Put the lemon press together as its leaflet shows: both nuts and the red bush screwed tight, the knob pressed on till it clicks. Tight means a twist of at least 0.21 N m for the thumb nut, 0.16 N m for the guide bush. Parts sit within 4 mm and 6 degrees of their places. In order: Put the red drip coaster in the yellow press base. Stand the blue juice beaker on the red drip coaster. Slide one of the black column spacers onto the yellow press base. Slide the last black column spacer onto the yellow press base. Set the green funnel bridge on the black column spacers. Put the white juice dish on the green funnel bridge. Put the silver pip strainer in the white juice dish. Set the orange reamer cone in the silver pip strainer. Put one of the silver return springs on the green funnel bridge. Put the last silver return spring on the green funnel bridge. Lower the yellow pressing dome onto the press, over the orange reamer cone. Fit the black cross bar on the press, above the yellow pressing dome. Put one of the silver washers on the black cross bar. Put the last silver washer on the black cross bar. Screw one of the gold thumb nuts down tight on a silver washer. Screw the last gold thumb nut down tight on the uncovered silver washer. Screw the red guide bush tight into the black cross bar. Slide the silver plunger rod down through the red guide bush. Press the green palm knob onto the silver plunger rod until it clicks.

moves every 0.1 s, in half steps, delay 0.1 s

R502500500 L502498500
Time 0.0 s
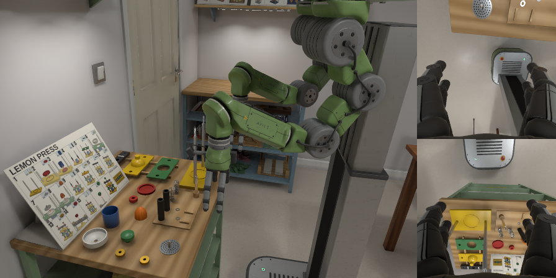C524 R531617512500600500482500402126t518426647i518574647m482574647r482426647e598578543 L510623430500600500518500598126t518574647i518426647m482426647r482574647e581585446

R486498503
R459494509500498500500e469488487
R434490519500496500500t500506500i500494500m500494500r500506500
R417488531500496500500t500512500i500489500m500489500r500511500 L500500500
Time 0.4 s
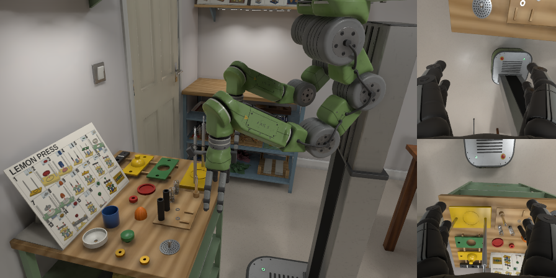C524 R525617513501600500483500401126t518426647i518574647m482574647r482426647e595577542 L510623430500600500518500598126t518574647i518426647m482426647r482574647e581585446

R423486552500494502500t500511500i500489500m500489500r500511500
R446486574500494502500t500509499i500489499m500489499r500511499
R476488590500494502500t500506500i500489500m500489500r500511500
R506490601502494502500t500505500i500489500m500489500r500511500
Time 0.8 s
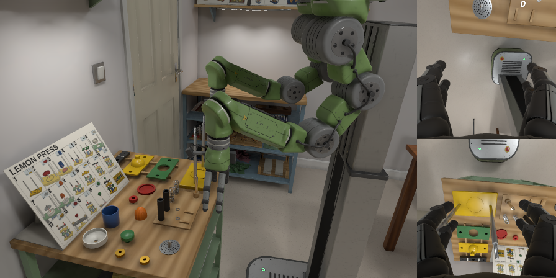C524 R511614526501600499487500401103t518440647i518559647m482559647r482441647e583573540 L510623430500600500518500598126t518574647i518426647m482426647r482574647e581584446

R521494604502494502500t500505500i500488500m500488500r500512500
R527494605t500507500i500489500m500489500r500511500
R527494607502496500500t500508500i500489500m500489500r500511500e517504511
R525494606502494500500t500509500i500488500m500488500r500512500e511502509
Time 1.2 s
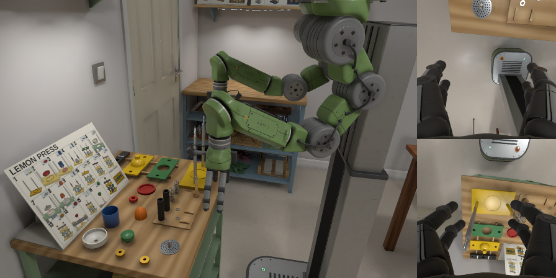C524 R515613549500600499491499400082t518447647i518546647m482546647r482454647e588571543 L510623430500600500518500598126t518574647i518426647m482426647r482574647e582584446

R526494600502494500500t500509500i500488500m500488500r500512500e505498508
R520496570t500509500i500488500m500488500r500512500
R509498531t500509500i500489500m500489500r500511500
Rt500510500i500495500m500495500r500505500
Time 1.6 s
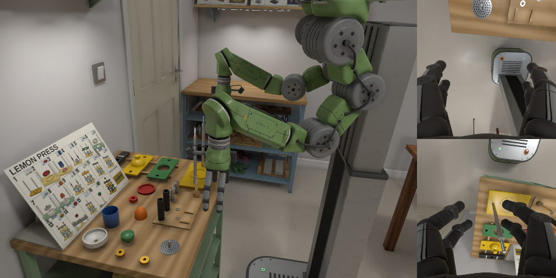C524 R519612567499600499494499400058t518458647i518532647m482532647r482468647e589572545 L510623430500600500518500598126t518574647i518426647m482426647r482574647e581585446

Rt500512500i500495500m500495500r500505500
Ri500499500m500499500r500501500
Rt500509498i500483496m500483496r500517496
Rt500502500i500499500m500499500r500501500
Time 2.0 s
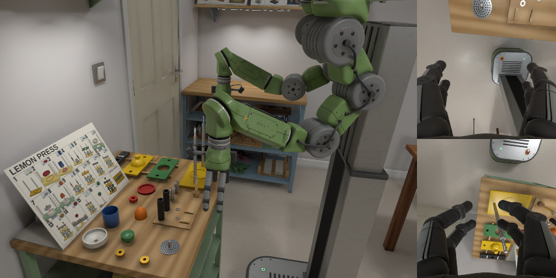C524 R519612567500600500494500400040t518471647i518527647m482527647r482473647e589572545 L510623430500600500518500598126t518574647i518426647m482426647r482574647e581585446

R504500500t500506499i500493498m500493498r500507498
Rt500501501i500507502m500507502r500493502
R504498500i500505501m500505501r500495501
Ri500505501m500505501r500495501
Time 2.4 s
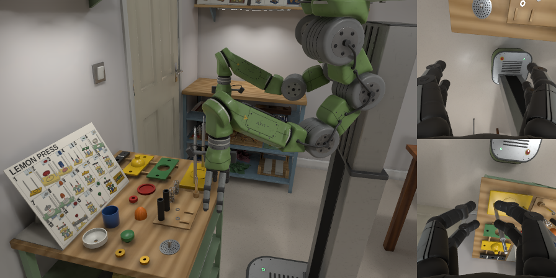C524 R519612567500600500494500400030t518476646i518522646m482522646r482478646e589572545 L510623430500600500518500598126t518574647i518426647m482426647r482574647e581585446

hold
hold
B501499500
B505492498
R502500500 B511480496
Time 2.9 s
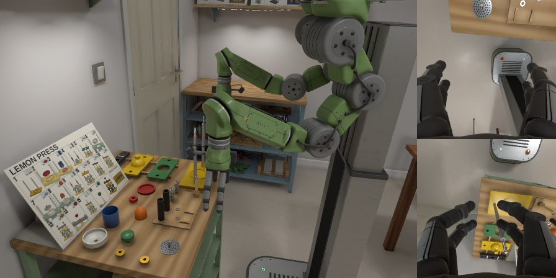C524 R519612567500600500494500400035t518475647i518526647m482526647r482474647e589572545 L510623430500600500518500598126t518574647i518426647m482426647r482574647e581585446

B518468494
B524459492
B528452490
B530449490
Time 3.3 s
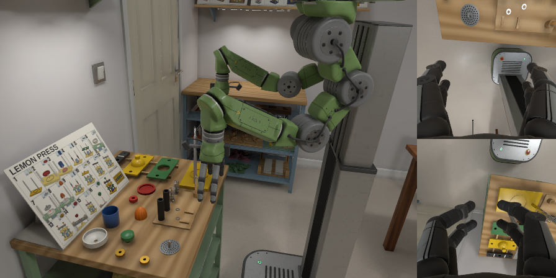C524 R516611581499600500492500400035t518475647i518526647m482526647r482474647e586572559 L505623444500600500519500598126t518574647i518426647m482426647r482574647e576584460

B528452491
B524459492
B519468493
R507492487502500500500 B512480496
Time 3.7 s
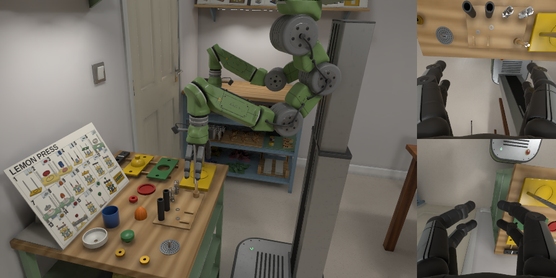C524 R509613609500600499490499401035t518475647i518526647m482526647r482474647e579572582 L494623473500600499522501597126t518574647i518426647m482426647r482574647e567585484

hold
hold
hold
hold
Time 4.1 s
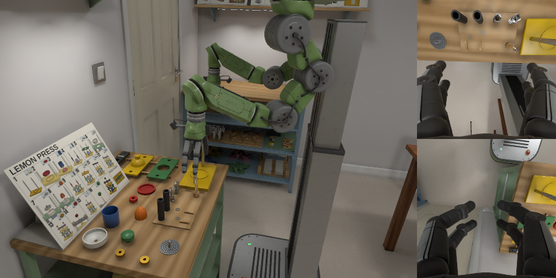C524 R509612614500600500489500401035t518475647i518526647m482526647r482474647e578571588 L493623478500600500523500597126t518574647i518426647m482426647r482574647e565585489

hold
hold
hold
hold
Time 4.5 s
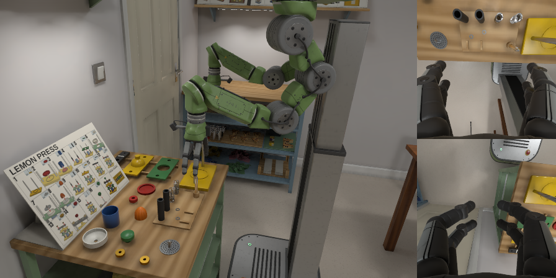C524 R509612613500600500489500401035t518475647i518526647m482526647r482474647e578571588 L493623477500600500523500597126t518574647i518426647m482426647r482574647e565585489

hold
hold
L487508507500510500500t500497500i500504500m500504500r500496500
L472518520500522500500t500491500i500509500m500509500r500491500e478506496
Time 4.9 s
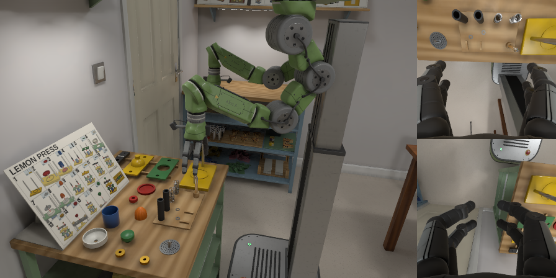C524 R509612613500600500489500401035t518475647i518526647m482526647r482474647e578571588 L493623477500600500523500597126t518574647i518426647m482426647r482574647e565585489

L461526529500530500500t500488500i500512500m500512500r500488500e472502498
L455530532500534500500t500490500i500511500m500511500r500489500e466504497
L453532532500538502500t500492500i500511500m500511500r500489500
L453532530502538502500t500494500i500511500m500511500r500489500
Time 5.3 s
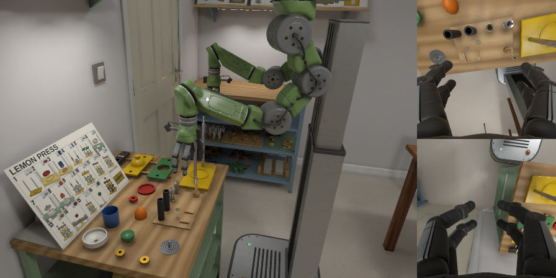C524 R509612614500600500489500401035t518475647i518526647m482526647r482474647e578571588 L484628483501600499543500590108t518562647i518438647m482438647r482562647e558586489

L453532530502536502500t500495500i500511500m500511500r500489500
L455532532500536502500t500494500i500504500m500504500r500496500
L455532532500538502500t500493500i500504500m500504500r500496500
L453532532502538502500t500496500i500501500m500501500r500499500
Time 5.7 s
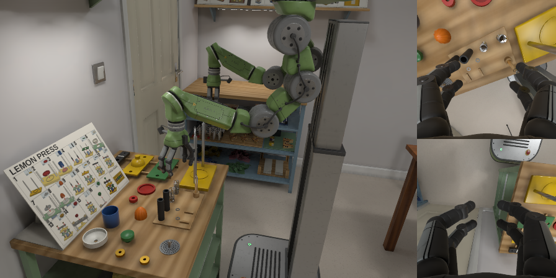C524 R509612613500600500489500401035t518475647i518526647m482526647r482474647e578572588 L474636490501600499566500575089t518555647i518450647m482450647r482550647e549589489

L453532532502536502500t500495500i500516499m500516499r500484499
L453532532500536502500t500501500i500501500m500501500r500499500
L453530532500538502500t500499500i500502500m500502500r500499500
L453530532502538502500t500498500i500494500m500494500r500506500
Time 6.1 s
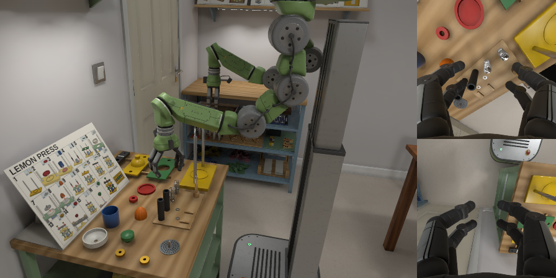C524 R509612613500600500489500401035t518475647i518526647m482526647r482474647e578572588 L463643497501600500585500553075t518549647i518458647m482458647r482542647e539590491

L455532532502538502500
L455532532500538502500
L453532532500536502500
L453530532502536502500
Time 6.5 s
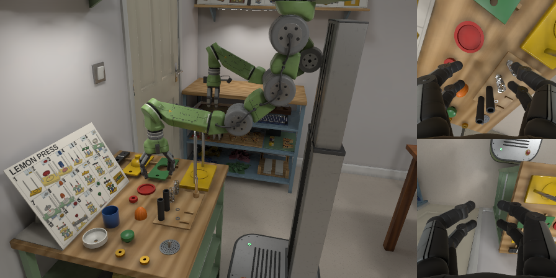C524 R509612613500600500489500401035t518475647i518526647m482526647r482474647e578572588 L452651504501600500596499527079t518548647i518453647m482453647r482547647e528589494

L453530530502536502500
L457528529500534502500
L466524523500528502500
L477516516502520502500
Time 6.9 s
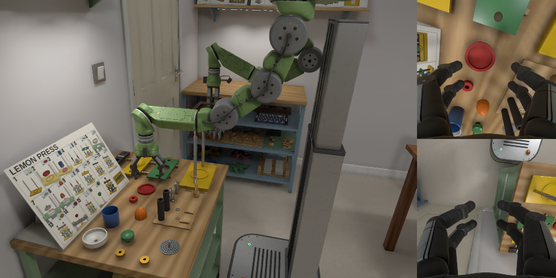C524 R509612613500600500489500401035t518475647i518526647m482526647r482474647e578572588 L442658511501600499600499500079t518547647i518453647m482453647r482547647e517585497

L489506509502512502500
hold
hold
L502498498
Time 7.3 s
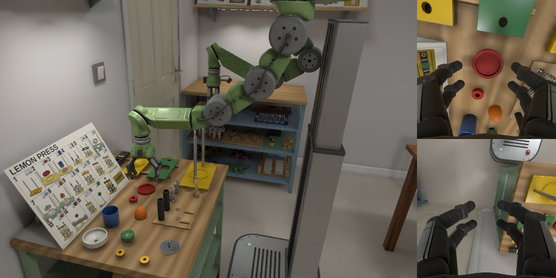C524 R509612614500600500489500401035t518475647i518526647m482526647r482474647e578572588 L438660513501600500599499490079t518547647i518453647m482453647r482547647e513583499

hold
hold
L502520498500498500500
L504542494
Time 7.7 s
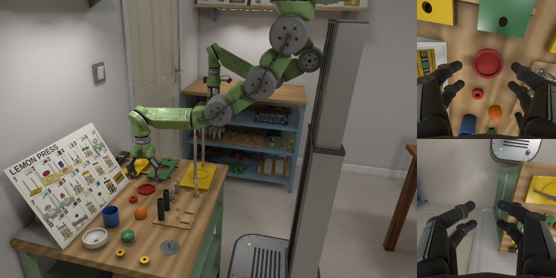C524 R509612613500600500489500401035t518475647i518526647m482526647r482474647e578571588 L438661513500600500600500490079t518547647i518453647m482453647r482547647e513583499

L506550495
L506550497
L504542496
L502532498
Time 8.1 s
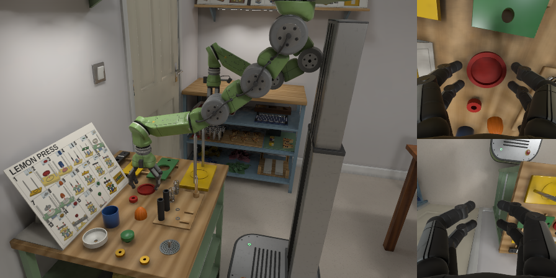C524 R509612613500600500489500401035t518475647i518526647m482526647r482474647e578572588 L439672512501600500600499491079t518547647i518453647m482453647r482547647e510582499

L502516500
L502504500
Lt500495500i500505500m500505500r500495500
hold
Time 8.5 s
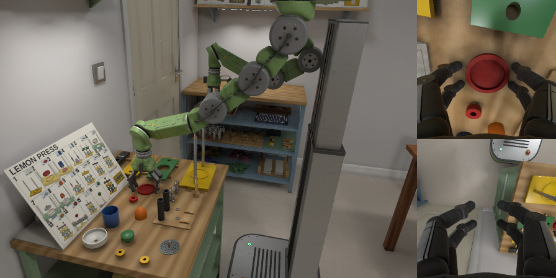C524 R509612614500600500489500401035t518475647i518526647m482526647r482474647e578571588 L439675512500600500600500491079t518547647i518453646m482453646r482547646e508581499

Lr500495500
Lt500496499i500505500m500505500r500495500
Lt500496499i500505500m500505500r500495500
Lt500496500i500505500m500505500r500495500
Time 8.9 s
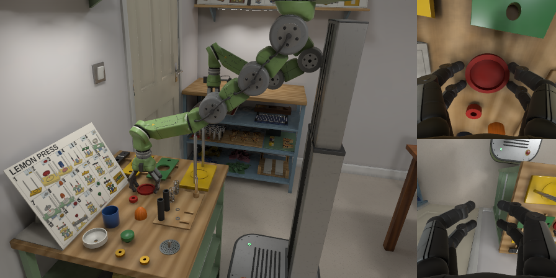C524 R509612614500600500489500401035t518475647i518526647m482526647r482474647e578572588 L439675512500600500600500491070t518542647i518456646m482456646r482545646e508581499

Lt500495500i500505500m500505500r500495500
Lt500495500i500505500m500505500r500495500
Lt500501500i500505500m500501500r500495500
Li500501500r500495500
Lr500495500
hold
Lt500498500i500504500m500504500r500497500
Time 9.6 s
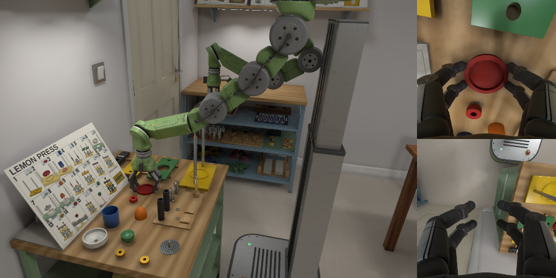C524 R509612614500600500489500401035t518475647i518526647m482526647r482474647e578572588 L439675512500600500600500491064t518540647i518460646m482459646r482540646e508581499

Lt500492499i500512499m500512499r500489499
Lt500486498i500520497m500520497r500481497
Lt500485497i500522496m500522496r500478496
hold
Lm500520497
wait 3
Re494508501
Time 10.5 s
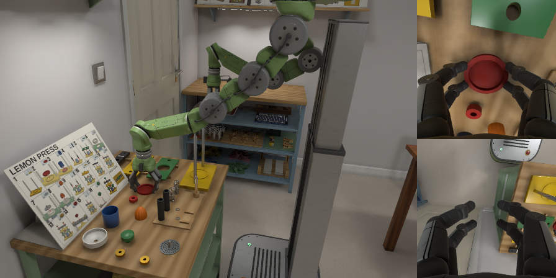C524 R509612614500600500489500401035t518475647i518526647m482526647r482474647e578571588 L439675512500600500600500491059t519537646i518462646m482461646r482538646e508581499

Re492516503 Le500502500
R502498518 L504490498
R502498544500498500500 L504474498
R504498571500496500500 L502462500
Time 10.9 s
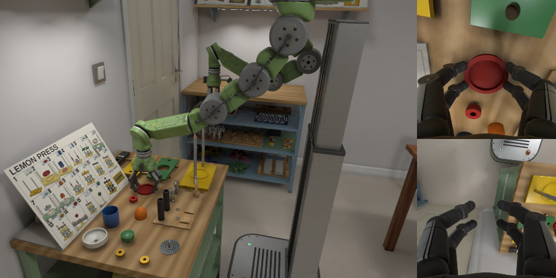C524 R509612614500600500489500401035t518475647i518526647m482526647r482474647e577573588 L439675512500600500600500491059t519537646i518462646m482461646r482538646e509582499

R506498591500496500500 L504466500
R508496601500496500500 L504476500
R509496605502494500500
R516496602502494500500
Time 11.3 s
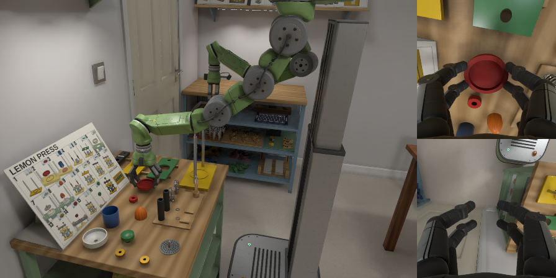C524 R509611633500600499492499400035t518475647i518526647m482526647r482474647e571571594 L439668512500600500600500491059t519537646i518462646m482461646r482538646e512583498

R526496598502494500500
R538496596
R547496592504496500500 L502498498
R553496591504494500500
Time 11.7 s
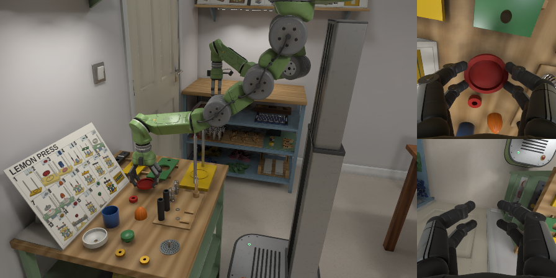C524 R514611656500600499496499400035t518475647i518526647m482526647r482474647e567569604 L439668512500600500600500491059t519537646i518462646m482461646r482538646e512583498

R555498591502494500500
R557496587502496500500
R563496584502496500500
R570496576502494500500
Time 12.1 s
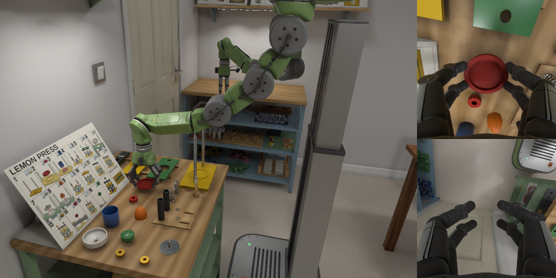C524 R526611675500600499500499400035t518475647i518526647m482526647r482474647e567567613 L439668512500600500600500491059t519537646i518462646m482461646r482538646e512583498

R576496573502494500500
R579496569502496500500
R579496567502496498500
R577496565502494498500
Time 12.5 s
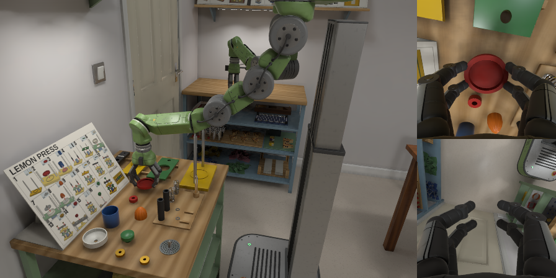C524 R541610692500600499504499400035t518475647i518526647m482526647r482474647e570564623 L439668512500600500600500491059t519537646i518462646m482461646r482538646e512583498

R573496560
R562496549502496500500
R545496534
R525498518
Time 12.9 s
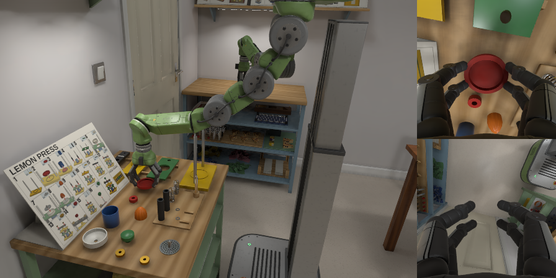C524 R557610706500600499507499400035t518475647i518526647m482526647r482474647e574561632 L439668513500600500600500491059t519537646i518462646m482461646r482538646e512583498

R510498505
hold
hold
hold
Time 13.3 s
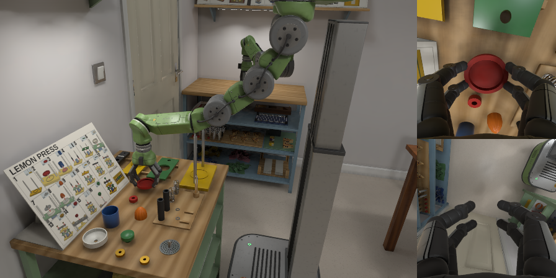C524 R560610708500600500508500400035t518475647i518526647m482526647r482474647e575560634 L439668512500600500600500491059t519537646i518462646m482461646r482538646e512583498

hold
hold
R500496496
L502498498
hold
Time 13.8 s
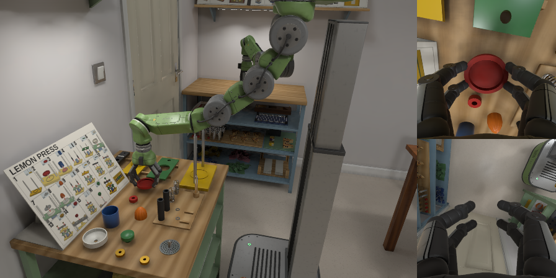C524 R560610708500600500508500400035t518475647i518526647m482526647r482474647e575560634 L439668513500600500600500491059t519537646i518462646m482461646r482538646e512583498

R502498496
hold
R502496496e498492500 L502496498e500498500
R502486498e498482500 L502486498e500488500
R502472498e498474500 L502472498e500476500
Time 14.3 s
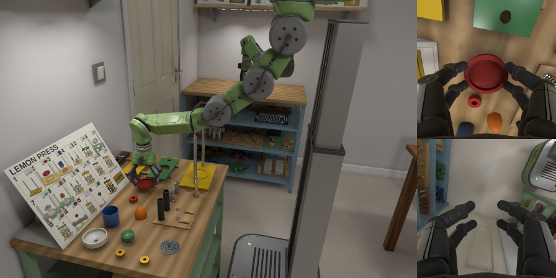C524 R560610708500600500508500400035t518475647i518526647m482526647r482474647e575560634 L439668512500600500600500491059t519537646i518462646m482461646r482538646e512583498

R502464498e498468500 L500464498e500468500
R502470496e498472500 L502472498e498466500
Re498484500 L502486496e496478502
hold
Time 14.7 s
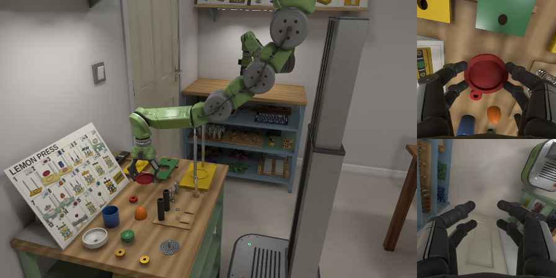C524 R560603708500600500508500400035t518475647i518526647m482526647r482474647e575553634 L439661513500600500600500491059t519537646i518462646m482461646r482538646e512578498

hold
R500496498
Lt499487498i501521496m501520496r501480496
L506496500500498500500i501521496m501520496r501480496
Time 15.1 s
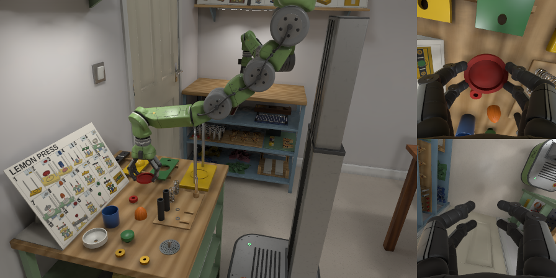C524 R560603708500600500508500400035t518475647i518526647m482526647r482474647e575553634 L439661512500600500600500491059t519537646i518462646m482461646r482538646e512577498

L525494512500494500500i501520496m501520496r501480496
L546494528500488502500i501520497m501520497r501480497
L569492542500482500500i501520497m501520497r501480497
L582490551500478500500i501520497m501520497r501480497
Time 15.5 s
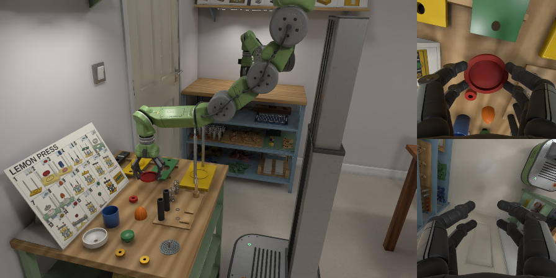C524 R560603708500600500508500400035t518475647i518526647m482526647r482474647e575553634 L444660516500600500600500496059t518537646i518462646m482461646r482538646e518580499

L588490553500476500500i501520496m501520496r501480496
L590490554500476498500i501520496m501520496r501480496
L590490554502476498500
L590492556502476498500
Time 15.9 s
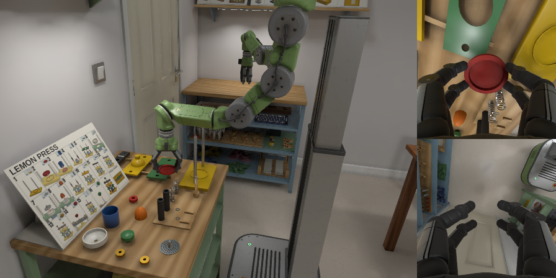C524 R560603708500600500508500400035t518475647i518526647m482526647r482474647e575553634 L462658527499600499599501513059t518537646i518462646m482461646r482538646e534586500

L588494553500478498500i501520496m501520496r501479496
L584496547500478498500i501520496m501520496r501479496
L576514530502478498500i501520496m501520496r501480496
L567532512502480498500i501520496m501520497r501480496
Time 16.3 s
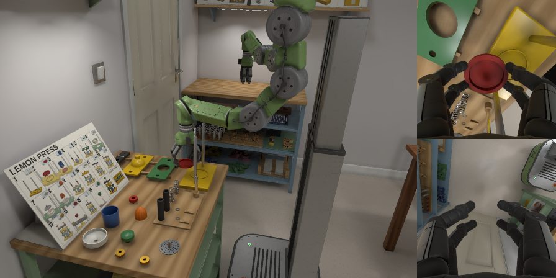C524 R560603708500600500508500400035t518475647i518526647m482526647r482474647e575553634 L481656539499600499595501530059t518537646i518462646m482461646r482538646e547588499

L552538498500484500500
L537532493500488500500i501520496m501520496r501479496
L521518494i501520496m501520496r501479496
Li501520496m501520496r501480496
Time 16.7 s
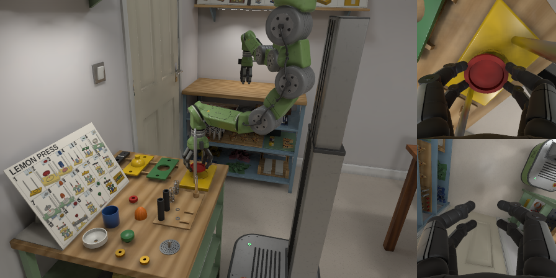C524 R560603708500600500508500400035t518475647i518526647m482526647r482474647e575553634 L493664540499600499591501542059t518537646i518462646m482461646r482538646e554589495

Li501520496m501520496r501480496
Li501520496m501520496r501480496
Li501520496m501520496r501479496
L502500498i501520496m501520496r501479496
L504504498i501520496m501520496r501479496
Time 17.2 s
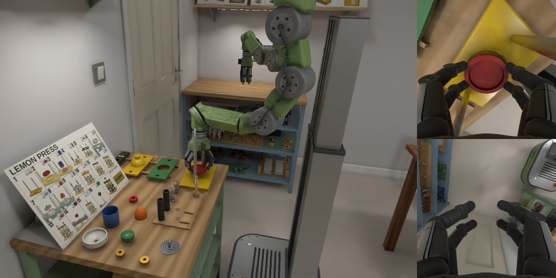C524 R560603708500600500508500400035t518475647i518526647m482526647r482474647e575553634 L493664540500600500591501542059t518537646i518462646m482461646r482538646e555589495

L504506498i501520496m501520496r501480496
L502508498i501520496m501520496r501480496
L502512498i501520496m501520496r501479496
L500514498i501520496m501520496r501479496
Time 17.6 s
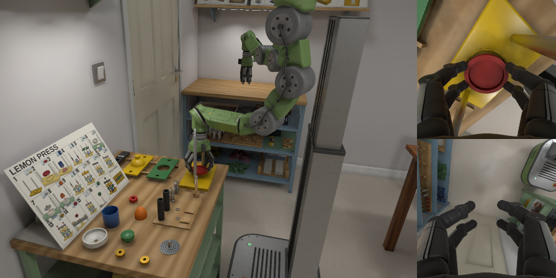C524 R560603708500600500508500400035t518475647i518526647m482526647r482474647e575553634 L494666540500600499591501542059t518537646i518462646m482461646r482538646e555590495

L500514498i501520496m501520497r501479496
L502514498i501520496m501520497r501480496
Li501520496m501520496r501479496
Li501520496m501520496r501480496
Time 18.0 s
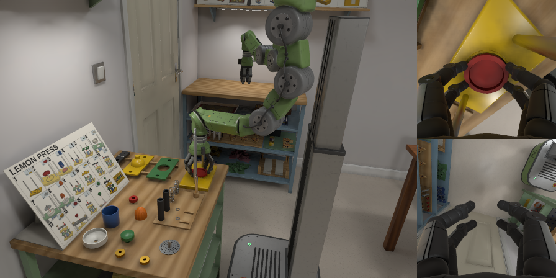C524 R560603708500600500508500400035t518475647i518526647m482526647r482474647e575553634 L494669540500600499591500542059t518537646i518462646m482461646r482538646e554590495

Li501520496m501520496r501480496
Li501520496m501520496r501480496
Lt500490499i501515498m501515498r501485498
Lt500497500i500505500m500505500r500495500
Lt500501500i500499500m500499500r500501500
Lt500501500i500499500m500499500r500501500
Lt500502500i500498500m500498500r500502500
Lt500502500i500498500m500498500r500502500
Lt500506500i500495500m500495500r500506500
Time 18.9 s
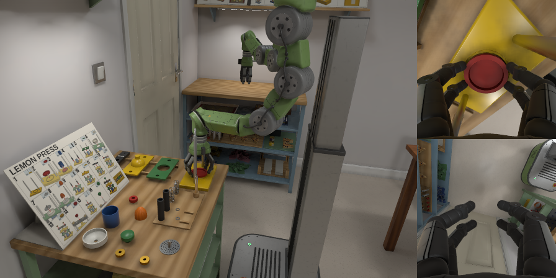C524 R560603708500600500508500400035t518475647i518526647m482526647r482474647e575553634 L494669540500600500591500542064t519540647i518459647m482459646r482539646e554590495

Lt500506500i500493500m500493500r500508500
Li500495500m500496500r500508500
Li500498500r500503500
L498496498500498500500
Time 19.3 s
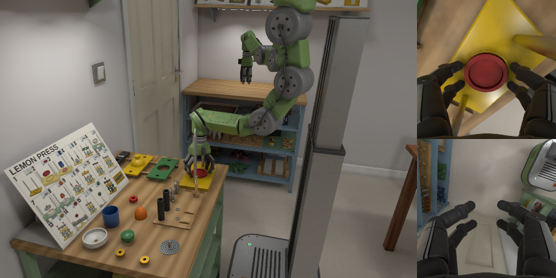C524 R560603708500600500508500400035t518475647i518526647m482526647r482474647e575553634 L494670540500600500591500542076t519545647i518454647m482453647r482547646e554590495

L482482500500492500500
L462464499502484500500
L445448487502476500500
L434440472500470500500t500497500i500503500m500503500r500496500
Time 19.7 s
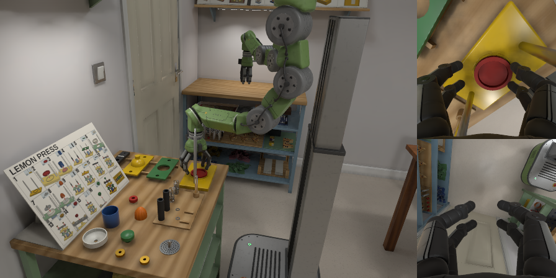C524 R560603708500600500508500400035t518475647i518526647m482526647r482474647e575553634 L488664540500600500587500550076t519546647i518454647m482453647r482547646e552589496

L429442456500468500500t500495500i500505500m500505500r500494500
L433448442500470500500i500505500m500505500
L439454439498472500500t500499500i500502500m500502500r500498500
L443458441498472500500t500492499i500511499m500511499r500488499
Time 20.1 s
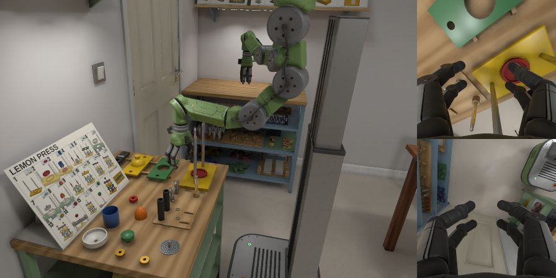C524 R560603708500600500508500400035t518475647i518526647m482526647r482474647e575553634 L473652530500600501573500569067t519541647i518458647m482458647r482542646e544586498

L454468452498478500500t500499500i500502500m500502500r500498500
L469476467500486500500t500494500i500509500m500509500r500491500
L485486483500492500500t500503501i500497501m500497501r500504501
Lt500502500i500497500m500497500
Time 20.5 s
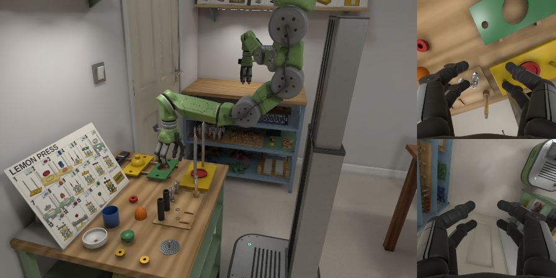C524 R560603708500600500508500400035t518475647i518526647m482526647r482474647e575553634 L464646521501600501562499578057t519537646i518464646m482464646r482535646e538583497

hold
hold
hold
B501508500
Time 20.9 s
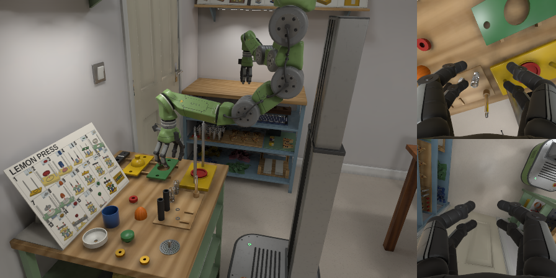C524 R560603708500600500508500400035t518475647i518526647m482526647r482474647e575553634 L464646521500600500562500579063t519540646i518460647m482460646r482539647e537583497

B502521500
B504535500
B505546500
B505554500
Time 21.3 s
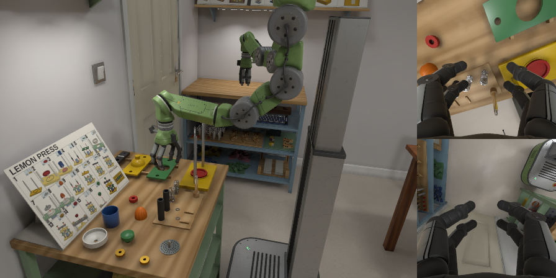C524 R557604699500600499508499400035t518475647i518526647m482526647r482474647e573553625 L461646512500600499562500579064t519540646i518460646m482460646r482539647e534583489

B505558501
B505557501
R505504506500500500500 B505550500
B504540500
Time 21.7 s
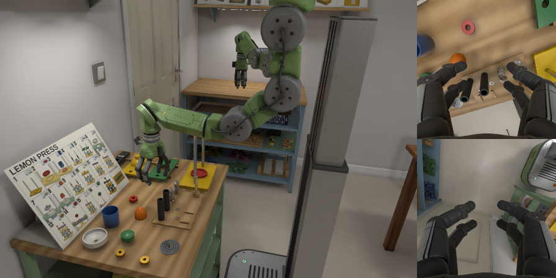C524 R548602673500600500508500400035t518475647i518526647m482526647r482474647e565553602 L452646486501600501561499579064t519540646i518460646m482460646r482539647e527583466

B503528500
B502514500
hold
hold
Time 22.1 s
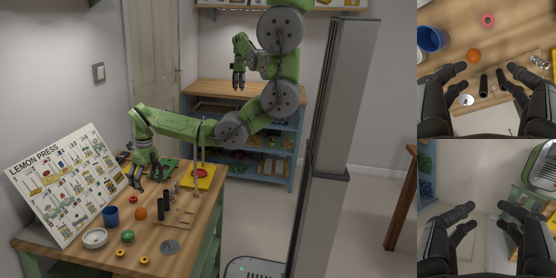C524 R544602664500600501508501400035t518475647i518526647m482526647r482474647e560553590 L449646477501600501561499579064t519540646i518460646m482460646r482539647e522583454

hold
hold
hold
R499492490
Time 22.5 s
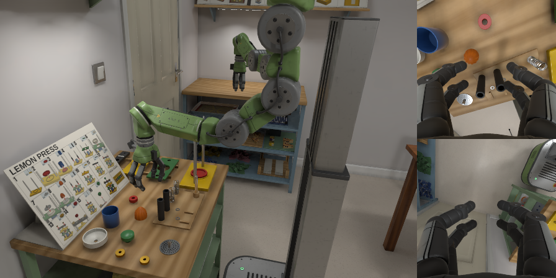C524 R545604666500600500508500400035t518475647i518526647m482526647r482474647e560553590 L449646479500600500562500579064t519540646i518460646m482460646r482539647e522583454

hold
hold
hold
L485502491500494500500
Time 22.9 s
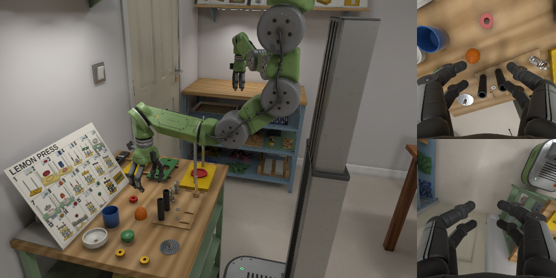C524 R544603665500600500508500400035t518475647i518526647m482526647r482474647e560553590 L449646478500600500561499579064t519540646i518460646m482460646r482539647e522583454

L464506477500486500500
L445510465500480500500
R499496494 L435512458500476500500
L430512454500474502500
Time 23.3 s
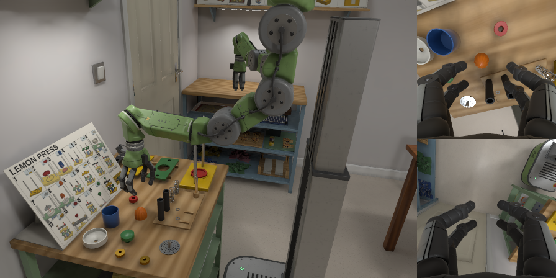C524 R545603665500600500508500400035t518475647i518526647m482526647r482474647e560553590 L440648473501600500552499585064t519540646i518460646m482460646r482539647e516581454

L428512454500474502500
L433512458500474502500
L441510463500476504500
L454506470500482504500
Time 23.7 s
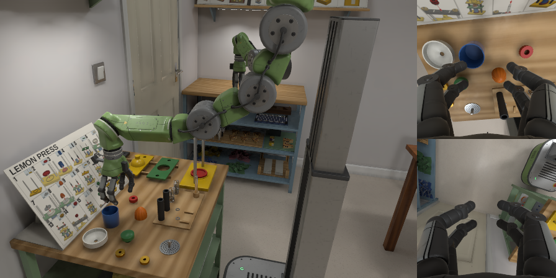C524 R544603665500600500508500400035t518475647i518526647m482526647r482474647e560553590 L424651464501600500534499594064t519540646i518460646m482460646r482539647e501575453

L468504479500488502500
L485502489500494502500
hold
L502498498
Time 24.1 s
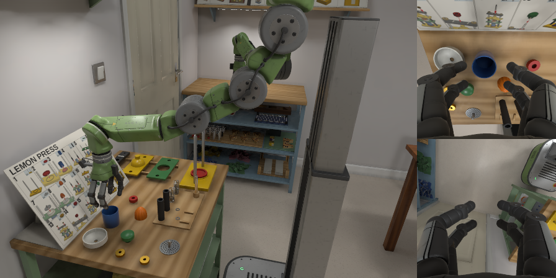C524 R544603665500600500508500400035t518475647i518526647m482526647r482474647e560553590 L418652460500600500527500596064t519540646i518460646m482460646r482539647e493571452

hold
L502502498
L502522494500498500500
L505542490
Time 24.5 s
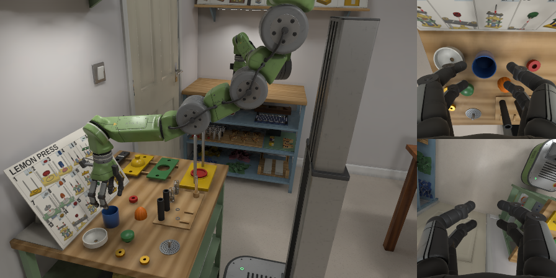C524 R545603665500600500508500400035t518475647i518526647m482526647r482474647e560553590 L418653460500600500527500596064t519540646i518460646m482460646r482539647e493571452

L505550490
L502548494
L502540496
L502532498
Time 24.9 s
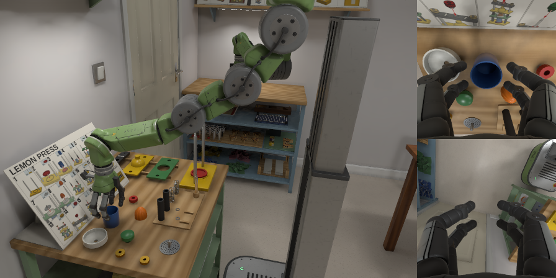C524 R544603665500600500508500400035t518475647i518526647m482526647r482474647e560553590 L419663459501600500526500597064t519540646i518460646m482460646r482539647e490571451

L502518498
hold
hold
Lt500497500i500503500m500503500r500497500
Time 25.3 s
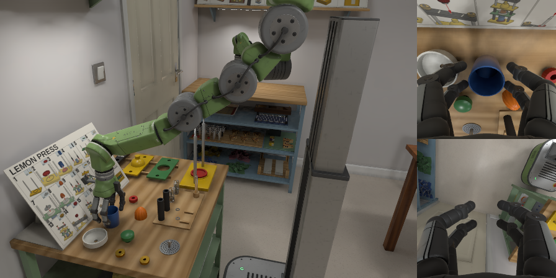C524 R544603665500600500508500400035t518475647i518526647m482526647r482474647e560553590 L419667459500600500526500596064t519540646i518460646m482460646r482539647e487569452

Lt500495500i500505500m500505500r500495500
hold
Lt500495500i500505500m500505500r500495500
Lt500495500i500505500m500505500r500495500
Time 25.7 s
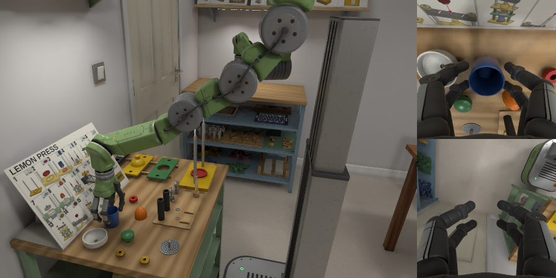C524 R544603665500600500508500400035t518475647i518526647m482526647r482474647e560553590 L419667459500600500526500596055t519535646i518464646m482464646r482535647e487569452

Lt500495500i500505500m500505500r500495500
Lt500495500i500505500m500505500r500495500
Lt500495500i500505500m500505500r500495500
Lt500495500i500505500m500505500r500495500
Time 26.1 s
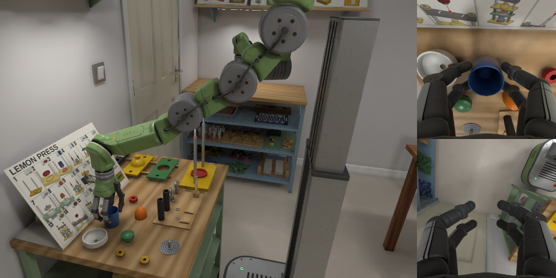C524 R544603665500600500508500400035t518475647i518526647m482526647r482474647e560553590 L419667459500600500526500596044t519529647i518470647m482469647r482530647e487569452

Lt500495500i500501500m500501500r500499500
Lt500498499i500504499m500504499r500495499
Lt500494498i500511497m500511497r500488497
Lt500490497i500518495m500518495r500482495
Lt500489497m500518495r500482495
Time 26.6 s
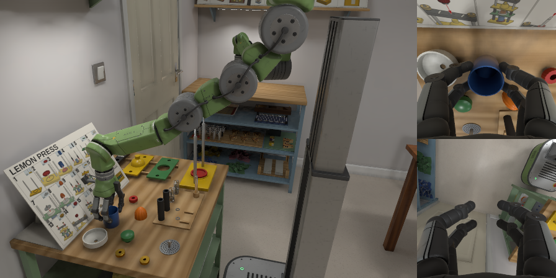C524 R544603665500600500508500400035t518475647i518526647m482526647r482474647e560553590 L419667459500600500526500596039t519527646i518471646m482471646r482529647e487569452

hold
Lm500516496
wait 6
L504472498500502500500
L506446502500504500500
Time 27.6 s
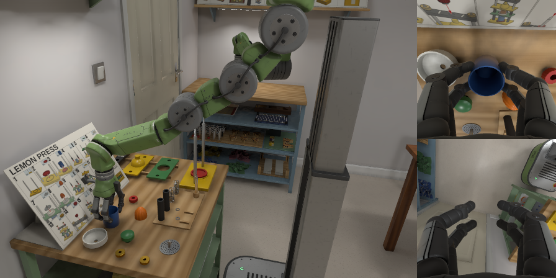C524 R544603665500600500508500400035t518475647i518526647m482526647r482474647e560553590 L419667459500600500526500596037t519526646i518473646m482472646r482528647e487569452

L513436515500508500500
L523440532500512500500
L536458553500516500500
L546478574500518498500e538518527
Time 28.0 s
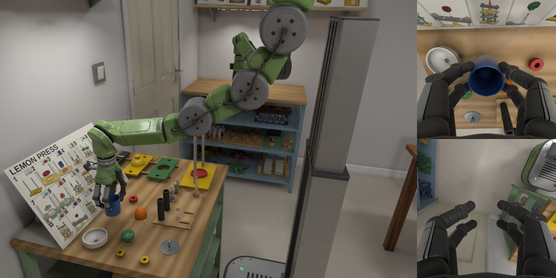C524 R545603665500600500508500400035t518475647i518526647m482526647r482474647e560553590 L421655463499600500532500595037t519526646i518473646m482472646r482528647e496573453

L551492585500520498500e536518529
L551496587500520498500e534514531
L553498587500520498500
L553500587500520500500
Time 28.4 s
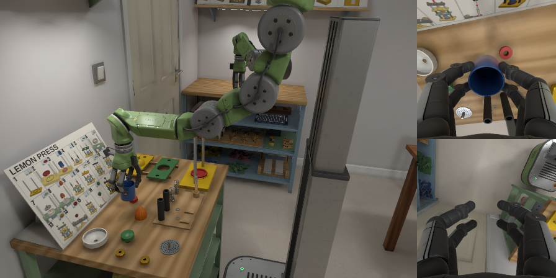C524 R544603665500600500508500400035t518475647i518526647m482526647r482474647e560553590 L431652480499600499545501589037t519526646i518473646m482472646r482528647e505577458

L553500585500520500500
L555500587502520498500
L553498587502520498500
L553500587502518498500
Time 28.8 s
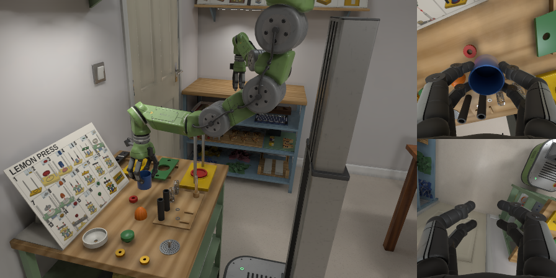C524 R545603665500600500508500400035t518475647i518526647m482526647r482474647e560553590 L443652500499600499558501581037t520526646i518473646m482473646r482527646e511579465

L553500587502518500500
L553500587500520500500
L553498585500520498500
L553498585502520498500
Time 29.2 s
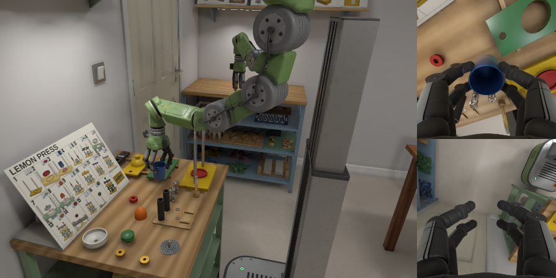C524 R544603665500600500508500400035t518475647i518526647m482526647r482474647e560553590 L454652520499600499569501572037t520526646i518473646m482473646r482527646e514578472

L559500581502520500500
L568500572502522500500
L582504553502522500500
L594506534502522498500e544520500
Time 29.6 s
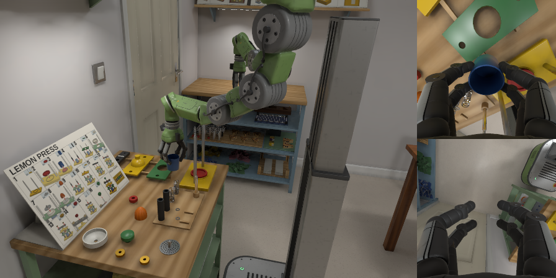C524 R544603665500600500508500400035t518475647i518526647m482526647r482474647e560553590 L465652536499600499579501562037t520526646i518473646m482473646r482527646e517576480

L596508510502522498500e548526482
L589508493500520500500e547524472
L569508488500514500500t498489497i501515496m501514496r501484495e536518473
L547506488500510498500
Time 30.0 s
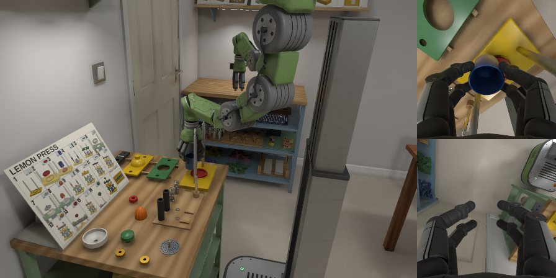C524 R545603665500600500508500400035t518475647i518526647m482526647r482474647e560553590 L487654542499600500589501546037t520526646i518473646m482473646r482527646e528581477

L525502492
L508500497
hold
hold
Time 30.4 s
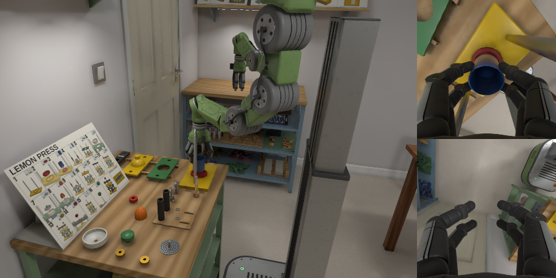C524 R544603665500600500508500400035t518475647i518526647m482526647r482474647e560553590 L493655540500600500591501542037t519526646i518473646m482473646r482527646e532582474

L502500496
L504502494i501515496m501515496r501485496
L504504494i501515496m501515496r501485496
L502508496i501515496m501515497r501484496
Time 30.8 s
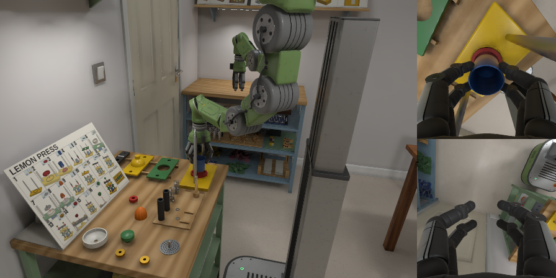C524 R544603665500600500508500400035t518475647i518526647m482526647r482474647e560553590 L494656540500600499591500542037t519526646i518473646m482473646r482527646e532583474

L502514498i501515496m501515497r501484496
L500518498i501515496m501515496r501484496
L500520498i501515496m501515496r501485496
L500516498i501515496m501515496r501485496
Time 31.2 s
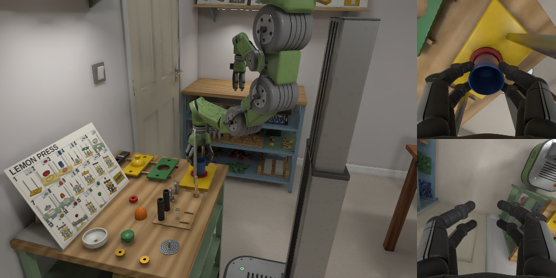C524 R544603665500600500508500400035t518475647i518526647m482526647r482474647e560553590 L494659540500600499591500542037t519526646i518473646m482473646r482527646e532583474

L502510498i501515496m501515496r501485495
L502502498i501515496m501515496r501484495
Li501515496m501515496r501485496
Li501516496m501515496r501485496
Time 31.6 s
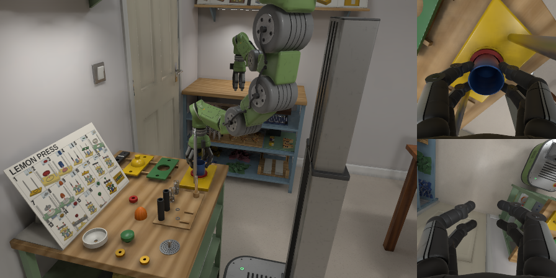C524 R545603665500600500508500400035t518475647i518526647m482526647r482474647e560553590 L494661540500600499591500542037t519526646i518473646m482473646r482527646e531583474

Lt499492498i501512497m501512497r501489497
Lt500497499i500504499m500504499r500496499
Lt500501500i500499500m500499500r500501500
Lt500501500i500499500m500499500r500501500
Lt500502500i500498500m500498500r500502500
Lt500503500i500498500m500498500r500502500
Lt500506500i500494500m500495500r500506500
Lt499509500i500491500m500491500r500509500
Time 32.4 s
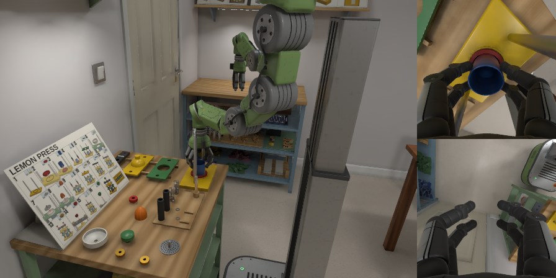C524 R544603665500600500508500400035t518475647i518526647m482526647r482474647e560553590 L494661540500600499591500542043t519529646i518470646m482470646r482529646e531583474

Lt499507500i500493500m500494500r500507500
Li500497500r500504500
L500494498t500501500
L498474500498506500500
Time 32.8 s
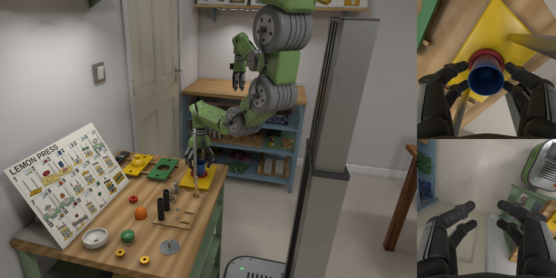C524 R544603665500600500508500400035t518475647i518526647m482526647r482474647e560553590 L494661540500600499591500542058t518537646i518463646m482463646r482537646e531583474

L492452501496510498500
L472442504492514497500
L451444508490518497500t500497500i500503500m500503500r500497500
L429458512490520495500t500492500i500508500m500508500r500492500
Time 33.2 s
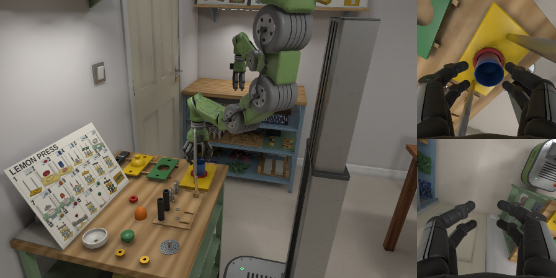C524 R545603665500600500508500400035t518475647i518526647m482526647r482474647e560553590 L491653541501600496593501536058t518537646i518463646m482463646r482537646e529581477

L415474507488518495500t500497500i500505500m500505500r500495500
L421484489490518497500t500485497i500522495m500522495r500478495
L439490465490520499500t500497500i500503500m500503500r500497500
L463496433490520501500i500502500m500503500r500497500
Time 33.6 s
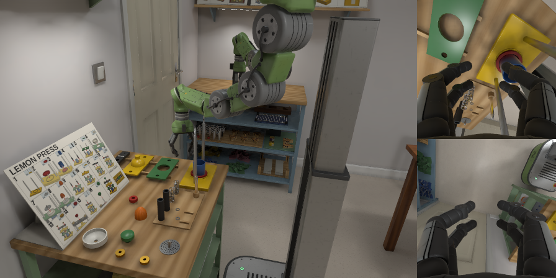C524 R544603665500600500508500400035t518475647i518526647m482526647r482474647e560553590 L476647542503599489597500524047t518532646i518469646m482469646r482531646e517572487

L481496412490518501500t500502501i500495502m500495502r500505502
L492498399490518499500t500500501i500498501
L495500397490518499500e523532446
L495502397490518501500e527532446
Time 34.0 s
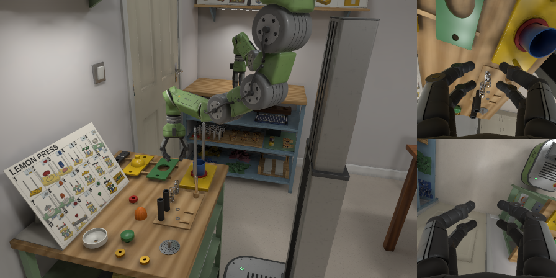C524 R545603665500600500508500400035t518475647i518526647m482526647r482474647e560553590 L468646524502598481600500508038t518527646i518473646m482474646r482526646e518576479

L494502399490518501500e526526448
L494500399488516499500e528520452
L495502397488516501500e528520454
L495500397488518501500e532518454
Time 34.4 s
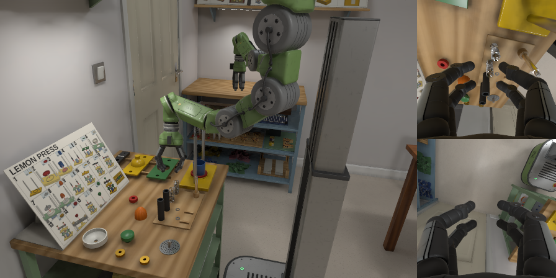C524 R544603665500600500508500400035t518475647i518526647m482526647r482474647e560553590 L466646502499597474600500494038t518527647i518473646m482474646r482526646e525582466

L497500395488518501500e534518457
L496500401490516503500e533516461
Re500498502 L496502409490516503500e531516466
L496500431492512501500
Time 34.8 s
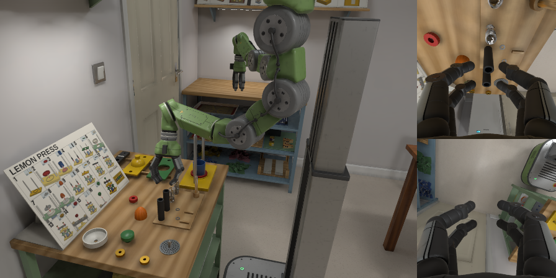C524 R545603665500600500508500400035t518475647i518526647m482526647r482474647e560553590 L465646482494595468598500482038t518527647i518473646m482474646r482526646e532586456

L498500452494508501500
L498500474
hold
hold
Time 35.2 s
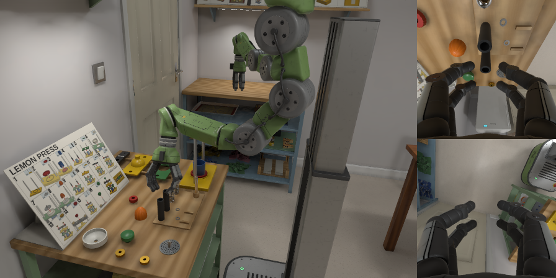C524 R545603665500600500508500400035t518475647i518526647m482526647r482474647e560553590 L464646469491593464597500474038t518527647i518473646m482474646r482526646e537588452

hold
L500516500500502500500e498490502
L500534500e496494504
L500538500e496502504
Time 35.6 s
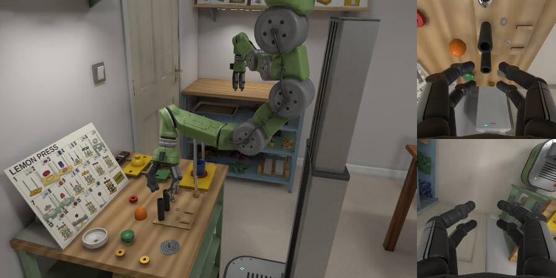C524 R545603665500600500508500400035t518475647i518526647m482526647r482474647e560552590 L464648469490593464597500474038t518527647i518473646m482474646r482526646e536587452

L502536498
L500530500
L502532498
L502530498
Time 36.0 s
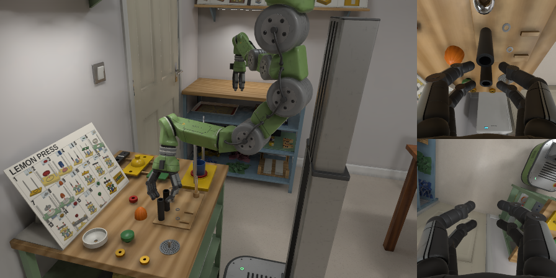C524 R544603665500600500508500400035t518475647i518526647m482526647r482474647e560553590 L463656469491593464596499474038t518527647i518473646m482474646r482526646e535588453

L502526498
L500514498
hold
hold
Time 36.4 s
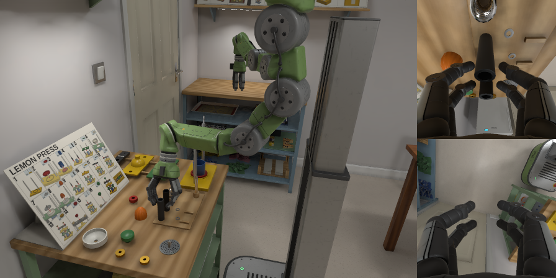C524 R544603665500600500508500400035t518475647i518526647m482526647r482474647e560552590 L463661469490593464596500474038t518527647i518473646m482474646r482526646e535588453

Lt500497500i500502500m500502500r500498500
Lt500494500i500505500m500504500r500496500
Lm500504500
Lt500494500i500504500m500504500r500496500
Lt500494500i500505500m500504500r500496500
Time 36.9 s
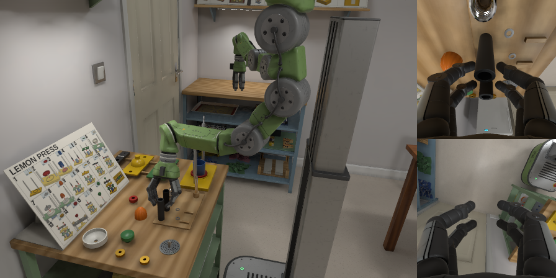C524 R545603665500600500508500400035t518475647i518526647m482526647r482474647e560552590 L463661469490593464596500474030t518522647i518476646m482477646r482523646e535588453

Lt500494500m500504500r500496500
Lt500494499i500504500m500504500r500496500
Lt500494500i500505500m500504500r500496500
Lt500495500m500504500r500496500
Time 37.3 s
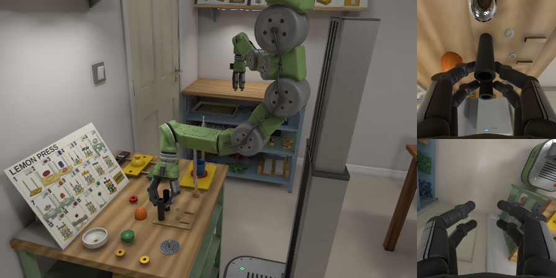C524 R544603665500600500508500400035t518475647i518526647m482526647r482474647e560552590 L463661469490593464596500474018t518515647i518481646m482481646r482519646e535588453

Lt500496500i500505500m500499500r500501500
Lt500495500i500505500m500499500r500501500
Lt500495500i500505500
Lt500495500i500505500
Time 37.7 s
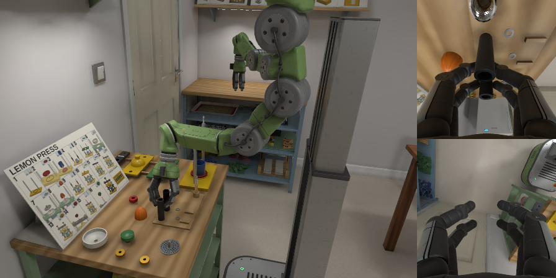C524 R545603665500600500508500400035t518475647i518526647m482526647r482474647e560552590 L463661469490593464596500474007t518509647i518486646m482481647r482519647e535588453

Li500505500
Li500505500
Li500505500
Lt500498499i500503499m500503499r500497499
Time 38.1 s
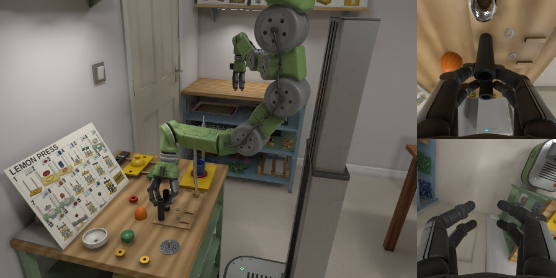C524 R544603665500600500508500400035t518475647i518526647m482526647r482474647e560552590 L463661469490593464596500474000t518505647i518491647m482481647r482519647e535588453

Lt500493497i500509496m500510497r500490497
Lt500499500i500504499m500505500r500495500
Lt500496499i500506498m500504499r500496499
Lt500491496i500514494m500511496r500489496
Lt500486492i500520489m500519492r500481492
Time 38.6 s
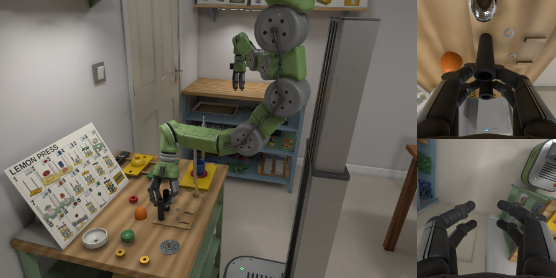C524 R544603665500600500508500400035t518475647i518526647m482526647r482474647e560552590 L463661469490593464596500474000t518505647i518492647m482482647r482518647e535588453

Lt500486492i500521488m500519491r500481491
Li500521489m500519492r500481492
hold
hold
L502472498500502500500
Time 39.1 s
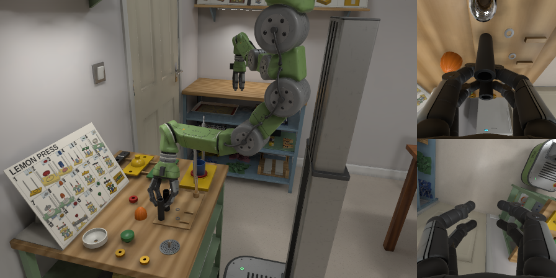C524 R544603665500600500508500400035t518475647i518526647m482526647r482474647e560552590 L463661469490593464596500474000t518504646i518493647m482483646r482517646e535588453

L502442500500504500500
L502424504500506500500
L505416510500508500500
L508414527498510500500
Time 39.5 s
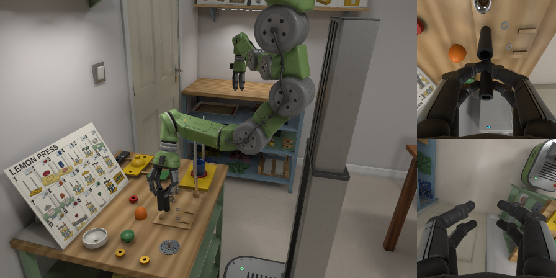C524 R544603665500600500508500400035t518475647i518526647m482526647r482474647e560552590 L464649470488593465595500470000t518504646i518493647m482483646r482517646e537587452

L510418543498514500500
L513426563500518498500
Re500498500 L516434578500518498500e482484529
L519438586500520498500
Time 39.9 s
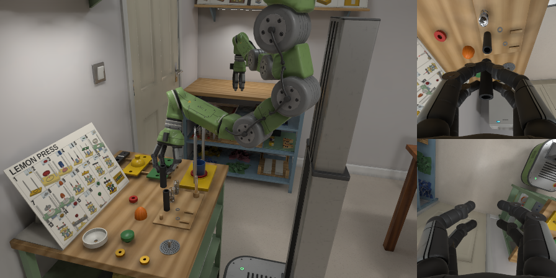C524 R545603665500600500508500400035t518475647i518526647m482526647r482474647e560552590 L466632481484593466591500459000t518504646i518493647m482483646r482517646e537583454

L519442588500520498500
L521444590500520500500
L521442590500520500500
L521442588500522498500e484452549
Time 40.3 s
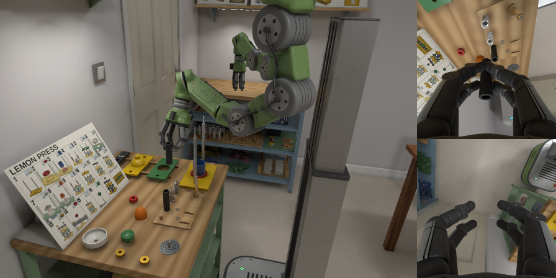C524 R544603665500600500508500400035t518475647i518526647m482526647r482474647e560552590 L470619501479592468584500446000t518504646i518493647m482483646r482517646e533578462

L519444586500522498500e486440549
L519444588502520500500e490438551
L521444586502520500500e490444553
L521442588502522500500e491446557
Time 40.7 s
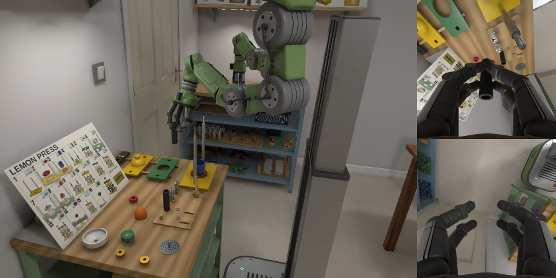C524 R544603665500600500508500400035t518475647i518526647m482526647r482474647e560552590 L474607521475592472574500433000t518504646i518493647m482483646r482517646e530566473

L521444586502522498500e493444558
L527446587502522498500
L535450585502522500500
L552462579500522500500
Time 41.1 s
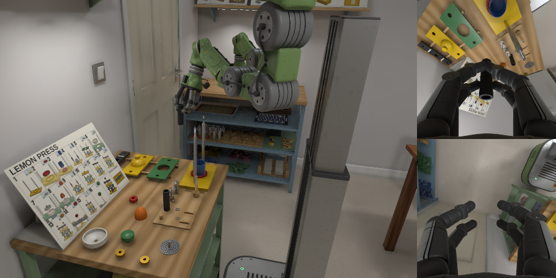C524 R544603665500600500508500400035t518475647i518526647m482526647r482474647e560552590 L479595541471593476562499422000t518504646i518493647m482483646r482517646e529554485

L568474572500524500500
L579488559502524500500
L583498545502520500500
L570502530502516500500
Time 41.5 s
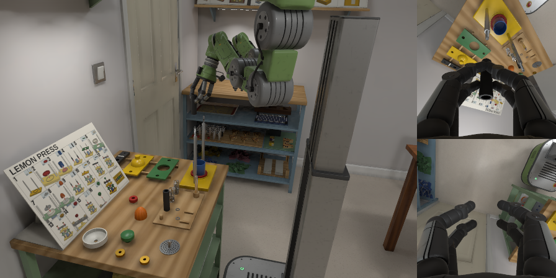C524 R544603665500600500508500400035t518475647i518526647m482526647r482474647e560552590 L493591556467592481548499412000t518504646i518493647m482483646r482517646e533549494

L549504518502510500500
L525504508502506498500
hold
hold
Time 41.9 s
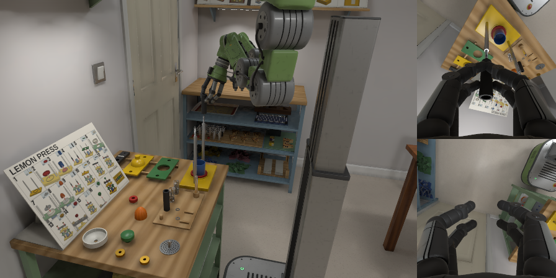C524 R545603665500600500508500400035t518475647i518526647m482526647r482474647e560552590 L502592561466593484541500409000t518504646i518493647m482483646r482517646e538549496

hold
hold
L502502496
L500504494
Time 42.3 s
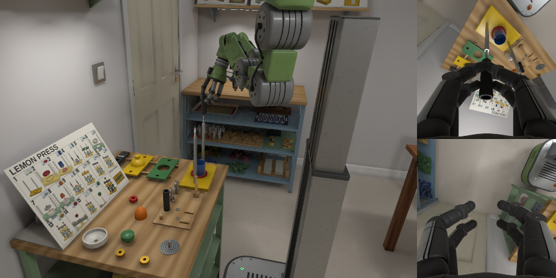C524 R544603665500600500508500400035t518475647i518526647m482526647r482474647e560552590 L502592561466593485541500409000t518504646i518493647m482483646r482517646e538549496

L500506494
L500510496
L500520498e500516502
L502530498
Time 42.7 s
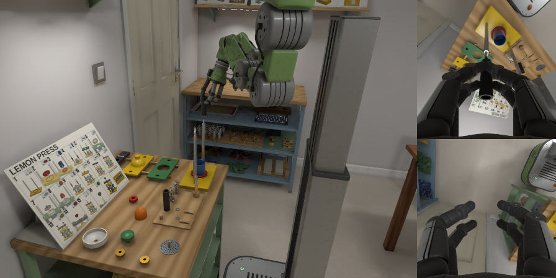C524 R544603665500600500508500400035t518475647i518526647m482526647r482474647e560552590 L502594560466593485541500409000t518504646i518493647m482483646r482517646e538550495

L502534496
L502534496
L502534496
L502528496
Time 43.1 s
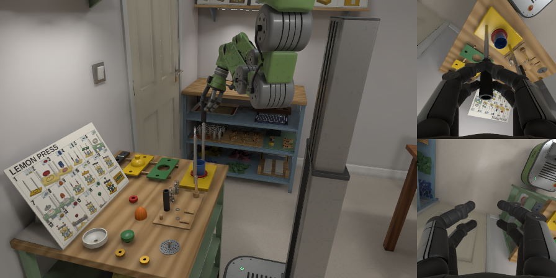C524 R544603665500600500508500400035t518475647i518526647m482526647r482474647e560552590 L502602560466593484541500409000t518504646i518493647m482483646r482517646e538555495

L500516498
hold
hold
L502498496
L502502496
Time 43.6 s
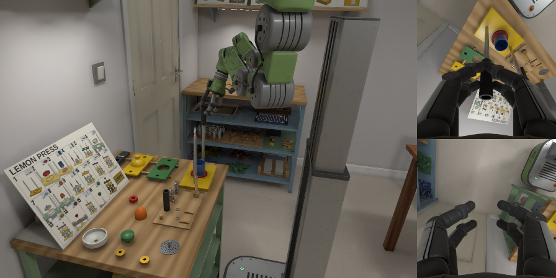C524 R544603665500600500508500400035t518475647i518526647m482526647r482474647e560552590 L502605560466593484541500409000t518504646i518493647m482483646r482517646e538557495

L502524496
L502550496
L502570498
L500582498
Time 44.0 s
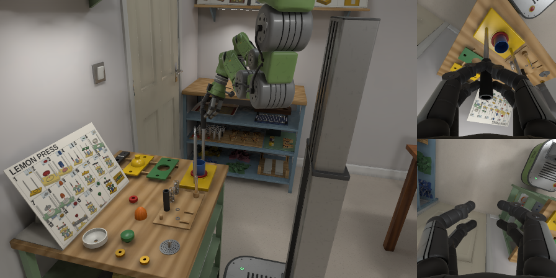C524 R545603665500600500508500400035t518475647i518526647m482526647r482474647e560552590 L502609560466593484542500409000t518504646i518493647m482483646r482517646e538559494

L500590496
L502592496
L502592496
L500590496
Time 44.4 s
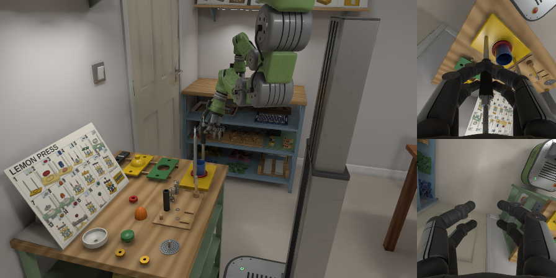C524 R545603665500600500508500400035t518475647i518526647m482526647r482474647e560552590 L502631560466593484542499409000t518504646i518493647m482483646r482517646e538566495

L500586496
L500582496
L500564496
L500546496
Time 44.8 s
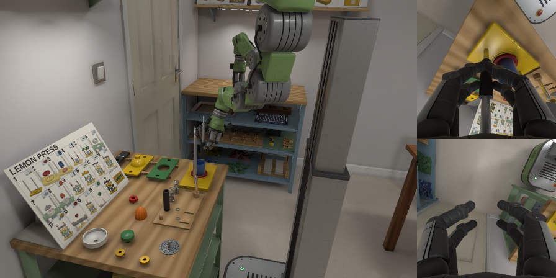C524 R545603665500600500508500400035t518475647i518526647m482526647r482474647e560552590 L502650560466593484542499409000t518504646i518493647m482483646r482517646e537569498

L500534496
L500526496
L500514496
L502504496
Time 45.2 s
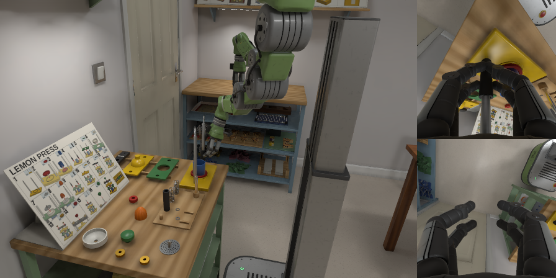C524 R545603665500600500508500400035t518475647i518526647m482526647r482474647e560552590 L502658560466593484541500409000t518504646i518493647m482483646r482517646e537570500

hold
hold
L500498496i500520490m500518493r500482493
Lt500496496i500511493m500512495r500489495
Lt500511500i500493499m500500499r500501499
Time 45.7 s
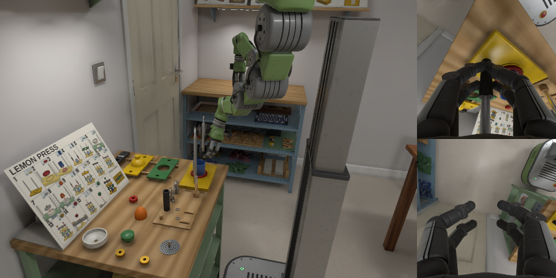C524 R544603665500600500508500400035t518475647i518526647m482526647r482474647e560552590 L502659560466593485541500409000t518504646i518493647m482483646r482517646e537570500

Lt500521500i500481500m500491500r500509500
Lt500520501i500480501m500490501r500511501
Lm500490501r500510501
Lm500495501r500505501
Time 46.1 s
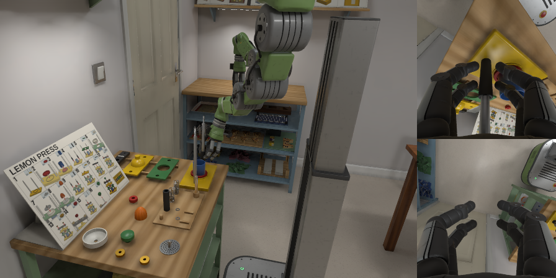C524 R544603665500600500508500400035t518475647i518526647m482526647r482474647e560552590 L502659560466593484541500409030t518524646i518478646m482475646r482525646e537570500

Lm500499500r500501500
L506498500t500501500
L527494508
L547488516500498502500
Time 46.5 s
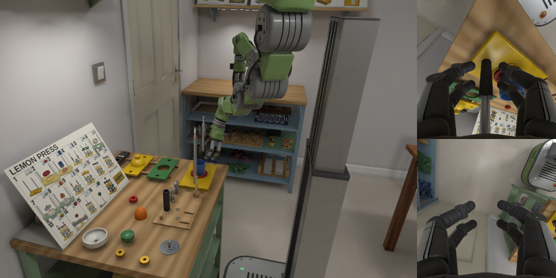C524 R544603665500600500508500400035t518475647i518526647m482526647r482474647e560552590 L503659561466593484542500409037t518527647i518474646m482473647r482527646e537570500

L556478507500490502500
L551466490500482500500
L535456465500472498500e512506471
L519446443500466500500
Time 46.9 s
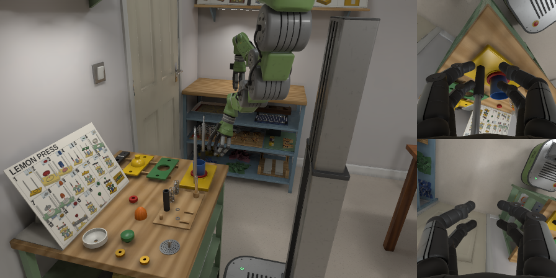C524 R545603665500600500508500400035t518475647i518526647m482526647r482474647e560552590 L514653561467593482550500413037t518527647i518474646m482473647r482527646e542568501

L504444424500464500500
L497446411498464500500
L490448405498464500500
L486448404498466500500
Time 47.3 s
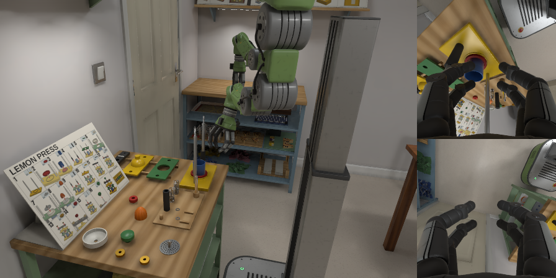C524 R544603665500600500508500400035t518475647i518526647m482526647r482474647e560552590 L515641545473593475571501429037t518527647i518474646m482473647r482527646e542571487

L486450403496468500500
L486450403496468500500
L484450402496468500500
L480452404496468500500
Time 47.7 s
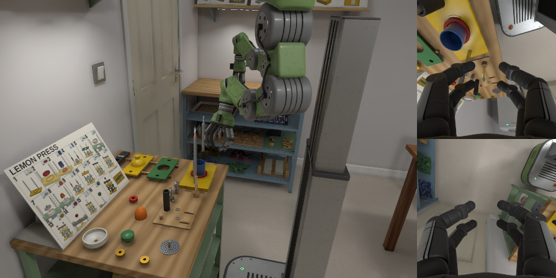C524 R544603665500600500508500400035t518475647i518526647m482526647r482474647e560552590 L512632526479593470584501445037t518527647i518474646m482473647r482527646e542568470

L470456403496472500500e505482442
L460458406496476500500e506494448
L449464409498480500500e506498456
L439470415498484500500
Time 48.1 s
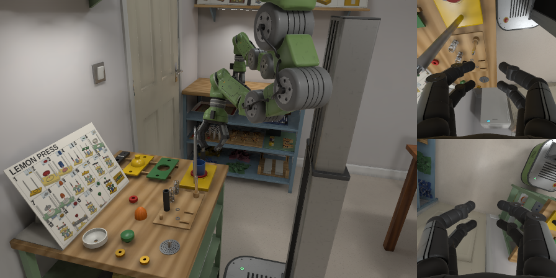C524 R544603665500600500508500400035t518475647i518526647m482526647r482474647e560552590 L505621504487593466594500465037t518527647i518474646m482473647r482527646e544565456

L428482422496488500500
L420496429496490502500
L414518445498494502500
L411540460498496502500
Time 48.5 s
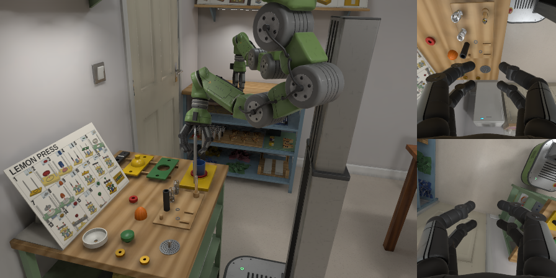C524 R545603665500600500508500400035t518475647i518526647m482526647r482474647e560552590 L488619488490593464596500473037t518527647i518474646m482473647r482527646e544566451

L414556471
L422568477
L441578485
L463584489
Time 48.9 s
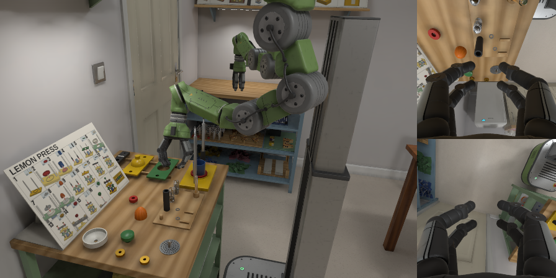C524 R544603665500600500508500400035t518475647i518526647m482526647r482474647e560552590 L472630483492592463597499475037t518527647i518474646m482473647r482527646e536573456

L483572493
L496552496
L500526496
hold
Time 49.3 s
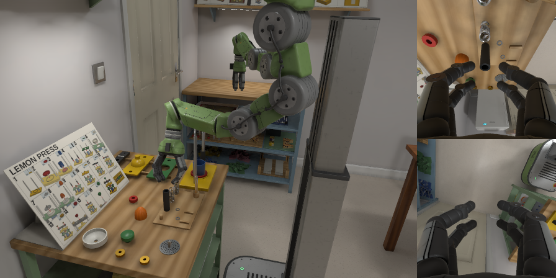C524 R544603665500600500508500400035t518475647i518526647m482526647r482474647e560552590 L467646482491592463597499475037t518527647i518474646m482473647r482527646e533578458

hold
L502500498
hold
hold
L500518498502502500500
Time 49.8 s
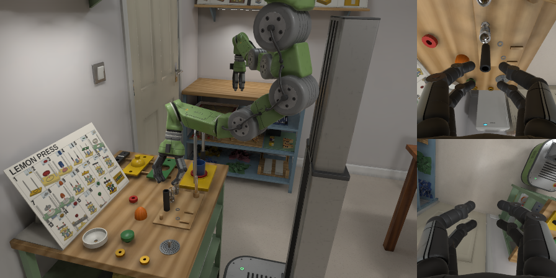C524 R544603665500600500508500400035t518475647i518526647m482526647r482474647e560552590 L467646482490592463597500475037t518527647i518474646m482473647r482527646e533579457

L498536500
L498538500
L500534500502500500500
L502534498
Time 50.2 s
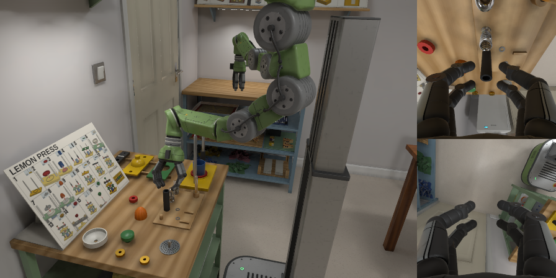C524 R545603665500600500508500400035t518475647i518526647m482526647r482474647e560552590 L467652483490593464597500474037t518527647i518474646m482473647r482527646e532580458

L502534496
L502530498
L502526498
L500514498
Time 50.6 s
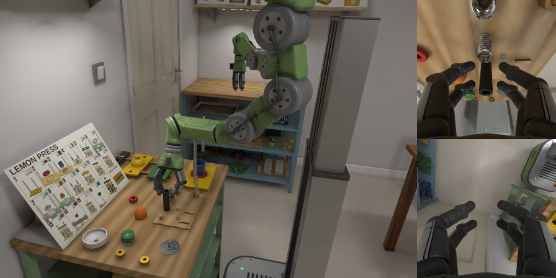C524 R544603665500600500508500400035t518475647i518526647m482526647r482474647e560552590 L467660483491593464597500474037t518527647i518474646m482473647r482527646e531582459

hold
hold
Lt500497500i500502500m500503500r500498500
Lt500495500i500504500m500505500r500495500
Lt500495500m500505500
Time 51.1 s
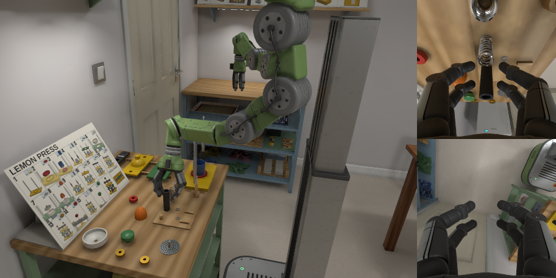C524 R544603665500600500508500400035t518475647i518526647m482526647r482474647e560552590 L466661483490593464597500474037t518527647i518474646m482473647r482527646e531582459

Lt500495500i500504500m500505500r500495500
Lt500495500i500504500m500505500r500496500
Lt500495500i500504500m500505500r500496500
Lt500495500i500504500m500505500r500496500
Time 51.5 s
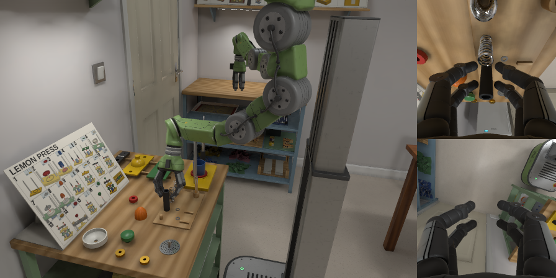C524 R544603665500600500508500400035t518475647i518526647m482526647r482474647e560552590 L467661483490593464597500474027t518521647i518478646m482478647r482522646e531582459

Lt500495500i500504500m500505500r500496500
Lt500495500i500504500m500502500r500495500
Lt500495500i500504500m500500499r500501500
L502500498t500495500i500504500m500500499r500501500
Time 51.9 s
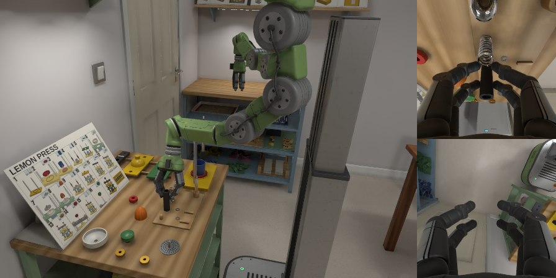C524 R544603665500600500508500400035t518475647i518526647m482526647r482474647e560552590 L467661483490593464597500474015t518514647i518483646m482482647r482519647e531582459

Lt500495500i500504500
Lt500495500i500504500
Lt500495500i500504500
Li500504500
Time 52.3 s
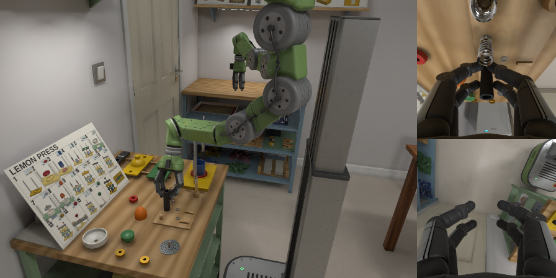C524 R544603665500600500508500400035t518475647i518526647m482526647r482474647e560552590 L467662483490593464597500474004t518508647i518488646m482482646r482520647e531582459

Li500504500
Li500504500
Li500505500
Li500502499m500501500r500498499
Lt500495498i500507497m500507498r500492498
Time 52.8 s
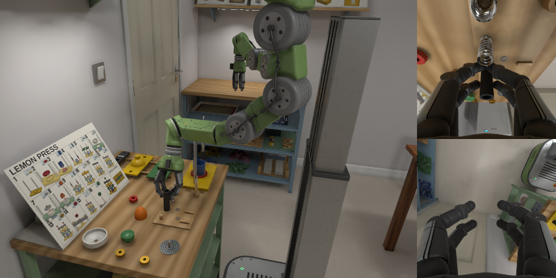C524 R544603665500600500508500400035t518475647i518526647m482526647r482474647e560552590 L467662483490593464597500474000t518505647i518491647m482482646r482520647e531582459

Lt500490495i500513493m500514495r500485495
Lt500486493i500519490m500520492r500480492
Lt500486493
Lt500487493r500481492
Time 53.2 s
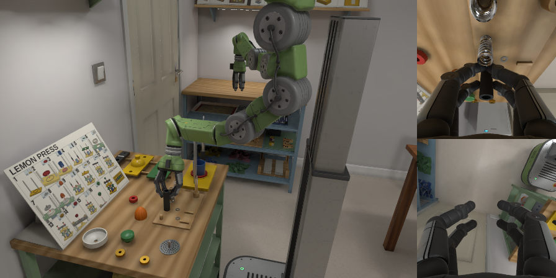C524 R544603665500600500508500400035t518475647i518526647m482526647r482474647e560552590 L467662483490593464597500474000t518503646i518493646m482484646r482517646e531582459

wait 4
L502472498500504500500
L502444498500510500500
L500426498500512500500
L502418498500514500500
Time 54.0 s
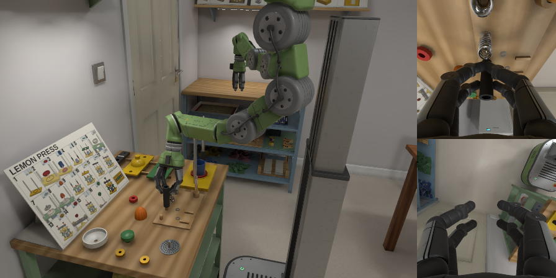C524 R544603665500600500508500400035t518475647i518526647m482526647r482474647e560552590 L467656483489593465595500470000t518503646i518493646m482484646r482517646e533581457

L504414502500518500500
L505414506500520500500
L509416517498524500500
L512418527498528500500
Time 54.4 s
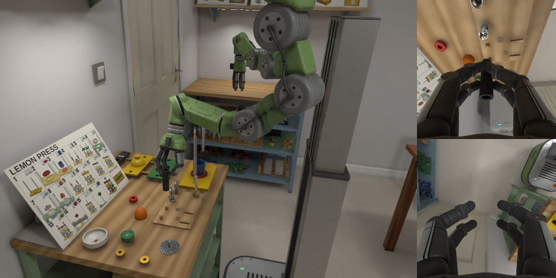C524 R545603665500600500508500400035t518475647i518526647m482526647r482474647e560552590 L467637484484593467591501458000t518503646i518493646m482484646r482517646e537577455

L517422536500532498500
L521428542500534498500
L522436546498534500500e501488510
L524442550498536500500e499492512
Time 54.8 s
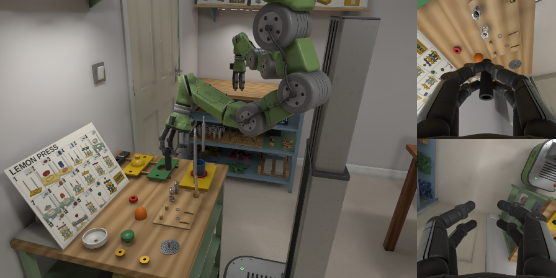C524 R544603665500600500508500400035t518475647i518526647m482526647r482474647e560552590 L470621491477593472578501438000t518503646i518493646m482484646r482517646e539573455

L522444550500536500500
L522446550500536500500
L524448550500536498500
L524446550500536498500
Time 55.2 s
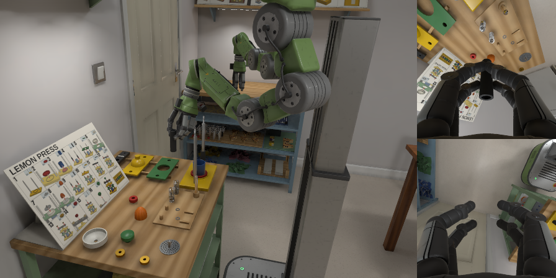C524 R544603665500600500508500400035t518475647i518526647m482526647r482474647e560552590 L475608503469593479558501419000t518503646i518493646m482484646r482517646e539571457

L524448548500534500500
L526450546500534500500
L533456541502536500500
L539464533502536500500
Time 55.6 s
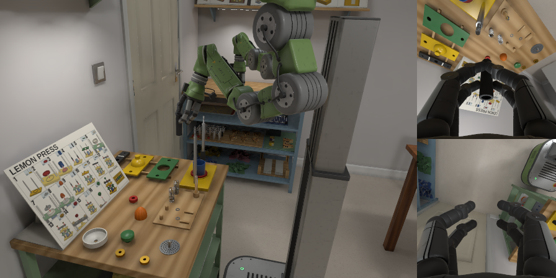C524 R544603665500600500508500400035t518475647i518526647m482526647r482474647e560552590 L479598513465593486538500407000t518503646i518493646m482484646r482517646e539567461

L548476524500534500500
L553486512500532500500
L548494504500526500500
L538500499500520498500
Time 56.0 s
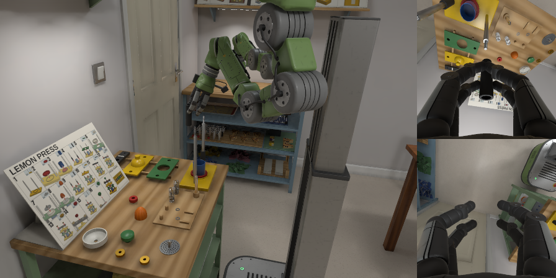C524 R544603665500600500508500400035t518475647i518526647m482526647r482474647e560552590 L490591521462592497509501400000t518503646i518493646m482484646r482517646e542567459

L522502498
hold
L500500500500500500500
hold
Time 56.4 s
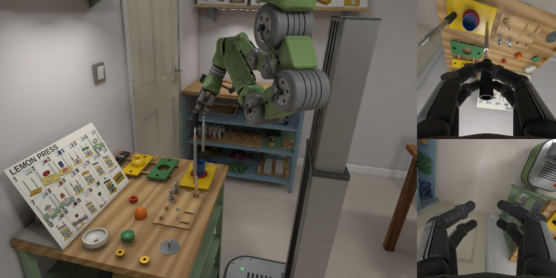C524 R545603665500600500508500400035t518475647i518526647m482526647r482474647e560552590 L495591521463593501500501400000t518503646i518493646m482484646r482517646e544567456

hold
hold
L504506496
L504516496
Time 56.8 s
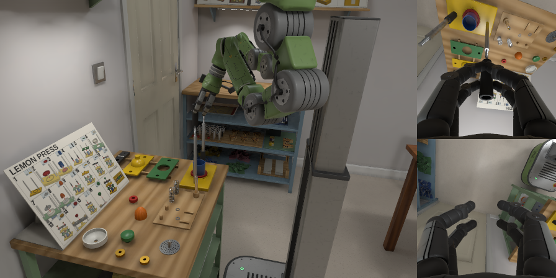C524 R544603665500600500508500400035t518475647i518526647m482526647r482474647e560552590 L495592522462593501500501400000t518503646i518493646m482484646r482517646e543567457

L502526496
L500532496
L500536498
L502538498
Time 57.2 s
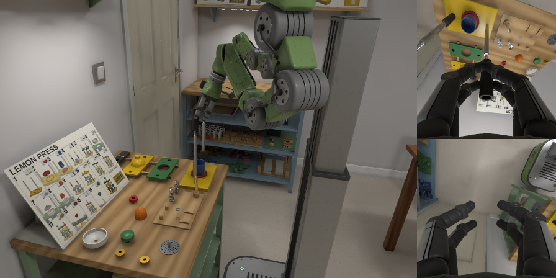C524 R544603665500600500508500400035t518475647i518526647m482526647r482474647e560552590 L495597522463593501500501400000t518503646i518493646m482484646r482517646e544570455

L502534496
L502530496
L502518498
hold
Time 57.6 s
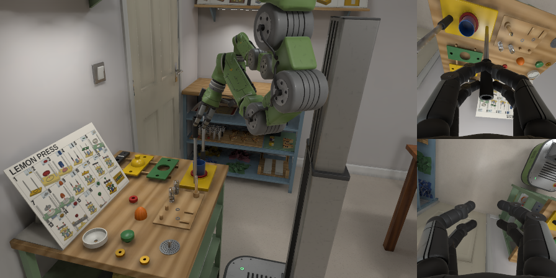C524 R544603665500600500508500400035t518475647i518526647m482526647r482474647e560552590 L495605522463593501500500400000t518503646i518493646m482484646r482517646e545573453

hold
hold
L500524496
L500550496
L502572496
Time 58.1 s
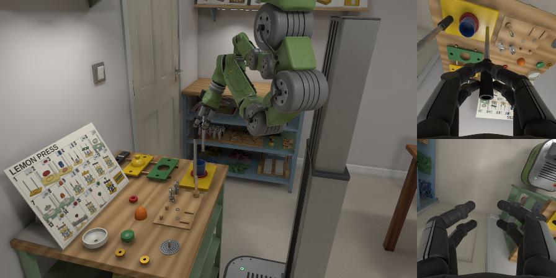C524 R544603665500600500508500400035t518475647i518526647m482526647r482474647e560552590 L495608522462593501500500400000t518503646i518493646m482484646r482517646e545574453

L502584496
L502592496
L502592496
L502592496
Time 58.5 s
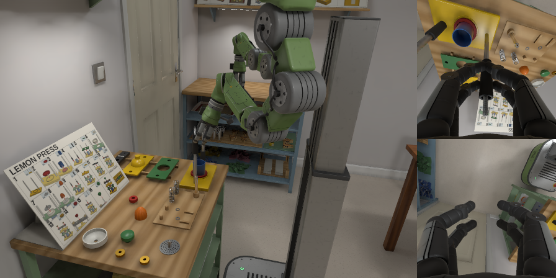C524 R544603665500600500508500400035t518475647i518526647m482526647r482474647e560552590 L495625522463593500500500400000t518503646i518493646m482484646r482517646e546580450

L502592496
L502590496
L502582496
L504564496
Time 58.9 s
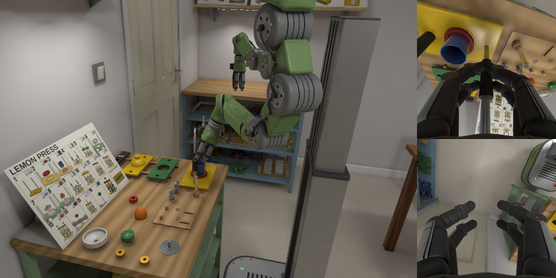C524 R544603665500600500508500400035t518475647i518526647m482526647r482474647e560552590 L495646522463593500500500400000t518503646i518493646m482483646r482517646e546584449

L504548496
L502536496
L502526496500500500500
L502514496
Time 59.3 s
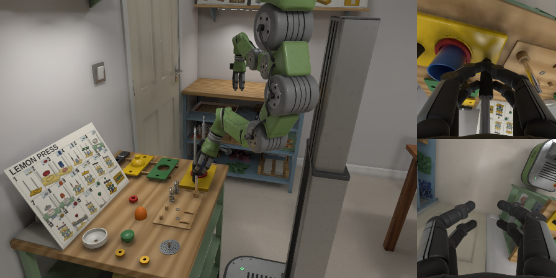C524 R544603665500600500508500400035t518475647i518526647m482526647r482474647e560552590 L495657522462593500500500400000t518503646i518493646m482483646r482517646e546586450

hold
hold
hold
Lt500496496i500510494m500512495r500488495
Lt500512500i500493499m500500499r500501499
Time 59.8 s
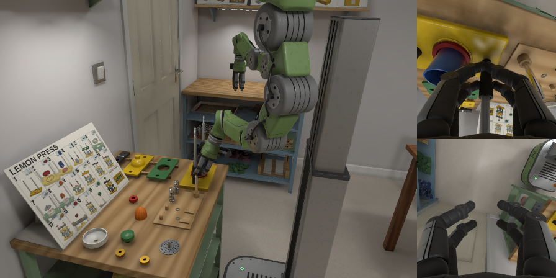C524 R544603665500600500508500400035t518475647i518526647m482526647r482474647e560552590 L495659522463593500500500400000t518503646i518493646m482483646r482517646e546586450

Lt500522501i500482501m500491501r500509501
Lt500521501i500480502m500490500r500511501
Lm500490501r500510501
Lt500505500m500495500r500505500
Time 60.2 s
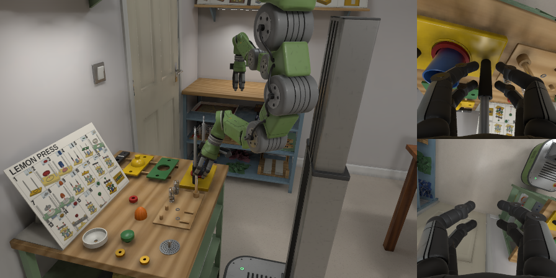C524 R544603665500600500508500400035t518475647i518526647m482526647r482474647e560552590 L495659521463593500500500400031t518524647i518477647m482475647r482525647e546586450

Lm500499500r500501500
L500494498
L500470498500492498500
L500442500500484496500
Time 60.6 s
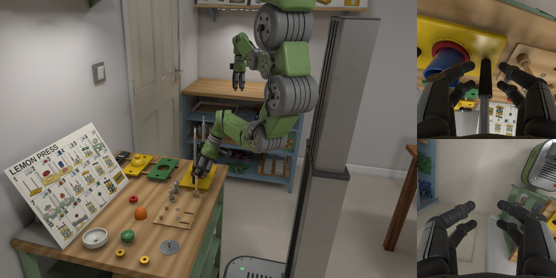C524 R544603665500600500508500400035t518475647i518526647m482526647r482474647e560552590 L495658521463593500500500400038t518527647i518473647m482472647r482527647e546586450

L500418500500476494500
L500400498501470492500t500503500i500497500m500498500r500503500
L500392500501468490500t500508500i500491500m500492500r500508500
L500390500501468490500t500514500i500486500m500487500r500514500
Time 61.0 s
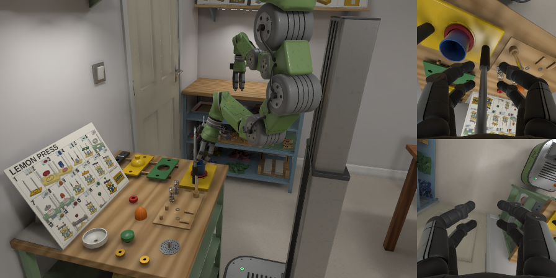C524 R545603665500600500508500400035t518475647i518526647m482526647r482474647e560552590 L495639521468595495519501402040t518528647i518472647m482472647r482528647e545582453

L498388498501468490500t500517500i500483500m500483500r500517500
L498392498501468490500t500518500i500482500m500481500r500519500
L498420498503466490500t500518500i500481500m500481500r500519500
L500452498503466492500t500513500i500486500m500485500r500515500
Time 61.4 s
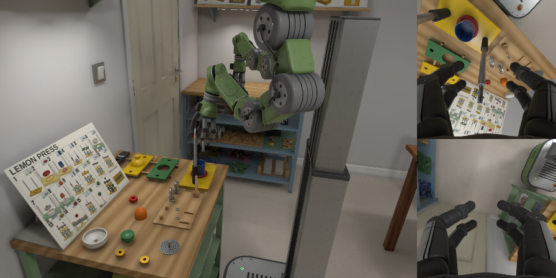C524 R544603665500600500508500400035t518475647i518526647m482526647r482474647e560552590 L495617522477597490541501409080t518549647i518453647m482453647r482547647e542573458

L500492498503472492500
L500522498502480494500
L500522498
hold
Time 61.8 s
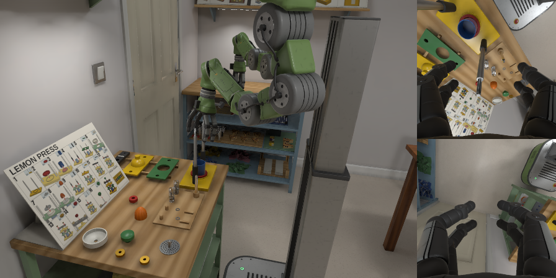C524 R544603665500600500508500400035t518475647i518526647m482526647r482474647e560552590 L495617522484598488558500418101t518559647i518442647m482441647r482559647e540569461

L502500496500500500500
hold
B500500499
B498502490
B495505473
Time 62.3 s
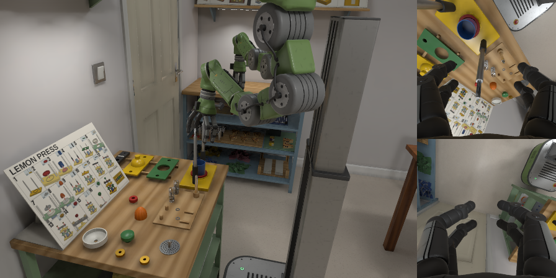C524 R545603665500600500508500400035t518475647i518526647m482526647r482474647e560552590 L495617522484598488558500418101t518559647i518442647m482441647r482559647e540569461

B492509456
B490511445
B489512442
B489511446
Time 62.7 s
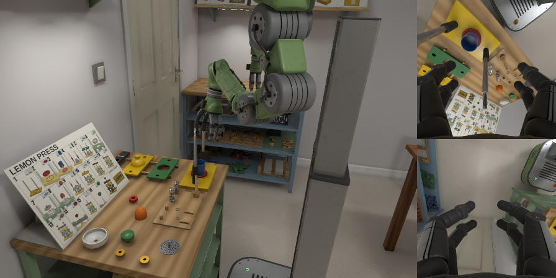C524 R572603663500600500494500400035t518475647i518526647m482526647r482474647e575552587 L503617528482598491546500411101t518559647i518442647m482441647r482559647e539569462

B491509457
B495505473
hold
hold
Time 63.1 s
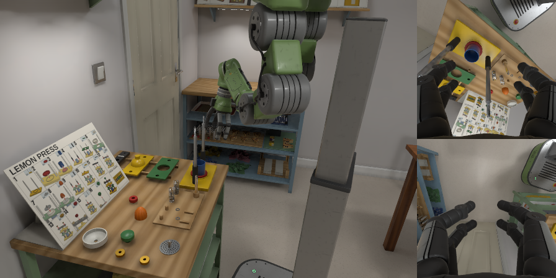C524 R595602658500600500483500402035t518475647i518526647m482526647r482474647e590552582 L511616532481598493535500406101t518559647i518442647m482441647r482559647e538569463

hold
hold
hold
hold
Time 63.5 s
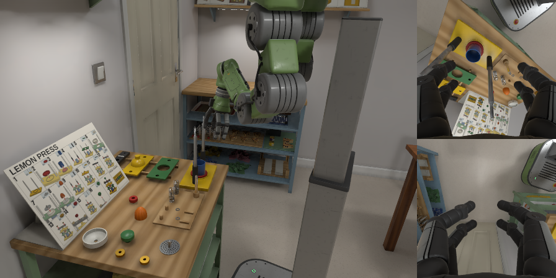C524 R593603660500600500483500401035t518475647i518526647m482526647r482474647e590552583 L509617533481598492536499407101t518559647i518442647m482441647r482559647e538569463

R502500494 L502502494
R500512498e500514504 L500514498e500514504
R498530500e500530504 L498530500e500530504
R498544500e500542502 L498544500e500542502
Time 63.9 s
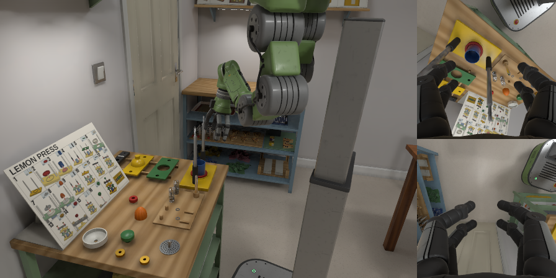C524 R594605659500600500483500401035t518475647i518526647m482526647r482474647e590553583 L510619532481598493536500407101t518559647i518442647m482441647r482559647e538571463

R500546498e500546500 L500548500e500544500
R500542496e500544500 L502544496e500544500
R502532496e500538502 L502532494e500540502
R502516496e500524502 L500518496e500526502
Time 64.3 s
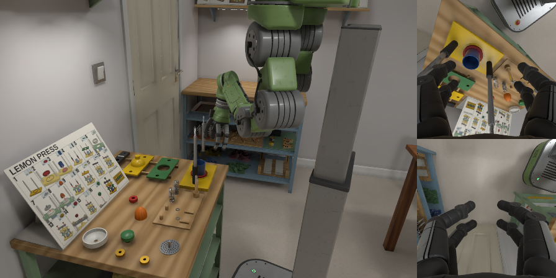C524 R593616659500600500483500401035t518475647i518526647m482526647r482474647e590563582 L510629532481598492536500407101t518559647i518442647m482441647r482559647e538580463

L500504498
hold
hold
hold
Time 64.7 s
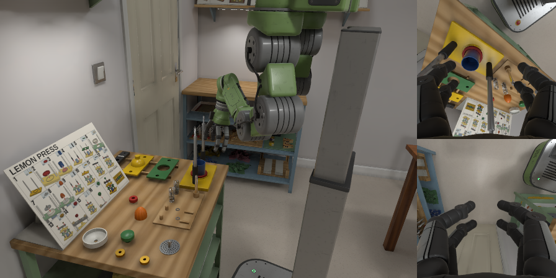C524 R593617659500600500483500401035t518475647i518526647m482526647r482474647e590566583 L510631532481598493536500407101t518559647i518442647m482441647r482559647e538583463

L485482491
R500498496 L467462485
L453450480
L448444478
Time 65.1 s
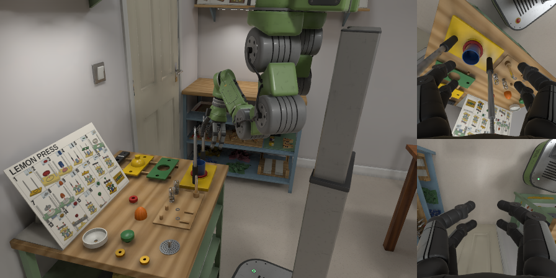C524 R593617659500600500483500401035t518475647i518526647m482526647r482474647e590566583 L505625531481598493536500407101t518559647i518442647m482441647r482559647e538582463

L448442478
L448442478
L444450477500496500500
L438460477500492498500
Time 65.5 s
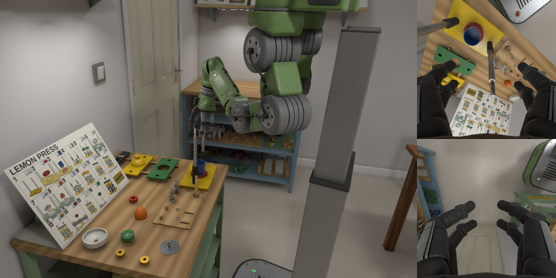C524 R593617659500600500483500401035t518475647i518526647m482526647r482474647e590566583 L494614527481598493536500407101t518559647i518442647m482441647r482559647e535576463

L434486476500482496500
L434514478502474494500
L437538481504470494500
L443552483506466495500
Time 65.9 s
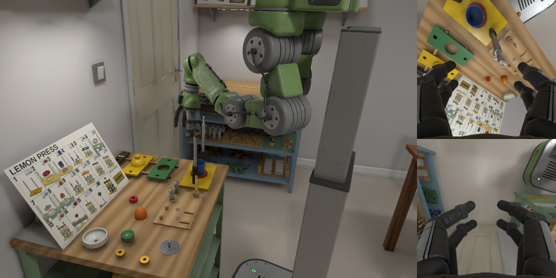C524 R593617659500600500483500401035t518475647i518526647m482526647r482474647e590566583 L479612522487599492550499413101t518559647i518442647m482441647r482559647e529573466

L447558484506466495500
L449560484506466495500
L449560484508466495500
L449560486508464495500
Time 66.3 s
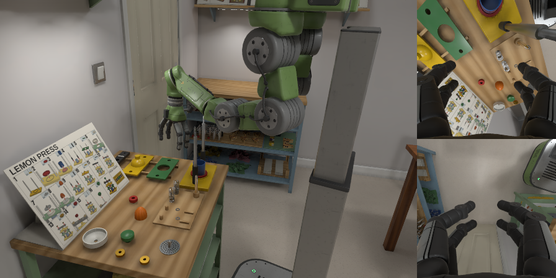C524 R593617659500600500483500401035t518475647i518526647m482526647r482474647e590566583 L467625519495600493570499429101t518559647i518442647m482441647r482559647e523577467

L449560484508464495500
L449560484510466497500
L449560484510466499500
L451562488510466499500
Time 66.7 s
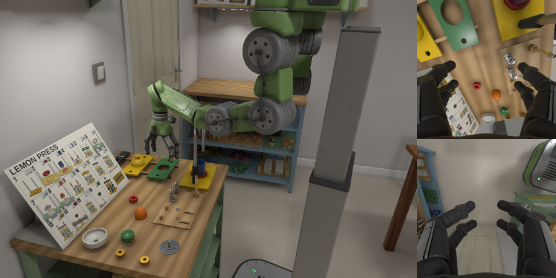C524 R593617659500600500483500401035t518475647i518526647m482526647r482474647e590566583 L455638516501600499586499450101t518559647i518442647m482441647r482559647e516580468

L454560496510466499500
L461556509510470499500
L477546534508476501500
L493536558506484500500
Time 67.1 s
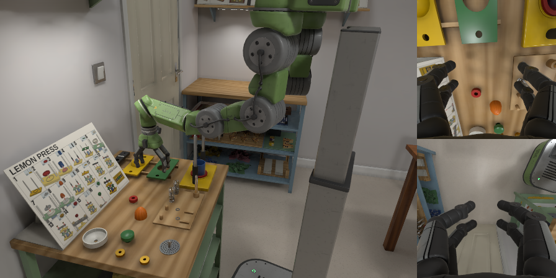C524 R593617659500600500483500401035t518475647i518526647m482526647r482474647e590566583 L447650516503600505595499469101t518559647i518442647m482441647r482559647e508582469

L509524581504492502500
L522516596
L526512598
L527510591
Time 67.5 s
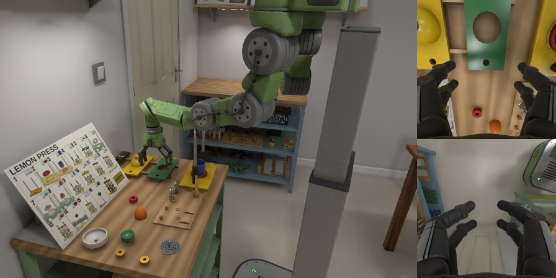C524 R593617659500600500483500401035t518475647i518526647m482526647r482474647e590566583 L448656535502600507597499477101t518559647i518442647m482441647r482559647e504580479

L520508570
L516504549
Re500498502 L510500525502500500500e499504518
hold
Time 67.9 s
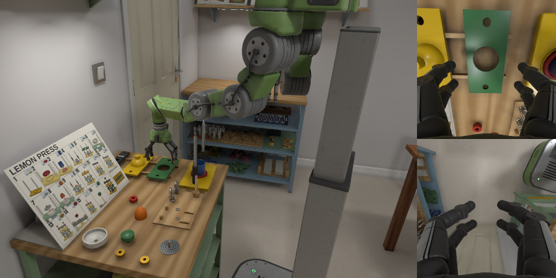C524 R593617659500600500483500401035t518475647i518526647m482526647r482474647e590566582 L451658548502600507597500477101t518559647i518442647m482441647r482559647e501575489

hold
hold
L499518494
L497534492
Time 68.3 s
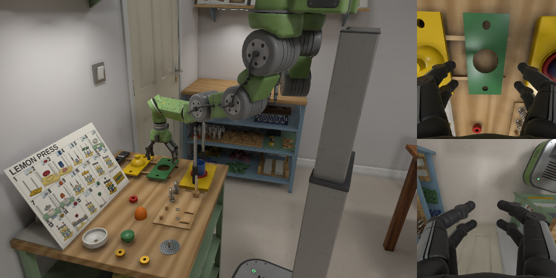C524 R593617659500600500483500401035t518475647i518526647m482526647r482474647e590565582 L451658550502600507597500477101t518559647i518442647m482441647r482559647e501577490

L497536494
L499532494
L500530496
L502530496
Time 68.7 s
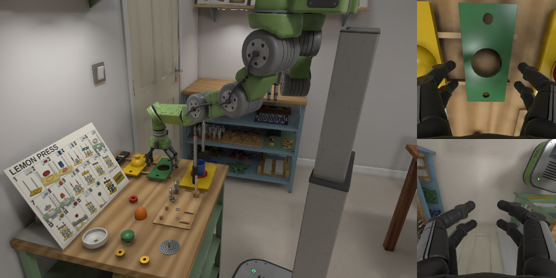C524 R593617659500600500483500401035t518475647i518526647m482526647r482474647e590565582 L451667548502600507597499477101t518559647i518442647m482441647r482559647e499577491

L502530498
L502526498
L500512498
hold
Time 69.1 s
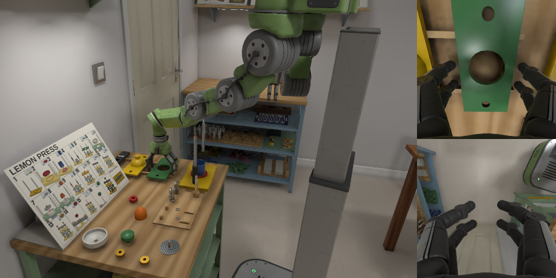C524 R593617659500600500483500401035t518475647i518526647m482526647r482474647e590565582 L451673549502600507597499477101t518559647i518442647m482441647r482559647e497577493

hold
Lt500495500i500501500m500502500r500498500
Lt500493500i500503500m500504500r500496500
hold
Lt500498500i500503500m500504500r500496500
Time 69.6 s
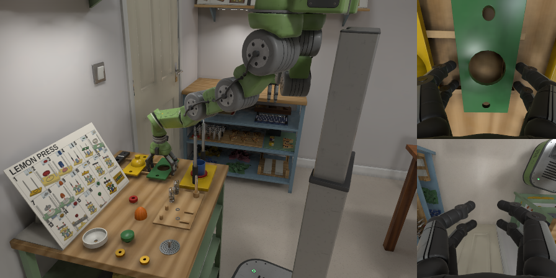C524 R593617659500600500483500401035t518475647i518526647m482526647r482474647e590565582 L451673549502600507597500477094t518554647i518443647m482443647r482557647e497577493

Li500504500m500504500r500496500
Lt500504500m500504500r500496500
Lt500504500i500504500m500504500r500496500
Li500504500m500504500r500495500
Li500504500m500504500r500501500
Li500499500m500499500r500501500
Lt500488500i500512500m500513500r500486500
Lt500478499i500526498m500527498r500471498
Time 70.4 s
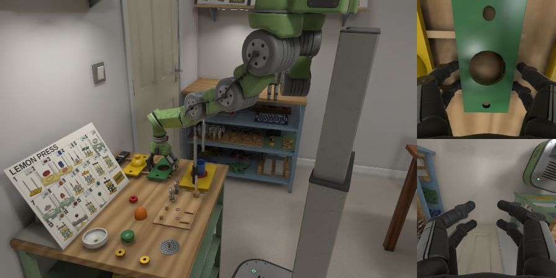C524 R593617659500600500483500401035t518475647i518526647m482526647r482474647e590565582 L450673549502600507597500477092t518557647i518449647m482449647r482554647e497577493

Lt500472497i500537494m500538494r500461494
Lt500476498
Li500536494
Lr500463495
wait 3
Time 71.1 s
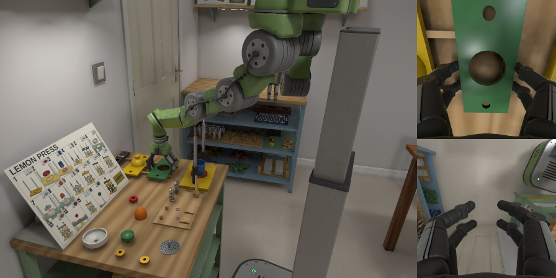C524 R593617659500600500483500401035t518475647i518526647m482526647r482474647e590565582 L451673549502600507597500477084t518551647i518451647m482451647r482551646e497577493

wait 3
L502474498
L504448498
L512426497
L522412496
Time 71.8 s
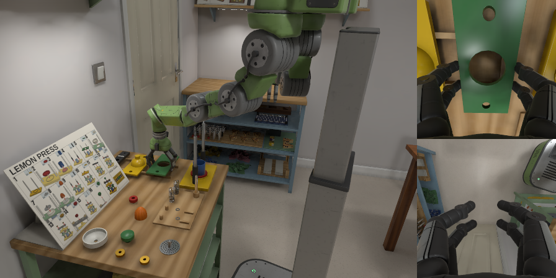C524 R593617659500600500483500401035t518475647i518526647m482526647r482474647e590565582 L451668549502600507597500477084t518551647i518451647m482451647r482551646e499578491

L528404496
L532406499500498500500
L532406499e523486490
L530406499e517486493
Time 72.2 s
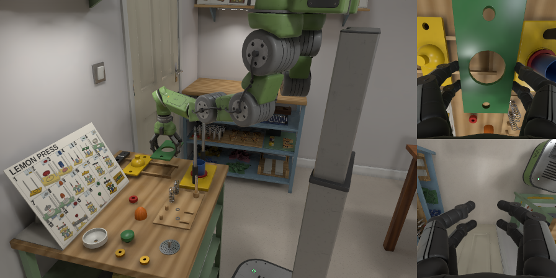C524 R593617659500600500483500401035t518475647i518526647m482526647r482474647e590565582 L457646549501600508598501478084t518551647i518451647m482451647r482551646e507577486

L530406500500500498500
L532406499
L532406499500498498500
L532406499
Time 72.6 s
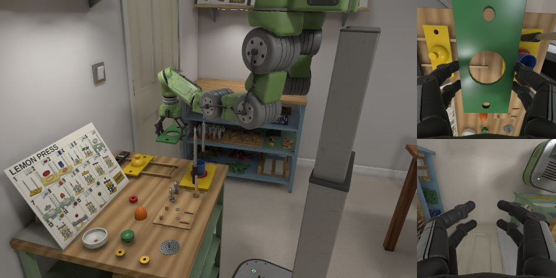C524 R593617659500600500483500401035t518475647i518526647m482526647r482474647e590565582 L464626549501600508598501478084t518551647i518451647m482451647r482551646e511573484

L530410499
L528418498
L522436498498500498500
L514454497
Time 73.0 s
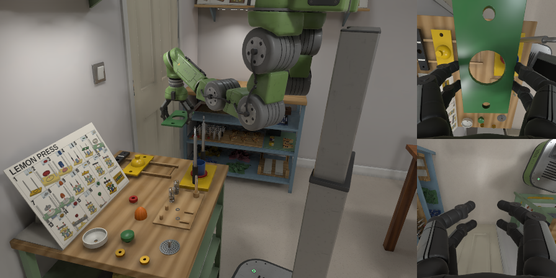C524 R593617659500600500483500401035t518475647i518526647m482526647r482474647e590565582 L470608549501600508598501479084t518551647i518451647m482451647r482551646e514565483

L508474497
hold
hold
hold
L519498488
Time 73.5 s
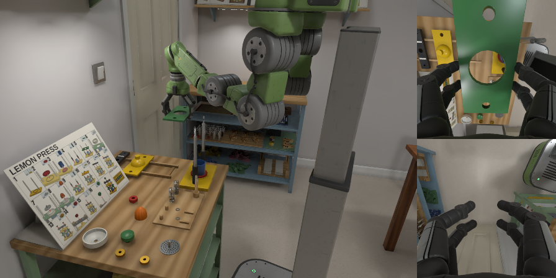C524 R593617659500600500483500401035t518475647i518526647m482526647r482474647e590565582 L471604549502600508598500479084t518551647i518451647m482451647r482551646e515561483

L540498475
L555500464502500500500e535518463
L563500461502498498500
L563502461
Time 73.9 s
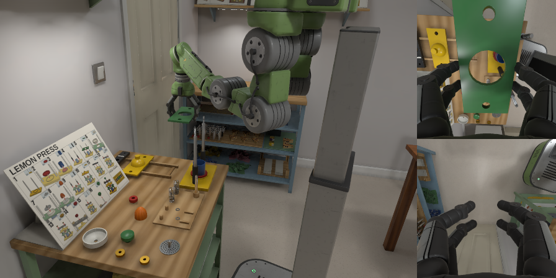C524 R593617659500600500483500401035t518475647i518526647m482526647r482474647e590565582 L478605545501600508598501479084t518551647i518451647m482451647r482551646e520563478

L559500465
L547502470
L532502479500500498500
L517504487
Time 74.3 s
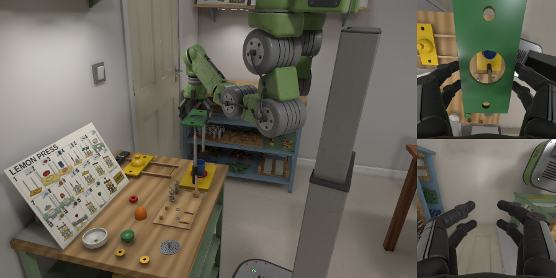C524 R593617659500600500483500401035t518475647i518526647m482526647r482474647e590565583 L491605538502600509598500480084t518551647i518451647m482451647r482551646e528567469

L506508495
L502522498
L500532498
L500536496
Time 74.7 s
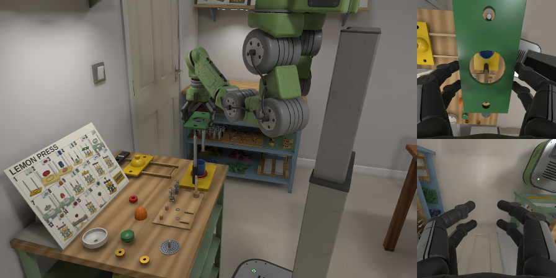C524 R593617659500600500483500401035t518475647i518526647m482526647r482474647e590565583 L493608537502600509598500480084t518551647i518451647m482451647r482551646e529569468

L502532496
L502518496
hold
hold
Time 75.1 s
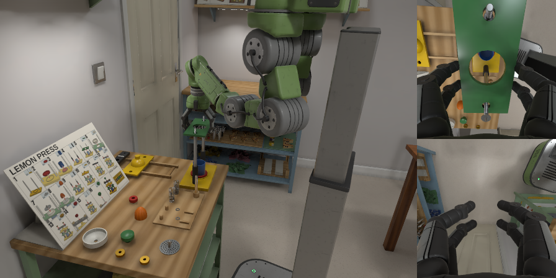C524 R593617659500600500483500401035t518475647i518526647m482526647r482474647e590565582 L493615537502600509598499480084t518551647i518451647m482451647r482551646e529573467

hold
L500498496
L500500494
L500508494
L500516496
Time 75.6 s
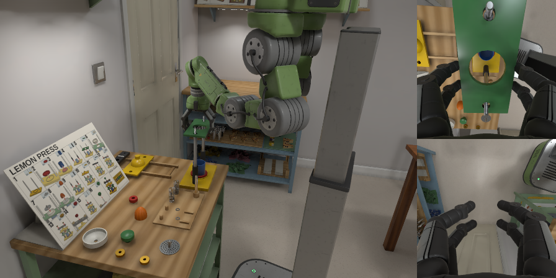C524 R593617659500600500483500401035t518475647i518526647m482526647r482474647e590565582 L493616536502600509598499480084t518551647i518451647m482451647r482551646e530573467

L500512496
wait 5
L500498496
hold
L500498496
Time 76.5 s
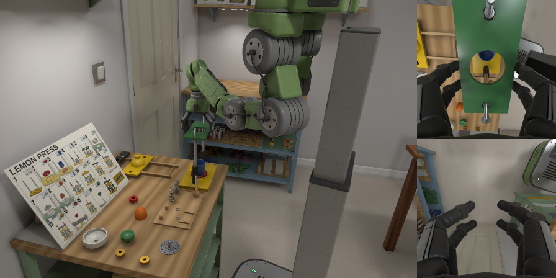C524 R593617659500600500483500401035t518475647i518526647m482526647r482474647e590565582 L493618536502600509598499480084t518551647i518451647m482451647r482551646e530575466

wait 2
L500522496
L500550496
L500570496
L500580496
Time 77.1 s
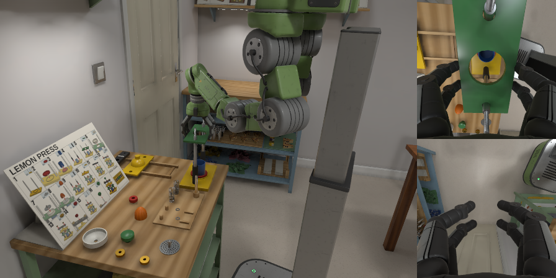C524 R593617659500600500483500401035t518475647i518526647m482526647r482474647e590565582 L493624536503600509598499480084t518551647i518451647m482451647r482551646e530577466

L500582496
L500578496
L500562496
L500542496
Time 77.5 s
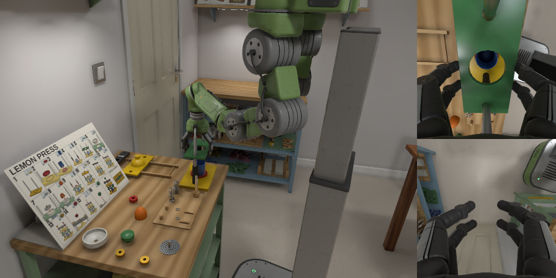C524 R593617659500600500483500401035t518475647i518526647m482526647r482474647e590565582 L493642536503600509598499480084t518551647i518451647m482451647r482551646e531584465

L500530496
L500524496
L500514496
hold
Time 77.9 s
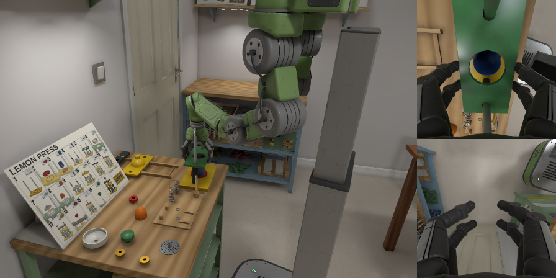C524 R593617659500600500483500401035t518475647i518526647m482526647r482474647e590565582 L493650536503600509598499480084t518551647i518451647m482451647r482551646e531587464

hold
L500498498
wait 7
Lt500483500i500525498m500526498r500473498
Lt500495500i500507500m500508500r500492500
Lt500501500i500499500m500499500r500501500
Lt500501500i500499500m500499500r500501500
Lt500502500i500498500m500498500r500501500
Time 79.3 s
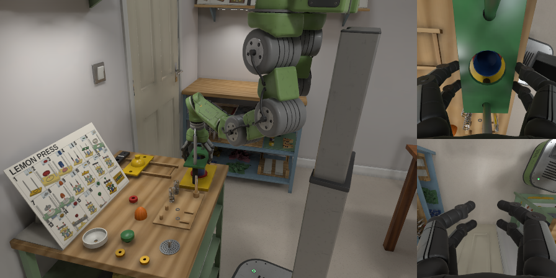C524 R593617659500600500483500401035t518475647i518526647m482526647r482474647e590565583 L492651536502600509598499480087t518553647i518450647m482450647r482553646e531587464

Lt500502500i500498500m500498500r500501500
Lt500506500i500494500m500494500r500505500
Lt500506500i500493500m500493500r500508500
Lt500504500i500494500m500494500r500506500
Lr500502500
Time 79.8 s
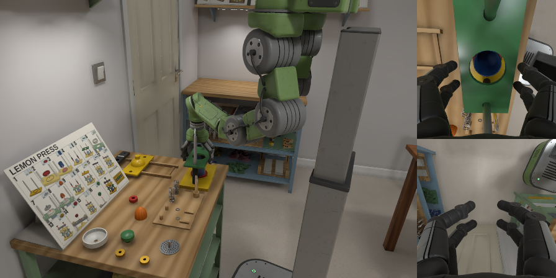C524 R593617659500600500483500401035t518475647i518526647m482526647r482474647e590565583 L492650536502600509598499480100t518559647i518443647m482443647r482559646e531587464

Lr500499500
hold
L500494498500498500500
L494476500500492500500
L482460500500484500500t500496500i500503500m500503500r500496500
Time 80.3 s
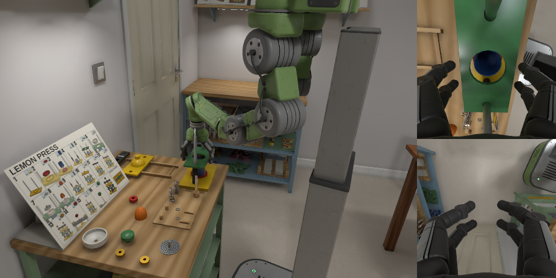C524 R593617659500600500483500401035t518475647i518526647m482526647r482474647e590565583 L492650536502600509598499480102t518559647i518442647m482442647r482559646e531587464

L457460506498478500500t500494500i500508500m500508500r500494500
L433470510498474500500t500495500i500504500m500504500
L413480509498470502500t500497500i500505500m500504500r500494500
L406488496498468502500i500504500m500504500r500494500
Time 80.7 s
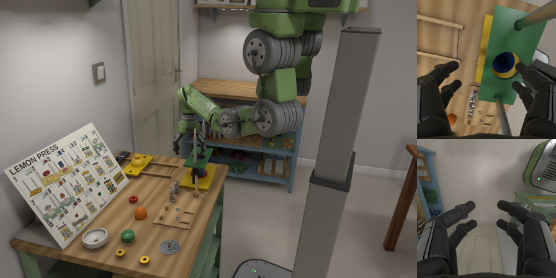C524 R593617659500600500483500401035t518475647i518526647m482526647r482474647e590565583 L481642538501600508600499499091t518554647i518447647m482447647r482554646e526583469

L412496469498468500500t500498500
L425504442500468502500t500497500
L439510419500468502500t500496500
L450512407498468502500t500498500i500505500m500505500r500495500
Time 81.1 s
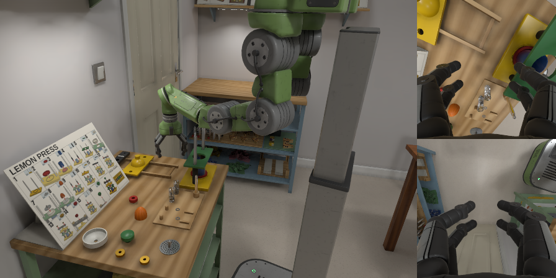C524 R593617659500600500483500401035t518475647i518526647m482526647r482474647e590565582 L462642530499600507597499523085t518552647i518450647m482450647r482549646e518580472

L454512404498470502500t500491500i500516499m500516499r500484500
L452514406498470500500t500499500i500503500m500503500r500497500e495512467
L452516406498470500500i500496500m500496500r500505500e490512473
L451516408496470500500e490508475
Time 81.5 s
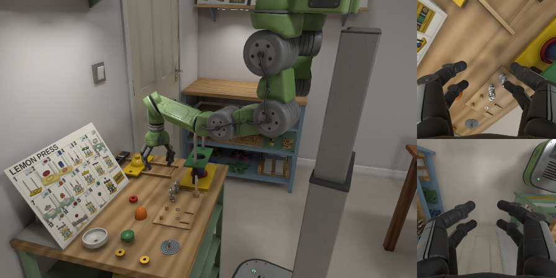C524 R594617659500600500483500401035t518475647i518526647m482526647r482474647e590566583 L451645510498600506589499545072t518546647i518459647m482459647r482541647e517582464

L452514406496470500500
L452514406498470500500
L452514406498470500500
L452514406498470500500
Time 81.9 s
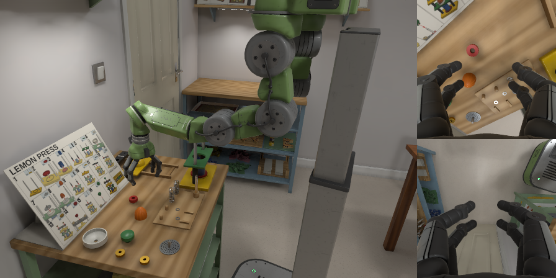C524 R593617659500600500483500401035t518475647i518526647m482526647r482474647e590566583 L441649490498600504576499565081t518549647i518452647m482452647r482549646e514584458

L450512405498470500500
L452514406498470500500
L452514406498470500500
L452514406496470500500
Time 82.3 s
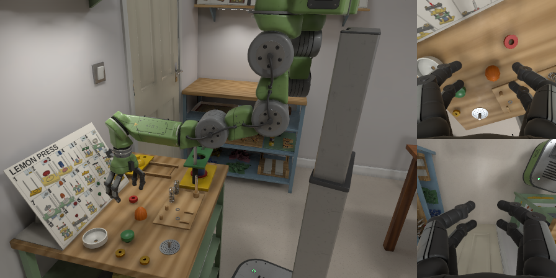C524 R593617659500600500483500401035t518475647i518526647m482526647r482474647e590566583 L431652472499600503562499579081t518549647i518452647m482452647r482549646e507583453

L452514406496470500500
L451514408498470502500
L453512410498472502500
L457510418498474500500
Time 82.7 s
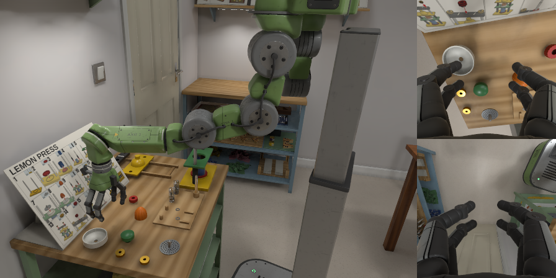C524 R593617659500600500483500401035t518475647i518526647m482526647r482474647e590566583 L419656449500600501540499592081t518549647i518452647m482452647r482549646e497581447

L467508435498480500500
L478506456500486502500
L490502479500494502500
L499498494
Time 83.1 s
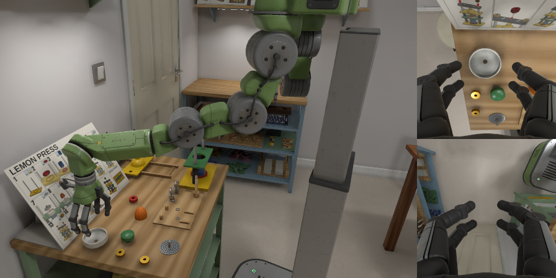C524 R593617659500600500483500401035t518475647i518526647m482526647r482474647e590566583 L412658436500600501527499596081t518549647i518452647m482452647r482549646e488577442

hold
hold
hold
hold
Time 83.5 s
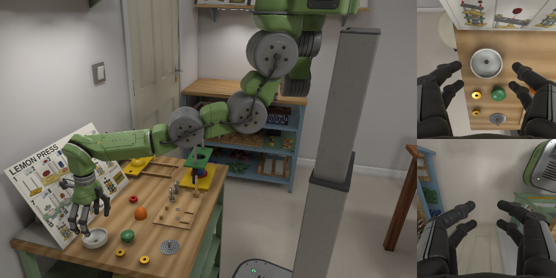C524 R593617659500600500483500401035t518475647i518526647m482526647r482474647e590566583 L412657436500600500527500596081t518549647i518452647m482452647r482549646e487577442

hold
L500500500
hold
hold
L502502498e496490500
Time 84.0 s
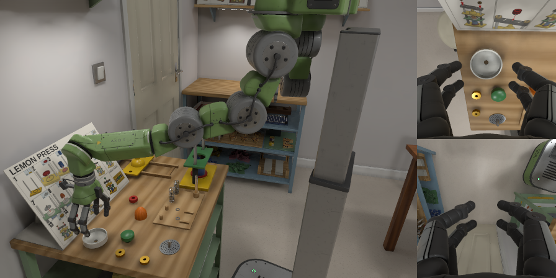C524 R593617659500600500483500401035t518475647i518526647m482526647r482474647e590566583 L412658436500600500527500596081t518549647i518452647m482452647r482549646e487577442

L504520498
L504538498
L506552497
L502550496
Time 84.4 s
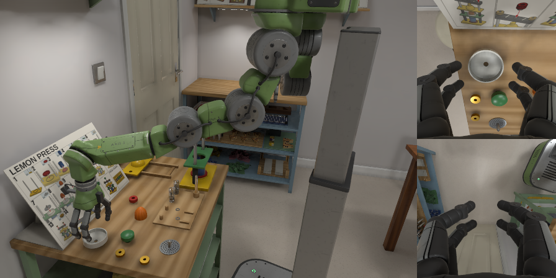C524 R593617659500600500483500401035t518475647i518526647m482526647r482474647e590565583 L413664436500600500527500596081t518549647i518452647m482452647r482549646e486577442

L502542498
L502530498
L502518498
hold
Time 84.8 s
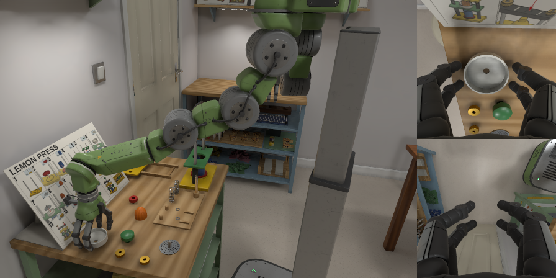C524 R593617659500600500483500401035t518475647i518526647m482526647r482474647e590565583 L413672436500600500527500596081t518549647i518452647m482452647r482549646e484579441

hold
Lt500496500i500503500m500503500r500497500
Lt500494500i500505500m500505500r500495500
Lr500495500
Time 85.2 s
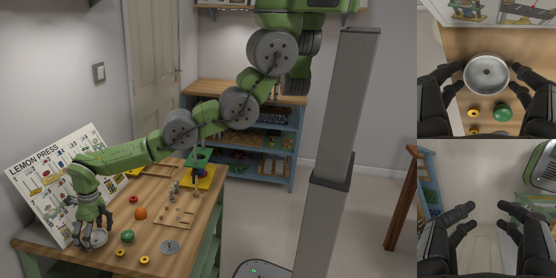C524 R593617659500600500483500401035t518475647i518526647m482526647r482474647e590565583 L413672436500600500527500596078t518547647i518453647m482453647r482548646e483579441

Li500505500m500505500r500495500
Lt500498500i500505500m500505500r500495500
Lt500496500i500505500m500505500r500495500
Lt500496500i500505500m500505500r500495500
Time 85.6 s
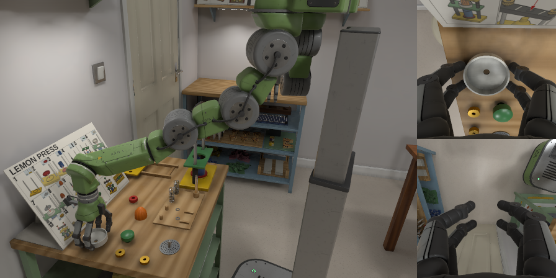C524 R593617659500600500483500401035t518475647i518526647m482526647r482474647e590565583 L413672436500600500527500596069t518543647i518458647m482458647r482543646e484579441

Lt500495500i500505500m500505500r500495500
Lt500499500i500502500m500502500r500498500
Lt500494499i500509499m500509499r500491499
Lt500488498i500518497m500517497r500483497
Lt500485497i500522496m500522496r500478496
hold
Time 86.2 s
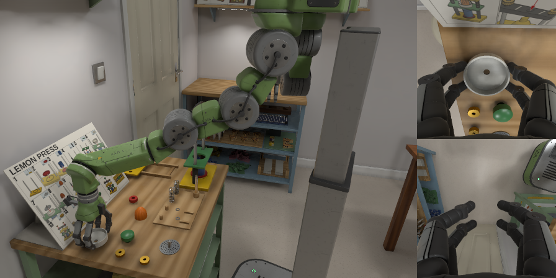C524 R593617659500600500483500401035t518475647i518526647m482526647r482474647e590565583 L413672436500600500527500596062t519539646i518461646m482462646r482539646e484579441

L502494500
L504476500
L506458504500504500500
L519456518500510500500
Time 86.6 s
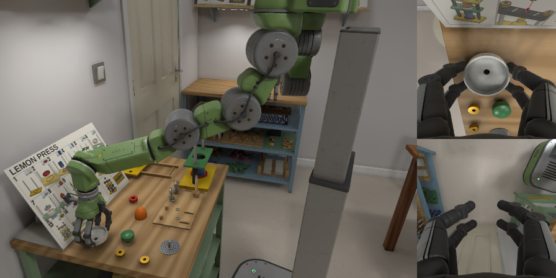C524 R593617659500600500483500401035t518475647i518526647m482526647r482474647e590565583 L413669436500600500527500596061t519539646i518462646m482462646r482538646e485579441

L533462533500514500500
L548470548500518498500
L559474561500522498500
L565476568500526498500e566518526
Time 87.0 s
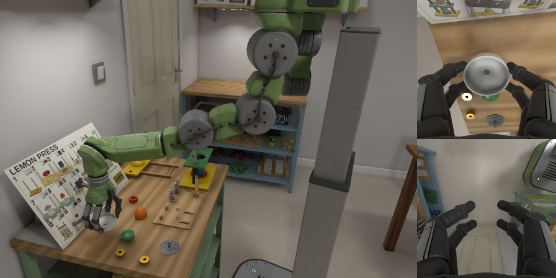C524 R593617659500600500483500401035t518475647i518526647m482526647r482474647e590565583 L421661445499600500538500592061t519539646i518462646m482462646r482538646e495580445

L564476570500526498500e564518523
Re500500500 L564474570500526498500e559508519
L566476570500526498500
L566476570500526498500
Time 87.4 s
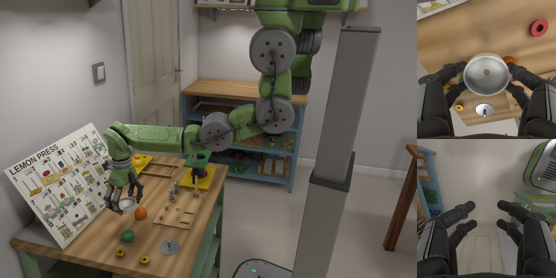C524 R593617659500600500483500401035t518475647i518526647m482526647r482474647e590565583 L435655460499600499556501583061t519539646i518462646m482462646r482538646e510583450

L565476568502524498500
L561476563502524498500
L557478559500522498500
L544484546500518496500
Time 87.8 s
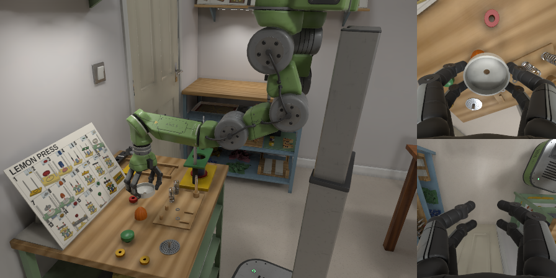C524 R593617659500600500483500401035t518475647i518526647m482526647r482474647e590565583 L448650475499600499570501572061t519539646i518462646m482462646r482538646e521583452

L531490533502512496500
L517494515502506498500
L506498502
hold
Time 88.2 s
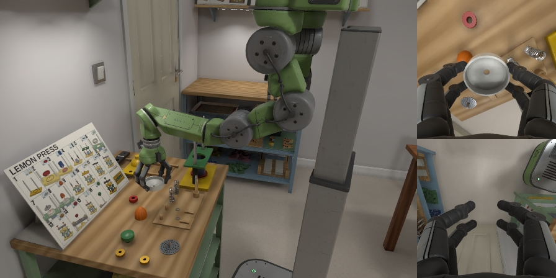C524 R593617659500600500483500401035t518475647i518526647m482526647r482474647e590565583 L454648481499600500575501566061t519539646i518462646m482462646r482538646e526582452

hold
R502496498 L500498498
R502488498 L500488498
R500472496e500474500 L500472498e498478500
R500458496e500456500 L502460498e500460500
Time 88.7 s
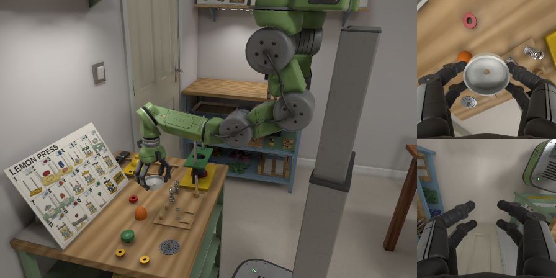C524 R593615659500600500483500401035t518475647i518526647m482526647r482474647e590565583 L454646481500600500575500566061t519539646i518462646m482462646r482538646e525582452

R502450498e500450502 L502452498e498452502
R502454496e500456502 L502456496e498456500
R500462496e500460500 L500464496e498460502
R500478498 L500480498e498476502
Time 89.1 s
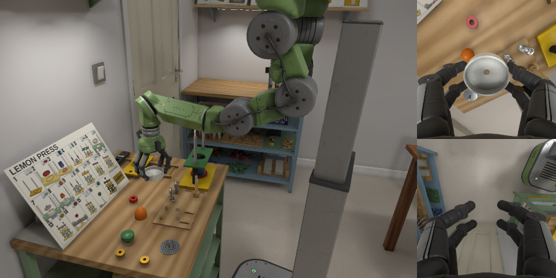C524 R594605659500600500483500401035t518475647i518526647m482526647r482474647e590555583 L454636481500600500575500566061t519539646i518462646m482462646r482538646e526572452

R500492498
hold
hold
hold
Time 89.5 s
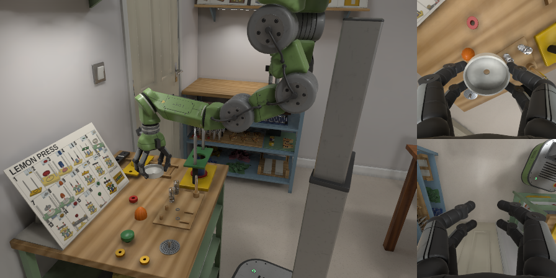C524 R593604659500600500483500401035t518475647i518526647m482526647r482474647e590552583 L454635481500600500575500566061t519539646i518462646m482462646r482538646e525569452

hold
B501496504
B502487512
B504475524
B507464534
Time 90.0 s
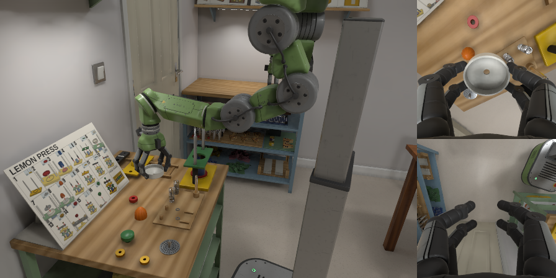C524 R591603660500600500484500401035t518475647i518526647m482526647r482474647e589552585 L454635481500600500574500567061t519539646i518462646m482462646r482538646e527569454

B509455542
B510452545
B510452545
B509457541
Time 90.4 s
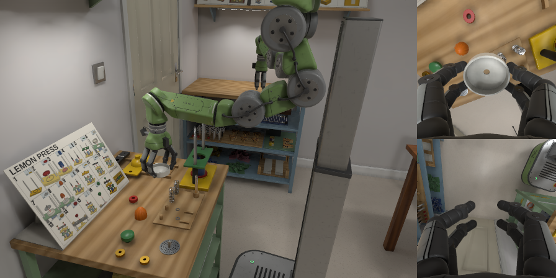C524 R575604679500600500496500400035t518475647i518526647m482526647r482474647e581552603 L460635484500600500565500576061t519539646i518462646m482462646r482538646e535569465

B507465534
B505476524
B502488512
hold
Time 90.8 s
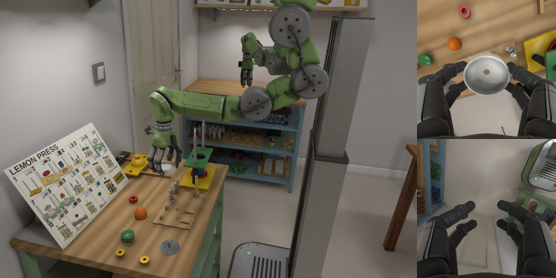C524 R558604694500600500507500400035t518475647i518526647m482526647r482474647e573552617 L464635488500600500557500582061t519539646i518462646m482462646r482538646e541569476

hold
hold
hold
hold
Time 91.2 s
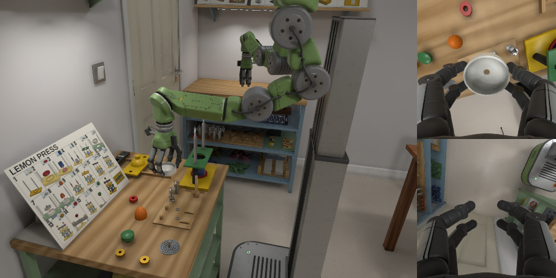C524 R557603692500600500507500400035t518475647i518526647m482526647r482474647e572552618 L465635486500600500557500582061t519539646i518462646m482462646r482538646e541569476

hold
hold
hold
hold
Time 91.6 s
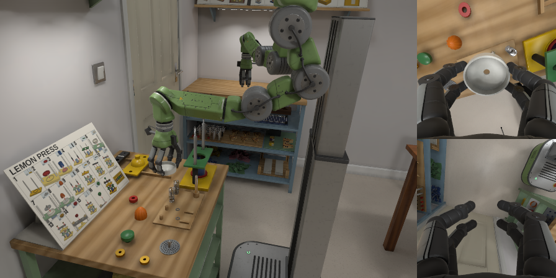C524 R557604694500600500507500400035t518475647i518526647m482526647r482474647e572552618 L465635487500600500557500582061t519539646i518462646m482462646r482538646e541569476

L504500522500504500500
L505500555500510500500
L507500579500514500500
L508500593500518500500
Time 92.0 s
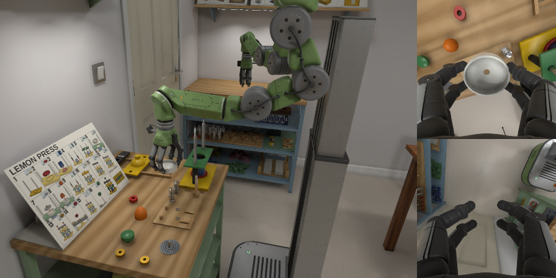C524 R557604693500600500507500400035t518475647i518526647m482526647r482474647e572552618 L465635493500600500560500580061t519539646i518462646m482462646r482538646e541569477

L510500601502518500500
L510500601502518500500
L510500599502520500500t499487498i501521496m501520496r501480497
L512502599502520500500
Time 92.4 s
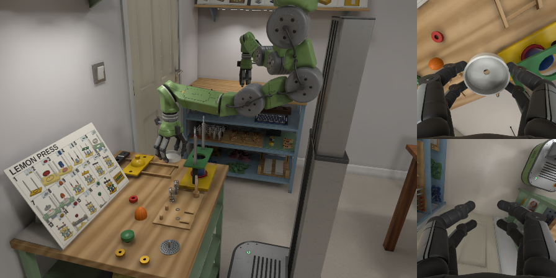C524 R557604693500600500507500400035t518475647i518526647m482526647r482474647e572552618 L467635512500600499568501573061t519539646i518462646m482462646r482538646e537568483

L518502598502520500500i501521496m501520496r501480497
L528502593502520500500i501521496m501521496r501480496
L548504572502522500500i501521496m501521496r501480496
L566506546502524500500i501521496m501521496r501480496
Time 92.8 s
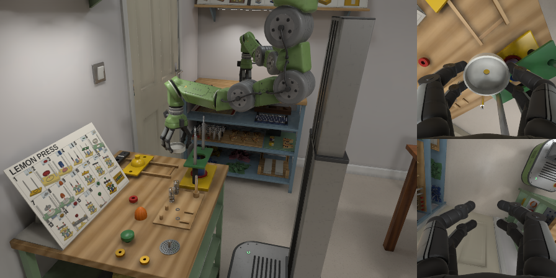C524 R557604693500600500507500400035t518475647i518526647m482526647r482474647e572552618 L471636536500600499580501560061t518539646i518462646m482462646r482538646e534567492

L583506519504522500500i501521496m501520496r501480496e548516482
L589506497502518498500i501521496m501520496r501480496e555518468
L573506488502514498500i501521496m501521496r501480496
L549504488500510498500i501521496m501521496r501480496
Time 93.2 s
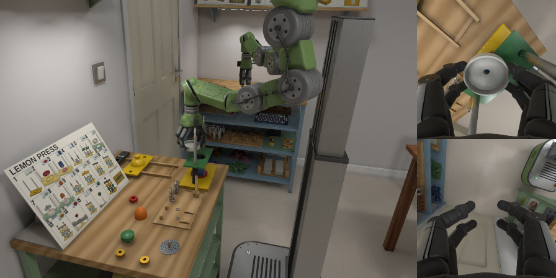C524 R557604693500600500507500400035t518475647i518526647m482526647r482474647e573552618 L487638543499600500589501546061t518539646i518462646m482462646r482538646e543570489

L525502492i501521496m501521496r501480496
Li501521496m501521496r501480496
L500500498i501521496m501521496r501480496
Li501521496m501521496r501480496
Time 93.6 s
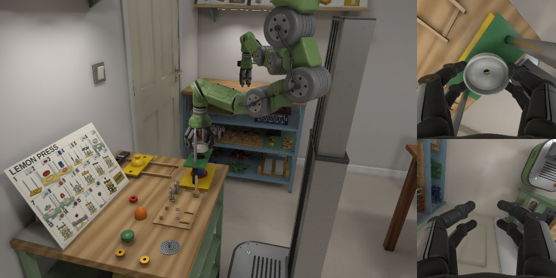C524 R557604693500600500507500400035t518475647i518526647m482526647r482474647e572552618 L494638541500600500591500542061t518539646i518462646m482462646r482538646e547570486

Li501521496m501521496r501480496
Li501521496m501521496r501480496
L502498496i501521496m501521496r501480496
L502498496i501521496m501521496r501480496
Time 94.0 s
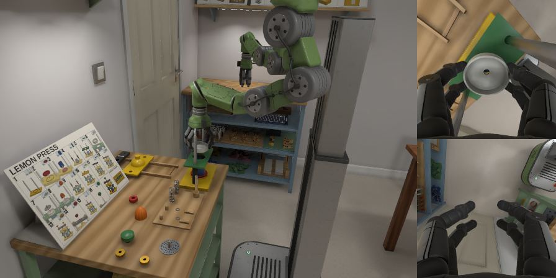C524 R557604693500600500507500400035t518475647i518526647m482526647r482474647e572552618 L494639541500600500591500542061t518539646i518462646m482462646r482538646e547570486

L502498496i501521496m501521496r501480496
Li501521496m501521496r501480496
Li501521496m501521496r501480496
Li501521496m501521496r501480496
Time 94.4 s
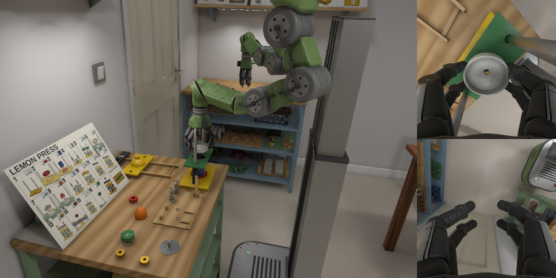C524 R557604693500600500507500400035t518475647i518526647m482526647r482474647e572552618 L494638541500600500591500542061t518539646i518462646m482462646r482538646e548570486

L500502494i501521496m501521496r501480496
L499510490i501521496m501521496r501480496
L499514490i501521496m501521496r501480496
L500512494i501521496m501521496r501480496
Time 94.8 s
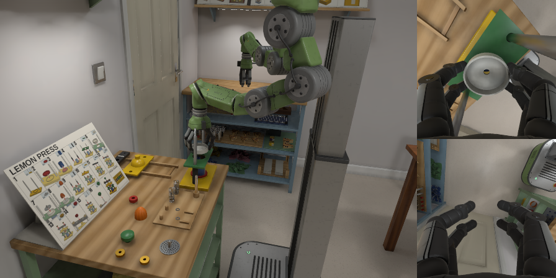C524 R557604693500600500507500400035t518475647i518526647m482526647r482474647e572552618 L494640540501600500591500542061t518539646i518462646m482462646r482538646e548570485

L500512498i501521496m501521496r501480496
L500518498i501521496m501521496r501480496
L502524496i501521496m501521496r501480496
L502524496i501521496m501521496r501480496
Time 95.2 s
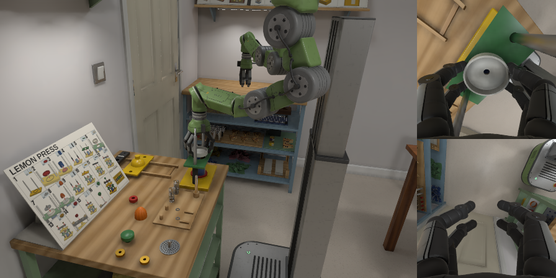C524 R557604693500600500507500400035t518475647i518526647m482526647r482474647e572552618 L494644540501600500591500542061t518539646i518462646m482462646r482538646e547572485

L502516498i501521496m501521496r501480496
L500506498502500502500i501521496m501521496r501480496
L502500498i501521496m501521496r501480496
Li501521496m501520496r501480496
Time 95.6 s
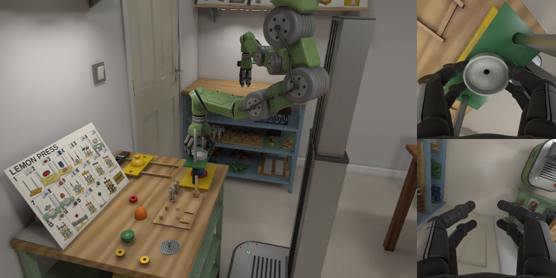C524 R557604693500600500507500400035t518475647i518526647m482526647r482474647e572552618 L493647540500600500591500542061t518539646i518462646m482462646r482538646e547573485

Li501521496m501521496r501480496
hold
hold
L500500498
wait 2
Lt500490499i501516498m501516498r501485498
Lt500497500i500505500m500505500r500495500
Lt500501500i500499500m500499500r500501500
Lt500501500i500499500m500499500r500501500
Lt500502500i500498500m500498500r500501500
Lt500502500i500498500m500498500r500502500
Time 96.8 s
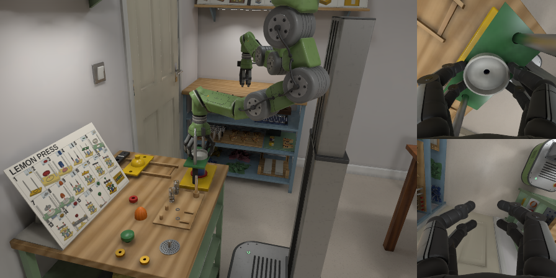C524 R557604693500600500507500400035t518475647i518526647m482526647r482474647e572552618 L494647540500600500591500542066t519541647i518459647m482460647r482541646e548573485

Lt500505500i500494500m500494500r500506500
Lt500506500i500493500m500493500r500508500
Li500495500m500493500r500505500
Lt500502500
L500496500m500499500
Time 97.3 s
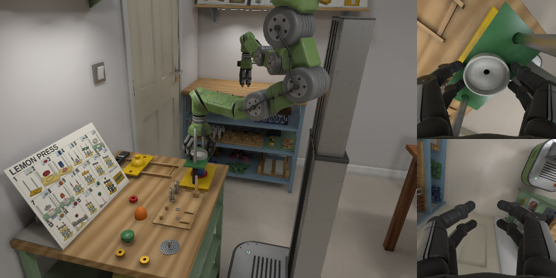C524 R557604693500600500507500400035t518475647i518526647m482526647r482474647e572552618 L494647540500600500591500542078t519547647i518453647m482453647r482547646e548573485

L494476501498498498500
L484456503498496498500t500497500i500503500m500503500r500497500
L459458507496496500500t500491500i500508500m500508500r500491500
L435470509494494498500t500488500i500512500m500512500r500488500
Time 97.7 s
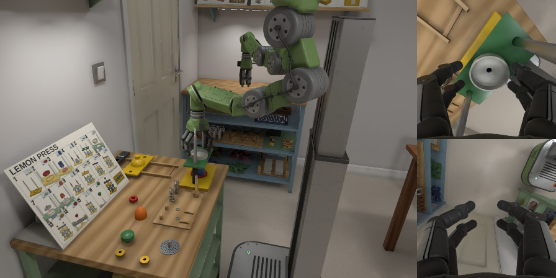C524 R557604693500600500507500400035t518475647i518526647m482526647r482474647e572552618 L491641541501600499590500544075t519546647i518454647m482454647r482546646e546571487

L417480507496494498500t500488500i500512500m500512500r500488500
L414488497496494498500t500488500i500512500m500512500r500488500
L432496470494492498500t500488500i500512500m500512500r500488500
L457504442494492500500t500489500i500512500m500512500r500488500
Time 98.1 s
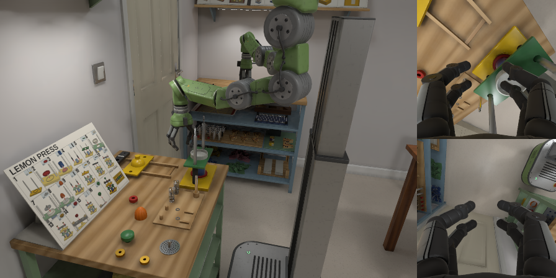C524 R557604693500600500507500400035t518475647i518526647m482526647r482474647e572552618 L473638541504600495588499548046t519530647i518468647m482468647r482532647e533567495

L481512416496494500500t500496499i500506499m500506499r500494499
L494514401496494500500t500485495i500522493m500522493r500478493
L501518394496492498500t500498500i500503500m500504500r500497500
Re498498504 L499518394494492498500t500492498i500512497m500512497r500489497e517520463
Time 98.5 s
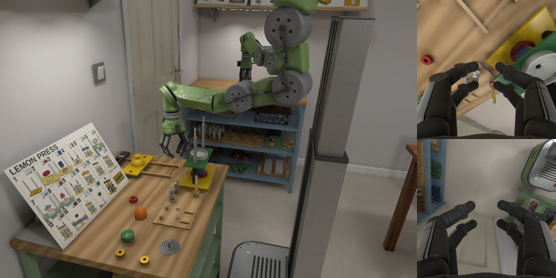C524 R557604693500600500507500400035t518475647i518526647m482526647r482474647e573552618 L469641522505600492585500553017t519517644i518484644m482484644r482516644e531568490

L499520396494494498500t500505502i500493503m500493503r500507503
L499520396494494498500t500504502
L499520394494494498500t500505502
L499520394494494498500
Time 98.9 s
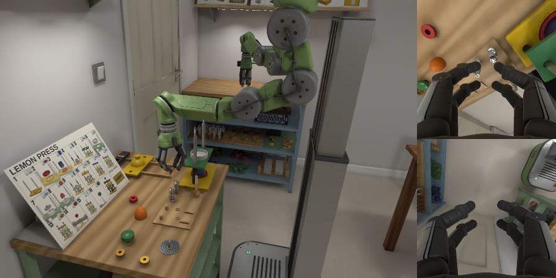C524 R557604693500600500507500400035t518475647i518526647m482526647r482474647e572552618 L468645499508599489582499557023t519520646i518481646m482481646r482519646e535571482

L501520394494492498500
L501518394494492498500
L499518394494494498500
L497518393492494497500
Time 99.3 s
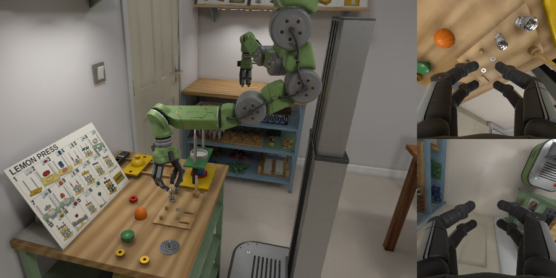C524 R557604693500600500507500400035t518475647i518526647m482526647r482474647e572552618 L468649476511598487578499562025t519521647i518480646m482479646r482520646e537573477

L499518396494494498500
L499518396494494498500
L501518394494492498500
L507518394494492498500
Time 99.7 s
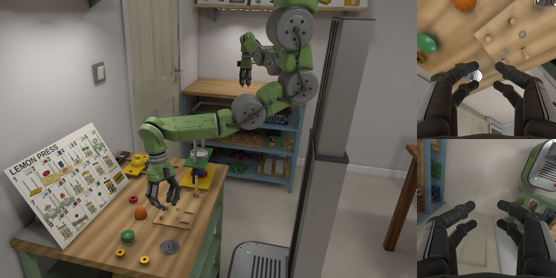C524 R557604693500600500507500400035t518475647i518526647m482526647r482474647e572552618 L468653453515598484575499566025t519521647i518480646m482479646r482520646e534575472

L520518401494494498500
L533516412494494498500
L538510435494496498500
L532506458496498498500
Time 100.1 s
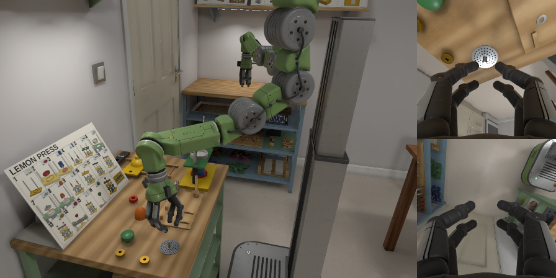C524 R557604693500600500507500400035t518475647i518526647m482526647r482474647e572552618 L473657433518597482572499570025t519521647i518480646m482479646r482520646e533576466

L518502479
hold
hold
hold
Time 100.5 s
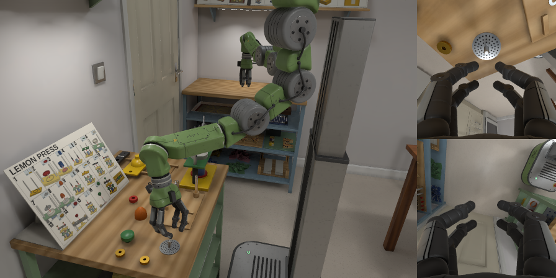C524 R557604693500600500507500400035t518475647i518526647m482526647r482474647e572552618 L476658429519596481571500570025t519521647i518480646m482479646r482520646e535577465

L502522498498498500500
L502542496
L502550496
L502550496
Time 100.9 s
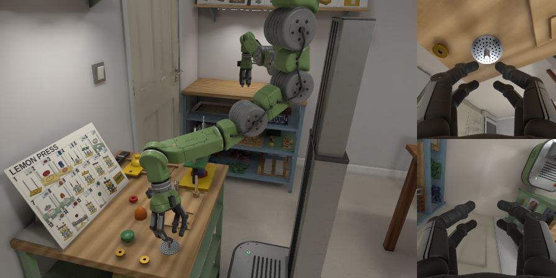C524 R557604693500600500507500400035t518475647i518526647m482526647r482474647e572552618 L476664429520596480571500571025t519521647i518480646m482479646r482520646e533578465

L502544496
L502534498
L502518500
hold
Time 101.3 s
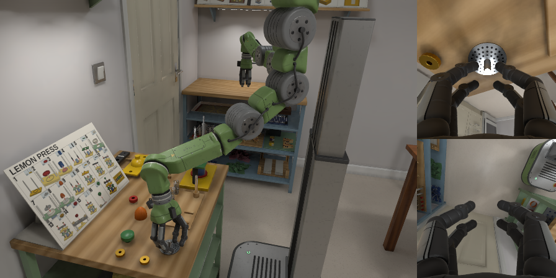C524 R557604693500600500507500400035t518475647i518526647m482526647r482474647e572552618 L477672429520596480570500571025t519521647i518480646m482479646r482520646e531580464

hold
Lt500497500i500502500m500502500r500498500
Lt500495500i500504500m500504500r500496500
Li500505500
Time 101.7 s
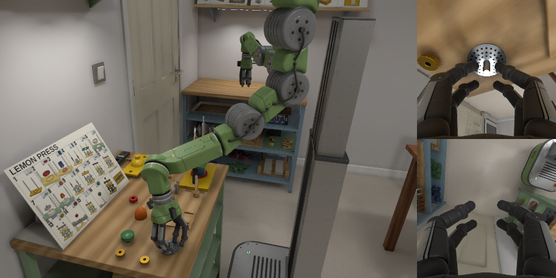C524 R557604693500600500507500400035t518475647i518526647m482526647r482474647e572552618 L477673429519596480571500571023t519520647i518480646m482480646r482520646e531580464

Lt500495500i500505500m500504500r500496500
Lt500495500i500505500m500504500r500496500
Lt500495500i500505500m500504500r500496500
Lt500495500i500505500m500504500r500496500
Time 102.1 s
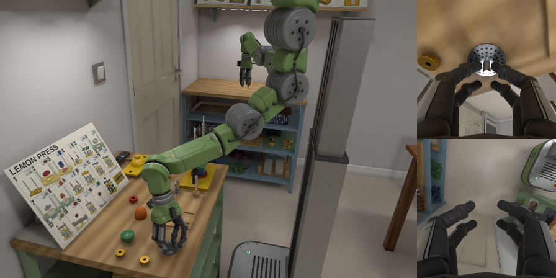C524 R557604693500600500507500400035t518475647i518526647m482526647r482474647e572552618 L477673429519596480571500571011t519513647i518486646m482485646r482515646e531580464

Lt499500500i500501500m500505500r500496500
Lr500496500
Lt500501499i500500499m500505500r500496500
Lm500505500r500496500
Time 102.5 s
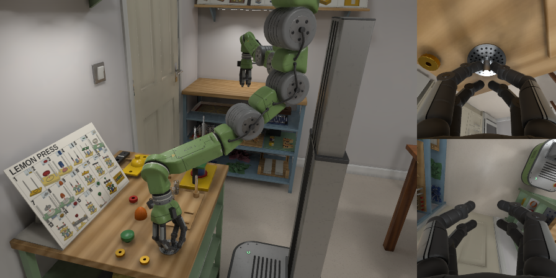C524 R557604693500600500507500400035t518475647i518526647m482526647r482474647e572552618 L477672429519596480571500571010t518513647i518487647m482489646r482510646e531580464

Lm500505500r500496500
Lm500504500r500496500
Lt500497499i500504498m500504498r500496498
Lt500492497i500512495m500511494r500489494
Lt500487495i500519492m500518490r500483491
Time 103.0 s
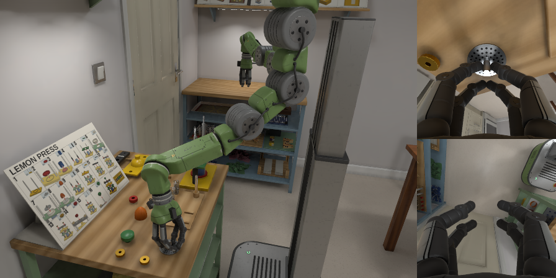C524 R557604693500600500507500400035t518475647i518526647m482526647r482474647e572552618 L477673429519596480571500571010t518513646i518487646m482493647r482507647e531580464

Lt500487494m500518490r500483490
Li500518492r500483491
hold
hold
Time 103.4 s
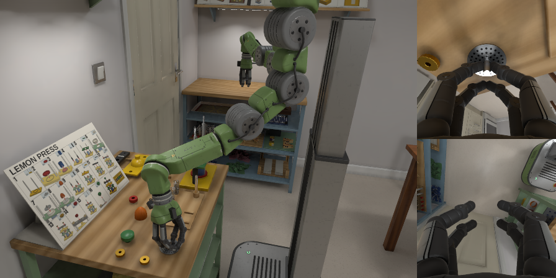C524 R557604693500600500507500400035t518475647i518526647m482526647r482474647e572552618 L477673429519596480571500571007t518511646i518489645m482495645r482506645e531580464

L500476500
L501452506500502500500
L500448528500504500500
L500452552500506500500
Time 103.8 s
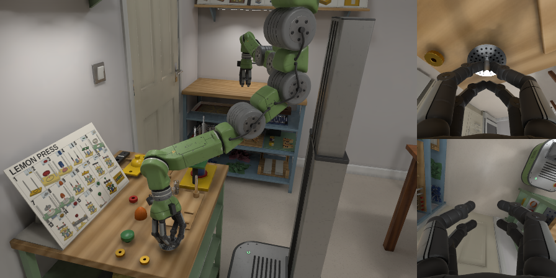C524 R557604693500600500507500400035t518475647i518526647m482526647r482474647e572552618 L476667430519596480571501570006t518511646i518489645m482495645r482505645e533579465

L496454574500508498500e520492526
L495456586500508498500e516492525
L495456590502508498500e514492523
Re500500500 L494456592502508498500e508486521
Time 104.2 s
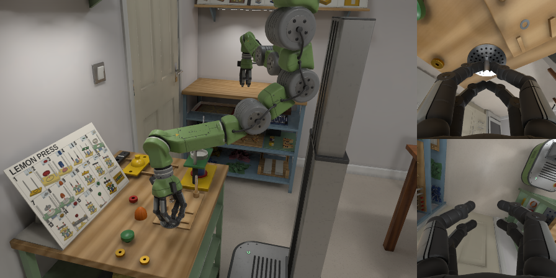C524 R557604693500600500507500400035t518475647i518526647m482526647r482474647e572551618 L475657445518596478575501566006t518511646i518489645m482495645r482505645e538577470

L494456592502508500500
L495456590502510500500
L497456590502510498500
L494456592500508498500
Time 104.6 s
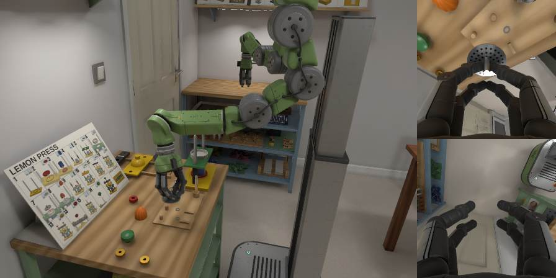C524 R557604693500600500507500400035t518475647i518526647m482526647r482474647e572551618 L474647465516596477580501561006t518511646i518489645m482495645r482505645e540574475

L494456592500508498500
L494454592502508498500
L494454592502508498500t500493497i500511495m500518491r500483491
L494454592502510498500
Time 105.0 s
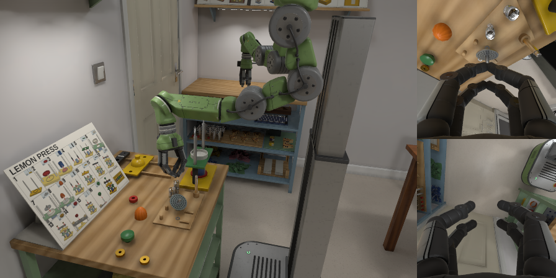C524 R557604693500600500507500400035t518475647i518526647m482526647r482474647e572551618 L472638485515596476583501555000t518507644i518495643m482495645r482505645e537569480

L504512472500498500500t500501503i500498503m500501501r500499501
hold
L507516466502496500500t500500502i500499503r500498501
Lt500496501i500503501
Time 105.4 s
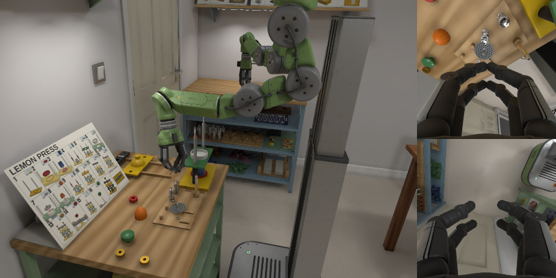C524 R557604693500600500507500400035t518475647i518526647m482526647r482474647e572552618 L472637487515596475584501554000t518508646i518493646m482494647r482507647e537568480

L502500498t500495498i500506497m500509496r500492496
L502506494500496500500t500495497i500507496m500511495r500491495
L509526483498488496500t500501498i500501497m500503497r500498497
L517550469495478492500t500510500i500491500m500491499r500509500
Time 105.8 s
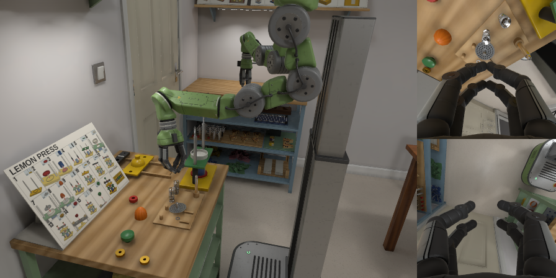C524 R557604693500600500507500400035t518475647i518526647m482526647r482474647e572551618 L472637487515596476583501555000t518506646i518494646m482494647r482506647e537568480

L522566458495470490500t500514501i500485501m500485500r500514500
L522570454495468490500t500512501r500513501
L519558461497474492500
L514538475498484496500
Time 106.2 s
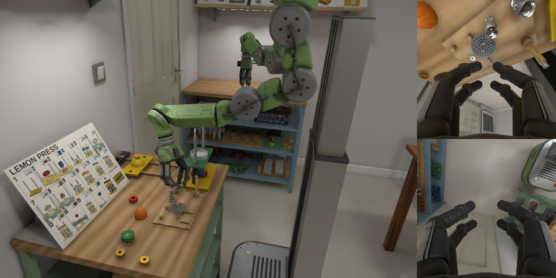C524 R557604693500600500507500400035t518475647i518526647m482526647r482474647e572551618 L477650479527593477570497571020t518519647i518482646m482483646r482517646e532571479

L509518489498492500500
Lm500499500
hold
hold
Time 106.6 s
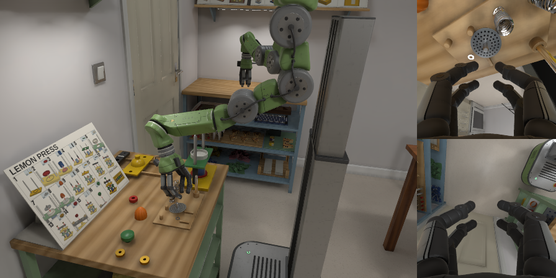C524 R557604693500600500507500400035t518475647i518526647m482526647r482474647e573551618 L479656476531592478564497577026t518521647i518479647m482480647r482520647e531572478

L498520498500500498500
L496540498
L498546498
L500542498
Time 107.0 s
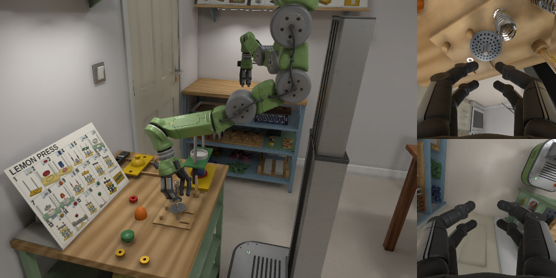C524 R557604693500600500507500400035t518475647i518526647m482526647r482474647e572551618 L478660476532592478564496577026t518521647i518479647m482479647r482520647e529573479

L500536498
L502530498
L504518498
L502504498
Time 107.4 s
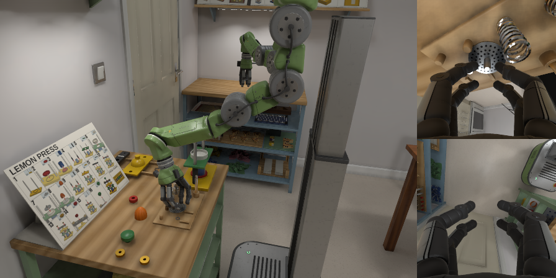C524 R557604693500600500507500400035t518475647i518526647m482526647r482474647e572551618 L478668476532592478564496577026t518521647i518479647m482479647r482520647e526576479

hold
Lt500497500i500503500m500503500r500497500
Lt500495500i500505500m500505500r500495500
Lt500495500m500505500r500495500
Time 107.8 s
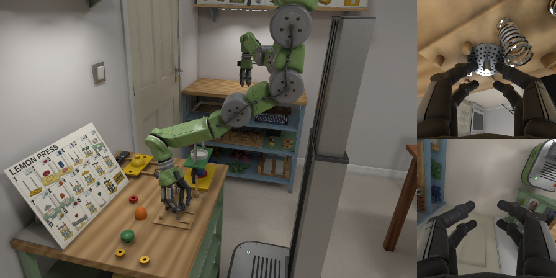C524 R557604693500600500507500400035t518475647i518526647m482526647r482474647e572551618 L478669476532592478564497577025t518520647i518479646m482479647r482520647e526576479

Lt500495500i500505500m500505500r500495500
Lt500495500i500505500m500505500r500495500
Lt500495500i500505500m500505500r500495500
Lt500495500i500505500m500505500r500495500
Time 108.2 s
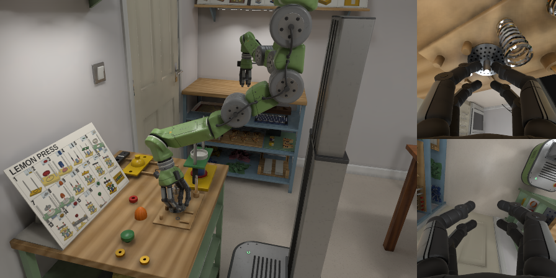C524 R557604693500600500507500400035t518475647i518526647m482526647r482474647e572551618 L478669476532592478564497577012t518514647i518485647m482485647r482514647e526576479

Lt500499500i500501500m500505500r500495500
Lm500505500r500495500
Li500500499m500506500r500494500
Lt500496498i500505498m500503498r500497498
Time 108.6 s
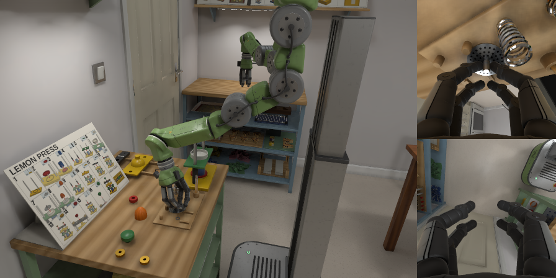C524 R557604693500600500507500400035t518475647i518526647m482526647r482474647e572551618 L478669476532592478564497577010t518512647i518486647m482491647r482509647e526576479

Lt500491496i500512495m500509495r500491495
Lt500486494i500519492m500516491r500484491
Lt500485493i500521490m500518490r500482490
Lm500517491r500483491
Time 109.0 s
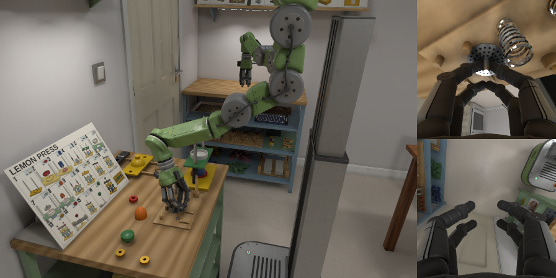C524 R557604693500600500507500400035t518475647i518526647m482526647r482474647e572551618 L478669476532592478564497577007t518511646i518487646m482494646r482506646e526576479

Lt500486494
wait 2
L502488498
L506476497
L508466497e516498497
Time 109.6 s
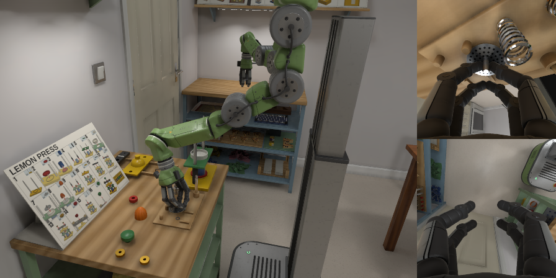C524 R557604693500600500507500400035t518475647i518526647m482526647r482474647e572551618 L478668476532592478564496577006t518510647i518488646m482494645r482505645e526576479

L508460499e516498497
L504448500500502500500e514488499
L502438504500504500500
L494432522500508500500
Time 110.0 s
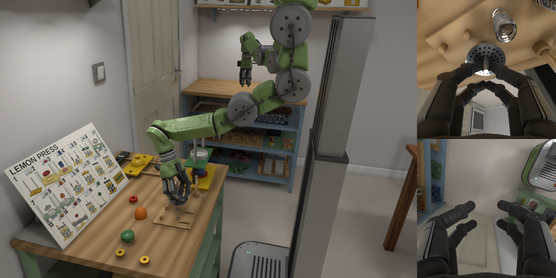C524 R557604693500600500507500400035t518475647i518526647m482526647r482474647e572551618 L479659476531592477565497576006t518510647i518488646m482494645r482505645e531574478

L489432541500512500500
L480444567502514500500
L473460588502514500500
L470470598502516502500
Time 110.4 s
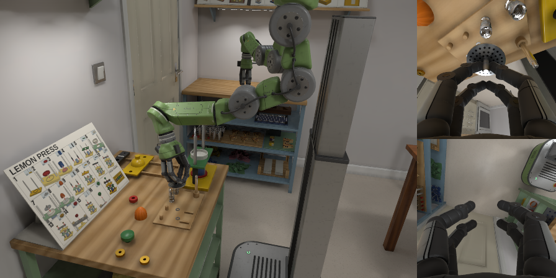C524 R557604693500600500507500400035t518475647i518526647m482526647r482474647e572551618 L477645486528593475571497571006t518510647i518488646m482494645r482505645e531569481

L470476598504516502500
L472476598504516502500
L472476598504516502500
L472476598504516502500
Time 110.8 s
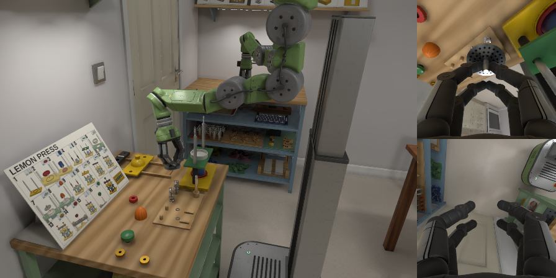C524 R557604693500600500507500400035t518475647i518526647m482526647r482474647e572551618 L469640508523593473579498561006t518510647i518488646m482494645r482505645e523564491

L472476598504516502500e461476559
L478476596504516504500
L491478590506518504500
L516484568506518504500
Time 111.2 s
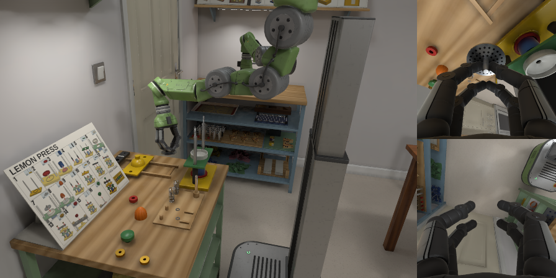C524 R557604693500600500507500400035t518475647i518526647m482526647r482474647e573552618 L463635530518594472586498551006t518510647i518488646m482494645r482505645e514558505

L545494542504518502500
L575500514504518502500
L595506494506518502500e583534463
L602510480504518502500e586540451
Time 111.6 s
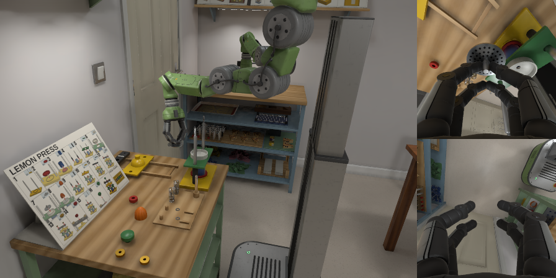C524 R557604693500600500507500400035t518475647i518526647m482526647r482474647e573552618 L471633541512595472592499538006t518510647i518488646m482494645r482505645e521559507

L596510476502514500500
L576510480502510500500
L551508486500508500500
L527504492500504498500
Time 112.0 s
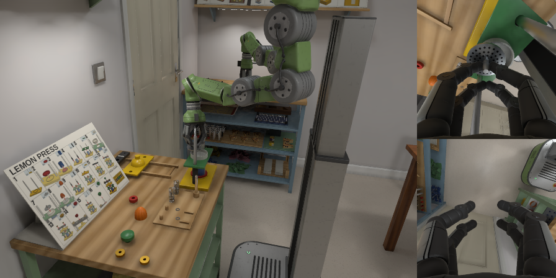C524 R558604693500600500507500400035t518475647i518526647m482526647r482474647e572551618 L491635537507596474596501527006t518510647i518488646m482494645r482505645e538565497

hold
L502500498
hold
hold
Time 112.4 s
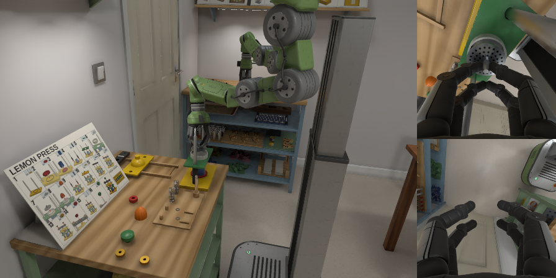C524 R557604693500600500507500400035t518475647i518526647m482526647r482474647e572551618 L494636537507596474597500526006t518510647i518488646m482494645r482505645e541565495

hold
L502498496
hold
hold
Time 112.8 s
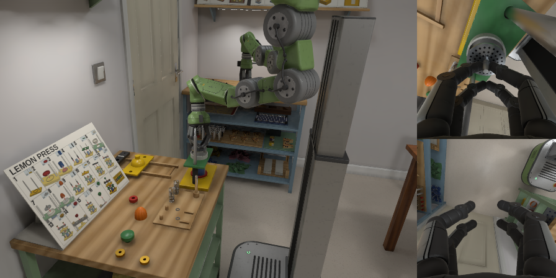C524 R557604693500600500507500400035t518475647i518526647m482526647r482474647e572551618 L495636536507596474597500526006t518510647i518488646m482494645r482505645e541565495

L502504496
L504508494500500502500
L502508494
L502510496
L502514496
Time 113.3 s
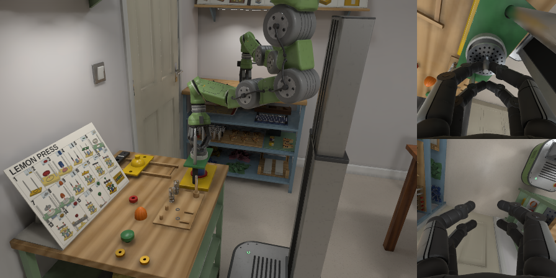C524 R557604693500600500507500400035t518475647i518526647m482526647r482474647e572551618 L495637536506596474597501526006t518510647i518488646m482494645r482505645e541566494

L502520498
L500522498502500500500
L500518498
L502510498
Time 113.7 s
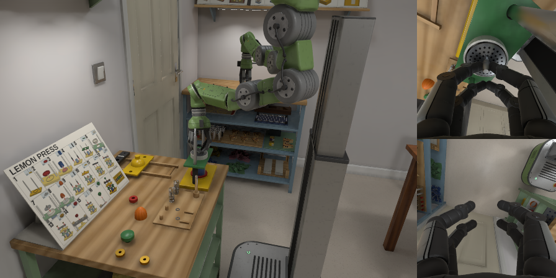C524 R557604693500600500507500400035t518475647i518526647m482526647r482474647e572551618 L495642536507596474597500526006t518510647i518488646m482494645r482505645e541568495

L502502498
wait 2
Lt500493497i500511496m500509496r500491496
Lt500499500i500501500m500501500r500499500
Lt500501500i500499500m500499500r500501500
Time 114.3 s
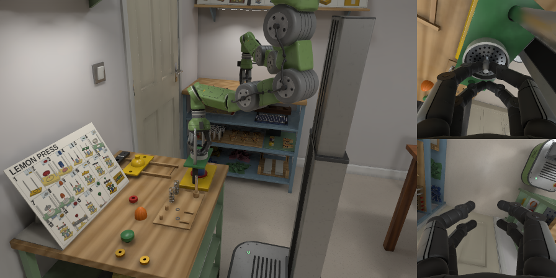C524 R557604693500600500507500400035t518475647i518526647m482526647r482474647e572551618 L495643536506596474597500526006t518510647i518488646m482494645r482505645e541568495

Lt500502500i500498500m500499500r500502500
Lt500502499i500498499m500498499r500502499
Lt500502499i500498499m500498499r500502499
Lt500508500i500492500m500490501r500511501
Li500493500m500488501r500512501
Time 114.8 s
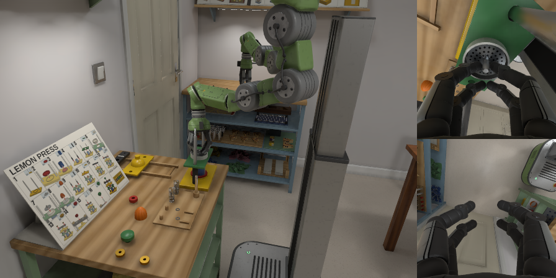C524 R557604693500600500507500400035t518475647i518526647m482526647r482474647e572551618 L495643536506596474597500526012t518513646i518485646m482492645r482508645e541568495

Li500496500
hold
Lr500503501
hold
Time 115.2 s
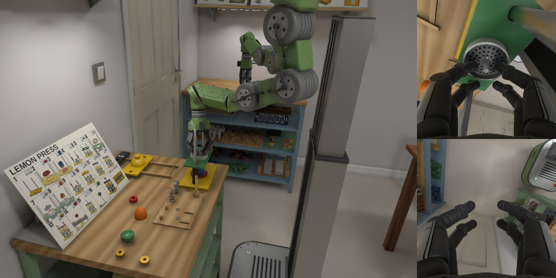C524 R557604693500600500507500400035t518475647i518526647m482526647r482474647e572551618 L495643536506596474597500526026t518520647i518479646m482480646r482520646e541568495

L498488498500496500500r500501500
L492466499502488500500m500499501
L474456502506480502500
L449462506506474502500
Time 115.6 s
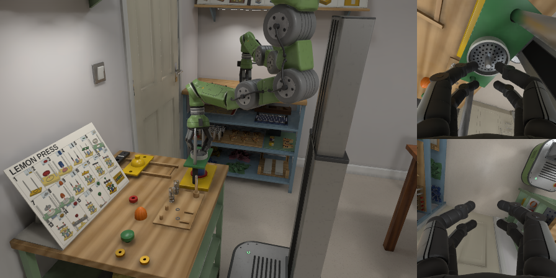C524 R557604693500600500507500400035t518475647i518526647m482526647r482474647e572551618 L493638536508597476595500532026t518521647i518479646m482479647r482521646e540567495

L427476508506470502500t500506500i500495500m500495500r500506500
L411486507506468502500t500511500i500489501m500489500r500511501
L412496491506466504500i500490500r500511500
L423506465507466507500t500506500i500493500r500507500
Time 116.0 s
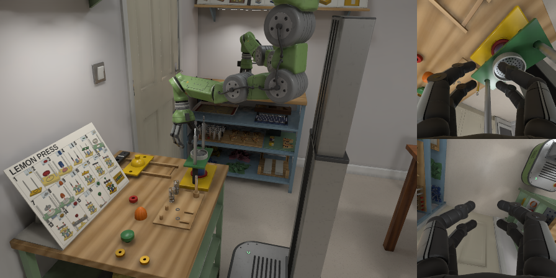C524 R557604693500600500507500400035t518475647i518526647m482526647r482474647e572551618 L477634538511598482585500553039t518528647i518473647m482473647r482527647e530562499

L441518439507466507500
Re500498502 L457526416505468506500e493524459
L466530405505468506500
L468532405505468506500
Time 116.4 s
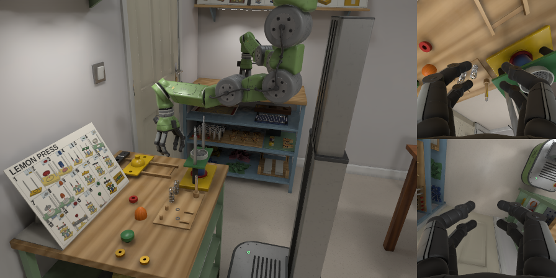C524 R557604693500600500507500400035t518475647i518526647m482526647r482474647e573551618 L464639524511599489569500572047t518532647i518468647m482468647r482532647e524564495

L466532407503468508500
L466534407503468508500
L466532407503470508500
L466532407503470508500
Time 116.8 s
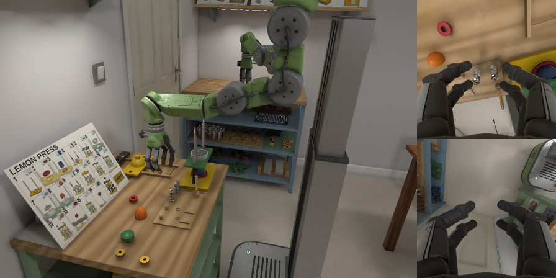C524 R557604693500600500507500400035t518475647i518526647m482526647r482474647e573551618 L456646504509600496549500587047t518532647i518468647m482468647r482532647e524568486

L466530407501468508500
L468532405501468508500
L467532409501470508500
L469530413501470508500
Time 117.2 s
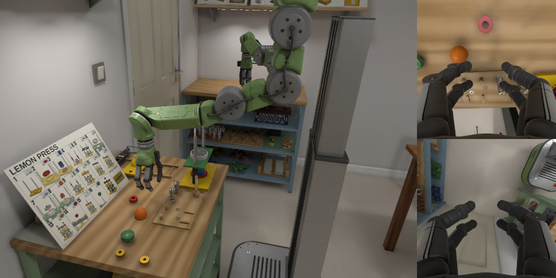C524 R557604693500600500507500400035t518475647i518526647m482526647r482474647e573551618 L449653484504600499527499596047t518532647i518468647m482468647r482532647e521570478

L472524425499474508500
L481518442500482506500
L489510465500488504500
hold
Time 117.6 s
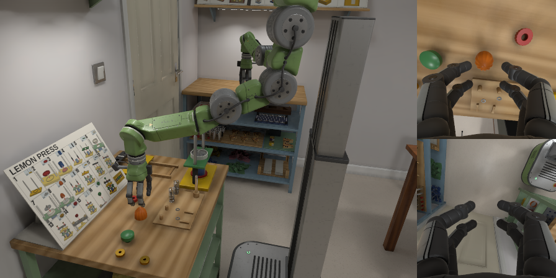C524 R557604693500600500507500400035t518475647i518526647m482526647r482474647e573551618 L443658470501600500510499600047t518532647i518468647m482468647r482532647e516571472

L500500496
hold
hold
hold
hold
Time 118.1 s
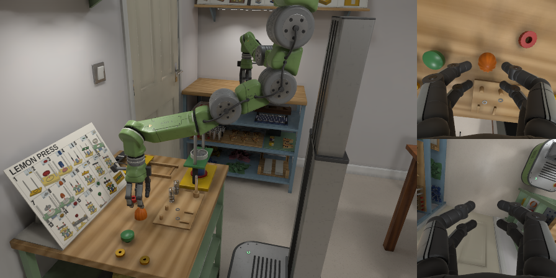C524 R557604693500600500507500400035t518475647i518526647m482526647r482474647e573551618 L443659469500600500509500600047t518532647i518468647m482468647r482532647e516571472

L500500500
hold
hold
hold
L502520498
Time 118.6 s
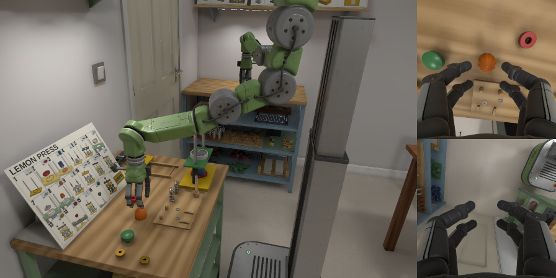C524 R557604693500600500507500400035t518475647i518526647m482526647r482474647e573551618 L442659469500600500509500600047t518532647i518468647m482468647r482532647e515571472

L502540500
L502550500
L502550498
L502544498
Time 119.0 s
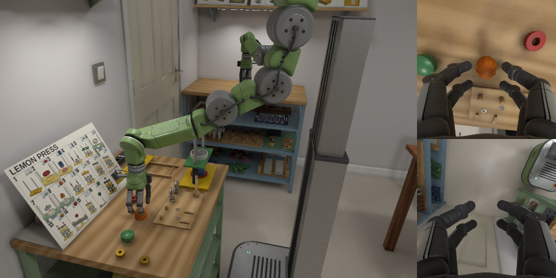C524 R557604693500600500507500400035t518475647i518526647m482526647r482474647e573551618 L443667469501600500509500600047t518532647i518468647m482468647r482532647e513572472

L502534498
L502516498
L502504498
hold
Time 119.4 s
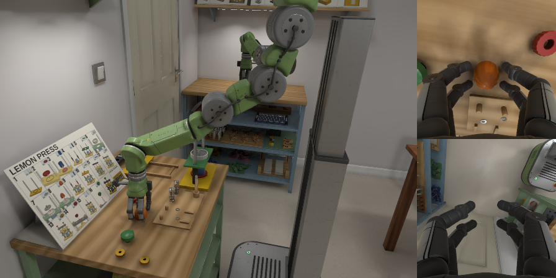C524 R557604693500600500507500400035t518475647i518526647m482526647r482474647e573551618 L442673469500600500509500600047t518532647i518468647m482468647r482532647e510573472

Lt500497500i500503500m500504500r500497500
Lt500494500i500505500m500506500r500495500
hold
Lt500494500i500505500m500506500r500495500
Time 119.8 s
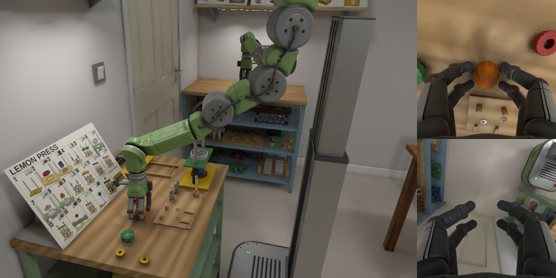C524 R557604693500600500507500400035t518475647i518526647m482526647r482474647e573551618 L443674469500600500509500600041t518528647i518471647m482472647r482529647e510573472

Lt500494500i500505500m500506500r500495500
Lt500494500i500505500m500506500r500495500
Lt500494500i500505500m500506500r500495500
Lt500499499i500505500m500501499r500495500
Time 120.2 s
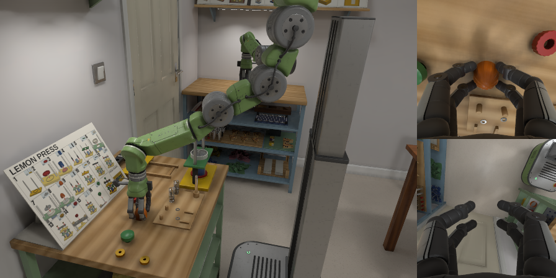C524 R557604693500600500507500400035t518475647i518526647m482526647r482474647e573551618 L443674469500600500509500600029t518521647i518476647m482477647r482523647e510573472

Lt500500499i500501500r500495500
Lt500496498i500503499m500505498r500498499
Lt500491498i500507498m500511497r500494498
Lt500489497i500513496m500515496r500489496
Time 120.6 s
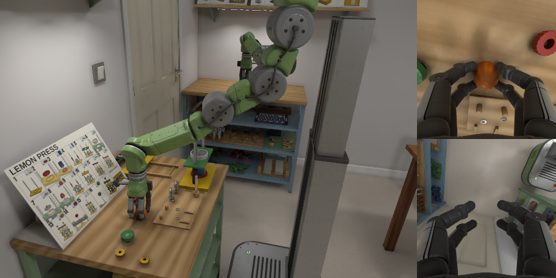C524 R557604693500600500507500400035t518475647i518526647m482526647r482474647e573551618 L443674469500600500509500600029t519521647i518477647m482477647r482521647e510573472

Lt500492498i500510497m500512497r500491497
L500494498
L502474498500504500500
L504450502500508500500
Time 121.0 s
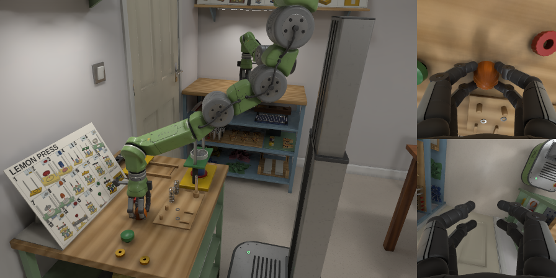C524 R557604693500600500507500400035t518475647i518526647m482526647r482474647e573551618 L442673469500600500509500600026t519520647i518478647m482479647r482521646e510573472

L511434515500512500500
L520428530500516500500t500491497i500512496m500513496r500489496e541498513
L530438553500522500500t499490497i500513496m500514496r500488496e545504520
L538452571500528498500t499489497r500487496
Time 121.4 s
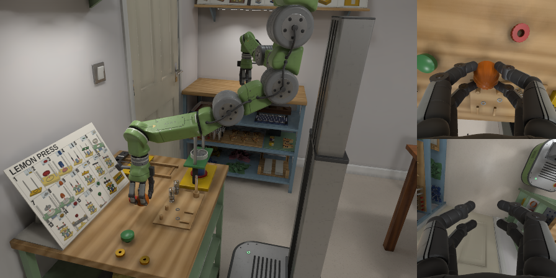C524 R557604693500600500507500400035t518475647i518526647m482526647r482474647e573551618 L445658474499600500519501598025t519520647i518478646m482479647r482521646e518573473

L543462582502530498500
L545468584502530498500m500515495r500488496
L547470584500530498500i500514495
L547470584500530498500
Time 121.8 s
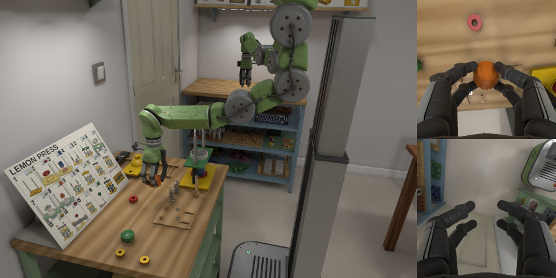C524 R557604693500600500507500400035t518475647i518526647m482526647r482474647e573551618 L455650492499600499541501591025t519519647i518478646m482479647r482520646e529573478

L549470584502528498500
L547470586502528498500
L547470586502530498500
L547468586502530498500
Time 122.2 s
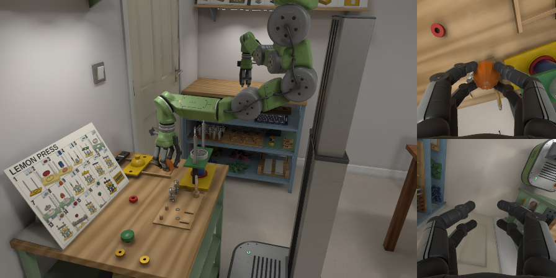C524 R557604693500600500507500400035t518475647i518526647m482526647r482474647e572551618 L465644511499600499560501580025t519519647i518478646m482479647r482520646e536571482

L549470586500530498500
L549470584500530498500
L551470583502530498500
L556472577502530498500
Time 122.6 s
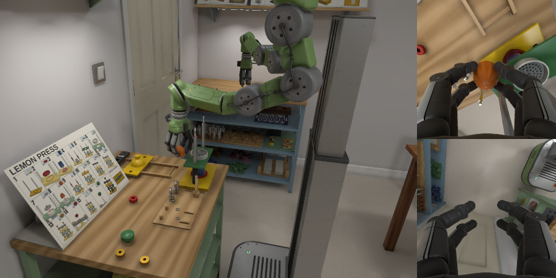C524 R557604693500600500507500400035t518475647i518526647m482526647r482474647e572551618 L475637530499600499576501565025t519519647i518478646m482479647r482520646e539569486

L566482554500530498500
L574492530500530498500
L565498511502524498500
L548500498502516498500
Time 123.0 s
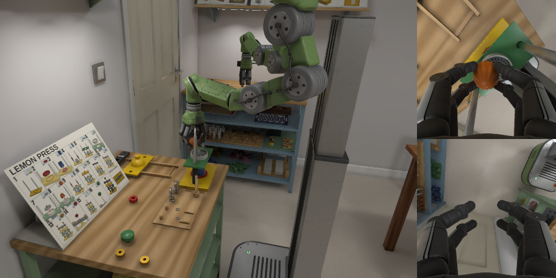C524 R557604693500600500507500400035t518475647i518526647m482526647r482474647e572551618 L489634540500600499589501546025t519519647i518478646m482479647r482520646e544568488

L526502496
hold
L500500498
hold
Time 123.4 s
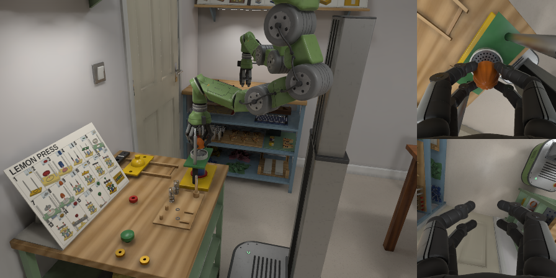C524 R557604693500600500507500400035t518475647i518526647m482526647r482474647e572551618 L494634540500600500591500542025t519519647i518478646m482479647r482520646e548568485

hold
L504502496
L504506494
L502508496
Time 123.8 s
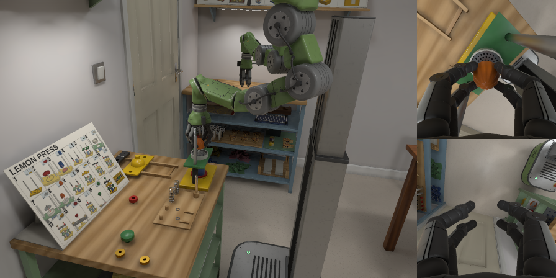C524 R557604693500600500507500400035t518475647i518526647m482526647r482474647e572551618 L494635540500600500591500542025t519519647i518478646m482479647r482520646e548568485

L500510498
L500512498e500510502
L502514498e500512500
L502512498
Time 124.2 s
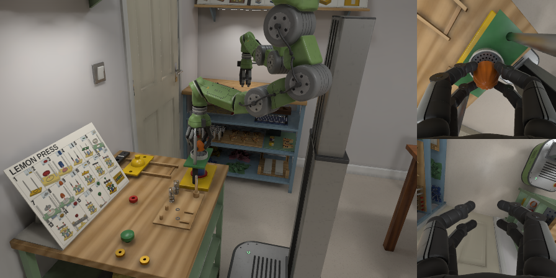C524 R557604693500600500507500400035t518475647i518526647m482526647r482474647e572551618 L494637540500600500591500542025t519519647i518478646m482479647r482520646e548569485

L502512496500500502500
hold
hold
L500500498
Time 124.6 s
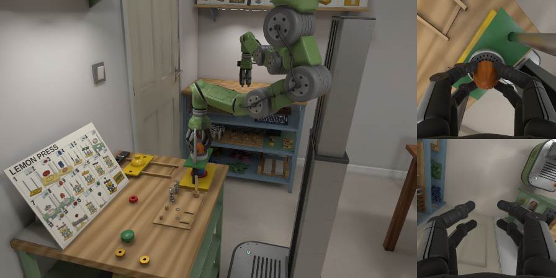C524 R557604693500600500507500400035t518475647i518526647m482526647r482474647e572551618 L494640540500600500591500542025t519519647i518478646m482479647r482520646e548571485

hold
hold
L502504498
L502512498
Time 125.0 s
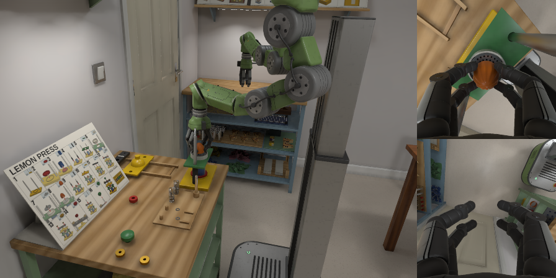C524 R557604693500600500507500400035t518475647i518526647m482526647r482474647e572551618 L494640540500600500591501542025t519519647i518478646m482479647r482520646e548571485

L502514498
L502512498
hold
hold
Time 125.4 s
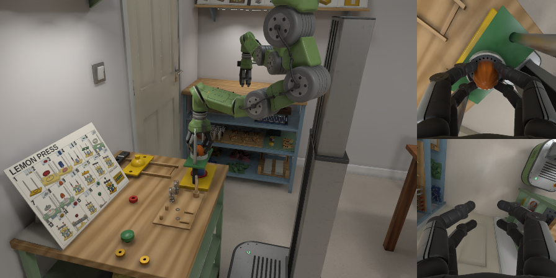C524 R557604693500600500507500400035t518475647i518526647m482526647r482474647e572551618 L494643540500600499591500542025t519519647i518478646m482479647r482520646e548572485

hold
Lt500495498i500507498m500507498r500494498
Lt500500501i500501500m500501500r500499500
Lt500501500i500499500m500499500r500501500
Lt500501500i500498500m500498500r500501500
Lt500502499i500498500m500498500r500502500
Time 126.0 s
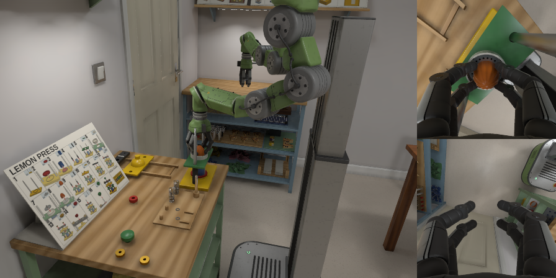C524 R557604693500600500507500400035t518475647i518526647m482526647r482474647e572551618 L494643540500600500591501542028t519521648i518477647m482478647r482521647e548572485

Lt500503500i500497500m500497500r500503500
Lt500510500i500492500m500491500r500509500
Lt499511500i500493500m500490500
Lt499512499i500493500m500489500r500508500
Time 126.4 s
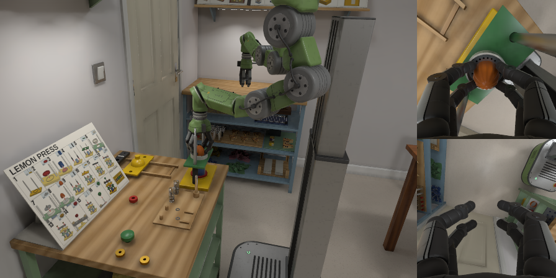C524 R557604693500600500507500400035t518475647i518526647m482526647r482474647e572551618 L494643540500600500591501542032t519523647i518474647m482476646r482524646e548572485

Lt500510499i500494500m500491500r500507500
Lt500504500m500494500
Lt500497500m500498500
Lt500495501m500503500r500504501
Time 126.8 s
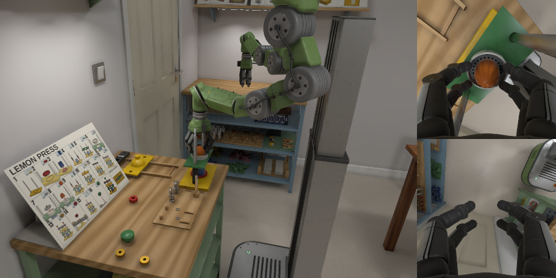C524 R557604693500600500507500400035t518475647i518526647m482526647r482474647e572551618 L494643540499600500591501542051t518535646i518468646m482466646r482531646e548572485

Lm500505500r500503501
hold
Li500502501r500499501
L500490496498498498500t500493499i500509499m500509499r500491499
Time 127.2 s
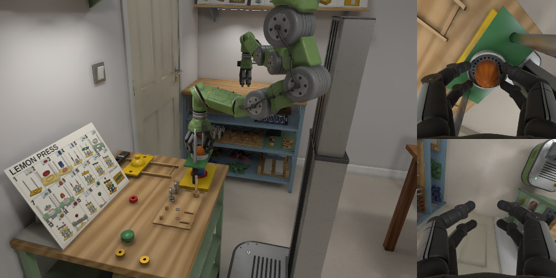C524 R557604693500600500507500400035t518475647i518526647m482526647r482474647e572551618 L494643540500600500591500542048t518531647i518467646m482468646r482533646e548572485

L497466494494492498500t500493498
L485444491492484495500t500501500i500501500m500499500r500499500
L469440481489480493500m500496501
L448454470489478493500t500500501i500501500m500501500r500499500
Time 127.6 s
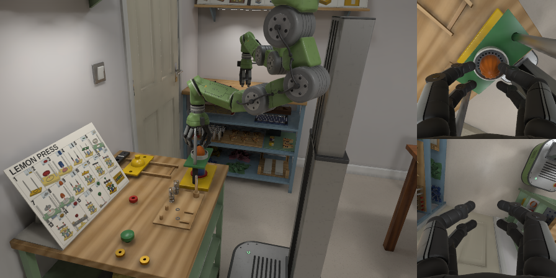C524 R557604693500600500507500400035t518475647i518526647m482526647r482474647e572551618 L491634538503600496587500550038t518527646i518473646m482474646r482527646e546569487

L427478458489476493500t500491499i500511498m500512498r500488498
L414496451489478491500t500499500i500501500m500501500r500499500
L410506448489480491500t500491498i500513497m500513497r500487497
L412512447489478493500t500502500i500496501m500496501r500504501
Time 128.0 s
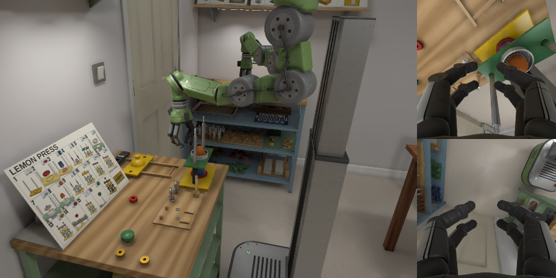C524 R557604693500600500507500400035t518475647i518526647m482526647r482474647e572551618 L475631529511599488577499564031t518524646i518477645m482478646r482523646e534563492

L418518443489476493500
L441530443489476491500t500505501i500493502
L468544445491476491500
L500554448491476491500
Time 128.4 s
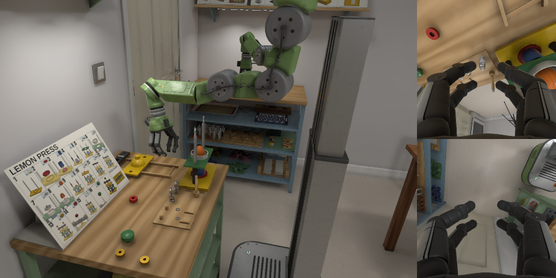C524 R557604693500600500507500400035t518475647i518526647m482526647r482474647e573551618 L460636517522596483564499577034t518525646i518475646m482476646r482525646e516560495

L530562454493478491500
L543558463495482494500
L538546473496488496500
L525528484496492498500
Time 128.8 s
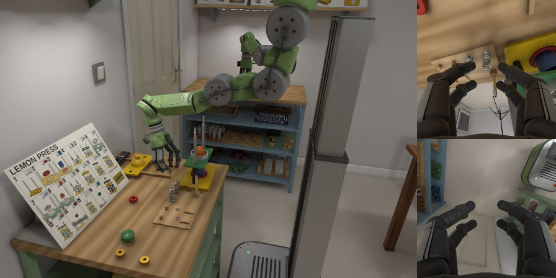C524 R557604693500600500507500400035t518475647i518526647m482526647r482474647e573551618 L466649508531593482552500585035t518526646i518475647m482475646r482525646e513563493

hold
L502500498500500500500
hold
hold
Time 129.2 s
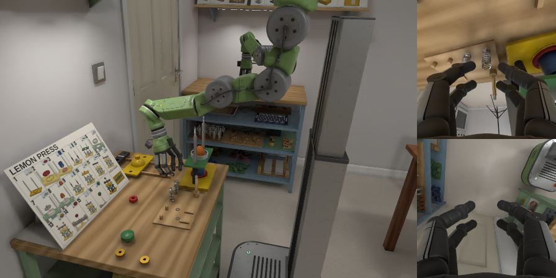C524 R557604693500600500507500400035t518475647i518526647m482526647r482474647e573551618 L468651507532593481550500587035t518526646i518475647m482475646r482525646e514564492

L500518498
L500534498
L500538498
L500534500502502500500
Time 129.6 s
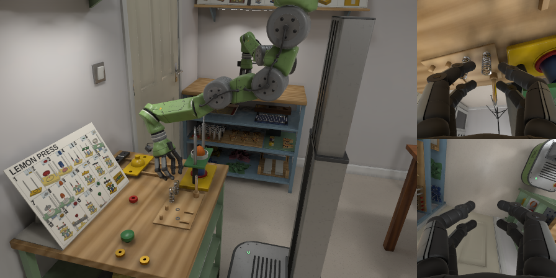C524 R557604693500600500507500400035t518475647i518526647m482526647r482474647e573551618 L468656507533593481550500587035t518526646i518475647m482475646r482525646e513566492

L500532500
L502532498
L502530496
L502524498
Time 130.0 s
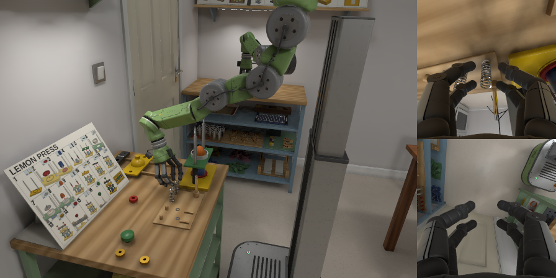C524 R557604693500600500507500400035t518475647i518526647m482526647r482474647e573551618 L468663508533593481551500586035t518526646i518475647m482475646r482525646e510568494

L500514498
L502504498e502508500
hold
Lt500498500i500503500m500502500r500498500
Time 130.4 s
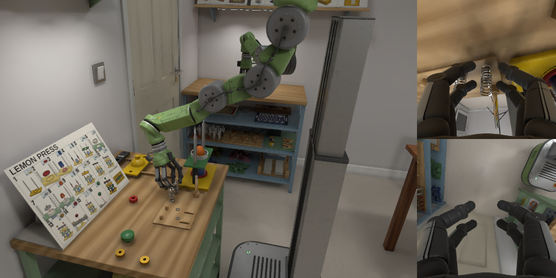C524 R557604693500600500507500400035t518475647i518526647m482526647r482474647e573551618 L468666508532593481551500586035t518526646i518475647m482475646r482525646e509569494

Lt500495500i500505500m500504500r500496500
Lr500496500
Lt500496500i500505500m500504500r500496500
Lt500496500i500505500m500504500r500496500
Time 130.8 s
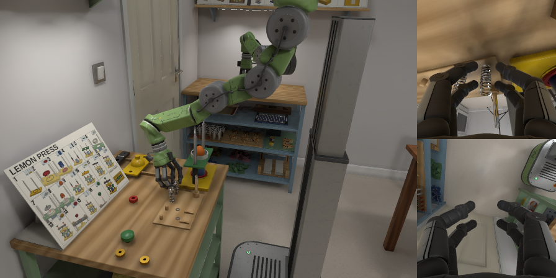C524 R557604693500600500507500400035t518475647i518526647m482526647r482474647e573551618 L468666508532593481551500586026t518521646i518479647m482478646r482522646e509569494

Lt500496500i500505500m500504500r500496500
Lt500496500i500505500m500504500r500496500
Lt500496500i500505500m500504500r500496500
Lt500496500i500505500m500504500r500496500
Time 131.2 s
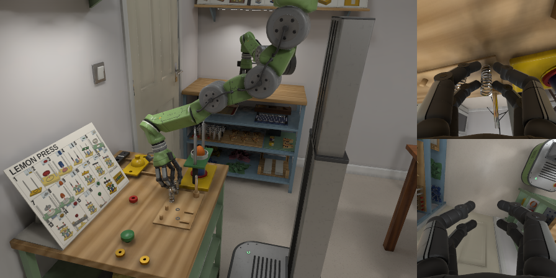C524 R557604693500600500507500400035t518475647i518526647m482526647r482474647e573551618 L467666508532593481551500586016t518517646i518484647m482482646r482518646e509569494

Lt500496500i500505500m500499500r500501500
Lt500496500i500505500m500499500r500501500
Lt500496500i500505500
Lt500496500i500505500
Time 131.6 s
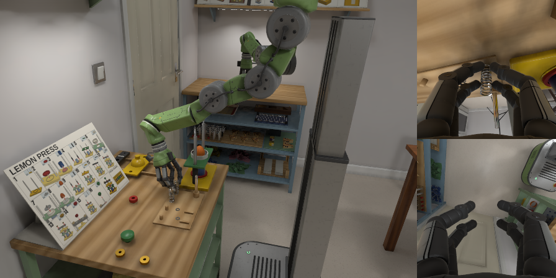C524 R557604693500600500507500400035t518475647i518526647m482526647r482474647e573551618 L468666508532593481551500586006t518512646i518490647m482482647r482518647e509569494

Lt500496500i500505500
Lt500496500i500504500
Lt500496500
Lt500497498i500506497m500506498r500494498
Lt500492496i500514493m500514495r500486495
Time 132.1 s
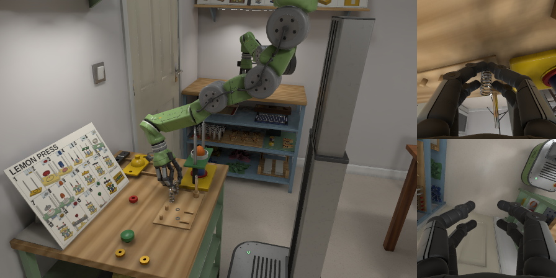C524 R557604693500600500507500400035t518475647i518526647m482526647r482474647e573551618 L468666508532593481551500586000t518507647i518494647m482482647r482518647e509569494

Lt500488493i500520489m500521492r500479492
Lt500487494i500521489m500521492r500479492
Lt500487494
hold
Lm500520491
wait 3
L502472498500504500500
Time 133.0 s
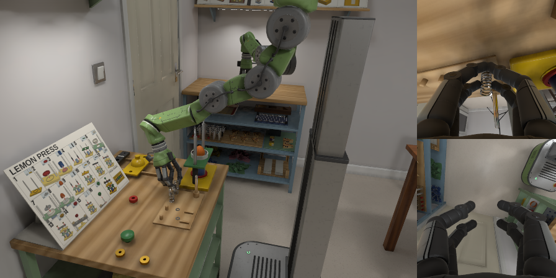C524 R557604693500600500507500400035t518475647i518526647m482526647r482474647e573551618 L468666508532593481551500586000t518506646i518496646m482484646r482516646e509569494

L502442500500510500500r500480491
L503426506500518500500
L507420513500526500500e526484504
L508428521500532500500e523488510
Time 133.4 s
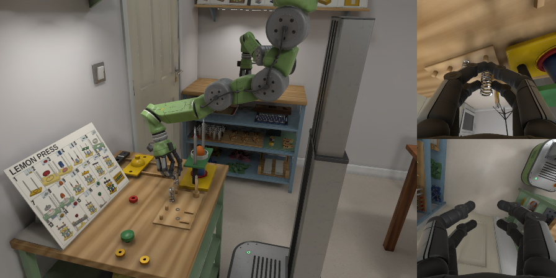C524 R557604693500600500507500400035t518475647i518526647m482526647r482474647e573551618 L468654509530593478559500581000t518506646i518496646m482484646r482516646e514567493

L510440529498536498500
L509450533498538498500
L509454535500538498500
L511456533500536498500
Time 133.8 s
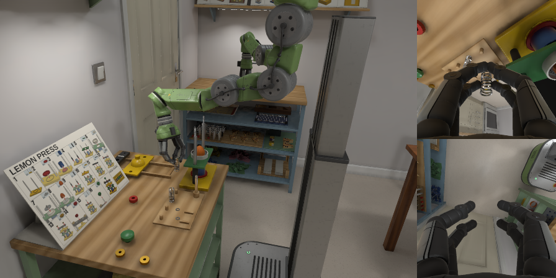C524 R557604693500600500507500400035t518475647i518526647m482526647r482474647e573551618 L469641515523593471579500562000t518506646i518496646m482484646r482516646e520564496

L511454533500536500500
L511454533500536500500
L511454533500538498500
L511456531500538498500
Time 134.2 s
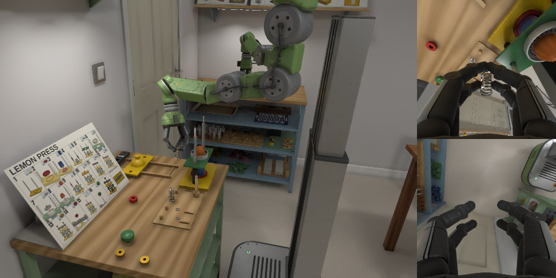C524 R557604693500600500507500400035t518475647i518526647m482526647r482474647e573551618 L471631523513593466593500537000t518506646i518496646m482484646r482516646e524562499

L509456533500536500500
L509456533500536500500
L511456531500536500500
L511454531500536500500
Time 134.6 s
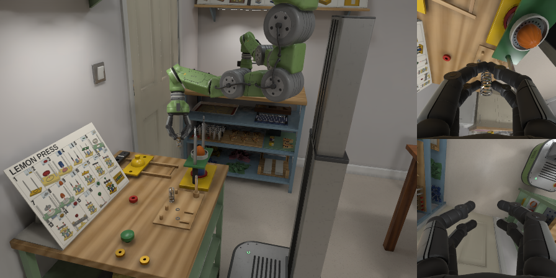C524 R557604693500600500507500400035t518475647i518526647m482526647r482474647e573551618 L473622531503593463600500509000t518506646i518496646m482484646r482516646e528559502

L511454531498538500500
L511456531498538500500
L511456533500536500500e511496513
L511456531500536498500e509496513
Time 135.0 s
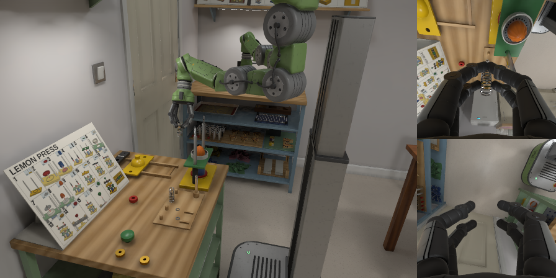C524 R557604693500600500507500400035t518475647i518526647m482526647r482474647e573551618 L475612538492593463598501481000t518506646i518496646m482484646r482516646e531557504

L511456531500536498500e509490511
L513458531500536500500e513482509
L518462528500538500500
L522466526500538500500
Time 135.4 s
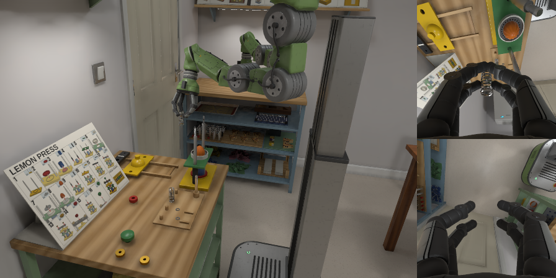C524 R557604693500600500507500400035t518475647i518526647m482526647r482474647e572551618 L477603546483593467589500454000t518506646i518496646m482484646r482516646e534555506

L526472524500536500500
L528476522500536500500
L532480521500536500500
L537484519500536500500
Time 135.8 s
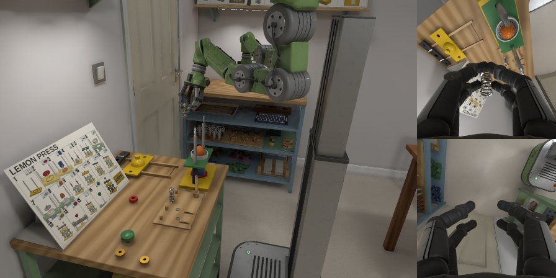C524 R557604693500600500507500400035t518475647i518526647m482526647r482474647e572551618 L482597552474593473572500431000t518506646i518496646m482484646r482516646e538555505

L541490515500538500500
L547494514500538500500
L551498512500536500500
L551502510500536500500
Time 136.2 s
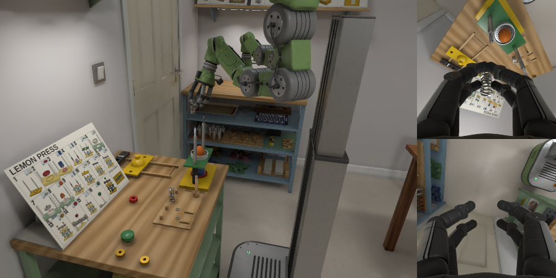C524 R557604693500600500507500400035t518475647i518526647m482526647r482474647e572551618 L491595556467593482550501413000t518506646i518496646m482484646r482516646e544558502

L549504510500534500500
L542504507500528498500
L532504505500520498500e511514491
L516502501e504510496
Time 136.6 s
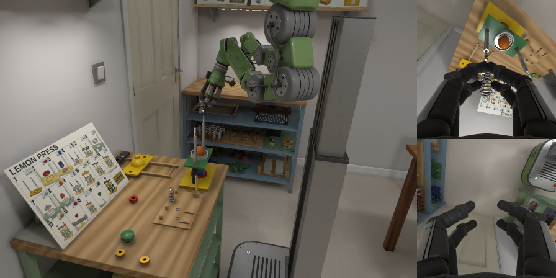C524 R557604693500600500507500400035t518475647i518526647m482526647r482474647e572551618 L501596559464593490528501404000t518506646i518496646m482484646r482516646e550562497

L506500499500502500500e500502500
Le500498502
hold
hold
L502502498498500500500
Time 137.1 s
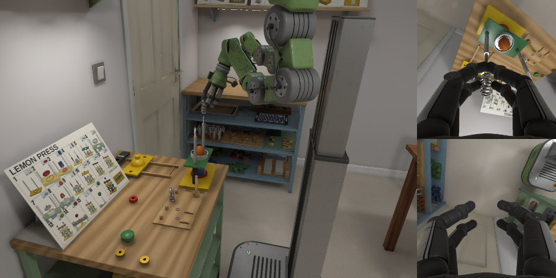C524 R557604693500600500507500400035t518475647i518526647m482526647r482474647e572551618 L502596559464593491525500403000t518506646i518496646m482484646r482516646e551563497

L502508498496500498500
L502510498
L500510498
L500520498
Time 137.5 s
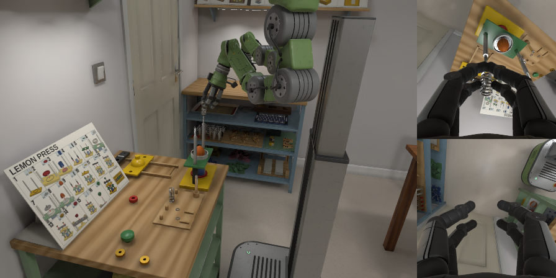C524 R557604693500600500507500400035t518475647i518526647m482526647r482474647e572551618 L502598559465593489525498403000t518506646i518496646m482484646r482516646e550563497

L502530496
L502536496
L502536498
L502532498
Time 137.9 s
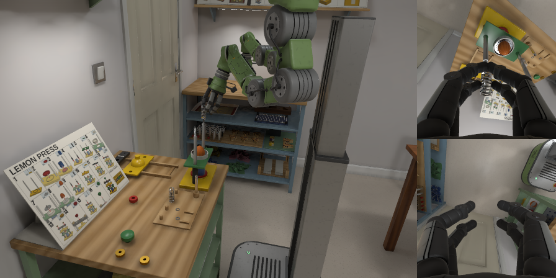C524 R557604693500600500507500400035t518475647i518526647m482526647r482474647e572551618 L502604559465593489526498403000t518506646i518496646m482484646r482516646e550566496

L502528496
L502516496
hold
hold
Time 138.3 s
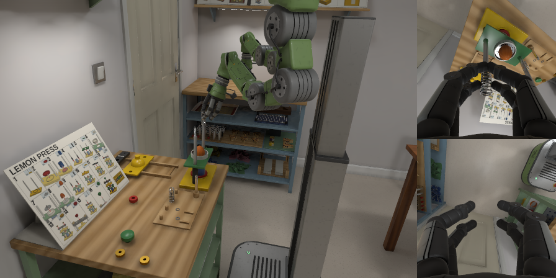C524 R557604693500600500507500400035t518475647i518526647m482526647r482474647e572551618 L502610560465593489526498403000t518506646i518496646m482484646r482516646e551569496

hold
hold
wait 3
L502522496
L502548496
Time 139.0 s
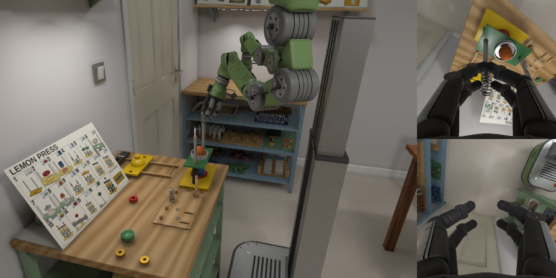C524 R557604693500600500507500400035t518475647i518526647m482526647r482474647e572551618 L502610560465593489525498403000t518506646i518496646m482484646r482516646e551569496

L502566496
L502578496
L502580496
L502574496
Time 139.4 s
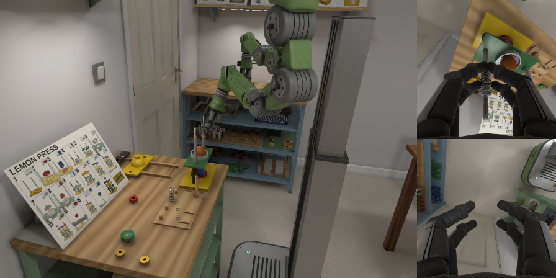C524 R557604693500600500507500400035t518475647i518526647m482526647r482474647e572551618 L502624559465593489526498403000t518506646i518496646m482484646r482515646e551574494

L502558496
L502542496
L502532496
L502524498
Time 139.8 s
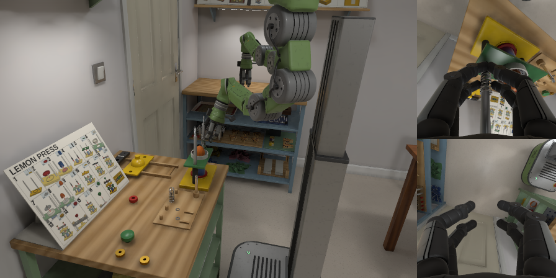C524 R557604693500600500507500400035t518475647i518526647m482526647r482474647e572551618 L502638559465593489525498403000t518506646i518496646m482484646r482515646e552577494

L500514496
hold
hold
hold
Lt500490495i500516491m500518493r500483493
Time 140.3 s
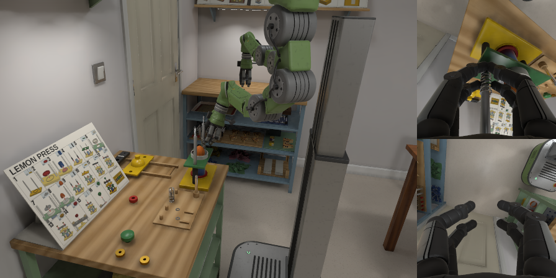C524 R557604693500600500507500400035t518475647i518526647m482526647r482474647e572551618 L502641559465593489525498403000t518506646i518496646m482484646r482515646e552578494

Lt500502498i500502497m500507497r500494497
Lt500514500i500485500m500495500r500506500
Lt500518501i500479501m500491501r500510501
L502498498m500490501r500511501
Lr500507501
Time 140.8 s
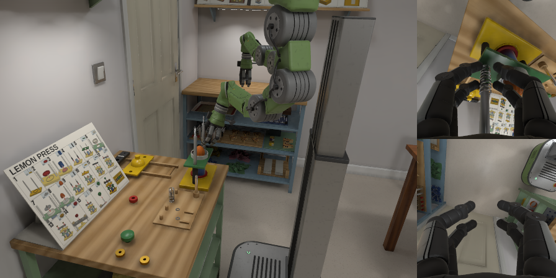C524 R557604693500600500507500400035t518475647i518526647m482526647r482474647e572551618 L502641559465593489525498403023t518521646i518482646m482478647r482521646e552578493

Lt500503500i500495500m500497500
hold
R493500485 L500484498m500501500
R479502462 L500460498
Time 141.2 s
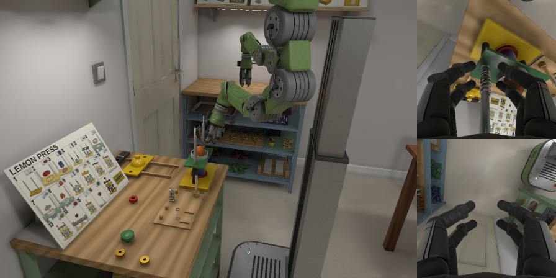C524 R557604693500600500507500400035t518475647i518526647m482526647r482474647e572551618 L502640559465593489525498403035t518526647i518475647m482474647r482526647e552578494

R465502437500500502500 L500438498
R453504418500500504500 L502426496e500484504
R445506409 L502418496e497484508
R444508407498500504500 L502416496
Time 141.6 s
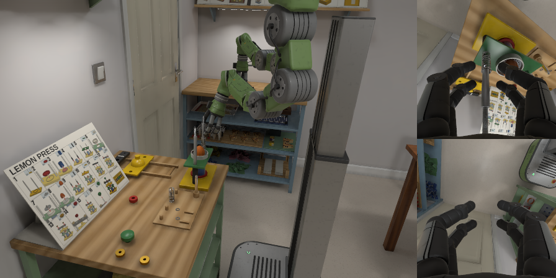C524 R548605679499600501507501400035t518475647i518526647m482526647r482474647e571555608 L502626559464593490525499403035t518526647i518474647m482474647r482526647e552575493

R443510409498500504500 L498416498
R443510409498500504500e501528442 L495418494500498500500
R442510407498500504500e502534446 L487420485500494500500
R442510405498500504500 L476428470498492498500
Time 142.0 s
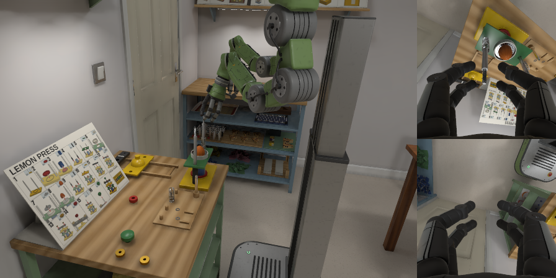C524 R535607659496600501507501400035t518475647i518526647m482526647r482474647e571560593 L501608558464593490526500403036t518526647i518474647m482474647r482526647e551570495

R442508405498500504500 L462438453500488496500
R442506405498500504500 L447454435500482494500
R442508405498500504500 L438470425500480494500
R442510407498500504500 L437486416502478494500
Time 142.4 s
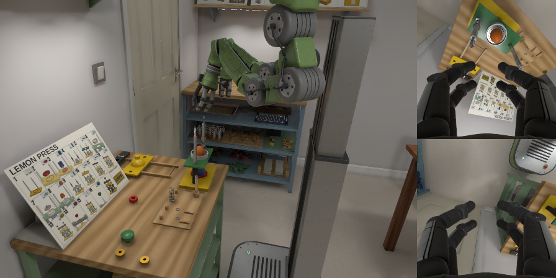C524 R522609639494600500507501400035t518475647i518526647m482526647r482474647e573565582 L492596547469594487536499407036t518526647i518474647m482474647r482526647e548564493

R444510407498500504500e508510473 L445498413502476494500
R444508407500500504500e508506477 L455510408502474494500
R444508407500500506500 L468522405504472494500
R444508407 L478530404504472494500
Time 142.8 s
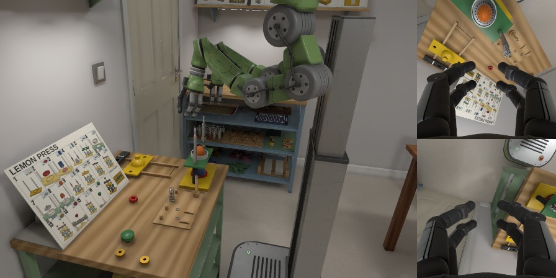C524 R509611619492600501507501400035t518475647i518526647m482526647r482474647e575568576 L480597528477596485553499415036t518526647i518474647m482474647r482526647e546563487

R444508407498500504500 L486536403504472494500
R441508409498500504500e492508497 L490542405504472494500e516524471
R441508409498500506500e492498497 L492544405504472494500e516526475
R441508409 L492542405504472494500
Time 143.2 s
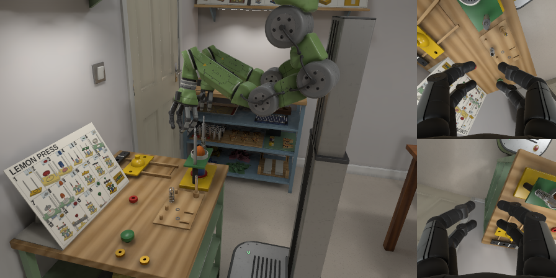C524 R497613599490599500507501400035t518475647i518526647m482526647r482474647e573571573 L477606507485598485570500428036t518526647i518474647m482474647r482526647e549567480

R444508407498498504500 L492542405504470494500
R446508405498498506500 L494544405504470494500
R450508404500500506500 L492542405506472497500
R458510402500500506500 L492542405506472499500
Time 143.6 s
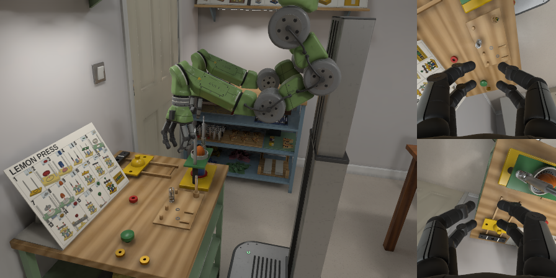C524 R484615579487599500508501400035t518475647i518526647m482526647r482474647e568572572 L475616486493599488584499445036t518526647i518474647m482474647r482526647e552570476

R466512399498500506500 L494542405506472499500
R475512396498500506500 L494542405506472497500
R477514396498500506500 L492542405506472497500
R477514394498500506500 L492542405506472499500
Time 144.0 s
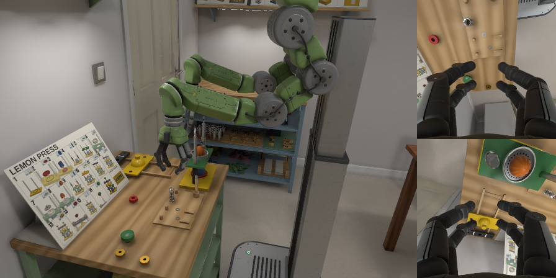C524 R477618556484599500507501400035t518475647i518526647m482526647r482474647e562574568 L473625465498600493594499465036t518526647i518474647m482474647r482526647e551573474

R477512396498500506500 L492540409506474500500
R479512396498500506500 L493540413506474500500
R479514396498498506500 L494534425504478500500
R479516394498498506500 L497524444504484500500
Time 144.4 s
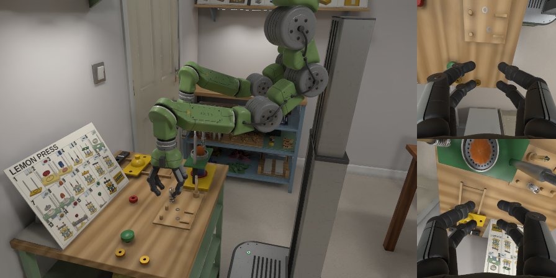C524 R472622533481598499507501400035t518475647i518526647m482526647r482474647e556575561 L472635446501600499599499484036t518526647i518474647m482474647r482526647e546576470

R482522402497500508500 L499512466502490500500
R489534419497500510500
R500552432497500512500e497506486 L502498500e500510500
R511570437497500514500 L502496504498500502500
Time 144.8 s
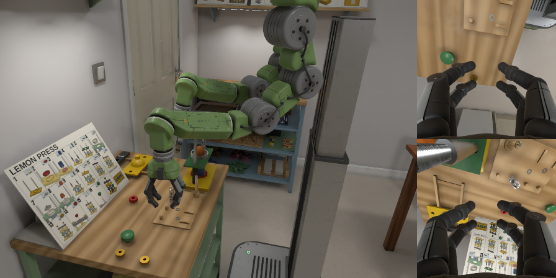C524 R468628513476597499508501400035t518475647i518526647m482526647r482474647e550576552 L471638439501600501600499490036t518526647i518474647m482474647r482526647e542576467

R519580439497498516500
R519580441499498516500 L502498500
R516568449497500514500
R511552461497500510500
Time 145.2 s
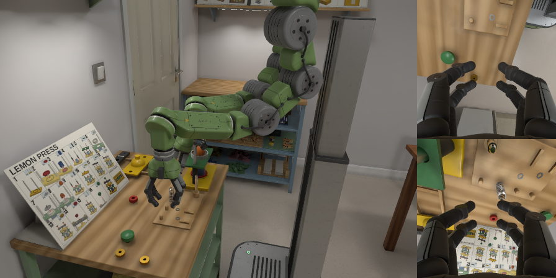C524 R471645500467594499508501400035t518475647i518526647m482526647r482474647e553579548 L471637439500600500600500490036t518526647i518474647m482474647r482526647e543577467

R508532479498500506500
R503512492
hold
hold
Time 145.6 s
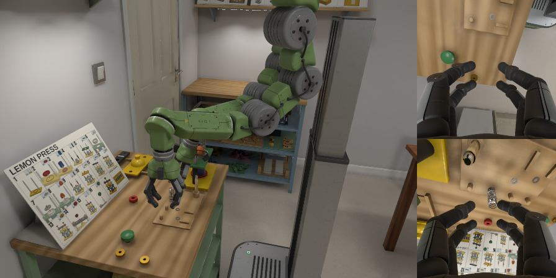C524 R472651495463593498508501400035t518475647i518526647m482526647r482474647e554581546 L471638439500600500600500490036t518526647i518474647m482474647r482526647e543577467

hold
hold
L502498502
R502500504 L502498504
hold
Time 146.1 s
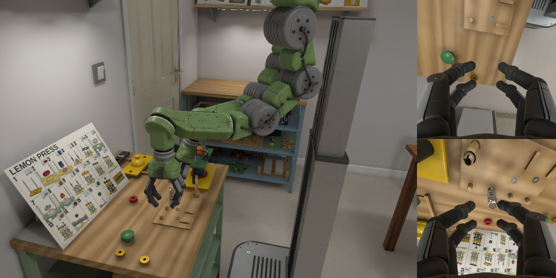C524 R472651495463593497508500400035t518475647i518526647m482526647r482474647e554581546 L471637439500600500600500490036t518526647i518474647m482474647r482526647e543577467

L504498504
hold
hold
R507518491500498502500
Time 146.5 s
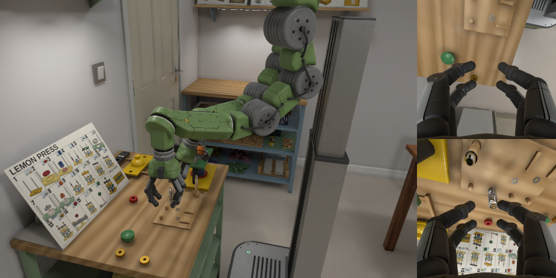C524 R472651496463593497508500400035t518475647i518526647m482526647r482474647e554581546 L471637440500600500600500490036t518526647i518474647m482474647r482526647e543577468

R510538481
R509548483
R505546488
R504542496
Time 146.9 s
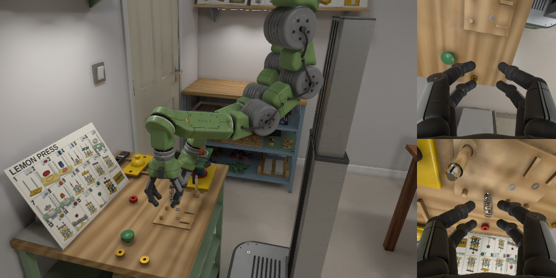C524 R473658493463593497508500400035t518475647i518526647m482526647r482474647e553582544 L471637440500600500600500490036t518526647i518474647m482474647r482526647e543577468

R504534500
R502518502
hold
hold
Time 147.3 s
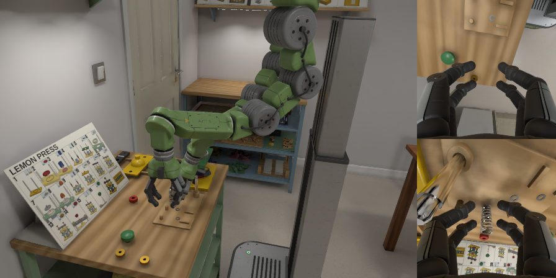C524 R474666492463593497509500400035t518475647i518526647m482526647r482474647e551582542 L471637440500600500600500490036t518526647i518474647m482474647r482526647e543577468

Rt500503500i500497500m500497500r500503500 L502498500
Rt500505500i500495500m500495500r500505500
Rt500505500
Rt500505500i500495500m500495500r500505500
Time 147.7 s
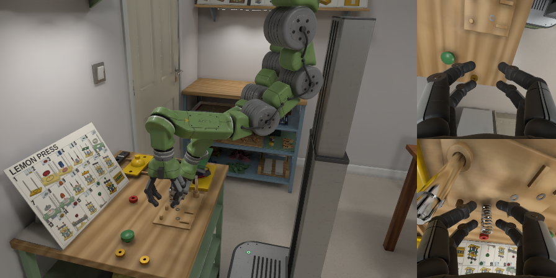C524 R473666492463593497509500400030t518477647i518524647m482524647r482476647e551582542 L471637440500600500600500490036t518526647i518474647m482474647r482526647e543577468

Rt500505500i500495500m500495500r500505500
Rt500505500i500495500m500495500r500505500
Rt500505500i500495500m500495500r500505500
Rt500505500i500495500m500495500r500505500
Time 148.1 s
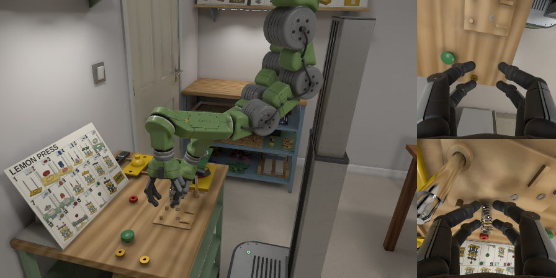C524 R473666492463593497509500400017t518484647i518517647m482518647r482482647e551582542 L471637440500600500600500490036t518526647i518474647m482474647r482526647e543577468

Rt500505500i500495500m500500499r500500499
Rt500505500i500495500m500500499r500500499
Rt500505500i500495500
Rt500505500i500495500
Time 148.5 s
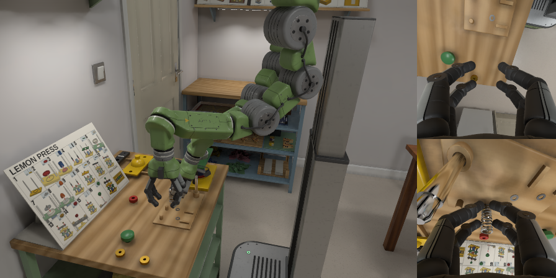C524 R473666492463593497509500400005t518490647i518512647m482518647r482482647e551582542 L471637439500600500600500490036t518526647i518474647m482474647r482526647e543577468

Rt500505500i500495500
Ri500495500
Rt500503499i500495498m500495499r500505499
Rt500507496i500489494m500488496r500512496
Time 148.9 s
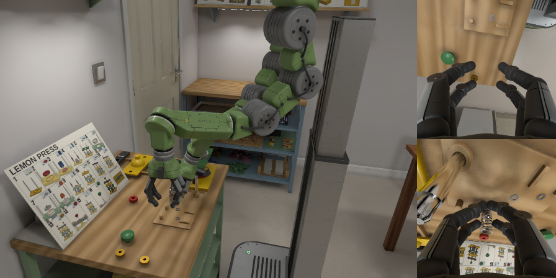C524 R473666492463593497509500400000t518494647i518508647m482518646r482482647e551582542 L471637439500600500600500490036t518526647i518474647m482474647r482526647e543577468

Rt500512493i500483490m500481493r500519493
Rt500512493i500482490m500481492r500519492
Rr500519492
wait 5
R504472502
R504442502500502502500
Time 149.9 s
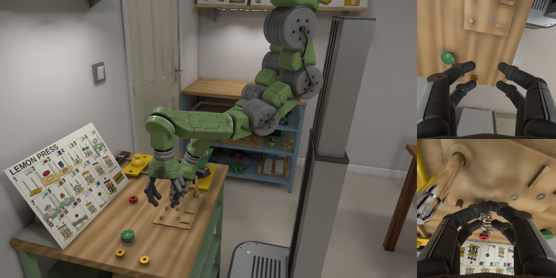C524 R473666492463593497509500400000t518496646i518506646m482516646r482484646e551582542 L471637439500600500600500490036t518526647i518474647m482474647r482526647e543577468

R502422500500504502500
R502412500500506500500
R502406500500506498500
R504406502502506498500
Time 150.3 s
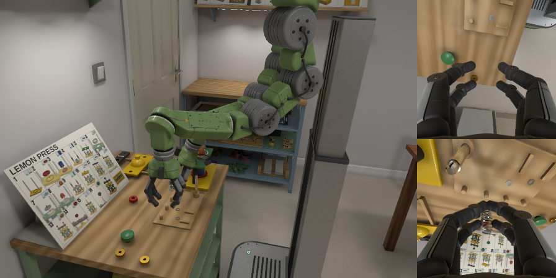C524 R474653492462592497507500400000t518496646i518506646m482516646r482484646e554581545 L471637440500600500600500490036t518526647i518474647m482474647r482526647e543577468

R505408506502506500500
R511408511500508500500
R518408522500510500500
R525408532502510500500
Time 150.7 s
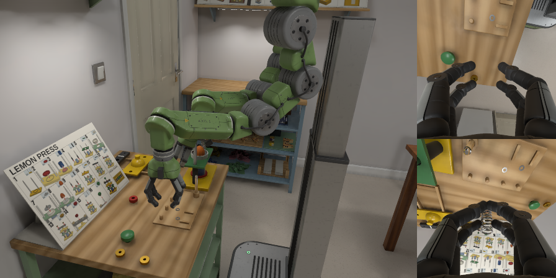C524 R475631493462592499501500400000t518496646i518506646m482516646r482484646e556578546 L471637439500600500600500490036t518526647i518474647m482474647r482526647e543577468

R535412543502512498500
R540416553500514498500
R545418560502516500500
R547422562502516498500
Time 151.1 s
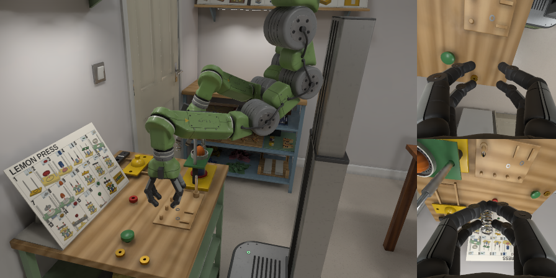C524 R481612502462592502493499400000t518496646i518506646m482516646r482484646e560576550 L471637440500600500600500490036t518526647i518474647m482474647r482526647e543577468

R547426562502516498500
R543432558502514498500
R536450547502512498500e524470524 Le500502500
R527476536502512498500
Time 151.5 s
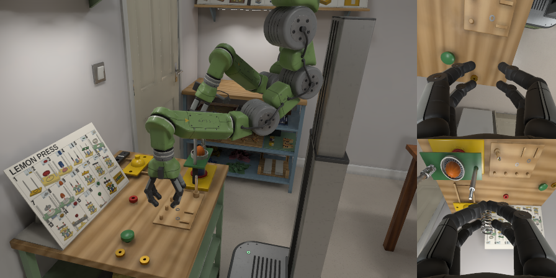C524 R491596515462592506483499402000t518496646i518506646m482516646r482484646e567571557 L471637440500600500600500490036t518526647i518474647m482474647r482526647e543577467

R518506524502512498500
R509526513502510500500
R506520504
R504506502
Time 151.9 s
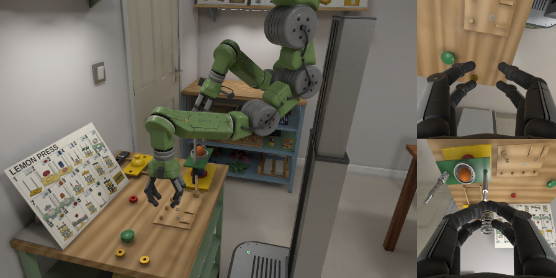C524 R494595520463593509475500403000t518496646i518506646m482516646r482484646e570570560 L471637440500600500600500490036t518526647i518474647m482474647r482526647e543578467

hold
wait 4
R504498502
hold
hold
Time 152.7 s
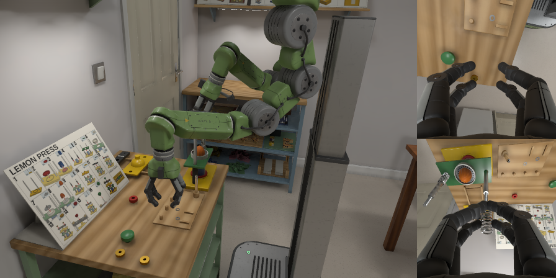C524 R495596521463592510474500403000t518496646i518506646m482516646r482484646e571571560 L471637440500600500600500490036t518526647i518474647m482474647r482526647e543578467

R504504502498500500500
R502512502
R502524502498500500500
R502532502
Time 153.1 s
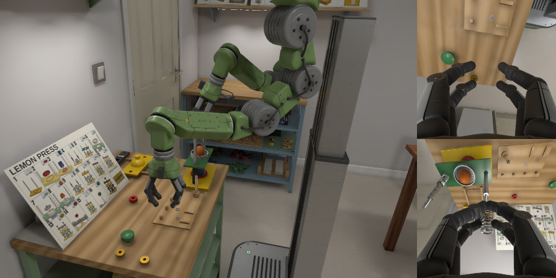C524 R495598521463593509474499403000t518496646i518506646m482516646r482484646e571572560 L471637440500600500600500490036t518526647i518474647m482474647r482526647e543578468

R502536502
R504536500500500500500
R504534500
R504530500
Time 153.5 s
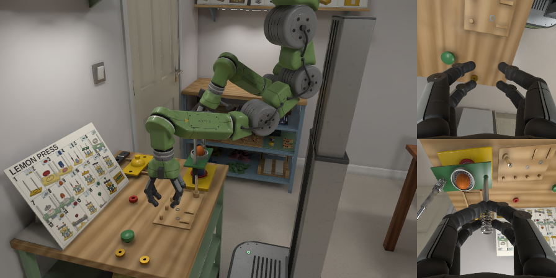C524 R495606521464593509474499403000t518496646i518506646m482516646r482484646e572575561 L471637440500600500600500490036t518526647i518474647m482474647r482526647e543578467

R502518502
hold
hold
R504498502
R504502502
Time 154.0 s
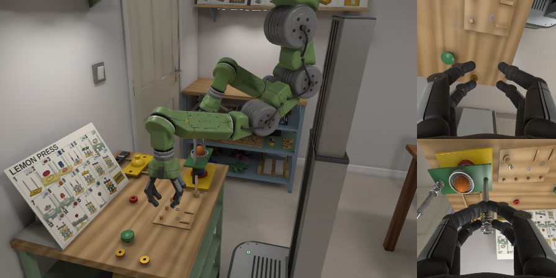C524 R495610521464593509474499403000t518496646i518506646m482516646r482484646e573577562 L471637440500600500600500490036t518526647i518474647m482474647r482526647e543578468

R502522500
R502544500
R504564500
R504578502
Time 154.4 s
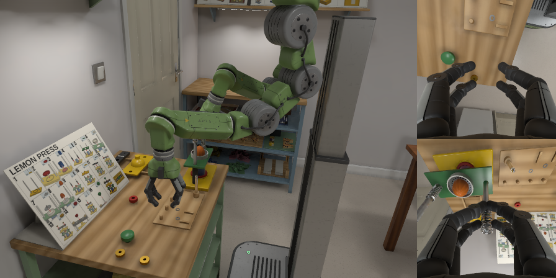C524 R495617521464593509474500403000t518496646i518506646m482516646r482484646e574579562 L471637440500600500600500490036t518526647i518474647m482474647r482526647e543578467

R502580502
R504574502
R504556500
R504542500
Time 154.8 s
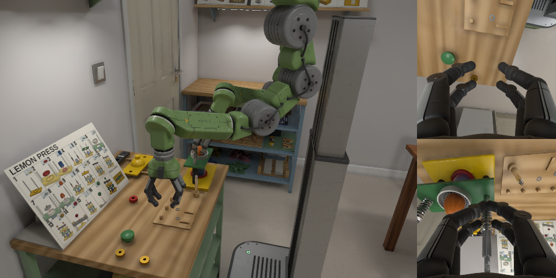C524 R495634521464593510474500403000t518496646i518506646m482516646r482484646e576584564 L471637440500600500600500490036t518526647i518474647m482474647r482526647e543578467

R502530500
R502524502
R502512502
hold
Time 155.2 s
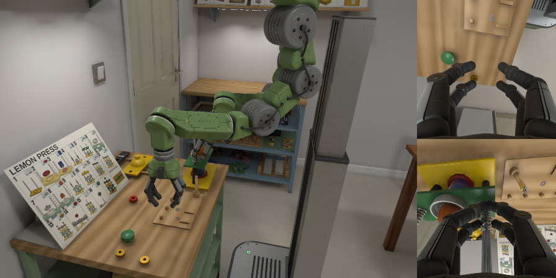C524 R495640521464593509474500403000t518496646i518506646m482516646r482484646e576586565 L471637440500600500600500490036t518526647i518474647m482474647r482526647e543578468

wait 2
Rt500508495i500486492m500484493r500516493
Rt500497499i500499497m500494497r500506497
Rt500484501i500514501m500506500r500495500
Rt500480501i500520501m500510500r500491500
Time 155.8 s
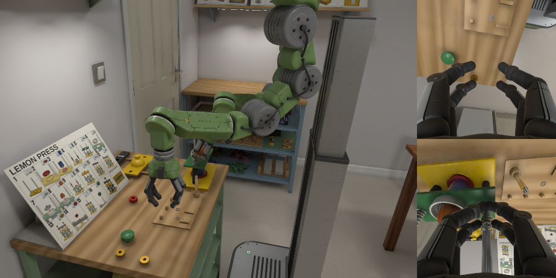C524 R495640521464593509474499403000t518494645i518506645m482516646r482484646e576586565 L471637440500600500600500490036t518526647i518474647m482474647r482526647e543578467

Ri500518502m500510501r500490501
hold
Rm500503500r500497500
hold
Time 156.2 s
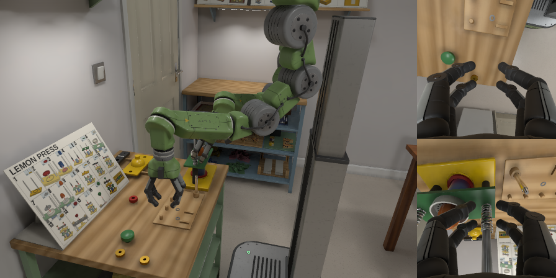C524 R495640521464593509474499403033t518475646i518524646m482525646r482475647e576586565 L471637440500600500600500490036t518526647i518474647m482474647r482526647e543578467

R508494501m500499500
R518482498500500498500
R529472494498500496500
R533466493498500496500
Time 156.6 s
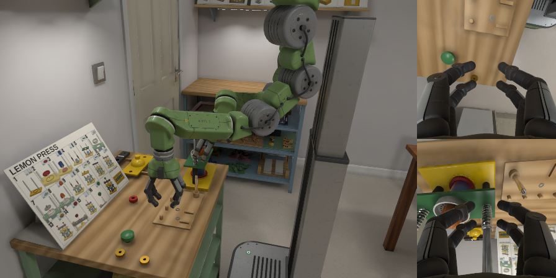C524 R496639520464593509474500403035t518474646i518526646m482526646r482474646e577586565 L471637440500600500600500490036t518526647i518474647m482474647r482526647e543578467

R533468493t500494500i500506500m500506500r500494500
R525474494500500498500t500488500i500512500m500512500r500489500
R516486497t500484500i500517500m500517500r500484500
R508492499500500498500t500482500i500518500m500519500r500482500
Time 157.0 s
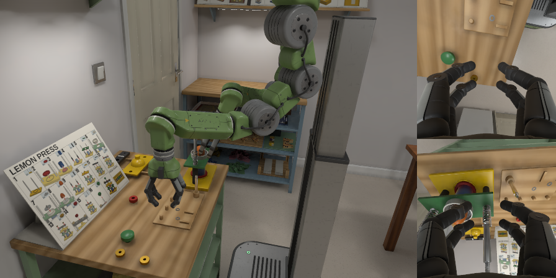C524 R503632518466594508475499403050t518466647i518533646m482532647r482467646e579584566 L471637440500600500600500490036t518526647i518474647m482474647r482526647e543578467

Rt500482500i500519500m500519500r500481500
R502500502t500486500i500515500m500515500r500485500
hold
hold
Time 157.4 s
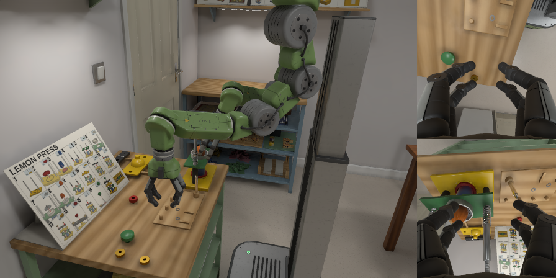C524 R503631518467594508474500403091t518446647i518553647m482553647r482447647e579584566 L471637440500600500600500490036t518526647i518474647m482474647r482526647e543578467

hold
hold
B500499501
B496495507
B491488519
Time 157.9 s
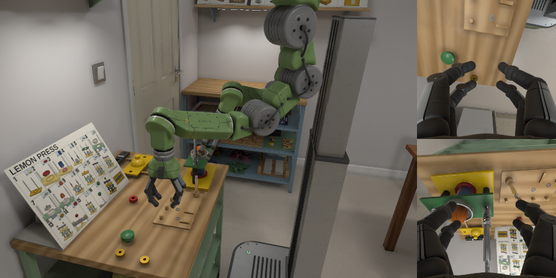C524 R503632518467594508475500403095t518444647i518556647m482555647r482445647e579584566 L471638439500600500600500491036t518526647i518474647m482474647r482526647e543578468

B484479532
B478470544
B473462555
B470456564
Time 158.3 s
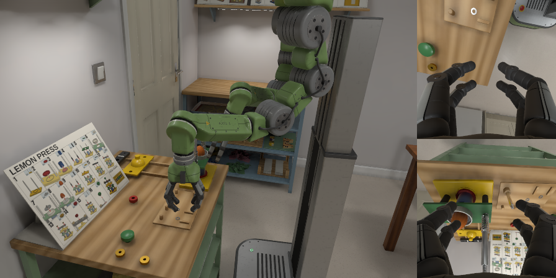C524 R513632517467594505485500401095t518444647i518556647m482555647r482445647e583584573 L490638435501600500600499502036t518526647i518474647m482474647r482526647e556578471

B468452570
B467450573
B466449574
B466450573
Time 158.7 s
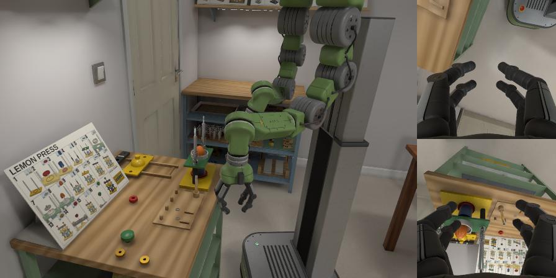C524 R534631519466594497507500400095t518444647i518556647m482555647r482445647e589584587 L529637434500600500597500523036t518526647i518474647m482474647r482526647e584578482

B468453569
B471458562
B475464553
B480471543
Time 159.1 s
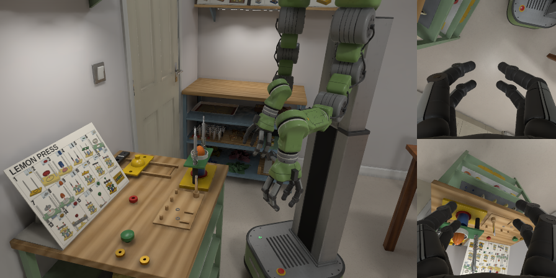C524 R552631525467594490527500404095t518444647i518556647m482555647r482445647e592584602 L564637441500600500591500542036t518526647i518474647m482474647r482526647e609578499

B486480531
B492490517
B498495507
B500493507
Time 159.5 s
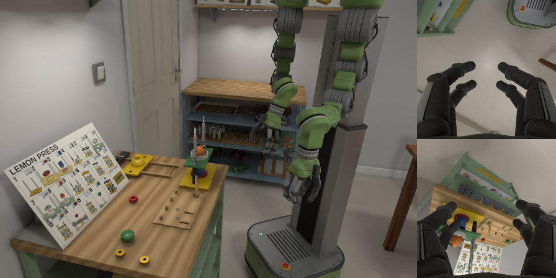C524 R558631528468594488535499406095t518444647i518556647m482555647r482445647e592584610 L577637445500600500587500549036t518526647i518474647m482474647r482526647e619578508

B500486516
B500478527
B500469537
B500461545
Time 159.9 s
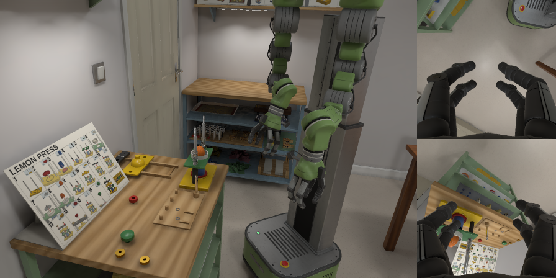C524 R558632528469594487539500408095t518444647i518556647m482555647r482445647e588584613 L581638446500600501585499553036t518526647i518474647m482474647r482526647e620578513

B501455552
B502449559
B502445566
B502441571
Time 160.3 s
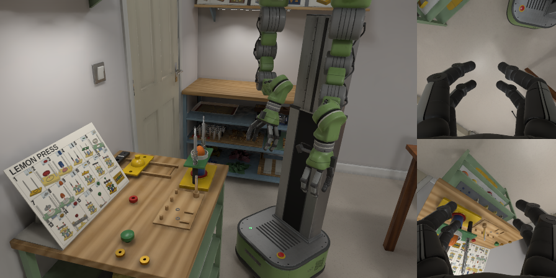C524 R558631538472594481555500416095t518444647i518556647m482555647r482445647e575584624 L595637461500600500574500568036t518526647i518474647m482474647r482526647e622578530

B503437575
B503434577
B503434578
B503434579
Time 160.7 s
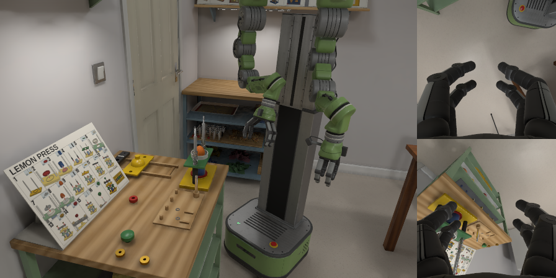C524 R557631547477594475572500431095t518444647i518556647m482555647r482445647e554584635 L610637481500600500556500583036t518526647i518474647m482474647r482526647e621578554

B504434579
B503436576
B503440571
B502444567
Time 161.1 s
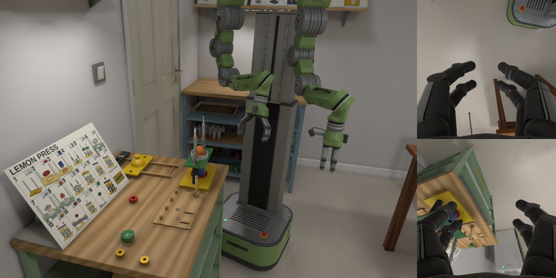C524 R553631557483594470587500450095t518444647i518556647m482555647r482445647e529584641 L620637505500600500535500594036t518526647i518474647m482474647r482526647e613578578

B502448561
B501453555
B501460547
B500467539
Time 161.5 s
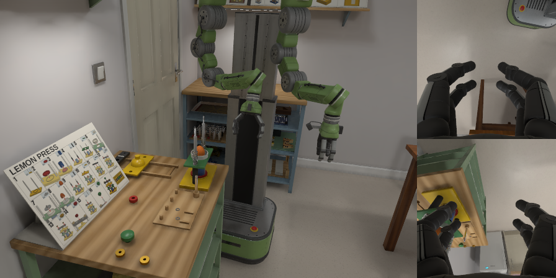C524 R548631562489594468594499465095t518444647i518556647m482555647r482445647e509584641 L623637522500600500520500598036t518526647i518474647m482474647r482526647e603578596

B500475530
B500483521
R506500500500500500500 B500491511
hold
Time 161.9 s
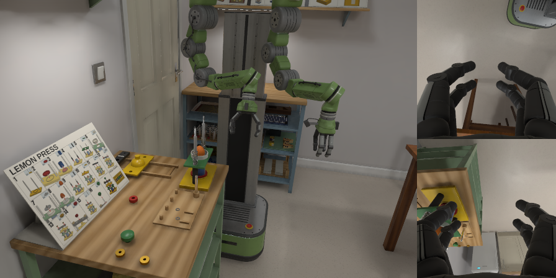C524 R545631565492594467597499474095t518444647i518556647m482555647r482445647e498584640 L624637533500600500510500600036t518526647i518474647m482474647r482526647e597578604

R504500500
hold
hold
hold
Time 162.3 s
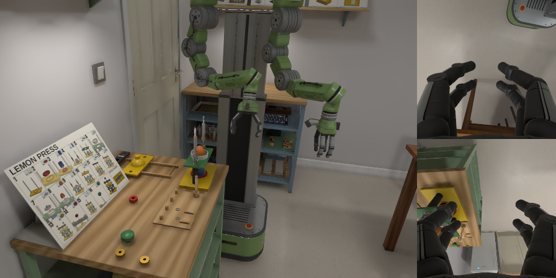C524 R546632565492594467597500475095t518444647i518556647m482555647r482445647e498584640 L625638533500600500509500600036t518526647i518474647m482474647r482526647e597578604

hold
R477494484502500498500
R459490462506500499500
R443486443510500499500
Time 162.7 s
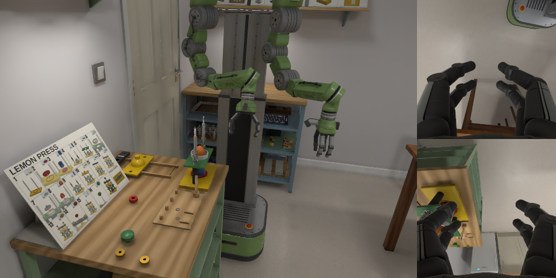C524 R543631562493595469597499475095t518444647i518556647m482555647r482445647e498584640 L624637533500600500510500600036t518526647i518474647m482474647r482526647e597578604

R431482432512500497500
R424480429512500497500
R420480429512498497500
R417478435510498499500
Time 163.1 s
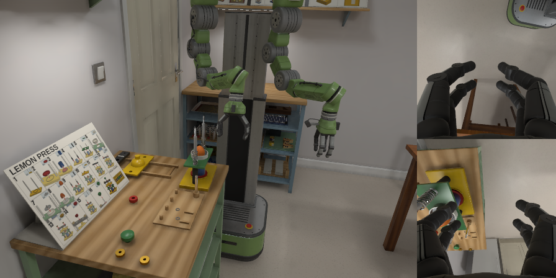C524 R528627547495597478597499475095t518444647i518556647m482555647r482445647e500582632 L625637533500600500509500600036t518526647i518474647m482474647r482526647e597578604

R412476447508500499500
R404474468506500499500
R398474492506500500500
R397474511
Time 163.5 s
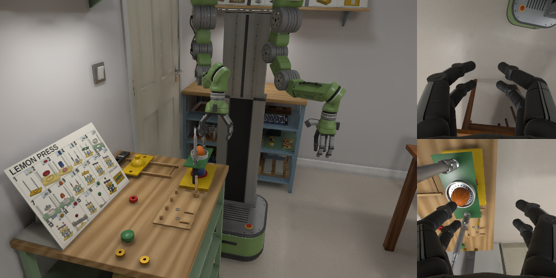C524 R508623537498599484597499476095t518444647i518556647m482555647r482445647e498578622 L625637533500600500509500600036t518526647i518474647m482474647r482526647e596578605

R397480528
R399492534
R399508532502502500500
R401524528504500500500
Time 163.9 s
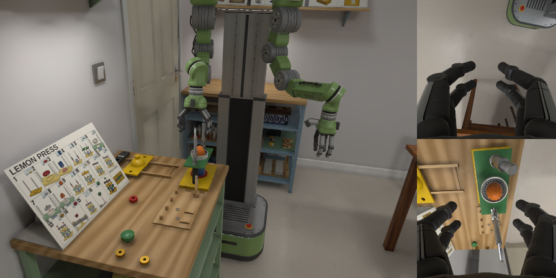C524 R486620542498599485597499476095t518444647i518556647m482555647r482445647e493577626 L625637533500600500509500600036t518526647i518474647m482474647r482526647e596578605

R404540524506500500500e484500505
R406550522508500501500
R410554521508500501500
R412554521506500500500
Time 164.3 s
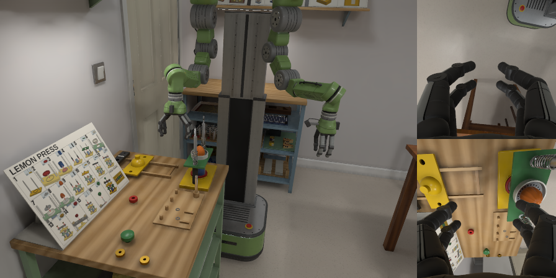C524 R464629547499600490597499476095t518444647i518556647m482555647r482445647e489578627 L625637533500600500510500600036t518526647i518474647m482474647r482526647e597577604

R412554521506500500500
R410556521508500501500
R410556521508500501500
R410554521506500500500
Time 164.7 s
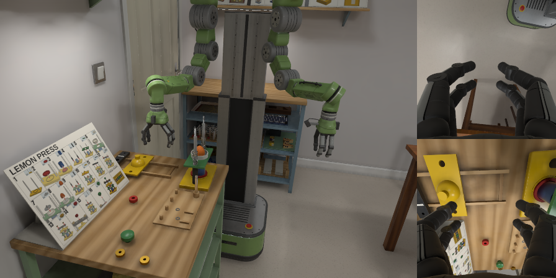C524 R445641552500600496597499476095t518444647i518556647m482555647r482445647e483579622 L624637533500600500509500600036t518526647i518474647m482474647r482526647e596577605

R412554519506500500500
R414552519506500500500
R420548517506500502500
R439538513504500502500
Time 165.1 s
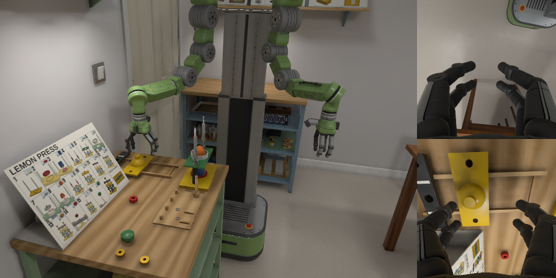C524 R426653556502600501597498477095t518444647i518556647m482555647r482445647e473578616 L624637533500600500509500600036t518526647i518474647m482474647r482526647e596577605

R457526510504500502500
R477512506
hold
hold
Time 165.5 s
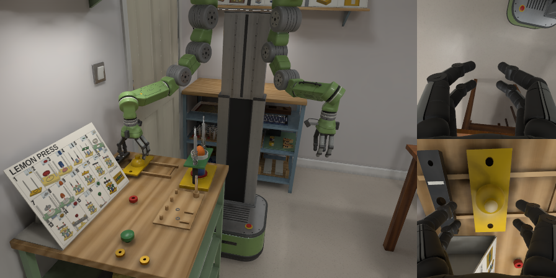C524 R417658557501600504597499477095t518444647i518556647m482555647r482445647e466577612 L624637533500600500509500600036t518526647i518474647m482474647r482526647e596577605

hold
hold
hold
R502500500
hold
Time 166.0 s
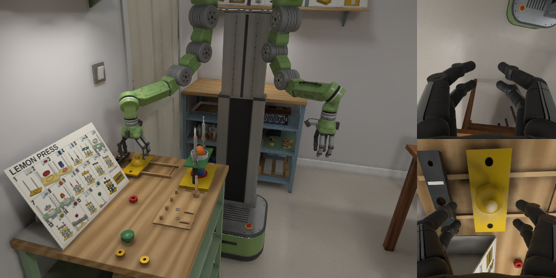C524 R417658557501600503597500476095t518444647i518556647m482555647r482445647e466577612 L624637533500600500509500600036t518526647i518474647m482474647r482526647e596577605

R502498500
R502498500
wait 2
R508518503
R512538503500498500500
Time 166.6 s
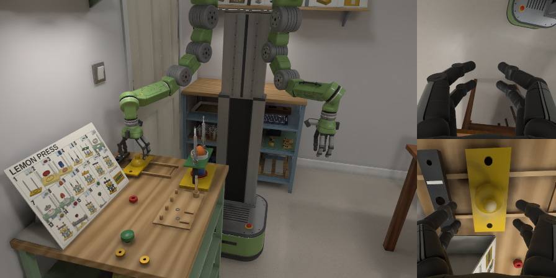C524 R418658557501600503597500476095t518444647i518556647m482555647r482445647e466577612 L624637533500600500509500600036t518526647i518474647m482474647r482526647e596577605

R510548503
R504548500
R502542502498500500500
R500532502
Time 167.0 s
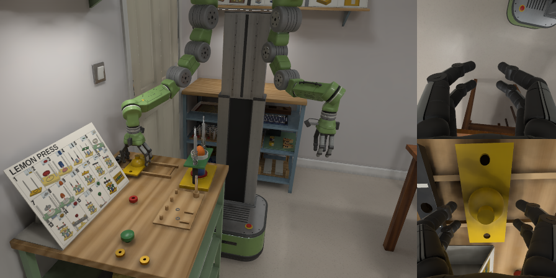C524 R420668557501600504597500477095t518444647i518556647m482555647r482445647e465578610 L624637533500600500509500600036t518526647i518474647m482474647r482526647e596577605

R500518502
hold
hold
Rt500506500i500497500m500498500r500503500
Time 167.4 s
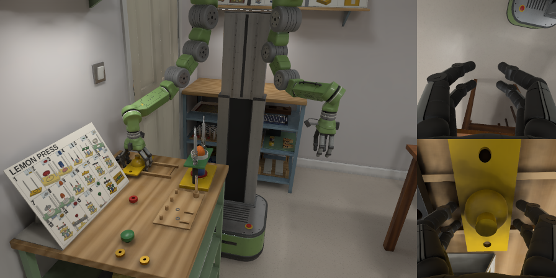C524 R419673557501600503597500477095t518444647i518556647m482555647r482445647e464578609 L624637533500600500509500600036t518526647i518474647m482474647r482526647e596577605

Rt500508500i500495500m500496500r500505500
Rm500496500r500505500
Rt500502500i500495500m500495500r500505500
Rt500495500i500495500m500495500r500505500
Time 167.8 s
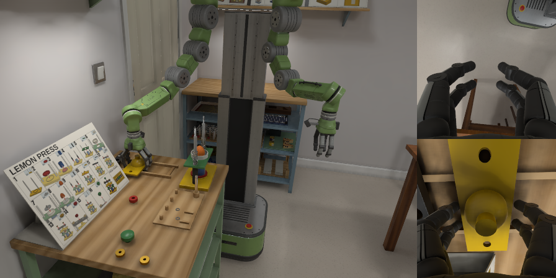C524 R419673557501600503597500477085t518451647i518552647m482553647r482448646e464578609 L624637533500600500509500600036t518526647i518474647m482474647r482526647e596577605

Ri500495500m500495500r500505500
Rt500496500i500495500m500495500r500501500
Rt500502500i500498500m500499500r500502500
Rt500513500i500484499m500484499r500517499
Rt500524499i500469496m500470496r500532496
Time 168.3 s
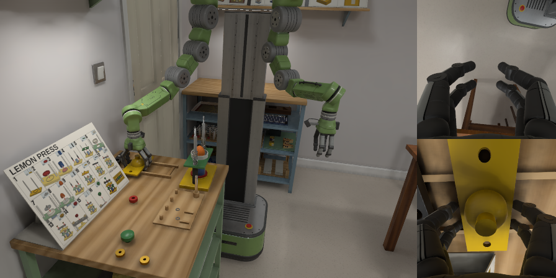C524 R420673557501600503597500477086t518447647i518548647m482548647r482450646e464578609 L624637533500600500509500600036t518526647i518474647m482474647r482526647e596577605

Rt500528497i500460492m500460492r500542492
hold
hold
Rt500525496
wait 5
R500496504
hold
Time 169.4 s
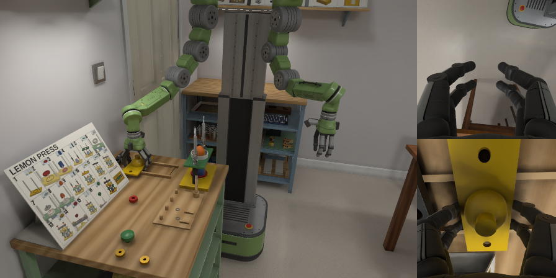C524 R419673557501600503597500477077t518453647i518546646m482546647r482453646e464578609 L624637533500600500509500600036t518526647i518474647m482474647r482526647e596577605

hold
R502496500
R502492500
R504472500
R508448501
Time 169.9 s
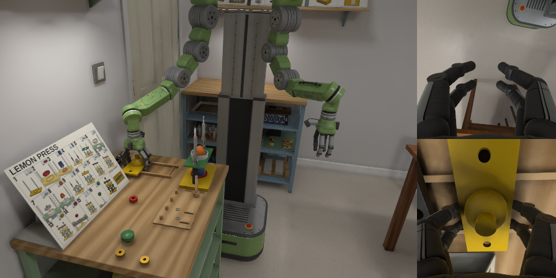C524 R420672557501600503597500477077t518453647i518546646m482546647r482453646e465578609 L624637533500600500509500600036t518526647i518474647m482474647r482526647e596577605

R526430498
R547420496
R561416495
R567418492
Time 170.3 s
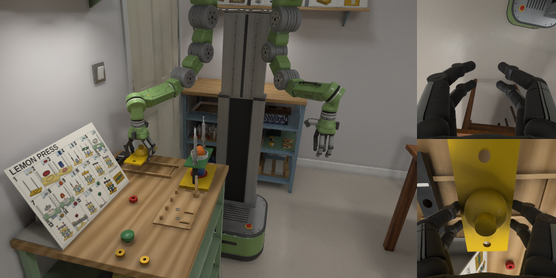C524 R426657556501600502597500477077t518453647i518546646m482546647r482453646e471579614 L624637533500600500509500600036t518526647i518474647m482474647r482526647e596577605

R567422492502498498500
R567420492e527480510
R567420492e525476508
R567420492e524478506
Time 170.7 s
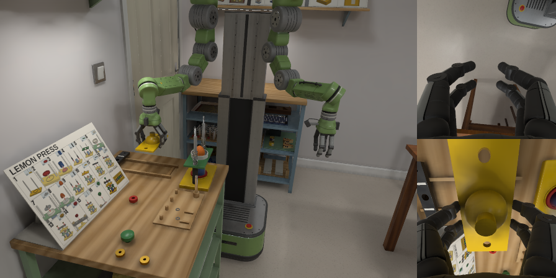C524 R441640555500600503598500478077t518453647i518546646m482546647r482453646e479578619 L624637533500600500509500600036t518526647i518474647m482474647r482526647e596577605

R569420492e520478504
R569420492e518474501
R567420492500498498500e516470497
R567422492e514466495
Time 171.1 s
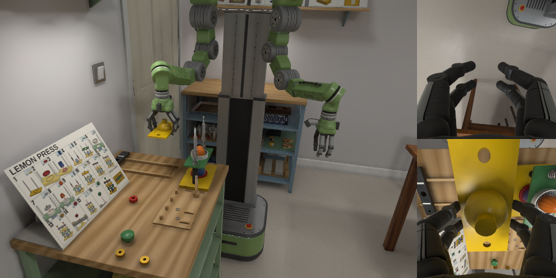C524 R456623553500600503598500478077t518453647i518546646m482546647r482453646e484573621 L624637533500600500509500600036t518526647i518474647m482474647r482526647e596577605

R565424491e515462493
R559430493
R547444496
R532460499
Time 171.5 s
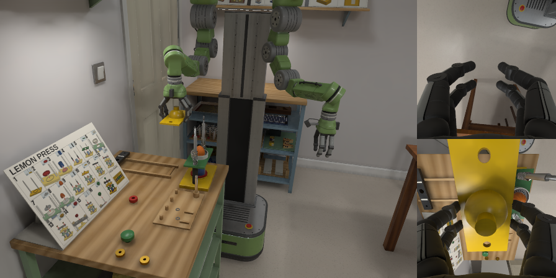C524 R468609551501600502598500479077t518453647i518546646m482546647r482453646e488566621 L624637533500600500509500600036t518526647i518474647m482474647r482526647e596577605

R516478499
hold
hold
hold
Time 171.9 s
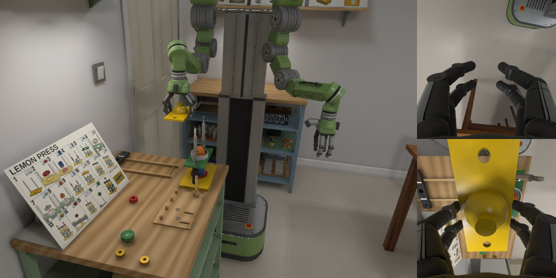C524 R472604550501600503598500479077t518453647i518546646m482546647r482453646e489563621 L624637533500600500509500600036t518526647i518474647m482474647r482526647e596577605

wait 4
R500498504
hold
hold
hold
R519498492502498500500
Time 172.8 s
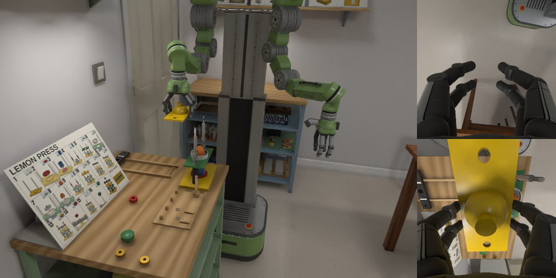C524 R472604550501600503598499479077t518453647i518546646m482546647r482453646e489563621 L624637533500600500509500600036t518526647i518474647m482474647r482526647e596577605

R540498479
R553498470e512494475
R561500467e514494471
R563500465500500500500e515496467
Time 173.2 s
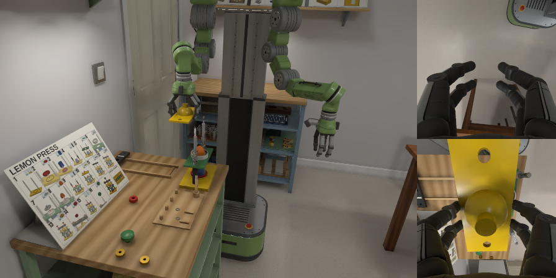C524 R479605546501600504598500480077t518453647i518546646m482546647r482453646e490562617 L624637533500600500509500600036t518526647i518474647m482474647r482526647e596577605

R557500469500500500500e515496469
R546498476
R531498485
R515502493
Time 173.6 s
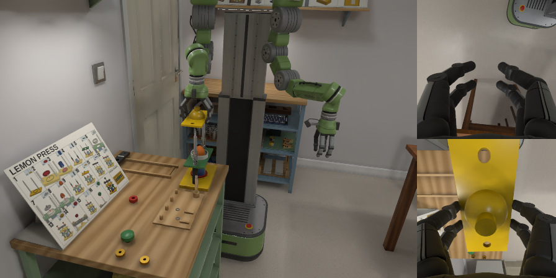C524 R492605539500600505598501480077t518453647i518546646m482546647r482453646e493562611 L625637533500600500509500600036t518526647i518474647m482474647r482526647e596578605

R504508500
R498520504
R498532504
R500536502
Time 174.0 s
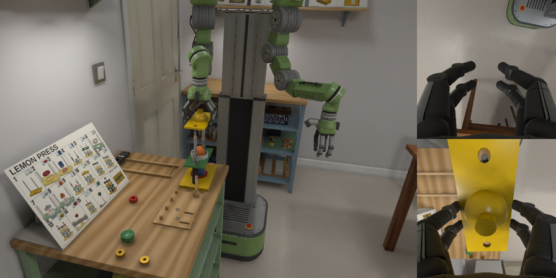C524 R494608538501600504598500480077t518453647i518546646m482546647r482453646e494563610 L625637533500600500509500600036t518526647i518474647m482474647r482526647e596578605

R500530502
R500516502
hold
R500496504
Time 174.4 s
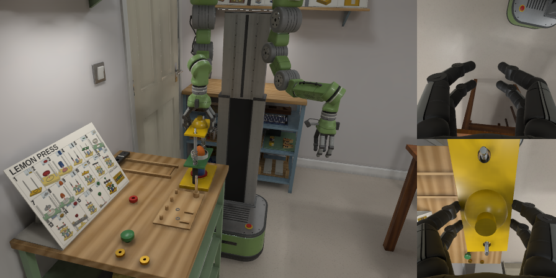C524 R494615537501600505598500480077t518453647i518546646m482546647r482453646e494568611 L625637533500600500509500600036t518526647i518474647m482474647r482526647e596578605

hold
hold
hold
R498498502
R498500500
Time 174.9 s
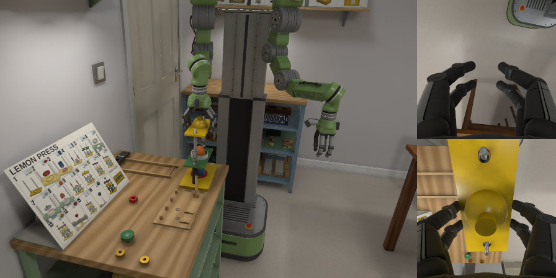C524 R494615538501600504598500480077t518453647i518546646m482546647r482453646e494568611 L625637533500600500509500600036t518526647i518474647m482474647r482526647e596578605

R498510500
R500518502
R500512504
hold
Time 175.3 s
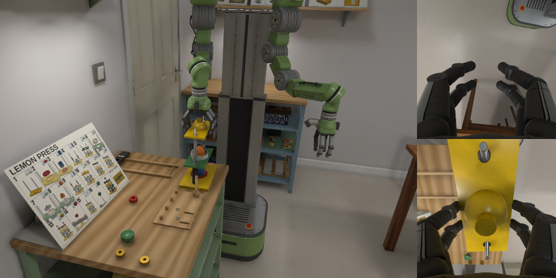C524 R493618537501600504598500480077t518453647i518546646m482546647r482453646e494569611 L625637533500600500509500600036t518526647i518474647m482474647r482526647e596578605

hold
R498522502
R498548502
R500554502
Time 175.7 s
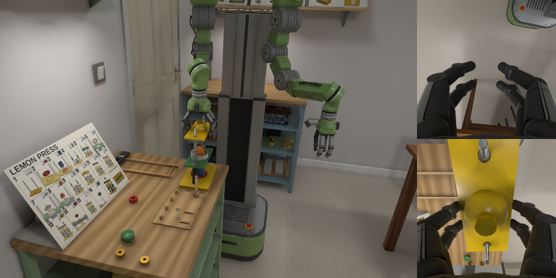C524 R493620537501600504598500480077t518453647i518546646m482546647r482453646e494570611 L625637533500600500509500600036t518526647i518474647m482474647r482526647e596578605

R500546502
R500538502
R500526502
R500512502
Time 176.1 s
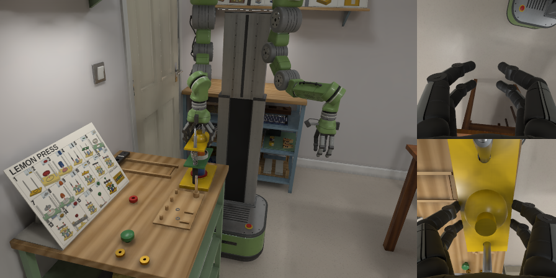C524 R493632537501600505598500480077t518453647i518546646m482546647r482453646e494575612 L624637533500600500509500600036t518526647i518474647m482474647r482526647e596578605

hold
hold
R498500502t500519498i500470495m500470495r500531495
Rt500506500i500489500m500490500r500511500
Rt500499500i500501500m500501500r500499500
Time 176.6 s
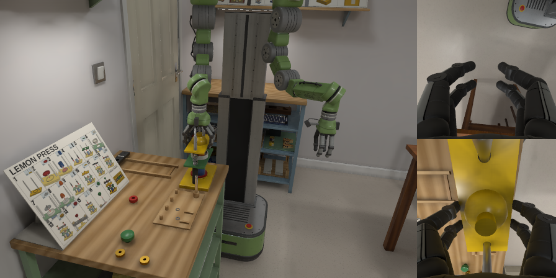C524 R493634537501600504598500480078t518452647i518547647m482547647r482452646e494576612 L625637533500600500509500600036t518526647i518474647m482474647r482526647e596578605

Rt500499500i500501500m500501500r500499500
Rt500498500i500501500m500501500r500499500
Rt500498500i500502500m500502500r500498500
Rt500495500i500505500m500505500r500495500
R500498504t500494500i500508500m500508500r500493500
Ri500506500m500506500r500495500
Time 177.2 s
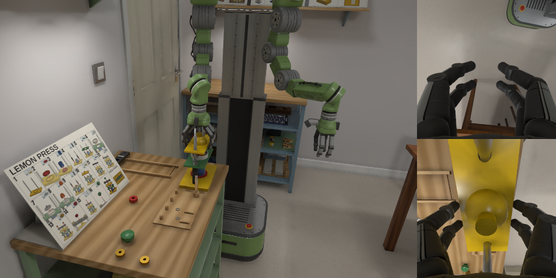C524 R493634537501600504598500480088t518447647i518551647m482551647r482448646e494576612 L625637533500600500509500600036t518526647i518474647m482474647r482526647e597578605

Rt500498500i500503500m500503500
hold
hold
R500496502
R500474502
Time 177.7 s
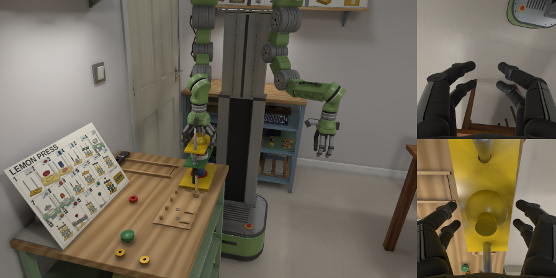C524 R493633538501600504598500480095t518444647i518556647m482556647r482444646e494576612 L625637533500600500509500600036t518526647i518474647m482474647r482526647e596578605

R500446502500500502500
R498422502
R496408504500500502500t500505500i500497500m500497500r500503500
R487412507t500510500i500492500m500492500r500509500
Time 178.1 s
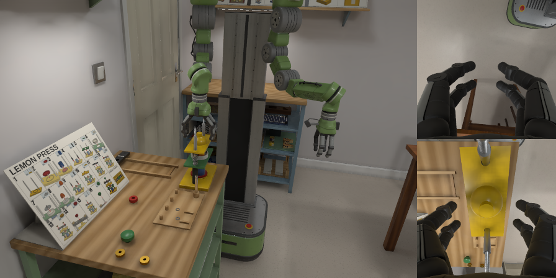C524 R493623537500600504598501480095t518444647i518556647m482556647r482444646e494572611 L625637533500600500509500600036t518526647i518474647m482474647r482526647e596578605

R473426510502500504500t500513500i500488500m500488500r500512500
R453456514t500509500i500488500m500488500r500512500
R436486519502500502500i500488500m500488500r500512500e483482511
R422514524500502504500t500502500i500490500m500490500r500505500
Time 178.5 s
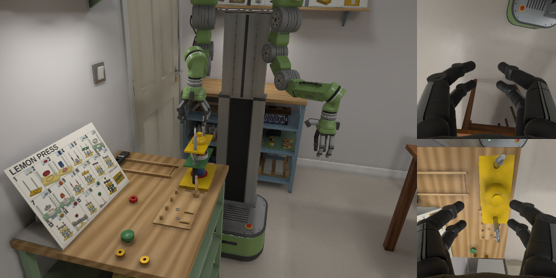C524 R486608540498600504598503480071t518457647i518544647m482544647r482456646e493565612 L625637533500600500509500600036t518526647i518474647m482474647r482526647e597578605

R413536527t500504500i500495500m500495500r500505500
R411546529t500503500i500496500m500496500r500505500
R411546529500500504500t500505500
R411546527t500505500r500503500
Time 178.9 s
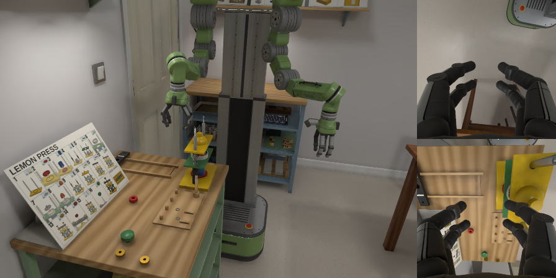C524 R470614544497600504598504479061t518460647i518537647m482537647r482462646e488567616 L625637533500600500509500600036t518526647i518474647m482474647r482526647e596577605

R411548527500500504500t500507499i500490499m500490499r500509499
R413548527500500504500t500502500i500499500m500499500r500501500
R413548527500500504500i500501500m500501500r500499500
R413546527500500504500
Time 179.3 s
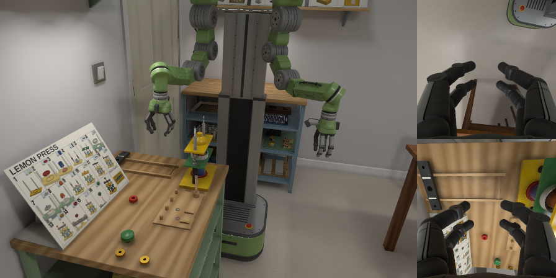C524 R448626550495600504598506479049t518466646i518531646m482531646r482468646e483572618 L624637533500600500509500600036t518526647i518474647m482474647r482526647e596577605

R411546527498500506500
R411546527
R413546527500502504500
R413548527500502504500
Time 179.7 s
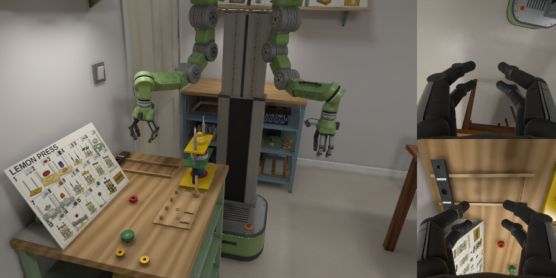C524 R428637556493600503597508479053t518465647i518535646m482535647r482466646e477575618 L624637533500600500509500600036t518526647i518474647m482474647r482526647e596577605

R411548527498500506500
R413546527
R414544525500500504500
R418544525500500506500
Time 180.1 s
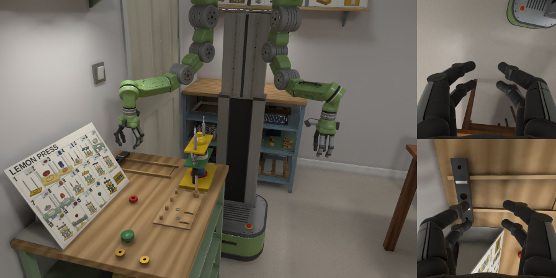C524 R409648561491600503597509478054t518465647i518535646m482535647r482465646e469576616 L624637533500600500509500600036t518526647i518474647m482474647r482526647e597577605

R424540522
R440530517
R457520512
R479510508
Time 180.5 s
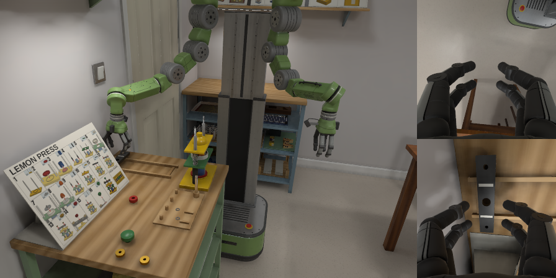C524 R394656566490599503597511478054t518465647i518535646m482535647r482465646e458574612 L624637533500600500509500600036t518526647i518474647m482474647r482526647e596577605

hold
hold
hold
hold
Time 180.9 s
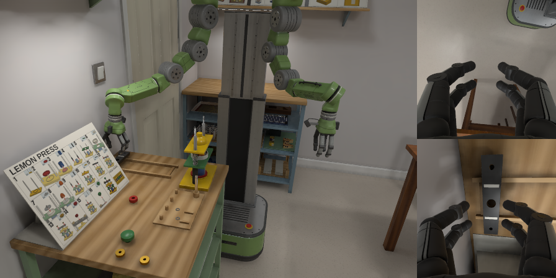C524 R392657566489599503597512478054t518465647i518535646m482535647r482465646e456573612 L624637533500600500509500600036t518526647i518474647m482474647r482526647e596577605

hold
hold
R502498500
R502498500
R502498500
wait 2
R504520502500502502500
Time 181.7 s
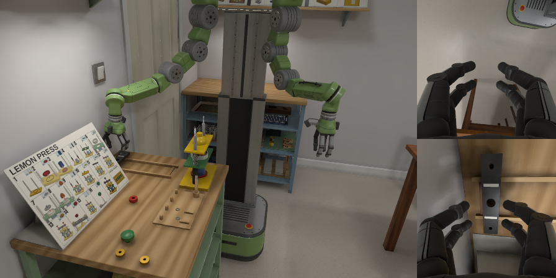C524 R392657566489599503597512478054t518465647i518535646m482535647r482465646e456573612 L624637533500600500509500600036t518526647i518474647m482474647r482526647e596577605

R506540500
R506550500
R504548500498500502500
R502542502
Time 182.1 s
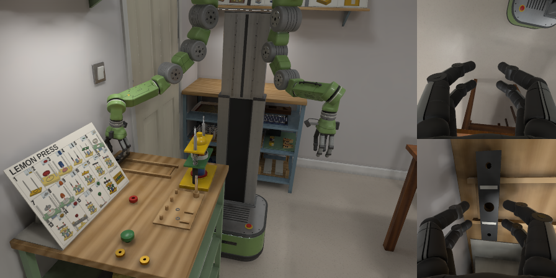C524 R393664566488599503597512477054t518465647i518535646m482535647r482465646e455573610 L624637533500600500509500600036t518526647i518474647m482474647r482526647e596577605

R500532502
R502516502
hold
hold
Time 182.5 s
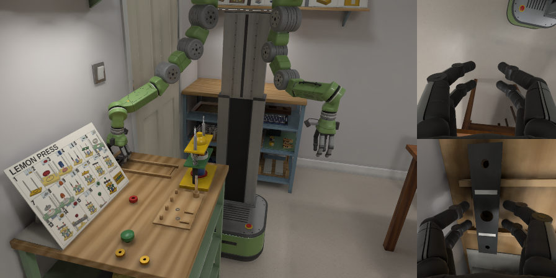C524 R393672566488599503597513477054t518465647i518535646m482535647r482465646e453573608 L624637533500600500509500600036t518526647i518474647m482474647r482526647e596577605

R502498502t500503500i500497500m500497500r500503500
Rt500505500i500495500m500495500r500505500
Rt500505500
Rt500505500i500495500m500495500r500505500
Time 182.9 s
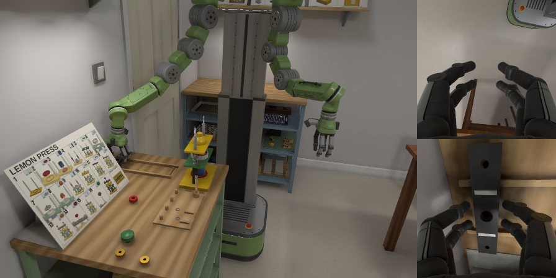C524 R393672566487599503597513477049t518467647i518533647m482533647r482467646e453573608 L624637533500600500509500600036t518526647i518474647m482474647r482526647e596577605

Rt500506500i500495500m500495500r500505500
Rt500506500i500495500m500495500r500505500
Rt500506500i500495500m500495500r500505500
Rt500500499i500500499m500500499r500505500
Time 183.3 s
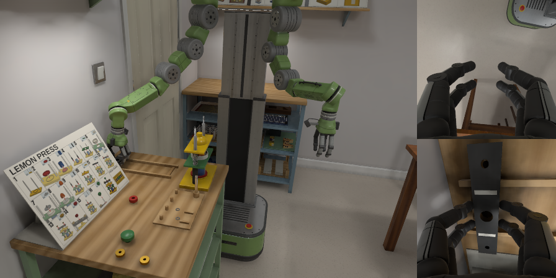C524 R393672566487599503597513477039t518473647i518528647m482528647r482472646e453573608 L624637533500600500509500600036t518526647i518474647m482474647r482526647e596577605

Rt500508497i500489497m500489497r500510497
Rt500516494i500478492m500478492r500521493
Rt500523492i500469488m500469488r500529488
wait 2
Rt500520492
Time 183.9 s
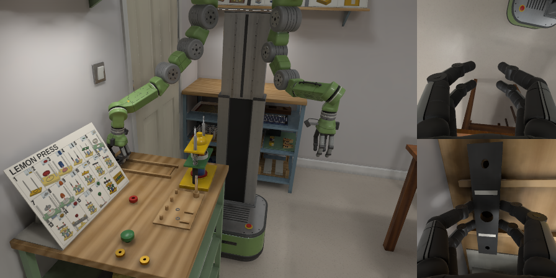C524 R393672566488599503597513477034t518476646i518526646m482526646r482476646e453573608 L624637533500600500509500600036t518526647i518474647m482474647r482526647e596577605

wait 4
R502496502
hold
hold
R504470500
R512444501
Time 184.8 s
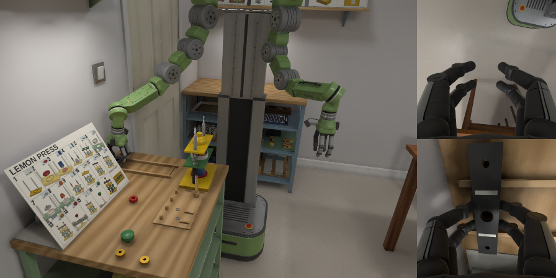C524 R393671566488599503597513477034t518476646i518526646m482526646r482476646e453573609 L624637533500600500509500600036t518526647i518474647m482474647r482526647e596577605

R536434497
R563434495
R579436493
R587438491e558504527
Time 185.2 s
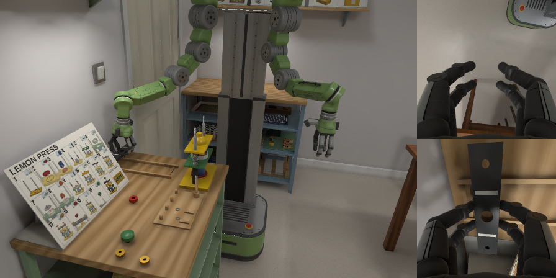C524 R403658565487599502596513477034t518476646i518526646m482526646r482476646e463577615 L624637533500600500509500600036t518526647i518474647m482474647r482526647e596577605

R591438490e554496525
R591438490500498498500
R591438490
R591438490
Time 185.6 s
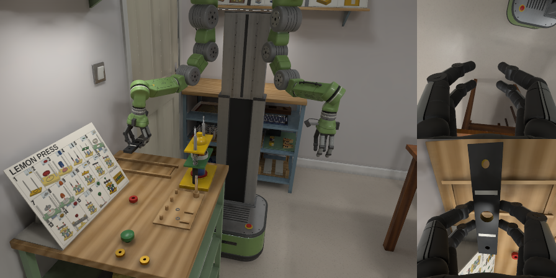C524 R420646563487599502597513478034t518476646i518526646m482526646r482476646e476578622 L624637533500600500509500600036t518526647i518474647m482474647r482526647e596577605

R591438490
R591438492
R591438492
R591438490502498498500
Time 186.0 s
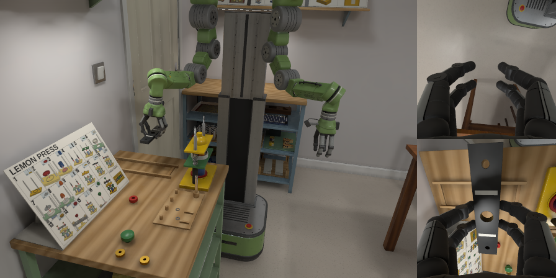C524 R442632560487599502597513478034t518476646i518526646m482526646r482476646e485577627 L624637533500600500509500600036t518526647i518474647m482474647r482526647e596577605

R591438490
R591438490
R591438490
R591438492e514466499
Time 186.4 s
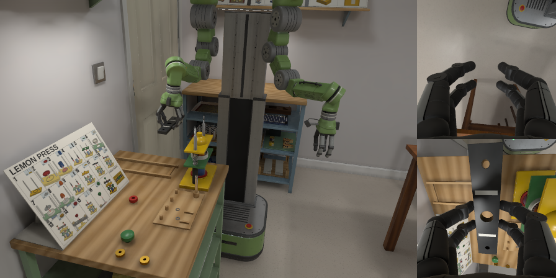C524 R462619558487599502597514479034t518476646i518526646m482526646r482476646e490573629 L624637533500600500509500600036t518526647i518474647m482474647r482526647e596577605

R589440491e514464495
R581444493500498498500e513468491
R565454493e509472491
R547468496
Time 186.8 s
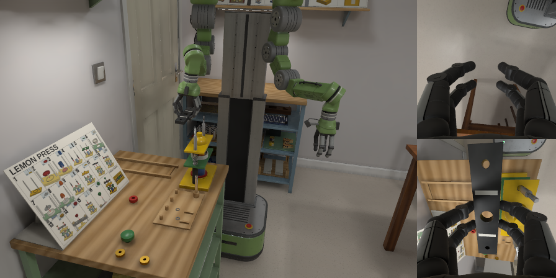C524 R480607556487599502597513480034t518476646i518526646m482526646r482476646e493566629 L625637533500600500509500600036t518526647i518474647m482474647r482526647e596577605

R524482498
R506492500
hold
hold
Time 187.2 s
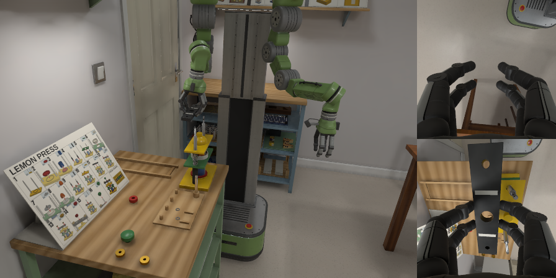C524 R484604555487599502597513480034t518476646i518526646m482526646r482476646e494563628 L625637533500600500509500600036t518526647i518474647m482474647r482526647e597577605

hold
hold
R500498504
R498500504
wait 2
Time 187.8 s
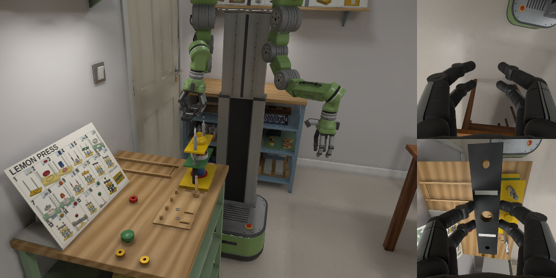C524 R484604555488599502597513480034t518476646i518526646m482526646r482476646e494564628 L625637533500600500509500600036t518526647i518474647m482474647r482526647e596577605

hold
R513496483
R525498460
R535498447
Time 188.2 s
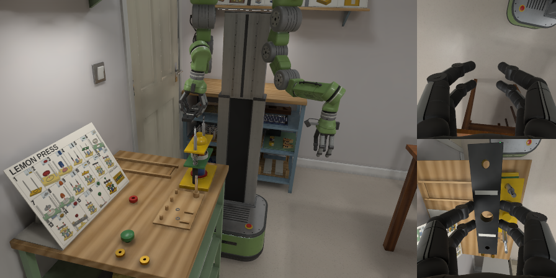C524 R486604552487599502597513480034t518476646i518526646m482526646r482476646e494564626 L624637533500600500509500600036t518526647i518474647m482474647r482526647e596577605

R537500443
R530498452
R521498470498500498500
R509500487
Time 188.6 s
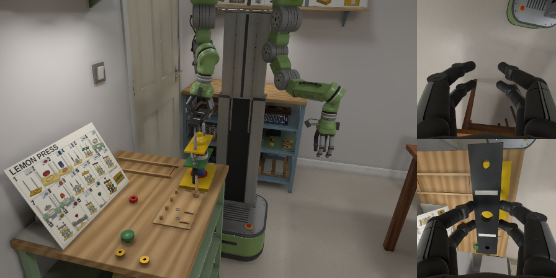C524 R493605541487599503597513480034t518476646i518526646m482526646r482476646e496563615 L625638532500600500509500600036t518526647i518474647m482474647r482526647e596577605

R502504500
R500508504
R500512504
R498512500
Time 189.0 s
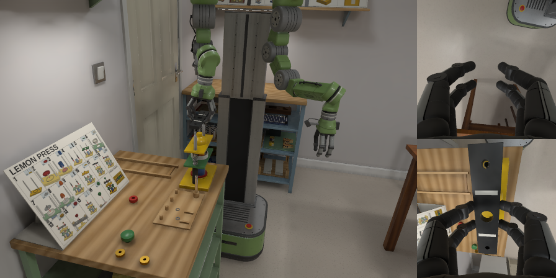C524 R494606540488599502597512480034t518476646i518526646m482526646r482476646e496564613 L625637533500600500509500600036t518526647i518474647m482474647r482526647e596577605

R500512500
R500506502
hold
hold
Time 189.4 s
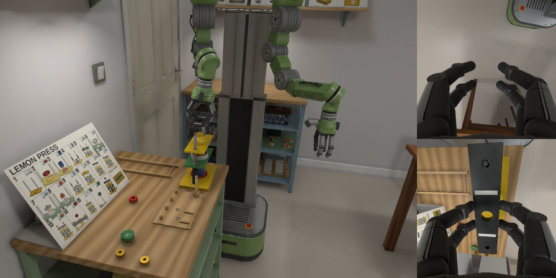C524 R494609540488599502597512480034t519476646i518526646m482526646r482476646e496566613 L625637533500600500509500600036t518526647i518474647m482474647r482526647e596577605

hold
R500510502
R500524502
R500528502
R500524502
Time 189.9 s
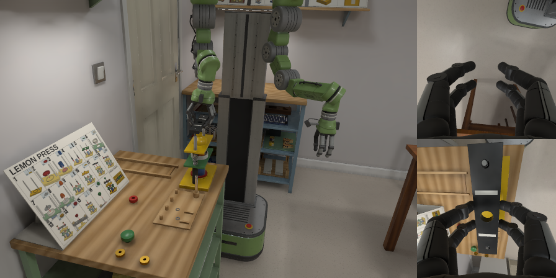C524 R494612540488599502597512480034t519476646i518526646m482526646r482476646e496567613 L625637533500600500509500600036t518526647i518474647m482474647r482526647e596577605

R500514502
hold
hold
R498498502t500515495i500477492m500477492r500522492
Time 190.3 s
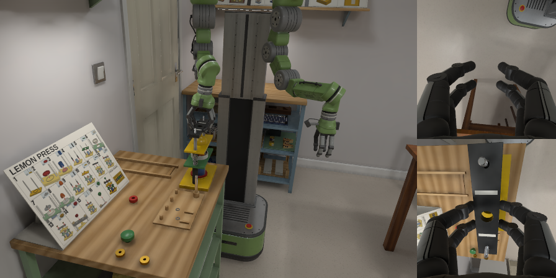C524 R494615540488599502597512480034t519476646i518526646m482526646r482476646e496569614 L625637533500600500509500600036t518526647i518474647m482474647r482526647e596577605

Rt500505499i500492498m500492498r500508498
Rt500499500i500501500m500501500r500499500
Rt500499500i500501500m500501500r500499500
Rt500498500i500501500m500501500r500498500
R500500502t500498500i500502500m500502500r500498500
Rt500494500i500505500m500505500r500494500
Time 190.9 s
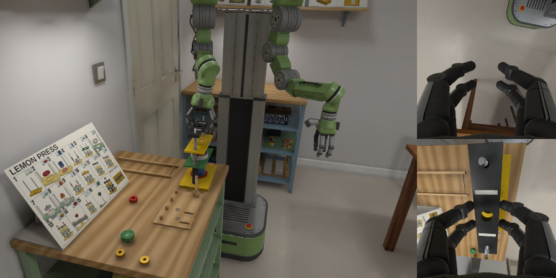C524 R494615540488599502597512480039t519473646i518529646m482529646r482473646e496569614 L625637533500600500509500600036t518526647i518474647m482474647r482526647e596577605

Rt500492500i500507500m500507500r500493500
Ri500505500m500505500r500494500
Rr500496500
R498494504
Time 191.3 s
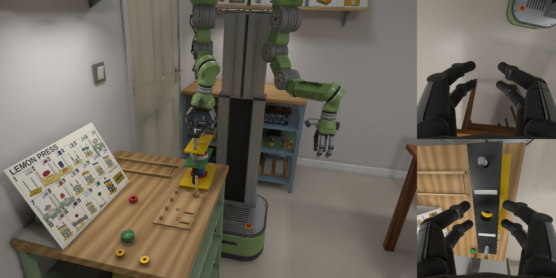C524 R494615540488599502597512480053t519466646i518534646m482534646r482467646e496569614 L625637533500600500509500600036t518526647i518474647m482474647r482526647e596577605

R496472506
R489448509500500498500
R472442518498500496500
R453454528498500496500
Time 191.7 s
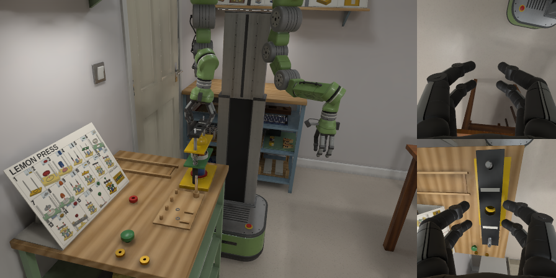C524 R493610540489599502597512480053t519465646i518535646m482535646r482466646e496567614 L625637533500600500509500600036t518526647i518474647m482474647r482526647e596577605

R432478541500500496500
R415502551500500496500
R407516554500500496500
R405522556
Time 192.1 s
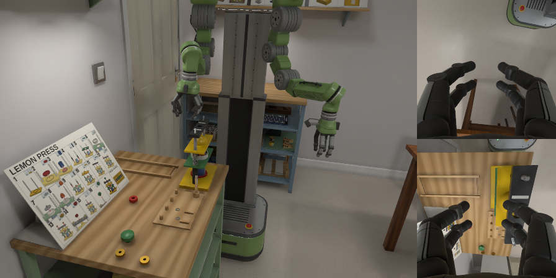C524 R477605550493600501598507480053t519465646i518535646m482535646r482466646e492565621 L625637533500600500509500600036t518526647i518474647m482474647r482526647e597577605

R405524556500500498500e487506535
R407524554500500496500
R409524555
R409524557500500498500
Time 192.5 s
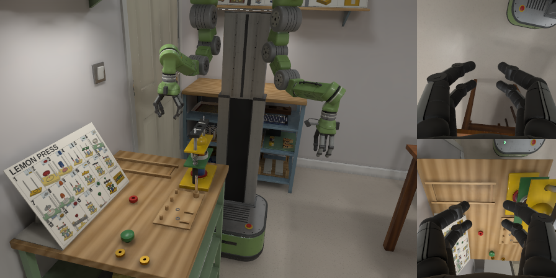C524 R456610561496600500598504480053t519465646i518535646m482535646r482466646e488567629 L624637533500600500509500600036t518526647i518474647m482474647r482526647e597577605

R407524556500500498500
R407524554500500498500
R411522553500500498500
R418520549
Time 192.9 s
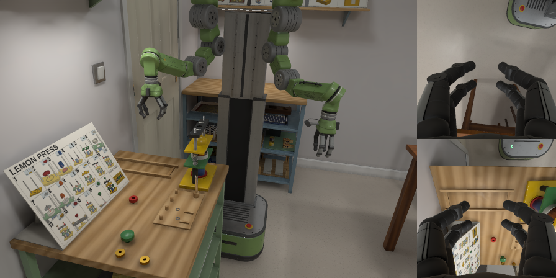C524 R436615573499600500598501480053t519465646i518535646m482535646r482466646e485568632 L624637533500600500509500600036t518526647i518474647m482474647r482526647e597577605

R434516541500500500500
R453512528
R477506516
R494500505
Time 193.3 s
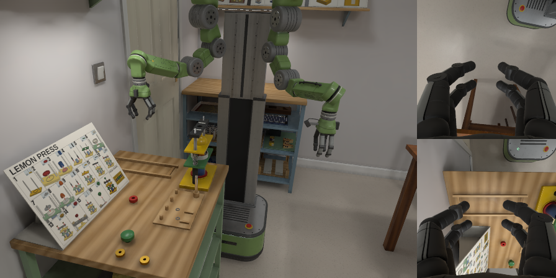C524 R423619581500600500598499480053t519465646i518535646m482535646r482466646e480569631 L624637533500600500509500600036t518526647i518474647m482474647r482526647e597577605

hold
hold
hold
hold
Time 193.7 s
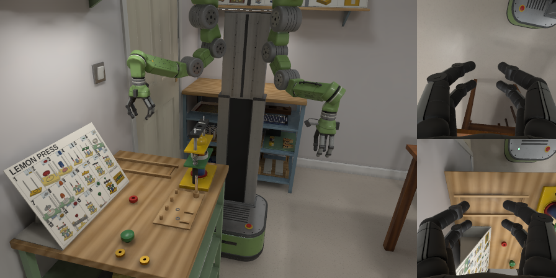C524 R423619581500600500598500480053t519465646i518535646m482535646r482466646e480569631 L624637533500600500509500600036t518526647i518474647m482474647r482526647e597577605

B500503497
B500510488
B501521475
B502532463
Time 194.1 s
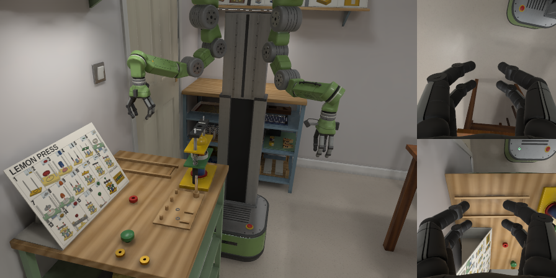C524 R423619583500600500597500478053t519465646i518535646m482535646r482466646e481569632 L623637530501600500512500599036t518526647i518474647m482474647r482526647e598577603

B503541452
B503549443
B504554437
B505557433
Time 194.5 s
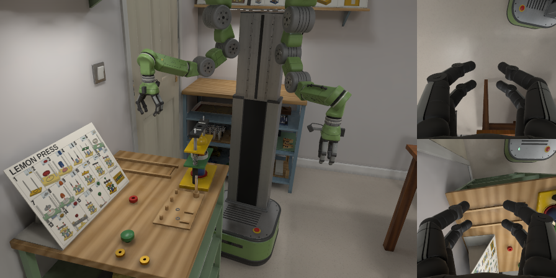C524 R431619595500600500594500465053t519465646i518535646m482535646r482466646e496569636 L623637516500600500525500597036t518526647i518474647m482474647r482526647e607577591

B505558431
B505557432
B504554435
B504549442
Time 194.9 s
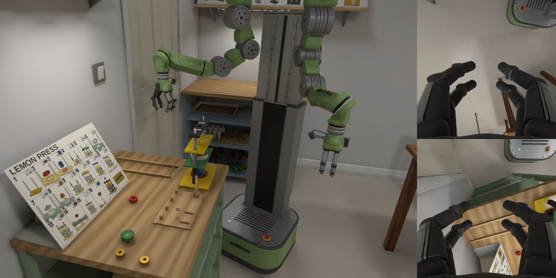C524 R448619612500600500583500444053t519465646i518535646m482535646r482466646e517569638 L616637492500600500546500589036t518526647i518474647m482474647r482526647e616577571

B503542451
B502532462
B501522474
B500511486
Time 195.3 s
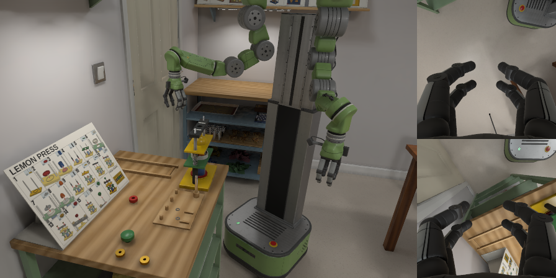C524 R459618620499600500575501434053t519465646i518535646m482535646r482466646e532569636 L611638479500600501557499582036t518526647i518474647m482474647r482526647e621577556

B501505494
B503507492
B506514483
R506496495500500500500 B509521473
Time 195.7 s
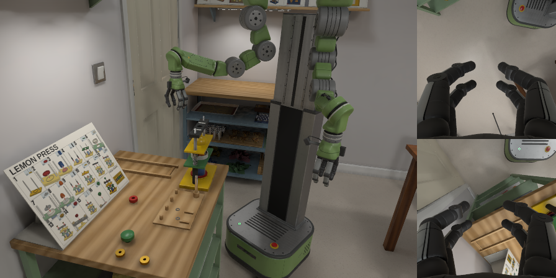C524 R461619623500600500573500431053t519465646i518535646m482535646r482466646e536569635 L606637476501600500561500579036t518526647i518474647m482474647r482526647e621577552

R509494491 B513529465
B516536458
B519541451
B522545444
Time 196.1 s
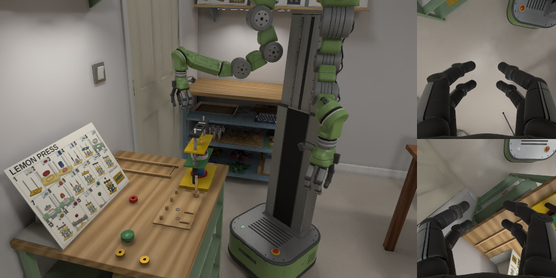C524 R468618625500600500564500423053t519465646i518535646m482535646r482466646e543569630 L596637462500600500569500572036t518526647i518474647m482474647r482526647e619577538

B525550438
B527554433
B528557429
B529559426
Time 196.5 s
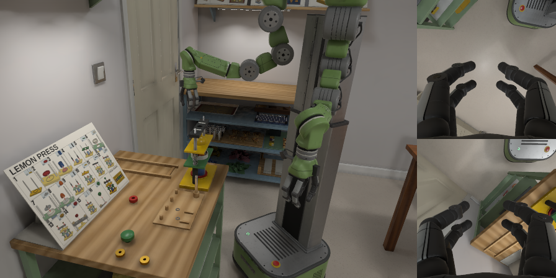C524 R479619627500600500548500412053t519465646i518535646m482535646r482466646e552569618 L572637443500600500582500557036t518526647i518474647m482474647r482526647e611577513

B530561423
B531562423
B531562423
B531561424
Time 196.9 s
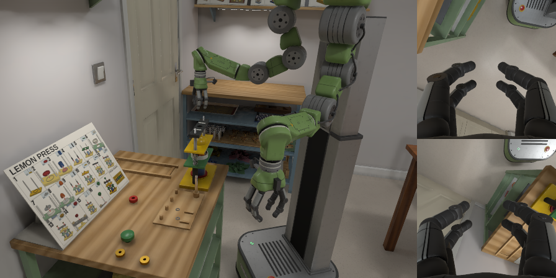C524 R493618626500600500527500404053t519465646i518535646m482535646r482466646e562569601 L541637425500600500593500537036t518526647i518474647m482474647r482526647e595577486

B530559426
B529557429
B526554433
B524550438
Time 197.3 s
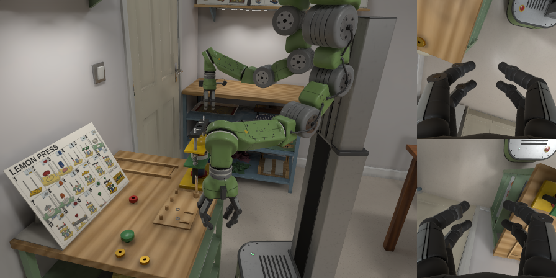C524 R505619623500600500505500400053t519465646i518535646m482535646r482466646e567569583 L507638416500600500599500515036t518526647i518474647m482474647r482526647e573577463

B522545444
B519540450
B516534457
B513528465
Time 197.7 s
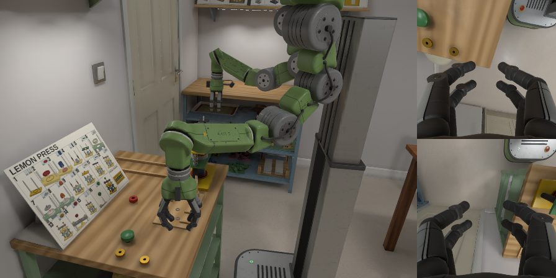C524 R513618619500600500488500401053t519465646i518535646m482535646r482466646e569569568 L482638415501600500600499499036t518526647i518474647m482474647r482526647e553577450

B510522474
B506515482
B503507491
hold
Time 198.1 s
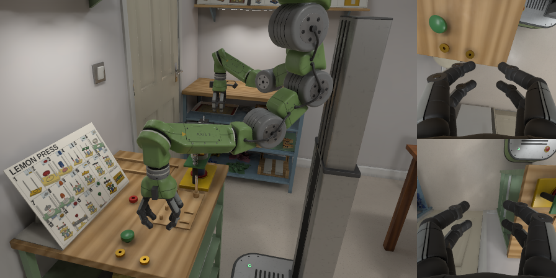C524 R517619617500600500481500402053t519465646i518535646m482535646r482466646e568569561 L470638415501600500600499491036t518526647i518474647m482474647r482526647e543577444

hold
hold
R500500500
hold
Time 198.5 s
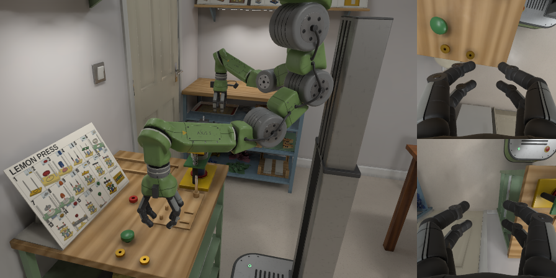C524 R517619618500600500481500402053t519465646i518535646m482535646r482466646e568569561 L471637416500600500600500491036t518526647i518474647m482474647r482526647e542577444

hold
hold
hold
hold
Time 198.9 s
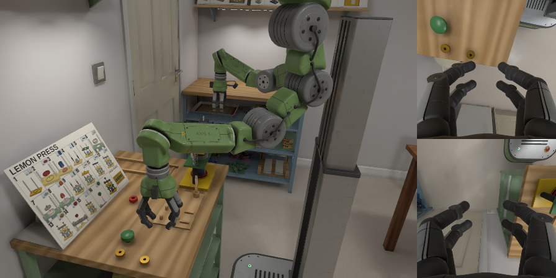C524 R517619617500600500481500402053t519465646i518535646m482535646r482466646e568569561 L471637416500600500600500491036t518526647i518474647m482474647r482526647e542577444

Lm500499500
Lt500508503i500492502m500492502r500508502
Lt500524505i500476504m500476504r500524504
Lt500539502i500461502m500461502r500539502
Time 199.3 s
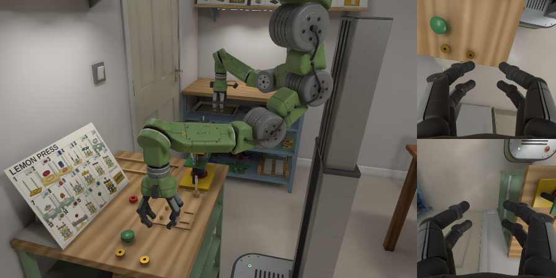C524 R517619617500600500481500402053t519465646i518535646m482535646r482466646e568569561 L471637416500600500600500491038t518527647i518473647m482473647r482527647e542577444

Lt500536498i500460498m500460498r500540498
Lt500524496m500473496
Lt500514496i500487496m500487496r500513496
hold
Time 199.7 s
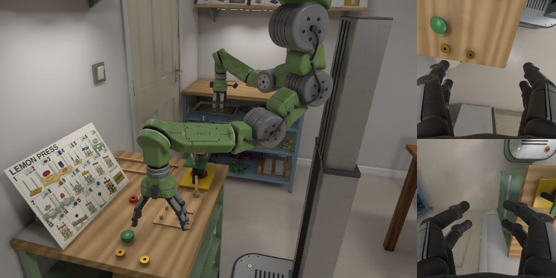C524 R517619617500600500481500402053t519465646i518535646m482535646r482466646e568569561 L471637416500600500600500491126t518570648i518429648m482428648r482572648e542577444

Lt500503499
Lt500499500
L502500504
L504508522498502500500
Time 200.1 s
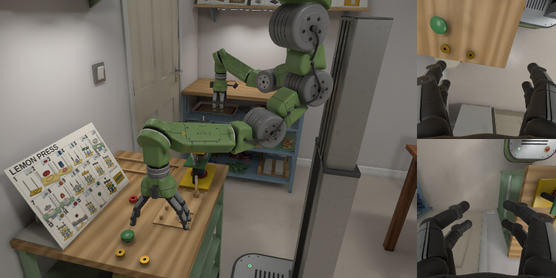C524 R517619617500600500481500402053t519465646i518535646m482535646r482466646e568569561 L471637416500600500600500491126t518574647i518426646m482426647r482574647e542577444

L506518545494502501500
L509530565492504501500
L509540579492504501500t500497500i500504500m500503500r500496500
L509542585490504503500t500491500i500509500m500509500r500491500
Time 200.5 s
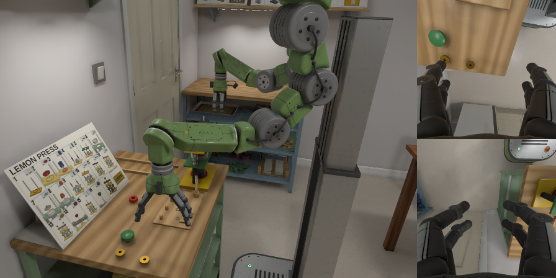C524 R517619617500600500481500402053t519465646i518535646m482535646r482466646e568569561 L472643427500600495599499489126t518573647i518426646m482426647r482574647e546579447

L511544585490506503500t500488500i500512500m500512500r500488500
L509544585492506501500t500490500i500512500m500511500r500489500
L509544585492504501500t500493500i500512500m500511500r500489500
L509542581492504503500t500495500i500512500m500511500r500489500
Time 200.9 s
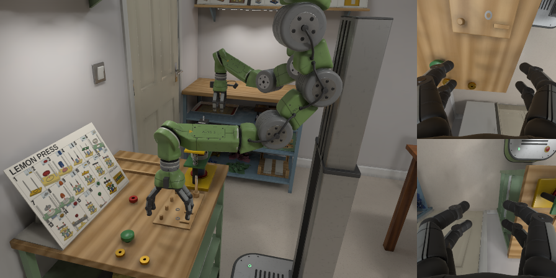C524 R517619618500600500481500402053t519465646i518535646m482535646r482466646e568569561 L473652446499599487599499486104t518561647i518440647m482439647r482560647e551581451

L510538571494504503500t500495500i500512500m500511500r500489500
L507530555496504502500t500494500i500512498m500511500r500489500
L503518538498504502500t500493499i500512493m500511496r500489495
L504508518t500492500i500513488m500511492r500488491
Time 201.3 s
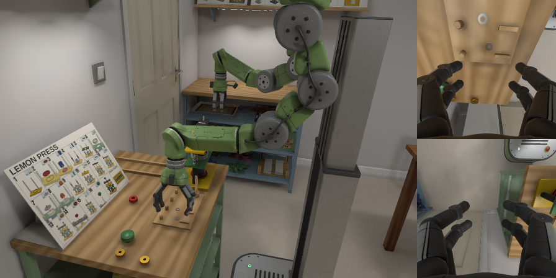C524 R517619618500600500481500402053t519465646i518535646m482535646r482466646e568569561 L475660460497598481598500483083t518554647i518455646m482452647r482547647e550582453

Lt500491499i500512486m500512486r500488485
Lt500491496i500511490m500511487r500488488
L500500498t500491492i500510495m500511491r500489492
Lt500491489i500510498m500511496r500489497
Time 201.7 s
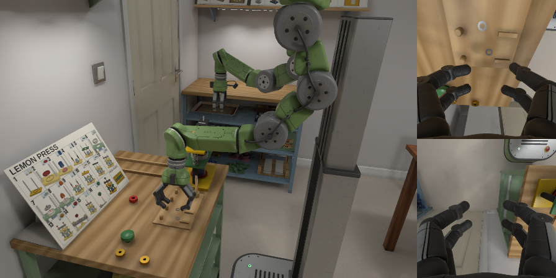C524 R517619618500600500481500402053t519465646i518535646m482535646r482466646e568569561 L475661461496598481598500482059t518544646i518469632m482467634r482533633e550583453

Lt500488488i500505500m500510499r500494499
Lt500489491i500505500m500505500r500495500
Lt500492495i500503500m500504500r500496500
Lt500494499
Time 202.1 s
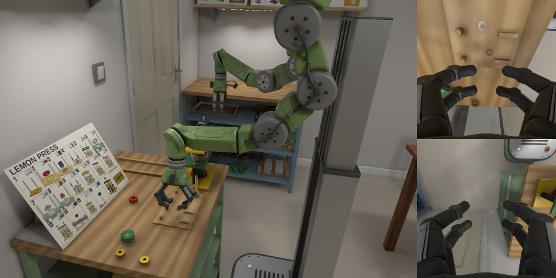C524 R517619618500600500481500402053t519465646i518535646m482535646r482466646e568569561 L475661461496598481598500482034t518529631i518478631m482478631r482523630e550583453

Lt500495500m500502500
Lt500494500
L504510498t500496498i500505498m500504498r500496498
L508528497500498498500t500498500i500501500m500501500r500499500
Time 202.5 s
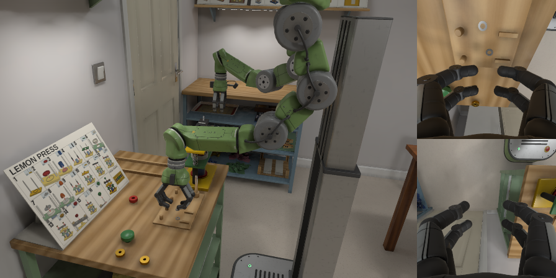C524 R517619617500600500481500402053t519465646i518535646m482535646r482466646e568569561 L475661461496598481598500482026t518522631i518480630m482480631r482520630e550583453

L508538497t500498500i500504499m500504499r500496499
L506538499t500499501i500498501m500498501r500502501
L504536498
L502534498m500498501r500502501
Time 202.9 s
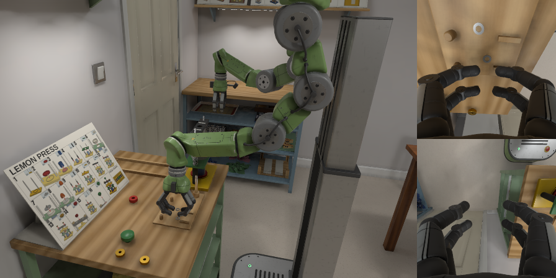C524 R517619618500600500481500402053t519465646i518535646m482535646r482466646e568569561 L476669461498598481599499483022t518520631i518482630m482482630r482518630e549584453

L502532500
L502528498
L502518498
L502508500
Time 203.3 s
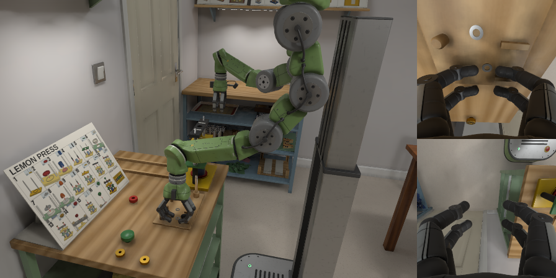C524 R517619618500600500481500402053t519465646i518535646m482535646r482466646e568569561 L476676461498598481599499483023t518520631i518481630m482480631r482520631e547585454

hold
hold
Lt500499501m500501500
Lt500495501i500504501m500505500r500495500
L502500498
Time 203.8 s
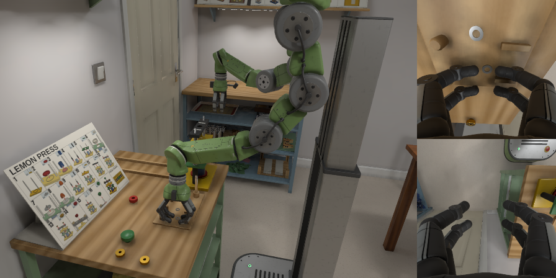C524 R517619617500600500481500402053t519465646i518535646m482535646r482466646e568569561 L476676461497598482599500483022t518519630i518481630m482481631r482520631e547586454

Lt500496500i500504500m500505500r500495500
L502498498t500497500i500505500m500505500r500495500
Li500505500m500505500r500495500
L502500498t500497500m500505500r500495500
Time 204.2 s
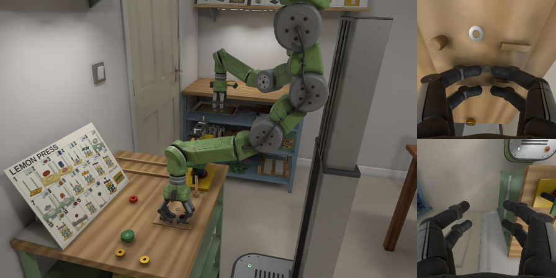C524 R517619618500600500481500402053t519465646i518535646m482535646r482466646e568569561 L476676461497598481599499483011t518513631i518486630m482487631r482513631e547586454

Lt500501500i500500501m500505500r500495500
L502500498m500505500r500495500
Lm500505500r500495500
Lt500498499i500502499m500501499r500499499
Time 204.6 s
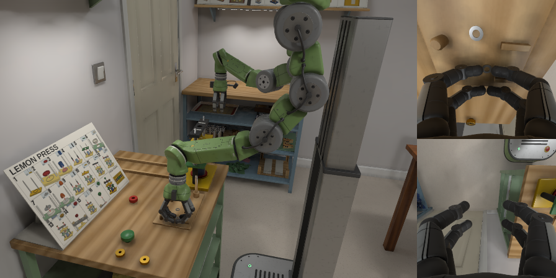C524 R517619618500600500481500402053t519465646i518535646m482535646r482466646e568569561 L476676461497598481599500483011t518514631i518487631m482492631r482508631e547585454

Lt500496498i500506497m500504497r500496497
Lt500495498i500507497m500505496r500495496
R502494498
L502494498m500504498r500496498
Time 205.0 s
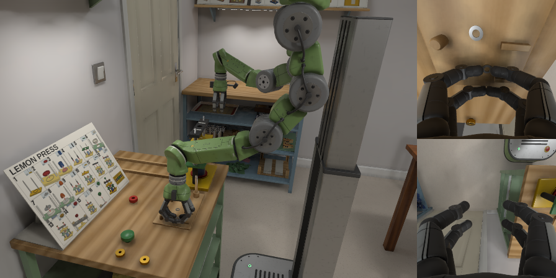C524 R517619618500600500481500402053t519465646i518535646m482535646r482466646e568569561 L476676461497598481599499483009t518513630i518487631m482494630r482506630e547585454

L502488498
L500482500t500498499i500504498m500505498r500496498
L500480500r500495498
L502506498t500497502i500502502m500502501r500498501
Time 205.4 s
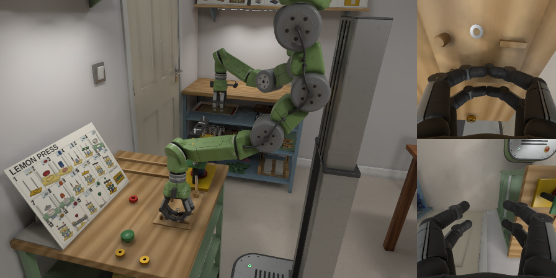C524 R517618617500600500481500402053t519465646i518535646m482535646r482466646e568569561 L476673461497598481599500483000t518509629i518494628m482494630r482506630e548585454

hold
Lt500497501i500502502
Lt500499499i500501499m500503498r500497498
Lt500497498i500505497m500507496r500493496
L502490498502500500500r500494496
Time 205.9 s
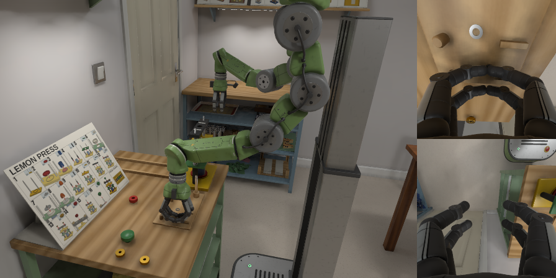C524 R517618617500600500481500402053t519465646i518535646m482535646r482466646e568569561 L476675461497598481599499483000t518507631i518494631m482494632r482507631e547585454

L502474498508500499500t500502499i500498499m500500498r500500498
L500466498512500499500t500510500i500490500m500490499r500509499
L500468500514500499500t500513502i500486501m500486500r500513500
L502476498510500499500t500510501r500512501
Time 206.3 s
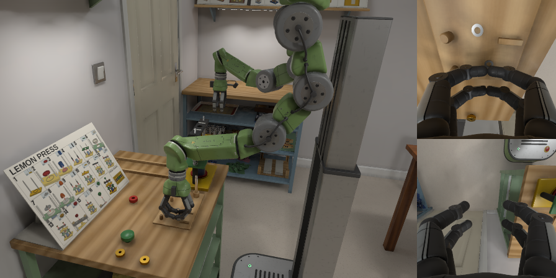C524 R517618617500600500481500402053t519465646i518535646m482535646r482466646e568569561 L476670461498599486599500483002t518510630i518492629m482493630r482508630e549584453

L502488498
L500496500502500500500
L500500500
hold
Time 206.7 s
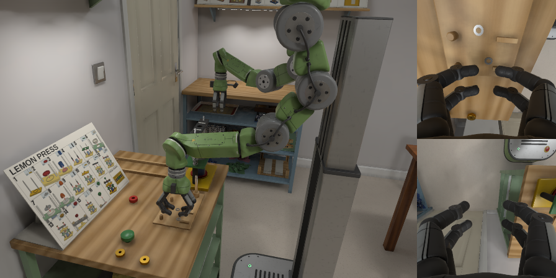C524 R517618617500600500481500402053t519465646i518535646m482535646r482466646e568569561 L476667461498600491599501483023t518520631i518481631m482481631r482519631e550584452

L504506496500500498500
L506520495500496498500
L509530493500494498500
L506530495500494500500
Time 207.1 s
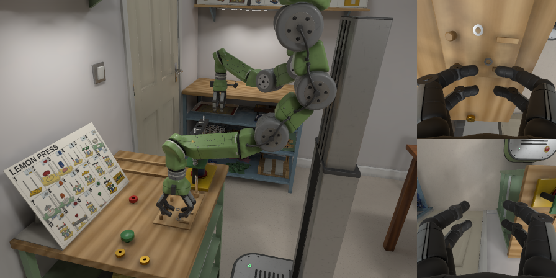C524 R517618617500600500481500402053t519465646i518535646m482535646r482466646e568569561 L476668461499600492599500483023t518520631i518480631m482480631r482520631e550584452

L504528496
L502526498
L502518500
L502508500
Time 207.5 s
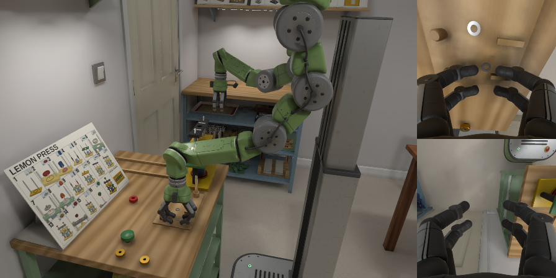C524 R517618617500600500481500402053t519465646i518535646m482535646r482466646e568569561 L477676460500600491599499487023t518520631i518480631m482480631r482520631e548585452

hold
L502502498i500499500
hold
Lt500494500i500504500m500505500r500495500
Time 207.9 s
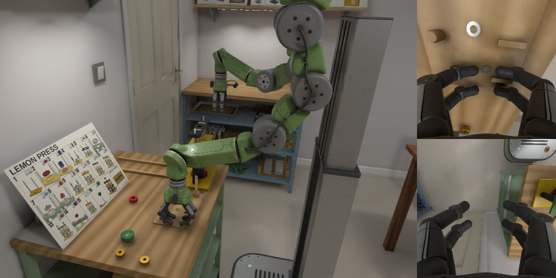C524 R517618617500600500481500402053t519465646i518535646m482535646r482466646e568569561 L477677460499600492599500487023t518520630i518481630m482480631r482520631e548585452

Lt500495501
L502500498m500505500r500495500
Lt500498501i500504501m500505500r500495500
Lt500498501i500504501m500505500r500495500
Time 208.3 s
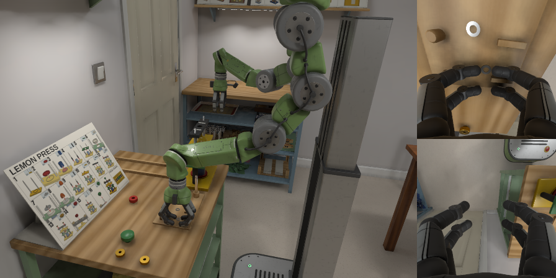C524 R517618618500600500481500402053t519465646i518535646m482535646r482466646e568569561 L477677460499600492599499487014t518514631i518484630m482485631r482515631e548585452

Lt500498500i500505500m500505500r500495500
L500500500t500497500i500505500m500505500r500495500
Lt500501500i500501500m500505500r500495500
L502500498m500506500r500495500
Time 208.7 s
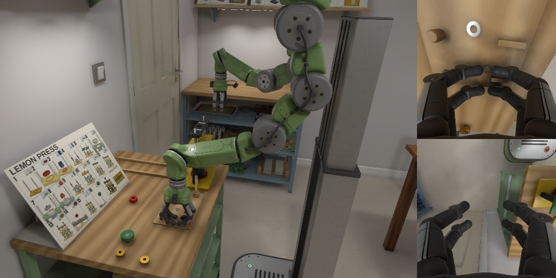C524 R517618617500600500481500402053t519465646i518535646m482535646r482466646e568569561 L477676460499600492599499487010t518513631i518487631m482491631r482509631e548585452

Lt500499499i500503499m500502499r500498499
Lt500496498i500506497m500504497r500496497
Lr500496496
Lt500495498i500507497m500504497r500495497
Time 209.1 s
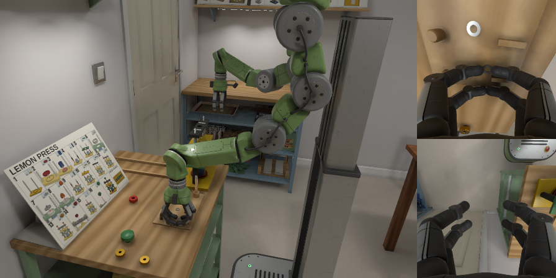C524 R517618617500600500481500402053t519465646i518535646m482535646r482466646e568569561 L477677460499600492599499487010t518514631i518488631m482494630r482507630e548585452

R502494498 L502496498
L502490500r500496498
L500482500
L500480500
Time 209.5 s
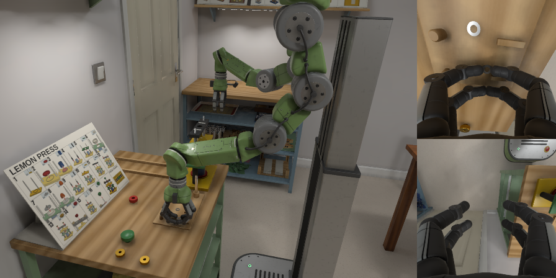C524 R517618617500600500481500402053t519465646i518535646m482535646r482466646e568569561 L478675460499600491599500487010t518513631i518488631m482494630r482506630e549585452

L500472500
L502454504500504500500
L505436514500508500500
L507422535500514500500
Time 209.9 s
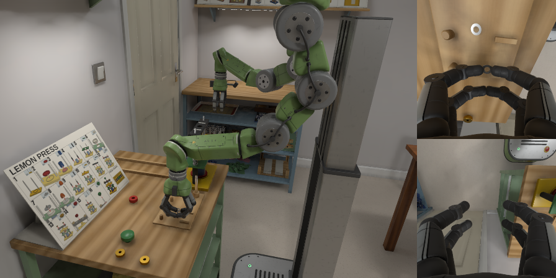C524 R517618617500600500481500402053t519465646i518535646m482535646r482466646e568569561 L477667461499600492599500485010t518513631i518488631m482494630r482506630e551584452

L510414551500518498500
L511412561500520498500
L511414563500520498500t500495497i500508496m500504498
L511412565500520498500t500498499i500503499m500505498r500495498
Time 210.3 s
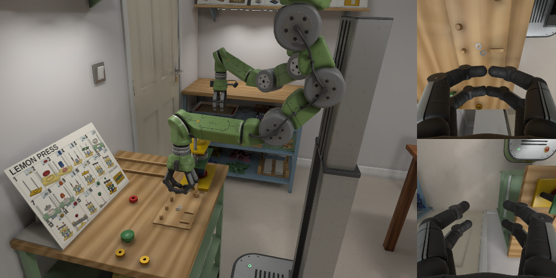C524 R517618617500600500481500402053t519465646i518535646m482535646r482466646e568569561 L479648472497600492596500472000t518509629i518493629m482494630r482506630e554580452

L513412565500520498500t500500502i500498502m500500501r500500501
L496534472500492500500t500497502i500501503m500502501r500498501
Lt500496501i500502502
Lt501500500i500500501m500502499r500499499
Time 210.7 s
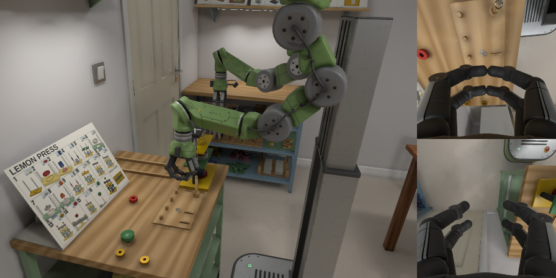C524 R517618618500600500481500402053t519465646i518535646m482535646r482466646e568569561 L481646474498600491595499469000t518508631i518494631m482493631r482507631e553577453

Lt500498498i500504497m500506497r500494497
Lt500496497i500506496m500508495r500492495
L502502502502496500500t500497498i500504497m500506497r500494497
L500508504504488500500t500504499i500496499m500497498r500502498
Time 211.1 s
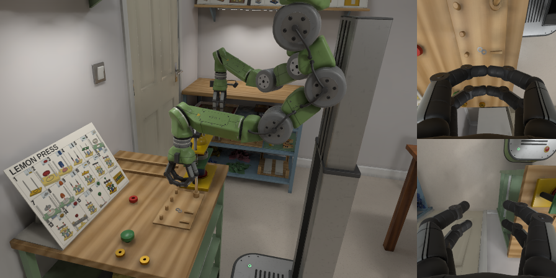C524 R517618617500600500481500402053t519465646i518535646m482535646r482466646e568569561 L480646474497600492595500470000t518507630i518495630m482494631r482506631e553578453

L496516506504478498500t500511502i500488501m500489500r500511500
L493524509506472499500t500512501i500486501m500486500r500514500
L493528509508470499500
L493530509508468501500r500506500
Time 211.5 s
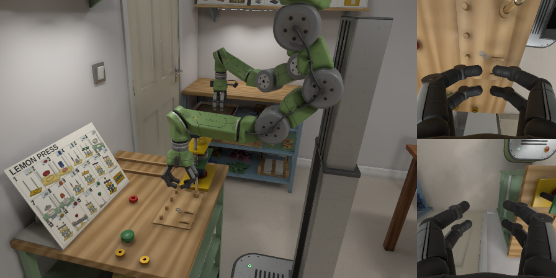C524 R517618617500600500481500402053t519465646i518535646m482535646r482466646e568569561 L478650476500600495599500487018t519517631i518484631m482484631r482516631e551578453

L493530509508468501500
L495530510508468501500
L493528509508468503500
L493528509508468503500
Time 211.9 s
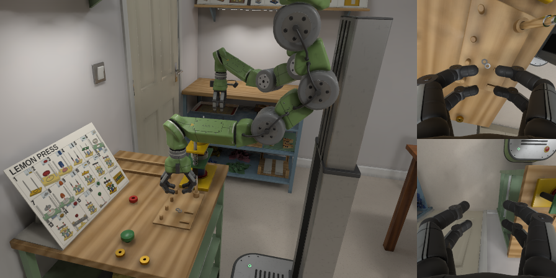C524 R517618617500600500481500402053t519465646i518535646m482535646r482466646e568569561 L477657479500600501599500511023t519520631i518480631m482480631r482520631e548579454

L493528511508468503500
L495528510508470503500
L495524508508474503500
L498518506506480502500
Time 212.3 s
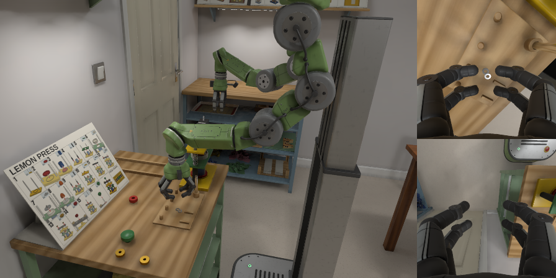C524 R517618617500600500481500402053t519465646i518535646m482535646r482466646e568569561 L475663482498600506594500534023t519520631i518480631m482480631r482520631e547581454

L500510504504488502500
hold
hold
hold
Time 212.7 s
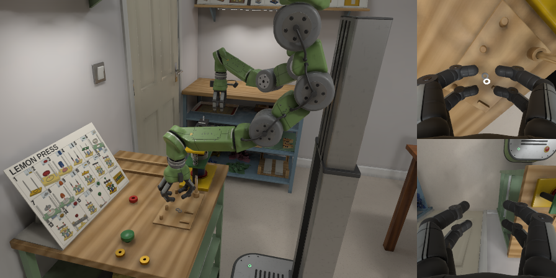C524 R517618617500600500481500402053t519465646i518535646m482535646r482466646e568569561 L474665482497600508591500541023t519520631i518480631m482480631r482520631e547581454

hold
L500500498
L500504498
L500504498
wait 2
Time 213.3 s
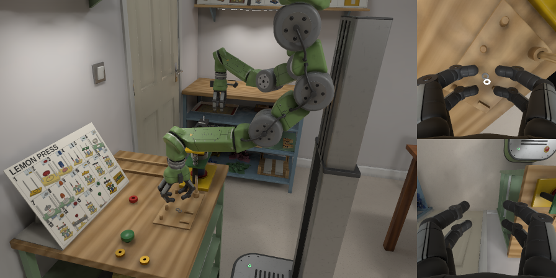C524 R517618617500600500481500402053t519465646i518535646m482535646r482466646e568569561 L474666482497600508591500541023t519520631i518480631m482480631r482520631e547581454

L502502498
L500516500500498502500
L500532500500496502500
L500536500500496500500
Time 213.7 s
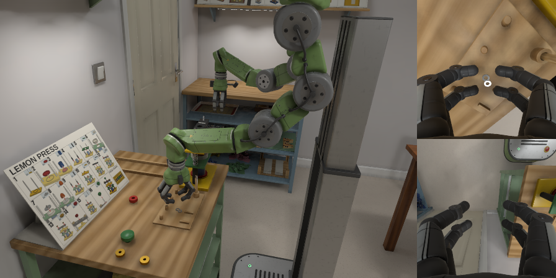C524 R517618617500600500481500402053t519465646i518535646m482535646r482466646e568569561 L474668482496600508591500542023t519520631i518480631m482480631r482520631e546582455

L500530500
L502528498
L502524498
L502512498
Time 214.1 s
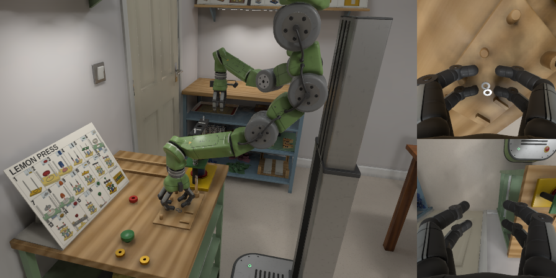C524 R517618617500600500481500402053t519465646i518535646m482535646r482466646e568569561 L474676482496600508590500543023t519520631i518480631m482480631r482520631e544583455

L502504498
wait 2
Lt500496500i500503500m500503500r500498500
L502500500t500494500i500505500m500505500r500495500
Li500505500
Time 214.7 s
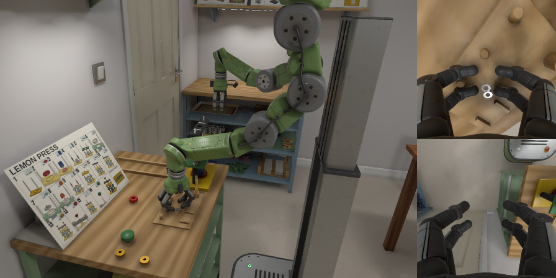C524 R517618617500600500481500402053t519465646i518535646m482535646r482466646e568569561 L474677482496600508590500543022t519519631i518481631m482480630r482519630e544584456

L502498498t500496500i500505500m500505501r500495501
Li500505500m500505501r500495501
Lt500498500i500505500m500505500r500495500
Lt500497500i500505500m500505500r500495500
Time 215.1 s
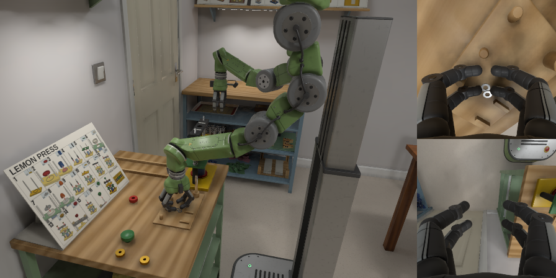C524 R517618617500600500481500402053t519465646i518535646m482535646r482466646e568569561 L474677482496600508590500543010t519513631i518487631m482486631r482514631e544584455

Lt500496499i500505499m500501499r500499499
L500500500t500496500i500505500
Lt500496500i500505500
Lt500496500
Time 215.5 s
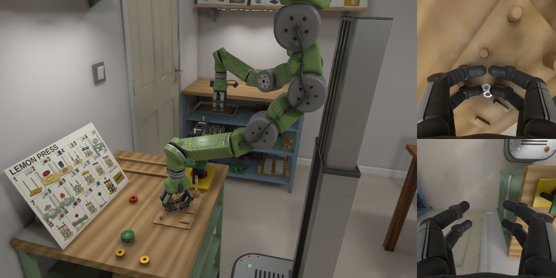C524 R517618617500600500481500402053t519465646i518535646m482535646r482466646e568569561 L474676482496600508590500543001t519509631i518492630m482487631r482513631e544584455

Lt500498500i500501500
Lt500499498i500503497m500504498r500496498
Lt500498497i500505496m500506497r500494497
L502500498
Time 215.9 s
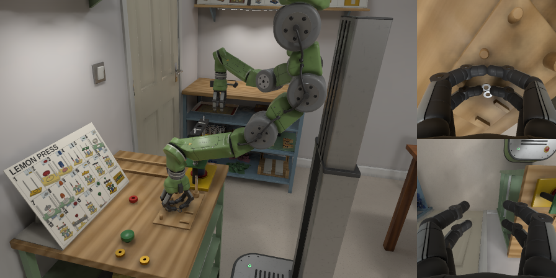C524 R517618617500600500481500402053t519465646i518535646m482535646r482466646e568569561 L474677483496600508590500543000t519507631i518494631m482487631r482513631e544584455

Li500506497m500507497r500493497
Li500505498
hold
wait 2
R502494498 L500498500
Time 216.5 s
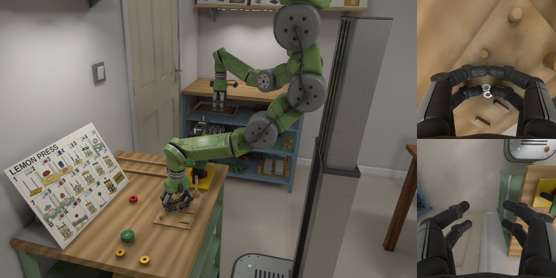C524 R517618617500600500481500402053t519465646i518535646m482535646r482466646e568569561 L474677483496600508590500543000t519507630i518495630m482487631r482513631e544584455

L500496500
L500492502
L500488502
L500484502
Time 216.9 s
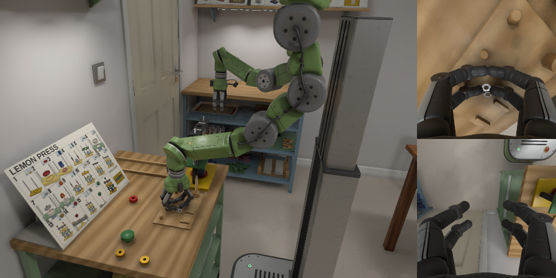C524 R517617617500600500481500402053t519465646i518535646m482535646r482466646e568568561 L474675483496600508590500543000t519507630i518495630m482487631r482513631e544583456

L502484500
L502482498
L502482496
hold
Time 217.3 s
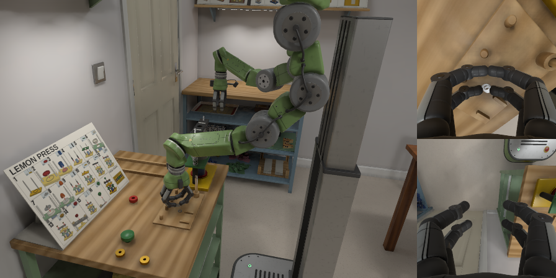C524 R517617617500600500481500402053t519465646i518535646m482535646r482466646e568568561 L474672483496600508590500543000t519507630i518495630m482487631r482513631e545583455

L500496498
hold
hold
hold
L501474510500506500500
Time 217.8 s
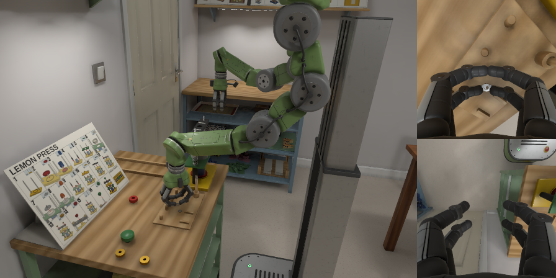C524 R517617617500600500481500402053t519465646i518535646m482535646r482466646e568568561 L474671483496600508590500543000t519507630i518495630m482487631r482513631e545582455

L500444520500510500500
L500422528500514500500
L499408536500520500500
L499400538500522500500
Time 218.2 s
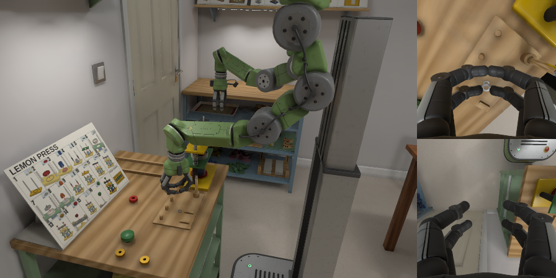C524 R517617617500600500481500402053t519465646i518535646m482535646r482466646e568568561 L473658488496600508594501535000t519507630i518495630m482487631r482513631e546580455

L499398538500520498500
L497400538500520498500
L497398540500522498500
L499398540500522498500
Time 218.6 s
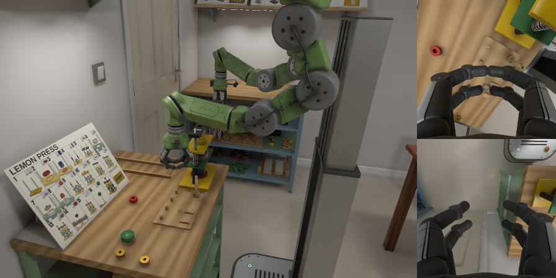C524 R517617617500600500481500402053t519465646i518535646m482535646r482466646e568568561 L473636497497600509598501520000t519507630i518495630m482487631r482513631e545574457

L499398538500520498500
L499398540500520498500
L500402544500522498500
L509416557500522498500
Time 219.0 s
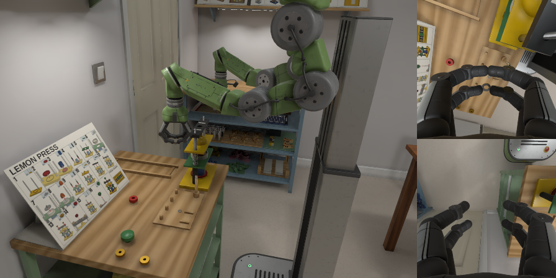C524 R517617617500600500481500402053t519465646i518535646m482535646r482466646e568568561 L472617504499600509600501506000t519507630i518495630m482487631r482513631e540565461

L518432572500524500500
L529458585500524500500e483478541
L538482594500522498500e486490545
L546498594500520498500e492494546
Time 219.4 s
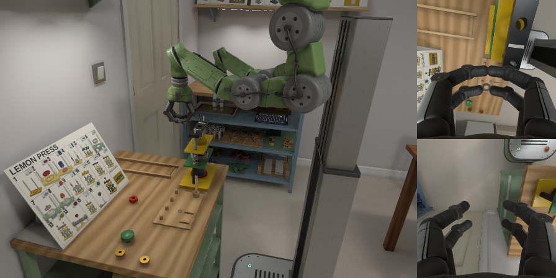C524 R517617617500600500481500402053t519465646i518535646m482535646r482466646e568569561 L477603522501600508599501487000t519507630i518495630m482487631r482513631e535558469

Re500498502 L550502595502520500500e496496546
Re500496500 L552508593502520500500e500500546
L555512589502520500500
L555514583502520500500
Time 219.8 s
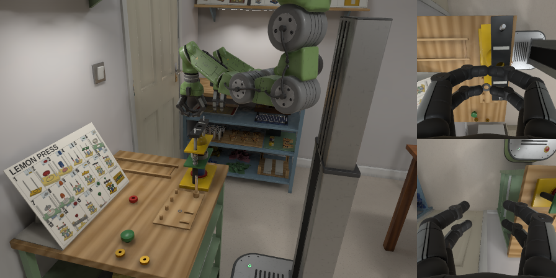C524 R517617618500600500481500402053t519465646i518535646m482535646r482466646e568568561 L488604544502600507596500472000t519507630i518495630m482487631r482513631e534557479

L552514577502518500500
L541512562502514500500
L529508541502510500500
L516504519
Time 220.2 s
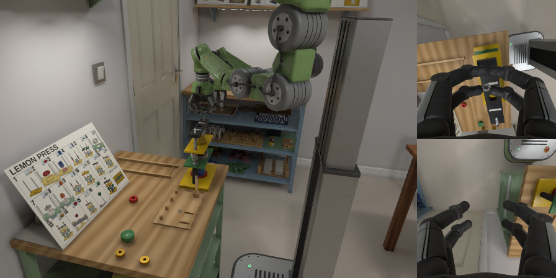C524 R517617618500600500481500402053t519465646i518535646m482535646r482466646e568568561 L498607559503600507592500460000t519507630i518495630m482487631r482513631e535556489

L506500502504502500500
hold
L500498496
hold
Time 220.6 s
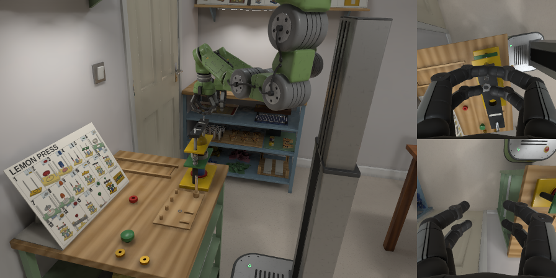C524 R517617618500600500481500402053t519465646i518535646m482535646r482466646e568568561 L499607561503600508591500458000t519507630i518495630m482487631r482513631e536556490

hold
L506502504
L509502511
L505504506
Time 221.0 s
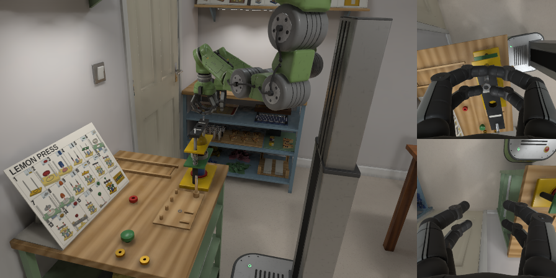C524 R517617618500600500481500402053t519465646i518535646m482535646r482466646e568568561 L499607562503600508591500458000t519507630i518495630m482487631r482513631e535556490

L502506500500500500500
L502508496
L502510496
L502512498
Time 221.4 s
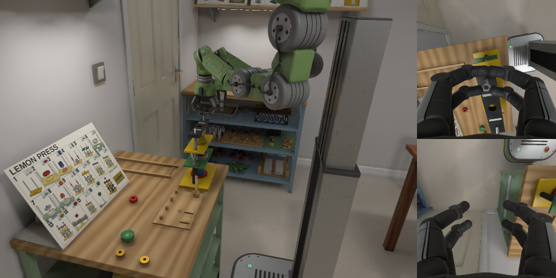C524 R517617618500600500481500402053t519465646i518535646m482535646r482466646e568568561 L500609563503600508591500459000t519507630i518495630m482487631r482513631e535556491

L500510498
L500504498
hold
hold
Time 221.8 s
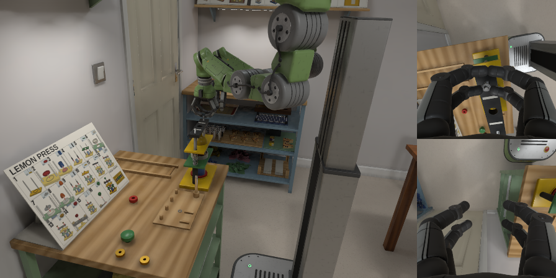C524 R517617618500600500481500402053t519465646i518535646m482535646r482466646e568568561 L499611563503600508591500458000t519507630i518495630m482487631r482513631e535557491

hold
hold
hold
L502498496
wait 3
L502504498
L502510498
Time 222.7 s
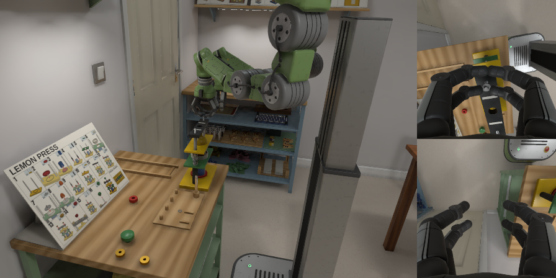C524 R517617618500600500481500402053t519465646i518535646m482535646r482466646e568568561 L500611563503600508591500458000t519507630i518495630m482487631r482513631e536557491

L502514496
L502512496
hold
L500500498
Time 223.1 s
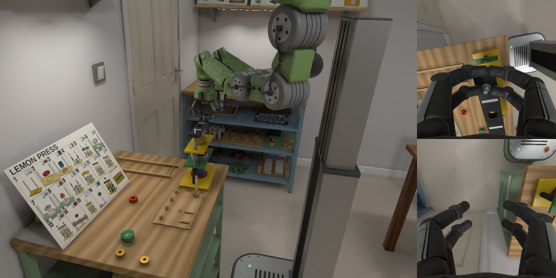C524 R517617618500600500481500402053t519465646i518535646m482535646r482466646e568568561 L500614563503600508591500458000t519507630i518495630m482487631r482513631e536559491

hold
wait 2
Lt500501499i500500498m500504497r500496497
Lt500508501i500491500m500498499r500502499
Lt500512501i500486500m500494499r500506499
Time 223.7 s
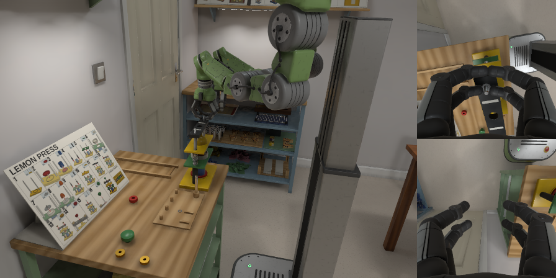C524 R517617618500600500481500402053t519465646i518535646m482535646r482466646e568568561 L499614563503600508591500458000t519508630i518495630m482487631r482513631e536559491

Li500486502m500493500r500507500
Li500491501
hold
Lr500501500
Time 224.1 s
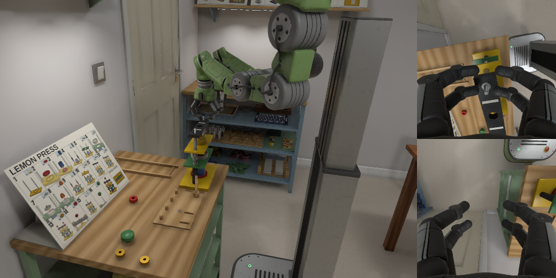C524 R517617618500600500481500402053t519465646i518535646m482535646r482466646e568568561 L499614563503600508591500458023t519520631i518481631m482481631r482519631e536559491

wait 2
L502496496500498500500
L501478492500490500500
L495460486500482500500
L483460466500474500500
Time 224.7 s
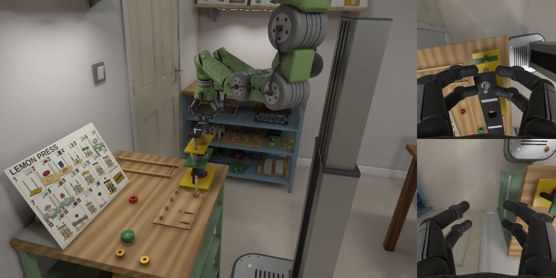C524 R517617618500600500481500402053t519465646i518535646m482535646r482466646e568568561 L499612562503600508592500462024t519520631i518480631m482480631r482520631e536558490

Re498498502 L468472447500470500500e496500472
L457482432500466500500
L452490422500464500500
L453492418498466500500
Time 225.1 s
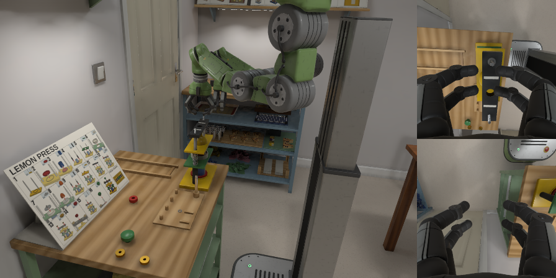C524 R517617618500600500481500402053t519465646i518535646m482535646r482466646e568568561 L494606554501600509598501479024t519520631i518480631m482480631r482520631e535557484

L453494416498466500500
L455494416498464500500
L457496414500464500500
L461498414500466500500
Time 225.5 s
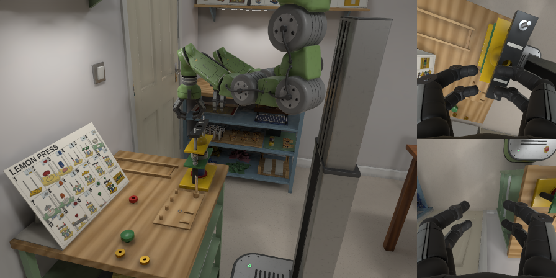C524 R517617617500600500481500402053t519465646i518535646m482535646r482466646e568568561 L483605536499600509600500506024t519520631i518480631m482480631r482520631e536557474

L463500413498466500500
L469508415498464500500
L475520420498464500500
L482534428498466500500
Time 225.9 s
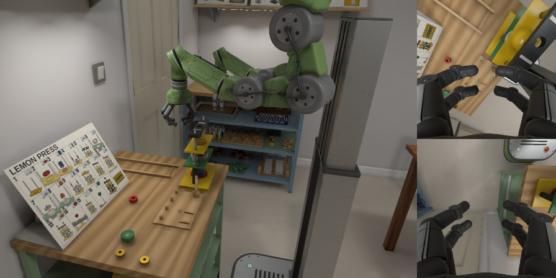C524 R517617618500600500481500402053t519465646i518535646m482535646r482466646e568568561 L474605516497600509593499536024t519520631i518480631m482480631r482520631e537557466

L489546437498466502500
L499562444500464502500
L504574450500464500500
L508580454500466500500
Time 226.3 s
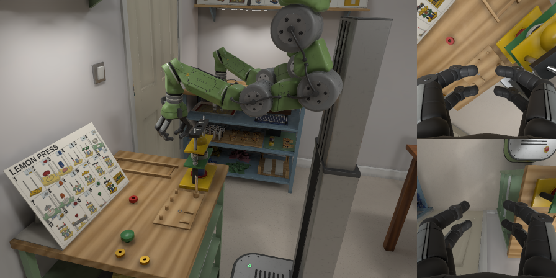C524 R517617617500600500481500402053t519465646i518535646m482535646r482466646e568568561 L471615502495600507580500560024t519520631i518480631m482480631r482520631e541561460

L508582454500466502500
L508584454500464502500
L510584455500464502500
L510584455500466502500
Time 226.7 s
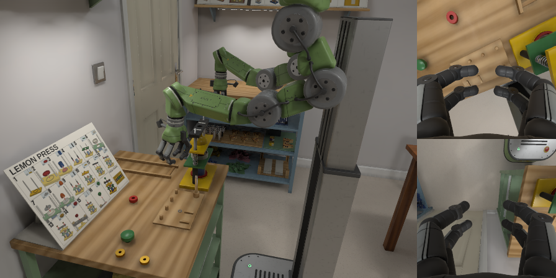C524 R517617617500600500481500402053t519465646i518535646m482535646r482466646e568568561 L472634492494600506561499579024t519520631i518480631m482480631r482520631e546568456

L508582456500466502500
L507580458500466500500
L507576460500468500500
L507560466498474502500
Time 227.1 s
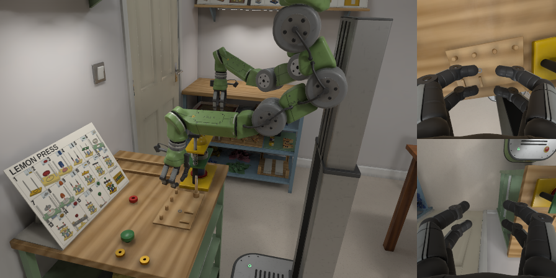C524 R517617617500600500481500402053t519465646i518535646m482535646r482466646e568568561 L473652482493600504539499592024t519520631i518480631m482480631r482520631e549573454

L506542476500482502500
L503520488500492502500
L502506496
hold
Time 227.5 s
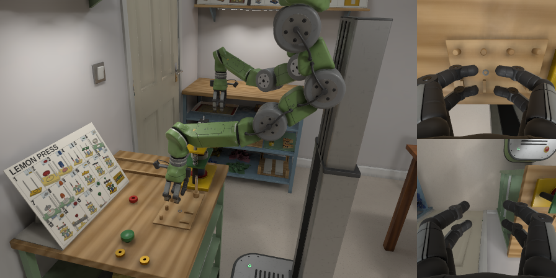C524 R517617617500600500481500402053t519465646i518535646m482535646r482466646e568568561 L474662477492600502525500597024t519520631i518480631m482480631r482520631e549576454

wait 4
L500498500
hold
L502500500
L502500500
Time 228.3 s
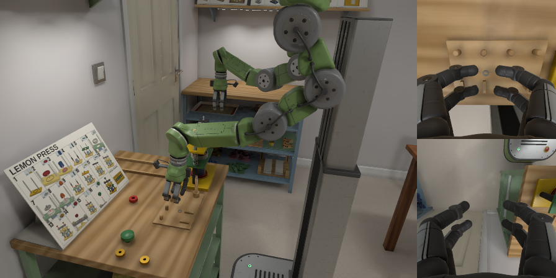C524 R517617617500600500481500402053t519465646i518535646m482535646r482466646e568568561 L474662477492600502525500597024t519520631i518480631m482480631r482520631e549576454

hold
L500514498
L498530498
L500536498
L500534498
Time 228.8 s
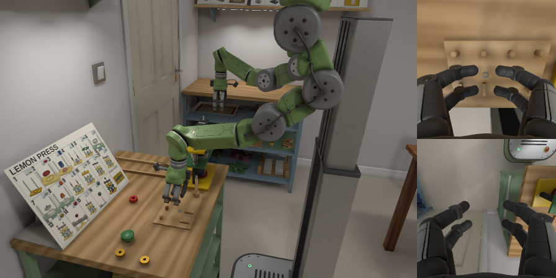C524 R517617617500600500481500402053t519465646i518535646m482535646r482466646e568568561 L474665477492600502525500597024t519520631i518480631m482480631r482520631e548577454

L502534498
L500532500
L502530498
L502528498
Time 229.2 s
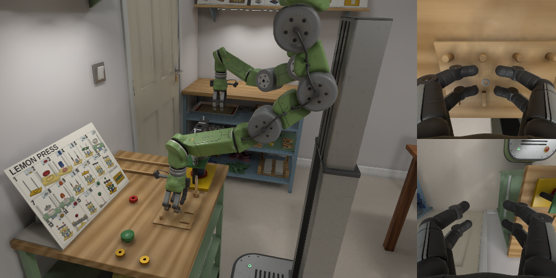C524 R517617617500600500481500402053t519465646i518535646m482535646r482466646e568568561 L473672477492600502525500597024t519520631i518480631m482480631r482520631e545579455

L502520498
hold
L502504498
hold
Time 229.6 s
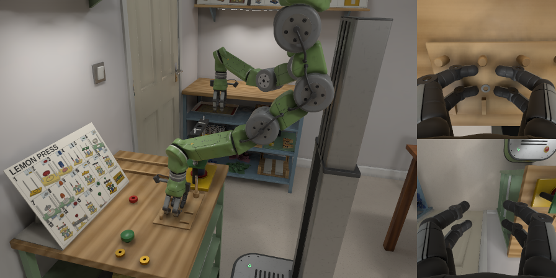C524 R517617617500600500481500402053t519465646i518535646m482535646r482466646e568568561 L473677477492600502525500597024t519520631i518480631m482480630r482520630e544580455

hold
R500498498 L502502498t500494500i500505500m500504501r500496501
hold
L502500500i500505500m500504501r500496501
Lt500497500i500505500m500504501r500496501
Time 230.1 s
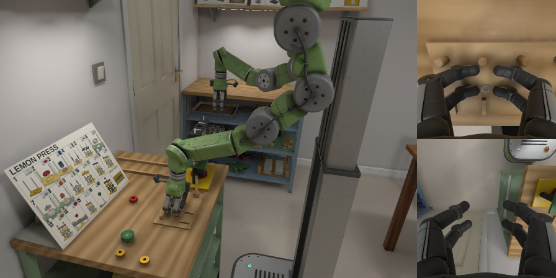C524 R517617617500600500481500402053t519465646i518535646m482535646r482466646e568568561 L473677477492600502525500597017t519516631i518483631m482483630r482517630e544580455

Lt500498500i500505500m500504501r500496501
L502500498t500497500i500505500m500505501r500495501
Lt500497500i500505500m500505500r500495500
L502500498t500496500i500505500m500502500r500498500
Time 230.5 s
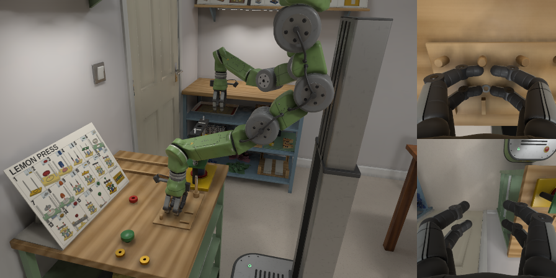C524 R517617617500600500481500402053t519465646i518535646m482535646r482466646e568568561 L473677477492600502525500597008t519512631i518489631m482487631r482513631e544580455

L502500498t500496500i500505500m500500499r500500499
Lt500496500i500505500
Lt500496500
Lt500500499i500502499m500502500r500498500
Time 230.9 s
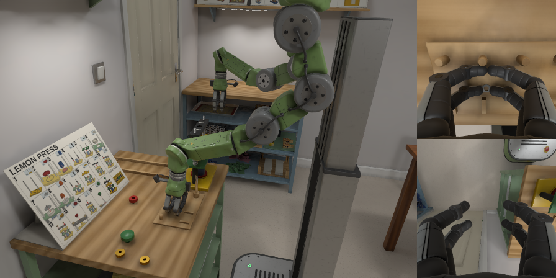C524 R517617617500600500481500402053t519465646i518535646m482535646r482466646e568568561 L473677477492600502525500597000t519508631i518494631m482487630r482513631e544580455

Lt500499497i500504496m500505498r500495498
Lt500498497i500505496m500506498r500494498
L502502498m500506497r500494497
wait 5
L502492498
L502486498
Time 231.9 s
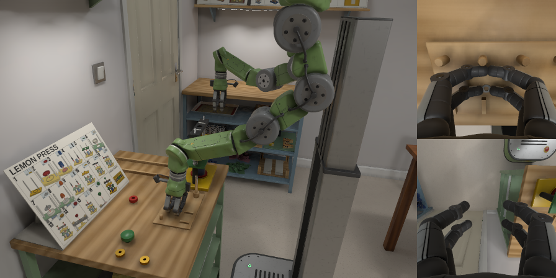C524 R517617617500600500481500402053t519465646i518535646m482535646r482466646e568568561 L473677477492600502525500597000t519508630i518495630m482487631r482513631e544580455

L500482500
L502478500
L502458500500506500500
L502440498500512500500
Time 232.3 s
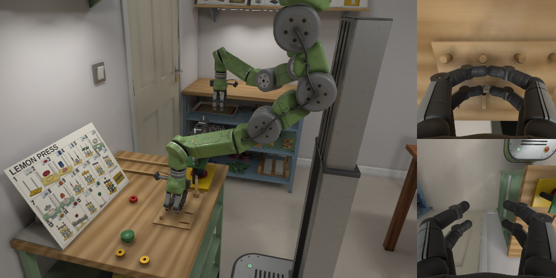C524 R517617617500600500481500402053t519465646i518535646m482535646r482466646e568568561 L473673477492600502525500597000t519508630i518495630m482487631r482513631e546579455

L502426498500516500500
L502414498500518500500
L500410498500520500500
L502410498500520500500
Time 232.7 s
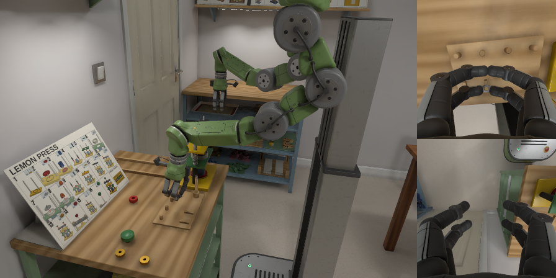C524 R517617617500600500481500402053t519465646i518535646m482535646r482466646e568568561 L474660477491600503534500594000t519508630i518495630m482487631r482513631e550574453

L506410504500522498500
L509412513500526498500
L514416525498530498500e502482502
L519420538498534498500e500492502
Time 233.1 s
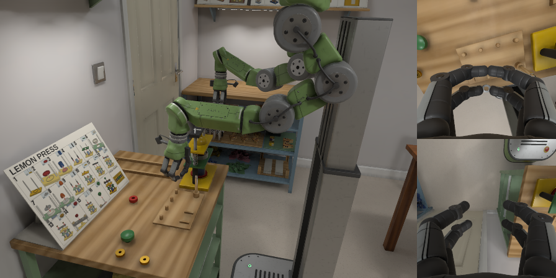C524 R517617617500600500481500402053t519465646i518535646m482535646r482466646e568568561 L475638479491600505551500586000t519507630i518495630m482487631r482513631e553568452

Re500500500 L524430548500536498500e498502504
L529440557500538498500e496496506
Re500496500 L533448561500538498500e493496507
L533452563500538498500e489496511
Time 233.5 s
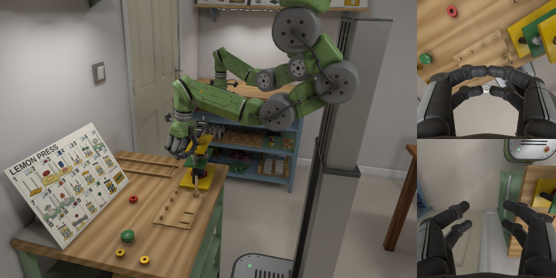C524 R517617617500600500481500402053t519465646i518535646m482535646r482466646e568568561 L479622489493600506572501569000t519507630i518495630m482487631r482513631e554567453

L533456565500538498500e487494513
L533456565500538498500
L531460567500538498500
L524466570502540498500
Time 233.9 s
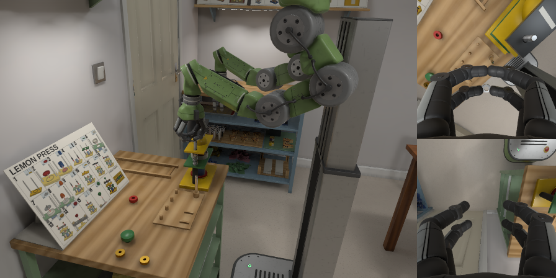C524 R517617617500600500481500402053t519465646i518535646m482535646r482466646e568568561 L486612503495600507589501546000t519507630i518495630m482487631r482513631e552566455

L516478572502538498500
L510488569500534500500
L505494557500528500500
L500498542502520500500
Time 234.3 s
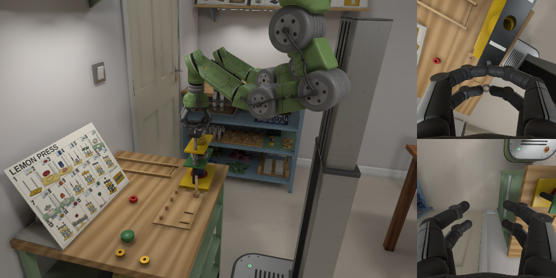C524 R517617617500600500481500402053t519465646i518535646m482535646r482466646e568568561 L490607519498600508598501519000t519507630i518495630m482487631r482513631e546563462

L500500522502510500500
hold
L502498496502500500500
hold
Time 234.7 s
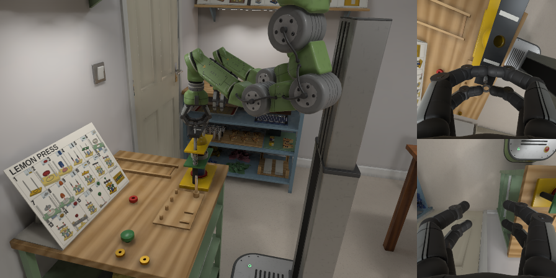C524 R517617618500600500481500402053t519465646i518535646m482535646r482466646e568568561 L490607525499600508600501510000t519507630i518495630m482487631r482513631e544562466

hold
hold
L500496498
L500494496
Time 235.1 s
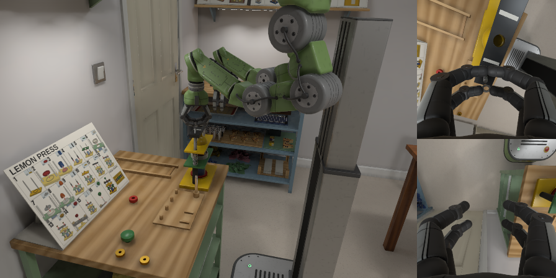C524 R517617617500600500481500402053t519465646i518535646m482535646r482466646e568568561 L490607525499600509599500510000t519507630i518495630m482487631r482513631e544562466

hold
hold
L502502504
L499504510
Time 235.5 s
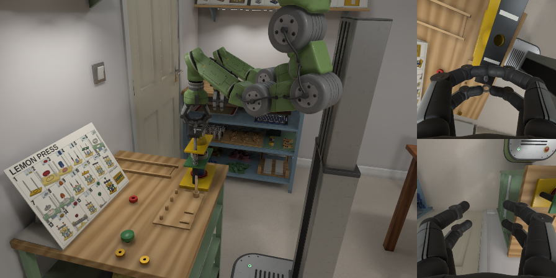C524 R517617617500600500481500402053t519465646i518535646m482535646r482466646e568568561 L490607525499600509599500510000t519507630i518495630m482487631r482513631e544562466

L499508508
L500510502
L502510498
L502510496
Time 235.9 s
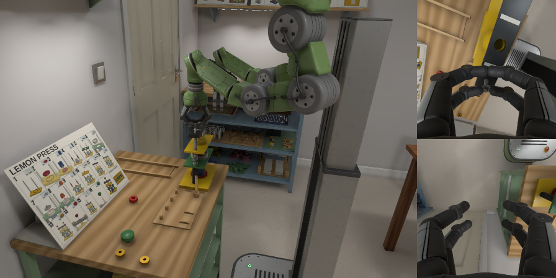C524 R517617618500600500481500402053t519465646i518535646m482535646r482466646e568568561 L489609527499600509599500510000t519507630i518495630m482487631r482513631e543563467

L502510496
L502510498
L502506498
hold
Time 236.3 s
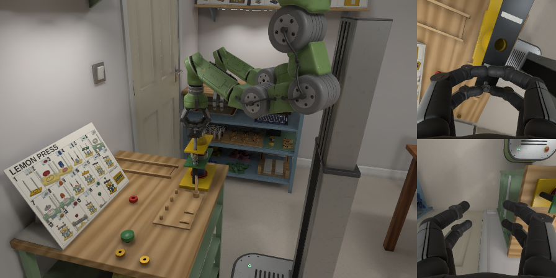C524 R517617617500600500481500402053t519465646i518535646m482535646r482466646e568568561 L490611527499600509599500510000t519507630i518495630m482487631r482513631e543564467

hold
L502504498
L502510498
L500514498
L500512496
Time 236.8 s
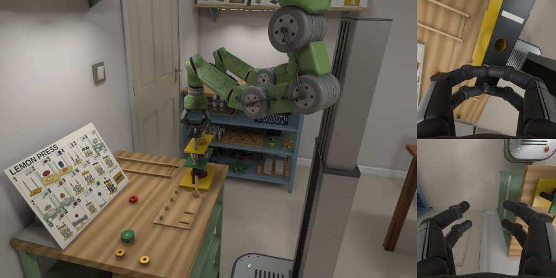C524 R517617618500600500481500402053t519465646i518535646m482535646r482466646e568568561 L490613527499600509599500510000t519507630i518495630m482487631r482513631e543564467

L502506496
L502502498
hold
hold
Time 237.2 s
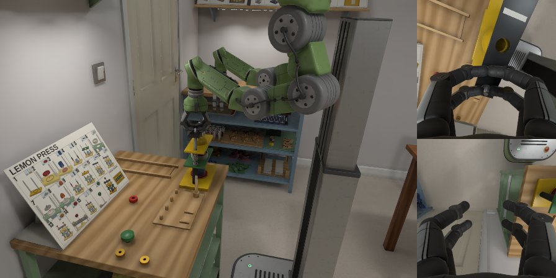C524 R517617618500600500481500402053t519465646i518535646m482535646r482466646e568568561 L490614527499600509599500510000t519507630i518495630m482487631r482513631e543565466

Lt500498499
Lt500501500i500499499m500503498r500497498
Lt500508501i500491500m500497499r500503499
Lt500512502i500486501m500493500r500507500
Lt500510500i500487501m500492500r500508500
Lt500506500m500494501r500505501
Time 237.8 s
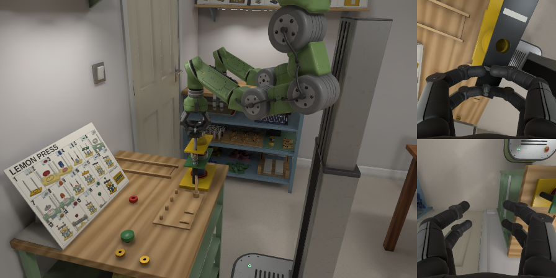C524 R517617618500600500481500402053t519465646i518535646m482535646r482466646e568568561 L490614527499600509599500510010t519514631i518489630m482485630r482515630e543565466

Lm500498500
hold
L503498492
L504496470
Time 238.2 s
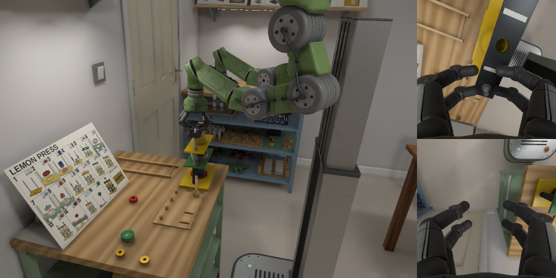C524 R517617618500600500481500402053t519465646i518535646m482535646r482466646e568568561 L490614527499600509599500510024t519520631i518480630m482480630r482520631e543565466

L506492446
L506494428500498500500
L505496418500496500500
L499504416498490500500
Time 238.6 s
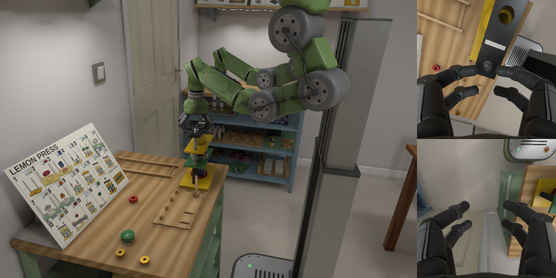C524 R517617618500600500481500402053t519465646i518535646m482535646r482466646e568568561 L490613515498600509599501511024t519520631i518480630m482480630r482520631e548566460

L491514415498484500500
L481526416498476500500
L475538420496468498500
L470542427496464498500
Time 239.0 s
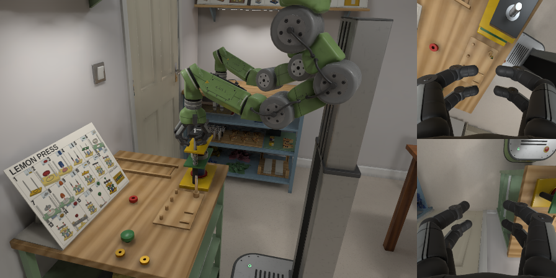C524 R517617617500600500481500402053t519465646i518535646m482535646r482466646e568568561 L487617496498600508597500526024t519520631i518480630m482480630r482520631e554567453

L467546437496464500500
L467546443496464502500
L469546443496464500500
L468544445498464500500
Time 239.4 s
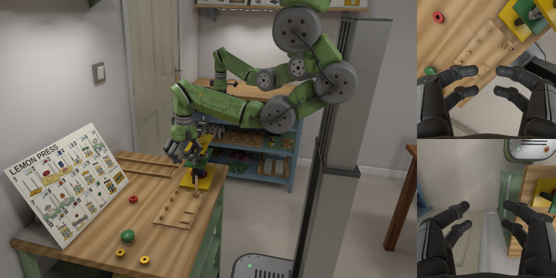C524 R517617617500600500481500402053t519465646i518535646m482535646r482466646e568568561 L480628483497600506586500551024t519520631i518480630m482480630r482520631e554570452

L468542449498466502500
L475534458498472502500
L482524470498480500500
L491512485498490502500
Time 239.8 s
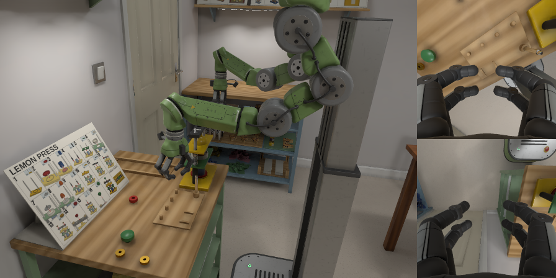C524 R517617617500600500481500402053t519465646i518535646m482535646r482466646e568568561 L474636473497600504572499569024t519520631i518480630m482480630r482520631e551572452

hold
hold
L502498498500500500500
hold
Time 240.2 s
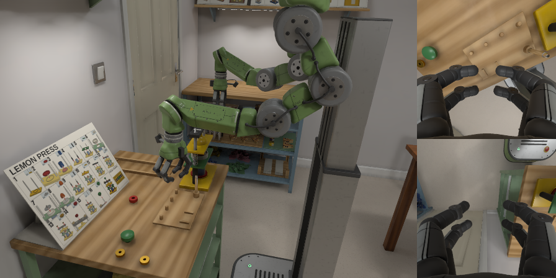C524 R517617617500600500481500402053t519465646i518535646m482535646r482466646e568568561 L473637472497600503570500571024t519520631i518480630m482480630r482520631e550573452

hold
Lt500506506i500494506m500494506r500506506
Lt500519514i500477515m500477515r500523515
Lt500539517i500458517m500458517r500542517
Lt500544510i500453510m500454510r500546509
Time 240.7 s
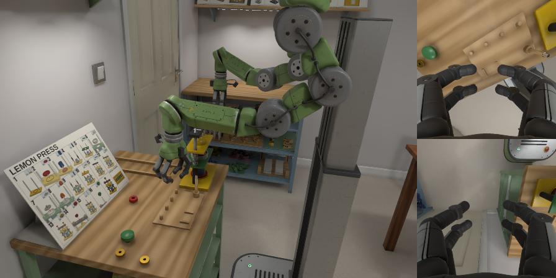C524 R517617617500600500481500402053t519465646i518535646m482535646r482466646e568568561 L473637471497600503570500571038t519527638i518473637m482473637r482527638e550573452

Lt500533502
Lt500517498i500484498m500484498r500516498
hold
hold
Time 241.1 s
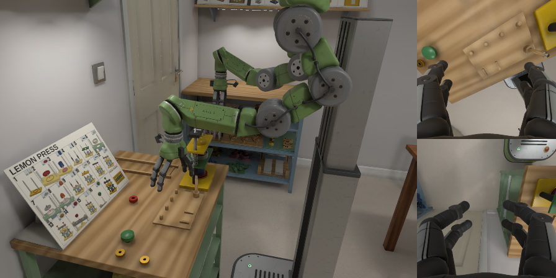C524 R517617617500600500481500402053t519465646i518535646m482535646r482466646e568568561 L473637471497600503570500571126t519572647i518427647m482428647r482572647e550573452

L496508478500492500500
L488518455500484500500
L481524436500476500500
L478530422498472498500t500497500i500503500m500502500r500497500
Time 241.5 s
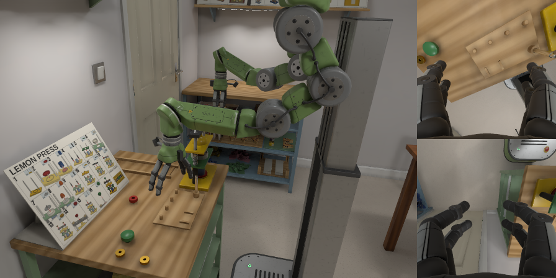C524 R517617617500600500481500402053t519465646i518535646m482535646r482466646e568568561 L472639467497600503566500575126t519574647i518426647m482427647r482574647e550573452

L477534416498470498500t500492500i500508500m500508500r500492500
L475534414498468500500t500489500i500511500m500511500r500489500
L475534412498468500500t500490499i500511499m500511499r500489499
L477534412498468500500t500492499i500510499m500510499r500490499
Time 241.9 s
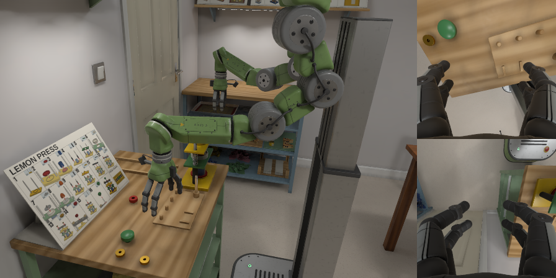C524 R517617617500600500481500402053t519465646i518535646m482535646r482466646e568568561 L466646449498600502547499588116t519566647i518434647m482434647r482566647e544575450

L477532414498468500500t500494500i500511500m500511500r500489500
L477532414498470500500t500495500i500512500m500512500r500488500
L477532418498470500500t500494500i500512500m500512500r500488500
L478530426498472500500t500493500i500512500m500512500r500488500
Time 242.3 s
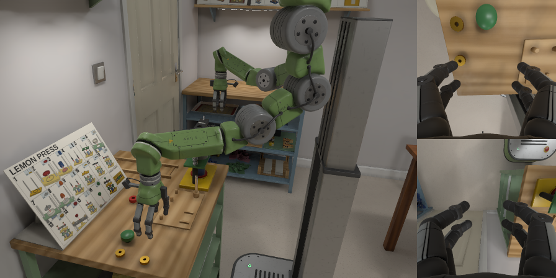C524 R517617617500600500481500402053t519465646i518535646m482535646r482466646e568568561 L461654430500600501525499597094t519557647i518447647m482447647r482553647e535576445

L483522440498478500500t500492500i500512500m500512500r500488500
L489514459498486500500t500492500i500512500m500512500r500488500
L496506480t500491500i500512500m500512500r500488500
L500500494498498502500t500491500i500512500m500512500r500488500
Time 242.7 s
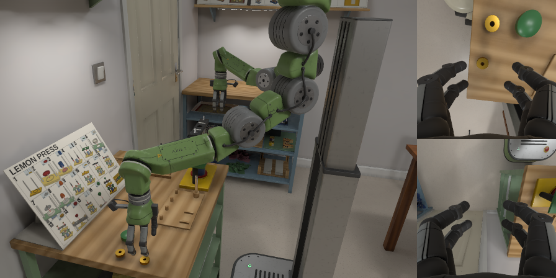C524 R517617617500600500481500402053t519465646i518535646m482535646r482466646e568568561 L457660417501600501509499600070t519548647i518461647m482461647r482539647e527575440

Lt500491500i500511500m500511500r500489500
Lt500488500i500505500m500505500r500495500
Lt500488500i500504500m500504500r500496500
Lt500488500i500502500m500502500r500498500
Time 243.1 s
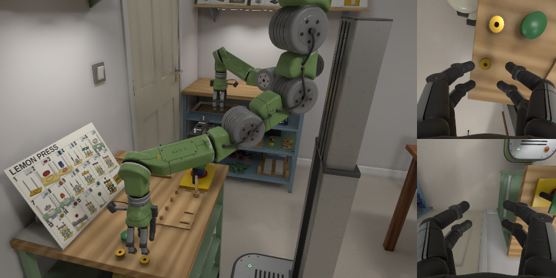C524 R517617617500600500481500402053t519465646i518535646m482535646r482466646e568568561 L457660416500600500508500600049t519538647i518473647m482473647r482527647e527575440

Lt500493498i500514496m500514496r500486496
L502498502t500498500i500501500m500501500r500499500
Lt500496499i500505499m500505499r500495499
Lt500499501i500494502m500494502r500506502
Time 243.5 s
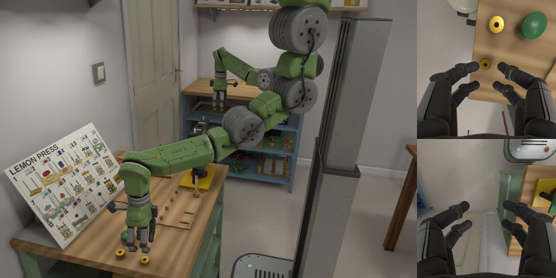C524 R517617617500600500481500402053t519465646i518535646m482535646r482466646e568568561 L457660416500600500508500600027t519525646i518482645m482482645r482518645e527575440

hold
hold
L502520498
L502542496
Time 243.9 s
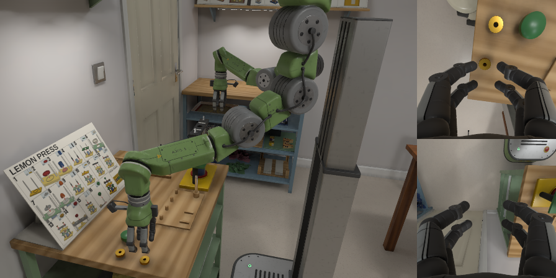C524 R517617617500600500481500402053t519465646i518535646m482535646r482466646e568568561 L457660417500600500508500600031t519524647i518477647m482477647r482523647e527575440

L502552494
L502550494
L502542498
L502532500
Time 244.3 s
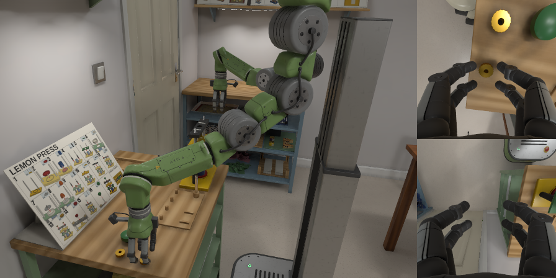C524 R517617617500600500481500402053t519465646i518535646m482535646r482466646e568568561 L457670416501600501508499600032t519524647i518476647m482476647r482524647e524577439

L502516500
L502504500
hold
Lt500497500i500503500m500503500r500497500
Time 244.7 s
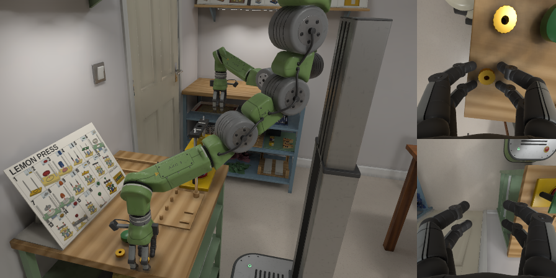C524 R517617617500600500481500402053t519465646i518535646m482535646r482466646e568568561 L457675416500600500508500600032t519524647i518476647m482476647r482524647e522578438

Lt500495500i500505500m500505500r500495500
Lt500495500i500505500m500505500r500495500
Lt500495500i500505500m500505500r500495500
Lt500495500i500505500m500505500r500495500
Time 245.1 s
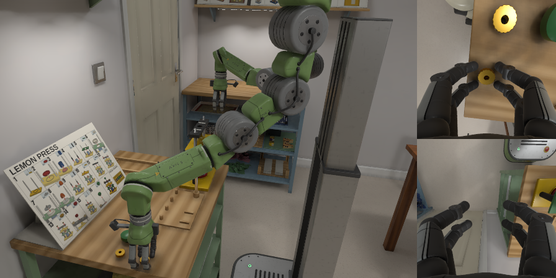C524 R517617617500600500481500402053t519465646i518535646m482535646r482466646e568568561 L457675416500600500508500600024t519520647i518480647m482479647r482520647e522578438

Lt500495500i500505500m500505500r500495500
Lt500495500i500505500m500505500r500495500
Lt500495500i500505500m500505500r500495500
Lt500495500i500505500m500505500r500495500
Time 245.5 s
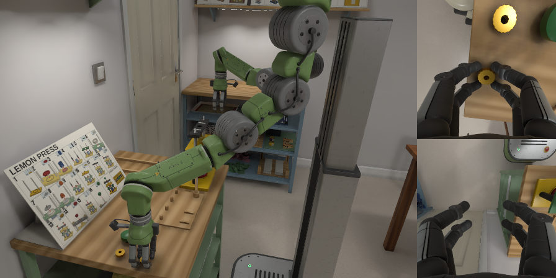C524 R517617617500600500481500402053t519465646i518535646m482535646r482466646e568568561 L457675416500600500508500600013t519514647i518485647m482485647r482515647e522578438

Lt500495500i500505500m500505500r500495500
Lt500495500i500505500m500506500r500494500
Lt499500500i500503500m500501500r500499500
Lt500497498i500506497m500506497r500494497
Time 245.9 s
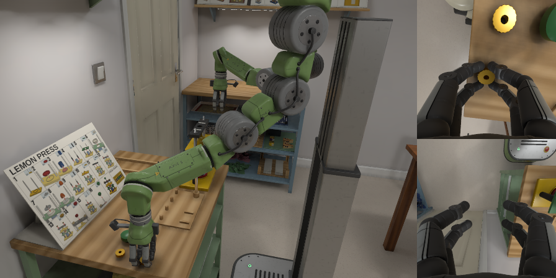C524 R517617617500600500481500402053t519465646i518535646m482535646r482466646e568568561 L457675416500600500508500600004t519509647i518489647m482488647r482511647e522578438

Lt500493497i500511495m500511495r500489495
Lt500490495i500513493m500514493r500486493
Lm500513494
hold
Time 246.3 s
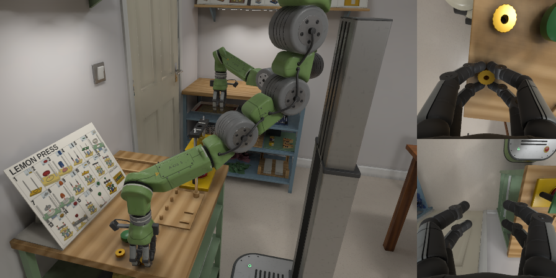C524 R517617617500600500481500402053t519465646i518535646m482535646r482466646e568568561 L457675416500600500508500600000t519507646i518491646m482491646r482509646e522578438

hold
hold
hold
L502470500500510500500
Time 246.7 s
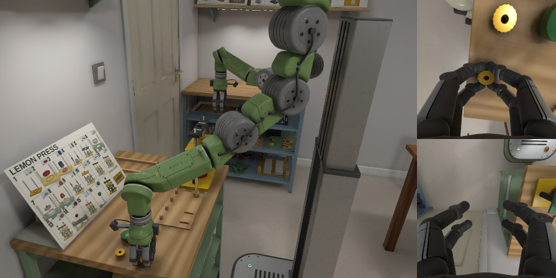C524 R517617617500600500481500402053t519465646i518535646m482535646r482466646e568568561 L457675416500600500508500600000t519506646i518492645m482491646r482509646e522578438

L502440500500522500500
L502420500500530500500
L502412500500534500500e519490508
L500408500500534500500
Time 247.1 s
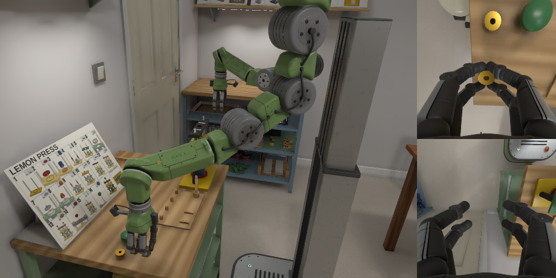C524 R517617617500600500481500402053t519465646i518535646m482535646r482466646e568568561 L457662416500600500525500597000t519506646i518492645m482491646r482509646e526577439

L500408500500534498500
L500408500500536498500
L502410502500536498500
L503416506502536498500
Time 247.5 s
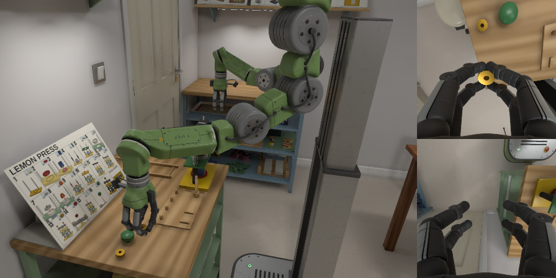C524 R517617617500600500481500402053t519465646i518535646m482535646r482466646e568568561 L457642416499600499549501587000t519506645i518492645m482491646r482509646e530573441

L505426512502538498500
L508438519500538498500
L512450523500538498500
L514460529502538498500
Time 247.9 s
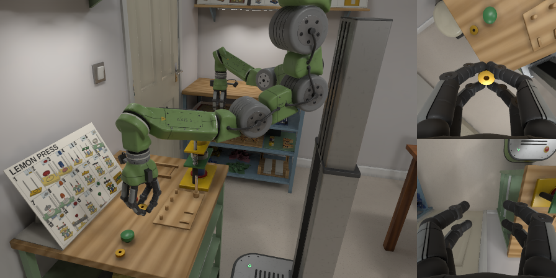C524 R517617617500600500481500402053t519465646i518535646m482535646r482466646e568568561 L458629418500600499569501572000t519506645i518492645m482491646r482509646e532568442

L513468533502538500500
L513476535500538500500
L515480537500538498500
L517482540500538498500
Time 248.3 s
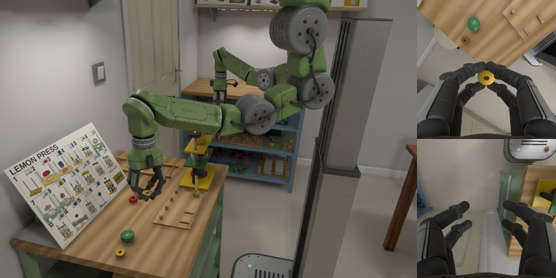C524 R517617617500600500481500402053t519465646i518535646m482535646r482466646e568568561 L461621426499600499589501546000t519506645i518492645m482491646r482509646e535567445

L517486540502538500500
L519490542502538500500
L519492542500538498500e515506511
L519492542500536498500e513506509
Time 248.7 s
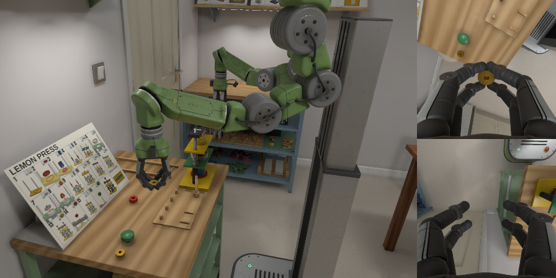C524 R517617617500600500481500402053t519465646i518535646m482535646r482466646e568568561 L464618435500600500598500519000t519506645i518492645m482491646r482509646e539567447

L519492542502536500500e515504509
L517490542502538500500e515502509
L519492542500538498500e513500507
L519492542500538498500e511500507
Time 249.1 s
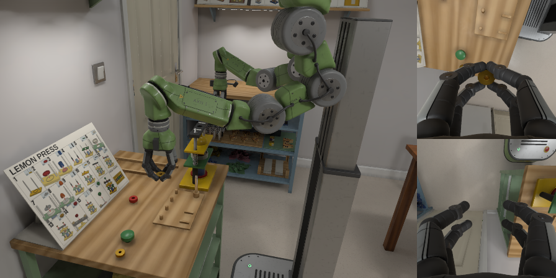C524 R517617617500600500481500402053t519465646i518535646m482535646r482466646e568568561 L468617445500600500599500490000t519506645i518492645m482491646r482509646e543568449

L517490542500538500500e511500507
L519492542502536500500e512502505
L519492542502536500500
L519492540500538500500
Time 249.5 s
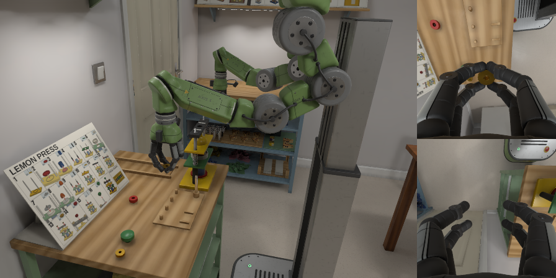C524 R517617617500600500481500402053t519465646i518535646m482535646r482466646e568568561 L471615454500600500593500463000t519506645i518492645m482491646r482509646e547569451

L517490542500538498500
L517492542500538498500
L517492542502538500500
L519490542502536500500
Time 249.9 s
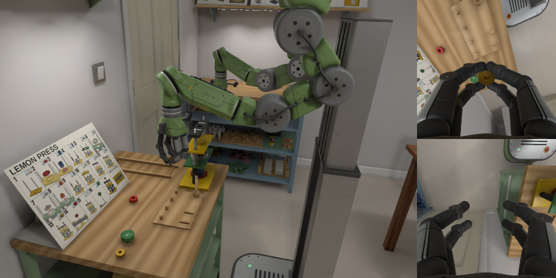C524 R517617617500600500481500402053t519465646i518535646m482535646r482466646e568568561 L475613464500600499578500437000t519506645i518492645m482491646r482509646e549569452

L519490540500536500500
L519492540500538498500
L519492542502538498500
L519490542502538500500
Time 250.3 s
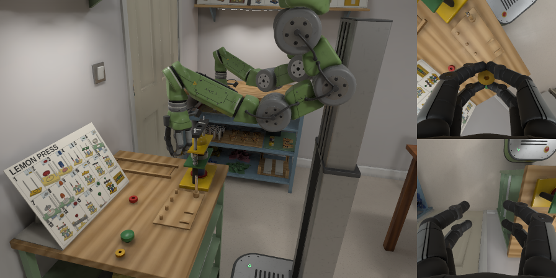C524 R517617617500600500481500402053t519465646i518535646m482535646r482466646e568568561 L479612473500600499557499418000t519506645i518492645m482491646r482509646e550568453

L517490538500534500500
L510496523500520500500
hold
L502498498
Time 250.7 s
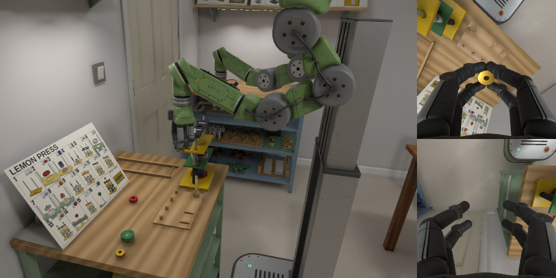C524 R517617617500600500481500402053t519465646i518535646m482535646r482466646e568568561 L481610480500600499540500408000t519506645i518492645m482491646r482509646e551568454

hold
L504498500500504498500
L509496517500516500500
L515492533500530500500
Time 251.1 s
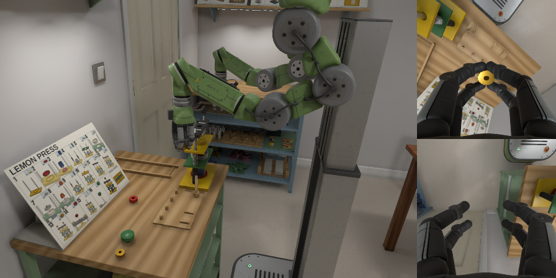C524 R517617617500600500481500402053t519465646i518535646m482535646r482466646e568568561 L481610480500600500537499407000t519506645i518492645m482491646r482509646e551568454

L519492542500538500500
L519492542502538500500
L517492542502538500500
L517490542500538500500
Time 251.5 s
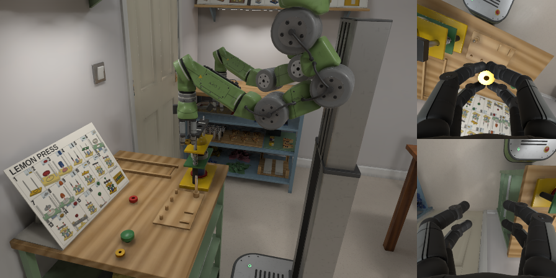C524 R517617617500600500481500402053t519465646i518535646m482535646r482466646e568568561 L485609489500600500510500401000t519506645i518492645m482491646r482509646e550568455

L519490540500536500500
L519490540502536500500
L519492542502538498500
L517492542500538498500
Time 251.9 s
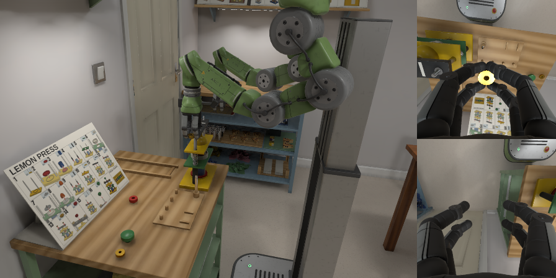C524 R517617617500600500481500402053t519465646i518535646m482535646r482466646e568568561 L488607499500600500482500402000t519506645i518492645m482491646r482509646e549567457

L517490540500538500500
L519490540502538500500
L519492540502538500500
L519490540502536500500
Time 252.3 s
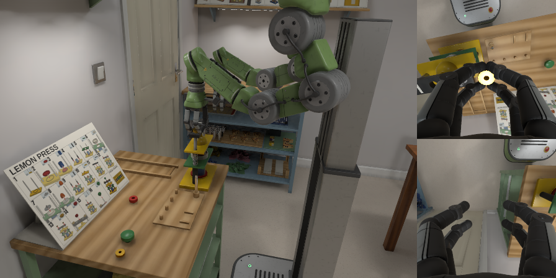C524 R517617617500600500481500402053t519465646i518535646m482535646r482466646e568568561 L491605507500600500457500410000t519506645i518492645m482491646r482509646e548566460

L517490540500536500500
L515490537500534500500
L514494529502528500500
L510494521
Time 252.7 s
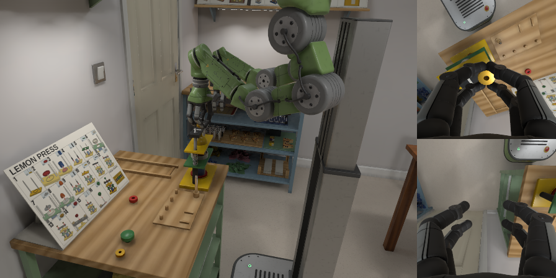C524 R517617618500600500481500402053t519465646i518535646m482535646r482466646e568568561 L495603517500600500432500426000t519506645i518492645m482491646r482509646e546566464

L507496511500468500500
L504498500500422500500
L502498496502402500500
L502498496502398500500
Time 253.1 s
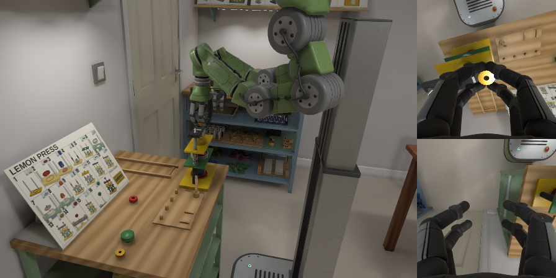C524 R517617618500600500481500402053t519465646i518535646m482535646r482466646e568568561 L496603519500600500461500408000t519506645i518492645m482491646r482509646e546563465

L500498498500398500500
L500498498500400500500
L502498498500400500500
L502500498500398500500
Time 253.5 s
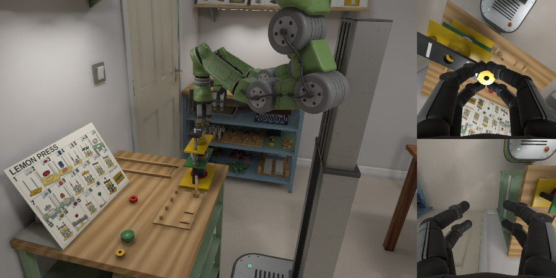C524 R517617617500600500481500402053t519465646i518535646m482535646r482466646e568568561 L496603519500600500527500404000t519506645i518492645m482491646r482509646e546559464

L502500498500398500500
L502498496500398500500
L502498496500400500500
L502498498500400500500
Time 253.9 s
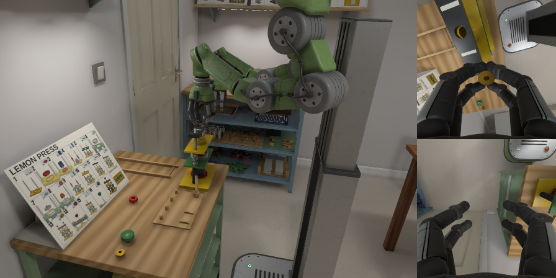C524 R517617618500600500481500402053t519465646i518535646m482535646r482466646e568568561 L496603519500600500591500458000t519506645i518492645m482491646r482509646e546559464

L500498498500398500500
L500498498500398502500
L502500498500398502500
L502500498500398500500
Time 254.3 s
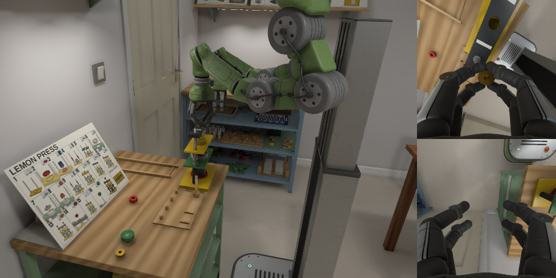C524 R517617618500600500481500402053t519465646i518535646m482535646r482466646e568568561 L496603519500600500594500533000t519506645i518492645m482491646r482509646e546559464

L502498496502398500500
L502498496500406500500
L502498498500442500500
L502498498500480500500
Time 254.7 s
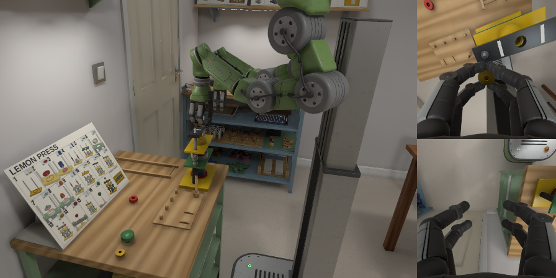C524 R517617617500600500481500402053t519465646i518535646m482535646r482466646e568568561 L496603519500600500550500587000t519506645i518492645m482491646r482509646e546559464

hold
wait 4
L502498496
hold
hold
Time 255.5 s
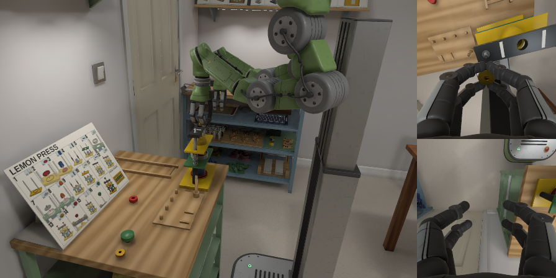C524 R517617618500600500481500402053t519465646i518535646m482535646r482466646e568568561 L496603519500600500547500588000t519506645i518492645m482491646r482509646e546559464

hold
L488502505
L473504510
L471504510
L477504508
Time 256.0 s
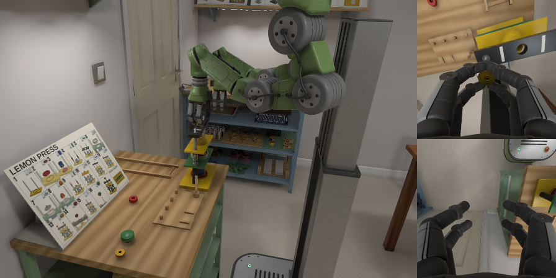C524 R517617617500600500481500402053t519465646i518535646m482535646r482466646e568568561 L493603520501600500547500588000t519506645i518493645m482491646r482509646e544559466

L490504503500498502500
L500506498
L504510498502500502500
L502512498
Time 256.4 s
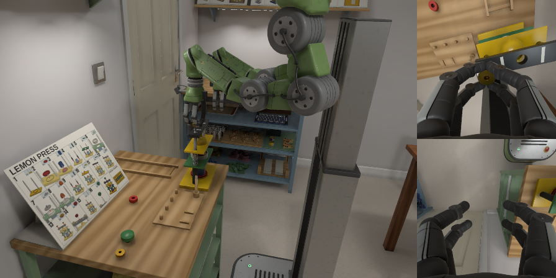C524 R517617618500600500481500402053t519465646i518535646m482535646r482466646e568568561 L490605522500600499546501589000t519506645i518493645m482491646r482509646e542560468

L500512498
L500510498
L502508498
hold
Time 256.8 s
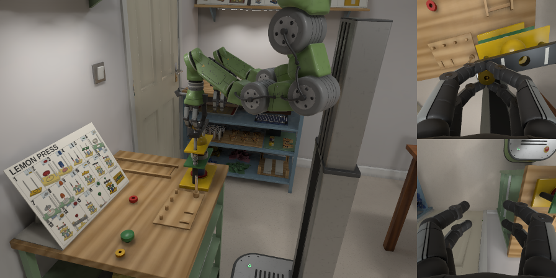C524 R517617617500600500481500402053t519465646i518535646m482535646r482466646e568568561 L490608522500600500546500589000t519506645i518493645m482491646r482509646e542561467

hold
hold
L502506496
L502512496
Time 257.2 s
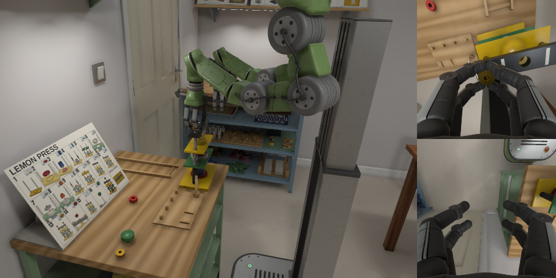C524 R517617618500600500481500402053t519465646i518535646m482535646r482466646e568568561 L490608522500600500546500589000t519506645i518493645m482491646r482509646e543562467

hold
hold
hold
L502500498500546500500t499492497i500513495m500513494r500486494
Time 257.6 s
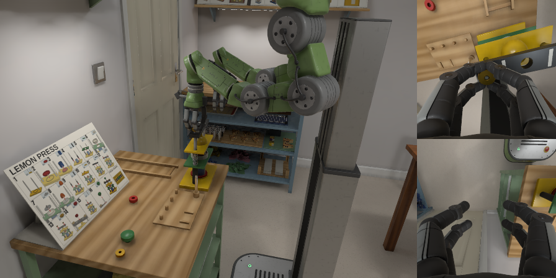C524 R517617618500600500481500402053t519465646i518535646m482535646r482466646e568568561 L490610522500600500546500589000t520506645i518493645m482492645r482508646e543562467

L502500498500592500500t499490495i500516493m500517492r500483492
L502500496500610500500i500517492r500482491
L502500498500610500500t499490495
L502500498498610500500
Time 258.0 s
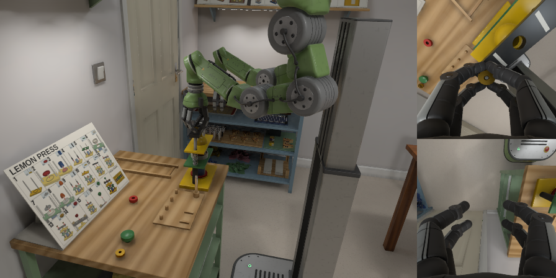C524 R517617618500600500481500402053t519465646i518535646m482535646r482466646e568568561 L490610522500600500591500542000t520505645i518493645m482493645r482508645e542565468

L504500498500612500500
L504500496500612500500
L502500496500610500500
L502500498500608500500e498504502
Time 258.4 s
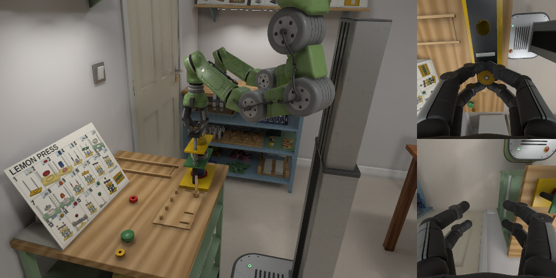C524 R517617618500600500481500402053t519465646i518535646m482535646r482466646e568568561 L490610522499600500592501460000t520505645i518493645m482492645r482508645e542568468

L502500496500610500500
L502500496500610500500e500500500
L502500498498610502500
L502500498498610502500e500504502
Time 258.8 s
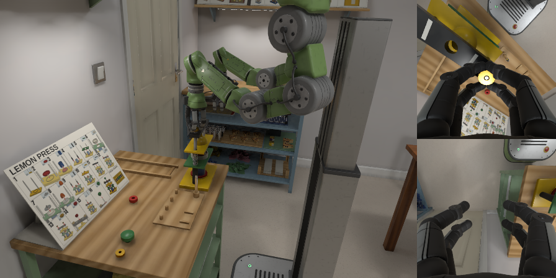C524 R517617618500600500481500402053t519465646i518535646m482535646r482466646e568568561 L490610522499600500533500406000t520504645i518493645m482492645r482508645e542569468

L502500496500610500500e500500502
L502500496500610500500e500500500
L502500498500610500500e500502502
L502500498500610500500e500502502
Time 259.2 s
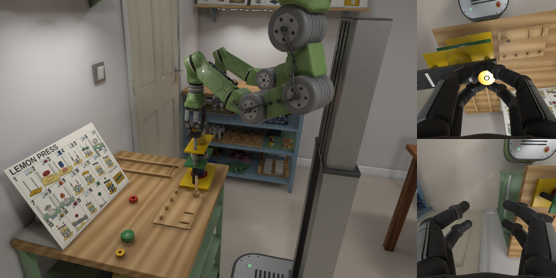C524 R517617618500600500481500402053t519465646i518535646m482535646r482466646e568567561 L490610522499600500461500408000t520504645i518493645m482493645r482508645e542570468

L502500496500610500500m500516492e500500502
L502500498500612502500e500498502
L500500498500610502500
Re500502500 L500500498500610502500e498500502
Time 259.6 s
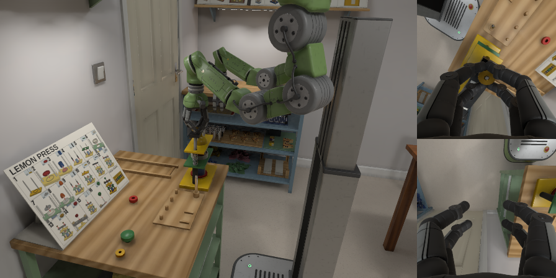C524 R517617617500600500481500402053t519465646i518535646m482535646r482466646e568567561 L490610522499600501405500467000t520505645i518493645m482493645r482508645e542570468

L500500498500610500500
L500500498500610500500
L500500498500610502500
L502500498500610502500
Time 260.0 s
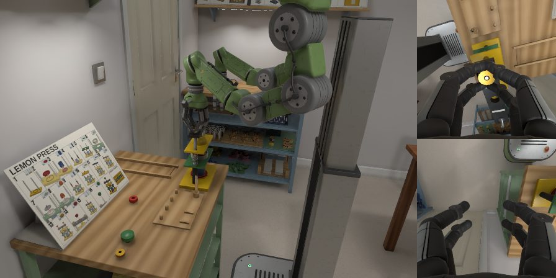C524 R517617617500600500481500402053t519465646i518535646m482535646r482466646e568568561 L490610522500600501418500557000t520504645i518493645m482493645r482508645e541571469

L502500500500610500500t499491495r500483492
L500500500500610500500t499497497i500510495m500509495r500490495
L502500500500596500500t499507500i500497499m500497499r500502499
L502500500500518500500t499514502i500489501m500489501r500511501
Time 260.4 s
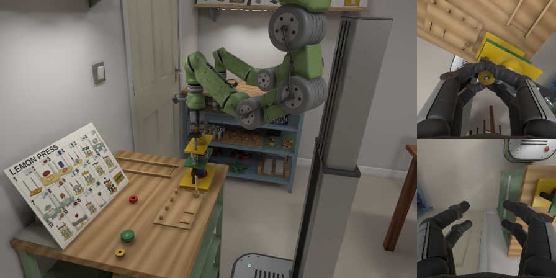C524 R517617617500600500481500402053t519465646i518535646m482535646r482466646e568568561 L490610522500600500485500599000t520505645i518493645m482492645r482508645e540574470

L502500500500434500500t499515503i500487502m500487502r500512502
L502498498500396500500t499513502i500487502m500488502r500513502
L502498498500390500500t499504500i500493501m500494501r500506501
L502498496500390502500i500498500m500499500r500501500
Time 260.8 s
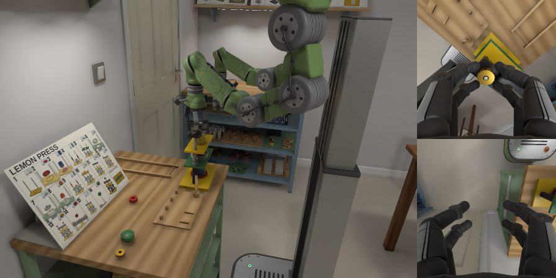C524 R517617618500600500481500402053t519465646i518535646m482535646r482466646e568568561 L490610522500600500443500582025t519521647i518480647m482480647r482520647e541573469

L502498496502390502500t500498500i500501500
L502500498502390500500
L500500498500390500500
L500498498500390500500
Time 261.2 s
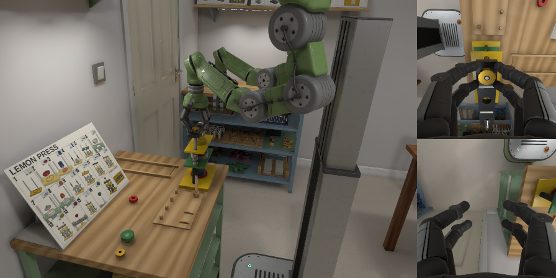C524 R517617617500600500481500402053t519465646i518535646m482535646r482466646e568568561 L490611522499600501401499513024t518520647i518480647m482480647r482520647e542568468

L502498498502390500500
L502498498502390500500
L502498498502390500500
L502500496500390500500e500496500
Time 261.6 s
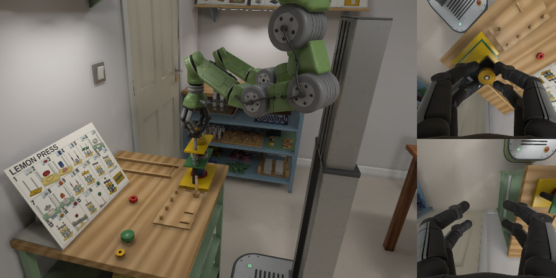C524 R517617618500600500481500402053t519465646i518535646m482535646r482466646e568568561 L490610522499600501424499435024t518520647i518480647m482480647r482520647e543563467

L502500496500390500500
L500498498502392500500e498500502
L500498500502392500500e498500502
L502500498502390498500e498502502
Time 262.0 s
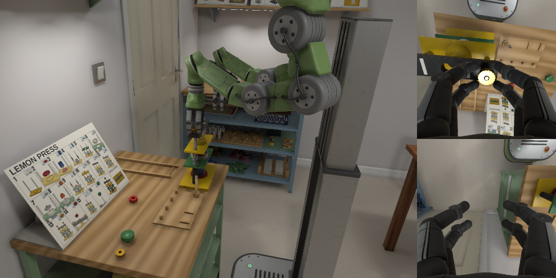C524 R517617617500600500481500402053t519465646i518535646m482535646r482466646e568568561 L490611522499600500497500400024t518520647i518480647m482480647r482520647e543562467

L502498498502390500500e498502502
L502498496500390500500e498500502
L502498498500390500500e498498502
L502500498500390500500e498498502
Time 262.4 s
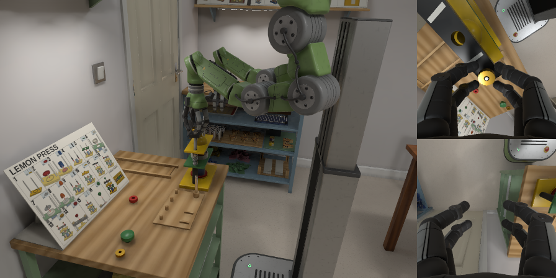C524 R517617617500600500481500402053t519465646i518535646m482535646r482466646e568568561 L490610522499600499572500431024t518520647i518480647m482480647r482520647e543562467

L500500498502390500500e498500502
L500498498502390500500e498500500
L502498496500388500500t500497500i500503500m500503500r500497500e498498500
L502498496500388500500t500495500i500505500m500505500r500495500e498502500
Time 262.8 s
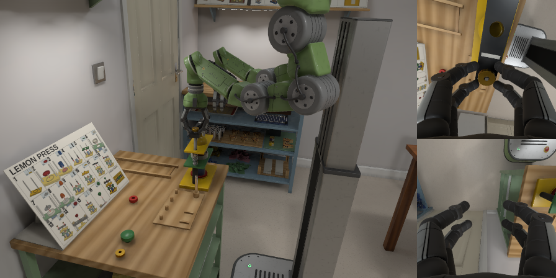C524 R517617618500600500481500402053t519465646i518535646m482535646r482466646e568568561 L490611522500600499600500507024t518520647i518480647m482480647r482520647e543562467

L502498498502390500500t500495500i500505500r500495500e500500500
L502500498502390500500t500495500i500505500m500505500r500495500e500500500
L502500498500398500500t500495500i500505500m500505500r500494500
L502500498500436500500t500495500i500505500m500505500r500495500
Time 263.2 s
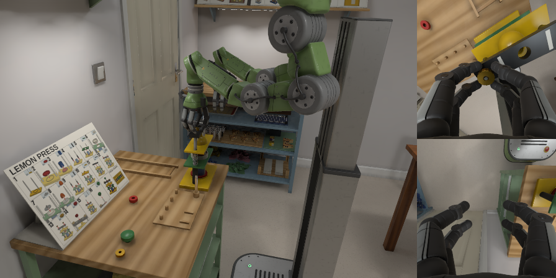C524 R517617618500600500481500402053t519465646i518535646m482535646r482466646e568568561 L490610522500600500569500572013t518514647i518485647m482484647r482515647e543562467

Lt500495500i500505500m500505500r500494500
Lt500495500i500505500m500501500r500494500
Lt500500499i500506500r500494500
L502498496500508500500i500507499r500494499
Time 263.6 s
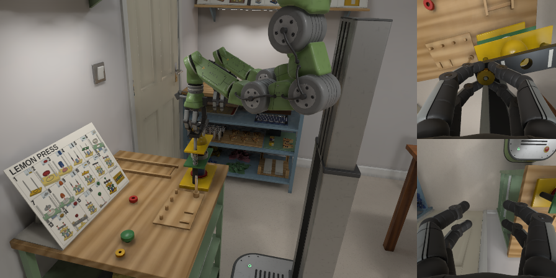C524 R517617618500600500481500402053t519465646i518535646m482535646r482466646e568568561 L490610522500600500546500589004t519509647i518489647m482487647r482510648e543561467

L500500496500546500500t500495498i500506497m500507497r500494497
L500500498500588500500t500489496i500513493m500514494r500487493
L502498498500606502500t500484494i500519490m500520491r500480489
L502498498500610502500t500486493i500520489m500520490r500479488
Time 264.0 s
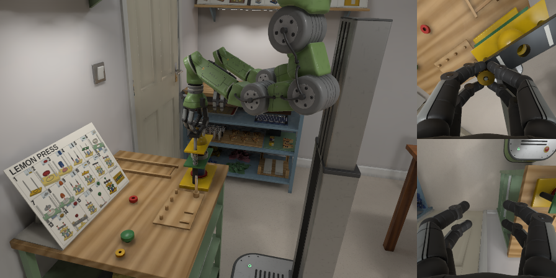C524 R517617618500600500481500402053t519465646i518535646m482535646r482466646e568568561 L490611522500600500580500560000t519507646i518492646m482490646r482508647e542562467

L502498498500610500500i500519490m500519491r500480489
L502496498500610500500r500480490
L502496498500610500500
L502496500500610500500
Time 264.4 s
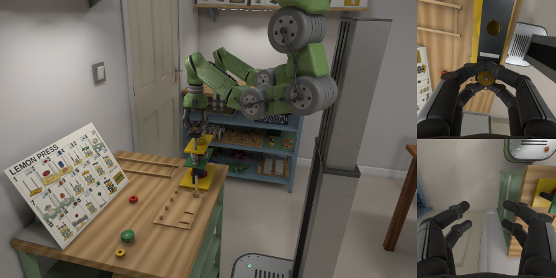C524 R517617617500600500481500402053t519465646i518535646m482535646r482466646e568568561 L490611522499600500598501481000t520504645i518492646m482492645r482507646e542566468

L502496500500610500500
L502496498500610500500
L502498498500610500500
L502498500498610500500e498504502
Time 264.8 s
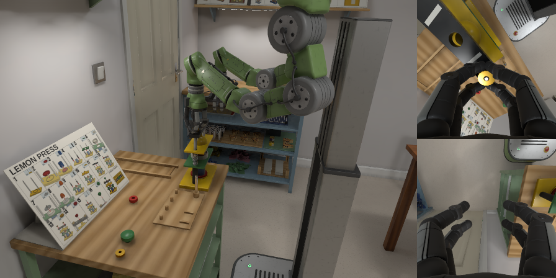C524 R517617617500600500481500402053t519465646i518535646m482535646r482466646e568568561 L490611522499600500552500414000t520504645i518493646m482492645r482506646e542569468

L502496500500610502500e500496500
L502496498500610500500t499492496
L502496498500612500500e498502504
L502496498500612500500e500500502
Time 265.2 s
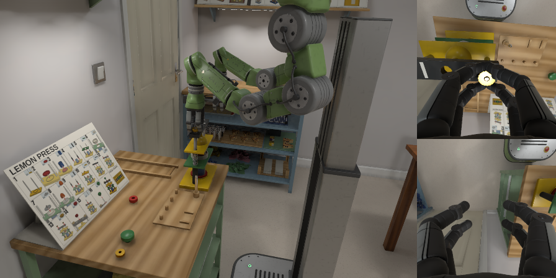C524 R517617618500600500481500402053t519465646i518535646m482535646r482466646e568568561 L490611522499600500471500404000t520502644i518494645m482493645r482506646e542570468

L502496498500610500500e500500502
L502496498500610502500e498498502
L502496498500610502500e500496502
L500496498500610500500e498496504
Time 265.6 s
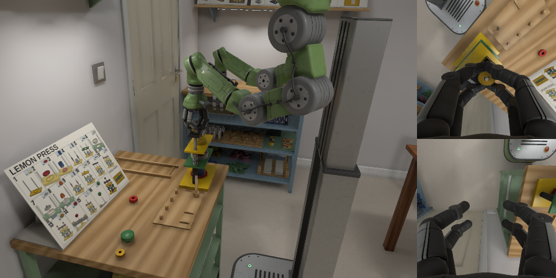C524 R517617617500600500481500402053t519465646i518535646m482535646r482466646e568568561 L490611522499600501409500458000t520501644i518494645m482493645r482506646e542571468

L500496498498610500500e496498504
L502496498500610502500e498500502
L502496498500610500500e500498502
L500496500500610500500e498496502
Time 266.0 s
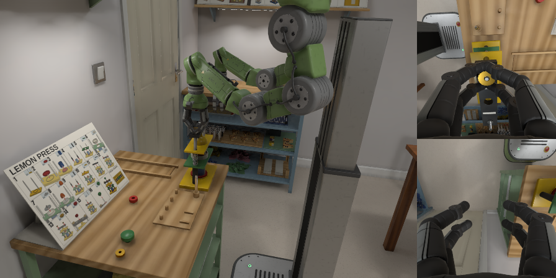C524 R517617618500600500481500402053t519465646i518535646m482535646r482466646e568568561 L490611522500600501408499539000t520501644i518494645m482493645r482506646e542571468

L500498500500610502500
L502496498500610502500
L502496500500610500500t499499499i500510495m500509495r500489494
L502498500500596500500t499511502i500496499m500497499r500502498
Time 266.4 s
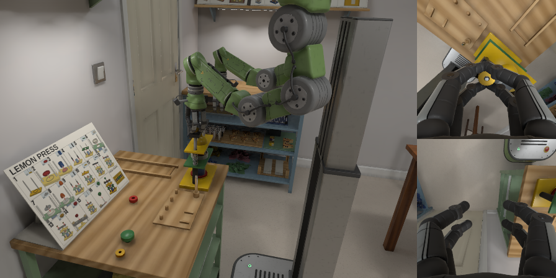C524 R517617617500600500481500402053t519465646i518535646m482535646r482466646e568568561 L490611522500600500466500594000t520500643i518494645m482493645r482506646e541572469

L502496500500518500500t499518503i500487501m500488501r500513500
L502496498500434500500t499519503i500486501m500487502r500514501
L502498498500396500500t498516502i500486502m500488502r500515502
L502500496500390500500t499505501i500491501r500507501
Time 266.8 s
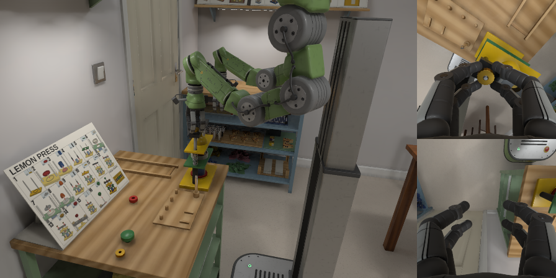C524 R517617618500600500481500402053t519465646i518535646m482535646r482466646e568568561 L490611522500600501462500592019t519518646i518483646m482482646r482517646e541572469

L502500496500390500500i500498500m500499500r500502500
L502500496500390500500t500497500i500501500r500499500
L502500498500390500500r500498500
L502500498500390500500i500502500
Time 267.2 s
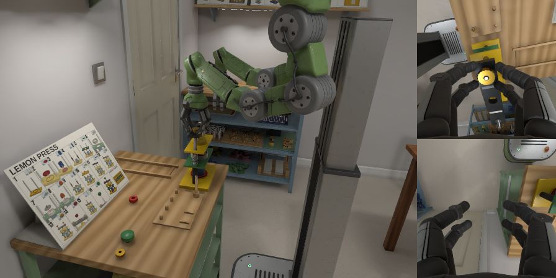C524 R517617618500600500481500402053t519465646i518535646m482535646r482466646e568568561 L490611522500600501406500533026t518520647i518479647m482479647r482521647e542567468

L502498498502390500500
L502498498502392500500
L502498498500390500500e500492500
L500498498500390500500
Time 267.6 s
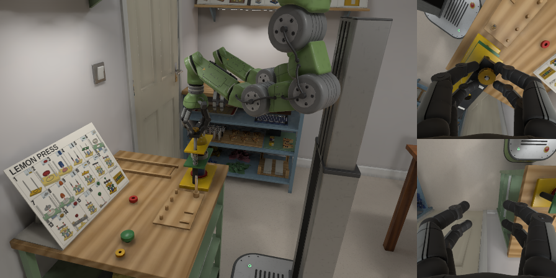C524 R517617618500600500481500402053t519465646i518535646m482535646r482466646e568568561 L490611522499600501412500452024t518520647i518480647m482480647r482520647e543563467

L500500498500390500500e500498500
Re500500502 L502500496502390500500e498506502
L502498498502390500500e500504500
L502498498500390500500e498498502
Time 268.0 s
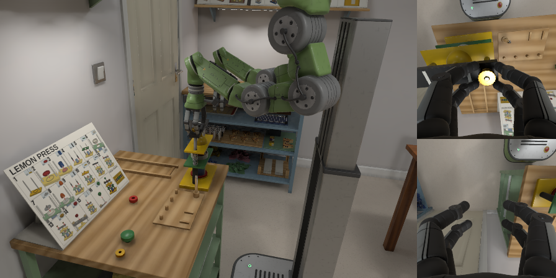C524 R517617618500600500481500402053t519465646i518535646m482535646r482466646e568568561 L490611522499600500476500403024t518520647i518480647m482480647r482520647e543563467

L502498498500390500500e498500502
L502500498502390500500e498498502
L500498498502390500500e498498502
L500498496502390500500e498502502
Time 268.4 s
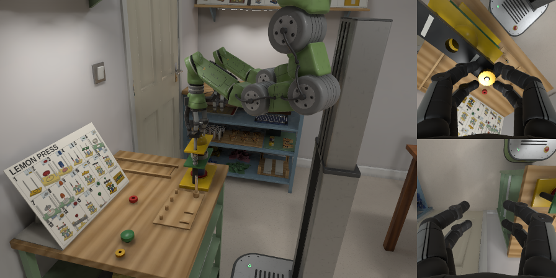C524 R517617618500600500481500402053t519465646i518535646m482535646r482466646e568568561 L490611522499600500556500417024t518520647i518480647m482480647r482520647e543562467

L502500498502390500500e498500502
L502500498500390500500e498500502
L502498498500390500500e498498502
L502498496502390500500t500497500i500503500m500503500r500497500e498498500
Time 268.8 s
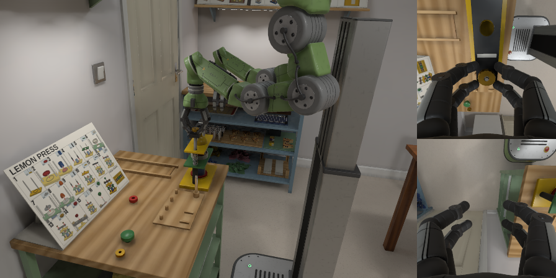C524 R517617617500600500481500402053t519465646i518535646m482535646r482466646e568568561 L490611522499600499599500487024t518520647i518480647m482480647r482520647e543562467

L502498496502390500500t500495500i500505500m500505500r500495500e498502500
L502498498500390500500t500495500i500505500m500505500r500495500
L500498498500390500500t500495500i500505500m500505500r500494500
L500500498502398500500t500495500i500505500m500505500r500494500
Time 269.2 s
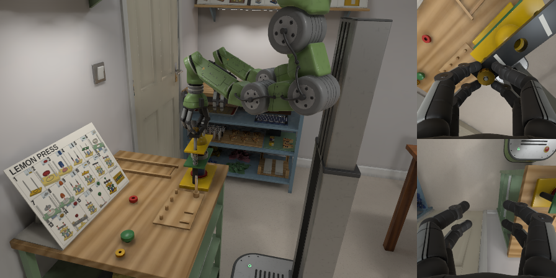C524 R517617618500600500481500402053t519465646i518535646m482535646r482466646e568568561 L490611522500600499583500556015t518515647i518484647m482483647r482516647e543561467

L502500496502436500500t500495500i500505500m500505500r500494500
L502498496500478500500t500495500i500505500m500505500r500494500
Lt500499500i500506500m500500499r500494500
Li500506499r500493499
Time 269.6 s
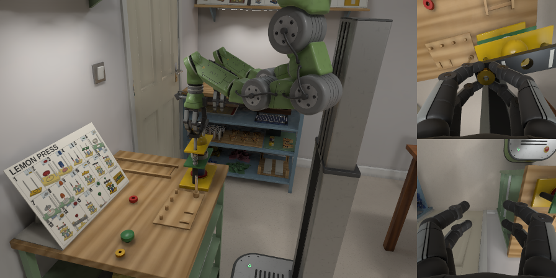C524 R517617618500600500481500402053t519465646i518535646m482535646r482466646e568568561 L490611522500600500546500589006t518511647i518489647m482488647r482511648e543558467

L502500498500508500500i500507499m500499499
Re500498500 L502500498500546500500t500493497i500509496m500510497r500490495e498518502
L502500498500588500500t500487495i500516492m500517494r500483492
L500498498500608500500t500484493i500521489m500522491r500478488
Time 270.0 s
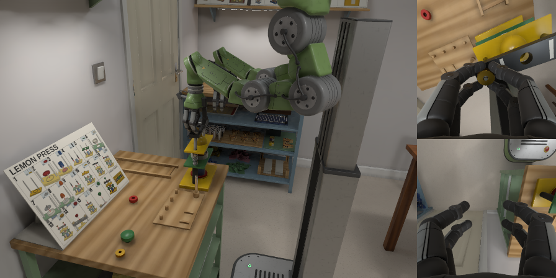C524 R517617618500600500481500402053t519465646i518535646m482535646r482466646e568568561 L490611522500600500566500575001t518509646i518491647m482489646r482508647e543560467

L500498498500610500500
L502496498500610502500i500519490
L502496498500610502500t499490495m500517492
L502496498500610500500
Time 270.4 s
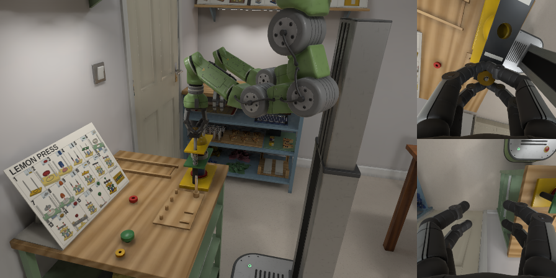C524 R517617618500600500481500402053t519465646i518535646m482535646r482466646e568568561 L490611522500600499599501512000t519504645i518494646m482493645r482506646e543564467

L502496498500610500500r500480489
L502496498500610500500
L502496498500612500500
L502496498500612500500
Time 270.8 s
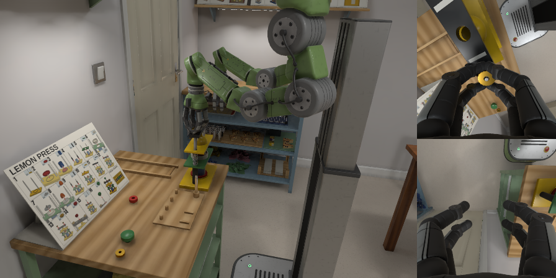C524 R517617618500600500481500402053t519465646i518535646m482535646r482466646e568568561 L490611522499600500568500427000t520503645i518494646m482493645r482506646e542568468

L502496498500610500500
L502496498500608500500e496502504
L502496498498610500500
L502496498498612500500e498498504
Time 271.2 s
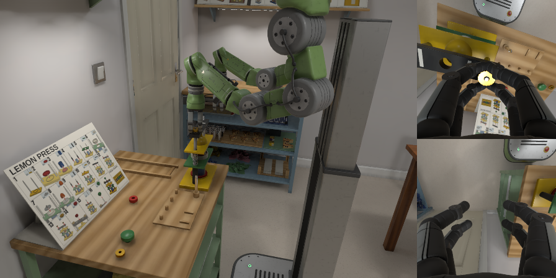C524 R517617617500600500481500402053t519465646i518535646m482535646r482466646e568568561 L490611522499600500492500400000t520503645i518494646m482494645r482506646e542570468

L502496498500610500500e500496500
L502496498500610500500e500496500
L502496498500610500500e498498500
L502496498500610500500e498498500
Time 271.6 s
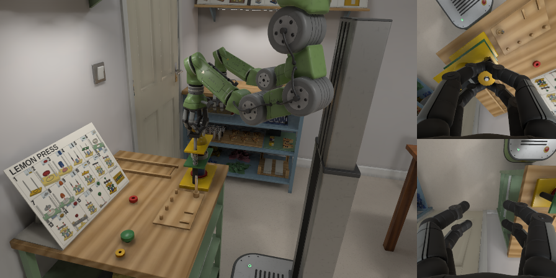C524 R517617617500600500481500402053t519465646i518535646m482535646r482466646e568567561 L490611522499600500420500440000t520503645i518494646m482494645r482506646e542570468

L502496498500610500500e498498500
L502496498500610502500e498498502
L502496498500610502500
Re500502500 L502496498500610500500e498496502
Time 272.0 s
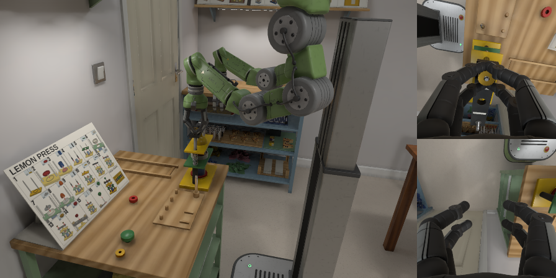C524 R517617617500600500481500402053t519465646i518535646m482535646r482466646e568567561 L490611522499600501402499519000t520503645i518494646m482494645r482506646e542570468

L502496500500610500500
Re498502502 L502496500500610500500e498498504
L502494498500610500500r500480490
L502494498500610500500t499497497i500511494m500509495r500488493
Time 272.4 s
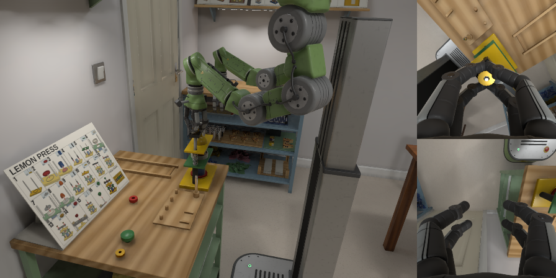C524 R517617617500600500481500402053t519465646i518535646m482535646r482466646e568568561 L490611522500600500448500585000t520503645i518494646m482495645r482506646e541571468

L502494500500596502500t499508501i500497499m500495500r500503499
L502494500500518502500t499516502i500487501m500486502r500513500
L502494498502436500500t499517503i500486501m500486502r500514501
L502496496502398500500t499514502i500486501m500487502r500515501
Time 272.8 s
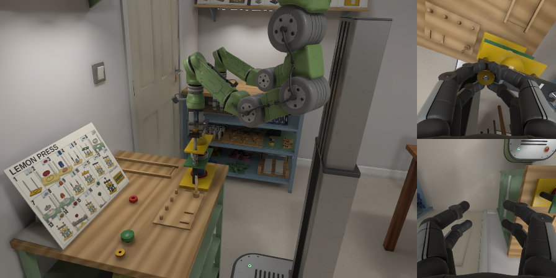C524 R517617618500600500481500402053t519465646i518535646m482535646r482466646e568568561 L490611522500600500489500599003t519509645i518490646m482490645r482509645e541572469

L502502496500388500500t499505500m500493500r500507500
L502502498500388500500t500500499i500498500m500498500r500502500
L502500498500390498500i500502500m500501500r500499500
L500498496500390498500
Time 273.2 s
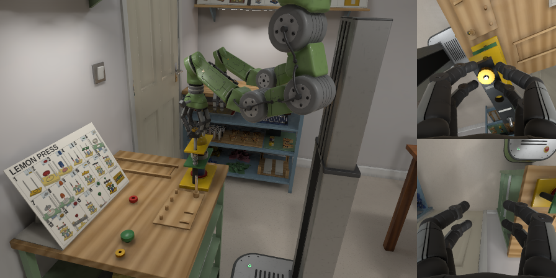C524 R517617618500600500481500402053t519465646i518535646m482535646r482466646e568568561 L490611522500600501415499552027t518521646i518478647m482478647r482521646e542568468

L500498496500390500500t500499500r500499500
L502500496500390500500
L502500498502390500500e502496498
L502498498500390500500
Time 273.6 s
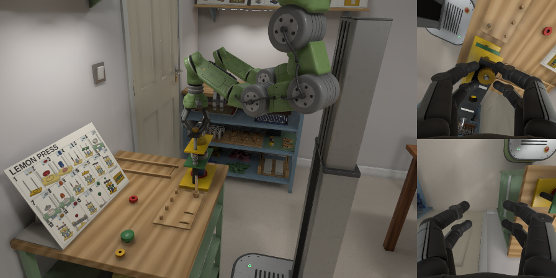C524 R517617618500600500481500402053t519465646i518535646m482535646r482466646e568568561 L490611522500600500402500482024t519520646i518480647m482480647r482520646e543563467

L502498498500390500500e500500502
L502498498500390500500e500502500
L502500498500390500500e500502500
L500498498502392500500e498500502
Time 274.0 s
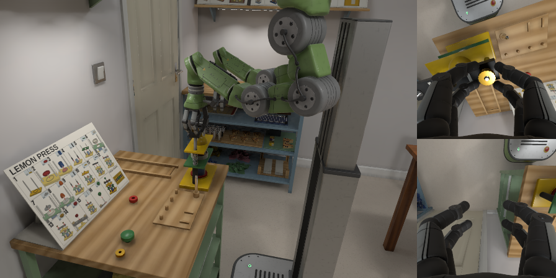C524 R517617618500600500481500402053t519465646i518535646m482535646r482466646e568569561 L490611522499600500457500410024t519520646i518480647m482480647r482520646e543563467

L500500498502390500500e498500500
L502498498500390500500e498498502
L502498498500390500500e498502502
L502498496500390500500e498500502
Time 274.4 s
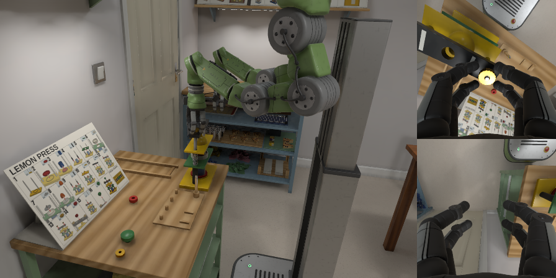C524 R517617617500600500481500402053t519465646i518535646m482535646r482466646e568568561 L490611522499600500538500407024t519520646i518480647m482480647r482520646e543563467

L502498496502390500500e498498500
L502498498502390500500e498498500
L500500498500390500500e498500502
L500500498500390500500e498500502
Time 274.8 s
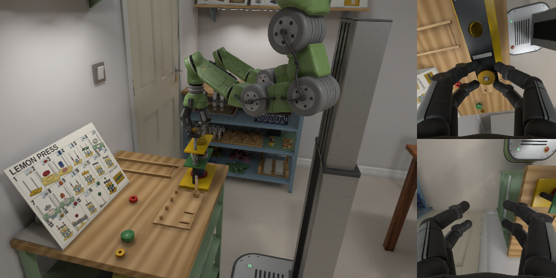C524 R517617618500600500481500402053t519465646i518535646m482535646r482466646e568568561 L490611522499600500590500456024t519520646i518480647m482480647r482520646e543563467

L502500498502390500500t500498501i500503500m500504500r500498501e500498500
L502498498502390500500t500496501i500505500m500506500r500495501e500502500
L502498496500390500500t500496500i500505500r500495500e500500500
L502498496500388500500t500494500i500506500m500506500r500494500e500498500
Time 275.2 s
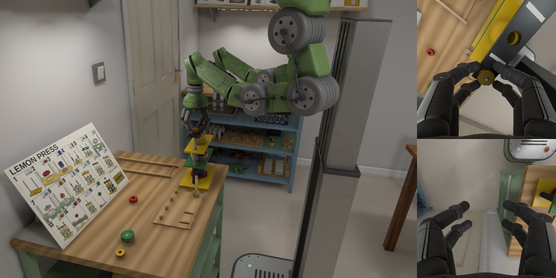C524 R517617618500600500481500402053t519465646i518535646m482535646r482466646e568568561 L490611522500600500588500547018t519517647i518483647m482483647r482518647e542563467

L502498498500396500500t500494500i500506500m500506500r500493500
L502500498500436500500t500495500i500506500m500506500r500494500
Lt500494500i500506500m500502500r500494500
Lt500499499i500506499m500501499r500498499
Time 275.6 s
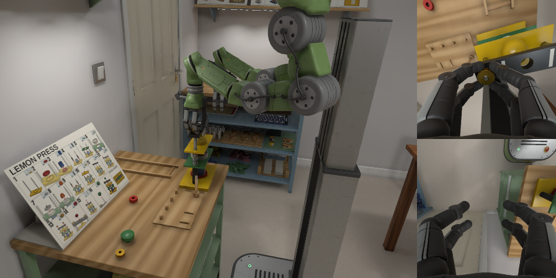C524 R517617617500600500481500402053t519465646i518535646m482535646r482466646e568568561 L490611522500600500547500588007t519511647i518488647m482488648r482512647e543561467

Li500507499
L502500498500508500500t500494497i500509496m500511496r500490496
L502498498500546500500t500489496i500514493m500517493r500484493
L502498498500588500500t500489496i500515492m500518493r500483493
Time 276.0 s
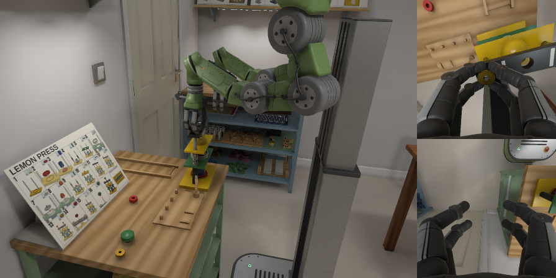C524 R517617617500600500481500402053t519465646i518535646m482535646r482466646e568568561 L490611522500600499552500585001t519509646i518492647m482490647r482509647e543561467

L502498498502606500500t499490496i500515492m500516493r500485493
L502496500502610500500t499491496i500517492m500516492r500483492
L502496500500610500500t499490495i500518491m500517491r500482491
L502496500500610502500t499490495i500519490m500518491r500481490
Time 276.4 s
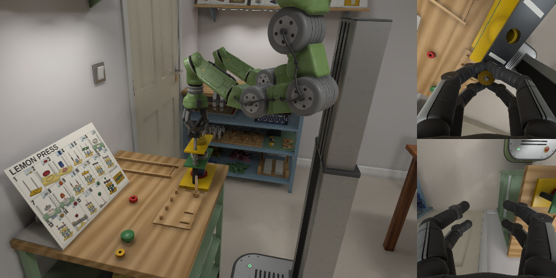C524 R517617617500600500481500402053t519465646i518535646m482535646r482466646e568568561 L490611522500600500597500523000t519505645i518493646m482494646r482507646e542564467

L502496498500612502500t499490495
L502496498500612500500
L502496498500610500500
L502496498500608500500
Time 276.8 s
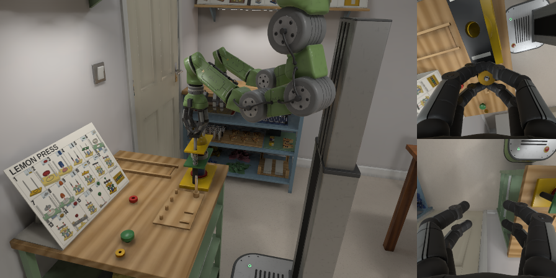C524 R517617618500600500481500402053t519465646i518535646m482535646r482466646e568568561 L490611522499600500582500442000t519504645i518494646m482494646r482507646e542568468

L502496498500610500500
L502496498500610500500e498502502
L502496498500610500500e500494500
L502496498500610502500
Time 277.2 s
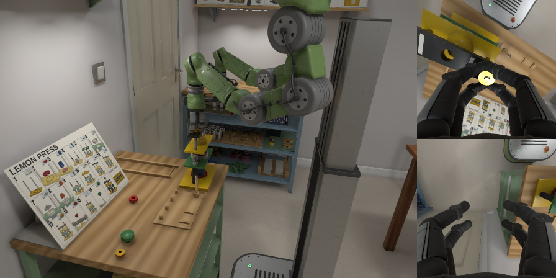C524 R517617617500600500481500402053t519465646i518535646m482535646r482466646e568568561 L490611522499600500523500403000t520504645i518494646m482494646r482507646e542570468

Re500502500 L502496498500610502500e498500502
L502496498498610500500
L502496498498610500500
L500496498500612500500
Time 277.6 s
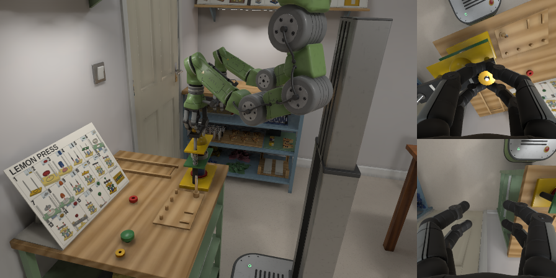C524 R517617618500600500481500402053t519465646i518535646m482535646r482466646e568568561 L490611522499600500443500418000t520504645i518494646m482494646r482507646e542571468

L500496498500610500500
L500496498500610502500
L500496498500610502500
L500496498500610500500
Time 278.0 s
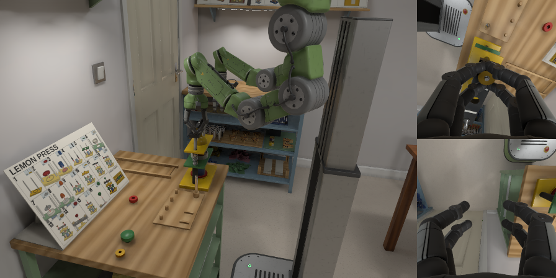C524 R517617617500600500481500402053t519465646i518535646m482535646r482466646e568568561 L490611522499600501400499498000t520503645i518494646m482496645r482506646e541574469

L500494498500610500500
L500494498500610500500
L500496500500610500500
L500496500500610502500i500518491r500482491
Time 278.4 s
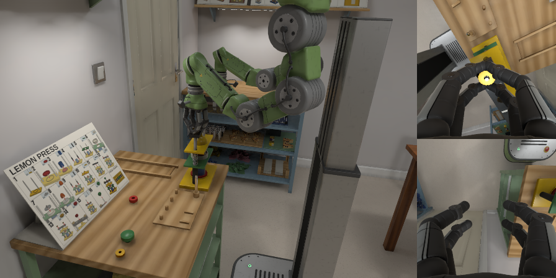C524 R517617617500600500481500402053t519465646i518535646m482535646r482466646e568568561 L490611522500600501431500573000t520503644i518494646m482496645r482506646e540577470

L502494498500610502500t499497498i500511494m500509495r500489494
L502494500500596500500t499508501i500497499m500495499r500503499
L502496500500518500500t499516502i500487501m500486501r500513501
L502496498500434500500t499516502i500486501m500485501r500514501
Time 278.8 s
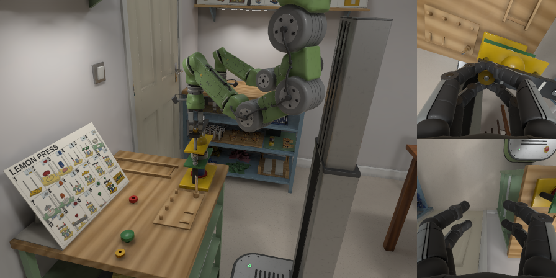C524 R517617617500600500481500402053t519465646i518535646m482535646r482466646e568568561 L490611522500600500495500600000t520506645i518492646m482493645r482507645e540577470

L502496498500396500500t499514502i500486501m500486502r500515502
L502498496502390500500t499504500r500507500
L502500496502390500500i500498500m500498500r500501500
L502500496500390500500t500498500i500501500m500501500
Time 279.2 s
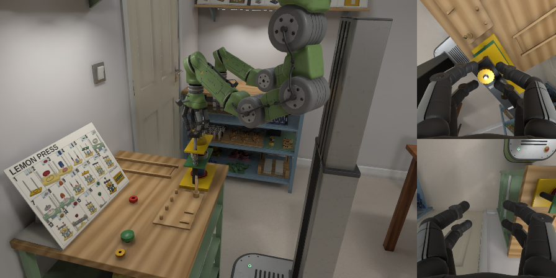C524 R517617618500600500481500402053t519465646i518535646m482535646r482466646e568568561 L490611522500600501427499569028t518522647i518478647m482478647r482522647e541573469

L500500498500390500500i500502500m500502500
L500500498500390500500
L502500496500390500500i500501500
L502498498502390500500
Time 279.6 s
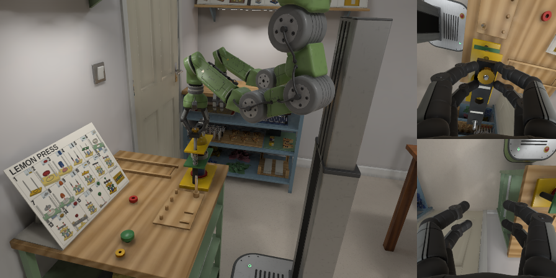C524 R517617618500600500481500402053t519465646i518535646m482535646r482466646e568568561 L490611522499600500400499492024t518520647i518479647m482480647r482520647e542568468

L502498498502390500500
L502498496500390500500
L502498496500390500500e500490500
L502500498502390500500
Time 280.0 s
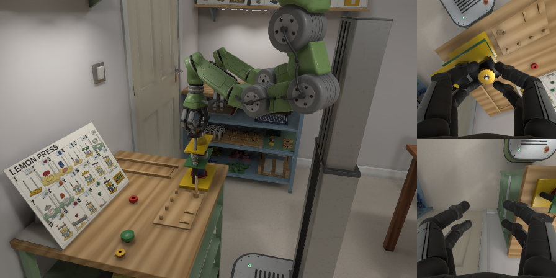C524 R517617617500600500481500402053t519465646i518535646m482535646r482466646e568568561 L490611522499600500439499421024t518520647i518480647m482480647r482520647e543563467

L502500498502390500500e500500502
L502498498500390500500e498504502
L500498498500390500500e498502504
L500498498502390500500e498496502
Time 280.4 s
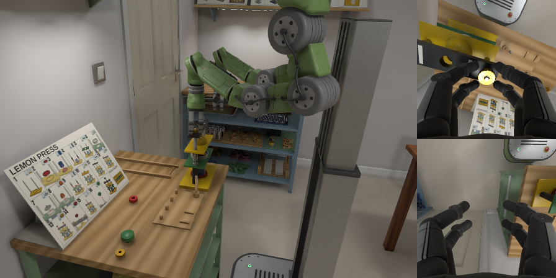C524 R517617617500600500481500402053t519465646i518535646m482535646r482466646e568569561 L490611522499600499518500402024t518520647i518480647m482480647r482520647e543563467

L502500498502390500500e498500500
L502498498500390500500e498502502
L502498498500390500500
Re500498500 L502498498502390500500e500500500
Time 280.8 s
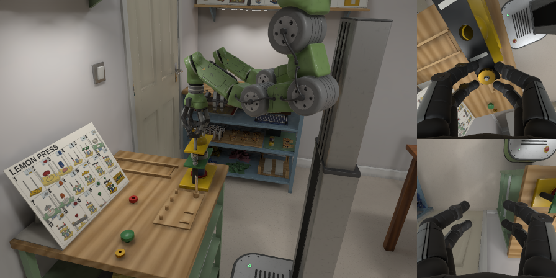C524 R517617618500600500481500402053t519465646i518535646m482535646r482466646e568569561 L490611522499600499585500448024t518520647i518480647m482480647r482520647e543563467

L502500496502390500500e498506500
L500498496502390500500t500497500i500503500m500503500r500497500e498500500
L500498498500390500500t500494500i500505500m500506500r500495500e498498502
L502500498500390500500i500505500r500495500e498498502
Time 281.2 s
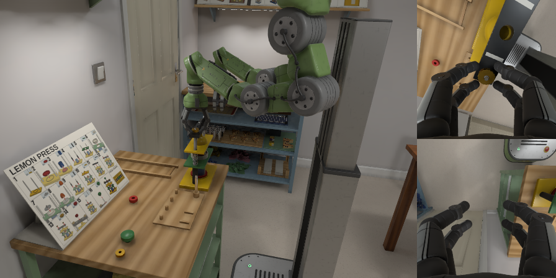C524 R517617618500600500481500402053t519465646i518535646m482535646r482466646e568568561 L490611522500600500596500528021t518518647i518481647m482481647r482519647e543563467

L502500498500390500500t500494500i500505500m500506500r500495500e500498500
L502498496502398500500t500494500i500505500m500506500r500495500
L502498496502438500500t500494500i500505500m500506500r500495500
L502498498500478500500t500494500i500505500m500501500r500495500
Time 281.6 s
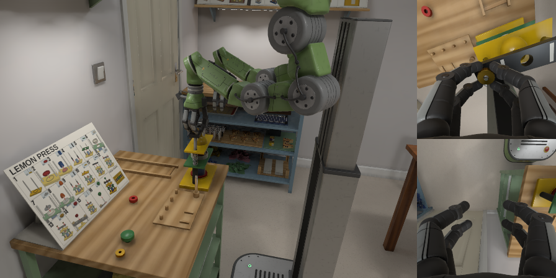C524 R517617618500600500481500402053t519465646i518535646m482535646r482466646e568568561 L490611522500600500550500587008t518511647i518487647m482487647r482513647e543562467

Lt500500499i500505500r500495500
Li500506500m500500499r500500499
L502500498500508500500i500507499r500500499
L502500498500546500500t500496499i500505498m500506498r500495498
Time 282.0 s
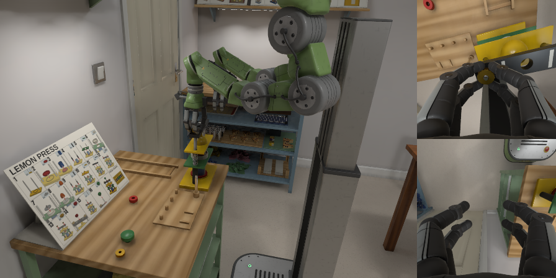C524 R517617618500600500481500402053t519465646i518535646m482535646r482466646e568568561 L490611522500600500547500588005t519510646i518490648m482487647r482511647e543561467

L502498498500588500500t500491497i500511494m500513495r500487495
L502498498500608500500t500488496i500516492m500517493r500482493
L502498498500610500500t500489495i500517491m500517492r500482492
L502498498500610500500t499489494i500518490m500518491r500482491
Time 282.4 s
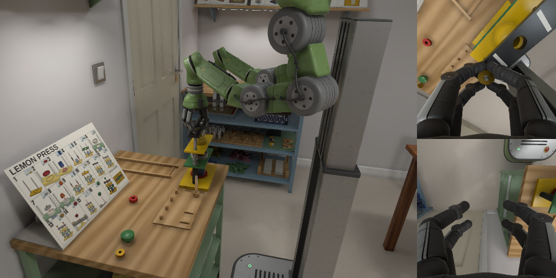C524 R517617617500600500481500402053t519465646i518535646m482535646r482466646e568568561 L490611522500600499591500542000t519506646i518492646m482492646r482507646e542563468

L502498498500610500500t499489494i500519490m500518491r500482491
L502496498500610500500t499490495
L502496498500610500500
L502496498500610500500
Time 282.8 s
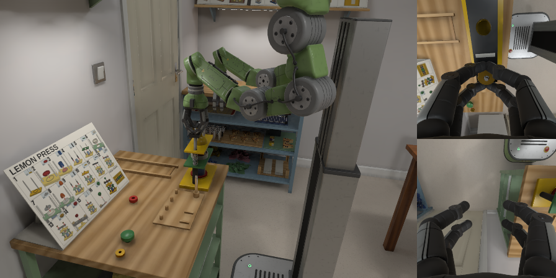C524 R517617618500600500481500402053t519465646i518535646m482535646r482466646e568568561 L490611522500600499592500461000t519503644i518494646m482493645r482506645e542567468

L502496498500610500500
L502496498500610500500e498508502
L502496498500610500500
L502496498500610500500e500502500
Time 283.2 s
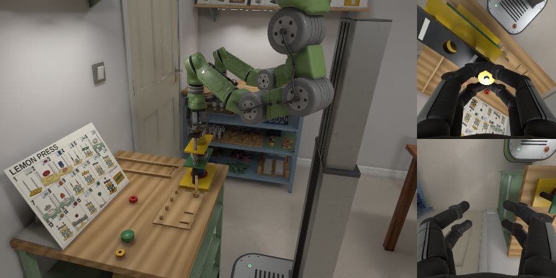C524 R517617618500600500481500402053t519465646i518535646m482535646r482466646e568568561 L490611522499600499533500406000t520503644i518494645m482493645r482507645e542570468

L502496498500610500500e500498502
L502496498500610500500e498498500
L502496498500610500500t499492496e498498500
L502496498500610500500t499499499i500509495m500507496r500490495e498496500
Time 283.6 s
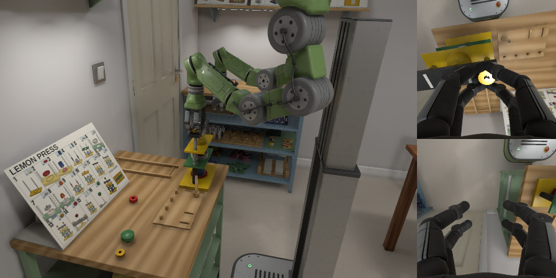C524 R517617617500600500481500402053t519465646i518535646m482535646r482466646e568568561 L490611522499600500452500412000t520502644i518494645m482494645r482507646e542571468

L502496498500594500500t499513502i500493500m500492500r500507500
L500496498500520500500t499523503i500482501m500481502r500517501
L500496496500436500500t499524503i500481501m500478502r500518501
L500498496500398500500t498521502i500483501m500481502r500516501
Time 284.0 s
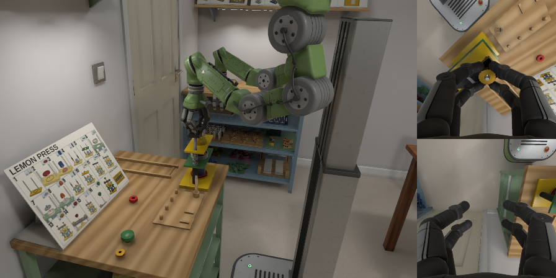C524 R517617618500600500481500402053t519465646i518535646m482535646r482466646e568568561 L490611522499600501420500440007t520511645i518488646m482489645r482513646e542570468

L502500498500392500500t499506500i500493500m500492500r500507500
L502500498500390500500m500498500r500502500
L502500496500396500500t500497500i500501500m500501500
L496498496502422500500r500499500e498490500
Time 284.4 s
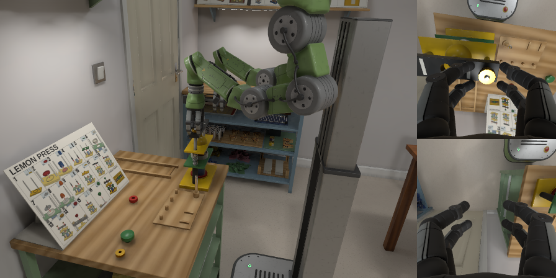C524 R517617618500600500481500402053t519465646i518535646m482535646r482466646e568568561 L490611522499600500497500400039t518528647i518473647m482473647r482527647e542565468

L490496495502448500500m500501500
L491498493500460500500
L491498489500462500500t500496500i500503500m500503500r500497500
L491498487500462500500t500494500i500505500m500505500r500495500
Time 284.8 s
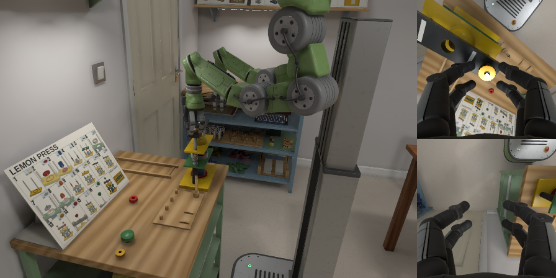C524 R517617618500600500481500402053t519465646i518535646m482535646r482466646e568568561 L488611521499600500533500406037t518526647i518474647m482473647r482526647e542563468

L493500487500464500500t500494500i500505500m500505500r500495500
L495498492500478502500t500494500i500505500m500505500r500495500
Lt500499500i500505500m500505500r500495500
Li500505500m500505500r500495500
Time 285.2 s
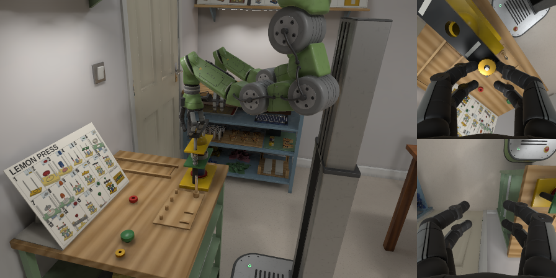C524 R517617617500600500481500402053t519465646i518535646m482535646r482466646e568568561 L486611519499600499555500417026t518521647i518479647m482479647r482521647e542561467

L502500498i500500499m500505500r500495500
L502500498500502500500t500499499i500500499m500505500r500495500
L500500500500516500500m500505500r500495500
L500500502500532500500m500505500r500495500
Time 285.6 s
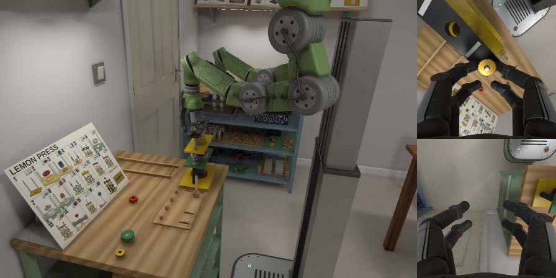C524 R517617618500600500481500402053t519465646i518535646m482535646r482466646e568568561 L486611520499600499554500416027t518522647i518479647m482485647r482515647e542562467

L500498502500538500500m500505500r500495500
L500498504502540500500m500505500r500495500
L500498504502540500500i500501500m500505500r500495500
Re500498500 L500498504500538500500i500501500m500505500r500494500e493512507
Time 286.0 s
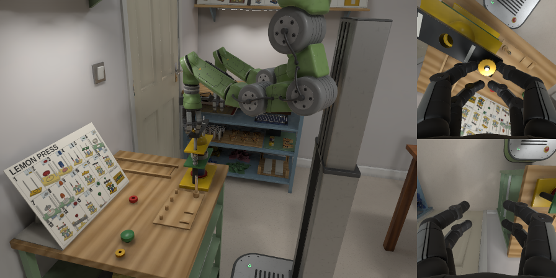C524 R517617618500600500481500402053t519465646i518535646m482535646r482466646e568568561 L486611521499600500527500404027t518522647i518478647m482490647r482509647e541563468

L500500504500538500500m500502499r500498499
L500498504500536500500t500489496i500515495m500513493r500487493
L500498502500522500500t500477490i500530486m500528482r500473482
Lt500467483i500544473m500540469r500460469
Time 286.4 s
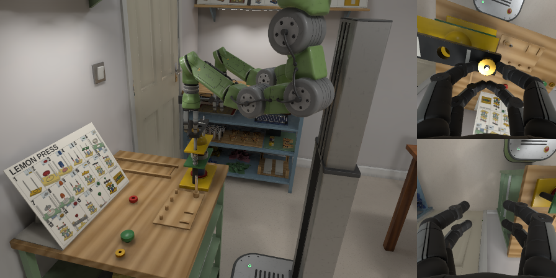C524 R517617617500600500481500402053t519465646i518535646m482535646r482466646e568568561 L485611522499600500500500400024t518520646i518480646m482494646r482505646e540565469

L502498498t500466481i500545470m500541466r500459466
hold
L502498500500502500500
L502496502500516500500
L502496504500532500500
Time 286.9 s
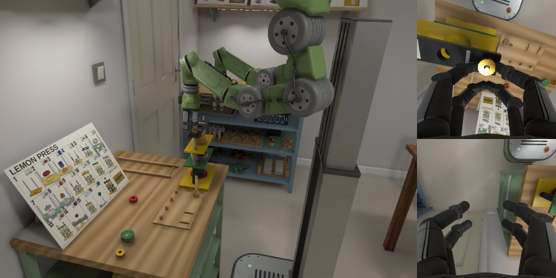C524 R517617617500600500481500402053t519465646i518535646m482535646r482466646e568568561 L485611522499600500499500400022t518519646i518481646m482495645r482504645e540565469

L504498504500538500500
L504498504500540500500
L504498504500540500500
L506496504500540500500
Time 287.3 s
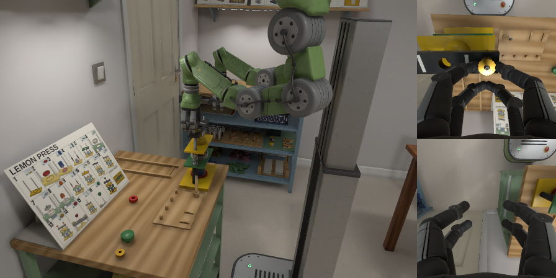C524 R517617617500600500481500402053t519465646i518535646m482535646r482466646e568568561 L486611523499600500477500403021t519519646i518481645m482495645r482504645e539566470

L506496504500540500500
L506498504500538500500
L504498502500524500500
hold
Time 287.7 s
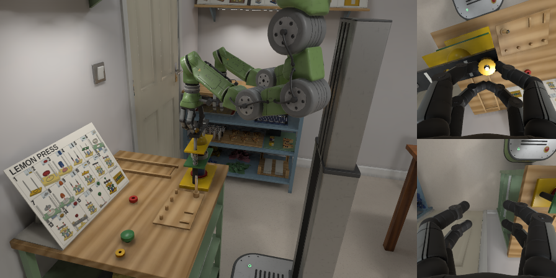C524 R517617617500600500481500402053t519465646i518535646m482535646r482466646e568568561 L486611524499600500447499415021t520519646i518481645m482495645r482504645e539567471

L502498498500500500500
hold
L502498498500500500500
Li501545471
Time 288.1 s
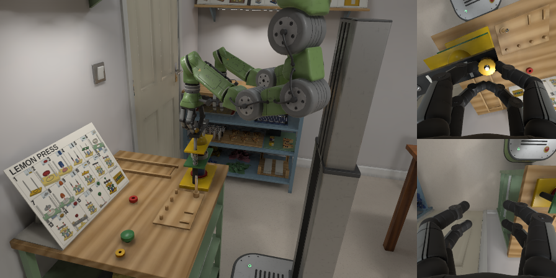C524 R517617617500600500481500402053t519465646i518535646m482535646r482466646e568568561 L486611524499600500445499416021t520519646i518481645m482495645r482504645e539567471

Lt498467482i501545471
L502498500500504500500i502545471
L504498502500518500500i502545471
L506498502500530498500i502545471
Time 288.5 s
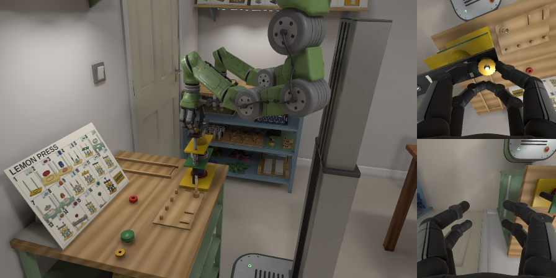C524 R517617617500600500481500402053t519465646i518535646m482535646r482466646e568568561 L486611524499600500444499417021t520519646i518481645m482495645r482504645e539567471

L504498502500524498500i502544471
L502498502500512500500i502545471
Li502545471
Li502545471
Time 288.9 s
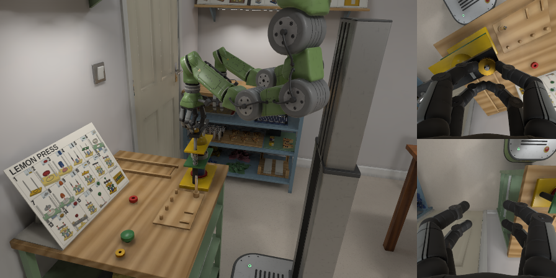C524 R517617617500600500481500402053t519465646i518535646m482535646r482466646e568568561 L487611525500600500434500425022t520519646i518481645m482495645r482504645e539568471

Lt498473486i502538479m500534475r500466475
Lt499489496i501516494m500515492r500485492
Lt500501500i500500501m500500501r500500501
Lt500501500i500499500m500499500r500501500
L502498498t500501500i500498500m500499500r500501500
Lt500501500i500498500m500499499r500501499
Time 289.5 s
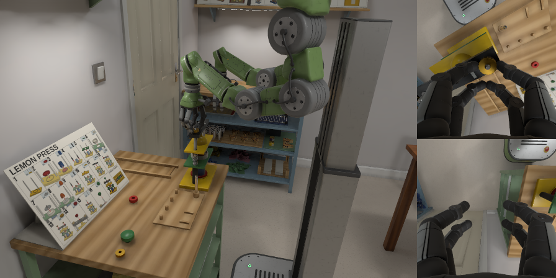C524 R517617618500600500481500402053t519465646i518535646m482535646r482466646e568568561 L487611525499600500433500425027t520522646i518480646m482493646r482507646e539568471

Lt500504500i500495500m500495500r500505500
Lt499508500i500492500m500485500r500515500
Lt498508500i500494500m500483501r500517501
Lt498503500i500498500r500514501
Lt499498500i500501500
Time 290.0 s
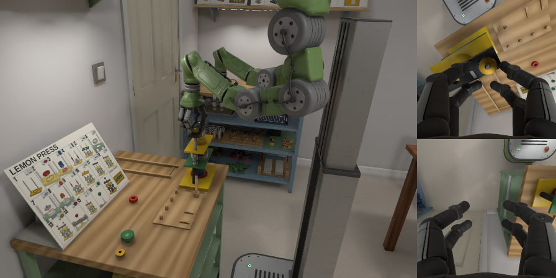C524 R517617618500600500481500402053t519465646i518535646m482535646r482466646e568568561 L487611525500600500433500426038t520528646i518474646m482485646r482515646e539568471

Lt500496500m500497500r500504500
Lr500502500
Lt500498500
hold
L502496496
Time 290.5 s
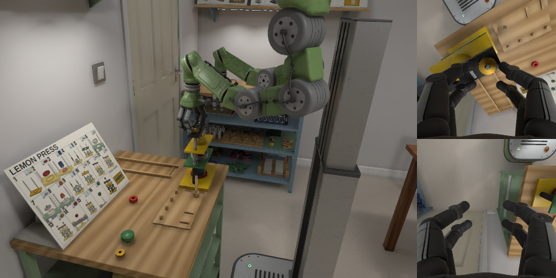C524 R517617618500600500481500402053t519465646i518535646m482535646r482466646e568568561 L487611525500600500433500426037t519527646i518474646m482474646r482526646e539568471

L500476496500490500500
L499456492500480500500
L494450481500470500500
L487460467500464500500t500498500i500501500m500501500r500498500
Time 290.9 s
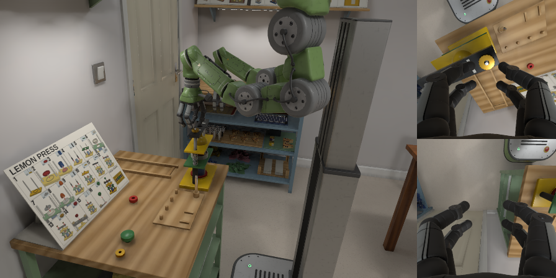C524 R517617618500600500481500402053t519465646i518535646m482535646r482466646e568568561 L486604524499600500441500419036t519526646i518474646m482474646r482526646e539564471

L478484450500462500500t500496499i500506499m500506499r500494499
L471510437500462500500t500499500i500501500m500501500r500499500
L466530427500462500500t500495499i500507498m500507498r500493498
L463542419500464500500t500500501i500499501m500498501r500502501
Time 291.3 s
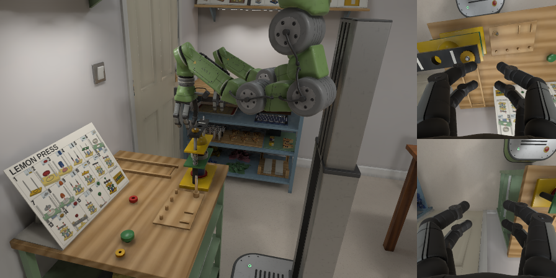C524 R517617618500600500481500402053t519465646i518535646m482535646r482466646e568568561 L481603513499600500466500406031t519524646i518477646m482477646r482523646e539561467

L461546416500464500500m500498501
Re500498500 L461546418498462500500t500502501r500503501e498532478
L463548419498462502500
L463546419500462502500
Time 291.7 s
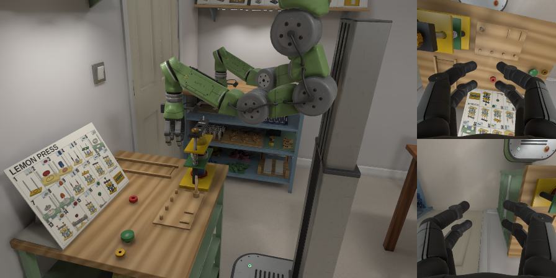C524 R517617617500600500481500402053t519465646i518535646m482535646r482466646e568568561 L472614495500600500495500400031t519523647i518476647m482476647r482524647e539567461

L463544419500464502500
L464544423500466502500
L471536437498472502500
L480526454498480502500
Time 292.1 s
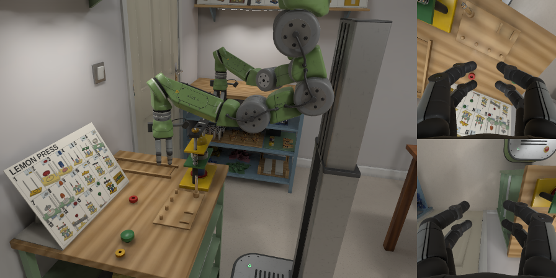C524 R517617617500600500481500402053t519465646i518535646m482535646r482466646e568568561 L464624478500600500521500402031t519524647i518476647m482476647r482524647e537571457

L490512475500488502500
hold
hold
hold
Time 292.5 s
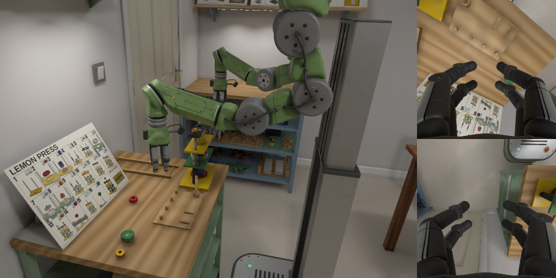C524 R517617617500600500481500402053t519465646i518535646m482535646r482466646e568568561 L461626474500600500529500404031t519524647i518476647m482476647r482524647e536573456

hold
hold
R502502498 L500504498
R502514498e500516500 L500516498e498516500
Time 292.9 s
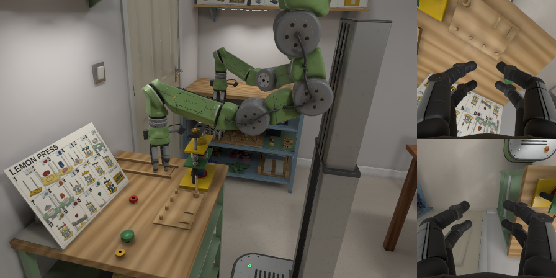C524 R517617617500600500481500402053t519465646i518535646m482535646r482466646e568568561 L461626474499600500528500404031t519524647i518476647m482476647r482524647e536573456

R502530498e500534500 L502530498e498534502
R500544498e498548502 L502542500e498548502
R500550500e498552502 L502550500e498552502
R502550500e500550500 L502552500e498550500
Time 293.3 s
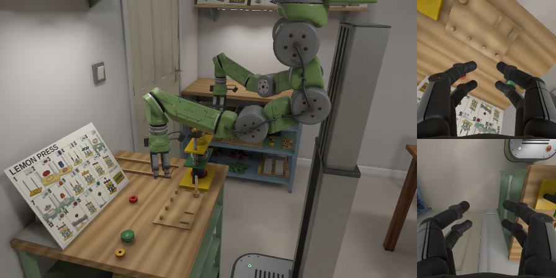C524 R517625617500600500481500402053t519465646i518535646m482535646r482466646e568574561 L461634474500600500529500404031t519524647i518476647m482476647r482524647e536579456

R502546498e500546500 L502546498e498546500
R502532498e500538500 L500532498500500500500e496536502
R502516498e500522500 L502514498e496520502
L502502498
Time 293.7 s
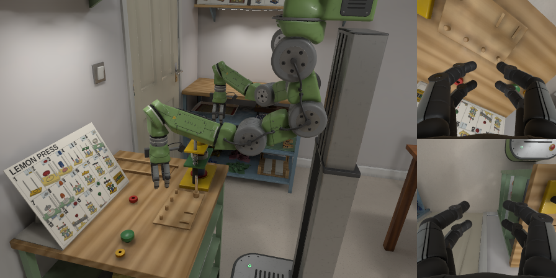C524 R517634617500600500481500402053t519465646i518535646m482535646r482466646e568584561 L461643474500600500529500404031t519524647i518476647m482476647r482524647e536589456

hold
hold
hold
L492506481500490500500
L483514460500478500500
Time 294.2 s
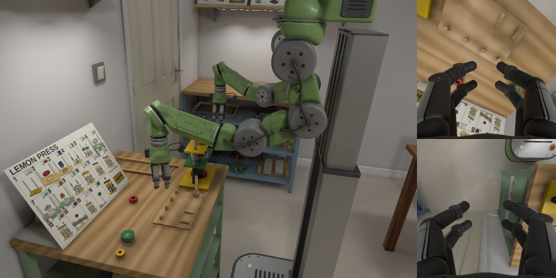C524 R517634617500600500481500402053t519465646i518535646m482535646r482466646e568585561 L461643474500600500528500404031t519524647i518476647m482476647r482524647e536590456

L476518446500470500500
L471520437500464500500
R502498498 L470520431500462500500
L470520431500462502500
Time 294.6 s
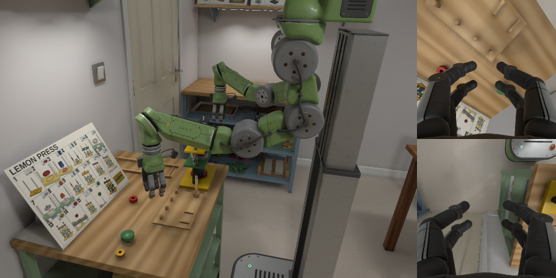C524 R517634617500600500481500402053t519465646i518535646m482535646r482466646e568585561 L456647463501600500548500412031t519524647i518476647m482476647r482524647e532590454

L469520433498462502500
L471522435498462502500
L471520433500462502500
L469520433500462502500
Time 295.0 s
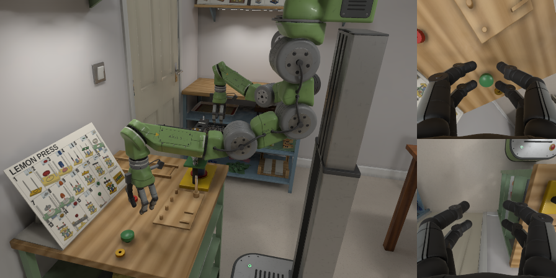C524 R517634617500600500481500402053t519465646i518535646m482535646r482466646e568585561 L450651450501600500569499427031t519524647i518476647m482476647r482524647e526590450

L469520433498464502500
L469520433498464502500
L471520435500462502500
L473518440500464502500
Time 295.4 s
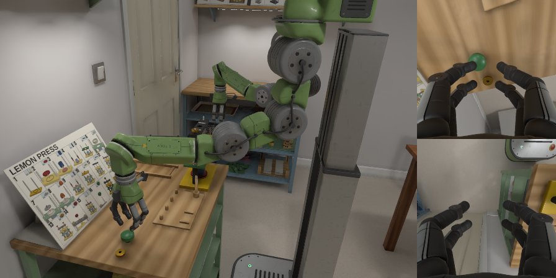C524 R517634617500600500481500402053t519465646i518535646m482535646r482466646e568585561 L442657434501600500588499453031t519524647i518476647m482476647r482524647e518589445

L478516450498472502500
L485510465498480502500
L494504481
L498500496500498500500
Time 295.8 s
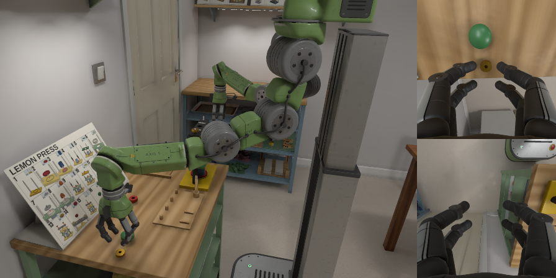C524 R517634617500600500481500402053t519465646i518535646m482535646r482466646e568585561 L437660423501600500596499473031t519524647i518476647m482476647r482524647e511586440

hold
hold
hold
hold
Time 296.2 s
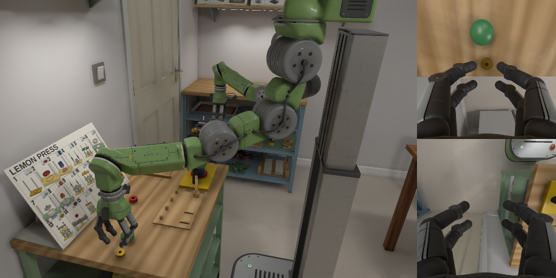C524 R517634617500600500481500402053t519465646i518535646m482535646r482466646e568585561 L436661422501600500597499474031t519524647i518476647m482476647r482524647e510586440

L502498502
hold
L502500502
hold
L502498500
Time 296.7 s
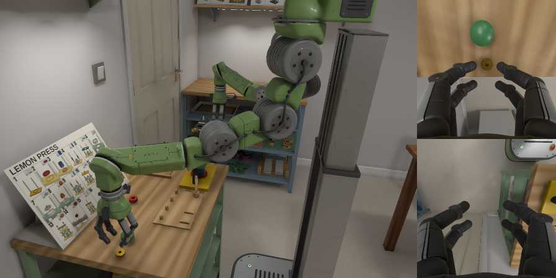C524 R517634617500600500481500402053t519465646i518535646m482535646r482466646e568585561 L436661423501600500597499474031t519524647i518476647m482476647r482524647e511586440

hold
L504508498500498502500
L504528498
L504544498
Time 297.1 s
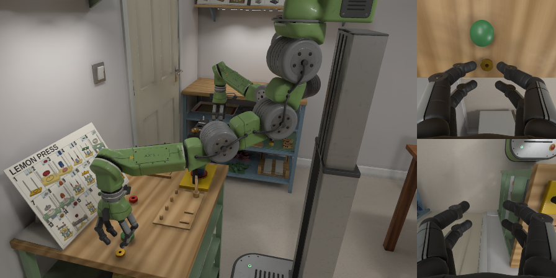C524 R517634617500600500481500402053t519465646i518535646m482535646r482466646e568585561 L437662423500600500597500475031t519524647i518476647m482476647r482524647e511587440

L502546498
L502544498500498502500
L502534498
L502522500500500502500
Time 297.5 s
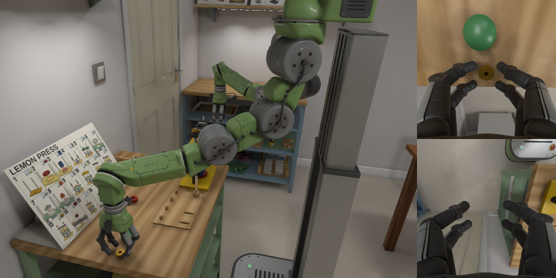C524 R517634617500600500481500402053t519465646i518535646m482535646r482466646e568585561 L437673422500600500597500476031t519524647i518476647m482476647r482524647e510589439

hold
hold
L502498500
Lt500495500i500505500m500505500r500495500
hold
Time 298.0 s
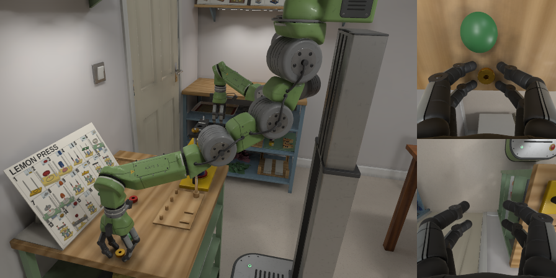C524 R517634617500600500481500402053t519465646i518535646m482535646r482466646e568585561 L437674422499600500597500475031t519524647i518476647m482476647r482524647e509589439

Lt500494500i500505500m500505500r500495500
Lt500495500i500505500m500505500r500495500
Lt500495500i500505500m500505500r500495500
Lt500495500i500505500m500505500r500495500
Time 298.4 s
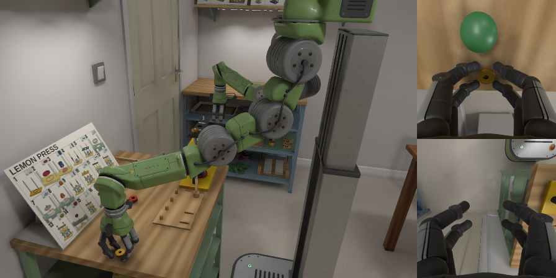C524 R517634617500600500481500402053t519465646i518535646m482535646r482466646e568585561 L437675422499600500597500475020t519517647i518482647m482481647r482518647e509589439

Lt500495500i500506500m500505500r500495500
Lt500495500i500506500m500505500r500495500
Lt500495500i500506500m500505500r500495500
Lt500495500i500506500m500505500r500495500
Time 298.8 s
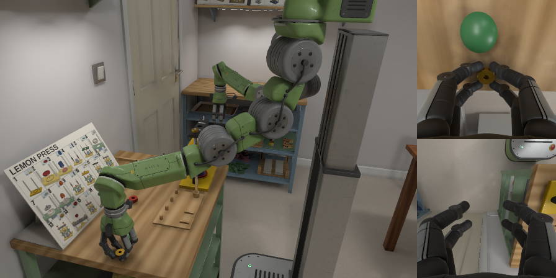C524 R517634617500600500481500402053t519465646i518535646m482535646r482466646e568585561 L437675422499600500597501475007t519511647i518488647m482487647r482513647e509589439

Lt500499499i500503499m500502499r500498499
Lt500496498i500507497m500507497r500493497
Lt500492496i500512494m500512494r500488494
Lt500491496i500513494m500513494r500487494
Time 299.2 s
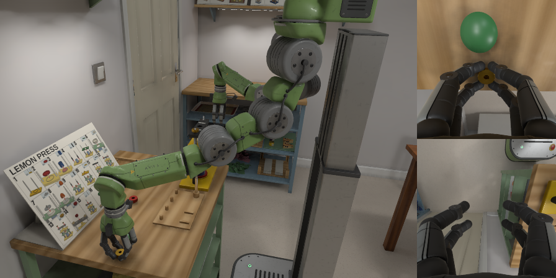C524 R517634617500600500481500402053t519465646i518535646m482535646r482466646e568585561 L437675422499600500597501475003t519509647i518490647m482489647r482511647e509590439

Li500512494
hold
hold
L504472502500498500500
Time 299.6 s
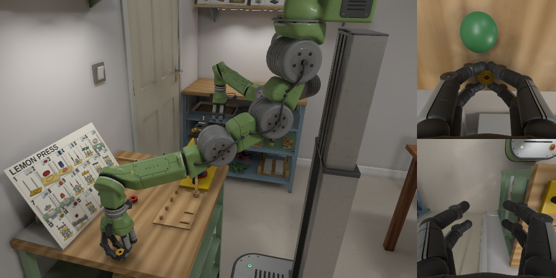C524 R517634617500600500481500402053t519465646i518535646m482535646r482466646e568585561 L437675422499600500597500475000t519507646i518492646m482491646r482509646e509590439

L503448508500496500500
L508438529500492500500
L514438553500488500500
L518438572500484500500
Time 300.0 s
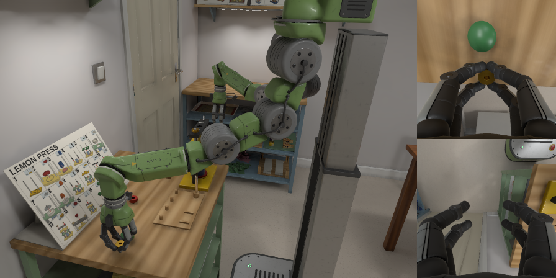C524 R517634617500600500481500402053t519465646i518535646m482535646r482466646e568585561 L437666425499600500598501479000t519507646i518492646m482491646r482509646e512588441

L519440580500482498500e523494532
L519438584502482498500
L519438584502482498500
L519440584502482498500
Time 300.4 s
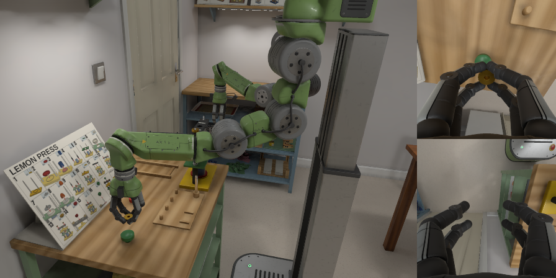C524 R517634617500600500481500402053t519465646i518535646m482535646r482466646e568585561 L441653442499600499600501491000t519507646i518493646m482491646r482509646e519587448

L519440584502482498500
L519438584500482498500
L519438584500482498500
L519438584502482498500
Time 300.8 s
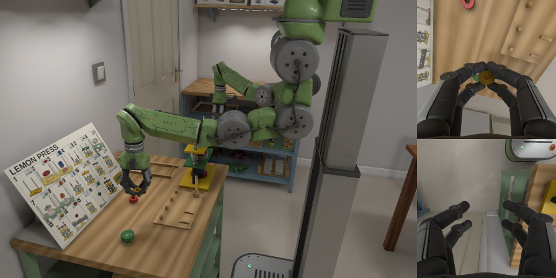C524 R517634617500600500481500402053t519465646i518535646m482535646r482466646e568585561 L445639460499600499600501505000t519507646i518493646m482491646r482509646e523582454

L519438584502482498500
L519440582502482498500
L519438582500482498500
L519438584500482498500e491468531
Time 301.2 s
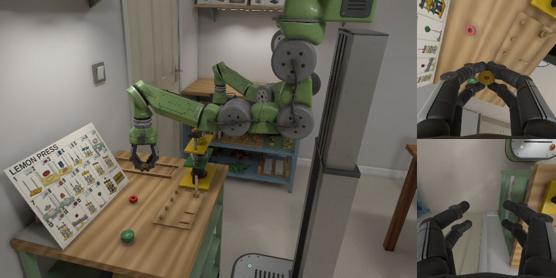C524 R517634617500600500481500402053t519465646i518535646m482535646r482466646e568585561 L449626478499600500598501518000t519507646i518493646m482491646r482509646e524574459

L519438584502482500500e489474533
L521440582502482500500e489476533
Re500500500 L525442580500482498500e491470535
Re500504500 L533450583500480498500e497472536
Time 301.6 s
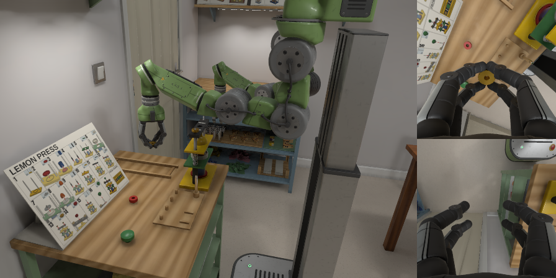C524 R517634617500600500481500402053t519465646i518535646m482535646r482466646e568585561 L453613497499600500595501532000t519506646i518493645m482491646r482509646e522568467

L543458584502480500500e503480534
L556470579502480500500e515492531
L566478576502482500500e520496528
L572490572500482498500e524500526
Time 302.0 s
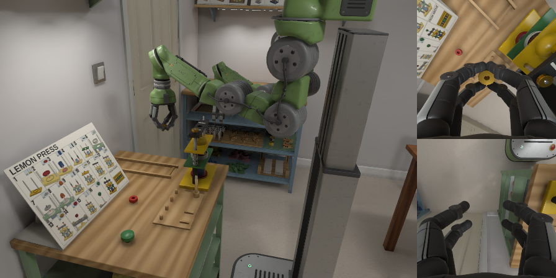C524 R517634618500600500481500402053t519465646i518535646m482535646r482466646e568585561 L462604515499600500589501546000t519506646i518493645m482491645r482509646e524564474

L577496569500482498500
L577500567500482498500e528500522
L577500567502482500500e526502524
L577500567502482500500e526498526
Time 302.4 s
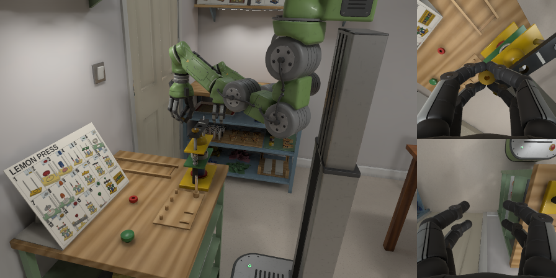C524 R517634618500600500481500402053t519465646i518535646m482535646r482466646e568585561 L476603529499600499583501556000t519506646i518493645m482492645r482509646e530563479

L577498567502482498500
L575498564502482498500
L569498560500484500500
L554500547500488500500
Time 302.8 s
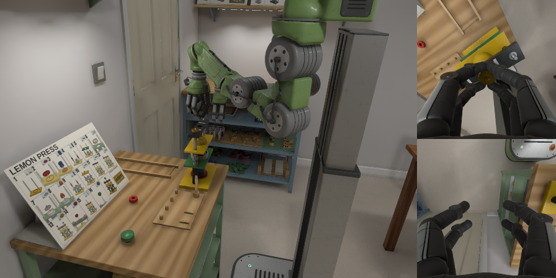C524 R517634618500600500481500402053t519465646i518535646m482535646r482466646e568585561 L494603547499600500573501568000t519506646i518493645m482492645r482509646e536562485

L538500531502492498500
L519498514502496498500
hold
L502498496
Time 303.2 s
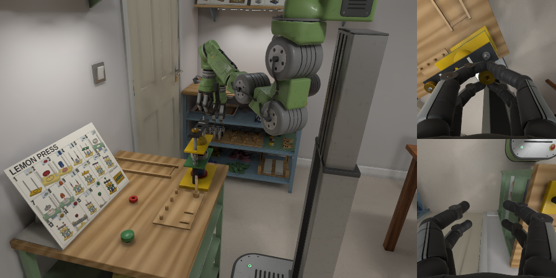C524 R517634618500600500481500402053t519465646i518535646m482535646r482466646e568585561 L503603555499600499569501573000t519506646i518493645m482492645r482509646e538560489

hold
hold
hold
hold
L500498494
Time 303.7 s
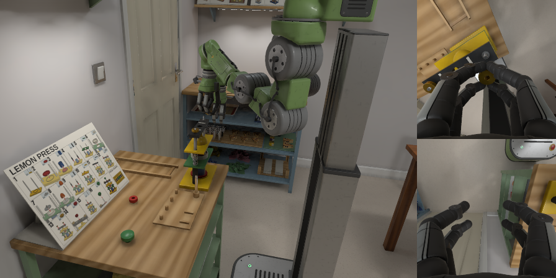C524 R517634618500600500481500402053t519465646i518535646m482535646r482466646e568585561 L503603555500600500569500573000t519506646i518493645m482492645r482509646e538560489

hold
hold
hold
hold
L491500509
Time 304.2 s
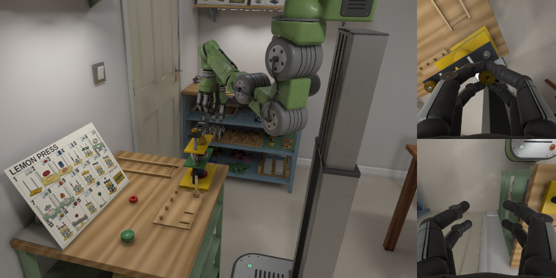C524 R517634617500600500481500402053t519465646i518535646m482535646r482466646e568585561 L503603554500600500569500573000t519506646i518493645m482492645r482509646e538560488

L478502518
L476500518
L483500515
L492504505
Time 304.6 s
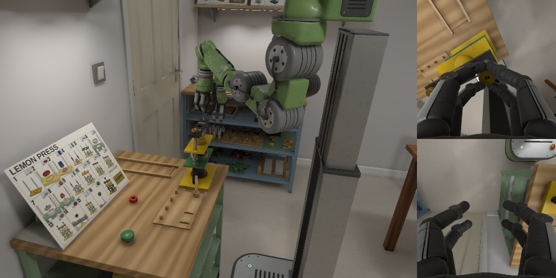C524 R517634618500600500481500402053t519465646i518535646m482535646r482466646e568585561 L499604557500600499569500573000t519506646i518493645m482492645r482509646e535559492

L498508498
L502510496
L502510498
L502512498
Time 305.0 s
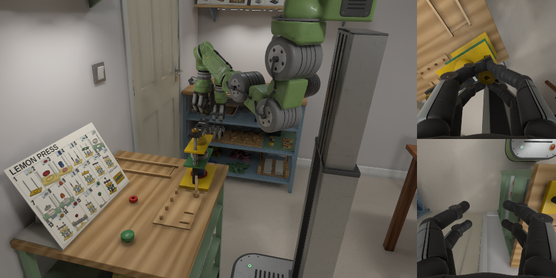C524 R517634617500600500481500402053t519465646i518535646m482535646r482466646e568585561 L498606559500600500569500573000t519506646i518493645m482492645r482509646e535560493

L502512498
hold
L502500496
hold
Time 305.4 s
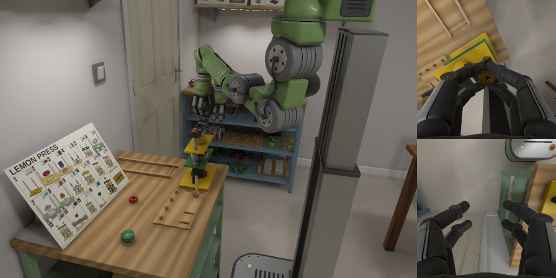C524 R517634618500600500481500402053t519465646i518535646m482535646r482466646e568585561 L498608559500600500569500573000t519506645i518493645m482492645r482509646e535562493

hold
L502504498
L502512498
hold
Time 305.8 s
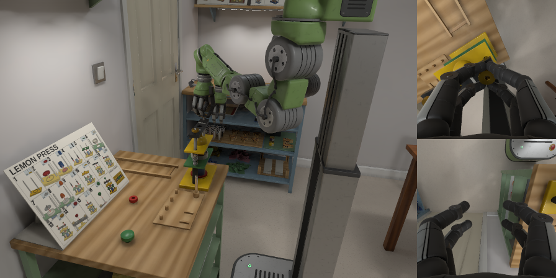C524 R517634618500600500481500402053t519465646i518535646m482535646r482466646e568585561 L498609559500600500569500573000t520506645i518493645m482492645r482509646e535562493

L502502498
hold
hold
L502500498500546500500t499491495i500515492m500515492r500484492
L502500498500592500500t499490495i500517492m500517492r500483492
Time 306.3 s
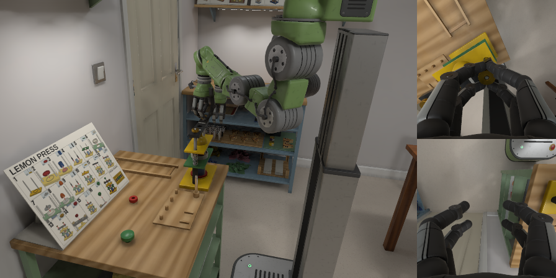C524 R517634617500600500481500402053t519465646i518535646m482535646r482466646e568585561 L497610559500600500569500573000t520506645i518493645m482492645r482509646e535563493

L502498498500608500500
L502498498500610500500r500483492
L504498498502610500500
L504498498502610500500
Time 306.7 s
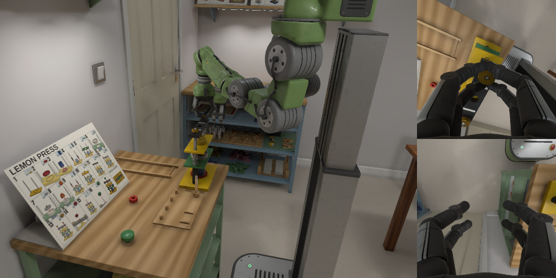C524 R517634618500600500481500402053t519465646i518535646m482535646r482466646e568585561 L497610559500600500600500506000t520505645i518493645m482492645r482508645e535566493

L502500498500610500500
L502498498500610500500e498506506
L502498496500610500500e500500502
L502500496500610500500e500498502
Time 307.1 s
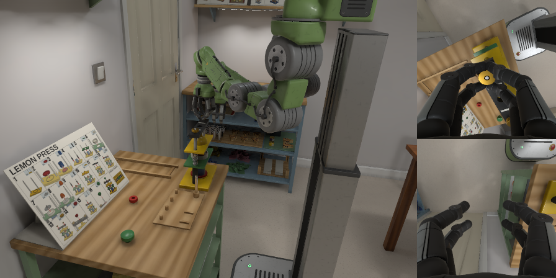C524 R517634617500600500481500402053t519465646i518535646m482535646r482466646e568585561 L497610559500600500571500430000t520505645i518493645m482493645r482508645e534569494

L502500496500610500500e500498502
L502498496500610500500e500500504
L502498498500610500500e500498504
L502500498500610500500e500496504
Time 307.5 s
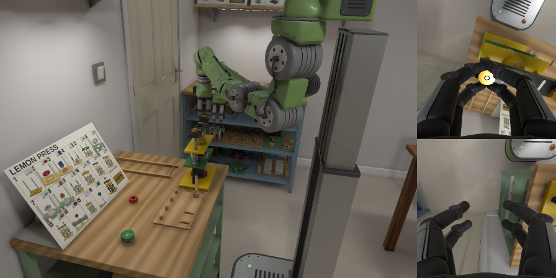C524 R517634618500600500481500402053t519465646i518535646m482535646r482466646e568585561 L498610559500600500496500400000t520505645i518493645m482493645r482508645e534569494

Re498500502 L502500496500610500500e500494500
L502498496500610500500
L500500498500612500500
L500500498500612500500
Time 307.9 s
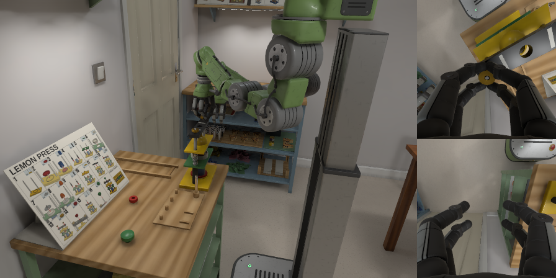C524 R517634618500600500481500402053t519465646i518535646m482535646r482466646e568585561 L498610559500600500423500436000t520505645i518493645m482493645r482508645e534569494

L500498498500610502500
L500498498500610502500
L500498498500610500500
L500500500500610500500
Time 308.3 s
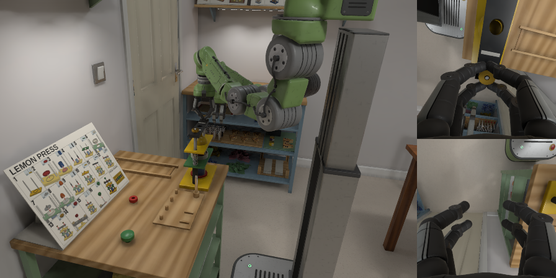C524 R517634617500600500481500402053t519465646i518535646m482535646r482466646e568585561 L498610559500600500401500514000t520505645i518493645m482493645r482508645e534572495

L500500500500610500500
L502498500500610500500
L502498500500610500500
L502500500500610500500m500515492
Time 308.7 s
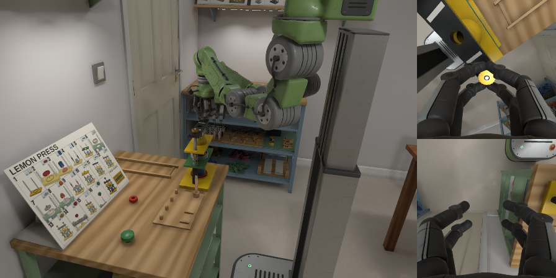C524 R517634617500600500481500402053t519465646i518535646m482535646r482466646e568585561 L498610558500600499436500577000t520505645i518493645m482493645r482508645e533575496

L502500500500610500500t499496497i500510495m500509495r500490495
L502498500502594500500t499507500i500497499m500497499r500503499
L502500500502518500500t499514501i500488501m500489501r500511501
L502498500500436500500t499515502i500487501m500488501r500513501
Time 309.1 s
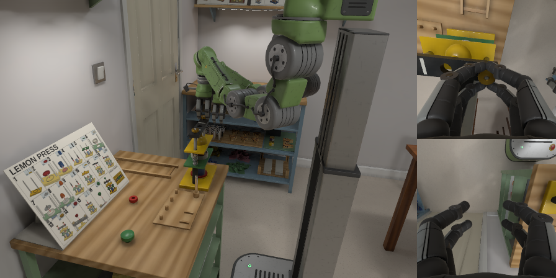C524 R517634617500600500481500402053t519465646i518535646m482535646r482466646e568585561 L498610559500600499520501598000t520506645i518492645m482491645r482508645e533576496

L502498498500396500500t499512502i500487502m500489502r500513502
L502498498502388500500t499504501i500493501m500494501r500506501
L502498496502390500500i500498500m500499500r500501500
L502498496500390500500t500499500i500501500m500501500
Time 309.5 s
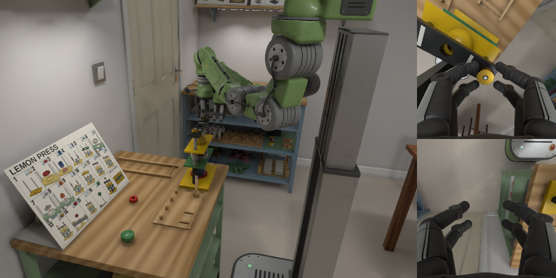C524 R517634618500600500481500402053t519465646i518535646m482535646r482466646e568585561 L498610559500600500457500590026t518521647i518479647m482479647r482521646e534572495

L502498496500390500500
L502498498500390500500r500499500
L502500498500392500500
L500498498500392500500
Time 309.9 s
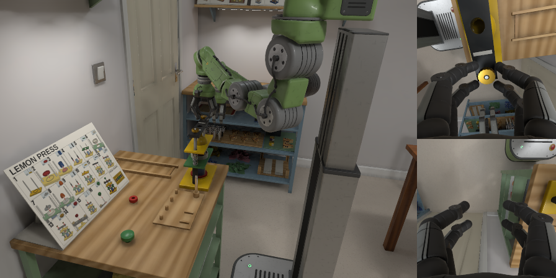C524 R517634617500600500481500402053t519465646i518535646m482535646r482466646e568585561 L498610559500600500404500529025t518520647i518480647m482480646r482521646e534567494

L500498498500390500500
L500498496500390500500
L502498496500390500500e500492498
L502498496500390500500
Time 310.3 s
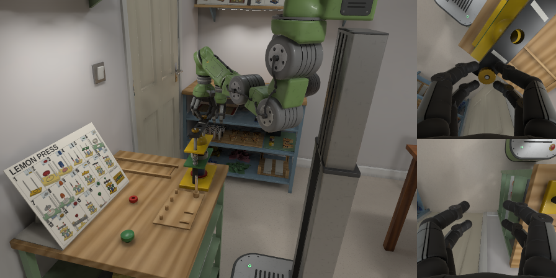C524 R517634618500600500481500402053t519465646i518535646m482535646r482466646e568585561 L498610559500600500414500449025t518520647i518480647m482480646r482520646e535562493

L502498498502390500500e500498500
L502498498502390500500e500502500
L502500498500390500500e500502502
L500498498500390500500e498500504
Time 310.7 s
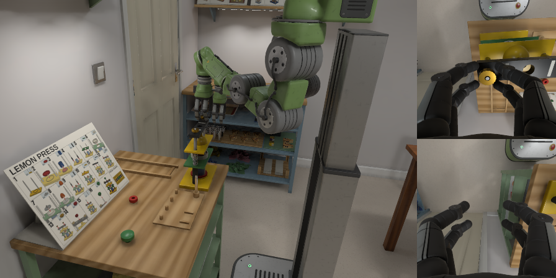C524 R517634618500600500481500402053t519465646i518535646m482535646r482466646e568586561 L498610559500600500481500402025t518520647i518480647m482480646r482520646e535561492

Re500496500 L500498496500390500500e500502502
L502498496500390500500e500502500
L502500496500390500500e500502500
L502500498502390500500e500500500
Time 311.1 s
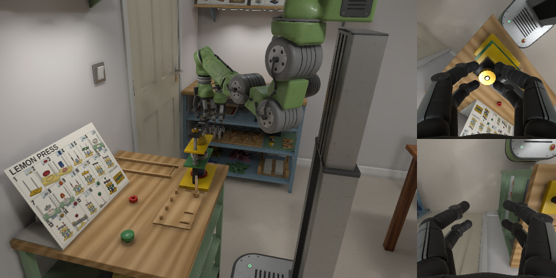C524 R517634618500600500481500402053t519465646i518535646m482535646r482466646e568585561 L498610559500600500560500420025t518520647i518480647m482480646r482520646e535561492

L502498498502390500500e500500500
L502498496500390500500t500497500i500503500m500502500r500498500e500498502
L502498496500390500500t500495500i500505500m500505500r500496500e500500502
L500498498500390500500t500495500i500505500r500496500e500500502
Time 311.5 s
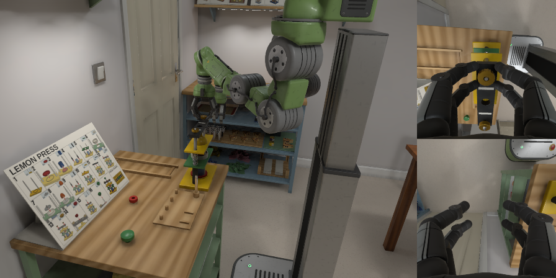C524 R517634617500600500481500402053t519465646i518535646m482535646r482466646e568585561 L498610559500600500600500490024t518520647i518480647m482480646r482520646e535561492

L502500498500390500500t500495500i500505500m500505500r500496500e500500502
L502498498500398500500t500495500i500505500m500505500r500496500
L502498496500436500500t500495500i500505500m500505500r500496500e500496500
Lt500495500i500505500m500505500r500496500
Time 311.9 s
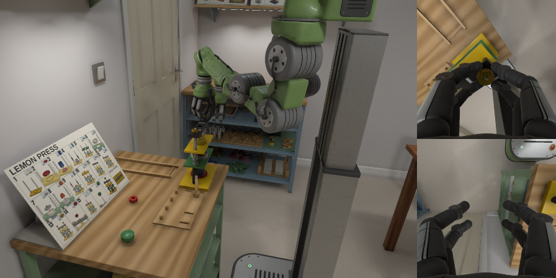C524 R517634618500600500481500402053t519465646i518535646m482535646r482466646e568585561 L498610559500600500575500566011t518513647i518486647m482486647r482515646e535560492

L502500498t500495500i500505500m500500499r500496500
L502500498500500502500t500499500i500506500m500499500r500496501
Lt500501499i500506499r500495500
Li500506499r500495500
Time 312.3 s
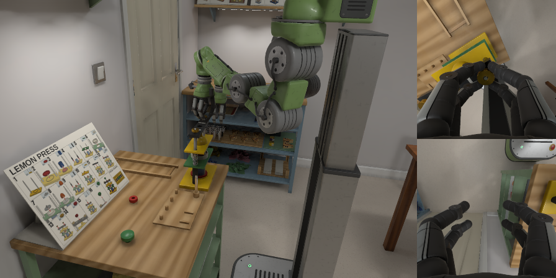C524 R517634617500600500481500402053t519465646i518535646m482535646r482466646e568585561 L498610559499600500568501573003t518509647i518490647m482487647r482511647e535561492

L502498498500508500500t500499499i500503498m500501499
L502498498500546498500t500493498i500510496m500509497r500491496
L502500498500588500500t500488496i500517492m500516493r500484492
L500498498502608500500t500489496i500518492r500484492
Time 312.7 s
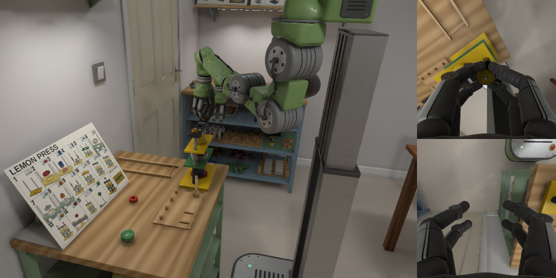C524 R517634617500600500481500402053t519465646i518535646m482535646r482466646e568585561 L498610559500600499578501562002t518509646i518491647m482487647r482509647e535561493

L502498498500610500500t500490496i500518491m500516493r500483492
L502498498500610500500t500490495i500519490m500517492r500482490
L502498498500610500500i500520489m500518492r500481490
L502498498500610500500t499489495i500521489r500480490
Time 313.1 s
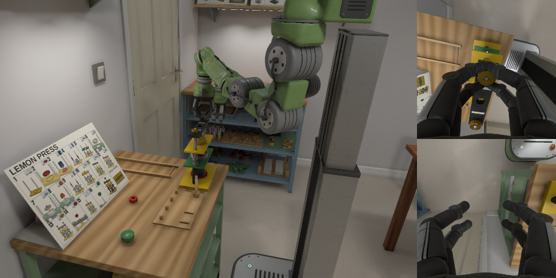C524 R517634617500600500481500402053t519465646i518535646m482535646r482466646e568585561 L498610559499600500599500485000t519505645i518494647m482490646r482508646e535565493

L502498500500610500500
L502496500500610500500m500517492
L502496498500610500500e498504504
L502498498500612500500e498498502
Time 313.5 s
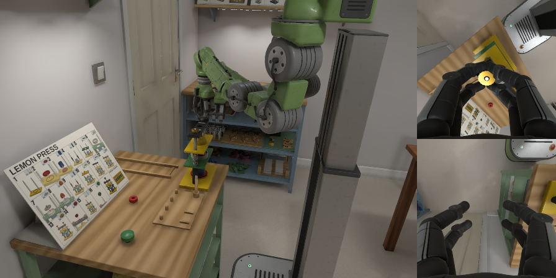C524 R517634617500600500481500402053t519465646i518535646m482535646r482466646e568585561 L498611559500600500555500417000t519505645i518494646m482491645r482508646e534569494

L502498498500610500500
L502498498500610500500e498502504
L502498498500610500500e500496504
L502498498500610500500e500496504
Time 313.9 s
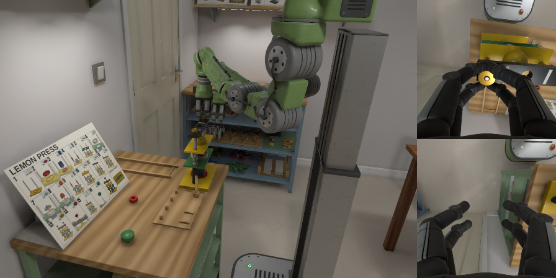C524 R517634617500600500481500402053t519465646i518535646m482535646r482466646e568585561 L498611559500600500475500403000t519505645i518495646m482492645r482507646e534569494

L500496498500610500500t499490495i500519490m500517492r500480490e498498504
L500496498500610500500e498500504
L500496498500610500500e500498504
L500496500500610500500e500498502
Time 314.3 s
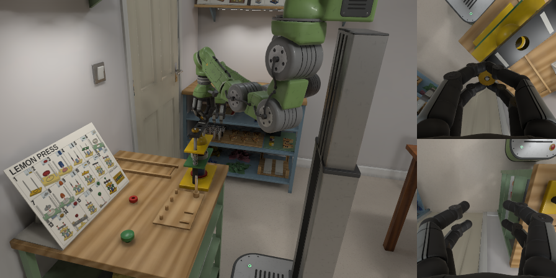C524 R517634617500600500481500402053t519465646i518535646m482535646r482466646e568585561 L498611559500600500417500445000t520503645i518496646m482493645r482507646e534569494

L500496500502610500500e500500502
L502496500502610500500e500498502
L502498500500610500500e500496502
L502498500500612502500i500520489r500480490e500496502
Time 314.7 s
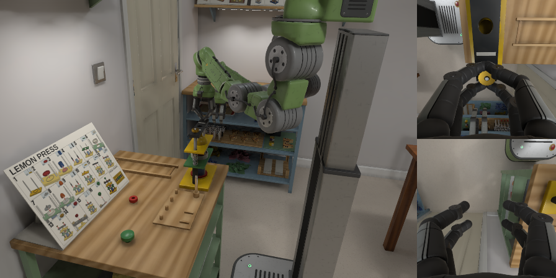C524 R517634617500600500481500402053t519465646i518535646m482535646r482466646e568585561 L498611558500600500406500534000t520502644i518496646m482493645r482507646e534569494

L502496500500610500500e500498502
L502498500500610500500r500480490e498502502
L502498500502610500500
L502496500502610500500t499498498i500512493m500509495r500488494
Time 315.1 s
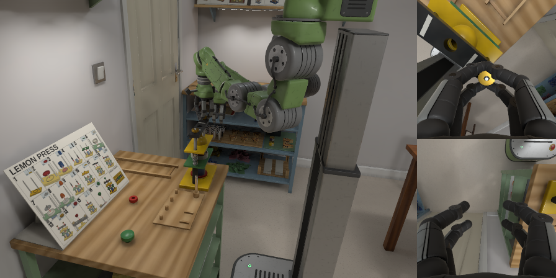C524 R517634617500600500481500402053t519465646i518535646m482535646r482466646e568585561 L498611559500600499462501593000t520501644i518495647m482493645r482506646e534569494

L502498500500596500500t499509501i500497498m500497500r500502499
L502498500500518500500t499517502i500486500m500488501r500512500
L502496500502434500500t499518503i500484501m500487502r500514501
L502498498502398500500t499516502i500484501m500487502r500515501
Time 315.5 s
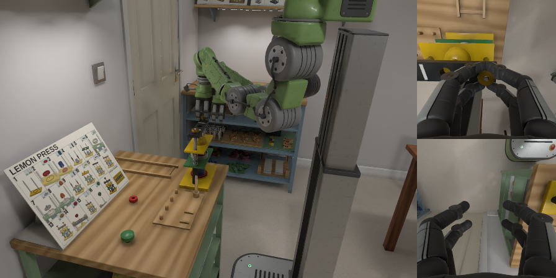C524 R517634617500600500481500402053t519465646i518535646m482535646r482466646e568585561 L498611559500600499516501599001t519509645i518492645m482490645r482508645e534571495

L502500496500390500500t499505501i500488501r500508501
L502498494500388500500i500497500m500498500r500502500
L502498496500390500500t500498500i500502500m500501500r500499500
L502500498500390500500m500502500r500498500
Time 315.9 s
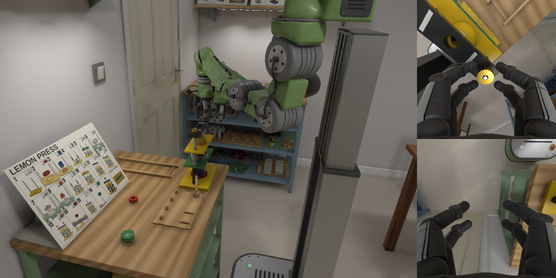C524 R517634618500600500481500402053t519465646i518535646m482535646r482466646e568585561 L498611559500600500439500580029t518522647i518476647m482478647r482522647e535567494

L500498498500390500500i500503500
L502498498500390500500
L502498498500390500500e500488498
L502498496502392500500e500498500
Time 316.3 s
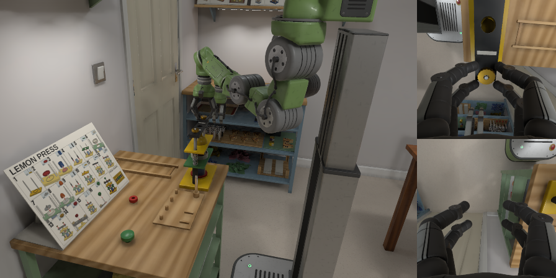C524 R517634618500600500481500402053t519465646i518535646m482535646r482466646e568585561 L498611559500600500400500508025t518521647i518480647m482479647r482520647e535561493

L500498496502390500500e498502500
L500498496500390500500e498500502
L502498498500392500500e498500504
L502498498500390500500e498500502
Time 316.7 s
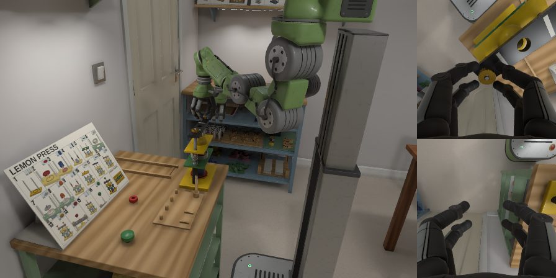C524 R517634617500600500481500402053t519465646i518535646m482535646r482466646e568585561 L498611559500600500420500440025t518521647i518480647m482480647r482520647e535561492

L502498498500390500500e498500502
L502498498500390500500e498500500
L502500496502390500500e500502500
L500500496502390500500e500502500
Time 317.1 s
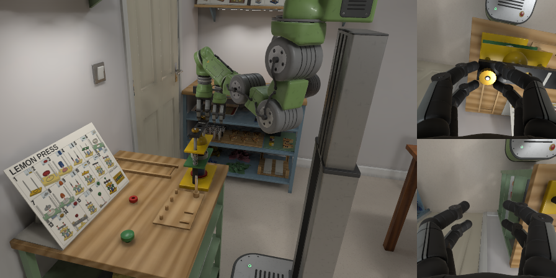C524 R517634618500600500481500402053t519465646i518535646m482535646r482466646e568585561 L498610559500600500501500400025t518521647i518480647m482480647r482520647e535561493

L500498496500390500500e498500502
L502498498500390500500e498500502
L502498498502390500500e500500500
L502498498502390500500e500500500
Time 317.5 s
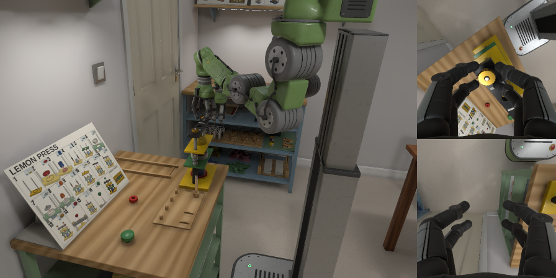C524 R517634617500600500481500402053t519465646i518535646m482535646r482466646e568585561 L498611559500600500575500434025t518521647i518480647m482480647r482520647e535562492

L502498496500390500500t500496500i500503500m500504500r500497500e500498502
L502498496500390500500t500494500i500505500m500506500r500495500e498500502
L502498498500390500500t500494500i500505500r500495500e500500502
L502500498500390500500t500494500i500505500m500506500r500495500e500500502
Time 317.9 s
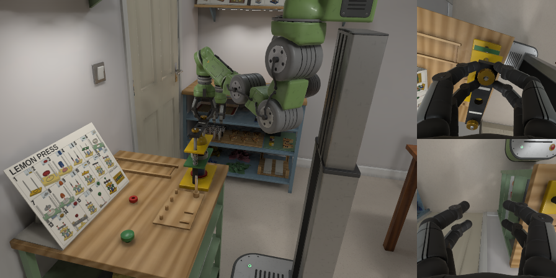C524 R517634618500600500481500402053t519465646i518535646m482535646r482466646e568585561 L498611559500600500599500511019t518517647i518482647m482482647r482518647e535561492

L500498498500398500500t500494500i500505500m500506500r500495500
L500498496500436500500t500494500i500505500m500506500r500495500
L502498498t500494499i500505500m500501499r500495500
Lt500494500i500505500r500500499
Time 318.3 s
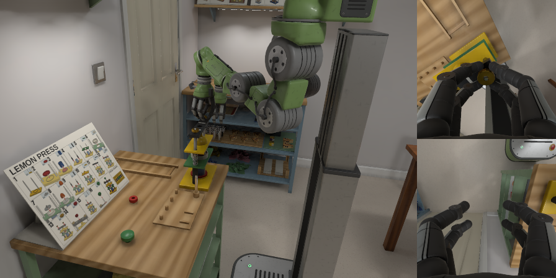C524 R517634618500600500481500402053t519465646i518535646m482535646r482466646e568585561 L498610559500600500569500572006t518510647i518488647m482487648r482513647e535560492

L502500498500500502500i500506500
Li500506499
Lt500495497i500507496m500509497r500491497
L502498496502508500500t500490494i500514492m500516493r500484494
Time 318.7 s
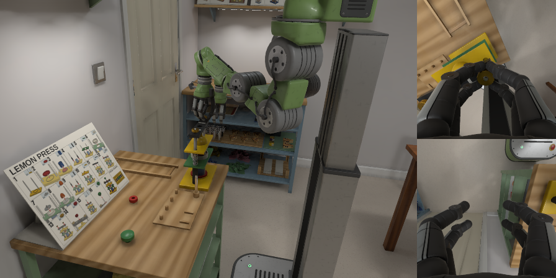C524 R517634618500600500481500402053t519465646i518535646m482535646r482466646e568585561 L498611559499600499568501573000t519506648i518491648m482486647r482513646e535560492

L502498496500546500500t500488493i500517491m500519492r500481492
Re500498502 L502496498500588500500t500491496i500513494m500514494r500487495e496520506
L502496498500606500500t499493497i500513494m500514495r500487495
L502496498500610500500t499492496i500515493m500515493r500485493
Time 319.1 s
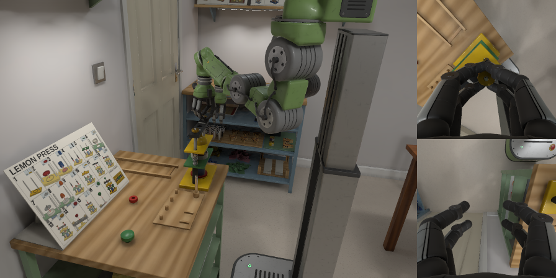C524 R517634618500600500481500402053t519465646i518535646m482535646r482466646e568585561 L498611559499600500589501546000t520502645i518494646m482490645r482508645e535562492

L502496500500610500500t499491495i500517491m500517492r500482492
L502496500500610500500t499490494i500518491m500518491r500481491
L502496498500610500500
L502496498500612500500
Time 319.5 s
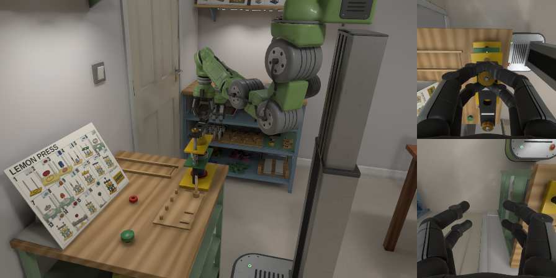C524 R517634617500600500481500402053t519465646i518535646m482535646r482466646e568585561 L498611559499600500594501465000t520501645i518495645m482492645r482507645e535566493

L502496500500612498500
L502496498500610498500
L502496498500610500500e498500500
L502496498500610500500
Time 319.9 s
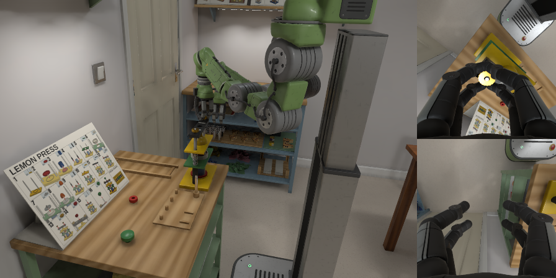C524 R517634618500600500481500402053t519465646i518535646m482535646r482466646e568585561 L498611559500600500536500407000t520501644i518495646m482493645r482507646e534570494

L502496498500610500500e500496502
L502496498502610500500e500496502
L502496498500610500500e500498502
L502496498500610500500e498498504
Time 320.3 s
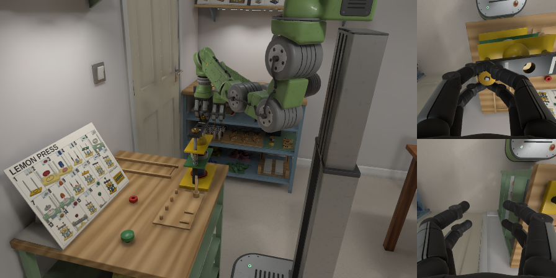C524 R517634618500600500481500402053t519465646i518535646m482535646r482466646e568584561 L498611559500600500455500411000t520501644i518495646m482494645r482507646e534569494

L502496498500610500500e500498502
L500496498500610500500e500498502
L500496498500610500500e500500504
L502496500500610500500e500498502
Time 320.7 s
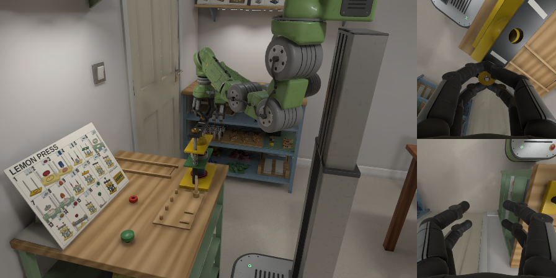C524 R517634617500600500481500402053t519465646i518535646m482535646r482466646e568584561 L498611559500600500404500473000t520500644i518494646m482494645r482507646e534569494

L502496500502610500500e500498502
L502496500502610500500e500500502
L502496500500610500500i500519490e500500504
L502496500500612500500t498492496e500498504
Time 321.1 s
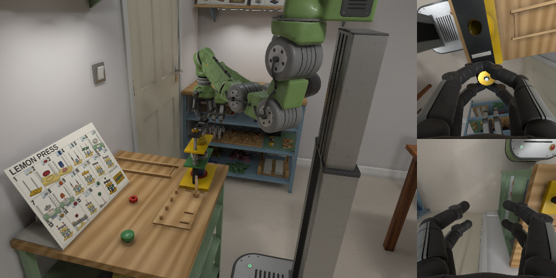C524 R517634617500600500481500402053t519465646i518535646m482535646r482466646e568584561 L498611559500600500410500544000t520500644i518494646m482494645r482507645e534570494

L502496500500612500500e500498502
L502496500502610500500i500519490
L502496498502610500500t499499498i500512493m500509495r500490494
L502496498500596500500t499511502i500498498m500496500r500503499
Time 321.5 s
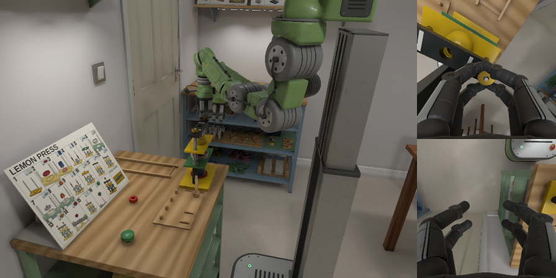C524 R517634617500600500481500402053t519465646i518535646m482535646r482466646e568584561 L498611559500600499483501598000t520499644i518493647m482494645r482506645e534570494

L502496500500518500500t499519502i500488500m500488501r500512501
L502496500502434500500t499520503i500485501m500486502r500514502
L502498498500396500500t498516502i500486501m500487502r500514502
L502500496500390500500t499505501i500490501r500507501
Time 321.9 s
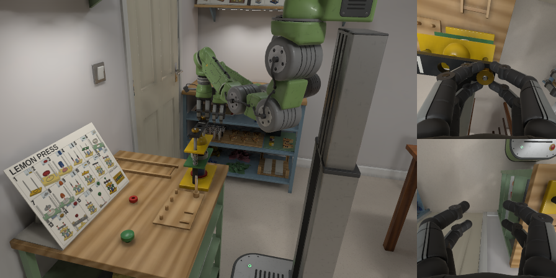C524 R517634618500600500481500402053t519465646i518535646m482535646r482466646e568584561 L498611559500600500498500600014t519516646i518486646m482484646r482515646e534571495

L502500496500390500500t499500500i500498500m500498500r500501500
L502500496500390500500i500501500m500502500
L502498496500390500500i500503500
L502498496500390500500i500502500
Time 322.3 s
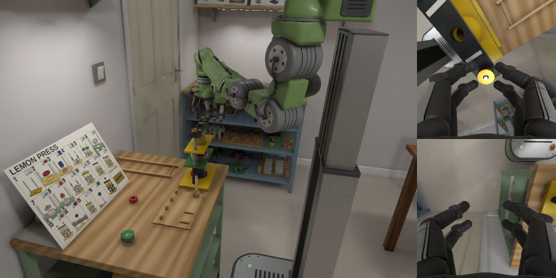C524 R517634617500600500481500402053t519465646i518535646m482535646r482466646e568584561 L498611559500600500425500566027t518521647i518478646m482478647r482521647e535566493

L502500498500390500500
L500498498500390500500e500488500
L500498498500390500500e500500500
L502500496500390500500
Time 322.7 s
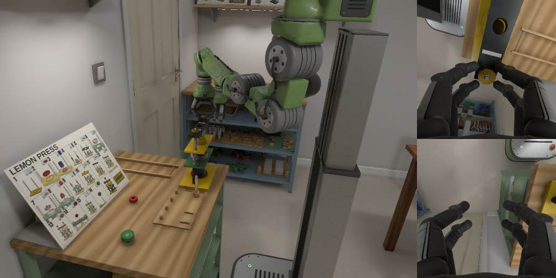C524 R517634618500600500481500402053t519465646i518535646m482535646r482466646e568585561 L498611559500600500401500488024t518520647i518480646m482480647r482520647e535562493

Re498498502 L502498496500390500500e500500500
L502498498502390500500
Re500498502 L502498498500390500500e500502500
Re498496502 L502496498500390500500e498506502
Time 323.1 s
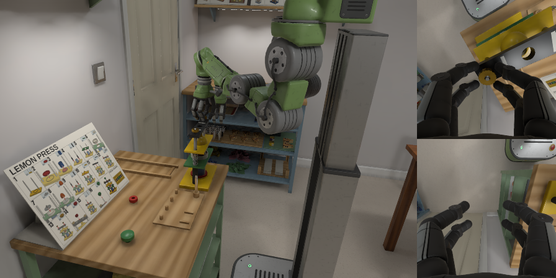C524 R517634617500600500481500402053t519465646i518535646m482535646r482466646e568584561 L498611559500600500443500418024t518520647i518480646m482480647r482520647e535561492

L502498498500390500500
L500500496500390500500
L500500496502390500500
L502498496502390500500
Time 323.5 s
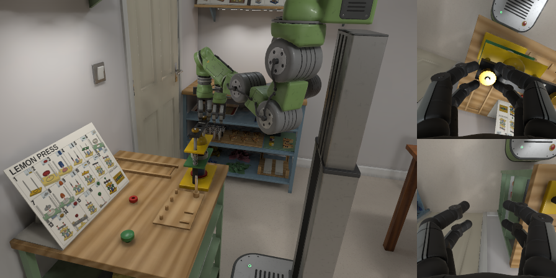C524 R517634618500600500481500402053t519465646i518535646m482535646r482466646e568584561 L498611559500600500522500403024t518520647i518480646m482480647r482520647e535560492

L502498498500392500500
L502498498500390500500
L502498498500390500500
L502498498500390500500t500497500i500502500m500503500r500497500
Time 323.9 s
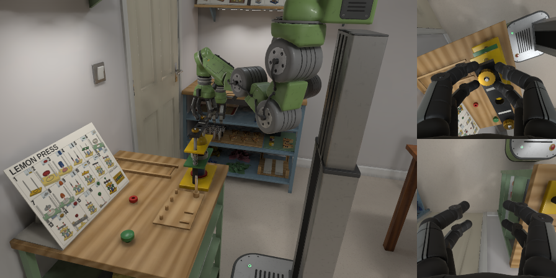C524 R517634617500600500481500402053t519465646i518535646m482535646r482466646e568584561 L498611559500600500582500442024t518520647i518480646m482480647r482520647e536555492

L500498498502390500500t500495500i500505500m500506500r500495500
L500498496502390502500r500495500
L502498496500390500500t500495500i500505500m500506500r500495500
L502498498500398500500t500495500i500505500m500506500r500495500
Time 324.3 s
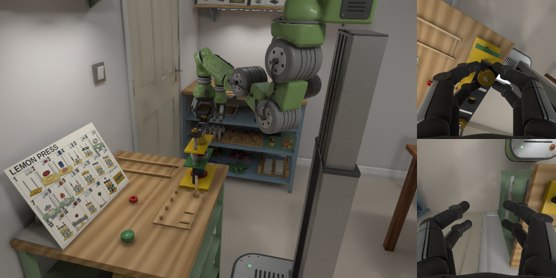C524 R517634618500600500481500402053t519465646i518535646m482535646r482466646e568584561 L498611559499600500595501532017t518516647i518483646m482484647r482516647e536555491

L502498498500436500500t500495500i500505500m500506500r500495500
Lt500495500i500505500m500501499r500495500
Lt500495500i500505500r500501500
Lt500495500i500505500r500501500
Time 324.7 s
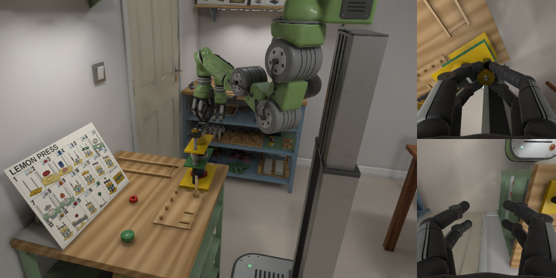C524 R517634617500600500481500402053t519465646i518535646m482535646r482466646e568584561 L498611559500600500568500573007t518511647i518488647m482487648r482512647e536555492

Re500498502 L502500498500508500500t500494499i500506499e500510502
L502498498500546500500t500498499i500502499m500502499r500498499
L502498496500588500500t500495497i500509496m500510496r500490496
L502498496500606500500t500491495i500516492m500517493r500483493
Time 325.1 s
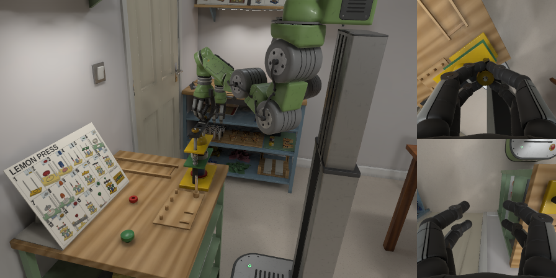C524 R517634618500600500481500402053t519465646i518535646m482535646r482466646e568584561 L498611559500600500578500562000t518506647i518491647m482486647r482513647e535557492

L502498496500610500500t500488493i500520489m500521490r500480490
L502498498500610500500i500519490m500519491
L502496498502610500500
L502496498502610500500t499489495r500483492
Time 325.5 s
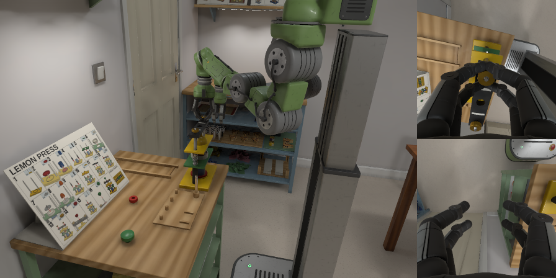C524 R517634617500600500481500402053t519465646i518535646m482535646r482466646e568584561 L498611559500600500599500485000t519505645i518493646m482490645r482508645e535561492

L502496498500610500500
L502496498500610500500
L502496498500610500500
L502496498500610500500
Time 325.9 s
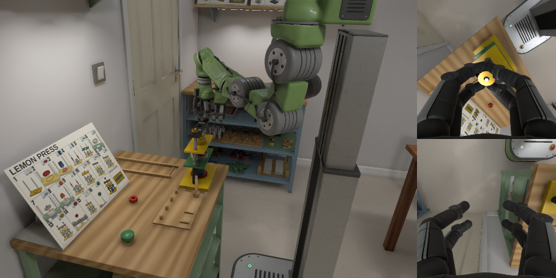C524 R517634618500600500481500402053t519465646i518535646m482535646r482466646e568584561 L498611559500600500555500417000t519505645i518493646m482491645r482508645e535565493

L502496498500610500500
L502496498500610500500
L502496498500610500500
L502496500500610500500e498504502
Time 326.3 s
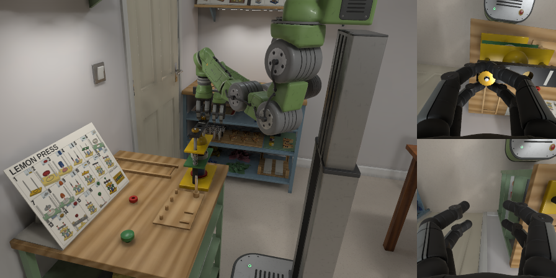C524 R517634618500600500481500402053t519465646i518535646m482535646r482466646e568584561 L498611559500600500486500401000t519505645i518493646m482491645r482509645e534569494

L502496500500610500500
L502496498500610502500e500500504
L500496500502610502500e500496502
L500496500500610500500
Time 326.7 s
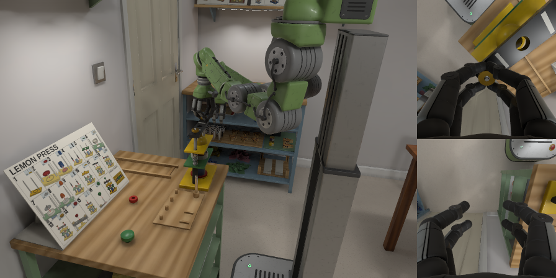C524 R517634617500600500481500402053t519465646i518535646m482535646r482466646e568583561 L498611559500600500412500453000t519505645i518493646m482492645r482508645e534570494

Re500502500 L502496500500610500500e498498502
Re500504500 L502496500500610500500e500492500
Re500504502 L502496500500610500500e500492500
L502496500500610500500e500498502
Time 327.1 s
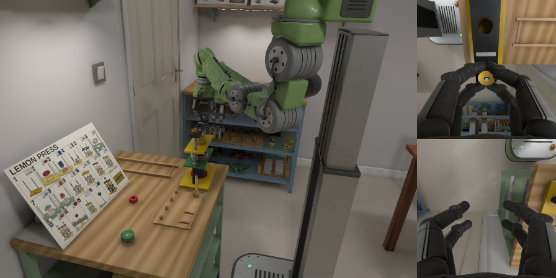C524 R517634617500600500481500402053t519465646i518535646m482535646r482466646e568584561 L498611559500600499406500534000t519504645i518493646m482492645r482507645e534569494

L502496500502610500500r500483492e500502502
L502496500502612500500e500502502
L502496500500610500500r500484492
L502496500500610500500t499495497i500511494m500510495r500491495
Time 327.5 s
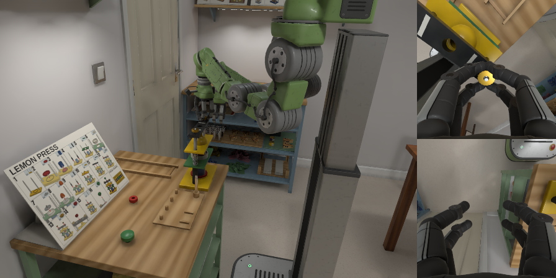C524 R517634617500600500481500402053t519465646i518535646m482535646r482466646e568584561 L498611559500600500463500593000t519504645i518493646m482492645r482507645e534570494

L502494500502596500500t499507500i500498499m500498500r500503500
L502494498502518500500t499515501i500489500m500490501r500512501
L502496498500434500500t499516502i500487501m500489501r500513501
L502498498500396500500t499514501i500487501m500490500r500513501
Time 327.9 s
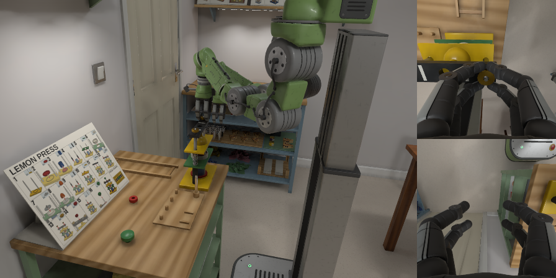C524 R517634618500600500481500402053t519465646i518535646m482535646r482466646e568584561 L498611559500600500517500599004t519510645i518490645m482487646r482510645e534572495

L502500498500388500500t500504501i500493501m500495501r500506501
L502498496500388500500i500498500m500499500r500501500
L502498496500390500500t500498500i500501500r500499500
L500500496500392500500
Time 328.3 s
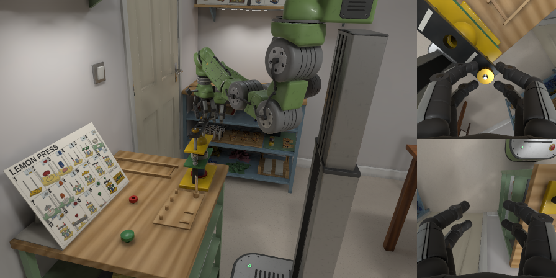C524 R517634618500600500481500402053t519465646i518535646m482535646r482466646e568584561 L498611559500600500439500580027t518521647i518478647m482479647r482521647e534567494

L500500496500390500500m500501500
L502498498500390500500i500501500
L502498498500390500500e500492500
L502498498500392500500e500504502
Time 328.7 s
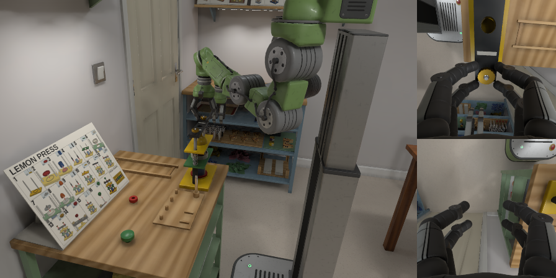C524 R517634618500600500481500402053t519465646i518535646m482535646r482466646e568584561 L498611559500600500400500508024t518520647i518480647m482480646r482520646e535562493

L502500496500390500500e500502500
L502498498500390500500e500498500
L502498496500390500500e500502502
L500498496500390500500e500500500
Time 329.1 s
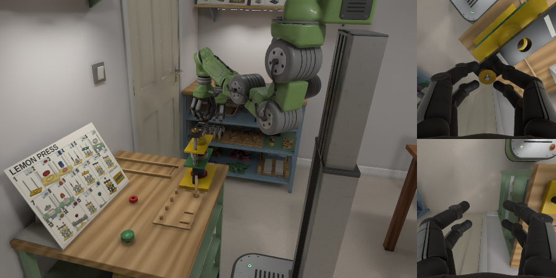C524 R517634618500600500481500402053t519465646i518535646m482535646r482466646e568584561 L498611559500600500427500432024t518520647i518480647m482480646r482520646e535562493

L500498498502390500500e500500500
L502498498502390500500e500502502
L502500496500390500500e500500502
L502498498500390500500e500500502
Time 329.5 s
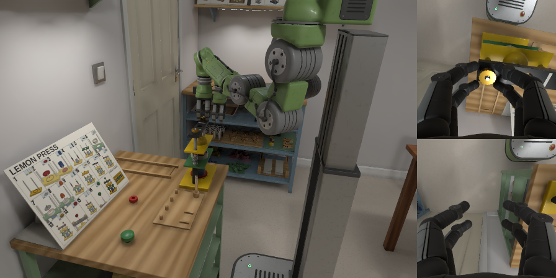C524 R517634618500600500481500402053t519465646i518535646m482535646r482466646e568585561 L498611559500600500501500400024t518520647i518480647m482480646r482520646e535562492

L502498498500390500500e498502502
L502498496500390500500e500500502
L500498498502390500500e500498500
L500500498502390500500e500498500
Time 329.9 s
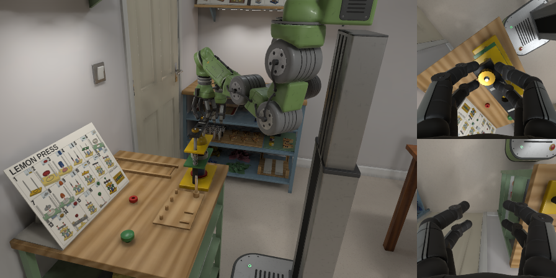C524 R517634618500600500481500402053t519465646i518535646m482535646r482466646e568585561 L498611559500600500575500434024t518520647i518480647m482480646r482520646e535562492

L502498496500390500500t500497500i500503500m500502500r500498500e500498502
L502498496500390500500t500495500i500505500m500505500r500495500e500502502
L502498498500390500500t500495500e500500502
L502498498500390500500t500495500i500505500m500505500r500495500e500498502
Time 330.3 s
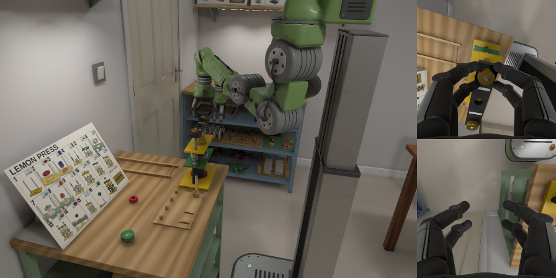C524 R517634618500600500481500402053t519465646i518535646m482535646r482466646e568585561 L498611559500600500599500511019t518518647i518482647m482481647r482519646e535562492

L502498498500398500500t500495500i500505500m500505500r500495500
L502500496500436500500t500495500i500505500m500505500r500495500
Lt500495500i500505500m500505500r500495500
Lt500495500i500505500m500500499r500495500
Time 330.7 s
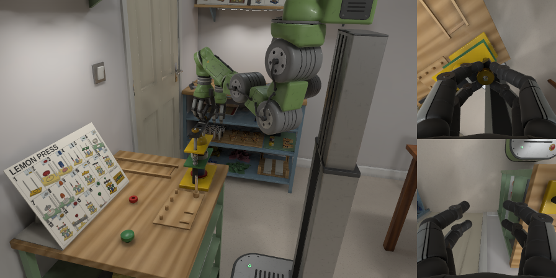C524 R517634618500600500481500402053t519465646i518535646m482535646r482466646e568584561 L498611559500600500569500572008t518511647i518488647m482486647r482513647e535560492

L502500498500500502500t501500500i500505500r500495500
Lt500501499i500506499m500499499r500494499
Li500506499r500494499
Lt500494498i500508496m500507498r500492497
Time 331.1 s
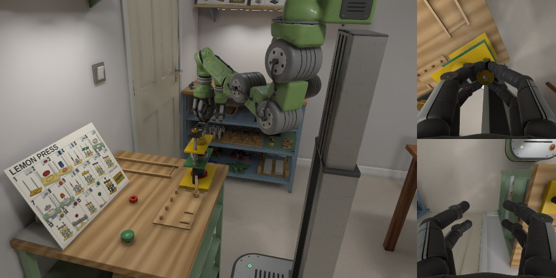C524 R517634618500600500481500402053t519465646i518535646m482535646r482466646e568584561 L498611559499600500568501573003t519510647i518491648m482485646r482510647e535560492

Lt500488496i500515492m500515494r500486493
Lt500484494i500521489m500521491r500480489
L502498498500518500500
Re500498502 L502496498500560500500t499491495i500517491m500515493r500483491e498516504
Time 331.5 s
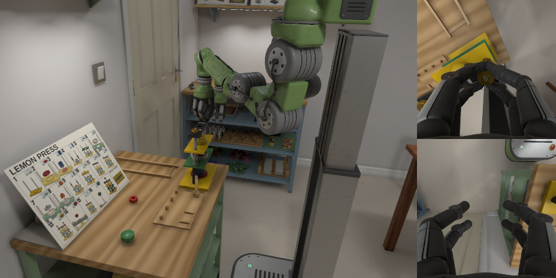C524 R517634617500600500481500402053t519465646i518535646m482535646r482466646e568584561 L498611559499600499568501573000t519505645i518493646m482490645r482507646e535560492

L502496498500596500500t499492496i500517492r500483492
L502496498500608500500t499491496i500518491m500516493r500481491
L502496498500610500500
L502496498500610498500
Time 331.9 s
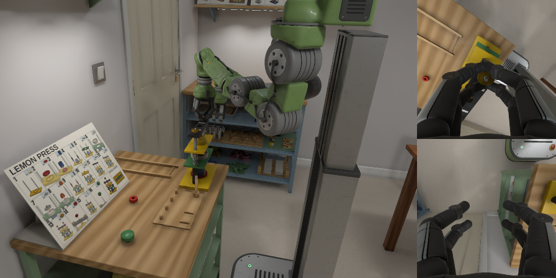C524 R517634618500600500481500402053t519465646i518535646m482535646r482466646e568584561 L498611559499600499598501520000t519502644i518495646m482491645r482507646e535564493

L500496498500610498500t499491495i500519490m500516492r500481490
L500496500502610500500
L502496500502608500500
L502496498500610500500
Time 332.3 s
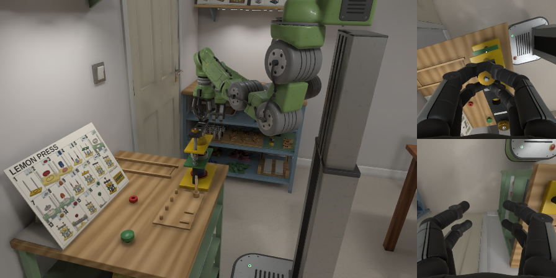C524 R517634617500600500481500402053t519465646i518535646m482535646r482466646e568584561 L498611559500600500581500441000t520502645i518496646m482492645r482507646e535568493

L502496500500610500500e498502502
L502496500500610500500
L502496498500610500500e498500502
L502496498500610500500e500496502
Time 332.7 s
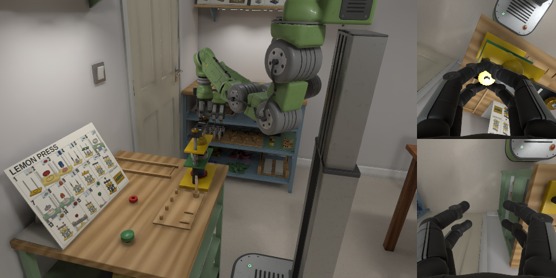C524 R517634618500600500481500402053t519465646i518535646m482535646r482466646e568584561 L498611559500600500511500401000t520501645i518496646m482493645r482507646e534570494

L502496498500610500500m500514493r500480490e500494502
L502496498500610500500e500496502
L502498498500610500500t499493496i500518490m500511494r500484491e500500502
L500498498500610500500t499503500i500506495m500501499r500495496e500502502
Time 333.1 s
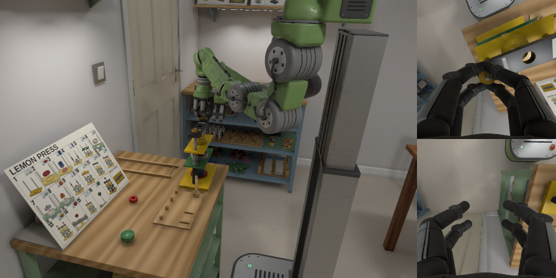C524 R517634618500600500481500402053t519465646i518535646m482535646r482466646e568583561 L498611559500600500434500425000t519501644i518494647m482495644r482506646e534569494

Re498502502 L500498498500576500500t499518503i500489499m500486502r500512500e500492498
L500498498500492500500t499526503i500481499m500479503r500519500
L498498498500420502500t499529504i500483500m500478503r500520500
L494500496500394502500t499529504m500487501r500517500
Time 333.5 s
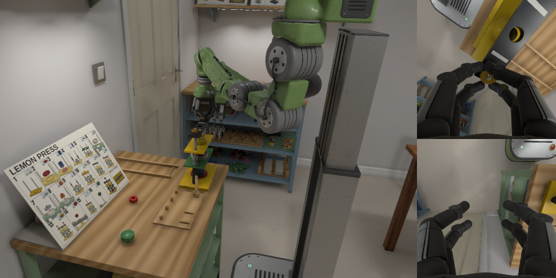C524 R517634618500600500481500402053t519465646i518535646m482535646r482466646e568584561 L499611559501600500408501460004t519506642i518486646m482486645r482515646e534567494

L496502496502390500500t499514502m500495501r500507501
L500500496502390500500t500500501r500500501
L500498496500402500500t500494500e500488500
L498496498500430500500m500501500
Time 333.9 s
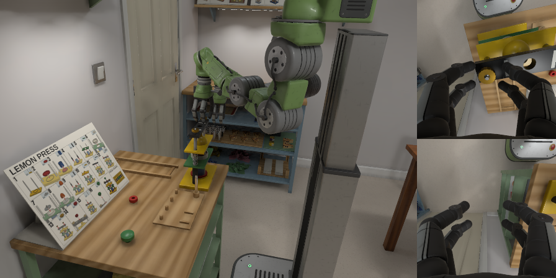C524 R517634618500600500481500402053t519465646i518535646m482535646r482466646e568584561 L497611559500600500466500406042t518532647i518474646m482473647r482529647e535563492

L492498497500452500500e492500503
L488498495500460500500e492502503
L487500493500462500500t500496500i500504501m500505500r500495500e492500499
L487498491502464500500t500495500m500506500
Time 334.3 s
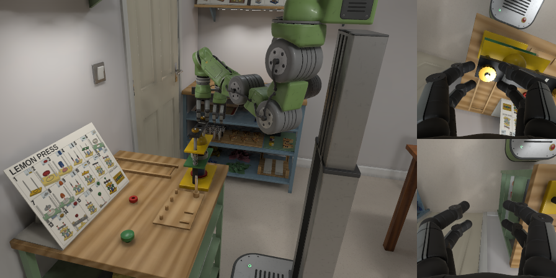C524 R517634618500600500481500402053t519465646i518535646m482535646r482466646e568584561 L496611559500600500510500400037t518526647i518474646m482474647r482527647e534562493

L491498489502470500500t500495500i500505500r500494500
L497498492500484500500t500495500i500506500m500506500r500494500
Lt500501500i500506500m500506500r500494500
Lt500501500i500505500m500506500r500494500
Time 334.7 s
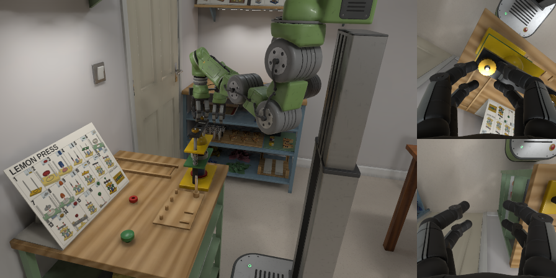C524 R517634617500600500481500402053t519465646i518535646m482535646r482466646e568584561 L493611557500600500530500405028t518522647i518478647m482479647r482521647e533561492

L502498498500500500500i500500499m500506500r500494500
Lm500506500r500494500
Lm500506500r500494500
Lm500506500r500494500
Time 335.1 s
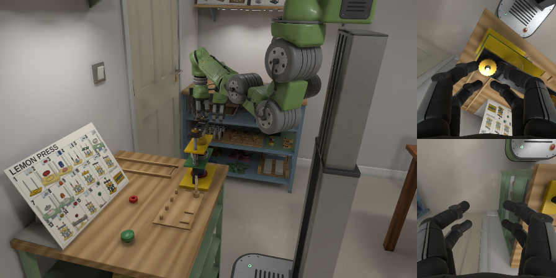C524 R517634618500600500481500402053t519465646i518535646m482535646r482466646e568584561 L493611558500600500531500405028t518523647i518480647m482487647r482514647e533561492

L502498498m500506500r500494500
L502498500500512500500m500506499r500494499
L500500502500530500500t500491498i500511497m500511495r500489495
L500500504500538500500t500478492i500528488m500526484r500474484
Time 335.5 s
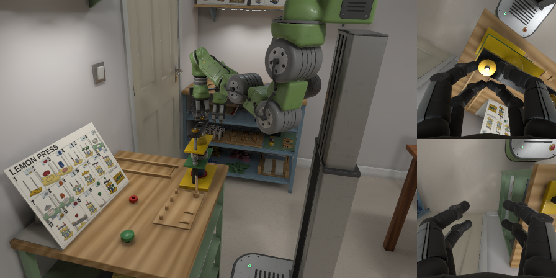C524 R517634617500600500481500402053t519465646i518535646m482535646r482466646e568584561 L493611558500600500527500404028t518523647i518479646m482493647r482507647e533561492

L500498504502538500500t500468483i500542475m500539469r500461469
L502498504502538500500t500465480i500545470m500542464r500458465
L502498504500540502500t499465480i500545470m500542465
L502496504500540502500t499466481
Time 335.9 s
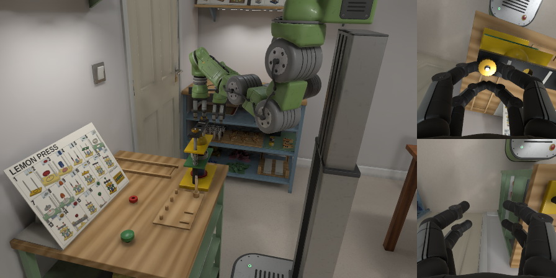C524 R517634617500600500481500402053t519465646i518535646m482535646r482466646e568584561 L493611559500600500499500400022t519520646i518482646m482496645r482505645e532563494

L504496504500538500500
L502498502500526500500i500546470
L502498500502512500500
hold
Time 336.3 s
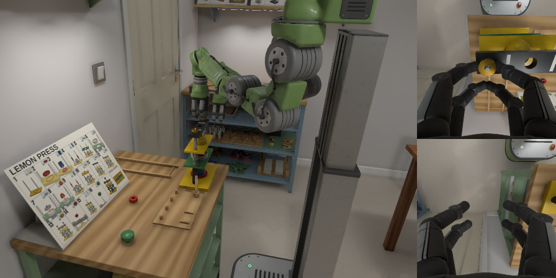C524 R517634618500600500481500402053t519465646i518535646m482535646r482466646e568584561 L493611560500600500474500403022t520519646i518482646m482496645r482505645e532564495

hold
L498496502500516500500
L498496506500532500500
L500496506500538500500
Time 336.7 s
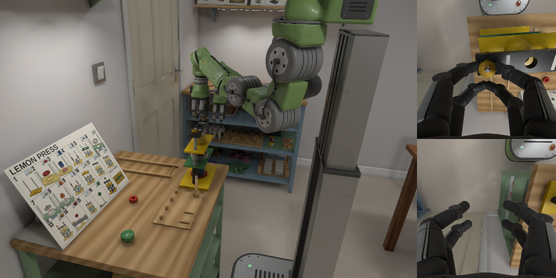C524 R517634617500600500481500402053t519465646i518535646m482535646r482466646e568584561 L494611560500600500468500405021t520519646i518482646m482496645r482505645e532564495

L500496506500540500500
L498496506500540500500i501544471
Re500498500 L498496506502540500500i501544471e497512508
L497496508502540502500i502544471
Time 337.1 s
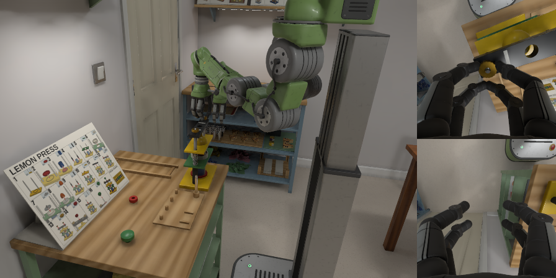C524 R518634617500600500481500402053t519465646i518535646m482535646r482466646e568584561 L495611561501600499442500419020t521519646i518483645m482496645r482505645e532565496

L499496508500538502500t497467481i502544470
L498496506500524500500i502544471
Li502544471
Lt498468482i500537474
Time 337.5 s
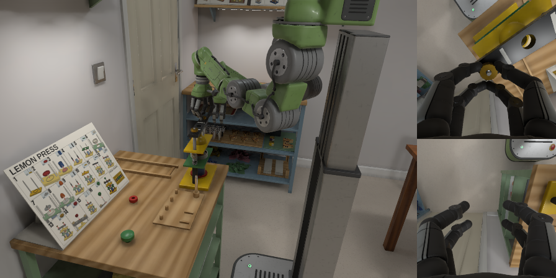C524 R517634617500600500481500402053t519465646i518535646m482535646r482466646e568584561 L496611561500600499425499434016t521518645i518486645m482496645r482505645e532567497

L497498510i500534476
hold
L500500504500500500500
hold
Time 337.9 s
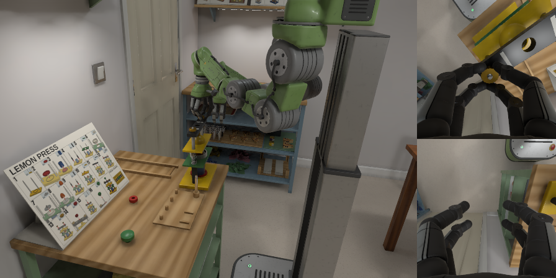C524 R517634617500600500481500402053t519465646i518535646m482535646r482466646e568584561 L495611561500600499423500436009t520516644i518492643m482496645r482505645e532567497

L498500506
Lt499481489i500527480m500541466r500457465
Lm500540467
Lt498481489
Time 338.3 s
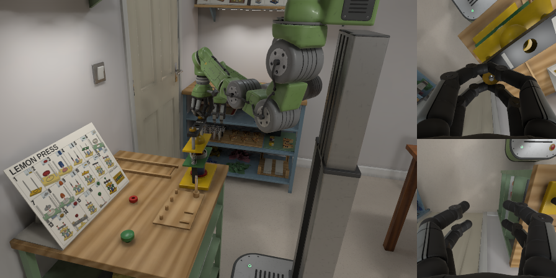C524 R518634617500600500481500402053t519465646i518535646m482535646r482466646e568584561 L496611561500600499423499436000t520505641i518498640m482499644r482505645e532567497

Li500527481m500540468r500457466
L493498507t499489494i500517490m500528481r500469479
L493498509502498500500t499506502i500495502m500500497r500496495
L493498507t499518504i500478506m500478502r500518500
Lt498519504i500476506m500476503r500519500
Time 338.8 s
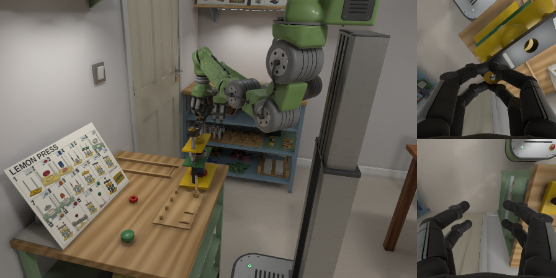C524 R518634617500600500481500402053t519465646i518535646m482535646r482466646e568584561 L496611561500600500423500436000t521509642i518496641m482497643r482507646e532567497

Lt497521505r500519502
Lt497519504r500516501
L490502495t496517503r500514501
Lt496516503r500513501
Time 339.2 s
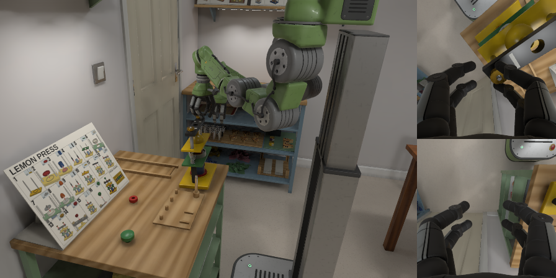C524 R518634618500600500481500402053t519465646i518535646m482535646r482466646e568584561 L496610563500600500423500436030t521520645i518475646m482475647r482520646e532566498

Lt496516503r500513501
hold
Lt496516503r500513501
Lt496516503
Lt495516503
Lt495516503r500512502
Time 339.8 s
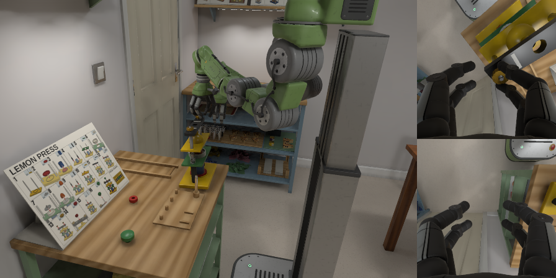C524 R518634618500600500481500402053t519465646i518535646m482535646r482466646e568584561 L497610564501600500423500436035t520525646i518474646m482474647r482525646e532566498

Lr500512502
L491506487t494516503
L495506488
L497506488r500511501
L499506488t493515502
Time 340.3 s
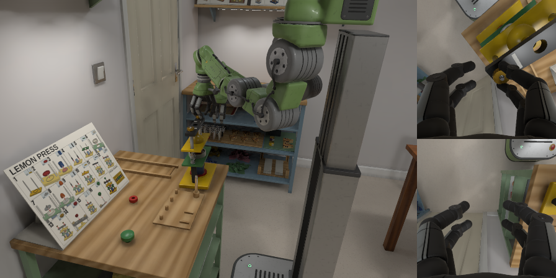C524 R518634618500600500481500402053t519465646i518535646m482535646r482466646e568584561 L498610564500600500423500436037t520527647i518474646m482474647r482527647e533566498

L499506488
L499506488
L499506490t492513501
L499506490r500509500
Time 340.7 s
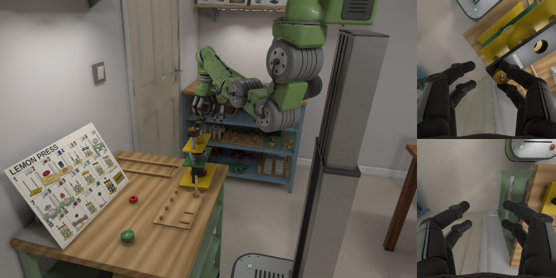C524 R518634618500600500481500402053t519465646i518535646m482535646r482466646e568584561 L500610564500600500423500436038t520528647i518474646m482474647r482528647e534567497

L499504492
L497504492t492511500r500508500
L497502492
L497502492t491510500r500507500
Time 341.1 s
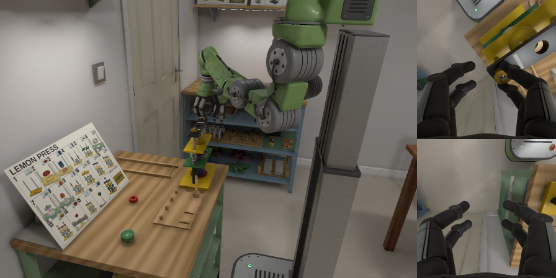C524 R518634617500600500481500402053t519465646i518535646m482535646r482466646e568584561 L501611564500600500424500435039t520529647i518474646m482474647r482528647e535567497

L497502494t491509500r500506501
L497502494t491508500
L497500494t496498499i500504499m500504499r500498500
L497500494t498492498i500509498m500509498r500491498
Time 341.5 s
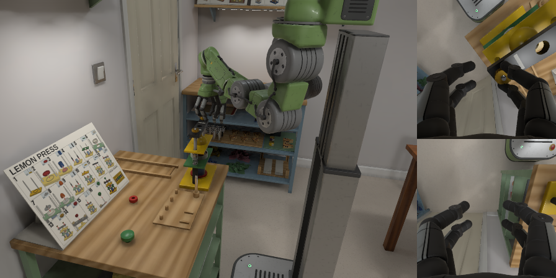C524 R518634617500600500481500402053t519465646i518535646m482535646r482466646e568584561 L503611564500600500424500435040t520530647i518474646m482474647r482529647e536567496

L499500494t499488497i500514496m500514496r500486496
L502500496i500510497m500510497
Lt498495499i500502500m500502500r500493499
Lt498499500i500496502m500495501r500498500
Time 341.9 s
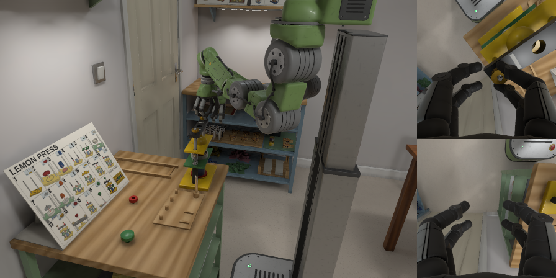C524 R517634617500600500481500402053t519465646i518535646m482535646r482466646e568584561 L501611563500600500424500436020t521522646i518486643m482486643r482521645e536567496

Lt498500500i500493502m500493502r500500501
Li500494501m500494501r500500501
Lt498500500i500495501m500495501r500500499
L502498498i500496501m500496501r500499500
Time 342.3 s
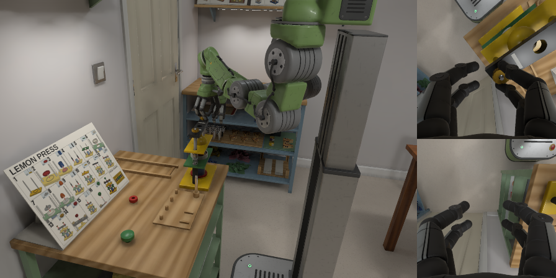C524 R517634618500600500481500402053t519465646i518535646m482535646r482466646e568584561 L502611563500600500423500436030t521525647i518480645m482480645r482524647e536567496

L500498498r500499500
L500496498r500499500
L500494498
L500490498t497499499i500499500m500499500
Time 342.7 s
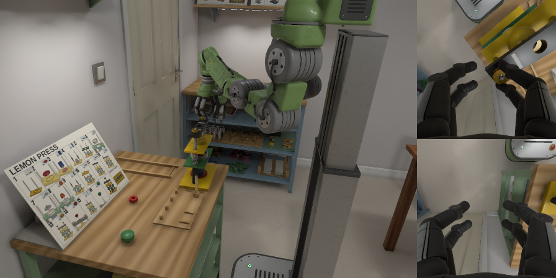C524 R517634618500600500481500402053t519465646i518535646m482535646r482466646e568584561 L502611563500600500423500436033t521526647i518477646m482477646r482525647e536567496

L502488498
L502486498m500499500r500500499
L500484498i500499500
L500482498
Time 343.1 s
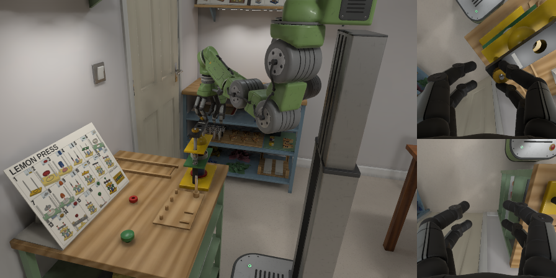C524 R517634618500600500481500402053t519465646i518535646m482535646r482466646e568584561 L502610563501600500423501436035t521527647i518476646m482476646r482525647e536567496

L500480498
L500478498
L502480496
L502490498t499500500i500499500m500498500r500502501
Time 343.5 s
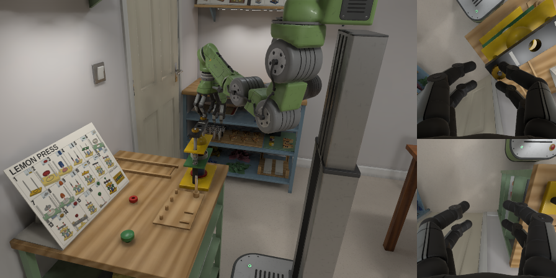C524 R517634617500600500481500402053t519465646i518535646m482535646r482466646e568584561 L502607563500600501424501436035t519527646i518475646m482476646r482524646e535565496

L502494498
L502496498
hold
hold
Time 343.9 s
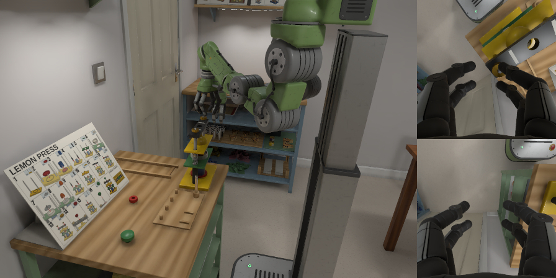C524 R517634618500600500481500402053t519465646i518535646m482535646r482466646e568584561 L502606563500600500423500436036t518526646i518475646m482474646r482526647e535563497

hold
hold
L500498496
L500498496
hold
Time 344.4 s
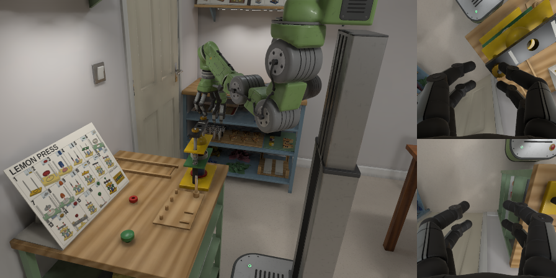C524 R517634618500600500481500402053t519465646i518535646m482535646r482466646e568584561 L502606563500600500423500436036t518526646i518474646m482474646r482526647e535563497

hold
hold
L496500498500516500500
L492500497500530500500
L490500499502536500500
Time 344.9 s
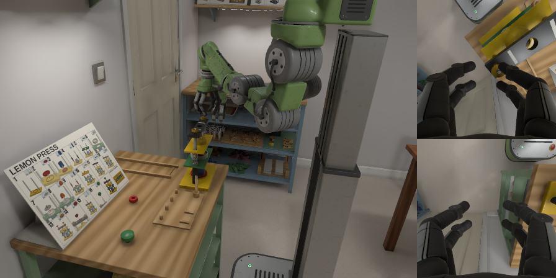C524 R517634617500600500481500402053t519465646i518535646m482535646r482466646e568584561 L501606563500600500420500439036t518526646i518474646m482474646r482526647e535564497

L488498499502536500500
L488498497500536502500
L490500497500534502500e494492501
L492500497500532500500e494490500
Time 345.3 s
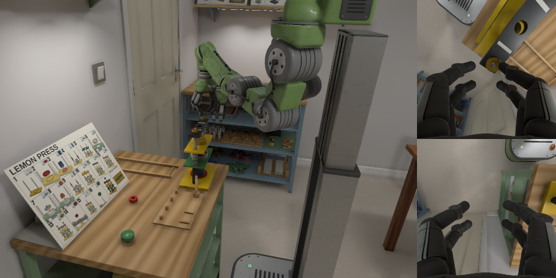C524 R517634618500600500481500402053t519465646i518535646m482535646r482466646e568584561 L498606563500600500407500463036t518526646i518474646m482474646r482526647e533565498

Re500496502 L492500497500526500500e494502503
L496510498500516500500
L500516498
L502518498
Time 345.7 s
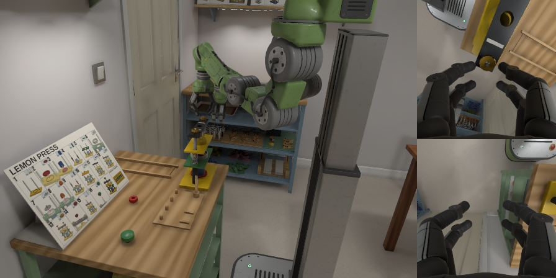C524 R517634618500600500481500402053t519465646i518535646m482535646r482466646e568583561 L497607563500600500402500482036t518526646i518474646m482474646r482526647e532565498

L502514498
L502508496
L502506496
hold
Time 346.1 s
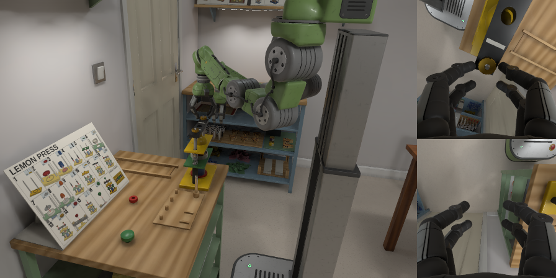C524 R517634618500600500481500402053t519465646i518535646m482535646r482466646e568583561 L497610563500600500402500482036t518526646i518474646m482474646r482526647e533567498

hold
hold
Lt500495500i500504500m500504500r500495500
hold
Lr500495500
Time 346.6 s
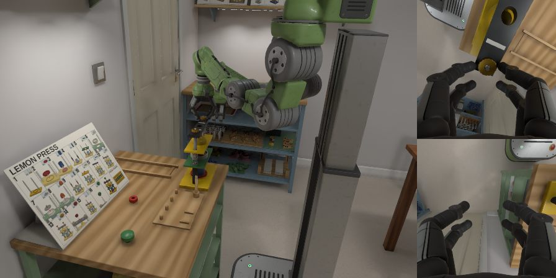C524 R517634618500600500481500402053t519465646i518535646m482535646r482466646e568583561 L497611563500600500402500482035t518526646i518475646m482474646r482526647e533567498

Lt500495500i500504500m500504500r500495500
Lt500501500i500504500m500504500r500495500
Lt500501500r500495500
Li500499501m500504501r500495500
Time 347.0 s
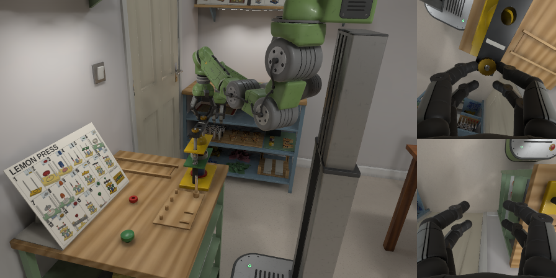C524 R517634618500600500481500402053t519465646i518535646m482535646r482466646e568583561 L497611563500600500402500482027t518522647i518479646m482480646r482518647e533567498

Li500499500m500504500r500495500
Lm500504500r500495500
Lm500505500r500495500
Lm500505500r500495500
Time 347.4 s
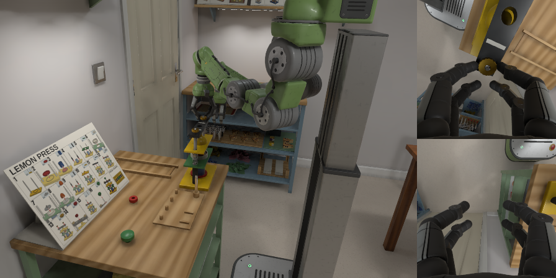C524 R517634618500600500481500402053t519465646i518535646m482535646r482466646e568583561 L497611563500600500402500482028t518523647i518479647m482484646r482513647e533567498

Lm500505500r500495500
Lm500505500r500495500
Lm500505500r500495500
Lm500505500
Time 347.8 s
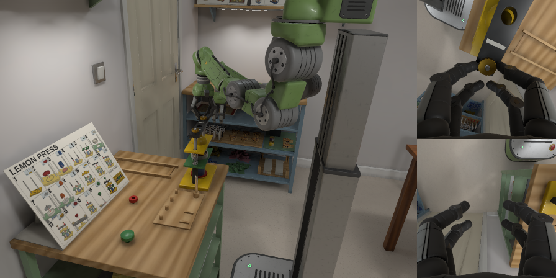C524 R517634618500600500481500402053t519465646i518535646m482535646r482466646e568583561 L497611563500600500402500482028t518523647i518479646m482489647r482508647e533567498

Lm500505500
Lt500492498i500511497m500511495r500489495
Lt500478492i500530487m500528483r500471482
L502498498502510500500t500467483i500543473m500541467r500458465
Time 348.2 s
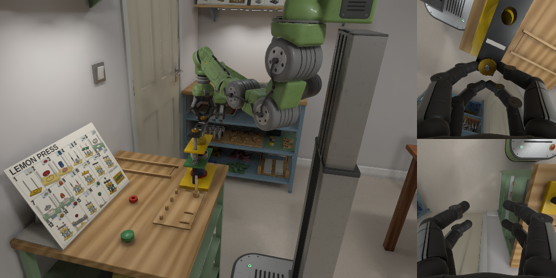C524 R517634618500600500481500402053t519465646i518535646m482535646r482466646e568583561 L497611563500600500402500482025t518521646i518481646m482493647r482505647e533567498

L504498498502524500500t500466481i500545470m500542464r500456462
L506498499500532500500t500466481i500546470m500543465
L508498499500532502500r500456463
L506496497500522502500
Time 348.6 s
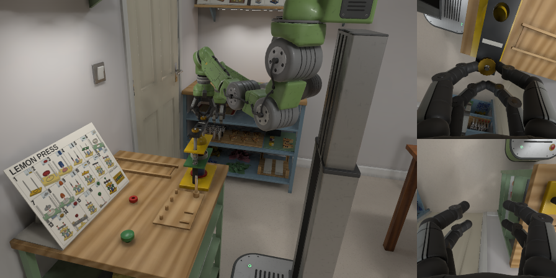C524 R517634618500600500481500402053t519465646i518535646m482535646r482466646e568583561 L497611563500600500400500499022t519519646i518481646m482495645r482504646e533568498

hold
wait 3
Lt499479491i500531485m500529482r500470481
Lt500496499i500506499m500506498r500494498
Lt500501500i500499500m500499500r500501500
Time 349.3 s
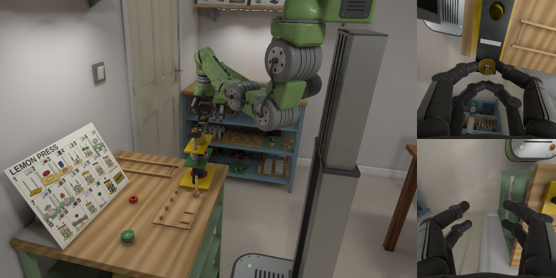C524 R517634618500600500481500402053t519465646i518535646m482535646r482466646e568583561 L498611563500600500400500505022t520520646i518481646m482494646r482504646e533569497

Lt500501500i500499500m500499500
Lt499501499i500499499m500499499r500501499
Lt500502499i500498499m500499499r500501499
Lt499507500i500493500m500490500r500510500
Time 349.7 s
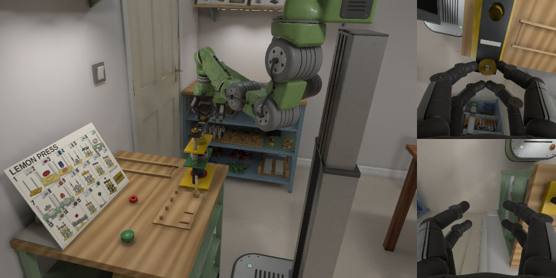C524 R517634617500600500481500402053t519465646i518535646m482535646r482466646e568583561 L498611563499600500400499506028t520522646i518479646m482492646r482506646e533569498

Lt499509500i500491500m500483500r500517500
Lt499506501i500494501m500484501r500518501
Lt499501500i500498500
Lt499497500i500502500
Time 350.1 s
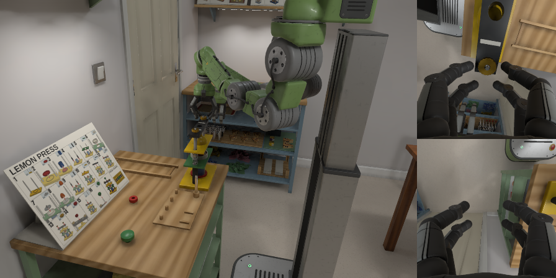C524 R517634618500600500481500402053t519465646i518535646m482535646r482466646e568583561 L498611563499600500400499506043t519530646i518471646m482477646r482522647e533569498

Lt499496500i500503500
hold
hold
hold
L500480496500490500500
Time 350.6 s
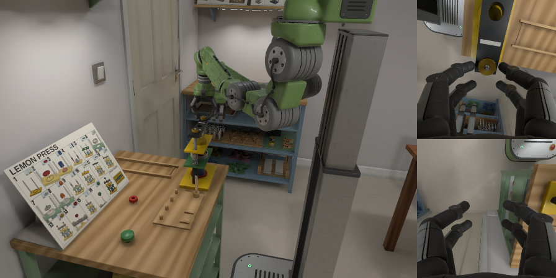C524 R517634618500600500481500402053t519465646i518535646m482535646r482466646e568583561 L498611563499600500400499506037t518526646i518474646m482475646r482526647e533569498

L498462496500478500500
Re498502502 L495454492500470500500e496454498
L489458483500466500500
L482468476500462500500
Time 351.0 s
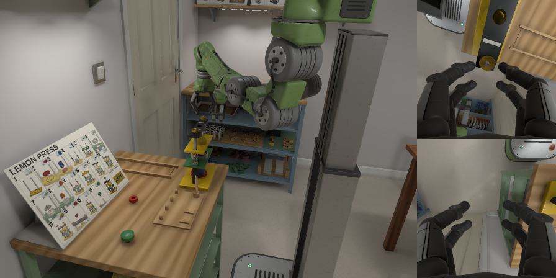C524 R517634617500600500481500402053t519465646i518535646m482535646r482466646e568583561 L497604563500600500400500492036t518526646i518474646m482475646r482526647e533563497

L476482470500462498500
L469494463500462500500
L465508459500462500500
L460518452500464500500
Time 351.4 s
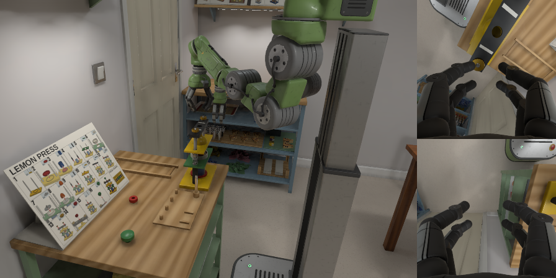C524 R517634618500600500481500402053t519465646i518535646m482535646r482466646e568583561 L491600557500600500407500464036t518526646i518474646m482474646r482526647e531559494

L456524450500464500500
L456526450500462500500
L456526448500462500500
L456526448500464500500
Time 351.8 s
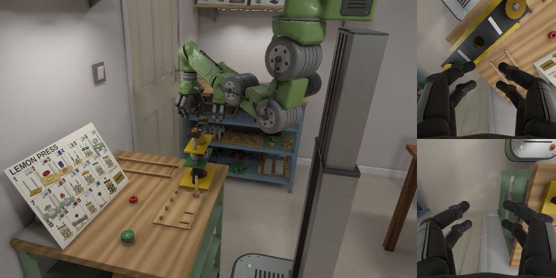C524 R517634617500600500481500402053t519465646i518535646m482535646r482466646e568583561 L482605547500600500421500439036t518526646i518474646m482474646r482526647e529561488

L456526450500464502500
L456524450500462502500
L456526450500462500500
L456526450500464500500
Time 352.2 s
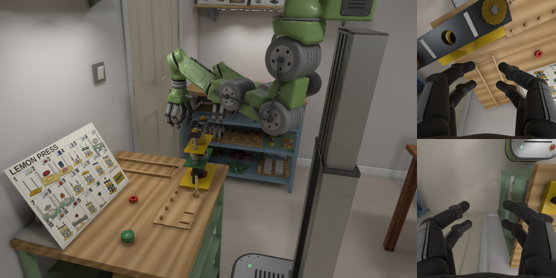C524 R517634618500600500481500402053t519465646i518535646m482535646r482466646e568583561 L472611536500600500442500419036t518526646i518474646m482474646r482526647e526564483

L456526448500464500500
L456526448500462502500
L456526450500462502500
L456526450500462500500
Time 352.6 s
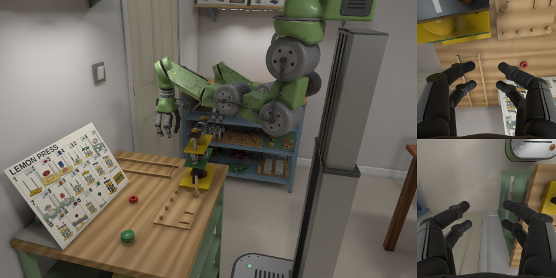C524 R517634618500600500481500402053t519465646i518535646m482535646r482466646e568583561 L462617525500600500467500406036t518526646i518474646m482474646r482526647e522566478

L456526450500464500500
L456526448500464502500
L456526450500462502500e477514486
L456524450500462502500e475512486
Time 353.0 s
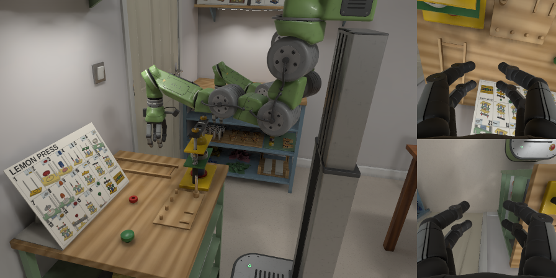C524 R517634618500600500481500402053t519465646i518535646m482535646r482466646e568583561 L451624515501600500495500400036t518526646i518474646m482474646r482526647e517568475

L456524448500462502500
L456524450500462502500
L458528452500464502500
L463532457500464502500
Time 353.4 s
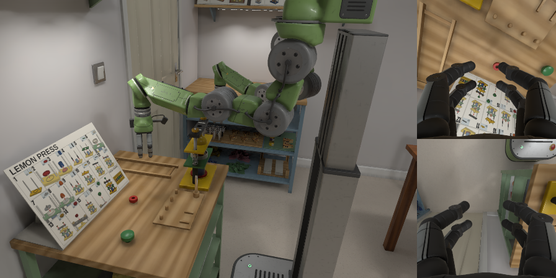C524 R517634617500600500481500402053t519465646i518535646m482535646r482466646e568584561 L441629504500600500524500403036t518526646i518474646m482474646r482526647e512569472

L467538461500462500500
L471542465500462500500
L476546472500464502500
L484550479500464502500
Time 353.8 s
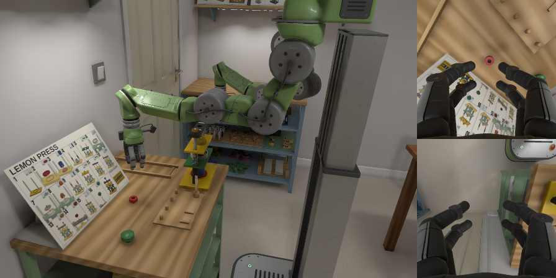C524 R517634617500600500481500402053t519465646i518535646m482535646r482466646e568584561 L433638496501600500550499414036t518526646i518474646m482474646r482526647e505570470

L487554485500462502500
L493560489500462502500
L499562494502466502500
L502552498502472502500
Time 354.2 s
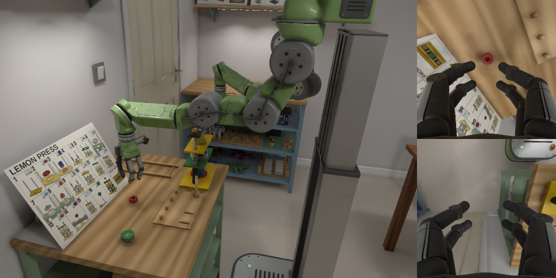C524 R517634617500600500481500402053t519465646i518535646m482535646r482466646e568584561 L430648492501600500570499429036t518526646i518474646m482474646r482526647e502573469

L502536500500480502500
L502518500500490502500
hold
hold
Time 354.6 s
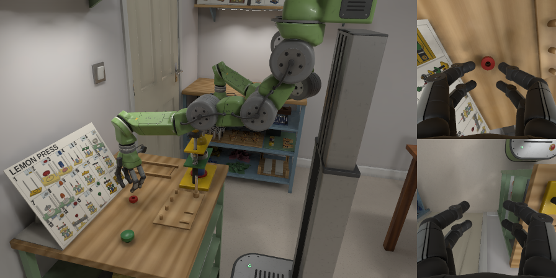C524 R517634617500600500481500402053t519465646i518535646m482535646r482466646e568584561 L430659492500600500582500443036t518526646i518474646m482474646r482526647e501575469

hold
Re498498502 Le502508500
hold
L504510498
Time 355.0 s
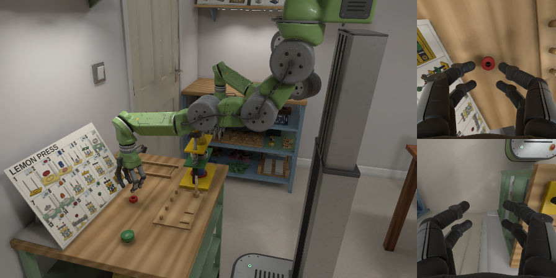C524 R517634617500600500481500402053t519465646i518535646m482535646r482466646e568584561 L430659492500600500582500443036t518526646i518474646m482474646r482526647e501576469

L504530496
L506546497
L504550496
L504546496
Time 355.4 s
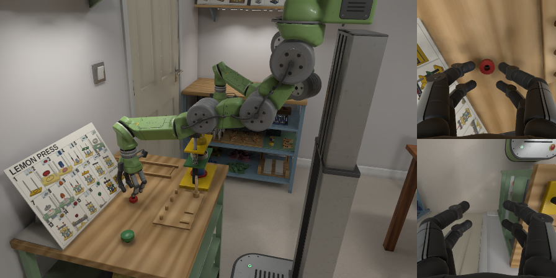C524 R517634617500600500481500402053t519465646i518535646m482535646r482466646e568584561 L430665492500600500582500443036t518526646i518474646m482474646r482526647e500578469

L502538498500500502500
L502524498
L502508498
hold
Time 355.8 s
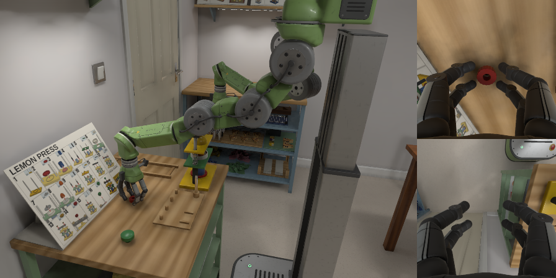C524 R517634617500600500481500402053t519465646i518535646m482535646r482466646e568584561 L430674491500600500582500443036t518526646i518474646m482474646r482526647e498580470

hold
Lt500496500i500505500m500505500r500494500
hold
Lt500496500m500505500
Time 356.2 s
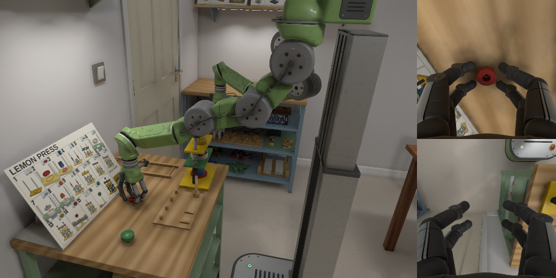C524 R517634617500600500481500402053t519465646i518535646m482535646r482466646e568584561 L430674491500600500582500443035t518526646i518475646m482475647r482525647e498580470

Lt500496500i500505500m500505500r500494499
Lt500496500i500504500m500505500r500494499
Lt500496500i500504500m500505500r500494500
Lt500496500i500505500m500505500
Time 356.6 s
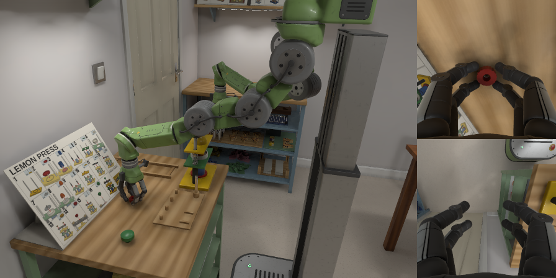C524 R517634617500600500481500402053t519465646i518535646m482535646r482466646e568584561 L430674491500600500582500443023t518520646i518481646m482481647r482517646e498580470

Lt500496500m500505500r500496500
Lt500496500i500505500m500505500r500495500
Lt500496500i500499500m500501500r500499500
Lt500497499i500506498m500506498r500494498
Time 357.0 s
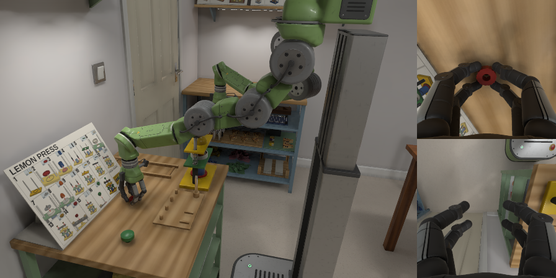C524 R517634617500600500481500402053t519465646i518535646m482535646r482466646e568584561 L430674491500600500582500443016t518516647i518484647m482486647r482514647e498580470

Lt500493497i500512495m500512495r500488495
Lt500490495i500519492m500518492r500483492
Li500517493m500515493
Lt500492497i500513496m500504499r500495499
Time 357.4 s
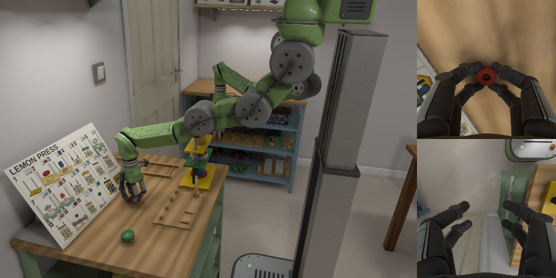C524 R517634617500600500481500402053t519465646i518535646m482535646r482466646e568584561 L430674491500600500582500443013t518515646i518486646m482492645r482508645e498580470

Lt500492497i500513495m500501500r500498500
hold
L502498500
hold
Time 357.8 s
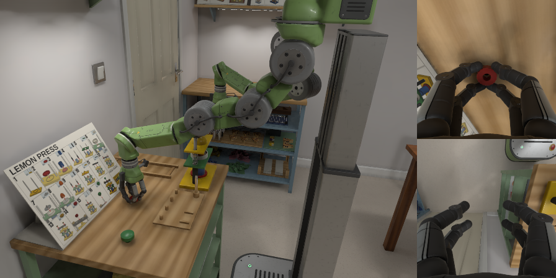C524 R517634617500600500481500402053t519465646i518535646m482535646r482466646e568584561 L430674491500600500582500443013t519515646i518486646m482493645r482507645e498580470

hold
L504498498
hold
L502494498
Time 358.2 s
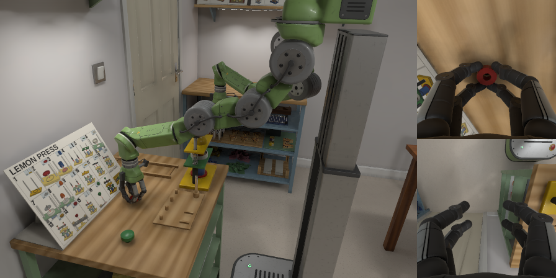C524 R517634617500600500481500402053t519465646i518535646m482535646r482466646e568584561 L431674491500600500582500443013t519515646i518486646m482493645r482507645e498580470

L502480498500492500500e504498500
L502466498500484500500e508500499
L502464500500482500500
L502470500500486500500
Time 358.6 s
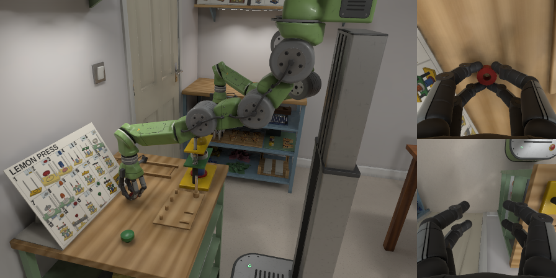C524 R517634617500600500481500402053t519465646i518535646m482535646r482466646e568583561 L430669491500600500586500450013t519515646i518486646m482493645r482507645e500580469

L502482498500492500500t499491497i501513495m501501500r501497499
hold
hold
hold
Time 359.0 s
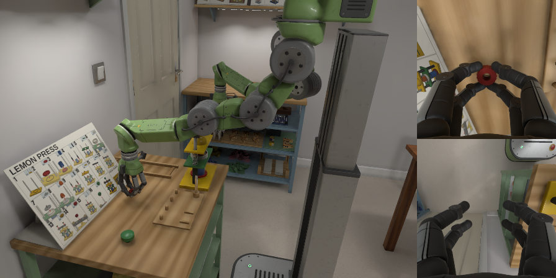C524 R517634617500600500481500402053t519465646i518535646m482535646r482466646e568583561 L430666492500600500589500454013t519515646i518486646m482492645r482507645e501580469

hold
R502488498e498490502 L504490498e496490502
R502472498e498474502 L504474498e496474502
R502458498e498460502 L502456498e498460502
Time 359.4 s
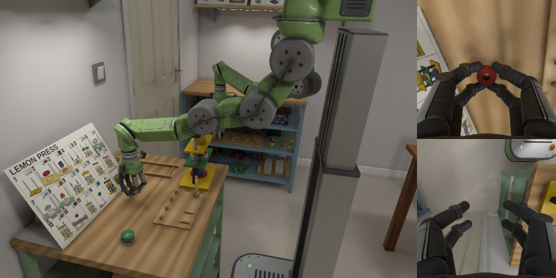C524 R517632617500600500481500402053t519465646i518535646m482535646r482466646e568582561 L430665491500600500589500454013t519515646i518486646m482492645r482507645e501579469

R502450498e498454502 L502446498t499490496i501514494m501501500r501497499e498454500
R502446498e498452502 L502446498e498452502
R502448498e498454502 L502450498e496452502
R502454498e498454502 L502452498i501514494m501501499r501498499e496454502
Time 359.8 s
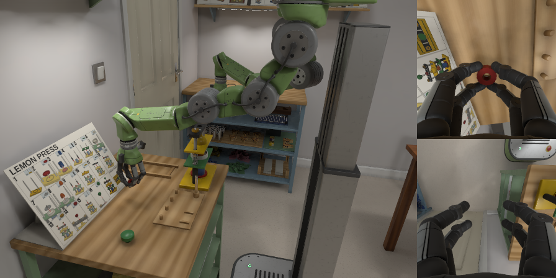C524 R517621617500600500481500402053t519465646i518535646m482535646r482466646e568573561 L430653491500600500589500454013t519515646i518486646m482492645r482507645e501570469

R502462498e498458502 L502460498i501514494m501501499r501498499e494456501
R502476498e500470500 L502476500i501514494m501501499r501498499e492464503
Li501514494m501502500r501498499
L502498498i501514494m501502500r501498500
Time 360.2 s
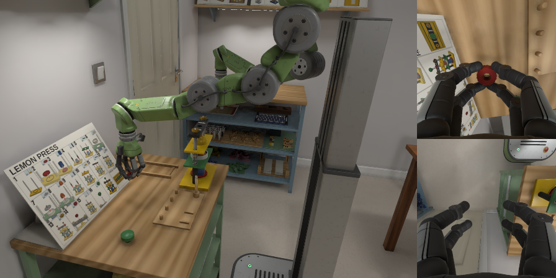C524 R517615617500600500481500402053t519465646i518535646m482535646r482466646e568564561 L430647492500600500589500454013t519515646i518486646m482492645r482507645e501560469

Li501514494m501502500r501498500
Li501514494m501501499r501497499
R502498498 Li501514494m501501499r501497499
L510492505500496500500i502514494m501501499r501497499
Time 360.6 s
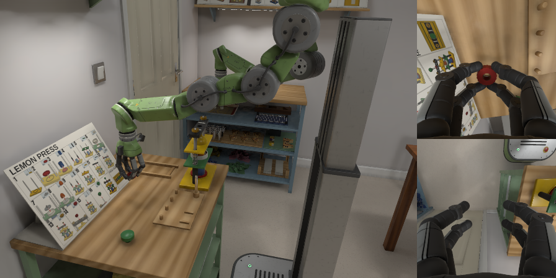C524 R517615617500600500481500402053t519465646i518535646m482535646r482466646e568564561 L430647492500600500589500454013t519515646i518486646m482493645r482508646e501560469

L523482516500486500500i502514494m501502500r501498499
L536472529500478500500i502514494m501502500r501498499
L545464540500470500500t499490495i502515493m501502499r502497499
L548460544500466498500t499488495i502517493m502503499r502496499
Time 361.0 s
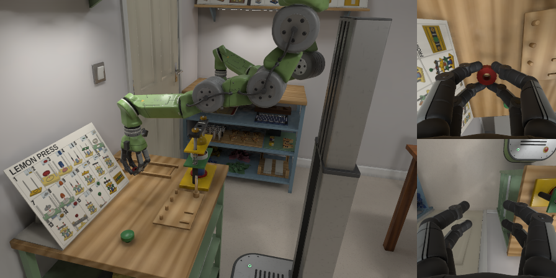C524 R517615617500600500481500402053t519465646i518535646m482535646r482466646e568564561 L436643496499600500594501466013t519515646i518486646m482493645r482508645e505561470

L550460546500464498500i502518492m502505498r502494498
L550460546500464498500t499488495i502519491m502505498r502493497
L550460546500466498500i502519491m502505498r502493497
L550460546500466498500i502519491m502505498r502494497
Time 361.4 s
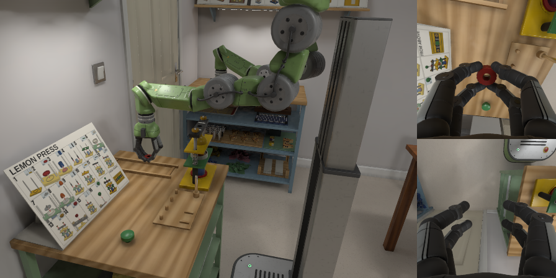C524 R517615618500600500481500402053t519465646i518535646m482535646r482466646e568564561 L446634507499600500600501492012t519514646i518486646m482493645r482507645e514559472

L552460547500464498500i502519491m502505498r502494497
L552458547500464500500i502519491m502505498r502494497
L550460546500466498500t499487494i502519491m502505498r502494497e523484514
L550460546500464498500i502519491m502505498r502494497e521488514
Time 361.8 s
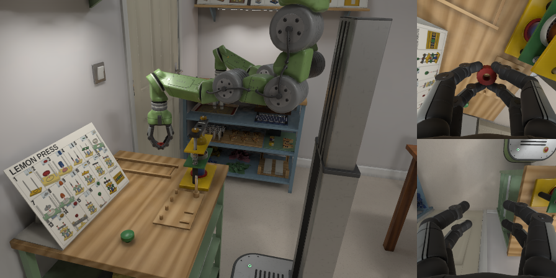C524 R517615618500600500481500402053t519465646i518535646m482535646r482466646e568564561 L457625517499600500598501518012t519514646i518486646m482493645r482507645e521555475

L550458546500464498500i502519491m502504498r502494498e521490514
L550460546500466498500i502519491m502504498r502494498e519492514
L550460546500466498500i502519491m502504498r502494498e517482515
L550460544500464500500i502519491m502504498r502494497e517480515
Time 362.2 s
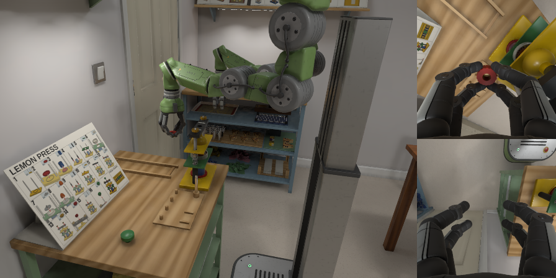C524 R517615618500600500481500402053t519465646i518535646m482535646r482466646e568563561 L468616528500600499590500544012t519514646i518486646m482493645r482507645e526553477

L550460544502464500500i502519491m502505498r502494497e517490515
L553462541502466498500i502519491m502505498r502494497e517494513
L557468533500466498500i502519491m502505498r502494498e519496510
L560478521500464498500i502519491m502505498r502494498e524500502
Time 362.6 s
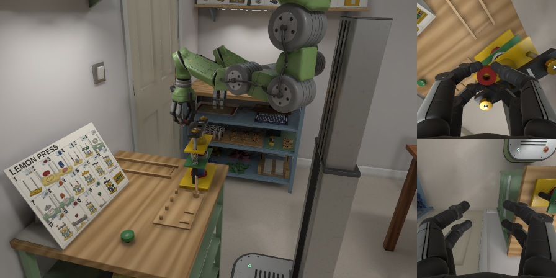C524 R517615618500600500481500402053t519465646i518535646m482535646r482466646e568564561 L479608538500600500575500566012t519514646i518486646m482493645r482507645e531550480

L563486509500466498500i502519491m502505498r502494498e529508494
L558492501500470498500i502519491m502505498r502494498e527512490
Re498500502 L547498496500476500500i502520491m502505498r502494497e521518488
L533500495500484500500i502520491m502505498r502494497e515514491
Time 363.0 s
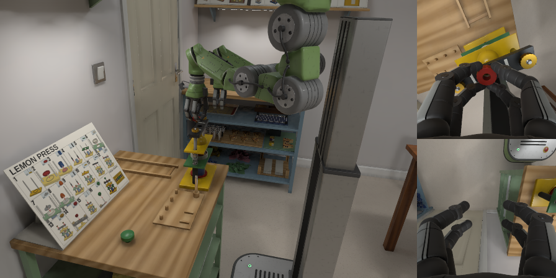C524 R517615618500600500481500402053t519465646i518535646m482535646r482466646e568564561 L492606540500600500557500582012t519514646i518486646m482493645r482507645e537552479

Re500498500 L514500495t499490495i502517492m502503499r502496498e504506496
Lt499492496i502514494m501501499r502498499
Li502514494m501501499r502498499
Li502514494m501501499r502498499
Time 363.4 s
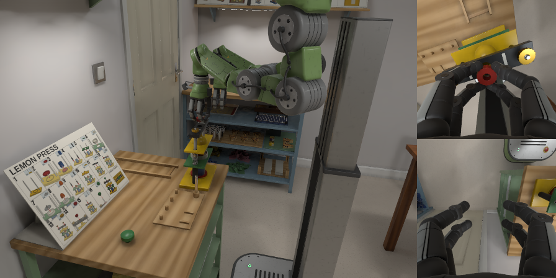C524 R517615618500600500481500402053t519465646i518535646m482535646r482466646e568563561 L494606540500600500553500585013t519515646i518486646m482493645r482508645e539554478

L502498496t499490496i502514494m501501500r502497499
Li502514494m501501500r502497499
L502506496i502514494m501501500r502497499
L502514496i502514494m501502499r502498499
L500520496i502514494m501502499r502498499
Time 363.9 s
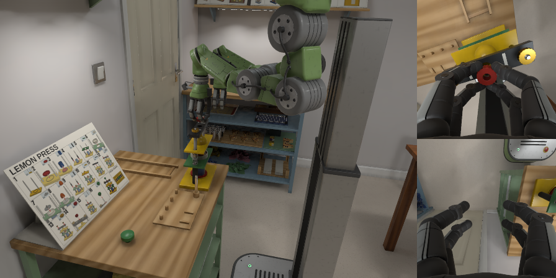C524 R517615618500600500481500402053t519465646i518535646m482535646r482466646e568563561 L494606540500600500553500585013t519515646i518486646m482492645r482507645e539554477

L500522496i502514494m501502499r502498499
L502514496t499491497i502514495m501501500r502497500
L502504498i502514494m501501500r502497499
Lt499489496i502516493m502502499r502496498
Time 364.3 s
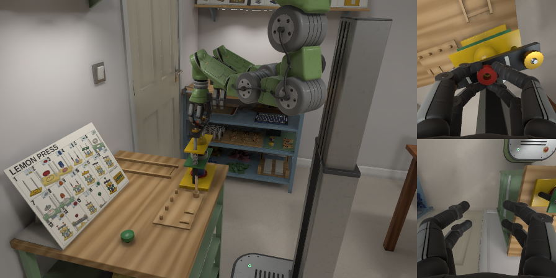C524 R517615618500600500481500402053t519465646i518535646m482535646r482466646e568563561 L494611540500600500553500585013t519515646i518486646m482493645r482508645e539556477

Lt499488495i502517492m502504498r502494497
L504500494500506500500t499485494i502521490m502507497r502491496
L504500496500542500500i502522490m502508497r502490496
L504500496500584500500i502522490m502508497r502490496
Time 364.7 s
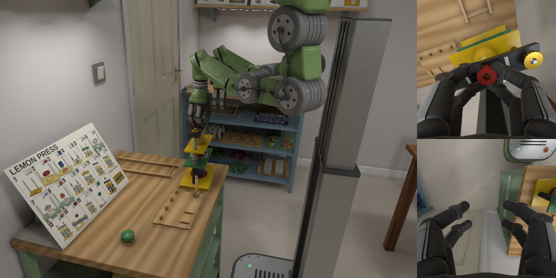C524 R517615618500600500481500402053t519465646i518535646m482535646r482466646e568563561 L494611540500600500554500584013t519515646i518486646m482493645r482507645e539556477

L504500496500606500500i502522490m502508497r502490496
L504500496500612500500i502522489m502508496r502491496
L504500496500612500500i502523489m502508496r502491496
L504500496500612500500i502523489m502508496r502491496
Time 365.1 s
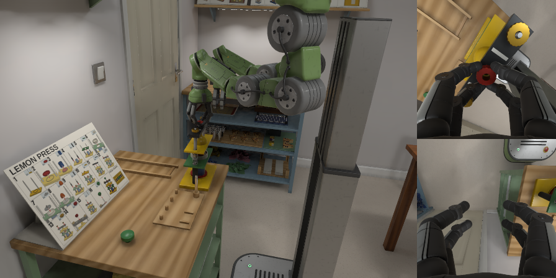C524 R517615618500600500481500402053t519465646i518535646m482535646r482466646e568563561 L494611540500600500596500528012t519513646i518485646m482493645r482507645e539559477

L504500496500612500500i502523489m502509496r502491496
L506500499500612500500i502523489m502509496r502492496
L506500499500612500500t499487494i502523489m502509497r502492497
L506498499500612500500i502523489m502509497r502492497
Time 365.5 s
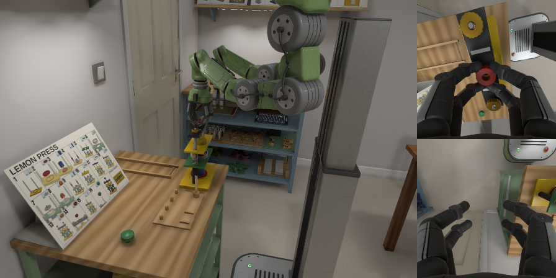C524 R517615618500600500481500402053t519465646i518535646m482535646r482466646e568563561 L494611540500600501585501447012t519512646i518485646m482492645r482506645e539562478

L506498499500612500500i502523489m502509497r502492497
L508500499500612500500t499487493i502524489m502509496r503492496
L508498497500612500500i502524489m502509496r503492496
L508498497500612500500t499487494i502523489m502509496r503492496
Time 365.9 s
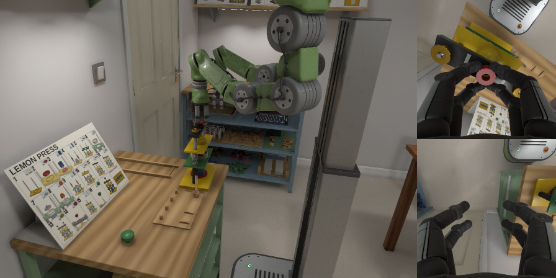C524 R517615618500600500481500402053t519465646i518535646m482535646r482466646e568563561 L493611540500600501518501402011t519512645i518485646m482492645r482507645e538566478

L508498497500614500500i503524489m502509496r503492496
L508498497498612500500i503524489m502509496r503492496
L508498495498612500500i503523489m502508496r503491496
L508498495500612500500i503523489m502508497r503491496
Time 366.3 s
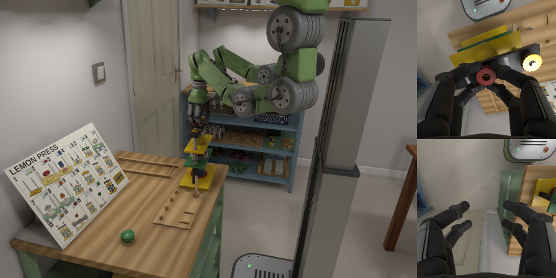C524 R517615618500600500481500402053t519465646i518535646m482535646r482466646e569563560 L493611540500600501447501415011t519513646i518485646m482493645r482507645e538569479

L507498493500612500500i503523489m503507497r503490496e498502502
L507498493500612500500i503523489m503507497r503491496e500494500
L507498493500612500500i503523489m503507497r503490496e500496500
L505498492500612500500i503523489m503507497r503490496e498500500
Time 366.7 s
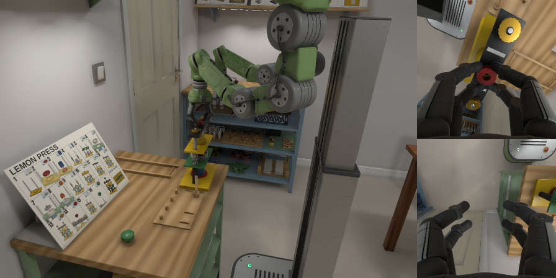C524 R517615618500600500481500402053t519465646i518535646m482535646r482466646e569563560 L494611541500600500400500493011t519513646i518486646m482493645r482508646e537569480

L502498494500612500500i503522489m503506498r503490496e498500500
L502498494500612500500i503522489m503506498r503490496
L502498494500612500500i503522489m503506497r503490495e498502504
Re498508504 L500498496500612500500t499488495i502518492m502505498r503492497e500496502
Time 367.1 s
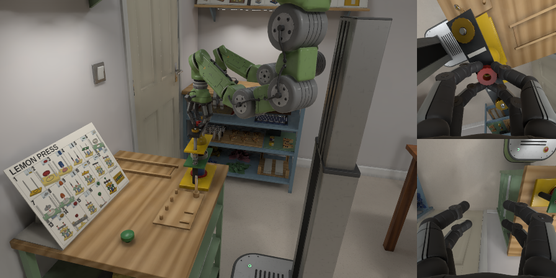C524 R517615618500600500481500402053t519465646i518535646m482535646r482466646e569563560 L494611540501600500428501569012t519514646i518486646m482494645r482508646e537570480

L500498496500612500500t499495498i501507497m501502499r501497499
L500498496502600500500t500501500i500499500m500499500r500501500
L500498496502528500500t500501500r500501500
L500498498500442500500t500502500i500499500m500498500r500502500
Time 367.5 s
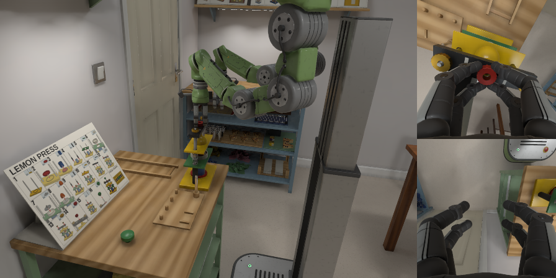C524 R517615617500600500481500402053t519465646i518535646m482535646r482466646e568564561 L494611540501600500500500600014t519515646i518485646m482493646r482508646e537571480

L500498498498398500500t500502500i500499500m500497500r500503500
L500498498498388500500t500505500i500495500m500493500r500508500
L498498496500388502500t499507500i500492500m500485501r500516501
L498498496500388502500t499508500i500494500m500485501r500518501
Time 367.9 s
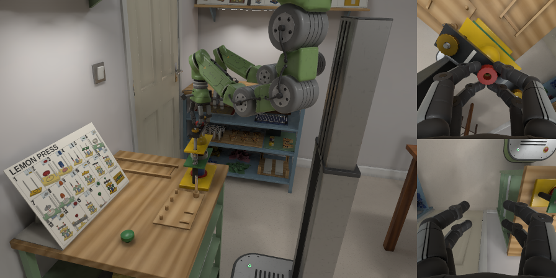C524 R517615618500600500481500402053t519465646i518535646m482535646r482466646e568564561 L494611540501600500444501583020t519519646i518483646m482490646r482509645e537568480

L500498496500388500500t499503500i500498500m500491501r500516501
L502498498500388500500t500498500m500498500r500504500e500486498
L502498498500390500500r500498500
L502498498500390500500r500495500
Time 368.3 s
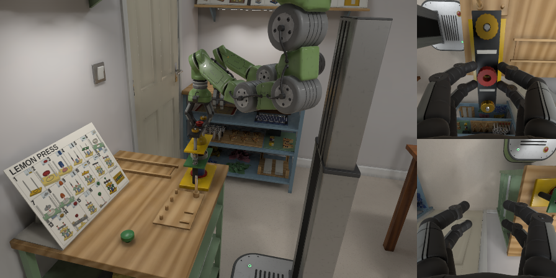C524 R517615617500600500481500402053t519465646i518535646m482535646r482466646e568564561 L494611540500600500401500513031t518524646i518478646m482477647r482527646e538564479

L502500496500390500500
L502498498500390500500
L502500498500390500500
L500498498500390500500
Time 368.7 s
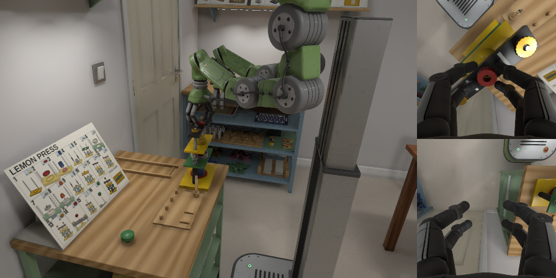C524 R517615618500600500481500402053t519465646i518535646m482535646r482466646e568564561 L494611540500600500424500435028t519522646i518478646m482478646r482522646e539560478

L500498496500390500500
L502498496500390500500e500488498
L502498498500390500500e500500500
L502498498500390500500
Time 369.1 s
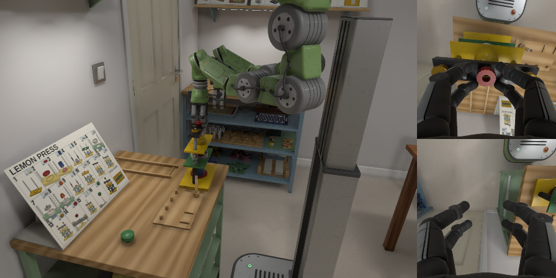C524 R517615618500600500481500402053t519465646i518535646m482535646r482466646e568564561 L494611540500600500498500400028t519522646i518478646m482478646r482522646e539556478

Re500498500 L502500498500390500500e500502500
L502500496500390500500
L500498496500390500500
L500498498500390500500
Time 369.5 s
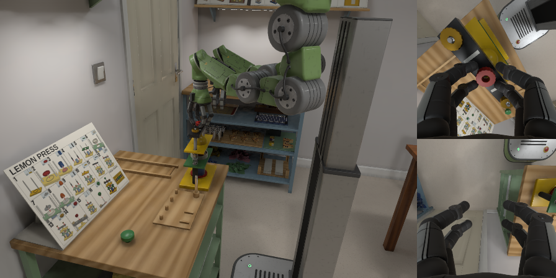C524 R517615618500600500481500402053t519465646i518535646m482535646r482466646e568564561 L494611540500600500572500431028t519522646i518478646m482478646r482522646e539556478

L502498498500390500500
L502498498500390500500t500498500i500502500m500502500r500498500
L502498498500392500500t500495500i500504500m500505500r500496500
L502498498500390502500i500504500r500496500
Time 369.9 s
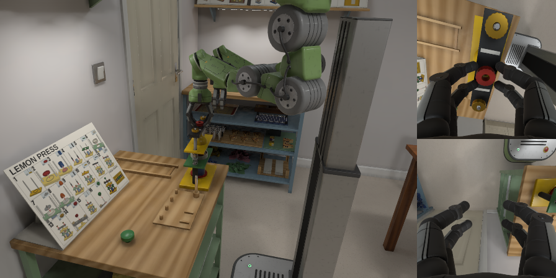C524 R517615618500600500481500402053t519465646i518535646m482535646r482466646e568564561 L494611540501600500600499497028t519522646i518478646m482478646r482522646e539551478

L502498496500390502500t500495500i500504500m500505500r500496500
L502498496500396500500t500495500i500504500m500505500r500496500
L500498498500432500500t500495500i500504500m500505500r500496500
L500500498500474500500t500495500i500499500m500505500r500496500
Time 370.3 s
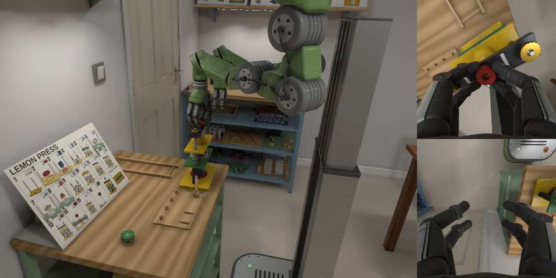C524 R517615618500600500481500402053t519465646i518535646m482535646r482466646e568564561 L494611540500600500563500578016t519515646i518483646m482484646r482517646e539549477

L502500496t500501500m500501500r500496500
Lt500501500m500500499r500498500
Re500498500 L502500496500506500500t500494498i500509498m500508497r500494498e500512500
L502500498500542500500t500488496i500516495m500515494r500488495
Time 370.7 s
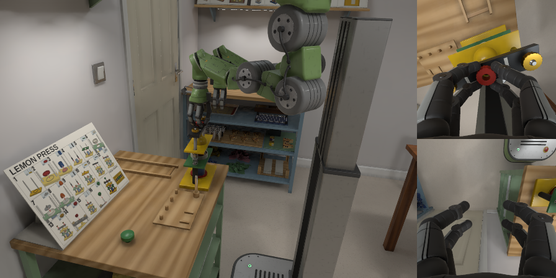C524 R517615618500600500481500402053t519465646i518535646m482535646r482466646e568564561 L494611540500600500553500585016t519514647i518483646m482485647r482514647e539548477

L502498498500586500500t500486494i500518493m500517493r500485493
L502498496502606500500t499487494i500517493m500517493r500485493
L502498498502610500500i500518492m500517492
L502496498500610500500
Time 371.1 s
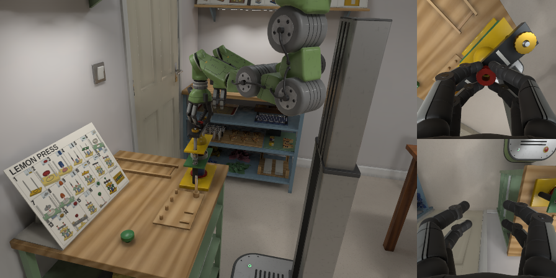C524 R517615618500600500481500402053t519465646i518535646m482535646r482466646e568563561 L494611540500600500589500546008t520510646i518487646m482490645r482510645e539552477

L502496498500610500500m500516493
L502496498502610500500
L504496498502610500500
L504496498500610500500
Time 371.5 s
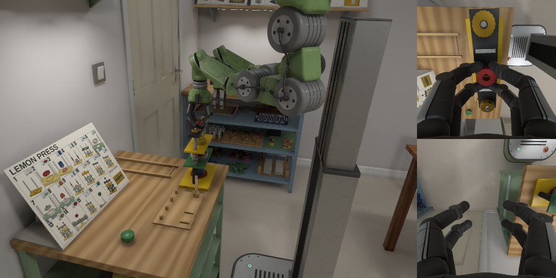C524 R517615618500600500481500402053t519465646i518535646m482535646r482466646e568563561 L494611540500600500594500465007t520510646i518487646m482490645r482510645e539555477

L504496498500610500500
L504496498502610500500
L504496498502610500500
L506496499500610500500
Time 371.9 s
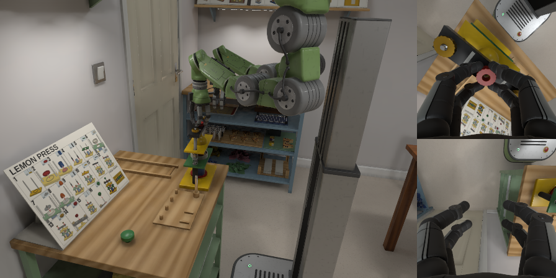C524 R517615618500600500481500402053t519465646i518535646m482535646r482466646e568563561 L494611540500600500537500407007t520510646i518487646m482490646r482510645e539559478

L506496499500610500500
L506496499500612500500
L506496497500612500500
L506496497500610500500
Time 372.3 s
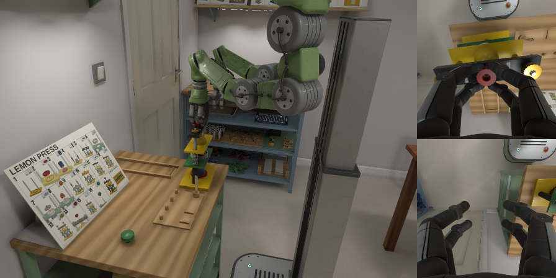C524 R517615618500600500481500402053t519465646i518535646m482535646r482466646e568563561 L494611540501600500466500406007t519510646i518487646m482490646r482510645e538562478

L504496496500610500500
L504496496500610500500
L504496496500610500500
L504496496500610500500
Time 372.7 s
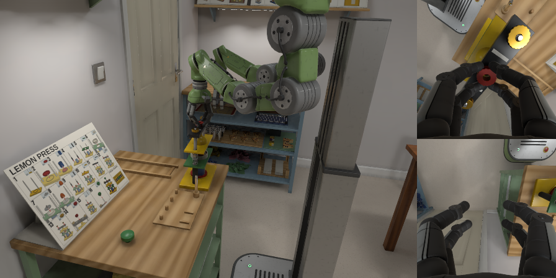C524 R517615618500600500481500402053t519465646i518535646m482535646r482466646e569563561 L494611540501600500404500473007t520510646i518488645m482490645r482510645e538566479

L504496496502610500500i501516492m501514493r501486493
L504496496502610500500
L502494496500610500500i501516492m501514493r501486493
L502494496500610500500i501515493m501514493r501486493e498502504
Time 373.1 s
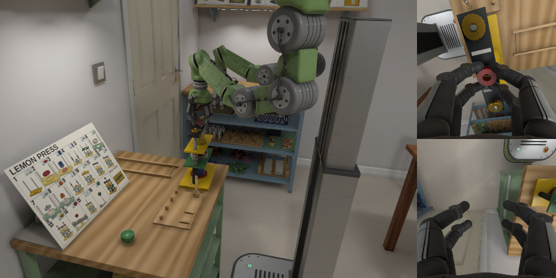C524 R517615618500600500481500402053t519465646i518535646m482535646r482466646e568563561 L494611540501600500415500553007t520511646i518488645m482491645r482511645e538569480

L502494496500610500500t499490496i501512495m501511495r501488495
L502494496502610500500t499496498i500505498m500504498r500495498e498502502
L502494496502600500500t500501500i500499500m500499500r500501500
L502494496500528500500t500501500m500499500r500501500
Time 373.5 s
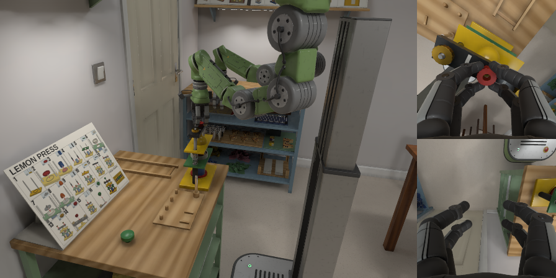C524 R517615618500600500481500402053t519465646i518535646m482535646r482466646e569563561 L494611540501600500482501598007t520511646i518487646m482490646r482511645e537571480

L502496498500442500500t500502500i500499500m500498500r500501500
L502496498500398500500t500502500i500498500m500498500r500502500
L502496498500390500500t499505500i500495500m500494500r500505500
L502498496500390500500t499509499i500490500m500490500r500510500
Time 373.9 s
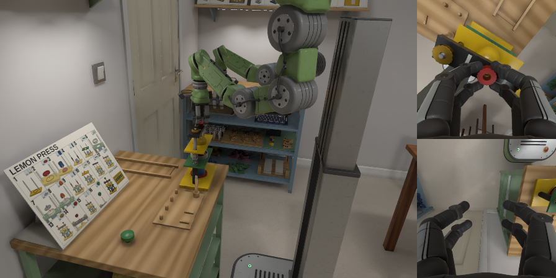C524 R517615618500600500481500402053t519465646i518535646m482535646r482466646e568563561 L494611540501600500461500592013t520514647i518486646m482487646r482513646e537569480

L502498496500390500500i500489500m500491500r500512500
L502500498498390500500t499504500i500494501m500495501r500508501
L500500498498390500500i500500501r500502501
L500500496500390500500r500498501e500488498
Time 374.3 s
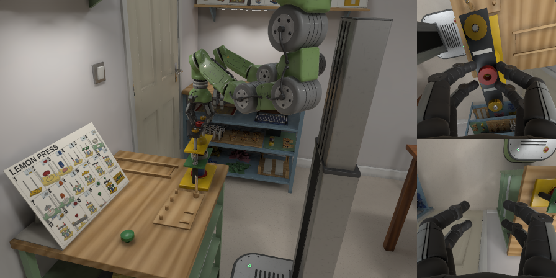C524 R517615618500600500481500402053t519465646i518535646m482535646r482466646e568563561 L494611540501600500406501533031t519523646i518476646m482478646r482524646e538564479

L502498496500390500500
L502498498500390500500
L502500498500390500500
L502498496500390500500
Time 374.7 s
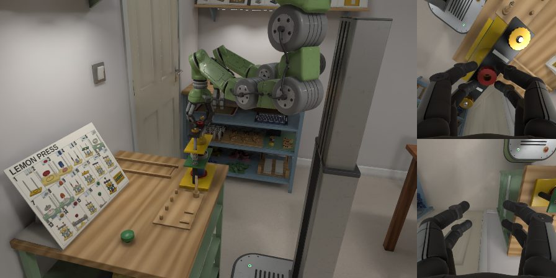C524 R517615618500600500481500402053t519465646i518535646m482535646r482466646e568563561 L494611540501600500412501452029t518522646i518478647m482478647r482522647e538561478

L502498498500392500500
L500498498500390500500
L500498496500390500500e500494500
L502498496500390500500e500502500
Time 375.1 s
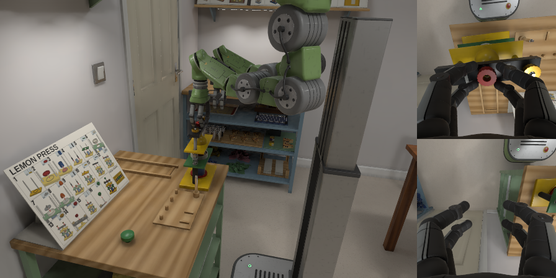C524 R517615618500600500481500402053t519465646i518535646m482535646r482466646e568563561 L494611540500600500477500403028t518522646i518478647m482478647r482522647e539556478

L502500498500390500500e498504502
L502498498500390500500
L502500498500392500500
L502498498500392500500
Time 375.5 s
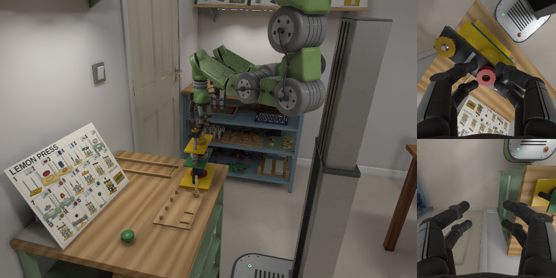C524 R517615618500600500481500402053t519465646i518535646m482535646r482466646e568564561 L494611540500600500557500418028t518522646i518478647m482478647r482522647e539556478

L502498496500390500500
L500498496500390500500
L500498498500390500500t500498500i500503500m500503500r500497500
L502498498500390500500t500495500i500506500m500506500r500495500
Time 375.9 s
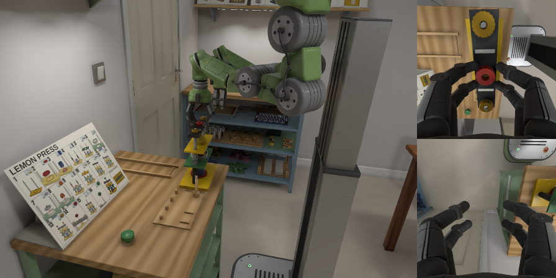C524 R517615618500600500481500402053t519465646i518535646m482535646r482466646e568563561 L494611540500600500599500486028t518522646i518478647m482478647r482522647e539551477

L502498498500390500500r500495500
L502498498500390500500t500495500i500506500m500506500r500494500
L502498498500396502500t500495500i500506500m500506500r500494500
L502500496500432502500t500495500i500503500m500506500r500494500
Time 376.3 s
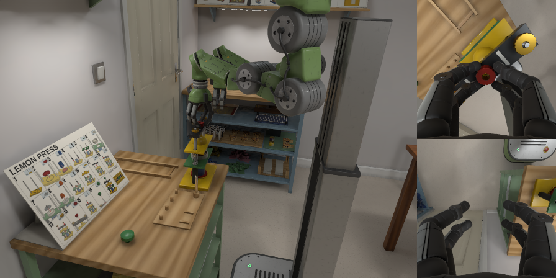C524 R517615618500600500481500402053t519465646i518535646m482535646r482466646e568563561 L494611540501600500576500565018t518517646i518483647m482484647r482517647e539549478

L502500496500474500500t500495500i500500499m500501499r500494499
Lt500501500r500494499
Lt500501500r500493500
Re498498502 L502498496500506500500e500510500
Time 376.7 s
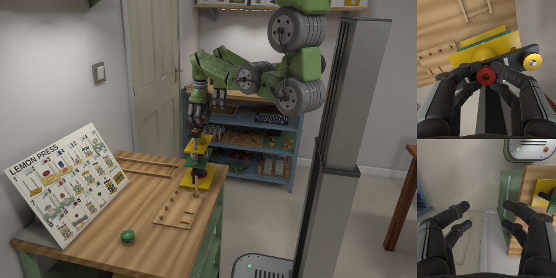C524 R517615618500600500481500402053t519465646i518535646m482535646r482466646e568563561 L494611540500600500553500585012t518513647i518485647m482486647r482513647e539549478

L502498496500542500500r500493499
L502500496500586500500t500495498i500506498m500507498r500492496
L500498496502606500500t500490496i500514495m500514495r500485492
L500498496502610500500t500486494i500521491m500520491r500479488
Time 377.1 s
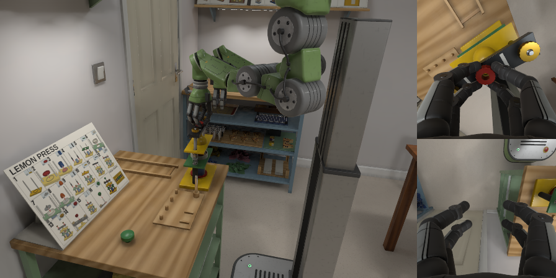C524 R517615618500600500481500402053t519465646i518535646m482535646r482466646e568563561 L494611540500600500578500563014t519514647i518484647m482486646r482510648e539552478

L500498498500610500500
L502498498500610500500m500517492
L502496498502610500500m500516493
L502496500502610500500
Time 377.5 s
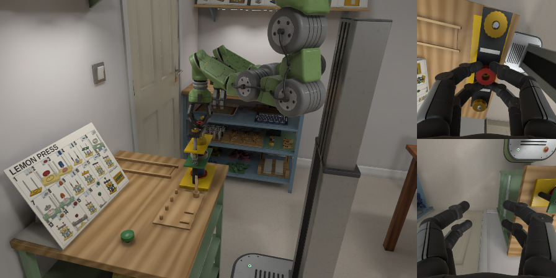C524 R517615618500600500481500402053t519465646i518535646m482535646r482466646e568563561 L494611540500600500599500485009t519511645i518486646m482489645r482508647e539555478

L502496500500610500500
L504496500500610500500
L504496500502610500500
L504496500502610500500
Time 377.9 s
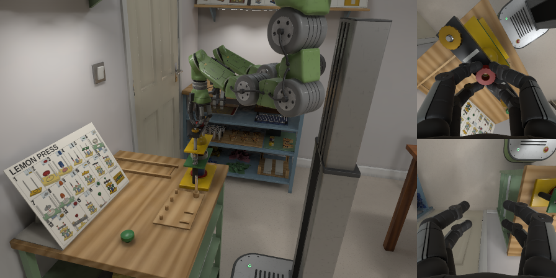C524 R517615617500600500481500402053t519465646i518535646m482535646r482466646e568563561 L494611540500600500556500417009t519511645i518486646m482489646r482508646e539559478

L506496500502610500500
L506496500500612500500
L506496500500612500500i500519491m500516492r500481490
L506496499500610500500
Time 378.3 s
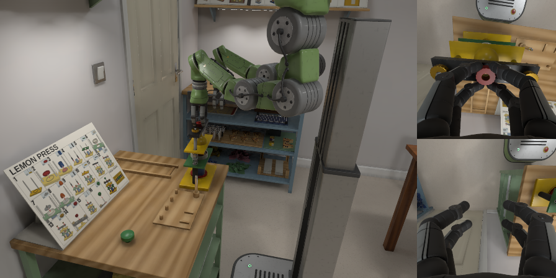C524 R517615618500600500481500402053t519465646i518535646m482535646r482466646e568563561 L493611540501600500486500401009t519511645i518486646m482489646r482508647e538562478

L506496499502610500500
L506494497502610500500
L506494497500610500500
L506496497500610500500
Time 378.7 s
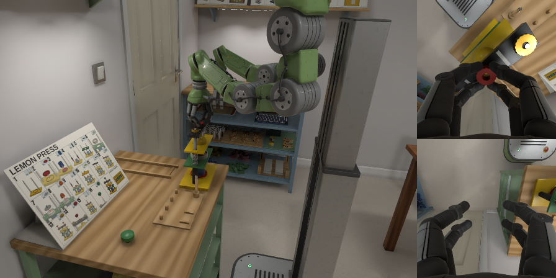C524 R517615618500600500481500402053t519465646i518535646m482535646r482466646e569563561 L493611540501600500412501453008t519511646i518486646m482490645r482509647e538566479

L506496497500610500500
L506494495500610500500
L506494495500610500500
L504496494500612500500e498504502
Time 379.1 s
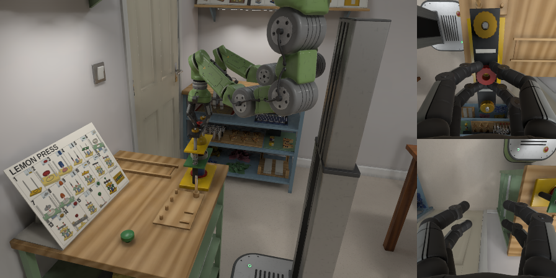C524 R517615618500600500481500402053t519465646i518535646m482535646r482466646e569563560 L494611540500600500406500534008t519511646i518487646m482490645r482509647e537569480

L504496494500612500500
L504494494500610500500t499491496i500515494m500512495r500484493
L502494494500610500500t500497499i500506498m500505498r500494498
L502494496500600500500t500501500i500499500m500499500r500501500
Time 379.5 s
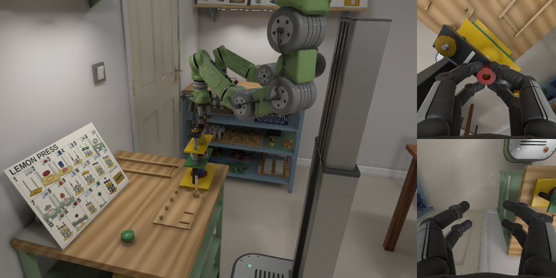C524 R517615618500600500481500402053t519465646i518535646m482535646r482466646e569563560 L494611540500600500453500588009t519511646i518487646m482490645r482509647e537571480

L502496496500526500500m500499500
L502496496500440500500t500501499i500499499m500498499r500501499
L502496496500398500500t500502499i500498499m500498499r500502499
L502498496500390500500t499504500i500495500m500495500r500505500
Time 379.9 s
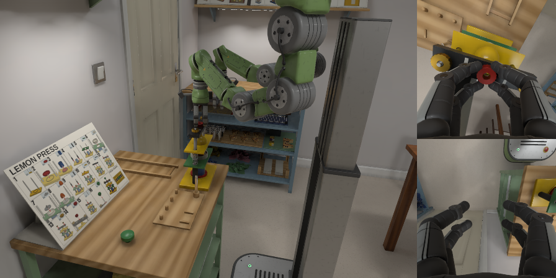C524 R517615618500600500481500402053t519465646i518535646m482535646r482466646e568563561 L494611540500600500481500598013t520514646i518485646m482488646r482512647e537572480

L500498498500390500500t499508500i500490501m500491501r500512500
L500498498500390500500t499508500r500513500
L502498498500390500500i500496501
L502500496500390498500t500501500i500501500r500502499
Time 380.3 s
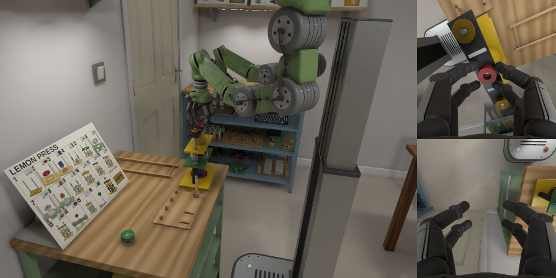C524 R517615618500600500481500402053t519465646i518535646m482535646r482466646e568563561 L494611540500600500414500552029t519522646i518477646m482481646r482521647e538567480

L502500496500390500500t500498501r500498500
L502498496500390500500
L502498498500390500500t500499500
L500500498500390500500
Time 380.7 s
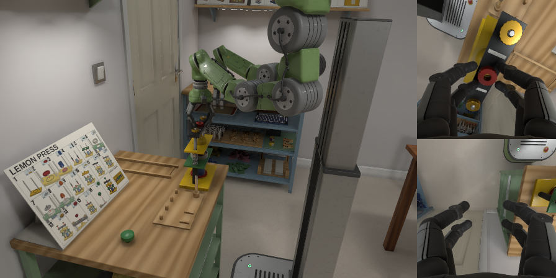C524 R517615618500600500481500402053t519465646i518535646m482535646r482466646e568563561 L494611540500600500404500471029t519522647i518478646m482479646r482523646e538563478

L502500498500390500500
L502498498500390498500
L502498498500390498500
L500498496500392500500e500492500
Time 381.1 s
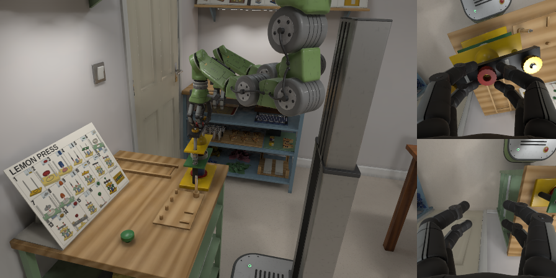C524 R517615618500600500481500402053t519465646i518535646m482535646r482466646e568563561 L494611540501600500458500409028t519522646i518478646m482479646r482522647e539558478

L500498496500392500500e500500500
L502498498500390500500e500502502
L502498498500388500500e500500502
L502498498500390500500e500502502
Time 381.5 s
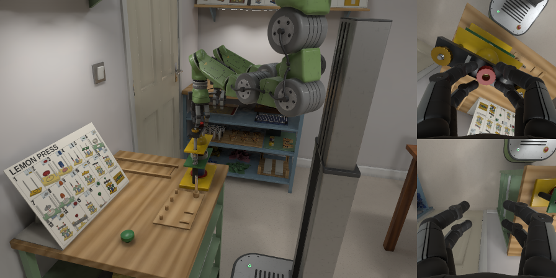C524 R517615618500600500481500402053t519465646i518535646m482535646r482466646e568563561 L494611540501600500538500407028t519522646i518478646m482479646r482522647e539557478

L502498496500390500500e500502500
L502500496500390500500e500500500
L502500498500390500500e500498502
L502498498500390500500t500498500i500502500m500501500r500498500e498498502
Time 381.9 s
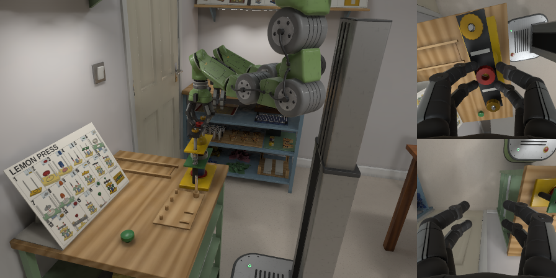C524 R517615618500600500481500402053t519465646i518535646m482535646r482466646e568563561 L494611540500600500594500466028t519522646i518478646m482479646r482522647e539557478

L502498498500392500500t500496500i500504500m500504500r500495500e500502502
L500498498500390500500t500496500i500504500r500495500e500498502
L500498498500390500500t500496500i500504500m500504500r500495500e498500502
L502498496500396500500t500496500i500504500m500504500r500495500
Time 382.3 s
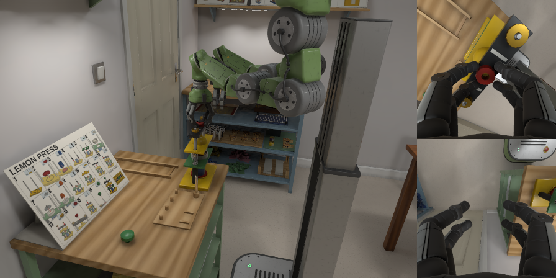C524 R517615618500600500481500402053t519465646i518535646m482535646r482466646e568563561 L494611540500600500588500547022t519519646i518481646m482481646r482519647e539557478

Re500500500 L502500496500432500500t500496500i500504500m500504500r500495500e500498500
L502498498500474500500t500496500i500499500m500504500r500495500
Lt500496500i500499500m500504500r500495500
Lt500498499i500504499m500503499r500496498
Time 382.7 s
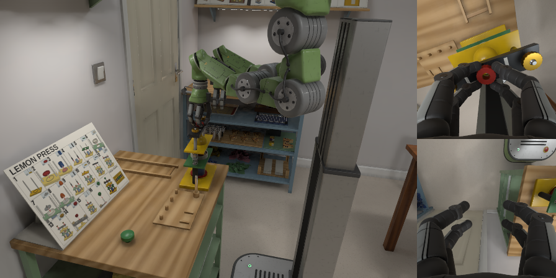C524 R517615618500600500481500402053t519465646i518535646m482535646r482466646e568563561 L494611540500600500553500585015t519515647i518484647m482485646r482514647e539556478

Lt500493497i500514495m500511496r500490495
Lt500489495i500520492m500517492r500484492
L500500496r500486493
Lt500488495i500519493m500513495r500487495
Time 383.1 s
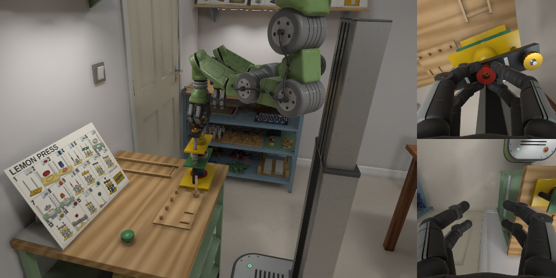C524 R517615618500600500481500402053t519465646i518535646m482535646r482466646e568563561 L494611540500600500554500584012t519513646i518485646m482490645r482509645e539556478

L500498496t499488495i500518493
Lr500487495
Lt499487495i500519492m500511495
Lr500486494
L500498496500510500500t499488495i500517493r500488495
L500498496500530500500t499489495i500516493m500509495r500489495
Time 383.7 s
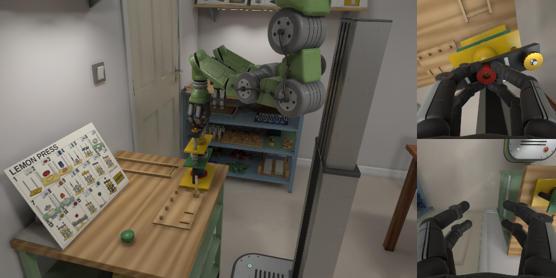C524 R517615618500600500481500402053t519465646i518535646m482535646r482466646e568563561 L494611540500600500554500584011t519513646i518486646m482490645r482509645e539556478

L500498498500546500500m500508496r500490495
L502498498500552500500t499490496i500515494m500507497r500490496
L502498496500552502500i500514494r500491496
L500498498500552500500t499491496
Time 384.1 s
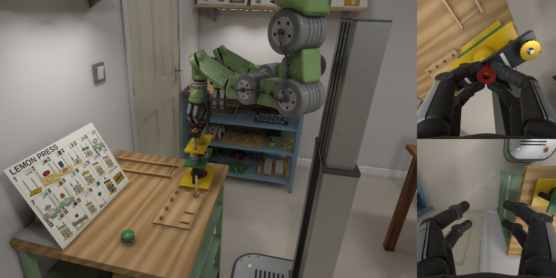C524 R517615618500600500481500402053t519465646i518535646m482535646r482466646e568563561 L494611540501600500576500565012t519513646i518486646m482490645r482509645e539557478

L500498498500552500500m500507497r500492497
L502498498502552500500
L502498498502552500500
L502498498500550500500
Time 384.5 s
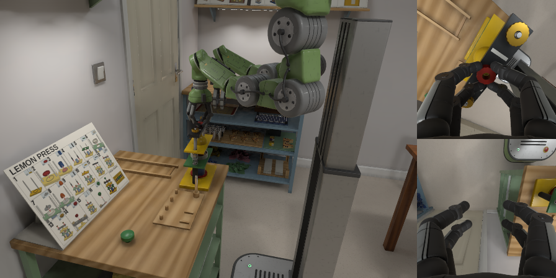C524 R517615618500600500481500402053t519465646i518535646m482535646r482466646e568563561 L494611540500600500595500531012t519513646i518485646m482490645r482509645e539559478

L502498498500550500500
L502498498500552500500
L502498498500552500500
L502498498500552500500
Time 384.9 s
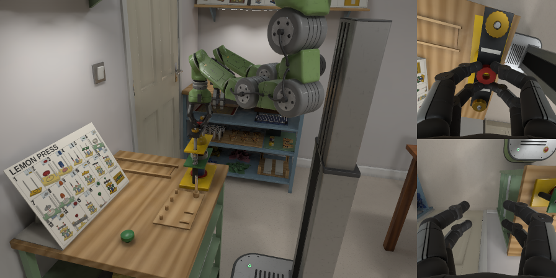C524 R517615618500600500481500402053t519465646i518535646m482535646r482466646e568563561 L494611540500600500600500492012t519513646i518485646m482490645r482509645e539561478

L502498498502550500500m500506497r500493497
L502498498502550500500
L502498498500552500500
L504498498500552500500
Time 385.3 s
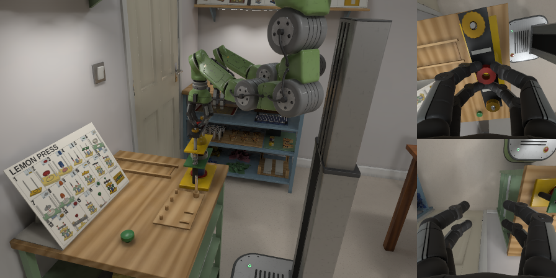C524 R517615618500600500481500402053t519465646i518535646m482535646r482466646e568563561 L494611540500600501589500455012t519513646i518485646m482490645r482509645e538562478

L504498498500552500500
L504498498500550500500
L504498498500550500500
L504498498502552500500
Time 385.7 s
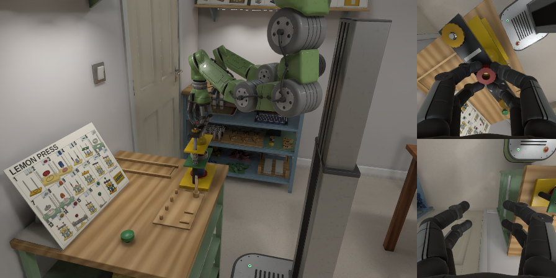C524 R517615618500600500481500402053t519465646i518535646m482535646r482466646e568563561 L494611540501600500568500427012t519513646i518485646m482489645r482509645e538564479

L504498498502552500500
L504498498500552500500
L504498498500542500500
L504498498500520500500
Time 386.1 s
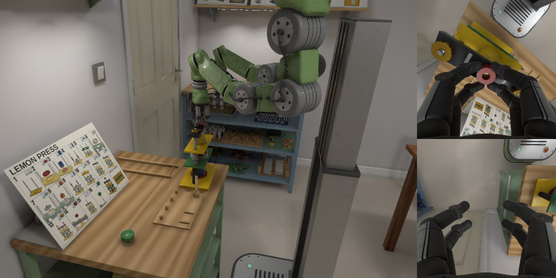C524 R517615618500600500481500402053t519465646i518535646m482535646r482466646e568563561 L493611540501600500531500405012t519513646i518485646m482489645r482509645e538565479

hold
L506498497500500500500m501506498r501494498
hold
hold
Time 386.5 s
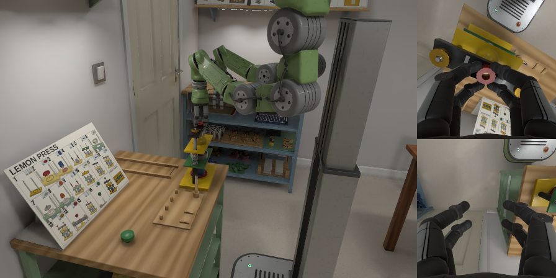C524 R517615618500600500481500402053t519465646i518535646m482535646r482466646e568563561 L493611540500600500521500402012t519513646i518485646m482489645r482509645e538566479

L504498496500522500500
L504498496500544500500
L506498497500552500500
L506498497500554500500
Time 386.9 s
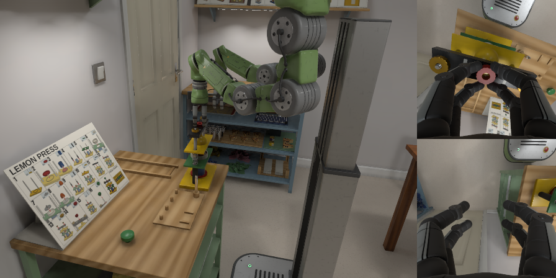C524 R517615618500600500481500402053t519465646i518535646m482535646r482466646e569563561 L493611540500600500500500400012t519513646i518485646m482489645r482509646e538566479

L504498496502554500500
L506498497502554498500
L506498497500554500500
L506498497500550500500
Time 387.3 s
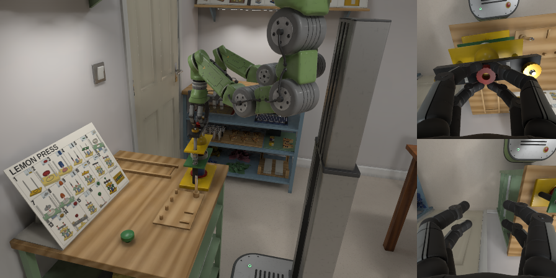C524 R517615618500600500481500402053t519465646i518535646m482535646r482466646e569563561 L493611540501600501460501408012t519513646i518485646m482489645r482509646e538568479

L506498497500530500500
hold
L506498495500502500500
hold
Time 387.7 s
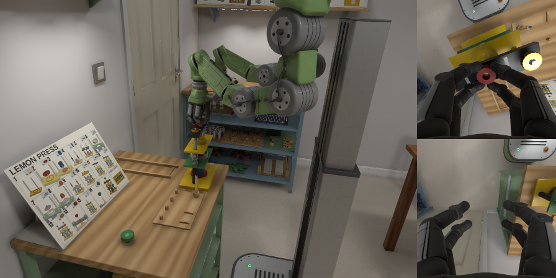C524 R517615618500600500481500402053t519465646i518535646m482535646r482466646e569563561 L493611540500600500444501417012t519513646i518485646m482490645r482509646e537569480

Li501516494
L504498494500502500500
L504498494500522500500
L506498495500542500500
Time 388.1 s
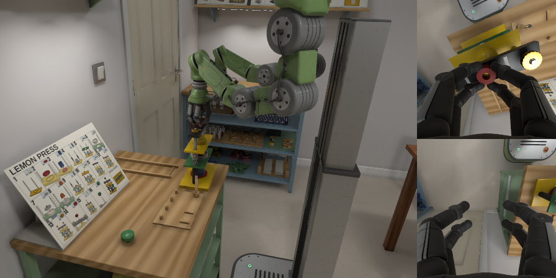C524 R517615618500600500481500402053t519465646i518535646m482535646r482466646e569563560 L493611540500600501442501418012t519513646i518485646m482490645r482509646e538569479

L504498494500550500500
L504498494500554500500
L504498494500554500500e498496502
L504498494500554500500
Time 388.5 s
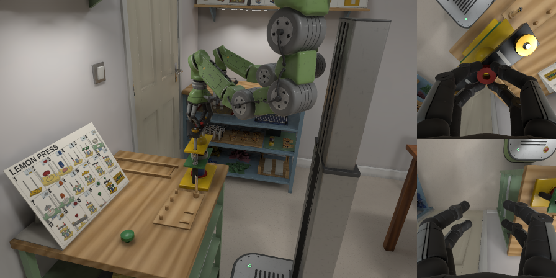C524 R517615618500600500481500402053t519465646i518535646m482535646r482466646e569563560 L494611540500600501415501448011t519513646i518485646m482491645r482510646e537571480

L504498494500554500500t499491496i501516493m501503499r501493497
Re498504502 L505498492500552500500t499492497i500513495m500507497r500489495e500492500
L503496492500532500500
hold
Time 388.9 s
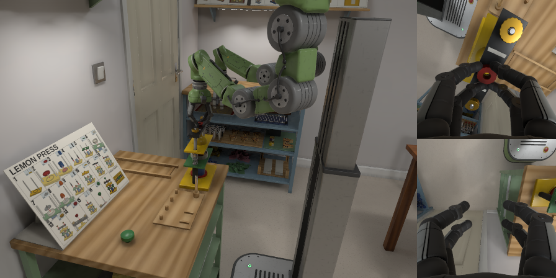C524 R517615618500600500481500402053t519465646i518535646m482535646r482466646e569563560 L494611541501600500402501483010t520512646i518486646m482493645r482510646e537570480

hold
hold
L503496492500524500500
L503496492500548500500
L503496490500556502500
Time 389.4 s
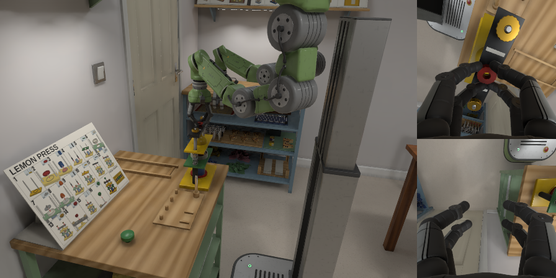C524 R517615618500600500481500402053t519465646i518535646m482535646r482466646e569563560 L494611541501600500400501491010t520511646i518486646m482494644r482509646e537569480

L503496490500556502500t497495498i500515494m500502498
L501496490500556500500i500513495m500501498
L501494490500556500500
L499494492500556502500
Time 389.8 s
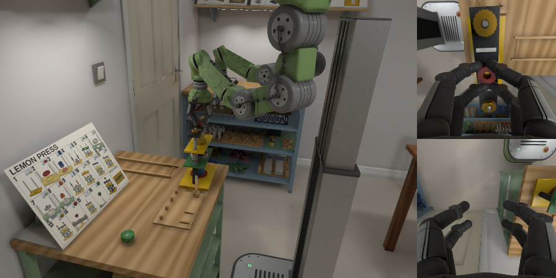C524 R517615618500600500481500402053t519465646i518535646m482535646r482466646e569563560 L494611541501600500405501531005t522506644i518485646m482498643r482510646e537571480

L497496492500554502500t496499500i500516494m500500501r500487495
L499496494500534500500
L497496494500514500500
hold
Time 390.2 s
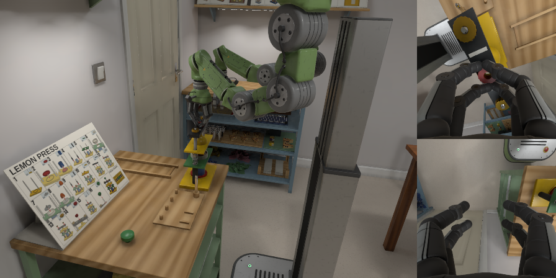C524 R517615618500600500481500402053t519465646i518535646m482535646r482466646e568563561 L494611540501600500420501560000t523500642i518487646m482504640r482512647e537572481

hold
L499498494498490502500
Re500502502 L499498494498478502500e502488498
L499498494500472502500
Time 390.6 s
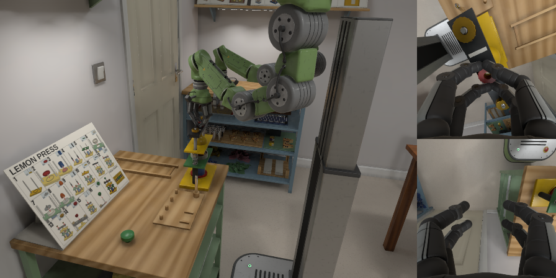C524 R517615618500600500481500402053t519465646i518535646m482535646r482466646e568563561 L494611540501600500419501559000t522500642i518488646m482503640r482512647e537572481

L498498496500470502500
L500498494498470500500
L500500494498470500500
L500500494500480500500
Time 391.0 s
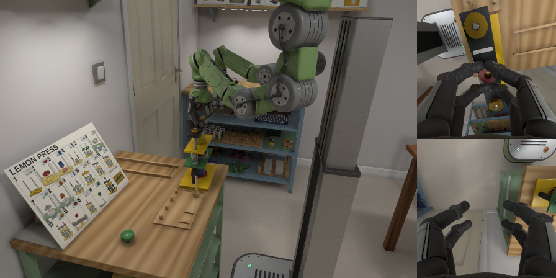C524 R517615618500600500481500402053t519465646i518535646m482535646r482466646e568563561 L495611540501600500409501541000t522503643i518489646m482501641r482510647e537570480

hold
hold
L500500494500508500500
L500500494500520500500
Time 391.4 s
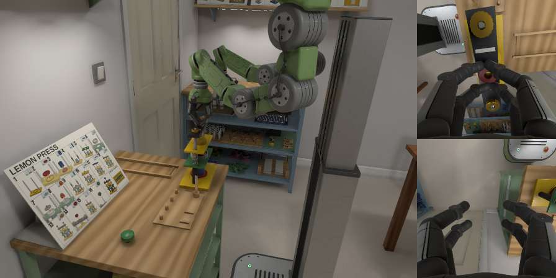C524 R517615618500600500481500402053t519465646i518535646m482535646r482466646e568563561 L495611541501600500406501534000t522503643i518489646m482501641r482510647e537570480

L500500494500524500500
L500498494500524502500
L500498496498514502500
hold
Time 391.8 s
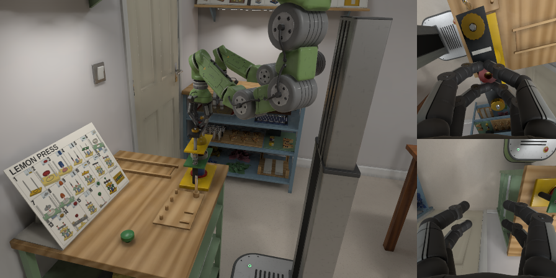C524 R517615618500600500481500402053t519465646i518535646m482535646r482466646e568563561 L495611540501600501413500549000t522502643i518489646m482502641r482511647e537571480

L498498496500502500500
hold
hold
L500498496500512500500
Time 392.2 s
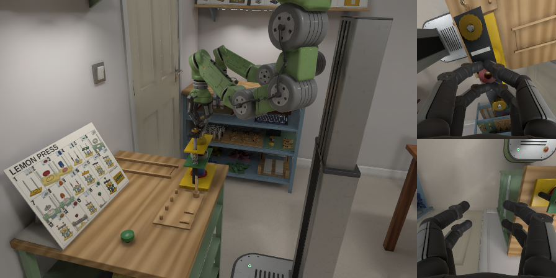C524 R517615618500600500481500402053t519465646i518535646m482535646r482466646e568563561 L495611540501600500414501551000t522502643i518489646m482502641r482511647e537570480

L500498496500522500500
L500498496500518502500
hold
hold
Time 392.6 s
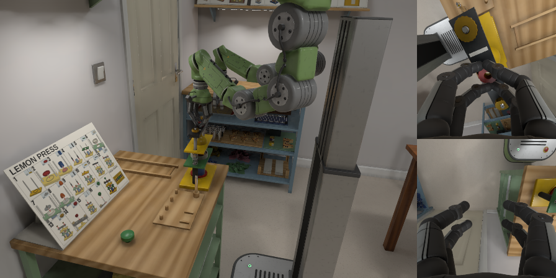C524 R517615618500600500481500402053t519465646i518535646m482535646r482466646e568563561 L495611540501600500419500559000t523500642i518488646m482503640r482512647e537571480

Lt497502501i500513495m500497501
Lt497506502i500508497m500492503r500489495
Lt497514503i500498499m500482505r500501498
Lt497521504i500491500m500475506r500508499
Lt496523505i500490500m500473507r500509499
Lt496527507i500490501m500468509r500507500
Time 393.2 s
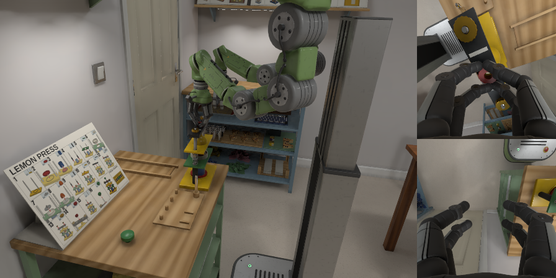C524 R517615618500600500481500402053t519465646i518535646m482535646r482466646e568563561 L495611540500600500419500559000t523501640i518486646m482503639r482515646e537571480

L498494496500504500500t495531508i500495501m500462510r500505501
Lt495535508i500496501m500456510r500504501
Lt494539509m500451510
Lt493543508m500445509r500504501
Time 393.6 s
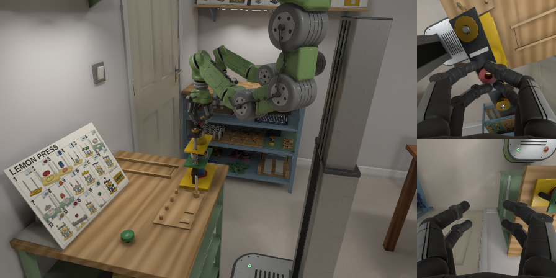C524 R517615618500600500481500402053t519465646i518535646m482535646r482466646e568563561 L495611540501600500419501558007t522502639i518479646m482503638r482520646e537571480

Lt493547508m500440508
Lt492548508m500438508r500505501
Lt491549509i500496502m500436509r500505502
Lt490551509m500435509
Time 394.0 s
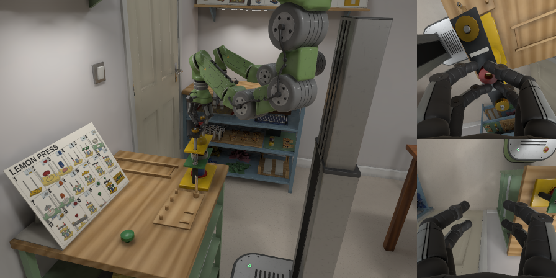C524 R517615618500600500481500402053t519465646i518535646m482535646r482466646e568563561 L495611540500600500418501557008t522503639i518479646m482503638r482521646e537571480

Lt489552509m500434509r500505502
Lt488553508m500433508
Lr500505502
Lt488554508
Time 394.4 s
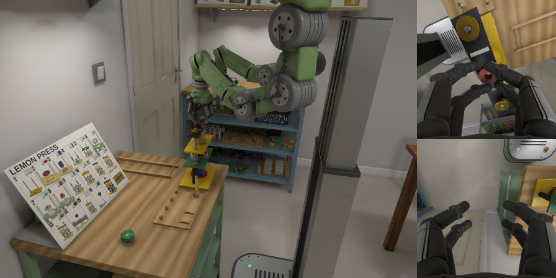C524 R517615618500600500481500402053t519465646i518535646m482535646r482466646e568563561 L495611540500600500417500556008t522503640i518479646m482503638r482522646e537571480

hold
Lt487555508i500496502
hold
hold
Li500496501
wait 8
Li500497500
Lr500504501
hold
hold
hold
hold
Li500501500
hold
hold
Li500502500r500503500
hold
hold
Lr500501501
hold
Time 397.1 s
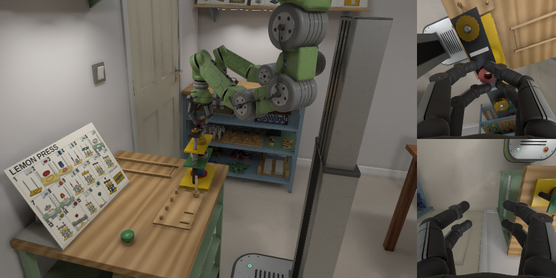C524 R517615618500600500481500402053t519465646i518535646m482535646r482466646e568563561 L494611540500600500417500555008t522502640i518478647m482502639r482524647e538571480

Lr500499501
hold
Lr500499500
Lr500498500
hold
hold
Lr500497500
hold
Lr500496500
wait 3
Lr500499499
hold
Lr500500499
Lr500502500
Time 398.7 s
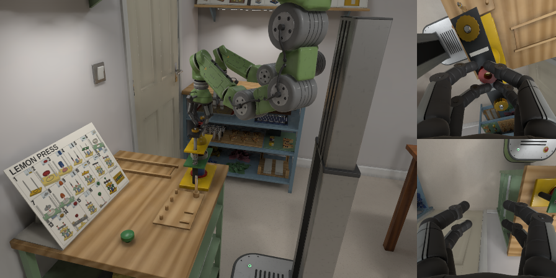C524 R517615618500600500481500402053t519465646i518535646m482535646r482466646e568563561 L494611540500600500417500555008t522502640i518478647m482502639r482520646e538571480

hold
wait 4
L500496496500506498500
L502494496500500498500
L502492496502500498500
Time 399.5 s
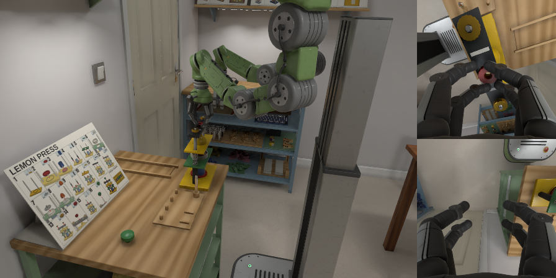C524 R517615618500600500481500402053t519465646i518535646m482535646r482466646e568563561 L495611540500600499415500553010t522504642i518478647m482499640r482522646e538571480

L500496504502498498500m500459503
L498496504500494498500t503484499m500518499
L500494500500494500500t507469499m500534500
L504492496500494500500t507471498m500530498
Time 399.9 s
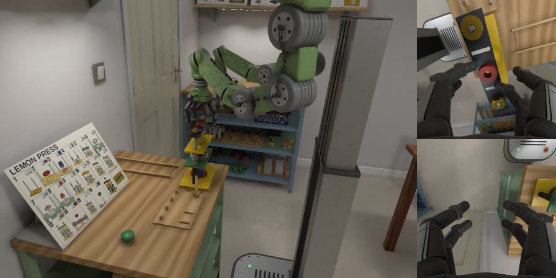C524 R517615618500600500481500402053t519465646i518535646m482535646r482466646e568563561 L494610540501600500413501549051t512544649i518478647m482454649r482522646e537570480

L506490497500496500500t504485498m500516498
L504488496m500507499
L500486496
L498484498
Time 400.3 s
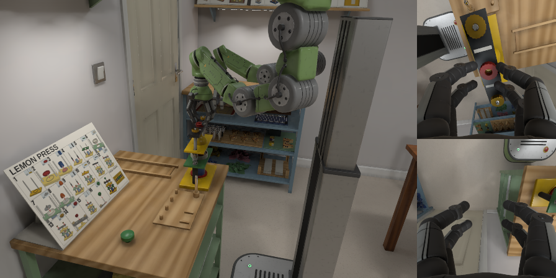C524 R517615617500600500481500402053t519465646i518535646m482535646r482466646e568563561 L495608540500600500412501547029t518522647i518478647m482477647r482522646e537568480

L500484498
hold
hold
hold
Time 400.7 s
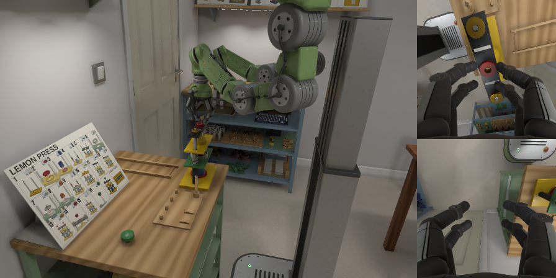C524 R517615618500600500481500402053t519465646i518535646m482535646r482466646e568563561 L494605540501600500412501547028t518522647i518478647m482478647r482522646e537566481

hold
L490496475500496500500
L478492452500492500500
L467490433502488500500
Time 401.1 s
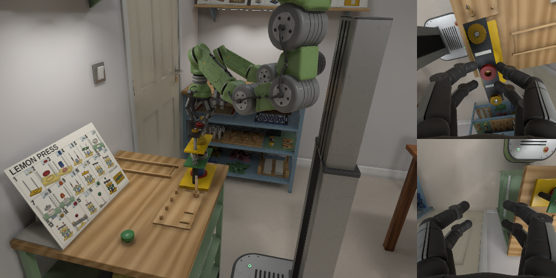C524 R517615618500600500481500402053t519465646i518535646m482535646r482466646e568563561 L493605537501600500411501545028t518522647i518478647m482478647r482522646e537566480

L462490421500486500500
L471494413500484500500
L487500413500484500500
L513514419498484500500
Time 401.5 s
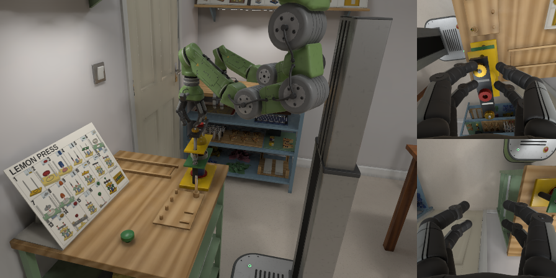C524 R517615617500600500481500402053t519465646i518535646m482535646r482466646e568563561 L486604520501600501406500535028t518522647i518478647m482478647r482522646e538566471

L532528426498484500500
L533548445498484502500
L525566464498486500500
L513582483498486500500
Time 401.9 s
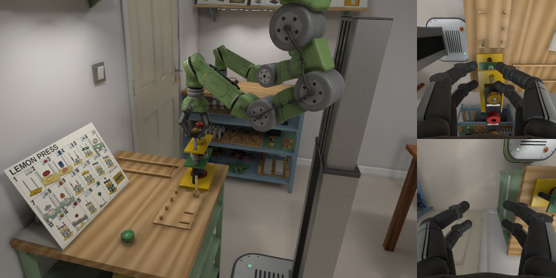C524 R517615617500600500481500402053t519465646i518535646m482535646r482466646e568563561 L491612506500600500403500523028t518522647i518478647m482478647r482522646e547572460

L502592494500484500500
L500594498500484500500
L502586498500486502500
L504566498502490502500
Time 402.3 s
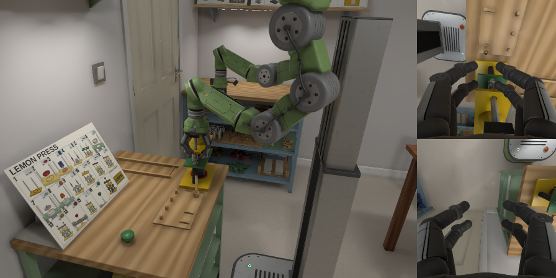C524 R517615618500600500481500402053t519465646i518535646m482535646r482466646e568563561 L492632505501600500401501512028t518522647i518478647m482478647r482522646e550581457

L504544498502494502500
L502522498500496502500
hold
hold
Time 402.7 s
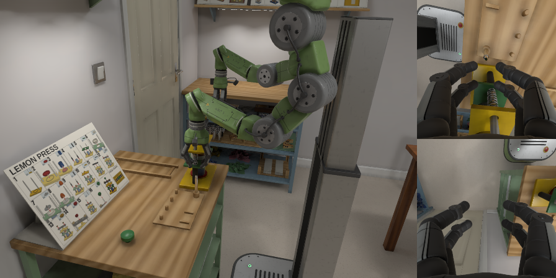C524 R517615617500600500481500402053t519465646i518535646m482535646r482466646e568563561 L492640505500600500400500508028t518522647i518478647m482478647r482522646e552584456

hold
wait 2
L502498500
hold
hold
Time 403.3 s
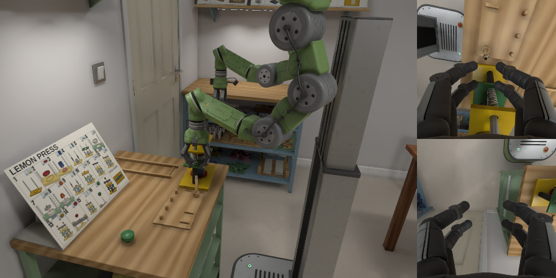C524 R517615618500600500481500402053t519465646i518535646m482535646r482466646e568563561 L492640505500600500400500508028t518522647i518478647m482478647r482522646e552584456

hold
R502496498 L502518498
L504540498
L504550498
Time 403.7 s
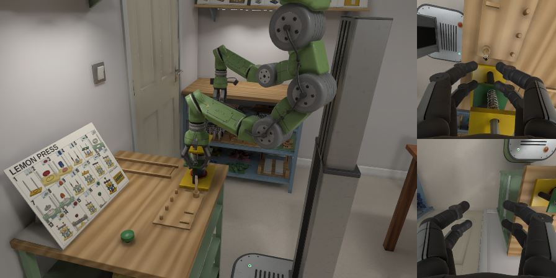C524 R517615618500600500481500402053t519465646i518535646m482535646r482466646e568563561 L492643505500600500400500508028t518522647i518478647m482478647r482522646e552584456

L502550498502500500500
L502544498
L502534498
L502518496
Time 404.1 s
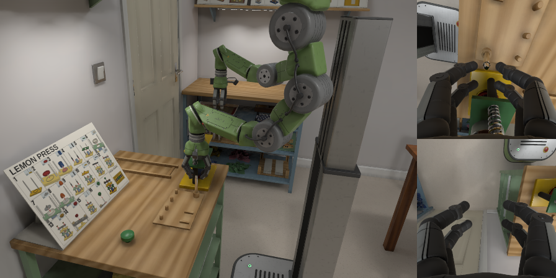C524 R517615618500600500481500402053t519465646i518535646m482535646r482466646e568563561 L493653505500600500400500508028t518522647i518478647m482478647r482522646e552587456

L502504498
hold
Lt500496500i500503500m500503500r500498501
Lt500494500i500505500m500506500r500496501
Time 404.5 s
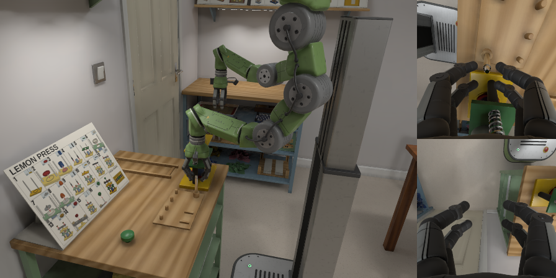C524 R517615618500600500481500402053t519465646i518535646m482535646r482466646e568563561 L493655505500600500400500508028t518522647i518478647m482478647r482522646e552587456

Lt500494500i500505500
R500498498 Lt500494500i500505500m500506500r500494500
Lt500494500i500505500m500506500r500494500
Lt500494500i500505500m500506500r500494500
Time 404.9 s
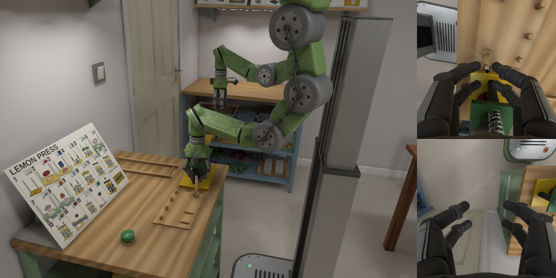C524 R517615618500600500481500402053t519465646i518535646m482535646r482466646e568563561 L493655505500600500400500508015t518514647i518483647m482484647r482517647e552587456

Lt500494500i500505500m500506500r500494500
Lt500499500i500501500m500506500r500494500
Lm500506499r500494499
Lm500506499r500494499
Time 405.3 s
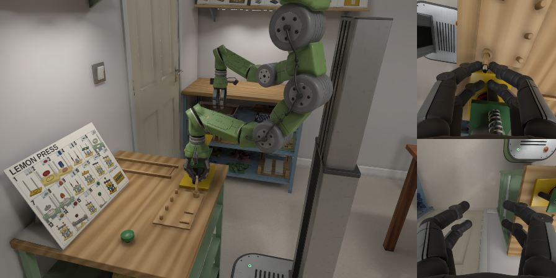C524 R517615617500600500481500402053t519465646i518535646m482535646r482466646e568563561 L493655505500600500400500508009t518511648i518485648m482491647r482510647e552587456

Lt500494498i500507498m500504498r500495498
Lt500488496i500514495m500510495r500489495
Lt500484493i500521491m500517491r500483491
Li500522489m500518490r500482490
Lt500485493i500523490
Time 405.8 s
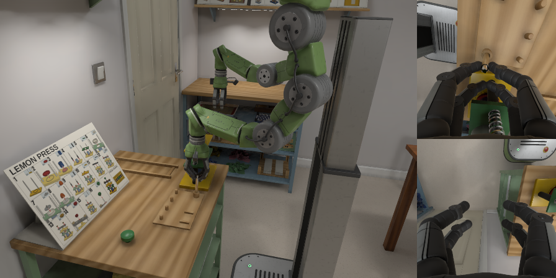C524 R517615618500600500481500402053t519465646i518535646m482535646r482466646e568563561 L493655505500600500400500508007t518509647i518486647m482494646r482506646e552587456

hold
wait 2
L500500498
L500502498
hold
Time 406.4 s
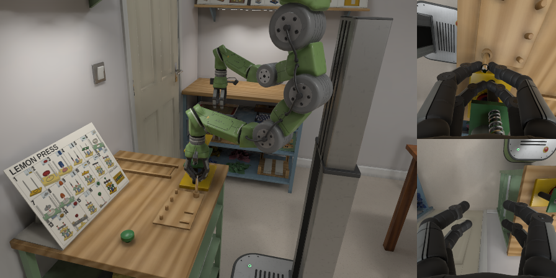C524 R517615617500600500481500402053t519465646i518535646m482535646r482466646e568563561 L493655505500600500400500508006t518508647i518487647m482495645r482506646e552587456

hold
L502476498
L502448498
L502428498
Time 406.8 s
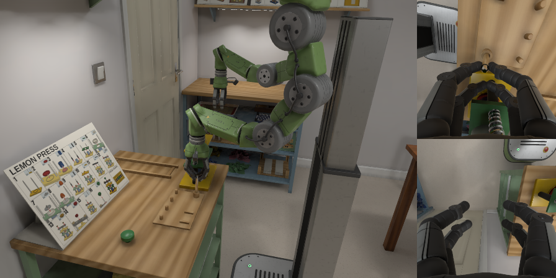C524 R517615618500600500481500402053t519465646i518535646m482535646r482466646e568563561 L493653505500600500400500508006t518508647i518487647m482495645r482506646e552587456

L502420498
L500416498
L500416498
L500416498
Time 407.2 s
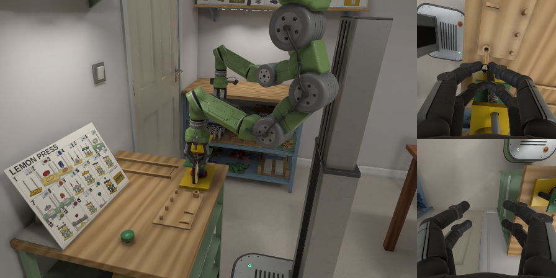C524 R517614617500600500481500402053t519465646i518535646m482535646r482466646e568563561 L493636505499600501400499508006t518508647i518487647m482495645r482506646e552583456

L500416498
L500416498
L502418498
L506420502e491442507
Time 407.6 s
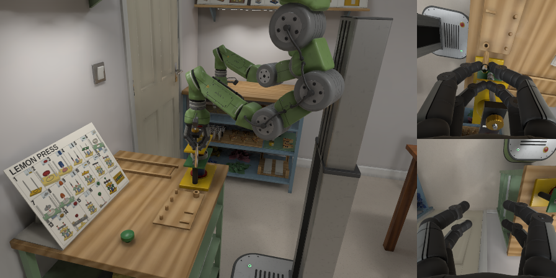C524 R517615618500600500481500402053t519465646i518535646m482535646r482466646e568563561 L492618505499600501400499508006t518508647i518487647m482495645r482506646e550576457

L511428507e495440508
L526446524498496498500
L539462543498490498500
L539466561500480500500
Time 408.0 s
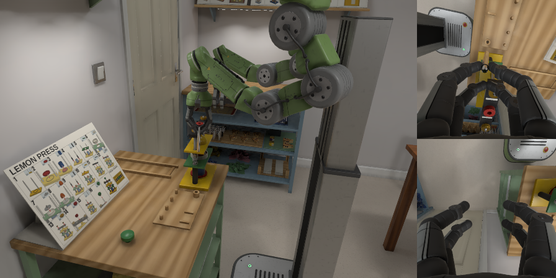C524 R517615617500600500481500402053t519465646i518535646m482535646r482466646e568563561 L495603508500600500400500506006t518508647i518487647m482495645r482506646e550565459

L534466573500472500500e485476535
L524462576500466498500e476476546
L514460575502464498500e476472552
L508458575502464500500e476466552
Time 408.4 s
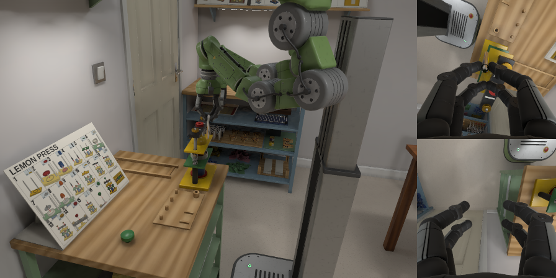C524 R517614617500600500481500402053t519465646i518535646m482535646r482466646e568563561 L502596523500600499401500487006t518508647i518487647m482495645r482506646e547559466

L500460570502466500500
L479468562502470500500
L460480551502478500500
L453490532502488500500
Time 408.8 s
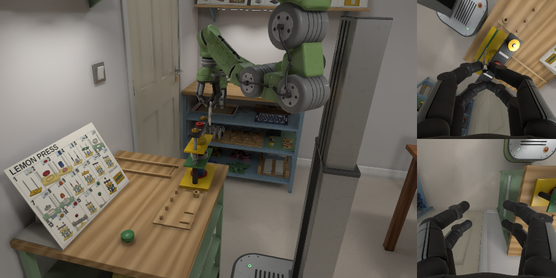C524 R517615618500600500481500402053t519465646i518535646m482535646r482466646e568563561 L501588539500600499407500463006t518508647i518487647m482495645r482506646e541551478

L457500514502494500500
L476502502
L494500496502500502500
L502498494
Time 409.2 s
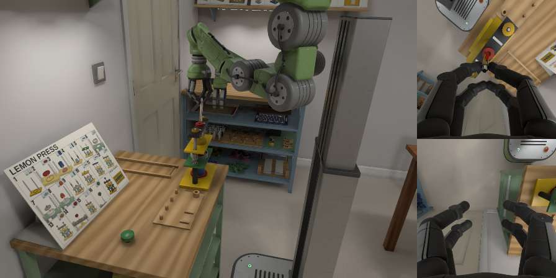C524 R517615618500600500481500402053t519465646i518535646m482535646r482466646e568563561 L492588544501600500410501457006t518508647i518487647m482495645r482506646e535549484

hold
L500498498
L494502500
L490506499502500498500
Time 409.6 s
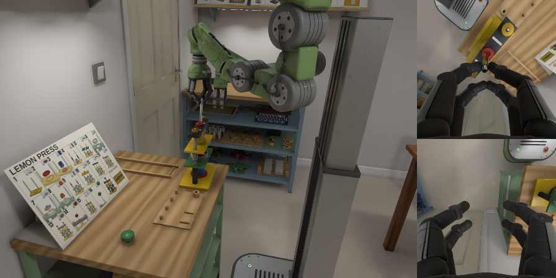C524 R517614617500600500481500402053t519465646i518535646m482535646r482466646e568563561 L493587544500600500410500457006t518508647i518487647m482495645r482506646e535549484

L494506498
L500508496e500500498
L502514496e502502496
L504518496e502506498
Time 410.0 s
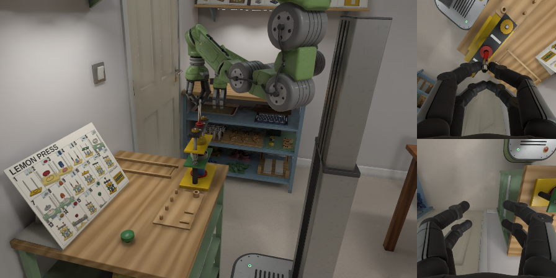C524 R517615618500600500481500402053t519465646i518535646m482535646r482466646e568563561 L491589544501600501410501457006t518508647i518487647m482495645r482506646e534550484

L504512496
hold
L500498498
hold
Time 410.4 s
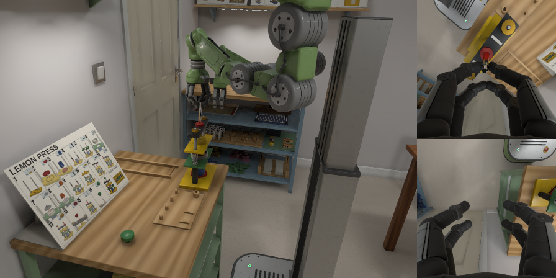C524 R517615618500600500481500402053t519465646i518535646m482535646r482466646e568563561 L491592544501600501410501457006t518508647i518487647m482495645r482506646e535551484

L502500496
L502510496
L502522498
L502526498
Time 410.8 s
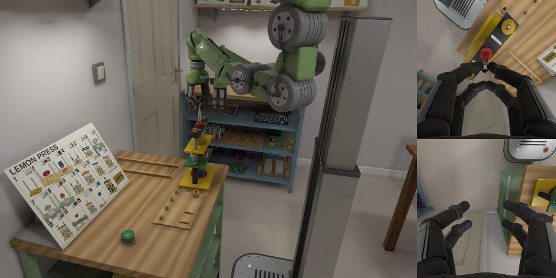C524 R517615618500600500481500402053t519465646i518535646m482535646r482466646e568563561 L491593544501600501410501457006t518508647i518487647m482495645r482506646e535552483

L502526498
L502526498
L500524496
L502512496
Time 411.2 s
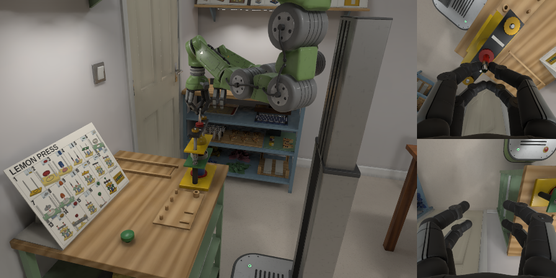C524 R517615618500600500481500402053t519465646i518535646m482535646r482466646e568563561 L491599544501600501410501457006t518508647i518487647m482495645r482506646e535555483

L502502496
hold
hold
Lt500493497i500512495m500509496r500491496
Lt500499500i500501500m500501500r500499500
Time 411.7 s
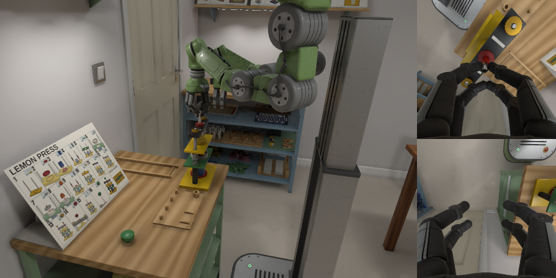C524 R517615618500600500481500402053t519465646i518535646m482535646r482466646e568563561 L491601544501600501410501457006t518508647i518487647m482495645r482506646e535556483

Lt500501500i500499500m500499500r500501500
Lt500501500i500498500m500498500r500501500
Lt500502499m500498499r500502499
Lt500503500i500498500m500498500r500502500
Lt500509499i500493499m500491500r500509500
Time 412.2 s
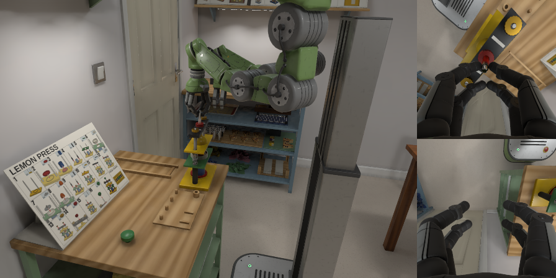C524 R517615618500600500481500402053t519465646i518535646m482535646r482466646e568563561 L491601544501600501410501457011t518511647i518484647m482492645r482508646e535556483

Lt500510500i500492499m500488501r500512501
Li500495500m500489501
Li500499500
hold
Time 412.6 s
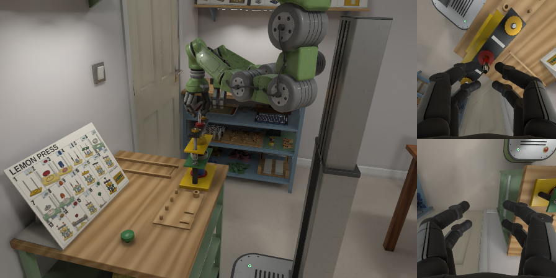C524 R517615618500600500481500402053t519465646i518535646m482535646r482466646e568563561 L491601544501600501410501457028t518521647i518477647m482481646r482519647e535556483

Li500502500
L500486496500496500500t501499500m500499500
L499460492500488500500
L494448481500480500500
L487456467500474500500
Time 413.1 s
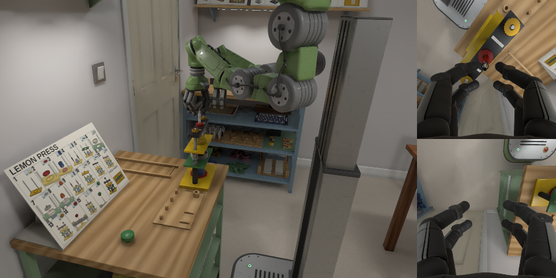C524 R517615618500600500481500402053t519465646i518535646m482535646r482466646e568563561 L491599544501600501411501455026t518521647i518479647m482480647r482520647e535554483

L478480448500472500500
L468512429500470500500
L461534418500470500500
L459546414498472500500
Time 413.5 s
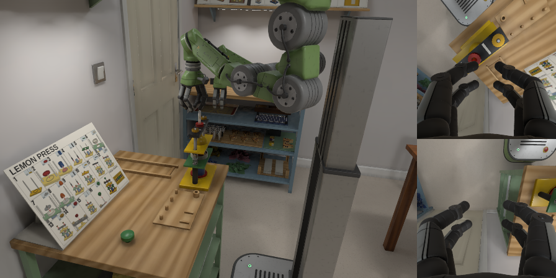C524 R517615618500600500481500402053t519465646i518535646m482535646r482466646e568563561 L486593534500600502423501436025t519521647i518479647m482479647r482520647e535551477

L459550414498472500500
L459552414500472500500
L459550416500474502500
Re500498500 L461550414498474502500e500536472
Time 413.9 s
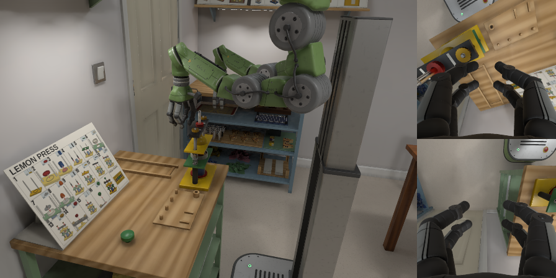C524 R517615617500600500481500402053t519465646i518535646m482535646r482466646e568563561 L476604515501600502439502421025t519521647i518479647m482479647r482520647e536558468

L461550414498472502500t500505500i500495500m500495500r500505500
L459550414500472502500t500511500i500490500m500489500r500511500
L457548414500472502500t500512500i500488500m500488500r500512500
L459550414498474502500
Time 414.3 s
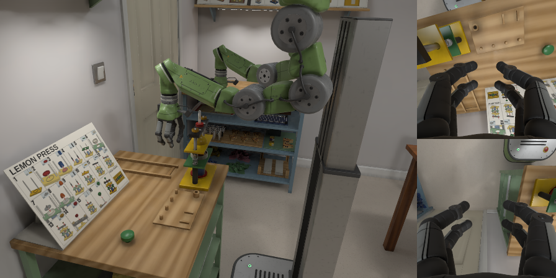C524 R517615618500600500481500402053t519465646i518535646m482535646r482466646e568563561 L468614499500600501454501411030t519523647i518477647m482477647r482522647e535565462

L459550416498474502500
L459550414500472502500
L459550414500472502500
L459550416500472502500
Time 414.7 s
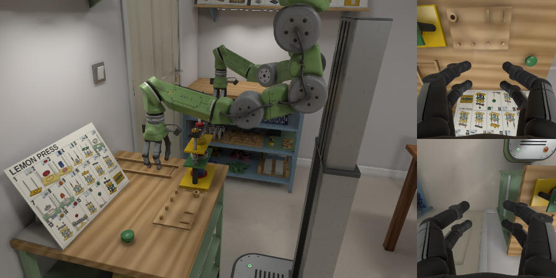C524 R517614617500600500481500402053t519465646i518535646m482535646r482466646e568563561 L459625480500600501473501404050t519533647i518467647m482467647r482533647e532569458

L459550416498472502500
L457548414498472502500
L457548416500474502500
L459548416500474502500
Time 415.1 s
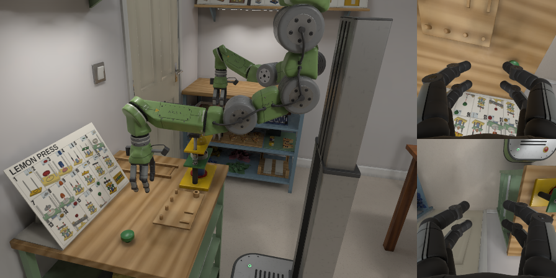C524 R517614617500600500481500402053t519465646i518535646m482535646r482466646e568563561 L448638459501600501497501400051t519533647i518467647m482467647r482533647e525571453

L462552423498474502500
L465556433498472502500
L476554452498476504500
L488548475498482504500
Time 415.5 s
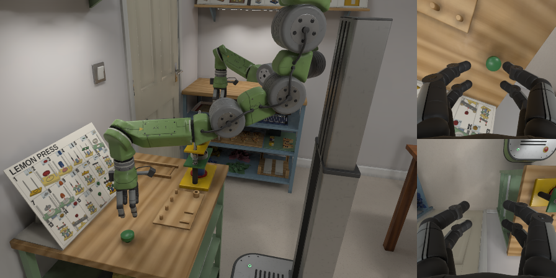C524 R517614617500600500481500402053t519465646i518535646m482535646r482466646e568563561 L440650443501600501518501402051t519533647i518467647m482467647r482533647e515571447

L497534492498490502500
hold
L502500502500500502500
hold
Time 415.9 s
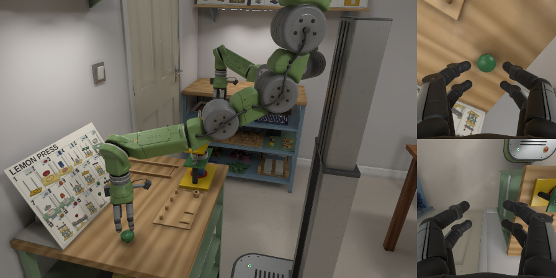C524 R517614617500600500481500402053t519465646i518535646m482535646r482466646e568563561 L438658439501600500526500404051t519533647i518467647m482467647r482533647e511572446

hold
hold
hold
L502500502
hold
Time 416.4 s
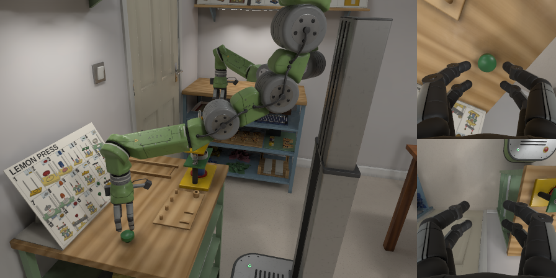C524 R517614617500600500481500402053t519465646i518535646m482535646r482466646e568563561 L438658439500600500526500403051t519533647i518467647m482467647r482533647e512572446

hold
hold
L502520498
L502540498500498500500
L502548496
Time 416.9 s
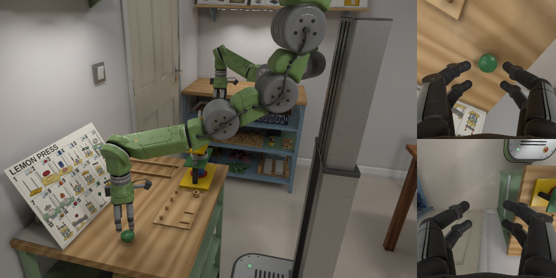C524 R517614617500600500481500402053t519465646i518535646m482535646r482466646e568563561 L438660439500600500526500403051t519533647i518467647m482467647r482533647e511572446

L502548498
L504542498
L502530500
L502516500
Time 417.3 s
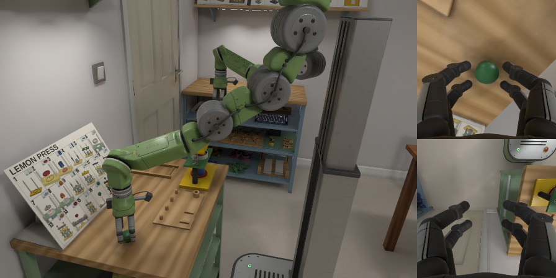C524 R517614617500600500481500402053t519465646i518535646m482535646r482466646e568563561 L438670439500600501527500404051t519533647i518467647m482467647r482533647e507573445

L502502500
hold
Lt500497500i500503500m500503500r500497500
Lt500494500i500506500m500505500r500495500
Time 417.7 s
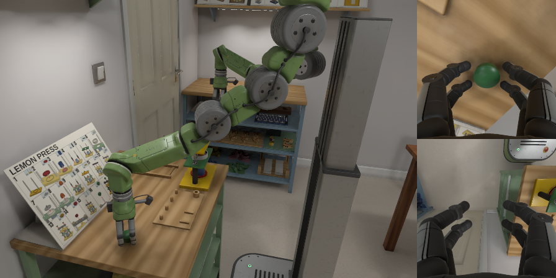C524 R517614617500600500481500402053t519465646i518535646m482535646r482466646e568563561 L438672439500600500527500404051t519533647i518467647m482467647r482533647e506573445

Lm500505500r500495500
Lt500494500i500506500m500505500r500495500
Lt500494500i500506500m500505500r500495500
Lt500494500i500506500m500505500r500495500
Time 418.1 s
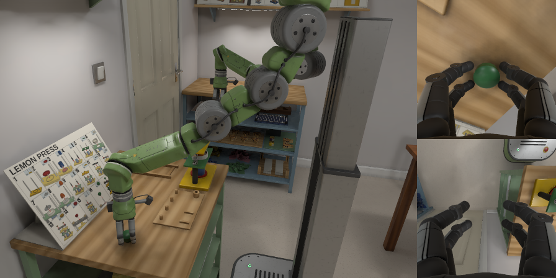C524 R517614617500600500481500402053t519465646i518535646m482535646r482466646e568563561 L438673439500600500527500404039t519527647i518472647m482472647r482528647e506573445

Lt500494500i500506500m500505500r500495500
Lt500494500i500506500m500505500r500495500
Lt500499500i500501500m500505500r500495500
Li500501499m500505500r500494500
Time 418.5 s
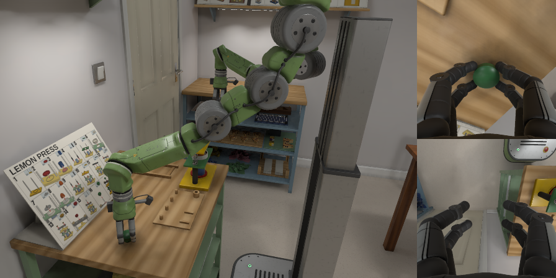C524 R517614617500600500481500402053t519465646i518535646m482535646r482466646e568563561 L438673439500600500527500404028t519521647i518477647m482477647r482523647e506573445

Lt500494498i500508498m500505499r500495499
Lt500486495i500518494m500514495r500486495
Lt500483494i500523492m500519492r500481492
L502494500
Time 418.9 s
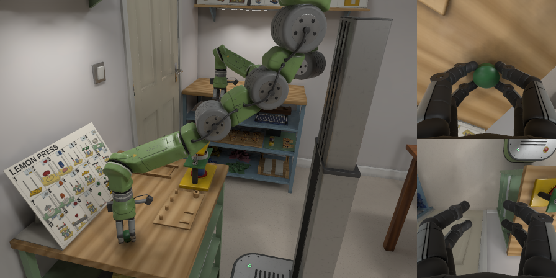C524 R517614617500600500481500402053t519465646i518535646m482535646r482466646e568563561 L438673439500600500527500404025t519520647i518478647m482479647r482520647e506573445

L504474502498502500500t499486495
L505452508498506500500
L512440527500512500500t499485494i500522491m500518493r500482493
L522440550500520500500t499483493i500525489m500521491r500479491
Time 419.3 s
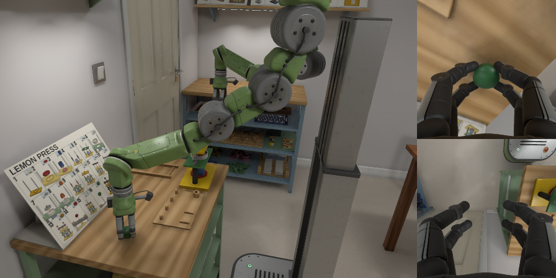C524 R517614617500600500481500402053t519465646i518535646m482535646r482466646e568563561 L438667440500600500525500403023t519519647i518479647m482480646r482519646e509573446

L529442567500524500500t499482492i500527488m500524490r500477490
L532442577500526498500t499481492i500528488r500475489
L531442581500526498500m500524490
L531442581502526498500
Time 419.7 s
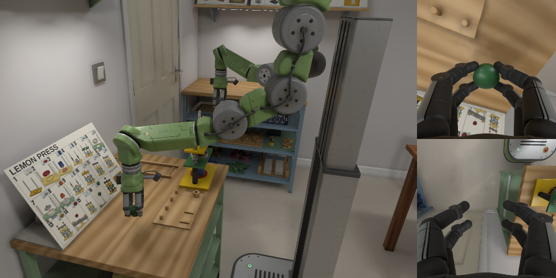C524 R517614617500600500481500402053t519465646i518535646m482535646r482466646e568563561 L444655453499600499508499400022t519518646i518480647m482481646r482519646e519574452

L531442581502528498500
Re500498500 L531442581500528498500e520496524
L531442581500528498500
L531442581502528498500
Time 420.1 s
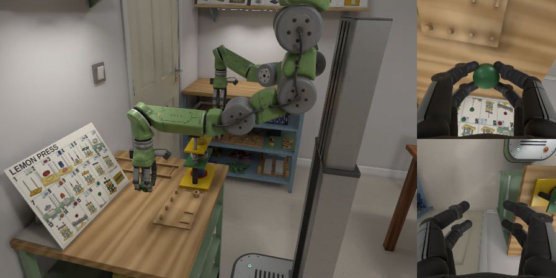C524 R517614617500600500481500402053t519465646i518535646m482535646r482466646e568563561 L450642471499600499488499401022t519518646i518480647m482481646r482519646e527573457

L531442581502528498500
L533442581500528498500
L533442581500526498500
L531442581502526498500
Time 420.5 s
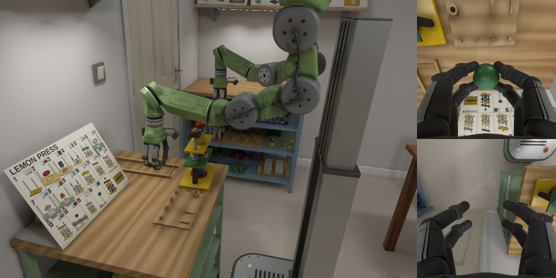C524 R517615617500600500481500402053t519465646i518535646m482535646r482466646e568562561 L457629489499600499468499405022t519518646i518480647m482481646r482519646e530570462

L531442581502528498500
L531440581500528498500
L532440579500528498500
L531440581500528498500
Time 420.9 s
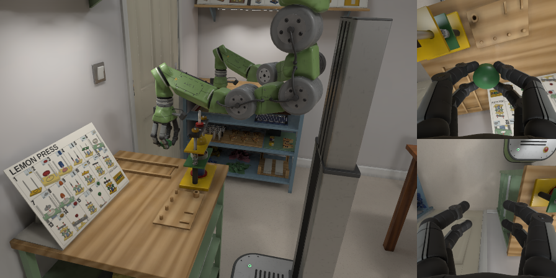C524 R517615617500600500481500402053t519465646i518535646m482535646r482466646e568562561 L464617507499600499449499414022t519518646i518480646m482481646r482519646e530564468

L534442579500526498500
L534442579502526500500t499484494i500523491m500520492r500480492
L532442579502526500500t499486495i501520492m501518493r501482493
L532440579500528498500t499487495i501519493m501517494r501483494
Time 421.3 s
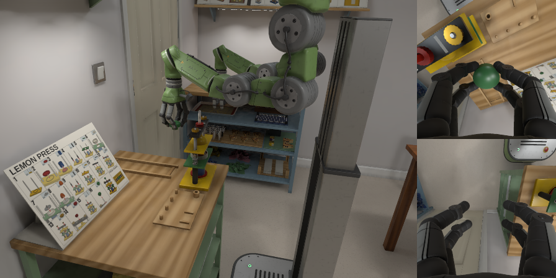C524 R517615618500600500481500402053t519465646i518535646m482535646r482466646e568562561 L470604524499600499433499426022t520518646i518480647m482481646r482519646e529557476

L536442575500528498500m501517494
L543448568502528500500m501517494
L554460549502528500500
L566474528500526500500
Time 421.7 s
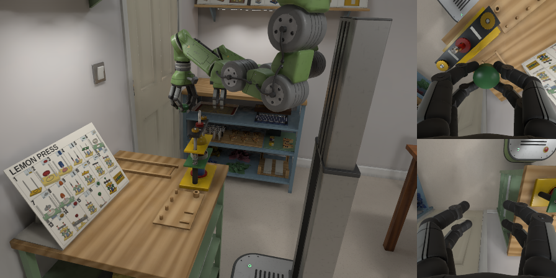C524 R517615618500600500481500402053t519465646i518535646m482535646r482466646e568562561 L478592542500600499419499442022t520518646i518480647m482481646r482519646e528548485

L561488509500520498500t498486495i501521492m501518493r501481493
L548498496502514498500i501521492m501518493r501481493
L525500492500508500500t498484493i501523490m501521491r501479491
L508500497t499487495i501519493m501517494r501483493
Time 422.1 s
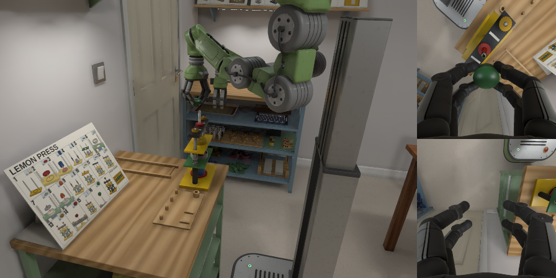C524 R517615618500600500481500402053t519465646i518535646m482535646r482466646e568562561 L490589545499600500410500456022t519518647i518480647m482481646r482519646e534547485

L500500500500500498500i501519493m501517494r501483493
Li501519493m501517494r501483494
L502500494t498485494i501522491m501520492r501480492
L507500485t498483493i501524490m501522491r501478491
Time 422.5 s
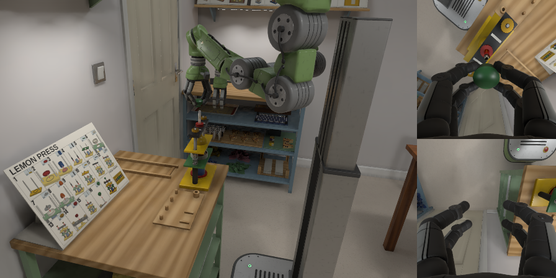C524 R517615618500600500481500402053t519465646i518535646m482535646r482466646e568562561 L491589545500600500410500457022t520518646i518480647m482481646r482519646e534547485

L512500475i501525490m501522491r501477490
L512502473i501525490m501522491r501477490
L510502477i501525490m501522491r501477491
L505506486i501525490m501522491r501478491
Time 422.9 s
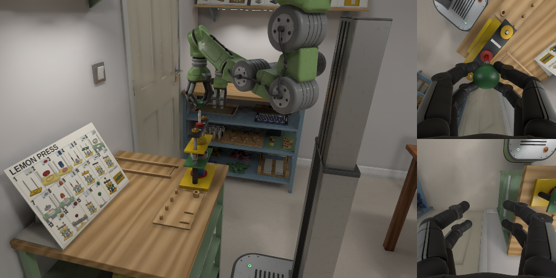C524 R517615618500600500481500402053t519465646i518535646m482535646r482466646e568562561 L493590542500600500410500457022t519518646i518480646m482481646r482519646e536548481

L502510496i501525490m501522491r501478491
L502516500i501525490m501522491r501478491
L502520498i501525490m501522491r501478491
L502520496i501525490m501522491r501478491
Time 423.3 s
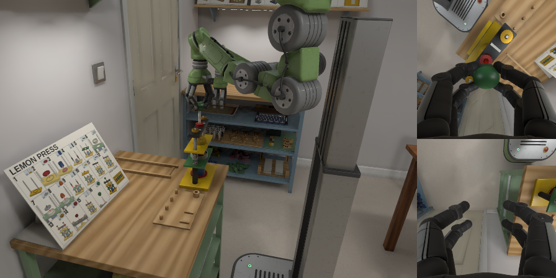C524 R517615618500600500481500402053t519465646i518535646m482535646r482466646e568562561 L493592540500600500410500457022t519518646i518480647m482481646r482519646e537550480

L502516496i501525490m501522491r501478491
L502508496i501525490m501522491r501478491
Lt498481492i501528488m501526489r501474489
Lt498479490i501531485m501529486r501471486
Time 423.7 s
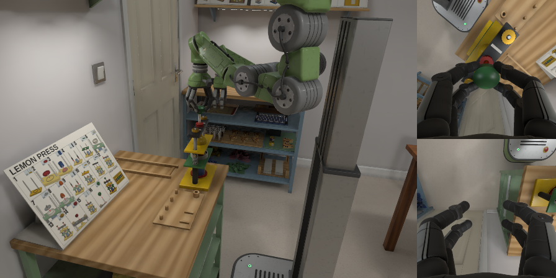C524 R517614617500600500481500402053t519465646i518535646m482535646r482466646e568562561 L494595540500600500410500457021t519518646i518480646m482481646r482519646e537552480

Lt498476489i501534483m501532484r501468484
Li501534483m501531484r501469484
L502494496i501533483m501531484r501469484
L502484496i501533483m501531484r501469484
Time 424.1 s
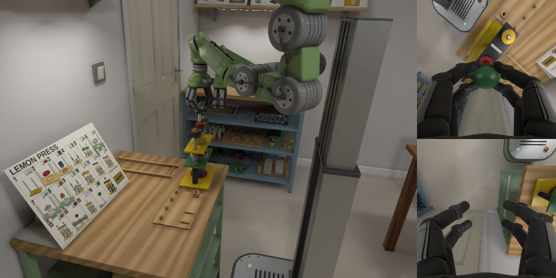C524 R517615618500600500481500402053t519465646i518535646m482535646r482466646e568562561 L493595540500600500410500457021t519517646i518481646m482481646r482518646e537552480

L500484498t498479491i501530486m501528487r501472487
Lt498484494i502524490m502522491r502478491
L502496498i502524490m502522491r502478491
Lt498483493i502524490m502522491r502478490
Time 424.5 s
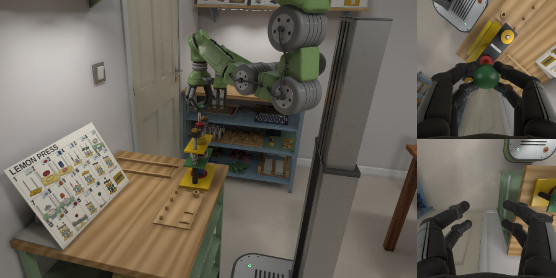C524 R517615618500600500481500402053t519465646i518535646m482535646r482466646e568563561 L493593540500600500410500457021t519518646i518481646m482481646r482519646e537550480

Li502524490m502522491r502477490
Li502524490m502522491r502477490
L502498496i502524490m502522491r502477490
Li502524490m502522491r502477490
Li502524490m502522491r502477490
L500496496i502524490m502522491r502477490
Li502524490m502522491r502477490
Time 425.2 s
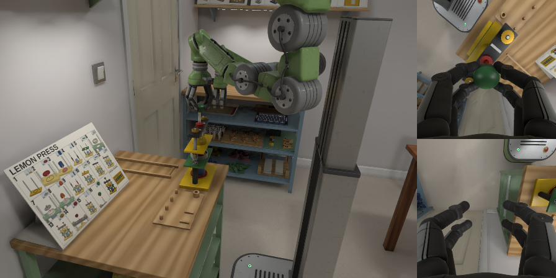C524 R517615618500600500481500402053t519465646i518535646m482535646r482466646e568562561 L493593540500600500410500457021t519518646i518481646m482481646r482519646e537550480

Li502524490m502522491r502477490
Li502524490m502522491r502477490
L502502498i502524490m502522491r502477490
L504510498500500502500i502524490m502522491r502477490
L504510496i502524490m502522491r502477490
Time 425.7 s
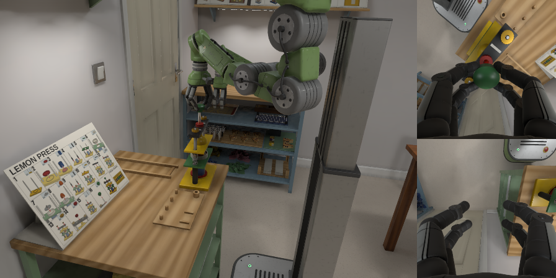C524 R517615618500600500481500402053t519465646i518535646m482535646r482466646e568562561 L493594540500600500410500457021t519518646i518481646m482481646r482519646e537550480

Li502524490m502522491r502477490
Li502524490m502522491r502477490
Lt498481492i502527488m502525489r502474488
Lt498478490i502530486m502528487r502471486
L502500498t499489496i501516495m501515495r501485495
Lt500501500i500500501m500500501r500500501
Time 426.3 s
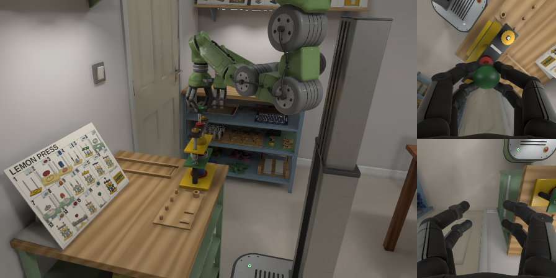C524 R517615618500600500481500402053t519465646i518535646m482535646r482466646e568562561 L494595540499600500410499457021t519518646i518481646m482481646r482519646e538552480

Li500499500m500499500r500501500
Lt500502500i500499500m500499500r500501500
Lt500502500i500498499m500498499r500501499
Lt499503500i500498500m500498500r500502500
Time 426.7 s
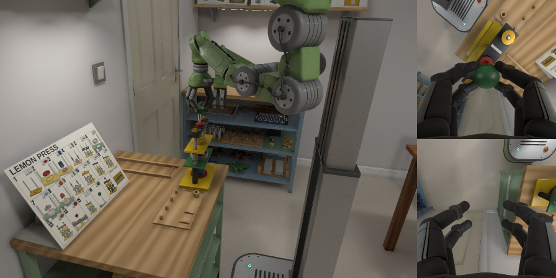C524 R517615618500600500481500402053t519465646i518535646m482535646r482466646e568562561 L494595540499600500410499457026t520520647i518478647m482479646r482521647e538552480

Lt499510500i500491500m500491500r500509500
Lt499512499i500489499m500487500r500512499
Lt499508500i500491500m500490501r500510500
Lt500502500i500497500m500497500r500504500
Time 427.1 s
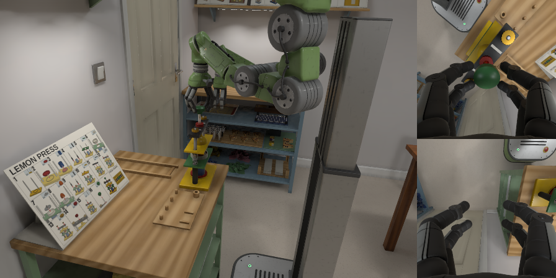C524 R517615618500600500481500402053t519465646i518535646m482535646r482466646e568562561 L494595540499600500410499457045t519531646i518470647m482470646r482530646e538552480

Lt500499500
Lr500499500
L502486498
L506464502
Re500498500 L513450517e497476518
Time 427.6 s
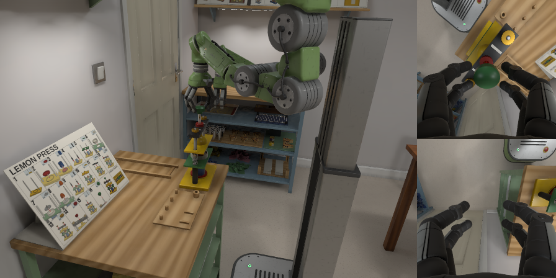C524 R517615618500600500481500402053t519465646i518535646m482535646r482466646e568562561 L494594540499600500410499457046t519531646i518469647m482469646r482532646e538551480

L523446534
L534448553
L539454565
L538462573
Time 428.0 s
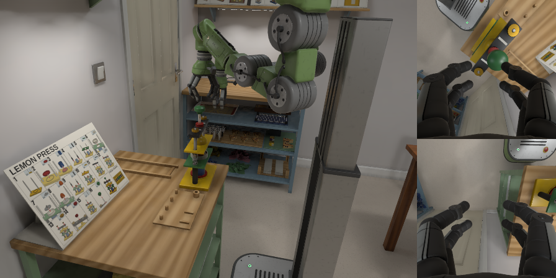C524 R517615617500600500481500402053t519465646i518535646m482535646r482466646e568562561 L497584546499600500410499457046t519531646i518469647m482469646r482532646e537544485

L536472577
L524492578
L507516579
L494534572
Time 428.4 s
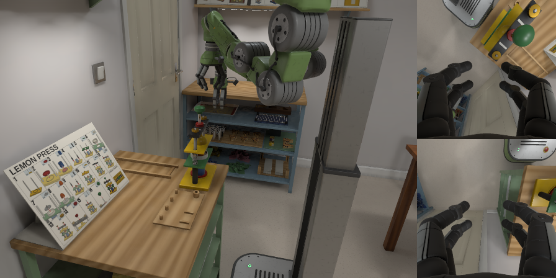C524 R517615618500600500481500402053t519465646i518535646m482535646r482466646e568562561 L505578565499600499410499457046t519531646i518469647m482469646r482532646e536536498

L483546561
L482548547
L485538531
L491522517
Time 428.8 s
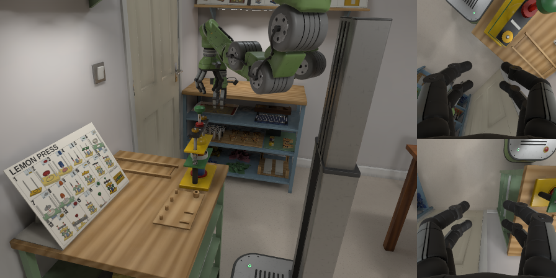C524 R517615618500600500481500402053t519465646i518535646m482535646r482466646e568562560 L502586579500600498410499457046t519531646i518469647m482469646r482532646e533537510

L496510504
hold
hold
hold
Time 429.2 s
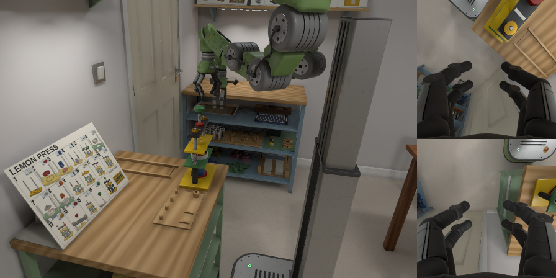C524 R517615618500600500481500402053t519465646i518535646m482535646r482466646e569562560 L501590582500600499410499457046t519531646i518469647m482469646r482532646e532539512

hold
hold
hold
hold
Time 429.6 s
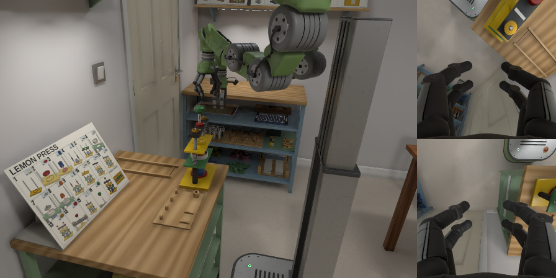C524 R517615618500600500481500402053t519465646i518535646m482535646r482466646e568562560 L501590582499600500410499457046t519531646i518469647m482469646r482532646e532539512

hold
hold
hold
hold
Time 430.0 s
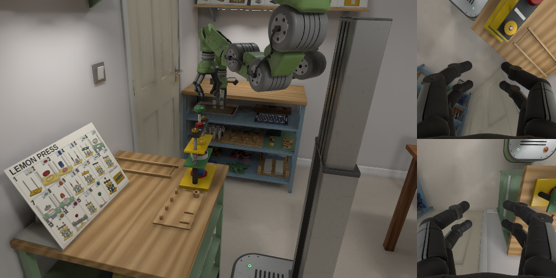C524 R517615618500600500481500402053t519465646i518535646m482535646r482466646e569562560 L501590582499600500410499457046t519531646i518469647m482469646r482532646e532539512

done
